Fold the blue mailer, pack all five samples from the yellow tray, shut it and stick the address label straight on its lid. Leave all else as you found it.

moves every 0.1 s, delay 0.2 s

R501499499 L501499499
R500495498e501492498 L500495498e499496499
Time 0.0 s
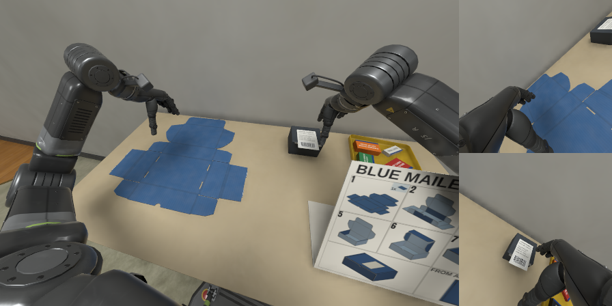C547 R568579346500600500535500594096t515488623i521606624m504606625r487607622l472604602e608559266 L442574357501600500464500407096t515512623i521394624m504394625r487393622l472396602e387576296

R500486498501500500500e501476495 L500487498501500500500e497486497
R500476497e501462492 L500476497e497476495
R501471497e499456491 L500471497e499471496
R501470498e497457492 L500470498e501471498
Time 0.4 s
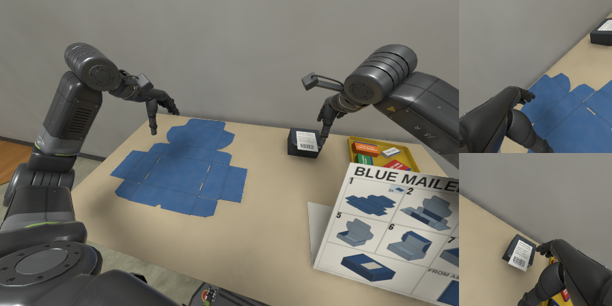C546 R569578348500600501535499594096t515488623i521606624m504606625r487607622l472604602e610556267 L443573359501600501464501407096t515512623i521394624m504394625r487393622l472396602e387576298

R501474500e496462494 L501474500e501473498
R501478500e496466495 L501477500e501475498
R501484500e497471495 L502482500e500478496
R501490500500500500500e498477496 L502489500500500500500e498483495
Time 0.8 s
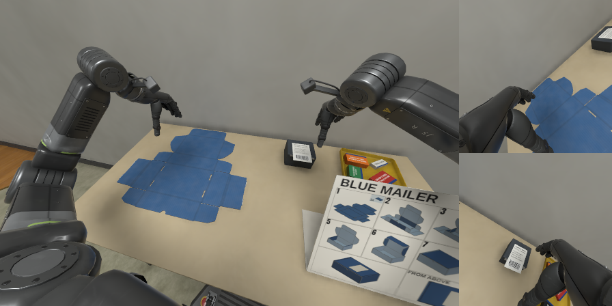C544 R571579353500600501535499594096t515488623i521606624m504606625r487607622l472604602e610550269 L445574364501600501464501407096t515512623i521394624m504394625r487393622l472396602e389575302

R501497499 L501496499
L500500499
L500499499500500500500
hold
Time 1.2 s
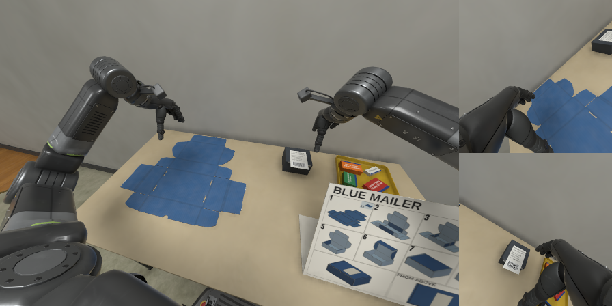C543 R572582355500600500535500594096t515488623i521606624m504606625r487607622l472604602e611549269 L446576366501600500464501407096t515512623i521394624m504394625r487393622l472396602e389575302

hold
B500501500
L501498498 B499505501
B498513503
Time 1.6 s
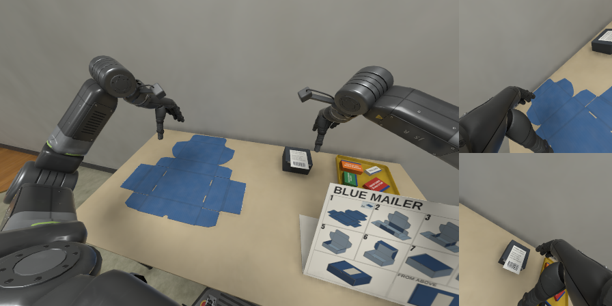C543 R572581355500600501535499594096t515488623i521606624m504606625r487607622l472604602e610548269 L445576366501600500464500407096t515512623i521394624m504394625r487393622l472396602e389575302

B496523506
B494533508
B493541509
B492548511
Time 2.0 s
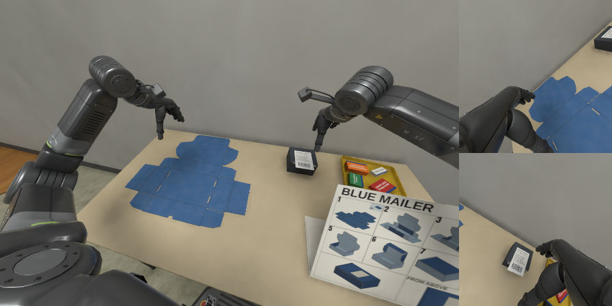C543 R571582355500600501535499594096t515488623i521606624m504606625r487607622l472604602e609548269 L445576366500600500464500407096t515512623i521394624m504394625r487393622l472396602e387575302

B491553512
B489557513
B489560513
B489562514
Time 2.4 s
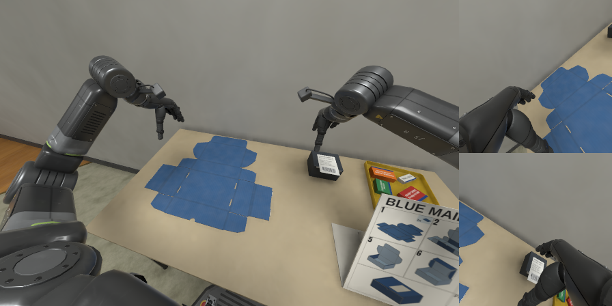C543 R571581355500600501535499594096t515488623i521606624m504606625r487607622l472604602e614548267 L445576366501600500464500407096t515512623i521394624m504394625r487393622l472396602e392575302

B489562514
B489560514
B490558514
B491554513
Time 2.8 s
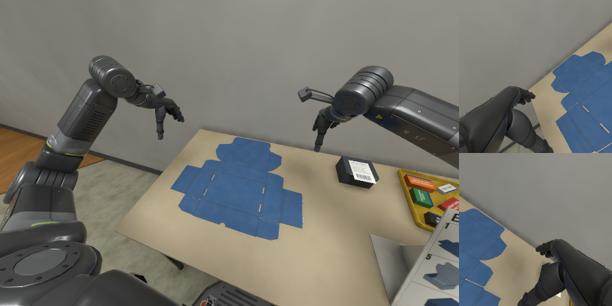C543 R572581355500600501535499594096t515488623i521606624m504606625r487607622l472604602e614548267 L446576366501600500464500407096t515512623i521394624m504394625r487393622l472396602e393575302

B492547511
B493539509
B494532507
B496524505
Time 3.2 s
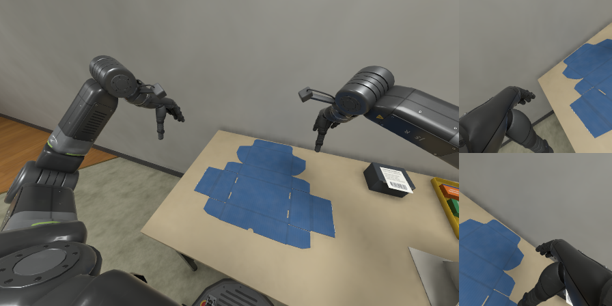C543 R572581354500600501535499593096t515488623i521606624m504606625r487607622l472604602e612548268 L446576365501600500464501407096t515512623i521394624m504394625r487393622l472396602e391575302

B497514503
hold
hold
hold
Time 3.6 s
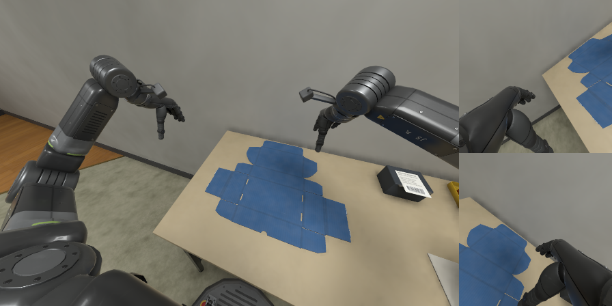C543 R573581354500600501535499593096t515488623i521606624m504606625r487607622l472604602e612549268 L446576365501600500464501407096t515512623i521394624m504394625r487393622l472396602e391575302

hold
hold
hold
hold
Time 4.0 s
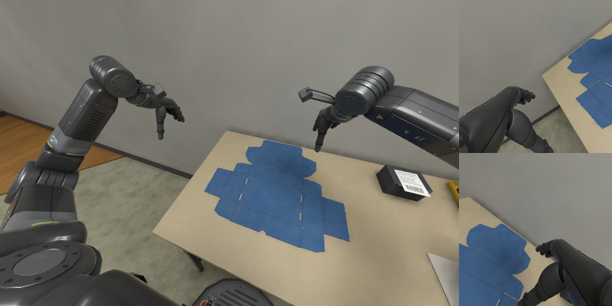C543 R572581355500600501535499594096t515488623i521606624m504606625r487607622l472604602e610548269 L445576366501600500464500407096t515512623i521394624m504394625r487393622l472396602e389575302

hold
hold
hold
hold
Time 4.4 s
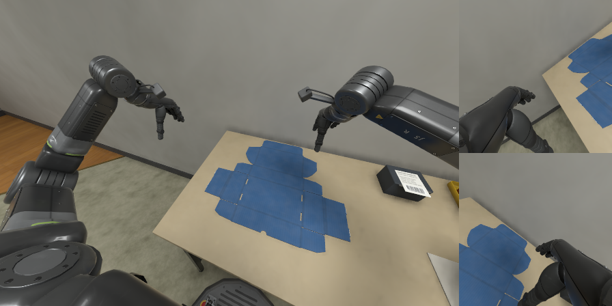C543 R572581355500600501535499594096t515488623i521606624m504606625r487607622l472604602e610548269 L446576366501600500464500407096t515512623i521394624m504394625r487393622l472396602e389575302

Rm500497500
Ri498500500m500480498r500487501l500497502
Ri496500500m500453483r500460494l502476507
Ri495500500m502445459r502440468l506444494
Rm503462455r503450451l507440465
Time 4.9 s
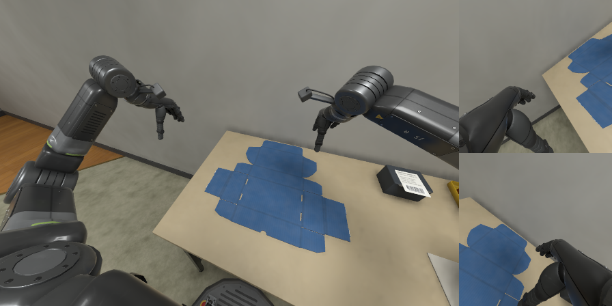C543 R572581355500600501535499594096t515488623i520606624m504592624r487598622l472602604e611548269 L446576366501600500464501407096t515512623i521394624m504394625r487393622l472396602e389575302

Ri498500500m502486469r503477455l504464454
Rl501492468
Rm500500496l500501486
Rr500500497
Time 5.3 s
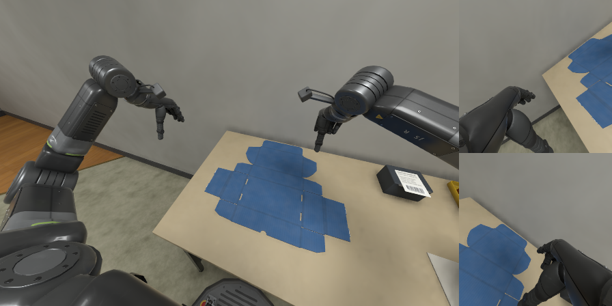C543 R572581355500600501535499593071t515488623i515605624m506544576r490540569l478538565e611548269 L446576366501600500464501407096t515512623i521394624m504394625r487393622l472396602e389575302

Rl501500497
R498500498500500502500
R495502498500499504500
R491503498499499506500
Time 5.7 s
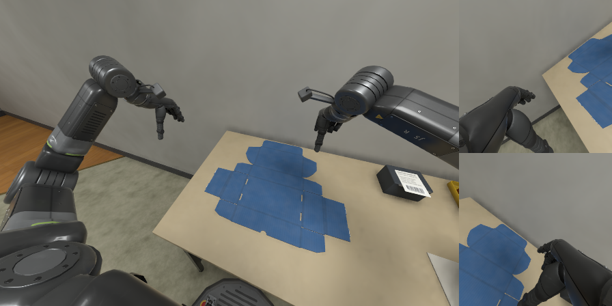C543 R571581355499600501535500594072t515488623i515606624m506544575r490540566l479539560e611549269 L446576366501600500464501407096t515512623i521394624m504394625r487393622l472396602e389575302

R488505498499499509500e501502499
R484506497499498512500e502502498
R481506497499498514500e503504497
R476505496498498517500e500507501
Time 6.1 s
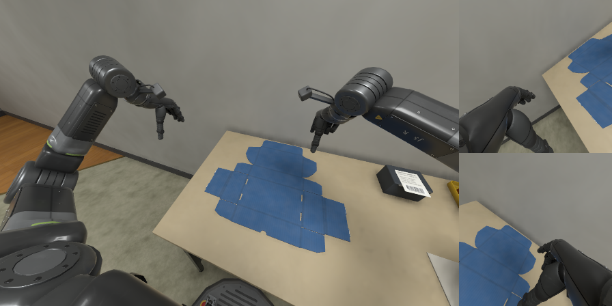C543 R566584354488599499533505594072t515488623i515606624m506544575r490540566l479539560e611550268 L446576366501600500464500407096t515512623i521394624m504394625r487393622l472396602e389575302

R473504496497499520500e502508498
R470503495497499523500e503508497
R469501494497500525500e503509497
R467497493496501528500e504510496
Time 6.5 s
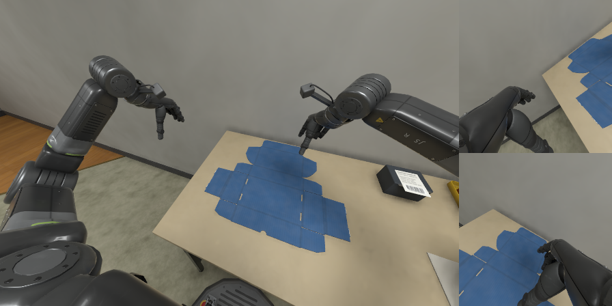C543 R556585353466594496529515594072t515488623i515606624m506544575r490540566l479539560e612552268 L446576366501600500464501407096t515512623i521394624m504394625r487393622l472396602e389575302

R466492494496502531500e503511497
R467487495495503533500e503512497
R469481496494504535500e503512497
R472477497492506537500e503513496
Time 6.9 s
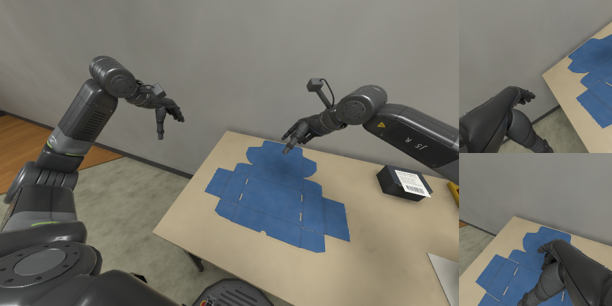C543 R539583351429569491521533592072t515488623i515606624m506544575r490540566l479539560e613557267 L446576366501600500464501407096t515512623i521394624m504394625r487393622l472396602e389575302

R477471499491508539500e503514496
R484467503489510541500e503515495
R493465507488512543500e503517495
R502463512486514544500e503515494
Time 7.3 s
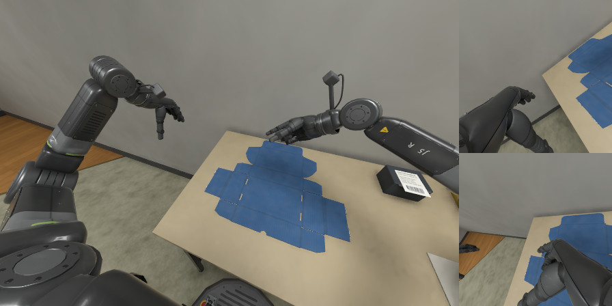C543 R528570351403523494507552585072t515488623i515606624m506544575r490540566l479539560e614562265 L446576366501600500464500407096t515512623i521394624m504394625r487393622l472396602e389575302

R512465515484515545500e503516494
R522468520483516545500e503515493
R533475524481518545500e503517493
R541478526480520547500e502517493
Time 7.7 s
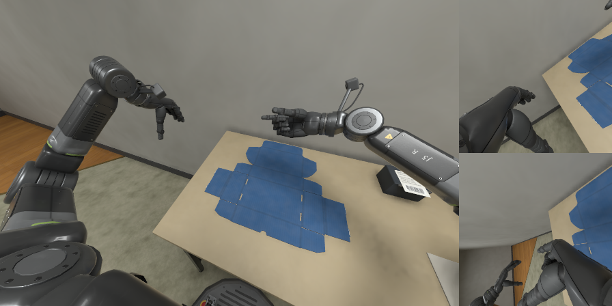C543 R532554358409463517486568572072t515488623i515606624m506544575r490540566l479539560e615568263 L446576366501600500464500407096t515512623i521394624m504394625r487393622l472396602e389575302

R541478524482521546500
R535475518487521540500
R530476512490521536500
R528480507492521533500
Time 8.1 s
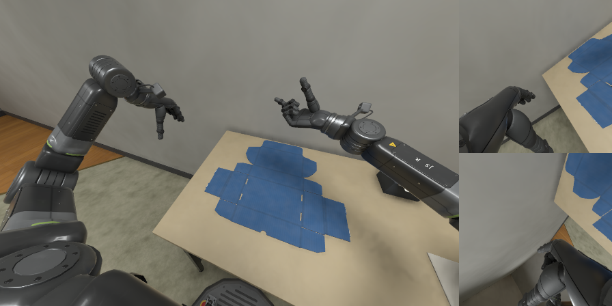C543 R549544370453428551462569562072t515488623i515606624m506544575r490540566l479539560e615574261 L445576366501600500464500407096t515512623i521394624m504394625r487393622l472396602e389575302

R529485502491521532500e491518504
R531491497491520530500e491518503
R531498493489519529500e491517502
R531504489488519527500e491515502
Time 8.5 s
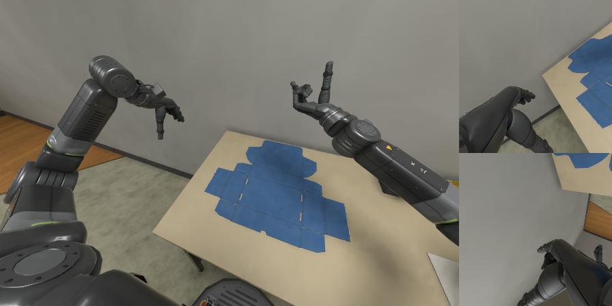C543 R563538373504426567452558566072t515488623i515606624m506544575r490540566l479539560e613579262 L445576366501600500464500407096t515512623i521394624m504394625r487393622l472396602e389575302

R529511485486518527500e490515503
R526518481486517526500e490515502
R524523477485517525500e490515502
R521526473483516524500e490514502
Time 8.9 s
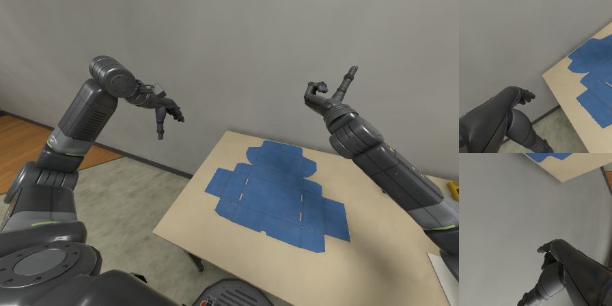C543 R576543368545449573448552568072t515488623i515606624m506544575r490540566l479539560e610585262 L446576366501600500464500407096t515512623i521394624m504394625r487393622l472396602e389575302

R518529469482516523500e490514502
R514531466482515522500e490513502
R509541467479512524500e492512501
R500553478476506527500e496507499
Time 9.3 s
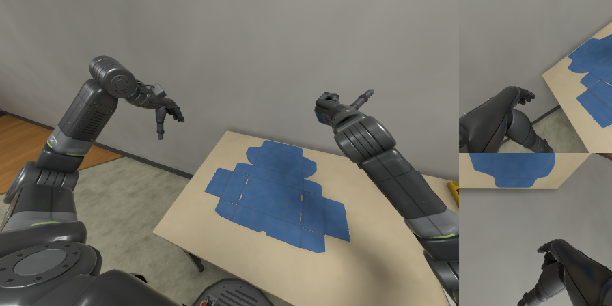C543 R584557356571486569446552566072t515488623i515606624m506544575r490540566l479539560e606591262 L446576366501600500464501407096t515512623i521394624m504394625r487393622l472396602e389575302

R490558493477501530500e500501499
R485556500479500531500e502498499
R484551500481500530500e504497498
R484545496482501529500e505497497
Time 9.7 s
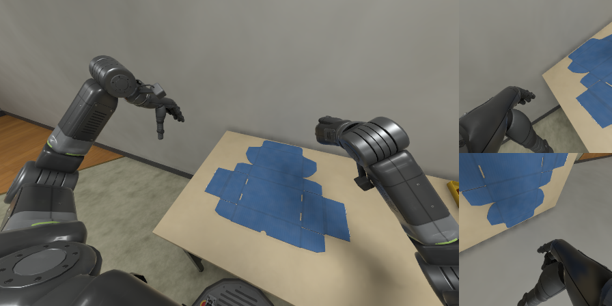C543 R582581351570535563429546553072t515488623i515606624m506544575r490540566l479539560e606593262 L446576366501600500464501407096t515512623i521394624m504394625r487393622l472396602e389575303

R484539492483503528500e505497497
R484533489483504527500e504497498
R484528488483505526500e504497498
R486523488484506524500e504497498
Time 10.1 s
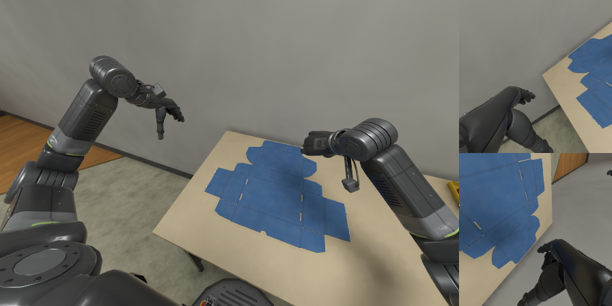C543 R575597349553569549417531547072t515488623i515606624m506544575r490540566l479539560e608592260 L446576366501600500464500407096t515512623i521394624m504394625r487393622l472396602e389575302

R487518488485506522500e503498498
R488513488486506520500e503498498
R489511489487506518500e502498498
R491508490488506516500e502498499
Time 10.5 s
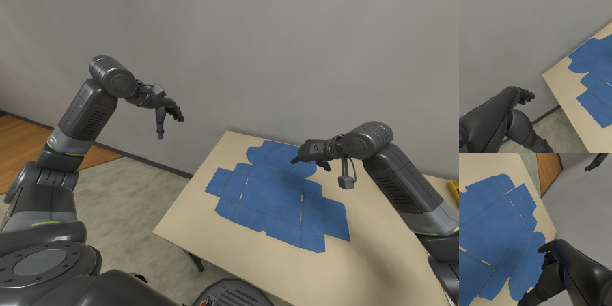C543 R568607343530591528414514548072t515488623i515606624m506544575r490540566l479539560e609591259 L446576366501600500464501407096t515512623i521394624m504394625r487393622l472396602e389575302

R492505491489505514500e502498499
R493503492491505512500e502499499
R495501494492504510500e502499499
R496501494494504509500e501500499
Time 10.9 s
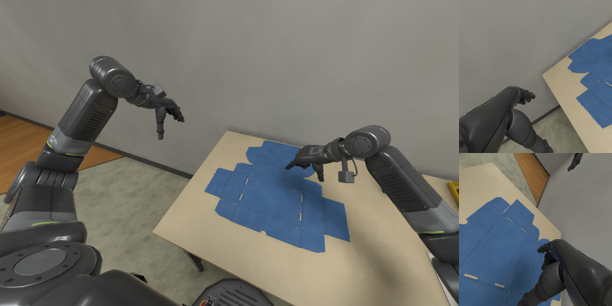C543 R563611339512599510416505554072t515488623i515606624m506544575r490540566l479539560e610590259 L445576366501600500464501407096t515512623i521394624m504394625r487393622l472396602e389575302

R497500495495503507500e501500499
R498500496497502505500e500500499
R499500498498501502500e500499500
hold
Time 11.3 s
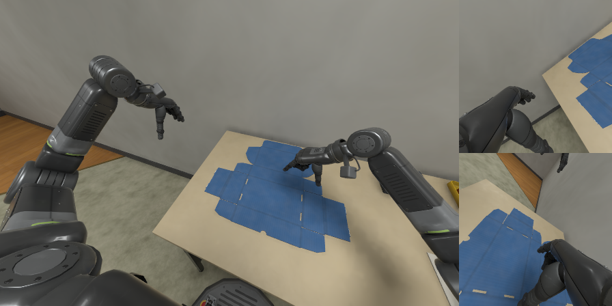C543 R561611337501600501418500558072t515488623i515606624m506544575r490540566l479539560e610590258 L445576366501600500464501407096t515512623i521394624m504394625r487393622l472396602e389575302

hold
hold
hold
R501498498
hold
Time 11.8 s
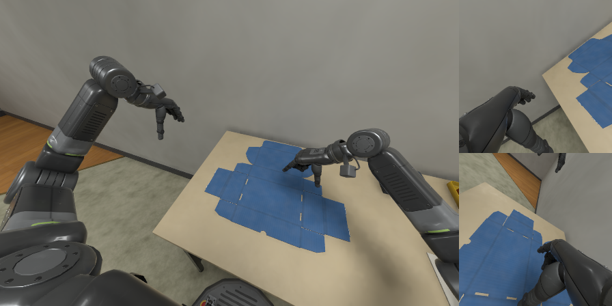C543 R561612337500600500419500558072t515488623i515606624m506544575r490540566l479539560e610590259 L446576366501600500464500407096t515512623i521394624m504394625r487393622l472396602e389575302

R501498498
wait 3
Li499500500m500508500r500503501
Li497500500m500530494r500525500l501510505
Li495500500m501553474r501555484l504540505
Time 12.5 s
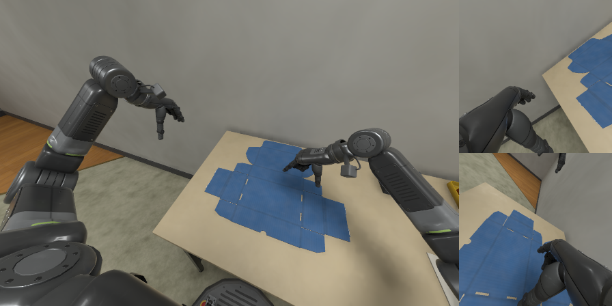C543 R561611337500600500419500558072t515488623i515606624m506544575r490540566l479539560e611590258 L446576366501600500464501407096t515512623i520394624m504399625r487396622l472396602e389575302

Li495500500m502550454r502558458l507562483
Lm502529458r502536446l506551456
Lr501512463l503523457
Ll500502475
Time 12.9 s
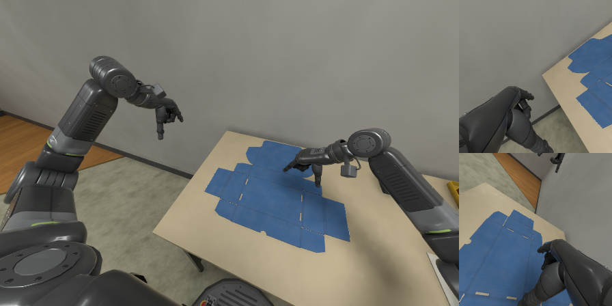C543 R561611337500600500419500558072t515488623i515606624m506544575r490540566l479539560e611590258 L446576366501600500464501407072t515512623i515395624m506456579r489460574l479462575e389575302

Lm500500498r500500497l500499494
Ll501500498
R502500498t500503501i500498501 L503501498t500497501i500508502l501499498
R510505494500499501500t500508502i500492502 L518512495500502500500t500492502i500514502
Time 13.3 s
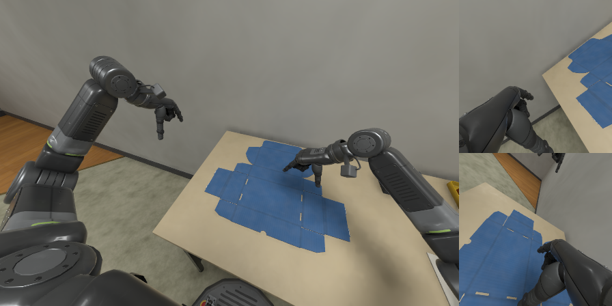C543 R561611337500600500419500558072t515488623i515606624m506544575r490540566l479539560e611590258 L446576366501600500464501407072t515512623i515395624m506456575r490460567l479462562e389575302

R519511490500498501500t500511501i500488501 L534525491500504500500t500489501i500516497
R525515488501497501500t500512500i500489500 L546533488500505500500t500488500i500512493l500500499
R526516489501497501500t500509498i500493498 L547533487500505500500t500491498i500510486
R525516489501497501500t500509493i500492490 L547533488500505500500t500491493i501509486
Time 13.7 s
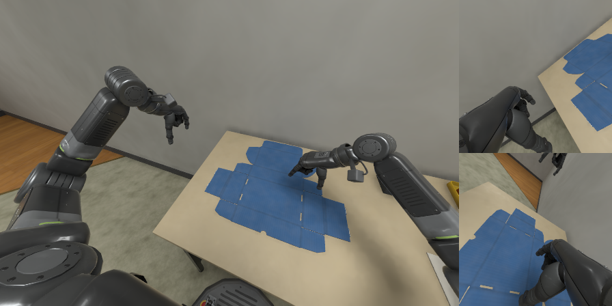C543 R568616334499600501417499556051t515501624i515591626m506544575r490540566l479539560e613592254 L459587363501600500459500409048t515499624i515415620m506456575r490460566l479461560e393580304

R524516488500497501500t500511485i500488482 L545532488500506500500t500488485i500503492
R524515488500498501500t501510485i501490485 L545532487500506500500t500489485i500502496
R525516488500498501500t500504491i500497492 L545533487500505500500t500492495i500504498m500500499r500500499
R524516489501497501500t500502497i500500501 L545532488500505500500t500491504i502513496m500500497r500500497l500500498
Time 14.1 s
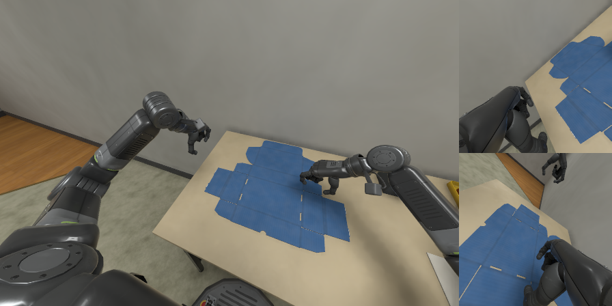C543 R577622330497600501415497553032t516514611i516578609m506544575r490540566l479539560e616594247 L475599359500600500453500412032t516486611i516421609m506456575r490460566l479461560e402589308

R525516489501497501500t500507499i501495500m500500498r500501498l500501498 L546533488500505500500t500500499i500500499m500500499r501500500l501500500
R524515489501497501500t500501500i500499499m500500499r500501500l500501500 L545533488500505500500t500498496i500502499r501500500l501500500
R525515488t500505499i501495497m500500498r500500498l500500499 L545533488500505500500t500504494i499493501m500500502r500500501
R524515488500497500500t500498499i500503499m500500501r500500501l500499501 L545533488500505500500
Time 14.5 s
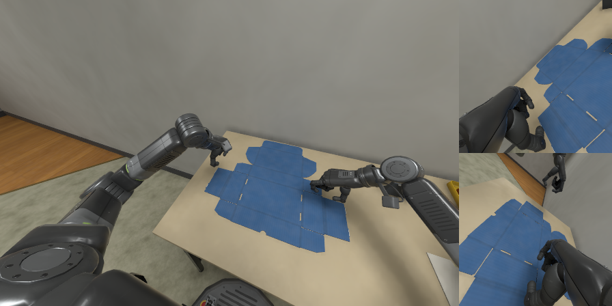C543 R586629326496600502413495550026t516518608i516575608m506544573r490540565l479540559e618595241 L493612355500600499447499415025t516481610i517426606m506456573r490460566l479461559e414598311

R525515489500497500500 L545533488500505500500
R524515489501497501500l500500501 L545533489500505500500
R523516489501498501500 L545533489500505500500
R520518490500498501500 L544532489500505500500
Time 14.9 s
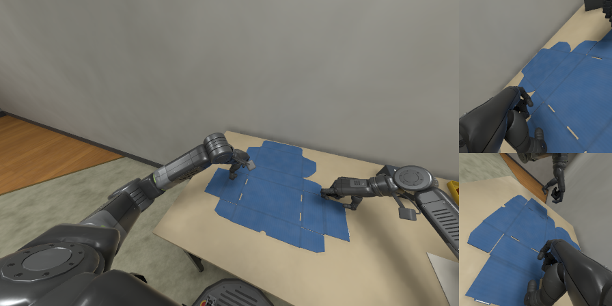C543 R596635322495600502411494546029t516517607i516577607m506544574r490540566l479539560e620596236 L511626351499600499441498419030t516484607i516422607m506456574r490460566l479461559e427606311

R518521492500498500500 L543534489500505500500
R511525495500498500500 L535539491501505499500
R505525498 L525541493501504499500
R498521499 L512533496
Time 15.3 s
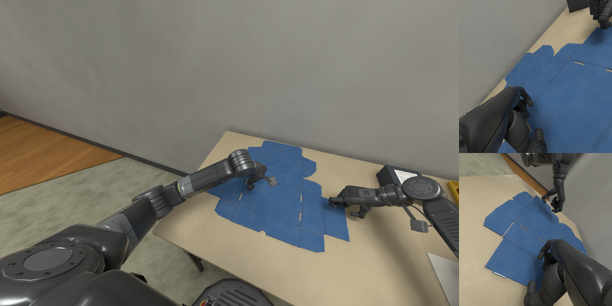C543 R603646319494600502410493543029t516517607i516578607m506544574r490540566l479539560e619598234 L529643347499600499435498424030t516484607i516422607m506456575r490460566l479461559e440612309

R496513500 L503520499
R493505502 L499514500
R492502502 L498514499i500500501
R491502503 L498515500t501500500
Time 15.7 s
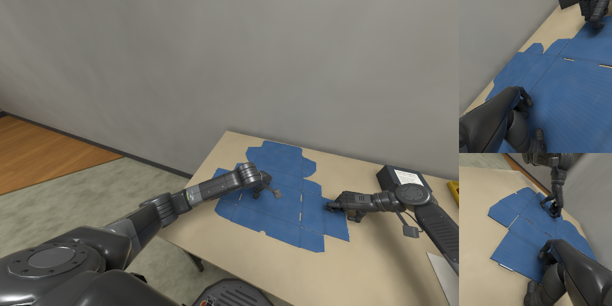C543 R603650319494600503410493543029t516517607i516578607m506544574r490540566l479539560e618600236 L532649347500600499434499425030t515484607i516423607m506456575r490460566l479461559e442616307

R492502504 Lt501500500
hold
Rt501502499 L498515500t502500500
R494500504 Li500500502
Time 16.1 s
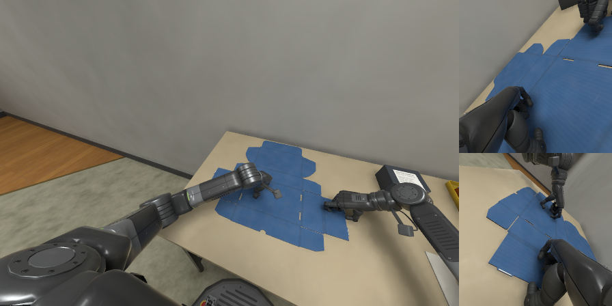C543 R602650321495600503410494544031t515515608i516578607m506544574r490540566l479539560e617601237 L533649348500600500434500425029t515484607i516422607m506456575r490460566l479461559e443616308

R494497503
R494493504 Lt503500500
R494490504t501504498
R493486504t501505497
R491484504e505494500
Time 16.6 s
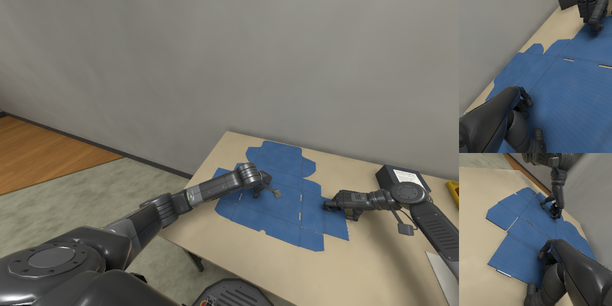C543 R601649320495600502410494543032t516514608i516578607m506544574r490540566l479539560e617600237 L532649348500600500434500425029t515483607i516423607m506456575r490460566l479461559e442616307

R488480506t501506497 Lt503500501i500499503
R484479507
R478477509t501506496 Lt503501501
R473480511 Li499498503
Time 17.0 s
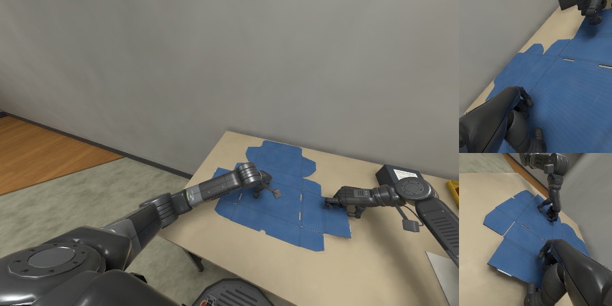C543 R600642321495600503410494544031t516514608i516578607m506544574r490540566l479539560e619597237 L532649348500600500434500425028t516483607i516424607m506456575r490460566l479461559e442616308

R469485513t500506497
R467493514 Li499497503
R469501514t500501499
R472506513t500498500
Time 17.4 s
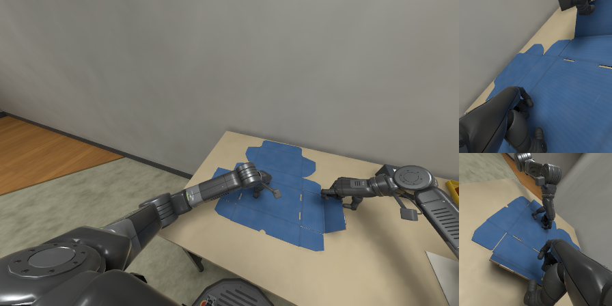C543 R591633325495600503410494544025t517521605i516578607m506544574r490540566l479539560e618596242 L533649348501600500434501425028t516483607i516424607m506456575r490460566l479461559e442616308

R475512511t499496501
R478517510t499495501 Lt503502501i499496503
R482522508t499494501
R485525507t499495501
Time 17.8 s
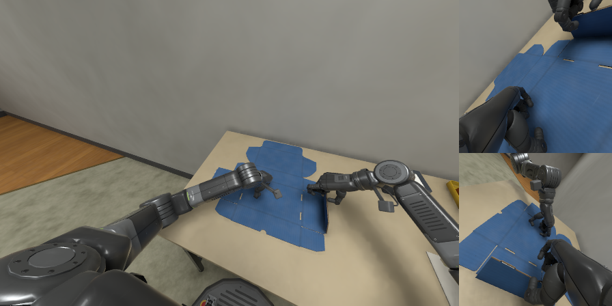C543 R580634329494600503410494543023t517523604i516578607m506544574r490540566l479539560e615599246 L533649347501600500434501425028t516483607i516424607m506456575r490460566l479461559e443616307

R488523506t499496500
R491521504t500496500
R495514503t500497500 Li499495502
hold
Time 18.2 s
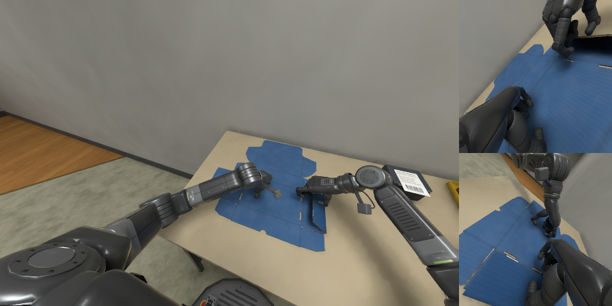C543 R574644330494600502410494543029t515516607i516578607m506544574r490540566l479539560e611602247 L533649347501600500434501425028t516483607i516424607m506456575r490460566l479461559e443616307

hold
Li499494503
Rt501499499 Lt503503501
R503497500t501505499i500495500
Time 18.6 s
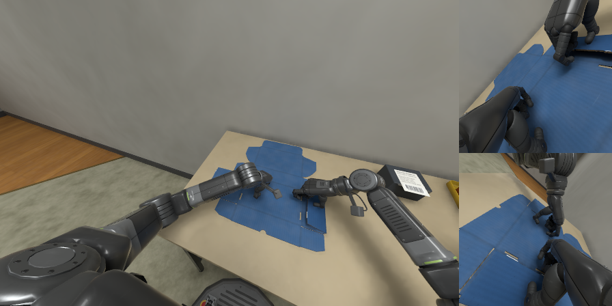C543 R574645331494600503410494543030t515515607i516578607m506544574r490540566l479539560e611603247 L533649347501600500434500425028t516483607i516423607m506456575r490460566l479461559e443616307

R507490499
R512485497i500495500 Lt503503500
R516486495500499499500t501504500i501495500 Li499493503
R519491493499498499500t500501500i500495500
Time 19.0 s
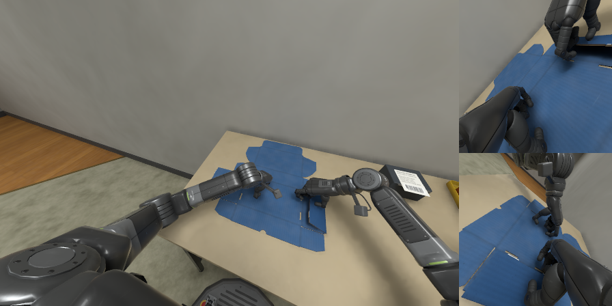C543 R576642330494600503410494543024t516519606i517573607m506544574r490540566l479539560e612602246 L533649347501600500434500425028t516483607i516424607m506456575r490460566l479461559e443616307

R520495491499498498500t500498500i501495500 L497515499
R521498490499498498500i501495500
R521499490498498498500i501495500 Li498492503
R521501489498498498500i500495500e509492492 Lt503504501
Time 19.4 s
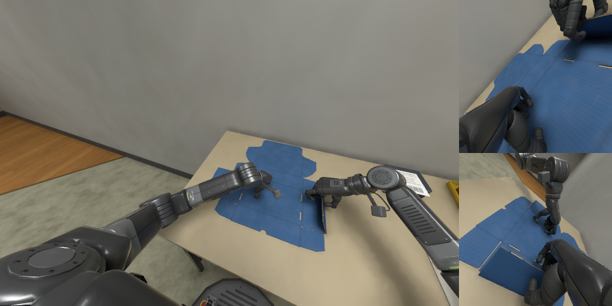C543 R584638326497600502409496541021t516519606i518567607m506544574r490540565l479539560e616599243 L533649347501600500434501425028t516483606i516424607m506456575r490460566l479461559e443616307

R521502489498498498500i500496500
R516502491i500496500
Ri501495500
R500502500499500500500 Li498492503
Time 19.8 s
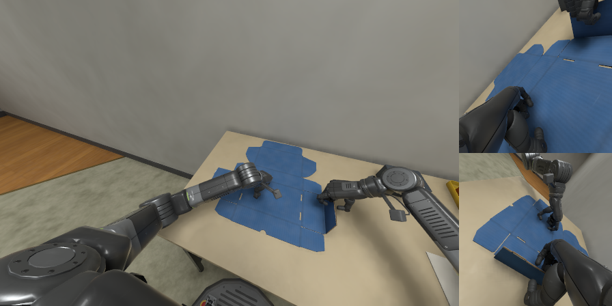C543 R592638321499600501408499539019t516518606i518561608m506544574r490540566l479539560e619596240 L533649347501600500434500425029t516483607i516423607m506456575r490460566l479461559e443616307

Ri501495500
Ri500495500
Ri500495500
Ri500498500
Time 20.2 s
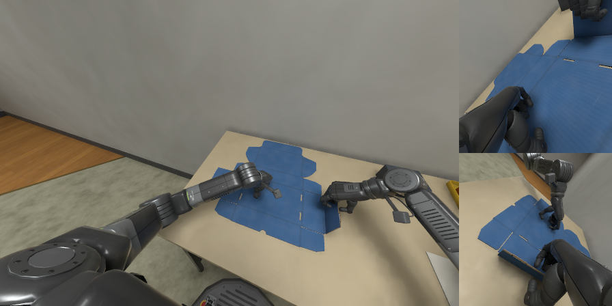C543 R592638321499600500408499539016t516518606i519554608m506544574r490540566l479539560e619596239 L533649347501600500434500425029t516483607i516423607m506456575r490460566l479461559e443616307

Rt500505500i501496498m500500499r500500499l500500499
Rt500501500i500498500m500499500r499500500
R500500502t500504500 Lt502504501
R500501504t501505500m500500501
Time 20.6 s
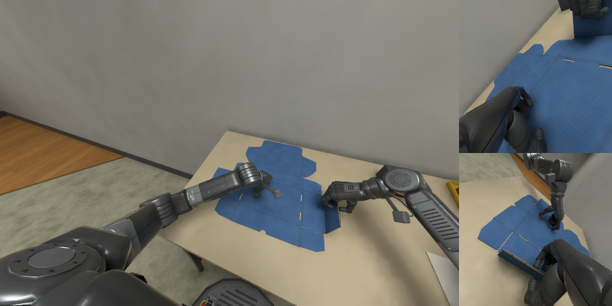C543 R592638321499600500408499539011t516521606i519551607m506543574r490540566l478539559e619596239 L533649347501600500434500425029t516483607i516423607m506456575r490460566l479461559e443616307

Rl501500501
Rt501505500r501500500
Rt500505500
Rt500505500
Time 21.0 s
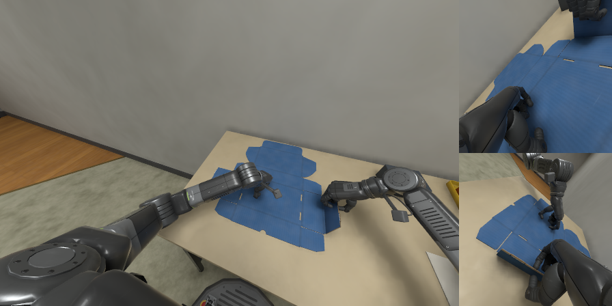C543 R592638322499600500408499539006t517526606i519551608m506543574r490540566l479539560e618596240 L533649347501600500434500425029t516484607i516422607m506456575r490460566l479461559e443616307

Rt500505500
Rt500505500
Rt500503500
Rt501508496i502492495m500500498r500500498l500500498 Li498492504
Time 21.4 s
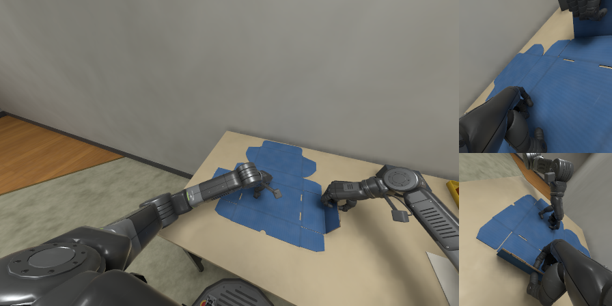C543 R592638322499600500408499539000t517532607i519551608m506543574r491540566l479539560e619596240 L533649347501600500434500425029t516484607i516422607m506456575r490460566l479461559e443616307

Rt502514491i503486490m500500497r500500497l500500497
Rt503519488i504484488m500500497
Rm500500497r499500497l501500497
R500501501t502520488i504483487m500500497r499500497 Li498492503
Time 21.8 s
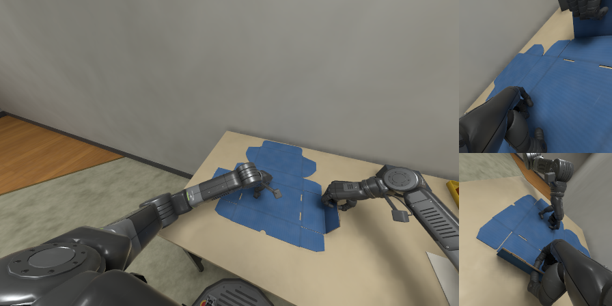C543 R592638322499600500408499539000t518534606i520549607m507543572r491541564l479539557e619596240 L533649347501600500434501425029t516484607i516423608m506456575r490460566l479461559e443616307

Rm500500497l501501498
Rm500500497r500500497l500500498 L496510498498504502500
L494502496498512502500e489492506
Rm500500497r500501497l500500498 L494494494499518501500e485487510
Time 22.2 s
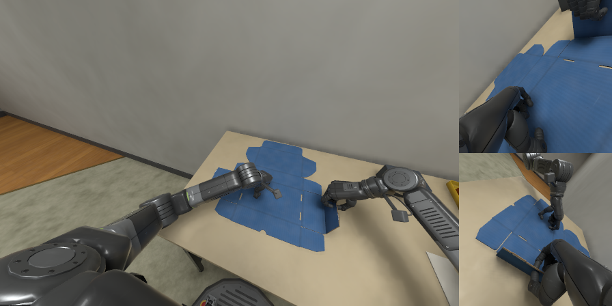C543 R591638322499600500408499539000t517535607i520549607m507544568r490541560l479540554e618596240 L533649347500600500431500428030t517484607i516421608m506456575r490460566l479461559e442615307

L494486493499520501500t499498499i500502500m500500499e486486511
R500498500m500500497r500501498l500501498 L495480494499520500500t499492499i502511497m500500497r500499498l500500498e489485512
R500493499 L495475495500521500500t499487498i503516495r500500497
R499489500 L495476494500520500500t499500500i500501499m500500501r500500501l500500501
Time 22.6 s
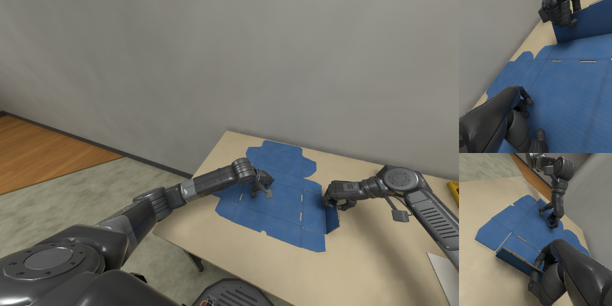C543 R591638322499600500408499539000t517535606i520549607m507544564r490541557l478540552e618596239 L530643344499600499414499449027t517482607i516424608m506456573r490460565l479461558e437610311

R498487500i504483486m500501499r500501499l500501499 L495476493500520500500
R497486500 L493474487501517498500
R498486500 L489473479503512496500
R497486500 L488479473504502495500
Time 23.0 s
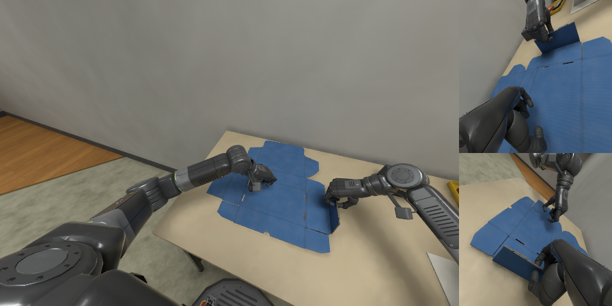C543 R591634322499600500408499539000t517535606i520549607m507545563r490542556l478541551e619595239 L529635341500600500404500471028t516483607i516423607m506456574r490460566l479461560e433604314

R497486499 L489489472505491495500
R497486500 L491498474504484494500
R498487501 L492502477504482494500
R498487501 L494503478504481494500
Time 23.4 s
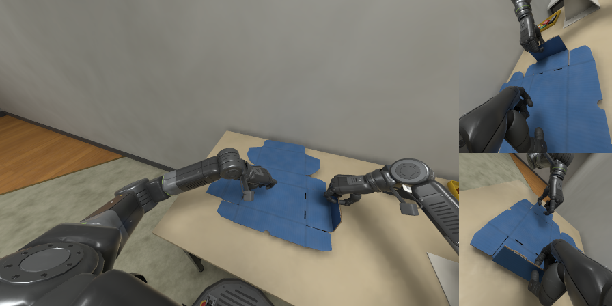C543 R591629322499600500408499539000t517535606i520549607m507545563r490542556l478541551e620593240 L525629331507600507407509464029t516483607i516422607m506456574r490460566l479461560e425607310

R498487500t503519488i504482485r500501499 L494503478504481495500
R498486500 L494503478504481495500
R498486500 L494503478504481495500
R498487500 L494503479504481494500
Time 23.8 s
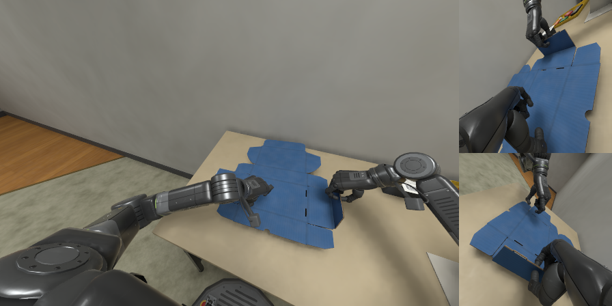C543 R590624322499600500408499539000t517535607i520549608m507545563r490543556l478541551e620592242 L523631323511598515420518442029t516483607i516422607m506456574r490460566l479461560e424615301

R498487499 L494503479504481494500
R498487499 L494504479504481495500
R498486500 L494504479504481495500
R498487500 L494507479504481495500
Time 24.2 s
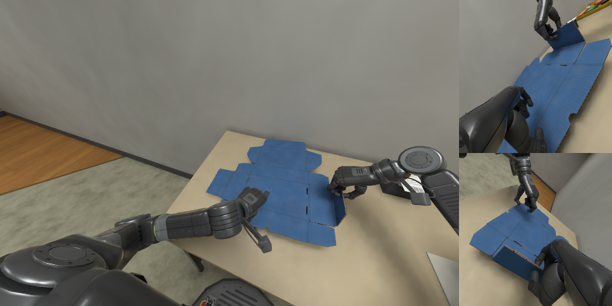C543 R589618323499600500408499539000t517535607i520549608m507545563r490543556l478541551e620590243 L520632314514596525443528423029t516483607i516422607m506456574r490460566l479461560e427625290

R497487500 L495513480504481495500
R498490500 L496526485504485496500e501511472
R498494500 L498541491503490498500e492505479
R499498500 L500538503
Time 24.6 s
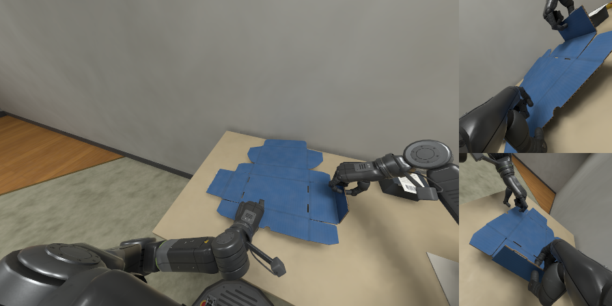C543 R589614323499600500408499539000t517535607i520549608m507545563r490543556l478541551e621588244 L519640307514593533464536414029t516483607i516422607m506456574r490460566l479461560e430631277

L504521513
L507506520
L508504523500500500500
R501509500i505482483 L506504519
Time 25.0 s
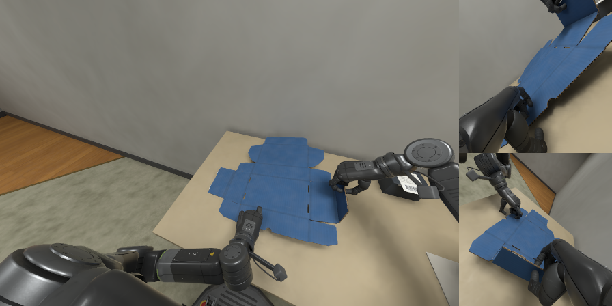C543 R589614323499600500408499539000t517535607i520549608m507545563r490543556l478541551e621588245 L521647312514593534466536413029t516484607i516423607m506456574r490460566l479461560e430632276

R502524500
R503537499 Lt500499499i500499501
R503541499
R504540498
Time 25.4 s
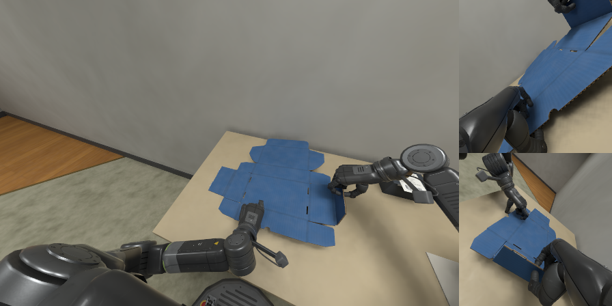C543 R590624323499600500408499539000t517535607i520549608m507545563r490543556l478541551e620591243 L522647315513594533467535413030t516484607i516422608m506456574r490460566l479461560e431631278

R505540499
R503530499
R501515499
hold
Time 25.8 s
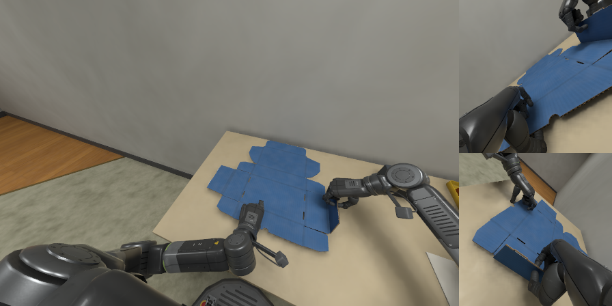C543 R591638322499600500408499539000t518535607i520549608m507545563r490543556l478541551e618597240 L522647315513594533467535413029t516484607i516422608m506456574r490460566l479461560e431631278

hold
R500500501t502514492i503487489 L501502506501501500500
R501496501t501504498i501496497 L503502510501503500500
R501477500t500499500i500501500e507489501 L502501510
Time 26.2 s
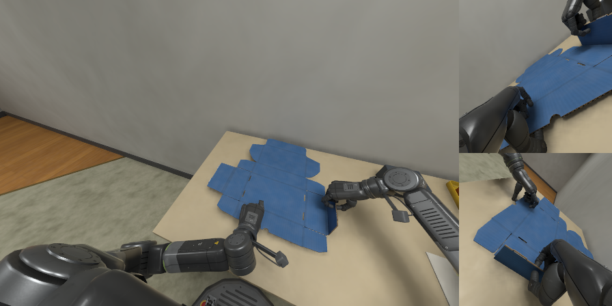C543 R592638322499600500408499539000t518535607i520549608m507545563r490543556l478541551e618597240 L522647316513594532466535413029t516484607i516422608m506456574r490460566l479461560e431631279

R499458500t500498500
R487455506500501500500t500498500i500502501
R472467514500502500500t500497500i500502501
R458486522500502500500t500494500i499508500m500499502r500499502l500499501
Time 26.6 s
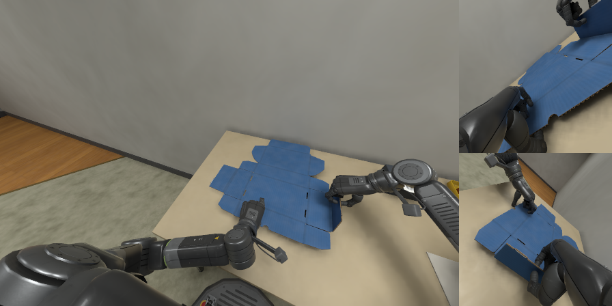C543 R591626322499600500408499539000t518533607i520550608m507545563r490543556l478541551e620592241 L523647317514594532464535413029t516483607i516422608m506456574r490460566l479461560e431630280

R452500525500503500500t499490500i497515500m500499506r500498504l500499503
R448506526500504500500t498487501i497518499m500498507r500497505
R449508525500504500500t498486504i498518499m500499507r500499506l501499506
R457519521t497485511i498517505m499500505l501500504 Lt500501500
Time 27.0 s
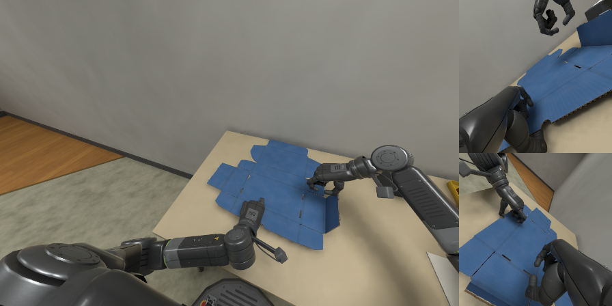C543 R570624332499600500410499544020t516520607i517568608m507543570r490540560l478540554e613594252 L523647317514594533465535413029t516483607i516422608m506456574r490460566l479461560e431630280

R469533515500502500500t499486515i498517514r500500504
R484547508t501483512i499516516m500501502l500500502
R494550503t502483506i500516510r500500502l500499502
R500539500t501485501i500515503
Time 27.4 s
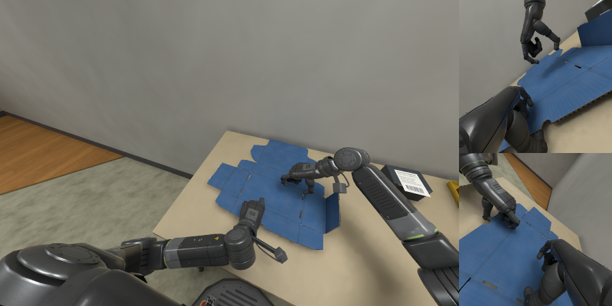C543 R559638338499600499411500546053t516500624i515591624m506544574r490540565l478540558e605599257 L523647317514593533465535413030t517484607i516422608m506456574r490460566l479461560e431630279

R500523499t499491499i500512499
R500514500 L499500499
R501516499i501503499 L499497498
R502515498i501503499 L501489502498500501500
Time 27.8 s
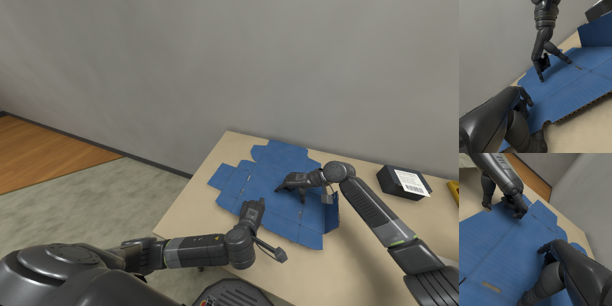C543 R559646338499600500411499546071t516488623i515604624m507544574r490541566l478539559e602603256 L523647318514593533465536413029t517484607i516422608m506456574r490460566l479461560e431630280

Rt498500500i501504499 L503481509495500502500t499500499e511496515
Rt498501500 L506476517493500503500
Rt498501500i501504498 L509476522492501503500
R502514498 L511481526491501504500
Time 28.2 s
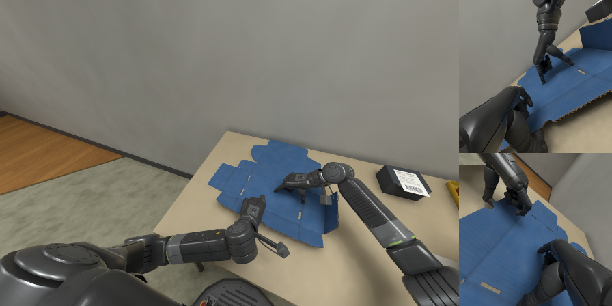C543 R559647339499600501411499546073t516486623i514606624m507544574r490541566l478539559e603604257 L524641321511596526464529411031t516485607i516422608m506456574r490460566l479461560e435630285

L512487529490500504500t499498499
Rt498502501 L512495529490500504500
Ri503499501 L512500528490500504500
Rt499505501i503497502 L511504528491500504500t500498499
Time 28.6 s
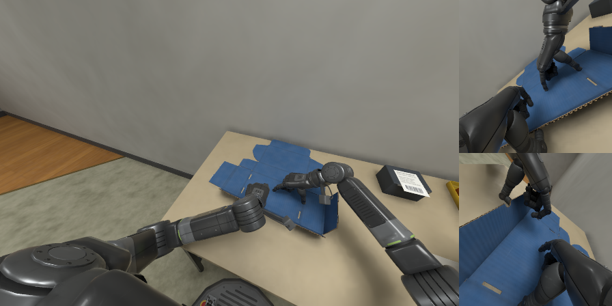C543 R559647339500600500411500547077t515485622i514610621m507544574r490541566l478539559e602603257 L528637329507599515462517409030t515485607i516422608m506456574r490460566l479461560e444627292

Ri503496502 L510506527492500504500
Rt499505502i503495502 L508512524495500502500t500498499
Rt500505502i504493502 L507517518
Ri504491503 L504519512
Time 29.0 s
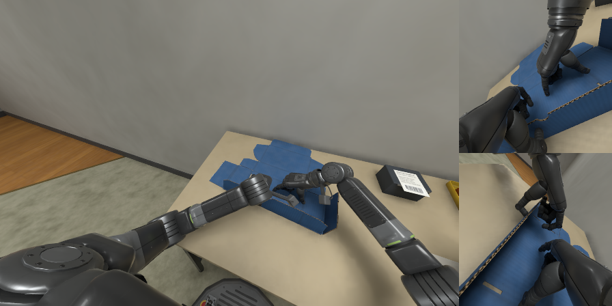C543 R559647339500600501412500547076t514486622i514609622m507544574r490541566l478539559e602604257 L532640339503600504461505408031t516485607i516422608m506456574r490459567l479461560e450624297

Rt500506502i503489504 L501521509t500496499
Rt501506503i503487505 L499520506t500496498r500503497
Ri503485505 L498517502
Rt501507503i502483505 Lt500497499m500502498
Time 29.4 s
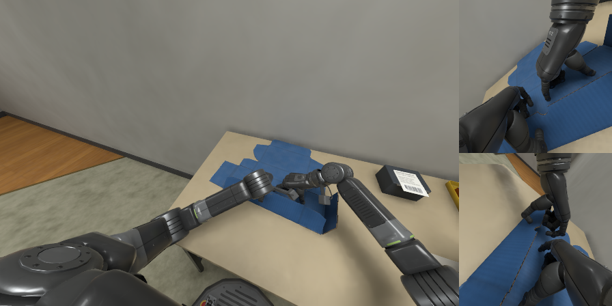C543 R559647340499600501412499547075t514486622i516608622m507544574r490541566l478539559e602604257 L533642342502600504461504408031t516484607i516422608m506453577r490459567l479461560e452623298

Rt501508502 Lm500503497
Lm500504497
Rt501509503 Lm500505497r500499500
Rt501509503 Lt501498499m501506496
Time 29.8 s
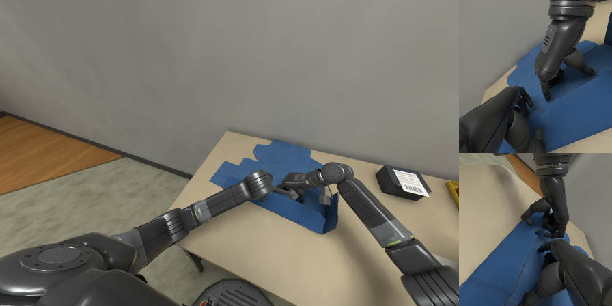C543 R559647340499600501411498546074t515486621i516606623m507544574r490541566l478539559e602604257 L533642342503600504461504408031t515483606i516422608m506452578r490460566l479461560e452623298

Rt501510503
Rt501509503 Lm501507495
Rt501507502
Rt501504502 Lm500507494
Rt500502501i501485504 Lm500507493
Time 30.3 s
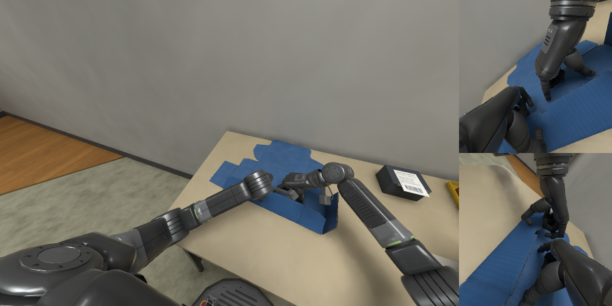C543 R559647339499600501411498546073t515487621i516606624m507544574r490541566l478539559e602604257 L533642342502600504461505408031t516484607i516422608m506453578r490460566l479461560e452623298

Rt500499500
Rt500498500 Lt501497499m501507492
Rt500499500 Lm501508492
hold
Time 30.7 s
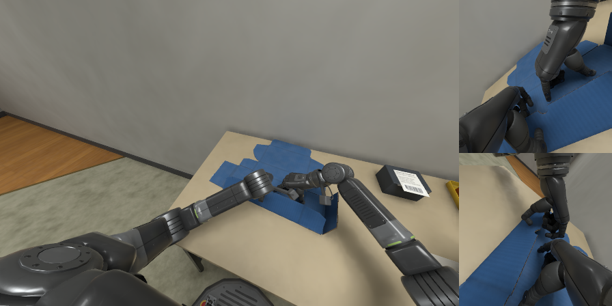C543 R559647339498600502411498546075t514484621i515605624m507544574r490541566l478539559e602604257 L533642342502600504461504408031t516484607i516422608m506454577r490460566l479461560e452623298

Lm501508491
Lm501507490
Rt501501500 Lm501507490
Lt501495499m501507489
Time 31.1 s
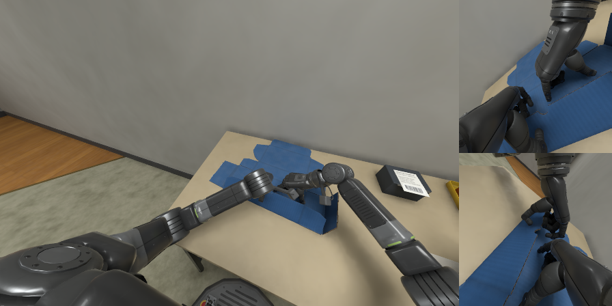C543 R558647340498600502411497546076t514483620i515605624m507544574r490541566l478539559e602604257 L533641342502600503461504408031t516485607i516422608m506456576r490460566l479461560e452623299

Lm501507489
hold
Lt501494498m500507489
Lt501493498
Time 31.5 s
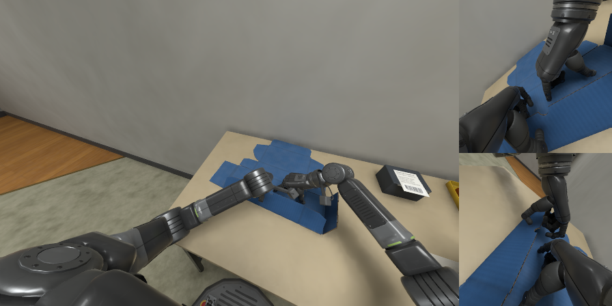C543 R559647340498600502411497546075t514484620i515605624m507544574r490541566l478539559e602604257 L533641342502600502461503408031t516486607i516422608m506457575r490460566l479461560e452623299

Lt500493498
Lt500492498m500506490
L494511502502501500500t500497505i499495506e487502498
L487495506502506500500t499502513i499490514e479496506
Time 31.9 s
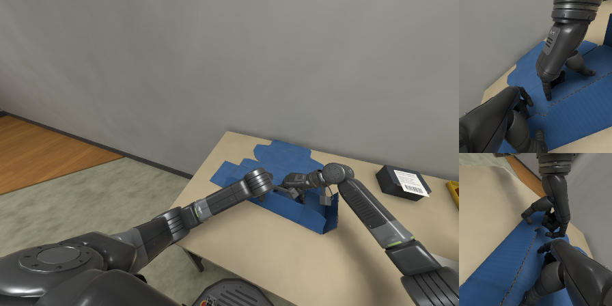C543 R559647340498600502411497546075t514484620i515605624m507544574r490541566l478539559e602604257 L533641342502600502460503408031t516486607i516422608m506457574r490460566l479461560e453623299

Rt502500500 L477480507503509499500t498505518i499486516m501505491e471493510
L469467501503507498500t492504512
L465466494502507499500t497500505i500495503m500497506
Rt500500501i501487503 L466474493501511500500t499499501m500495508
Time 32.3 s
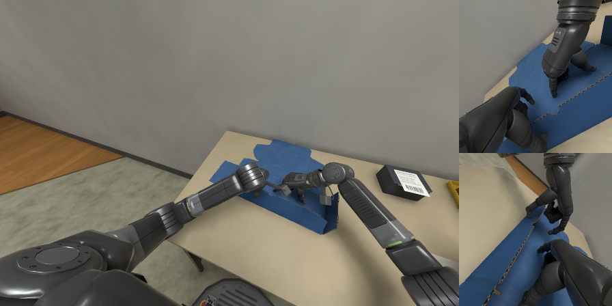C543 R558646339497600502411497546076t515483620i516604624m507544574r490541566l478539559e602604256 L525634342502600503452504412043t514493624i515407625m507463564r490460566l479461560e444620302

L470484497499516501500t501502499m500495507
L475490502499519502500t503506499m500497504
L479494504499519502500t502508499m499498503
Rt500502500 L481496504499519501500
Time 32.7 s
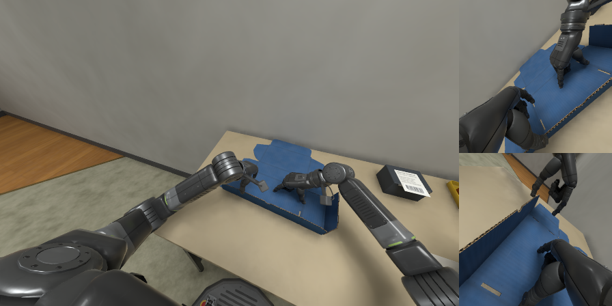C543 R559646339497600502411497546076t515482620i516604624m507544574r490541566l478539559e603604256 L513626341502600503437503423048t514495624i515405625m507458572r490460566l479461560e431616303

L482497504498519501500m500499501
L483498505498518501500
Rt500501501i501487503 L483498505499518501500
L482500505499518501500
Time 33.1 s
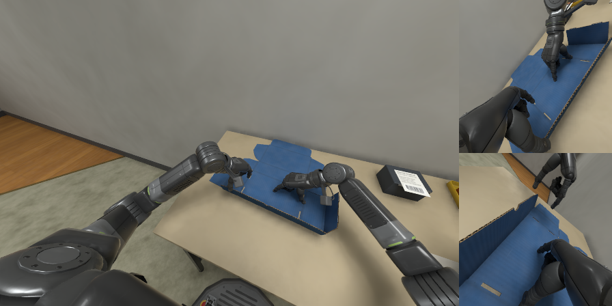C543 R559646339497600502411496546076t515483619i516604624m507544574r490541566l478539559e603604256 L505624342501600501417501444054t515500624i515405625m506456574r490460566l479461560e420611304

L484507505499517501500
L488522505499514501500
L493537505499510501500
L498547504499505501500
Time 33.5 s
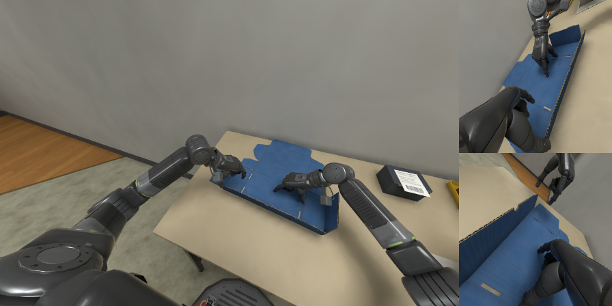C543 R559646339497600502411497546076t515483620i515604624m507544574r490541566l478539559e603604256 L499628344500600500407500462054t515500624i515405625m506456574r490460566l479461560e413607303

L503543507
L510526515
Ri501487503 L515509522
L519499525
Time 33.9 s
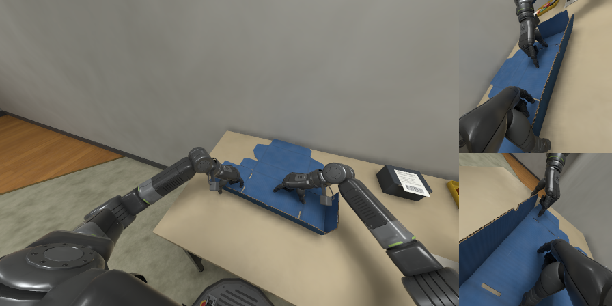C543 R559646339497600502411497546076t515482620i515604624m507544574r490541566l478539559e603604256 L499644347499600499406499466054t515500624i515405625m506456574r490460566l479461560e414611300

L521498522
L526497519t500500501
L531495514
L535493508t500499501
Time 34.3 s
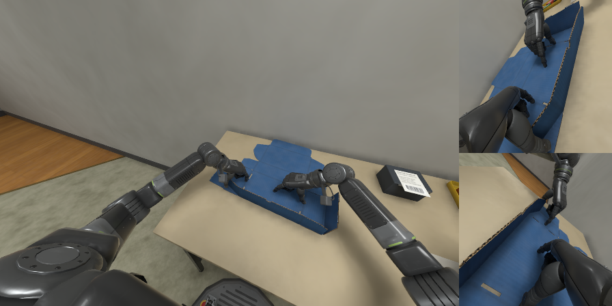C543 R559646339497600502411497546076t515482620i515604624m507544574r490541566l478539559e603604256 L507643356499600499406499466056t515502624i515405625m506456574r490460566l479461560e424611306

L536492500
L535492491
L530494483
Ri500487503 L525496478
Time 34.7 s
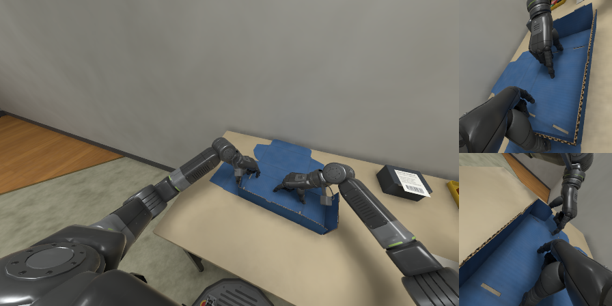C543 R558646339497600502411496546077t515482620i516604624m507544574r490541566l478539559e602604256 L522640356499600499406498466056t515501625i515405625m506456574r490460566l479461560e435611310

L520498475t501499500
L514499474
Rt500502501 L509500479
L505501487t501498499
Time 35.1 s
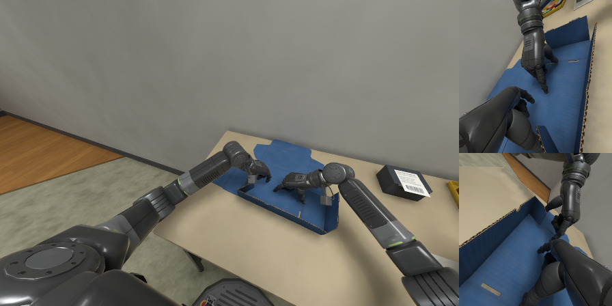C543 R558646339497600502411497546077t515482620i515604624m507544574r490541566l478539559e602604256 L528639348499600499406499466055t514501625i515405625m506456574r490460566l479461560e440613309

hold
hold
Ri501487503 Lt502500500
Lt502501500
Lt502501501
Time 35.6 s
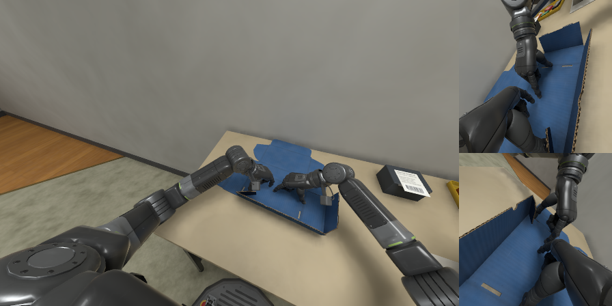C543 R558646339497600502411497546076t514482620i515604624m507544574r490541566l478539559e602604256 L530639344499600499406499466053t514499624i515405625m506456574r490460566l479461560e440614308

hold
L501499501
Lt501501500
hold
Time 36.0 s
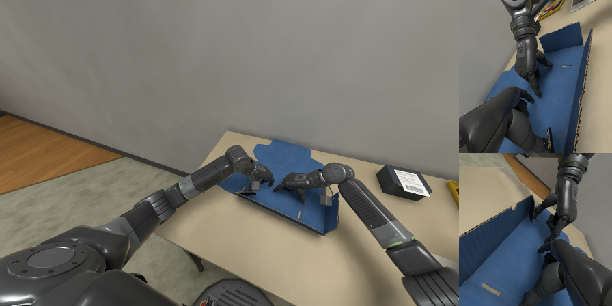C543 R558646339497600502411497546076t514482620i515604624m507544574r490541566l478539559e602604256 L530639345499600499406499466054t515500625i515405625m506456574r490460566l479461560e440614308

Lt501501500
hold
Ri501487503 Lt501502500
L499498505
L492493521500501499500
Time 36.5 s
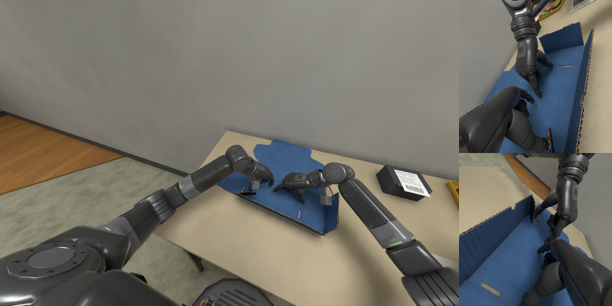C543 R558646339497600502411497546077t514482620i515604624m507544574r490541566l478539559e602604256 L530639345499600499406499466055t515500625i515405625m506456574r490460566l479461560e440614308

L483485534501501498500
L474477532t500500499
L472469524t499499500
L479460514
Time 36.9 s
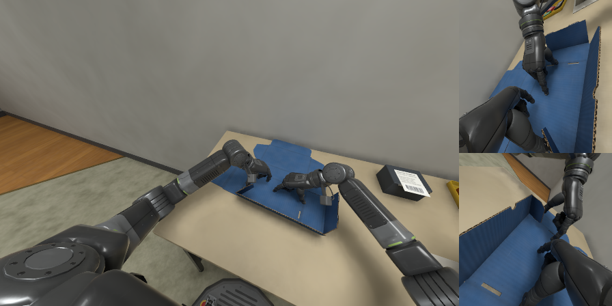C543 R558646339497600502411497546077t515482620i515604624m507544574r490541566l478539559e602604256 L523634355501600500406501467056t516502624i515405625m506456574r490460566l479461560e437610311

L489458508
L496472504
hold
hold
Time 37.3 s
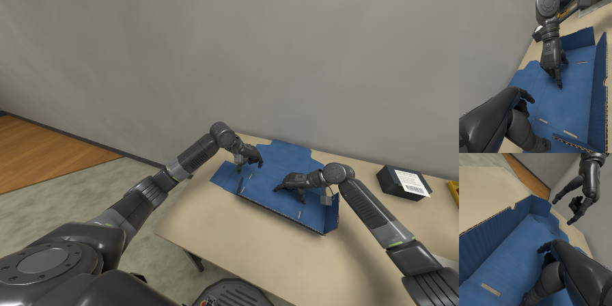C543 R559646339497600502411496546077t515482620i515604624m507544574r490541566l478539559e603604256 L517620359501600500406501467055t515501625i515405625m506456574r490460566l479461560e434603316

L501500500
hold
B500501499
R505513496498499497500 B501503497
R505513495 B501505495
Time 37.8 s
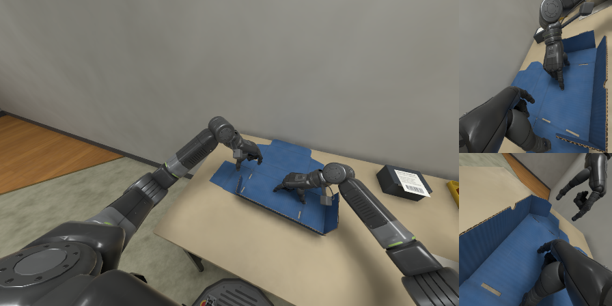C543 R558646339497600502411497546077t515482620i515604624m507544574r490541566l478539559e602604256 L517619359501600500406501467055t515501625i515405625m506456574r490460566l479461560e434603316

R505513495498498498500 B502508492
R505513495497498498500 B502510490
R505513495497498498500 B503512488
R505513494498497498500 B503514486
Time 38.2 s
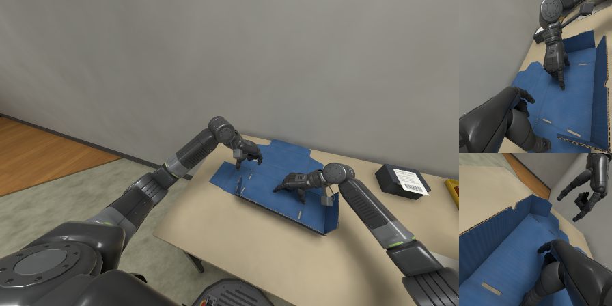C543 R559646339497600502410497544077t515482620i515604624m507544574r490541566l478539559e602604256 L517619359501600500406501467055t515501625i515405625m506456574r490460566l479461560e434603316

R505513494498497497500 B504515485
R505513494498497497500 B504515485
R505513494498497498500 B504515485
R505513495498497498500t499502500 B503515485
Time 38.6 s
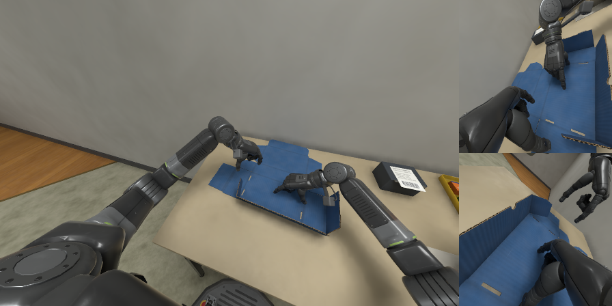C543 R559646338498600502408497540077t515482620i516604624m507544574r490541566l478539559e603604256 L517619359501600500406501467055t515501625i515405625m506456574r490460566l479461560e434603316

R505513495498497497500 B503514486
R505513495498497497500 B503513487
R505513495 B503511489
R505513496497498497500 B502509491
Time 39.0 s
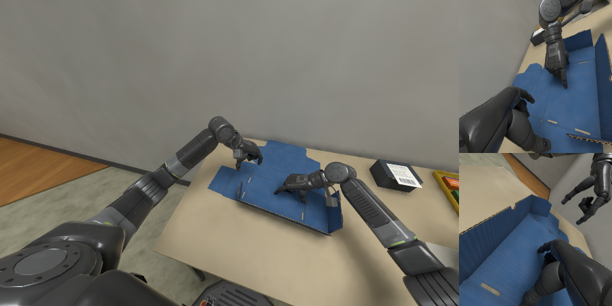C543 R560647337497600502407496536076t514483619i516604624m507544574r490541566l478539559e603604256 L517619359501600500406501467055t515501625i515405625m506456574r490460566l479461560e434603315

R505513496 B501507493
R504513496i500487503 B501504496
hold
hold
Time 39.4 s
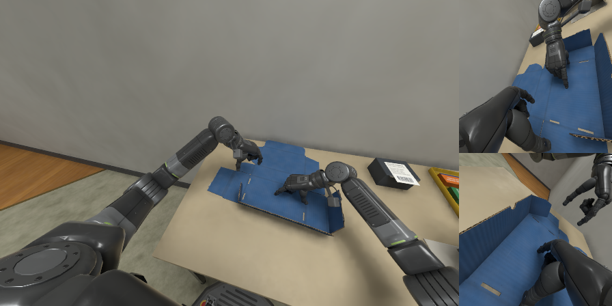C543 R560647336497600502406496534076t514483619i516604624m507544574r490541566l478539559e603603256 L517619359501600500406501467055t515501625i515405625m506456574r490460566l479461560e434603316

hold
Ri500487503
hold
hold
R501500500500500500500i500487503
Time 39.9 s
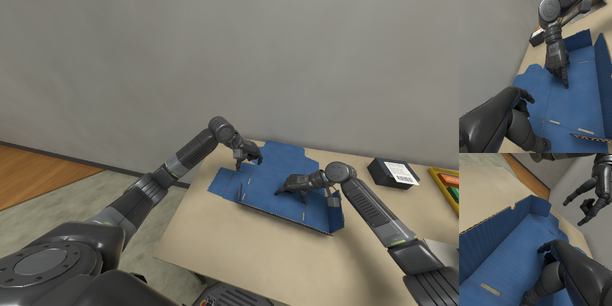C543 R560647336496600502406496534076t514482619i516604624m507544574r490541566l478539559e603603256 L517619359501600500406501467055t515501625i515405625m506456574r490460566l479461560e434603316

hold
hold
R501502499t500501501
Ri499495501
Rt500501501
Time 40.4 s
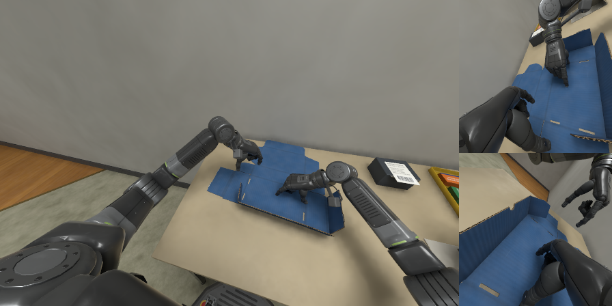C543 R559646336495600502406495534072t514483619i516596626m507544574r490541566l478539559e602603255 L517619358501600500406501467055t515501625i515405625m506456574r490460566l479461560e434603315

Ri499496501
hold
Ri499497500
Ri499498500
Ri499499500
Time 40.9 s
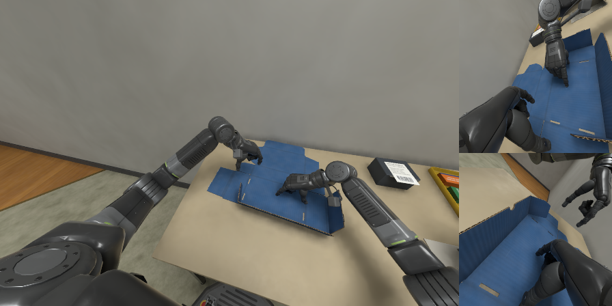C543 R559646336495600502406495534072t514483620i516596626m507544574r490541566l478539559e602603256 L517619359501600500406501467055t515501625i515405625m506456574r490460566l479461560e434603316

Ri499499500
Ri499499500
Ri499499500
Ri499499500
hold
hold
Ri499500500
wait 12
Ri500501500
hold
hold
Ri500501499
hold
Ri499502499
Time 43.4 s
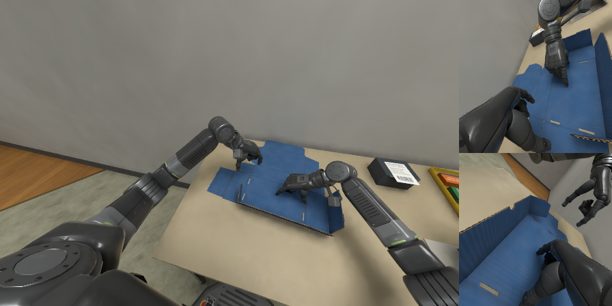C543 R559646336496600502406495534073t515483620i515598626m507544574r490541566l478539559e602603256 L517619359501600500406501467055t515501625i515405625m506456574r490460566l479461560e433603316

hold
Ri499500500
hold
Ri500498501
Ri500497501
Ri501497501
L499502502500502500500t500497500i500505499
Rt501501501 L496509509500509499500t500494497i500511490
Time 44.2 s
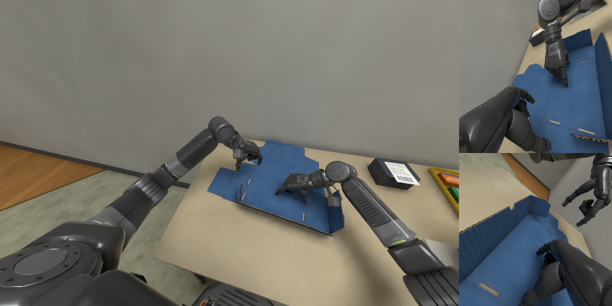C543 R559646336496600502406496534074t514483620i515599625m507544574r490541566l478539559e602603256 L517619358501600500406501467055t515501625i515405625m506456574r490460566l479461560e433603315

L493517517500516498500t500490491i501514483
L491521521500519498500t500488484i501510485
Rt500502500 L492522521500519498500t501490485i501503492
Ri500497500 L492522521500519498500t500496491i500501498
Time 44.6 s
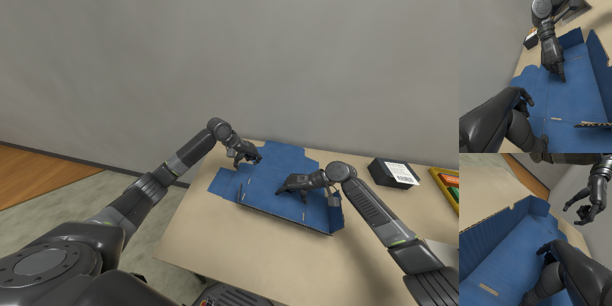C543 R559646336496600502406496534074t515482620i516599626m507544574r490541566l478539559e602603256 L515625364502600499401502485035t515489616i516421609m506456574r490460566l479461560e434603316

L493521521501520498500t499499499i500502499
Rt499501501i500497501 L493522521501520498500t500501500i500501500
Ri500496501 L494526521501519498500t500499499
L495535518500516499500
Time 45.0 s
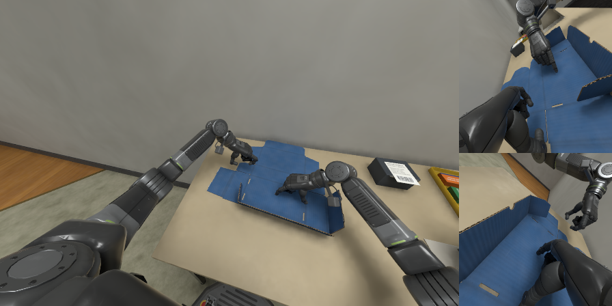C543 R559646336496600502406495534073t515483620i515599625m507544574r490541566l478539559e602603256 L512635373505600498401505512030t515485608i516423607m506456574r490460566l479461560e440599319

Ri500495501 L498538513500512499500
L500529505
L502516500
L504506498
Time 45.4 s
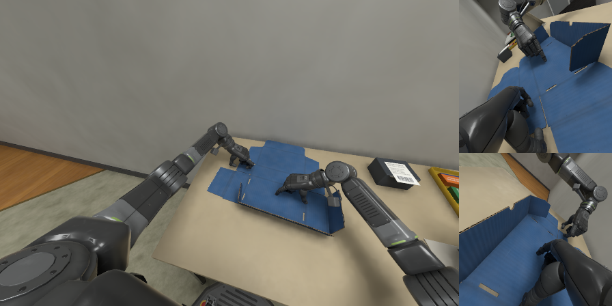C543 R559646336496600502406495534074t514482620i515598626m507544574r490541566l478539559e602603255 L511648378507600496404507529029t516483607i516423607m506456574r490460566l479461560e451596322

L506502497
Ri501495501 L507502496
L507501496
Rt501502500 L505498496500500500500t501500500
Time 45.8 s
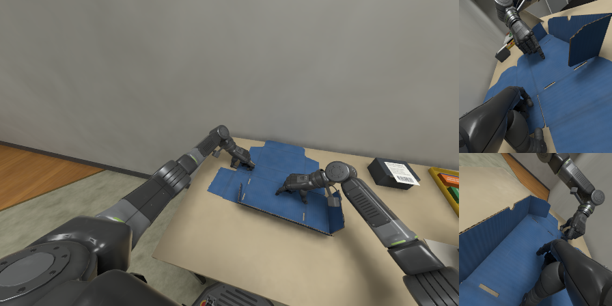C543 R559646337496600502406495534073t514482620i515596626m507544574r490541566l478539559e603603256 L513649378506600498404506528029t515484607i516423607m506456574r490460566l479461560e453596322

L503495496
L502491497
Rt500501501 L503486497
L505482497t501498499
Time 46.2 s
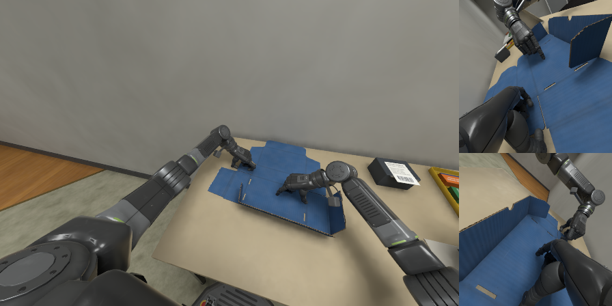C543 R559646336495600502406495534071t515483620i516595626m507544574r490541566l478539559e603603255 L513647377506600498404506529030t516485607i516423607m506456574r490460566l479461560e452596321

L508479496
L512476495
L514474494
L519476492
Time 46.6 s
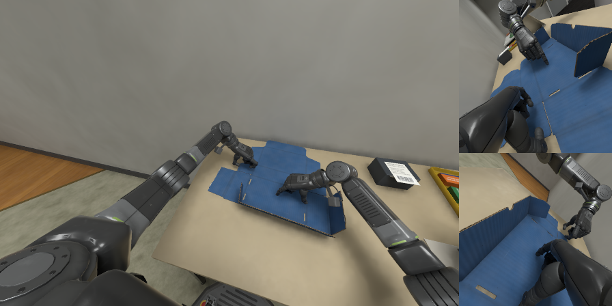C543 R559646336495600502406495534071t515483620i516595626m507544574r490541566l478539559e602603255 L516641376506600498404506529028t517483607i516423607m506456574r490460566l479461560e451595322

L524480489t499501500
Ri500498500 L528484487
L529489487
L528497488
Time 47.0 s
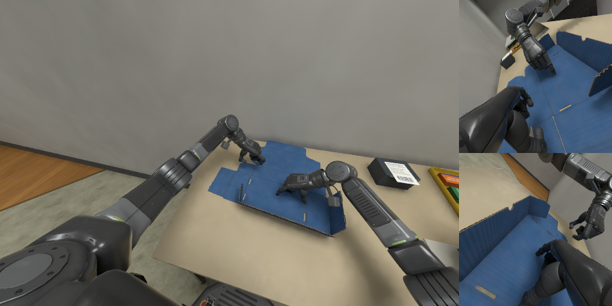C543 R559646336496600502406495534071t515483620i516595626m507544574r490541566l478539559e602603255 L525633373506600498404506528029t516483607i516423607m506456574r490460566l479461560e455594323

L525505489
L522512490
Ri500497501 L519517490
L516520492
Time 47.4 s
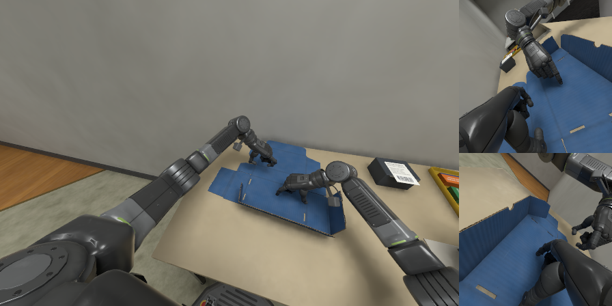C543 R559646336496600502406495534071t515483620i516596626m507544574r490541566l478539559e602603256 L537635368506600497404506528029t516484607i516423607m506456574r490460566l479461560e461595322

L513521494
Ri500497501 L510521496
L507518496
L504511497
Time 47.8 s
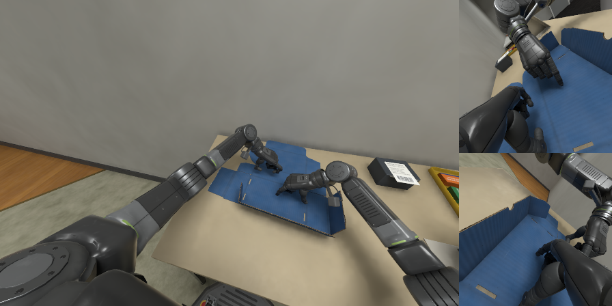C543 R559646336495600502406495534071t515483620i516595626m507544574r490541566l478539559e602603256 L542644366506600497404506528029t516484607i516423607m506456574r490460566l479461560e466597319

Ri500498500
Ri500499500
hold
Ri499500500
hold
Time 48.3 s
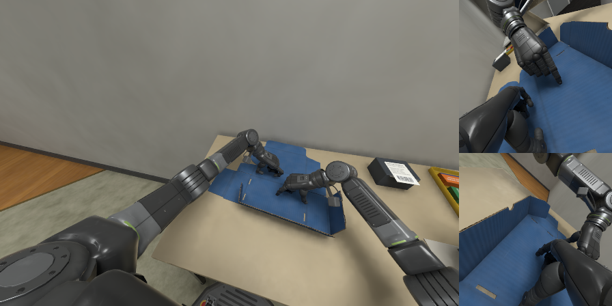C543 R559646336496600502406495534071t515483620i515596626m507544574r490541566l478539559e602603256 L542646366506600498404506528029t516484607i516423607m506456574r490460566l479461560e467597319

Ri500501500
Rt500501500i500501500 L498498499
Ri500501499
Ri500502499
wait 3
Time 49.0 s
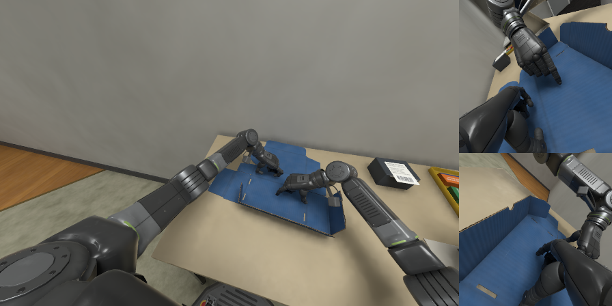C543 R559646336496600502406495534071t515484620i515597626m507544574r490541566l478539559e602603256 L542645366506600497404506528029t516484607i516423607m506456574r490460566l479461560e467598319

hold
Ri499501500
Ri499500500
hold
hold
hold
Ri500499500
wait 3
Ri500498501
hold
hold
Ri501498500
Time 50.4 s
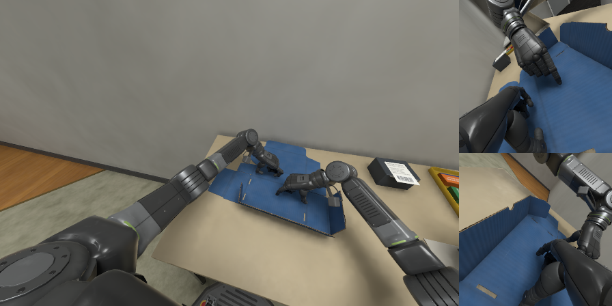C543 R559646336496600502406495534071t514484620i515596626m507544574r490541566l478539559e602603256 L542645366506600498404506528029t516484607i516423607m506456574r490460566l479461560e467598319

Rt501500500
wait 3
Ri500498501
Ri500497501
Rt500501500
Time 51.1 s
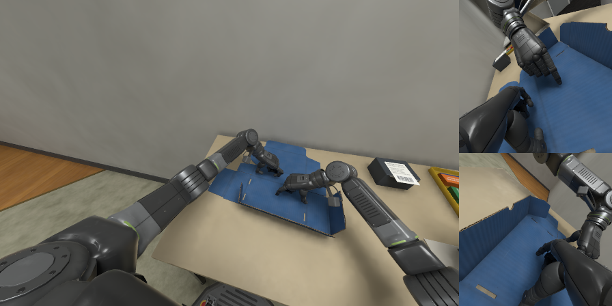C543 R559646336496600502406495534071t515484620i516596626m507544574r490541566l478539559e602603255 L542645366506600497404506528029t516484607i516423607m506456574r490460566l479461560e467598319

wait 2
R501506499498503498500i500498500 L482494506
R501510500498506497500 L465489513
R501513500498508496500 L454490519e470495509
R502517501497509495500 L455494521
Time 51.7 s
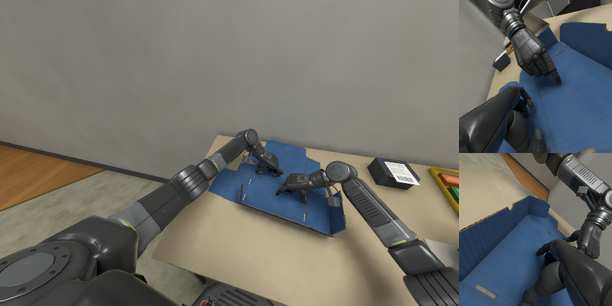C543 R559646337496600502407495537071t515484620i518597626m507544574r490541566l478539559e602604256 L535643368506600498404506528029t516484607i516423607m506456574r490459566l479461560e462598320

L455498522500501500500
R503518501497504495500i495497500 L457501521
Ri496495501 L464512518
Ri496494501 L474521514
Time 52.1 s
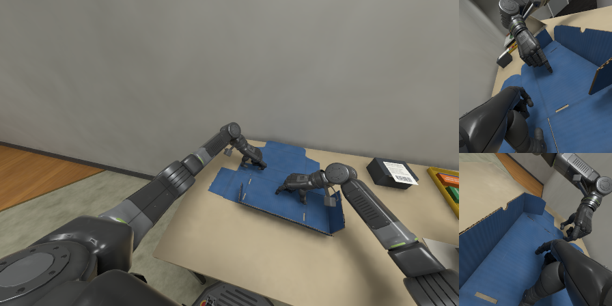C543 R559646338495600502410495543072t515484620i519598626m507544574r490541566l478539559e603604256 L520642376506600498405507529029t516484607i516423607m506456574r490459566l479461560e453596323

L486518508
Ri495494501
hold
hold
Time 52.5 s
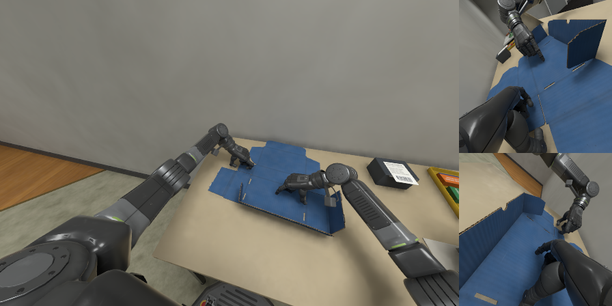C543 R559646338495600502410494543072t515484619i519597626m507544574r490541566l478539559e603604256 L511648380506600498405507529029t516484607i516423607m506456574r490459566l479461560e452595323

Ri494494501
Ri494494500
Ri493495500
Ri493495500 L501502503
Ri493495500 L501503504
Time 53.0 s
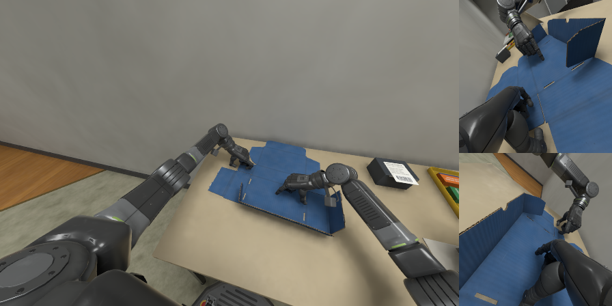C543 R559646338495600502410494543072t514484619i518597626m507544574r490541566l478539559e603604256 L511647380506600498405506529029t516484607i516423607m506456574r490459566l479461560e452595324

Ri492495500
hold
hold
hold
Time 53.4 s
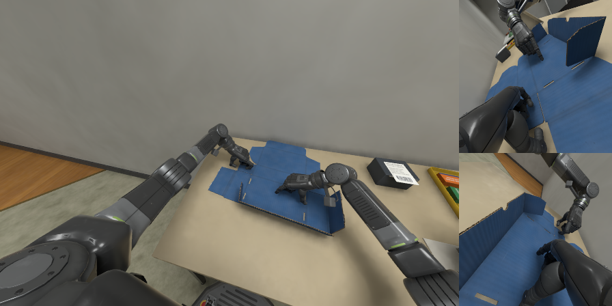C543 R559646338495600502410495543073t514483619i514599625m507544574r490541566l478539559e603604256 L511648380506600498405506529029t516484607i516423607m506456574r490459566l479461560e453595324

hold
Ri496494500 L501501502
Rt501501501i497494500
hold
Ri497494501
Ri497493502
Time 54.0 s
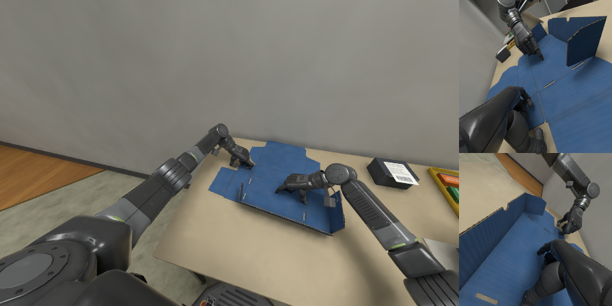C543 R559646338496600502410495543074t514483619i514599625m507544574r490541566l478539559e603604256 L511648381506600498405506529029t516484607i516423607m506456574r490459566l479461560e453595324

Ri498492502
R503516498t502502501 L502504501
R503516496 L504508500
L506508499
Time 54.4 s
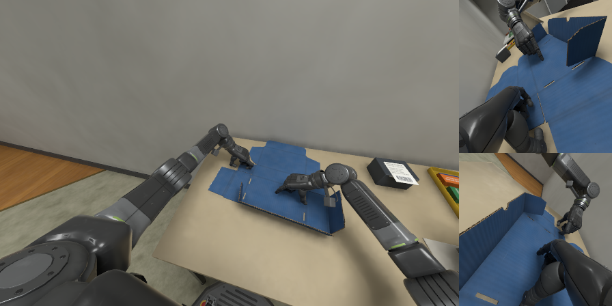C543 R559646338496600502410495544074t514483619i514599625m507544574r490541566l478539559e603604255 L512649380506600498405506529029t516484607i516423607m506456574r490459566l479461560e453595324

Rt502501501i499493501 L507504499
R502516497 L507503498499501500500
Ri500493502 L507503498t501500500
L505501498
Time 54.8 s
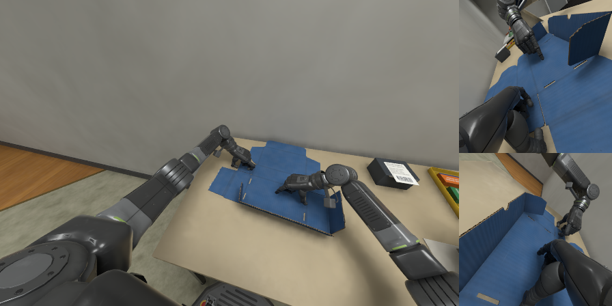C543 R559646338496600503410495544074t513483619i513600625m507544574r490541566l478539559e603605255 L514649380506600498405506529029t515483607i516423607m506456574r490459566l479461560e455595324

Rt503501501i501492502 L504498498
Ri501494501 L504494498
Rt503501501i501495501 L505489498500500500500
Rt503501501i501496501 L506485498t501498499
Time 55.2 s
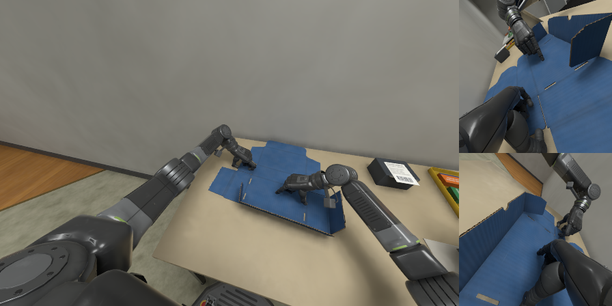C543 R560646337496600503410496544074t514483620i514599626m507544574r490541566l478539559e604604254 L514648379506600498405506530031t516485607i516423607m506456574r490459566l479461560e455594323

Ri501496501 L508482497t501497499
Rt504501501 L512478496
L516476493t501496498
Ri501496501 L522477491
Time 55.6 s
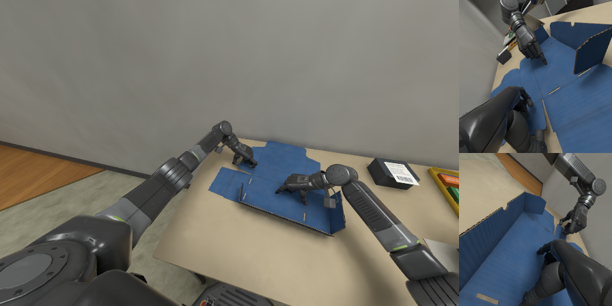C543 R560646337496600503411496545074t514483620i515600625m507544574r490541566l478539559e604604254 L517640379506600498405506530031t516486608i516423607m506456574r490459566l479461560e454594324

Rt503501500 L528480488t500495498
L533486486t500496498
L535493485
Ri502495501 L532503486t499498499
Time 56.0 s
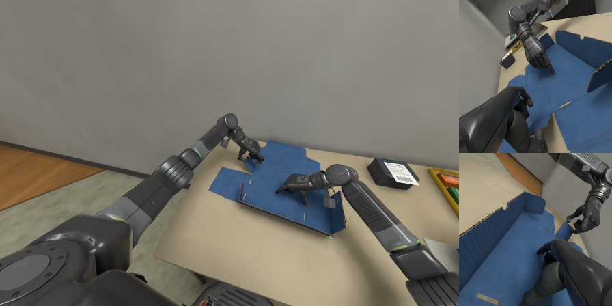C543 R560646338497600503411496545074t515483619i514601625m507544574r490541566l478539559e604605255 L527631375506600499405506530027t517481606i516423607m506456574r490459566l479461560e457592325

L527510489t499501500
L524516490
Ri502493502 L521521492t499504501
Ri502492502 L516526493t499506502
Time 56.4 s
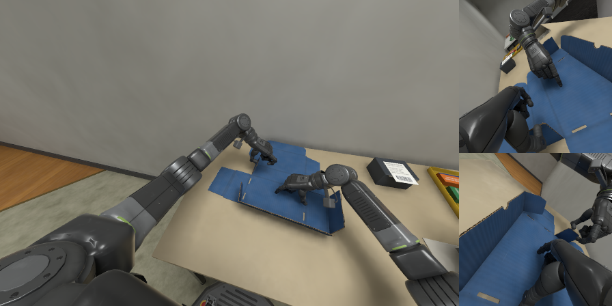C543 R559646338497600503411496545074t515484620i515602624m507544574r490541566l478539559e603605255 L536632371506600498405506530023t516477605i516423607m506456574r490459566l479461560e463593323

Ri502491502 L515523494t500504501
R501516496i501490502 L511523495t500503501
L509522497
L505516498
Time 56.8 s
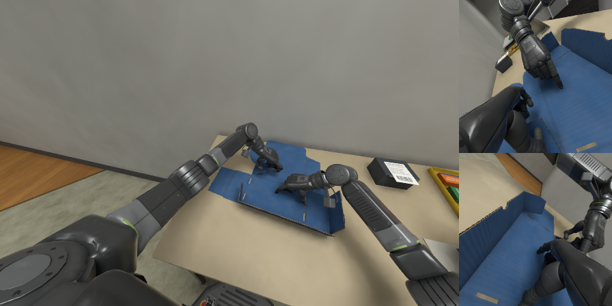C543 R559646338496600503411495545074t515483619i516601625m507544574r490541566l478539559e603604254 L542642368506600498405506530029t515484607i516423607m506456574r490459566l479461560e468595321

hold
Lt501500500
L500500501
hold
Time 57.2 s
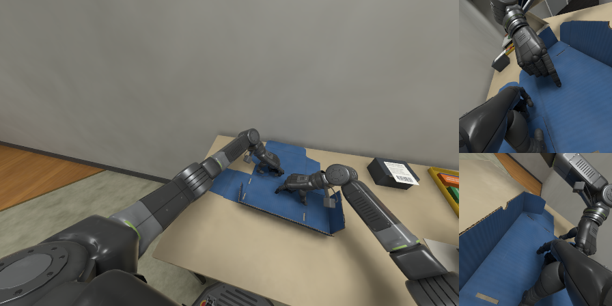C543 R559646338496600503411495545075t516483619i516601625m507544574r490541566l478539559e603604254 L544646367506600498405506530030t516485607i516423607m506456574r490459566l479461560e470596320

hold
hold
Lt500499499
L500499499
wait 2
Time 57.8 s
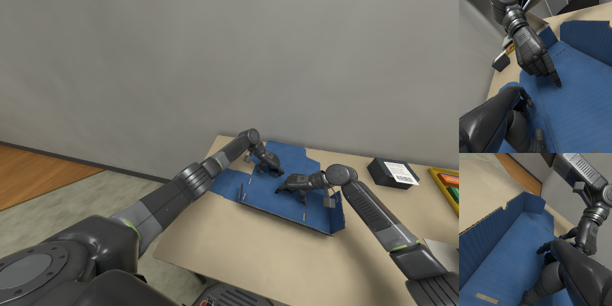C543 R559646338496600503411495545075t516483619i516601625m507544574r490541566l478539559e603604254 L544646367506600498405506530029t516484607i516423607m506456574r490459566l479461560e470596320

hold
hold
R500501496496504495500t500510504i499488502 L493486502
R499489496496509495500t500516505i500486498 L485471504t500501500e480496508
R499485497497515496500t500517504i500485494 L477463505
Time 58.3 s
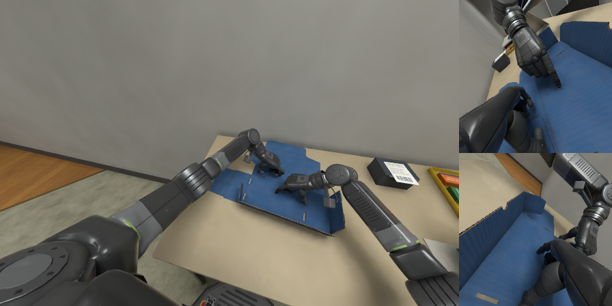C543 R559646338496600502411496545074t515483619i516601625m507544574r490541566l478539559e603604254 L544645367506600498405506530028t516483607i516423607m506456574r490459566l479461560e469596320

R498486499499518498500t499512501i500490488 L474464502
R497492499499519499500t500506498i501491485 L469470499
R497495499499520500500t500508493i500497492 L464476499
R497498500500520500500t500511485i500497494 L461489500
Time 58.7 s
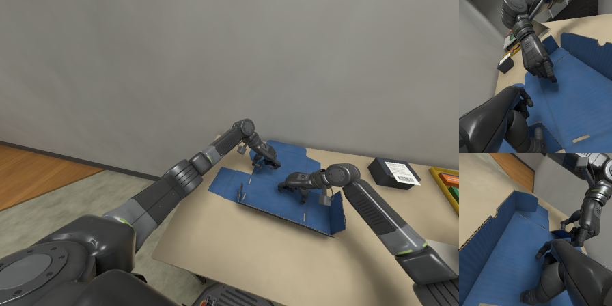C543 R559642336500600499424501565044t515503624i516580613m507544574r490541566l478539559e605604251 L533630368506600498405506530029t516484607i516423607m506456574r490459566l479461560e457595322

R498499500500519499500t500511484 L459499500
R498500500500519499500t501513495i502491496m500500499r500500499l501500499 L459508499
R498501500500519500500t499496504i500499500m499500500r500499500l501500500 L459511500
R497501500500519500500t500499499 L461513500
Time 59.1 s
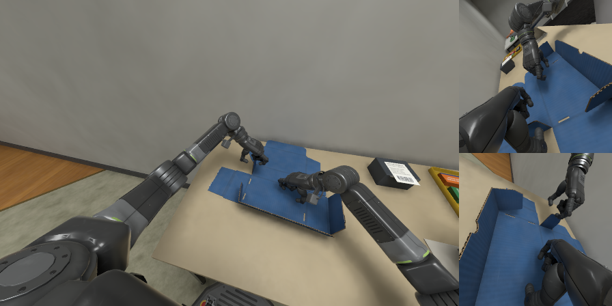C543 R558641336500600499442501581030t516516609i516577607m507544574r490541566l478539559e605606249 L519628368506600498405506530029t516484607i516423607m506456574r490459566l479461560e444598321

R498502500499519500500t500498495i499504501m500500501r500500501l500500501 L460514500
R497502500500520500500t501502494 L459514499
R498503500500520500500 L459514499
R497504499500519499500t500500499 L460515500
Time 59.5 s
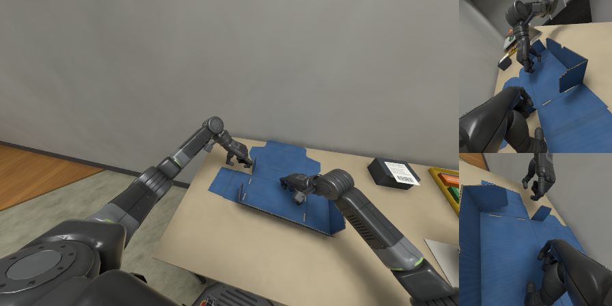C543 R557642337499600498469501595029t516516608i516577607m506544574r490540566l479539559e602610248 L501634368506600498405506530029t516484607i516423607m506456574r490459566l479461560e433601317

R498505500500519499500 L463518500
R498512500500518500500 L472526500
R499519500500516500500e489509499 L484532498
R500520499499510500500 L495527498
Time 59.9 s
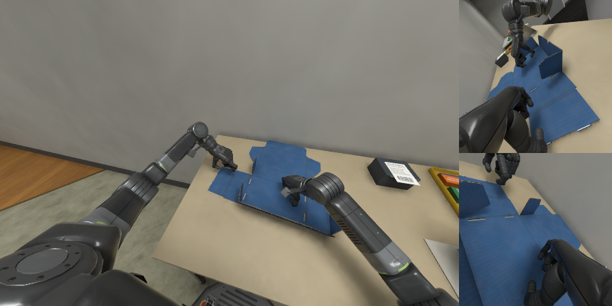C543 R557644337499600498492502600029t516517607i516577607m506544575r490540566l479539560e598614247 L488641368506600498405506530029t516484607i516423607m506456574r490460566l479461560e424603313

R500516499 L502515498
R501513499 L506505497
R501516498 L507503496
R501517498 L508503496
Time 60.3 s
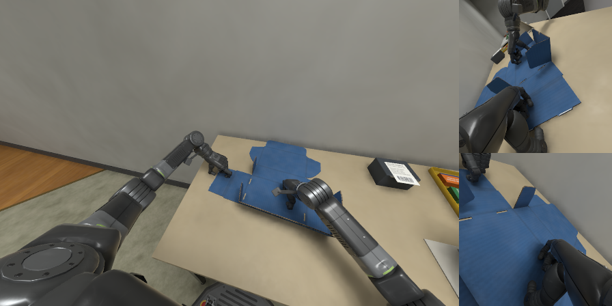C543 R557650338499600499504501600029t516517607i516577606m506544575r490540566l479539560e596616248 L486650368506600498405506530029t516484607i516423607m506456574r490459566l479461560e425605312

Ri500501502 L509503497
R501517499 Li500499500
Lt500499500
L506501499
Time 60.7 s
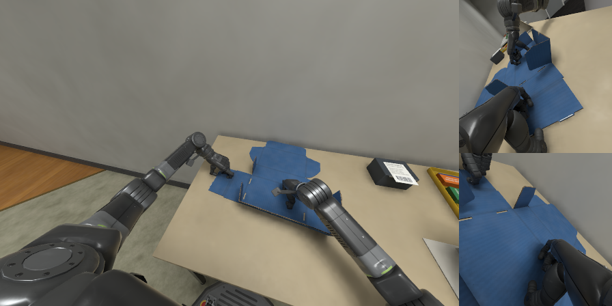C543 R557650339499600499504501600028t516517607i516577606m506544575r490540566l479539560e596616249 L488649368506600498405506530031t516485607i516423607m506456574r490459566l479461560e426605313

Rt501499500i500501503 L506498499
L506494499t501498499
Ri499502503 L506491499t501497499
L507487499t501496498e497495503
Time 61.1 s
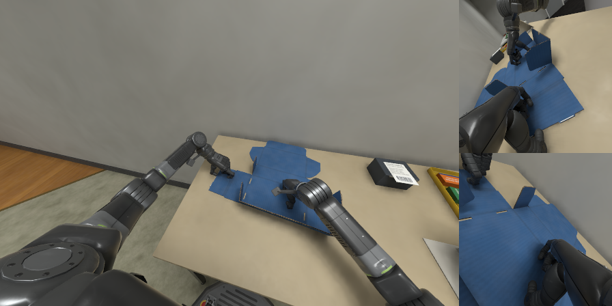C543 R557650339499600499504501600029t516516607i516576606m506544575r490540566l479539560e596616249 L488649367505600498405506530032t515486608i516422607m506456574r490459566l479461560e426605313

Ri499503503 L509484498
Ri499504503 L512480497
L515478495t500495497
L520478492
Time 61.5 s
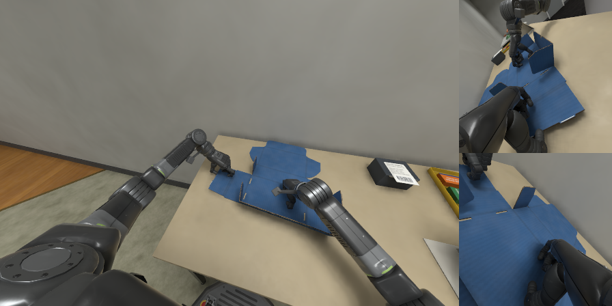C543 R557650339499600499504501600029t516516607i516576607m506544575r490540566l479539560e597616248 L489644367505600498405506530032t516486608i516422607m506456574r490459566l479461560e425603314

L525480490t500494497
Ri499505504 L531485488
L533492487
Rt502500500i499505504 L533501488
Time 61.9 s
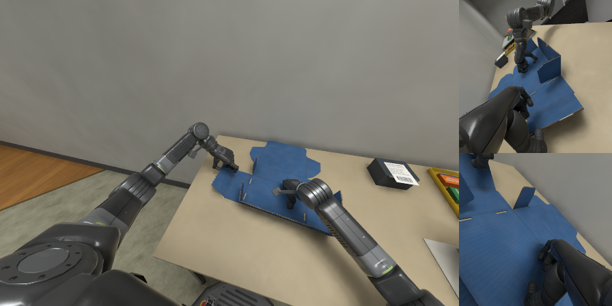C543 R557650339499600499504501600029t516516607i516576607m506544575r490540566l479539560e597616249 L496633364506600499405506529028t516482606i516422607m506456574r490459566l479461560e427602316

L530507489
Ri499506504 L526514490t501502500
L523519492t500504501
Rt502499501 L519525494t500506502
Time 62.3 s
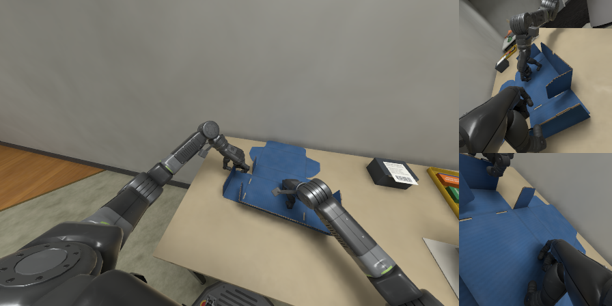C543 R556650340499600500504500600028t516517607i516577607m506544575r490540566l479539560e596616249 L507633360506600499405506530023t516477604i516422607m506456574r490459566l479461560e432603317

L516527495t500507502
R501518498498500499500 L513524496t500505501
L510522498
R501518498i499507504 L505514500
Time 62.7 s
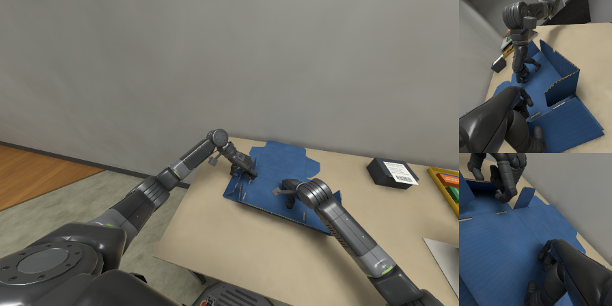C543 R557650339499600500504500600029t516516607i516576607m506544575r490540566l479539560e596616248 L514642357506600498405506530030t516484607i516422607m506456574r490459566l479461560e437607314

L502506501
hold
Ri498508504
hold
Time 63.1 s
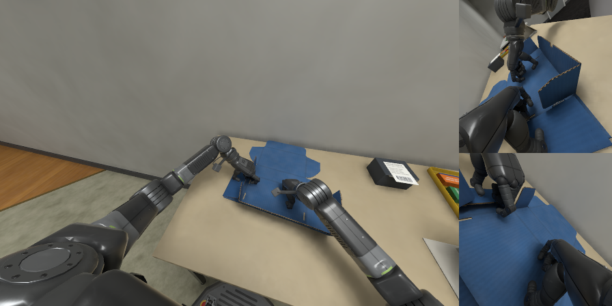C543 R557650339499600500504500600029t516517607i516577607m506544575r490540566l479539560e596616249 L515645357506600498405506530031t516485607i516422607m506456574r490459566l479461560e437608314

R501509498t501494505i497514508 L498490503t499507507i499494508
R501494498t502486512i498521515 L494471504t499514515i499489517
R502480496498499500500t501482517i499520518 L492453505500499500500t498518516i500486516
R505473490498497500500t499486512i501517512 L494447503t498517509i500485508
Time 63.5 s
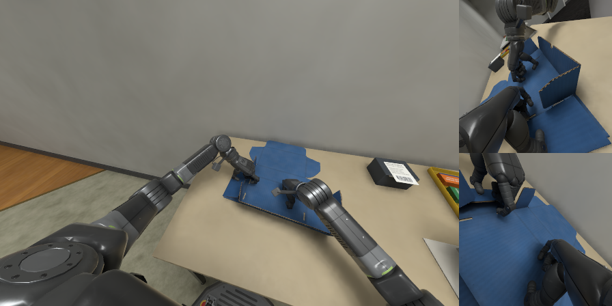C543 R556648338499600500504500600036t517511613i515581614m506544575r490540566l479539560e596615248 L513640357506600498405506530041t516492615i515415617m506456574r490459566l479461560e436607314

R509471482499494500500t500495505i502503504 L504451497t500513501i501488501
R513474474500492500500t498500501i500497501 L519463489500500501500t501508498i500490498
R516479468500490500500i499496500 L533478481500500502500t501504499
R516482466500489500500i499498499 L543491477501500503500
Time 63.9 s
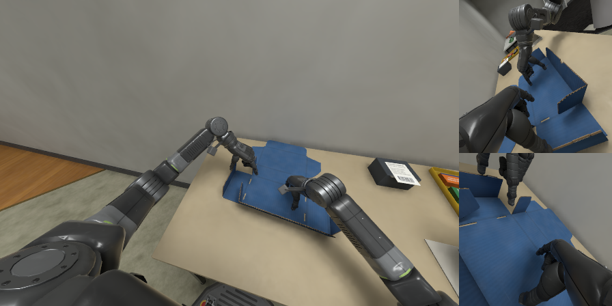C543 R560636330499600499496501600055t516499625i515595627m506544575r490540566l479539560e602612245 L516621354505600498404505529070t515512623i515396624m506456574r490460566l479461560e436601317

R517482467500489500500 L548500475501500503500
R516482468500489500500 L548506476501500503500
R516482468500490500500 L538519480
R515483468500490501500 L521535489
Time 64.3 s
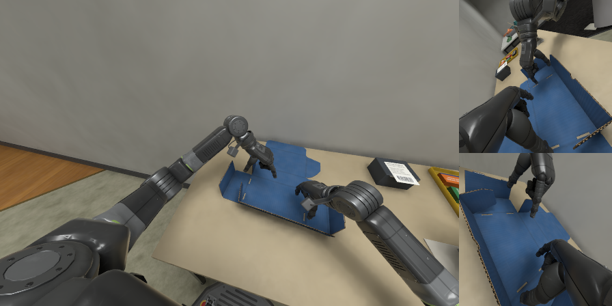C543 R566630319500600499482501598055t515499625i515594626m506544575r490540566l479539560e612608234 L533621347501600499404501529072t515513623i515395624m506456574r490459566l479461560e449601319

R514488468500490501500 L506549496500500500500
R514496469500490500500 L499555499
R511510476499492500500 L498547500
R507525488 L498530500
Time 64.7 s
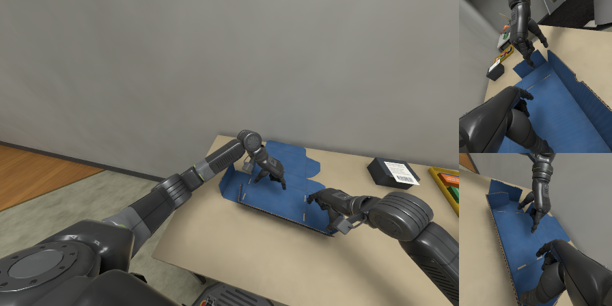C543 R572626306500600500469500595055t515499625i515594626m506544575r490540566l479539560e621601221 L538638344500600499404500529072t515512623i515395624m506456574r490459566l479461560e452607315

R502535497500498500500 L499517500
R500539500 L500513499
R503531508500500500500 L499514499
R509518522 Lt500497501
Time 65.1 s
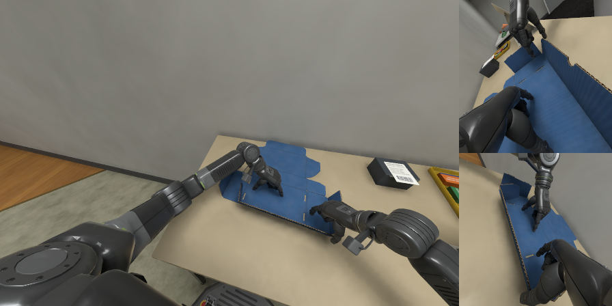C543 R574638304500600500464500593055t515499625i515594626m506544575r490540566l479539560e620603214 L539646345501600499404501529074t515514622i515395624m506456574r490459566l479461560e452609313

R511504533 L498514500
R510499534 Lt501496502
R505497533t500501500 Lt501495502
R499496534 Lt500494502i500498499
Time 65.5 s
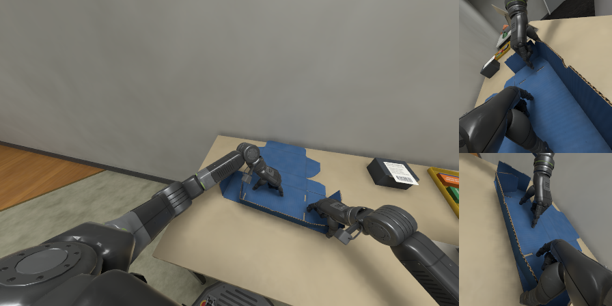C543 R578642315499600499465501594056t515498624i515594626m506544575r490540566l479539560e618605222 L539646345502600500404502529074t515515622i515396624m506456574r490459566l479461560e453610313

R491494535 Li501498499
R483494532t500501500 Lt500494502
R476493527 Lt500493502
R471494521t500502500 Li501501500
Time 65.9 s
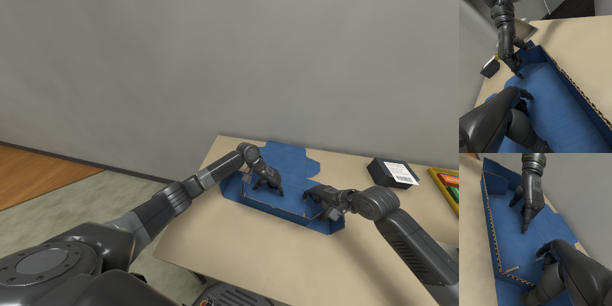C543 R574640328499600499465500594055t515499624i515594626m506544575r490540566l479539560e613607234 L539646345501600500404502529074t515515622i515395623m506456574r490459566l479461560e453610313

R469495513 Lt500492503i500503501
R469497505t500501500 Li500505502
R470498499 Lt499491503i500507503
R473500494 Li500508503
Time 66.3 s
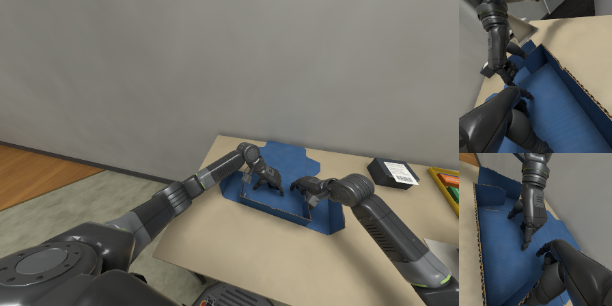C543 R563638332499600499465500594054t515500624i515594626m506544575r490540566l479539560e607609243 L539646345501600500404502529074t516515622i516395623m506456574r490459566l479461560e453610313

R480501494 Lt499490503i500509502
R490500497 Li500509502
Rt502500500i503500500 Lt500489503
Ri505500500 Li501510502
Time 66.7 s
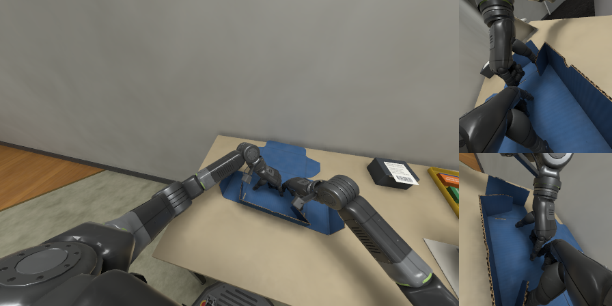C543 R556638330500600500466500594054t514500624i511594625m506544575r490540566l479539560e604611244 L539646345502600500404502529074t515515622i515396624m506456574r490459566l479461560e452610313

Lt500488504i501511503
Ri506500501 Lt500487504
R500500500t501504500i505495500 Li501512503
R519495504t501507496i503489491 Lt500486504i501512503
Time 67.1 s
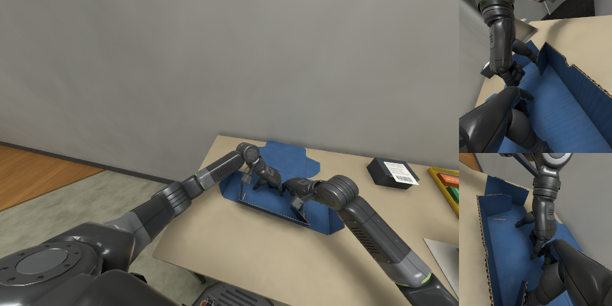C543 R556638330500600500466500594055t515499624i512595625m506544575r490540566l479539560e604611244 L539646345502600500404502529073t515515622i515397624m506456574r490459566l479461560e452610313

R538488505t501511490i503486486 Lt499486504
R545475501t501512484i501489485 Lt499485504
R538466496500498500500t500505490i500497492
R530463499500493500500t500504492i500498496 Lt499485504
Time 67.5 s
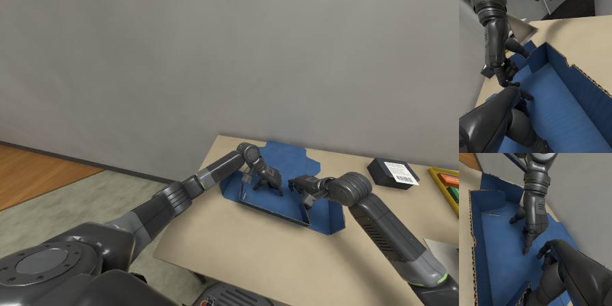C543 R567633331500600499465500594035t516512615i516580611m506544575r490540566l479539560e610607242 L539646345502600500404502529073t515514622i516397624m506456574r490459566l479461560e453610313

R526471506501488501500t499502499i500498500m500500499r500500499 Lt499484504
R524486513501483501500t500509498i501492498m500500497r500500497l500500498 Li500512503
R524499516501481501500t500503499i500498499m500499500r499500500l500500499
R522506517501480501500t501499499i500502500m500500501r500500501l500500501 Lt500483504
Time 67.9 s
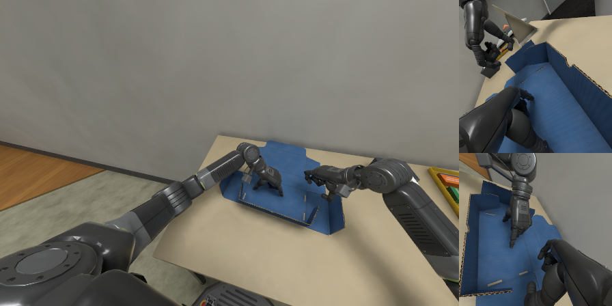C543 R578622332499600501452499587028t515517608i516575608m506544573r490540565l479539559e615599243 L539646345502600500404502529073t515514622i515396624m506456574r490459566l479461560e453610313

R522508517501479501500t500497499l500500501
R522507517501479501500
R522508517501480501500 Lt500482504
R523508517501479501500
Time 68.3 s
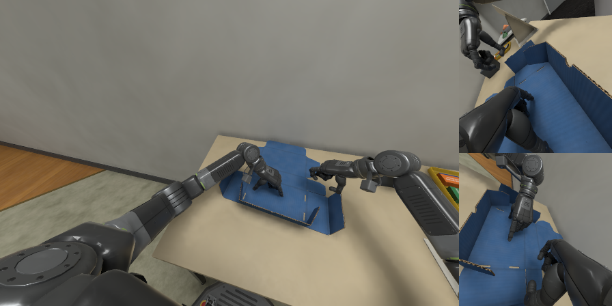C543 R588625339497600501427497568029t516517607i516577608m506544574r490540566l479539560e614596249 L539646345502600500404502529073t515514622i515396624m506456574r490459566l479461560e453610313

R522512516501480501500
R520526512501484501500 Lt500481505
R516542507501489500500
R509553502
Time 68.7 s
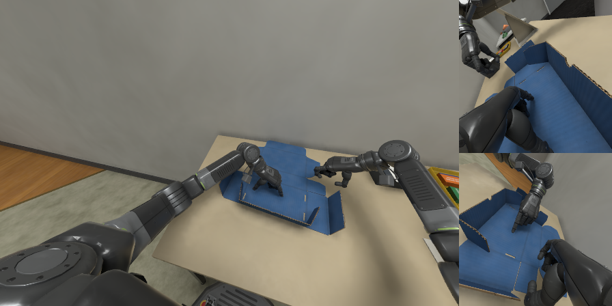C543 R595630344494600502413494549029t516517607i516577608m506544574r490540566l479539559e609591260 L539646345502600500404502529073t515514622i515396624m506456574r490459566l479461560e453610313

R503553501501498499500 Lt499481505
R499538501
R497520502 Lt499480504
R495506503
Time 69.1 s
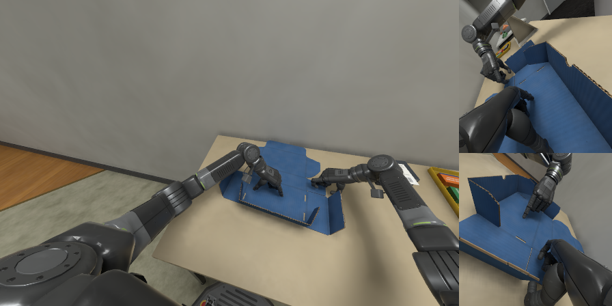C543 R597649344494600502411494544029t516517607i516577608m506544574r490540566l479539559e603595263 L539646345502600500404502529072t515513622i515396624m506456574r490459566l479461560e453610313

R494504503
R493503504
R493503503 Lt500480504
R495500502i499502501
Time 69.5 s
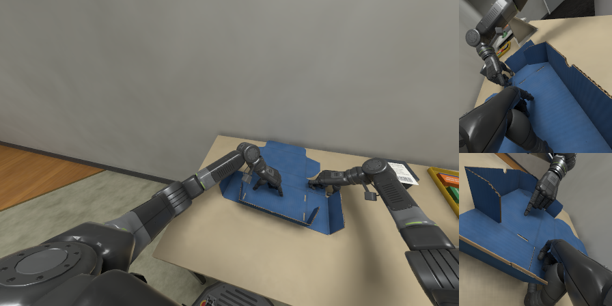C543 R595650346495600503411494545028t516517607i516576607m506544574r490540566l479539559e602595264 L539646345501600500404501529072t515513623i515396624m506456574r490459566l479461560e453610313

R497496501
R497492501t501500500i499502501
R496488502i500501500
R495484502i500500499
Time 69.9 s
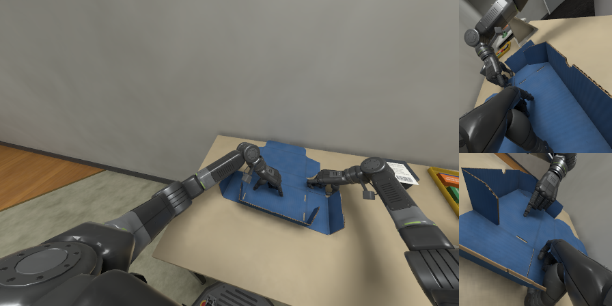C543 R594649346495600503411494545030t515515607i516578608m506544574r490540566l479539559e602596263 L539646345501600500404501529071t515513623i516397625m506456574r490459566l479461560e453609313

R493480503t501502499i500499499 Lt500480504
R489476505e505493501
R485475507t501503499
R478476510 Lt500479504
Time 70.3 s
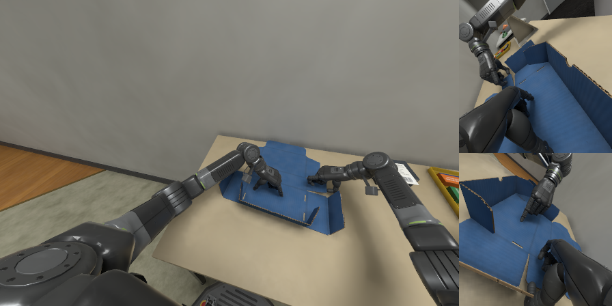C543 R592640347495600503411495545031t516515608i516578607m506544574r490540566l479539559e604594263 L539646345501600500404501529071t515513623i515397625m506456574r490459566l479461560e453609313

R472481511 Lt500480504i500511502
R467487513t500503498 Lt500481504
R466495514 Lt500482504
R468504514t501502499 Lt500483504i500512503
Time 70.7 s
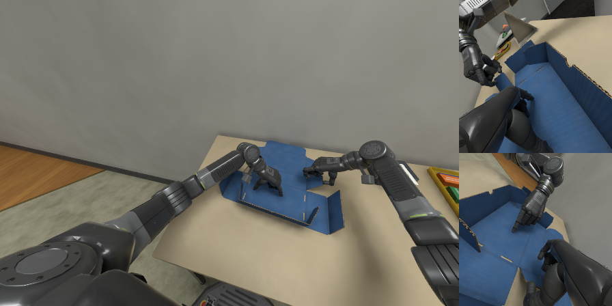C543 R582631351495600503411495545028t516518606i516577607m506544574r490540566l479539559e603592266 L539646345501600500404501529071t514512623i515397624m506456574r490459566l479461560e453610314

R472512512 Lt500484504
R477519510t500498501 Lt500485503
R481524509t500496501 Lt501486503
R486528506t499493502
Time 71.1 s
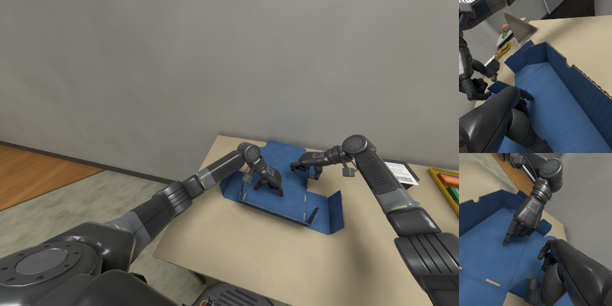C543 R572633355495600503410495544023t517523605i516577607m506544574r490540566l479539559e598592271 L539646345501600500404501529070t514512623i515396624m506456574r490459566l479461560e454609313

R486522507t499496501
R488523505 Lt500486503
R491520504 Lt500487503
R495514502 Lt500488503
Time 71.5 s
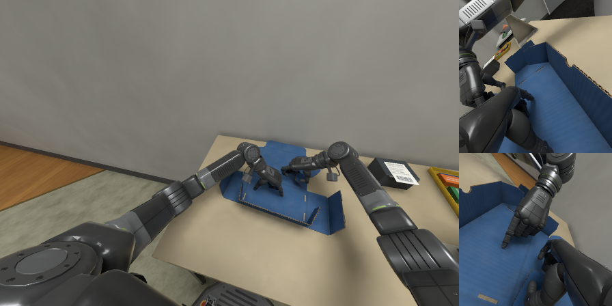C543 R567643357495600502411494545030t516515607i516577607m506544574r490540566l479539559e592595272 L539646345501600500404501529071t515512623i515397624m506456574r490459566l479461560e453609313

Lt500489503
hold
hold
Rt501501499
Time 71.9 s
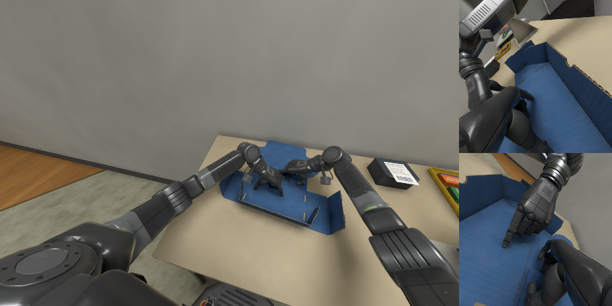C543 R565646357495600502411494545030t516515607i516577607m506544574r490540566l479539559e590596272 L539646344502600500404502529071t515513623i515397625m506456574r490459566l479461560e453609313

hold
hold
hold
hold
R505494501502500498500t500505499i500495500
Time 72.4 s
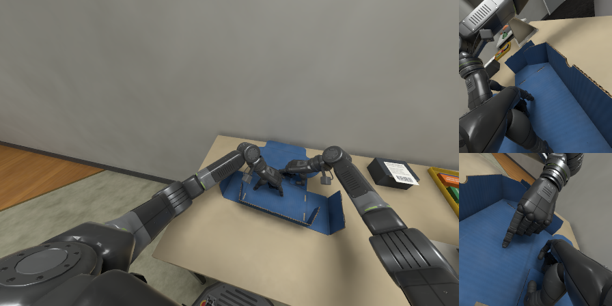C543 R565646357495600502411494545029t516517607i516577607m506544574r490540566l479539559e590596272 L539646345502600500404502529071t515513623i515398625m506456574r490459566l479461560e453609313

R510488502504500497500t500505500
R514486502505499496500t500505500i500495500
R514487502505499495500i500495500
R516490501505499495500i500495500
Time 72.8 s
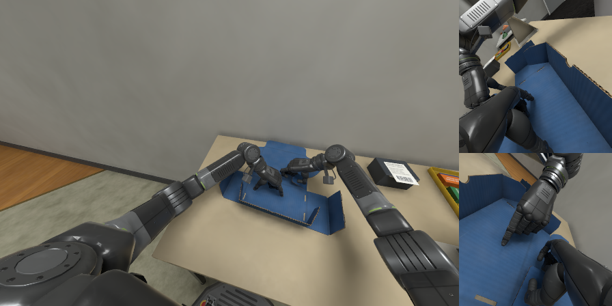C543 R569642358499600508410496544021t516522606i517572607m506544574r490540566l479539559e593596271 L539646345502600500404502529071t515513623i515398625m506456574r490459566l479461560e453609313

R518493499505499496500t500501500i500495500
R520496498505499496500t501503500i501495500e514498491 Li501511503
R522498498505499496500t501504500i501495500 Lt501489503
R523500498504499497500t501504500i501495500
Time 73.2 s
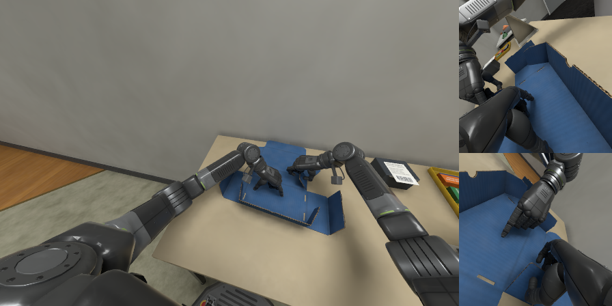C543 R575638358505599515409498542017t517524606i517566608m506544573r490540566l479539559e598595268 L539646345502600500404502529071t515513623i515397625m506456574r490459566l479461560e453610313

R524503498503499497500t500504500i500495500m500499502 Li501511502
R524504498503499497500t500503500i500495500 Li501510502
R520500499504499497500t500503500i500495500
R513498499t500504500i500495500
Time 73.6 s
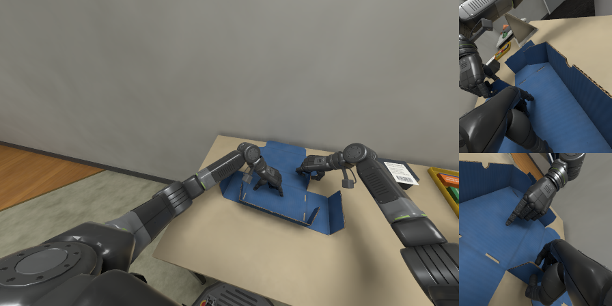C543 R584638357509598520409500541008t517529607i518560608m506543574r490540566l479539559e602595265 L539646345502600500404502529071t515513623i516397625m506456574r490459566l479461560e453609313

R505499500t500504500i500495500 Li500511502
Rt500504500i500495500
Rt500504500i501495500
Rt500504500 Lt500490503
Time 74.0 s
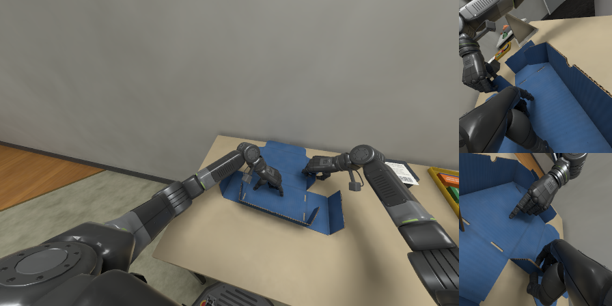C543 R587638357511597523409500540001t517533607i519555608m506543574r490540566l479539559e603595263 L539646345502600500404502529071t515513623i516397624m506456574r490459566l479461560e453610313

Rt500504500
Rt501503498i501496498
Rt501510493i502489492m500500497r500500497l500500498 Li500511503
Rt502516489i503483487l501500497 Lt500489503
Rt503518488i504482486m500500497r500500497
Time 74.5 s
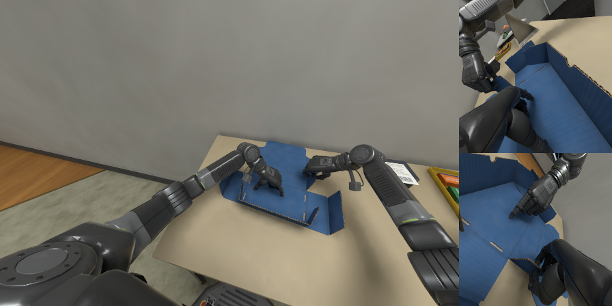C543 R587638357511597523409500540000t518536606i520552608m506543574r490540565l479539559e603595263 L539646345502600499404502529071t515513623i516398624m506456574r490459566l479461560e453610313

Rt503519488i504481486m500500497r500500497l501501497
Rm500500497 Lt500489503
Rm500500497r500500497l500500498
Rm500500497r499500497l500500498
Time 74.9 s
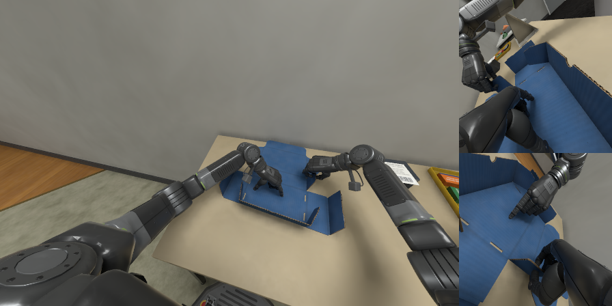C543 R587638357510597523408500540000t518537606i519551608m506544571r491540562l479540556e603595263 L539646345502600500404502529071t515513623i516397625m506456574r490459566l479461560e453609313

R501500500 Lt500488503
R500499499m500500497r500501497l500501498
R499497496
R497495491 Lt500489503
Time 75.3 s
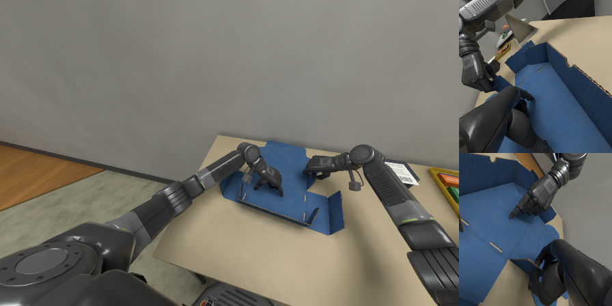C543 R587638357510597523408500540000t518536606i519551608m506545568r490540558l479540553e603595263 L539646345502600500404502529071t515513623i516398625m506456574r490459566l479461560e453609313

R494494486i504482485m500500497r499501499l500501499
R492493481 Li499511502
R490494479
R489496478m500499498r500502499
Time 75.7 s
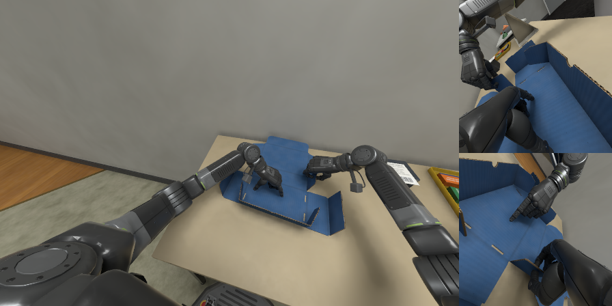C543 R586636353511597524408500540000t518536607i519550608m506546565r490541557l478541552e606596258 L539646344502600499404502529071t515513623i517397625m506456574r490459566l479461560e453609313

R488498477
R488501476497500501500 Li496512502
R488505476496500502500
R490509477495500502500
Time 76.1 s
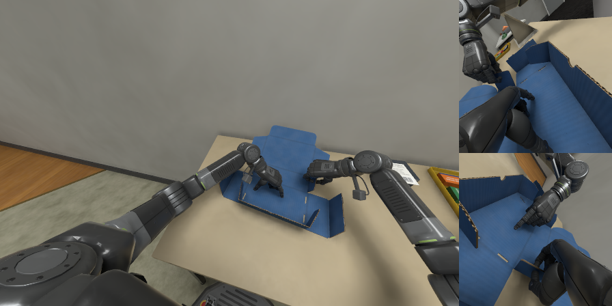C543 R582634346511596524409500540000t517536607i519550608m507545561r490543556l478542551e610599252 L539646344502600499405502530071t515513623i518397625m506456574r490459566l479461560e453609313

R491512479495500502500 Li496512502
R493513481495500501500 Li496512502
R494514484496500501500 Li496512502
R496513488496500501500 Li496512502
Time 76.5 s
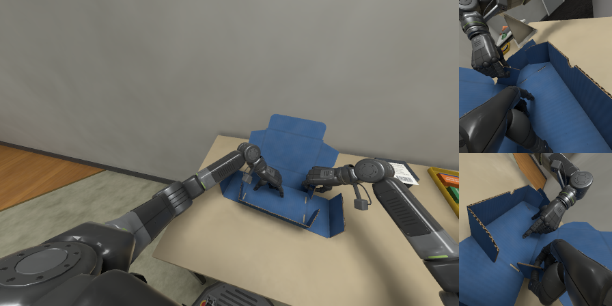C543 R578636337508598519408500540000t518536607i520550608m507545562r490543556l478542551e612601247 L540646344502600499405502530071t514513623i516397624m506456574r490459566l479461560e453610313

R497511492
R500505498 Lt502490502
R503500505500500500500
R505495511501500500500
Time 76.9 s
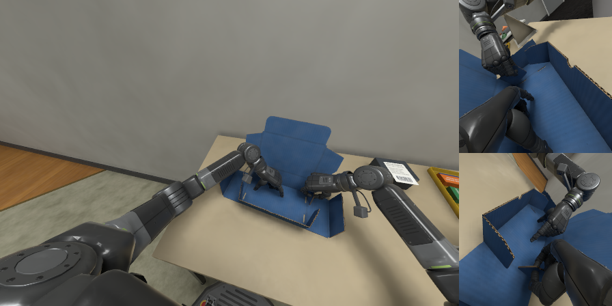C543 R577638334508598517408500540000t517536607i520550608m507546560r490543556l478542551e612602245 L540646344502600499405502530071t514513623i515397624m506456574r490459566l479461560e453610313

R506493516502501499500 Lt503490503
R507493518502501498500
R508494520503500498500 Lt503491503
R510496522503500498500
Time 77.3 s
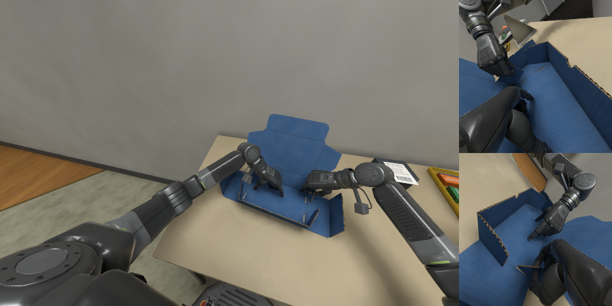C543 R579636338508598519408500540000t516536607i520550607m507545562r490543556l478542551e611601249 L540646344502600499405502530071t514513622i515397624m506456574r490459566l479461560e453610314

R510498520503500498500 Lt504491502
R506500512 Li498511502
R503501506t504520486i504484487m500500501
hold
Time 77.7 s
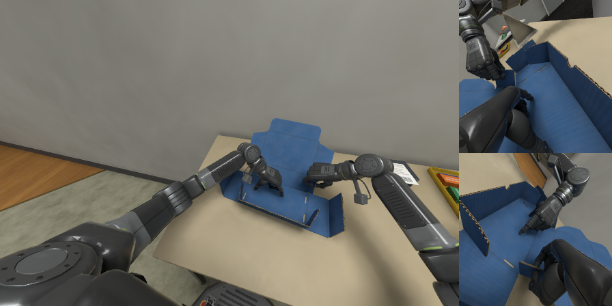C543 R582634345510597523408500540000t517536607i520550607m506545561r490543556l478542551e610599253 L540646344502600500405502530071t514513622i515398624m506456574r490459566l479461560e453609313

Lt503492502
hold
Li499512502
R501501502500501500500 Lt504493502
Li499512503
Lt504494502
hold
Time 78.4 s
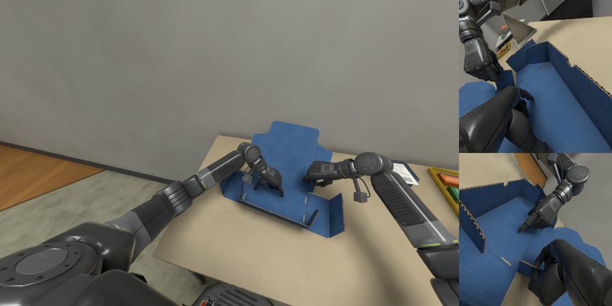C543 R582634345510597523408500540000t517536607i519550607m506545561r490543556l478542551e609599253 L540646344502600500405502530071t515513622i515397624m506456574r490459566l479461560e453609313

Rt503518489i503486490 Lt503494501
Rt501508496i501494496m500500501
Rt500499500i500500501 Lt503494501
Ri500501500 Lt503495501
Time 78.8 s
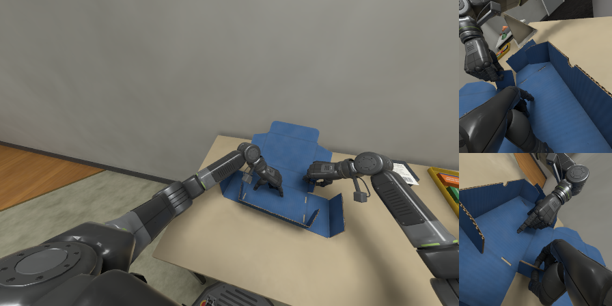C543 R582633345510597523408500540000t517536607i520550608m506546562r490543556l478542551e609599253 L540646344502600500405502530071t515513622i515398625m506456574r490459566l479461560e453609313

Rt500498499i499502500
Rt500498499i499503500
Rt500495501i499505500
Rt500491501i498513500m500498504r500499502l500498504
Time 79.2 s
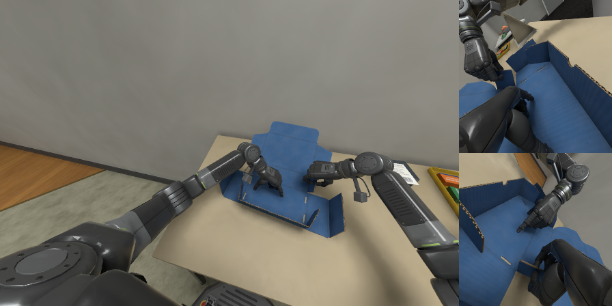C543 R582633345511597523409500540001t517533606i519553608m506546562r490543556l478542551e609599253 L539646344502600500405502530071t515513622i515398625m506456574r490459566l479461560e453609313

Rt499489500i498516500m500498509r500498506l500499503
Rt499493499m500499508r500499504l501498506
Rt500499499m500500507r500498506
Rm500500505r500499505l501499504
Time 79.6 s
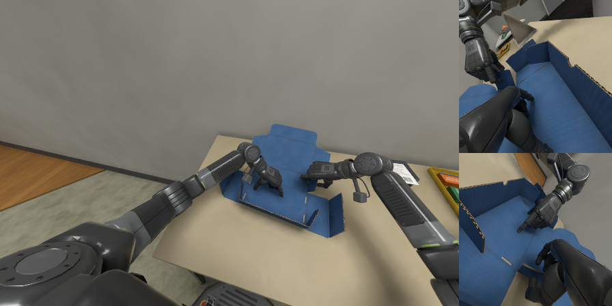C543 R582634345511597523409501540019t516522607i517569608m506544570r490542561l478539556e609599253 L539646344501600500405502530071t515513622i515398625m506456574r490459566l479461560e453609313

R500498501r500498503 Lt502495501
R499483498t500501500r500500502
R498464495e511486500
R502459484497500501500
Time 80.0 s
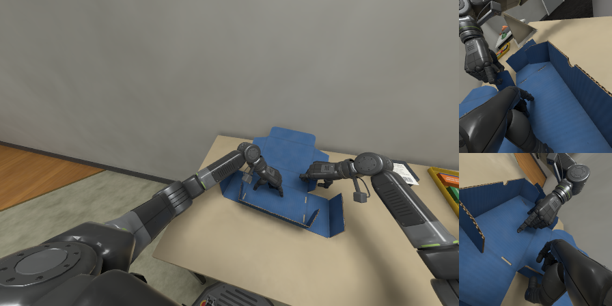C543 R582632345511597523409500541017t517524606i517569608m506543574r490540565l479539559e610598253 L539646344501600499405502530071t515513622i515398625m506456574r490459566l479461560e453609313

R507467471493501503500
R513479461490501505500
R515488456488501506500
R516493454487501506500
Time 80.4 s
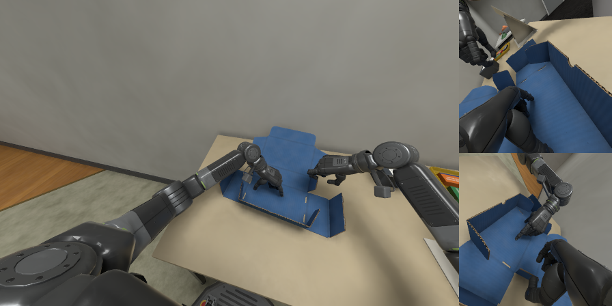C543 R584618334508598516409500541017t517524606i517569608m506543574r490540566l479539559e617593248 L539645344501600500405502530071t515513622i515398625m506456574r490459566l479461560e453609313

R515494454487502506500
R510496468491501504500
R505499486495500502500
hold
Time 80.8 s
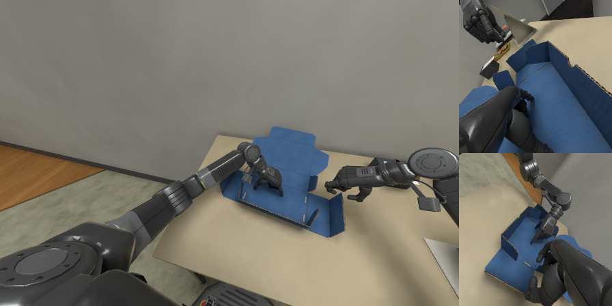C543 R590615316501600501410500543017t517524606i517569608m506543574r490540566l479539559e623591238 L539645345502600500405502530071t515513622i515398625m506456574r490459566l479461560e453609314

hold
hold
hold
hold
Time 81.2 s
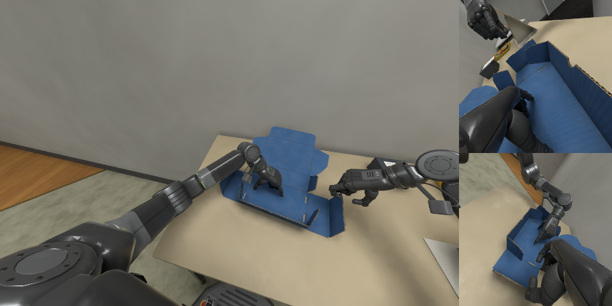C543 R590615316500600499410501543017t517524606i517569608m506543574r490540566l479539559e623591237 L539645344502600500405502530071t515513622i515398625m506456574r490459566l479461560e453609313

R499500502 Lt502495501
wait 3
Rt500500501i500501501
Rt501496507i499506509
Rt502484516i498519516
Rt499472516i498529514
Rt499470508i500524506
Rt498480501i500514500
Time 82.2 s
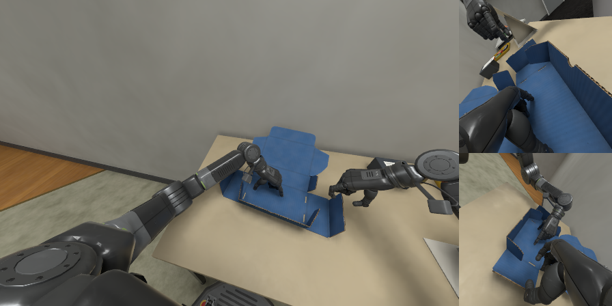C543 R590615316500600499410501543043t518508622i515590624m506543574r490540566l479539559e623591237 L539645344502600500405502530071t515513622i515398625m506456574r490459566l479461560e453609313

Rt498491499i500506499
Rt498497499
Rt499499500
Lt503495501
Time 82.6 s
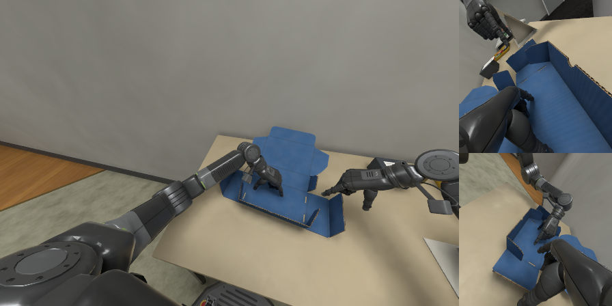C543 R590615316500600499410501543070t515489623i515604624m506543574r490540566l479539559e623591237 L539645344502600500405502530071t515513622i515398625m506456574r490459566l479461560e453609313

hold
Rt500502501i500499500
R506509499t500511501i500494501
R515521495t500516501i500489500
R517533493t500513501i500492500
R510539496i500494499
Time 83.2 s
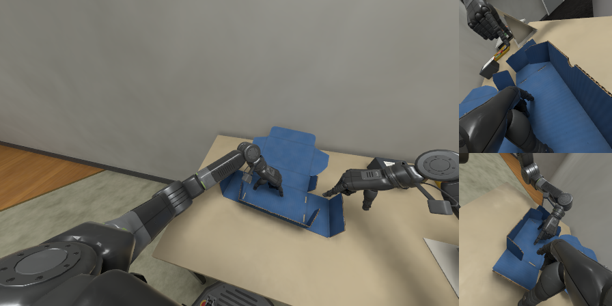C543 R591617315500600499410501543062t515493624i515597626m506543574r490540566l479539559e623592235 L539645344501600500405502530071t515513622i515398625m506456574r490459566l479461560e453609313

R502536500i500493499 Lt503495501
R498527502t500501498i500490500
R498516502t500507499i500489500
R499507502500501500500t500510500i500488500
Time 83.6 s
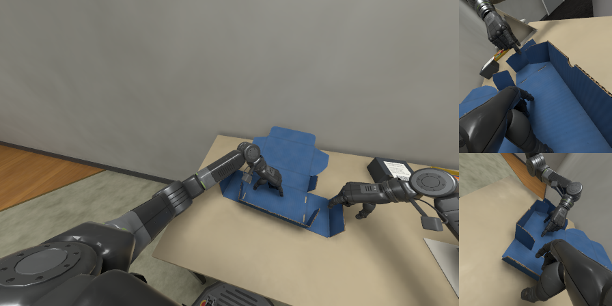C543 R595632313500600499410500543044t515504625i515584625m506543574r490540566l479539559e622596232 L539645344502600500405502530071t515513622i515398625m506456574r490459566l479461560e453609313

Rt500511500i500495500
Rt500510500i500495500 Li499511502
Rt500501499i500495499
Rt500499500i500497500
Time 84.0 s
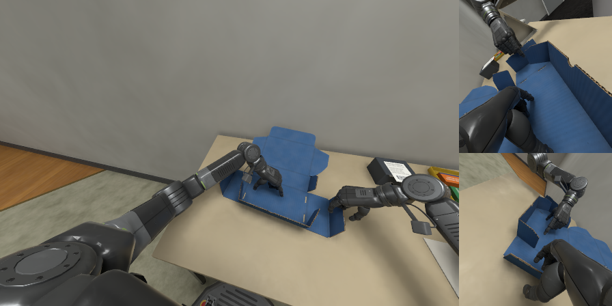C543 R595634313500600500410500543029t515515625i515575626m506543574r490540566l479539559e621597231 L539645344502600500405502530071t515513622i515398625m506456574r490459566l479461560e453609313

R499500502t500503500i500495500
R498500502i500496500
Rt500505500i500494500
R498500502t500505500i500495500
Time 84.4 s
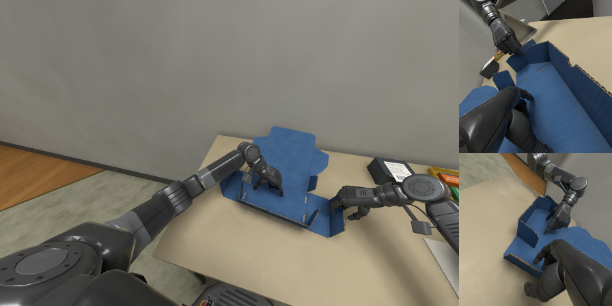C543 R594634314500600500410500543022t515519624i515569625m506543574r490540566l479539559e621597231 L539645344502600500405502530071t515513622i515398625m506456574r490459566l479461560e453609313

Rt500505500i500495500
R498500502t500505500i500494500
Rt500505500i500494500
Rt500505500i501494500
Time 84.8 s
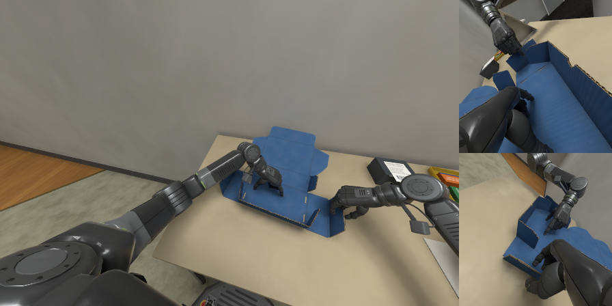C543 R594634314500600500410500543014t515524624i515564626m506543574r490540566l479539559e621597232 L539645344502600500405502530071t515513622i515398625m506456574r490459566l479461560e453609313

R499500502t500505500i501494500
Rt500505500i501494500
Rt500505500i501494500
Rt500505500i501495500
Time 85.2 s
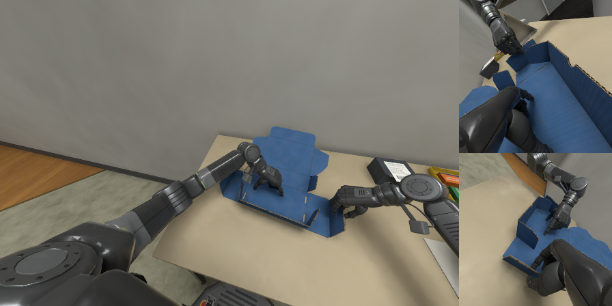C543 R593634314500600500410500543004t515531625i516556626m506543574r490540566l479539559e621597232 L539645344502600500405502530071t515513622i515398625m506456574r490459566l479461560e453609313

Rt500505500i500497499
Rt500505500
Rt501507498i501493498 Li498511502
Rt502519492i504480491m500500497r500500498l500501498
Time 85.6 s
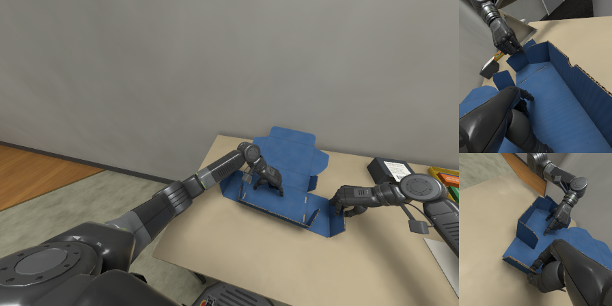C543 R593634314500600500410500543000t515535625i517552625m506543574r490540566l479539559e621597232 L539645344502600500405502530071t515513622i515398625m506456574r490459566l479461560e453609313

Rt504530485i507468482r500500497l501500497
Rt504533483i507466479m500500497r500500497l501500497
Rt504534482m500500497r500500497l501500498
Rm500500497r500500497l500500498
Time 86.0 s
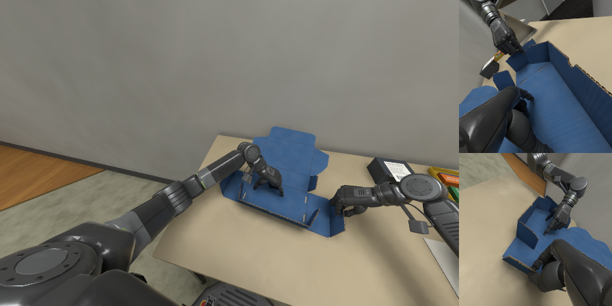C543 R593634314500600500410500543000t515537624i517549625m506543571r490540563l479539557e621597232 L539645344502600500405502530071t515513622i515398624m506456574r490459566l479461560e453609313

Rm500500497r500500497l500500498
R498498502t504533483m500500497r500500497l500500498
R496495503
R495489504m500500497r500501498l500501498
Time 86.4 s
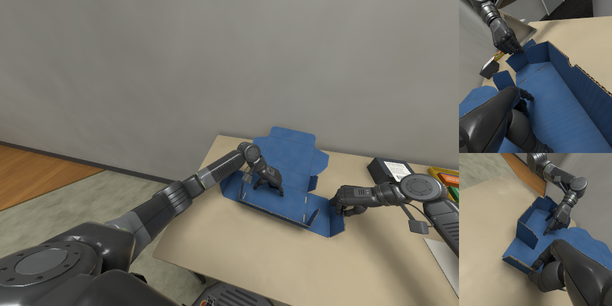C543 R593634314500600500410500543000t515538624i517549625m506544568r490540560l479539554e621597232 L539645344502600500405502530071t515513622i515398624m506456574r490459566l479461560e453609313

R495484504
R493481505499500498500
R489480506498500495500m500501498r499501499l500501499
R483478509496500493500
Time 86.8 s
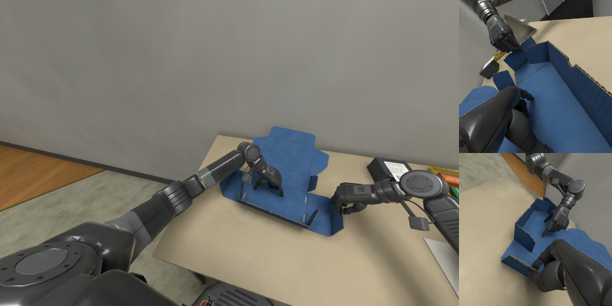C543 R592629315500600499410500544000t515538624i517549625m506544565r490541558l479540552e621596234 L539645344502600500405502530071t515513622i515398624m506456574r490459566l479461560e453609313

R477476511495499491500
R471478514494499489500r500501499l500501499
R466481516494500488500 Lt503495501
R462486518494500488500
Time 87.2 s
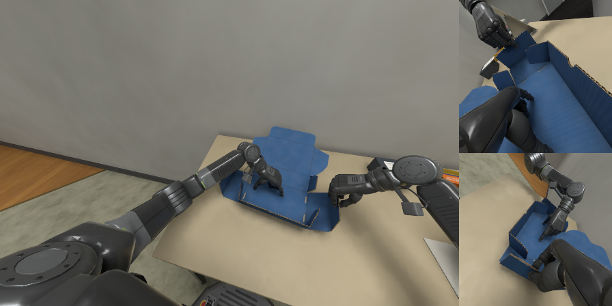C543 R583620318513599493411514543000t515538624i517549625m506545563r490542557l478541551e619592244 L539645344502600499405502530071t516513622i515398624m506456574r490459566l479461560e453609313

R463492518494500489500
R468497515495500490500
R476500511496500491500
R493501504
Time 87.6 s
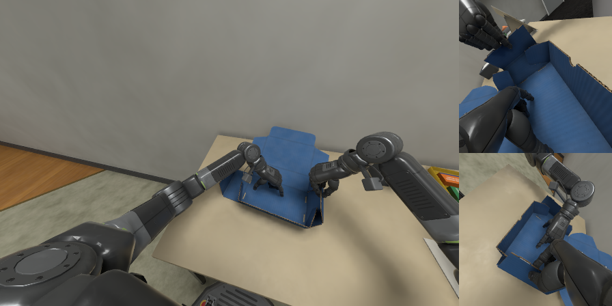C543 R570616324528595486415532541000t515539623i517550625m506545563r490542556l478542551e611588260 L539645344502600499405502530071t516513622i515398624m506456574r490459566l479461560e453609313

R510500496500500501500
R526502488503500507500e520503473
R534505485505500510500i507466479r500501500e525505463
R532508485505500510500
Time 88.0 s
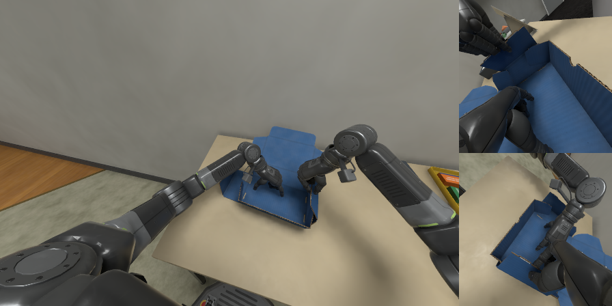C543 R572617323529594485415533541000t515539623i517550625m506545563r490542556l478542551e612588259 L540645344501600499405501530071t516513622i515397624m506456574r490459566l479461560e453609313

R526509489504500508500
R515506494502499505500
R506503498
hold
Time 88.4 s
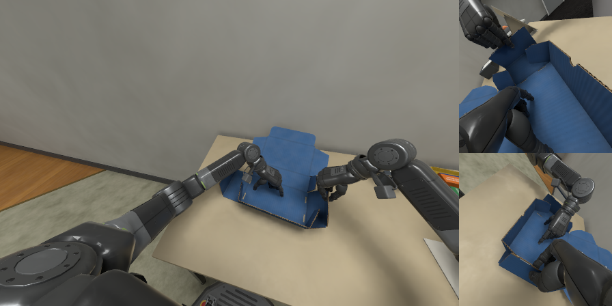C543 R582620319519598491412521543000t515539623i517550625m506545563r490543556l478542551e618590247 L539645344501600499405502530071t516513622i515398624m506456574r490459566l479461560e453609313

R500500501
hold
hold
hold
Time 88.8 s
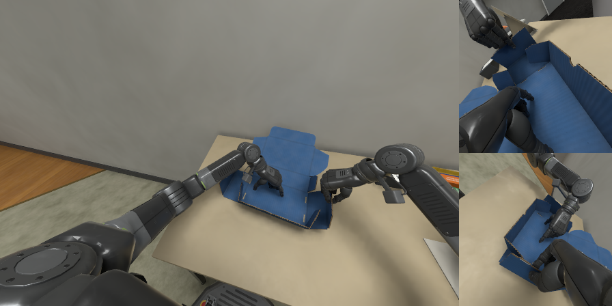C543 R582620319518598491412520542000t515539623i517550625m506545563r490543556l478542551e619591246 L539645344501600500405502530071t516513622i515398624m506456574r490459566l479461560e453609313

hold
hold
Rt505531484i508465478
hold
hold
hold
Li499511502
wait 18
Li498512502
hold
hold
hold
hold
hold
hold
hold
hold
hold
hold
hold
hold
hold
hold
hold
hold
hold
Rt504530485i508464477
hold
R500500501t502516494i504481491
Rt500501500i500501500
Rt500499500
Rt500499500i500501500
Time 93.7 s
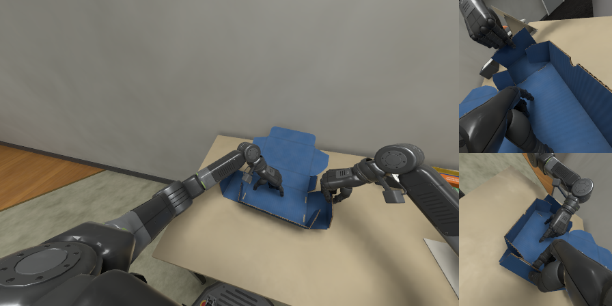C543 R582620319518598491412520542000t515538624i517551625m506545563r490543556l478542551e619591247 L539645344501600500405502530072t516513622i515397624m506456574r490459566l479461560e453609313

Rt500498500i500501500
Rt500498500i500502500
Rt500491500i498511499m500500503r500498503l500499503
Rt500487500i498516499m500499504r500497504
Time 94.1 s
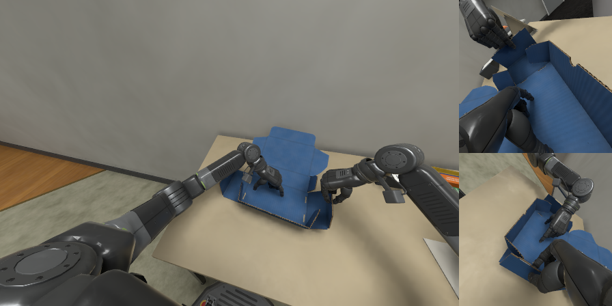C543 R582620319518598491412520542000t515535624i517553626m506545563r490543556l478542551e619590247 L539645344502600500405502530072t516513622i515397624m506456574r490459566l479461560e453609313

Rt501483500i499519500m500499508r500498506l501498506
Rt500488500i499515500r500500504l500499503
Rt500494500m500501504r500500503l500500503
Ri500503500m500500503r500500502l500500502
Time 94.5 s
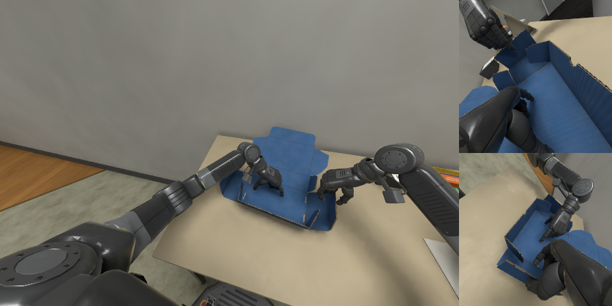C543 R582620319518598491412520542026t515518624i515575625m506543571r490541562l478540556e619590247 L539645344502600500405502530072t516513622i515397624m506456574r490459566l479461560e453609313

Rm500500503r500500502
Rr500500502
R500489501499501501500r500500502l501500501
R501468502499502501500
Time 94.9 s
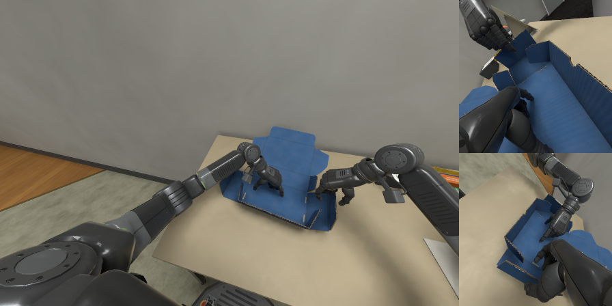C543 R582620319518598491412520542028t515517624i515576625m506544574r490540565l478540558e619590247 L539645344502600500405502530072t516513622i515397624m506456574r490459566l479461560e453609313

R505460504498506503500 Li499511503
R510470507497511506500l500499501
R514487508495516509500
R515496509495517510500 Lt503495501
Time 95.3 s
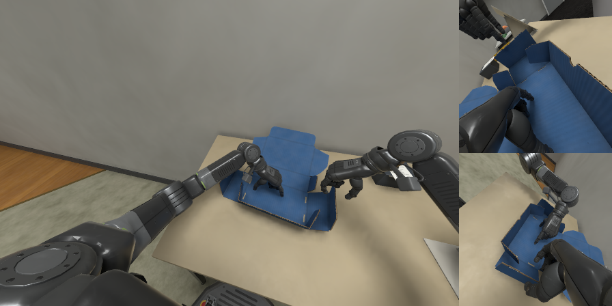C543 R585607320511598486415517551028t515517624i515576625m506544574r490540566l479539559e620586249 L539646345501600500405501530071t516513622i515398625m506456574r490459566l479461560e453609313

R515500509495517510500
R515501509495517509500
R515501509495517509500
R515501510495517509500
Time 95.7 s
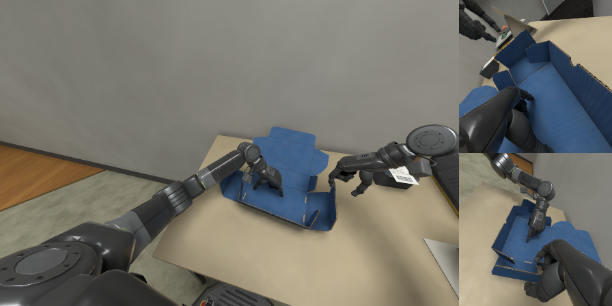C543 R590607323494597479428510569028t515517624i515576625m506544574r490540566l478539560e620586248 L539645345501600500405502530071t516513622i515398625m506456574r490459566l479461560e453609313

R515501509496517509500
R515501509496517509500
R515501508495517509500
R514502508495517510500
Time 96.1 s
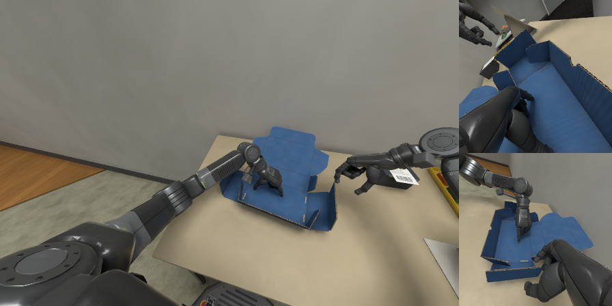C543 R595607326478595477443507582028t515517624i515576625m506544574r490540566l478539560e620587247 L539645345501600500405501530071t516513622i515398625m506456574r490459566l479461560e453609313

R513502508495517510500
R512503509495517509500 Li498511502
R511504509495517509500
R511505509496517509500
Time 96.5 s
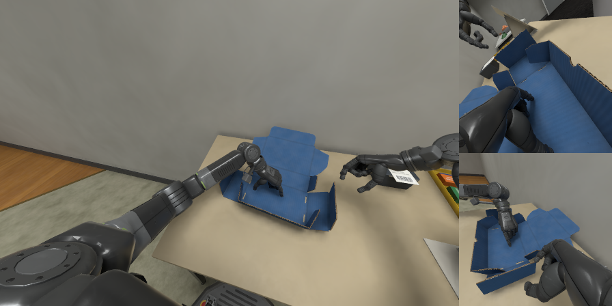C543 R600608329459588477463507593028t515517624i515576625m506544574r490540566l478539560e620588246 L539645345501600500405502530071t516513622i515398625m506456574r490459566l479461560e453609313

R510506509496517509500
R510506509495517509500
R509506510495517509500
R507508510495517510500
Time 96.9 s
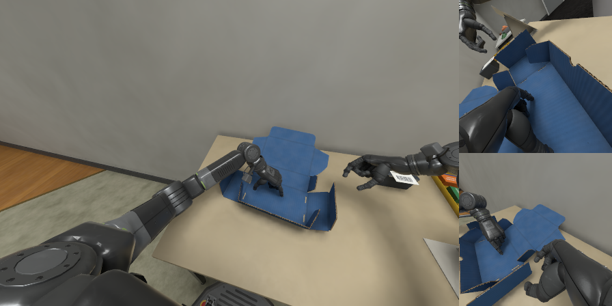C543 R604610333442580484488510599028t515517624i515576625m506544574r490540566l478539560e620590244 L539645345502600500405502530071t516513622i515398625m506456574r490459566l479461560e453609313

R505508510495517509500
R505509510495517509500e500505494
R504510511495517509500e500505494
R504511511496517510500
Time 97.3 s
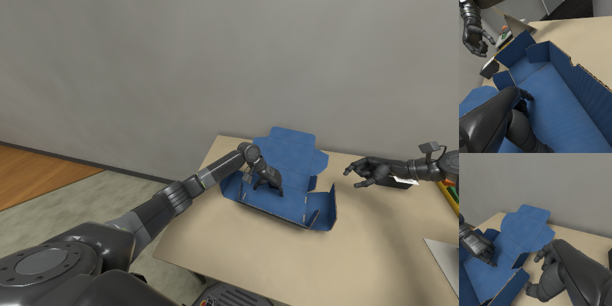C543 R606612336431572493507516598028t515517624i515576625m506544574r490540566l478539560e620592243 L539645345502600500405502530071t516513622i515398625m506456574r490459566l479461560e453609313

R503511511496517510500
R503510511495517509500 Li499511502
R502510511495517509500
R502511510495517509500
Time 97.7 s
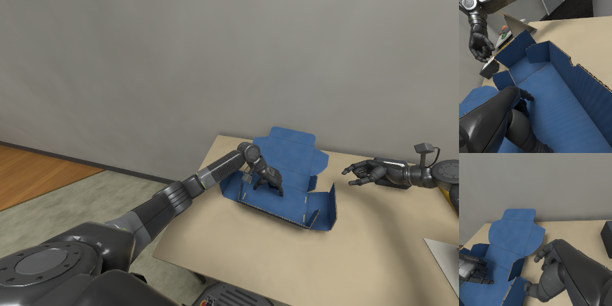C543 R607616341421560508529526592028t515517624i515576625m506544574r490540566l478539560e619595241 L539645345502600500405502530071t516513622i515398625m506456574r490459566l479461560e453609313

R502511510495517509500
R502510510495517509500
R502510511495517510500
R502511510495517510500
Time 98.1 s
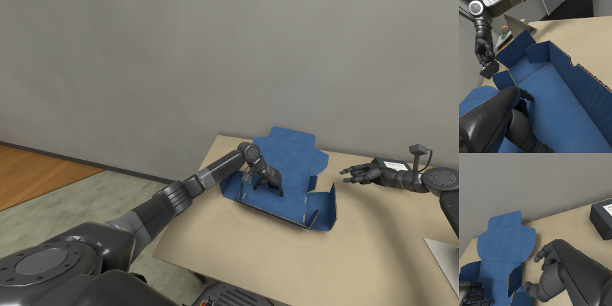C543 R608620345417551524546537581028t515517624i515576625m506544574r490540566l478539560e618598239 L539645345502600500405502530071t516513622i515398624m506456574r490459566l479461560e453609313

R502511511495517509500
R502511511495517509500
R501512511496517509500
R500515512496517509500
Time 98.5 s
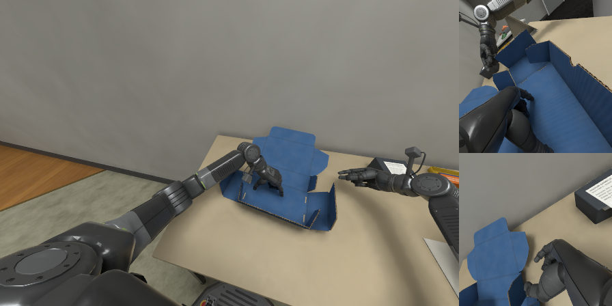C543 R609624349418543538556547568028t515517624i515576625m506544574r490540566l478539560e616601238 L539645345502600500405502530071t516513622i515398624m506456574r490459566l479461560e453609313

R497517512496514507500
R495518511497508505500
R493519509499504502500
R493519509
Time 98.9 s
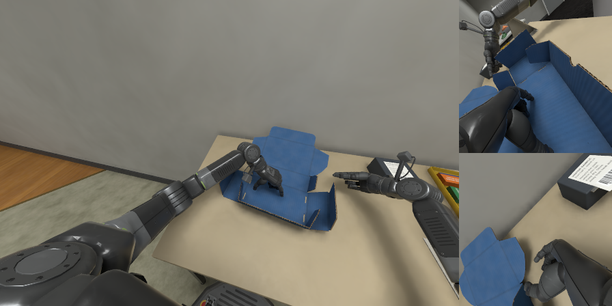C543 R609630354422537551562557554028t515517624i515576625m506544574r490540566l478539560e613604239 L539645345502600500405502530071t516513622i515398624m506456574r490459566l479461560e453609313

R494515507
R497508504
hold
hold
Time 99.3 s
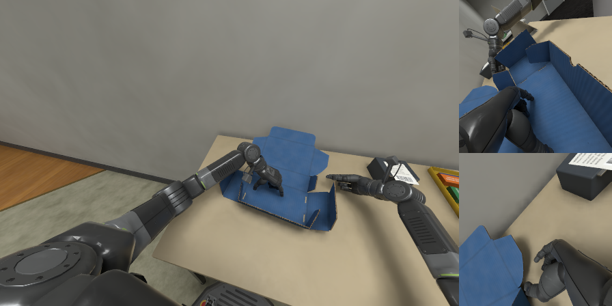C543 R607636356423536552563557553028t515517624i515576625m506544574r490540566l478539560e611606241 L539645344502600500405502530071t516513622i515398624m506456574r490459566l479461560e453609313

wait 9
R493500508
R485499515
R480495520
R482491518500499499500
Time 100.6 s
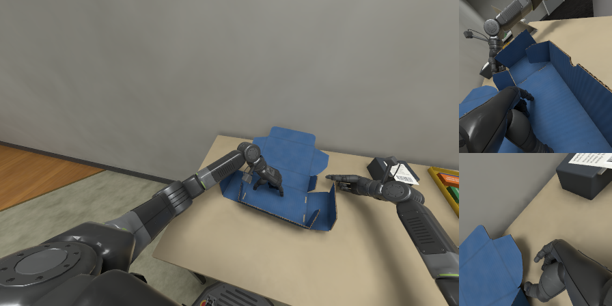C543 R604636359423537552563557553028t515517624i515576625m506544574r490540566l478539560e609606243 L539645345502600500405502530071t516513622i515398624m506456574r490459566l479461560e453609313

R486486511501497496500e501492509
R490481504502493493500
R494478496504490489500
R495479492505488487500
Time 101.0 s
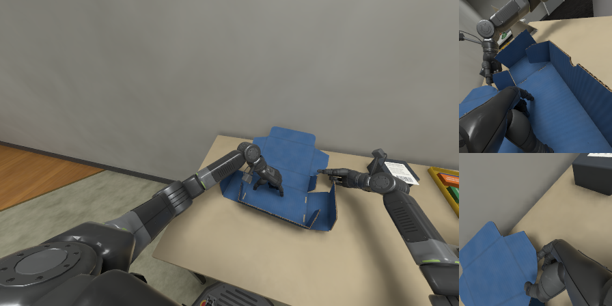C543 R598631363422540549563553557028t515517624i515576625m506544574r490540566l478539560e609604247 L539646345501600500405502530071t516513622i515398624m506456574r490459566l479461560e453609313

R495481489506488485500
R495482489505487486500
R495485487505487486500
R495485487505487486500
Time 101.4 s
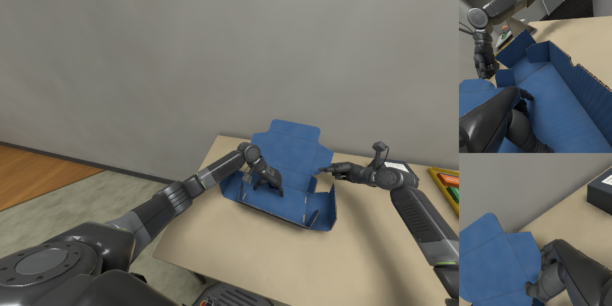C543 R597624359424550541562538569028t515517624i515577625m506544574r490540566l478539560e613602244 L539646345502600500405502530071t516513622i515398624m506456574r490459566l479461560e453609313

R494488486505487486500
R494488486506487486500
R494490486506487486500
R495492487505488486500i500499501
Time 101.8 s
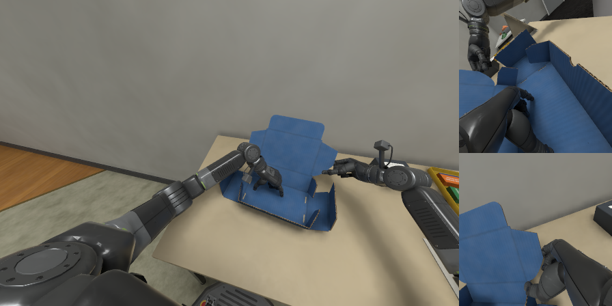C543 R595618352429563531553519583028t515517624i515577625m506544574r490540566l478539560e617599239 L539646345502600500405502530071t516513622i515398624m506456574r490459566l479461560e453609313

R497495492503492491500
Ri500497500
Ri501497500
R499500502
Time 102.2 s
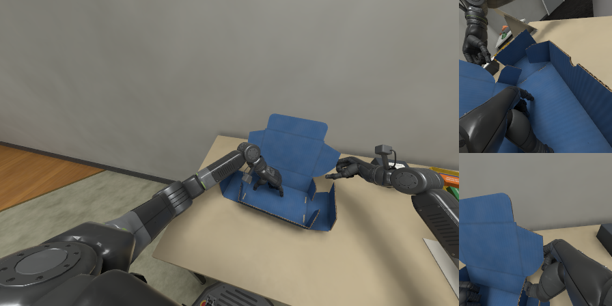C543 R594617348434571526544508589029t515517624i515578626m506544574r490540566l478539560e619598237 L539646345502600500405502530071t516513622i515398624m506456574r490459566l479461560e453609313

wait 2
Ri500498499
R499499501t500505500i500497499
R499497500500498498500i500498499
R499495499501497497500i500499500
R500494499501497497500t500504500
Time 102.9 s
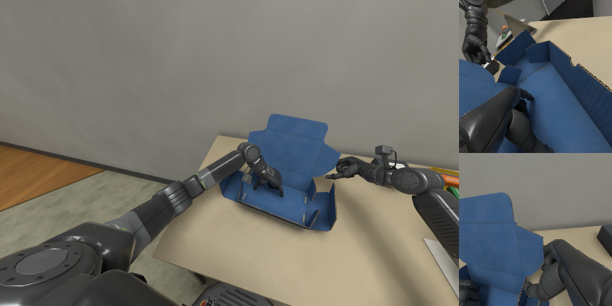C543 R594617348434570526544508589026t515519624i515576625m506544574r490540566l478539560e619598237 L539646345502600500405502530071t516513622i515398624m506456574r490459566l479461560e453609313

R500494499501498497500i501500500
R499494500501498497500t500503500i500499500
R498496497501498497500t500503500i500499500
R496497494t500503500i500499500
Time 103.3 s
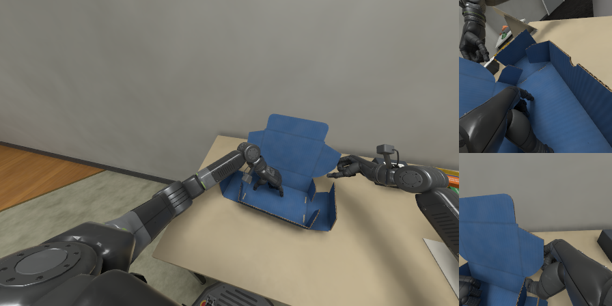C543 R594614347437573525541505591022t515524624i515578625m506544574r490540566l478539560e620596237 L539646345502600500405502530071t516513622i515398624m506456574r490459566l479461560e453609313

R495498491t500503500
R494498490t500503500
R495499491t500503500i501499500
R496500492t500503500i500499500
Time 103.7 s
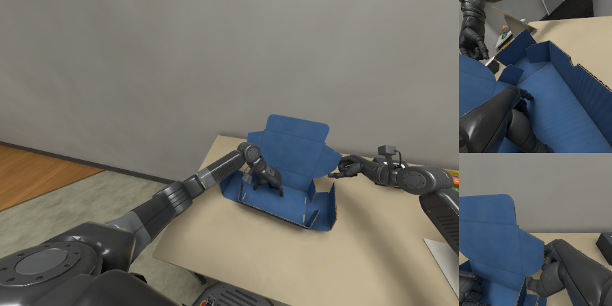C543 R592613344437574525540503592019t515528624i515579626m506544574r490540566l478539560e621596233 L539646345502600500405502530071t516513622i515398624m506456574r490459566l479461560e453609313

R496500493t500503500i500499500
R496500494i500499500
R497500497t499502500i500500499
Rt499502500i500499500
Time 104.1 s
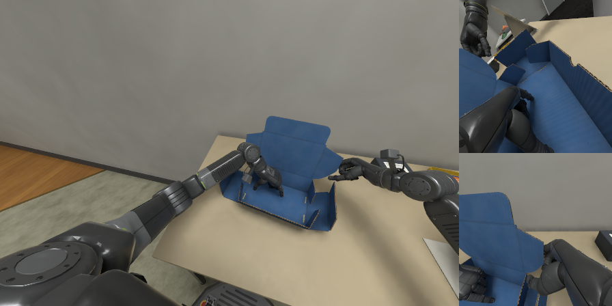C543 R591613341437574525540503592016t515531624i515581626m506544574r490540566l478539560e622596230 L539646345502600500405502530071t516513622i515398624m506456574r490459566l479461560e453609313

Rt500502500i500499500
Rt500503500i500499500
Ri500499500
R499500501t500502500i500499500
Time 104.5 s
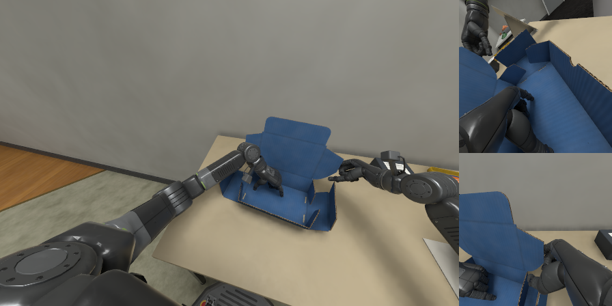C543 R591613340437574525540503592015t515534624i515583625m506544574r490540566l478539560e622596230 L539646345502600500405502530071t516513622i515398624m506456574r490459566l479461560e453609313

Rt500502500i500499500
Rt500502500i500499500
Rt500502500i500499500
Rt500502500i500499500
Rt500502500i501499500
Rt500502500
Rt500502500i500499500
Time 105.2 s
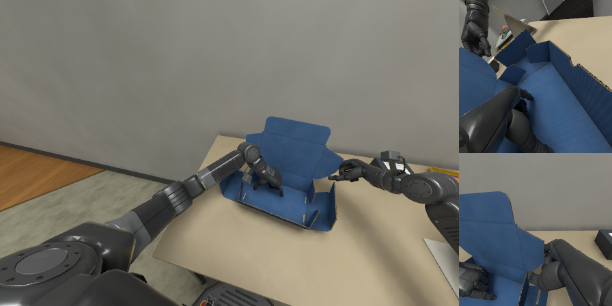C543 R591613340437574525540503592011t515539624i515586625m506544574r490540566l478539560e622596230 L539646345502600500405502530071t516513622i515398624m506456574r490459566l479461560e453609313

Rt500502500i500499500
Rt500502500
Rt499502500
Rt499503500i500499500
Rt500500499i500496500
Rt502511495i501484499m500500498r500500498l501500498
Rt504522489i503471496m500500497r500500497l501500497
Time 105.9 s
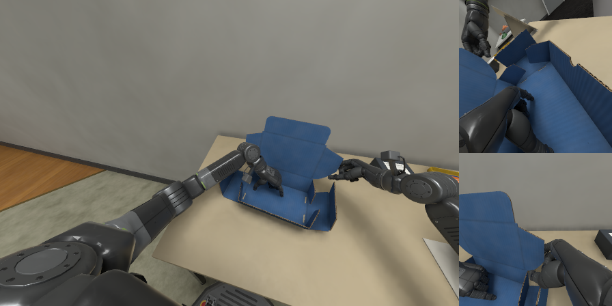C543 R591613340437574525540503592008t515542624i515586625m506544574r490540566l478539560e622596230 L539646345502600500405502530071t516513622i515398624m506456574r490459566l479461560e453609313

Rt504529484i504464492m500500497r500500497
Rt503519488i503474493m500500497r500500497l501500497
Rt502520490i503475491m500500497r500500497
Rt502520490i503474491m500500497r500500497l501501498
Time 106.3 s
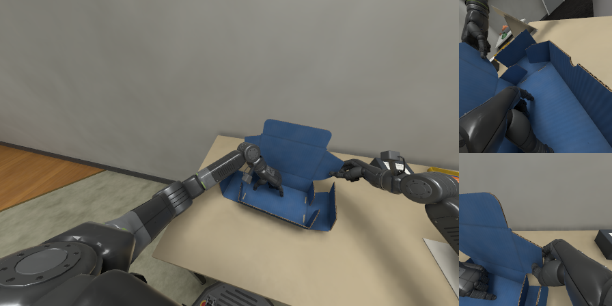C543 R591613340437574525540503592000t517556618i516569624m506544571r490540563l479539556e622596230 L539646345502600500405502530071t516513622i515398624m506456574r490459566l479461560e453609313

Rt502522490i504473490m500500497r500500497l500500498
Rt502523488i504472489m500500497l500500498
Ri503470488m500500497r500501497l500500498
hold
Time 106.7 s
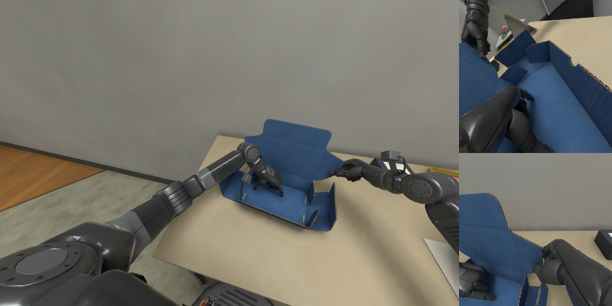C543 R591613340438574525540503591000t517558620i517570625m506544568r490540559l479539554e622596230 L539646345502600500405502530071t516513622i515398624m506456574r490459566l479461560e453609313

Rt503523486m500500497l500501499
hold
Rm500500497r499501499l500501499
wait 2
Rr500502499l500501500
hold
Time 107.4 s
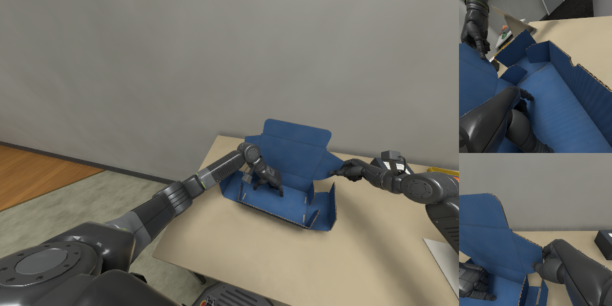C543 R591613340437574525540503592000t517559620i515570624m506546565r490543556l478542551e622596230 L539646345502600500405502530071t516513622i515398624m506456574r490459566l479461560e453609313

hold
hold
hold
hold
hold
hold
Rt502523485m500499498
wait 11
Rt501523485
R499501500
R497501497
R496501493
R495501491
R495501491
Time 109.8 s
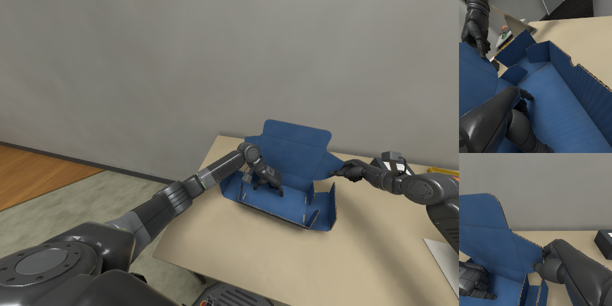C543 R590612338437574525540503592000t517559620i515570625m506546564r490543556l478542551e622596229 L539646345502600500405502530071t516513622i515398624m506456574r490459566l479461560e453609313

R497503495
R498505499
hold
R499505501
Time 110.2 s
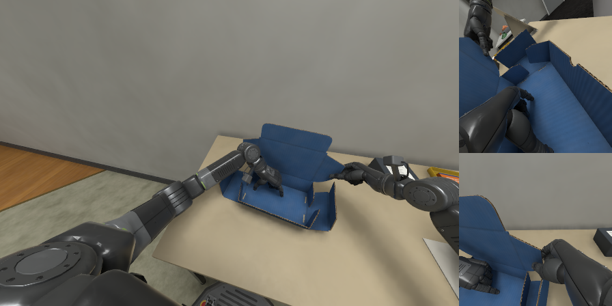C543 R589613336437574526540502592000t517558620i515570625m506546564r490543556l478542551e623596226 L539646345502600500405502530071t516513622i515398624m506456574r490459566l479461560e453609314

hold
hold
R499507500
R499508500t501524484
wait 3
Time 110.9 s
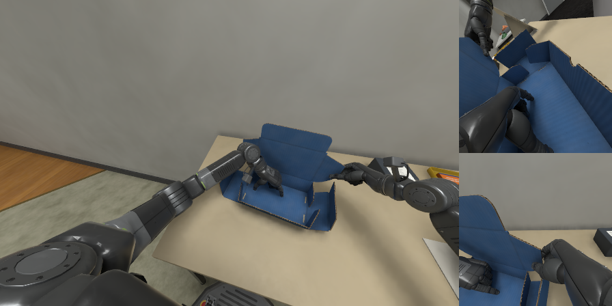C543 R589613336437573526540502592000t517559620i515570625m506546564r490543556l478542551e623597226 L539646345502600500405502530071t516513622i515398624m506456574r490459566l479461560e453609314

hold
R500508501 L496511501
L496492500
R500509502 L496470500
L497449500t501499501
L497444498500497500500t498502501i501492499
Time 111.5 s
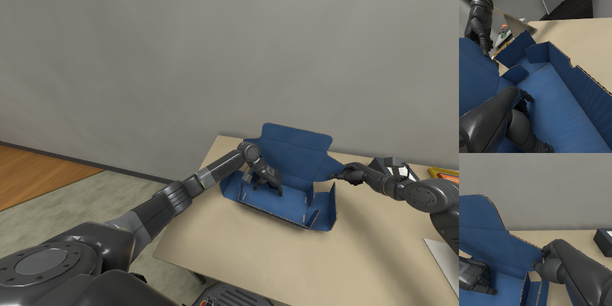C543 R589613336437573526540502591000t517559620i515570625m506546564r490543556l478542551e623596225 L538641344500600499404500529062t518509623i514407626m506456574r490459566l479461560e452608314

L493456497501491499500t497503500i501487497
L489470496501484498500i501489497
L487484496500480498500e478504498
L487490496500480498500t499501500
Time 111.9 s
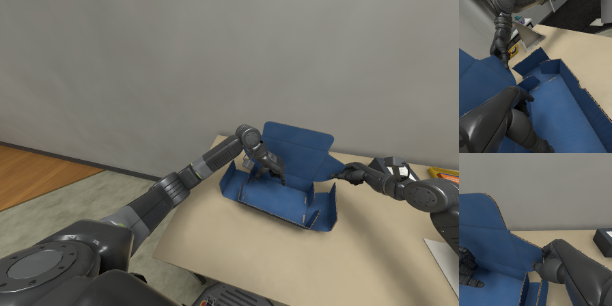C543 R590613336437573526540501591000t517559620i515570625m506546564r490543556l478542551e623596225 L535623343502600501401502515069t516511623i515399625m506456574r490459566l479461560e449604317

L488494496501480498500
L489496495501480498500
L489497495501480498500
L489498495501480498500
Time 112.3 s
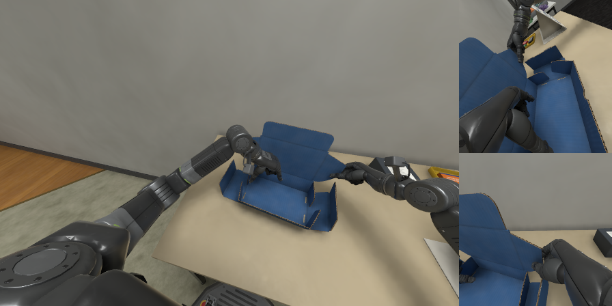C543 R590613336438573526540501591000t517559620i515570625m506546564r490543556l478542551e623596225 L532620341504600502401504490070t515512623i515399625m506456574r490459566l479461560e441607314

L488499496501480498500
Rt500525484 L488499496501481498500
L488499496501480499500
L489498496501480499500
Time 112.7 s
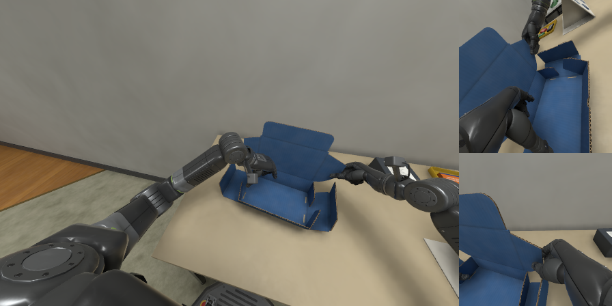C543 R590613336438573526540501591000t517559620i515570625m506546564r490543556l478542551e623596225 L527619339506600506409508460070t515512623i515399625m506456574r490459566l479461560e436611310

L489498496501480498500
L489498496501480498500
L488499496501480498500
L489499496501481498500
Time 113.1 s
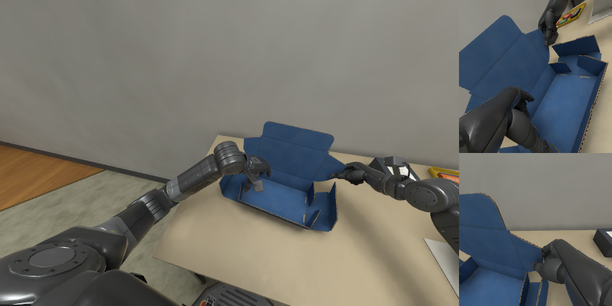C543 R590613336438573526540501591000t517559620i515570625m506546564r490543556l478542551e623596225 L523619338507599508422510439070t515512623i515399625m506456574r490459566l479461560e435614307

L489499495501481499500
L489498496501481499500
L489499496501480498500
L489499496501480498500
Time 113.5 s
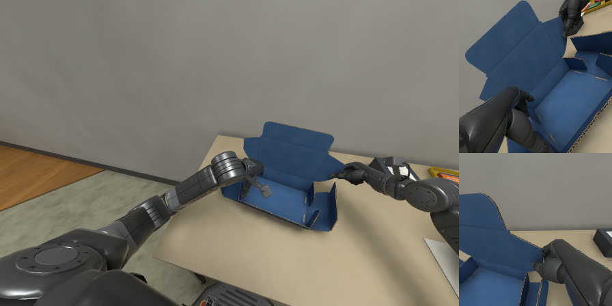C543 R590613336438573526540501591000t517559620i515570625m506546564r490543556l478542551e623596225 L518618336507599512444514418070t515512623i515399625m506456574r490459566l479461560e436618303

L490498496501480498500
L490498496501481499500
L493499498500488500500
hold
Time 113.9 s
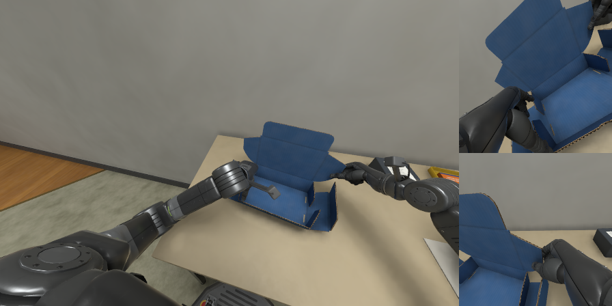C543 R590613336438573526540501591000t517559620i515570625m506546564r490543556l478542551e623596225 L514618334506599515468516407070t515512623i515399625m506456574r490459566l479461560e440621300

hold
L499500501500500500500
hold
Lt500501500i500494498m500500501
Rt500526483i505470489 Lt500507497i501487495m499496513r500501505l500501501
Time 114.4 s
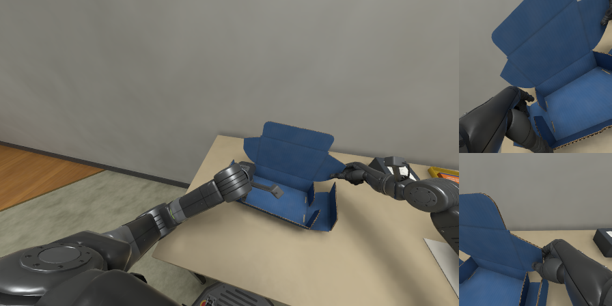C543 R590613336438573526540501591000t517559620i515570625m506546564r490543556l478542551e623596225 L513618334505599515470516406070t515512623i515399625m506456574r490459566l479461560e441621300

Lt500515492i503480490m498475534r499491529l501501514
Lt501520487i505479487m498436537r495455548l497480540
Rt499526482i494473490 Lt500517487i505482486m499422519r495425536l492438539
Rt501527482 Li503494492m500444500r499426510l488417508
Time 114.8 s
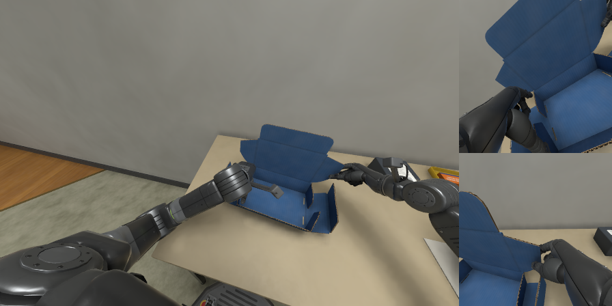C543 R589615335437574525540503591000t517559620i527568625m506546564r490543556l478542551e623597225 L513618334505599515470516406096t515527615i518380617m504430610r489449598l479461579e441621300

Lt499504496i501495494m500475494r501457493l494439486
Rt506526483i501471489 Lt497501498m500490495r502483493l500475483
Lr501490494l501492491
Rt508527482 Lt500500499m500497498r500493496l500495494
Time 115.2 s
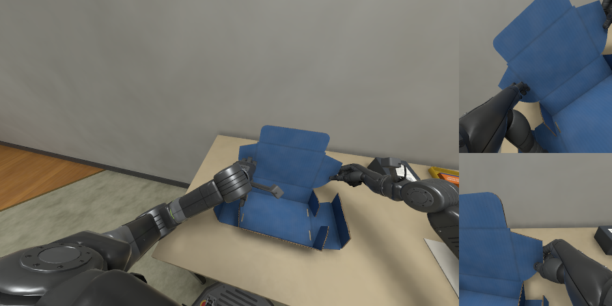C543 R589615336437574524540504592000t512559620i517570625m506546563r490543556l478542551e623597225 L513618334505599515470516406096t514536607i521371608m504373610r488376609l469380589e441621300

Lt502500500
Lt502500500 B499499501
R499499501 B498498502
R499499502 B496497503
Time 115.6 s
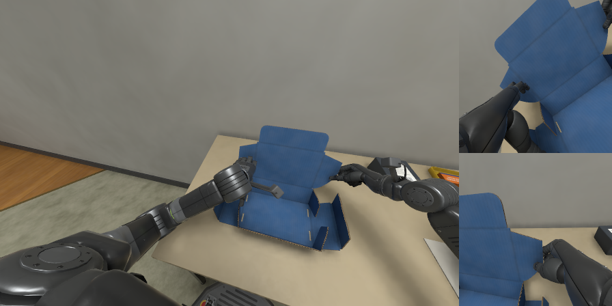C543 R589615335437574524540504592000t513559620i517570625m506546563r490543556l478542551e623597225 L513618334505599515470516406096t514536607i521371607m504370608r488369605l469375583e441621299

R499499504t509527482 B495495504
R499499505501501500500 B493494505
R500499505501502500500 B492493506
R501499506t510527481 L500499499 B491492507
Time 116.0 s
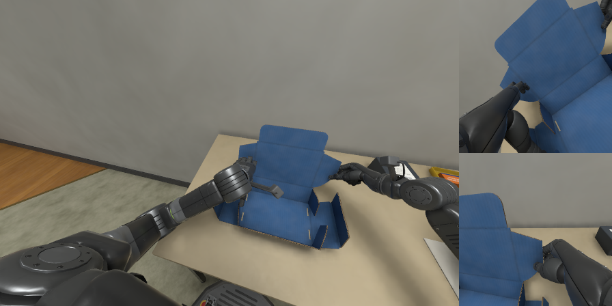C543 R589615337437574524540504591000t513559620i517570625m506546563r490543556l478542551e622597227 L513618333505599515470516406096t515536606i521371607m504370608r488369605l469375583e441621299

R501499507500502500500 B490490507
R501499509 B489490508
R501499509500502500500 B489489509
R500499508501502500500 B488489510
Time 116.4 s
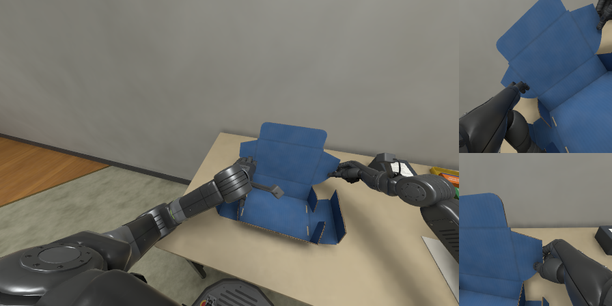C543 R590615340438574526543504590000t513559620i517570625m506546563r490543556l478542551e621597230 L514618333505599515470516406096t515536606i521371607m504370608r488369605l469375583e441621299

R500499509501502500500 B488489509
R500499509501502500500t511527481 B488489509
R501498509500502499500 B488489509
R501499509500502499500 B488489509
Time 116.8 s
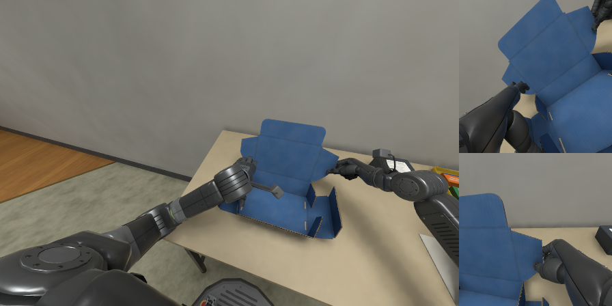C543 R590615345439574528545504589000t514559620i517570625m506546563r490543556l478542551e619598233 L514618334505599515470516406096t515536606i521371607m504370608r488369605l469375583e441621301

R501498508500502500500e499497507 B489489509
R500499507 B490490508
R501498507501502500500 B490492507
R500499507 B491493506
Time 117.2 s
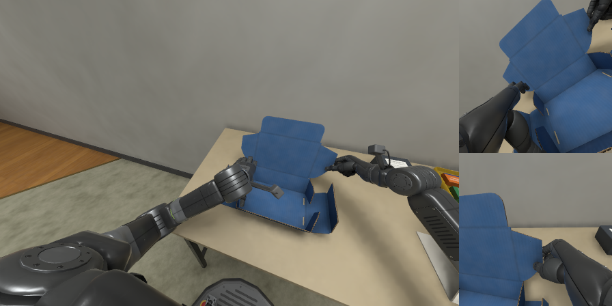C543 R591615348439574529547504588000t514559620i517570625m506546563r490543556l478542551e619597236 L514618334505599515470516406096t515536606i521371607m504370608r488369605l469375583e441621300

R500499505t512528481 B493493506
R499499504 B495494505
R500500503500501500500 B496496503
R500499502 B497498502
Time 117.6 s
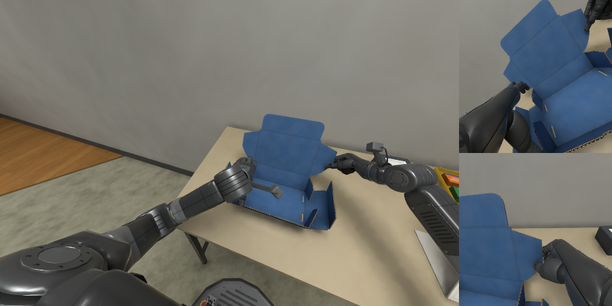C543 R591615351440574530548504587000t515559620i517570625m506546563r490543556l478542551e618598238 L514618334505599515470516406096t515536606i521371607m504370608r488369605l469375583e441621300

hold
hold
hold
hold
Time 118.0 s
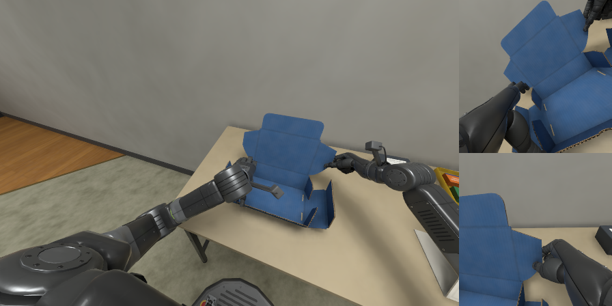C543 R592615351440574531549504587000t515559620i517570625m506546563r490543556l478542551e618598238 L514618334505599515470516406096t515536606i521371607m504370608r488369605l469375583e441621300

hold
L499509515493501502500
L499519529487502504500
Rt512528480i503471490 L498521528488502504500
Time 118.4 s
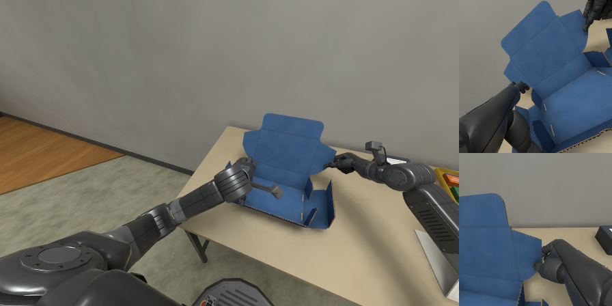C543 R591615351440574531549504587000t516559620i517570625m506546563r490543556l478542551e618598239 L513620337503600509469510406096t515536606i521371607m504370608r488369605l469375583e441621300

L499517515493501502500
L499512504
Ri500470488 L499509500
L499506499
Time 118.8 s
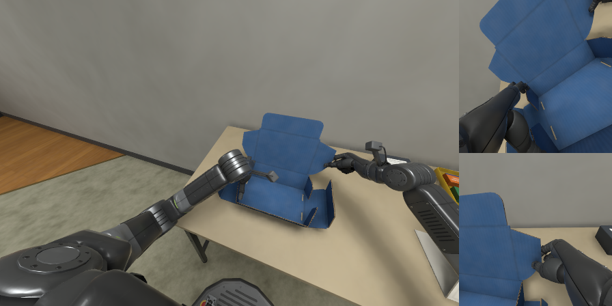C543 R591615351440574530549504587000t518560620i521570626m506546563r490543556l478542551e618598238 L513627342501600500467500406096t515536606i521371607m504370608r488369605l469375583e441620301

hold
hold
hold
hold
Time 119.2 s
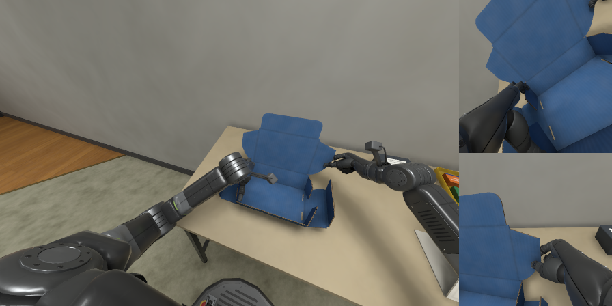C543 R591615351440574530549504587000t519560620i522570626m506546563r490543556l478542551e618598238 L513628343501600500467501406096t515536606i521371607m504369608r488369605l469375583e440621300

hold
L499499499
Rt509528480i498469487
L498498498m500501501
hold
L499499499
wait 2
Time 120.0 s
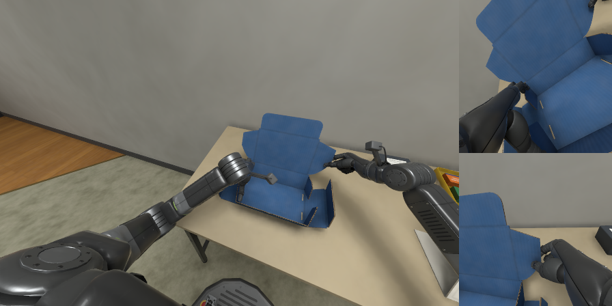C543 R591615351440574530549504587000t519560620i521570625m506546563r490543556l478542551e618598238 L513628342501600500467500406096t515536606i521371607m504369608r488369605l469375583e440621300

L499500500
R499498499 L499501499
R498497496 L498503497
R496496492 L497504494
R495495489 L496504492
R494495487 L496505491
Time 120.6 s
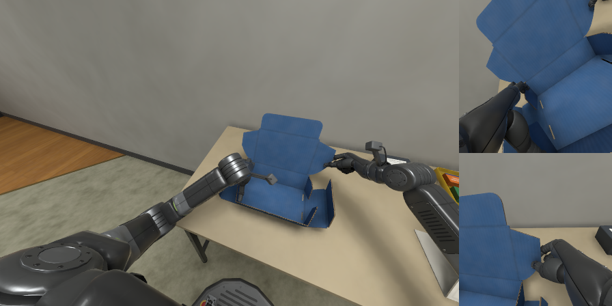C543 R591615350440574531549504587000t519560620i521570625m506546563r490543556l478542551e618598237 L513629342501600501467501405096t515536606i521371607m504369608r488369605l469375583e439621299

R494495487 L496505491m500503502
R494496487t510527481i499469488 L496505491
R494496487 L496506491
R494497487 L496506491m501505503
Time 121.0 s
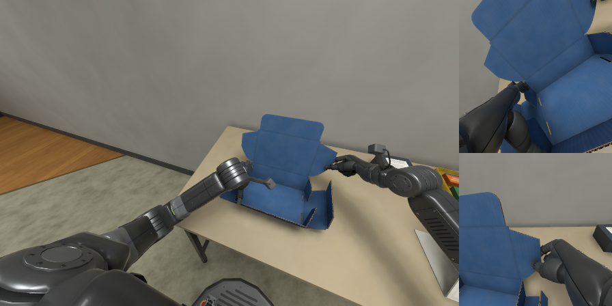C543 R589613345440574531549504587000t519560620i519570625m506546563r490543556l478542551e620598233 L512630339501600502467502405096t515536606i521371607m504367607r488369605l469375583e437622297

R495497488i503471490 L496507491
R496498489 L496507492
R496499492 L497507494m500507504
R497499494 L497507496
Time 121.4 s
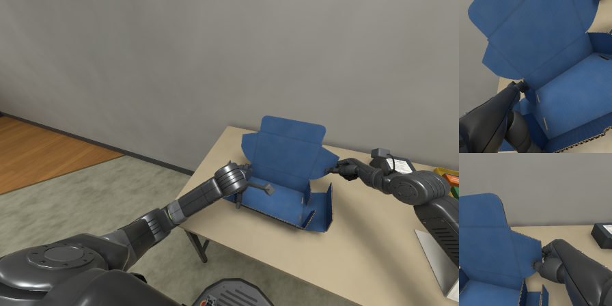C543 R587613341440574531549503587000t519560620i516570625m506545563r490543556l478542551e621598229 L511631336501600502467502406096t515536606i521371607m504367607r488369605l469375583e436623295

Lm500507504
hold
R500499500499500500500 Lm500507505
hold
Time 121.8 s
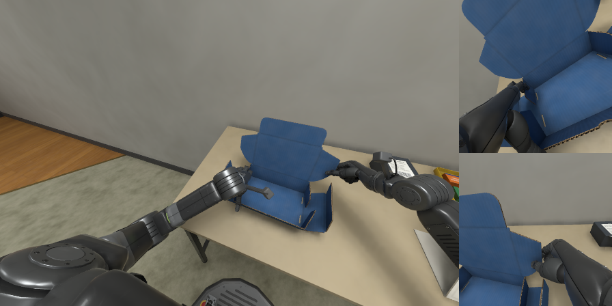C543 R587612339440574531549504587000t519560620i515570625m506545563r490543556l478542551e621598228 L510632335502600503467503406096t515536606i521371607m504368607r488369605l469375583e435624295

Lm500507505
Lt486492507
Rt508527481i504471489 Lt486481513m500507504
Lt487473513
Lt496473509
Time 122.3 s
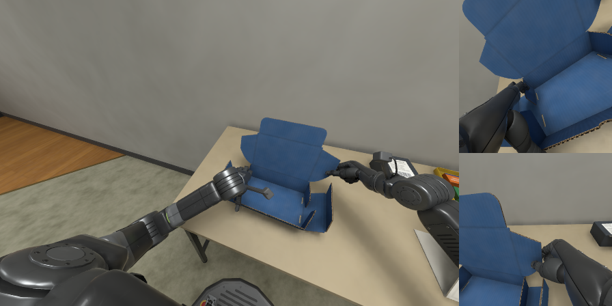C543 R587612339440574531549504587000t519560620i515570625m506545563r490543556l478542551e622598228 L510632335502600503467503406096t507532611i521371607m504369608r488369605l469375583e435624295

Lt501475505
Lt500484502
Lt499495500m500505503
Lt499501500m500502502
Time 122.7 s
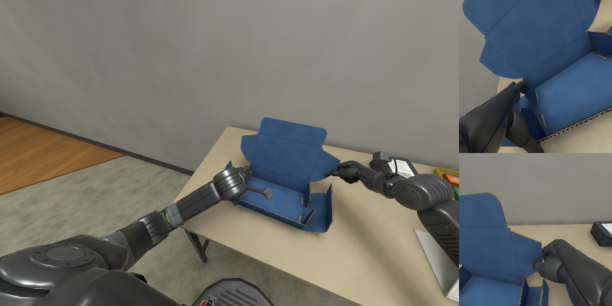C543 R587612339440574531549504587000t519560620i515570625m506545563r490543556l478542551e622598228 L510632335502600503467503406096t500502622i521371607m504371609r488369605l469375583e435624295

Lt500504500m500500501
Rt507527481 Lt502504500m500498500
Lt503493502m500504503
Lt502491502
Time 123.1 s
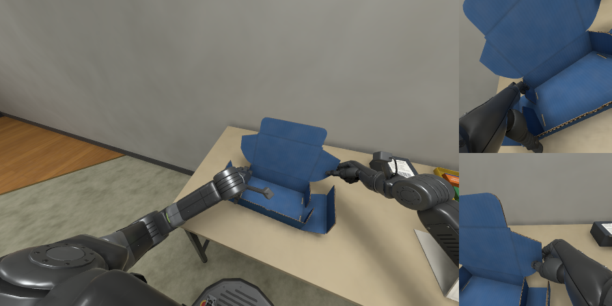C543 R587612339440574531549504587000t519560620i515570625m506545563r490543556l478542551e622598228 L510632335502600502467503406096t499503622i521371607m503370608r488369605l469375583e435624295

Lt502491502
Lt503496501
Lm501505503
Lt502499501m501504503
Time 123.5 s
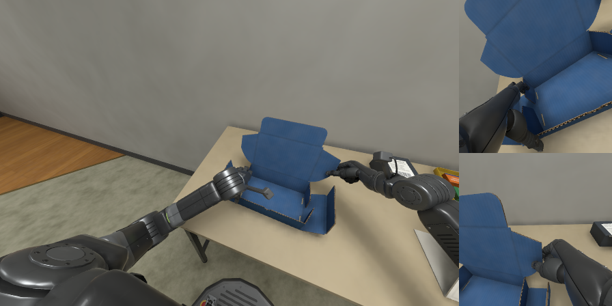C543 R587612339440574531549504587000t518560620i514570625m506545563r490543556l478542551e622598228 L510632335502600502467503406096t501496624i521371607m503370608r488369605l469375583e435624295

L499505499
L499507499m501503502
Rt506527481 L499509499
L499509499
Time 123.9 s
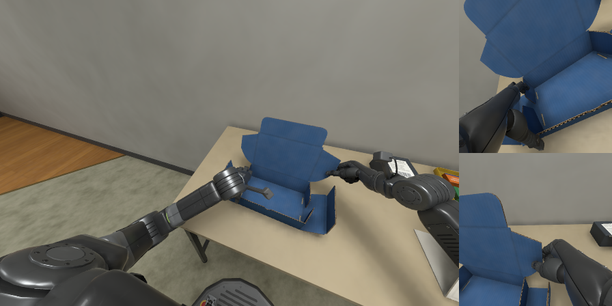C543 R587612339440574531549504587000t518560620i514570625m506545563r490543556l478542551e622598228 L510633335502600503467503406096t503496624i521371607m504370608r488369605l469375583e435624295

R499500501 L499508500
Lt500497501
L499506500t499493501
Lt499491501
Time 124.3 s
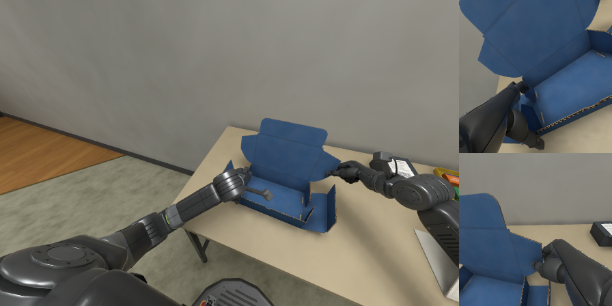C543 R587612339440574531549504587000t518560620i514571625m506545563r490543556l478542551e622598228 L510634335502600503467504406096t503495625i521371607m504370607r488369605l469375583e434624294

Lt499491500
hold
Lm500503503
Rt503516491i503483496 L499505500m500503502
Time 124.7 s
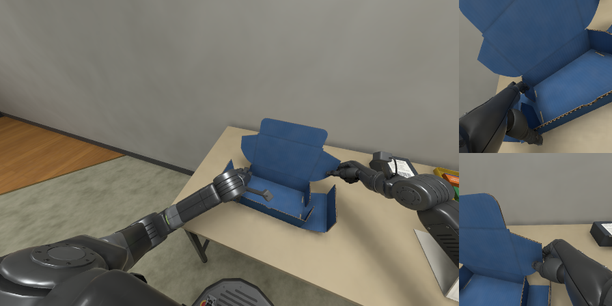C543 R587612339440574531549504587000t518560620i514571625m506545563r490543556l478542551e621598228 L510634335502600503467503406096t502487625i521371607m504369607r488369605l469375583e434624294

Rt500502499i500498500 L499507500m500502502
Rt500499500i500501500 Lt501497500m500502502
Rt500499500i499501500 L499507500t501490500m501505504
R505498499t501499499i500501499 Lt501489499
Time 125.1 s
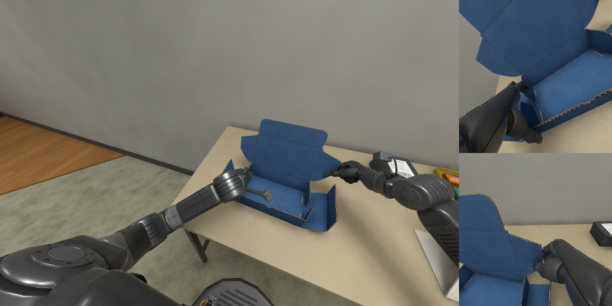C543 R587612339440574531549504587000t517558621i514573625m506545563r490543556l478542551e621598228 L510634335502600503467504406096t502485625i521371607m504368606r488369605l469375583e434624293

R517495494t500498499i500502500 Lt501491499
R528492489t499483501i501508500m500499503r500499502l500499501 Lt501496499m501505504
R532491486t498470502i500513500m500497504r500498506l500499503 Lt502494499
R527491484502497498500t497461503i500516500m500498508r500499504l500499503 Lt502492498
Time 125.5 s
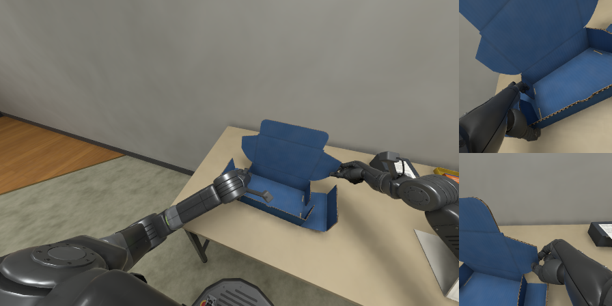C543 R594610335440574531549504587000t517548621i515579625m506544565r490543557l478541552e624595225 L510635335502600503467503406090t503475624i521371607m504369608r488369605l469375583e434625293

R518492483505492493500t498467503i500516500m500500506r500497504l501499506 Lt502491497
R507495482507488490500t499474502i501515500m500501506r500498504
R501496481508486489500i501509500l501499504 Lt501495498
R498497481509486489500i500502500 Lt501495497
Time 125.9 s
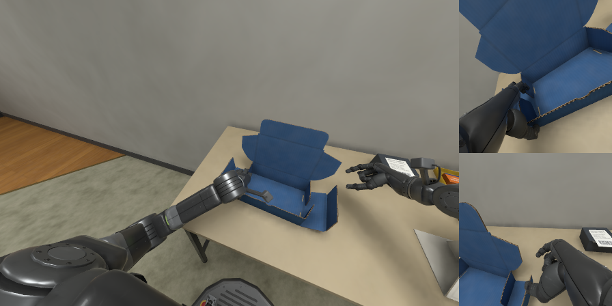C543 R601608328444577529539493592049t515508625i515600625m506543573r490539563l479540558e627591216 L510636334501600501467501406080t505467621i521371607m505372610r488369605l469375583e434625293

R499499504498503502500i500497500m500500501r500500502 L499499499500500500500t501495497
Ri500496500l500500501 Lt501497498
R498500510i500496500r500501501 Lt501497498
R499500500i500497500r500501501 Lt501495496
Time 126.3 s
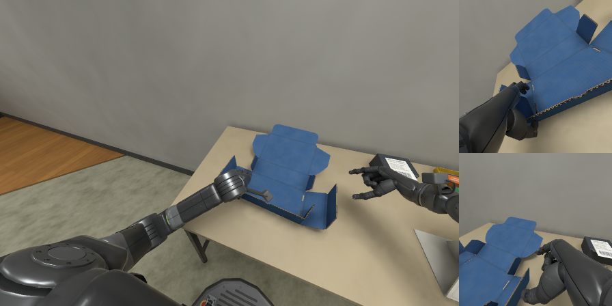C543 R601608328444577529538493592052t515504625i515598625m506543574r490539565l479539559e627590216 L510636334501600501467501406076t506462619i521371607m505373610r487368604l469375583e434625293

Ri500496500 Lt502494495r500501501
R499499498501499500500i500496500
R498498494503495496500i500496500 L500499501t501496497r500503502
R498498488506491492500 L500500502t500497498r501504503
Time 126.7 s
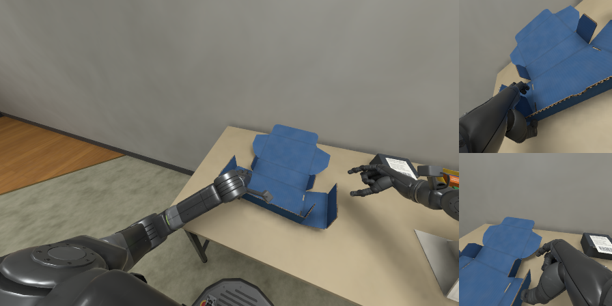C543 R601608328444577529538493592049t515504625i515592625m506543574r490540566l479539560e627590215 L510636334501600501467501406073t508460615i521371607m505373610r487366603l469375583e434625293

R498497484508488490500
R498497483508487490500
R497498484508487490500 L499499500t500496498
R497500486509487489500
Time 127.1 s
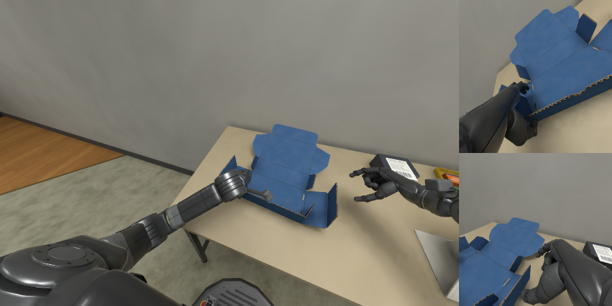C543 R600608322450582529520479596048t515504625i515590626m506543574r490540566l479539560e628588209 L510636335501600501467501406074t507461615i521371607m505373610r488367603l469375583e434625293

R496502487509486489500
R496502489509486489500
R495503490508486489500
R495504492508487489500
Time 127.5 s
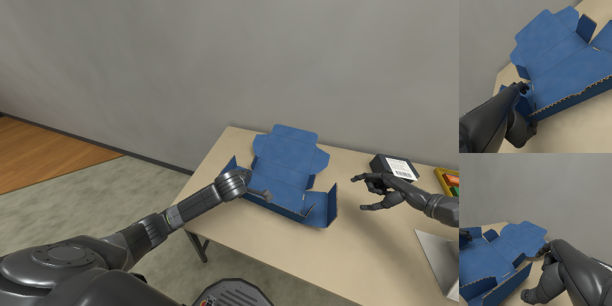C543 R600608317456585530501467594048t515504625i515590626m506543574r490540566l479539560e629586203 L510636335501600501467501406074t507461615i521371607m505373610r488367603l469375583e434625293

R495506493509486489500
R495506493509486489500
R495508493509486489500
R495509493510487489500
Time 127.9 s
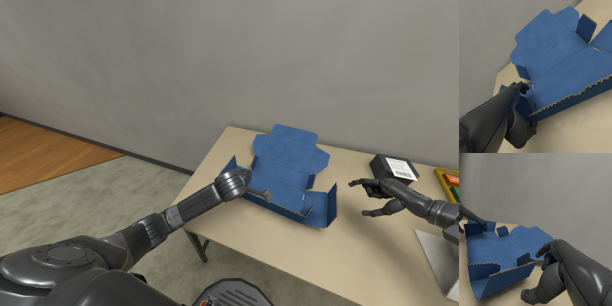C543 R598611314464587534475456586048t515504625i515590626m506543574r490540566l479539560e628588201 L510636335501600501467501406074t507461615i521371607m505373610r488367603l469375583e434624293

R495512493511487491500
R496516493512488492500
R497523493514490497500
R498530494516493502500
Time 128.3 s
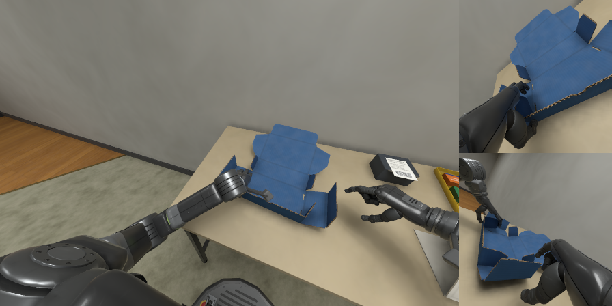C543 R597616311468586540457449575048t515504625i515590626m506543574r490540566l479539560e625593199 L510636335501600501467501406074t507461615i521371607m505373610r488367603l469375583e434625293

R500534494517497507500
R501533495516500509500
R500524496511501507500
hold
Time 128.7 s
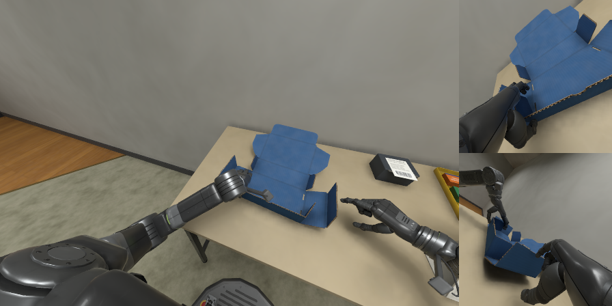C543 R597630309458570558460429557048t515504625i515590626m506543574r490540566l479539560e612611195 L510636335501600501467501406074t507461615i521371607m505373610r488367603l469375583e434625293

hold
hold
hold
hold
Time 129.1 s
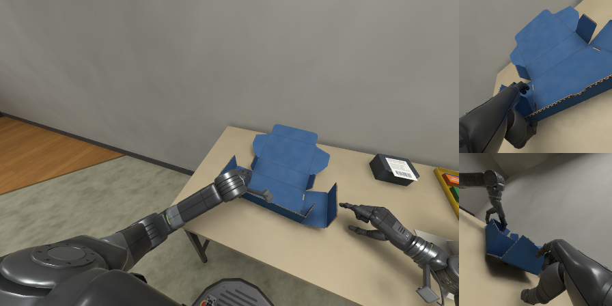C543 R597631309458569559460427556048t515504625i515590626m506543574r490540566l479539560e609614195 L510636335501600501467501406074t507461615i521371607m505373610r488367603l469375583e434624293

R499498500 L499500501
hold
R499498500
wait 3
Lt496513503r500500501
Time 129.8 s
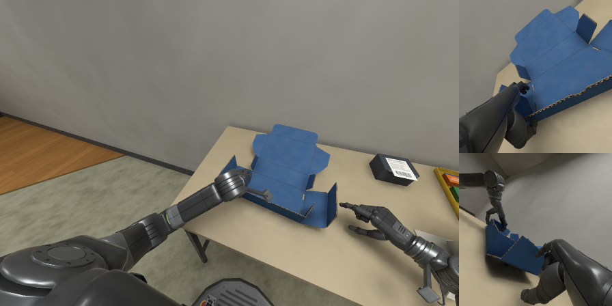C543 R597630309458569559460427556048t515504625i515590626m506543574r490540566l479539560e609614195 L510636335501600501467501406074t507461615i521371607m505373610r488367603l469375583e434624293

Lt495517507r500500501
Lt494522506r500500499
Lt488527501r500500499
Lt485527495
Lt486521494
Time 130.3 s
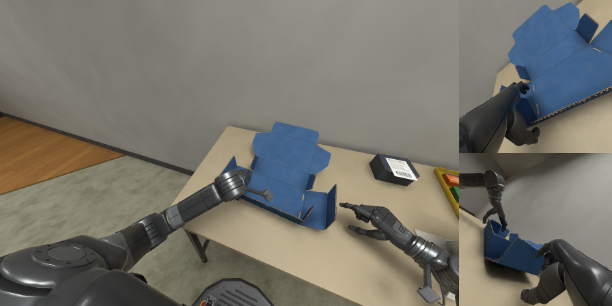C543 R597630309458569559460427556048t515504625i515590626m506543574r490540566l479539560e609614195 L510636335501600501467501405096t499486622i521371607m505373610r488368603l469375583e434624293

Lt491517494
Lt494511495
Lt496509496
Lt497507496
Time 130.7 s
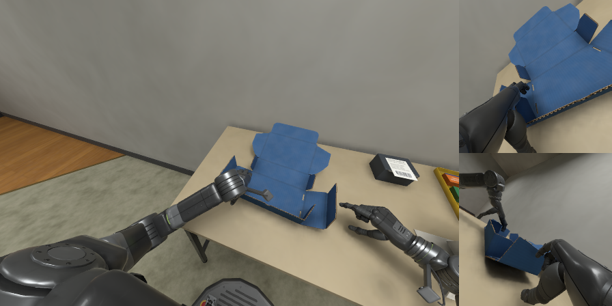C543 R597630309458569559460427556048t515504625i515590626m506543574r490540566l479539560e609614195 L510636335501600501467501405096t484509616i521371607m505373610r488368603l469375583e434625293

Lt499505497
Lt499504498
hold
R499491500496501498500t500504500i500496500e511487496 L499488501
R499477500490505496500e527467490 L499467501
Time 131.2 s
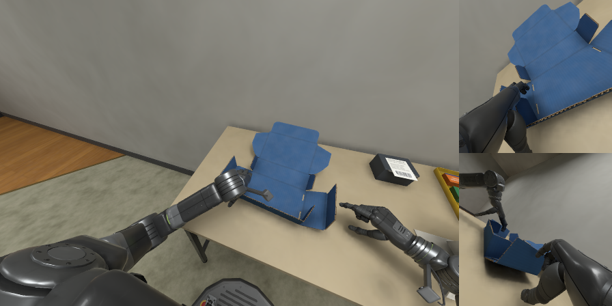C543 R597630309458569559460427556048t515504625i515590626m506543574r490540566l479539560e609614195 L510636335501600501467501406096t481519611i521371607m505373610r488368603l469375583e434625293

R500465499485509494500i500496500 L501455502500504499500t500502499
R498461498484510494500t500503500i500495500 L504459504500510500500
R495462500484510494500t500503500 L507472506500516500500
R491468503483510494500t500503500 L508484507500519500500
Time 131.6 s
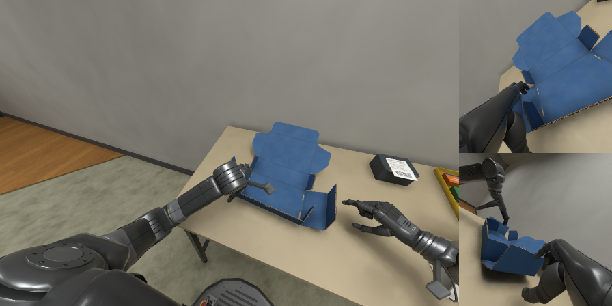C543 R597620308468581550462441571041t515508625i515585626m506543574r490540566l479539560e622595192 L511622336501600501462501408096t481519611i521371607m505373610r488368603l469375583e439621300

R485477507483510494500t500501500i500497500 L508492507500519500500
R477487512483511494500t501511499i501487499m500500498r500500498l500500498 L508495508500520500500
R469496517484511494500t500501500i500498500m500501500r500500499l501500500 L508497507500520499500
R464501521484511494500i500504500m500500501r500500501 L508498508500520499500
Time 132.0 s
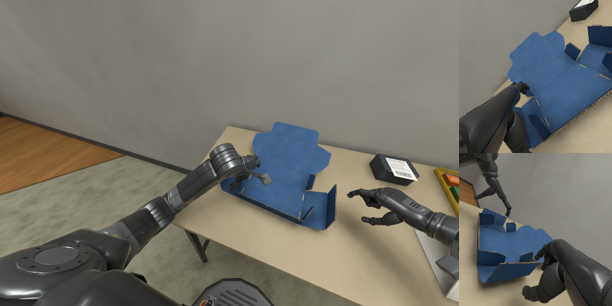C543 R594611309480592535467460585037t515510625i515581626m506543574r490540566l479539560e630581199 L514618338501600501442501419096t481519611i521371607m505373610r488368603l469375583e438617305

R461504523483511494500r500500501l500500501 L508498507500519499500
R461505523483511493500 L508499507500519500500
R469503518487509494500 L508498507500520500500
R482500509 L508498507500520499500
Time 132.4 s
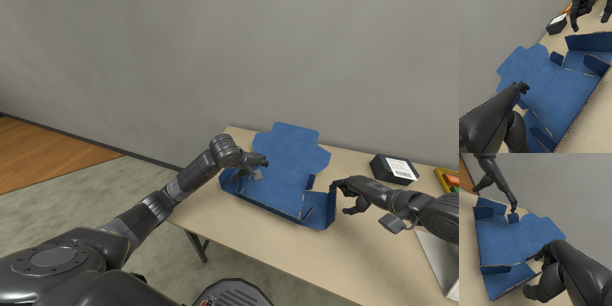C543 R578613318493599512480487597036t515511625i515582625m506543574r490540566l479539560e625593225 L518617342501600500419501441096t481519611i521371607m505373610r488368603l469375583e437614308

L508497506500520499500
L508498505500519499500
L509498506500520500500
L509498506500520500500
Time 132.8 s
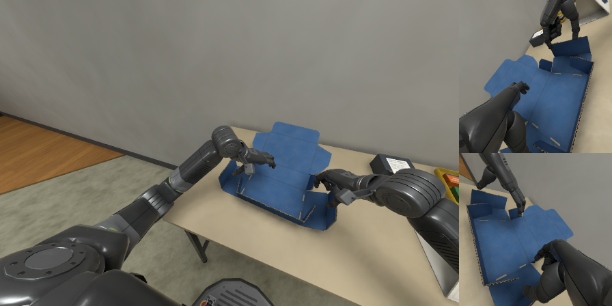C543 R574613320497600507483493598036t515511625i515582625m506543574r490540566l479539560e622594233 L522617344501600500406501466096t481519611i521371607m505373610r488368603l469375583e438610311

L508498506500519500500
L508498506500519499500
L508498506500520499500
L508497506500520500500
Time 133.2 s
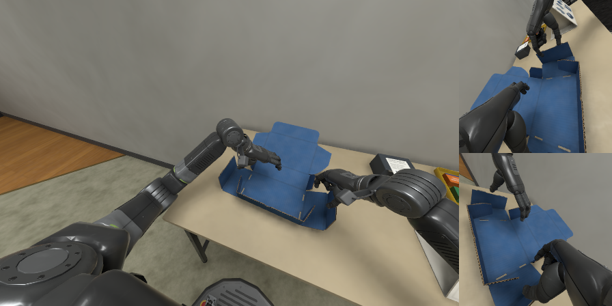C543 R574613320497600507483493598036t515511625i515582625m506543574r490540566l479539560e622594232 L525617347501600499401501489096t481519611i521371607m505373610r488368603l469375583e442606315

L506498505500515500500
L504498502500508500500
L500499500
R499499499
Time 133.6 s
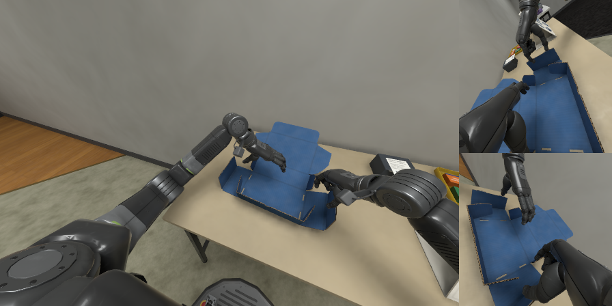C543 R574613320497600507483493598036t515511625i515582625m506543574r490540566l479539560e622594232 L529616349501600499401501514096t481519611i521371607m505373610r488368603l469375583e447602318

hold
hold
hold
hold
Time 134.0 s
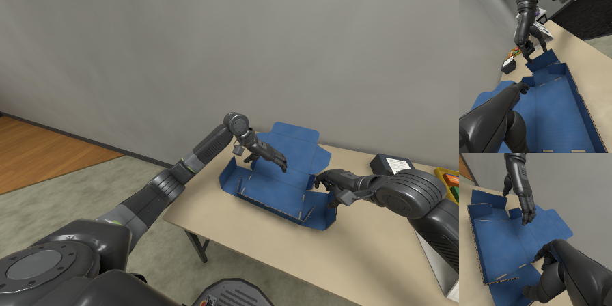C543 R574613320497600507483493598036t515511625i515582625m506543574r490540566l479539560e622594232 L529616349501600499401501514096t481519611i521371607m505373610r488368603l469375583e447602318

R499499499
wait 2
R500499499 Lt501500500i500501501m500501501
Lt508499504i498506506m499520506r500509505l500501502
Lt519496508i496514512m499555500r499542512l501517515
Lt527494510i495519513m500571478r500581491l506559519
Lt521493508i497518511m502558459r502577461l509581491
Lt512495504i498511505r504544454l507562460
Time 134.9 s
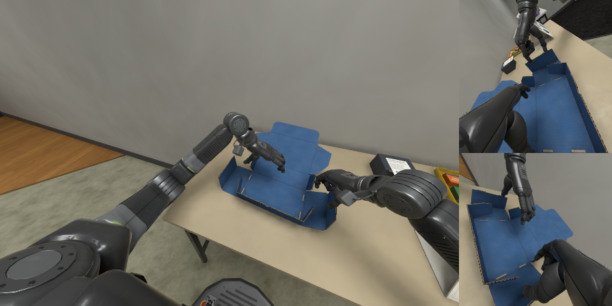C543 R574613320497600507483493598036t515511625i515582625m506543574r490540566l479539560e622594232 L529616349501600499401501514096t499516619i517383618m505428609r485416614l471399601e447602318

Lt508498502i499505502m500509484r502511475l504527461
Lm501502495l502503483
Lr500500498
R498500500499500499500 L500501500501501500500r500500498l501500498
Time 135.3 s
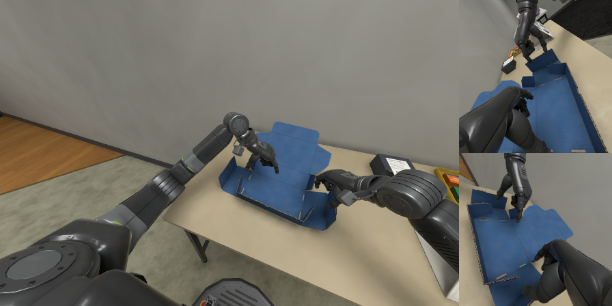C543 R574613319497600507483493598036t515511625i515582625m506543574r490540566l479539560e622594232 L529616349501600499401501514072t514512623i516394623m506456576r490460570l478462563e447602318

R493505502497501499500 L503512503500508500500r500500498
R489510505496502498500 L507525506500515500500r500500498l500500498
R490516506496503498500 L509537508500518500500r500500498l500500498
R494519504497502499500 L508543507500516499500r500500498
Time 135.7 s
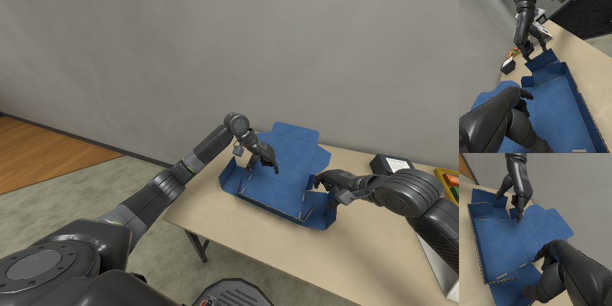C543 R572616321498600503484496599036t515511625i515582625m506543574r490540566l479539560e621595235 L530621351501600499403501524072t515512623i516394623m506457575r490460568l479461562e449602318

R497521500 L505549504500510499500
R499521499 L502550500
R499522498 L500539499501501500500
R499521499 L499524499
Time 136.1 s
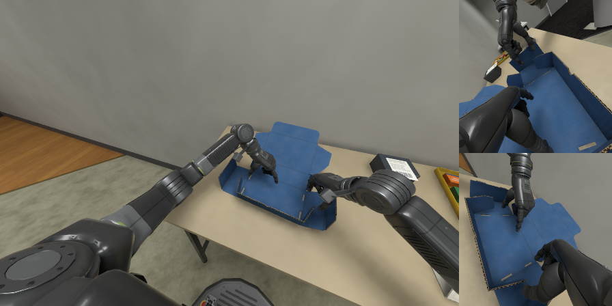C543 R571623321499600501486499599036t515511625i515582625m506543574r490540566l479539560e618599235 L533638353501600498408502538072t515512623i516394623m506457575r490460566l479461560e454605316

R499521499 L499514500
R498520501 L499513499
R495514505 L497513499
R491505511
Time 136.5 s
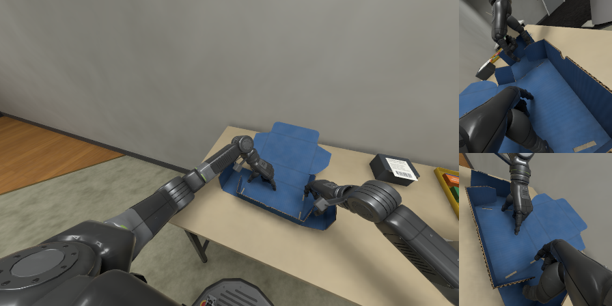C543 R571633322499600501486499599037t515511625i515582625m506543574r490540566l479539560e617602234 L533646354501600500408501539074t515515622i516395623m506457575r490460566l479461560e455607315

R486500515 L497513500t500497501
R482499516 Lt500496501
R478500514
R477501510t500501500 Lt499495502
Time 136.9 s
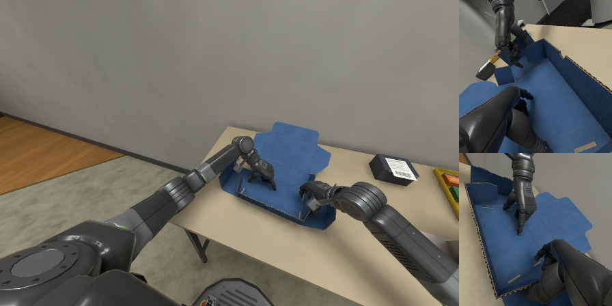C543 R567634326499600501486499599037t515511625i515582625m506543574r490540566l479539560e613604239 L533646354501600500408501539074t515515622i516394623m506457575r490460566l479461560e455607315

R476503506 Li499500500
R476504502 Lt499494502i499502500
R478506499 Lt499494502i499503501
R481507497 Lt499493502i499504501
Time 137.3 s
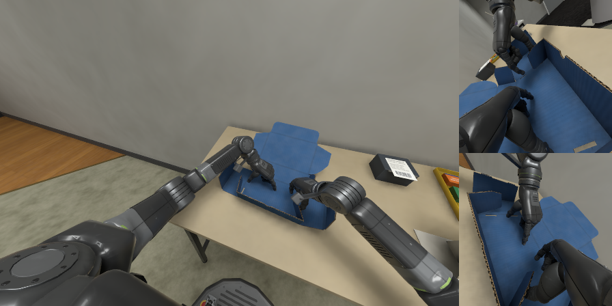C543 R557635329499600501486499599037t514511625i515582625m506543574r490540566l479539560e608607245 L533646354501600500408501539074t515514622i515394623m506457575r490460566l479461560e455607315

R484507494t502501499 Li499506502
R488505493 Li500507502
R493503496 Lt499492502i500508502
Li500510503
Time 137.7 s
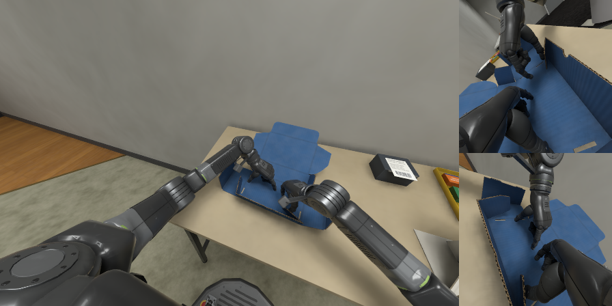C543 R550638326499600501486499599035t515512624i515582625m506543574r490540566l479539560e605610245 L533646354501600500408501539074t515515622i515395623m506457575r490460566l479461560e455607315

Rt501499501 Lt499491503i500511503
Lt499490503i500512503
Lt499489503i500513503
Li500513503
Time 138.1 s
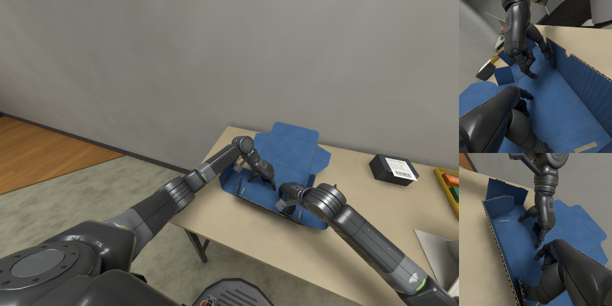C543 R549638326499600501486499599035t515512624i515582625m506543574r490540566l479539560e605610245 L534646354502600500408502539074t515515622i515395624m506457575r490460566l479461560e455607315

Rt501499500 Lt499488503
R500501503
Rt501498500 Lt499487503
R500501502
Rt500499500
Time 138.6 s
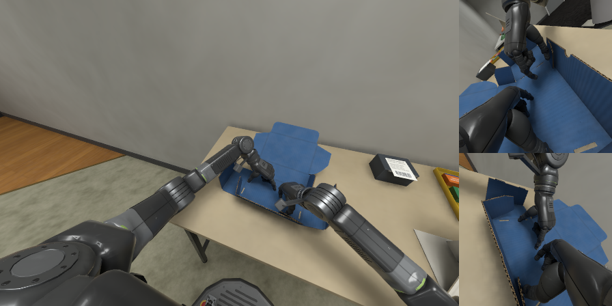C543 R549638326499600501486499599036t516511624i515582625m506543574r490540566l479539560e604610245 L534646354502600500408502539074t515515622i515396624m506457575r490460566l479461560e455607315

Rt500499500 Lt499488503
Lt499490502
Lt499491502
Lt499492501
R511495504t500505500i500494500
R530487510t500511500i500489500 Lt498493501
R540475508t500504500i500496500m500500499 Li501513503
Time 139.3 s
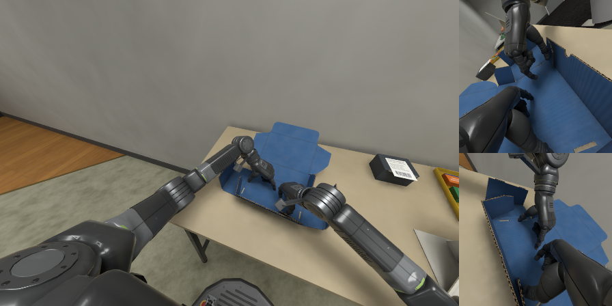C543 R551638327499600501486499599034t515512624i515581625m506543575r490540566l479539560e605610245 L534646354501600500408501539073t515514622i515396624m506457575r490460566l479461560e455607316

R536464497t501516497i501485497m500500497r500500498l500500498
R525461491500497499500t502528492i503473492r500500497l501500497
R519463494501491497500t499498500i499500500m500500501r500500501l501500500
R515472503501485495500t499493502i499507502r500500502
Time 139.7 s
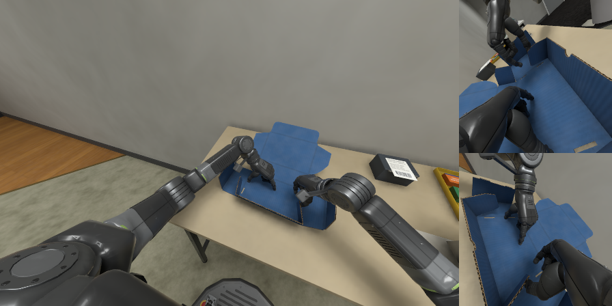C543 R565624326500600501483499599000t517537620i517556621m506543572r490540564l479539558e613602243 L533646354502600500408502539074t515515621i515396624m506457575r490460566l479461560e455607316

R513485512501482495500t499487504i498513504l500500502
R513494518501481495500
R513498520502481495500 Lt497493502
R513498520502480494500
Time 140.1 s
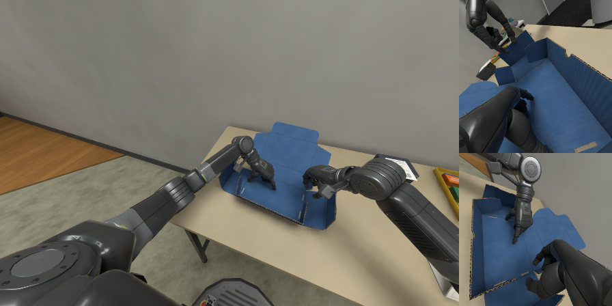C543 R571618330506600504459499591018t515523624i515570625m506543574r490540566l479539560e617596244 L534646354502600500408502539074t515515621i515396624m506457575r490460566l479461560e455607315

R512499519502481494500
R512498519502481494500 Li500512503
R513498519502481495500
R513498519502480495500
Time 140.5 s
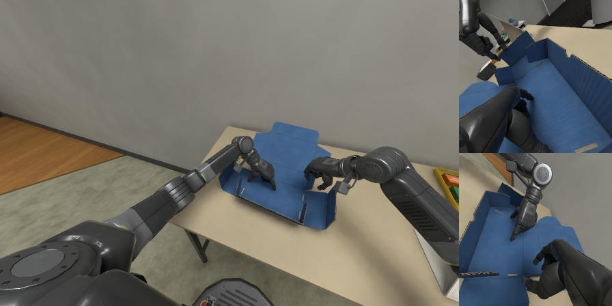C543 R576617338513599510436501577019t515523625i515570625m506543574r490540566l479539560e617592248 L534646354502600499408502539074t515515622i515397624m506457575r490460566l479461560e455607315

R513498519502480494500
R513498518502481494500 Lt497492501
R513498519502481494500
R510499515502485496500
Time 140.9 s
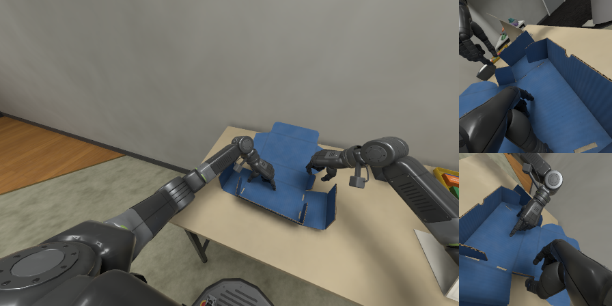C543 R581616344516597515420504560019t515523625i515570625m506543574r490540566l479539560e615588254 L534646354502600499408502539073t515515622i515397624m506457575r490460566l479461560e455607315

R505500509501491497500 Lt496492502
hold
hold
R500499500 Lt497492502
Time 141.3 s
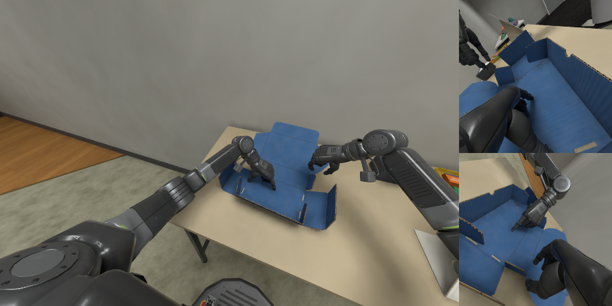C543 R584616348518596520412506548019t515523625i515570625m506543574r490540566l479539560e613586258 L534646353502600499408502539074t515516621i515397625m506457575r490460566l479461560e455607315

hold
Lt497492501
hold
R500511503
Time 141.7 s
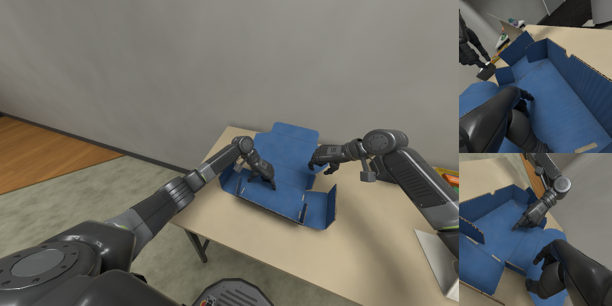C543 R584616348518596520413506548019t515523625i515570625m506543574r490540566l479539560e613586258 L534646354502600499408502539073t515515622i515397624m506457575r490460566l479461560e455607315

R500526506 Lt495492501
R500535506 Li501512503
R500530504 Lt496492502
R500519502
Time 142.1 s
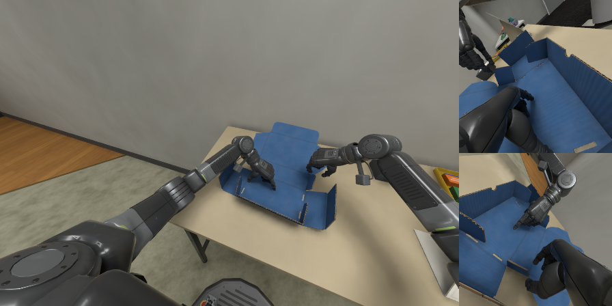C543 R584626350518596519413506548019t515523625i515570625m506543574r490540566l479539560e612589258 L533646354502600500408502538073t515515621i515396624m506457575r490460566l479461560e455607315

R500508501
R500502501 Lt496492501
hold
hold
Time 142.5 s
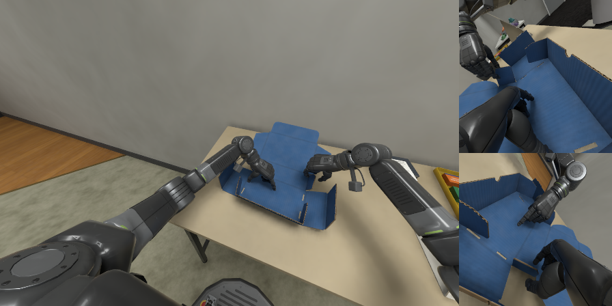C543 R584629350518596520413506548019t515523625i515570625m506543574r490540566l479539560e611592257 L534646354502600499408502538074t515515621i515397625m506457575r490460566l479461560e455607315

Rt500505500i500497500
Rt500507500i500495500 Lt496492502
Ri500495500
Rt500505500i500495500
Rt500505500i500495500
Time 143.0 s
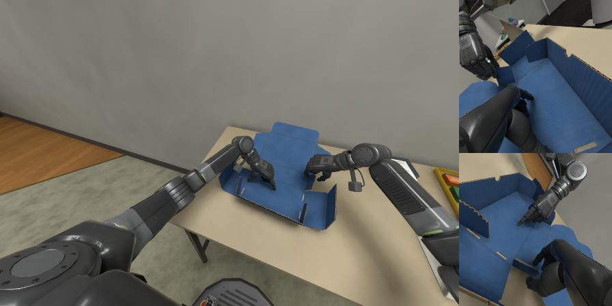C543 R584629350518596520413506548011t515529625i515566626m506543574r490540566l479539560e611592257 L534646354502600499408502538074t515515621i515397625m506457575r490460566l479461560e455607315

Rt499505500i500494500 Lt496492501
Rt500505500i501494500
Rt500505500i501494500
Rt500505500i501494500
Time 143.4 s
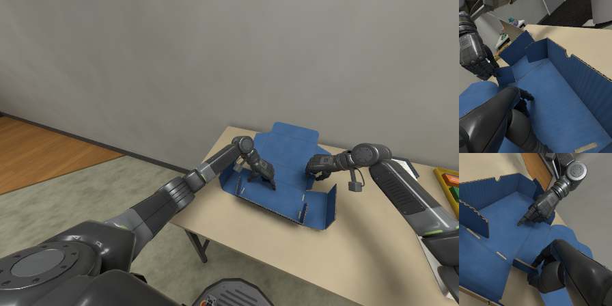C543 R584629350518596520413506548001t515535625i516558626m506543574r490540566l479539560e611592257 L533646354502600499408502538073t515515621i515397624m506457575r490460566l479461560e455607315

Rt500505500i500494500
Rt500505500i500495500
Rt500508497i501492497r500500499l500500499 Lt497493501
Rt502521491i504479490m500500497r500500497l500500498
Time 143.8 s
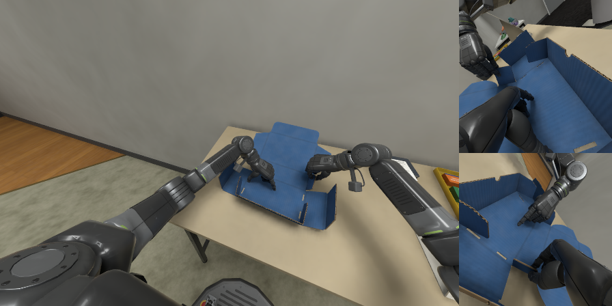C543 R584629350518596520413506548000t515539625i516554626m506543574r490540566l479539560e611592257 L533646354502600500408502538073t515515621i515396624m506457575r490460566l479461560e455607315

Rt505533482i507469482l500500497
Rt505536480i507468479m500500497r500500497l501500497
Rt505536480i508466479m500500497r500500497
Rt505535481m500500497r500500497l501501498 Li500512503
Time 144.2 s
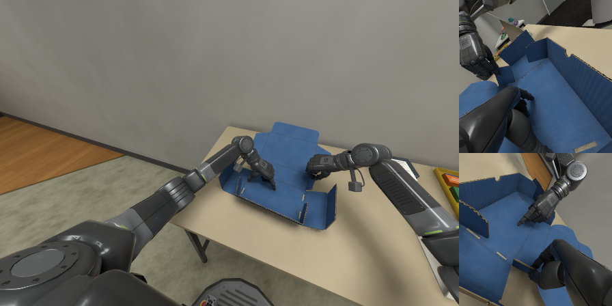C543 R584629350518596520413506548000t515541624i517552625m506543571r490540563l479539556e611592257 L533646354502600500408502538073t515515621i516396624m506457575r490460566l479461560e455607315

Rm500500497r500500497l500500498
Rm500500497r500500497l500500498
Lt497492502
R499499499m500500497r500501498l500501498
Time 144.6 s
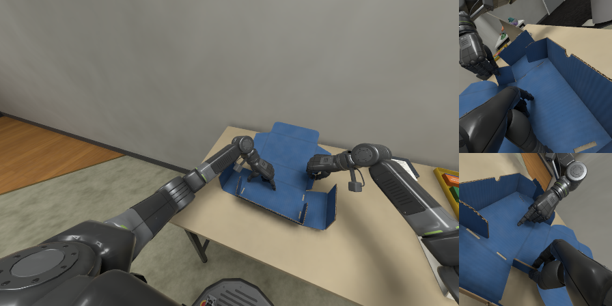C543 R584629350518596520412506548000t515541624i516552625m506544567r491540560l479539554e611592257 L533646354502600500408502538073t515515621i515396624m506457575r490460566l479461560e455607315

R498499497
R495499493
R493500489m500501498r499501498l500501499
R490501485499500500500e507501490
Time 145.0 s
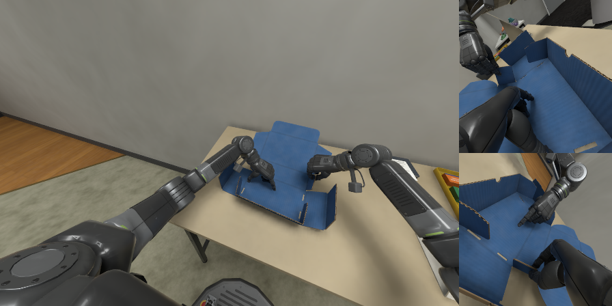C543 R583629348518596520413506548000t515541624i516552625m506544565r491541558l479540552e612592256 L534646354502600499408502539073t515515621i515397625m506457575r490460566l479461560e455607315

R489504483497500501500 Lt497492501i499512502
R489506483496500502500r500502499l500501499
R489509484496500502500 Lt497493501
R491510485496500502500 Lt498492502i500512503
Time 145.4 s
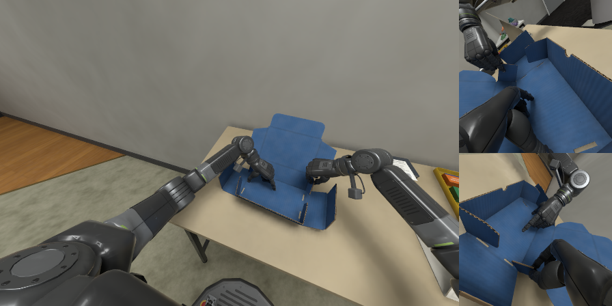C543 R579629342517597518413506548000t515541624i517552625m506545563r490542556l478542551e614593252 L533646354502600500408502539073t515515621i515396624m506457575r490460566l479461560e455607315

R492512486496500502500 Lt498493501
R493512488496500502500
R494512491
R496511494497500501500
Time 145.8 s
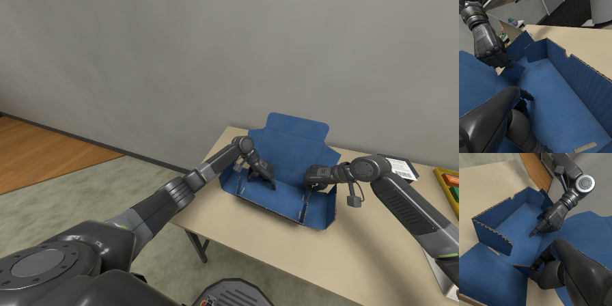C543 R576633336515598514413506548000t514541624i517552625m506545563r490543556l478542551e615595249 L533646354502600500408502539074t515515621i515397624m506457575r490460566l479461560e455607315

R498509497
R499507500
Li501512503
Lt498492502
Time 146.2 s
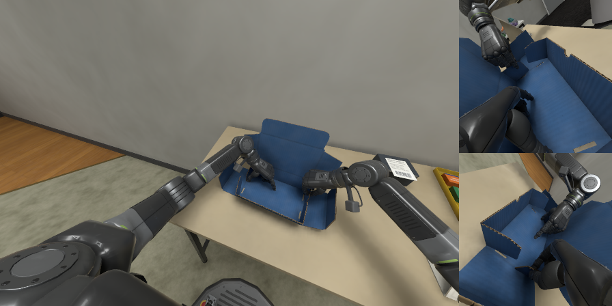C543 R575635334514598513413506548000t514541624i517552625m506545563r490543556l478542551e615596248 L533646354502600500408502539073t515515621i515396624m506457575r490460566l479461560e455607316

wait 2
Li501512503
hold
L497512500
R500506502 L498495497
R500507502 L500473495
L500452494t499497501
Rt507535481i507467481 L499442495500498499500t502503500i500493498
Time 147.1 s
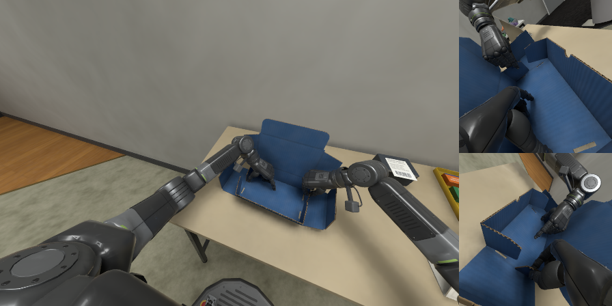C543 R574635334513598513413506548000t514541624i517551625m506545563r490543556l478542551e615596247 L533642352501600499408501539061t513508623i516407627m506457575r490460566l479461560e454606315

L495453494500492499500t502505500i499488497
L492467494500486498500i499488497
L490482494501482497500
L489489495501480497500
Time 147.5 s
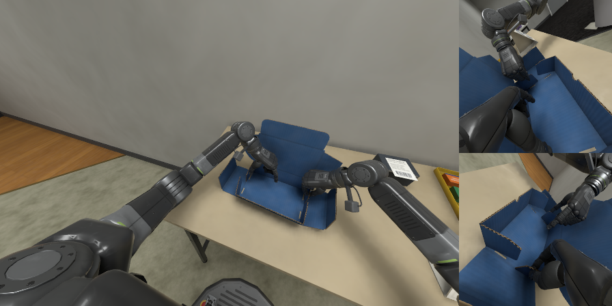C543 R574635334513598513413506548000t515540624i517551625m506545563r490543556l478542551e615596247 L532623350503600500404503529071t514512623i515396624m506457575r490460566l479461560e450603318

L489495495501480497500
L489497496501480497500
L490498495501481497500
L489498495501481497500
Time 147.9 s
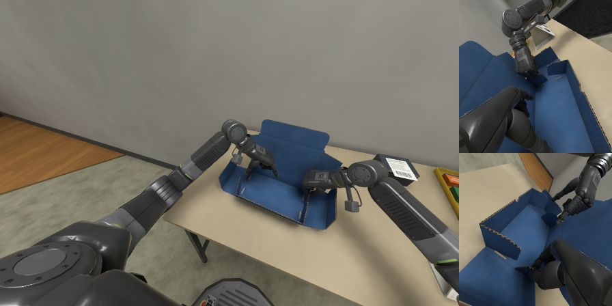C543 R575635334513598513413506548000t515540624i517551625m506545563r490543556l478542551e615596247 L528620348506600503400506505072t515512623i515394624m506457575r490460566l479461560e442608314

L490499495501480496500
L490499496501480496500
L490499495501480497500
L490499496501480497500
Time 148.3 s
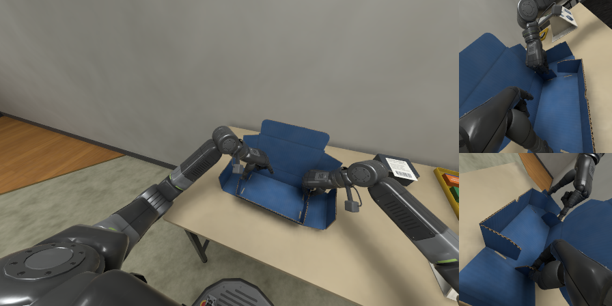C543 R575635334513598513413506548000t515540624i517551625m506545563r490543556l478542551e615596247 L524620346510599506403511478072t515512623i515394624m506457575r490460566l479461560e435613308

L490499496502480497500
L490499496502480497500
L490499495501480497500
L490500495501480497500
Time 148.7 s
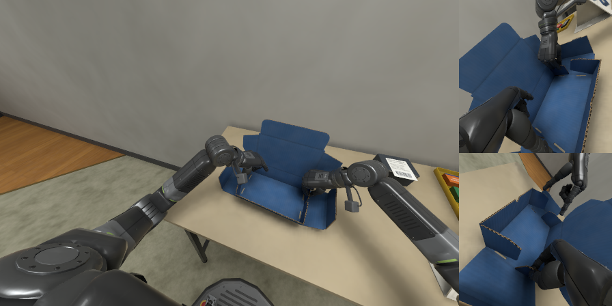C543 R575635334513598513413506548000t515540624i517551625m506545563r490543556l478542551e615596247 L519619344512598512415517449072t515512623i515394624m506457575r490460566l479461560e432617302

L490499495501480497500
L490499495501480498500
L490499496501481498500
L490500496501480497500
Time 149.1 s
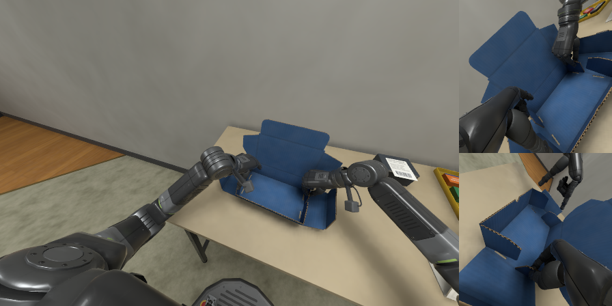C543 R575635334513598513413506548000t515540624i517551625m506545563r490543556l478542551e615596247 L516619343513598517431521431072t515512623i515394624m506457575r490460566l479461560e433622296

L490500496501480497500
L491499496501481497500
L494500497501487499500
L498500499501494500500
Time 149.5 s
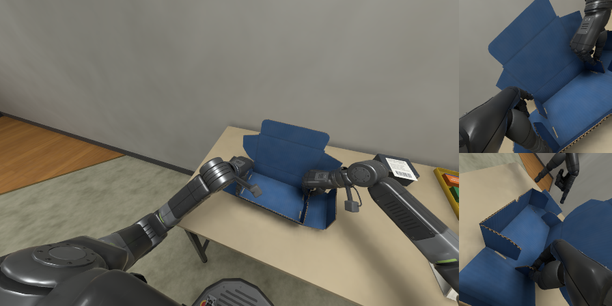C543 R575635334513598513413506548000t515540624i517551625m506545563r490543556l478542551e615596247 L511619341512597522457525413072t515512623i515394624m506457575r490460566l479461560e436626291

hold
hold
hold
hold
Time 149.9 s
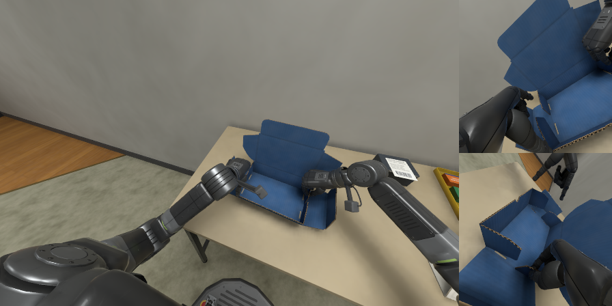C543 R575635334513598513413506548000t515540624i517551625m506545563r490543556l478542551e615596247 L510619340511597523461526411072t515512623i515394624m506457575r490460566l479461560e437627290

hold
L501500501
hold
Rt508536480
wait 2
Li501499500
Lt501505498i501493497m499497509r500500503
Lt499513493i503484491m498481529r499495523l500501511
Lt499519488i504481488m497443539r496464546l498486536
Lt498518486i505482487m499421522r495422538l493447542
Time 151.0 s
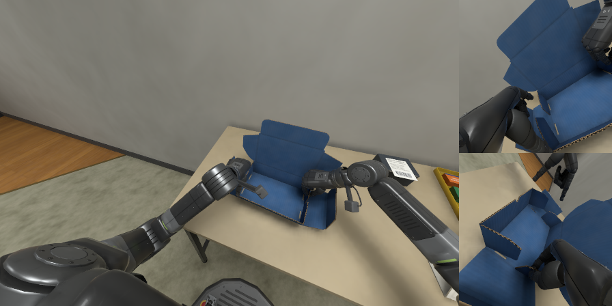C543 R575635334513598513413506548000t515540624i517551625m506545563r490543556l478542551e615596247 L510619340511597523461526411082t515518621i516389622m505452587r490460573l479462563e437627290

Lt500511490i503488490m500439504r497419513l491419514
Lt501505495i502494494m501470494r502452494l492434490
Lt502502498m500488495r503483493l498467482
Lt501501499r501492495l500490490
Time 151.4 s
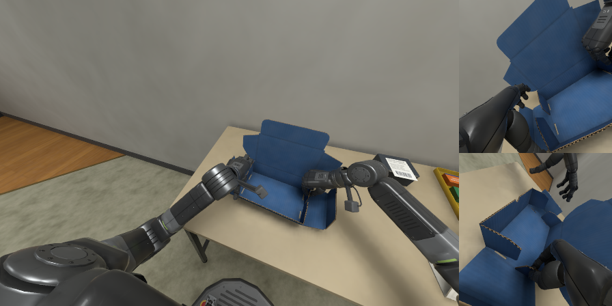C543 R575635334513598513413506548000t515540624i517551625m506545563r490543556l478542551e615596247 L510619340511597523461526411096t514535608i521371609m504378612r485381611l471396601e437627290

L501500500i500500499l500495494e497497504
Ll500497496e487488516
Le478479526
Le476473530
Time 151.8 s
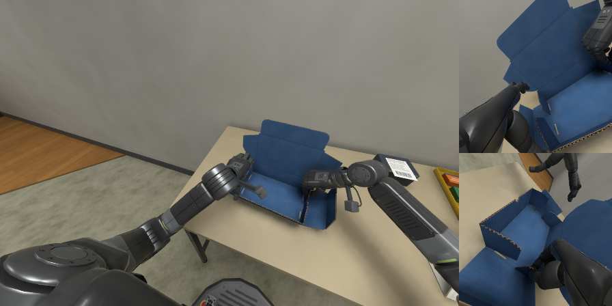C543 R575635334513598513413506548000t515540624i517551625m506545563r490543556l478542551e615596247 L511619340511597523461526411096t515536606i521370607m504370608r487370605l470378587e435625293

Le477470530
Le480469528
Le483468526
Le488476518
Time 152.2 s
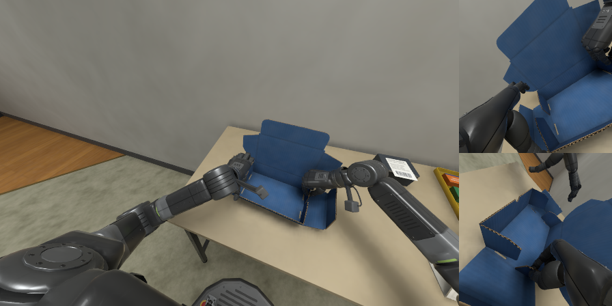C543 R575635334514598513413506548000t515540624i517551625m506545563r490543556l478542551e615596247 L511619340510597524461526412096t515536606i521370607m504369608r487370604l470376585e426613304

hold
hold
hold
L500522500504499498500t500498502i500502502m500502502r500502502l501503503
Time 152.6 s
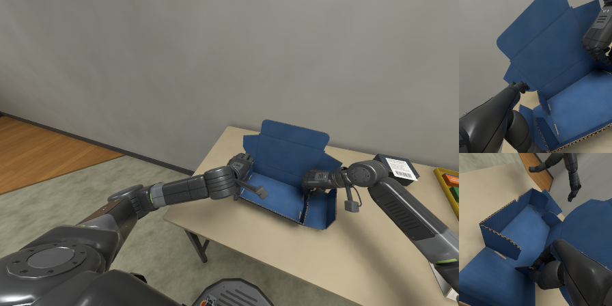C543 R575635334514598513413506548000t515540624i517551625m506545563r490543556l478542551e615596247 L511619340511597523461526411096t515536606i521370607m504369608r487370604l470376585e423607309

L501540501507499497500t500492507i500508507m500508507r500507507l502507508
L504536508504500498500t500488510i500512510m500512510r500511510l501505506
L509515518499500500500t500489508i500512509m500512509r500511509l501506505
L513502524493500503500t500492505i500505504m500506504r500506504
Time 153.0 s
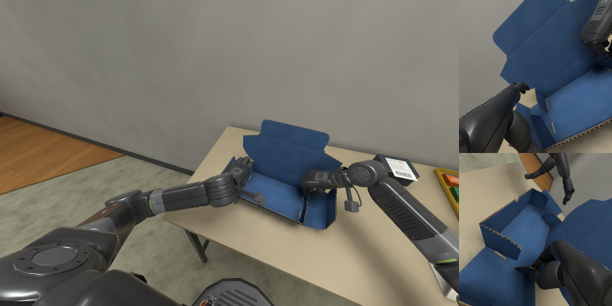C543 R575635334514598513413506548000t515540624i517551625m506545563r490543556l478542551e615596247 L511630342513595529463532413096t515529613i521377613m504377615r487376611l472383592e420612303

L512499521490500505500t500497503i500501500m500500499r500505503l500504503e519490519
L507500514493500503500t501501498i500501499m500499498
R501506500 Lt501502498i500503502m500502501r500504502l499500500
Lt500499500i500504503m500504503r500505503l499501500
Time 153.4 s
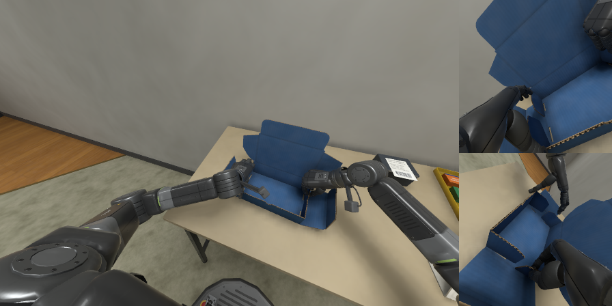C543 R574635334513598513413506548000t515540624i517551625m506545563r490543556l478542551e615596247 L515630349508598519461521410096t515525617i521383617m504382617r487384616l473391599e426609309

L500499500500500500500t500497502i500505503m500504503
Lt500494503i500505503m500504503r500504503l499501501
Lt500501500i500497499m500499500r500495497l500495497
L502500500t500499500i500496498l500495497
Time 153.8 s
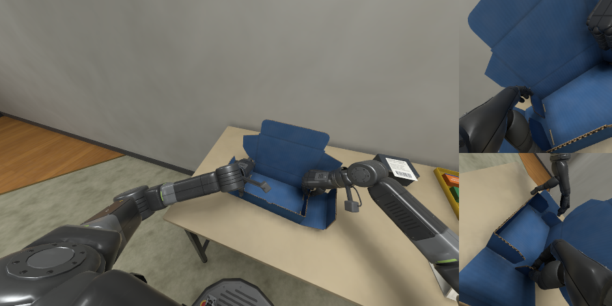C543 R575635334514598513413506548000t515540624i517551625m506545563r490543556l478542551e615596247 L515630349509598519461520410096t515523617i521388620m504386620r487389619l472394601e426609309

L503502499l500496497
L503504499t501498500l500496497
L502506499t502499501
L501506500t501500501l500498498
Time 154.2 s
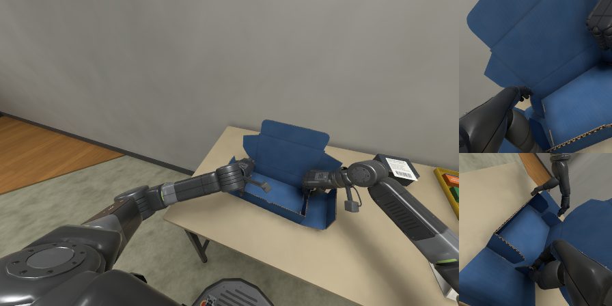C543 R575635334514598513413506548000t515540624i517551625m506545563r490543556l478542551e615596247 L516631349509598519461520410096t515522617i521385619m504384620r487384616l472390598e427609309

L501505500498500501500
L500504501
L500505501498500501500t500499500l499497498
L500506501
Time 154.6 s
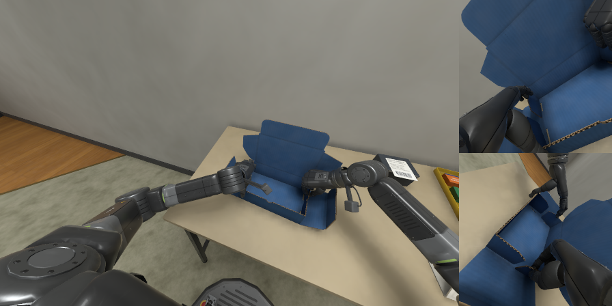C543 R575635334514598513413506548000t515540624i517551625m506545563r490543556l478542551e615596247 L516632349508598517461519410096t516522618i521385619m504384619r487383616l473389598e427610309

L500506501
Ll500499499
hold
Lt499500500
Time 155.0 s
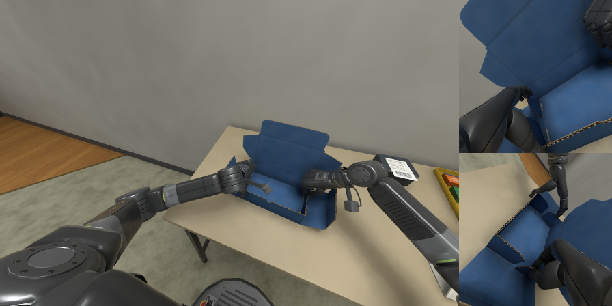C543 R575635335514598513413506548000t515540624i517551625m506545563r490543556l478542551e615596248 L516633349508598518461520410096t516521618i521385618m504383619r487383616l472387596e427610309

hold
L499506499
L498507498m501501502
L498508498m501502502
L498508498
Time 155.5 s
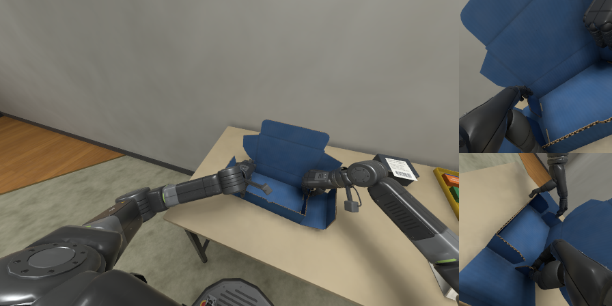C543 R575635335514598513413506548000t515540624i517551625m506545563r490543556l478542551e615596248 L516633348508598519461520410096t515522618i521385618m504382619r487383616l472388597e427610308

Lm501505503
Rt509536480i507468481 L499508499m501507503
hold
Lm500509503
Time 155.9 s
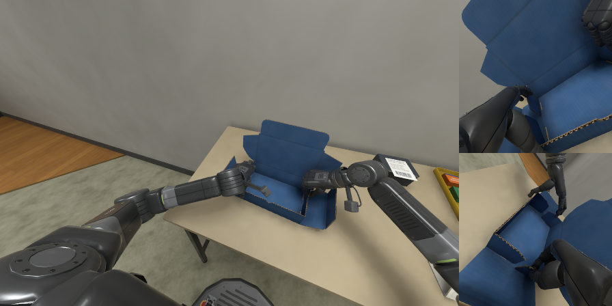C543 R575635335514598513413506548000t515540624i517552625m506545563r490543556l478542551e615596248 L516633348509598519461521410096t515522618i521385618m504379618r487383616l472388597e426611308

Lm500510504
Rt504519492i503483492 L499507500m500511504
R501505500t499500500i500499500 Lm500512504
R501504500t500499500i499501500 Lm501513504
R501502500t500498500i499501500 Lm501514504
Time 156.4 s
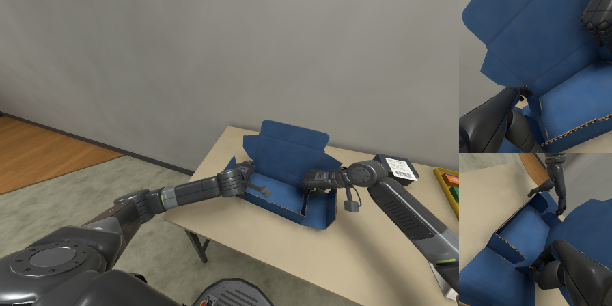C543 R575636334514598512413506548000t514539624i517554626m506545563r490543556l478542551e615596248 L516633348509598519461521410096t515522617i521385618m504380618r487383616l472388597e426611307

R500489500t501498500i500501499 Lt501500500
R500472498t501498500i500503499 Lm500514504
R499458497t500492500i498511499m500499504r500498504l500498503 Lm500515505
R498454496t500487500i498518496m500500506l500499503 Lm500515505
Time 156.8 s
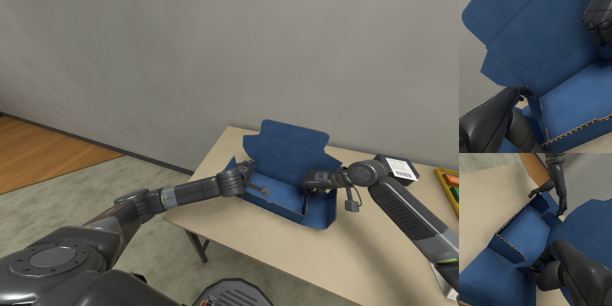C543 R574632334514598512413506548000t515537624i516555627m506545563r490543556l478542551e615595247 L516633348509598520461522410096t515522617i521385618m504381618r487383616l472388597e426611307

R497463497t500487500i499517499m500499505r500498507l501498505 Lm500516505
R498481498i500509501m500500502l500499503 Lt501500500
R499495500i500501502m500500502r500500504l500500503 Lt502500500m500517505
Rm500500505r500500502l500500503
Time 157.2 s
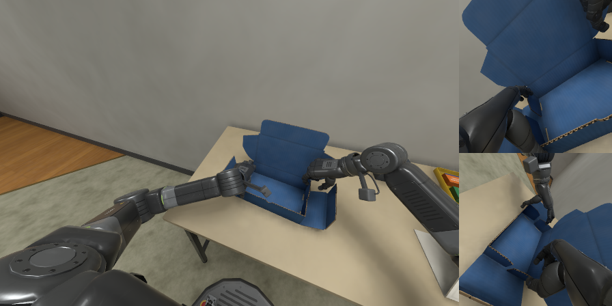C543 R574618332514598512413506548020t515523624i515573625m506544569r490541563l478540556e617590249 L516633348509598520461522410096t516522617i521385618m504381619r487383616l472388596e426611307

Ri500499500m500500505r500500502l501500502 Lt502500500
Rm500500503 Lm500518504
Rr500500501l500500501 Lt502500500
R499499499m500500501
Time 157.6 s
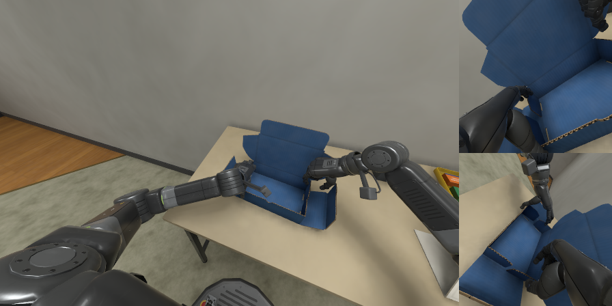C543 R574618332514598512413506548020t515522624i515572625m506543573r490541565l479540558e617590250 L516633348509598520461522410096t517522617i521385618m504382619r487383616l472388596e426610307

Rl500499501 Lm500518504
R499499499 Lm500519504
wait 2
R513489487503504505500t500494500i500505500
R526480475505509511500t500489500i500511500
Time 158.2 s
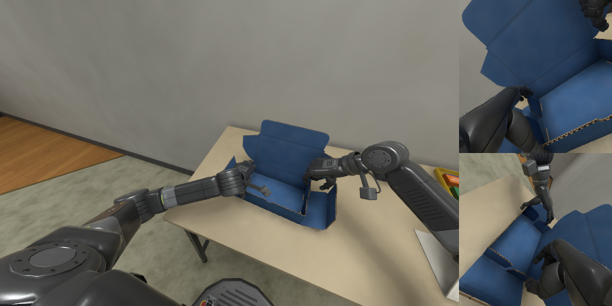C543 R573618332514598512413506548020t515522624i515572625m506543574r490541566l478539559e617590249 L516633348509598520461522410096t518522617i521385618m504383619r487383616l472387596e426610307

R535477467507512514500t500486500i500513500 Lm500519505
R533481468507512514500 Lm500519505
R526490472507512513500e516494443
R520499476507512514500
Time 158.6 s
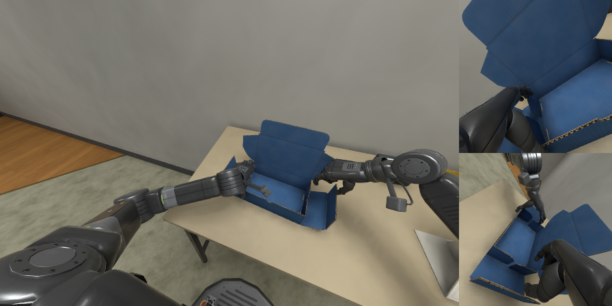C543 R583611323501598518419490558038t515511625i515584626m506543574r490541566l478539559e626589230 L516633348509598520461522411096t519522617i521385618m504384619r487383616l472387596e425610307

R515506479506512514500i500501500
R513511481506512514500
R511514483507512514500
R510517485508512513500 Lm500515503
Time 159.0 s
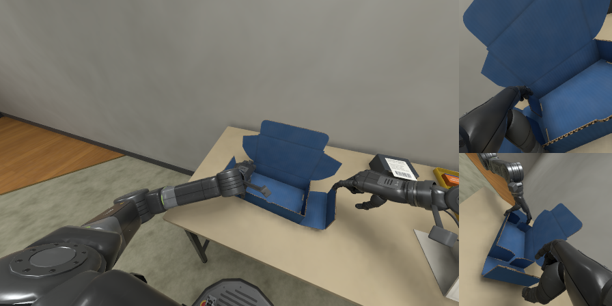C543 R591611313485594530436468570042t515507624i515586626m506543574r490541566l478539559e629587210 L516633348509597520461522411096t519522617i521385618m504386620r487383616l472387596e425611308

R508520487509512512500
R505523489511511511500 Lm500514503
R501525493513510510500
R499528496514510509500 Lm501512504
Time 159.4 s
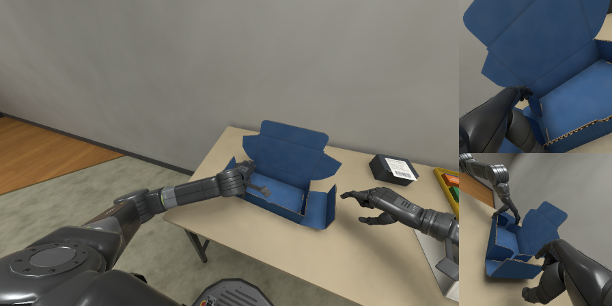C543 R595618308475586545455449573043t515507624i515586626m506543574r490541566l478539559e627587194 L516633348509597520461522411096t519522617i521385618m504387620r487383616l472387596e425611308

R498531497514510508500
R497532498514510507500e448561482 Lt501500501m501511504
R494532500512508505500e447555490 Lm500510503
R491529503509506503500e452544497 Lt499499500
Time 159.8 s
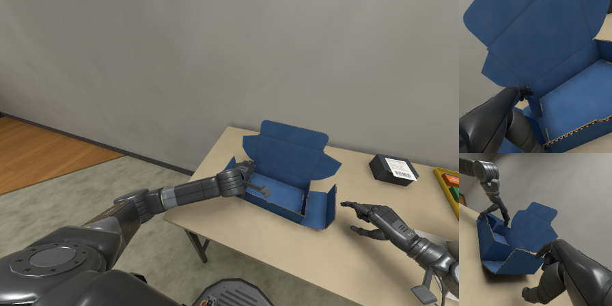C543 R594629307473572564472430566043t515507624i515586626m506543574r490541566l478539559e612607185 L515633348509597520461522410096t519522617i521385618m504386621r487383616l472387596e425611308

R493519504505503501500e470525501 Lm500510503
Lt498499500
R500501502500500500500 Lm501509503
Lt498500500m501508503
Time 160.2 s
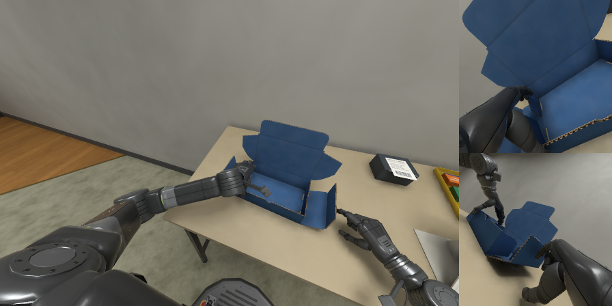C543 R592637307475565572478424561043t515507624i515586626m506543574r490541566l478539559e599618184 L516633348509598520461522410096t518522618i521385618m504387621r487383616l472387596e426611308

hold
R495499504 L499509501m501507502
R487499508 L499509502
R480500512 L499509502t499500500
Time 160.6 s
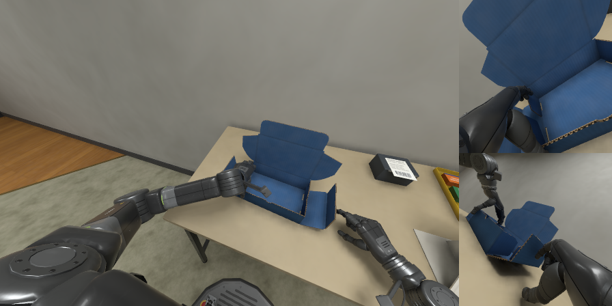C543 R592637308475565572478424561043t515507624i515586626m506543574r490541566l478539559e599619184 L516633348509598520461522410096t517522618i521385618m504386621r487383616l472387596e426611308

R477500514 L499509502m501506502
R477499514 Lm501505502
R478498514 Lt499500500m501504502
R481494514500497500500e512496513 Lt498500500m501503503
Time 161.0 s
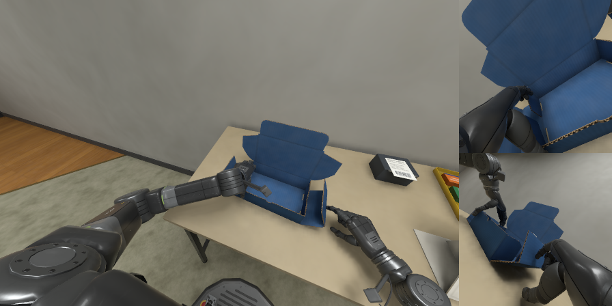C543 R583637312475565572478424561043t515507624i515587625m506543574r490541566l478539559e599620188 L516633349509598520462522410096t516522618i521385618m504387620r487383616l472387596e426611308

R485487513500493500500e518491516 L499509501
R487483514499490499500i500499500e521490520 Lm501502503
R488483516499488499500e518491524
R487486518498485499500 Lm501503502
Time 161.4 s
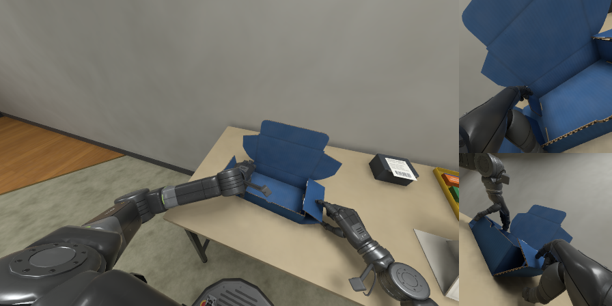C543 R577633316471565570474424559043t515507624i515587625m506543574r490541566l478539559e605617194 L516633349509598520462522410096t515522617i521385618m504386620r487383616l472387596e426611308

R488488520496483499500 Lm501503502
R487491523494483497500
R488493524493483495500 Lt501499501
R490495520494487495500t500504500i500497500
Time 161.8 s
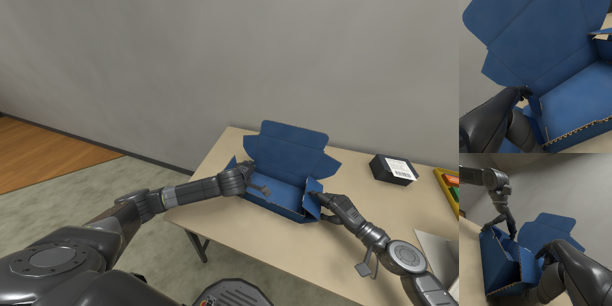C543 R571628324457569558459427555044t515505624i515586625m506543574r490541566l478539559e611614208 L516633349509598520462522410096t514522617i521385618m504382620r487383616l472387596e426611308

R495497511t501509500i501492500m500500498r500500498l501500498
R497499503499498499500m500500497r500500497 Lm501509503
Rt501510500i501494500m500500497l501500497
Rt501510500i500495500m500500497r500500497 Lm501510503
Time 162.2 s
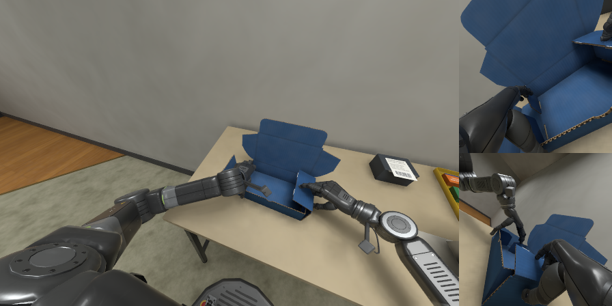C543 R568627328454574549449433554041t515506624i515581625m506544573r490541564l479539558e613611217 L516634349509598520462521410096t515522618i521385618m504380619r487383616l472387596e426611307

Rt501508500i500497500m500500497r500500497l500500498 Lt500500499m501511503
Rt501506500i500499500m500500497l500501498 Lm501512503
Rt501504500i500501500m500500497r500501498 Lm501513503
Rt500503500i500502500m500500499r500501500 L499507500
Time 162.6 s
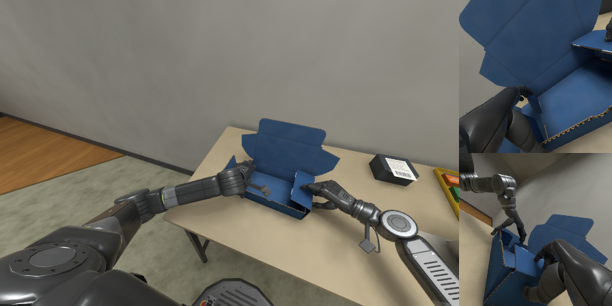C543 R568627328454574549449433553036t515509624i516577625m506544569r490540561l479539555e613611217 L516634349509598519462521410096t515522618i521385618m504380619r487383616l472387596e426611308

Rm500500501l500500501 L500507501m501514504
Rt500503500i499502500m500500502r500500502 L501507502t503500500
Rt500501500i499505500m500500506l500500502 L501508503t500500501m501508502r500502501l500501501
Rt501498500i500507500m500500506r500500502 Lt499496502i500502501m501503501r500505503l500504503
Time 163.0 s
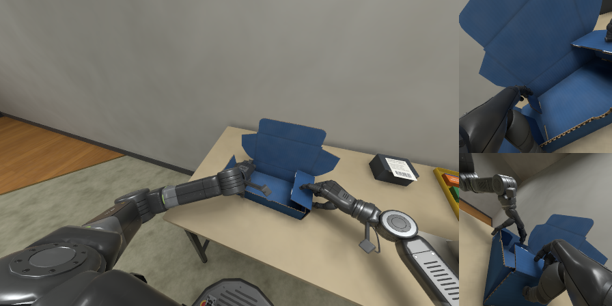C543 R568627328454574549449433553037t514509624i515579625m506544569r490541561l479540555e614611218 L516634350509598520462521410096t516522617i521385618m504383619r487383616l472387596e426611308

R500500501500500500500r500500502l500500502 L499500500500500500500t499494503i500503502m500501501
R500500501 Li500503501
Ri500501500r499500502l500500502 Lt500496502i500502501r500502501
Rt501502500 Lt500497501i500502500l500501501
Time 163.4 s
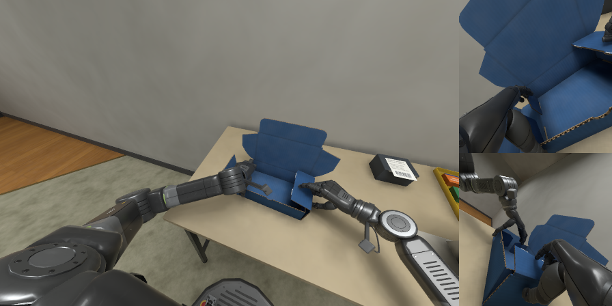C543 R568627328454574549448433553044t515505624i515586625m506544574r490541563l478540557e613611217 L516633349509597521462523411096t515518619i521387620m504382618r487388619l472391599e426611307

Rr500500502 Lt500497501i500502501m500504502r500502501l500502501
Rl501499501 L499503500497500501500t500497501
Rt501503501r500499501 L499507499494500502500t501500500i500500501
Rt500503501 L499510498492500503500i500499500
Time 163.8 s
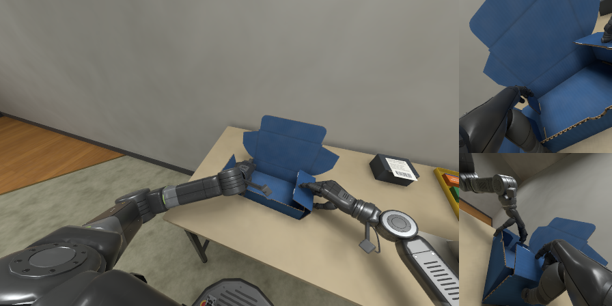C543 R568627328454574549448433553044t515506624i515586625m506544574r490541565l478540559e613611217 L516633350509597521462523410096t514515620i521390621m503382619r487390620l472393600e426610308

Rt500503500 L499510498t500504498i500497498m501503501r500493496l500493495
Rt500503500 Lt500504498i500497498
hold
Rt500503500 L499507500496501501500
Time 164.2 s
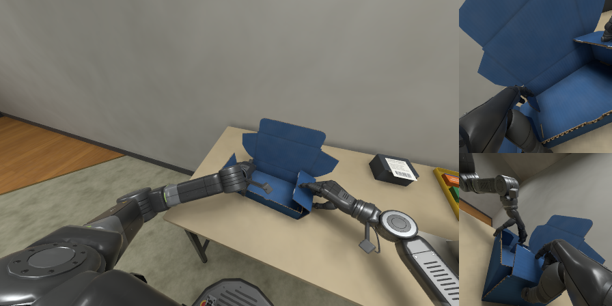C543 R568627328454574549448433553043t515507625i515586625m506544574r490540566l479539560e613611218 L516634349508598517461519410096t515517619i521388620m503379617r487387618l472389598e427611308

Lt500498501
Lt500496502i500502501m501507504
Lt500494502i500505502m501508504r500508505l500507506
hold
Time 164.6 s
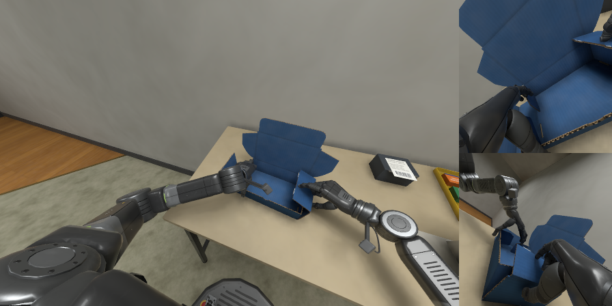C543 R568627328454574549449433553043t515507625i515586625m506544574r490540566l479539560e613611217 L516634349508598517461519410096t515518619i521387619m503379617r487383616l472387595e427610308

hold
hold
R498501502494499495500t500500499i500496500 Lt500498501
R496502504488497489500t500499500i500495500
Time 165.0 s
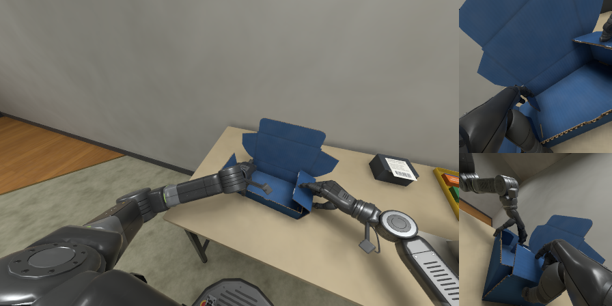C543 R568627328454574549448433553042t515507625i515586625m506544574r490540566l479539560e613611217 L516634349508598517461519410096t515514620i521391621m503379617r487391621l472394601e427610308

R495503505485496486500t501500500i500499500 Lt500501500i500499500
R495505504485496486500t500509500i500495500m500500499r500500499l500500499 Lt500502500m501507504
R494505504486497486500t500510500i500494500m500500497r500500498l500501498 Lt500503499i500498500
R493504505486497485500t501511500i501491500r500500497 Lt500503499
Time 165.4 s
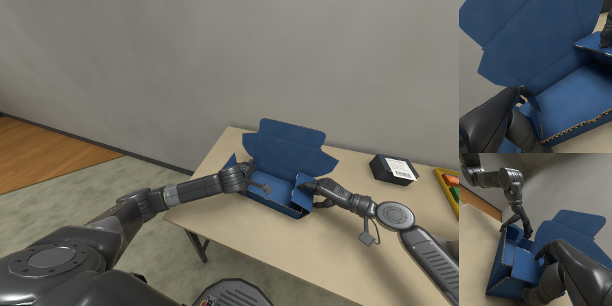C543 R567629328464586535438449560042t515507624i515583625m506544574r490540566l479539560e619603226 L516634349508598517461519410096t515514621i521390621m504380617r487391621l472394601e427610308

R493503506486497485500t501511499i501489499m500500497l500501498 Lt500504498i500496498m501505502r500492495l500493495
R493504505486496485500t501512499i501488499m500500497r500501498l500500498 Lt500506497i500496497
R500500501500500501500t500512498i501486498m500500497r500501498l500500498 L500500501500500500500m500506503
Rt500514498i501486498m500500497r500501497l501501498 Li500498499m500508504
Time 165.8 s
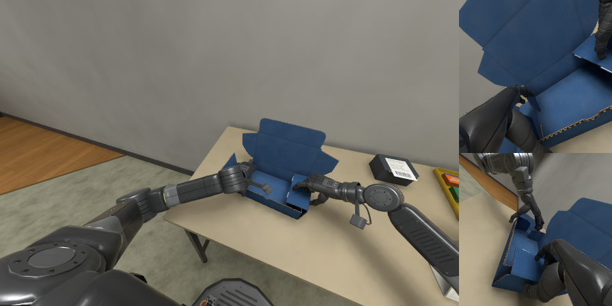C543 R565631329483598514426478564030t515516624i515577625m506544570r490540563l478540557e619597237 L517634349508598517461519410096t515519619i521387619m504379617r487385617l472388597e427610308

R504498498505502505500t501513498i501489498m500500497l501501498 Lt500501500
Rt500505500i500497500m500500499 Lm501507502
Rt500505500i500498500m500500501l500499500
Rt500505500i500498500r500500501 Lm501506502
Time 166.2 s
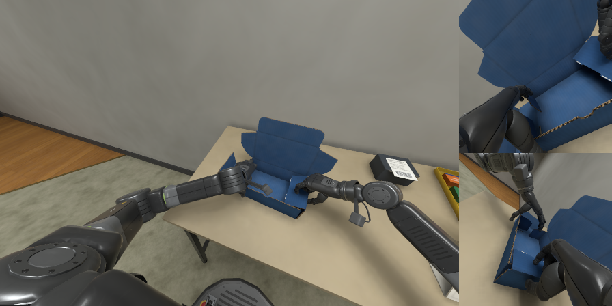C543 R565630329478596519429471564018t515523623i516568624m506544567r490541560l479541554e619598234 L516633349509598519461521410096t515522617i521384618m504383620r487383616l472387596e427610308

R497501501497499497500t500506500i500496500 Lm500503501
R494503501493498492500m500500499r500501499l500501499 Lm500497499
R492505501490497488500t501502500i500498500
R492507501488497486500r500500499l501500500 Lm500496499
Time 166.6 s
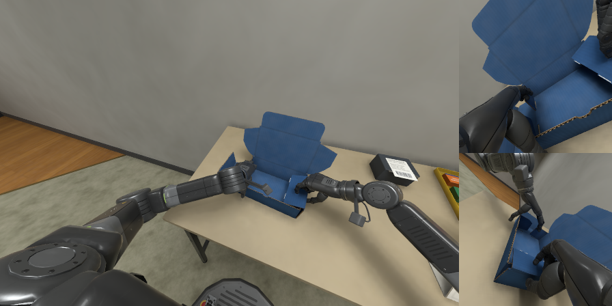C543 R565630329481597517427474564017t515524624i515569625m506544568r490541561l478540555e619597236 L516634349508598517461519410096t515522618i521385618m504388621r487383616l472387596e427611308

R494506500491498490500r500499501
Rt500500499i500499500m500500501
R499500499499500499500i500501500m500500502r500500501l500500501
Rr500500502l500500502
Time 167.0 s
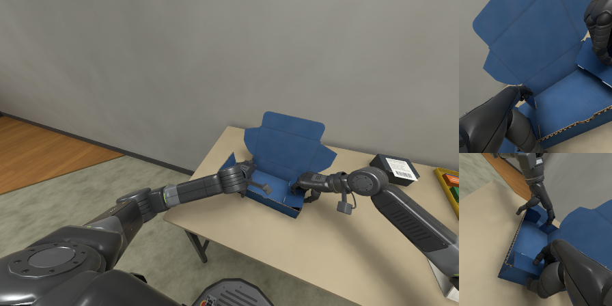C543 R563632329495600504423493563016t515524624i515568625m506544567r490541560l479540554e618594244 L517634349508598517461519410096t515522618i521385618m504384620r487383616l472387596e427610307

Rt501500500i500501500m500500502
Rt501501500i500499500m500500502r500499502l500499502
R502500498502497502500t501505500i501494499r500500501 L499495499
R504501496504494505500m500501500r500500499l500500499 L500489499
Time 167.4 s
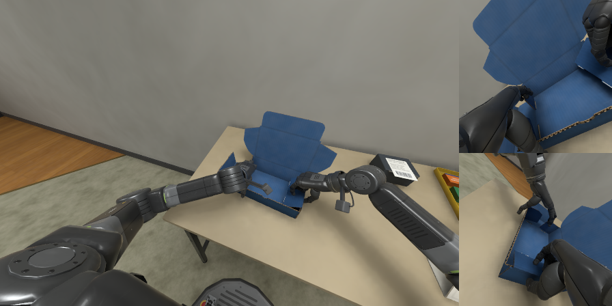C543 R563632329495600504423494563017t515524624i515569625m507543570r490541562l479540557e617594244 L517634349508598517461519410096t515522618i521385618m504384620r487383616l472387596e427610308

R506502495504493505500t501505499m500500499 L500485499
R505502496503494503500t500504499i500493499 L500486499
R504504497501495501500 L500490499
R502506498500496500500
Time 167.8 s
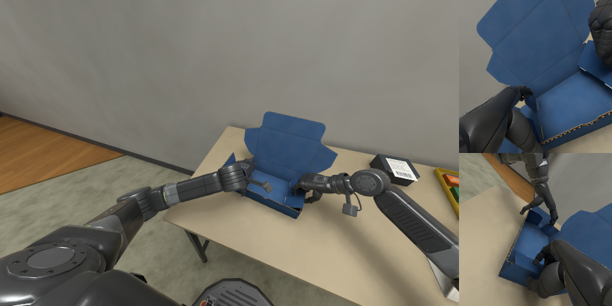C543 R565633328489599508419487557014t516527624i516568625m507544570r490541562l478540556e618596241 L517630349508598517461519410096t515522618i521385618m504384620r487383616l472387596e428609309

R501507499499497499500m500500501r500500501l501500501
R500509499499498498500
R500510499498499498500i501494499
R500511499497499497500
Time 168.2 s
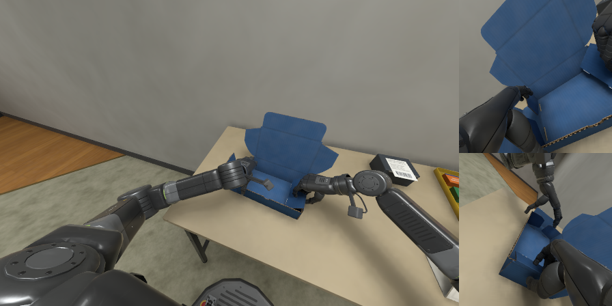C543 R565633328489599508416486553013t516527623i515567625m507543570r490541562l479540556e618596242 L517628349508598517461519410096t515522618i521385618m504384620r487383616l472387596e428609309

R499512499497500496500
R499513499497500496500
R500512499
hold
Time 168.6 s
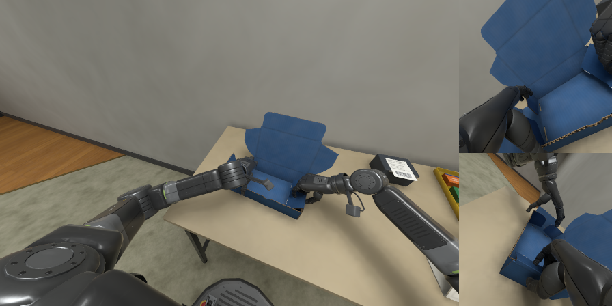C543 R565635329492599506416490553016t515525624i515568625m507543570r490541562l479540557e617596244 L517628349508598517461519410096t515522618i521385618m504384620r487383616l472387596e428609310

hold
L506503501503504499500
L511506501505508498500
L511506504504506498500
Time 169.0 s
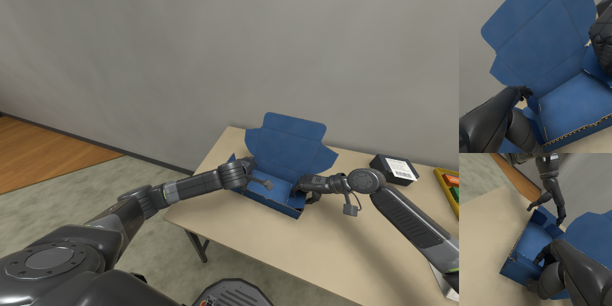C543 R565635329492600506415490552017t515524624i515568625m507543570r490541562l479540557e617596244 L518629349510598519458522412096t515522618i521385618m504384620r487383616l472387596e428609310

L506502508502503499500
L499500511
L491499512
L486499512
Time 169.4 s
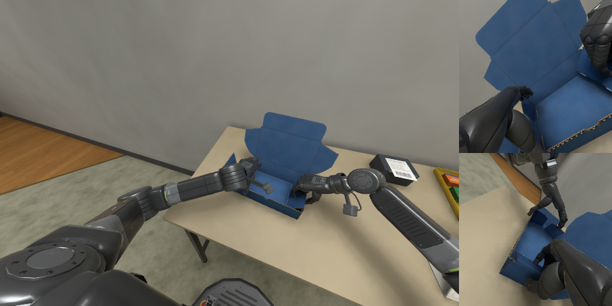C543 R565635329492600506415490552017t515524624i515568625m507543570r490541562l479540557e617596244 L520630352512597522454524414096t516523617i521385618m504384620r487383616l472387596e428609309

L485500511t499499500
L490500507t499498500
Rt500507499i501494499
hold
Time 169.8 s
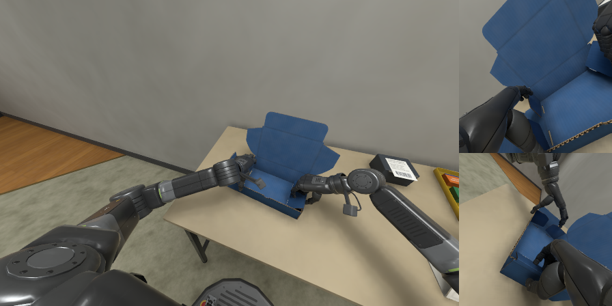C543 R565636329492600506415491553017t515524624i515568625m507543570r490541562l479540557e617596244 L515630355512597522455525414096t516522617i521385618m504384620r487383616l472387596e423608309

Lt500499501
Lt498499501
L501499501t499499501
L501500502t498499500
L502502502500499500500
L502503501
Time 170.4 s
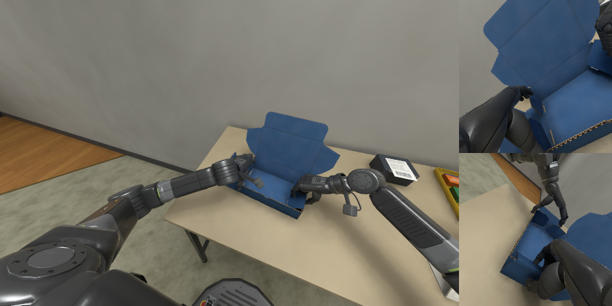C543 R565636329492600506415491553017t515524624i515568624m507543570r490541562l479540557e617596244 L515630356512597522455525414096t515522617i521385618m504384620r487383616l472387596e423608309

L502503500500498500500t499499501
L502503500500497500500
L502503500t501499501
hold
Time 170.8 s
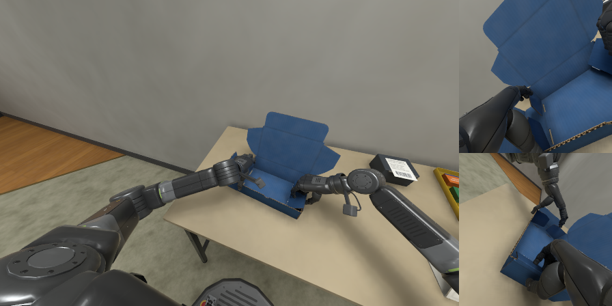C543 R565636329493600506416491553017t515524624i515568624m507543570r490541562l479540557e617596244 L516631356511597522457525413096t512523617i521385618m504384620r487383616l472387596e424609309

Lt503497501
Lt504497501
Lt504497501
L501502500500499500500
L502503500499498500500t503498501
L503503499499497501500
L505503498499495501500t503499501e510502502
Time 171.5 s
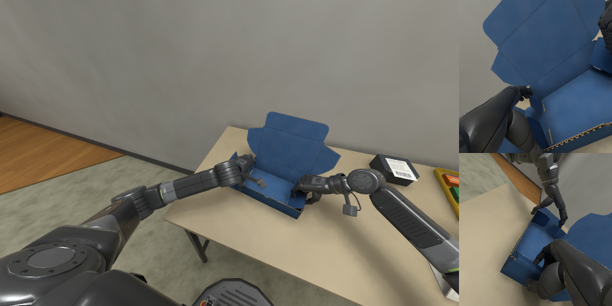C543 R565636329493600505416491553017t515524624i515568624m507543570r490541562l479540557e617596244 L516632356511597521458524412096t515521617i521385618m504384620r487383616l472387596e425609308

L505504498498492501500
L505504498498491501500m500502500
L505504498498492501500
L504504498499495501500
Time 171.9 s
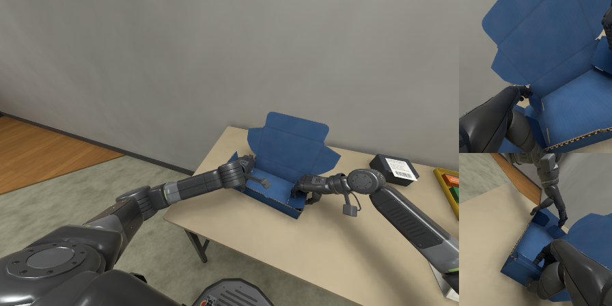C543 R565636329493600505416491553017t515524624i515568624m507543570r490541562l479540557e617596244 L517632355509597521465523409096t515522617i521385618m504382619r487383616l472387596e430610309

Lm499504502
hold
Lm500503502
hold
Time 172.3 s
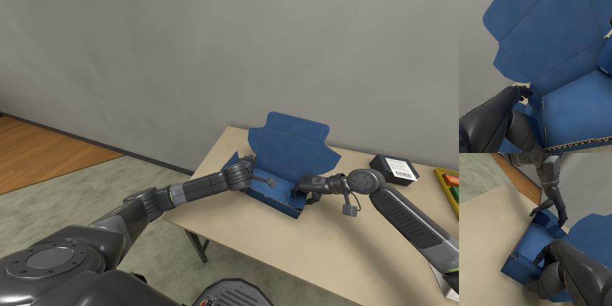C543 R565636329493600505416491553016t515524624i515568624m507543570r490541562l479540557e617596244 L518632355507597521470522407096t516522617i521385618m503383619r487383616l472387596e432611309

L501503500498498500500m501504502
L502505499498496500500t501497501
L503506499497495501500
L504507498497494501500m500505502
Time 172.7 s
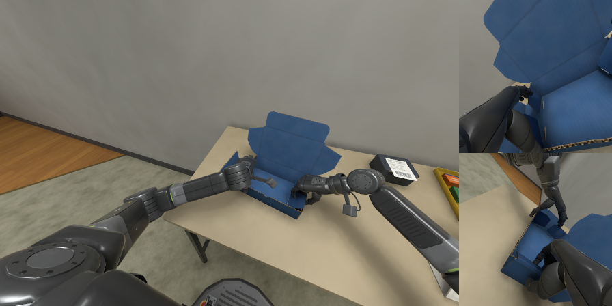C543 R565636329493600505416491553016t515524624i515568624m507543570r490541562l479540557e617596244 L518632355507597521472523407096t515522617i521385618m504383619r487383616l472387596e433612309

L505507498497492502500
L505508498497492502500
L505508498496492502500m501507502
L504508498496492501500t502500500m501508503
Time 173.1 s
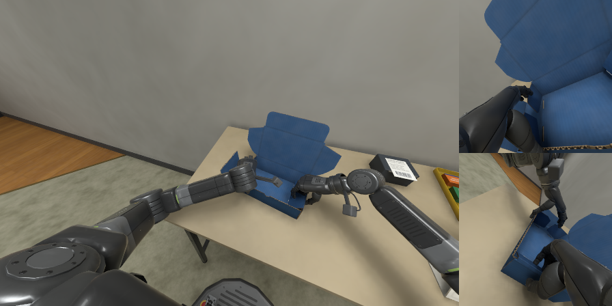C543 R565636329493600505416491553016t515525624i515568624m507543570r490541562l479540557e617596244 L520633354504598522480522404096t515521618i521385618m503381619r487383616l472387596e438613309

L504508498495491501500m501510503
L503508499495491501500t502500500m501511504
L503508499495493501500t502500500
L502508499495496501500m501513505
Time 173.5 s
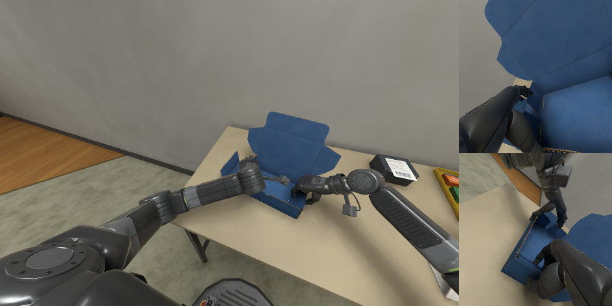C543 R565636329493600505416491553016t515525624i515568624m507543570r490541562l479540557e617596245 L521633354502598521493521402096t517521618i521385618m504380618r487383616l472387596e444614309

L500508499t502500500m500514505
L499508499t503500500m500515505
Lm500516505
Lt503500501m500516505
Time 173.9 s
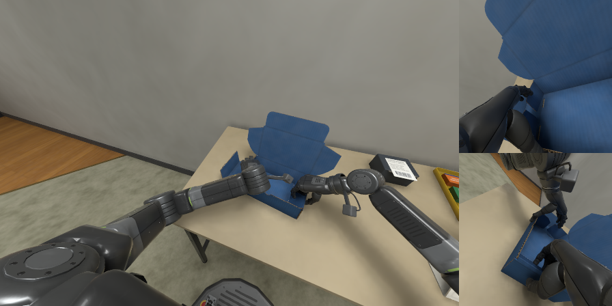C543 R565636329493600505416491553016t515525624i515568624m507543570r490541562l479540557e617596245 L522633354501598521495521402096t517522617i521385618m504380618r487383616l472387596e446614309

R500504499 Lm501516505
R500503499 Lm501515505
R499501499 Lt500499501m501512504
R499499499 Lt500498501m500493498
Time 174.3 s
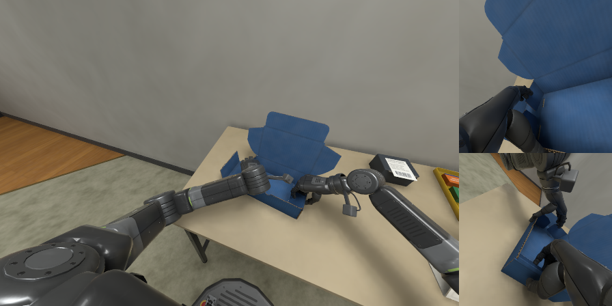C543 R565636329493600505415491553016t515525624i515568624m507543570r490541562l479540557e617596244 L521634353500598518495518402096t519523617i521385618m505396623r487383616l472387596e445615308

L500500499499498500500m499489497
L500500498500495500500t500498500m499490497
Rt500508498i501492499 L500500498500495500500
Rt500510498i501491499r500500499 L500501498500497500500t500499500m500498499
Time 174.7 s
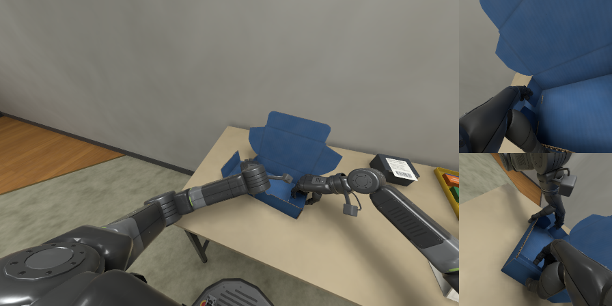C543 R565636328493600505415492553016t515524624i515568625m507543570r490541562l479540557e617596244 L522635352500599517498517401096t517521618i521385618m504385620r487383616l472387596e447615307

Rt501511498i502490498m500500499l500500499
Rt501512498i502489498
Rt501513497i502488497 Lt499500500
hold
R500502498t500515496i502486496m500500499r500501499
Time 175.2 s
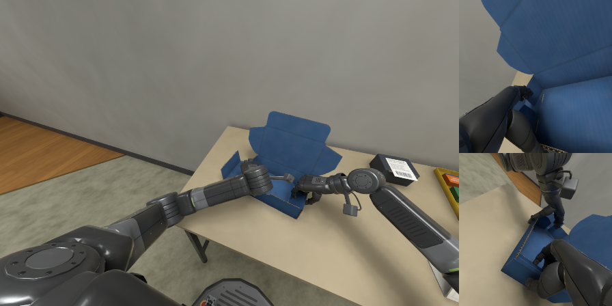C543 R565636328493600505415492553015t515525624i515568625m507543569r490541562l479540556e616596244 L521635352500599517500517401096t516521618i521385618m504384620r487383616l472387596e447615307

R500504498t500516496i502485496l500501499 Lt500501500
R500506498t501517495i503484495
R501507498499500499500
R501509498t501519495i503482495m500500499r499500499l500500499
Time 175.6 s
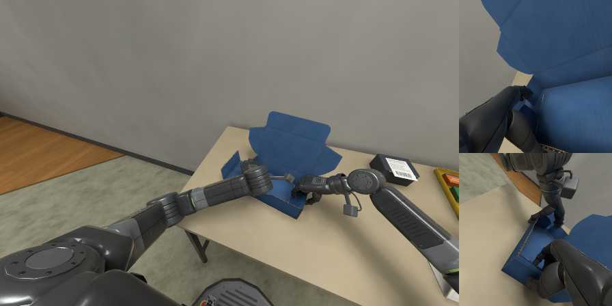C543 R565636329493600505415491553014t515526624i515567625m507544568r490542561l478541555e617596244 L522635352499599517500517401096t515522618i521385618m504384620r487383616l472387596e448615307

R500510498
R500512498499500499500t501520494i503480494m500500499r500500499
R501514498t501521493i503479493m500500499r500500499
R501515497498499499500t502523493i503478493m500500499l501500499
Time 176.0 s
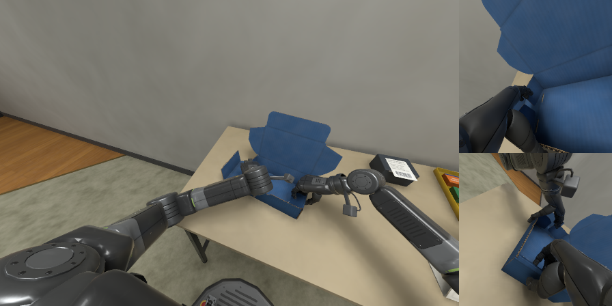C543 R565636329494600505416492553014t515526624i515567624m507544567r490541560l478540554e617596244 L522635352499599517500517401096t515522618i521385618m504384620r487383616l472387596e448615308

R501516497
R501516497498500499500t502525492i504477492m500499499r500501499
Lt501499500
R501515497498500499500t503527491i505475491m500499499r500501499l500501499
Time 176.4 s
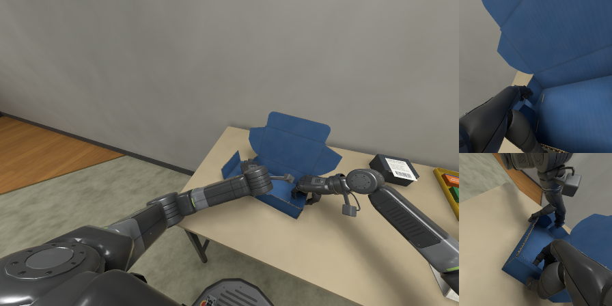C543 R565637329494600505415492553014t515526624i515566624m507545566r490542559l479541553e617596245 L522635352500599517500517401096t515522618i521385618m504384620r487383616l472387596e448615308

Lt500499500
R500500501500500500500t503529490i504474490m500500498r500500499
Rt502530489i502472489r500500499l500500499
Lt501500500
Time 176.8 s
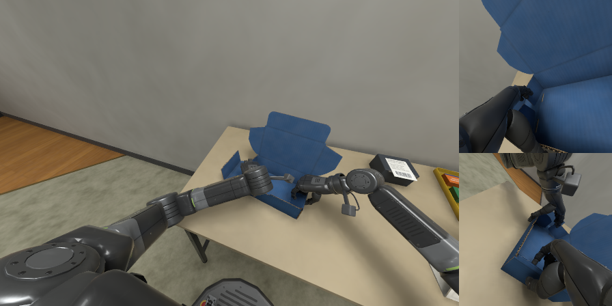C543 R566636329495600505416493553014t517527624i520566625m507545565r490542558l478541552e617596245 L522635352499599517500517401096t515521618i521385618m504384620r487383616l472387596e448615307

Rt502532488i502471488m500500499r500501499
Rt504533487i506470487 Lt500501500
R499499499500500500500 Lt500501500
hold
hold
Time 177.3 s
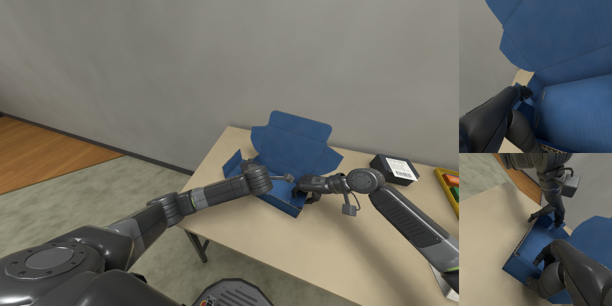C543 R565636329494600505415492553013t515527624i515565624m507545563r490543557l478541552e616596244 L521635352499599517500517401096t515522618i521385618m504384620r487383616l472387596e447615307

hold
Rt503530488i505472488m500500499r500500499l500500499
Rt501514496i502487496
Rt500499500i499500500m500500501r500500501l500500501
Ri498501500m500500501r500500501l500500501 Lt500499500
Rt500499500i500501500
R500500500t500499500i500501500
Rt500498500i500502500
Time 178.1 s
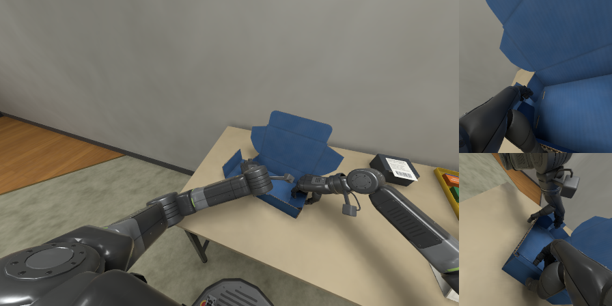C543 R565636329494600505415492553017t515524624i515568625m507545564r490543557l478541552e616596244 L522635352499599517500517401096t515522618i521385618m504384620r487383616l472387596e447615307

Rt500498500i500502500
hold
hold
hold
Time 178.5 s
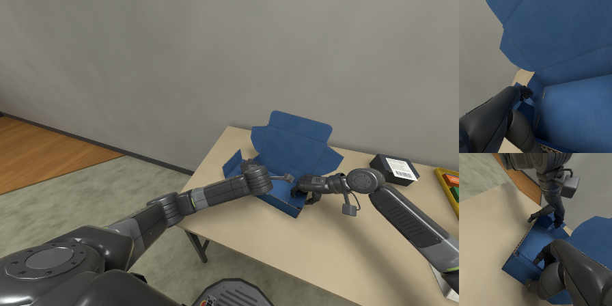C543 R565636329494600505415492553021t515522624i515572625m507545564r490543557l478541552e616596244 L522635352499599517500517401096t515521617i521385618m504384620r487383616l472387596e447615307

R500506498499500499500 Lt500501500
R500515496498500499500i501499500
R500517495i501498500
Ri501501501m500499503r500499502l501499502
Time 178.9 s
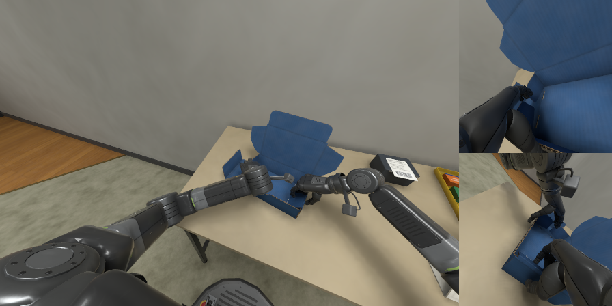C543 R565638329495600504415493553023t515521624i515572625m507545563r490543557l478541552e616596244 L522635352499599517500517401096t515522617i521385618m504384620r487383616l472387596e447615307

Rt500507499i500498500m500498512r500497508l501498507
Rt501514498i501491499m500498509r500498506l501498505
Rt502519496i502485496m500499503r500500501l501500500
Rt502517497i502488498m500500497r500500497
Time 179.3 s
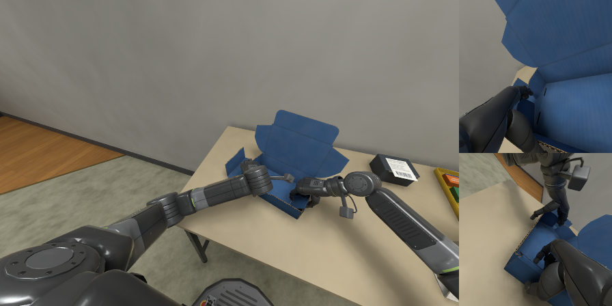C543 R565640328495600504415494553023t515520624i515572625m507545569r490541563l479539557e616597244 L522635352499599517500517401096t515522617i521385618m504384620r487383616l472387596e448615307

Rt501514498i500493499r500500497
Rt501511498i500496499m500500497r500500497l500501498 Lt500499500
Rt501508499i500499500l500500498 L500498500t500500499i500498499m500498499r500498499l500498498
R499502499498501497500t501506499i500501500r500501497l500501498 L500486500501502500500t501507496i500493495m500493495r500493495l499495495
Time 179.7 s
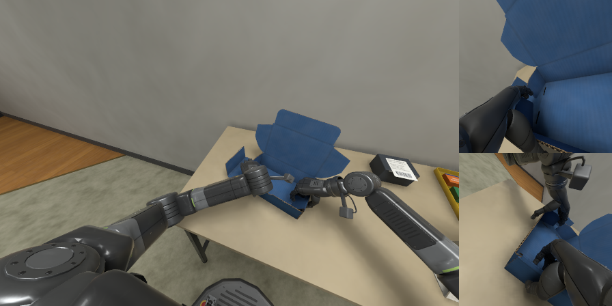C543 R565640328495600503415494553022t515520624i515569625m507546567r490541560l479540555e616597244 L522635352499599517500517401096t515522617i521385618m504384620r487383616l472387596e448615307

R498501500495502493500i500501500m500498499r500500499 L499472501501506500500t499507496r500494495
R498500500493502491500t501505499m500498501r500500501l500500501 L499473505502511499500t500505497l499496496
R498498500493502490500t501507499i500498500m500498502 L500486509503516499500l499496496
R498498499496502493500t501511498i501493499m500499501 L501498511504519498500
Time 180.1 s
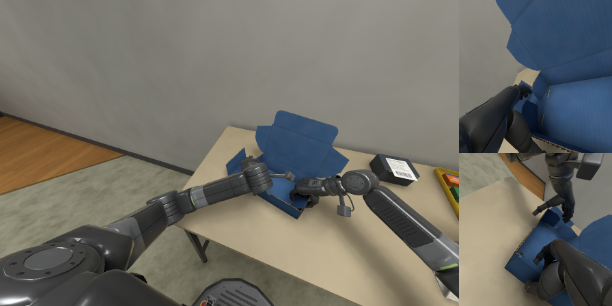C543 R565640328502600499416502554023t515520624i515572625m507545566r490542558l479541552e615595247 L522628353500598518495518402096t515528614i521378614m504378615r487377611l472385594e446613309

R498498499498501496500t501515497i501488498m500500498r499500499l500501499 L502501511504519498500
Rt501513498r499501498l500501498 L502502511504519498500
Rt501510498i501491498m500500497r500501497 L502502511504519499500e477491504
Rt501507499i501494499m500501498r500501498 L501502508503513499500e483492503
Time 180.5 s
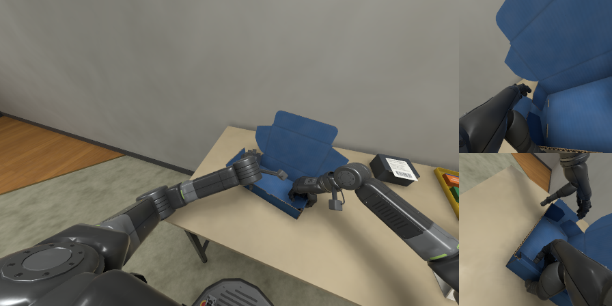C543 R565640328510599493417512555019t516523624i515571625m507544565r490542558l478541553e614594250 L523627358508597522468524408096t515529613i521378613m504377615r487377611l472384593e437611310

Rt500505499i501496499 L500500503501506499500
Rt500503500i500497500m500500501r500500501
Rt500502500i500498500m500499503r500499502l501499502
Rm500499504r500499503
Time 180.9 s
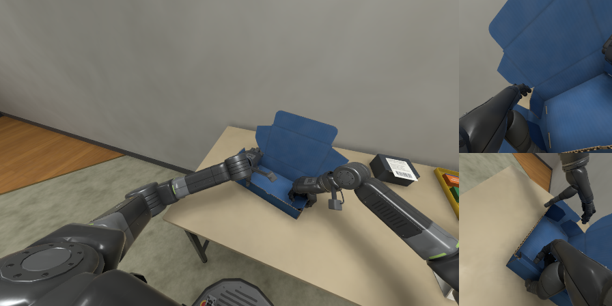C543 R565640328510599493417512555021t516523624i515572625m507545563r490543557l478541552e614594250 L523628360512597523457526414096t515529613i521378613m504377615r487377611l472384593e433608311

Ri500498500r500499503l501499503
Rt500502500m500500503
Ri500499500m500500503r500499502l500499502 L499499499
R500499498r500499502l500500502 L499499498
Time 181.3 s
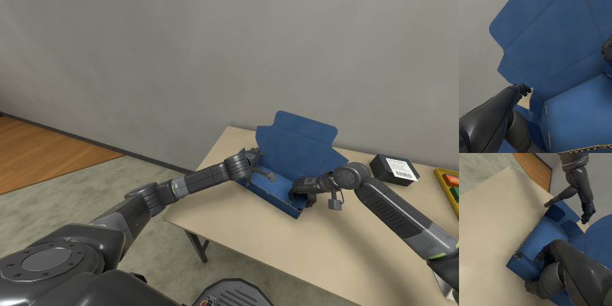C543 R565640328510599493417512555022t515522625i515573625m507544568r490541560l479540555e614594250 L523628360512597523457526413096t515529613i521378613m504377615r487377611l472384593e433608311

Rt500502500m500500502l500500502
Rr500500502
R500500499m500500502
Rt500501499i501499500l500500501
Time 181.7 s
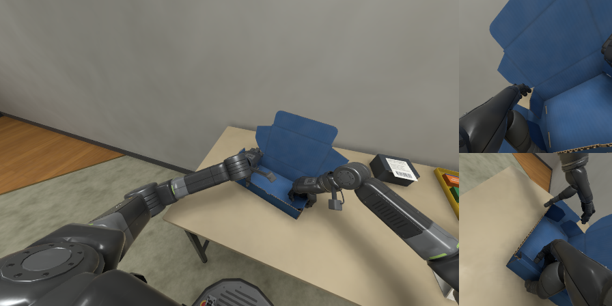C543 R565640328510599493417512555022t515522625i514574625m507544571r490541563l479540557e614594250 L523628360512597523457526413096t515529613i521378613m504377615r487377611l472384593e433609311

Rr500500501 L498500502499502500500
L495504507497509502500
Rt500503500i501495500 L493506510496512503500
Rt500507499i501491498m500500498r500500498l501500499 L494508508496509502500
Rm500500497r500500497l501500498 L497508503497504501500
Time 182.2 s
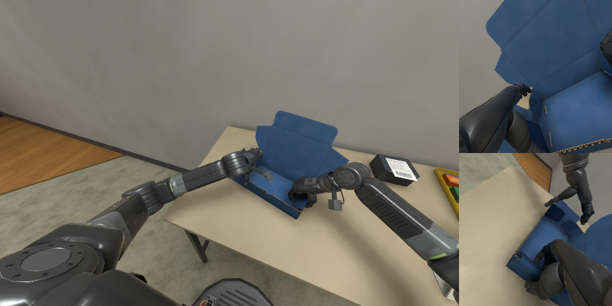C543 R565640328510599493417512555021t515522624i515573625m507544572r490541564l478540558e614594250 L521630363511598518447521418096t515529613i521378613m504377615r487377611l472384593e430606312

Rt500508499i501492499m500500497 L499506499
Rt500507499i500495500m500500497r500500497l500500498 L500505497499499501500
Rt500506499m500500497l500500498 L500506497499497501500
Rt500504499i500497499r500501498 L501505497
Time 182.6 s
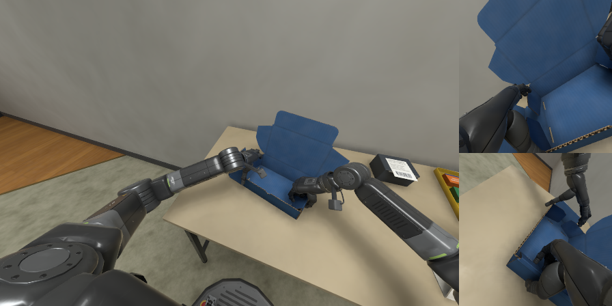C543 R565640328510599493418512555019t515523624i515571625m507544569r490541561l479540556e614594250 L521632363511598515446519418096t515529613i521378613m504377615r487377611l472384593e429606312

Rt500503500i501498500l500501499
Rt500502500m500500501r500501501
Rt500502500i500499500m500500502r500500502l500500501 Lm500503501
Rt500502500m500500503l500499502 L500502499m501503502
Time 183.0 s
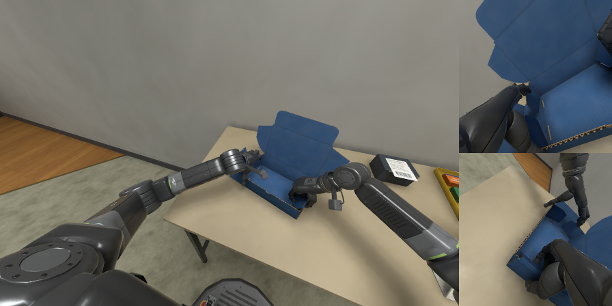C543 R565640328510599493417512555021t515522625i515572626m507544567r490541560l479541554e614594250 L521633363510598516447519417096t515529613i521378613m504375614r487377611l472384593e430606312

Rt500501500m500500503r500499502l500499502
Rr500499502l501499502 L500503498498498501500t500500499m501504502
Ri501499500m500500502 L501504497497496502500
Rr500500502 L502505496496495502500
Rm500500502l500500501 L503505496497494502500t501498501i500502501m500503501r500503503l500499500
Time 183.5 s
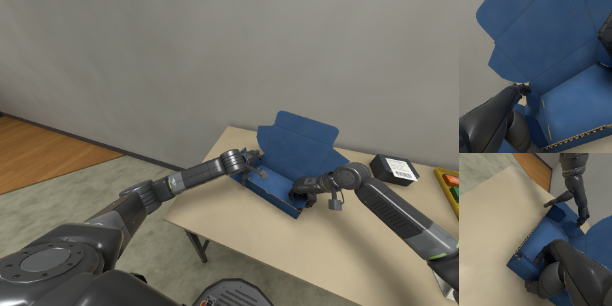C543 R565640328510599493417512555021t515522625i515572625m507544570r490540563l479539557e614594250 L521633362510598515449518416096t514530612i521378613m504375613r487377611l472384593e431607312

Ri500499500 L503505496497494502500t501495503i500504502m500504502r500505504l500502502
L503505496497494502500t501496503
L502505496497494502500
L502505496497493502500
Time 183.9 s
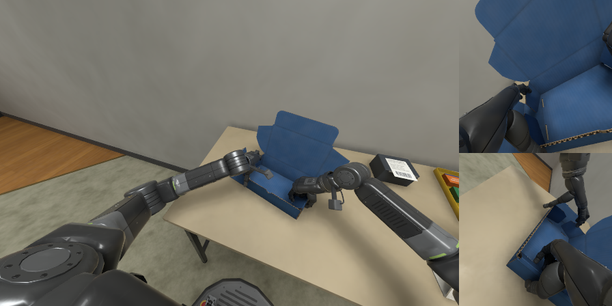C543 R565640328510599493417512555021t515522625i515573625m507544572r490540564l479539558e614594250 L522633361508599514455516412096t514528613i521380615m504373612r487381614l472384594e434608312

L503505496496493502500
L503505496496493501500t500499501
L503505496497492501500
Ri500499500 L503506496497492502500r500501501
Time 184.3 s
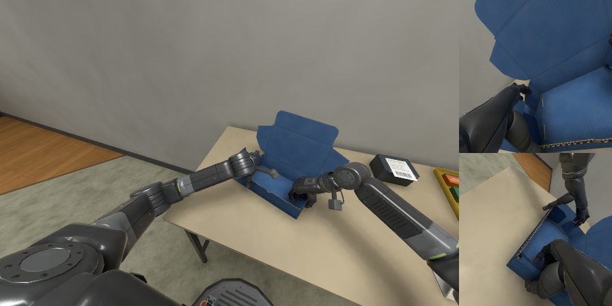C543 R565640328510599493417512555021t515522625i515573625m507544572r490540564l479539558e614594250 L524633361506599514463515409096t515526614i521381615m504371611r487382615l472386595e438609312

L503505496496492502500t501498501i500501501m499509505
L503505497496492501500r500502501l500501501
Rl500500501 L503505497496491501500t501497501i500501501
L503505497496492501500t501499500
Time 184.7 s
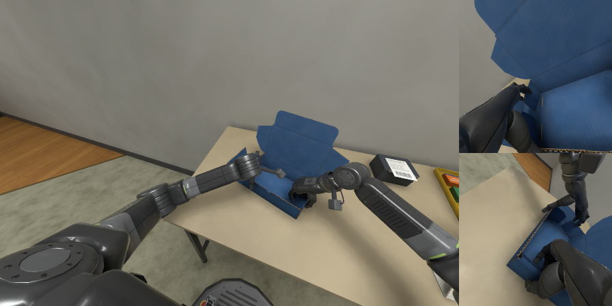C543 R565640328510599493417512555021t515522625i515573625m507544572r490540564l479539558e614594250 L525634360504599513472514405096t514525615i521382616m504371611r487383616l472386595e443610312

L503505498497495501500t501500500r500501501l500501501
hold
Lt501501500m501506504r500501501l500501501
Li500499500
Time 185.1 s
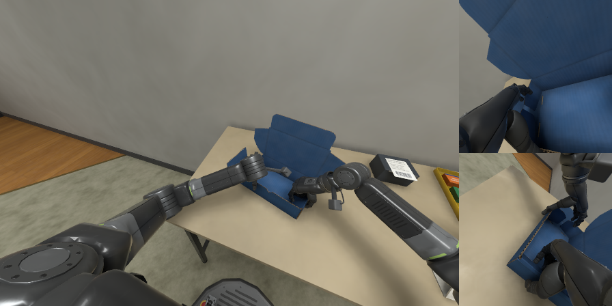C543 R565640328510599493417512555021t515522625i515573625m507544572r490540564l479539559e614594250 L526634359503599513481514403096t514525615i521383616m503374613r487384616l472387596e446611311

Lt501501499
hold
Lt501501499m502505503
hold
hold
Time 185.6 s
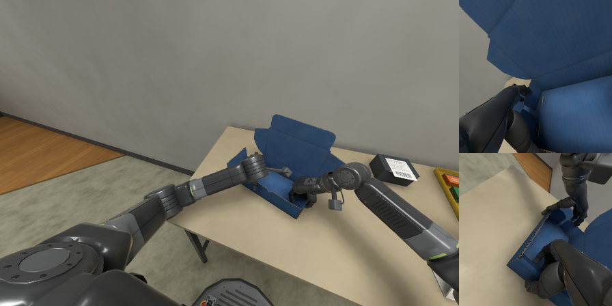C543 R565640328510599493417512555021t515522625i515573625m507544572r490540564l479539559e614594250 L526634359503599513481514403096t514526615i521381616m503374613r488385617l472388597e446611311

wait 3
R500495500502502503500
R500489500504504505500
R501486499505505507500
R501486498506504508500 Lt501502500
R502487498507505509500
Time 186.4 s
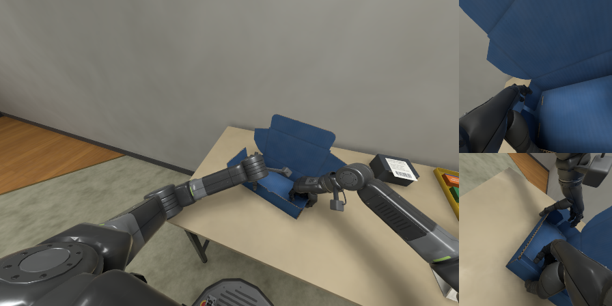C543 R565638328505600497419506558022t515521625i515573626m507544572r490540564l479539559e616594247 L526634359503599513481514403096t514526615i521381616m503374614r488385617l472388597e446611311

R503488498508505510500
R502491499506503507500
hold
hold
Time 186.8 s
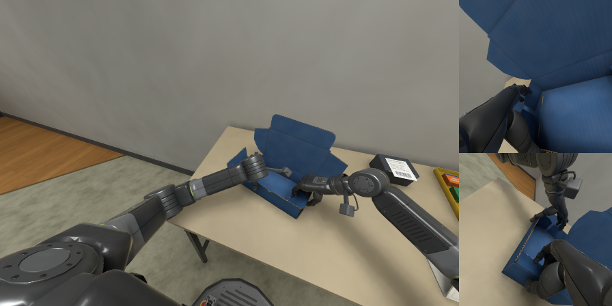C543 R566633327492600506423490563022t515521625i515573626m507544572r490540564l479539559e619596240 L526634359503599513481514403096t514527615i521381616m503374614r488385617l472388597e446611312

R499500500
hold
R500500499500501500500t501510498i501491498l500500499
R502500498501502501500t502523494i503479494m500500498r500500498l500501498
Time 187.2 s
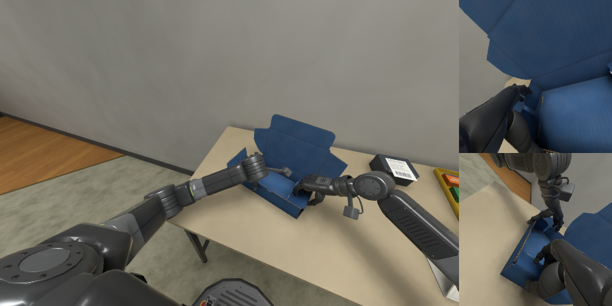C543 R566632327491599508423489563022t515521625i515573626m507544572r490540564l479539559e619596240 L526634359503599513481514403096t514527615i521381616m503374614r488385617l472388597e446611312

R504500496501502502500t503534488i504469489m500500497r500500497l501500497
R504501496t503533487i504473489m500500497l501501497
R504502497501500501500t503528488i504478491m500500497r500500497
R503503498i504476489m500500497r500500497l500501498
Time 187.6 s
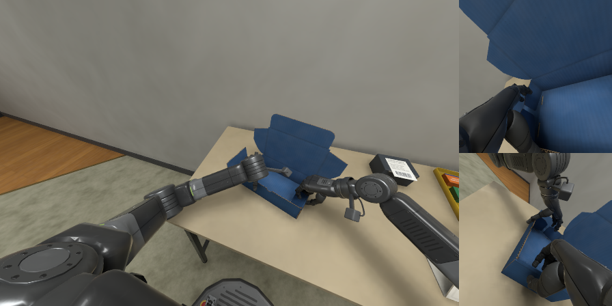C543 R567633326490599509425486565001t516535622i516559622m507544570r491540562l479540556e620596237 L526634359503599513481514403096t514527615i521381616m503374613r488385617l472388597e446611312

R502503498500500500500t503526489i504473488m500500497l500500498
R500504499499500499500t502523490i503475489m500500497r499501497l500500498
R500505499t502520492i502478491m500500497l500501498
Rt502514495i502484494l500501498 Lt500499500
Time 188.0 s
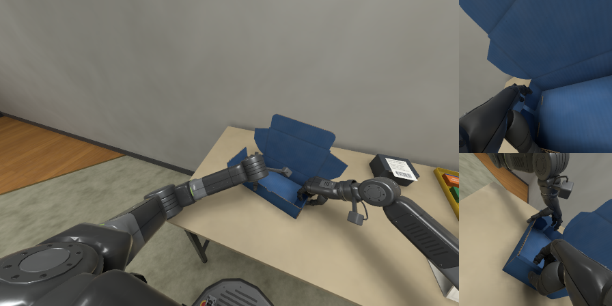C543 R568634326489599510425485565000t516537622i517560624m507544566r490541559l479540553e620596236 L526634359503599513481514403096t515528615i521381616m503374613r488385617l472388597e446611312

Rt501508498i501490497m500501498r500501498 Lt500501499i500497497m500504501r500492494l500493493
Rt501503499i500494498l500501499
Rt500501500i500497499r500501499
Rt501500500i500498500r500501499
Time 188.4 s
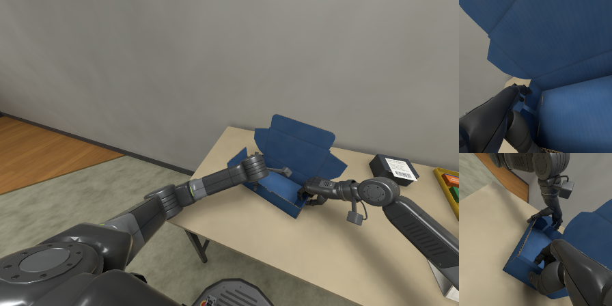C543 R568634326489599510425486564001t516536623i516560624m507544563r490542556l478542551e620596236 L527634359503599513481513403096t515528614i521379614m503373612r487379613l472384594e446611312

R501506500t501502500i501495499r500501500 Lt500497501i500501501m501505503l499497497
R500507500499501499500t501506498i501490497 Lt500495503i500502502m501506504
R499508501 Lt500495503
R499509500498501498500t500507498i501489497 Li500504503m501508505r500507505l500506505
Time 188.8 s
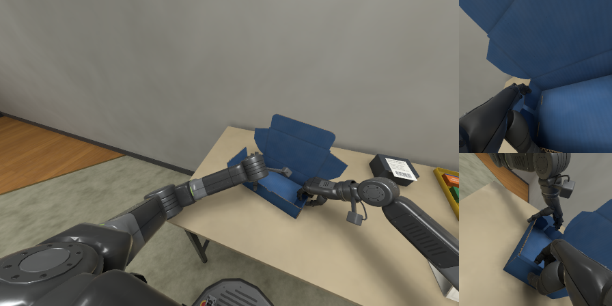C543 R568634326490599509425486565003t516535623i516562624m507545563r490543556l478542551e620597236 L526634359503599513481513403096t515527614i521379614m503373612r487377611l472383593e446611312

R499511500497500497500t501510498i502488497 Lt501498500r500509506l500506505
R499511501496500497500t501514496i502485496 Lt501499500i500502501m500507504r500507505
R499512501497500497500t502513496 Lt501501500
R499512500497500498500t502511497i502490497
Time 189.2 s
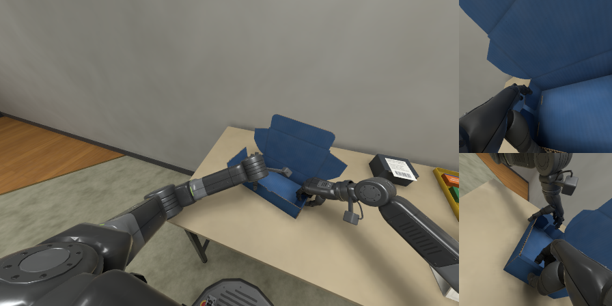C543 R567636327492599507425489565003t516534624i516560624m507545563r490543556l478542551e619597238 L527634359503599513480514403096t515524616i521383617m504374613r488385617l472391599e446611312

R499514500497500498500t501508498i501494498 Lt500501499
R499515500497500498500t500505498i501497499 Lt500503498i500495497m500504501r500491494l499489491
R499515500t500504499i500499500
Rt500504499i500500501m500499504r500500501l501499501 Lt500503498i500496497l500494495
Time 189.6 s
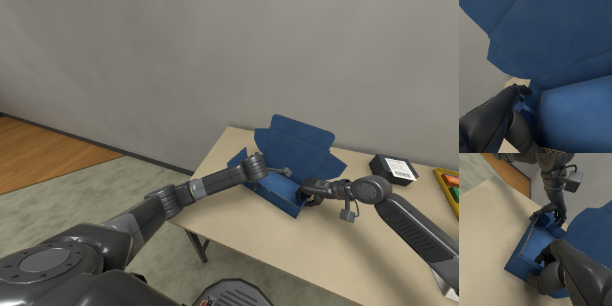C543 R567637327494600506425492566005t516532624i516560624m507545560r490543556l478542551e618597240 L527634359503599513480514403096t515526615i521382616m504373613r488383616l472389598e446611312

R500513499498500499500t500508498i500497499 Lm501506503l499497497
Rt500509498i500495499
Rt500507498i500498499 Lm501508504
Rt500506499
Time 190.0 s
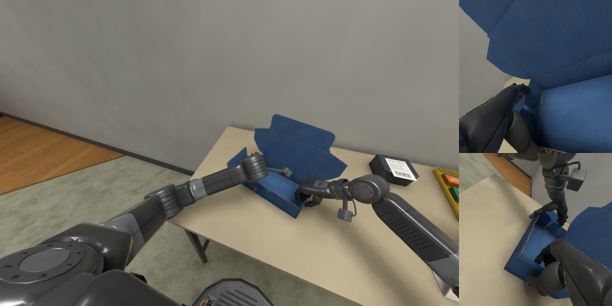C543 R567637328496600506425493566007t516531624i516560624m507545559r490543557l479541552e618597240 L527634359503599513480513403096t515529613i521378613m504373612r487376611l471382592e446611312

Rt500505499i500499500m499499506r500500501l500500501 Lm500509504
Rt500506499m499499507r500499501 Lm500509505
Ri501497499m500499506 Lm499510505
Rt500505499i500499500 Lm499510505
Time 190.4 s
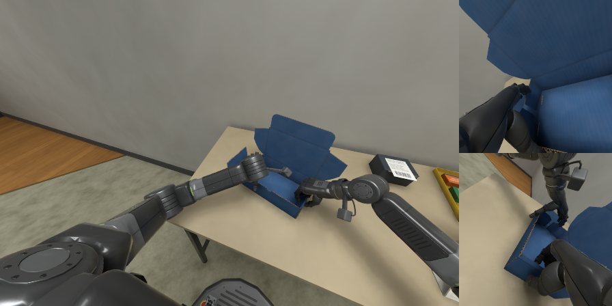C543 R567637328496600506425493566007t516531624i516561625m506545559r490542558l478541553e618597240 L527634359503599513480513403096t515529613i521378613m505374613r487376611l471382592e446611312

R501514499t500504499i500500499m500499507r500500501l500499501 L499505500497499501500
R500516499t500503499i500501500m500499509r500500502 L499505500m499511504
R501517498l501499502
R501519498t500506499i500498500m500499510r500499502 Lm499511504
R501520498t500511497i501493498m499500509r499500500 Lm499511505
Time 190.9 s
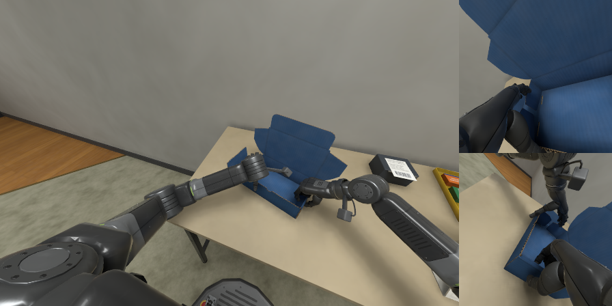C543 R567637328496600506425493566008t516530624i516562624m507544559r490542559l478540554e618597240 L527634359503599513481514403096t515529613i521378613m505376614r487376611l471382591e447611312

Rt501515496i502489497m499500507r500501498l500501499
Rt500513496i501492497m500500506l500501498
Rt500511497i500496499m500500505r500501497
Rt500509498i500499500m500500504l500501498
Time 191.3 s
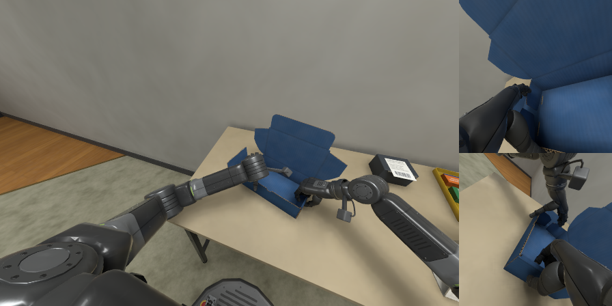C543 R567637328496600507425493566006t516530624i516558624m507545559r490542559l479541554e618597241 L527634360503599513481514403096t515529613i521378613m504378615r487376611l471382591e447611313

Rt500509498
Rt500508498i500500499m500500505
Rt500506499i500502501m500500506
R501520498t500505499i500503501m500499508r500499502l501499502
R501521498t500507498i500499500 Lm499509504
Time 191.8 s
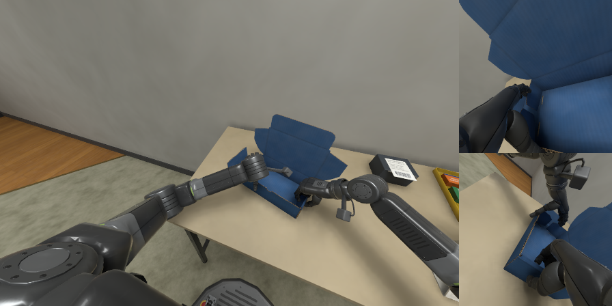C543 R567638328496600506425493566007t516530624i516559624m507545558r490543557l478542552e618597241 L527633360503599514481514403096t515529613i521378613m504378615r487376611l471382591e447611312

R501522498i500499499
R501523498t500506499i500501500m499500509r500500501
Rt500507499i500501500l500500501 Lm500508503
Rt500512497i500496499m500500508l500499500
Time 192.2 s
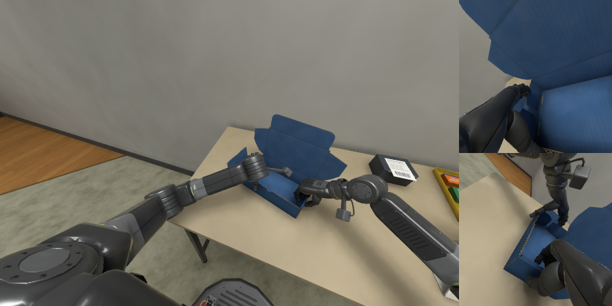C543 R567638329496600507425493566008t515529624i516560624m507544558r490542559l479541554e618597241 L527634360503599514481514403096t515529613i521378613m504377615r487376611l471382591e447611313

Rt501515496i501492498m500500507r500500499l500500499 Lt500501499
Ri501493498m500500506r500501498l500501498
Rt501514497i501496499m500501505 Lt500501499
Rt501512497i500499499l500501498 Lt500502499
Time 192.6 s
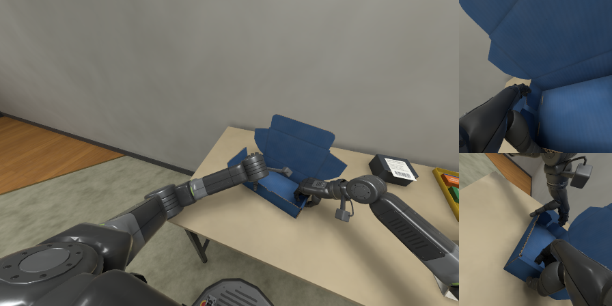C543 R567638329497600506425493566008t515528625i516558624m507544558r490542558l478540553e618597241 L527634360503599513481514403096t515530612i521378613m504378615r487376611l471382591e447611313

Rt501509498i500501500l500500499
R502517497498500502500t500508498i499502500m500500506l501500500
R503510496499500503500t500509498i500501500m499499507r500499501l501499501 Lt500498501
R503503496500500504500t501512497i501497499 Lt501497502
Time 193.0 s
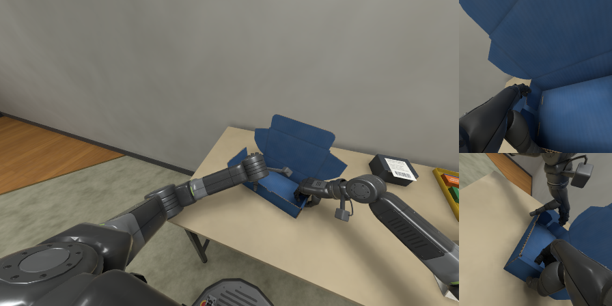C543 R567638328497600506425494566009t515528625i516559624m507545558r490543557l478541551e618597241 L527633360503599514481514403096t515532611i521378613m504378615r487376611l471382591e447611313

R503497496501500505500t501515496i501493498m500500505r499500500l500501500
R503493496501500504500t502516496i502490497r499501499l500501499 Lm500507503
R503491497i501490497m500500501 Lt500497501
R502492498t501510497i501492498r500501499 Lt500497501m501506503
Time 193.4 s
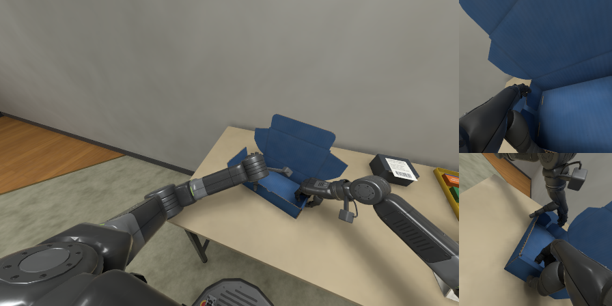C543 R567636327493600507425490565005t515532624i516560624m506546563r490542557l478541552e619597238 L527633359503599514481514403096t515530612i521378613m503378615r487376611l471382591e446611312

Rt500504499i500496499 Lt501497502
R500498500t500501500i500497500
Rt500499501i500498500m500499501r500499500l500500501 Lm501506503
Rt500498501i500499500m500499502r500499502l500499502
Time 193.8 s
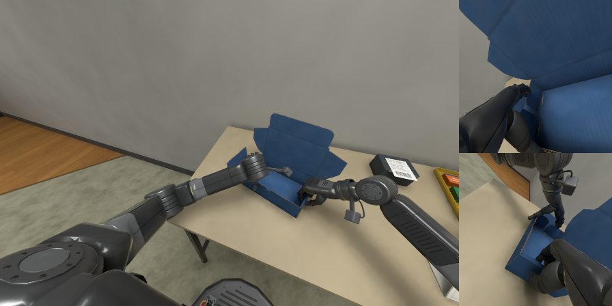C543 R568634326492599507425489565001t515537623i516560625m506545563r490543556l478542551e620596237 L526633359503599513481513403096t514529613i521378613m503378615r487376611l471382591e446611312

Rt501501500i501494498m500499504r500499503l501499503 Lt501500499m502505503
Rt502513495i503482493 Lt501501499
R500500499t504525489i506471486m500500501l501500501
Rt504529486i507469483m500501498r500500498l500500499 Lt500501500
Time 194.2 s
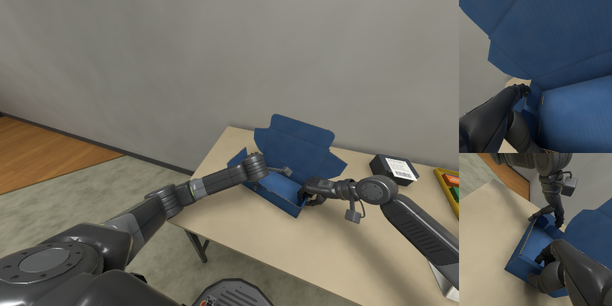C543 R568634326492599507425489565002t515535624i516561625m506544566r490542559l478541554e619596237 L526633359503599513481514403096t515530612i521378613m504378615r487376611l471382591e446611312

Rt504529486i507469482r500501497l500501498
R500500500m500501497 Lm502505503
Rl500501498 Lt500499500
Rr500500499 Lt500498501m502504503
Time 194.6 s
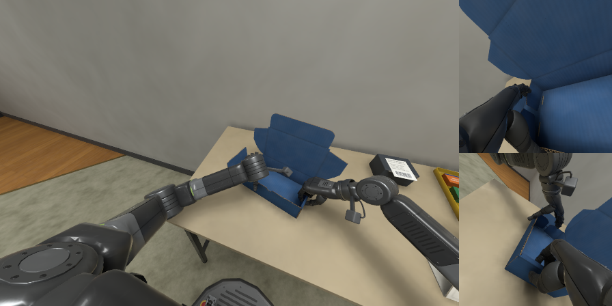C543 R568634326492599507425489565000t515539623i516557624m506545565r490543557l478541552e620596237 L526633359503599514481514403096t515531612i521378613m504378615r487376611l471382591e446611312

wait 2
R500501500
R500504500
R500506500
R500507500
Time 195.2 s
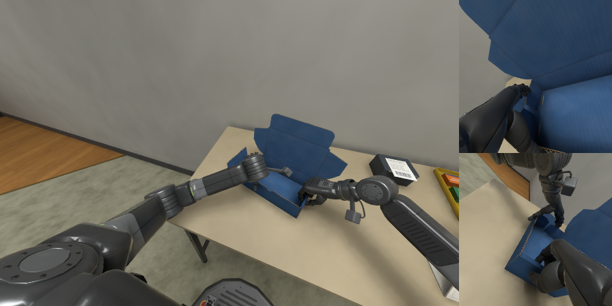C543 R568635326492599507425489565000t515539623i516557624m507545563r490543556l478542551e619597237 L526633359503599514482514403096t515529613i521378613m504377615r487376611l471382591e446611312

R500507500
hold
Rt503527487
hold
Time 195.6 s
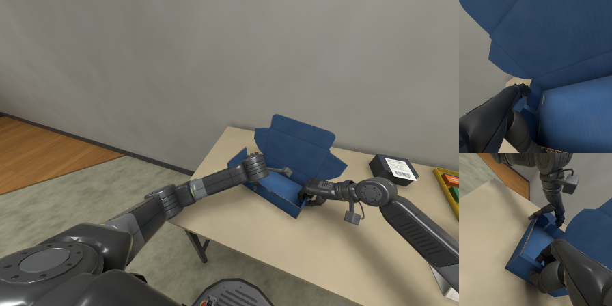C543 R568636326491599508425488565000t515539623i516557624m507545563r490543556l478542551e619597237 L526634359503599514481514403096t515529613i521378613m504377615r487376611l471382591e447611312

hold
R499508501499500499500t503524489i506473486
R499510501498500498500t502520492i505476489
R499511501t502517494i504479491
R499513501498500498500t501515495i503481492 Lm501506502
Rt501514495i503483493
R499511500498500499500t502517494i503486495
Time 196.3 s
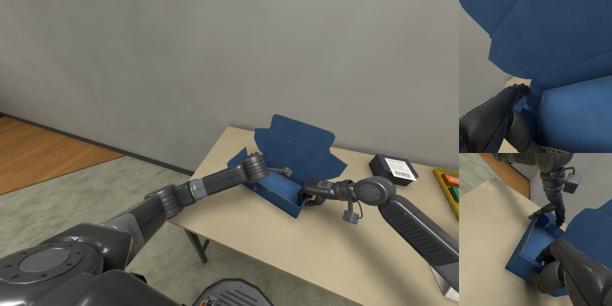C543 R568636327493599507425490566000t515537623i516556624m507545563r490543556l478542551e619597238 L526634359503599514481514403096t515529613i521378613m504377615r487376611l471382591e447611312

R500510500t502517494i502488495
Rt502516494
Ri502488495
R499511500t502515495i502489496
R499512500 Lm500506503
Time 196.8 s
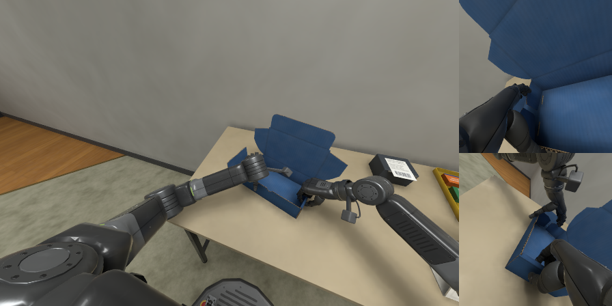C543 R568637327494600507425491566000t515536624i517556624m507546562r490543556l478542551e619597239 L527634359503599513481514403096t515529613i521378613m505377614r487376611l471382591e447611312

hold
R499512500 Lm500506504
Rt502515495
Lm500506504
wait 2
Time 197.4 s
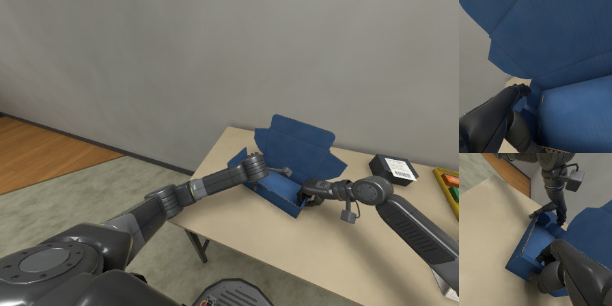C543 R568637327494600507425491566000t515536624i517556623m507546561r490543556l478542551e619597239 L527634359503599513481514403096t515529613i521378613m504377615r487376611l471382591e447611312

R499513500e500501500
R499514500
Lm501507503
hold
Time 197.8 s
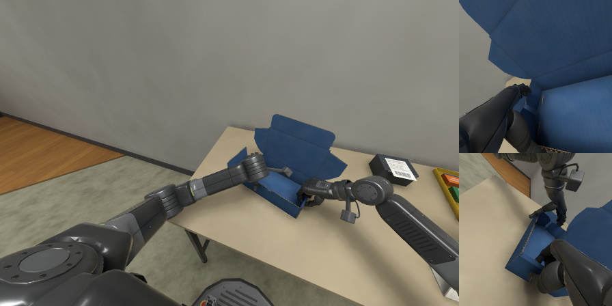C543 R568636327494600507425491566000t515536624i517555623m507546561r490543556l478542551e619596239 L526633359503599514481514403096t515529613i521378613m504376615r487376611l471382591e447611312

hold
R499515500
R499516500 Lm501507503
hold
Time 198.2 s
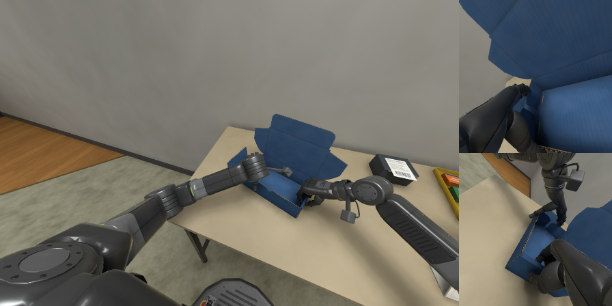C543 R568637327494600507425491566000t515536624i517555623m507546561r490543556l478542551e619596239 L527633359503599514481514403096t515529613i521378613m504377615r487376611l471382591e447611312

hold
R499517500
R499518500
hold
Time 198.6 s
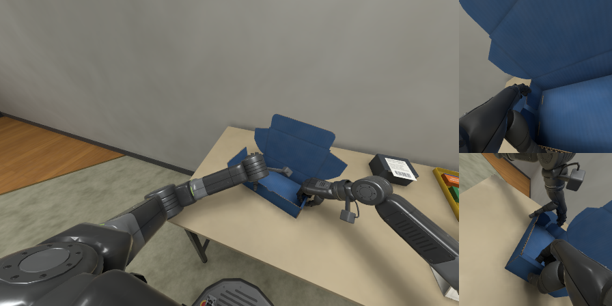C543 R568637327494600507425491566000t515535624i517554623m507546560r490543556l478542551e619596239 L527633360503599514481514403096t515529613i521378613m505377615r487376611l471382591e447611313

Lm500507502
hold
hold
R500519500 Lm499507503
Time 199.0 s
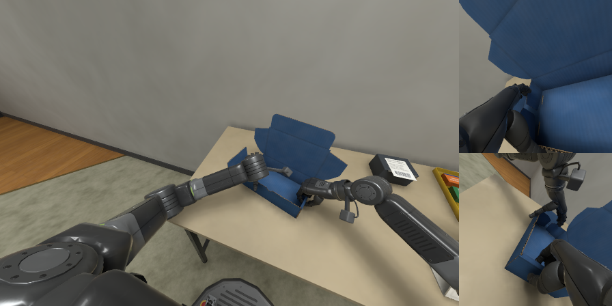C543 R568637327495600507425491566000t515534624i517553623m507546560r490543556l478542551e619596240 L527633360503599513481514403096t515529613i521378613m505377614r487376611l471382591e447611313

R499520500
hold
Lm499507504
hold
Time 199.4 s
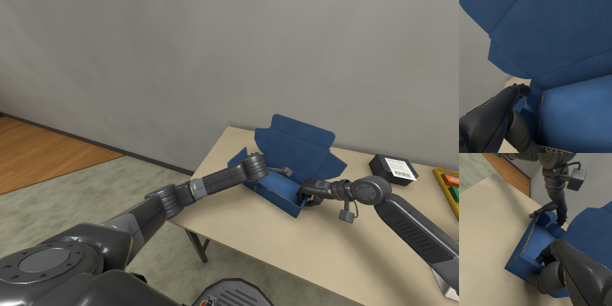C543 R568637328495600507425491566000t515534624i517552622m507546559r490543556l478542551e619597240 L527634360503599513481514403096t515529613i521378613m504377614r487376611l471382591e447611313

hold
R500521499
R500522499
Lm500508503
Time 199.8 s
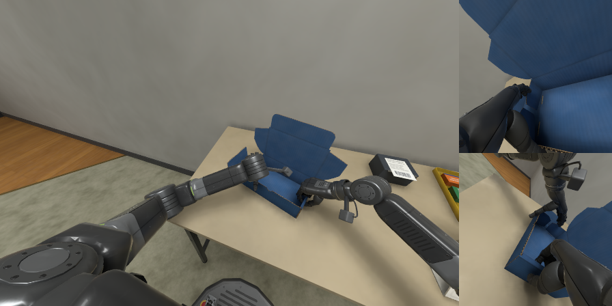C543 R568637328495600507425491566001t515533624i517552622m507546559r490543556l478542551e619597240 L527633360503599513481514403096t515529613i521378613m504377614r487376611l471382591e447611313

hold
hold
hold
R500522499t502517494i501495498 Lm499508504
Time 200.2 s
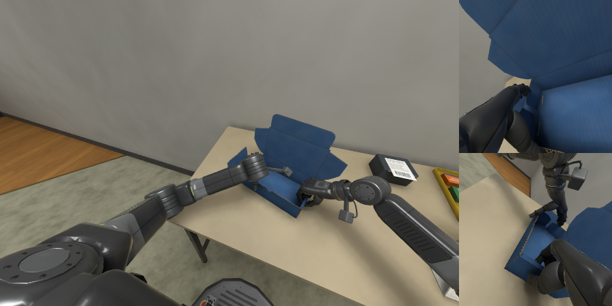C543 R568637328495600507425491566001t515533624i517552622m507545559r490543556l478542551e619597240 L527633360503599513481514403096t515529613i521378613m504377614r487376611l471382591e447611313

Rt501515496i500497499
R501523498t501514496i500498499
R501524498t501513497i500499500
Rt501512496 Lm500509503
R502524497i500501500
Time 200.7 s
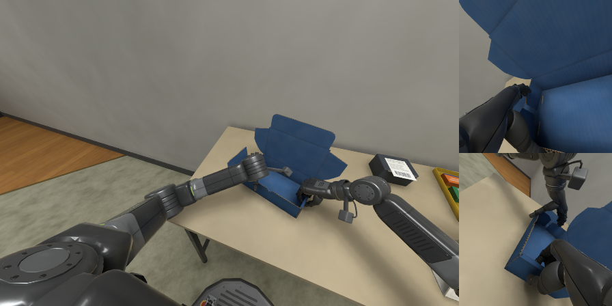C543 R568637328495600508425491566002t515532625i517552622m507545559r490543556l478542551e619597240 L527633360503599513481514403096t515529613i521378613m504376615r487376611l471382591e447611313

Rt501512497
Lt500501499
hold
Lt500501499
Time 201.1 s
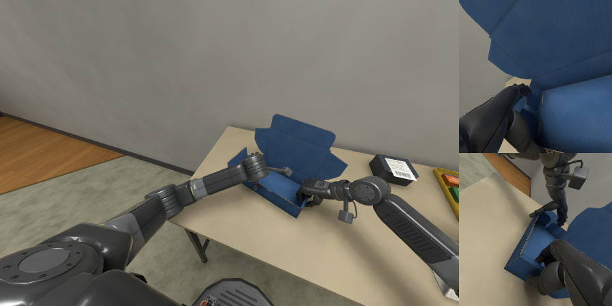C543 R568638328495600508425491566003t515531625i517553622m507545558r490543556l478542551e619597240 L527633360503599513481514403096t515531612i521378613m504377614r487376611l471382591e447611313

Rt501512497 Lt500501500
Ri500500501 Lt500501500
hold
Rt502519494i501493498m500500506r500500501l501500501 Lt500499501m499508504
R501524496t503529489i503484492 Lt500498501
Rt504533486i504481489m500500505
Rr500500499
Ri503483491l500500499
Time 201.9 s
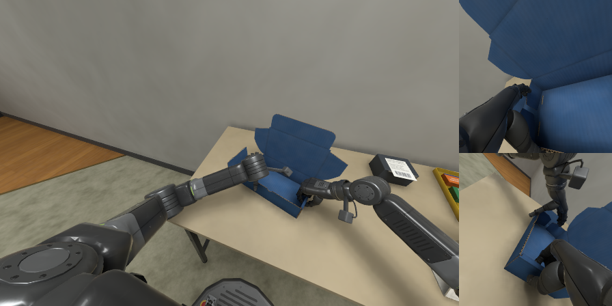C543 R568638328496600508425491566001t515532625i517550622m507545558r490543557l479542552e619597240 L527633360503599513481514403096t515530612i521378613m504377615r487376611l471382591e447611313

hold
hold
Rm500500504
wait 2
R501524496496500500500 Lm500508503
R501525496494500499500
R501525496494500498500
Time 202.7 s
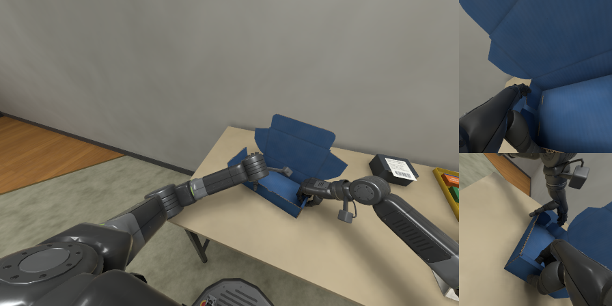C543 R568638328496600507425493566001t515532625i518550622m507545558r490543556l478542551e619597240 L527633360503599513481514403096t515530612i521378613m504377615r487376611l471382591e447611313

R502525496494500498500
R502525496494500498500
R502525496494500498500
R502525496495500499500
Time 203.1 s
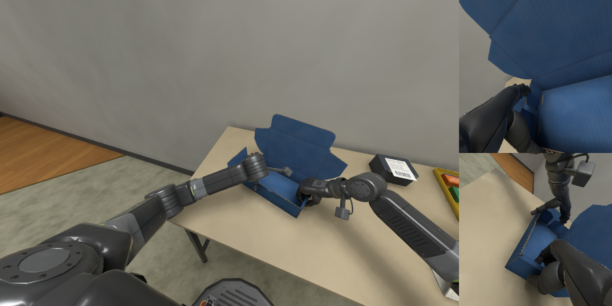C543 R568638328501600503425499566000t515533624i518550622m507545557r490543556l478542551e618596243 L527633360503599513481514403096t515530612i521378613m504377615r487376611l471382591e447611313

hold
R502524495
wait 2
R502525495t503527489i502487493
R502526495t502523491i501490495
Rt502521493i501493497
R502527495t502519494i501494498
Rt502518494i501495498
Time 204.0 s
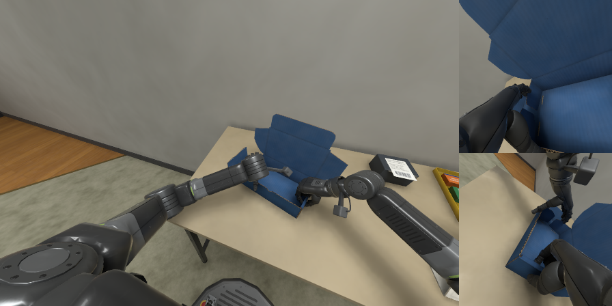C543 R568638328502600501425501566000t515532624i518551622m507544556r490543556l478542551e618595244 L527633360503599513481514403096t515530612i521378613m504377615r487376611l471382591e447611313

R502528495t501517494i500496498
Rt501516495
Ri500497499
Ri500498499
Rt501516496
Ri500498499 Lm500507503
hold
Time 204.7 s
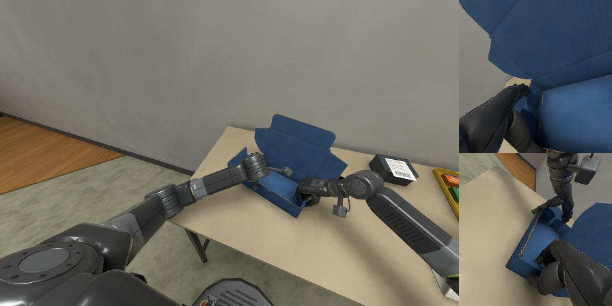C543 R568638328503600501425501566001t515532625i517552622m507544556r490543556l478542551e618595244 L527633360503599513481514403096t515530612i521378613m504377615r487376611l471382591e447611313

Rt501516495
Rt502521493i501493498
Rt502522492i501492497
R503526495 Lm499507503
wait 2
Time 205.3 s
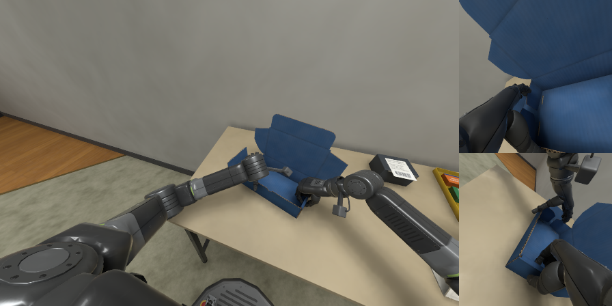C543 R568638328503600501425502566001t515532624i517551622m507544556r490543556l478542551e618595244 L527633360503599513481514403096t515530612i521378613m504377615r487376611l471382591e447611313

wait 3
R502526495496500500500
R502526495494500499500
R502526495494501498500
R502526495494501498500
R501525496494500498500
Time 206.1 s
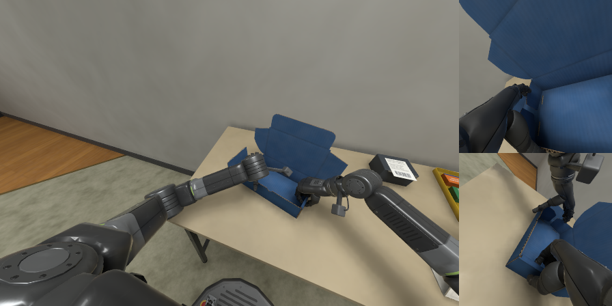C543 R568639328506600498425505566000t515532624i517551622m507544555r490543556l478542551e618595246 L527633360503599513481514403096t515530612i521378613m504377615r487376611l471382591e447611313

R502525496494500498500
hold
hold
R502523495
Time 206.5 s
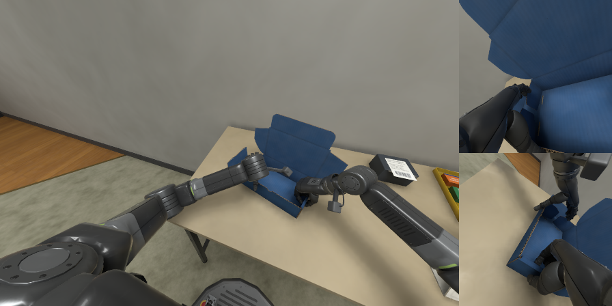C543 R568639328510599495426511566000t515532624i517551622m507544555r490543556l478542551e617594248 L527633360503599513481514403096t515530612i521378613m504377615r487376611l471382591e447611313

Lm499507504
hold
hold
hold
Lm501507503
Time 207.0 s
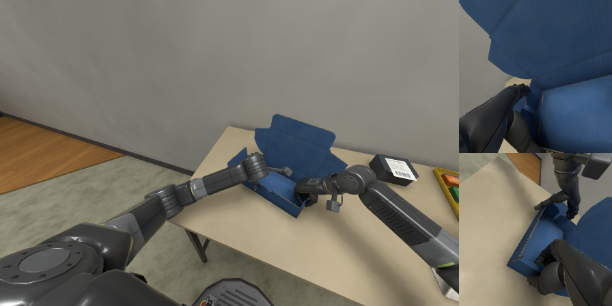C543 R568639328510599495426511566000t515532624i517551622m507544555r490543556l478542551e616594248 L527633360503599513481514403096t515530612i521378613m503377615r487376611l471382591e447611313

R503522495t502514496i501495498m500499502
R503519495498500503500t500503499i500499499m500500502 Lm501508503
R503515495498500504500t500499500i500501500m500500501
R504510495499500505500i499502501
R505506495500500505500t501501500m500500502 Lt500499501
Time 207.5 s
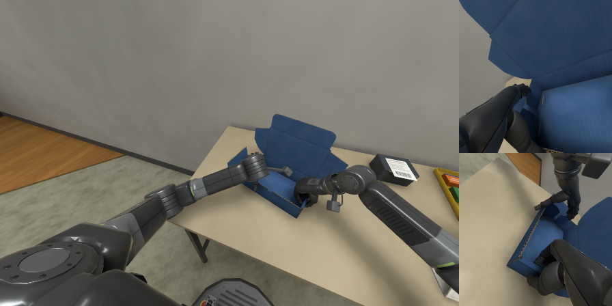C543 R567639327508600494425510566004t514529625i517551622m507544554r490543555l478542551e617594247 L527633359503599513481514403096t515530612i521378613m504377615r487376611l471382591e447611312

R506503495501500506500i500501500 Lm501507503
R506500495503500508500i500503500m500499504r500499502l500499501
R506498495507500510500t501502499m500498505r500499502
R506498495508500510500t501503499m500498505r500499503l500500501
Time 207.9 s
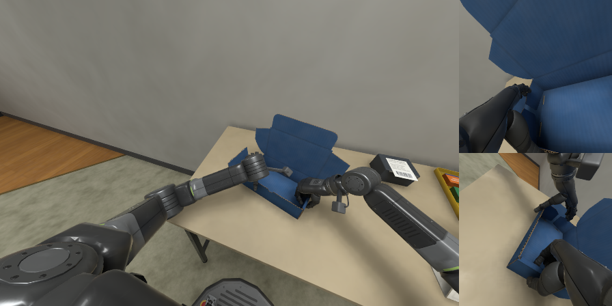C543 R568638326501600496424504565006t514528625i517553622m507544556r490543556l478542551e617595244 L527633359503599514481514403096t515529613i521378613m504377615r487376611l471382591e447611312

R505500496505501507500m500499505l501500501
Rt501504499i499502501m500499506r500499503l501499503
Rt500507499i499502501m499500515r500499507l501498507 Lt501500500
Rt501512498i501495499m499500511r500499504l500499504
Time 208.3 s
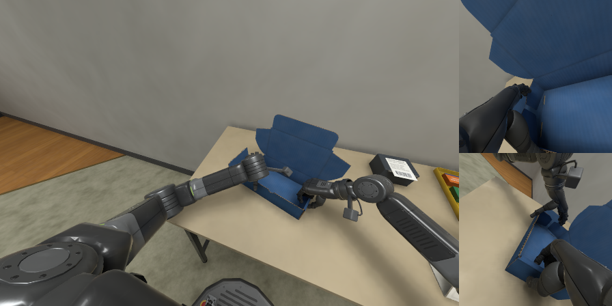C543 R569637326492600503425492566007t515529624i516559624m507543561r490541560l479540554e619596239 L527633359503599513481514403096t515529613i521378613m505377615r487376611l471382591e447611312

Rt501514496i502489496m499501506r500501499l500501500
R500510500t501510497i502490497m500502500r500500497l501500498 Lm499506503
R500513501t500508498i500497499m500501499r500500497l501501498
R500515501t500506499i499502501m500501500r500500497l500501498
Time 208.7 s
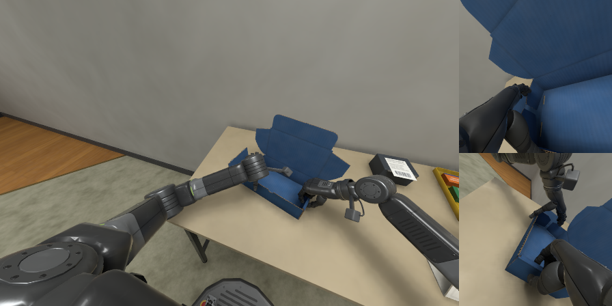C543 R569636326492600504425492566002t515532624i517553623m506545564r490541561l479540555e619596239 L527633359503599513481514403096t515529613i521378613m504377615r487376611l471382591e447611312

R500517500t501506499i499504502m500499502l500500498 Lt501500499
R501519500t501505499i499504502m500499505l500500499
R501521499i499504501m500498507r500500501l500500501
R501523499t500505499m500498508r500500502l500500502 Lm499508503
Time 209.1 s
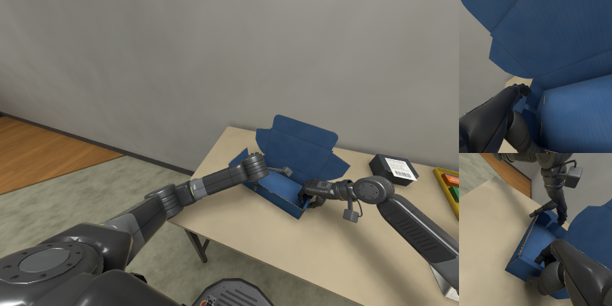C543 R569638327493600505425491565007t515529625i516558625m507545560r490541559l479541553e619597239 L527633359503599513481513403096t515530612i521378613m505376615r487376611l471382591e447611312

R501525499i500502500m499499510r500500503l500499502 Lt500498501
R501526498t500505499l500499502
Ri500501500m499499512r500500503
Rr500500504l501500502 Lt499499500
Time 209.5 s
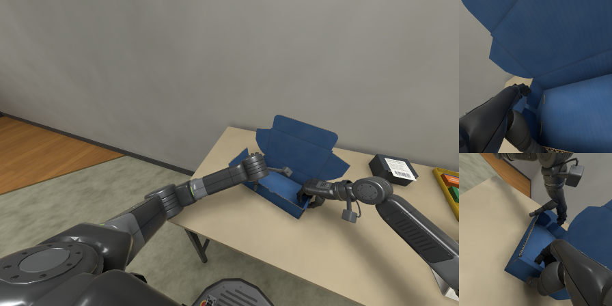C543 R569638328493600506425491565009t515528625i516561625m507544559r490541560l478540556e619597240 L527633360503599513481513403096t516530612i521378613m504377615r487376611l471382591e447611313

Lt499500500
Rm500500513 Lt499501499
R501525498 Lt499502499
R501521498 Lt499503498
R501516498t500506499m499500512
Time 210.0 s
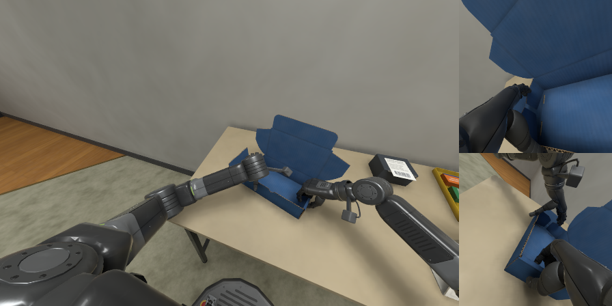C543 R569638328493600507425490566010t515528625i516561625m507544560r491541561l479540557e619597240 L527633360503599513481514403096t515531611i521378613m504377615r487376611l471382591e447611313

R501512498t500507499i500499500 Lt499502499
R501508498r499500502 Lt500502499
R501503499m500500510
R501500499t501504499i500499500
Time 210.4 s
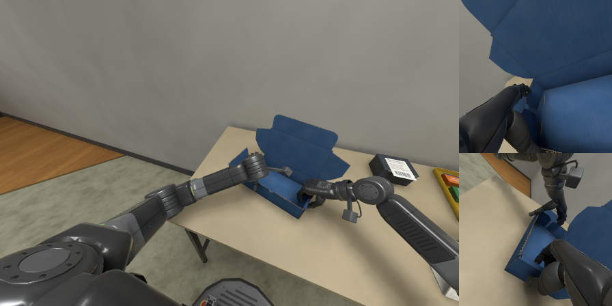C543 R569637326493600505425491566008t515530625i516562625m506543562r490541563l479540558e619597239 L527633360503599513481514403096t513534609i521378613m503378615r487376611l471382591e447611312

R502501499498499501500 Lm501506504
R503502498499498501500t500502499
R504504498
R504504498m500501504r500500501
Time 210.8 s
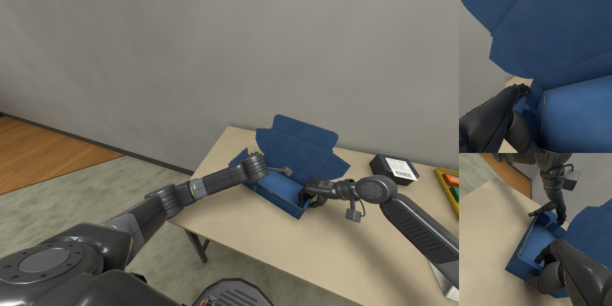C543 R569636325492600504425492565006t515532624i515563626m507543568r490541563l479540558e619596238 L526633359503599514481514403096t513535609i521378613m503378615r487376611l471382591e446611312

R504505498i500498499 Lm502506503
hold
Rt500498501i500499500m499500503r500500502l500500502 Lt501500499
R500500501500500500500i500498500m499500504 L501500501500500500500
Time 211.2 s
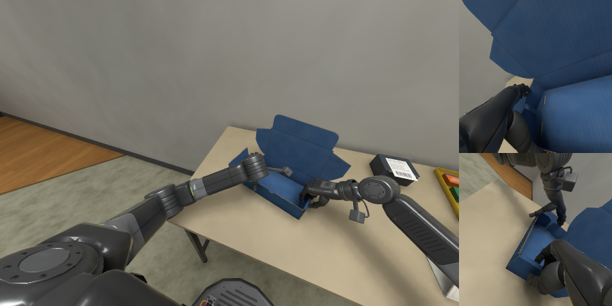C543 R570635325492600504424491564006t515533624i515564626m507544569r490541564l479540558e620596237 L526633359503599514481514403096t514535609i521378613m503377615r487376611l471382591e447611312

Rt500498500
Ri500497499m500500505r500499501l500499500
Ri500496499m500500506 Lm500502500
R500502499
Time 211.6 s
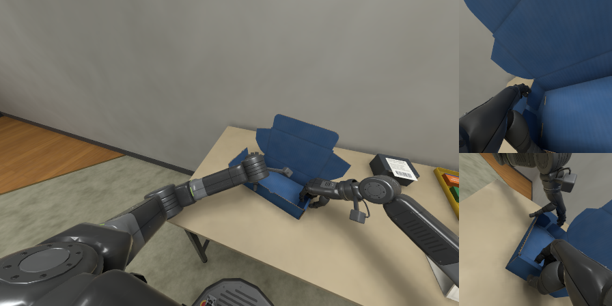C543 R570635325492600505424491564008t515531624i515565626m506544571r490541566l479539560e620596237 L526633359503599515481515403096t514535607i521378613m505380617r487376611l471382591e446611311

Rm500501506 Lm500501500
R500501500 Lm500501500
R499499500500501499500i500496499 Lt500499500m500501500
R499499501 Lm500500501
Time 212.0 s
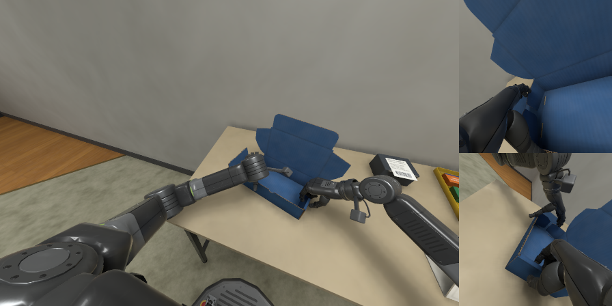C543 R570635325491600505424490564008t515531624i515564626m507543574r490540566l478539559e620596237 L526633359503599514481515403096t514535607i521378613m505379615r487376611l471382591e446611312

R499500500500500499500m499501503
L499501499t500500501m500500501
hold
Rm500500501 Lt499500500
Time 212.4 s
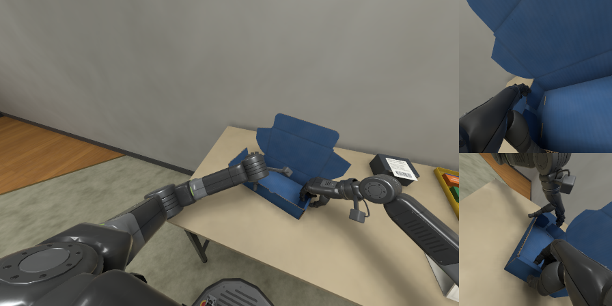C543 R570634325492600505424491565007t515531624i515563625m506543577r490540566l478539559e620595237 L526633359503599514481515403096t514535607i521378613m504377615r487376611l471382591e446611311

Rt500504500i500499499m500500499 Lt500497502
R500502500i500499500m500500498 Lt501495505
R500503499t500504500i500500501 Lt501494505m499503500
R500503499t500501500i500499500 Lt501495504
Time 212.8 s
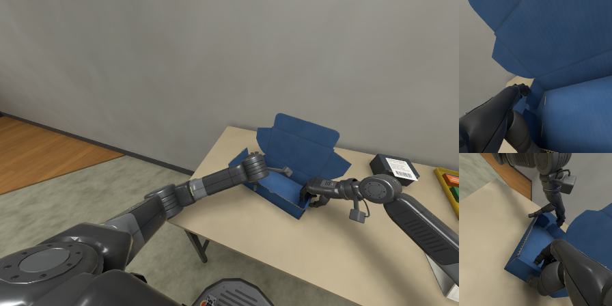C543 R570634325493600505424491565005t515533624i515563625m506544575r490540566l478539559e620596237 L526633359503599514481515403096t514533609i521378613m504376615r487376611l471382591e446611311

R500503499t501505499i501494498m500500498r500501499
Rt501510497i502489496m500500497r500500497l501500497 Lt501497502
Rt501512496i502488496m500500497
R500502499t501512496m500500497r500500497 Lm500499500
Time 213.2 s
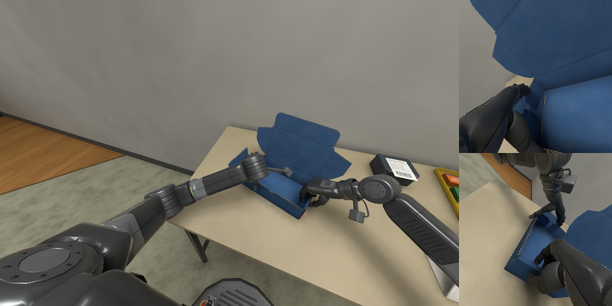C543 R570635325493600505424491565004t515534624i516561625m506545573r490540565l479539559e620596237 L526633359503599514481514403096t515529613i521378613m503379615r487376611l471382591e446611311

Rt501512496m500500497r500500497l501501497 Lt501500500m501498500
Rm500500497r500500497 Lt500501499
Rt501509497m500500497r500500497
Ri501492498m500500497r500500497l500500498
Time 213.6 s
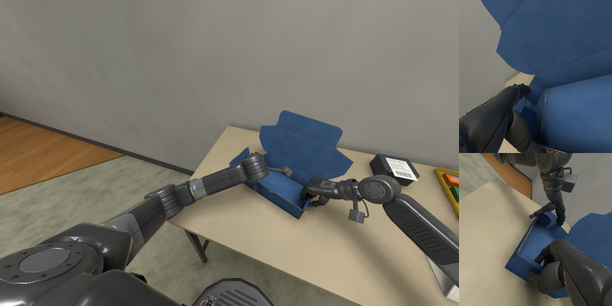C543 R570635325493600505424491565000t516538623i516558624m506545569r490540562l479539555e620596237 L526633359503599513481514403096t515529613i521378613m504378615r487376611l471382591e446611311

R499501499m500500497l500500498 Lt500500501
R499503499500501500500
R499506499500502500500i501492497m500500497r500501498l500501499
R499509499500502500500
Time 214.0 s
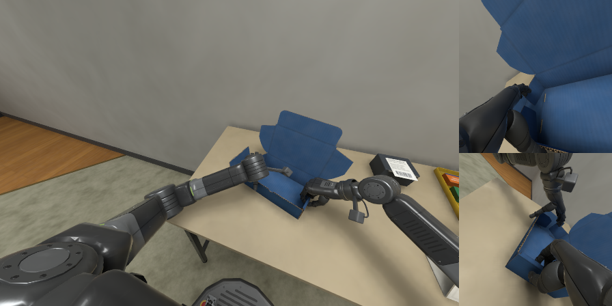C543 R570635325493600505424491565000t516538623i516558624m506545566r490540559l479540553e620596237 L526633359503599514481514403096t515529613i521378613m504377615r487376611l471382591e446611311

R499511499
R500512498r500501499l500501499
R500514498
R500516498
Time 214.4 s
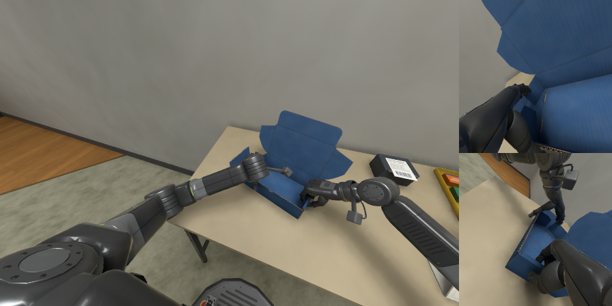C543 R570636326492600506426490566000t516537623i516556624m506546562r490541557l478541552e620597236 L526633359503599514481514403096t515529613i521378613m504377615r487376611l471382591e447611312

R500517498t501510497r499502499
R501517497
R501517497498501500500
hold
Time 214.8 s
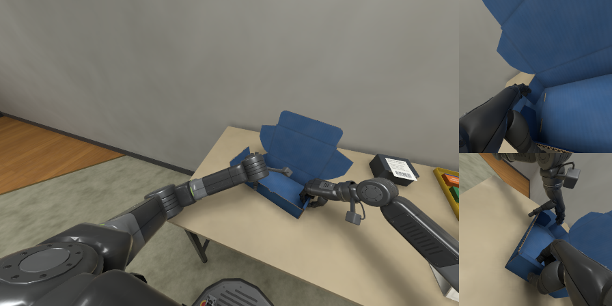C543 R570637326493599507426490566000t516535623i517555623m506546560r490543556l478542551e620597237 L526633359503599514481514403096t515529613i521378613m504377615r487376611l471382591e447611312

hold
hold
Rt502523491i503485493m500499504r500500501l500500501
Rt504536482i506472484
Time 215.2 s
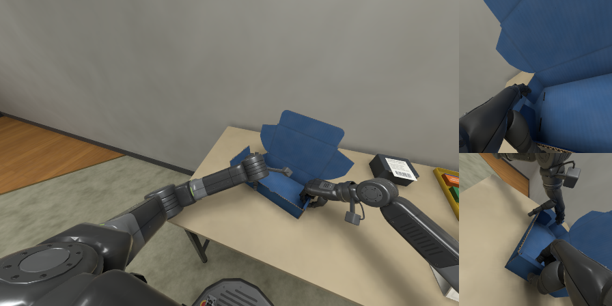C543 R570637326493600507426490567000t516536623i517553623m506546560r490543557l478542552e620597237 L526633359503599514481514403096t515529613i521378613m504377615r487376611l471382591e447611312

Rt506542476i507467478
Rm500499503l501500500
Rr500500499
Rl500500499
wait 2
R500517497
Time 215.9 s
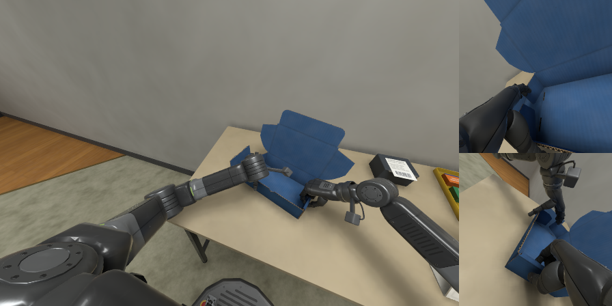C543 R570637326493600507426490567000t516536623i517553623m506546560r490543556l478542551e620597237 L526633359503599514481514403096t515529613i521378613m504377615r487376611l471382591e447611312

R500519497
R500520497
R500522497
R500523497
R500524497
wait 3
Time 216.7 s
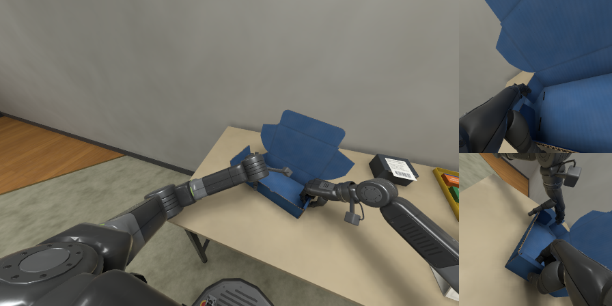C543 R570637327493599508426490567000t516536623i517553623m506546560r490543556l478542551e620597237 L527633359503599514481514403096t515529613i521378613m504377615r487376611l471382591e447611312

R500520497t504536481i505473484m500500503
R500517498t503529487i504480490m500500502r500501499
R500513498t502523491i502485493
R500509498t502520493i502488495
R500506498t502517494i502491496m500499502
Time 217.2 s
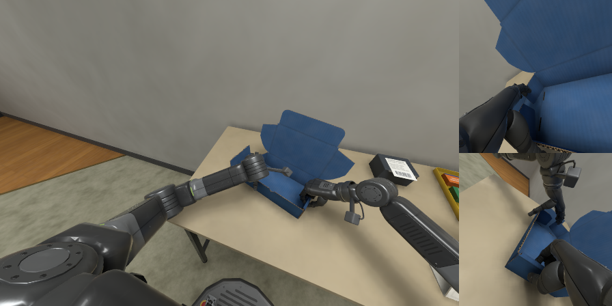C543 R570637326494600507426491567000t516535624i517554623m506546560r490543555l478542551e620597237 L526633359503599514481514403096t515529613i521378613m504377615r487376611l471382591e447611312

R500502498t501515495i501492497
R501499498500500501500t501514495i501493497m500499502
R501497498502500503500t501513496i501493497
R501497497505500506500t501511497i501493498
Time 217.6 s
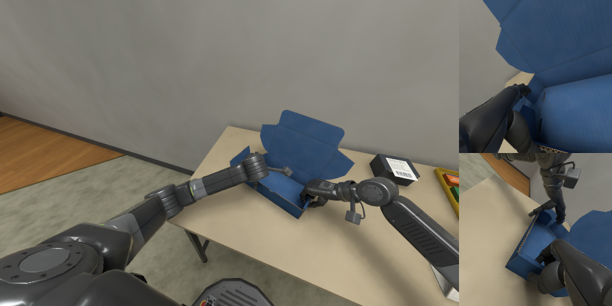C543 R570636325493600506426491567000t515536624i516555623m506546561r490543555l478542551e619597236 L526633359503599513481514403096t515529613i521378613m504377615r487376611l471382591e446611311

R501497497508500509500i501494498
R501498498507500507500
Ri501494498
R499499500501500501500
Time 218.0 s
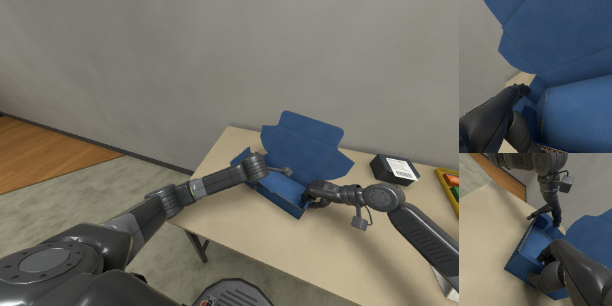C543 R570636325484598513427480565001t515535624i516555624m506546562r490543555l478542551e620598231 L526633359503599514481514403096t515529613i521378613m504377615r487376611l471382591e446611311

Rt501511497i501494498
Rt501510497
hold
hold
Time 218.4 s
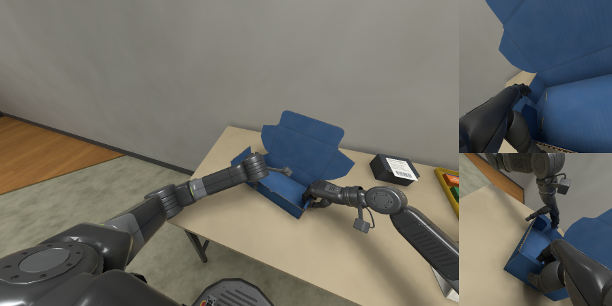C543 R570636325484598514427478565001t515535624i516556624m506546562r490543555l478542551e620598231 L526633359503599514481514403096t515529613i521378613m504377615r487376611l471382591e446611311

R498499499
hold
R498499500
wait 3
R499503499
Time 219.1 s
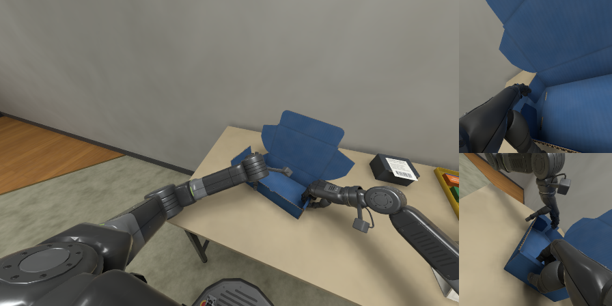C543 R570636325484598514427478565000t515535624i516556624m506546562r490543555l478542551e620599231 L526633359503599514481514403096t515529613i521378613m504377615r487376611l471382591e446611311

R499506499
R499509499
R499511499
R500514499
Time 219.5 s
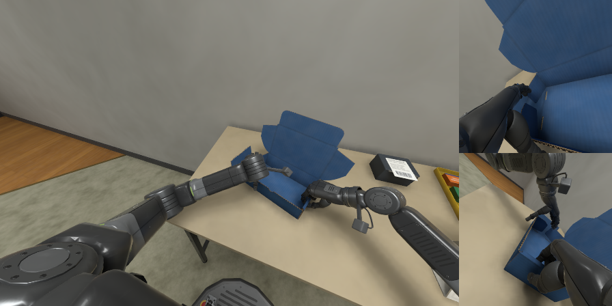C543 R570636325484597515427478565001t515535624i516555624m506546561r490543555l478542551e620599231 L526633359503599514481514403096t515529613i521378613m504377615r487376611l471382591e446611312

R500517499i501496498
R500519499
R500521498
R500521498
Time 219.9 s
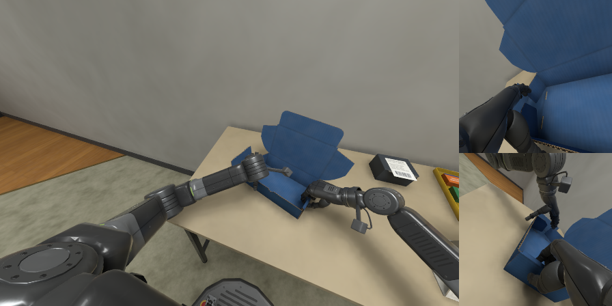C543 R570637326484597516427477565001t516534624i517555623m506546561r490543555l478542551e620600232 L527633359503599514481514403096t515529613i521378613m504377615r487376611l471382591e447611312

R500521498
hold
hold
R500516498t501519493i501490496m500498503r500499501l501500501 L501491502
R500511498t502527488i503482491 L501482502
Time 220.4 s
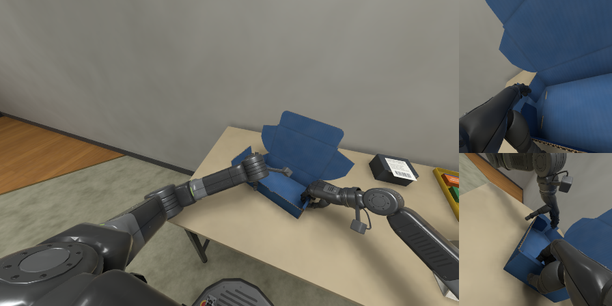C543 R570637326484597517427477565002t516534624i517555623m506546561r490543555l478542551e620600232 L527633359503599514481514403096t515529613i521378613m504377615r487376611l471382591e447611312

R500506498t503528488i504481491m500499502 L501473501
R500503498i504481491r500501500 L500471500
R500502499l500500499 L500472500
R500502499 L499476500
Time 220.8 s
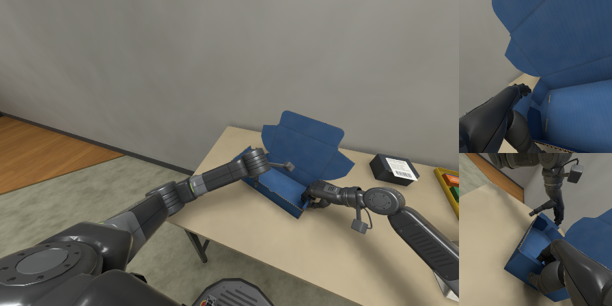C543 R570636325484598515427478565000t515536624i516555623m506546561r490543556l478542551e620599231 L526623359503599514481514403096t515529613i521378613m504377615r487376611l471382591e448608314

R501502497499499501500 L498485499499501500500
R504502496499497501500 L497492497499502501500
R507502493499494501500 L495497494498503501500
R510502490500491501500 L494497492498504501500
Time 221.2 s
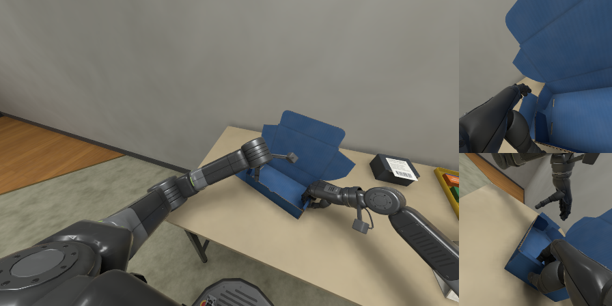C543 R571637324483598514426478564000t515536624i516555624m506546561r490543556l478542551e620599231 L526618358503599513480513403096t515529613i521378613m504377615r487376611l471382591e449606316

R512502488500489501500 L492497490497505501500
R513502487499488500500 L490496487497506501500e488498501
R513502487499487500500 L488496485497506501500e486498501
R513502488499487500500 L487496484497506501500
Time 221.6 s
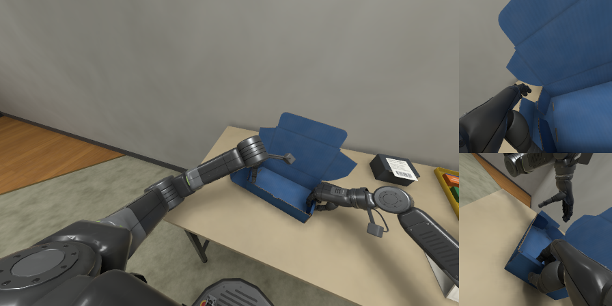C543 R575637321481598512418478553000t515536624i516555624m506546561r490543556l478542551e621598229 L523617354502600509473509404096t515529613i521378613m504377615r487376611l471382591e446606316

R511502489499488500500 L487496485496505501500
R509502490499490500500 L488496487497505501500
R507502492499492500500 L491497489498504500500
R505502494499494500500 L493498492498502500500
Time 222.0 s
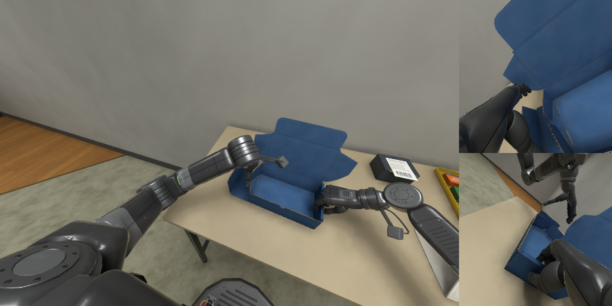C543 R580636316480598508410478538000t515536624i516555624m506546561r490543556l478542551e621597230 L518615348501600505465505406096t515529613i521378613m504377615r487376611l471382591e441605315

L496499495
hold
hold
hold
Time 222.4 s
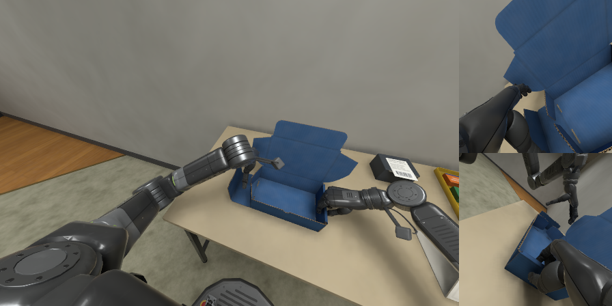C543 R581636316480598508409478534000t515536624i516555624m506546562r490543556l478542551e621597231 L517615346502600503464503407096t515529613i521378613m504377615r487376611l471382591e439606315

Lt500499500i500501501m500501500
Rt503525489i504479489 Lt500496503i498504504m499515503r500508503l500501500
Lt501491506i496510507m500555495r500541505l501520512
Lt499486508i495514508m501569475r501575481l505556510
Lt499487507i496512507m502555461r502569456l507573482
Lt500491504r500537453l506553455
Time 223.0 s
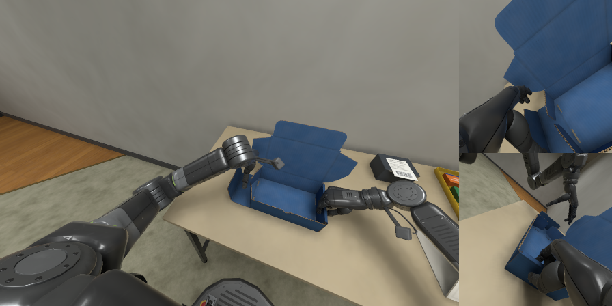C543 R581636316480598508409478534000t515536624i517555624m506546562r490543556l478542551e621597231 L517615346502600503465503407096t515521619i517387620m504431609r489423614l473408605e439606315

Lm501507486r501509474l503521460
Lm500502493r501501495l501502484
Lm500501495r501500498l501500498
Ll500500498
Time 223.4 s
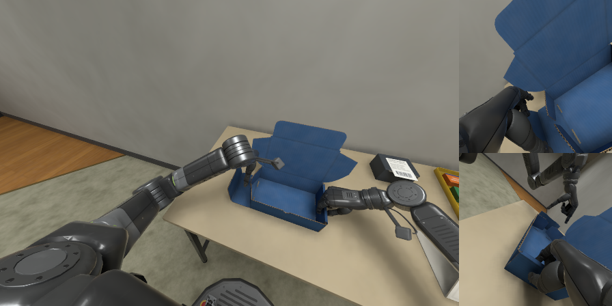C543 R581636316480598508409478534000t515536624i517555624m506546562r490543556l478542551e621597231 L517615346502600503465503407071t515512623i515396624m506456578r490460569l479461562e439606315

hold
Lr500500498
Rt504527488i503478488 L500500500
R500504498499500500500t505531485i505474485 L500516500499501501500
R500506498498500499500t505534484i505471484 L501536500498501501500
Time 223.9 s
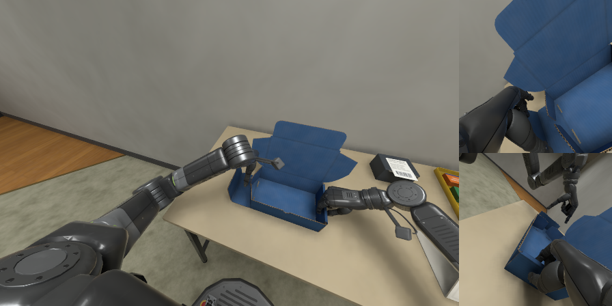C543 R581636316480598508409478534000t515536624i518555624m506546562r490543556l478542551e621597231 L517615346502600503464503407071t515512623i515396624m506456575r490460566l478461560e439606315

R500508498498500497500 L501548499498501501500
R500510498498500497500 L504547498
R500511498498500498500t505533483 L510532496
L518516494
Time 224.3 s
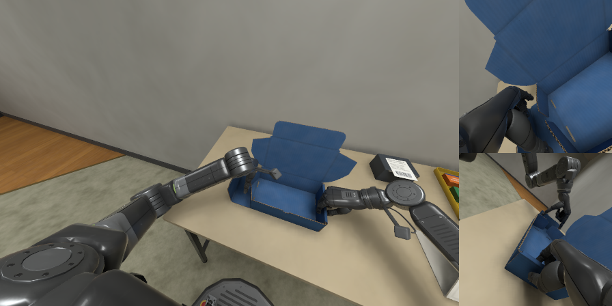C543 R581637316483598507408481535000t515537624i516555624m506546561r490543556l478542551e622596232 L518631346500600501463501407071t515512623i515396624m506456575r490460566l478461560e437612310

L523504492
L525501491e522500502
L525499491
L524499491
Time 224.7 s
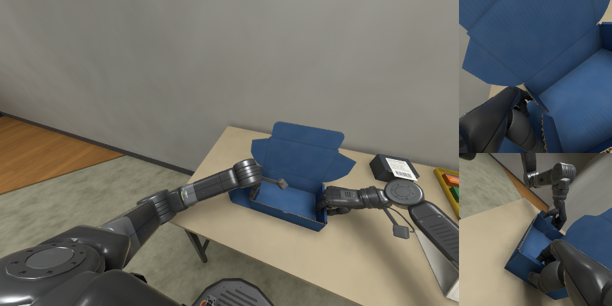C543 R581637316483598507408482535000t515537624i516555624m506546561r490543556l478542551e622596232 L526636344500600501463501407071t513512623i515396624m506456575r490460566l478461560e443614309

L524500490t503501500i501498499
L523500491t504502500i501497499
L509499497i501496499
L491497505t503502499i501495498
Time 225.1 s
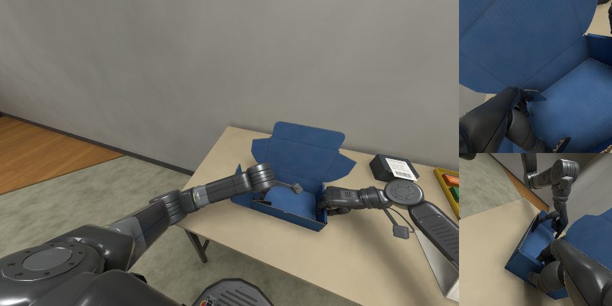C543 R581637316483598507408482535000t515537624i516555624m506546561r490543556l478542551e622596232 L536636340500600501463501407070t515511623i515397625m506456575r490460566l478461560e452614309

L478497510
L475497511t500502499i500497499
L476495509t501502499
L477491509t501502499i500499500
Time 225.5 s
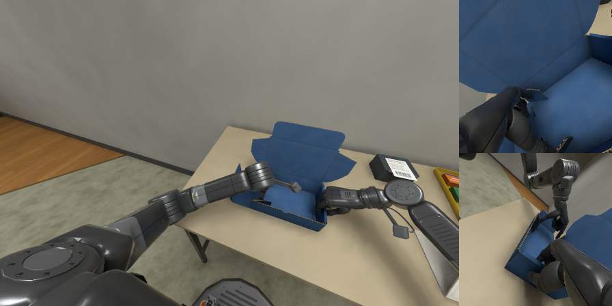C543 R581637316483598507408482535000t515537624i516555624m506546561r490543556l478542551e622596232 L529635342500600501463501407072t517512623i516393623m506456575r490460566l478461560e447614309

L479485508i500501501
L481479508t499500500i500502501e486489509
L486471506t498499501i500502501
L492465504t498499501
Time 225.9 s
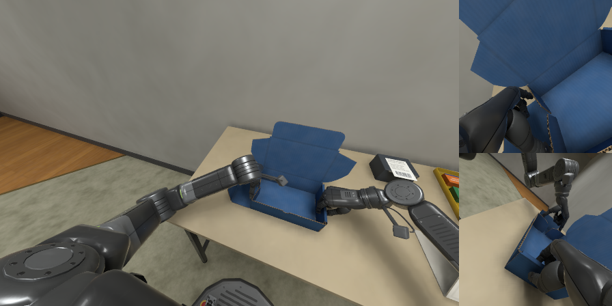C543 R581637316483598507408482535000t515537624i516555624m506546561r490543556l478542551e622596232 L521630345501600501463501407074t518513622i516393623m506456575r490460566l478461560e440612310

L497473502
Lt499500500
hold
hold
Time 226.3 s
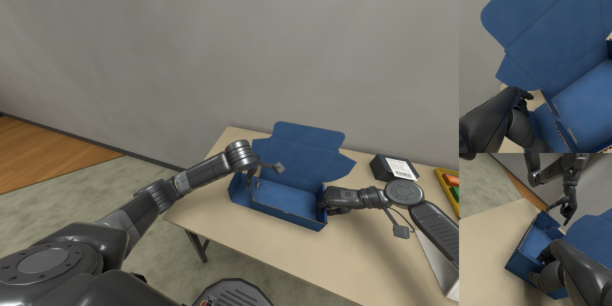C543 R581637316483598507408482535000t515537624i516555624m506546561r490543556l478542551e622596232 L518619346501600501463501407072t516513623i516394624m506456575r490460566l478461560e440608314

hold
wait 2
L501500501
L501500502
hold
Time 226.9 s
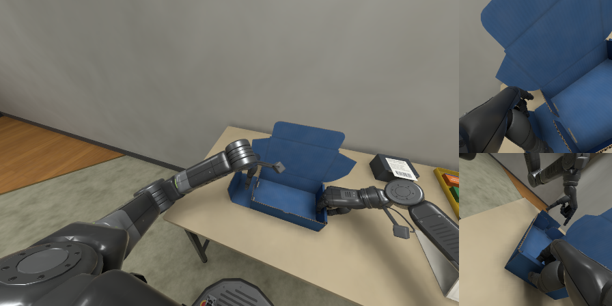C543 R581637316483598507408482535000t515537624i516555624m506546561r490543556l478542551e622596232 L519620346500600501463501407072t515513623i516394624m506456575r490460566l478461560e440608314

L500500501
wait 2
R500505498t502522492i503482492m500499501e501498500 L497500502500508500500t500490501i500504501
R500500498t500504499i500497499m500500501 L494501503500516500500t500484502i500510502
R500498498t500499500i498500500 L491500503500520500500t500484501i500511501
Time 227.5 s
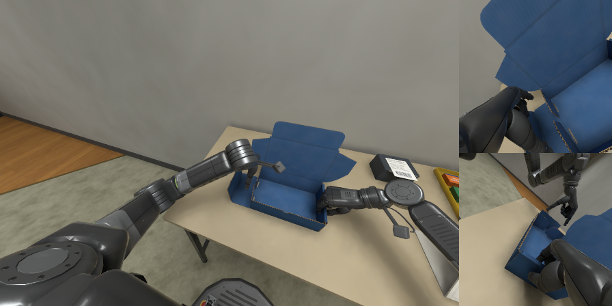C543 R581637316483598507408482535000t515537624i517555624m506546561r490543556l478542551e622596232 L519620347501600501462501407072t515512623i516394624m506456575r490460566l478461560e439607314

R500495498t500499499i496501499 L491499502500521500500t500487500i500513500
R499483498t501498499i499501499 L491499502500520500500t500488500i499511500
R497470499t500498500i499502500 L491499502500520500500t499488500i499512500
R491460504499503499500t500491500i498509500m500500502r500498503l500499503 L490499502499520499500t500488500i500512500
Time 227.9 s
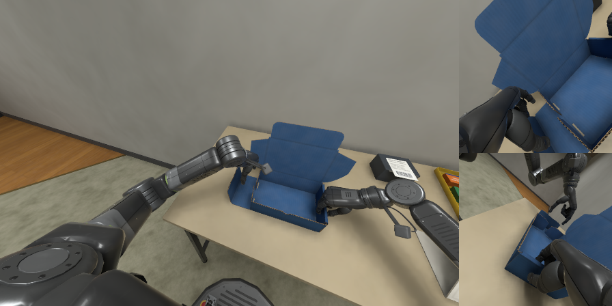C543 R581636315483598506408482535003t515534624i517557624m506546562r490543556l478542551e622594231 L515620348500600501439501421045t515493624i516410625m506456575r490460566l478461560e429605313

R483460511498506497500t500488500i499514501m500498504r500499504 L491500502499521499500i500512500
R469473521497511495500t500491500i499510501m500498506r500498506l501498506 L491501503500521500500t500498500i500504500
R459489528496515493500m500498508r500500504l501499503 L491500503500520500500t501486497i501514497m500500497r500500498l501499498
R453499533495518492500i500501500m500499508r500500503 L490499503500520500500t500499500i500503500m501500500r500499500l501500500
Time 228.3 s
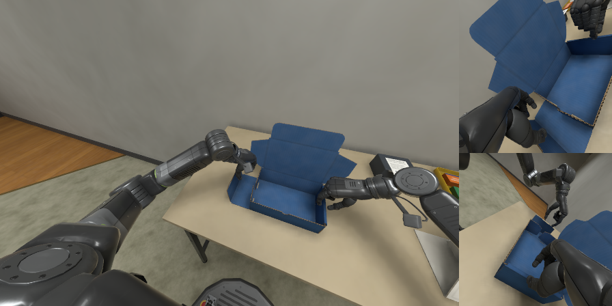C543 R575620320487599505411487543019t515523624i515570625m506545566r490542560l478540554e623590237 L512620349500600500417500445025t515480624i515425625m506456574r490460566l478461560e423602313

R455504532496517492500m500500502r500500502l500500502 L491499502500520499500t501493499i501510499m500500499r500500499l500500499
R465522524497513494500m500500502e481505528 L491499502500521499500t499505501i499496501m500500502r500500501l500500501
R479541513499508497500m500500502r500500502 L492500502500521500500t500504501
R493554504500504499500m500500502r500499501l500500502 L492499502500521500500m500500501
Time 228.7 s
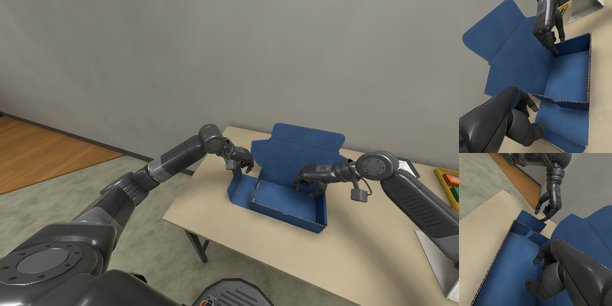C543 R559622330497600500420498560020t515522624i515571625m506544572r490541564l478539557e615591252 L509620350501600500406501467014t515474624i516433625m506457573r490460565l479461559e419599313

R499554500m500500501r500499501 L492499501500521500500
R501540498r500499501l501500501 L492500502500520500500
R500523498 L492502502500520500500
R500513499 L492503502500521500500
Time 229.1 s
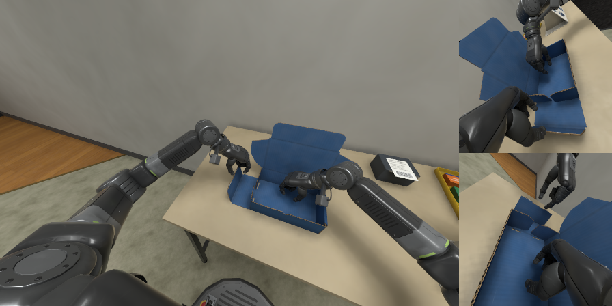C543 R556642333499600499423500564020t515522624i515571625m506543574r490541565l478539559e611598250 L505620351501600500400501496021t515479625i515428625m506457574r490460566l479461560e418596315

R500510499 L492507501500520500500
R501510499t500501500 L494519501500517500500
Rt500508499i500495499m500500499r500500499l500500499 L496529501500514500500
R501510498499500500500t501515498i501488498m500500497r500500497l500500497 L499529500500508501500
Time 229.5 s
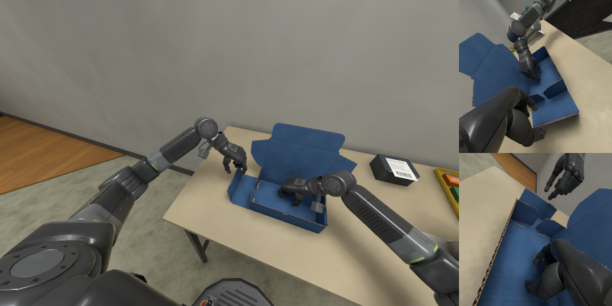C543 R556645334499600500423499564021t515521624i516570625m506543574r490540566l479539559e610599251 L502624353501600500403501526022t515479625i515428625m506457574r490460566l479461560e421596316

Rt501522495i502482495 L502522500
Ri502486496m500500497r500500497l501500497 L502511500
Rt499496502i498513503m500500502r500500502l500500502 L501504500500500500500
Rt499485504r500500502l500500502
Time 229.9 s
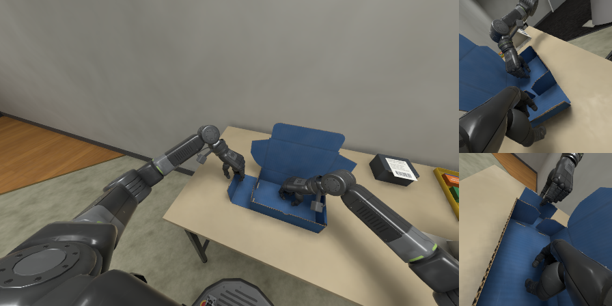C543 R556646333500600499423500564003t516531622i517556621m507543571r490540563l479539557e610599251 L502633353500600500405500533022t515479625i515428625m506457574r490460566l479461560e422599315

Rt499481505l500500503
Rt498480504i498514503m500500502r500500502 L500499500
Rt499480503i499514502
Rt499480502i499513502
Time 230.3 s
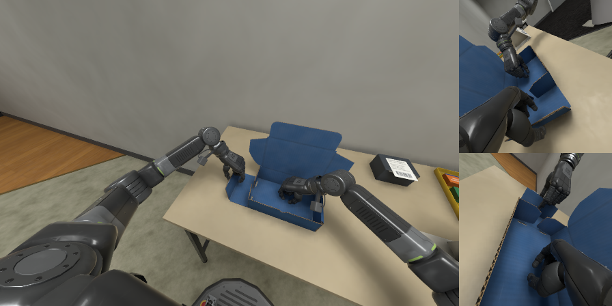C543 R556645334499600500423499564009t516531623i516566624m507543574r490540565l479539559e610600251 L502634352500600500405501533022t515479625i515428625m506457574r490460566l479461560e423599315

Rt499480501i499511501 L501498499
Rt499480501
Rt499483501
L501499500
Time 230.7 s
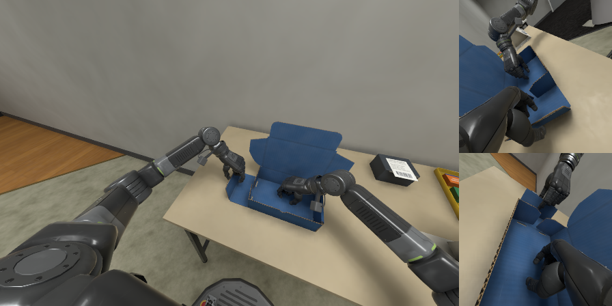C543 R555645334499600500423499564022t515521624i515572625m507543574r490540566l479539559e610599251 L502633352500600500405501533022t515479625i515428625m506457574r490460566l479461560e423599315

Rt499487501i499505501
Rt499488501i499503501
R504511496t499489501
R504512496t499492501i499502500
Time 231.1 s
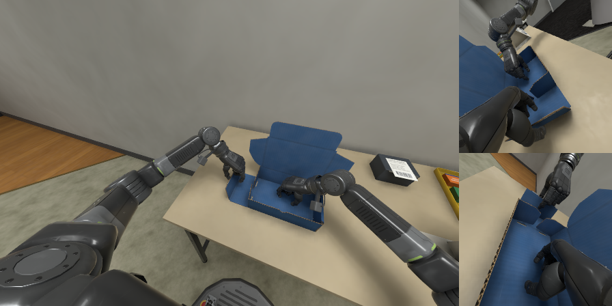C543 R555645334499600500423499564026t515518625i515575626m507543574r490540566l479539559e610599251 L502633352500600500405501533022t515479625i515428625m506457574r490460566l479461560e423599315

Ri500501500
Rt500494501
Ri500499499
Rt499495500
R503513496t499496500i500498500
Rt499496500i500497500 L501499500t500495500i500502500
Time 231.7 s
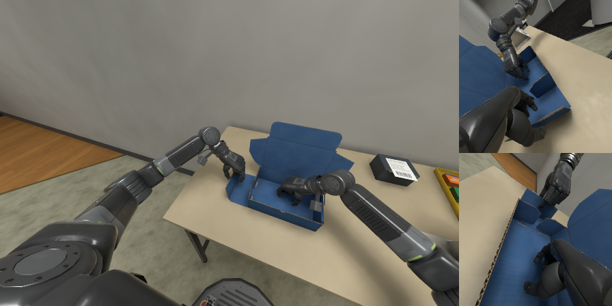C543 R556645334499600500423499564026t515518625i515575626m507543574r490540566l479539559e610599251 L502633352500600500405501533022t515479625i515428625m506457574r490460566l479461560e423599315

Rt499497500 L498499502500501500500t500493500i500504500
Rt499499500 L496499504500502500500i500504500
Ri501497500 Lt500494500i500504500
Rt499501500i501496500 Lt500495500i500504500
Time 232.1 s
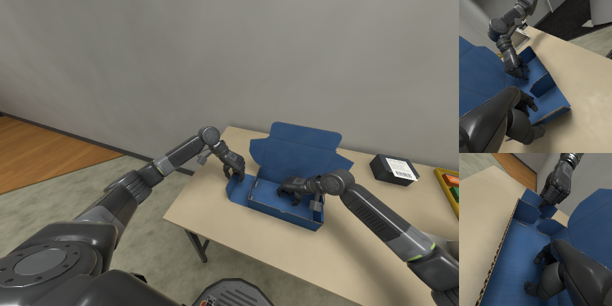C543 R555645334499600500423499564026t515518625i514573625m507543574r490540566l479539559e610599251 L501633353501600500406501534013t515472625i515431625m506457574r490460566l479461560e423599315

Lt500496500i500504500
Rt499502500 Lt500495500i500504500
Rt499503500i501495500 Lt499495500i500505500
Rt499504500 Lt499495500i500505500
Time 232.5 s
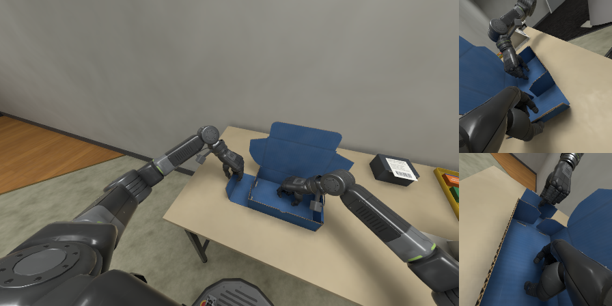C543 R555645334499600500424499564025t515518624i515574626m507543574r490540566l479539559e610599251 L501633353501600500406501534006t515467625i515435625m506457574r490460566l479461560e422599315

Rt499505500i501494499 Lt500494500i501505500
Rt499506500 Lt500494499i500505500
Ri501493499 Lt500494499i500505500
R502512497t499506500 Lt500499500i500505500
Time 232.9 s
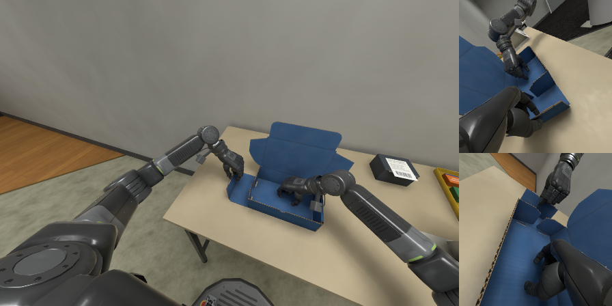C543 R556645334499600500424499564021t515520624i515569625m507543574r490540566l479539559e610599251 L501633353501600500406501534000t515460625i516442626m506457574r490460566l479461560e422599315

Ri500498500 Li501505500
Rt499506500 L501500501t501492497i501507497l500500499
Ri500499500 Lt503477490i504519491m500500497r500500497l500500498
Rt499507499 Lt504466482i506529483l501500497
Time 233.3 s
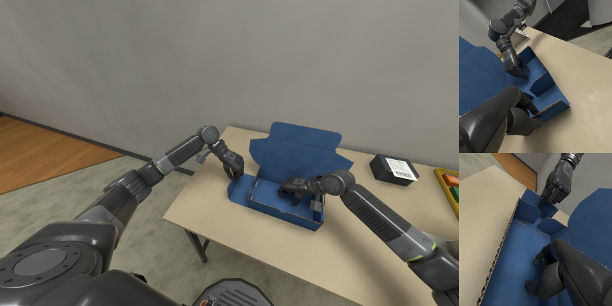C543 R556645334500600500424500564021t515520625i515569625m507543574r490540566l479539559e610599251 L501633353501600500406501534000t515459624i516446625m506457574r490460566l479461559e422599315

Ri500500501 Lt505465481i507532481m500500497r500500497
Rt499507499 Lt505466481m500500497r500500497l501499497
Rt499508499 Lm500500497r500500497
Ri499501500 Lm500500497r500500497l500500498
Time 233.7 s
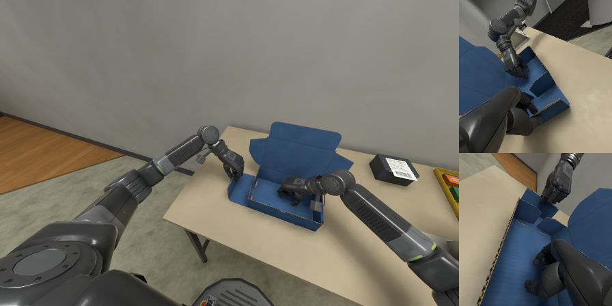C543 R556645334499600500423499564020t515521625i515569626m507543574r490540566l479539559e610599251 L501633353501600500406501534000t515457624i516446625m506456570r490460562l479460556e422599316

Ri499502500 Lm500500497r500500497l500500498
hold
Rt500507499i500503500 Lm500500497r500499498l500499498
hold
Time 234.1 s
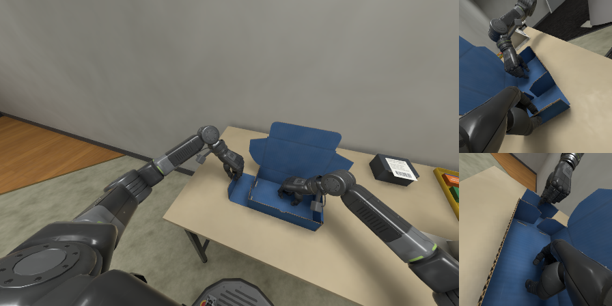C543 R556645334499600500423499564019t514522624i515570625m507543575r490540566l479539559e610599251 L501633354501600500406501534000t515457624i516446625m506456566r490459558l479460553e422599316

Rt500507499 L500501501m500500497r500499498l500499498
hold
Ri499503500
Lm500499499r499499499
Ri499503501
hold
L501499501
Rt501506500 L504496500
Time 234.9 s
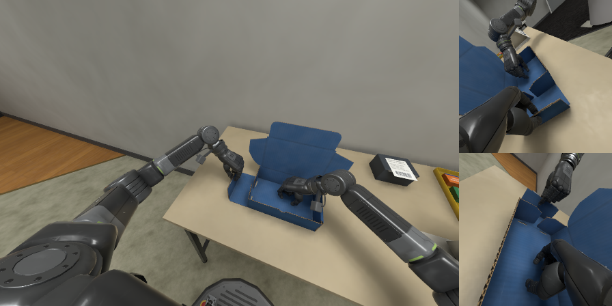C543 R556645334499600500423499564019t514523624i515570625m507543575r490540566l479539559e610599251 L501633354501600500406501534000t515457624i516446625m506455563r490458556l478459551e422599316

Ri499504501 L507490498
L509484498
L510481497501500501500
Rt501506499 L512481496501500504500
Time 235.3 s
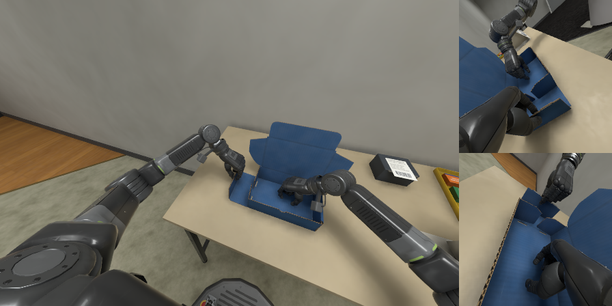C543 R556645334499600500423499564019t515523625i515570625m507543574r490540566l479539559e610599251 L504629353500600500406500534000t515457624i516446625m506455563r490458556l478459551e424598317

Ri499505501 L516480495502500507500
L522478493503500509500
L527478490504500510500
L529481489504500511500
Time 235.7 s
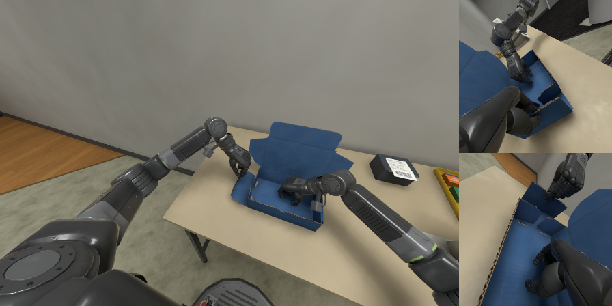C543 R556645334499600500423499564019t515523625i515570626m507543574r490540566l479539559e610599251 L510621350490599503406490534000t515457623i516446625m506455563r490458556l478459551e430594321

Ri499506500 L531486489504500511500
L530490489504500510500
Rt501505499 L529494490504500510500
L526497491503500509500t505468482r500499500l500499500
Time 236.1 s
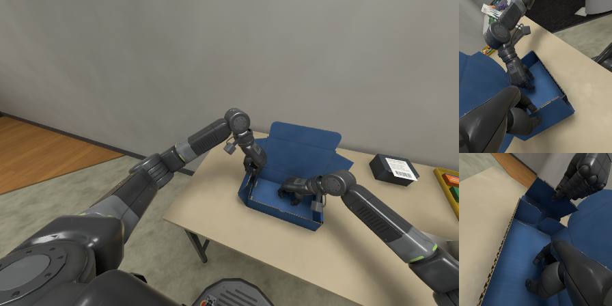C543 R556645334499600500423499564019t515523624i515571625m507543575r490540566l479539559e610599251 L520616346477597508409476533000t515456623i516445625m506455563r490458556l478459551e443589326

L520499494502500507500
Ri499505501 L510499497
Rt501504500
hold
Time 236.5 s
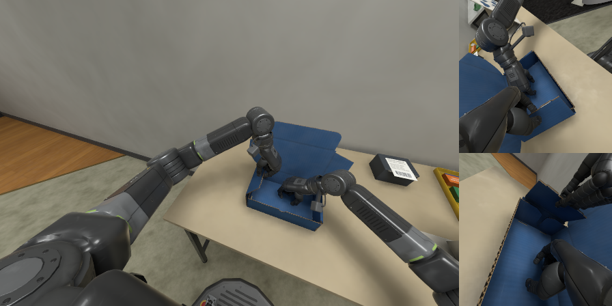C543 R556645334499600500423499564019t515524624i515572625m507543575r490540566l479539559e610599251 L527616343467594511412465532000t515456623i516445625m506455563r490457556l478458551e453586327

Rt501503500
L501500501
L504501501501501502500
L505501502501502503500
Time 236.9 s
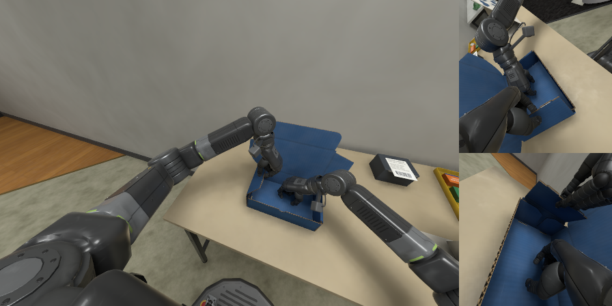C543 R556645334499600500423499564019t515523624i515571625m507543575r490540566l479539559e610599251 L528615343468594511412466532000t515456623i516445625m506455563r490457556l478458551e453586327

L497500505500501500500
Ri500505501 L486500508498500496500
Rt501501500 L475502512497500492500
Ri500504501 L472503513497500491500
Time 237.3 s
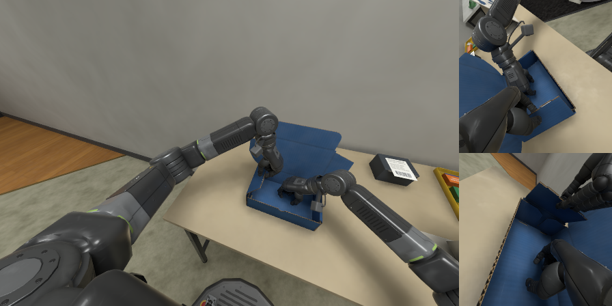C543 R556645334499600500423499564018t515524624i515572625m507543575r490540566l479539559e610599251 L526616345467594512412465533000t515456623i516445625m506455563r490457556l478458551e452586327

Rt501501501 L479503510498500494500
Rt501501501 L491501505499500497500
Rt501501501
hold
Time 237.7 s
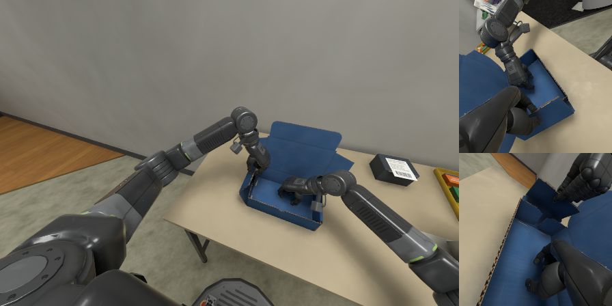C543 R556645334499600500424499564018t515524624i515572625m507543574r490540566l479539559e610599251 L519617348476597509410474534000t515456623i516445625m506455563r490457556l478458551e443589326

Rt501500500i500504501
Rt501499500 L499501502t502483493i503518492
L498501502t501500500i500501500
Rt501499500 L495491503499500499500t500501500i500499500
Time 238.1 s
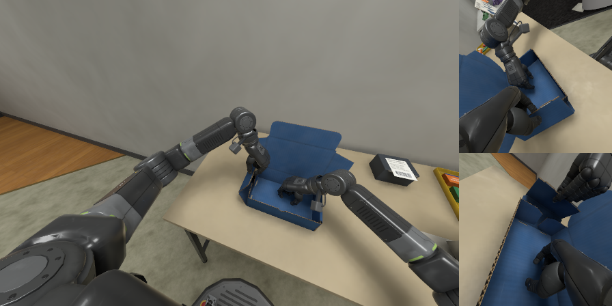C543 R556645334499600501423499564019t515523624i515571626m507543574r490540566l479539559e610599251 L519617348476597509410474534000t515457623i516445625m506455563r490457556l478458551e443589326

L491471504499500498500t500501500i500499500e493485505
L486466507497500494500t500501499i500499499
Rt500499501 L482482507495500488500t500502499i500498499
L479502508493500484500t500511501i499491500m500501505r500500503l501502503
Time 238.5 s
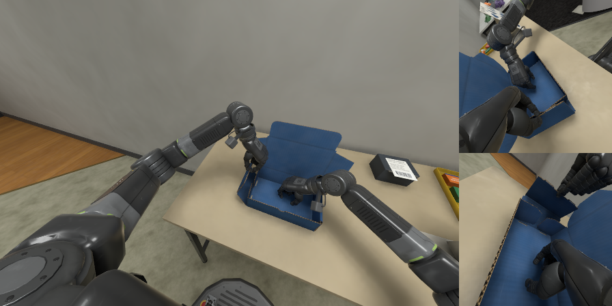C543 R556645334498600501423498564019t516523624i515571626m507543574r490540566l479539559e610600251 L515608350482598507408480535000t515458623i516443625m506455563r490457556l478458551e440585327

L478509509493500482500t500517501i499486500m500501504r500501504l500501503
L478510510493500482500t500520501i499483500m500501507r500502507l500501504
Rt500498500i499505500 L478510509493500482500t499520500i499483500m500500504l500501502
L479510509493500482500t500519500i500483500m500500506r500499503l501502504
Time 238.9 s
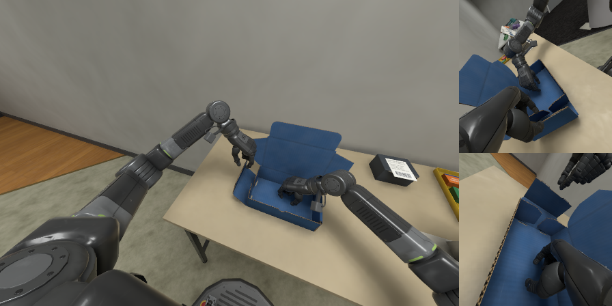C543 R556645334499600500424499564019t515523625i515571626m507543574r490540566l479539559e610599251 L507611353506600498407507535021t515477624i515427625m506457569r490459562l478459555e428591322

L479511509493500482500t500516500i500486500r500500502
L480511510493500483500r500500502l501501503
Rt500498501 L479512509493500483500
Ri500506501 L485509507494500486500m500500501r500501501l500500501
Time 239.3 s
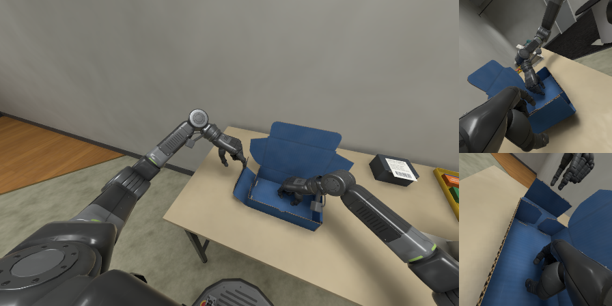C543 R556645334499600500423499564019t515523624i515571625m507543575r490540566l479539559e610600251 L499615356531594489412533534047t515496624i515410625m506456574r490459565l479461559e420598315

L492505504
L499501501499500498500
hold
Rt500497501
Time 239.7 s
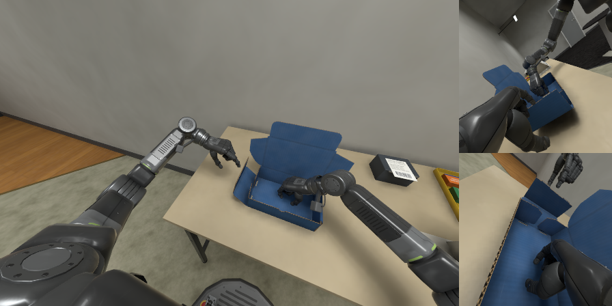C543 R556645334499600500424499564019t515523624i515571625m507543575r490540566l479539559e610599251 L497617357540590485416543532048t515497624i515410625m506457574r490460566l479461559e419601312

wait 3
L501499500
hold
Rt500497500
hold
hold
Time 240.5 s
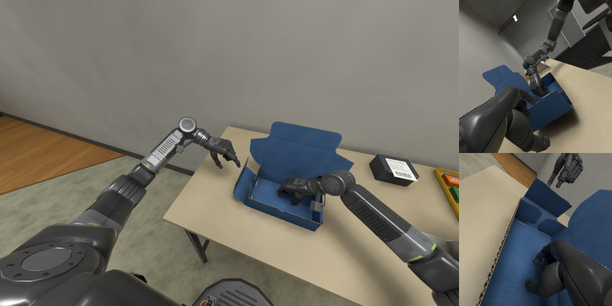C543 R556645334499600500423499564020t515522624i515571625m507543575r490540566l479539559e610599251 L497617357540590485415543532048t515497624i515410625m506457574r490460566l479461559e418601312

L497510502497501493500t500497500i500504500
Rt500497501 L493521505495501486500t500495500i500506500
L490529506493500482500t500495500
L492528506493500482500t500491500i500509500m500500499
L500528501493500483500t500499500i500501500m499500500
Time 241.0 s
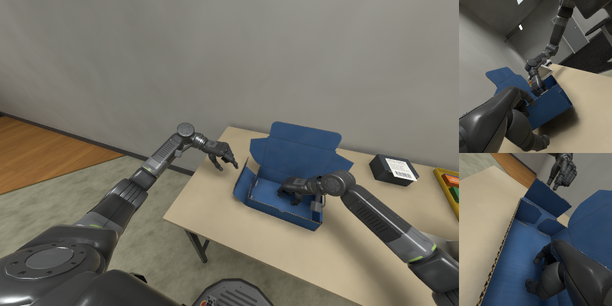C543 R556645334499600500424499564020t515522624i515571625m507543575r490540566l479539559e610600251 L494625358556580479425560529041t515492624i515416625m506456574r490460566l479461559e420605309

Ri499505501 L509526497494500485500
L519521492496500490500t500502500i500496500
L526514490
L529507488500500499500m501500500e509509496
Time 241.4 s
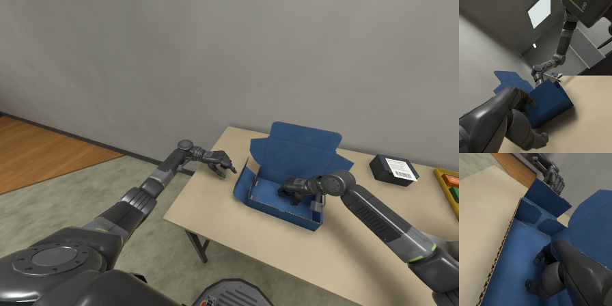C543 R556645334499600500423499564020t515522624i515571625m507543574r490540566l479539559e610600251 L498633357569567474437574524039t515491624i515416625m506457574r490460566l479461559e428612307

Ri500505501 L528502488e506507496
L527499489500500500500e506506496
Rt501497501 L527496489
L525491490
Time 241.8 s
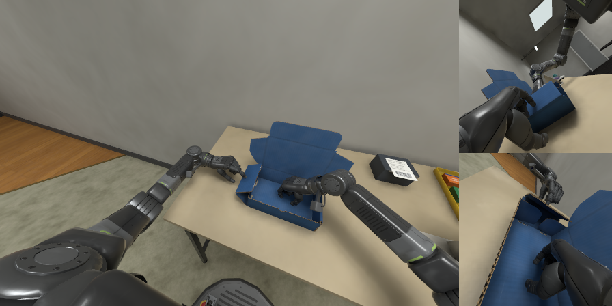C543 R556645334499600501423499564020t515522624i515571626m507543574r490540566l479539559e610599251 L509634353570566474438575525040t515491624i515415625m506456574r490460566l479461559e431615305

L523487490500500501500i500501500
L523485490502500504500
L524486490503500508500
L525488490505500513500
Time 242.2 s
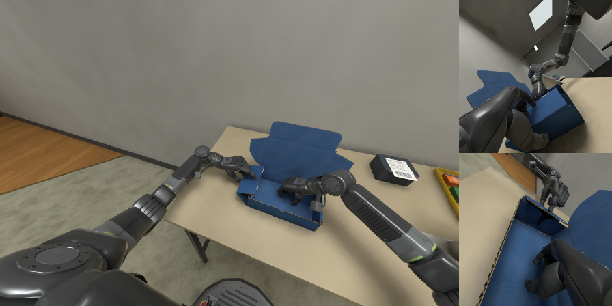C543 R556645334499600500423499564020t515523625i515571626m507543574r490540566l479539559e610599251 L518630349568568474437573525040t515491624i515416625m507456574r490460566l479461559e433616304

L522493492506500514500
L514496495504500510500
Lt500496500
hold
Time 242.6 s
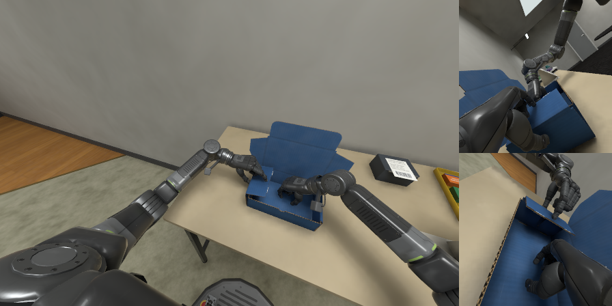C543 R556645334499600500423499564020t515523625i515571626m507543574r490540566l479539559e610599251 L526628345555580479425559530042t515493624i515416625m507456574r490460566l479461559e434613308

Ri499505500 Lt500495500
Rt500496500
L502500500502500503500i500504500
L503501499504500509500t500492500i500508500m500500498r500500499l500499499
L504502498506500514500t500492500i500508500r500499498
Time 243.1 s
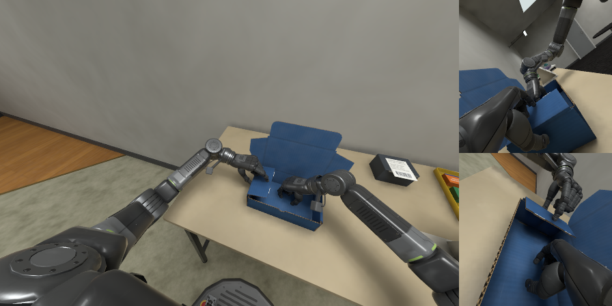C543 R556645334499600500423499564020t515522624i515572625m507543575r490540566l479539559e610599251 L526627345555581479425559529042t515493624i515416625m507456574r490460566l479461559e434613308

Rt501497501 L504503498506500516500t500491500i500507500m500500497l501499498
L505503498506500516500t501492500i501506500r500500498
L505504499506500515500t501492499i501506499m500500498r500500498
Ri500504501 L505504499506500515500t501491499i501505499m500500498r500500498l500500498
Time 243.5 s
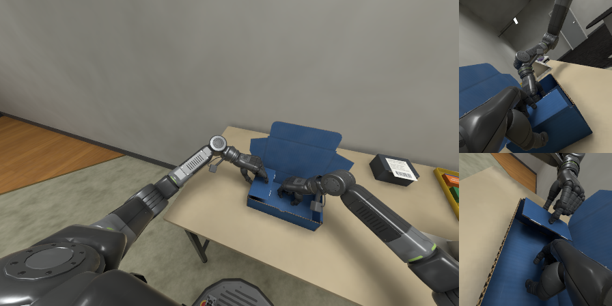C543 R556645334499600500423499564020t515522624i515572625m507543575r490540566l479539559e610599251 L527629345539591485415541533032t515487624i515424625m507456572r490459564l479460558e434608312

L505504498506500516500t500491499i500505499m500500497r500499498e507486513
L505503498505500513500i500503500m500500497r500500497l500500498e506488511
Lt500494500i500500501m500500497r500499497l500499498
Lt500496500i500498501m500500499r500499498
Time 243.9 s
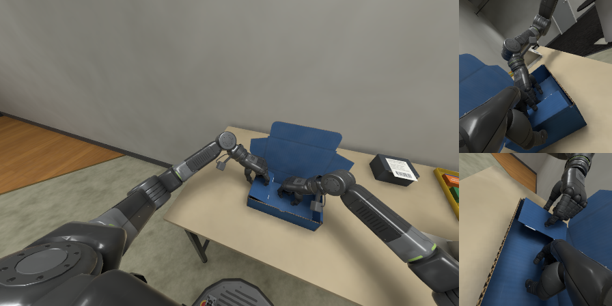C543 R556645334499600500423499564020t515522624i515571625m507543574r490540566l479539559e610599251 L528630345518598493409519536027t515485624i516430624m507456569r490459561l479460556e437603317

Rt501497501 L501500499500500500500i500497500r500499500
Lt500497500i500497500m500500502r500500502l500501501
Lm500500503r500501502l500501502
Rt501497501 Lr500501502l500501503
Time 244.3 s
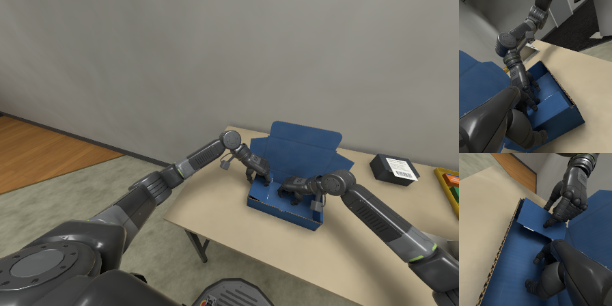C543 R556645334499600500423499564020t515522624i515572625m507543574r490540566l479539559e610599251 L528630345515599495408516536029t515485624i516427625m507456567r490458560l478459554e437602317

L497501501499500499500t500492499i500505499l501500501
L493502503499500498500t501487498i501510498m500500498r500499499l501499499
Rt501497501 L490503504499500498500t501487498m500500497r500500497l501499498
L491504504499500498500t501494500i500504500m500500497r500500497l500500498
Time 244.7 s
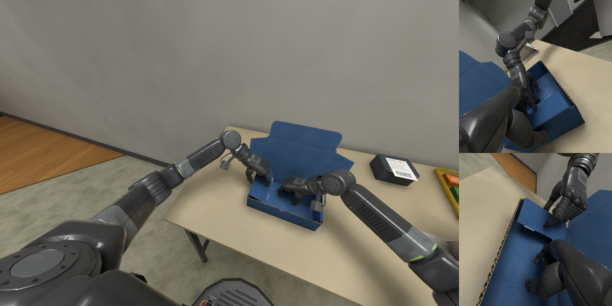C543 R556645334499600500423499564020t515522624i515572625m507543574r490540566l479539559e610599251 L526631345516599494408517536023t515481624i516430624m507456569r490459562l479460556e436603317

Ri500503501 L493504503499500498500t500496500i499503500r499500498
L496505502499500497500i500503500r499499500
L497504502t500497500i500506499m500500501
Lt500497500i500505500r500500501
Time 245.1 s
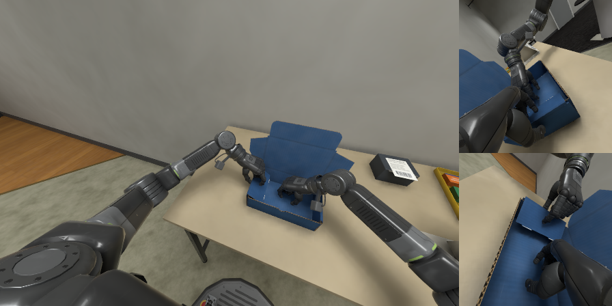C543 R556645334499600501423499564020t515523625i515572626m507543574r490540566l479539559e610599251 L524632346520598493409521536016t515475624i515432624m507456566r490459559l479460554e433604316

hold
Li501506499
Rt501496501 Ll500500501
Ri500502500 L499503501500500502500m500500501r500500501
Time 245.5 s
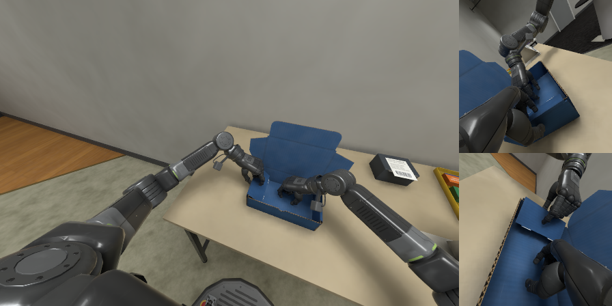C543 R556645334499600501423499564020t515523625i515572626m507543574r490540566l479539559e610599251 L523632346521598493409522536015t515474624i515432625m507456567r490459560l478460554e433604315

L499503501501500504500m500500502r500500502l501500502
L498503502501500504500
L498503502501500503500m500500502
L498504501
L498506501501500502500
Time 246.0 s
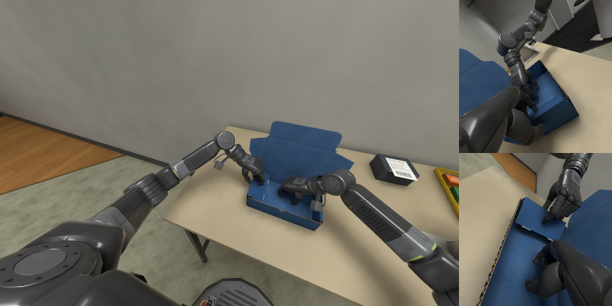C543 R556645334499600500423499564020t515523625i515572626m507543575r490540566l479539559e610599251 L523632346518598493409519536014t515473624i515431625m507457569r490459562l479460556e434603316

Lr500501501
L499505502
Rt501495500i500501500 Li500505499l500500501
R500500500500500500500 L500500500500500500500
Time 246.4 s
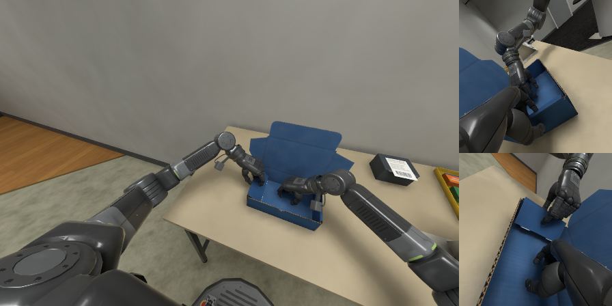C543 R556645334499600500423499564020t515523625i515572626m507543575r490540566l479539559e610599251 L523633346516599494408517536013t515473624i515432625m507457570r490460563l479460556e434603316

Ri499501500
Rt500498500 Lt500497499i501507499
Rt499502500i499499500
Rt499504500 Lt500496499
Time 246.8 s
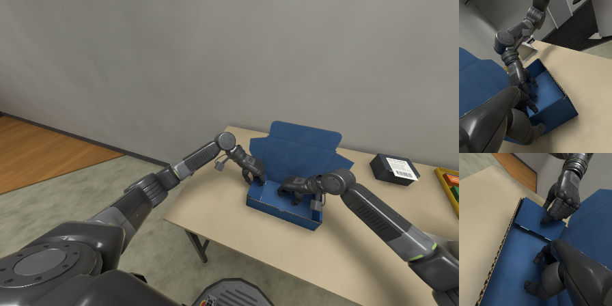C543 R555645334499600500423499564024t516518625i515572625m507543575r490540566l479539559e610599251 L523633346516598494408517536012t515472623i515434624m507457570r490460563l479460557e433603315

Ri500499500
Rt500504500 L498501499i500506499
Ri501499500 L497502499500499501500t501495499i501507498
Ri501499500 L497502499500499502500t501494499i501508498r500499499l500500499
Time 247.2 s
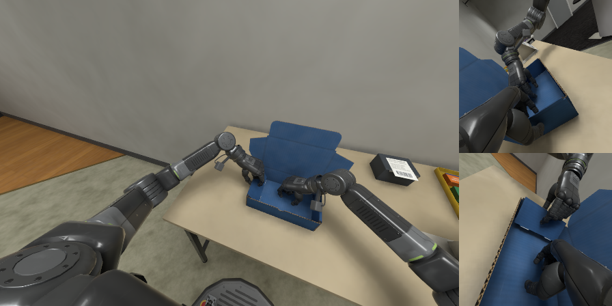C543 R555645334499600500423499564021t515521625i514572625m507543574r490540566l479539559e610599251 L523633346516598494408517536010t515471623i515435625m507457570r490460563l479460557e433603315

Rt499502500 Lt501493499i502510498
Ri500499500 L498501499m500500499
Li501511498r500500499
Lt501492498i501513496
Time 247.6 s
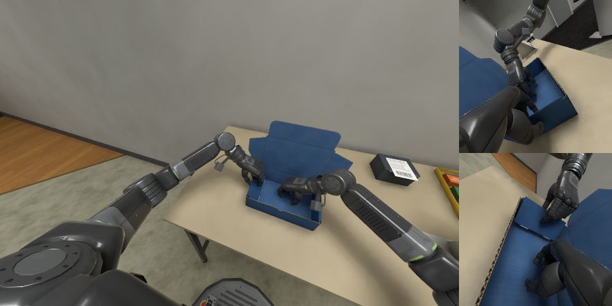C543 R555645334499600500424499564019t515523625i515572626m507543574r490540566l479539559e610599251 L522634346515599494408516535008t515469623i516436625m507457570r490459562l478460556e433603315

Rt499500500i500499500 Lt501490498i502514496l501500499
R500501500t499499499 L499503499t501489497i502515495m500499499r500500499
R500502500 L498505500t502488497i503516495m500499498r500499498l500500498
R500504500 L498508500t502487496i503517494l500499498
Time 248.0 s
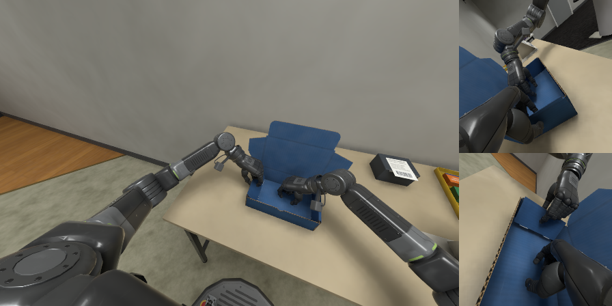C543 R555645334499600500424499564019t515524625i515572626m507543574r490540566l479539559e610599251 L522634346515599494408516535007t515468623i515437625m507457569r490459561l479460555e433603315

R500506499t500499500 L499509499t502487496i503518494m500500498r500499498
L499511499m500500497r500499498l500499498
R501506499i499500500 L499513499t502489497r500499497
Rt501500501 L500514499500500502500t502490497i503516495m500499498l500499498
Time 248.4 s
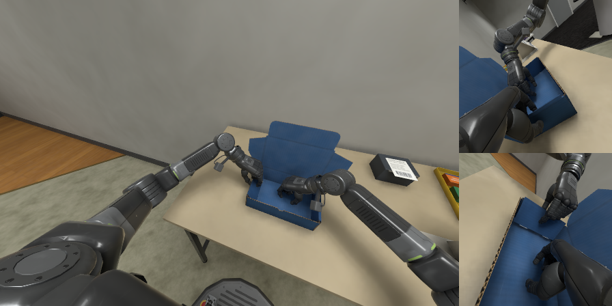C543 R556645335499600501423498564019t514522624i515570625m507543574r490540566l479539559e610600251 L522635347515599495408516535005t515467623i515437625m507456566r490458559l479459553e433604316

Ri499501500 L500516499t501489497i502515495
Rt501499501 L500517499t501489497i502513496m500500499
Ri500501500 L499519499t501489497
L499519499
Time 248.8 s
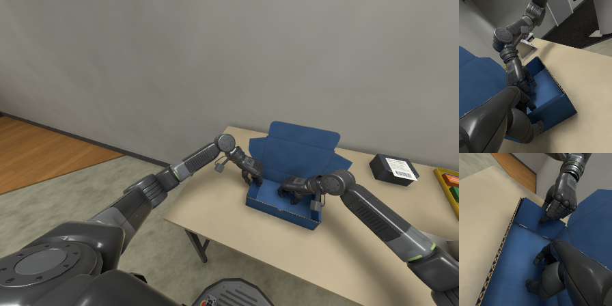C543 R556645335499600501423499564018t514524624i515571625m507543575r490540566l479539559e610600252 L523636347515599495408516535006t515468623i516440624m507454562r490457556l478458551e434604316

Rt502498501 L499519499
Rt502497501
hold
R500507500
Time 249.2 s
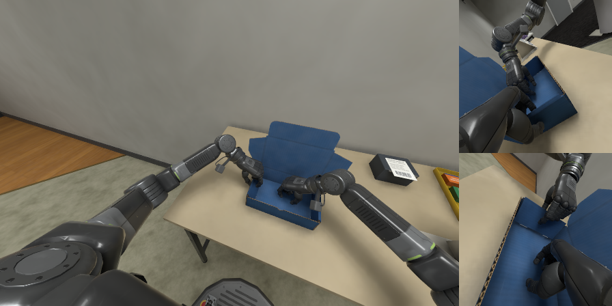C543 R556645335499600501423499564018t514524624i515571625m507543575r490540566l479539559e610600252 L523636347515599496408515536007t515470624i516442624m507454560r490457556l478458551e434604316

Rt502496500 L498518499498500502500
L498519499
L498520499
Rt502496501 L498522499
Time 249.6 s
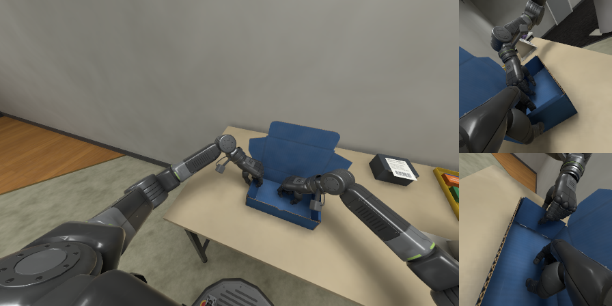C543 R556645335500600501423499564019t514523624i515571625m507543575r490540566l479539559e610600252 L523636347514599496408515536007t515470624i516442624m507454560r490457556l478458551e434604316

L498523499
Rt503496501 L498524499
hold
Rt503495501
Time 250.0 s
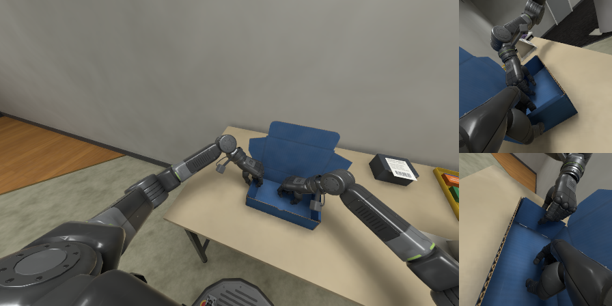C543 R556645335499600501423499564019t514523624i515571625m507543575r490540566l479539559e610600252 L523636347514599497408515536007t515471624i516443623m507454560r490457556l478458551e434604316

L497524499
hold
hold
Rt503494502i500501501 L497519499
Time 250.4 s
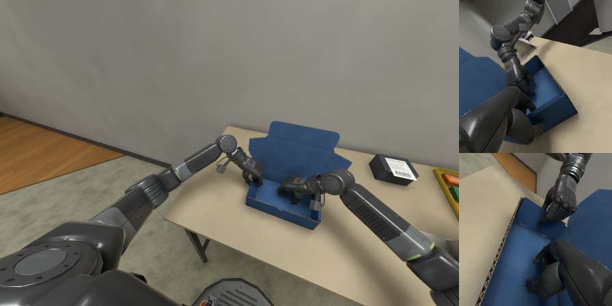C543 R556645335499600501423499564019t514523624i515571625m507543575r490540566l479539559e610600253 L524636347514599497408514536007t515472624i516444623m507454559r490457556l478458551e435604316

L496513499i501507498
L496508499t501487497i501506498
Rt503494501 L496503500t501488497i501506498
L496500500498500499500i501506498
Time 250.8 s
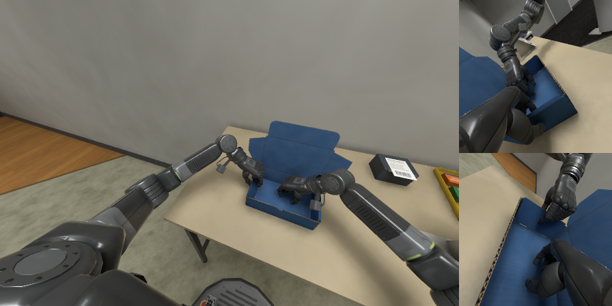C543 R556645335499600501423499564019t515523625i515571626m507543574r490540566l479539559e610599252 L523636347513599496408514536007t515471624i516443624m507454560r490457556l478458551e434604316

Rt502494500 L496497500497500496500t501490498
Ri500502500 L495497500495500491500t501491498
L495498501494500487500t501493498i502510497
Rt501495500i500502499 L496501501496500489500
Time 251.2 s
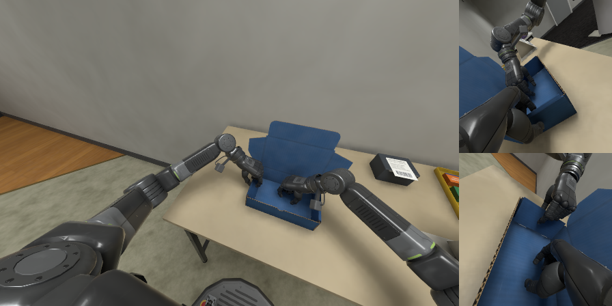C543 R555645335499600501423499564020t516522625i515571626m507543574r490540566l479539559e609599251 L522635346518598493409520535006t515468624i516440625m507455562r490457556l478458551e432605314

L498504500
Ri499502500 L499507500
Rt500495501 L499510499
L499512499
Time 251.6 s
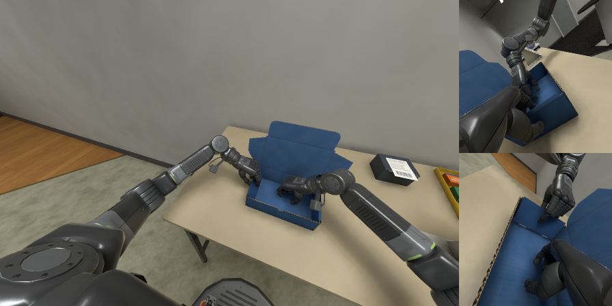C543 R556645335499600501423499564020t516522624i515572625m507543575r490540566l479539559e610599251 L522635346528595490411530535007t515468623i516440625m507454562r490457556l478458551e431607312

L499514499
L499517499499500502500t501492498i501508497
L499519499
L499521499499500503500
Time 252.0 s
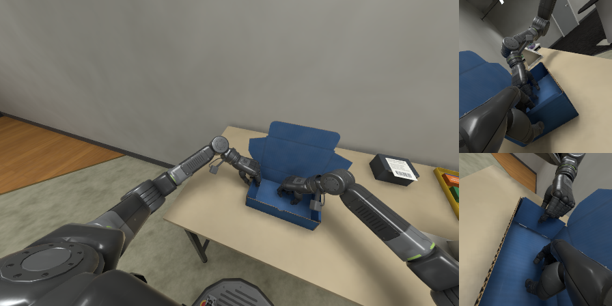C543 R556645335499600501423499564020t515522624i515572625m507543574r490540566l479539559e610600252 L522635347529595490411530535007t515469623i516441625m507454561r490457556l478458551e432607313

L499523499
Ri500500501 L499524499
hold
hold
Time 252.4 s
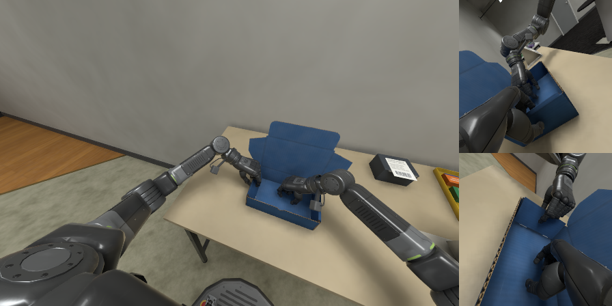C543 R556645335499600501424499564020t515522624i514572625m507543574r490540566l479539559e610600252 L523636347527596492411529535007t515470623i516441624m507454560r490457556l478458551e432607313

Rt501496501i501500500
hold
L498523499t502480493i503517493m500501504l500501501
Rt501496501i501499500 L498522499t504466485i506530484r499500501
Lt505459478i507536477r499500500
L499521499m500501503l501500500
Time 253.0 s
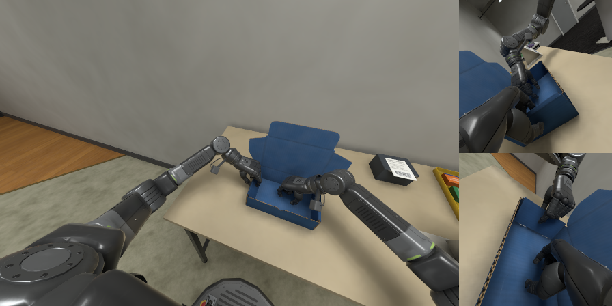C543 R556645335499600501424499564021t515522625i515572626m507543574r490540566l479539559e610600253 L523636348527596492411528535006t516469623i517443624m507454560r490457557l478459552e432607314

Lt506458478i508534478l501499499
Lm500501502
Rt501497501i500498500 L499521499r500499499l500500499
Ri500498499
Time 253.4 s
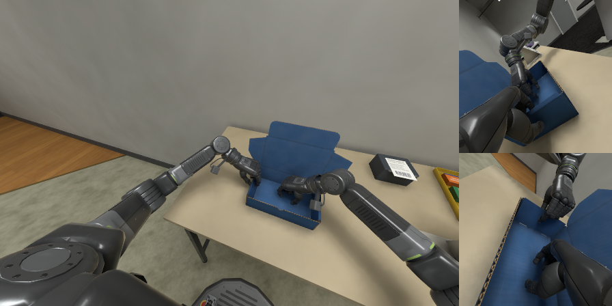C543 R556645335499600501424499564021t515522625i516572626m507543574r490540566l479539559e610600252 L523636348527596492411528535004t516468623i517446623m507454561r489457557l478458551e432607314

hold
Rt501497500
Ri499501500
hold
L499522499497500502500
L499522499498500503500
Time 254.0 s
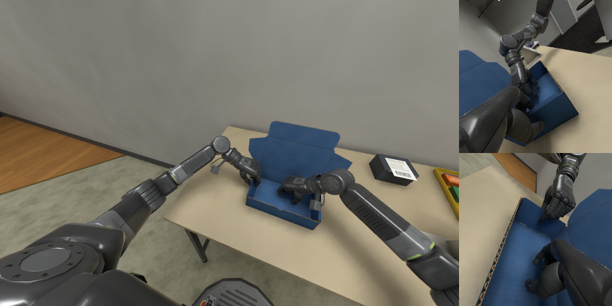C543 R556645335500600501423499564020t515522624i515570625m507543574r490540566l479539559e610599253 L523636348526596492411527535004t515468623i517446623m507453561r490457556l478458551e432607314

L499523499498500503500
Ri500501501 L499523499498500504500
L499523499498500504500
L499523499498500505500
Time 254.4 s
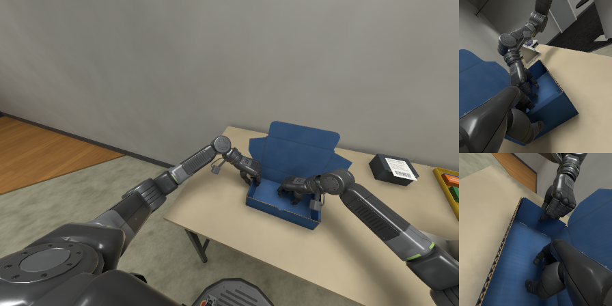C543 R556645335500600501423499564020t515522624i515571625m507543574r490540566l479539559e610600253 L523636348524597494410525535003t516468623i517446623m507454561r490457556l478458551e433606314

L499523499498500505500
Ri500502500 L499523499498500505500
L499523499498500504500
L499523499498500504500
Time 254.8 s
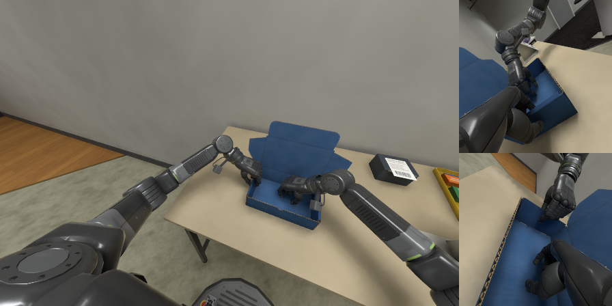C543 R556645335499600501423499564020t515522624i515570626m507543574r490540566l479539559e610600253 L523636348519598496409519536002t516467623i517448623m507454560r490457556l478458551e433605315

Ri500502500
hold
hold
L499523499496500500500t504466483i505525484
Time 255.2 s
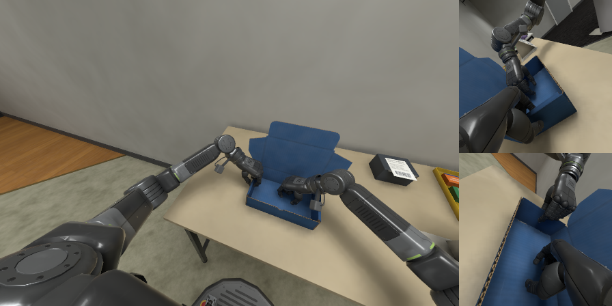C543 R556645335500600501424499564020t515522624i515571625m507543575r490540566l479539559e610600253 L523636348516599497408516536000t516467623i517449622m507454560r490457556l478458551e434605316

L499523499495500498500t503472488i504519489
L498523499495500497500t502476491i503516492
L498523499495500497500t502478492i502513493
L499524499495500498500t502480493i502511494
Lt502481494i502510495
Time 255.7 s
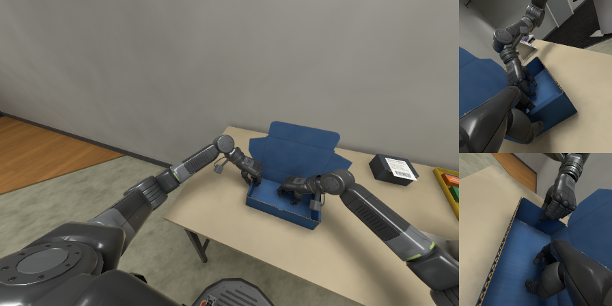C543 R556645335500600501423499564020t515522624i515571625m507543575r490540566l479539559e610600253 L523636348520598496409520536002t516468623i517448623m507454560r490457556l478458551e433606315

Rt502497501 L499525499496500500500t502482495i502509496
Lt501483495i501508497
Lt501483495i501507497
L499525499t501483495
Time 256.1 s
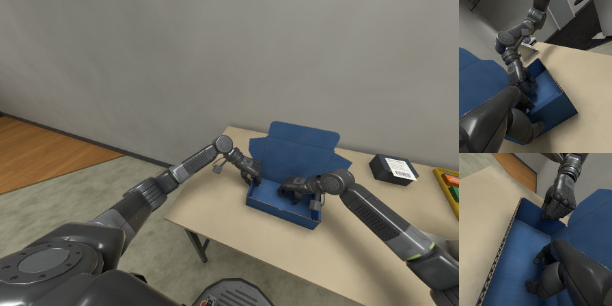C543 R556645335500600501423499564020t515522624i515571625m507543575r490540566l479539559e610600253 L523636348522597495409522536003t516469623i517449622m507454561r490457556l478458551e433606315

Lt501484495
Ri499501501 Li501506497
hold
Li501505497
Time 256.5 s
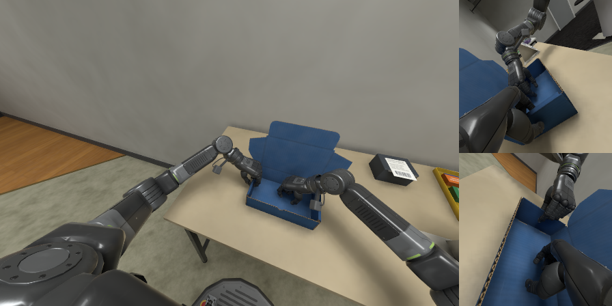C543 R556645335500600501423499564020t515522625i515572625m507543574r490540566l479539559e610600253 L523636348522597494409522536003t515469623i517449622m507453561r490457556l478458551e433606315

R501507500t502498500 Lt502485496i501504498
Lt501487497i500503499
L499524499t501488497i500502499
Ri500502500 Lt501489498i500501500
hold
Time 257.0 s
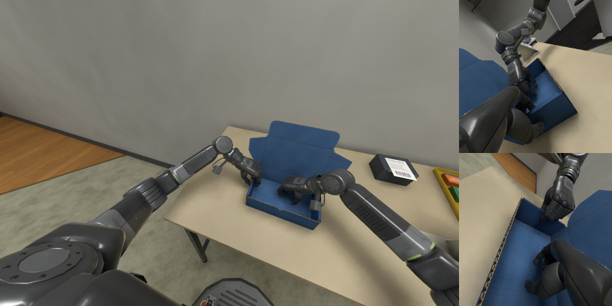C543 R556645335499600501423499564021t515522624i515571626m507543574r490540566l479539559e610600253 L523637348522597494409522536004t515470624i517449622m507454561r490457556l478458551e433606315

L498524499t501489497i500499500
L498525499t501489497
Rt502499500i500501499
hold
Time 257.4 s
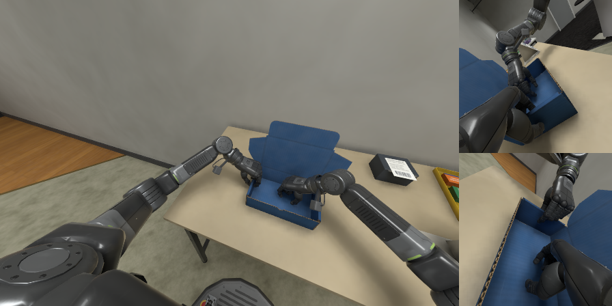C543 R556645335499600501423499564020t515522624i515572626m507543575r490540566l479539559e610600252 L523637348522597494409523536005t515471624i517448622m507454561r490457556l478458551e433606315

L498524499t501490498
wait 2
Rt502498501i500499501 L498517499t501491498i500498501l500500501
L498510499t501498499i499491502m499501504r500502503
L498502500t500506500i498482503m499504508r500502507l501502505
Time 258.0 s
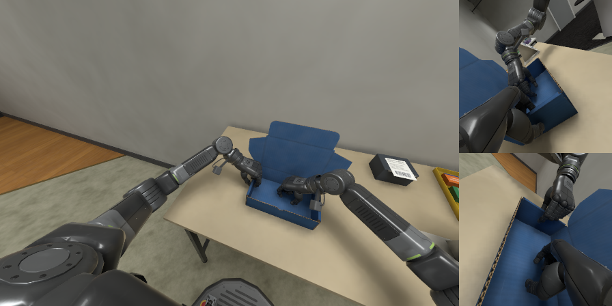C543 R556645335500600501423499564021t515522624i515572625m507543574r490540566l479539559e610600253 L523637347522597494409522536005t515471624i517448622m507454561r490457556l478458551e433606314

R501506499 L498495500t500510500i498481502m499503512r500502508l501502507
R501502499t501500501 L498493500t500510501i499487501m500501509l501502506
R501496499i499501500 L499492500t500505500m500500506r500501503l501501504
R501485499 L499492499m500499506r500500502
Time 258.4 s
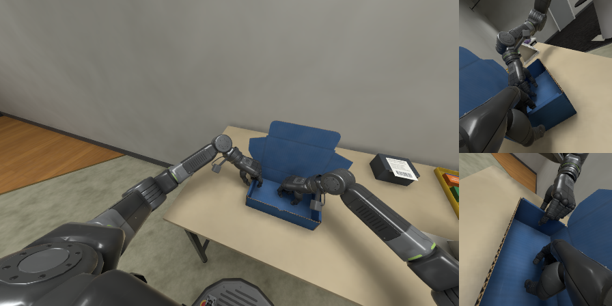C543 R556645334499600500423499564021t516521625i515571625m507543574r490540566l479539559e610599251 L522635346521598492409522535022t515479624i515427625m506457571r490459564l478461558e432605314

R500476499t500501500 L499491499m500500503r500500501l500500501
R499481498t499501499
R500492498 Lm500500499
hold
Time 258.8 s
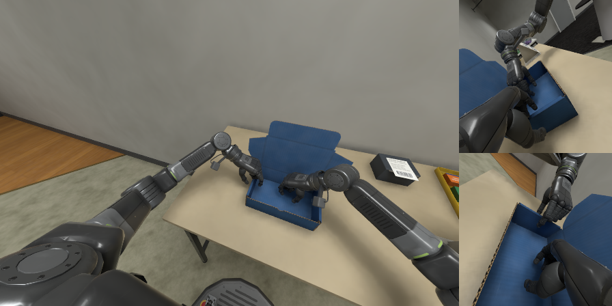C543 R555638334499600500423499564020t516522625i515572625m507543575r490540566l479539559e611597251 L521632346521597492409522535024t515480624i515426625m506456575r490459566l478461560e432605314

Rt499500500
hold
hold
hold
L499500498
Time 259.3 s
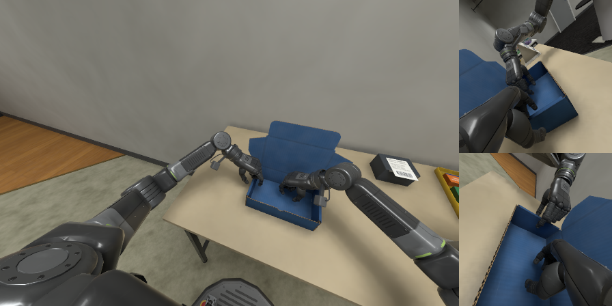C543 R556638334499600500423499564020t515522625i515572625m507543575r490540566l479539559e611597251 L521632346521597491409523535024t515480624i515426625m506456574r490459566l478461560e432605314

hold
hold
L500499499
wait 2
R500497499 L500497499
R500491499e497496499 L500491499e501493499
R500483499e494490498 L500483499e503486496
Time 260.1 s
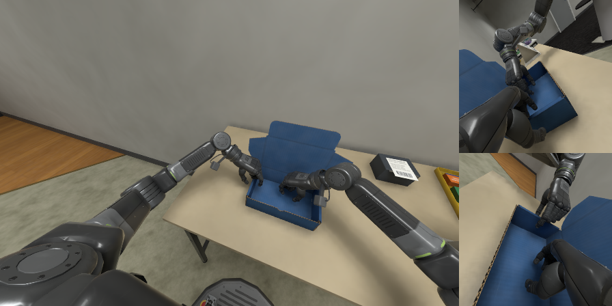C543 R556638334499600500423499564020t515522625i515572625m507543575r490540566l479539559e611597251 L521632346521597491409523535024t515480624i515426625m506456574r490459566l478461560e431605314

R500476499e492484497 L500475499501500499500e505481495
R500472499e492482498 L500472499e506480495
R499473499e493481499 L499473499e506479496
R499477499e494480499 L499476500e505479497
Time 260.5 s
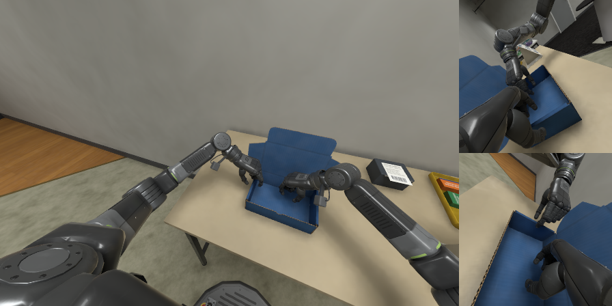C542 R557636337499600500424499564020t515522625i515572625m507543575r490540566l479539559e610600253 L522630349522597492409523535024t515480624i515426625m506456574r490459566l478461560e434607315

R500479499e495480498 L500479499e504479497
R500478499e495481499 L500478499e504479497
R500478499e495481499 L500478499e504479497
R500477499e495481499 L500477499e504479498
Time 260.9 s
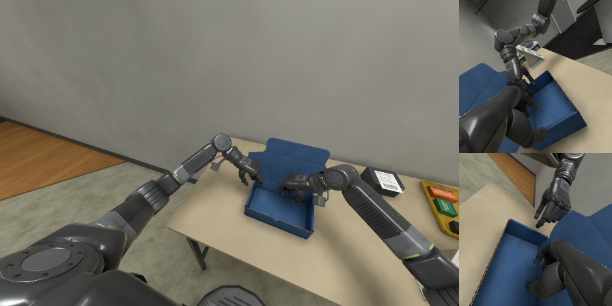C541 R558637338499600500423499564020t515522625i515572625m507543575r490540566l479539559e609601255 L523631351522597492409523535024t515480624i515426625m506456574r490459566l478461560e436607316

R500479499e496481499 L500479499e504480498
R500478499e495482499 L500479499e505480498
R500481499e495483499 L500482499499500501500e505481497
R499487499e494487499 L499487499e504485496
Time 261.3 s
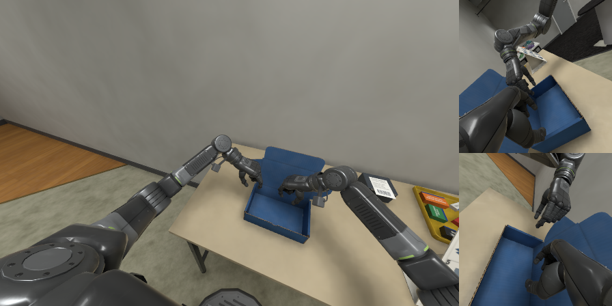C540 R558638340499600500424499564020t515522625i515572625m507543575r490540566l479539559e607603256 L524632352522597492409523535024t515480624i515426625m506456574r490459566l478461560e438609316

Re496495499 L499494499500500500500e503494497
hold
R500499499
hold
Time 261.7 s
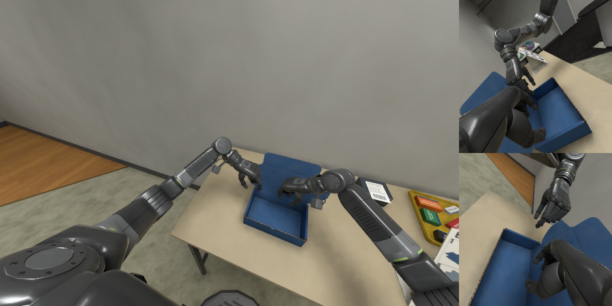C540 R558640340499600500424499564020t515522625i515572625m507543575r490540566l479539559e606604255 L523634352521597491409523535024t515480624i515426625m506456574r490459566l478461560e439610315

hold
R508494488500505500500t500502500i500498500 L493490496500492500500t501502500i500499500
R516490478501510500500t500504499i501496499m500500499 L485482493500485501500t501507500i500493500
R520488471501513500500t501510498i502490498m500500497r500500498l500500498 L480478491500481501500t500513500i500487500
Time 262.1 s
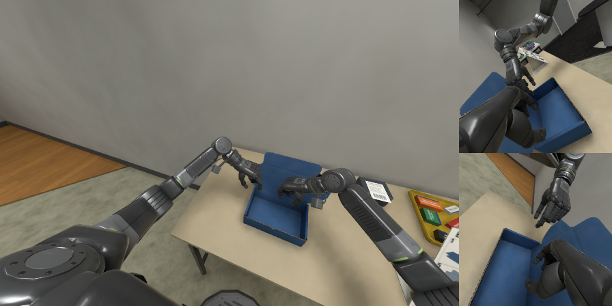C540 R559639339499600500425499566020t515522625i515571625m507543575r490540566l479539559e607604253 L523633352521597492408523532025t515481624i515426625m506456574r490459566l478461560e438610314

R520488471501513501500t500503500i500497500m499500500r499500500l500499500 L481478491500481501500t500515500i500485500
R521488473501513501500t500506499i500494499m500500499r500500498l500500499 L481478493499481500500
R521488475501513500500t499495501i499505501m500500502r500500501l500500501 L482479494499481500500
R521489475501513500500 L482479495500481500500
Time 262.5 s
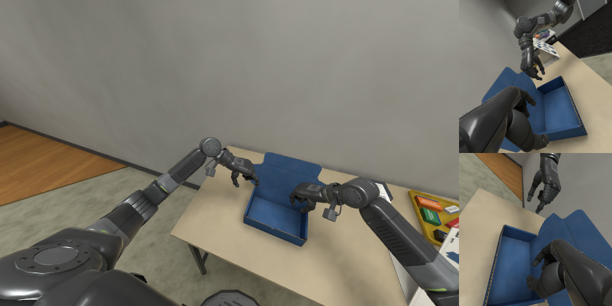C540 R568635328499600502438497579010t515529624i516565625m506543573r490540565l479539559e615604241 L515624349522598498403522507048t515496624i515410625m506456574r490459566l478461560e425610310

R522489474501513500500 L482479496500481501500
R524488474501513500500 L482479498500481501500
R526487475500513500500 L482479499499481501500
R527486477500512501500 L481479501499481500500
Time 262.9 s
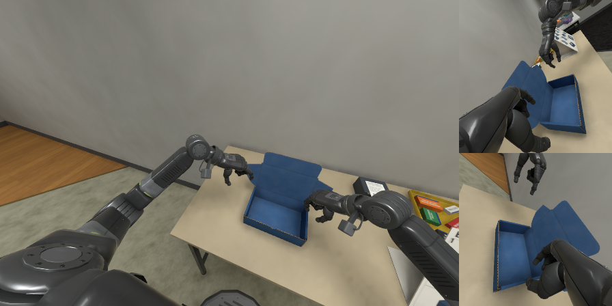C540 R577630318499600504454496589017t515524624i515569625m506543575r490540566l478539559e622601227 L508616348521598503404521480050t515498624i515409625m506456574r490459566l478461560e416609307

R528486478501512501500 L481480503499481501500
R529486480501512500500 L482480505500481501500
R530485481501513500500 L482478507500480501500
R529485483501512500500 L483479507500481501500
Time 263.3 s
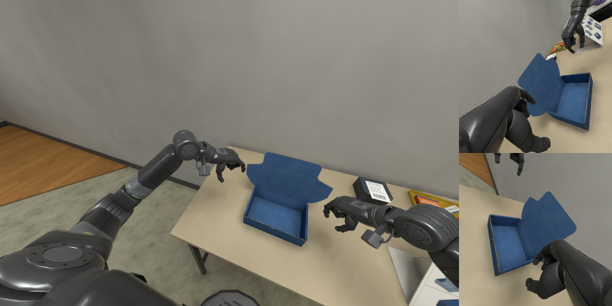C540 R588625310499600505470495595017t515524624i515569625m506543575r490540566l478539559e627594215 L500608350519598508413520455050t515498624i515409625m506456574r490459566l478461560e411606306

R530486482500512500500 L482480507500481501500
R529487483500512500500 L482480507500481501500
R529486483501512500500 L482480506500481501500
R529486483501512500500 L482479507500481501500
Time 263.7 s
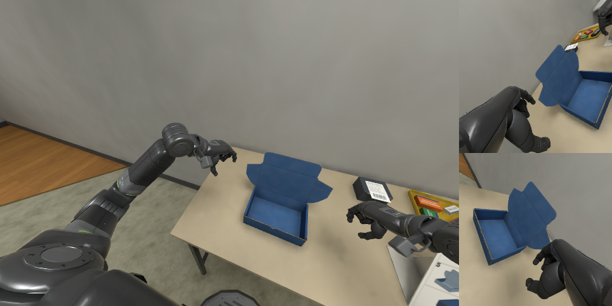C540 R602619303500600507489493599017t515524624i515569625m506543575r490540566l478539559e631585204 L492599353515598513430519431050t515498624i515409625m506456574r490459566l478461560e409603307

R531486482501512500500 L482479507499480501500
R530487482501512501500 L482479507499481501500
R530487482501512501500 L482480507500481501500
R530486482501513500500 L482480507500481501500
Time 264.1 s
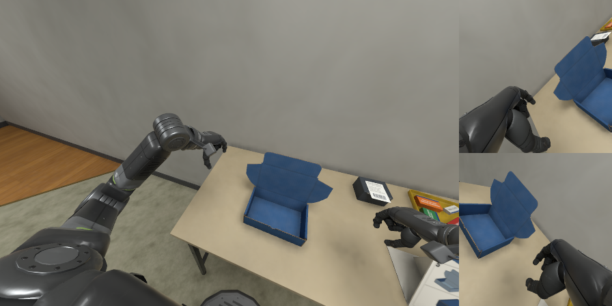C540 R613615297501600508503492600017t515524624i515569625m506543575r490540566l478539559e633570193 L486592355511598515448518417050t515498624i515409625m506456574r490459566l478461560e410599311

R528487483501512500500 L484481506500482501500e504486512
R518491489500507500500 L490487505500488500500e502488509
R507496496500503500500 L495495502
hold
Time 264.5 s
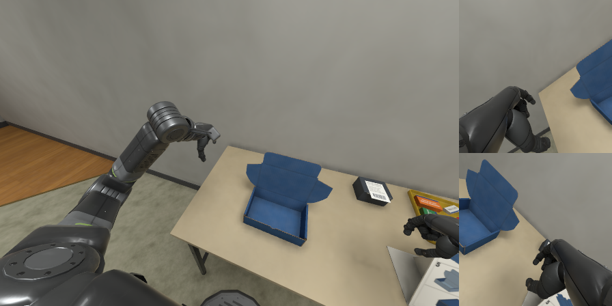C540 R624610291502600509518491598017t515524624i515569625m506543575r490540566l478539559e631547187 L480585358507598517469518407050t515498624i515409625m506456574r490459566l478461560e411594315

hold
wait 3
L499500501
R499499501 L499500502
hold
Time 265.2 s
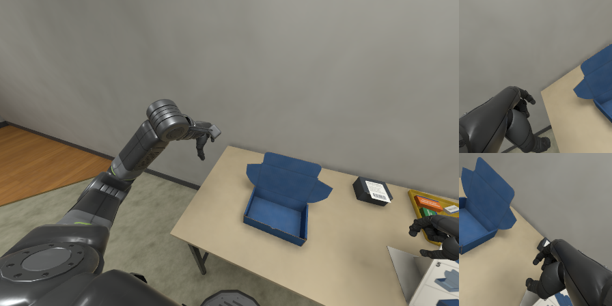C540 R624610291502600509519491598017t515524624i515569625m506543575r490540566l478539559e631547187 L479585358506598517469518407050t515498624i515409625m506456574r490459566l478461560e411594315

hold
hold
Le494492500
Le484479501
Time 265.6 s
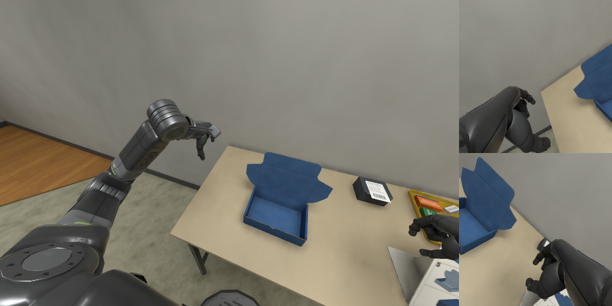C540 R624610291502600509519491598017t515524624i515569625m506543575r490540566l478539559e631547187 L479585358506598517469518407050t515498624i515409625m506456574r490459566l478461560e411594315

L499499500e476468500
Le471459499
Le472458497
Le481466497
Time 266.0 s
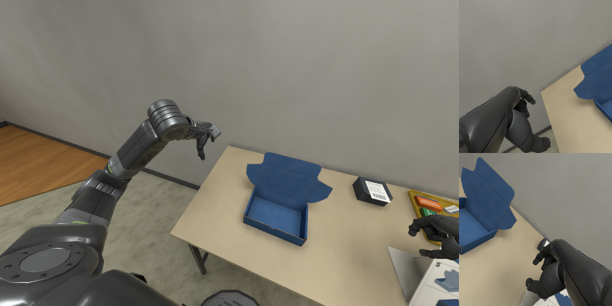C540 R624610291501600509519491598017t515524624i515569625m506543575r490540566l478539559e631547187 L479585358506598517469518407050t515498624i515409625m506456574r490459566l478461560e403584315

Le484468497
Le488471497
Le488472496
Le490473496
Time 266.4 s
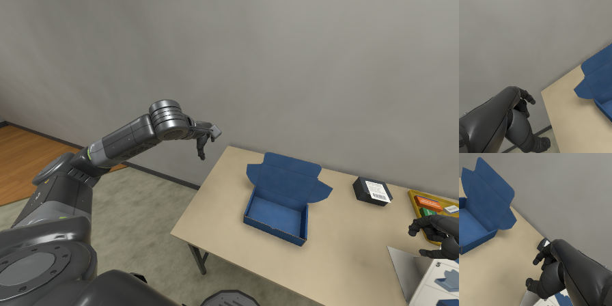C540 R624610291501600509519491598017t515524624i515569625m506543575r490540566l478539559e631547187 L479585358506598517469518407050t515498624i515409625m506456574r490459566l478461560e397571314

Le492475496
Le495478497
Le495478497
Le496480498
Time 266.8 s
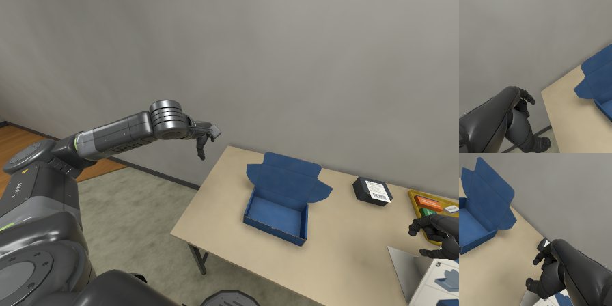C540 R624610291502600509519491598017t515524624i515569625m506543575r490540566l478539559e631547187 L479586358506598517469518407050t515498624i515409625m506456574r490459566l478461560e393561313

Le496479496
Le497479496
Le498479496
Le500481497
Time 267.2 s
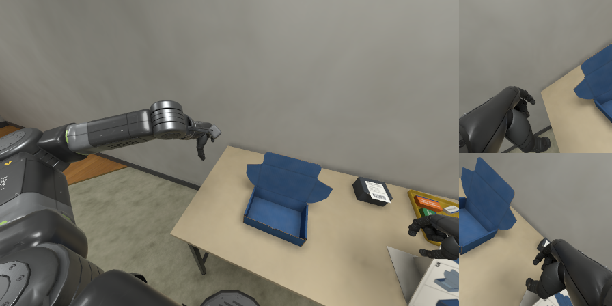C540 R624610291501600509519491598017t515524624i515569625m506543575r490540566l478539559e631547187 L479585358506598517469518407050t515498624i515409625m506456574r490459566l478461560e392553311

Le500481497
Le499480496
Le501480496
hold
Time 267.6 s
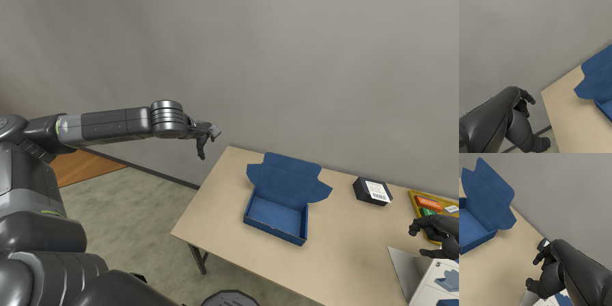C540 R624610291502600509519491598017t515524624i515569625m506543575r490540566l478539559e631547187 L479586358506598517469518407050t515498624i515409625m506456574r490459566l478461560e392545310

hold
hold
R499499500
hold
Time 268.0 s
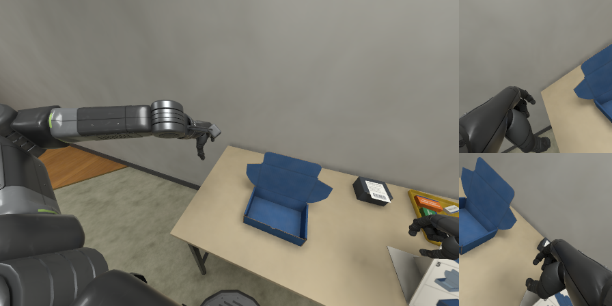C540 R624610291502600509519491598017t515524624i515569625m506543575r490540566l478539559e631547187 L479585358506598517469518407050t515498624i515409625m506456574r490459566l478461560e392542309

hold
B501498499
B504494496
B507488491
B511482487
L504499501499500501500 B515476483
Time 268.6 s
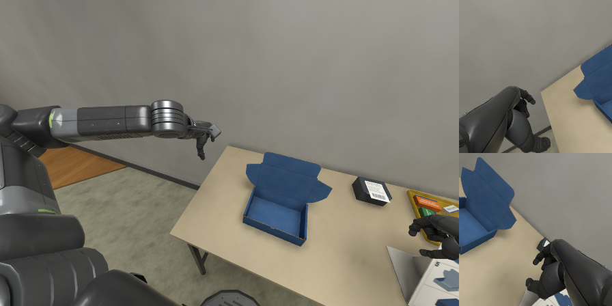C540 R624609291502600509519491598017t515524624i515569625m506543575r490540566l478539559e633547187 L480585358507598517469518407050t515498624i515409625m506456574r490459566l478461560e394542310

L504499500 B519470479
B521464474
B524459471
B527454467
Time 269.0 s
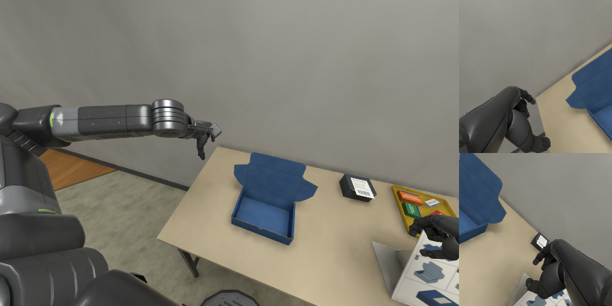C540 R624610291502600509519491598017t515524624i515569625m506543575r490540566l478539559e632547187 L480585358506599516469517407050t515498624i515409625m506456574r490459566l478461560e393542309

B529451465
B531446461
B533442460
B535439457
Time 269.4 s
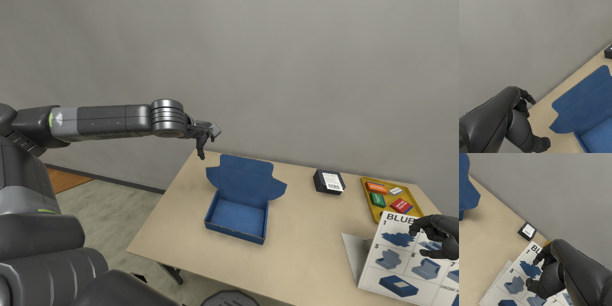C540 R624610291502600509519491598017t515524624i515569625m506543575r490540566l478539559e635547185 L479585358506598516469517407050t515498624i515409625m506456574r490459566l478461560e397542311

B536438456
B536437455
B537434454
L499499499 B538434453
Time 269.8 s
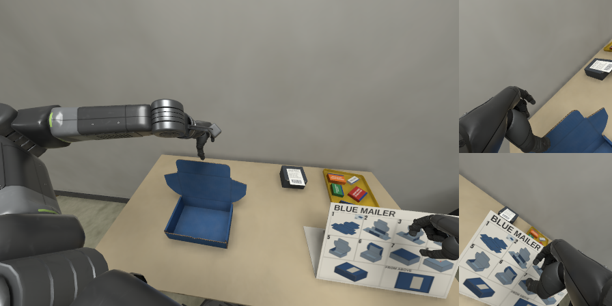C540 R624610291501600509519491598017t515524624i515569625m506543575r490540566l478539559e631547186 L479585358506599516469517407050t515498624i515409625m506456574r490459566l478461560e392542309

B537435454
B537435454
B537436455
B535439457
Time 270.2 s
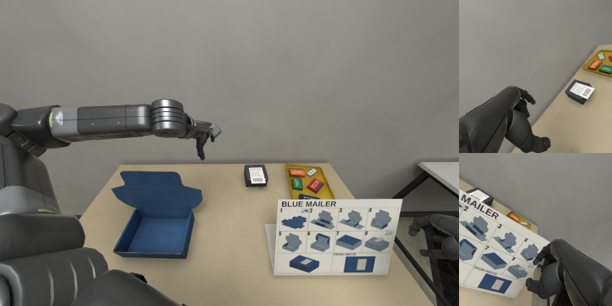C540 R624610291502600509519491598017t515524624i515569625m506543575r490540566l478539559e635547185 L479585358506599516469517406050t515498624i515409625m506456574r490459566l478461560e397542312

B534440458
B532444461
B530449464
B528453466
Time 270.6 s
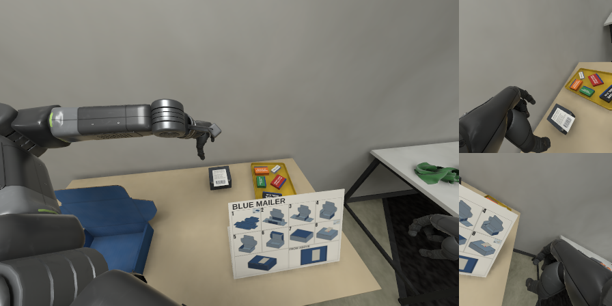C540 R623610291501600509519491598017t515524624i515569625m506543575r490540566l478539559e630547186 L479585358506599516469517406050t515498624i515409625m506456574r490459566l478461560e391542309

B525457469
B522462473
B520467477
B517473481
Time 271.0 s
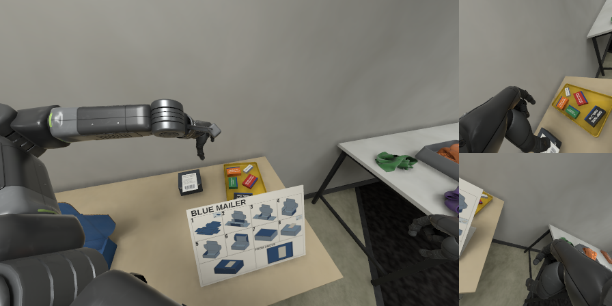C540 R623610291501600509519491598017t515524624i515569625m506543575r490540566l478539559e632547186 L479585358506599516469517406050t515498624i515409625m506456574r490459566l478461560e394542310

B513479485
B509486489
B505492494
hold
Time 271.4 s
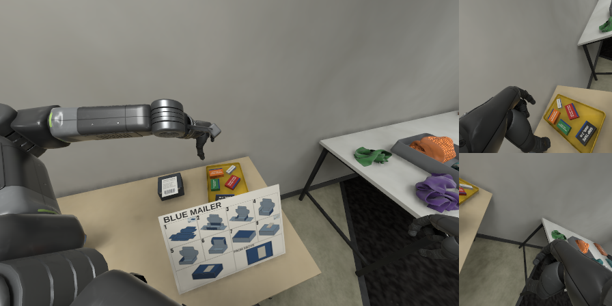C540 R623610291501600509519491598017t515524624i515569625m506543575r490540566l478539559e631547186 L479585358506599516469517406050t515498624i515409625m506456574r490459566l478461560e391542309

hold
hold
hold
hold
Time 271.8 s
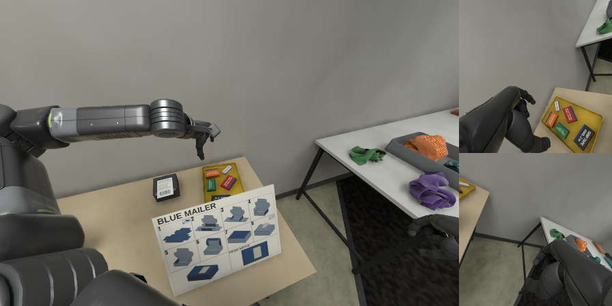C540 R624610291502600509519491598017t515524624i515569625m506543575r490540566l478539559e632547187 L479585358506598516469517406050t515498624i515409625m506456574r490459566l478461560e392542309

hold
hold
hold
hold
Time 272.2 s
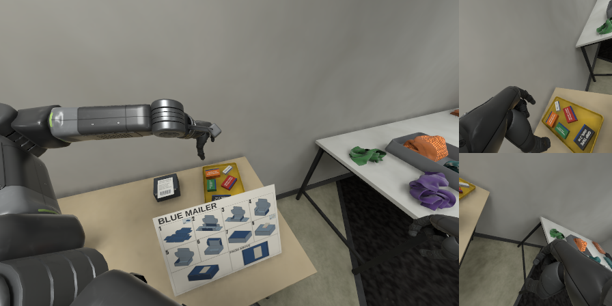C540 R624610291501600509519491598017t515524624i515569625m506543575r490540566l478539559e631547187 L479585358506599516469517407050t515498624i515409625m506456574r490459566l478461560e392542309

R499493500501500500500 L502519503497496500500t500494500i500505500
R499488500 L506540507494493501500t500493500
R499484501502500499500 L508553508492491501500t500493500i500505500
R499485501502500499500 L508551508493490501500t500495500i500505500e524507521
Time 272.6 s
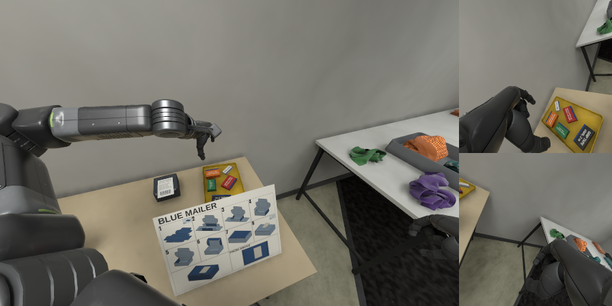C540 R624608291501599510519490598017t515524624i515569625m506543575r490540566l478539559e631545187 L480590359505599514472515405046t515495624i515412625m506456574r490459566l478461560e395543313

R499484501502500500500 L508552508493490501500t500495500i500505500e525509521
R500484500502500500500 L507551508493490501500t501484499i501516499m500500498r500500498l501499498e525512520
R500484500502500500500 L507552507493491501500t500497500i500504500m500500499r500501500l501500500e526516519
R499484500502500499500 L508551507494491501500t499504500i499497500m500500501e526516518
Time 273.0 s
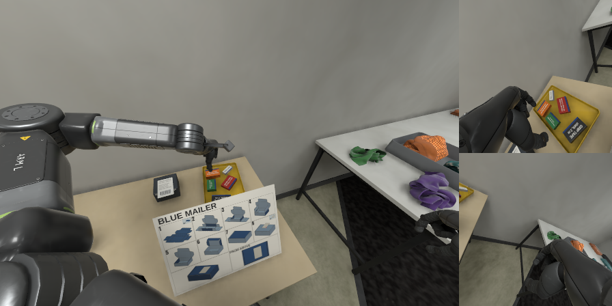C540 R623602291502599513519487597017t515524624i515569625m506543575r490540566l478539559e629541185 L483611362502600504485504401035t515488624i515418625m506456574r490459566l478461560e404547321

R498484500502500500500 L507552506494491501500t499508501m500500501r500500501l500500501e528520517
R499484500502500500500 L506551506495492501500e524522513
R499485500502500500500 L504553504495494500500i500499500e521525510
R498485500502500499500 L503554503497495500500e519526508
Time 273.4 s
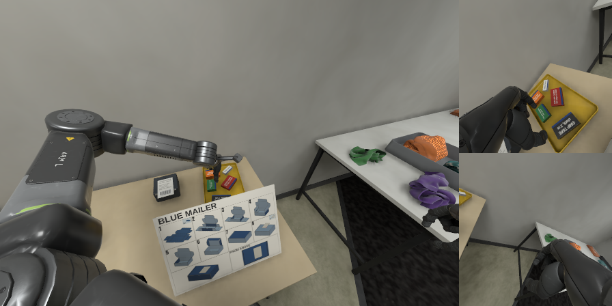C540 R623597291502599515519485597017t515524624i515569625m506543575r490540566l478539559e628537184 L486633364501600494497494400035t515488624i515419625m506456574r490460566l479461559e415555328

R499488500 L502551502498497500500e518525506
L501549501e517527504
L500531500e511518502
R499499500 L500513500
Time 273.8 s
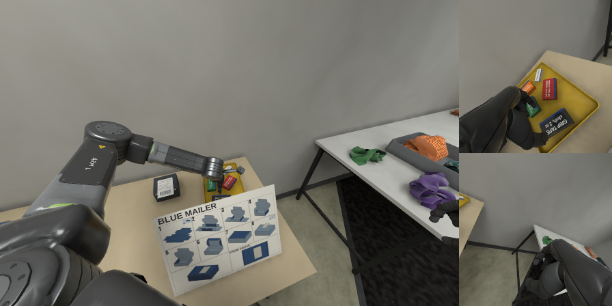C540 R623592291503598517519482597017t515524624i515569625m506543575r490540566l478539559e627534183 L488654365501599490503490401036t515488625i515419625m506456574r490460566l479461560e423565330

hold
hold
hold
R499499499
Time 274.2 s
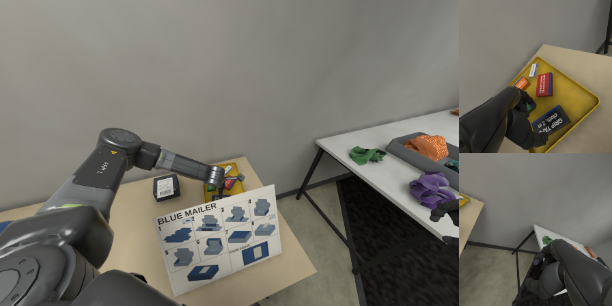C540 R623592291503598517519482597017t515524624i515569625m506543575r490540566l478539559e627535183 L488660365501599490503490401036t515488625i515419625m506456574r490460566l479461560e424567331

L499502500500499500500
L497516498
L496530496
L496531497
L498522499
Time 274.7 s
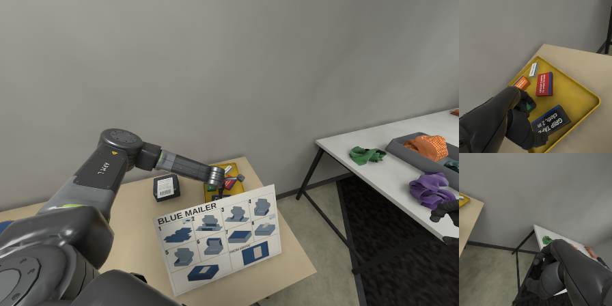C540 R623592291503598517519482597017t515524624i515569625m506543575r490540566l478539559e627534183 L487664365501599490504490401036t515488625i515419625m506456574r490460566l479461560e425571330

L499516500
L500514499e506507500
L500509500e504504500
Le504501501
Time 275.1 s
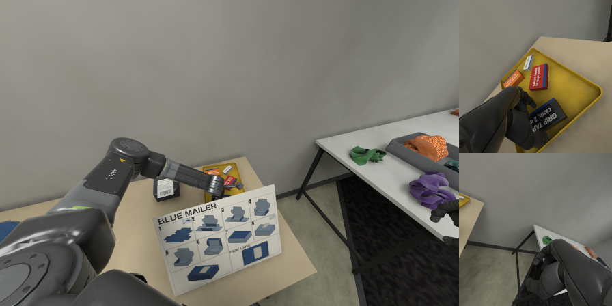C540 R623592291503598517519482597017t515524624i515569625m506543575r490540566l478539559e627534183 L487673365501599490504490401036t515488625i515419625m506456574r490460566l479461560e427576330

hold
hold
Li500498500
Lt500495500i500505500
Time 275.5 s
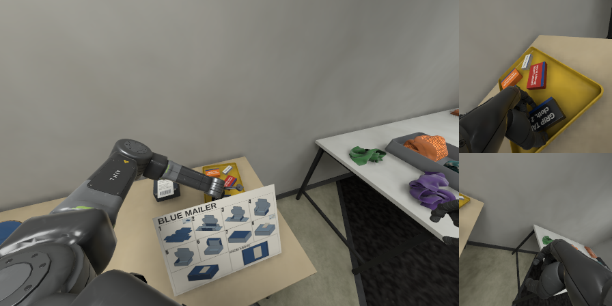C540 R623592291503598517519482597017t515524624i515569625m506543575r490540566l478539559e627534183 L487674365501600490504490401035t515488625i515419625m506456574r490460566l479461560e428576330

hold
hold
Lt500496500i500505500
Lt500496500
Lt500496500i500505500
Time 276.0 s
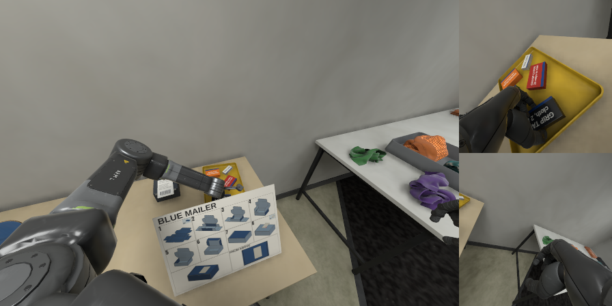C540 R623592291503598517519482597017t515524624i515569625m506543575r490540566l478539559e627534183 L487674365501600490504490401029t515483625i514423625m506456574r490460566l479461560e428576330

Lt500497499i501504500
Lt501491498i502510498m500500498r500500498l500500498
Lt501484497i502516497m500500497r500500497
Lt501483497i502517497m500500497r500500497l501500497
Lt501483497i502517497m500500497r500500497
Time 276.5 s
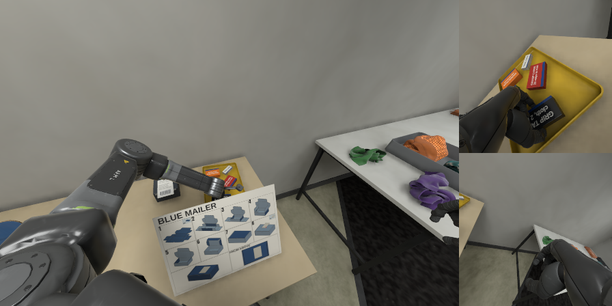C540 R623592291503598517519482597017t515524624i515569625m506543575r490540566l478539559e627534183 L487675365501600490504490401025t515481624i515426625m506456572r490460564l478461558e428576330

Lm500500497r500500497l501499497
Li502517496m500500497r500500497
Lm500500497r500500497l500500498
Lm500500497r500499497l500500498
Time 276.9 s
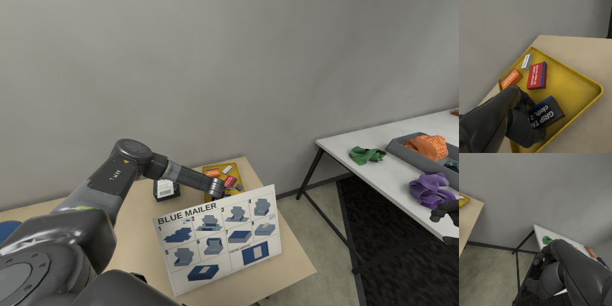C540 R623592291503598517519482597017t515524624i515569625m506543575r490540566l478539559e627534183 L487675365501600490504490401025t515481624i515426625m506456569r490460561l479460555e428576330

hold
Lt502482496m500500497r500499498l500499498
hold
hold
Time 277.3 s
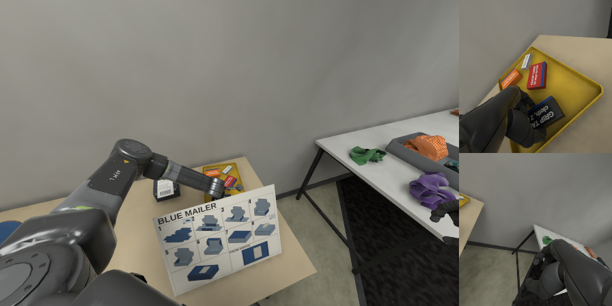C540 R623592291503598517519482597017t515524624i515569625m506543575r490540566l478539559e627534183 L487675365501600490504490401025t515481624i515427625m506456565r490459558l479460553e428576330

L499486499m500499499r500499499l500499499
L498470499
L499455500
L498449499e483471499
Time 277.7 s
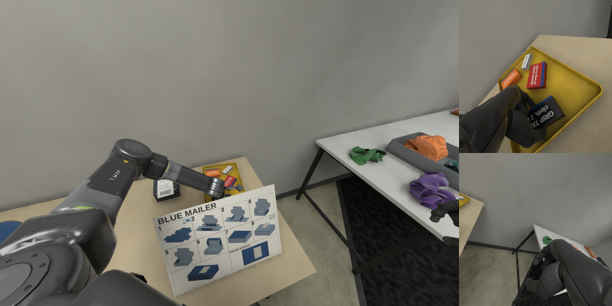C540 R623592291503598517519482597017t515524624i515569625m506543575r490540566l478539559e627534182 L487669364501600490504490401025t516480624i515426625m506456563r490458556l478459551e425573330

L496446497500504500500e480466497
L493445495500507500500e475468493
L489448491499511500500e471471489
L487449489499514500500e467472484
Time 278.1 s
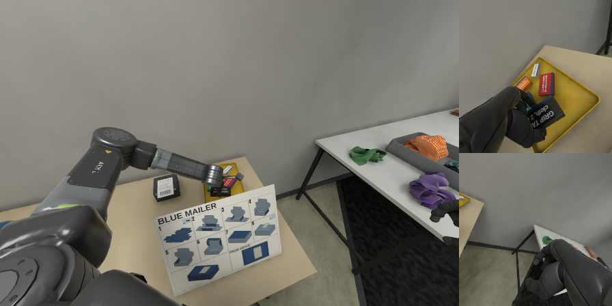C540 R623592291503598517519482597017t515524624i515569625m506543575r490540566l478539559e627534183 L485649363500600491499491400025t516480624i515426625m506455563r490458556l478458551e417561329

L484449487499516500500e465474480
L484449486500517500500e463479476
L484449486500518500500e465482474
L484453486500517500500e467486473
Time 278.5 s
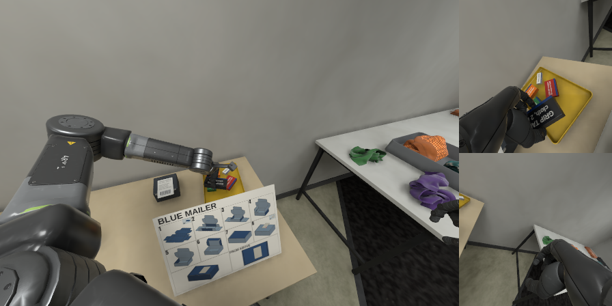C540 R623592291503598517519482597017t515524624i515569625m506543575r490540566l478539559e627534183 L481631359499600490482490402025t516480624i515426625m506455563r490458556l478458551e404551321

L490469491499511500500
L496489496
hold
L500500502
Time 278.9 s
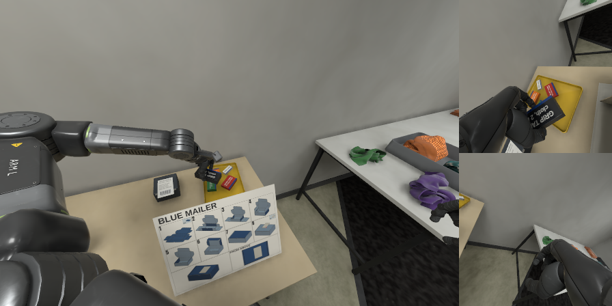C540 R623591291503598517519482597017t515524624i515569625m506543575r490540566l478539559e627534183 L476616355497600491463490407025t516480624i515426625m506455563r490458556l478458551e395547314

hold
B499501503
B497503511
B494506523
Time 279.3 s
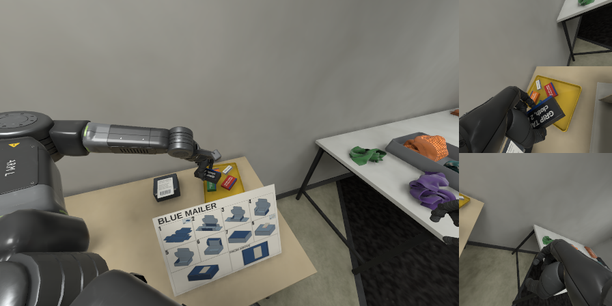C540 R623591291503598517519482597017t515524624i515569625m506543575r490540566l478539559e627534183 L476616355497599490464490407025t516480624i515426625m506455563r490458556l478458551e395547313

B490509535
B486511546
B483514556
B481516565
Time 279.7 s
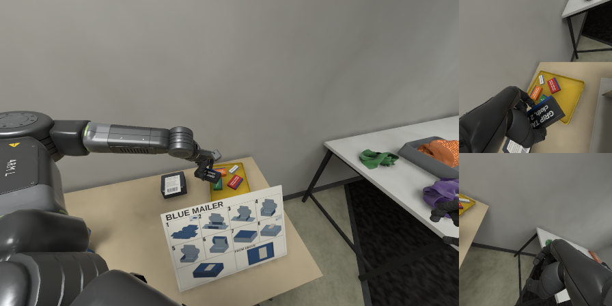C540 R623592291503598517519482597017t515524624i515569625m506543575r490540566l478539559e626534184 L476616355496599490464489407025t516480624i515426625m506455563r490458556l478458551e392547311

B479517571
B477518578
B476519580
B476520582
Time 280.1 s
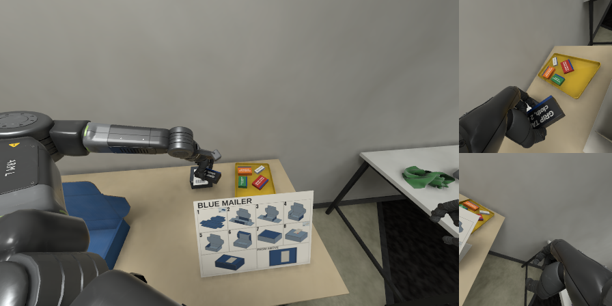C540 R623591291503598517519482597017t515524624i515569625m506543575r490540566l478539559e627534182 L476616355497599490464490407025t516480624i515426625m506455563r490458556l478458551e395547313

B476519581
B478518576
B479517572
B481516565
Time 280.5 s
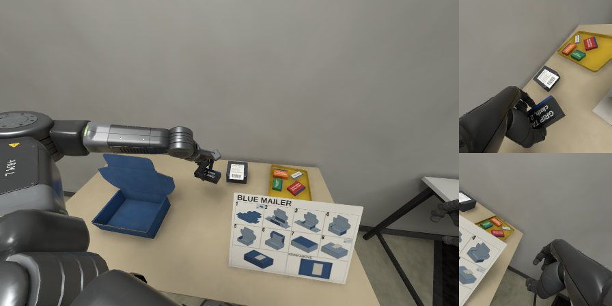C540 R623591291504598517519482597017t515524624i515569625m506543575r490540566l478539559e628534182 L476616355497599490464490407025t516480624i515426625m506455563r490458556l478458551e396547314

B483514555
B486512547
B490509537
B493506524
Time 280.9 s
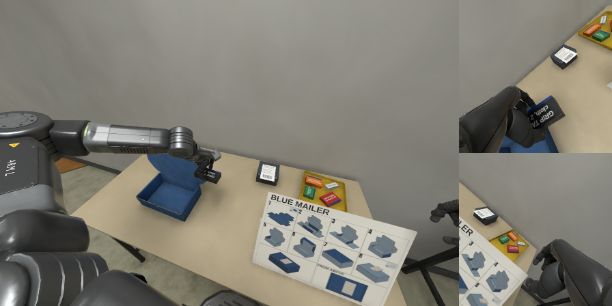C540 R623591291504598517519482597017t515524624i515569625m506543575r490540566l478539559e627534183 L476616355497599490464490407025t516480624i515426625m506455563r490458556l478458551e396547314

B497503511
hold
hold
hold
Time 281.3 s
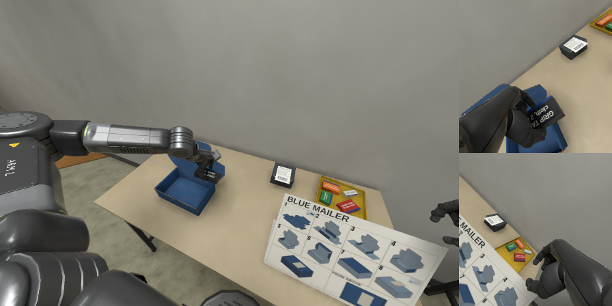C540 R623591291504598517519482597017t515524624i515569625m506543575r490540566l478539559e628534183 L476616355497599490464490407025t516480624i515426625m506455563r490458556l478458551e396547314

hold
hold
L486515508500501500500
L475530517500502500500
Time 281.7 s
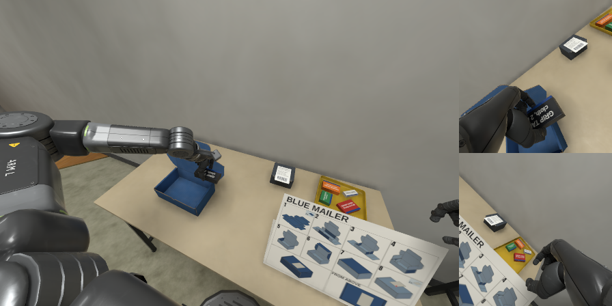C540 R623592291503598517519482597017t515524624i515569625m506543575r490540566l478539559e627534183 L476616355497599490464490407025t516480624i515426625m506455563r490458556l478458551e395547314

L467541522500503500500
L468539523501503499500
L468540522500503500500
L469540522500503500500
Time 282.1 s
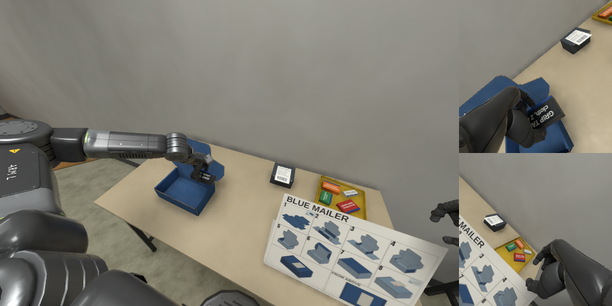C540 R623591291503598517519482597017t515524624i515569625m506543575r490540566l478539559e627534183 L467627361496599490461489409025t516480624i515426625m506455563r490458556l478458551e391553311

L475543518501503500500
L480548513
L489551507
L496552503
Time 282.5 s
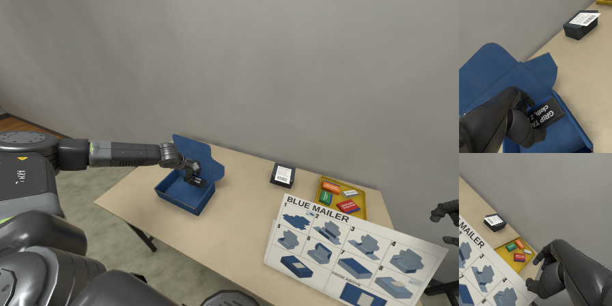C540 R623591291503598517519482597017t515524624i515569625m506543575r490540566l478539559e627534183 L454648370496599491457490410025t516480624i515426625m506455563r490458556l478458551e392558312

L500552501
L500547500
L500535500
L501522500
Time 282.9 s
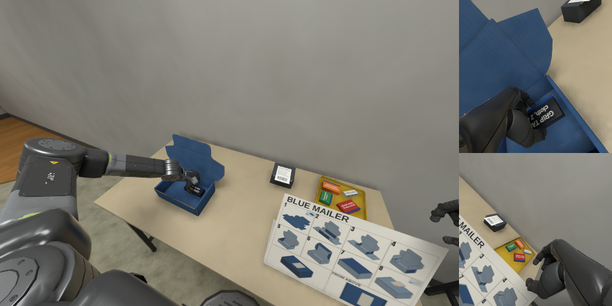C540 R623591291503598517519482597017t515524624i515569625m506543575r490540566l478539559e627534183 L453666371496599490457490410025t516480624i515426625m506455563r490458556l478458551e398567316

L501509500
hold
L500499500
hold
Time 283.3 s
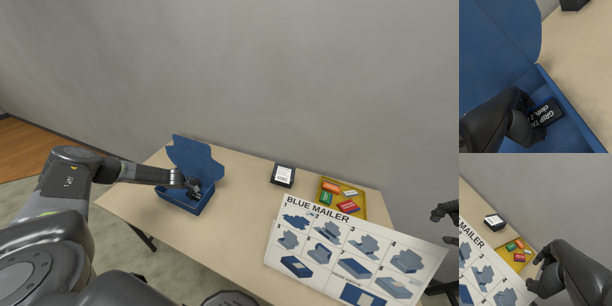C540 R623591291503598517519482597017t515524624i515569625m506543575r490540566l478539559e627534183 L453674371496600491457490410025t516480624i515426625m506455563r490458556l478458551e400571317

hold
L500500500t501492499i501509499
L500497500t501500500i500501500
L499478500t500501500i500499500
L499457500t500501500i500499500
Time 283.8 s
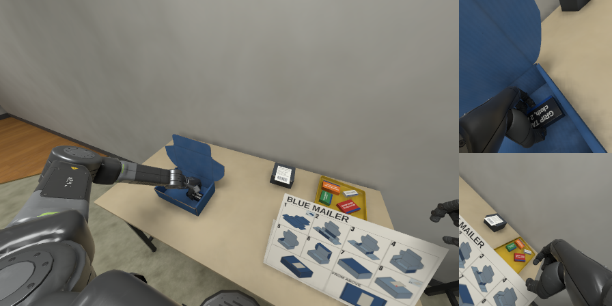C540 R623591291503598517519482597017t515524624i515569625m506543575r490540566l478539559e627534183 L453675371496600491457490410025t516481624i515426625m506455563r490458556l478458551e400571317

L500444500t499501500i500498500e483470490
L501442499t499502500i500498500e484472489
L506445494500500499500t499508500i500493500m500501504r500500503l500501503e485478488
L513448489501499499500t500507500m500502507r500501504e486484488
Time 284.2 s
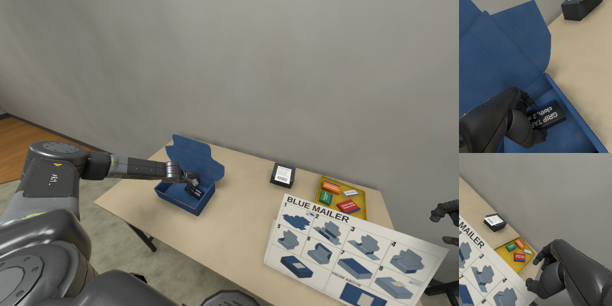C540 R623592291504598517518482597017t515524624i515569625m506543575r490540566l478539559e627534183 L453655371496600492457491410029t516483624i515423625m506455563r490458556l478458551e394562313

L521449483502498499500m500502507r500503504l501502506
L527453479503498499500t500501500m500500506r500501505
L530456478503497498500m500499504r500500504l500500503
L532456478503497498500m500499503r500499503l500500502
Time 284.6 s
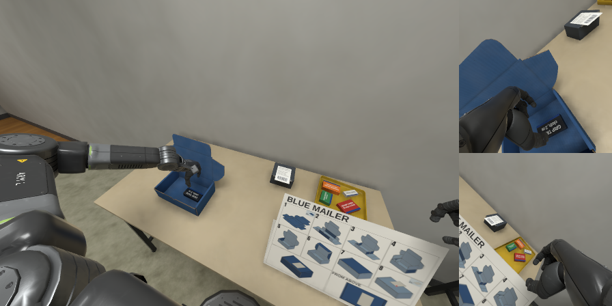C540 R623591291503598517519482597017t515524624i515569625m506543575r490540566l478539559e627534183 L459637366498600494459494409038t515490624i515417625m506458570r490460561l478460556e389556308

L532457478503497498500r500500502l500500502
L529460480503497499500r500500502e510487509
L518475487
L507489495501500500500
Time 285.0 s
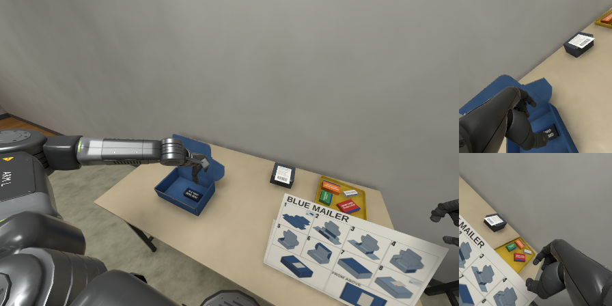C540 R623591291503598517519482597017t515524624i515569625m506543575r490540566l478539559e627534183 L472619357500600499462499407038t515490625i515417625m506457574r490460565l478461559e391552310

hold
hold
hold
hold
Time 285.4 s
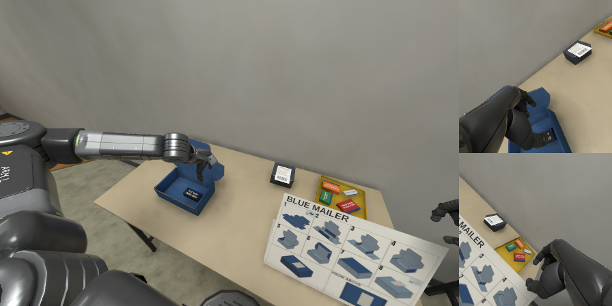C540 R623591291503598517519482597017t515524624i515569625m506543575r490540566l478539559e627534183 L475614355500600501463501407038t515490625i515417625m506457574r490460566l478461559e392550311

L500500500
B502497493
B506493481
B511488467
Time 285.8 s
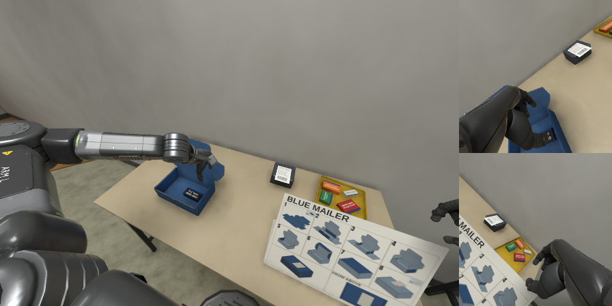C540 R623591291504598517519482597017t515524624i515569625m506543575r490540566l478539559e628534184 L476615355501600501463501407038t515490625i515417625m506457574r490460566l478461559e391550310

B514483455
B518478444
B521475434
B522472428
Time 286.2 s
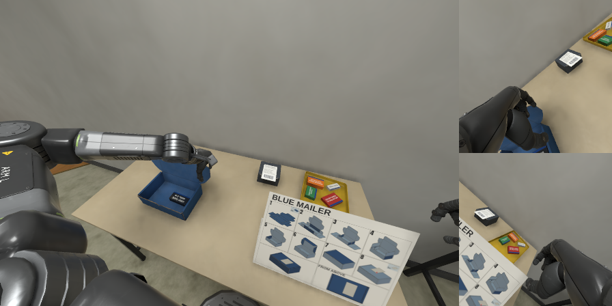C540 R624591291504598517519482597017t515524624i515569625m506543575r490540566l478539559e628534183 L476615355501600500463501407038t515490625i515417625m506457574r490460566l478461559e393550311

B523470422
B524469420
B523470423
B523471425
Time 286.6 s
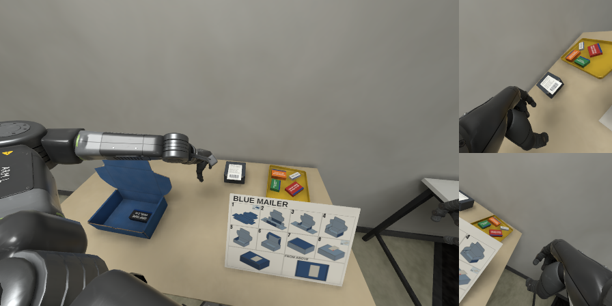C540 R623591291503598517519482597017t515524624i515569625m506543575r490540566l478539559e626534185 L475615355501600500463500407038t515490625i515417625m506457574r490460566l478461559e388550307

B521474431
B519477439
B515481450
B512485460
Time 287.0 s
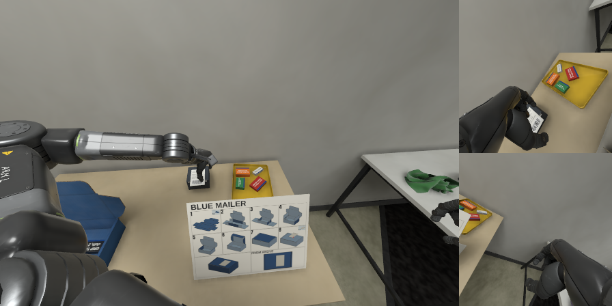C540 R623591291503598517519482597017t515524624i515569625m506543575r490540566l478539559e626534182 L475615355500600500463500407038t515490625i515417625m506457574r490460566l478461559e391550310

B508490473
B504495488
hold
hold
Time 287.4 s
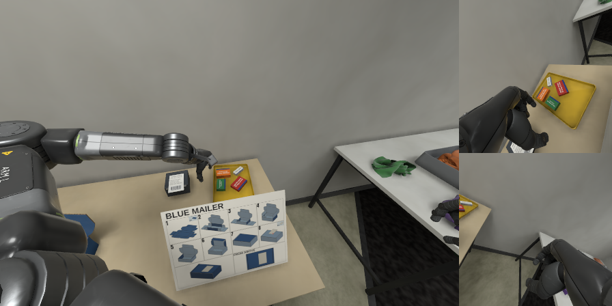C540 R623591291503598517519482597017t515524624i515569625m506543575r490540566l478539559e626534182 L475615355500600500463500407038t515490625i515417625m506457574r490460566l478461559e391550311

hold
hold
hold
L516510514500503500500t500502500i500498500
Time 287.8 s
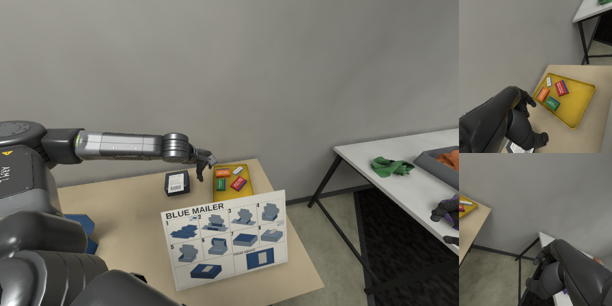C540 R623591291503598517519482597017t515524624i515569625m506543575r490540566l478539559e627534183 L475615355501600500463501407038t515490625i515417625m506457574r490460566l478461559e392550311

L530521529500507500500t500507500i500492500
L539528537500509500500t500513500i500487500
L540528538500508500500t500516500i500484500e543505531
L540528537500508500500t500512499e545505528
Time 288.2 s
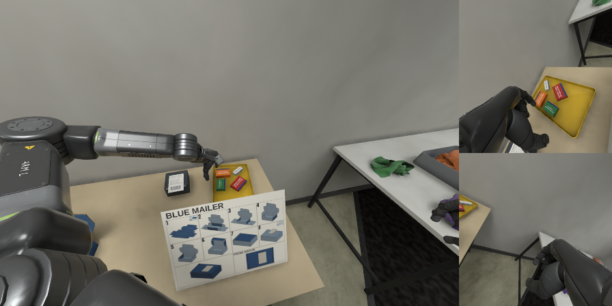C540 R623591291503598517519482597017t515524624i515569625m506543575r490540566l478539559e627534183 L484621364500600500456500410049t515497625i515409626m506457574r490460566l478461559e401551320

L539527537501508499500t500506499
L537528536501508499500i500499500
L536528534501508499500
L532535531501507500500
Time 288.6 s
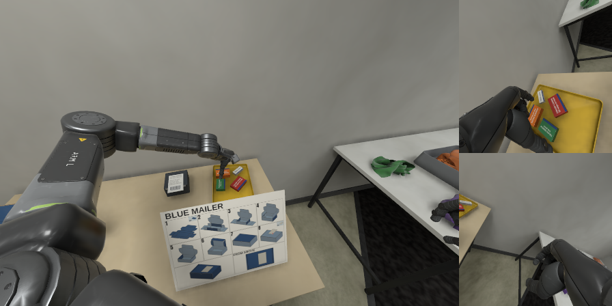C540 R623591291503598517519482597017t515524624i515569625m506543575r490540566l478539559e627534182 L502634381500600499445500416066t515508624i515398625m506457574r490460566l478461559e420555330

L526542526501506500500e543525509
L517551517501504499500e537530505
L509552510501502499500
L502536503
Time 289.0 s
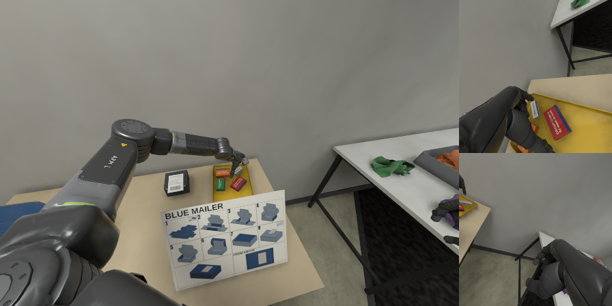C540 R623591291503598517519482597017t515524624i515569625m506543575r490540566l478539559e626534182 L511653390500600499439500421067t515509624i515398625m506457574r490460566l478461559e437565334

L499514501
hold
L499499500
hold
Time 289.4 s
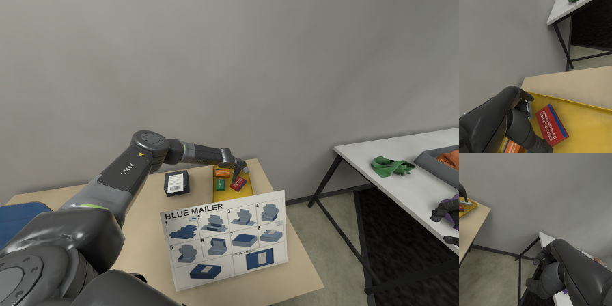C540 R623591291503598517519482597017t515524624i515569625m506543575r490540566l478539559e627534182 L512659390500600500439500421067t515509624i515398625m506457574r490460566l478461559e441571334

hold
L499515500t500502500i500498500
L500529500
L500532499
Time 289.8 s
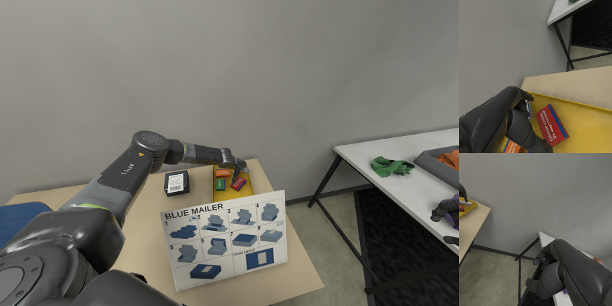C540 R623591291503598517519482597017t515524624i515569625m506543575r490540566l478539559e626534182 L512663391500600500439500421068t515510624i515398625m506457574r490460566l478461559e442572334

L500522499
L499517499
L499515499
L499510500
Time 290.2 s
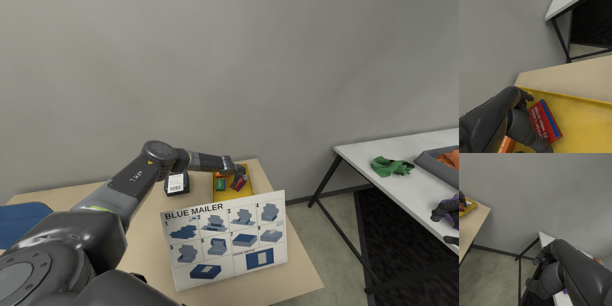C540 R623591291503598517519482597017t515524624i515569625m506543575r490540566l478539559e626534182 L512673390500600500439500421069t515511623i515398625m506457574r490460566l478461559e446580332

hold
hold
hold
hold
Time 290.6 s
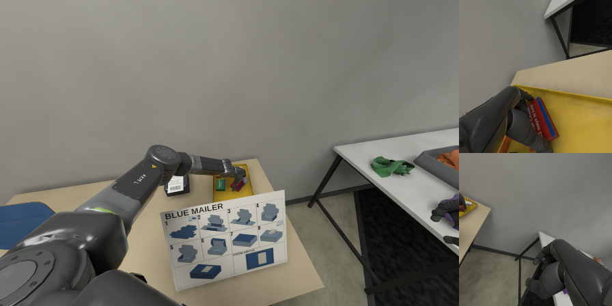C540 R623591291503598517519482597017t515524624i515569625m506543575r490540566l478539559e626534182 L512675390501600500439500421069t515511623i515398625m506457574r490460566l478461559e447582331

hold
L498499499
L497498499e499496501
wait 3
Lt500495501i500503501
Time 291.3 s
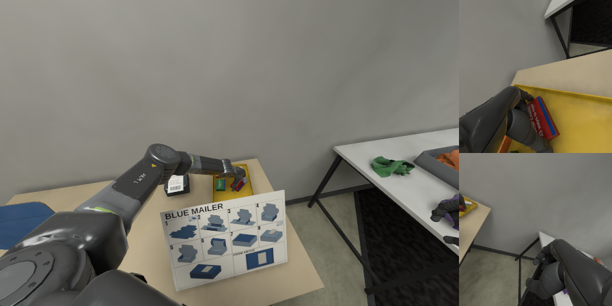C540 R623591291503598517519482597017t515524624i515569625m506543575r490540566l478539559e626534182 L512674390501600500439500421069t515511623i515398625m506457574r490460566l478461559e447581332

Lt500493501i500505501
hold
Lt500501500i500501500
Lt500494502i500504501
Lt500488503i500511502m500500497r500500497l501500497
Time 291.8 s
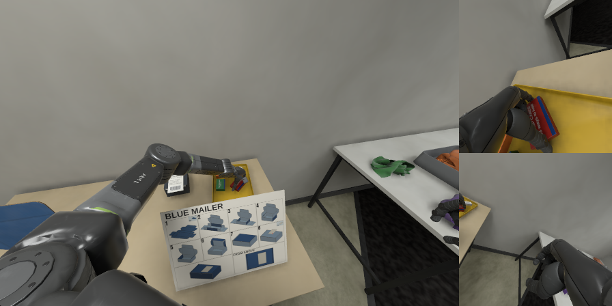C540 R623591291503598517519482597017t515524624i515569625m506543575r490540566l478539559e626534182 L512674390500600500439500421063t515507624i515401626m506457574r490460566l478461559e447581332

Lt500483503i500517503
Lm500500497r500500497
Lt501485502i501517502m500500497r500500497l500500498
Lm500500497l500500498
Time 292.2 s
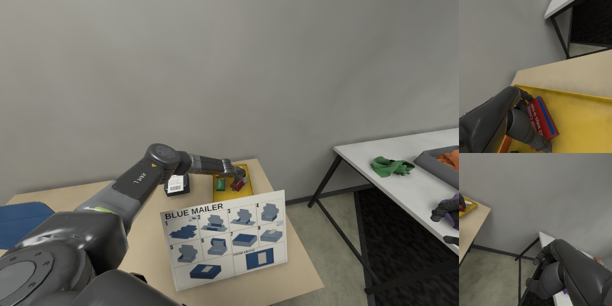C540 R623591291503598517519482597017t515524624i515569625m506543575r490540566l478539559e626534182 L512674390501600500439501421059t515504625i515403626m506456571r490460563l479460557e447581332

Lt500485502i501516502m500500497r500500497l500499498
Lt500484502m500500497r500500497l501499498
hold
Lm500500497r499499498l500499498
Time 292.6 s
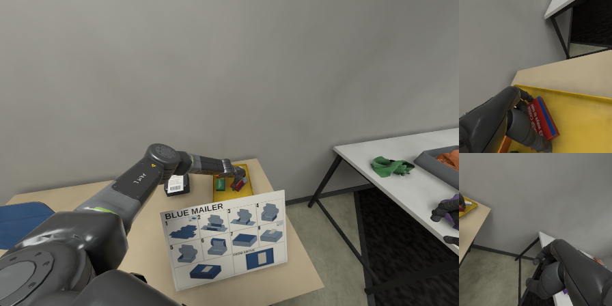C540 R623591291503598517519482597017t515524624i515569625m506543575r490540566l478539559e626534182 L512674390501600500439501421059t515504625i515404626m506456567r491460559l479460554e447581332

hold
hold
L499484500m500499498r500499498l500499498
L499468500
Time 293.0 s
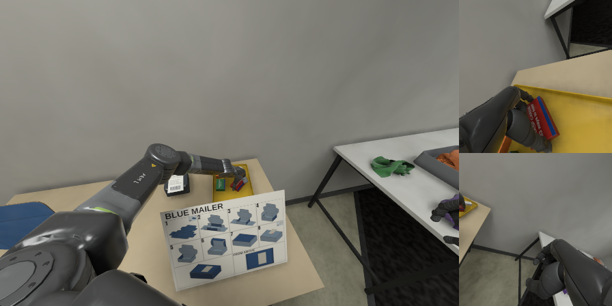C540 R623591291503598517519482597017t515524624i515569625m506543575r490540566l478539559e626534182 L512674390501600500439500421059t515504625i515404626m506456564r490459557l478459552e447581332

L498453500
L496449496e479466505
L491448491500498500500e475464503
L484450485500497500500
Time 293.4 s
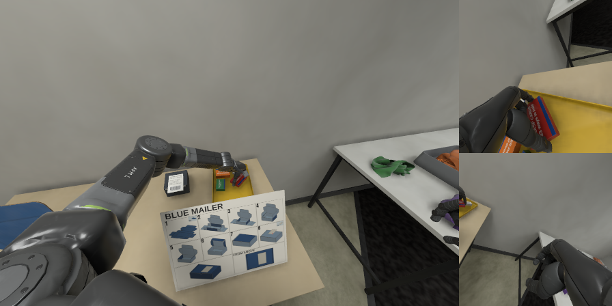C540 R623591291503598517519482597017t515524624i515569625m506543575r490540566l478539559e626534182 L512659390501600500439501421059t515504625i515404626m506455563r490458556l478458551e440571333

L476456477500495500500
L471461472499494500500
L468466469499493500500
L467468469499493500500
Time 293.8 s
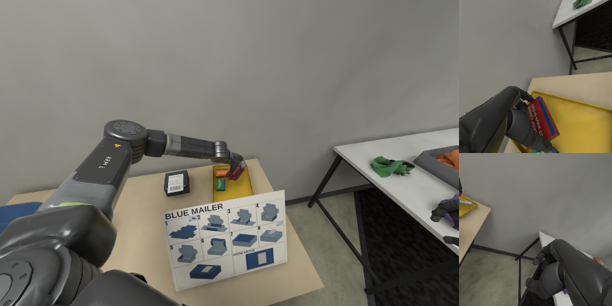C540 R623591291503598517519482597017t515524624i515569625m506543575r490540566l478539559e626534182 L504641382501600501444501417059t515504625i515404626m506455563r490458556l478458551e425560331

L466469469499493500500e460484481
L466469468499493500500e460484479
L466470468499493501500e462488477
L467469468499492501500e465490476
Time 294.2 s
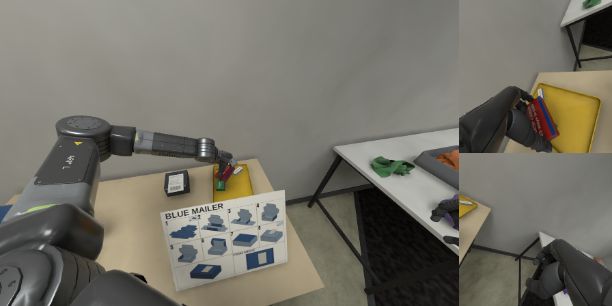C540 R623591291503598517519482597017t515524624i515569625m506543575r490540566l478539559e627534182 L491629369501600501453501412059t515504625i515404626m506455563r490458556l478458551e408554324

L466470467499492501500e465491473
L469471469500493500500
L479482480
L491492492
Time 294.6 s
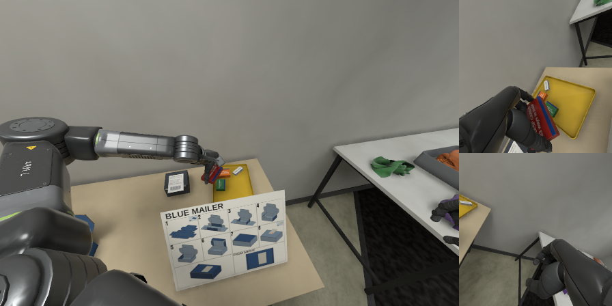C540 R623591291503598517519482597017t515524624i515569625m506543575r490540566l478539559e627534183 L478617357501600501462502407059t515504625i515404626m506455563r490458556l478458551e394551313

hold
hold
hold
hold
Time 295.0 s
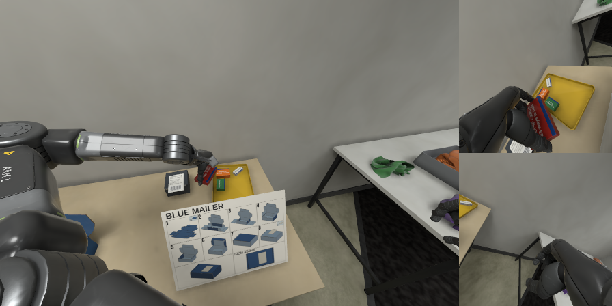C540 R623591291503598517519482597017t515524624i515569625m506543575r490540566l478539559e627534183 L476615354501600501463501407059t515504625i515404626m506455563r490458556l478458551e392551311

L500500500
hold
hold
hold
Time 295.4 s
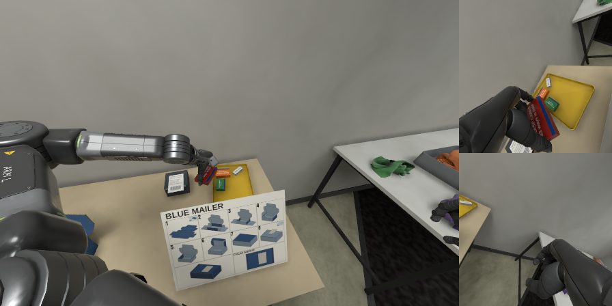C540 R623591291503598517519482597017t515524624i515569625m506543575r490540566l478539559e627534183 L476615355501600501463501407059t515504625i515404626m506455563r490458556l478458551e392551311

B499501503
L500499500 B497502511
B493505522
B489508535
B485510547
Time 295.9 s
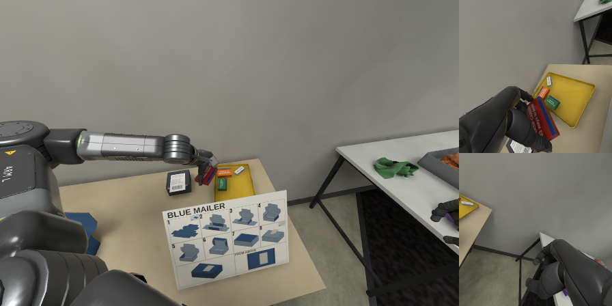C540 R623591291503598517519482597017t515524624i515569625m506543575r490540566l478539559e626534181 L476615354500600501463501407059t515504625i515404626m506455563r490458556l478458551e393551313

B482512556
B478514565
B476515572
B475516577
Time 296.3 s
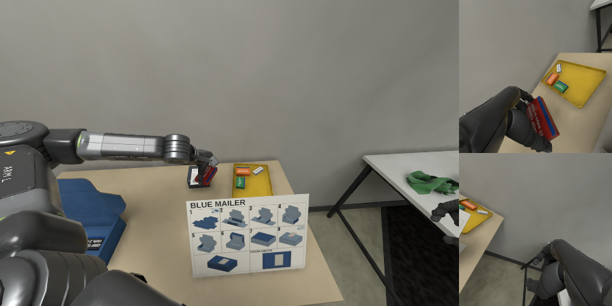C540 R623591291503598517519482597017t515524624i515569625m506543575r490540566l478539559e627534180 L476615354500600501463501407059t515504625i515404626m506455563r490458556l478458551e395551315

B474516580
B473517582
B474516580
B474516579
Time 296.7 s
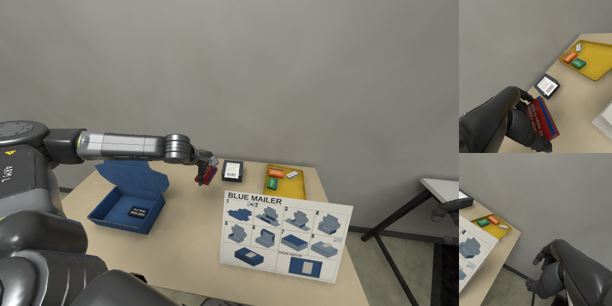C540 R623591291503598517519482597017t515524624i515569625m506543575r490540566l478539559e627534182 L476615354501600501463501407059t515504625i515404626m506455563r490458556l478458551e392551311

B476515574
B479514566
B481512558
B484510548
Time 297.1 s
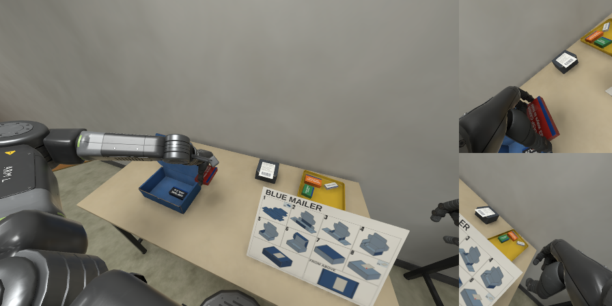C540 R623591291504598517519482597017t515524624i515569625m506543575r490540566l478539559e627534181 L476615355501600501463501407059t515504625i515404626m506455563r490458556l478458551e396551315

B488508537
B492506525
B496503513
hold
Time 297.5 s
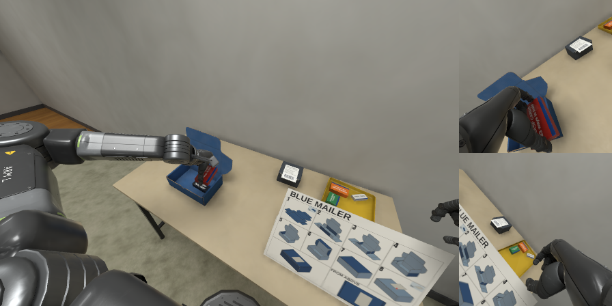C540 R623591291504598517519482597017t515524624i515569625m506543575r490540566l478539559e628534183 L476615355501600501463501407059t515504625i515404626m506455563r490458556l478458551e393551312

hold
hold
hold
L499499500
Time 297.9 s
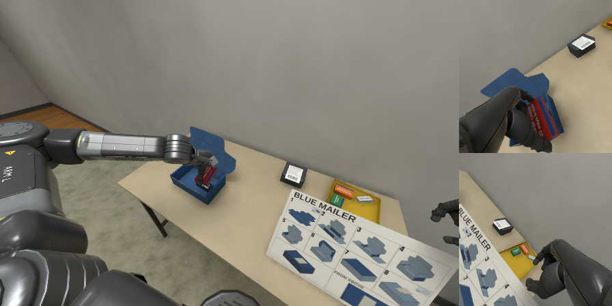C540 R623591291503598517519482597017t515524624i515569625m506543575r490540566l478539559e627534182 L476615354500600501463501407059t515504625i515404626m506455563r490458556l478458551e392551311

hold
hold
hold
L489509516500502500500
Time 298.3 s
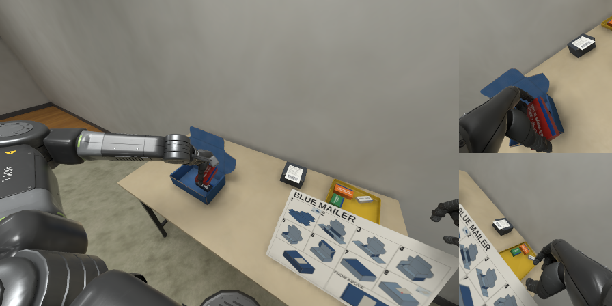C540 R623591291503598517519482597017t515524624i515569625m506543575r490540566l478539559e627534183 L476615355501600501463501407059t515504625i515404626m506455563r490458556l478458551e392551312

L478519531500504500500
L470526540500505500500
L470526541500505500500
L470525541500504500500
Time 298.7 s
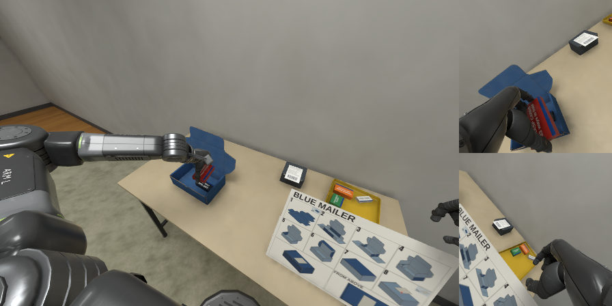C540 R623591291503598517519482597017t515524624i515569625m506543575r490540566l478539559e627534183 L468623366500600500458501409059t515504625i515404626m506455563r490458556l478458551e390553310

L471525541500504500500
L472524540500505500500e508502507
L471524541500505500500e512502510
L472523541501505500500e514504513
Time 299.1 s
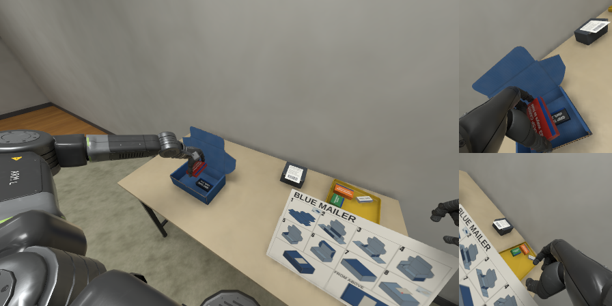C540 R623591291503598517519482597017t515524624i515569625m506543575r490540566l478539559e627534183 L456633383500600499452500412059t515504625i515404626m506455563r490458556l478458551e392555311

L472526539501504500500
L477532532501504500500
L482541525
L491549513500502500500
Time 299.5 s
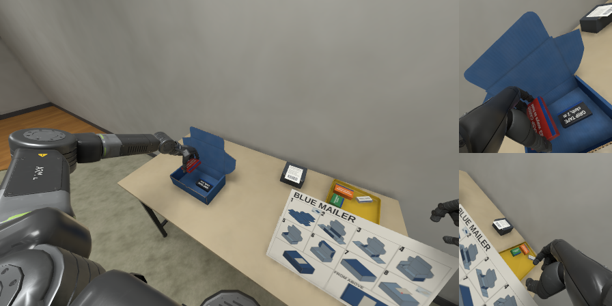C540 R623591291503598517519482597017t515524624i515569625m506543575r490540566l478539559e627534182 L447643396500600500448500415059t515504625i515404626m506455563r490458556l478458551e398559317

L497553505t500486502i500517502r500499500
L500553500
L500549498501500500500
L500536498
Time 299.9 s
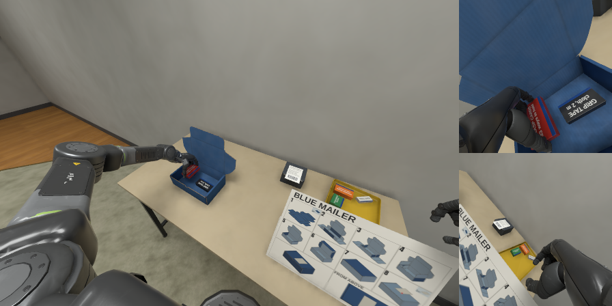C540 R623591291503598517519482597017t515524624i515569625m506543575r490540566l478539559e627534182 L444666400501600499446500416059t515504625i515405627m506455563r490457556l478458551e406574320

L500522498
L500509499
L500503499
hold
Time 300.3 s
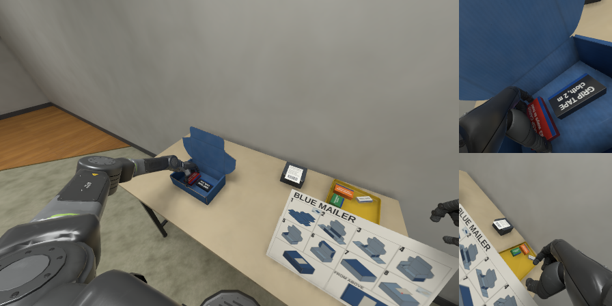C540 R623591291503598517519482597017t515524624i515569625m506543575r490540566l478539559e627534182 L444675399501600500446500416059t515504625i515405627m506455563r490457556l478458551e410582320

hold
Lt500489502i500512502
Lt500496501i500504501
Lt500501500i500499500
hold
Lt500501500i500499500
Lt500501500i500499500
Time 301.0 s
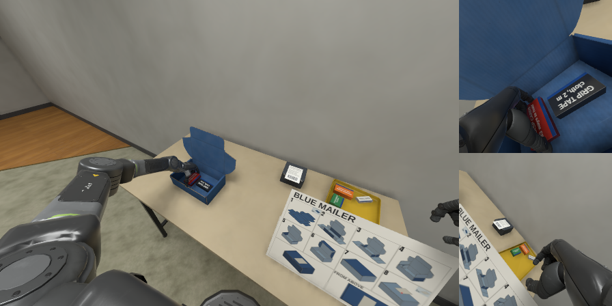C540 R623591291503598517519482597017t515524624i515569625m506543575r490540566l478539559e627534183 L444674399501600500446501416063t515507625i515402626m506455563r490457556l478458551e410582320

Lt500502499i500498499
Li501498499
hold
Lt500501500i500496499m500501505r500500503l500502503
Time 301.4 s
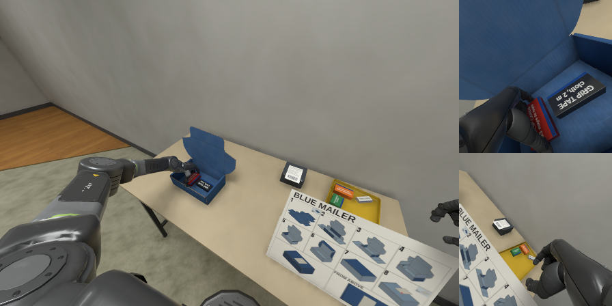C540 R623591291503598517519482597017t515524624i515569625m506543575r490540566l478539559e627534182 L444675399500600500446500416067t515509624i515400625m506455563r490457556l478458551e410582320

Lt500502500i500496499m500502507r500501504
Li500497499m500501509r500502507l501502506
Li500498500m500500506r500501504l500501503
Lt500501500m500499504r500500504
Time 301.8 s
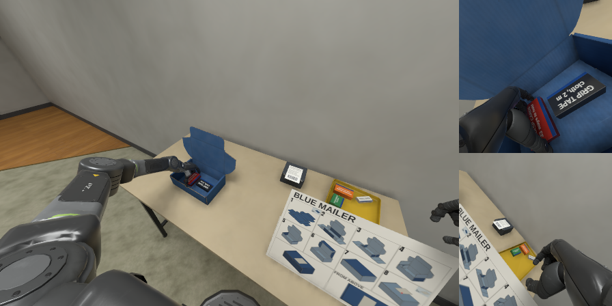C540 R623591291503598517519482597017t515524624i515569625m506543575r490540566l478539559e627534182 L444675399500600500446500416069t515510624i515396624m506457570r490459560l478460554e410582320

Li500499500r500500502l500500502
Lr500500502
Lm500500501r500500502
Ll500500502
Lr500501501
Ll501500501
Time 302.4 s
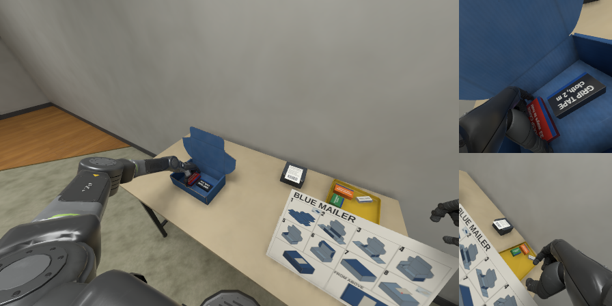C540 R623591291503598517519482597017t515524624i515569625m506543575r490540566l478539559e627534182 L444675399500600500446500416071t515511623i515395624m506456574r490459566l478461559e410582320

L499497500e500495502
L499487500
L500473501
L500457500
L500446498
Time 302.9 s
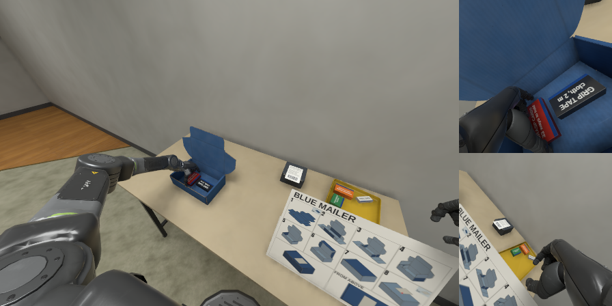C540 R623591291503598517519482597017t515524624i515569625m506543575r490540566l478539559e627534182 L444670399500600500446500416071t515511623i515395624m506456574r490460566l479460559e408578320

L502441494500499500500e479457493
L507443488e481460492
L516451476499497500500e479468486
L523461466499496500500e479480484
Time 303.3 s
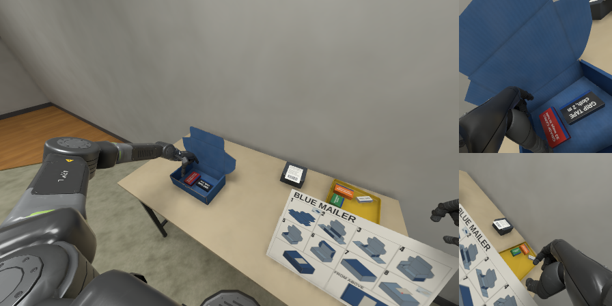C540 R623591291503598517519482597017t515524624i515569625m506543575r490540566l478539559e627534182 L446648398500600501447501415071t515511623i515395624m506456574r490460566l479460559e400561318

L528466460499495500500e480488483
L531469458500495500500e485492486
L531471458500494500500e490494490
L532471458499494500500
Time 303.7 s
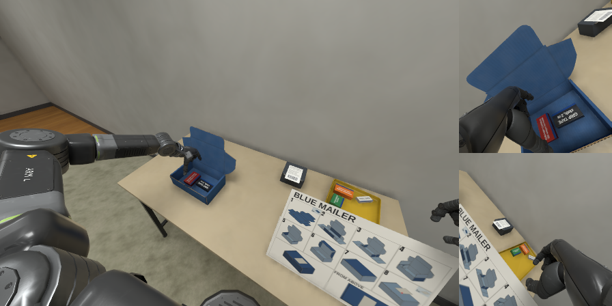C540 R623591291503598517519482597017t515524624i515569625m506543575r490540566l478539559e627534183 L458632381500600501453501412071t515511623i515395624m506456574r490460566l479460559e392555312

L531472458499495500500
L531471459499495500500
L532471457499495500500
L530472460499495500500
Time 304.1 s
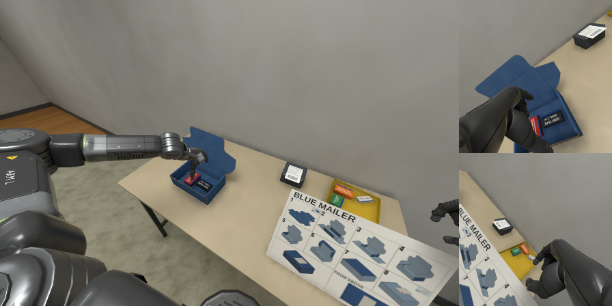C540 R623591291503598517519482597017t515524624i515569625m506543575r490540566l478539559e627534183 L470621364500600501460501408071t515511623i515395624m506456574r490460566l479460559e390553310

L519483474
L507493490
hold
hold
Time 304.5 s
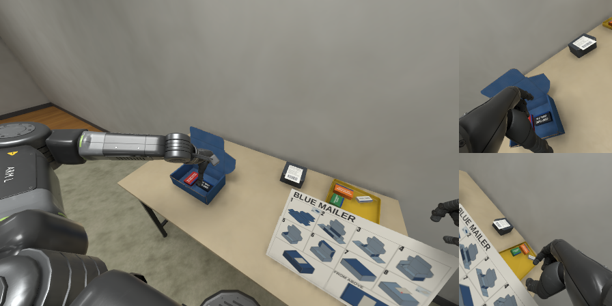C540 R623591291503598517519482597017t515524624i515569625m506543575r490540566l478539559e627534183 L476615355500600501464501407071t515511623i515395624m506456574r490460566l479460559e392552312

hold
L500500500500500500500 B501499497
B505495487
B510488473
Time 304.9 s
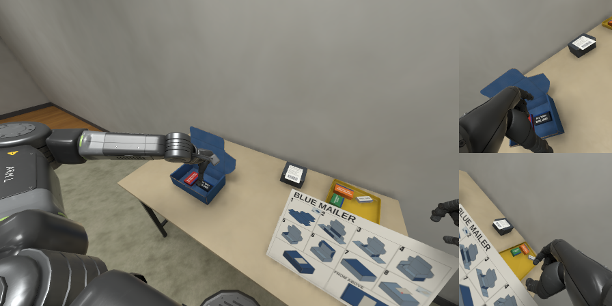C540 R623591291503598517519482597017t515524624i515569625m506543575r490540566l478539559e627534183 L477615355500600500464500407071t515511623i515395624m506456574r490460566l479460559e393552312

B516482459
B520477447
B523472436
B525468430
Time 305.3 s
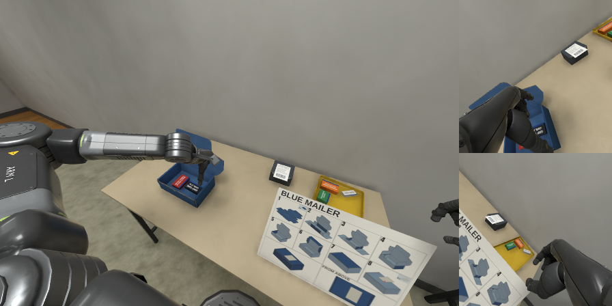C540 R624591291504598517519482597017t515524624i515569625m506543575r490540566l478539559e628534183 L477615356501600500463501407071t515511623i515395624m506456574r490460566l479460559e394552313

B527466426
B528465422
B527466423
B525468428
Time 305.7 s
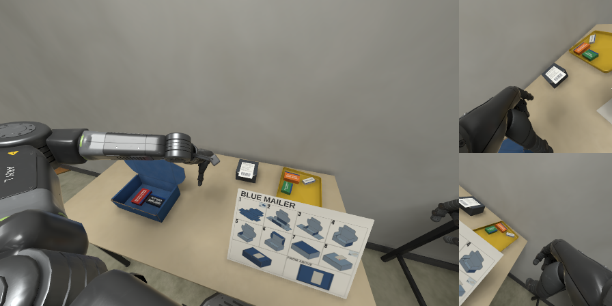C540 R623591291503598517519482597017t515524624i515569625m506543575r490540566l478539559e627534182 L477615355500600500463500407071t515511623i515395624m506456574r490460566l479460559e393552312

B523472437
B520477446
B516482456
B511487470
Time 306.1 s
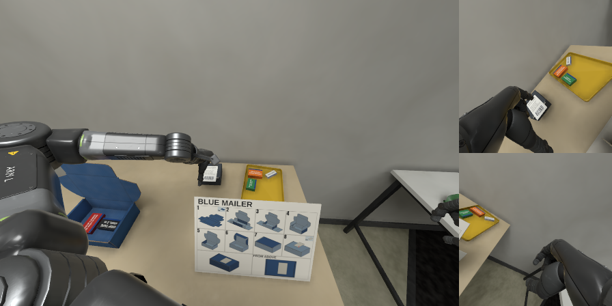C540 R623591291503598517519482597017t515524624i515569625m506543575r490540566l478539559e625534184 L476615355500600500463500407071t515511623i515395624m506456574r490460566l479460559e389551309

B505494486
hold
hold
hold
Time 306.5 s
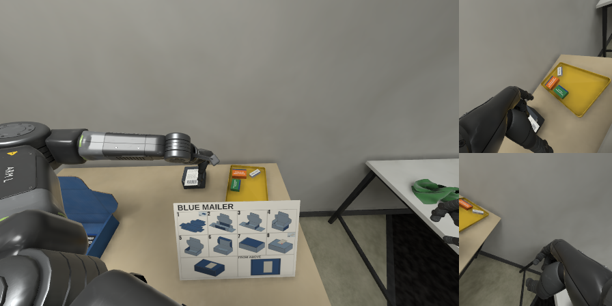C540 R623591291503598517518482597017t515524624i515569625m506543575r490540566l478539559e626534182 L476615355500600500464500407071t515511623i515395624m506456574r490460566l479460559e392552312

hold
hold
hold
hold
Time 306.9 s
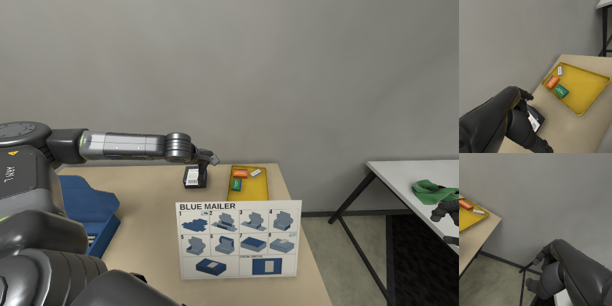C540 R623591291503598517519482597017t515524624i515569625m506543575r490540566l478539559e627534183 L477615355500600500464500407071t515511623i515395624m506456574r490460566l479460559e393552312

hold
hold
L513510513500498500500t500493501i500503501
L527521526500495500500t500492501i500509501
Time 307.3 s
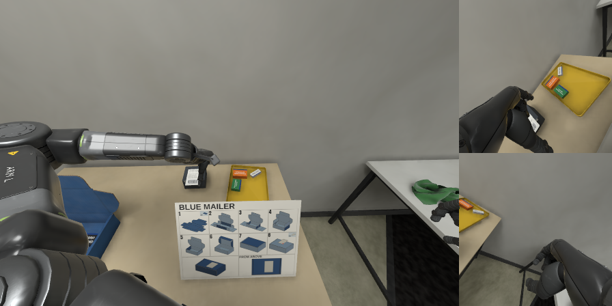C540 R623591291503598517519482597017t515524624i515569625m506543575r490540566l478539559e627534183 L477615356500600500464500407070t515511623i515395624m506456574r490460566l479460559e393552312

L536528534500494500500t500493501i500507502
L536528535500494500500t500496500i500505500
L536528535501494500500t500496501i500504501e547510528
L534527534501494499500t500487501i500514501m500500498r500500498l500500498e548512523
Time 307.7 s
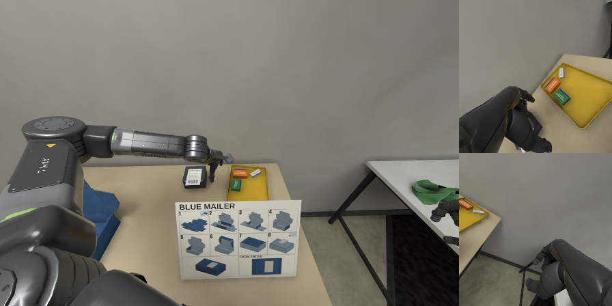C540 R623591291503598517519482597017t515524624i515569625m506543575r490540566l478539559e627534182 L490626369500600499471499404057t515502625i515404626m506456574r490460566l479460559e408554324

L533529533501494499500t500498500i500502500m499500500r499500500l500501500e547516519
L531532530501494499500t500490500i500509500m500500498r500500499l500500499e546518515
L527539526501495500500t500507499i500493499m500500501r500500501l500500501
L522544522501495500500l500500501
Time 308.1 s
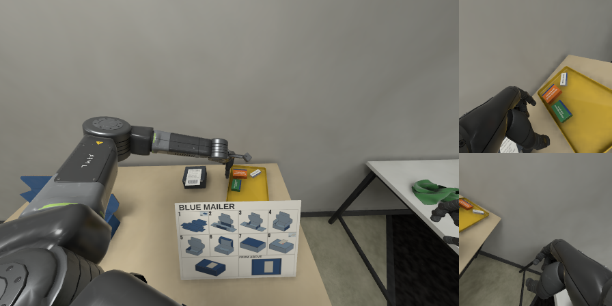C540 R623591291503598517519482597017t515524624i515569625m506543575r490540566l478539559e627534183 L502637380500600500478500403046t515495625i515411626m506456573r490460565l479461559e427560332

L513550514
L507550508
L500533503
L499513501
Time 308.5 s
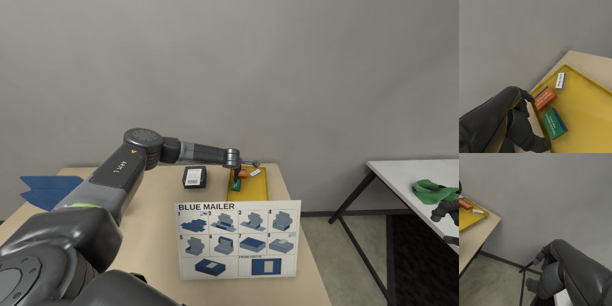C540 R623591291503598517519482597017t515524624i515569625m506543575r490540566l478539559e626534182 L509658387500600500482500402056t515501624i515405626m506456574r490460566l479461559e440572333

hold
hold
hold
hold
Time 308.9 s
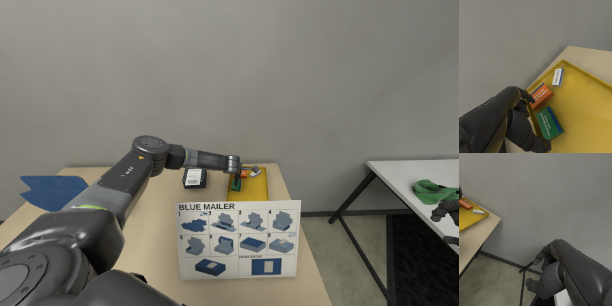C540 R623591291503598517519482597017t515524624i515569625m506543575r490540566l478539559e626534182 L509659387500600500482500402056t515501624i515405626m506456574r490460566l479461559e441574333

L498515500500498499500e506506499
L497529500
L498532500500498500500
L499523500
L499518500
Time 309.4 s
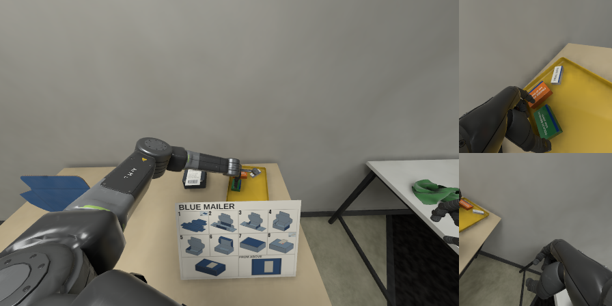C540 R623591291503598517519482597017t515524624i515569625m506543575r490540566l478539559e626534182 L508668387501600500484500401056t515502624i515405626m506456574r490460566l479461559e444579332

L499516499
L498510499
L498503500
hold
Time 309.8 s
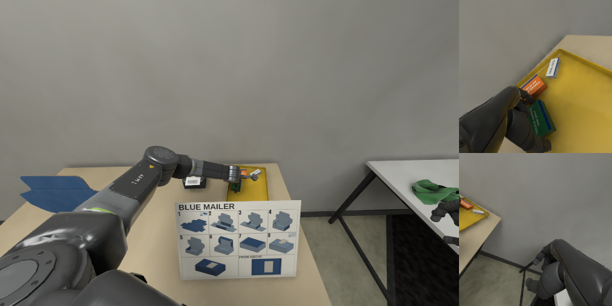C540 R623591291503598517519482597017t515524624i515569625m506543575r490540566l478539559e626534182 L508674387500600500485500401056t515502624i515405626m506456574r490460566l479461559e446584331

hold
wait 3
L499498499
hold
hold
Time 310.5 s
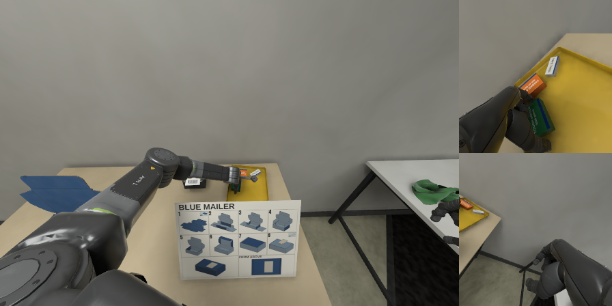C540 R623591291503598517519482597017t515524624i515569625m506543575r490540566l478539559e626534182 L508675387500600500485500401056t515502624i515405626m506456574r490460566l479461559e446584331

hold
Lt500497500i500502500
Lt500495500i500504500
hold
Lt500496500i500504500
Lt500495500i500504500
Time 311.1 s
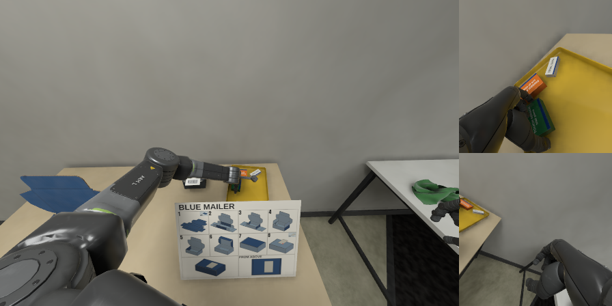C540 R623591291503598517519482597017t515524624i515569625m506543575r490540566l478539559e626534182 L508675387500600500485501401048t515496624i515410626m506456574r490460566l479461559e446584331

Li500504500
Lt500496500i500504500
hold
Lt500490500i500510500m500500497r500499498l500500498
Lt501483499i501516499r500500497l501500497
Lt501482499i501517499m500500497r500500497
Lt501481499i501518499m500500497r500500497l501499497
Lm500500497r500500497
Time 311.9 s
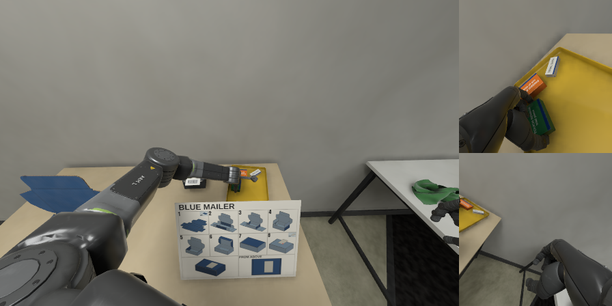C540 R623591291503598517519482597017t515524624i515569625m506543575r490540566l478539559e626534182 L508675387500600500485500401043t515493624i515414625m506456571r490460563l479461557e446584331

Lm500500497r500500497l500500498
Lm500500497r500500497l500500498
hold
L499490499m500500497r500499498l500499498
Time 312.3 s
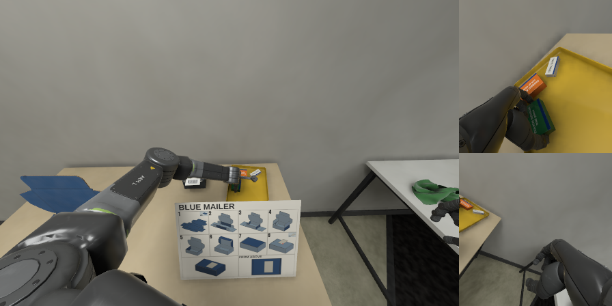C540 R623591291503598517519482597017t515524624i515569625m506543575r490540566l478539559e626534182 L508675387500600500485500401043t515492625i515414625m506456567r490460560l479460554e446584331

L499474499e491483505
L498457500e485472507
L496447499m500499498r499499498l500499499e481466507
L491444492500502500500e473465504
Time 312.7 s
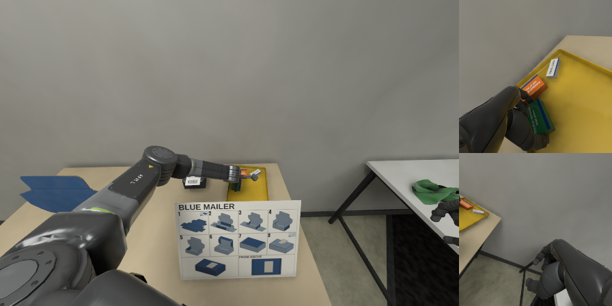C540 R623591291503598517519482597017t515524624i515569625m506543575r490540566l478539559e626534182 L508668387501600501485501401043t515492625i515414625m506456565r490459558l479459552e443578332

L484445484499503500500e465466500
L476450477499505500500t500481498r500498499e457469495
L469456470499506500500e452474490
L465461466500507500500e449475485
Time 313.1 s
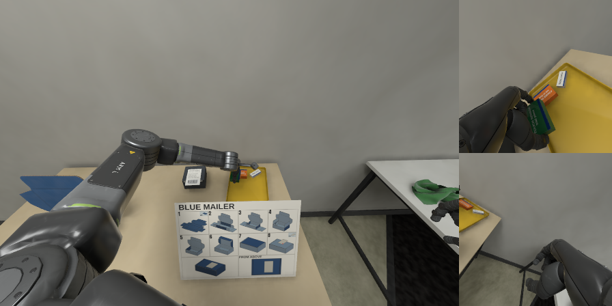C540 R623591291503598517519482597017t515524624i515569625m506543575r490540566l478539559e626534182 L504647383501600501482501402043t515492625i515414625m506455563r490458556l478458551e430565333

L465463466500507500500
L464463466499507500500
L465464466499507500500
L465464467499507500500
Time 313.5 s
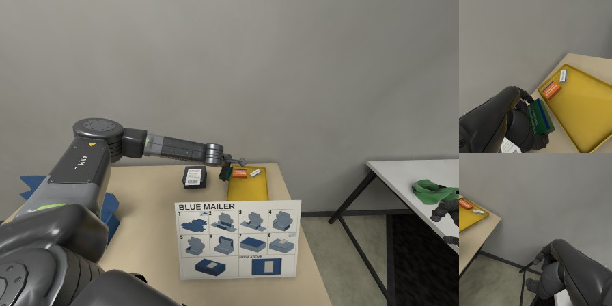C540 R623591291503598517519482597017t515524624i515569625m506543575r490540566l478539559e627534183 L490629368501600501472501404043t515492624i515413625m506455563r490457556l478458551e410556325

L464464466499507501500
L471472473499505501500
L484485485499503500500
hold
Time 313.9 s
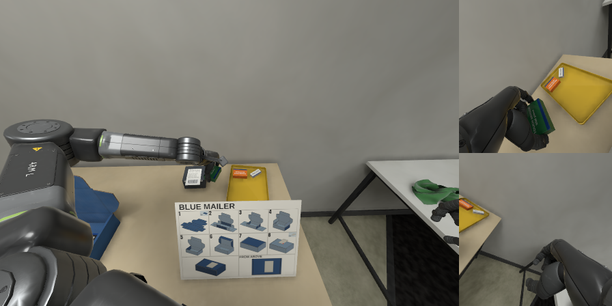C540 R623591291503598517519482597017t515524624i515569625m506543575r490540566l478539559e627534183 L478617357501600501464501407043t515492624i515413625m506455563r490457556l478458551e393552312

hold
hold
hold
hold
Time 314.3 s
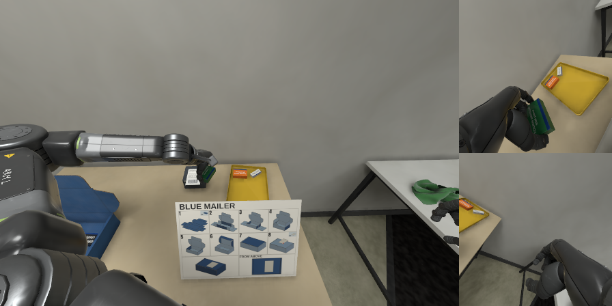C540 R623591291503598517519482597017t515524624i515569625m506543575r490540566l478539559e627534183 L476615355501600500463501407043t515492624i515413625m506455563r490457556l478458551e392552311

hold
L500500501
L500500501
hold
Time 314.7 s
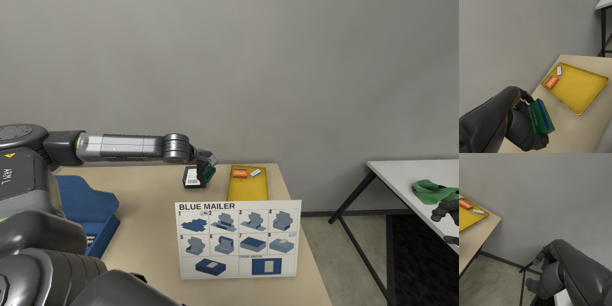C540 R623591291503598517519482597017t515524624i515569625m506543575r490540566l478539559e627534183 L476615355501600500463501407043t515492624i515413625m506455563r490457556l478458551e392552311

hold
B499501503
B495505513
L499499500 B489511527
B483516541
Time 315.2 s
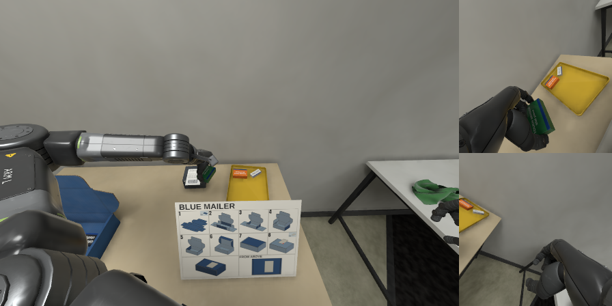C540 R623591291503598517519482597017t515524624i515569625m506543575r490540566l478539559e626534182 L476615355501600500463500407043t515492624i515413625m506455563r490457556l478458551e391552311

B479520553
B474524563
B471527571
B469529574
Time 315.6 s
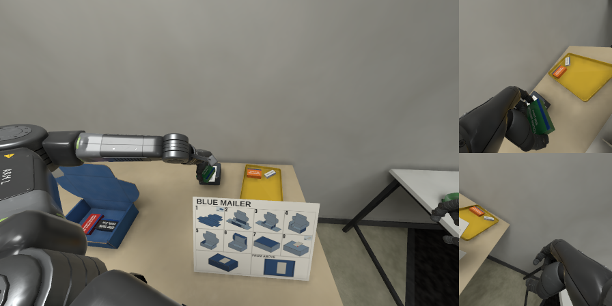C540 R623591291503598517518482597017t515524624i515569625m506543575r490540566l478539559e626534182 L475615355501600500463500407043t515492624i515413625m506455563r490457556l478458551e391552310

B468529577
B468529576
B470527572
B473524565
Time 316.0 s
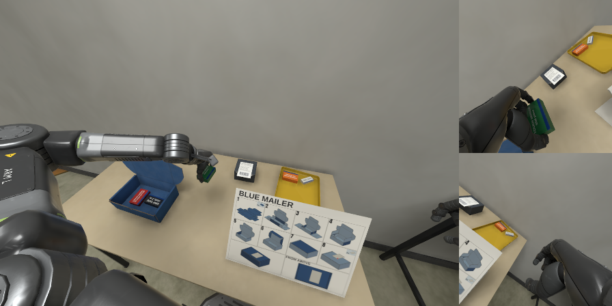C540 R623591291503598517519482597017t515524624i515569625m506543575r490540566l478539559e627534182 L476615355501600500463500407043t515492624i515413625m506455563r490457556l478458551e392552311

B477521557
B483517544
L503499501500500501500 B488512531
B494506515
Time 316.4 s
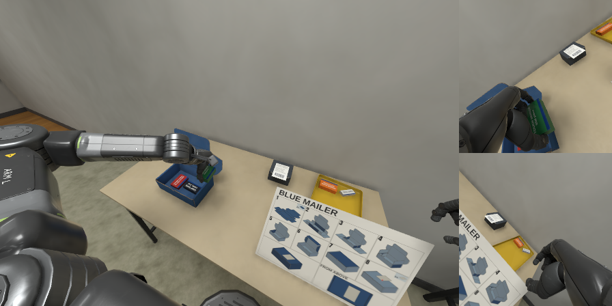C540 R624590291504598517518482597017t515524624i515569625m506543575r490540566l478539559e628534183 L476615355501600500463501407043t515492624i515413625m506455563r490457556l478458551e393552311

hold
hold
hold
hold
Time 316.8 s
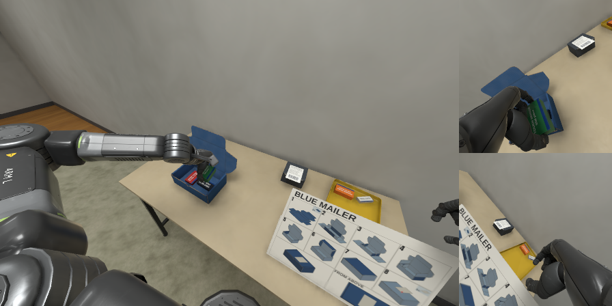C540 R624591291504598517519482597017t515524624i515569625m506543575r490540566l478539559e627534183 L476615355501600500463501407043t515492624i515413625m506455563r490457556l478458551e393552312

hold
L496501502
L487510517500502500500t502482499i501519499
L477520533500504500500
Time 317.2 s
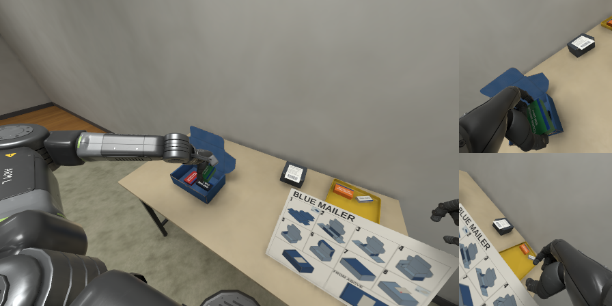C540 R623591291503598517519482597017t515524624i515569625m506543575r490540566l478539559e627534183 L476615355501600500463500407043t515492624i515413625m506455563r490457556l478458551e392552311

L470526543500505500500
L469527545500505500500
L469528545500506500500
L470528544501506500500e505504506
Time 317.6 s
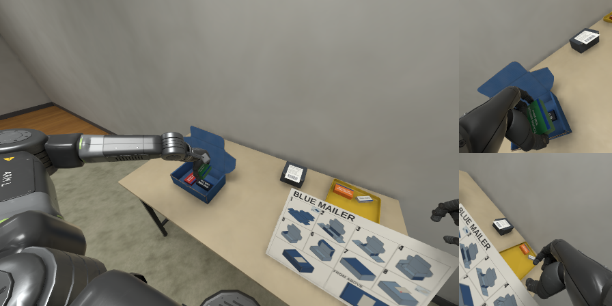C540 R623591291503598517519482597017t515524624i515569625m506543575r490540566l478539559e627534183 L467623368500600500458500409043t515492624i515413625m506455563r490457556l478458551e390555309

L470527543501505499500e509504510
L470527543501505499500e513505513
L471529543500505500500
L473532540501505500500
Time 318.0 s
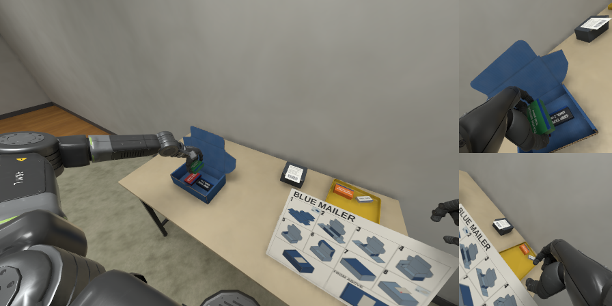C540 R623591291503598517519482597017t515524624i515569625m506543575r490540566l478539559e627534183 L453636387501600499450500413043t515492624i514414625m506455563r490457556l478458551e393557313

L480541529501504500500
L487550517
L495555507t500481499i502518499
L499553501
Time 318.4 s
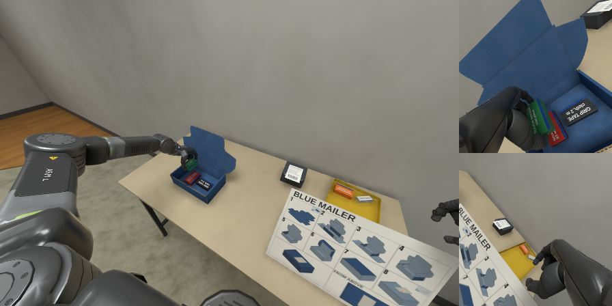C540 R623591291503598517519482597017t515524624i515569625m506543575r490540566l478539559e627534182 L445652399501600500446500416043t515492624i514414625m506455563r490457556l478458551e401566318

L501541499
L500525499
L500510499
hold
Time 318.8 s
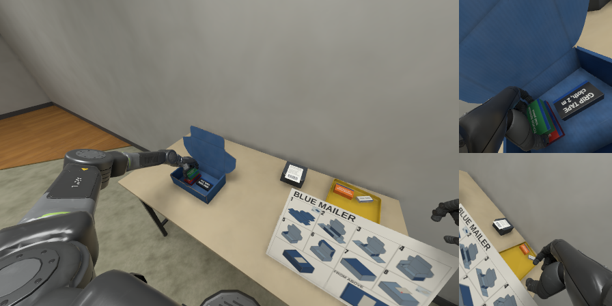C540 R623591291503598517519482597017t515524624i515569625m506543575r490540566l478539559e627534182 L444668400501600500446500416043t515492625i515413625m506455563r490457556l478458551e407578320

L501499499
hold
hold
hold
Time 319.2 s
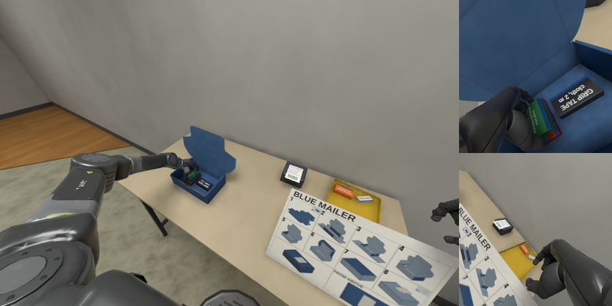C540 R623591291503598517519482597017t515524624i515569625m506543575r490540566l478539559e627534182 L444670400501600500446501416043t515492625i515413625m506455563r490457556l478458551e407579320

hold
hold
L501499499
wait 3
Lt501491500i501509500
L499500500t501500500i500501500
Lt500501500i500499500
L500498500t500501500i500498500
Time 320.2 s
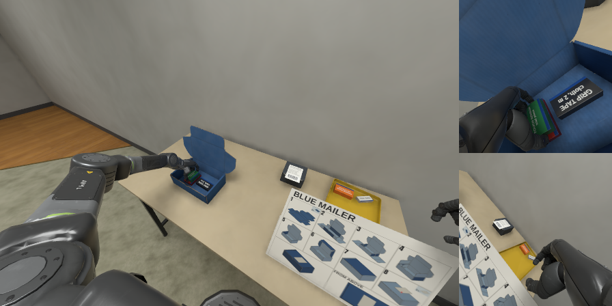C540 R623591291503598517519482597017t515524624i515569625m506543575r490540566l478539559e627534182 L444670400501600500446501416044t515493625i516413625m506455563r490457556l478458551e408579320

L500487499t500501500i500498500e497488503
L500475499t500502500i500498500
L499458500t500508500i500493500m500501504r500502504l500501502
L501449498m500502507r500501503l501502505
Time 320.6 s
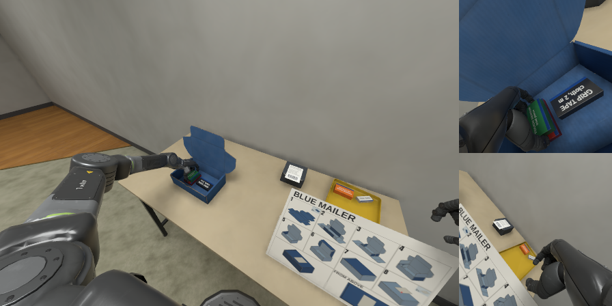C540 R623591291503598517519482597017t515524624i515569625m506543575r490540566l478539559e627534182 L444665400501600500446501416048t515495625i515410625m506455563r490457556l478458551e406575320

L505445492500499500500m500502507r500502507l500501504
L511449483499498500500m500500506r500500504
L518457471499497500500m500499504r500500504l500500502
L524465463500496500500m500499503r500500502e481477486
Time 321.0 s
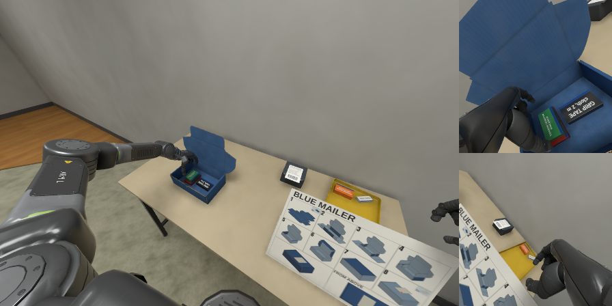C540 R623591291503598517519482597017t515524624i515569625m506543575r490540566l478539559e627534182 L446645397501600500447501415057t515503625i515404625m506457571r490459562l478460556e398562317

L527472459500495500500r500500502e484485485
L528472459499495500500m500500501l500500502e487490487
L528472458499495500500r500501501e489494489
L528471458499495500500r500501501
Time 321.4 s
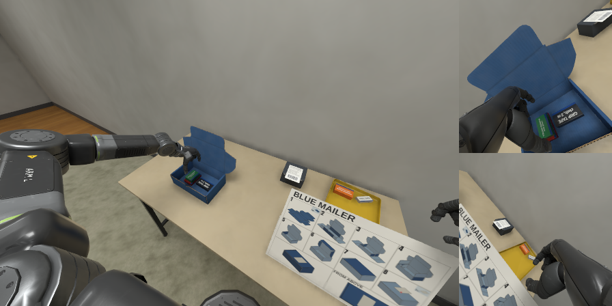C540 R623591291503598517519482597017t515524624i515569625m506543575r490540566l478539559e627534183 L457633382501600501452501412058t515503625i515404625m506456574r490459564l478460558e392555311

L528471458499494500500r500501501l501500501
L528472457499494500500
L528472457500495500500l501501501
L527475460500496500500
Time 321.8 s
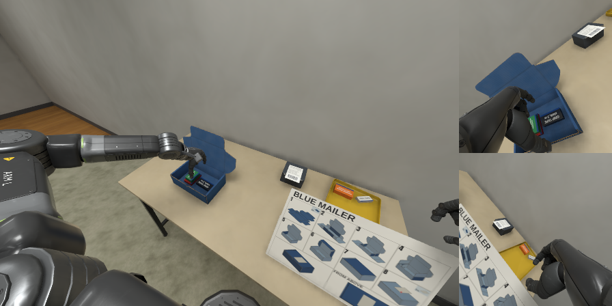C540 R623591291503598517519482597017t515524624i515569625m506543575r490540566l478539559e627534183 L466623367501600501458501409058t515503625i515404625m506457574r490460566l478460559e389553308

L518484474499497500500
L507494490
hold
L500500501
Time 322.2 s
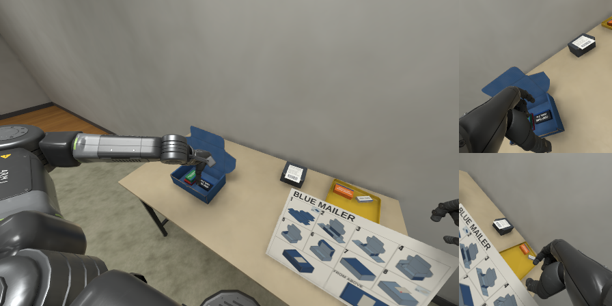C540 R623591291503598517519482597017t515524624i515569625m506543575r490540566l478539559e627534183 L475614354501600501464501407058t515503625i515404625m506457574r490460566l479461560e391552310

hold
B501500498
B503498491
B505497480
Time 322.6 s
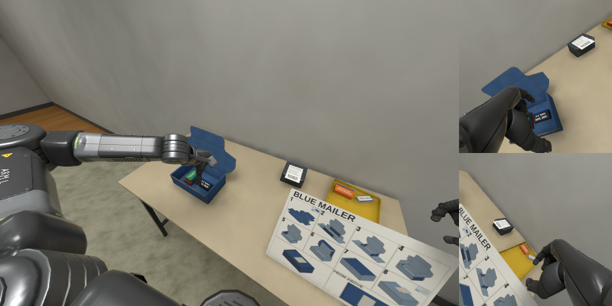C540 R623591291503598517519482597017t515524624i515569625m506543575r490540566l478539559e627534183 L475614354501600500463501407058t515503625i515404625m506457574r490460566l479461560e391552310

B508495469
B511493459
B514491450
B516490442
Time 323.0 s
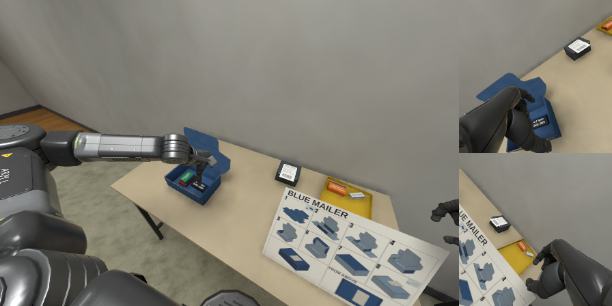C540 R623591291504598517519482597017t515524624i515569625m506543575r490540566l478539559e628534183 L476614354501600500463501407058t515503625i515404625m506457574r490460566l479461560e392552311

B518489434
B520488428
B521487423
L500499500 B522486419
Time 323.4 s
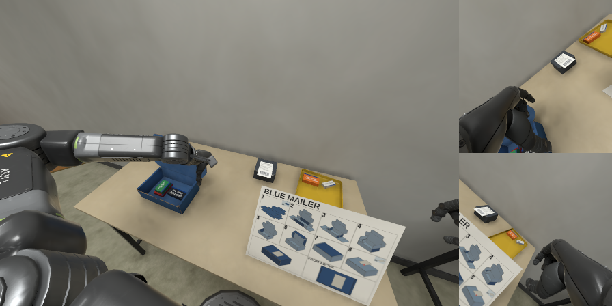C540 R623591291503598517519482597017t515524624i515569625m506543575r490540566l478539559e627534183 L475614354501600500463500407058t515503625i515404625m506457574r490460566l479461560e391552310

B522485416
B522485416
B522485418
B522486420
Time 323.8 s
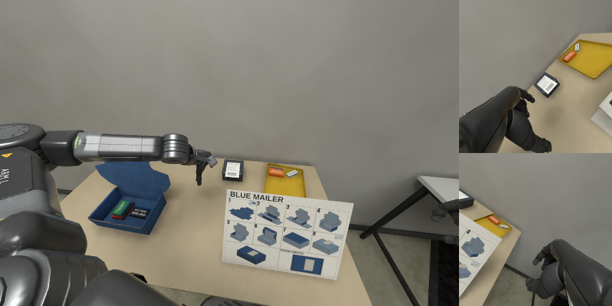C540 R623591291503598517519482597017t515524624i515569625m506543575r490540566l478539559e627534182 L475614354501600500463500407058t515503625i515404625m506457574r490460566l479461560e391552310

B521486422
B519487427
B518489433
B516491442
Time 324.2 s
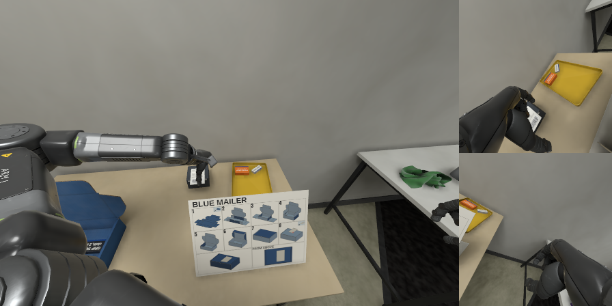C540 R623591291503598517519482597017t515524624i515569625m506543575r490540566l478539559e626534180 L475614354501600500463500407058t515503625i515404625m506457574r490460566l479461560e394552314

B514491449
B511493459
B508495468
B506497478
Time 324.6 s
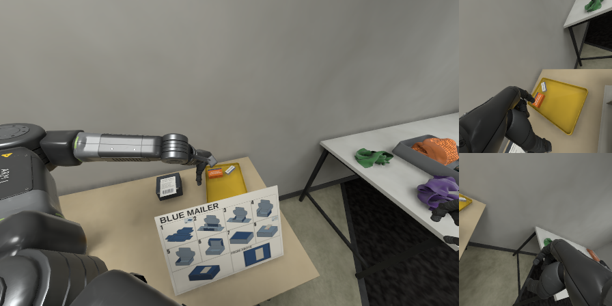C540 R623591291503598517519482597017t515524624i515569625m506543575r490540566l478539559e627534182 L475614354501600500463500407058t515503625i515404625m506457574r490460566l479461560e391552310

B503498489
hold
hold
hold
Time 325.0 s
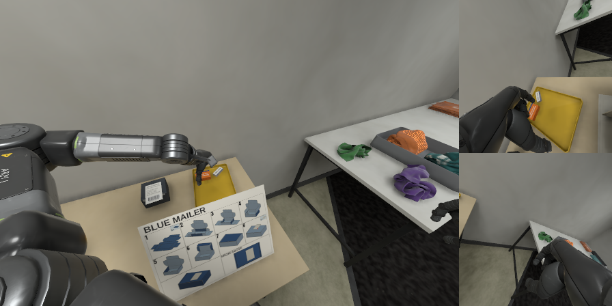C540 R623591291503598517519482597017t515524624i515569625m506543575r490540566l478539559e626534182 L475614354501600500463500407058t515503625i515404625m506457574r490460566l479461560e391552310

hold
hold
L494510521500492500500i500501500
L488520541500484500500t500496500i500505500
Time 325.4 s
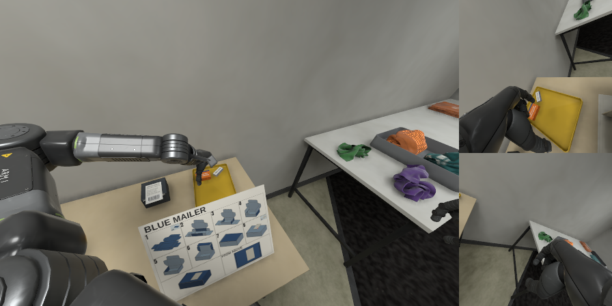C540 R623591291503598517519482597017t515524624i515569625m506543575r490540566l478539559e627534183 L475614354501600500463500407058t515503625i515404625m506457574r490460566l479461560e391552310

L484527552500480500500
L483528553500480500500t500496500i500505500
L483528553500480500500t500501500i500501500e521507518
L483527552501480500500t500491500i500509500m500500499r500500499l500500499e525507518
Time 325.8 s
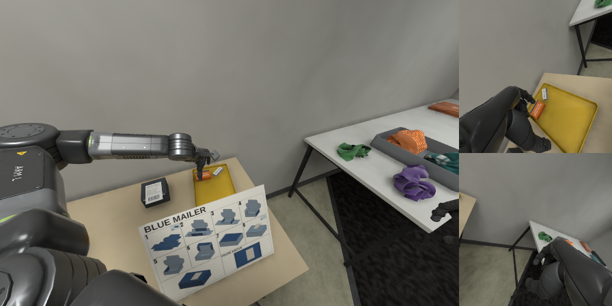C540 R623591291503598517519482597017t515524624i515569625m506543575r490540566l478539559e627534183 L470622369501600500483500401052t515499625i516408625m506457574r490460566l479461560e397554316

L483528552501480500500t500499500i500501500m500500501r500500501l500500499e527509519
L484530549501480500500t500494500i500506500m501500500r500499500e530512519
L487536543501483500500t500502500i500496500m500500501r500500501l500500501
L489543536501486500500
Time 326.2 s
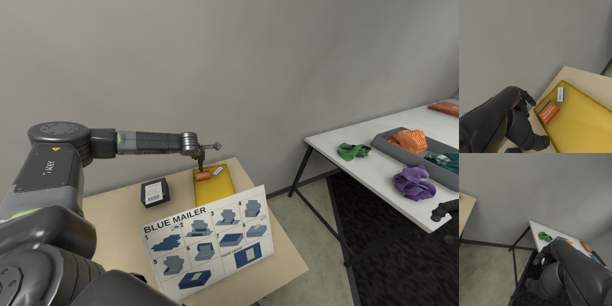C540 R623591291503598517519482597017t515524624i515569625m506543575r490540566l478539559e627534182 L464634390501600500510500401045t515495625i516413626m506457574r490460566l479461559e407558323

L492553524501490500500
L495553513501494500500
L497538504
hold
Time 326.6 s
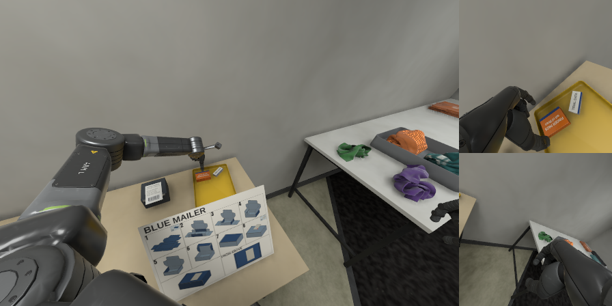C540 R623591291503598517519482597017t515524624i515569625m506543575r490540566l478539559e627534182 L459655402501600500528500404048t515496625i516410626m506457575r490460567l479461560e419569328

hold
L500499499
hold
hold
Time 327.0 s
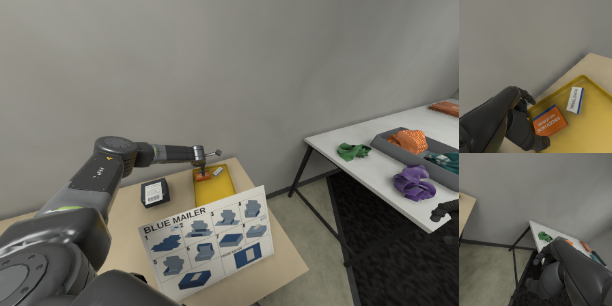C540 R623591291503598517519482597017t515524624i515569625m506543575r490540566l478539559e627534182 L459659403501600501529500404048t515496625i516410626m506457575r490460567l479461560e420572328

L498515501e507506502
L497529502e514514502
L498531501
L499521501
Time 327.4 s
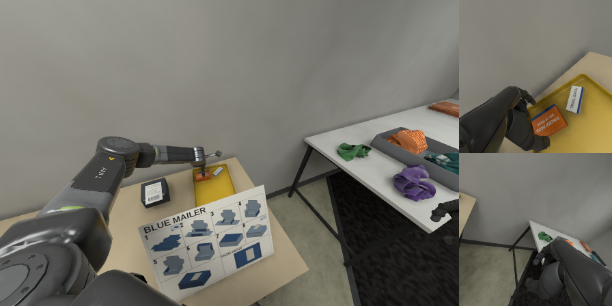C540 R623591291503598517519482597017t515524624i515569625m506543575r490540566l478539559e627534182 L459667404500600500529500404048t515496625i516410626m506457575r490460567l479461560e423574329

L499518500
L499516499
L499510499
hold
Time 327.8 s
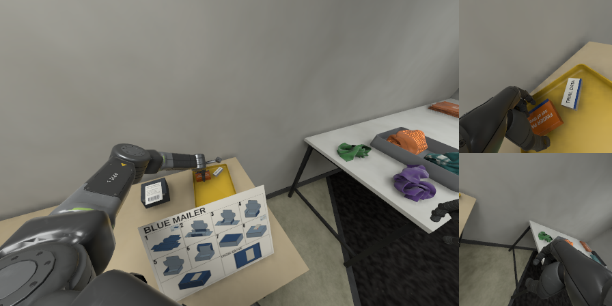C540 R623591291503598517519482597017t515524624i515569625m506543575r490540566l478539559e627534182 L458674404501600500529500404048t515496625i516410626m506457575r490460567l479461560e427580329

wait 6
Lt500497500i500504500
hold
Li500504500
Lt500497500i500504500
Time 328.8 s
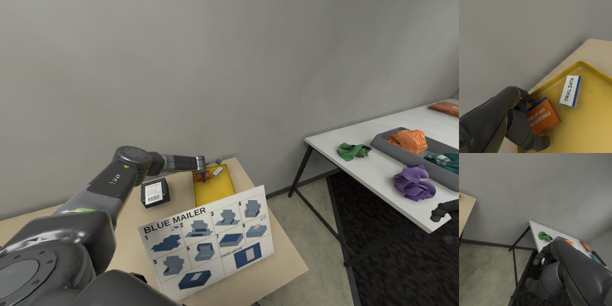C540 R623591291503598517519482597017t515524624i515569625m506543575r490540566l478539559e627534182 L458674404501600501529500404044t515494625i516413626m506457575r490460567l479461560e427580329

Li500504500
Lt500497500i500504500
Lt500497500i500505500
L499499499
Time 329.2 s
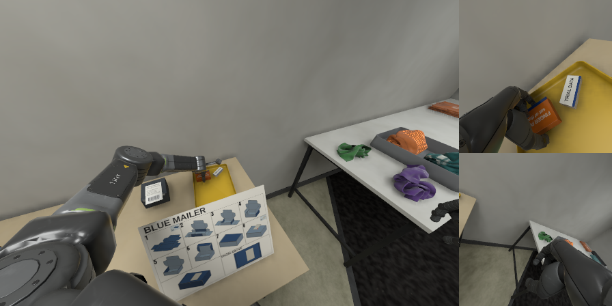C540 R623591291503598517519482597017t515524624i515569625m506543575r490540566l478539559e627534182 L458674404501600501529500404039t515491625i516418626m506457575r490460567l479461560e427580329

Lt500497500i500505500
Lt500497500i500505500
Lt500499500i500502500r500500499
Lt500492499i500508499m500500498r500500498l500500498
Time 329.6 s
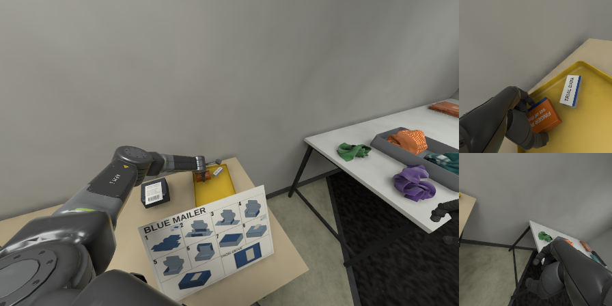C540 R623591291503598517519482597017t515524624i515569625m506543575r490540566l478539559e627534182 L458674404501600501529500404035t515489625i515423626m506456574r490460566l479461560e427580328

Lt501485498i501514497m500500497r500500497l501500497
Lt501483498i502517497m500500497r500500497
Lt501481497i502519496m500500497r500500497l501499497
Lm500500497r500500497
Lm500500497r500500497l500500498
Lm500500497r500500497l500500498
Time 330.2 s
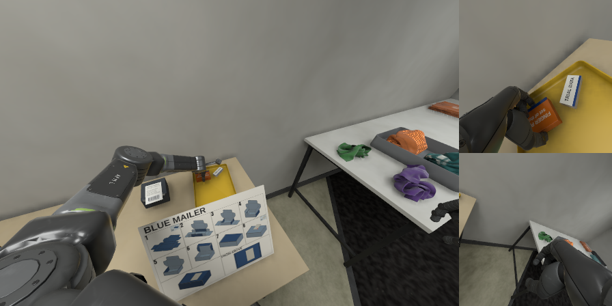C540 R623591291503598517519482597017t515524624i515569625m506543575r490540566l478539559e627534182 L458674404501600501529500404033t515488624i516424625m506456570r490460562l479460556e427580328

L499499500
Lm500500497r500499497l500499498
hold
Lm500500497l500499498
Lm500499498r499499499
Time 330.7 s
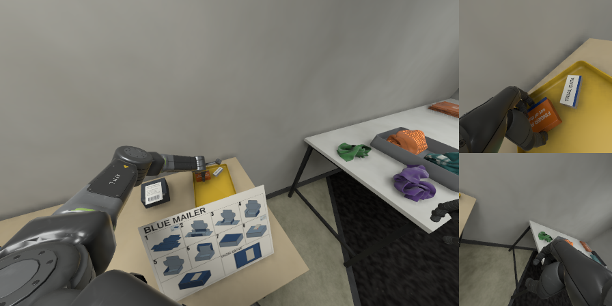C540 R623591291503598517519482597017t515524624i515569625m506543575r490540566l478539559e627534182 L458675404501600501529500404033t515488624i515424625m506456565r491459558l479459553e427580328

L500491499
L500477499
L499461500m500499499r500499499l500499499
L499450499e479470500
L502446493500503500500e478466499
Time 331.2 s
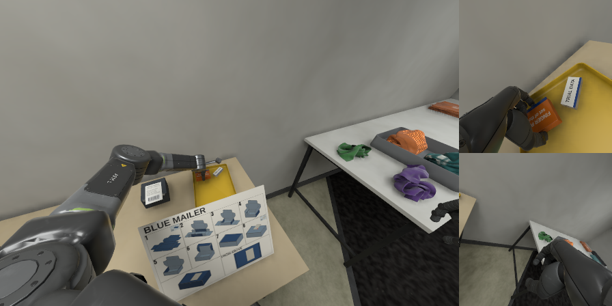C540 R623591291503598517519482597017t515524624i515569625m506543575r490540566l478539559e627534182 L458667403500600501529501404033t515488624i515424625m506455563r490458557l478459551e423576328

L506449483499507500500
L509453473499510500500
L512460464499513500500
L514464459500516500500
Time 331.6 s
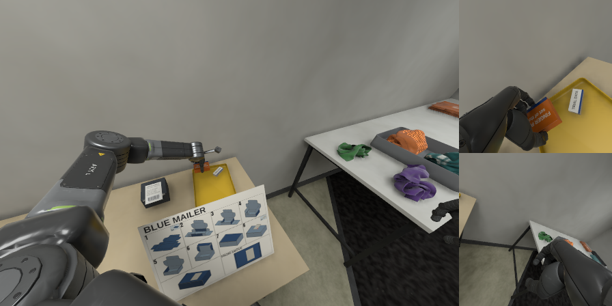C540 R623591291503598517519482597017t515524624i515569625m506543575r490540566l478539559e627534182 L461647398501600501521501402033t515488624i515424625m506455563r490458556l478458551e413563326

L515468456500517500500
L516469455499517500500
Re500500499 L517470455499517500500e480486485
L517470454499518500500e481486485
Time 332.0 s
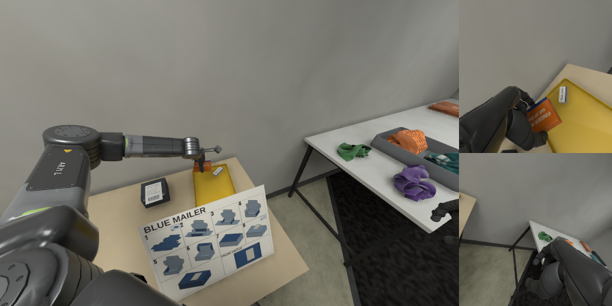C540 R623591291503598517519482597017t515524624i515569625m506543575r490540566l478539559e627534183 L466635384500600501502501400033t515488624i515424625m506455563r490458556l478458551e402558320

L516470454499518500500
L515470455499518500500
L516469456499518500500
L512476465499514500500
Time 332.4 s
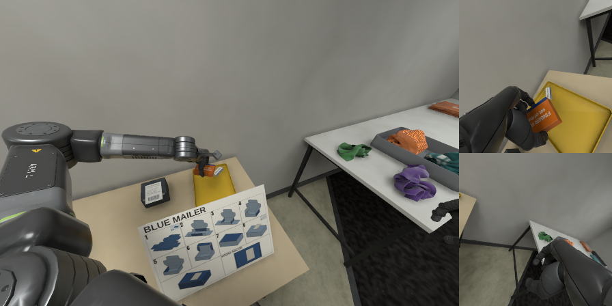C540 R623591291503598517518482597017t515524624i515569625m506543575r490540566l478539559e627534182 L472622366500600501478501402033t515487624i515424625m506455563r490458556l478458551e395553314

L506488482
L502497495
Lt500482498r500499500
hold
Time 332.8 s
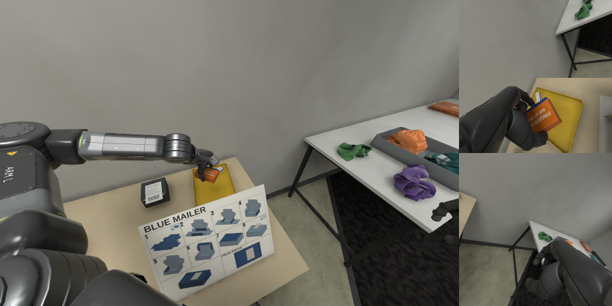C540 R623590291503598517519482597017t515524624i515569625m506543575r490540566l478539559e627534183 L477614355501600500463501407033t515488624i515424625m506455563r490458556l478458551e392551312

hold
hold
hold
L501500500
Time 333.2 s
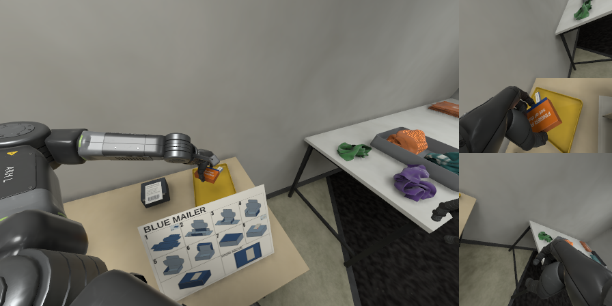C540 R623590291503598517519482597017t515524624i515569625m506543575r490540566l478539559e627534183 L477615355501600500464500407034t515488624i515424625m506455563r490457556l478458551e393551312

hold
hold
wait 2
B499501505
B498503514
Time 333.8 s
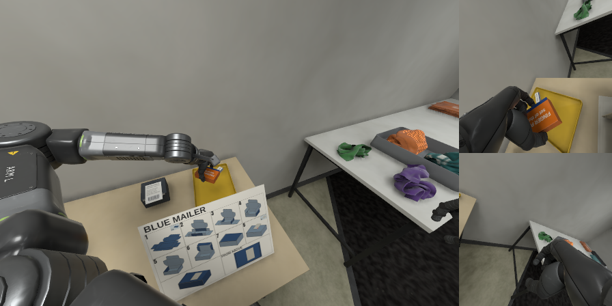C540 R623590291503598517519482597017t515524624i515569625m506543575r490540566l478539559e627534183 L477615355501600500464500407034t515488624i515424625m506455563r490457556l478458551e393551312

L499499500 B496505525
B494507536
B493509546
B491511554
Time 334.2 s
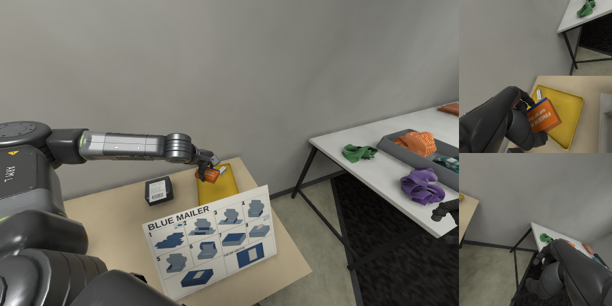C540 R623591291503598517519482597017t515524624i515569625m506543575r490540566l478539559e626534184 L477615355500600500463500407034t515488624i515424625m506455563r490457556l478458551e390551310

B490513561
B489514568
B488515575
B487515579
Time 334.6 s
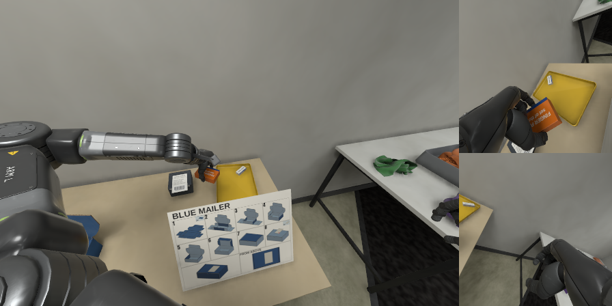C540 R623591291503598517519482597017t515524624i515569625m506543575r490540566l478539559e627534186 L477615355501600500464500407034t515488624i515424625m506455563r490457556l478458551e389551309

B486516581
B486516582
B486516583
B486516582
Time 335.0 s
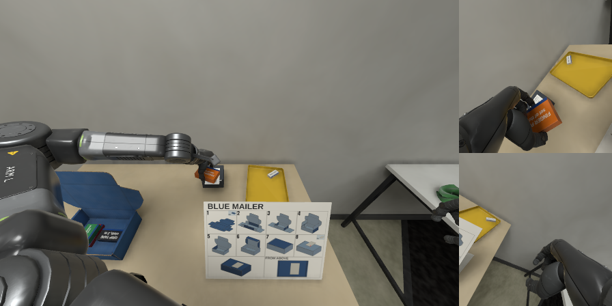C540 R623591291503598517519482597017t515524624i515569625m506543575r490540566l478539559e627534186 L477615355501600500464500407034t514488624i515424625m506455563r490457556l478458551e389551308

B487516579
B488514574
B489513569
B489512563
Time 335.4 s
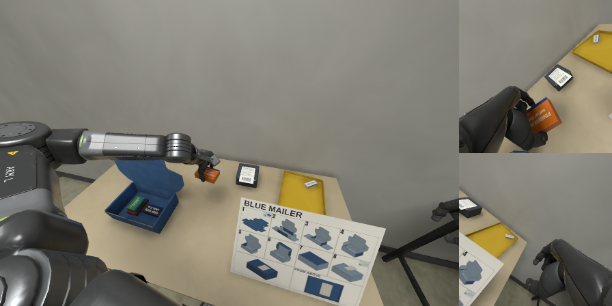C540 R623590291503598517519482597017t515524624i515569625m506543575r490540566l478539559e627534186 L477615355501600500464500407034t514488624i515424625m506455563r490457556l478458551e390551309

B491511555
B493510546
B494508537
B496505526
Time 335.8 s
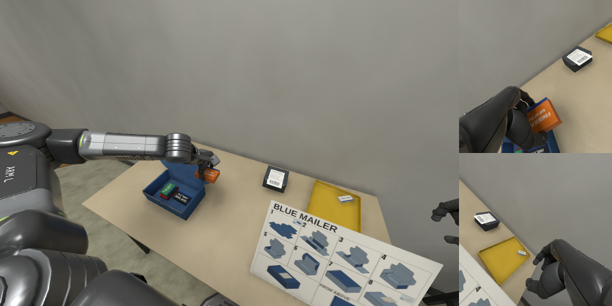C540 R623590291503598517519482597017t515524624i515569625m506543575r490540566l478539559e627534183 L477615355501600500463500407034t514488624i515424625m506455563r490457556l478458551e393551312

B498503516
Lt502481498
hold
hold
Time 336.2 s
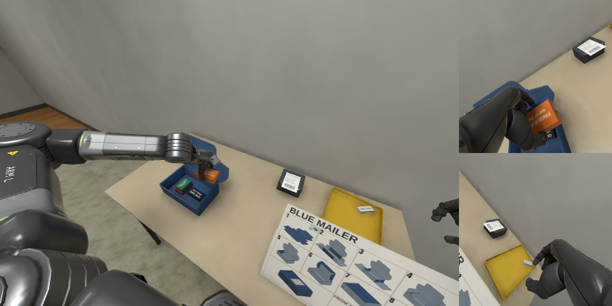C540 R623590291504598517519482597017t515524624i515569625m506543575r490540566l478539559e627534183 L477615355501600500463500407034t514488624i515424625m506455563r490457556l478458551e393551312

hold
hold
L487516510500503500500
L475533521500507500500
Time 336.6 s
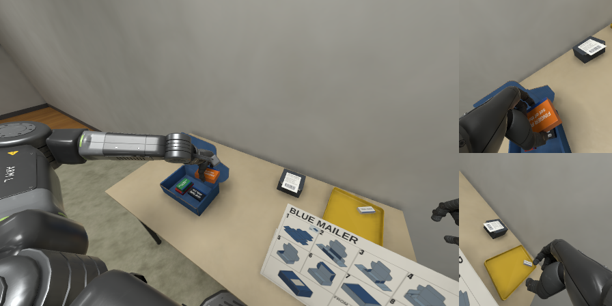C540 R623591291503598517519482597017t515524624i515569625m506543575r490540566l478539559e627534183 L477615355501600500464500407034t515488624i515424625m506455563r490457556l478458551e393551312

L467545528500508500500
L468544528500509499500
L468545526500508500500
L470546524501508500500e501509501
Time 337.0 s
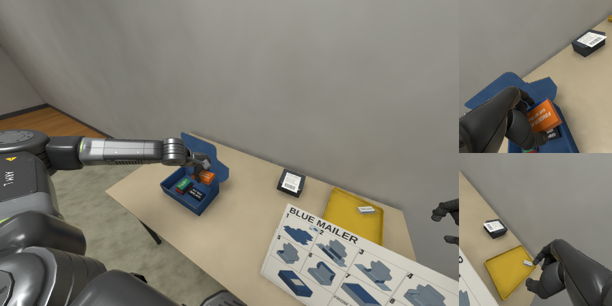C540 R623590291503598517519482597017t515524624i515569625m506543575r490540566l478539559e627534183 L467630364501600499454500411034t515488624i515424625m506455563r490457556l478458551e389556308

L477551519501506500500e508510508
L485554513501504500500e513513513
L494556505e516521514
L498555501
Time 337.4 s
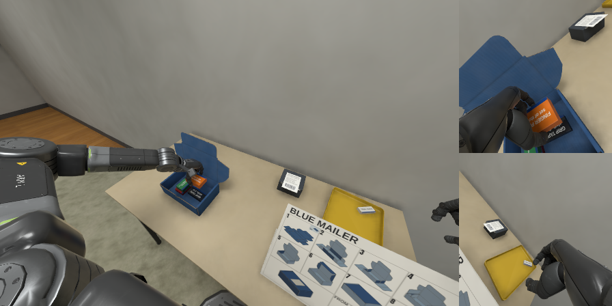C540 R623590291503598517519482597017t515524624i515569625m506543575r490540566l478539559e627534183 L457650372501600500447500415034t515488624i515424625m506455563r490457556l478458551e392560311

L500541499
L500526499
L500510499
L500503499
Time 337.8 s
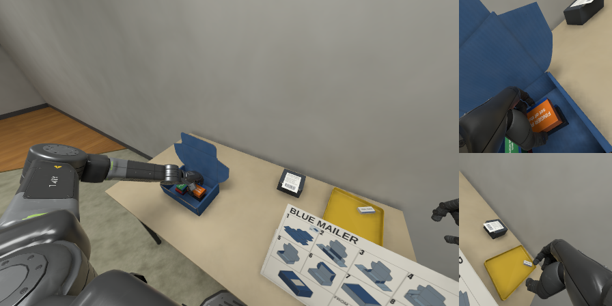C540 R623591291503598517519482597017t515524624i515569625m506543575r490540566l478539559e627534182 L456667372500600500446500416034t515488624i515424625m506455563r490457556l478458551e397569314

hold
hold
Lt501486499i501514498
Lt500495500i500505500
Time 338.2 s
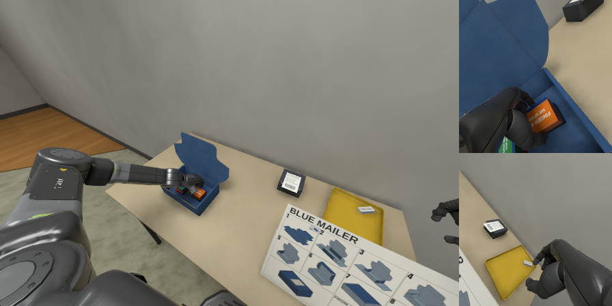C540 R623591291503598517519482597017t515524624i515569625m506543575r490540566l478539559e627534183 L457668372500600500446500416035t515488625i515423625m506455563r490457556l478458551e397570314

Lt500501500i500499500
Lt500501500i500499500
Lt500502500i500499500
Lt500502500i500498500
Lt500505500i500493500m500501502r500501501l500501501
Lt500508500i500489500m500501505r500502504
Lt500505500m500500506l501502505
Lm500500506r500501507l501501503
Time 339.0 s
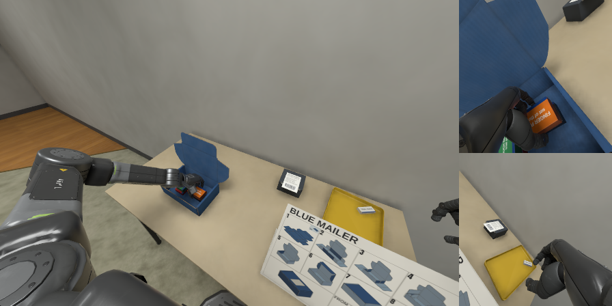C540 R623591291503598517519482597017t515524624i515569625m506543575r490540566l478539559e627534182 L457668372500600500446500416045t515494625i515415626m506456565r490458558l478459552e397570314

Li500499500m500500505l501501506
Lm500501505r500500504
L500497500r500500502l500501504
L500488500
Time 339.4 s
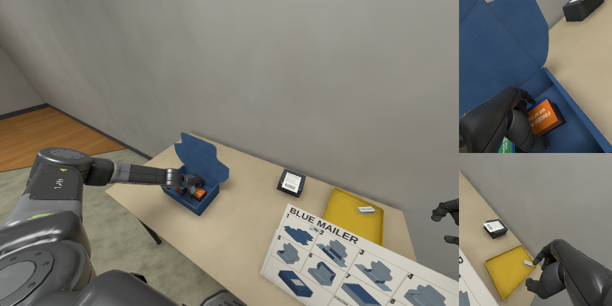C540 R623591291503598517519482597017t515524624i515569625m506543575r490540566l478539559e627534183 L457668372500600500446500416049t515497625i515410625m506456571r490460564l479460557e397570314

L500476500r500500501
L500461500
L500451499
L505446496500499500500
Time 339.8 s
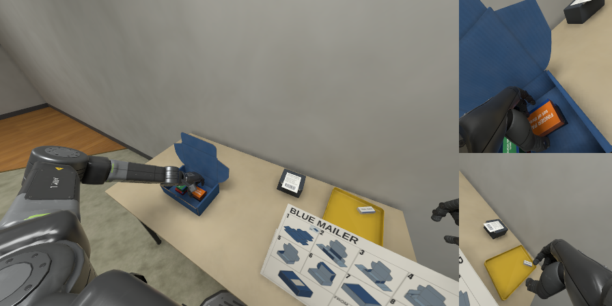C540 R623591291503598517519482597017t515524624i515569625m506543575r490540566l478539559e627534182 L457662372500600500446501416049t515497625i515410625m506456574r490460566l479461560e394565313

L511447490499497500500e487480489
L520450484499495500500e493485493
L525454480499493500500e496488498
L529455478500492500500
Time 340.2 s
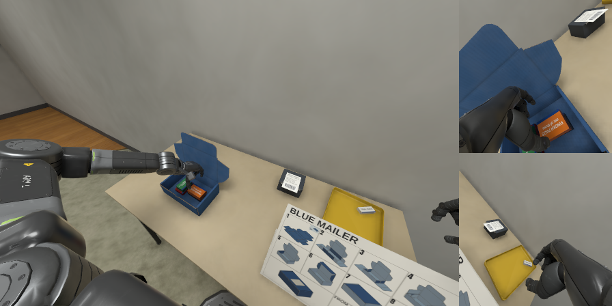C540 R623590291503598517519482597017t515524624i515569625m506543575r490540566l478539559e627534183 L461639368501600500450501414049t515497625i515410625m506456574r490460566l479461560e389558308

L529456478500492500500
L529456478500492500500
L526459479499493500500
L517474486499495500500
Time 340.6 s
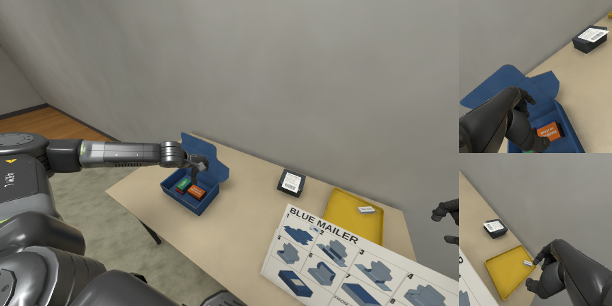C540 R623590291503598517519482597017t515524624i515569625m506543575r490540566l478539559e627534183 L471623361501600501458501409049t515497625i515410625m506456574r490460566l479461560e390554310

L507490494
hold
hold
L499500501
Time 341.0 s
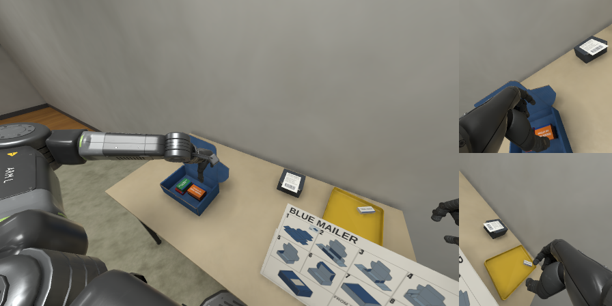C540 R623591291503598517519482597017t515524624i515569625m506543575r490540566l478539559e627534183 L476614356501600500464500407049t515497625i515410625m506456574r490460566l479461560e392552312

hold
hold
L500500501
hold
hold
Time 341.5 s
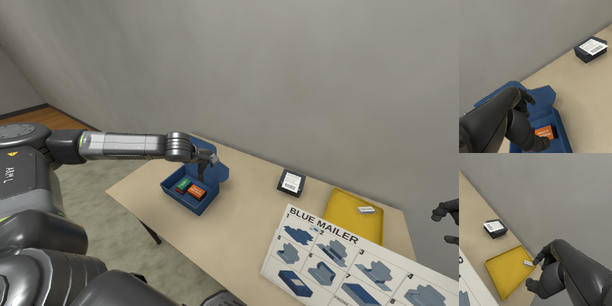C540 R623590291503598517519482597017t515524624i515569625m506543575r490540566l478539559e627534183 L476615356501600500464500407049t515497625i515410625m506456574r490460566l479461560e392552312

hold
B500500498
B501499492
B502497483
B504495473
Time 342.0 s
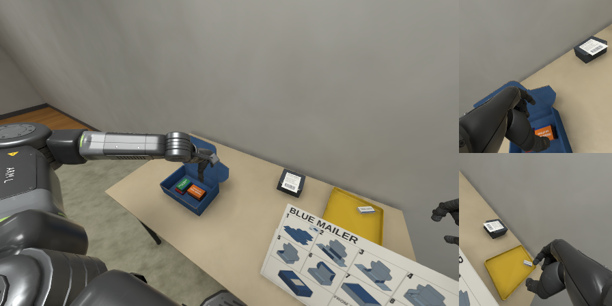C540 R623590291504598517519482597017t515524624i515569625m506543575r490540566l478539559e627534183 L477615356501600500464500407049t515497625i515410625m506456574r490460566l479461560e392552311

B505493464
B506491455
B507490448
B508489441
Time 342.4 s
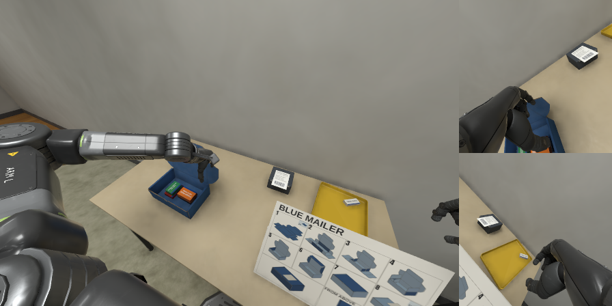C540 R623590291504598517519482597017t515524624i515569625m506543575r490540566l478539559e627534182 L477615356501600500464500407049t515497625i515410625m506456574r490460566l479461560e393552312

B508487433
B509486428
B509485422
B510485420
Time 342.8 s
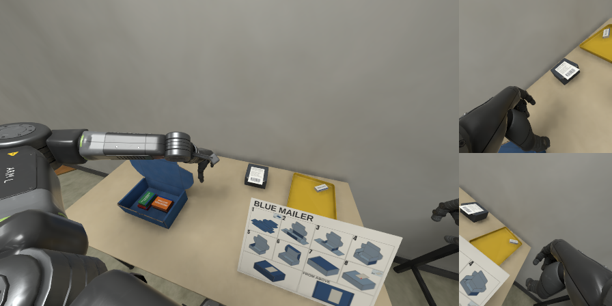C540 R623590291503598517519482597017t515524624i515569625m506543575r490540566l478539559e627534182 L477615356501600500464500407049t515497625i515410625m506456574r490460566l479461560e393552312

L500499500 B510484418
B511483414
B510483414
B510484414
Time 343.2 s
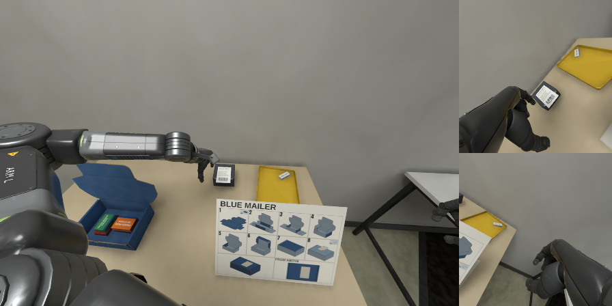C540 R623590291503598517519482597017t515524624i515569625m506543575r490540566l478539559e627534182 L476615356501600500464500407049t515497625i515410625m506456574r490460566l479461560e393552312

B510485418
B510484418
B510485423
B509486429
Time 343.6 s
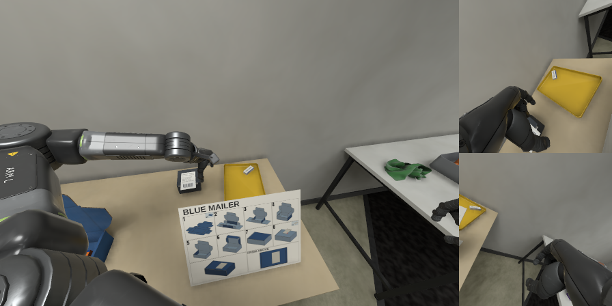C540 R623590291503598517519482597017t515524624i515569625m506543575r490540566l478539559e627534186 L476615356501600500464500407049t515497625i515410625m506456574r490460566l479461560e390552308

B508488434
B507488439
B507490446
B506491454
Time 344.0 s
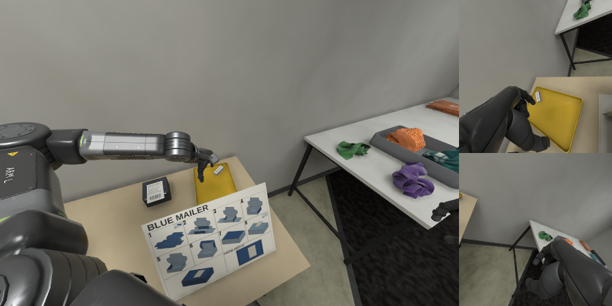C540 R623591291503598517519482597017t515524624i515569625m506543575r490540566l478539559e627534185 L476615356501600500464500407049t515497625i515410625m506456574r490460566l479461560e390552309

B505493463
B504495472
B503497481
B501498491
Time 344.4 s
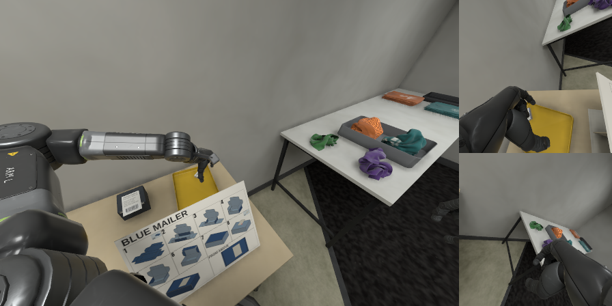C540 R623591291503598517519482597017t515524624i515569625m506543575r490540566l478539559e626534183 L476615356501600500464500407049t515497625i515410625m506456574r490460566l479461560e391552311

hold
hold
hold
hold
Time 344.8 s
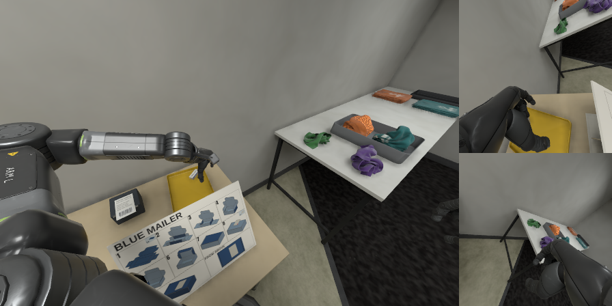C540 R623590291503598517519482597017t515524624i515569625m506543575r490540566l478539559e627534183 L476615356501600500464500407049t515497625i515410625m506456574r490460566l479461560e392552312

hold
L490508518t500505500i500495500
L480517535t500506500i500493500
L473523545t500505500
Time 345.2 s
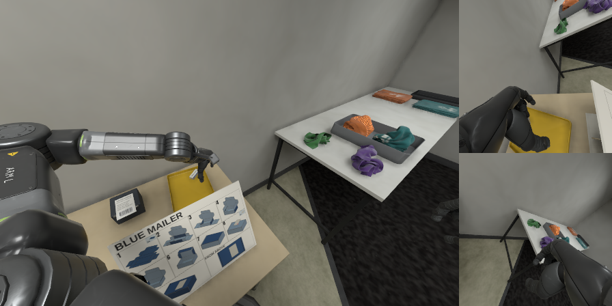C540 R623591291503598517519482597017t515524624i515569625m506543575r490540566l478539559e627534183 L475615358501600500464500407051t515498625i515409626m506456574r490460566l479461560e392552312

L473522545500501500500
L473521546
L473521546
L474521544e509503509
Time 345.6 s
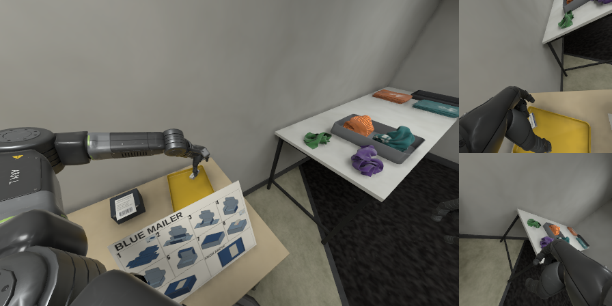C540 R623590291503598517519482597017t515524624i515569625m506543575r490540566l478539559e627534182 L465625376501600499463500407058t515503625i515403625m506456574r490460566l479461560e393555312

L475521543501501500500e513502513
L475524543
L475528543
L478535536
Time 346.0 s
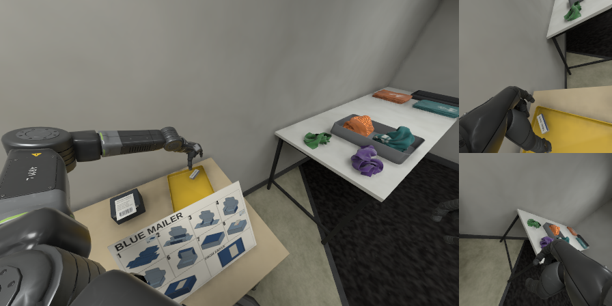C540 R623591291503598517519482597017t515524624i515569625m506543575r490540566l478539559e627534182 L453635396501600499462500408058t515503625i515403625m506456574r490460566l479461560e398557317

L482542530
L488548519
L493549511
L498533503
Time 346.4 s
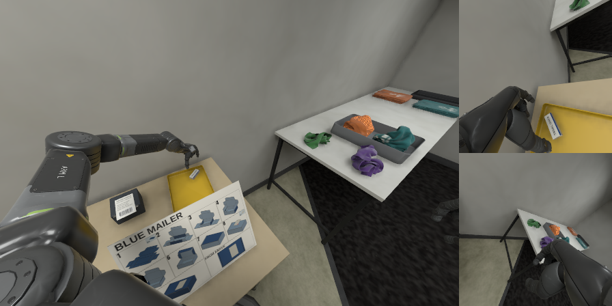C540 R623590291503598517519482597017t515524624i515569625m506543575r490540566l478539559e627534182 L447650406501600499462500408058t515503625i515403625m506456574r490460566l479461560e407566322

L500513500501500500500
hold
hold
L500499499
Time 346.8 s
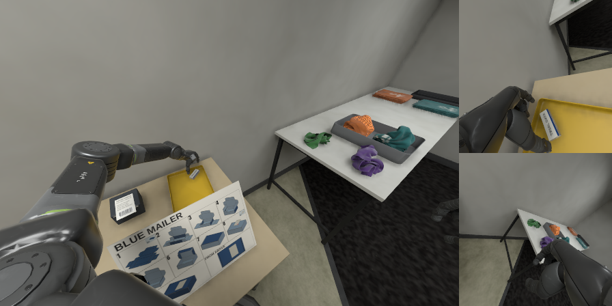C540 R623590291503598517519482597017t515524624i515569625m506543575r490540566l478539559e627534182 L446659407501600500462500408058t515503625i515403625m506456574r490460566l479461560e410572323

hold
L500499499
hold
hold
L500499499
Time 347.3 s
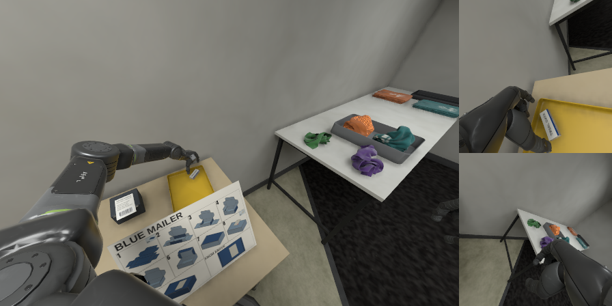C540 R623591291503598517519482597017t515524624i515569625m506543575r490540566l478539559e627534182 L446659407501600500462500408058t515503625i515403625m506456574r490460566l479461560e410572323

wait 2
L499515499t500498500i500502500
L498530499t500490501i500510501m500500499r500500499l500500499e513518502
L499533498t500497500i500503500m500500501r499500500l501500500
L499523500t500502500i500498500m500500501r500500501
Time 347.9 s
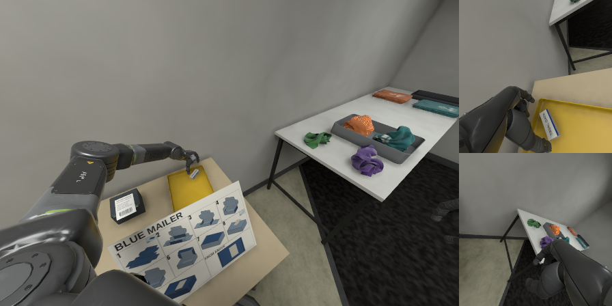C540 R623591291503598517519482597017t515524624i515569625m506543575r490540566l478539559e627534183 L446664407501600500462500408053t515500625i515407626m506456574r490460566l478461559e412575324

L500518500t500505499r500500501
L499516499
L500510499
hold
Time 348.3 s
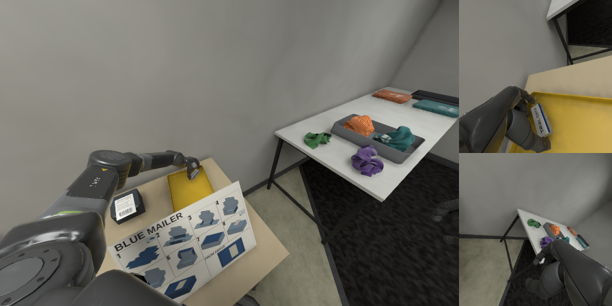C540 R623591291503598517519482597017t515524624i515569625m506543575r490540566l478539559e627534182 L446672407501600500462500408056t515501625i515405626m506456575r490460566l479461560e416582323

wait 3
Lt500496500i500501499
Lt500494500i500503499
Lt500494500i500504500
Lt500495500i500506500
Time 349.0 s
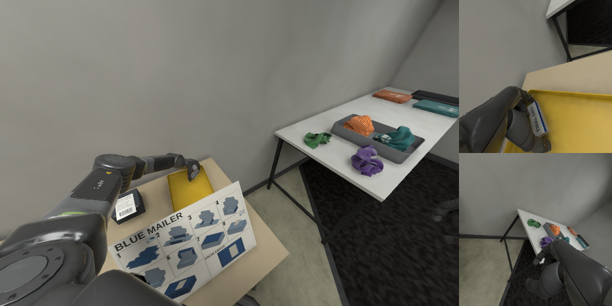C540 R623591291503598517519482597017t515524624i515569625m506543575r490540566l478539559e627534182 L446674407501600500462500408052t515498624i515406625m506456575r490460566l479461560e416583323

Lt500495500i500506500
Lt500495500i500505500
Lt500497500
Lt501491500i501509500m500500498r500500498l500499499
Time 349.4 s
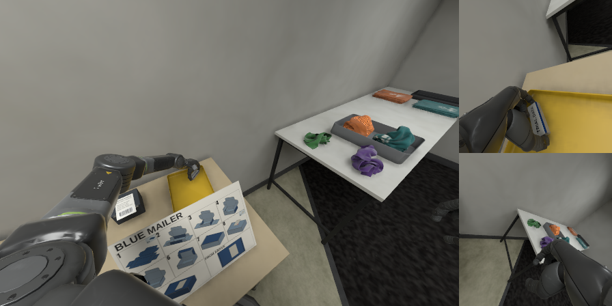C540 R623591291503598517519482597017t515524624i515569625m506543575r490540566l478539559e627534182 L446674407501600500462500408045t515494624i515412625m506456575r490460566l479461560e416583323

Lt501484500i501516500m500500497r500500497l500500497
Lt501482499i501518499m500500497r500500497
Lt500481499i501519499m500500497r500500497l501500497
Lm500500497r500500497
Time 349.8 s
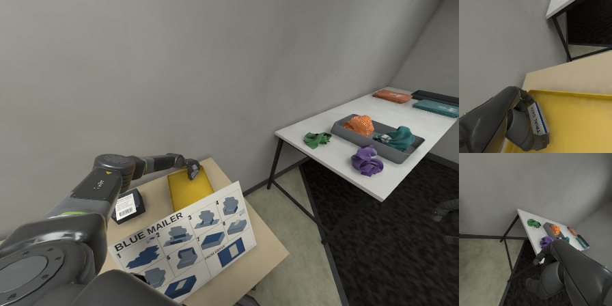C540 R623591291503598517519482597017t515524624i515569625m506543575r490540566l478539559e627534182 L446674407501600500462500408043t515492624i515413625m506456572r490460563l479461557e416583323

Lm500500497r500500497l501499498
Lm500500497r500500497l500500498
hold
Lm500500497r500499497l500500498
L500490500
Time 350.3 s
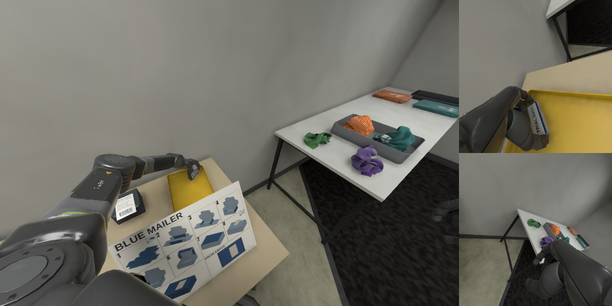C540 R623591291503598517519482597017t515524624i515569625m506543575r490540566l478539559e627534182 L446674407501600500462500408043t515492624i515413625m506456567r490460559l479461554e416583323

L500474500m500500497l500499498
L500457499
L500447496m500499498r499499499l500499499e477459498
L504444489e475456494
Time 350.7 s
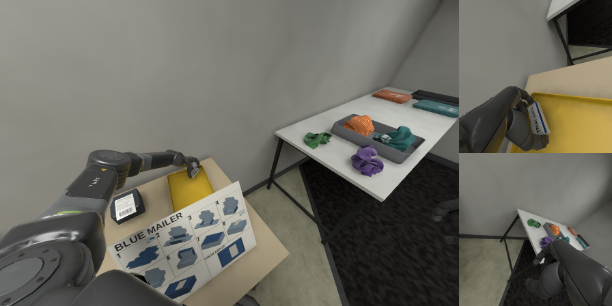C540 R623591291503598517519482597017t515524624i515569625m506543575r490540566l478539559e627534182 L446666407501600500462501408043t515492624i515414625m506456564r490459557l479460552e412576323

L511448479
L518455469t502481499r500499499l500499499
L523460461
L525466456
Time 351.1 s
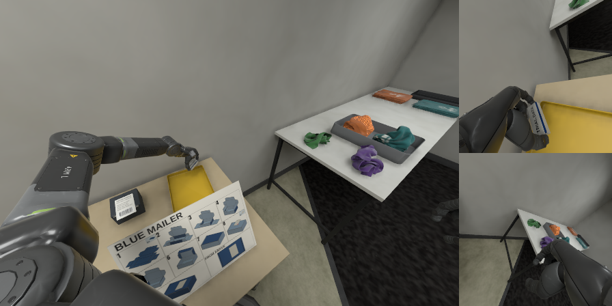C540 R623591291503598517519482597017t515524624i515569625m506543575r490540566l478539559e627534182 L450645400501600501462501407043t515492624i515413625m506455563r490458556l478459551e402560320

L526470455
L527471455499499500500
L527471455
L527470455
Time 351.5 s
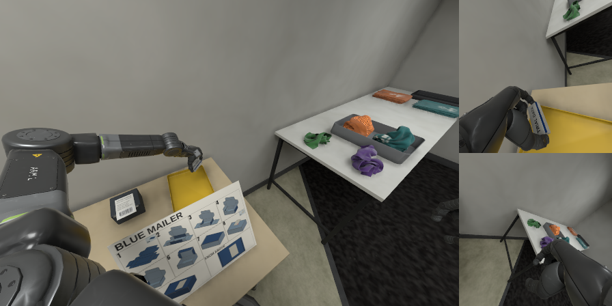C540 R623591291503598517519482597017t515524624i515569625m506543575r490540566l478539559e627534183 L461631380501600501463501407043t515492625i515413625m506455563r490457556l478458551e394556313

L526470454
L526470454499500500500e498491497
L526470454e502489501
L521477464
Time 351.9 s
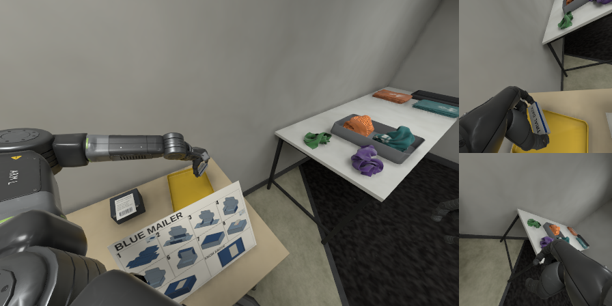C540 R623590291503598517519482597017t515524624i515569625m506543575r490540566l478539559e627533183 L472618362501600501464501407043t515492625i515413625m506455563r490457556l478458551e391553310

L511488481
Lt500481498
hold
hold
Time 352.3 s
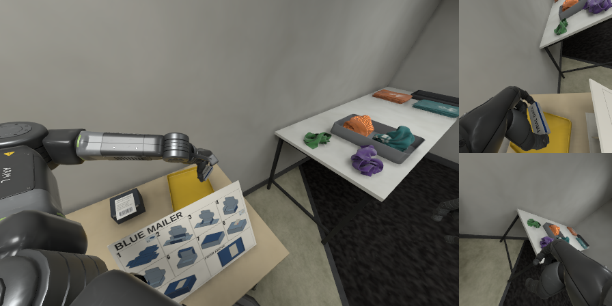C540 R623590291503598517519482597017t515524624i515569625m506543575r490540566l478539559e627533183 L476614355501600500463501407043t515492625i515413625m506455563r490457556l478458551e392551311

hold
hold
B499501502
B496502509
B492505520
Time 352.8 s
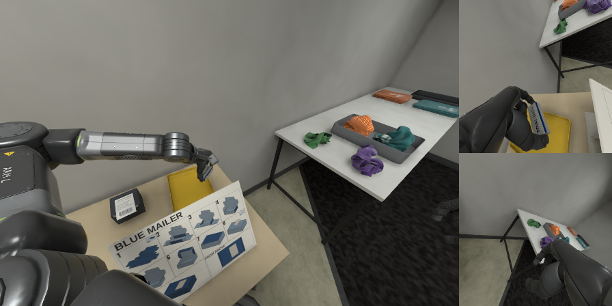C540 R623590291503598517519482597017t515524624i515569625m506543575r490540566l478539559e627533183 L476614355501600500463500407043t515492624i515413625m506455563r490457556l478458551e392551311

B487508532
B483510542
B479512552
B475514560
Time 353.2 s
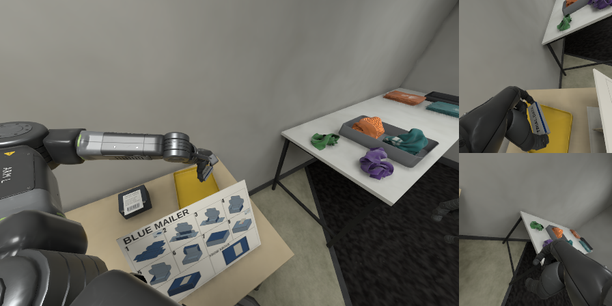C540 R623591291503598517519483597017t515524624i515569625m506543575r490540566l478539559e626533182 L475615355500600500463500407043t515492624i515413625m506455563r490457556l478458551e391551310

B472515566
B470516573
B468517579
B466518582
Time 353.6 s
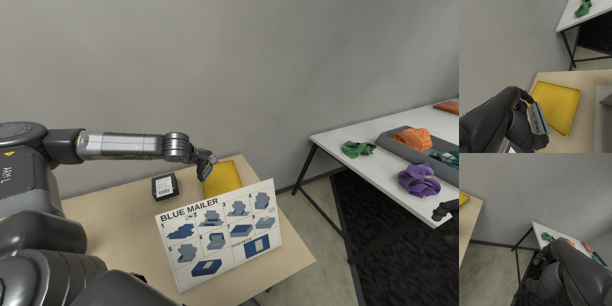C540 R623590291503598517519482597017t515524624i515569625m506543575r490540566l478539559e627533185 L476615355501600500463500407043t515492624i515413625m506455563r490457556l478458551e388551306

B466518582
B466519583
B466518582
B467518579
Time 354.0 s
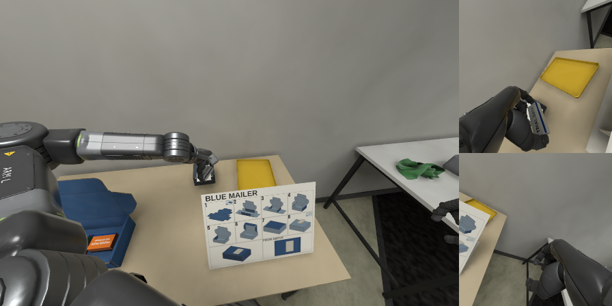C540 R623590291503598517519482597017t515524624i515569625m506543575r490540566l478539559e627534185 L476614355501600500463500407043t515492624i515413625m506455563r490457556l478458551e388551306

B470516574
B472515568
B475514559
B479512551
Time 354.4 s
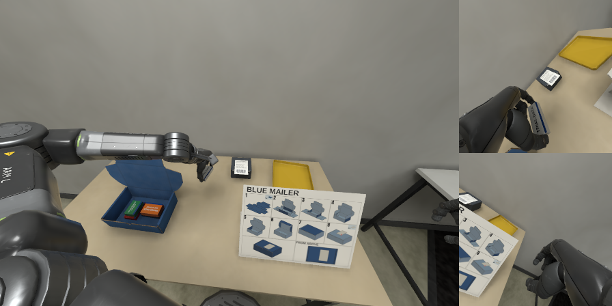C540 R623590291504598517519482597017t515524624i515569625m506543575r490540566l478539559e627534183 L476614355501600500463500407043t515492624i515413625m506455563r490457556l478458551e393551311

B483510542
B487508533
B492505521
B496502510
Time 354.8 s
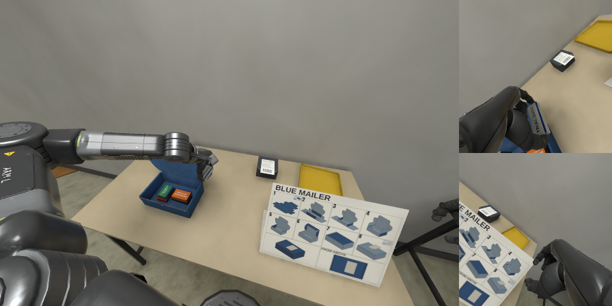C540 R623590291504598517519482597017t515524624i515569625m506543575r490540566l478539559e627534183 L476614356501600500463501407043t515492624i515413625m506455563r490457556l478458551e392551311

B499504502
B499510500
B499518500
B498527501
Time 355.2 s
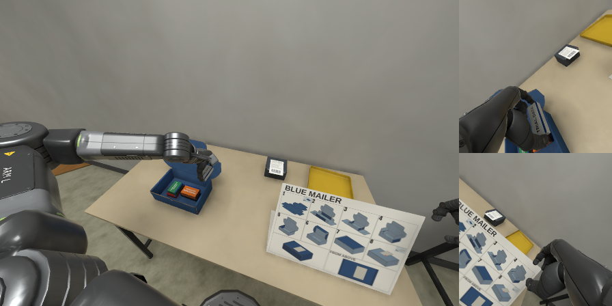C540 R623591291503598517519482597017t515524624i515569625m506543575r490540566l478539559e625534183 L476614356501600500463500407043t515492624i515413625m506455563r490457556l478458551e391551312

B497536501
B496543502
B496550502
B496555502
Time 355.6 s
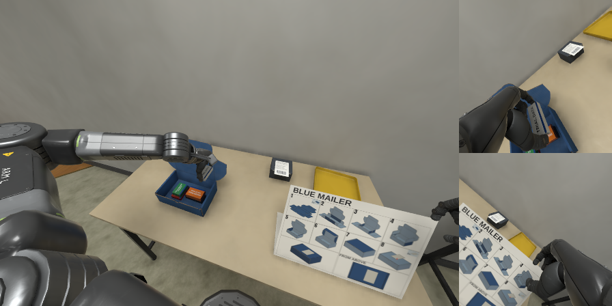C540 R622590292503598517518482597017t515524624i515569625m506543575r490540566l478539559e623534184 L475614356501600500463500407043t515492624i515413625m506455563r490457556l478458551e388551312

B495559502
B494563503
B494567503
B495568502
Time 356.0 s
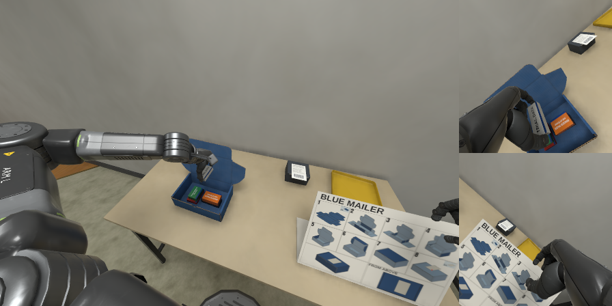C540 R623591291503598517519482597017t515524624i515569625m506543575r490540566l478539559e623534184 L476614355501600500463500407043t515492624i515413625m506455563r490457556l478458551e388551312

B495568502
B494566503
B494564503
B495561502
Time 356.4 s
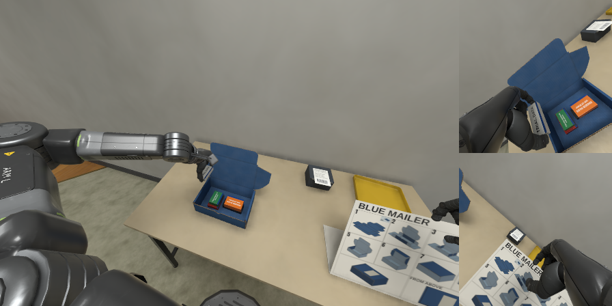C540 R623590291503598517519482597017t515524624i515569625m506543575r490540566l478539559e627533182 L476615355501600500463500407043t515492624i515413625m506455563r490457556l478458551e392551311

B495557502
B496552502
B496545502
B497538501
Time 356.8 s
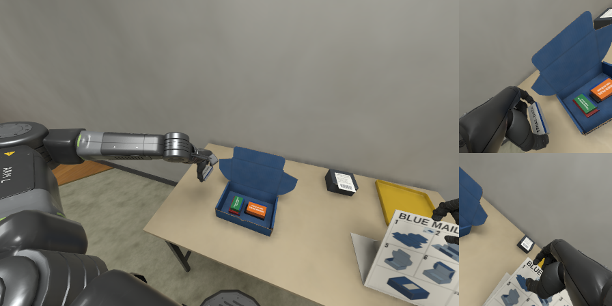C540 R623590291504598517519482597017t515524624i515569625m506543575r490540566l478539559e627533182 L476614355501600500463500407043t515492624i515413625m506455563r490457556l478458551e393551311

B497531501
B498522501
B499514501
hold
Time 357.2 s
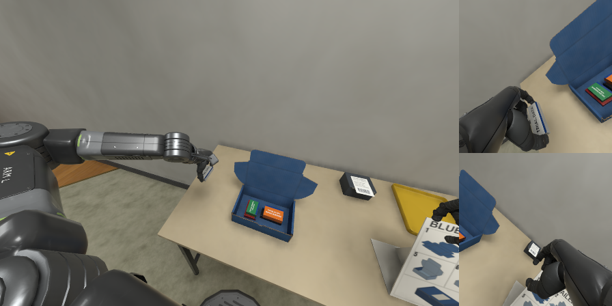C540 R624590291504598517519482597017t515524624i515569625m506543575r490540566l478539559e627533182 L476615355501600500463500407043t515492624i515413625m506455563r490457556l478458551e393551311

hold
hold
hold
hold
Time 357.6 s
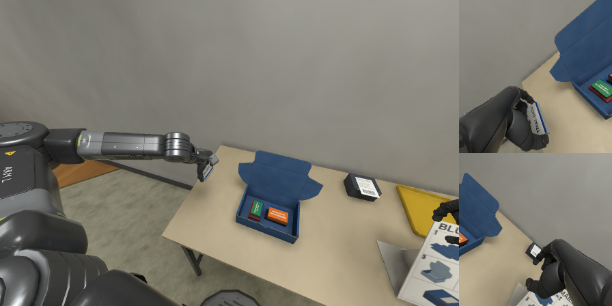C540 R624590291503598517519482597017t515524624i515569625m506543575r490540566l478539559e627533182 L476614355501600500463500407043t515492624i515413625m506455563r490457556l478458551e392551311

hold
hold
R500504500e501509499 L500504500e499514499
R500512500e502519499 L501512500e497530499
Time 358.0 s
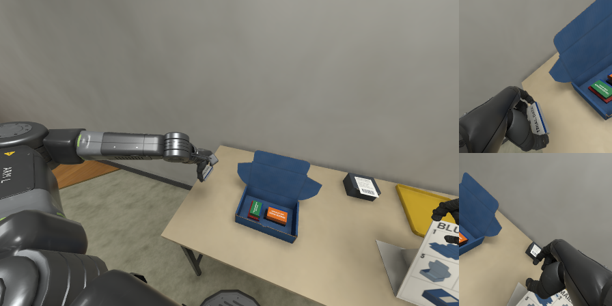C540 R623590291503598517519482597017t515524624i515569625m506543575r490540566l478539559e627533183 L476614355501600500463500407043t515492624i515413625m506455563r490457556l478458551e392551311

R500521500e502527500 L500521500e497541498
R500526500e502529500 L499526500e498543498
R500527501e502528501 L499527500e499541499
R500523501e501524501 L500524500e499536499
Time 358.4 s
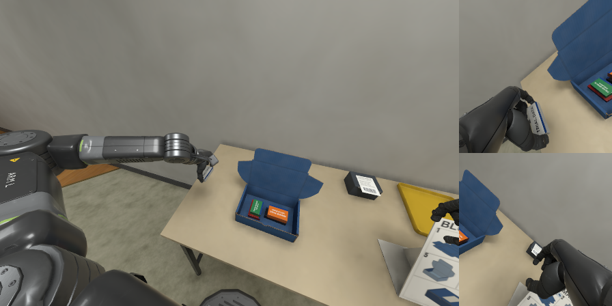C540 R623592291503598517519482597017t515524624i515569625m506543575r490540566l478539559e627536182 L476616355501600500463500407043t515492624i515413625m506455563r490457556l478458551e391559310

R500519501e500520500 L500519501e500530500
R500519500e499520500 L500520501e500530500
R499521500e499520501 L500521500e500532500
R499521500e499520501 L500522500e500534500
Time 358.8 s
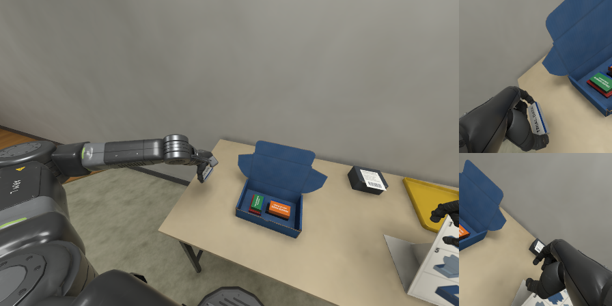C541 R623592290503598517519482597017t515524624i515569625m506543575r490540566l478539559e627537181 L475616354501600500463500407043t515492624i515413625m506455563r490457556l478458551e390564309

R500521500e499519501 L500521500e500534500
R500517500e498517500 L500517501e500533500
R500511500e497513499 L500510500e500530500
Re498507499 Le500520500
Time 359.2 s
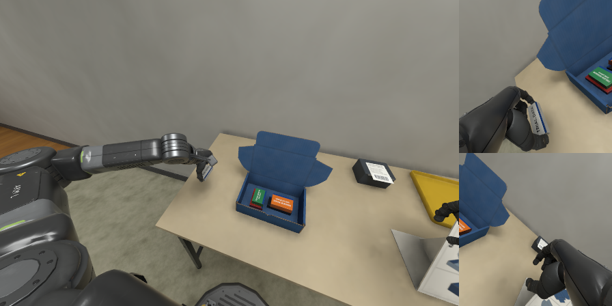C542 R622591287503598517519482597017t515524624i515569625m506543575r490540566l478539559e626535178 L474615351501600500463500407043t515492624i515413625m506455563r490457556l478458551e389568306

R500499500
hold
hold
hold
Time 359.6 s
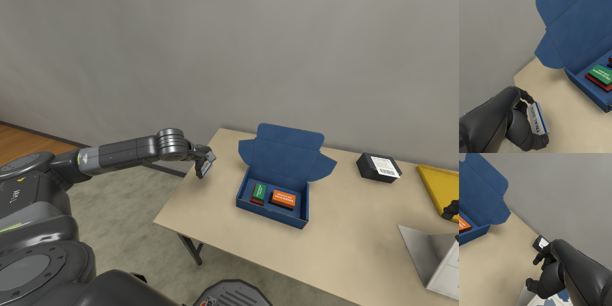C542 R621589286504598518518482597017t515524624i515569625m506543575r490540566l478539559e624533177 L474613350501600500463501407043t515492624i515413625m506455563r490457556l478458551e389570305

L522502498
L545504494
L559504492
L560503492
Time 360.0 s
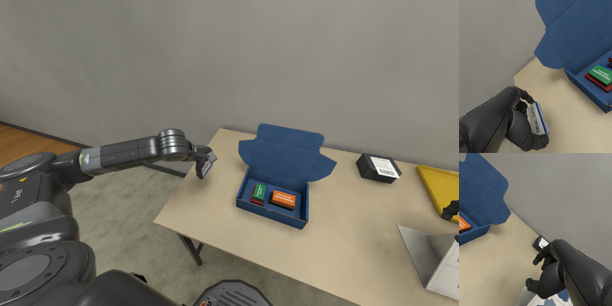C542 R621589286504598517518482597017t515524624i515569625m506543575r490540566l478539559e625534177 L479613349501600500463500407043t515492624i515413625m506455563r490457556l478458551e396574311

L559503492
L558503492e560514525
L557503492e560510520
L557505493e560508515
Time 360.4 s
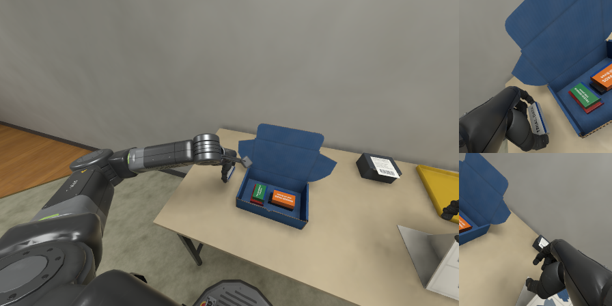C542 R621589286503598517519482597017t515524624i515569625m506543575r490540566l478539559e624534177 L503615346501600500463500407043t515492624i515413625m506455563r490457556l478458551e419582323

L553514493
L545524494
L527538496
L510546499
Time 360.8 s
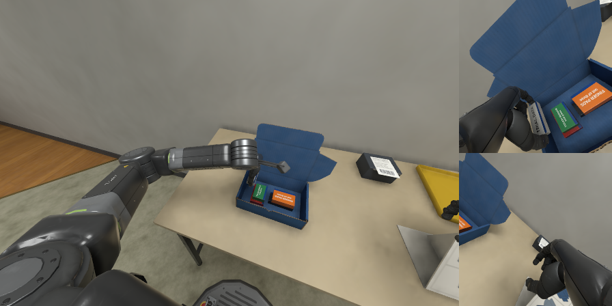C542 R621589286503598517519482597017t515524624i515569625m506543575r490540566l478539559e624534177 L525619343500600500463500407043t515492624i515413625m506455563r490457556l478458551e440586327

L500539500e499516492
L498525500e498508496
L498511501
hold
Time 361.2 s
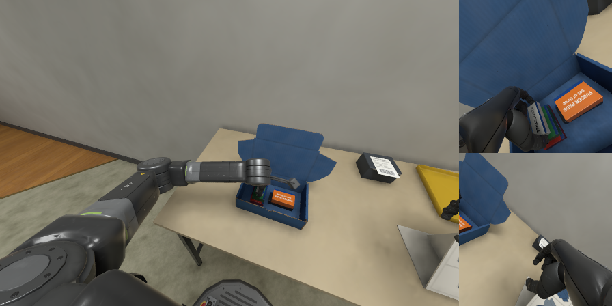C542 R621589286503598517518482597017t515524624i515569625m506543575r490540566l478539559e624534177 L530635343500600500463500407043t515492624i515413625m506455563r490457556l478458551e442593324

hold
Lt502481499
hold
hold
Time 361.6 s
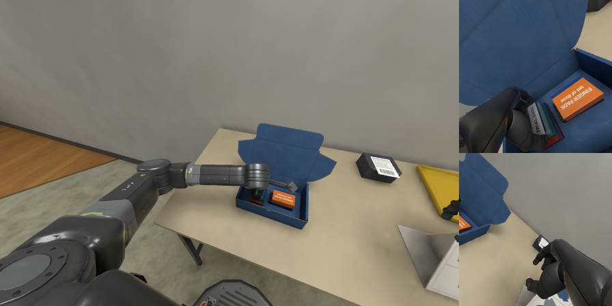C542 R621589286503598517519482597017t515524624i515569625m506543575r490540566l478539559e624534177 L530637343501600500463500407043t515492624i515413625m506455563r490457556l478458551e442593324

hold
L498500500500499500500
hold
hold
hold
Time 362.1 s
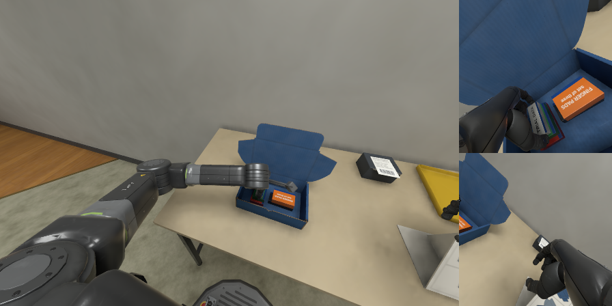C542 R621589286503598517519482597017t515524624i515569625m506543575r490540566l478539559e624534177 L530637343501600500464500407043t515492625i515413625m506455563r490457556l478458551e441593324

Rt501506500i500496500 Lt501491500i501510500
L499501500t499500500i500501500
Rt500505500i500495500 Lt500501500i500499500
R496500502500499500500t500504500i500495500 L499499500t500501500i500498500
R484507512498493500500t500504500i500495500 L499488500t500501500i500498500
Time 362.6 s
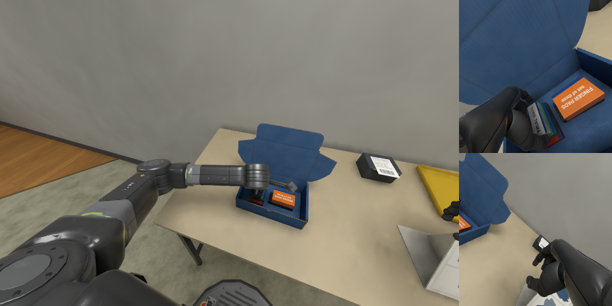C542 R621589286503598517519482597010t515530624i515566625m506543575r490540566l478539559e624534177 L530637343501600500464500407046t515494625i515412625m506455563r490457556l478458551e441593324

R470514522497486499500t500504500i500495500 L499475501t500502500i500498500
R467518525496484499500t500504500i501495500 L497464502t500508500i500493500m500501504r500500503l500501503
R470517523497485499500t500504500i501495500e513595541 L495459503499500499500m500502507r500501504
R469516523497485500500t500504500i501495500e503579546 L486459505498500497500m500502507r500502507l501502506
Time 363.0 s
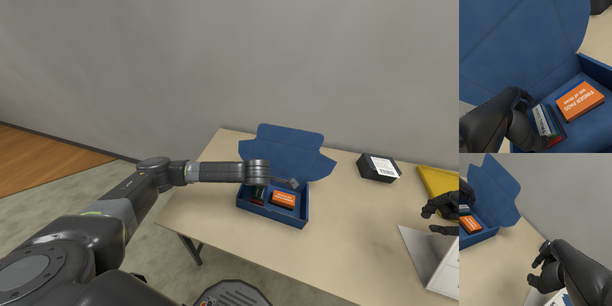C542 R612594292502599514503486599002t515534624i516559626m506543575r490540566l478539559e631554186 L529629343501600500464500407051t515497625i515408625m506456564r490458557l478459551e442590325

R463516526496483499500t499504500i500495500 L469465511497500494500m500500506l501501503
R459518528496481499500t499505500i500495500 L453474517495500491500m500499504r500500503
R458518529496481499500t500505500i500496500 L445482520494500489500m500499503r500500502l500500502
R460518528496481499500t501503499i501496499 L444485520494500488500r500500502e432487479
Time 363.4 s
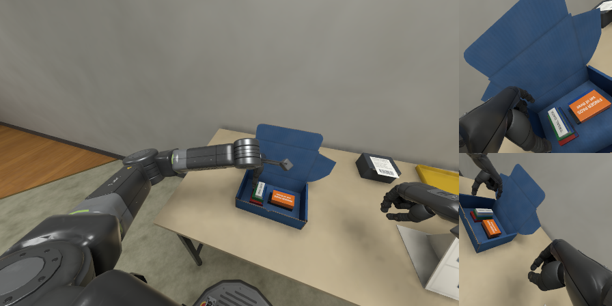C542 R596603303499600509477491597000t515540625i516553626m506543575r490540566l478539559e631582206 L516614348510599495464499407058t515503625i515404625m506457573r490459563l479460556e429585325

R460519528496481499500t502514495i503484494m500500498r500500498l500500499 L444486519494500488500r500500502e433483474
R461519528496481499500t503526488i505473487m500500497r500500497l501500497 L445486519494499488500r500500502l500500502e439481470
R461519528496482499500t505535481i507464479m500500497r500500497 L446487519494499488500
R468515523497485499500m500500497r500500497l501501497 L455488516496499490500
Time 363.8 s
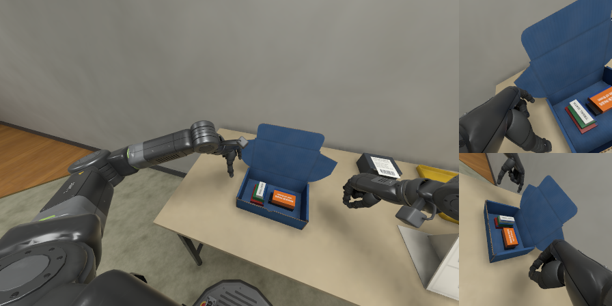C543 R581610314499600502452498588000t514542624i518550625m506543572r490540564l479539557e625592226 L495609355527596487464498407058t515503625i515404625m506456574r490459566l478460559e403578315

R481508512499492500500i507466479m500500497r500500497l501501498 L475493508
Rt505515495i502487494m500500497r500500497l500500498 L493497502499500498500
Rt505506499i500496499m500500497r500501498l500501498
Rt506519493i503483492m500501499l500500499
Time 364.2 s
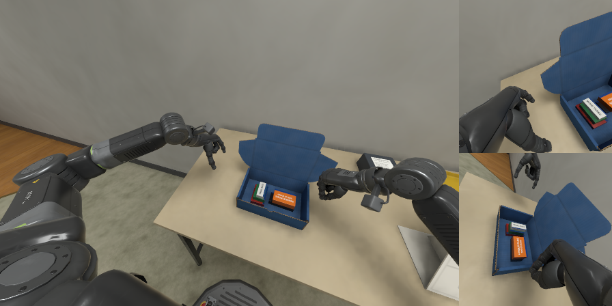C543 R574614319500600500444500583000t512543624i518550625m506543568r490540560l479540555e621595236 L487607358534593485465497407058t515503625i515404625m506456574r490459566l478460559e393574307

Rt507532484i506468482m500501498r499501499l500501499
Rt505525490i504476489m500501498r499501499
R500499499t506520492i504481491 L500499498
R501499498t505499501i499502501m500499501r500500501l500499501
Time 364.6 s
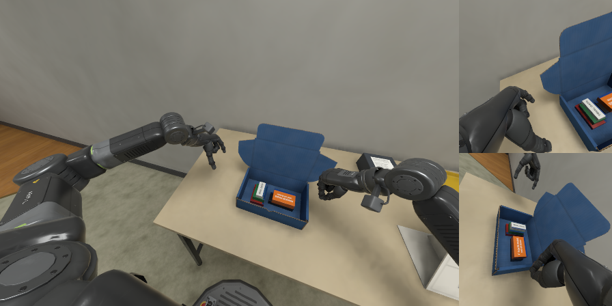C543 R574614319500600500444500583000t510544624i518548625m506545566r490541559l478541553e621595236 L487607358533593485465497407058t515503625i515404625m506456574r490459566l478460559e393574307

Rm500499505r500500503l501499503
Rt508529486i506472485m500499503l501499502
Rt507535482i507466481m500500499r500501499l500500499
Ri507467481m500500497
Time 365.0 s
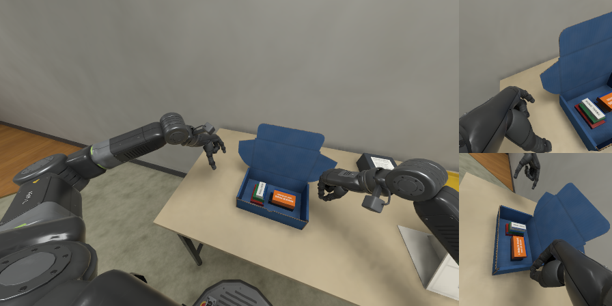C543 R574613319500600500444500583000t512543624i517551625m507543569r490541562l479540556e621595236 L487607358533593485465497407058t515503625i515404625m506456574r490459566l478460559e393574307

Rt510529485i506472484m500500497r500501497l500501498
Rt506490504i497514506m500499500r500500499l501500500
Rm500499503r500499503l501499503
Rm500499505r500499505l501499504
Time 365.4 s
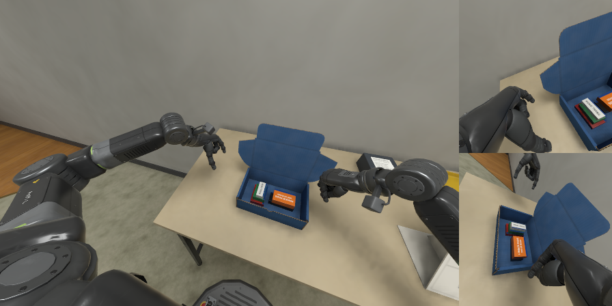C543 R574614319500600500444500583000t509552620i519538621m506544567r490542559l478541554e621595236 L487607358533593485465497407058t515503625i515404625m506456574r490459566l478460559e393574307

R494501504500499500500m500500505r500499505l500499504 L502500504499500498500t500496500i500506500
R480505513500497500500t507494503m500500504 L505502514496500492500t500490500i500511500
R466508521500496500500r500500502l500500502 L507504523494500487500t500494500i500504500
R459508525500495500500r500500501 L507506528493500484500t500491500i501509500m500500499r500500499l501500499
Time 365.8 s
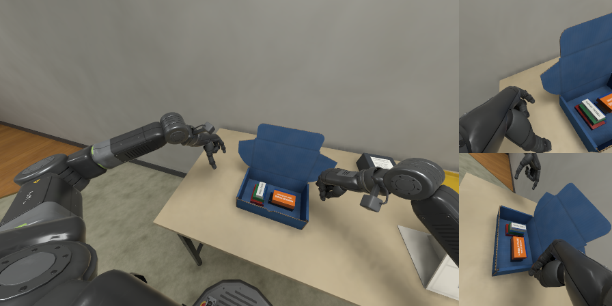C542 R571614321499600500442500582000t508549621i518542622m506544572r490540564l479539558e619596239 L488607361537591483464497407050t515498625i515410625m506456574r490459566l478460559e393575308

R461512524500496500500m500500501r500500501 L508506531493499484500t499500500i500502500m500500501r500501500l501501500
R468520522501496500500 L511505535493499485500t500497500i500503500m500500501
R479530517 L515503538494499488500t501487499i501513499m500500499r500500499l500500499
R491538513 L520501541497499492500t500501500i500501500m500500499r500499500l500500501
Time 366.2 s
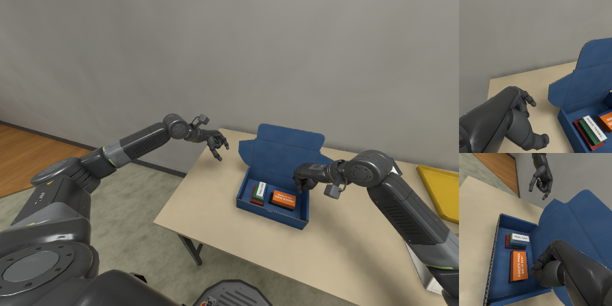C543 R555622331500600500437500578000t507549621i518542622m506544574r490540566l479539559e610600251 L493610375557577473464495407041t515492625i515416625m506456574r490460566l479461559e399580310

R500537508 L524502538499499496500t500501500m500500501l500500501
R502526503 L530507528500500499500m500500501r500500501l500500501e538505520
R501515499 L534514514
R500510498 L537519498
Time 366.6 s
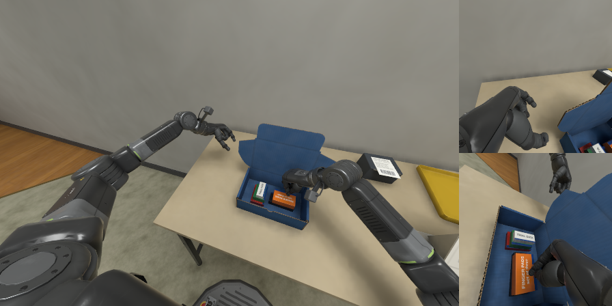C543 R554634334499600500437500578000t507549621i518542622m506544574r490541566l479539559e606605250 L501611388562573471464494407039t515490625i515417625m506456574r490459566l479461560e413585318

R500508498500499500500 L531519490
R500505498 L518511491
L506503498
L501500500
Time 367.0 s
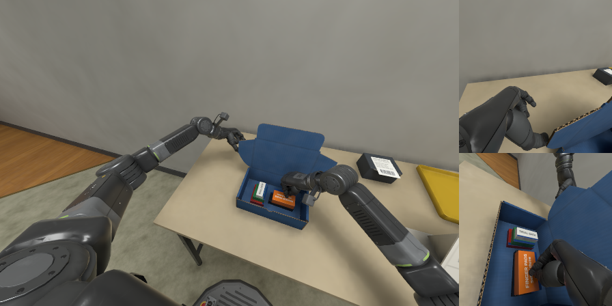C542 R554636335499600501436499577000t507550621i518542623m506544574r490541566l479539559e605606250 L512618387561574472464494407039t515490625i515416625m506456574r490460567l479461560e421588321

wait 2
R501508498
R501511498
R501512498
Lt500501500
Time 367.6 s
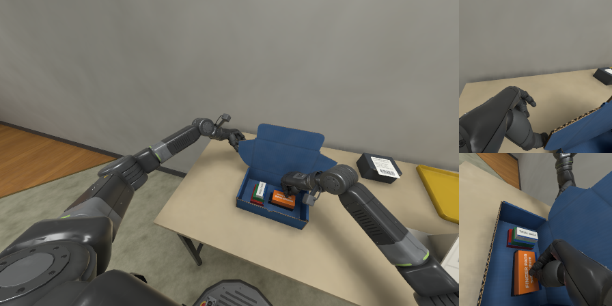C542 R554636335499600501436499577000t507550621i518542623m506544574r490541566l479539559e605606250 L513618387561574472464494407039t515490625i515416625m506456574r490460567l479461560e421588321

hold
hold
hold
R501513498 L496499489
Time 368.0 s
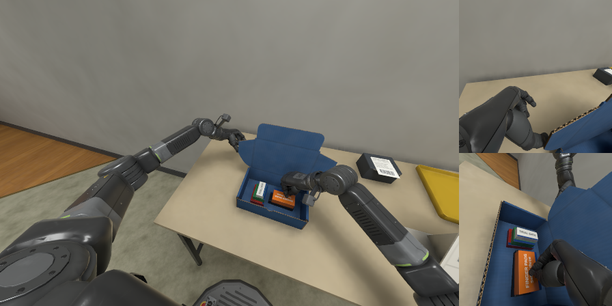C542 R554636335499600502436498577000t507550621i518542623m506544574r490541566l479539559e605606250 L513618387561574472464495407039t515491625i515416625m506456574r490460567l479461560e421588321

R501515498 L492499477
L492498470
L498496471t499502499
L508492475
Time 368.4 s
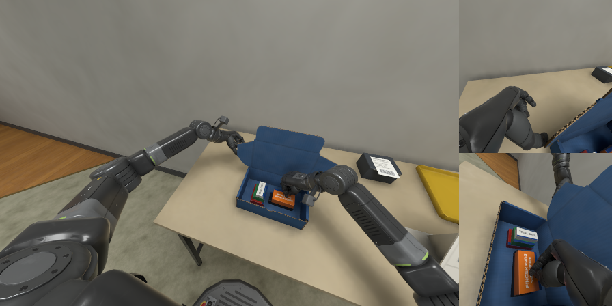C542 R554636336499600502436498577000t507550621i518542622m506544574r490541566l479539559e606606251 L510618379561574472464495407036t515487625i515416625m506456574r490460567l479461560e415588318

L516487479t501506500
L520482483t502506500
L522480486t504506500e508493507
L524480490t505505500
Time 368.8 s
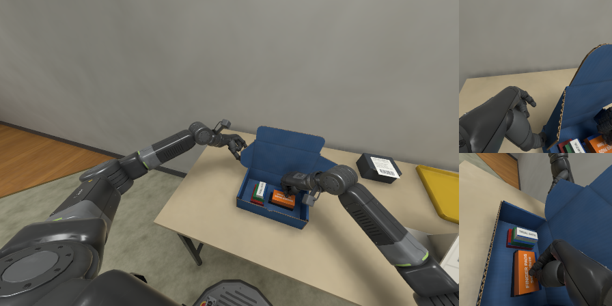C542 R554636336499600502436498577000t507550621i518542622m506544574r490541566l479539559e606606251 L516613371561574472464495407039t512490624i515416625m506456574r490460567l479461560e413588318

L524480494
L517487497t505502501
Lt505500501
hold
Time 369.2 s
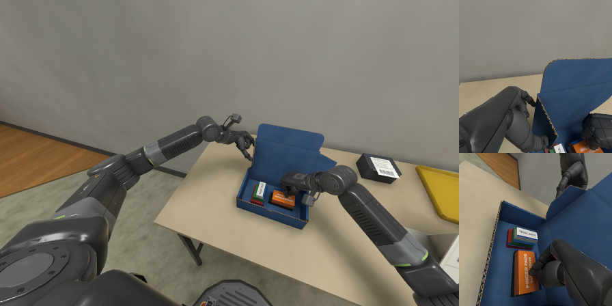C542 R554637336499600502436498577000t507550621i518542622m506544574r490541566l479539559e605606251 L523607368561574472464495407044t514495624i515416625m506456574r490460567l479461560e418586321

Lt504498500
Lt503497500
L503500501499500501500t501496500i500505500
L505499501497502501500t500495500
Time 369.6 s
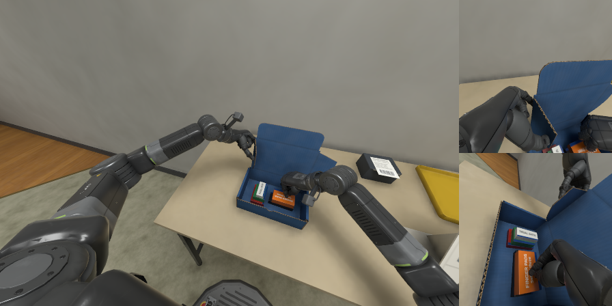C542 R554637336499600502436498577000t507550621i518542622m506544574r490541566l479539559e606606251 L523607368561574472464495407042t516493624i515416625m506456574r490460567l479461560e418586321

L507499502496504501500i500505500
L507499503496505501500t501495500i500505500
L507499502496505502500t501495500i500505500
L507498501495505502500i500505500
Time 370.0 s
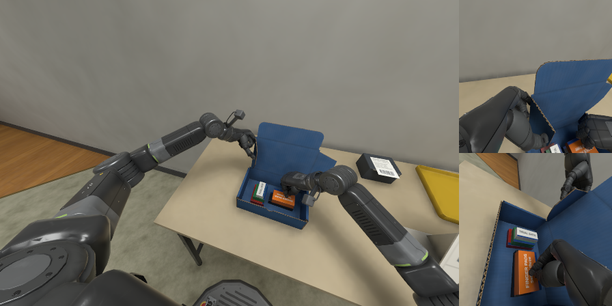C542 R554637336499600502436498577000t507550621i518542622m506544574r490541566l479539559e606606251 L525606368558573465459489410035t513489624i515423625m506456574r490460567l479461560e421585323

L507498501495505502500t502495500i500505500
L508498501496505502500t502495500i500505500
L508498500497504501500t502499500i500501500
Lt502486499i501514497m500500499r500500498l500500499
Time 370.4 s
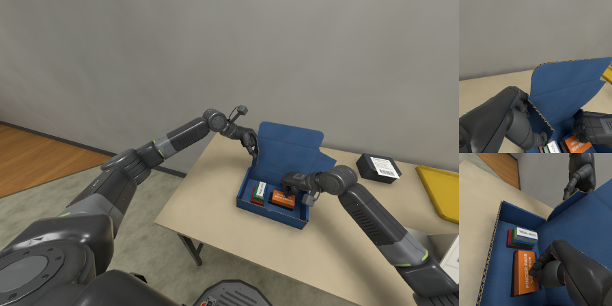C542 R554637336500600502436498577000t507550621i518542622m506544574r490541566l479539559e606606251 L526606368554572457454483413030t513487624i515427626m506457574r490460567l479461560e426584325

Lt504473495i504527492m500500497r500500497l501500497
R500515496 Lt504464490i505535486m500500497r500500497
Lt504472491i504527488m500500497r500500497l501499497
Lt502480493i502520492m500500497r500500497l501500497
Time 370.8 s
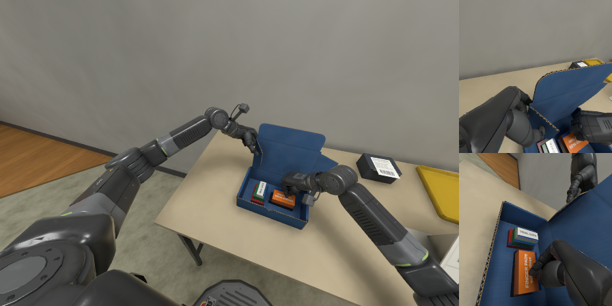C542 R554637336499600502436498577000t507550621i518542622m506544574r490541566l479539559e605606250 L527606368554572455452482414003t515468622i518444622m506457571r490460564l479461557e427584325

Lt501492498i500509498m500500497r500500497l500500498
Lt500499500i498502501m500500497r500500497l500500498
Li499502500m500500497r500500497l500500498
Lt501497499m500500497l500499498
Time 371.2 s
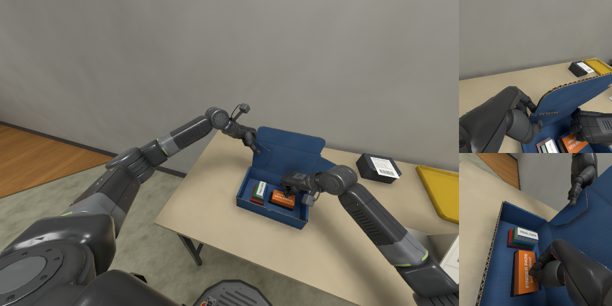C542 R554637336499600502436498577000t507550621i518542622m506544574r490541566l479539559e605606250 L527605368554572455452482414000t515465622i518448622m506457567r490460560l479461554e427584325

Lt502492498i501505498r500499497l500499498
Lt502490498i501508498m500499498
Ll500499499
Li501509498m500499499r499499499l500499499
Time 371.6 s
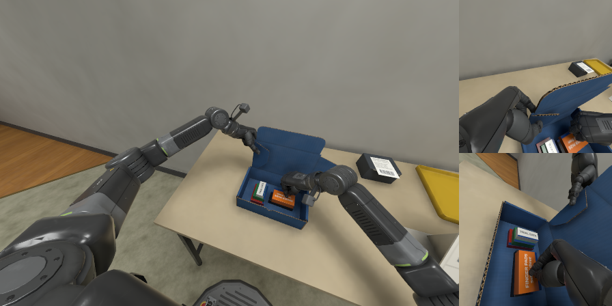C542 R554637336499600502436498577000t507550621i518542623m506544574r490541566l479539559e605606251 L527605368554572455452482414000t515465622i517447622m506456564r490459557l479460552e427584325

Lt502486495i502514494
L501501500t503482493i503517492m500499500r499498499
Lt503478491i504519490
Lt504475489i505521488
Lt504472487i505524486
hold
Lt504469486i505526486
hold
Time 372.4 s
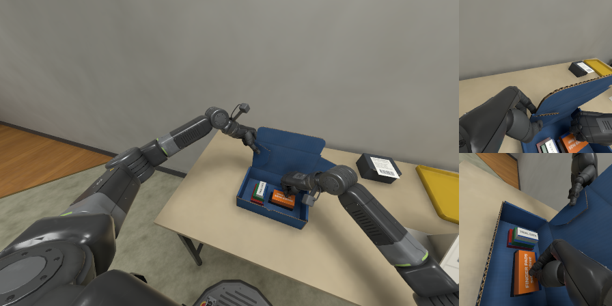C542 R554637336499600502436498577000t507550621i518542623m506544574r490541566l479539559e605606251 L527605368554572455452482414000t514464623i517450623m506455563r490457556l478459551e427584325

Lt502484494i502514494
Lt500500499i500500499
Lt499501500i497499499
Lt499501499i494498499
Lt500501500i498499500
Lt500501499i499499499
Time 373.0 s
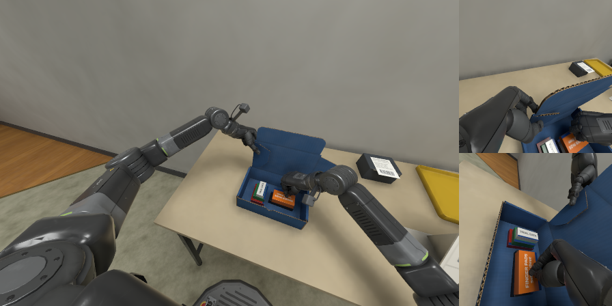C542 R554637336499600502436498577000t507550621i518542623m506544574r490541566l479539559e605606251 L527605368554572455452482414002t514467623i518447624m506455563r490457556l478459551e427584325

Lt501507500i498489500m500502503r500501504l500500502
Lt501515501i497479501m500501503l500501503
Lt502518501i497475500m500501507r500502507l501502506
Lt502515501i499483500
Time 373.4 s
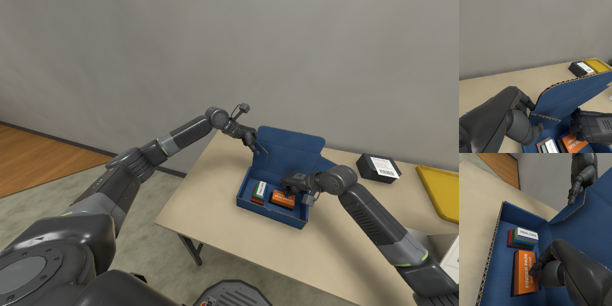C542 R554637336499600502436498577000t507550621i518542623m506544574r490541566l479539559e605606251 L527605368553572455452482414011t514473623i516438624m507456565r490458558l478459552e427584325

Lt502509500i500497500m500500505r500499503l500500503
Li501504501m500500504r500500502l500500502
L500497501t501501500m500500505r500500502
L496491502500501500500t500497501m499499506
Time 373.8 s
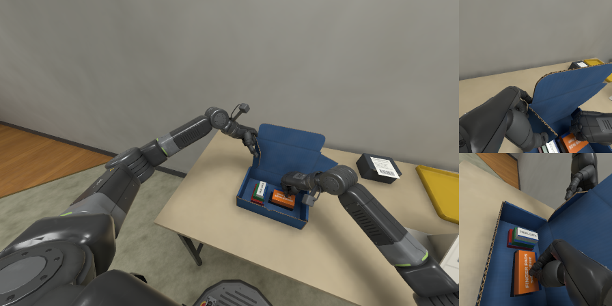C542 R554637336499600502436498577000t507550621i518542622m506544574r490541566l479539559e606606251 L527605368554572455452482414038t516491624i514420624m507457569r490459563l478460557e427584325

L491485503501502500500t500494501m499499507r500501501l501500501
L487481505t499493500m500500503r500501501
L483477507501501500500m500500499
L479473510
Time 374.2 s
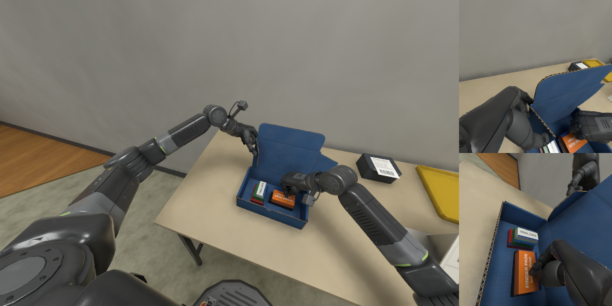C542 R554637336499600502436498577000t507550621i518542623m506544574r490541566l479539559e605606251 L524601369553572455451483415033t516488625i515423625m506456577r490460565l479461559e425582325

L480476509t500498500m500500498
L489486506
L498497501500501500500
hold
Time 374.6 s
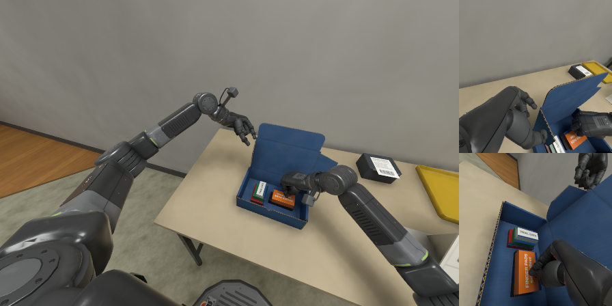C542 R554637336499600502436498577000t507550621i518542623m506544574r490541566l479539559e605606251 L517592372553572455450483415029t515484624i515423625m506456575r490460566l479461559e422578325

L501500500
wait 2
L501500502
L501501502
hold
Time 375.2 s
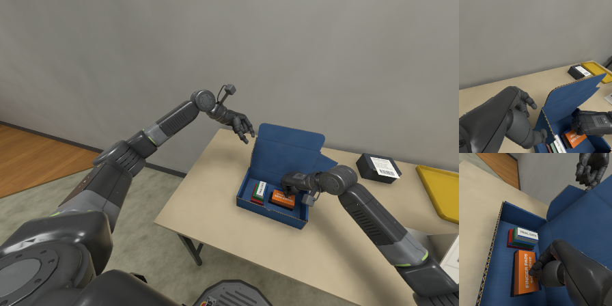C542 R554637336499600502436498577000t507550621i518542623m506544574r490541566l479539559e605606251 L516592372553572455450484415029t515483624i515423625m506456575r490460566l479461559e422578325

hold
L501500501
hold
R500512497 Lt500498500i500502500
R501496497498501500500t508487504i498514504 Lt500495500i500504500
R501477498498502500500t507477504i497525504 Li500504500
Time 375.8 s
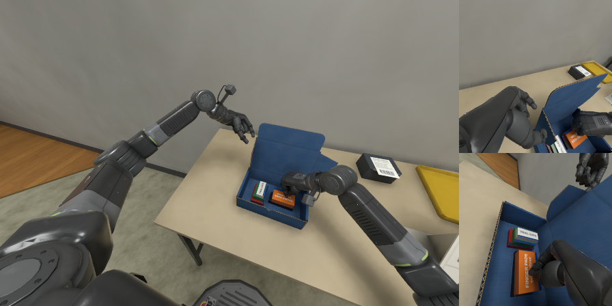C542 R554637336499600502436498577000t507550621i518542623m506544574r490541566l479539559e605606251 L517592373553572455450484415028t515483624i515424625m506456575r490460566l479461559e422578325

R503459499499503501500t506470503i497531503 Lt500496500i500504500
R504450497500505501500t507475502 L499498496501501500500t500496500i500504500
R508454493501508503500i499513499 L493500488505505502500t500496500i500504500
R511459491501512506500 L486502480509510505500t500496500i500504500e483497494
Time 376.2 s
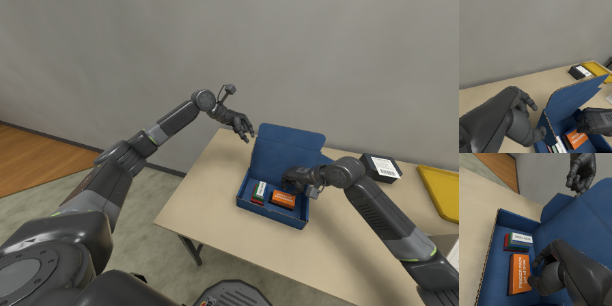C543 R555621334498600500441499581022t514521624i515572626m506544574r490541566l479539559e607601252 L516592371552573455449484416019t515477624i515429625m506456574r490460566l479461559e422578324

R514465490501514507500 L483504475512513506500t500496500i500504500e479496493
R514468489501515507500 L482505473513514506500t500496500i500504500
R514471489501515507500 L483506473513514506500t500496500i500504500
R514472489501515507500 L484505475512514506500t500496500i500504500
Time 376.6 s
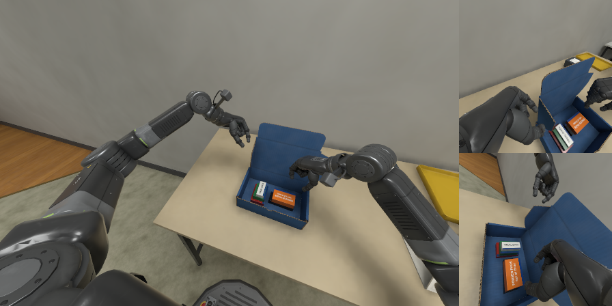C543 R559608331490599503456493589026t515518624i515575625m506544574r490541566l479539559e612598250 L510594363540582459437492422013t515473624i516433625m506456574r490460566l479461559e414576322

R514472490501515507500 L486506474512514507500t500496500i500504500
R514473491501515507500 L488508474513514507500t500496500i500504500
R512472494501515508500 L494511474513514506500t500496500i500505500
R511472497501515507500 L502514475512514506500t499496500i500505500
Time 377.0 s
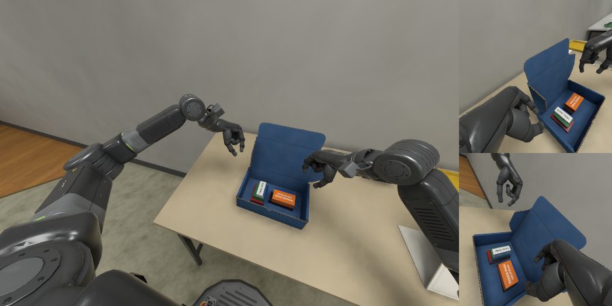C543 R565596328480598508479488597026t515518624i515575625m506544574r490540566l479539559e615596246 L503597353523593470423499437005t516467624i516438625m506456574r490460566l479461559e407576318

R507471505502515507500 L516518477512514506500t499496500i500505500
R505471513501515507500 L528523478513514506500t500495500i501505500
R501472524501515507500 L538527479513514506500t500495500i501505500
R498473532501515507500 L542529480512513506500t500495500i501505500
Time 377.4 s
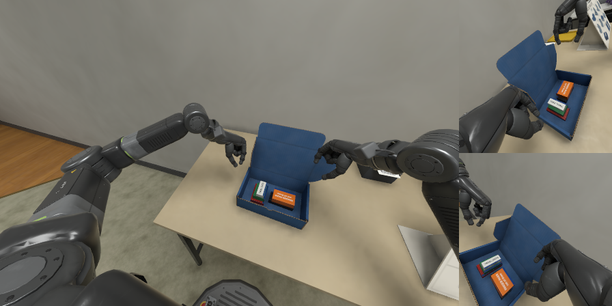C543 R567586330474595514498485599026t515518624i515575625m506544574r490541566l479539559e616593249 L508604346512598482413502451000t515463625i516444626m506456574r490460566l479461559e410578319

R495474536501514506500 L542532483511512506500
R493473537501514506500 L539537487511511505500t501490497i502510497m500500499r500500499e537515508
R493473536502514506500 L529543498507507503500t502478491i504523490m500500497r500500497l500500498e527516502
R492476536502513506500 L519545507504504501500t504467483i506534481
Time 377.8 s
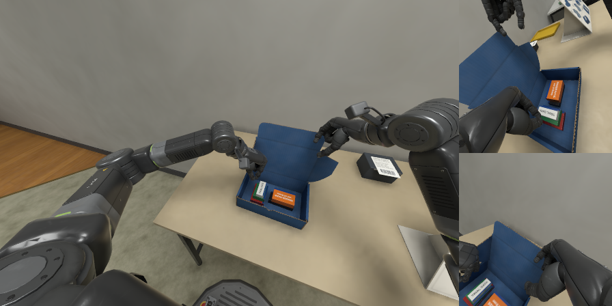C543 R566575344468593520520485597026t515518624i515575625m506544574r490541566l479539559e609587262 L524618340502600496406500467000t515459625i517448626m506456574r490460566l479461559e425584323

R493494529502511505500 L509534508t505465480i507535478m500500497r500500497l501500497
R494513520501508503500 L503519504i507534479m500500497r500500497
R497524508501505501500 L500508500t508466481m500500497r500500497l501499498
R499522501 L499507499t509467482m500500497r500500497l500500498
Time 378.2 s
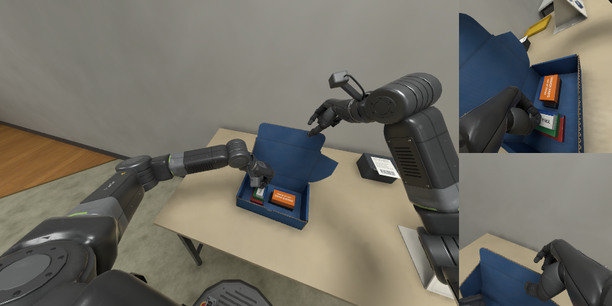C543 R563574357466590527536486592026t515518624i515575625m506544574r490541566l479539559e603584269 L530632342500600499405500470000t510455623i517451625m506456570r490460562l479460556e430590322

R500514498 L500508499m500500497r500499497l500500498
R500506498 L500509499t511474485i505524483m500500497r500499497l500500498
Lt510479488i503515489m500500497l500499498
Lt510480489m500500497r500499498l500499498
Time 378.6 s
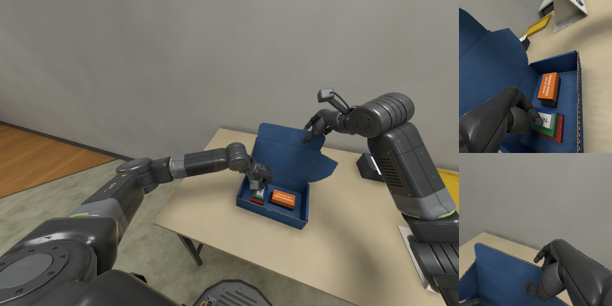C542 R563579358466590528537485592026t515518624i515575625m506544574r490541566l479539559e602589268 L530634342501600500405501470000t509444618i520467617m506455567r490459558l479460553e430591322

L500505500i503514490m500500497
Lt510481490r500499499l500499499
Lr500499499l500499499
Lr500499499
Lr499499499
R501500500
hold
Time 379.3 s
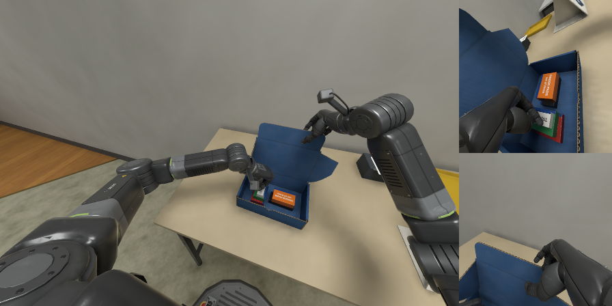C542 R563579358466590528537485592026t515518624i515575625m506544574r490540566l479539559e602589268 L530634343501600500405501470000t509444618i520466618m506453565r490457556l478458551e430591322

Lr500499500
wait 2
L499507499
R501500500500500501500r500499501 L499509499
L499510499
hold
R501500500
hold
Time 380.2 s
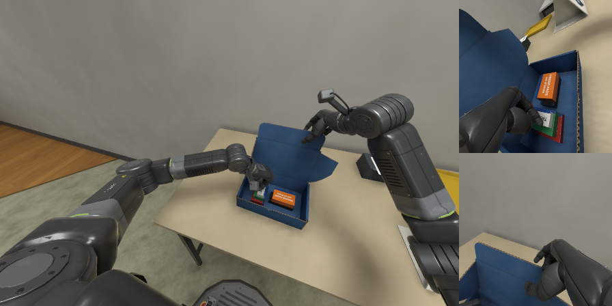C542 R563579358466590528537485592026t515518624i515575625m506544574r490540566l479539559e602589269 L530635343502600501405502470000t509443617i520466618m506453565r490457556l478458551e430592322

hold
R500499500t500505500i500495500r500501500
R500498501
Rt500505500i500495500
Rt500504500i500495500
R500499500t500504500i500495500
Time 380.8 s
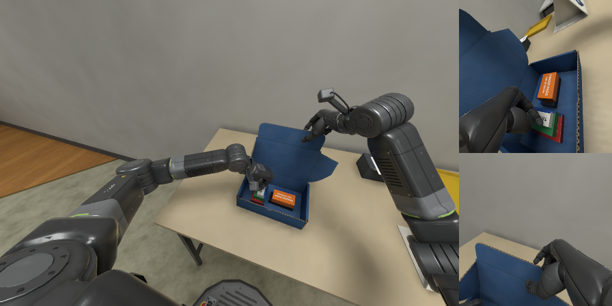C542 R563579358466590528537485592019t515523624i515570626m506544574r490540566l479539559e602588269 L530635343502600501405502470000t509443617i520466618m506453565r490457556l478458551e430592322

Rt500504500i500494500
Rt500504500i500494500
Rt500504500i500494500
Rt500504500i501494500
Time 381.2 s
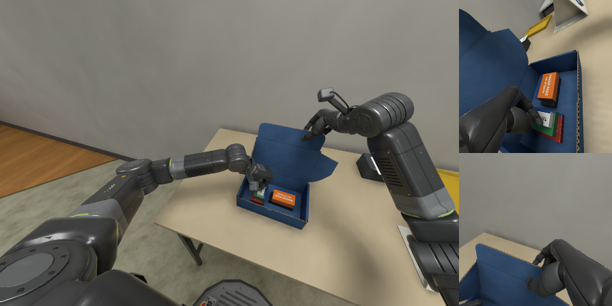C542 R562578358465590528537485592012t515527624i515564626m506544574r490540566l479539559e602588269 L530635343502600501405502470000t509443617i520466618m506453565r490457556l478458551e430592322

Rt500504500i501494500
Rt500504500i501494500
Rt500505500i501494500
Rt500505500i501494499
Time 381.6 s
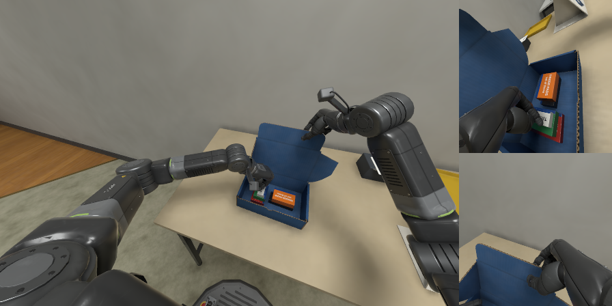C542 R562578358465590528537485592003t515532624i516557626m506544574r490540566l479539559e602588269 L530635343502600501405502470000t509443617i520466618m506453565r490457556l478458551e430592322

Rt500505500i500495499
Rt500505500
R501500501t500501500i500499500
Rt501513495i502486494m500500499r500500498l500500499
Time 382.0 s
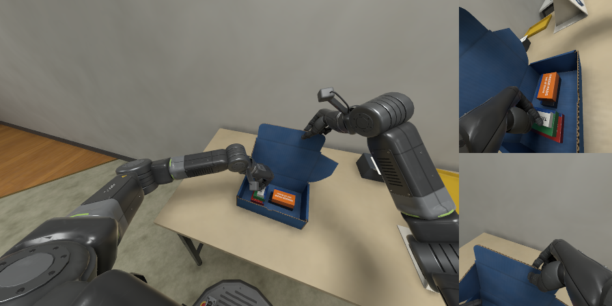C542 R562578358465590528537485592000t515537625i516553626m506544574r490540566l479539559e602588269 L530635343502600501405502470000t509443617i520466618m506453565r490457556l478458551e430592322

Rt503526488i506473486m500500497r500500497l500500497
R501500500t504534482i507466479r500500497l501500497
Rm500500497r500500497
Rm500500497r500500497l501501498
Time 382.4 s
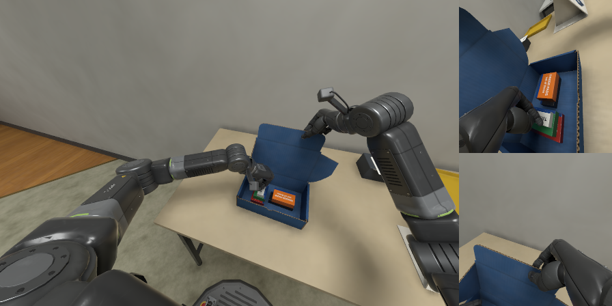C542 R563579358465590528537486592000t516539624i517551625m506544571r490540564l479539557e602588269 L530635343502600501405502470000t509443617i520466618m506453565r490457556l478458551e430592322

R500500498504500498500i507466479m500500497r500500497l500500498
R499500495510500496500m500500497r500500497l500500498
R497501491515500494500m500500497r500500497l500500498
R497501490517500493500
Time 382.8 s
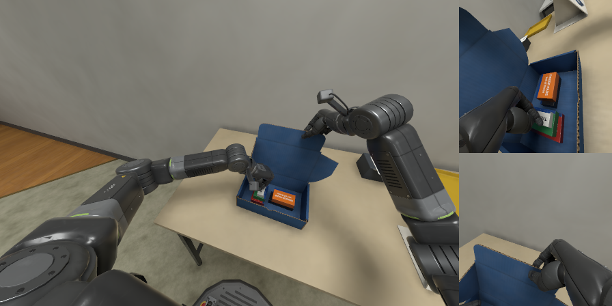C542 R562579357469588536537476590000t516540624i517551625m506544567r490540560l479540554e603590267 L530635343502600501405502470000t509443617i520466618m506453565r490457556l478458551e430592322

R496502489518500492500m500500497r500501498l500501498e508519477
R496503488518500492500
R495504485518500492500
R495505484518500493500m500501498r499501499l500501499
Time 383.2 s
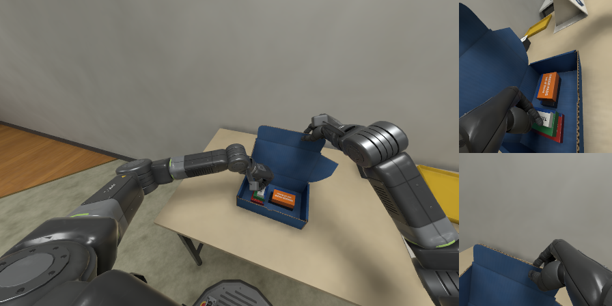C542 R561579353478579556533452581000t516540624i517551625m507544564r490541558l479541552e606598259 L530635343502600501405502470000t509443617i520466618m506453565r490457556l478458551e430592322

R495507485518500493500
R496508487518500493500
R496511488518500492500r500501499
R496515488518500492500
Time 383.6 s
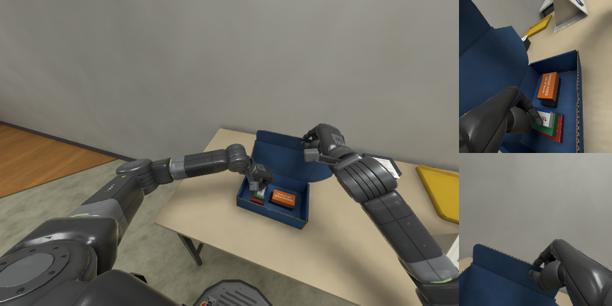C542 R558580348484565574527430566000t516540623i517552625m506545562r490542557l478542551e606608248 L530635343502600501405502470000t509443617i520466618m506453565r490457556l478458551e430592323

R496519488518500493500
R496523489517500493500t502530484r500501499e482531462
R498522493513500494500e483524469 L500509500
R500517498
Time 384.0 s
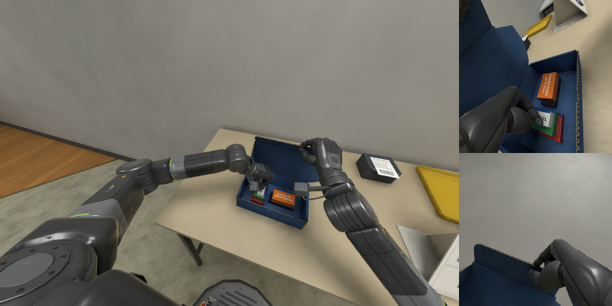C542 R556583343489547587520415549000t516541623i517552626m506545562r490543556l478542551e601619235 L530635343502600501405502470000t509443617i520466618m506453565r490457556l478458551e430592323

R502510502501501499500
R502507504499501500500
hold
hold
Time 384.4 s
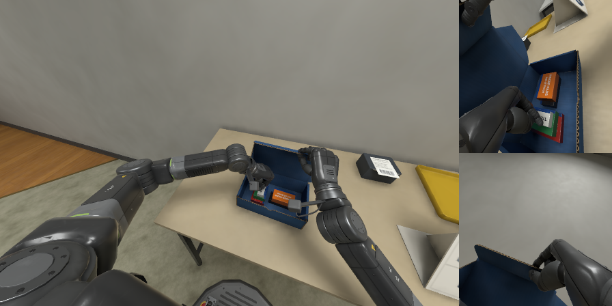C542 R556585342490542590517411543000t516541623i517552626m507545562r490543556l478542551e598623231 L530635343502600501405502470000t509443617i520466618m506453565r490457556l478458551e430592323

hold
Re509494502
Re518486505
Re524480507
Re522479507
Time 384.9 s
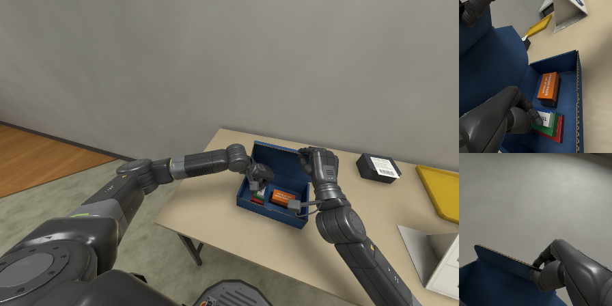C542 R556585342490542590517411543000t516541623i517552626m507545562r490543556l478542551e601620231 L530635343502600501405502470000t509443617i520466618m506453565r490457556l478458551e430592323

R502511501503500498500t502529485i507464477e511492497
R501519497509501496500e493511482
R501526497513501494500e478525474
R502527500514501494500e471527476
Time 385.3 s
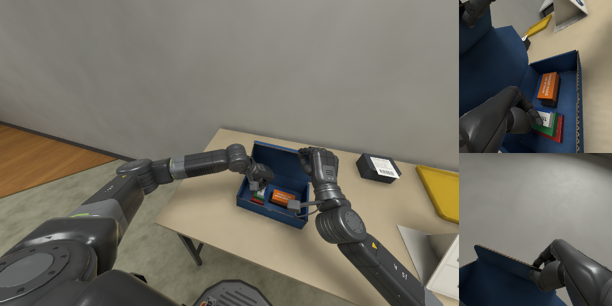C542 R555587341491536593515408537000t516541623i517552626m507545562r490543556l478542551e605617230 L530635343502600501405502470000t509443617i520466618m506453565r490457556l478458551e430592323

R505527505514501493500e473522483
R506526509514500493500
R506521509510500495500t503532483i507466478
hold
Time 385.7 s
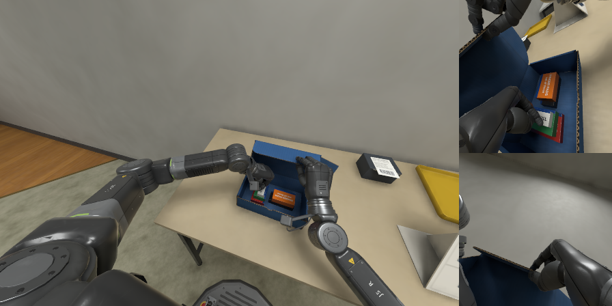C542 R556594341494518598508402519000t515539624i517551625m507545562r490543556l478542551e596625223 L530635343502600501405502470000t509443617i520466618m506453565r490457556l478458551e430592323

hold
hold
R504501503491501502500
R504494502486501505500
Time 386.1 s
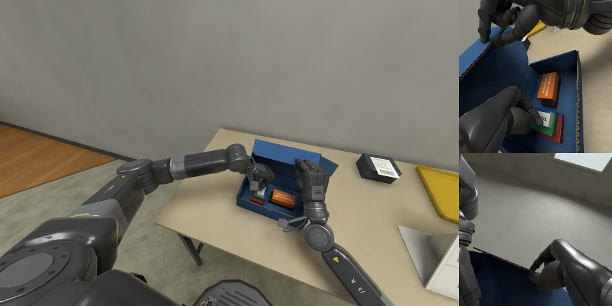C542 R556596342494510599505401510000t514539624i517551625m507545562r490543556l478542551e596625225 L530635343502600501405502470000t509443617i520466618m506453565r490457556l478458551e430592323

R504487502484500507500
R505486504484500506500
R506484507483500506500
R507484510482500506500t505533483
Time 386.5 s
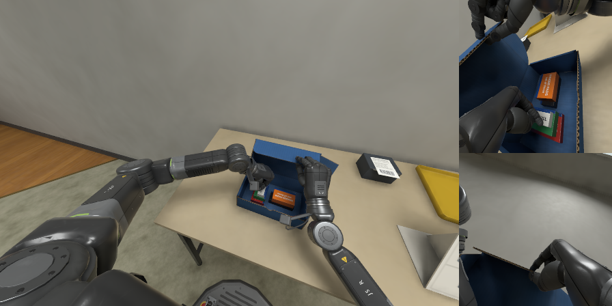C542 R556592342493524597511404525000t514539624i517550625m507545562r490543556l478542551e594626225 L531635343502600501405502470000t509443617i520466618m506453565r490457556l478458551e431592323

R506487509485500505500
hold
hold
R503501501
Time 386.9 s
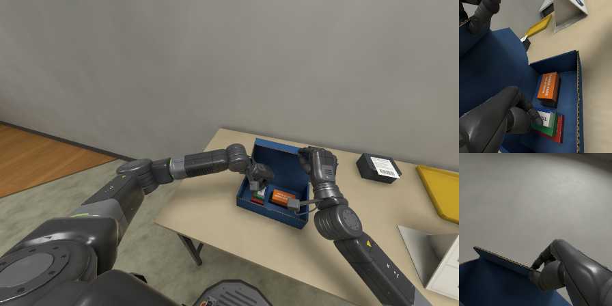C542 R557587345490543590518412544000t515539624i517550625m507545562r490543556l478542551e604617233 L530635343502600501405502470000t509443617i520466618m506453565r490457556l478458551e430592322

R503501501499501500500
hold
hold
Rt503525489i505474486
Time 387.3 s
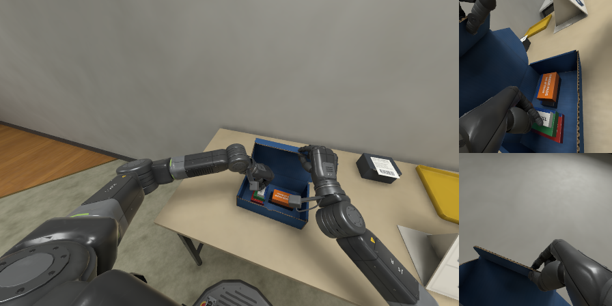C542 R557587345490543590518412544000t515539624i517550625m507545562r490543556l478542551e604617234 L530635343502600501405502470000t509443617i520466618m506453565r490457556l478458551e430592323

Rt501509497i502491496
Rt500499500i500501500
Rt500499500
Rt499498500i499501500
Rt500498500i500501500
Rt500495500i499506499m500500502r500499501l500499501
Rt500490500i498514499r500499502l501498503
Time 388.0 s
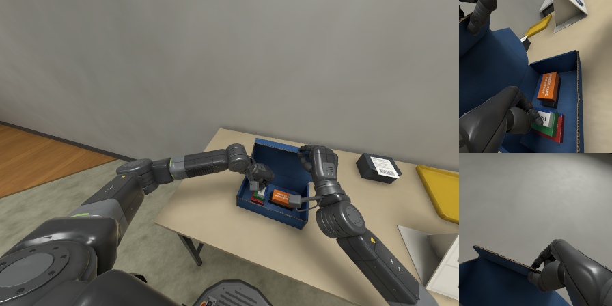C542 R558587345491543590518412544000t515536624i517554626m507545562r490543556l478542551e604617234 L530635343502600501405502470000t509443617i520466618m506453565r490457556l478458551e430592323

Rt500486500i498521498m500499507r500498506l501498505
Rt500483500i499525498m500499504r500499504
Rt500487500i500515500m500499507r500497504
Ri500505501m500500506r500498503l500500502
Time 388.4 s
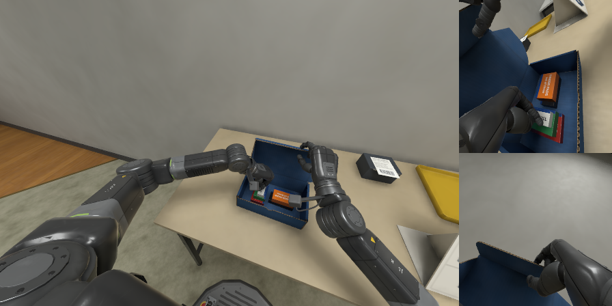C542 R558587345491544590518412544018t515525624i515571624m507544567r490541560l479539555e604617233 L530635343502600501405502470000t509443617i520466618m506453565r490457556l478458551e430592323

Ri500498502r500499503
Rl500500502
Rr500501502l500500502
hold
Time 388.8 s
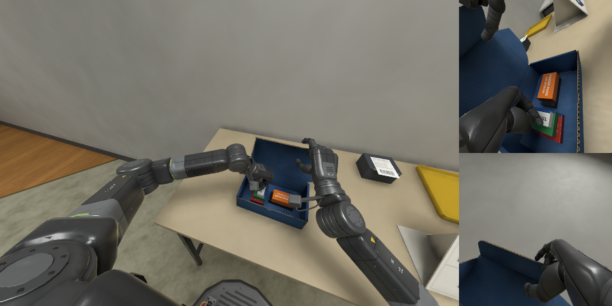C542 R558587345491544590518412544033t515514624i515580625m507544574r490539564l479539557e604617233 L530635343502600501405502470000t509443617i520466618m506453565r490457556l478458551e430592323

R500499500
R498495494499500500500r500500501
R496490488498500501500
R494486485498500501500
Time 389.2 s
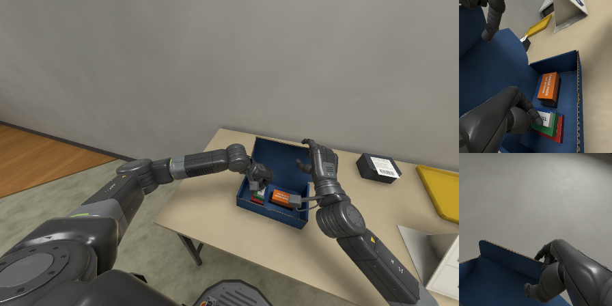C542 R557586344491544589518412545033t515514624i515580626m507544574r490540566l478539559e604617233 L530635343502600501405502470000t509443617i520466618m506453565r490457556l478458551e430592323

R494487486498500501500e508492502
R496492491e506494502
Re503497501
hold
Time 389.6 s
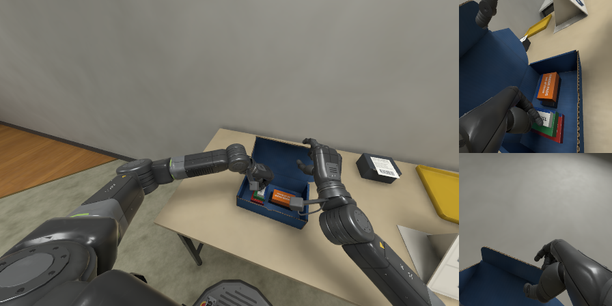C542 R555582338490546588519414547033t515514624i515580626m507544574r490540566l478539559e607614234 L530635343502600501405502470000t509443617i520466618m506453565r490457556l478458551e430592323

hold
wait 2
R517500493494499505500t500495500i500505500
R533501486488498509500
R543500481485497511500 Lt510483491
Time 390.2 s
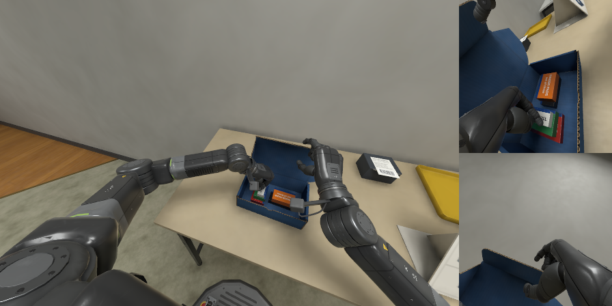C542 R557582337489548587521415549034t515513624i515581626m507544574r490540566l478539559e609613233 L530635343502600500405502470000t509443617i520466618m506453565r490457556l478458551e430592322

R543500481484497511500
R541500481484497511500
R540501482484497512500e532450463
R539504484484498512500e526449464
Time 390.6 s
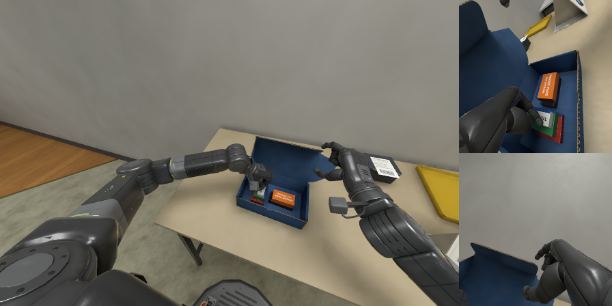C542 R571583330479561576529429564040t515509624i515584626m507544574r490540566l478539559e624598220 L530635343502600501405502470000t509443617i520466618m506453565r490457556l478458551e430592323

R538507488484498512500
R533512495484498512500
R529517501485497512500
R524523508485497511500
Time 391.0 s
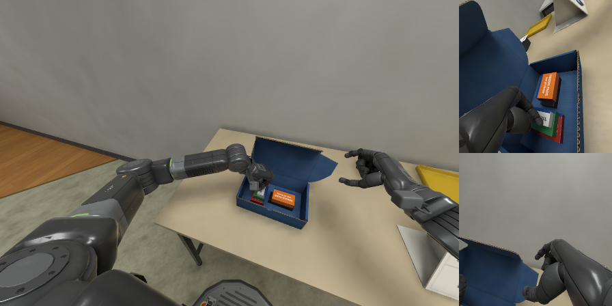C542 R586585324466572561537450579040t515509624i515584626m507544574r490540566l478539559e632580208 L530635343502600501405502470000t509443617i520466618m506453565r490457556l478458551e430592323

R523528513484498511500
R520530516484498511500
R519530517485497512500
R519530519485497512500
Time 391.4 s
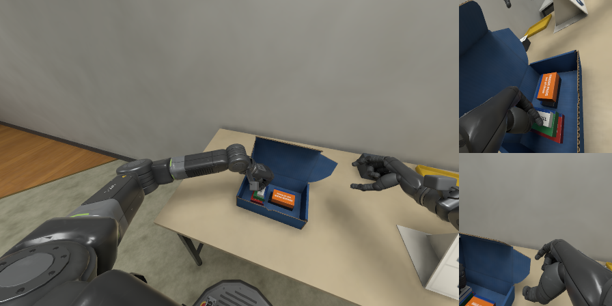C542 R595595327453577544540474588040t515509624i515584626m507544574r490540566l478539559e633577211 L530635343502600501405502470000t509443617i520466618m506453565r490457556l478458551e430592323

R520529523485498511500
R520522533488498508500
R518515542492499505500
R509512547496500503500
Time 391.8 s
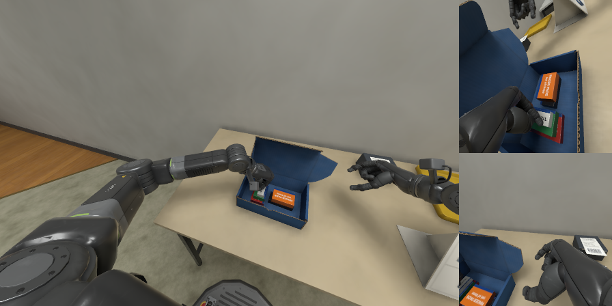C542 R604608336438575524538501593040t515509624i515584626m507544574r490540566l478539559e630582224 L530635343502600501405502470000t509443617i520466618m506453565r490457556l478458551e430592323

R498514546
R481519536 L498511499
R470523525 L498512499
R475517513
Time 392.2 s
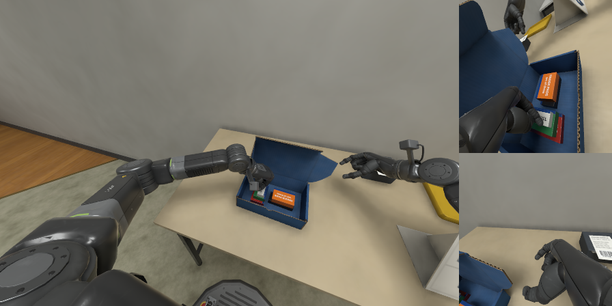C542 R605613351435573521537506593040t515509624i515584626m507544574r490540566l478539559e623586242 L530635343502600501405502470000t509443617i520466618m506453565r490457556l478458551e430592322

R489507505
hold
hold
L498512499
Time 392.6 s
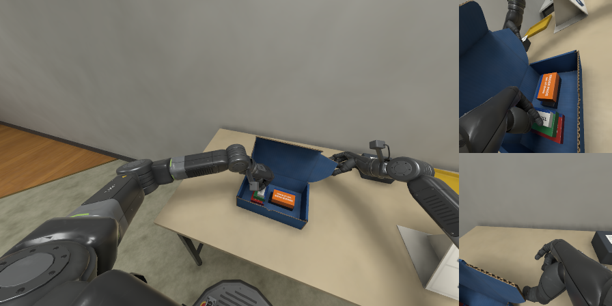C542 R597618356436574522538506592040t515509624i515584626m507544574r490540566l478539559e621589245 L530635343502600501405502470000t509443617i520466618m506453565r490457556l478458551e430592323

R498500494
R493499484e509497483
R487499476
R482498474
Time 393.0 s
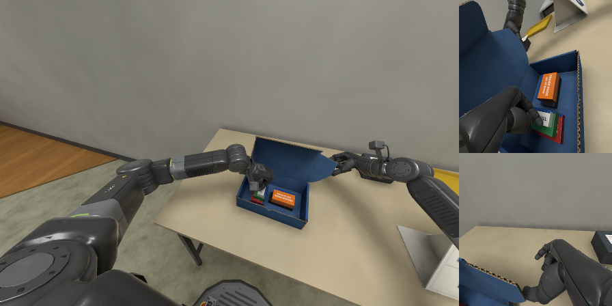C542 R597618355436574522538506592040t515509624i515584626m507544574r490540566l478539559e622589242 L530635343502600501405502470000t509443617i520466618m506453565r490457556l478458551e430592322

R478495480
R475490490
R474485498t502495501
R474481503
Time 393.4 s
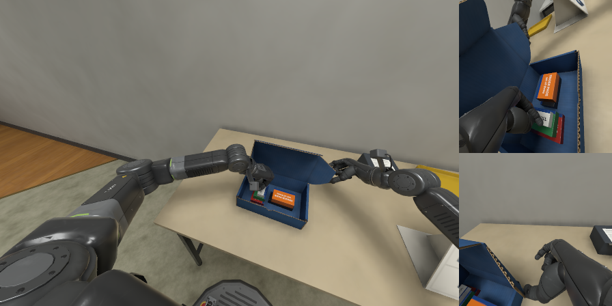C542 R588616345436574522538505592036t513513624i515584626m507544574r490540566l478539559e625588235 L530635343502600501405502470000t509443617i520466618m506453565r490457556l478458551e430592323

R475479507t504494500
R476479511t505496500
R481484511t506497500
R490490507
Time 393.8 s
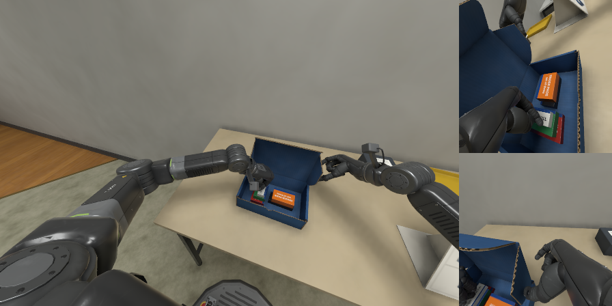C542 R580610346436574522538505592041t512508624i515584626m507544574r490540566l478539559e624587240 L530635343502600501405502470000t509442617i520466618m506453565r490457556l478458551e430592323

Rt505500500
R500499501500500500500t504501500
hold
Rt501502500i500498500
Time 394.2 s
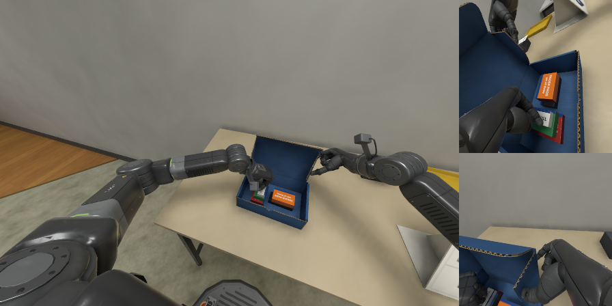C542 R576607348436574521537505593042t516507624i515584626m507544574r490540566l478539559e623586242 L530635343502600501405502470000t509442617i520466618m506453565r490457556l478458551e430592323

R499500503498498501500t499505500i500496500
R497499505496496502500i500496500
R496499507495495502500i500495500
R495499507495495502500t501504500i500495500
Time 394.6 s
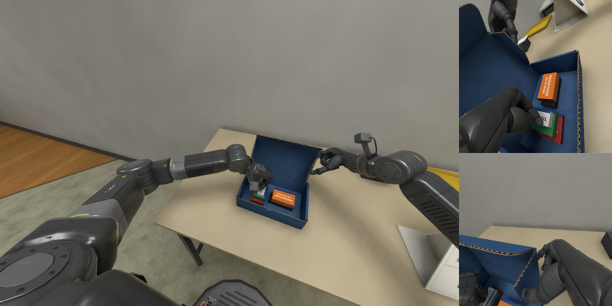C542 R575606349434573517534509594038t514509624i515581626m507544574r490540566l478539559e623586244 L530635343502600501405502470000t509442617i520466618m506453565r490457556l478458551e430592323

R496498507495496502500t501504500i500495500
R496498506495495502500t502504500i500494500
R496498506495495502500t502505500i500494500
R496498506496496502500i500494500
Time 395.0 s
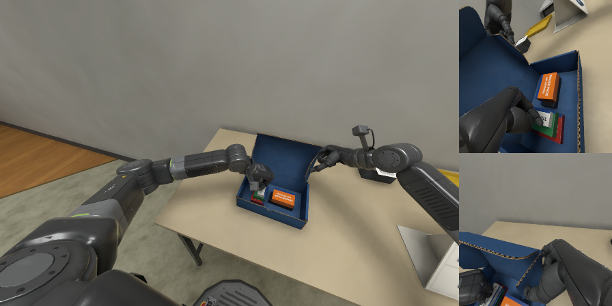C542 R574606351432573507527516595032t512511624i515574626m507544574r490540566l478539559e620585249 L530635343502600501405502470000t509442617i520466618m506453565r490457556l478458551e430592323

R496498504497497502500t502500500i500494500
Rt502501500i500498499
Rt503509500i501492498m499500500r500500499
Rt503511499i501491498m500500499r500501498l501500499
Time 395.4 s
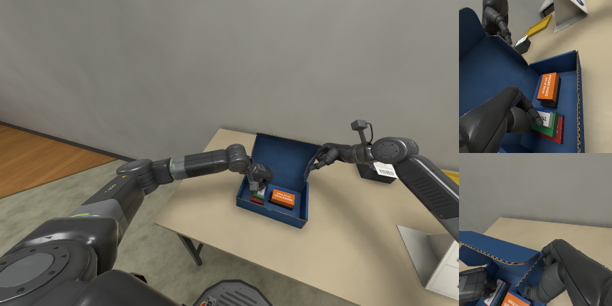C542 R573606352430571502523520595030t512512624i515570625m507543573r490540566l478539559e618584252 L530635343502600501405502470000t509442617i520466618m506453565r490457556l478458551e430592322

Rt503512499i502490498m500500498r500500497l501500498
Rt502510499i502488498m500500498r500500497l500500497
Rt501510499i501488497m500501498r500500498
Rt501511498i501488497r500501498l500501498
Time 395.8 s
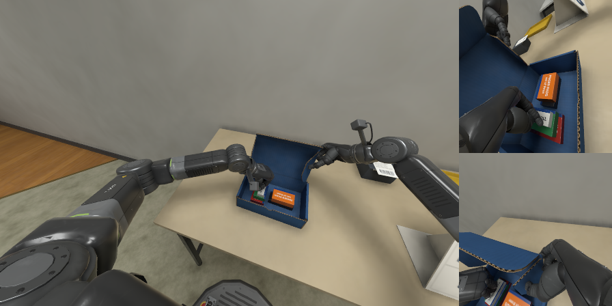C542 R573606352430571502523520595019t514520624i516565625m507543571r490540563l479539557e618584252 L530635343502600501405502470000t509442617i520466618m506453565r490457556l478458551e430592322

Rt501512498i501488497m500500499
Rt502512498i502488497m500500498r500501498
Rt502512498i502487497m500500497r500501498l500501498
Rt502512497i502487496m500500497r500500497
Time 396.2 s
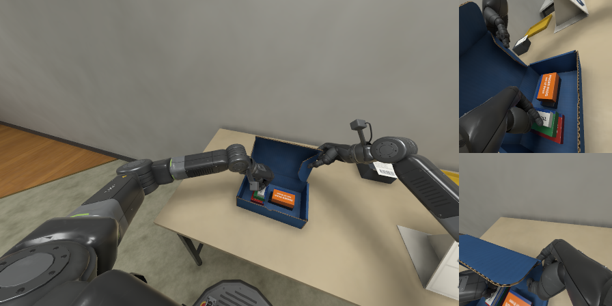C542 R573606352430571502523520595008t514527623i516558624m507544568r490541561l479540555e619584252 L530635343502600501405502470000t509442617i520466618m506453565r490457556l478458551e430592322

Rt502512497i502487495m500500497r499500497l500501498
Ri502487495m500500497r499501497l500501498
Rm500501498
Rt500509498i502488496m500501498l500500498
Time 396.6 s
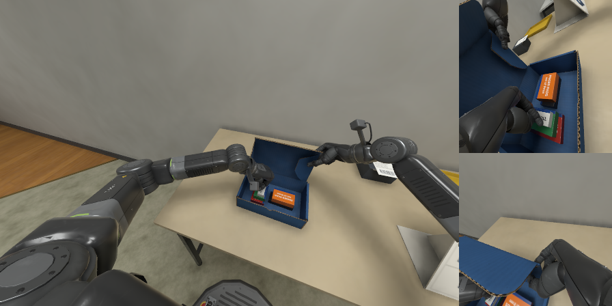C542 R572606352430571502523520595002t515532622i517554623m507544565r490542558l478542553e619584252 L530635343502600501405502470000t509442616i520466618m506453565r490457556l478458551e430592322

Rt500509498r500501499
Rt500510497i502489496
Ri502488496
R500498500t500510497
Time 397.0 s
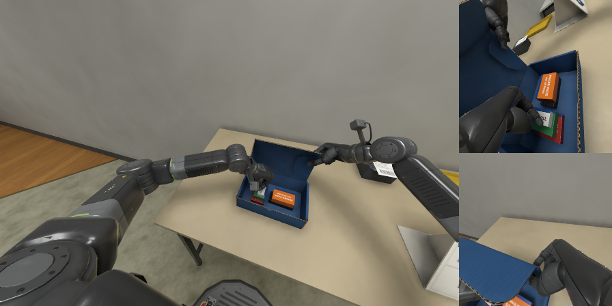C542 R572605352430571502523520595000t515534623i517551624m507545563r490543556l478542551e619584252 L530635343502600501405502470000t509442616i520466618m506453565r490457556l478458551e430592322

hold
Rt500512497i502487495
hold
Ri502486495
R500499499
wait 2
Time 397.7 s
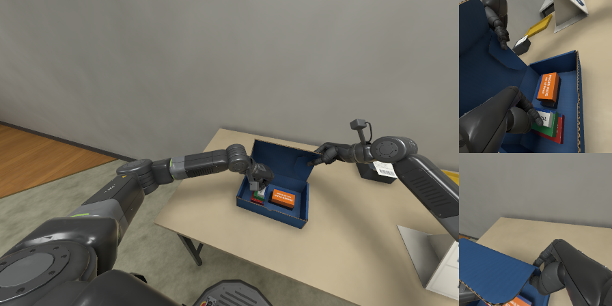C542 R573605352430571502523520595000t514534623i517551625m507545563r490543556l478542551e619584252 L530635343502600501405502470000t509442616i520466618m506453565r490457556l478458551e430592322

hold
R500500500 L495490493
R500501500 L491469488
R500502500t501514495 L482453490500499499500
Rt501516494i503486493 L470454496501498498500t510482490
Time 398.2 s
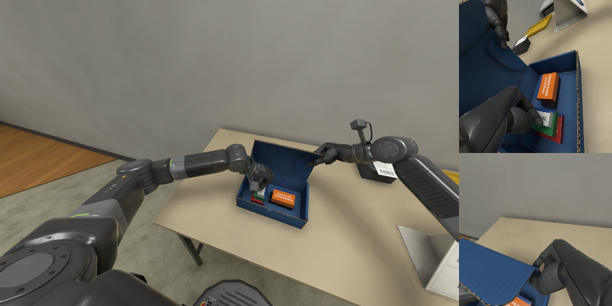C543 R572605351430571502523520595000t515533624i517550625m507545563r490543556l478542551e618584252 L529630340501600500405501470000t509443617i520466618m506453565r490457556l478458551e428590322

R499502498t500519492i503483491 L457466504501497496500
Rt501523491i504480489 L449476510502496495500
Rt501525489i505476487 L445482514502495494500
Rt502529487i505474485 L447481515502494494500e447478474
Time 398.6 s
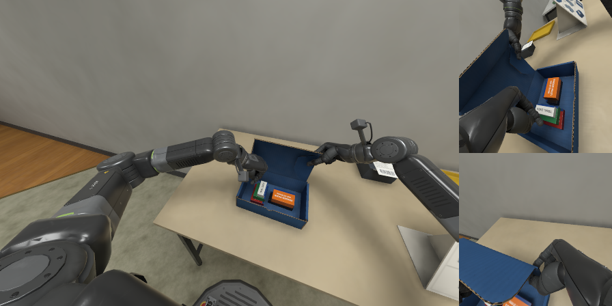C543 R573606352430571502523520595000t515534623i518550624m507545563r490543556l478542551e618584252 L514616341506600502406506466000t509443617i520466618m506453565r490457556l478458551e413583319

Rt503532485i506471482 L456478516503490494500
R499502498500500499500 L468474516504485493500
R499502496503500499500 L481471515504482493500
R497502493505500498500 L491472513504481494500
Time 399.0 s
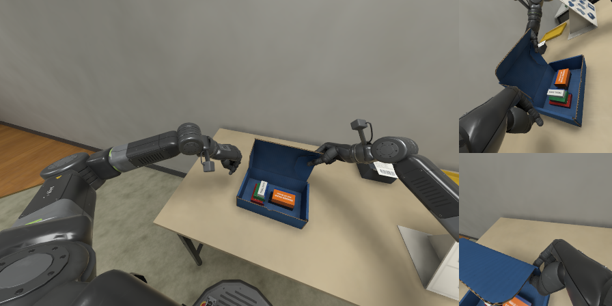C543 R573605352430571502523520595000t515534623i517549624m507545563r490543556l478542551e619584252 L497609347513599507411515457000t509443617i520466618m506453565r490457556l478458551e395575309

R496502490508500497500e508503484 L497473512504481495500
R495503488510500495500 L500473512504480495500
R494503485512500495500 L501473512504480495500
R493504484513499494500 L500475511504482496500
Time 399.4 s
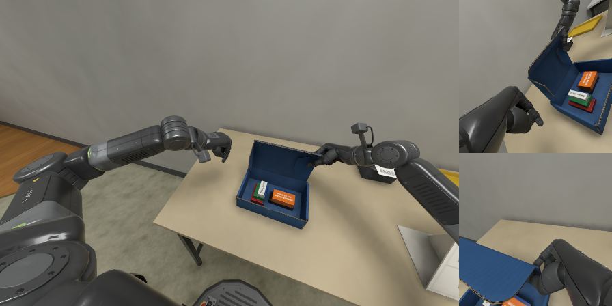C543 R572605349433574511525509597000t515534623i517549624m507545563r490543556l478542551e621585246 L494596354519597518430526434000t509443617i520466618m506453565r490457556l478458551e394573308

R493506483515499494500 L500483507503488497500
R493507482516499494500
R492509481516500494500
R492510482516500493500
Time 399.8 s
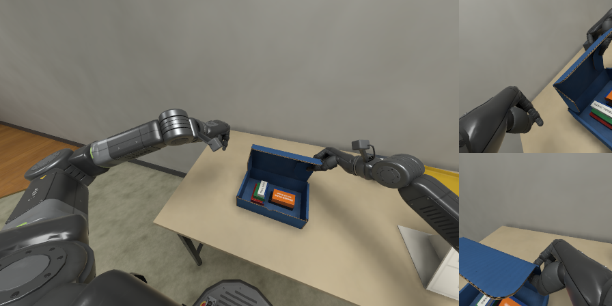C543 R570606344439575526524487596000t515535623i517549624m507545563r490543556l478542551e624588237 L494589357519595525444531424000t509443617i520466618m506453565r490457556l478458551e396573311

R493510483515500493500
R494510485513499494500
R496508491508499497500
hold
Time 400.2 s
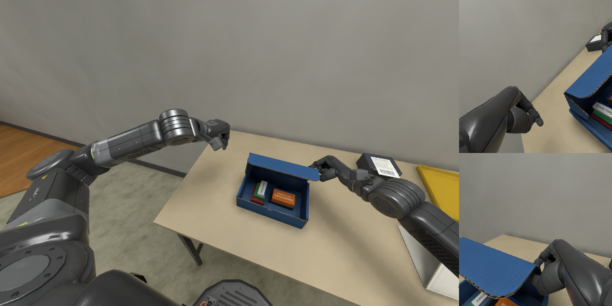C542 R568608339445573540523467592000t515535623i517549624m507545563r490543556l478542551e624594227 L494589357519595525443531424000t509443617i520466618m506453565r490457556l478458551e397573311

hold
hold
R499505497502500498500 L512497482501496499500t509486493i502510494m501502500r500500501l500500501
R498506495504500498500 L525494465503492498500t507507502i498490503m500502503r500501502
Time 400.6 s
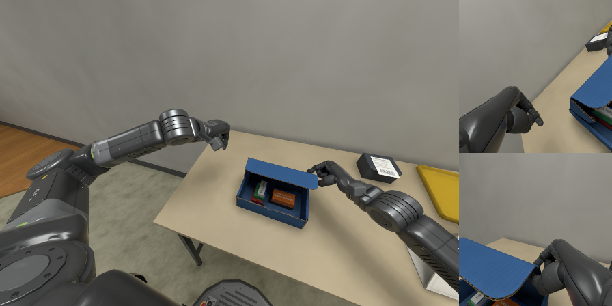C542 R567609338446572543521462590000t515534623i517549624m507545563r490543556l478542551e624595226 L494590357519595525443531424000t509443617i520466618m506453565r490457556l478458551e397573311

R497507493505500498500 L533492455505491498500t504531506i496470507m500504506r500501505l501502504
R498507494505500497500 L534493457505491498500t504537506i496460506m500501505r500502505l501503507e552513528
R498507494506500497500 L538497462503493498500t505533506i496464507m500500506e562512527
R498507494505500497500t502531485 L542502467502495499500t505518502i498479502m500500502r500500502e568512523
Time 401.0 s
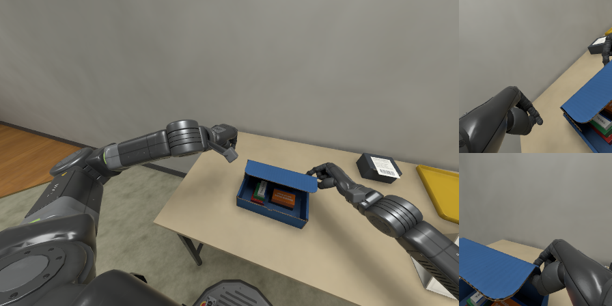C542 R566610336447571548521456588000t515535623i517549624m507545563r490543556l478542551e623598222 L503587345519593531452536420000t508456620i518455620m506456569r490458559l478460554e411579320

R498507495505500498500 L546506472m500500502r500500502l500500502e568512517
R498507495505500498500 L547508475m500500501r500500502e565510511
R498507495506500497500 L547509478r500500502e562508505
R498507495506500497500 L547511479t500501500m500501501r500500502e558508501
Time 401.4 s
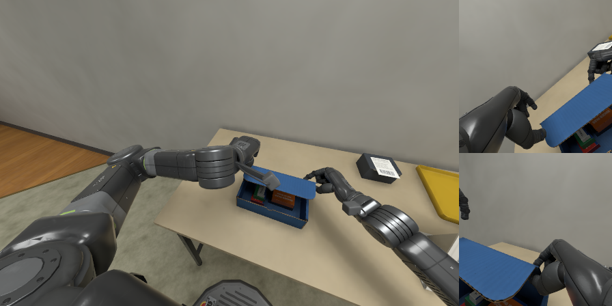C542 R566611334450568553519449584000t515535623i517549624m507545563r490543556l478542551e621602218 L520589332518592535457539419028t515483624i515423625m506456573r490459563l478461559e437583328

R498507495505500497500 L544519484e546510496
R498507496504500497500 L537526490r500501501l501500500e533513493
R499505497503500498500 L522520495r500501501e517510494
R499504499 L508509498
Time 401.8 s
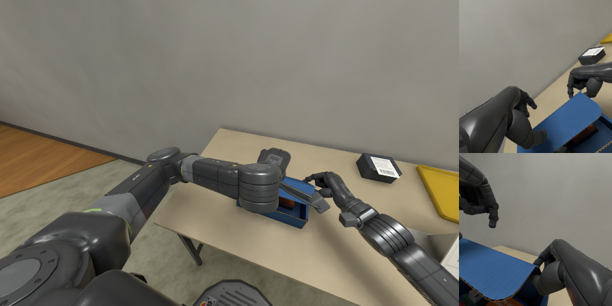C542 R565613332452565559518442579000t515535623i517549624m507545563r490543556l478542551e618607215 L538595325518592535457539419029t515484624i515423625m506457574r490459565l478461559e457587327

hold
hold
hold
hold
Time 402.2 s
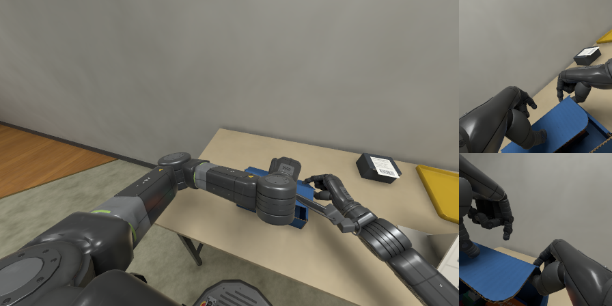C542 R565613332452564560517440578000t515535623i517549624m507545563r490543556l478542551e617607214 L542599324518592535457539419029t515484624i515423625m506457574r490460566l479461559e458588326

hold
L498499500
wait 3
R499503500 L498506500500500499500
R499503500500500499500 L498514499501500499500
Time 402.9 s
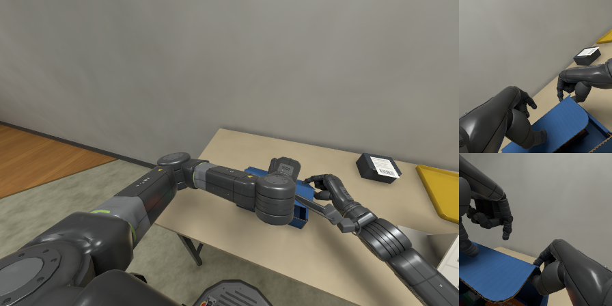C542 R565613332452564560517440578000t515535623i517549624m507545563r490543556l478542551e617607214 L542599324518592534457539419029t515484624i515423625m506457574r490460566l479461559e458588326

R498504499502500499500 L497520498502500498500
R498505498503500498500 L497520498503500498500
R498505497504500498500 L498520500504500498500
R498504497505500498500 L499519501504500498500e494507497
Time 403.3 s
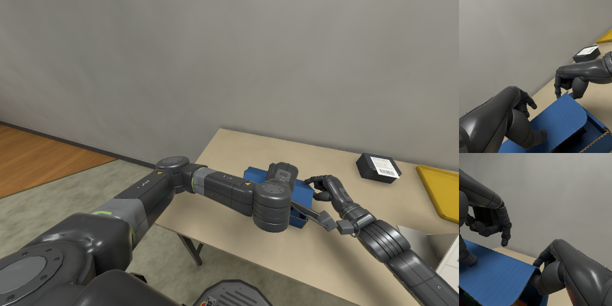C542 R564615331453563562516438576000t514534623i517549624m507545563r490543556l478542551e616609213 L541605324520591537458542420029t515483624i515423625m506457574r490460566l479461559e455593324

R498504497505500498500 L499517502504500498500
R498503497505500497500t501525489i504478488r500500499 L500516503504500498500
R498503497504500498500t500518493i502486493m500501499r500501499l500501499 L500514504503500498500
R498503497504500498500t500514495i502490495 L500513504504500498500
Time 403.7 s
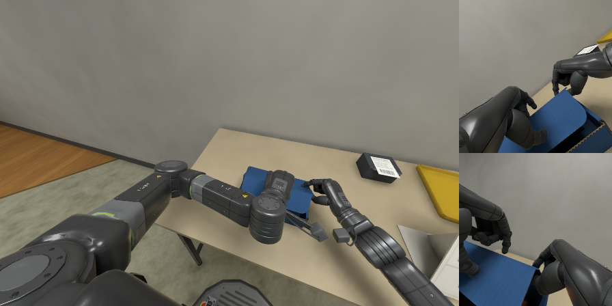C542 R564616330456560567514431571000t514534623i518549624m507545563r490543556l478542551e612613209 L542613324522588542459548422029t515484624i515423625m506457574r490460566l479461559e453595323

R497503497506499498500t500515494i500488494 L499512503505500498500
R497504496506499497500t501519493i499484493l501500501 L499512502505500497500
R498503497504500498500t502518494i502485494 L499508501
Rt503514496i502489496 L499503501
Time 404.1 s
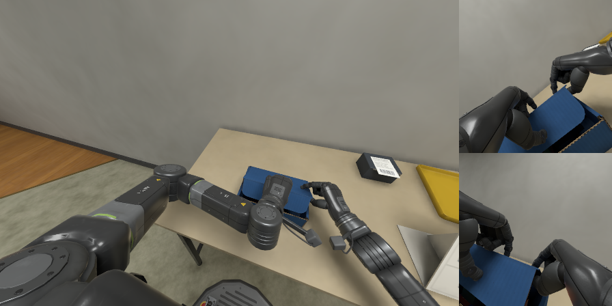C542 R563618329456556570512427567000t512534623i517550624m507546562r490544555l478543550e608616207 L542617325525585546460552425030t515485624i515423625m506457574r490460566l479461559e451598322

Rt504518493i503486493m500499501 Lt500498501
Rt504517494i503487494
Rt503515495i502489495
Rt503516494i501488494
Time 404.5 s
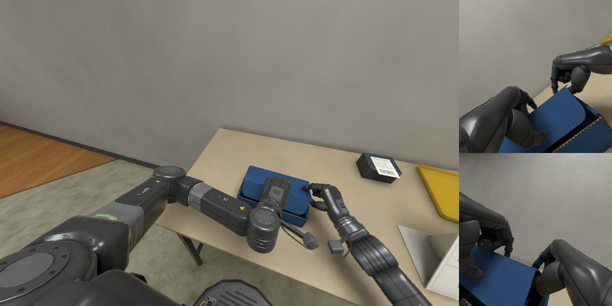C542 R563619329457556571512425566000t513534623i519550624m507545563r490544556l478542551e607617206 L542618325525585547460553425031t515485625i515423625m506457574r490460566l479461559e451598321

Rt503520492i499484492r500499500 Lt500497500
Rt504518494i501486494m500501499
L500502502501500500500t500497499
R499500499501500499500t505515495i502490496 L500504503502500499500
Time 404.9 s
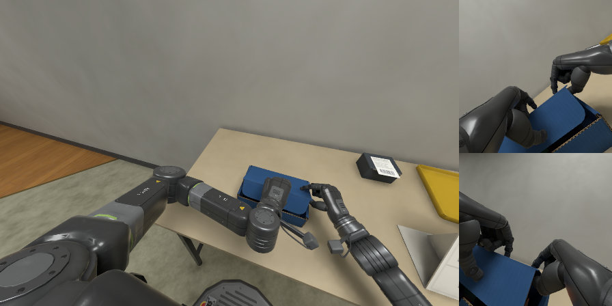C542 R563618329457555571512425566000t512534623i517550624m507545563r490543556l478542551e607617206 L542618325525585547460553425030t515484625i515423625m506457574r490460566l479461559e451598321

R498501499502500499500 L499505503
R498502498503500499500t506519493i503486494m500499501 L499506503501500499500
R498503498504500498500t506522491i503483491 L499506502502500499500t501498500e498499500
R498504497504500498500t507525489i504480489 L499506501502500499500
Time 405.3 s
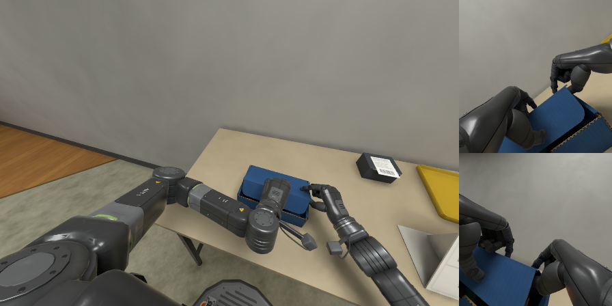C542 R563619328458554573511423563000t512534623i517550625m507545562r490543556l478542551e606619205 L542620326526583548461555426030t515484624i515422625m506457574r490460566l479461559e450599321

R498504498505500498500t508529487i505477487 L499506500503500499500
R498505497505500498500t508531485i506474485 L498506499503500498500i501502500
R498505497506500497500t508532484i506473484 L498506499503500498500
R498505497505500497500 L498505499503500498500
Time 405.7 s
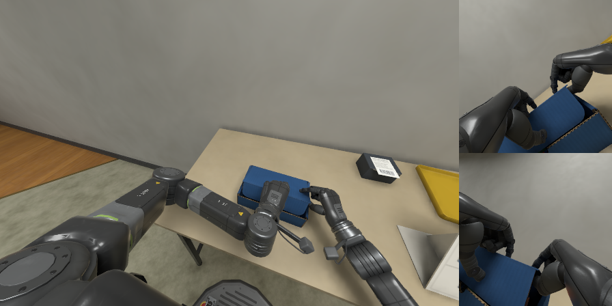C542 R563621328459550576510419558000t512534623i517549624m507545563r490543556l478542551e602622203 L542622325528581551461558428030t515484624i515422625m506457574r490460566l479461559e449600320

R498503498503500498500 L499504500i500502500
Rt508529486i505476486
R499500500t509532484i506473484 L500500501t500496500
Li500503500
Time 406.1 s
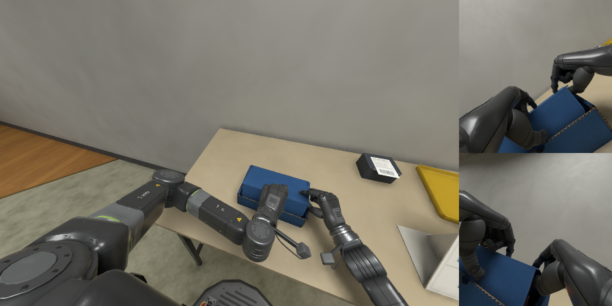C542 R563622327460547579508416554000t512535623i517550624m507545563r490543556l478542551e599624202 L541624325529580553462560430031t515485624i515422626m506457574r490460566l479461559e449601320

hold
Rt504517494i503485493 L500498502497500502500
Rt499500500i501500500 L499496502491501505500
Rt500499500i500501500 L499494502487502507500t501495499i500503499
Rt501499500i500501500 L499494502485501509500e503488508
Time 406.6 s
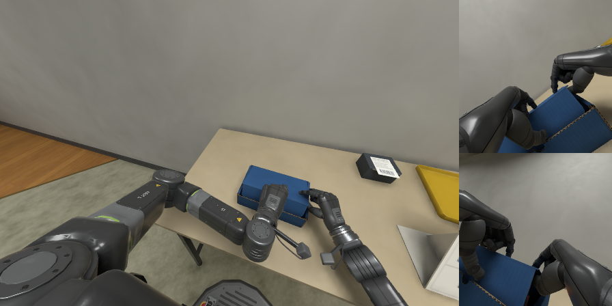C542 R563622327460547579508416554000t512534623i517550624m507545563r490543556l478542551e599624202 L541623325527583549460556427031t515485625i515422626m506457574r490460566l479461559e449601320

R499499501t501499499i499501499 L500495501488500507500
Rt501499499i499502499 L500497500493500504500t499500500
R503498498t502495500i498512500m500498503r500499504l501498502 Lt499503501
R509497493t503496501i498514501m500497505l500499502 L499499500
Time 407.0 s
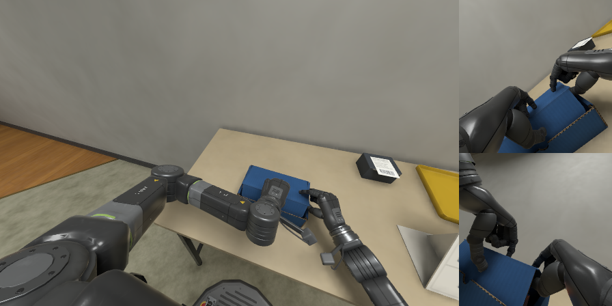C542 R562622327460547579508416554005t511529623i517553624m507545563r490543556l478542551e599623202 L541622325519592535455540420026t516480624i515423625m506457574r490460566l479461559e450597322

R514497490t504497501i499510501m500499507r500498507l500499504
R516498489t504500501l500499503 Lt500501500i500502501
R516498488t503501500m500500503r500501503l501497504
R517497487t501503500m499500502r500500502l501498503
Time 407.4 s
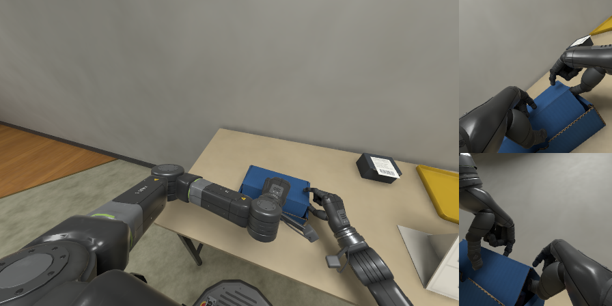C542 R567622325460547579507416554015t515524624i515566625m507542569r490541562l478541554e602621198 L541622325519592534455539420029t515483625i515423625m506457574r490460566l479461559e450597322

R519491486t499504500m499500502r500500502l500500504
R523483482m500500502r500499502
R527474479m500500502
R527470479m500501502
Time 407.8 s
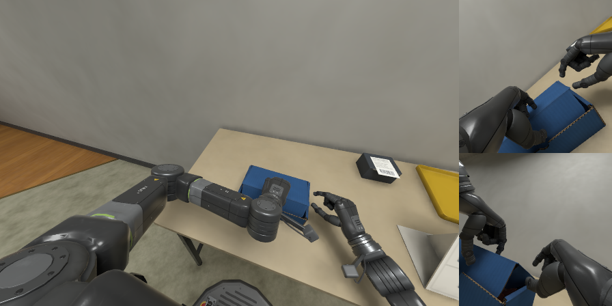C542 R576618318460547579508416554012t516527625i515566625m506542572r490541565l478539559e607615192 L541622325519592534455539420029t515484624i515423626m506457574r490460566l479461559e450597322

R521475484 Li501502499
R510487492 L499500500
R502496498
hold
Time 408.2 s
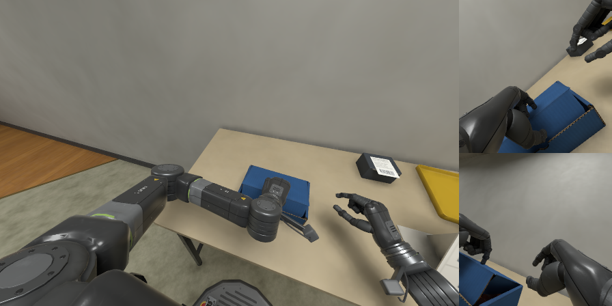C542 R584610312460547579507416554011t515528625i515566625m506543574r490540566l478539560e613605185 L541622325519592534455539420029t515484624i515423625m506457574r490460566l479461559e450597322

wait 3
R499500501
R498500501 Li500502500
hold
hold
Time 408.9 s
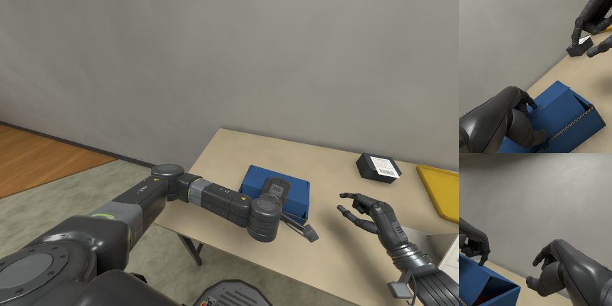C542 R584610312460547579508416554011t515528625i515566625m506543574r490540566l478539560e613605185 L541622325519592534455539420029t515484624i515423625m506457574r490460566l479461559e450597322

hold
R500499509497494495500t500494500i500506501
R501499517493490490500t500488500i500512501 Li500502501
R504498521492488488500i500510500e539454534
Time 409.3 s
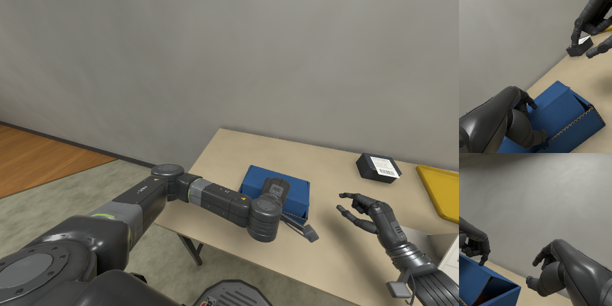C542 R584610314458551576501417556016t515525625i515569626m506543574r490540566l478539560e616603187 L541622325519592534455539420029t515484624i515423625m506457574r490460566l479461559e450597323

R504499519492489489500e530458532
R503498517492489489500e523463532
R504498516492490489500e518466531
R503498517493490489500 Li500501499
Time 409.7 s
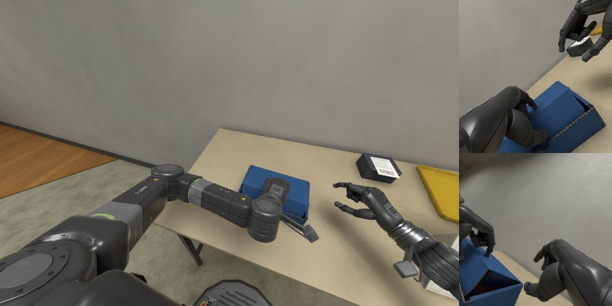C542 R585610320457563564482424563029t515516625i515577625m506543574r490540566l478539560e628587201 L541622324519592534455539420029t515484624i515423626m506457574r490460566l479461559e450597322

R503498518492489488500
R502498520491488487500e507476536
R501498522491488487500e503480538 Li500501500
R499499522491488487500
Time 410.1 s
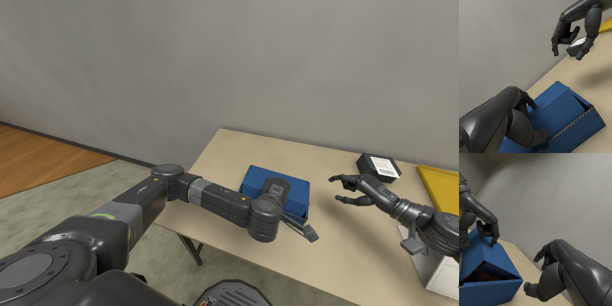C542 R587611327459576550461436566029t515516625i515577625m506543574r490540566l478539560e633575214 L541622325519592534455539420029t515484624i515423625m506457574r490460566l479461559e450597322

R498499523491488487500
R495501523491488487500
R491502524491488487500 Li500501500
R487503525491487487500 Li500501500
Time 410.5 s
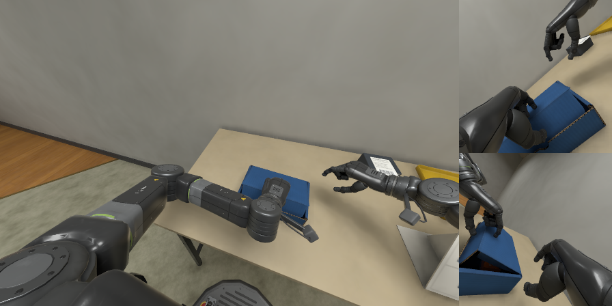C542 R586612336468589532438455564029t515516625i515577625m506543574r490540566l478539560e631569230 L541622325519592534455539420029t515484624i515423625m506457574r490460566l479461559e450597322

R483504527491488487500 Li501500500
R479505528492488487500 Li501500500
R475506529492488487500 Li500500501
R474508529492487487500 Li499500500
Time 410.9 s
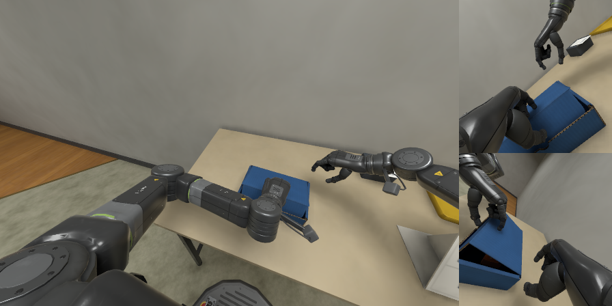C542 R581615345478596518423472557029t515516625i515577625m506543574r490540566l478539560e624565250 L541622324519592534455539420029t515484624i516423625m506457574r490460566l479461559e450597322

R473509529491487487500
R474515526492489487500 L499500500501500499500
R477527519494492490500 L499502500506500496500i500501500
R483538509497495494500 L499504500511500494500
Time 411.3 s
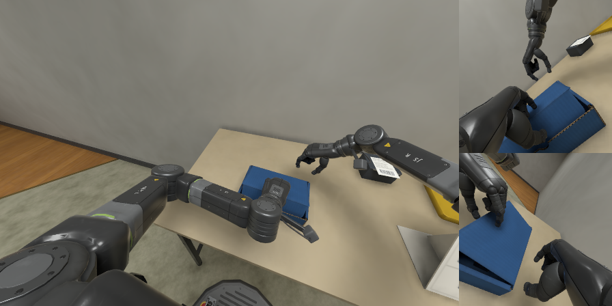C543 R571619356494600503411493545029t515516625i515577625m506543574r490540566l478539560e608562271 L541622324519592535455540420029t515484624i515422625m506457574r490460566l479461559e450597322

R489536500499497497500 L499505499513500493500
R494524496 L500504499512500493500
R497511496 L500503500509500495500
L501501501506500497500
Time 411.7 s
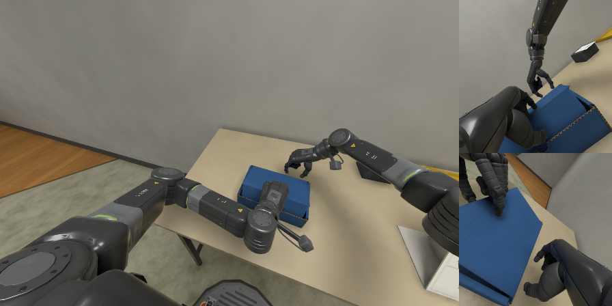C542 R567633357500600500408500540029t515516625i515577625m506543574r490540566l478539560e600568277 L541624325528582550460557428030t515485624i515422625m506457574r490460566l479461559e448600320

L501497502502500499500t500498500i501502500e501497503
L501495502499500500500
R499499499 L501493503498500501500
L501493503497500501500
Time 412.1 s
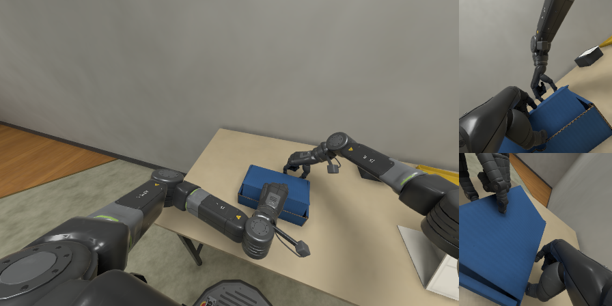C543 R566634357500600500408500540029t515516625i515577625m506543574r490540566l478539560e601568276 L542623325529581551460559430030t515485624i515423626m506457574r490460566l479461559e448600320

L501492502497500502500t500497500
Rt501501500 L501491502497500502500i499500500
L501491502498500501500t500496500
L501492502498500501500
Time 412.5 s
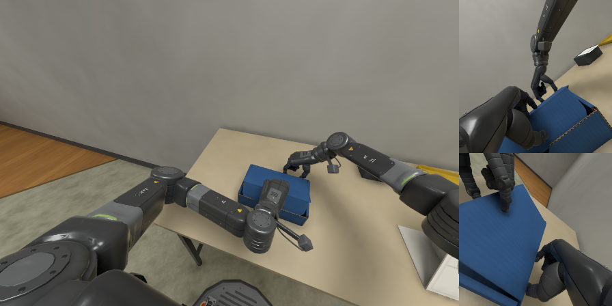C543 R566634357500600500408499540029t514516625i515577625m506543574r490540566l478539560e601568276 L542620326527584547459554427030t515485625i515423626m506457574r490460566l479461559e449598321

hold
L501497501500500500500
Rt502501499 Lt501496500
L500499501
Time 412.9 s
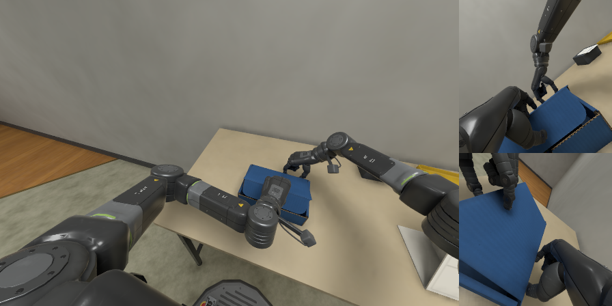C543 R566634357500600500408499540029t514516625i515577625m506543574r490540566l478539560e601568276 L542619326526585546458552426030t515485625i515423626m506457574r490460566l479461559e449597321

Lt501495499
Rt503501500
hold
Ri499500500
Rt503501501 L502501501502499499500i501500500
L502502502
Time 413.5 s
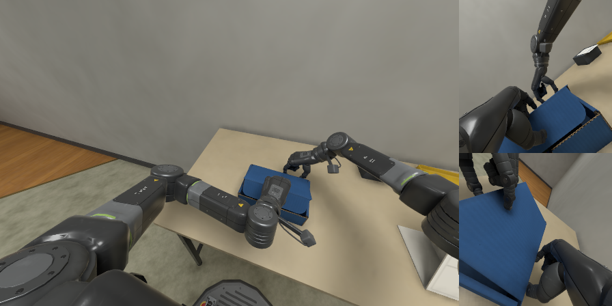C543 R566634357499600500408499540029t514516624i515577625m506543574r490540566l478539560e601568276 L542619326526585546458553426029t515484624i515423626m506457574r490460566l479461559e449597321

L502504502502499499500
L501505501502499499500
L500506500502500498500t502495500
Rt504501500 L499505499502500498500
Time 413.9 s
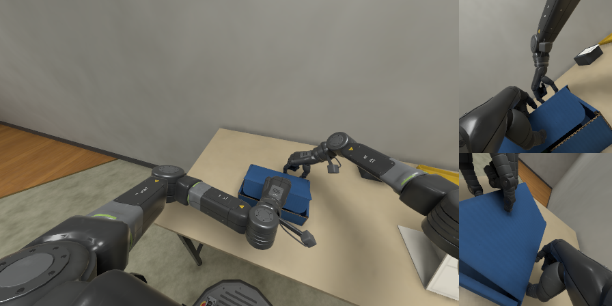C543 R566634357500600500408499540029t514516625i515577625m506543574r490540566l478539560e601568276 L543620327526584548460555427029t514484624i515423626m506457574r490460566l479461559e450599321

L499504499503500498500
L500503499i499500500
L500504499502500499500t503496501
L500503499502500499500i499501500
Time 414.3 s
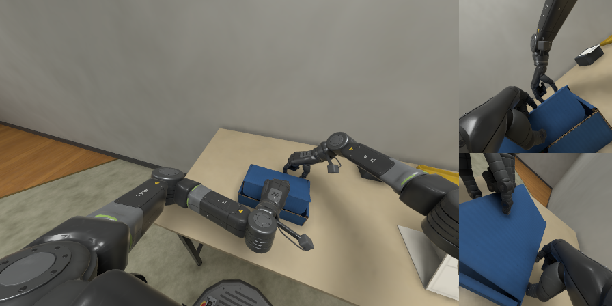C543 R566634357500600500408499540029t515516624i515577625m506543574r490540566l478539560e601568276 L542622326528582550460557428029t514483624i516422626m506457574r490460566l479461559e449600320

Le501499501
Lt503496500
hold
hold
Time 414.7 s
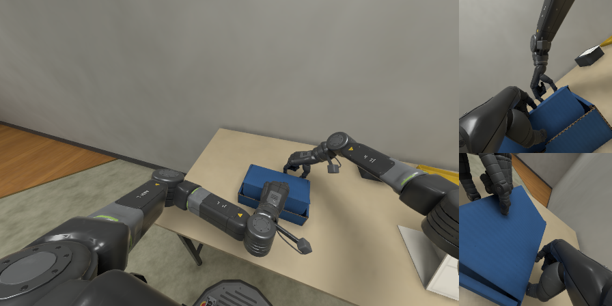C543 R566633357500600500408499540029t515516624i515577625m506543574r490540566l478539560e601568276 L542623326528581551461559429029t515484625i514422626m506457574r490460566l479461559e449600320

Rt504502500 L499499501494500503500t502496499
L497500501488500506500i500501499
L497500500485500508500i501502499
L498501499484499509500
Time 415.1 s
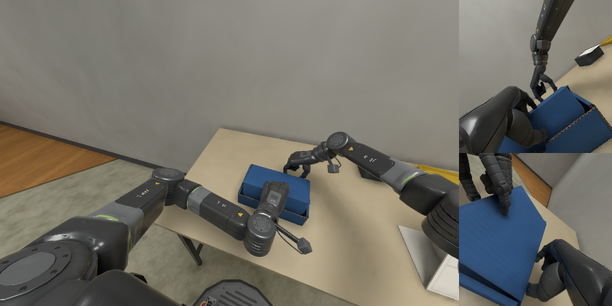C543 R566633357500600500408499540029t515516624i515577625m506543574r490540566l478539560e601568276 L542623326526584547459554426030t516484625i514422626m506457574r490460566l479461559e449599320

Rt503501500 L499501498483499510500e507491505
R500499499 L499502498483500509500t499500500
L499503498485501508500t498503500i500503500
Rt501500500 L499504498486500507500
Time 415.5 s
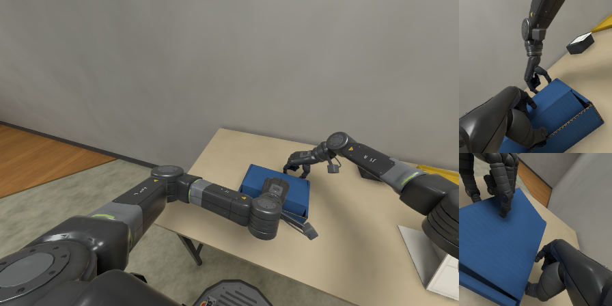C543 R566634357500600500408499540028t517517625i515577625m506543574r490540566l478539560e601568276 L541624325515595527455531416026t517480624i515422625m506457574r490460566l479461559e451596322

L500504499489500506500i500503501
Rt499500500 L500503499492500505500
Lt500501500
Rt498500500 L499500499i501503500
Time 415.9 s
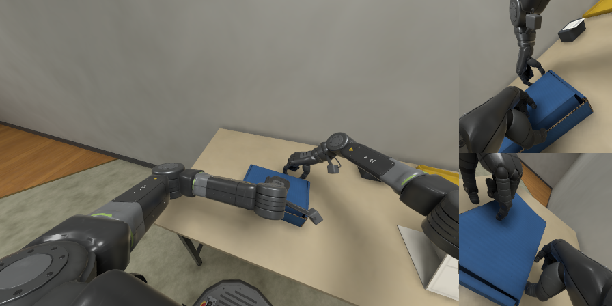C543 R566634357500600500408499540028t518517625i515577625m506543574r490540566l478539560e601568276 L541626324506599510452512413028t515483624i515423625m506457574r490460566l479461559e452596322

Rt498499500
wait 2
L500501499
L500503499499500500500
L500505499i500503499
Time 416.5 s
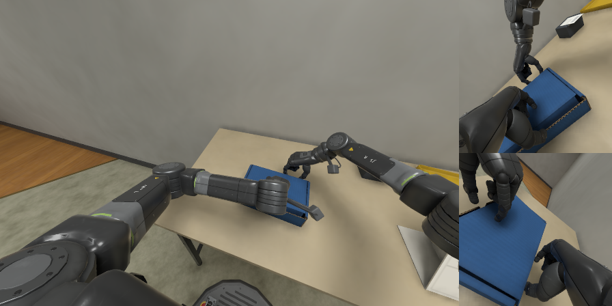C543 R566634357500600500408499540029t515516624i515577625m506543574r490540566l478539560e601568276 L541627324505600508452509413029t515483624i515423626m506457574r490460566l479461559e452596322

L499505499
L499505499499500501500
L499505499i500501500
L500504499
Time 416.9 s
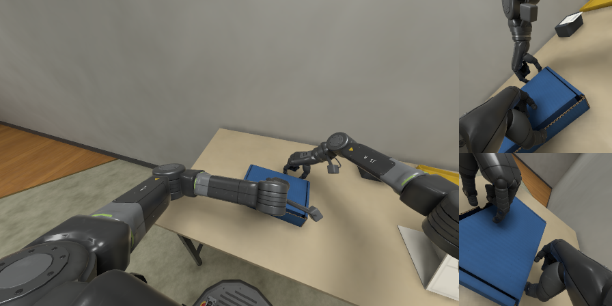C543 R566634357500600500408499540029t515516624i515577625m506543574r490540566l478539560e601568276 L541629324504600506452508413028t515483624i515425625m506457574r490460566l479461559e452597322

L499505499i500500501
L499505499i500499500
hold
Li500499500
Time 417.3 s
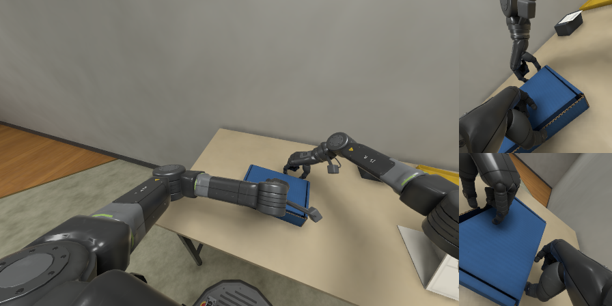C542 R567634357500600500408499540029t515516624i515577625m506543574r490540566l478539560e601568276 L541630324505600507452509413028t515484624i515424625m506457574r490460566l479461559e452597322

Li500499501
Li500498501
R500498500 L499503499
R502495503 L499497498
R505489505 L498488499i500497501e502492505
R512476502501502501500 L497472504503501498500e498485508
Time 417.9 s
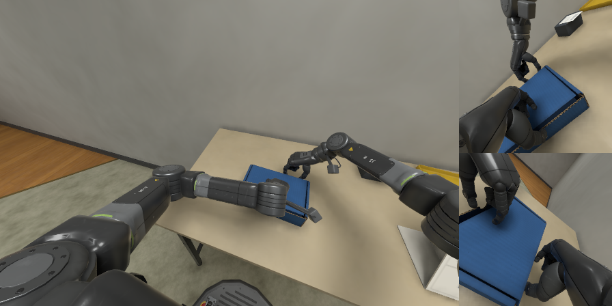C542 R567634358500600500408500540029t515516624i515577625m506543574r490540566l478539560e600568277 L541630324505600507452509413029t515484624i515424625m506457574r490460566l479461559e452597322

R520463496503504503500 L495460511508501495500i501500500e493482510
R528460484505507506500 L494466517513502492500i500501499e484487507
R530466472507509509500 L493481522515502490500e476495502
R528473462509510511500 L494490526517503489500e471499499
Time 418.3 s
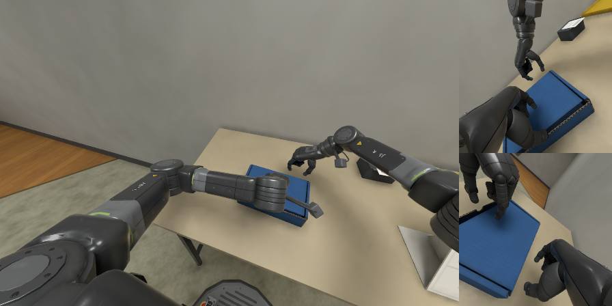C543 R572623358497600503410496543029t515516624i514577625m506543574r490540566l478539560e608563271 L540619327509599514452516414030t515484624i515422626m506457574r490460566l479461559e449591324

R523478455509511511500 L494492527518503489500e471500497
R516485450508511511500 L493493527518503489500e472502496
R511489447508510511500 L493493527517502488500e472503494
R508493446508510510500 L493494527517502488500e474505493
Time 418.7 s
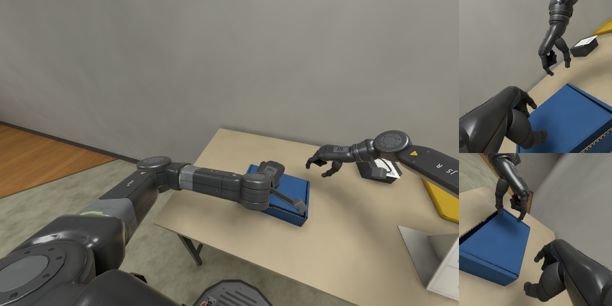C543 R583613343484597516419478554029t515516624i514577625m506543574r490540566l478539560e627562246 L538614338523591535453542423029t515484624i515422625m506457574r490460566l479461559e438591324

R507492446508510510500 L493493528518502488500
R507493446508510510500 L493495527518503489500
R507493446508509510500 L494494527517503489500
R507493447508509510500 L494494527517503488500
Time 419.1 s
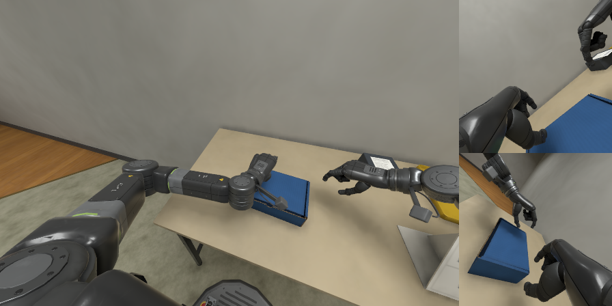C542 R587609320473591532434459562029t515516624i515577625m506543574r490540566l478539560e634563217 L535611352539572557460569440029t515484624i515422625m506457574r490460566l479461559e428593321

R506493447508509510500 L493494526516502489500e489507492
R505492448508509510500 L495496516511502493500
R505493450507509509500
R503495468504506506500 L499499501
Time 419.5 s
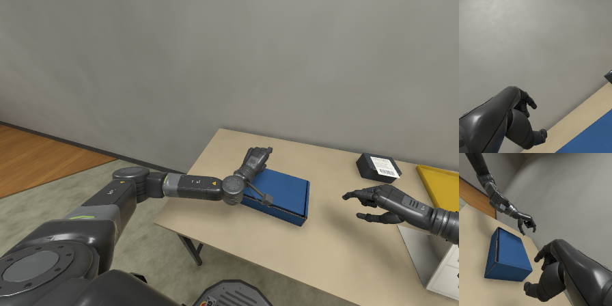C542 R589607302467584544447445564029t515516624i515577625m506543574r490540566l478539560e632560190 L534609361549555568468584456029t515484624i515422625m506457574r490460566l479461559e424596318

R501497487
hold
hold
R499500502500500500500
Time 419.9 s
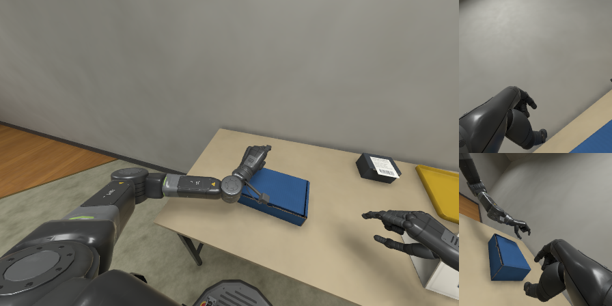C542 R591605291465579551455438565029t515516624i514577625m506543574r490540566l478539560e630555181 L534609362550553568468585458029t515484624i515422625m506457574r490460566l479461559e424596318

hold
hold
hold
R499499500 B501497497
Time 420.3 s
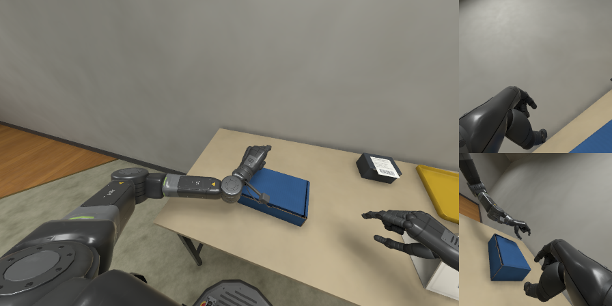C542 R591605291465579551456438565029t515516624i514577625m506543574r490540566l478539560e630555181 L534609362550553568468585458029t515484624i515422625m506457574r490460566l479461559e424596318

B505490487
B511478471
B517465455
B521454442
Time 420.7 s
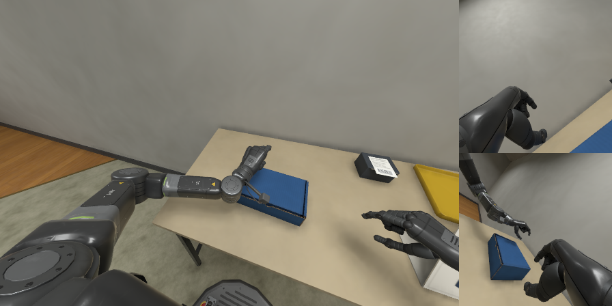C542 R592604291466579551455439565029t515516624i515577625m506543574r490540566l478539560e632555180 L534608362551553568469585458029t515484624i515422625m506457574r490460566l479461559e428596320

B524447433
B526443428
B526443428
B524447433
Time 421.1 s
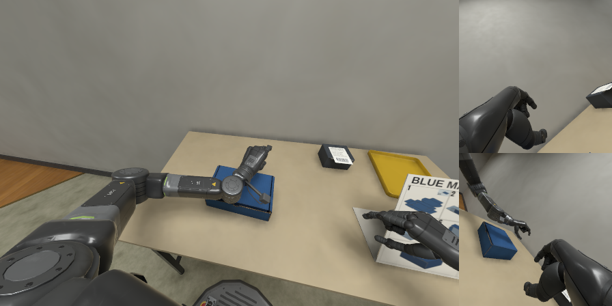C543 R591605291465579551456438565029t515516624i514577625m506543574r490540566l478539560e630555181 L534609362550553568468585458029t515484624i515422625m506457574r490460566l479461559e424596318

B521453440
B516464453
B512475468
B506488484
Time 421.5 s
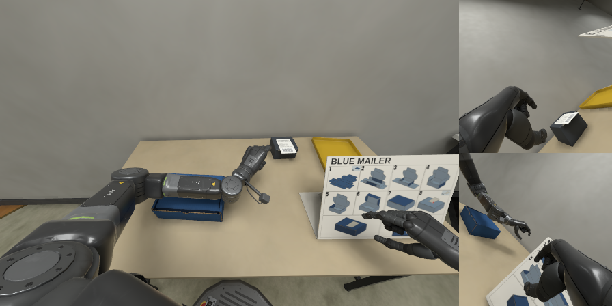C543 R590605291465579551456438565029t515516624i514577625m506543574r490540566l478539560e629555179 L533609362550553568468585457029t515484624i515422625m506457574r490460566l479461559e425596319

hold
hold
hold
hold
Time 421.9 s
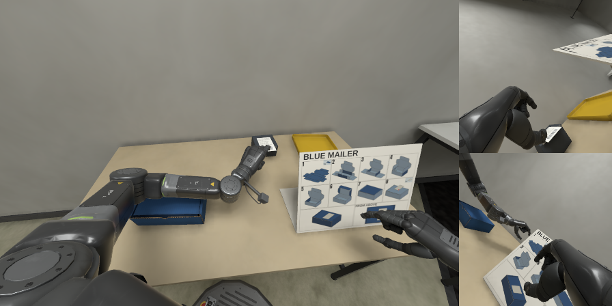C542 R590605291465579551456438565029t515516624i514577625m506543574r490540566l478539560e629555182 L533609362550553568468585457029t515484624i515422625m506457574r490460566l479461559e422596318

hold
hold
hold
hold
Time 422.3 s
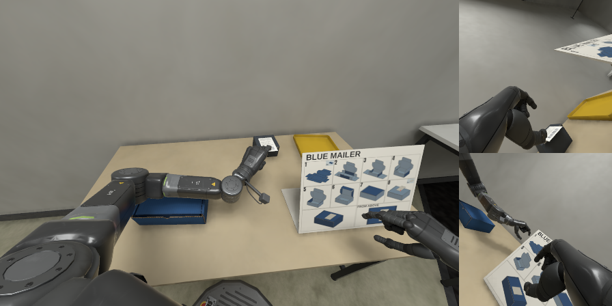C542 R591605291465579551456438565029t515516624i514577625m506543574r490540566l478539560e629555181 L534609362550553568468585458029t515484624i515422625m506457574r490460566l479461559e423596318

L508512514501496499500t500499500i500501500
L520526528501492499500t500493500i500507500
L527535536501490499500t500497500i500505500e547520499
L527534537502489499500t500491499i501509499m500500499r500500499l500500499e550516498
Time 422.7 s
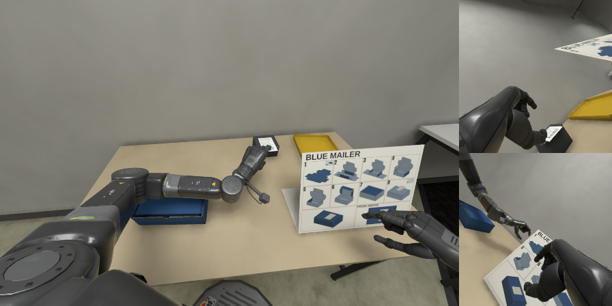C542 R591605291465579551455438565029t515516624i515577625m506543574r490540566l478539560e630555182 L538614368547552571471585457027t515482624i515424625m506457574r490460566l479461559e430600318

L526533537502489499500t500499500i500501500m500499500r500499500l500500501e552514496
L524531534502490499500t500497500i500503500r500500501l500500501e553512493
L515519521501494499500t500498501i500502501m500500501r500500501
L506507508t500497500
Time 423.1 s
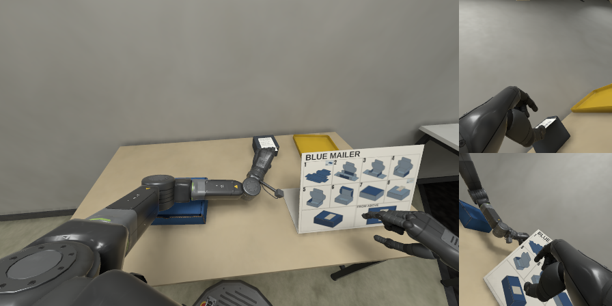C542 R591605291465579551456438565029t515516624i514577625m506543574r490540566l478539560e629555181 L546626381538550577477586455019t515477624i515430625m506456574r490459566l479461560e450605316

Lt500489498i501511498m500500499r500500498l500500498
Lt500499500i500501500m500499500r500500499l500500499
Lt500492498i500508498m500500499r500500499
L498502509t500504501i499496501m500500501r500500501
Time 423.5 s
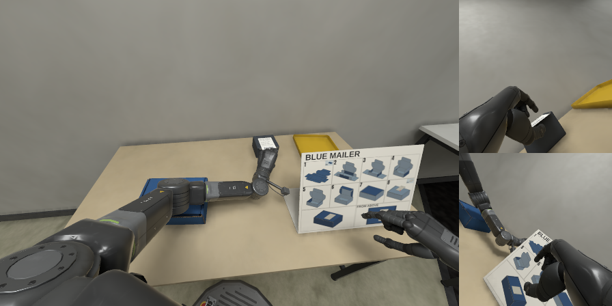C542 R591605291465579551456438565029t515516624i514577625m506543574r490540566l478539560e629555181 L549629384536549579480587455008t515470623i516437624m506456573r490460565l478461559e454606316

L496506523500499500500
L495507530
L496503525
L497500518
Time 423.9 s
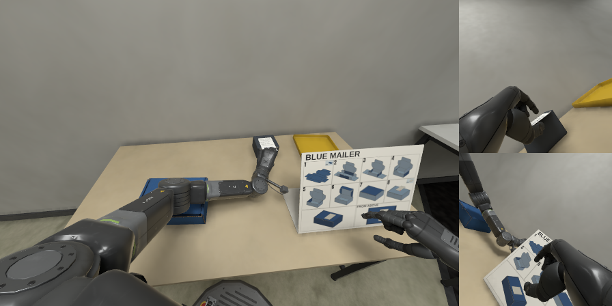C542 R591605291465579551456438565029t515516624i514577625m506543574r490540566l478539560e629555182 L548631390535549580480587455012t515472624i515434625m506456574r490460566l478461559e456605316

L498499513
L498499510
hold
hold
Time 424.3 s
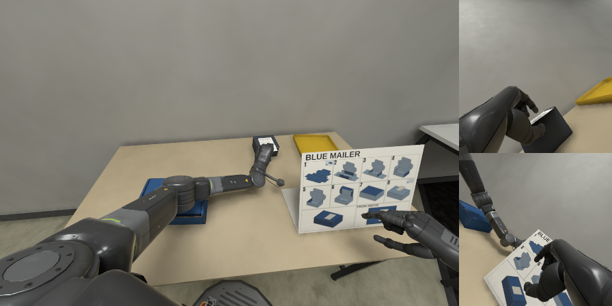C542 R591605291465579551456438565029t515516624i514577625m506543574r490540566l478539560e629555181 L547632398535550579480587455014t515473624i515433625m506456574r490460566l478461559e459604317

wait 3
Lt500497500i500503500
Lt500495500i500505500
Lt500495500i500505500
Lt500496500i501505500
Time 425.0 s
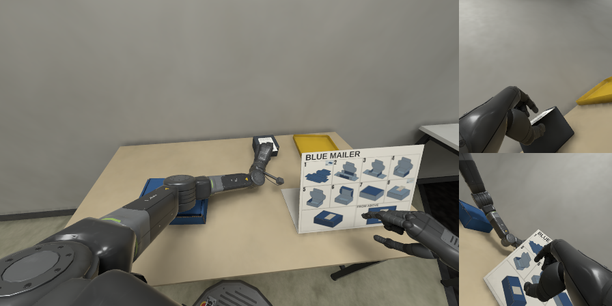C542 R591605291465579551456438565029t515516624i514577625m506543574r490540566l478539560e629555181 L547632398535549579480587455012t515472624i515435625m506456574r490460566l478461559e459604317

Lt500496500i501505500
Lt500496500i501505500
Lt499496500i500505500
Lt499496500i500505500
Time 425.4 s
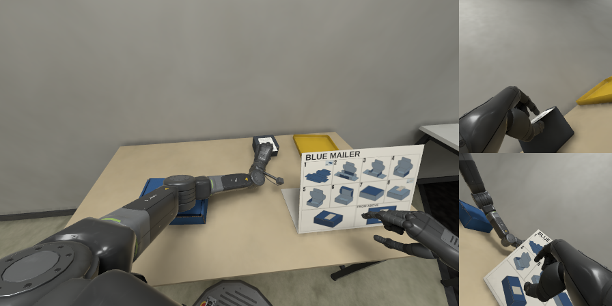C542 R591605291465579551456438565029t515516624i515577625m506543574r490540566l478539560e629555181 L547632398535550579480587455003t516466624i516441626m506456574r490460566l478461559e459604317

Lt499496500i500505500
Lt500496500i500505500
Lt500498500i500502499
Lt501495498i501507498m500500499r500500499
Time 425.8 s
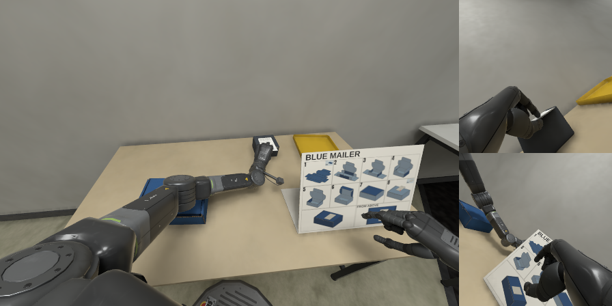C542 R591605291465579551456438565029t515516624i514577625m506543574r490540566l478539560e629555181 L547632398535549579480587455000t515462625i516446626m506456574r490460566l478461559e459604317

Lt501490496i502512495m500500497r500500497l501499498
Lt501489496i502514495
Lm500500497r500500497l501499497
Lt501489496i503514494m500500497r500500497
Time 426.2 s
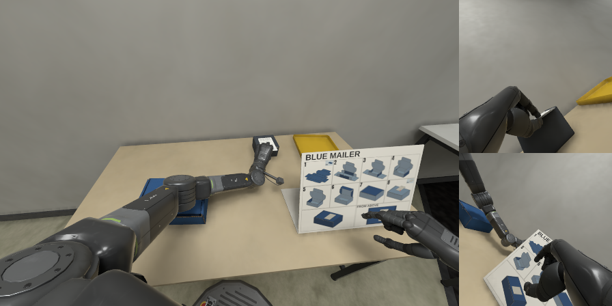C542 R591605291465579551456438565029t515516624i514577625m506543574r490540566l478539560e629555181 L547631398535549580480587455000t515460624i516448626m506456572r490460564l479460558e459604317

L499498497t501488496i503515494m500500497r500500497l500500498
L500494493m500500497r500500497l500500498
L502487486502500499500m500500497r500500497l500500498
L502479479506500497500e491500501
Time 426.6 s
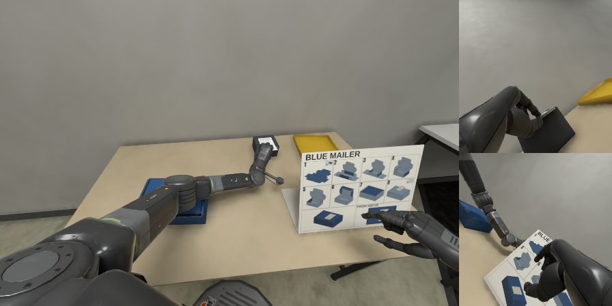C542 R591605291465579551456438565029t515516624i515577625m506543574r490540566l478539560e629555181 L547631398535549580480587455000t516460624i518447626m506456569r490460561l479460555e458604317

L500474476510501495500m500500497r500499497l500499498
L498470473514502493500
R499499500 L490468472513505492500
L478469472509510492500t503488496i500512495m500499498r499499499l500499499
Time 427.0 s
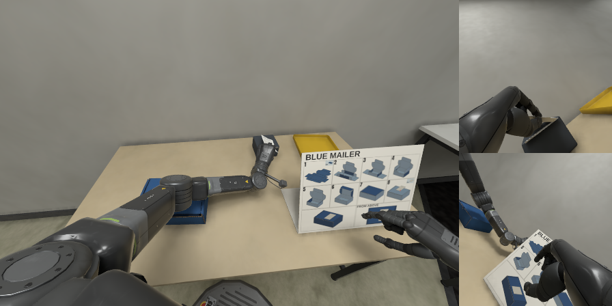C542 R591605291465579551456438565029t515516624i514577625m506543574r490540566l478539560e629555181 L548621388538537585485593466000t514459624i519450625m506456565r490459557l478459552e454604317

L465471474505514493500
L460474476502517493500e439481504
L458475478500519494500r500498499
L459476480499519494500
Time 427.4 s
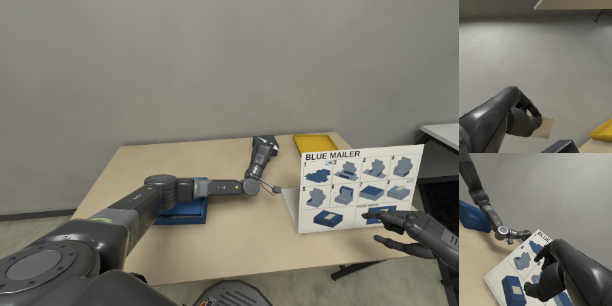C542 R591605291465579551456438565029t515516624i514577625m506543574r490540566l478539560e629555181 L538609377555525579490597476000t514459624i517450625m506455563r490458556l478458551e434601318

L459477480499519495500
L460478480499519494500t505488495
L468482484499516496500
L483491492499509498500
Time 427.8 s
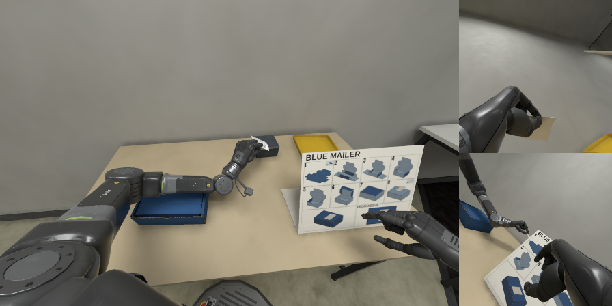C542 R591605291465579551456438565029t515516624i515577625m506543574r490540566l478539560e630555181 L525601370573522565491597478000t514459624i517450625m506455563r490457556l478458551e413591316

hold
L500500501
hold
B500501501
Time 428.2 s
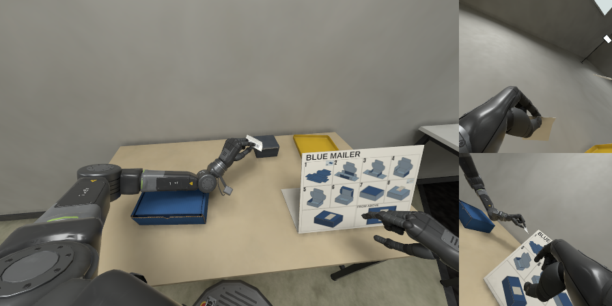C542 R591605291465579551456438565029t515516624i514577625m506543574r490540566l478539560e630555182 L519598366580520556491597478000t514459623i517450625m506455563r490457556l478458551e408588314

B496506507
B490516518
B482529532
B476539544
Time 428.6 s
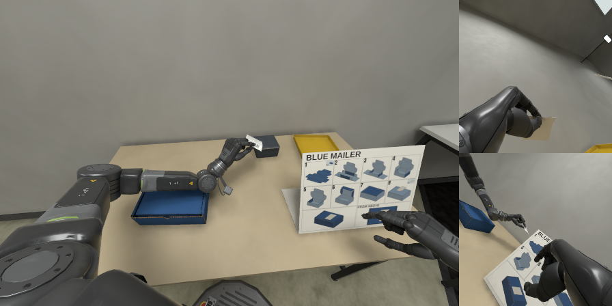C542 R591606291465579551456438565029t515516624i514577625m506543574r490540566l478539560e627555182 L518598366580521556491597478000t514459623i517450625m506455563r490457556l478458551e404588313

B470547553
B467552559
Lt506488495i502511495 B465555562
B466553561
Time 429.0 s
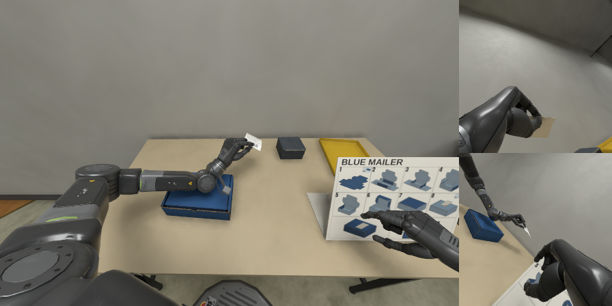C543 R590605291465579551455438565029t515516624i514577625m506543574r490540566l478539560e627555183 L518598366580520556491597478000t514459623i517450625m506455563r490457556l478458551e401588311

B467550557
B472543550
B478534540
L503499500500500500500 B485524528
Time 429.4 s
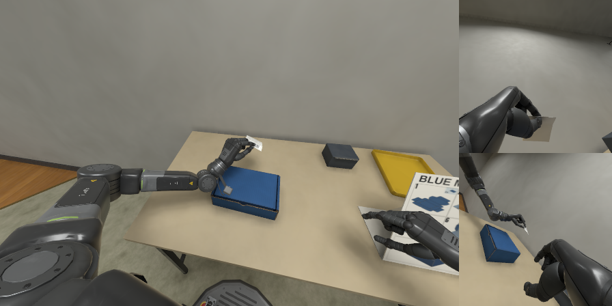C542 R592605291465579551455439565029t515516624i515577625m506543574r490540566l478539560e631555181 L519598366580520556491597478000t514459623i517450625m506455563r490457556l478458551e409588314

L504500500 B493512514
hold
hold
hold
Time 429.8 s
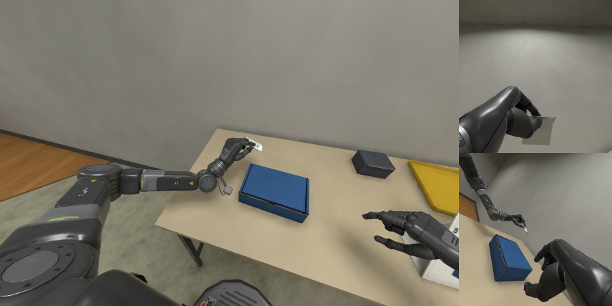C542 R592605291466579551455438565029t515516624i515577625m506543574r490540566l478539560e632555182 L520597366581520556492597478000t514459623i517450625m506455563r490457556l478458551e410588315

hold
L497499500
hold
hold
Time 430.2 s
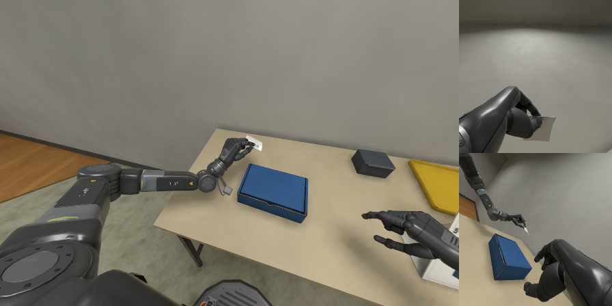C542 R591605291465579551456438565029t515516624i514577625m506543574r490540566l478539560e630555181 L519598366580520556491597478000t514459623i517450625m506455563r490457556l478458551e408588314

hold
R493502522500499500500t500501500i501499500 L511506486496500497500
R486504543501498500500t500505500i501495500 L522513471492500493500
R482506557501497501500i500495500 L530519462489500491500
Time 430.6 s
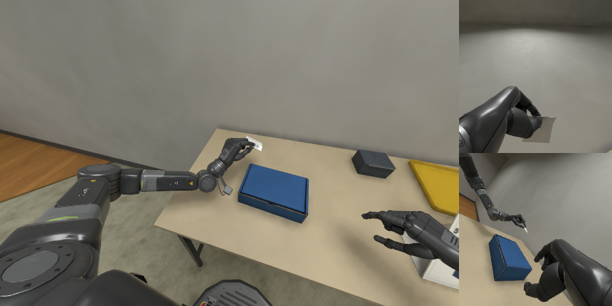C542 R591605294465579551455438565029t515516624i515577625m506543574r490540566l478539560e631556184 L520598365581520556493597477000t514459623i517450625m506455563r490457556l478458551e409589315

R484506556501498501500t500505500i500495500 L530518465489500491500
R483506557501498500500t500504500i500495500 L530518463489500491500t507488496e529528495
R481506556501498500500t500504500i500495500 L529517462489500491500
R482505556501498500500t500504500i500495500 L529516461489501491500
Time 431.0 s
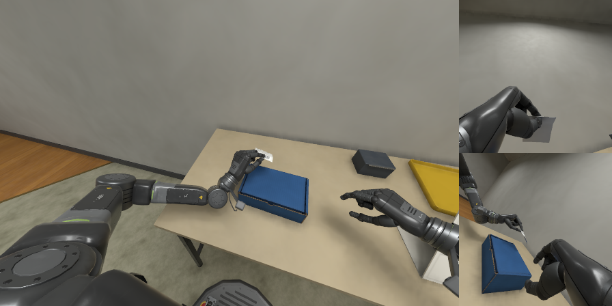C542 R583608316462578550454437562020t515522625i515571625m506543574r490540566l478539560e634568206 L532606350583518553505592462000t515460623i517450625m506455563r490457556l478458551e419601312

R483506555501498500500t500505500i500495500 L526515465490501492500
R483506555501498500500t500505500i500495500 L517509477494500495500
R482506552502498500500t500505500i500495500
R488504533t499505500i500495500 L499500499
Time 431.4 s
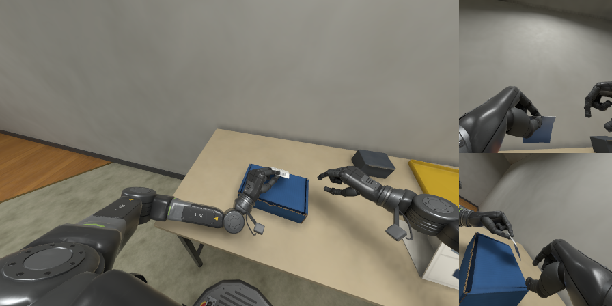C542 R576611339460577549452436560011t516528625i515565626m506543574r490540566l478539560e631574230 L543612336585515550514586450000t515460623i517450625m506455563r490457556l478458551e430612308

R494501513t499505500i500495500
R500498500500501500500t500505500i501494500
Rt500505500i501494500
Rt500505500i501494500
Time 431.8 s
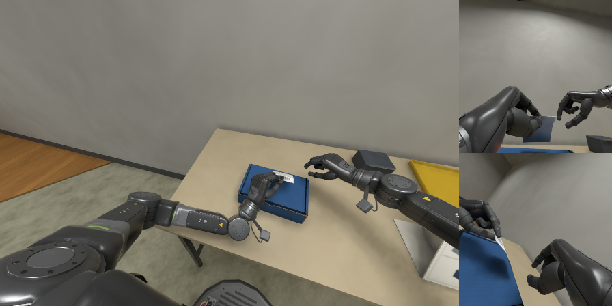C542 R573612347459576550451436559002t515534625i516559626m506543574r490540566l478539560e628576238 L543612336585515551514586450000t515460623i517450625m506455563r490457556l478458551e430612307

Rt500505500i500494500
R496500500500499500500t500505500
R486503504500493500500 L500502500500500501500
R474507508500487500500t501511496i502489496m500500499r500500499l501500499 L501506500501500503500
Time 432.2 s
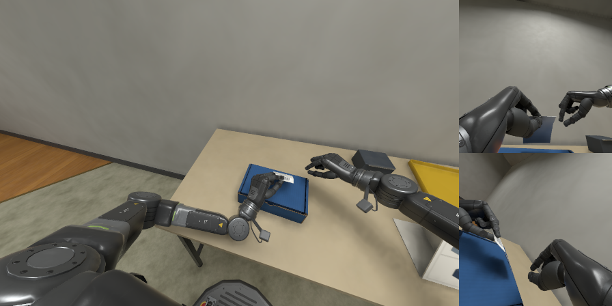C542 R573612347459576550452435559000t515539625i516553626m506543574r490540566l478539560e628576238 L543612336585515550514586450000t515460623i517450625m506455563r490457556l478458551e430612307

R467509512500484500500t502521491i504480491m500500497r500500497l501500498 L502507500501499503500
R466509513500484500500t501512496i502491497m500500497l501500497 L501506500501499502500
R468511512500485500500t501513496l500500498 L501506500
R473514510501488500500t504534484i506470483m500500497r500500497l500500498 L500506499
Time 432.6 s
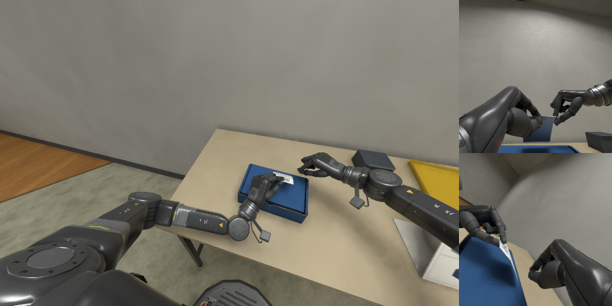C542 R563615350451576542442435550000t514540624i517549625m506543572r490540564l479540558e622580249 L544615336584518551512586451000t515460623i517450625m506455563r490457556l478458551e431613307

R480517506t503528488i504475487m500500497l500500498 L499504498
R486518504500498500500t503521492i503480491m500500497r500501497l500500498 L499503499
R493512501t505517493i503483492m500501498l500501498
Rt505519493i503482492
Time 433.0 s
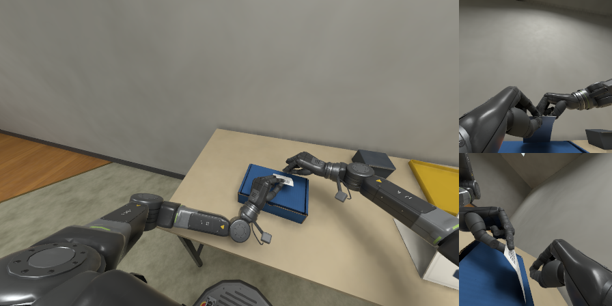C542 R553623354445576535436435541000t512543624i517550625m506543568r490541560l479540555e615584257 L544617336584518551511587451000t515460623i517450625m506455563r490457556l478458551e432614306

Rt505522491i504479490
Rt506530485i506471484m500500499r500501499l500500499
Rt506528486i505472485m500500498
Rt507528486r500501499
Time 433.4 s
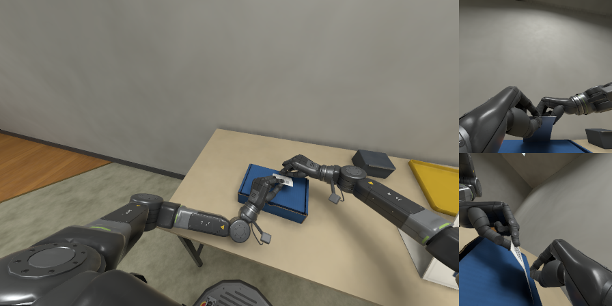C542 R552624354445576535436435541000t511545623i518550625m506544565r490542558l478540553e614585257 L544618336584518551511587451000t515460623i517450625m506455563r490457556l478458551e432614306

Rt508528486i506471484r499500499l500501499
R499498499m500500499 L500499498
Rr500500499
hold
Ri506472485
hold
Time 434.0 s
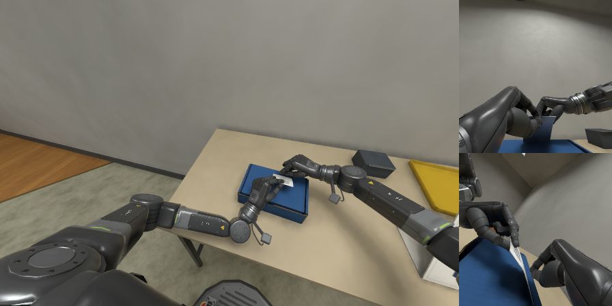C542 R552624354445576535436435541000t510545623i517549625m506544564r490542557l478541552e614585257 L544618336584518551511587451000t515460623i517450625m506455563r490457556l478458551e432614306

Rt508526488i505473486
Rt506513495i502486494m500500501r500500501
R499499500t507511496i502488495m500500502l501499501
R498499500t506500500i498500499m500499505r500498503
R497499501t505489502i496512502m500500504r500497504l500499503
R498500500t506486503i498515503m500498505r500499506l500499506
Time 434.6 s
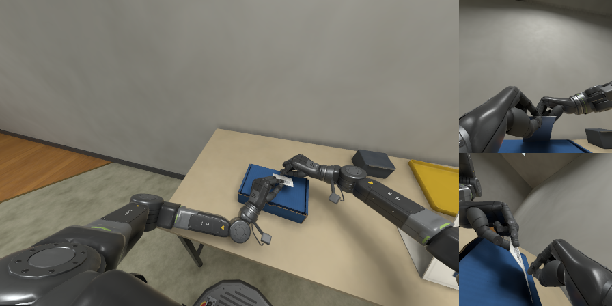C542 R552624354445576535436435541000t509549621i519543623m506544567r490542559l479541553e614585258 L544618336584518551511587451000t515460623i517450625m506455563r490457556l478458551e432614306

R499501500i498515503m500500506r500500505
R500502499l501499504
R500502499r500500502
R500503499i499501500
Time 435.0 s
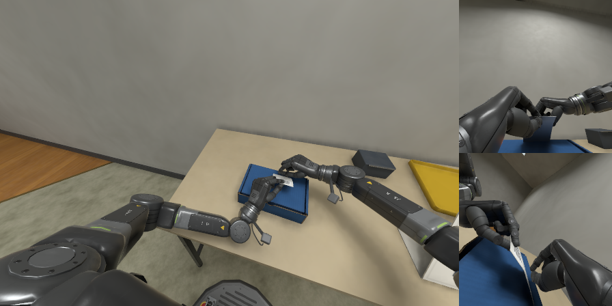C542 R551625354445576535436435541000t514537624i517557625m506543574r490540565l479539559e614585258 L544618336584518551511587451000t515460623i517450625m506455563r490457556l478458551e432614306

R499503499i499500500
R499504499 Lt506487495i502510496
R500504499
R500504499
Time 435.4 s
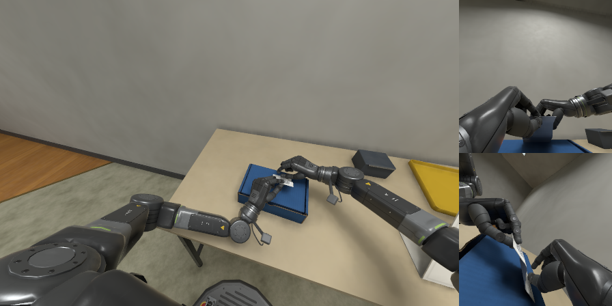C542 R551627354445576535436435541000t515536624i516558625m506544574r490540566l479539560e613586258 L544618336584518551511587451000t515460623i517450625m506455563r490457556l478458551e432614306

R499504499
R499505499
R499505499
Rt500495501
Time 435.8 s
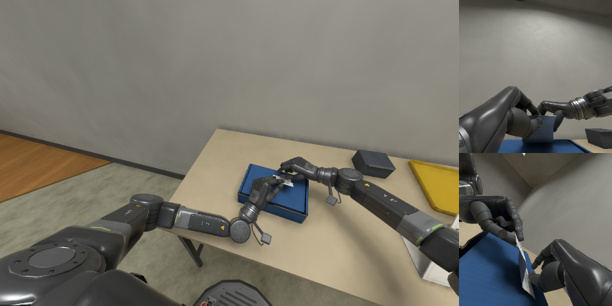C542 R551628354445576535436435541000t515540623i516558625m506544574r490540566l479539560e613587258 L544618336584518551511587451000t516459623i518449625m506455563r490457556l478458551e432614306

Rt500493502
Rt500491503
Rt500490503
R499499499t500489503
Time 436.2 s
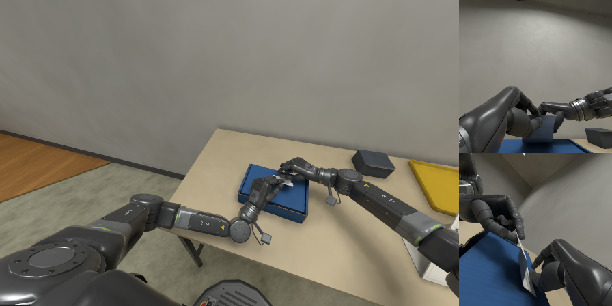C542 R551628354445576535436435541000t515540623i516558625m506544574r490540566l479539560e612588258 L544618336584518551511587451000t516459623i518449625m506455563r490457556l478458551e432614306

Rt501488503
Rt501488503
Rt501488502
Rt500488502
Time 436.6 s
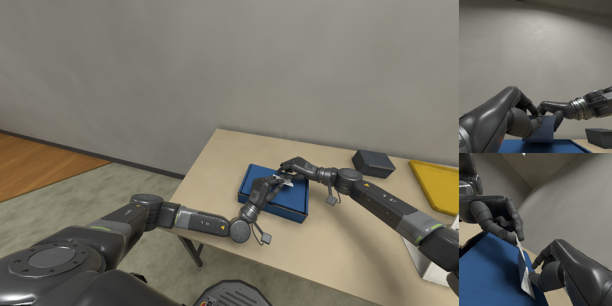C542 R551628355445576535436435541000t515538624i516558625m506544574r490540566l479539560e613587258 L544618336584518551511587451000t516459623i518449625m506455563r490457556l478458551e432614306

hold
Rt500488503 L500500500
R500503498 L500502501
L500504501
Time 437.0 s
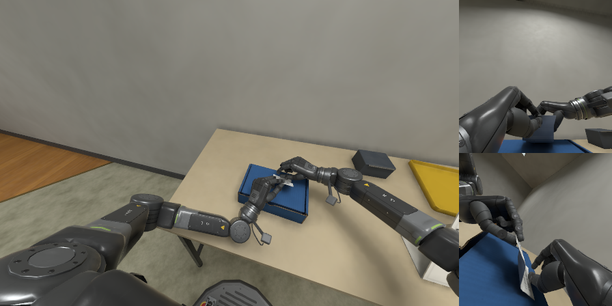C542 R551627355445576535436435541000t515537624i516558625m506544574r490540566l479539560e613587258 L544618336584518551511587451000t516459623i518449625m506455563r490457556l478458551e432614306

R500504498t500488502 L500505501
R500505498 L501505502
L501503501
Rt500487502 L500501500
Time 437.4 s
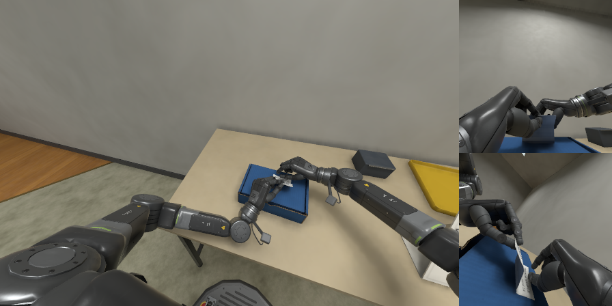C542 R551628355445576535436435541000t515536624i516558625m506544574r490540566l479539560e613587258 L545620337584518551511587451000t516459623i518449625m506455563r490457556l478458551e433614306

Rt500487503
hold
Rt500486503 Lt505488496
Lt502494498i500505498
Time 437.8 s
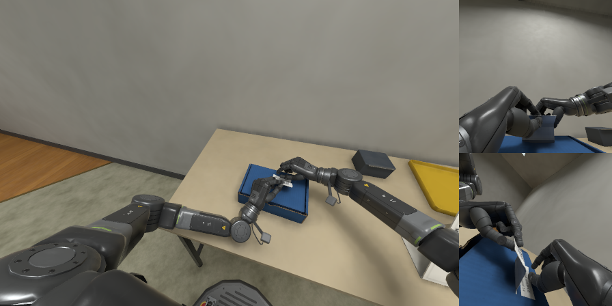C542 R551628355445576535436435541000t515537624i516558625m506544574r490540566l479539560e613587258 L545620337584518551511587451000t516459623i518449625m506455563r490457556l478458551e433615306

Lt500501500i500499500
hold
Rt500485502 Lt500502500i500499500
Lt500503500i500498500
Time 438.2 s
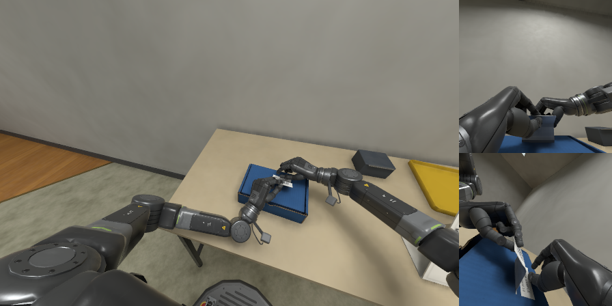C542 R551628355445576535436435541000t515537624i516558625m506544574r490540566l479539560e613587258 L545620337584518551511587451000t516460623i517448625m506455563r490457556l478458551e433614306

Lt501504500i500497500
Lt500512501i499489500m500499503r500501502l500500502
Rt500485503 Lt500514501i498489500m500500505r500502506l501502505
Lt500514501m500503506r500502504l500501503
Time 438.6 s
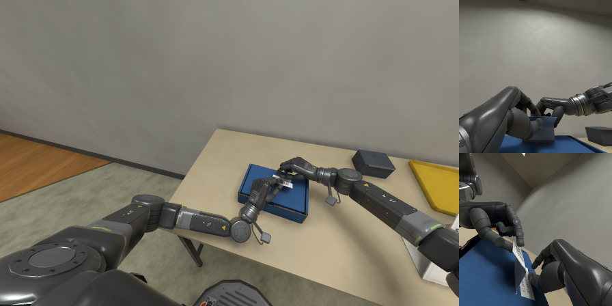C542 R551628355445576535436435541000t515536624i516558625m506544574r490540566l479539560e613587258 L545620337584518552511587451005t515467623i517441625m506455565r490457557l478458552e433614306

Lt501510500m500502506r500503504l501502505
L492495490t501507500m500499504r500502504
L478489477m500499504
L465481472t501501501l500500502
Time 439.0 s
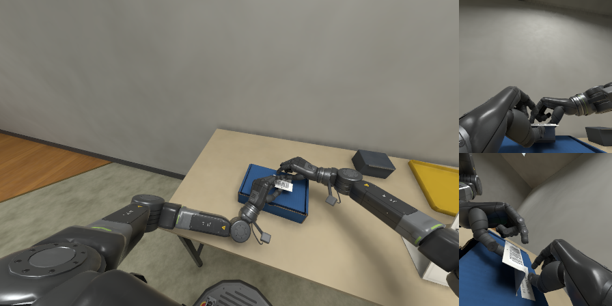C542 R551628354445576535436435541000t515536624i516558625m506544574r490540566l479539560e612587258 L542619335584518551511587451019t515479624i515435625m506456571r490461563l479461558e432614306

Rt499485502 L459474478t501497501r500499502e460485497
L454473490t500493500m500500501e455476499
L450477501t500493500e452470498
R500505494 L448482509t500495500e451467495
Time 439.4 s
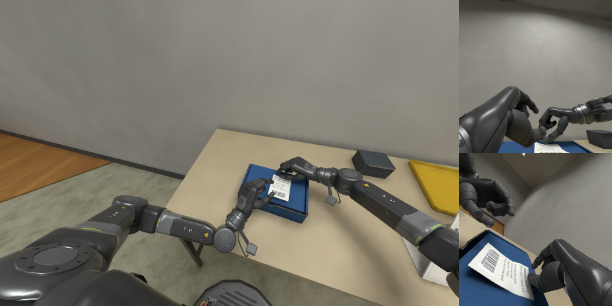C542 R551628355445576535436435541001t515535624i516558625m506544574r490540566l479539560e613588258 L526610328584518551511587451015t515476624i515435625m507456574r490460565l478461559e416610304

R499505487 L448484512t500497500e452463493
R498505480 L461488509
R497504478 L481493504
R495505478
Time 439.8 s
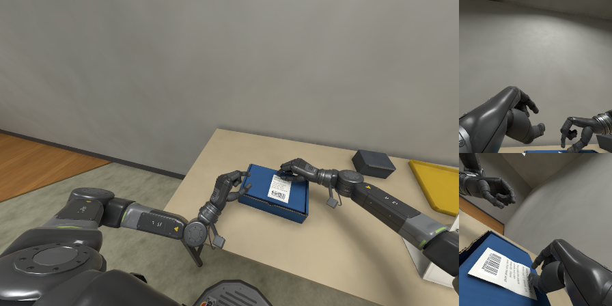C542 R551628350445576535436435541001t513535624i516558625m506544574r490540566l479539560e615587255 L508605331584518551511587451011t515472624i515435625m507456574r490460566l478461559e398596301

R494505478t503486503
R493505477t503487503
R493505477t504487503
R492506476t505487503
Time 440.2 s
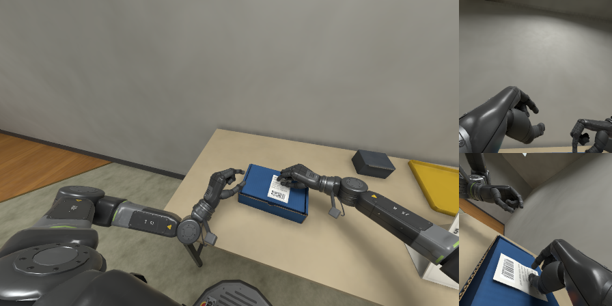C542 R549628343446576536436435541001t513535624i516558625m506544574r490540566l479539560e619587249 L508605331584518551511587451011t515472624i515435625m507456574r490460566l478461559e397595301

R491506477
R491506478t506487503
R491505478
R494505482
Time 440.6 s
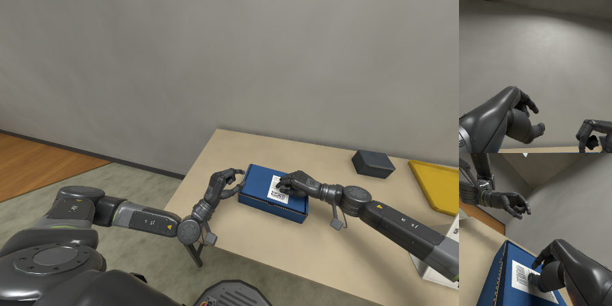C542 R546628335445576536436435541001t514535625i516558625m506544574r490540566l479539560e622587244 L508605331584518551511587451011t515472624i515435625m507456574r490460566l478461559e397595301

Rt504487502
hold
R499504498t503487502
hold
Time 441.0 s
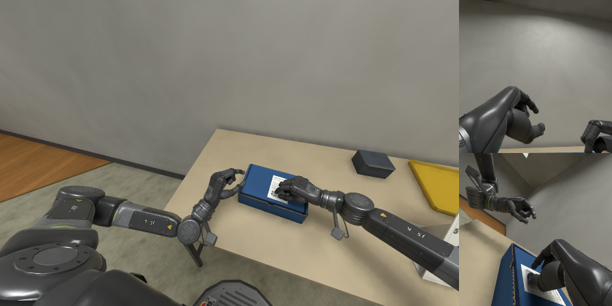C542 R545628331445576535436435541001t516535624i516558625m506544574r490540566l479539560e623587241 L508605331584518551511587451011t515472624i515435625m507456574r490460566l478461559e397595301

hold
Rt502488502
hold
L501500500
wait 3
R492504501
R485504505t501488501
R484505512t501489501
R491505519
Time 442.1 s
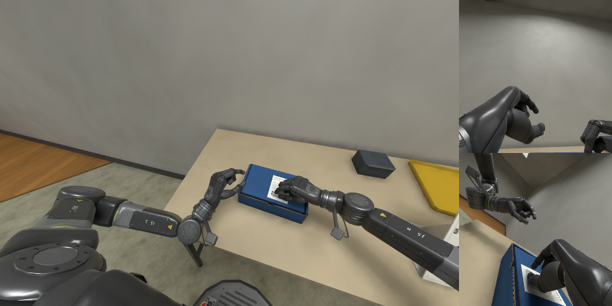C542 R542628332445576535436435541002t516534624i516558625m506544574r490540566l479539560e622587243 L508605332584518551511587451011t515472624i515435625m507456574r490460566l478461559e397595301

R500504525t499491502
R508503528t496491502
R512503530t494492502
R513502530t493492502
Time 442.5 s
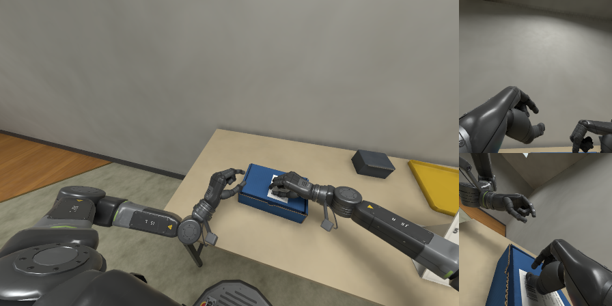C542 R541628340445576534436435541002t521534624i516558625m506544574r490540566l479539560e619588250 L508605332584518551511587451011t515472624i515435625m507456574r490460566l478461559e397595301

R513503529t493492502
R515503526t492492502
R519503516
R523503504t493490502
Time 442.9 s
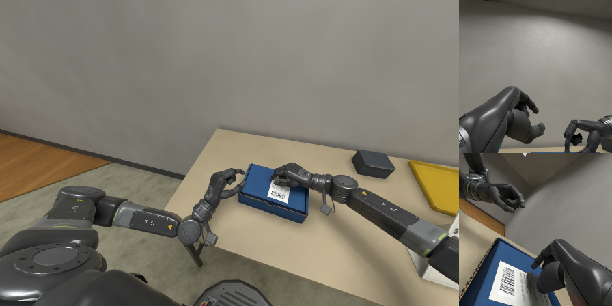C542 R546628351445576534436435541000t517537624i516558625m506544574r490540566l479539560e614588257 L508605331584518551511587451011t515472624i515435625m507456574r490460566l478461559e397595301

R526503495
R526503490t495489503 L501499499
R519503484t497489503
R508503478500500499500t499488503
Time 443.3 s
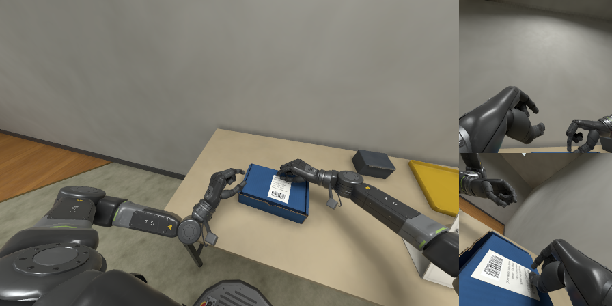C542 R553628351445576535436435541000t513538623i516558625m506544574r490540566l479539560e616587255 L508605331584518551511587451011t515472624i515435625m507456574r490460566l478461559e397595301

R498503473
R492504470t503487502
R488504469t504487502
R488504470t505487502
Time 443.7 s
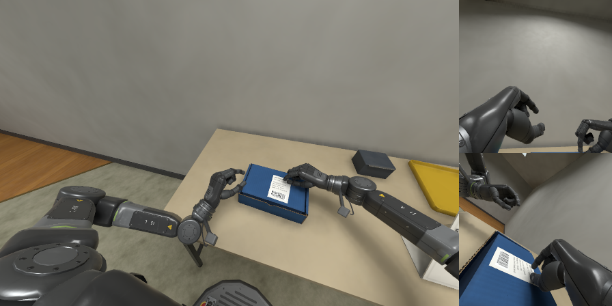C542 R556628343446576536436435541000t510537624i516558625m506544574r490540566l479539560e621587247 L508605331584518551511587451011t515472624i515435625m507456574r490460566l478461559e397595301

R487504469t505487503
R488504471t506488503
R492504481
R496504491t505489502
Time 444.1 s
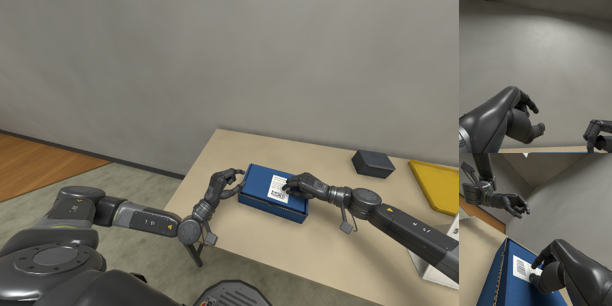C542 R551628332446576536436435541001t513535624i516558625m506544574r490540566l479539560e625586239 L508605331584518551511587451011t515472624i515435625m507456574r490460566l478461559e397595301

Rt505489502
hold
hold
R499497498t504482502i499507500 L490497502501502506500t500506500i500493500
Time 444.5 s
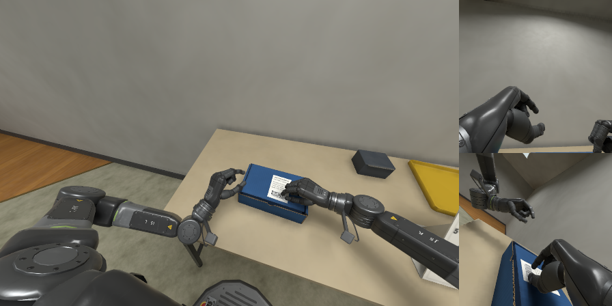C542 R550628329446576536436435541001t515535624i516558625m506544574r490540566l479539560e625586238 L508605331584518551511587451011t515472624i515435625m507456574r490460566l478461559e397595301

R500488496t504474501i499512500 L480495504502503512500t500512500i500488500
R508473491500502500500t503468499i499517500 L473494506503504516500t500516500i500484500
R518462484500504500500t501468496i500518500 L474494506503504516500t500517500i500483500
R531464475499506500500t497486498i500518500 L474494507503504516500t500513500i500487500
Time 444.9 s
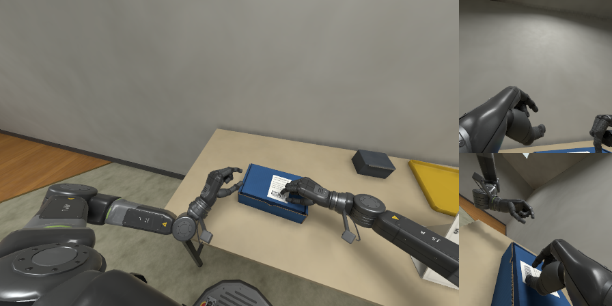C542 R551623327446576535436435542029t519512625i515570625m506544575r490540566l479539560e627583236 L501604333583528549498588453028t515483625i515424625m507456574r490460566l478461559e389586298

R540476468499508499500t498499500i500513500 L474494506503505516500
R544484464499510499500t498506501 L474494506503505516500
R543486463499510499500t500505501i500503500 L475494505503505515500
R543485464499510500500t498503500 L476494506503504515500
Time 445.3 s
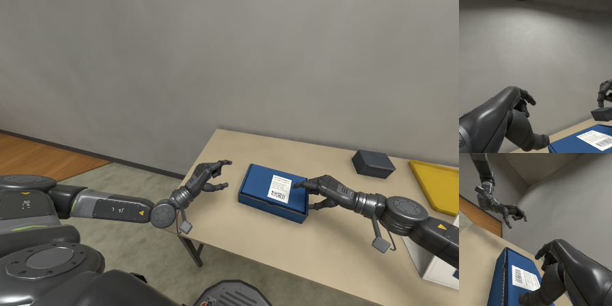C542 R566612316451577541440437549050t517501624i515588625m506544575r490540566l479539560e634573218 L491603335577544545475587457047t515495625i515411625m507456574r490460566l478461559e379569291

R545484464499510500500 L475495507503504516500
R545485464499510499500 L475494507503504516500
R542487467499509499500 L476495507502504515500
R527491480500506500500 L484496505501503510500
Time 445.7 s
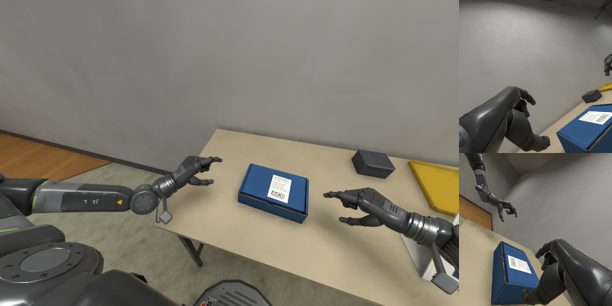C542 R582607304457578546447437557047t515504624i515589625m506544575r490540566l479539560e634563195 L482601338570557543457582462047t515496625i515411625m507456574r490460566l478461559e374557282

R511496493
R501500501
hold
hold
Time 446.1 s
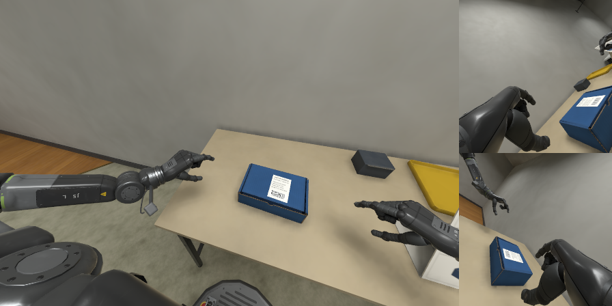C542 R591604297461578549451438561047t515504624i515589625m506544575r490540566l479539560e632559188 L476600339564564542446577465047t515496625i515411625m507456574r490460566l478461559e372553279

hold
hold
R500501501
hold
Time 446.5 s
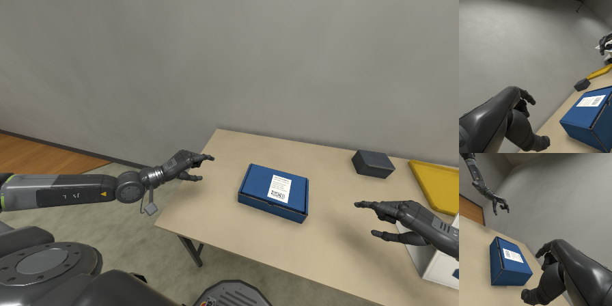C542 R591604297461578548451438561047t515504624i515589625m506544575r490540566l479539560e632559188 L476600339564564542447577465047t515496625i515411625m507456574r490460566l478461559e372553279

hold
hold
hold
hold
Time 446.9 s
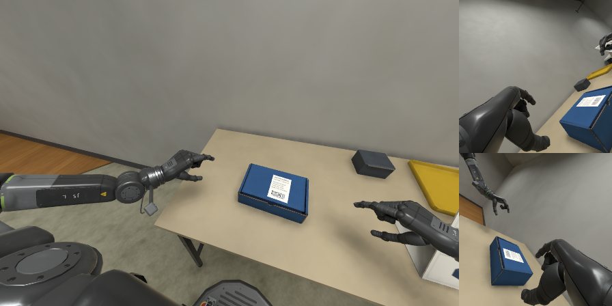C542 R591605297461578548451438561047t515504624i515589625m506544575r490540566l479539560e632559188 L476600339564564542447577465047t515496625i515411625m507456574r490460566l478461559e372553279

hold
hold
hold
hold
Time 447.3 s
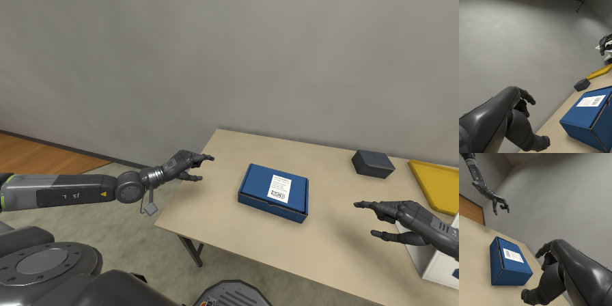C542 R591605297461578548451438561047t515504624i515589625m506544575r490540566l479539560e632559188 L476600339564564542447577465047t515496625i515411625m507456574r490460566l478461559e372553279

hold
hold
hold
hold
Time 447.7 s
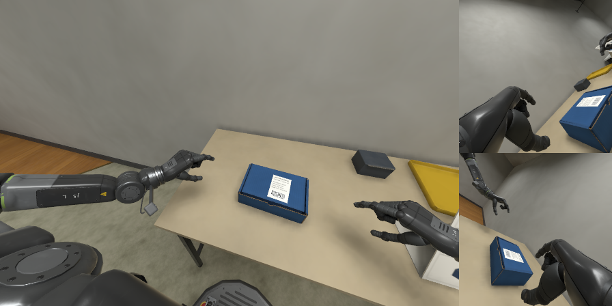C542 R591605297461578548451438561047t515504624i515589625m506544575r490540566l479539560e632559188 L476600339564564542447577465047t515496625i515411625m507456574r490460566l478461559e372553279

done
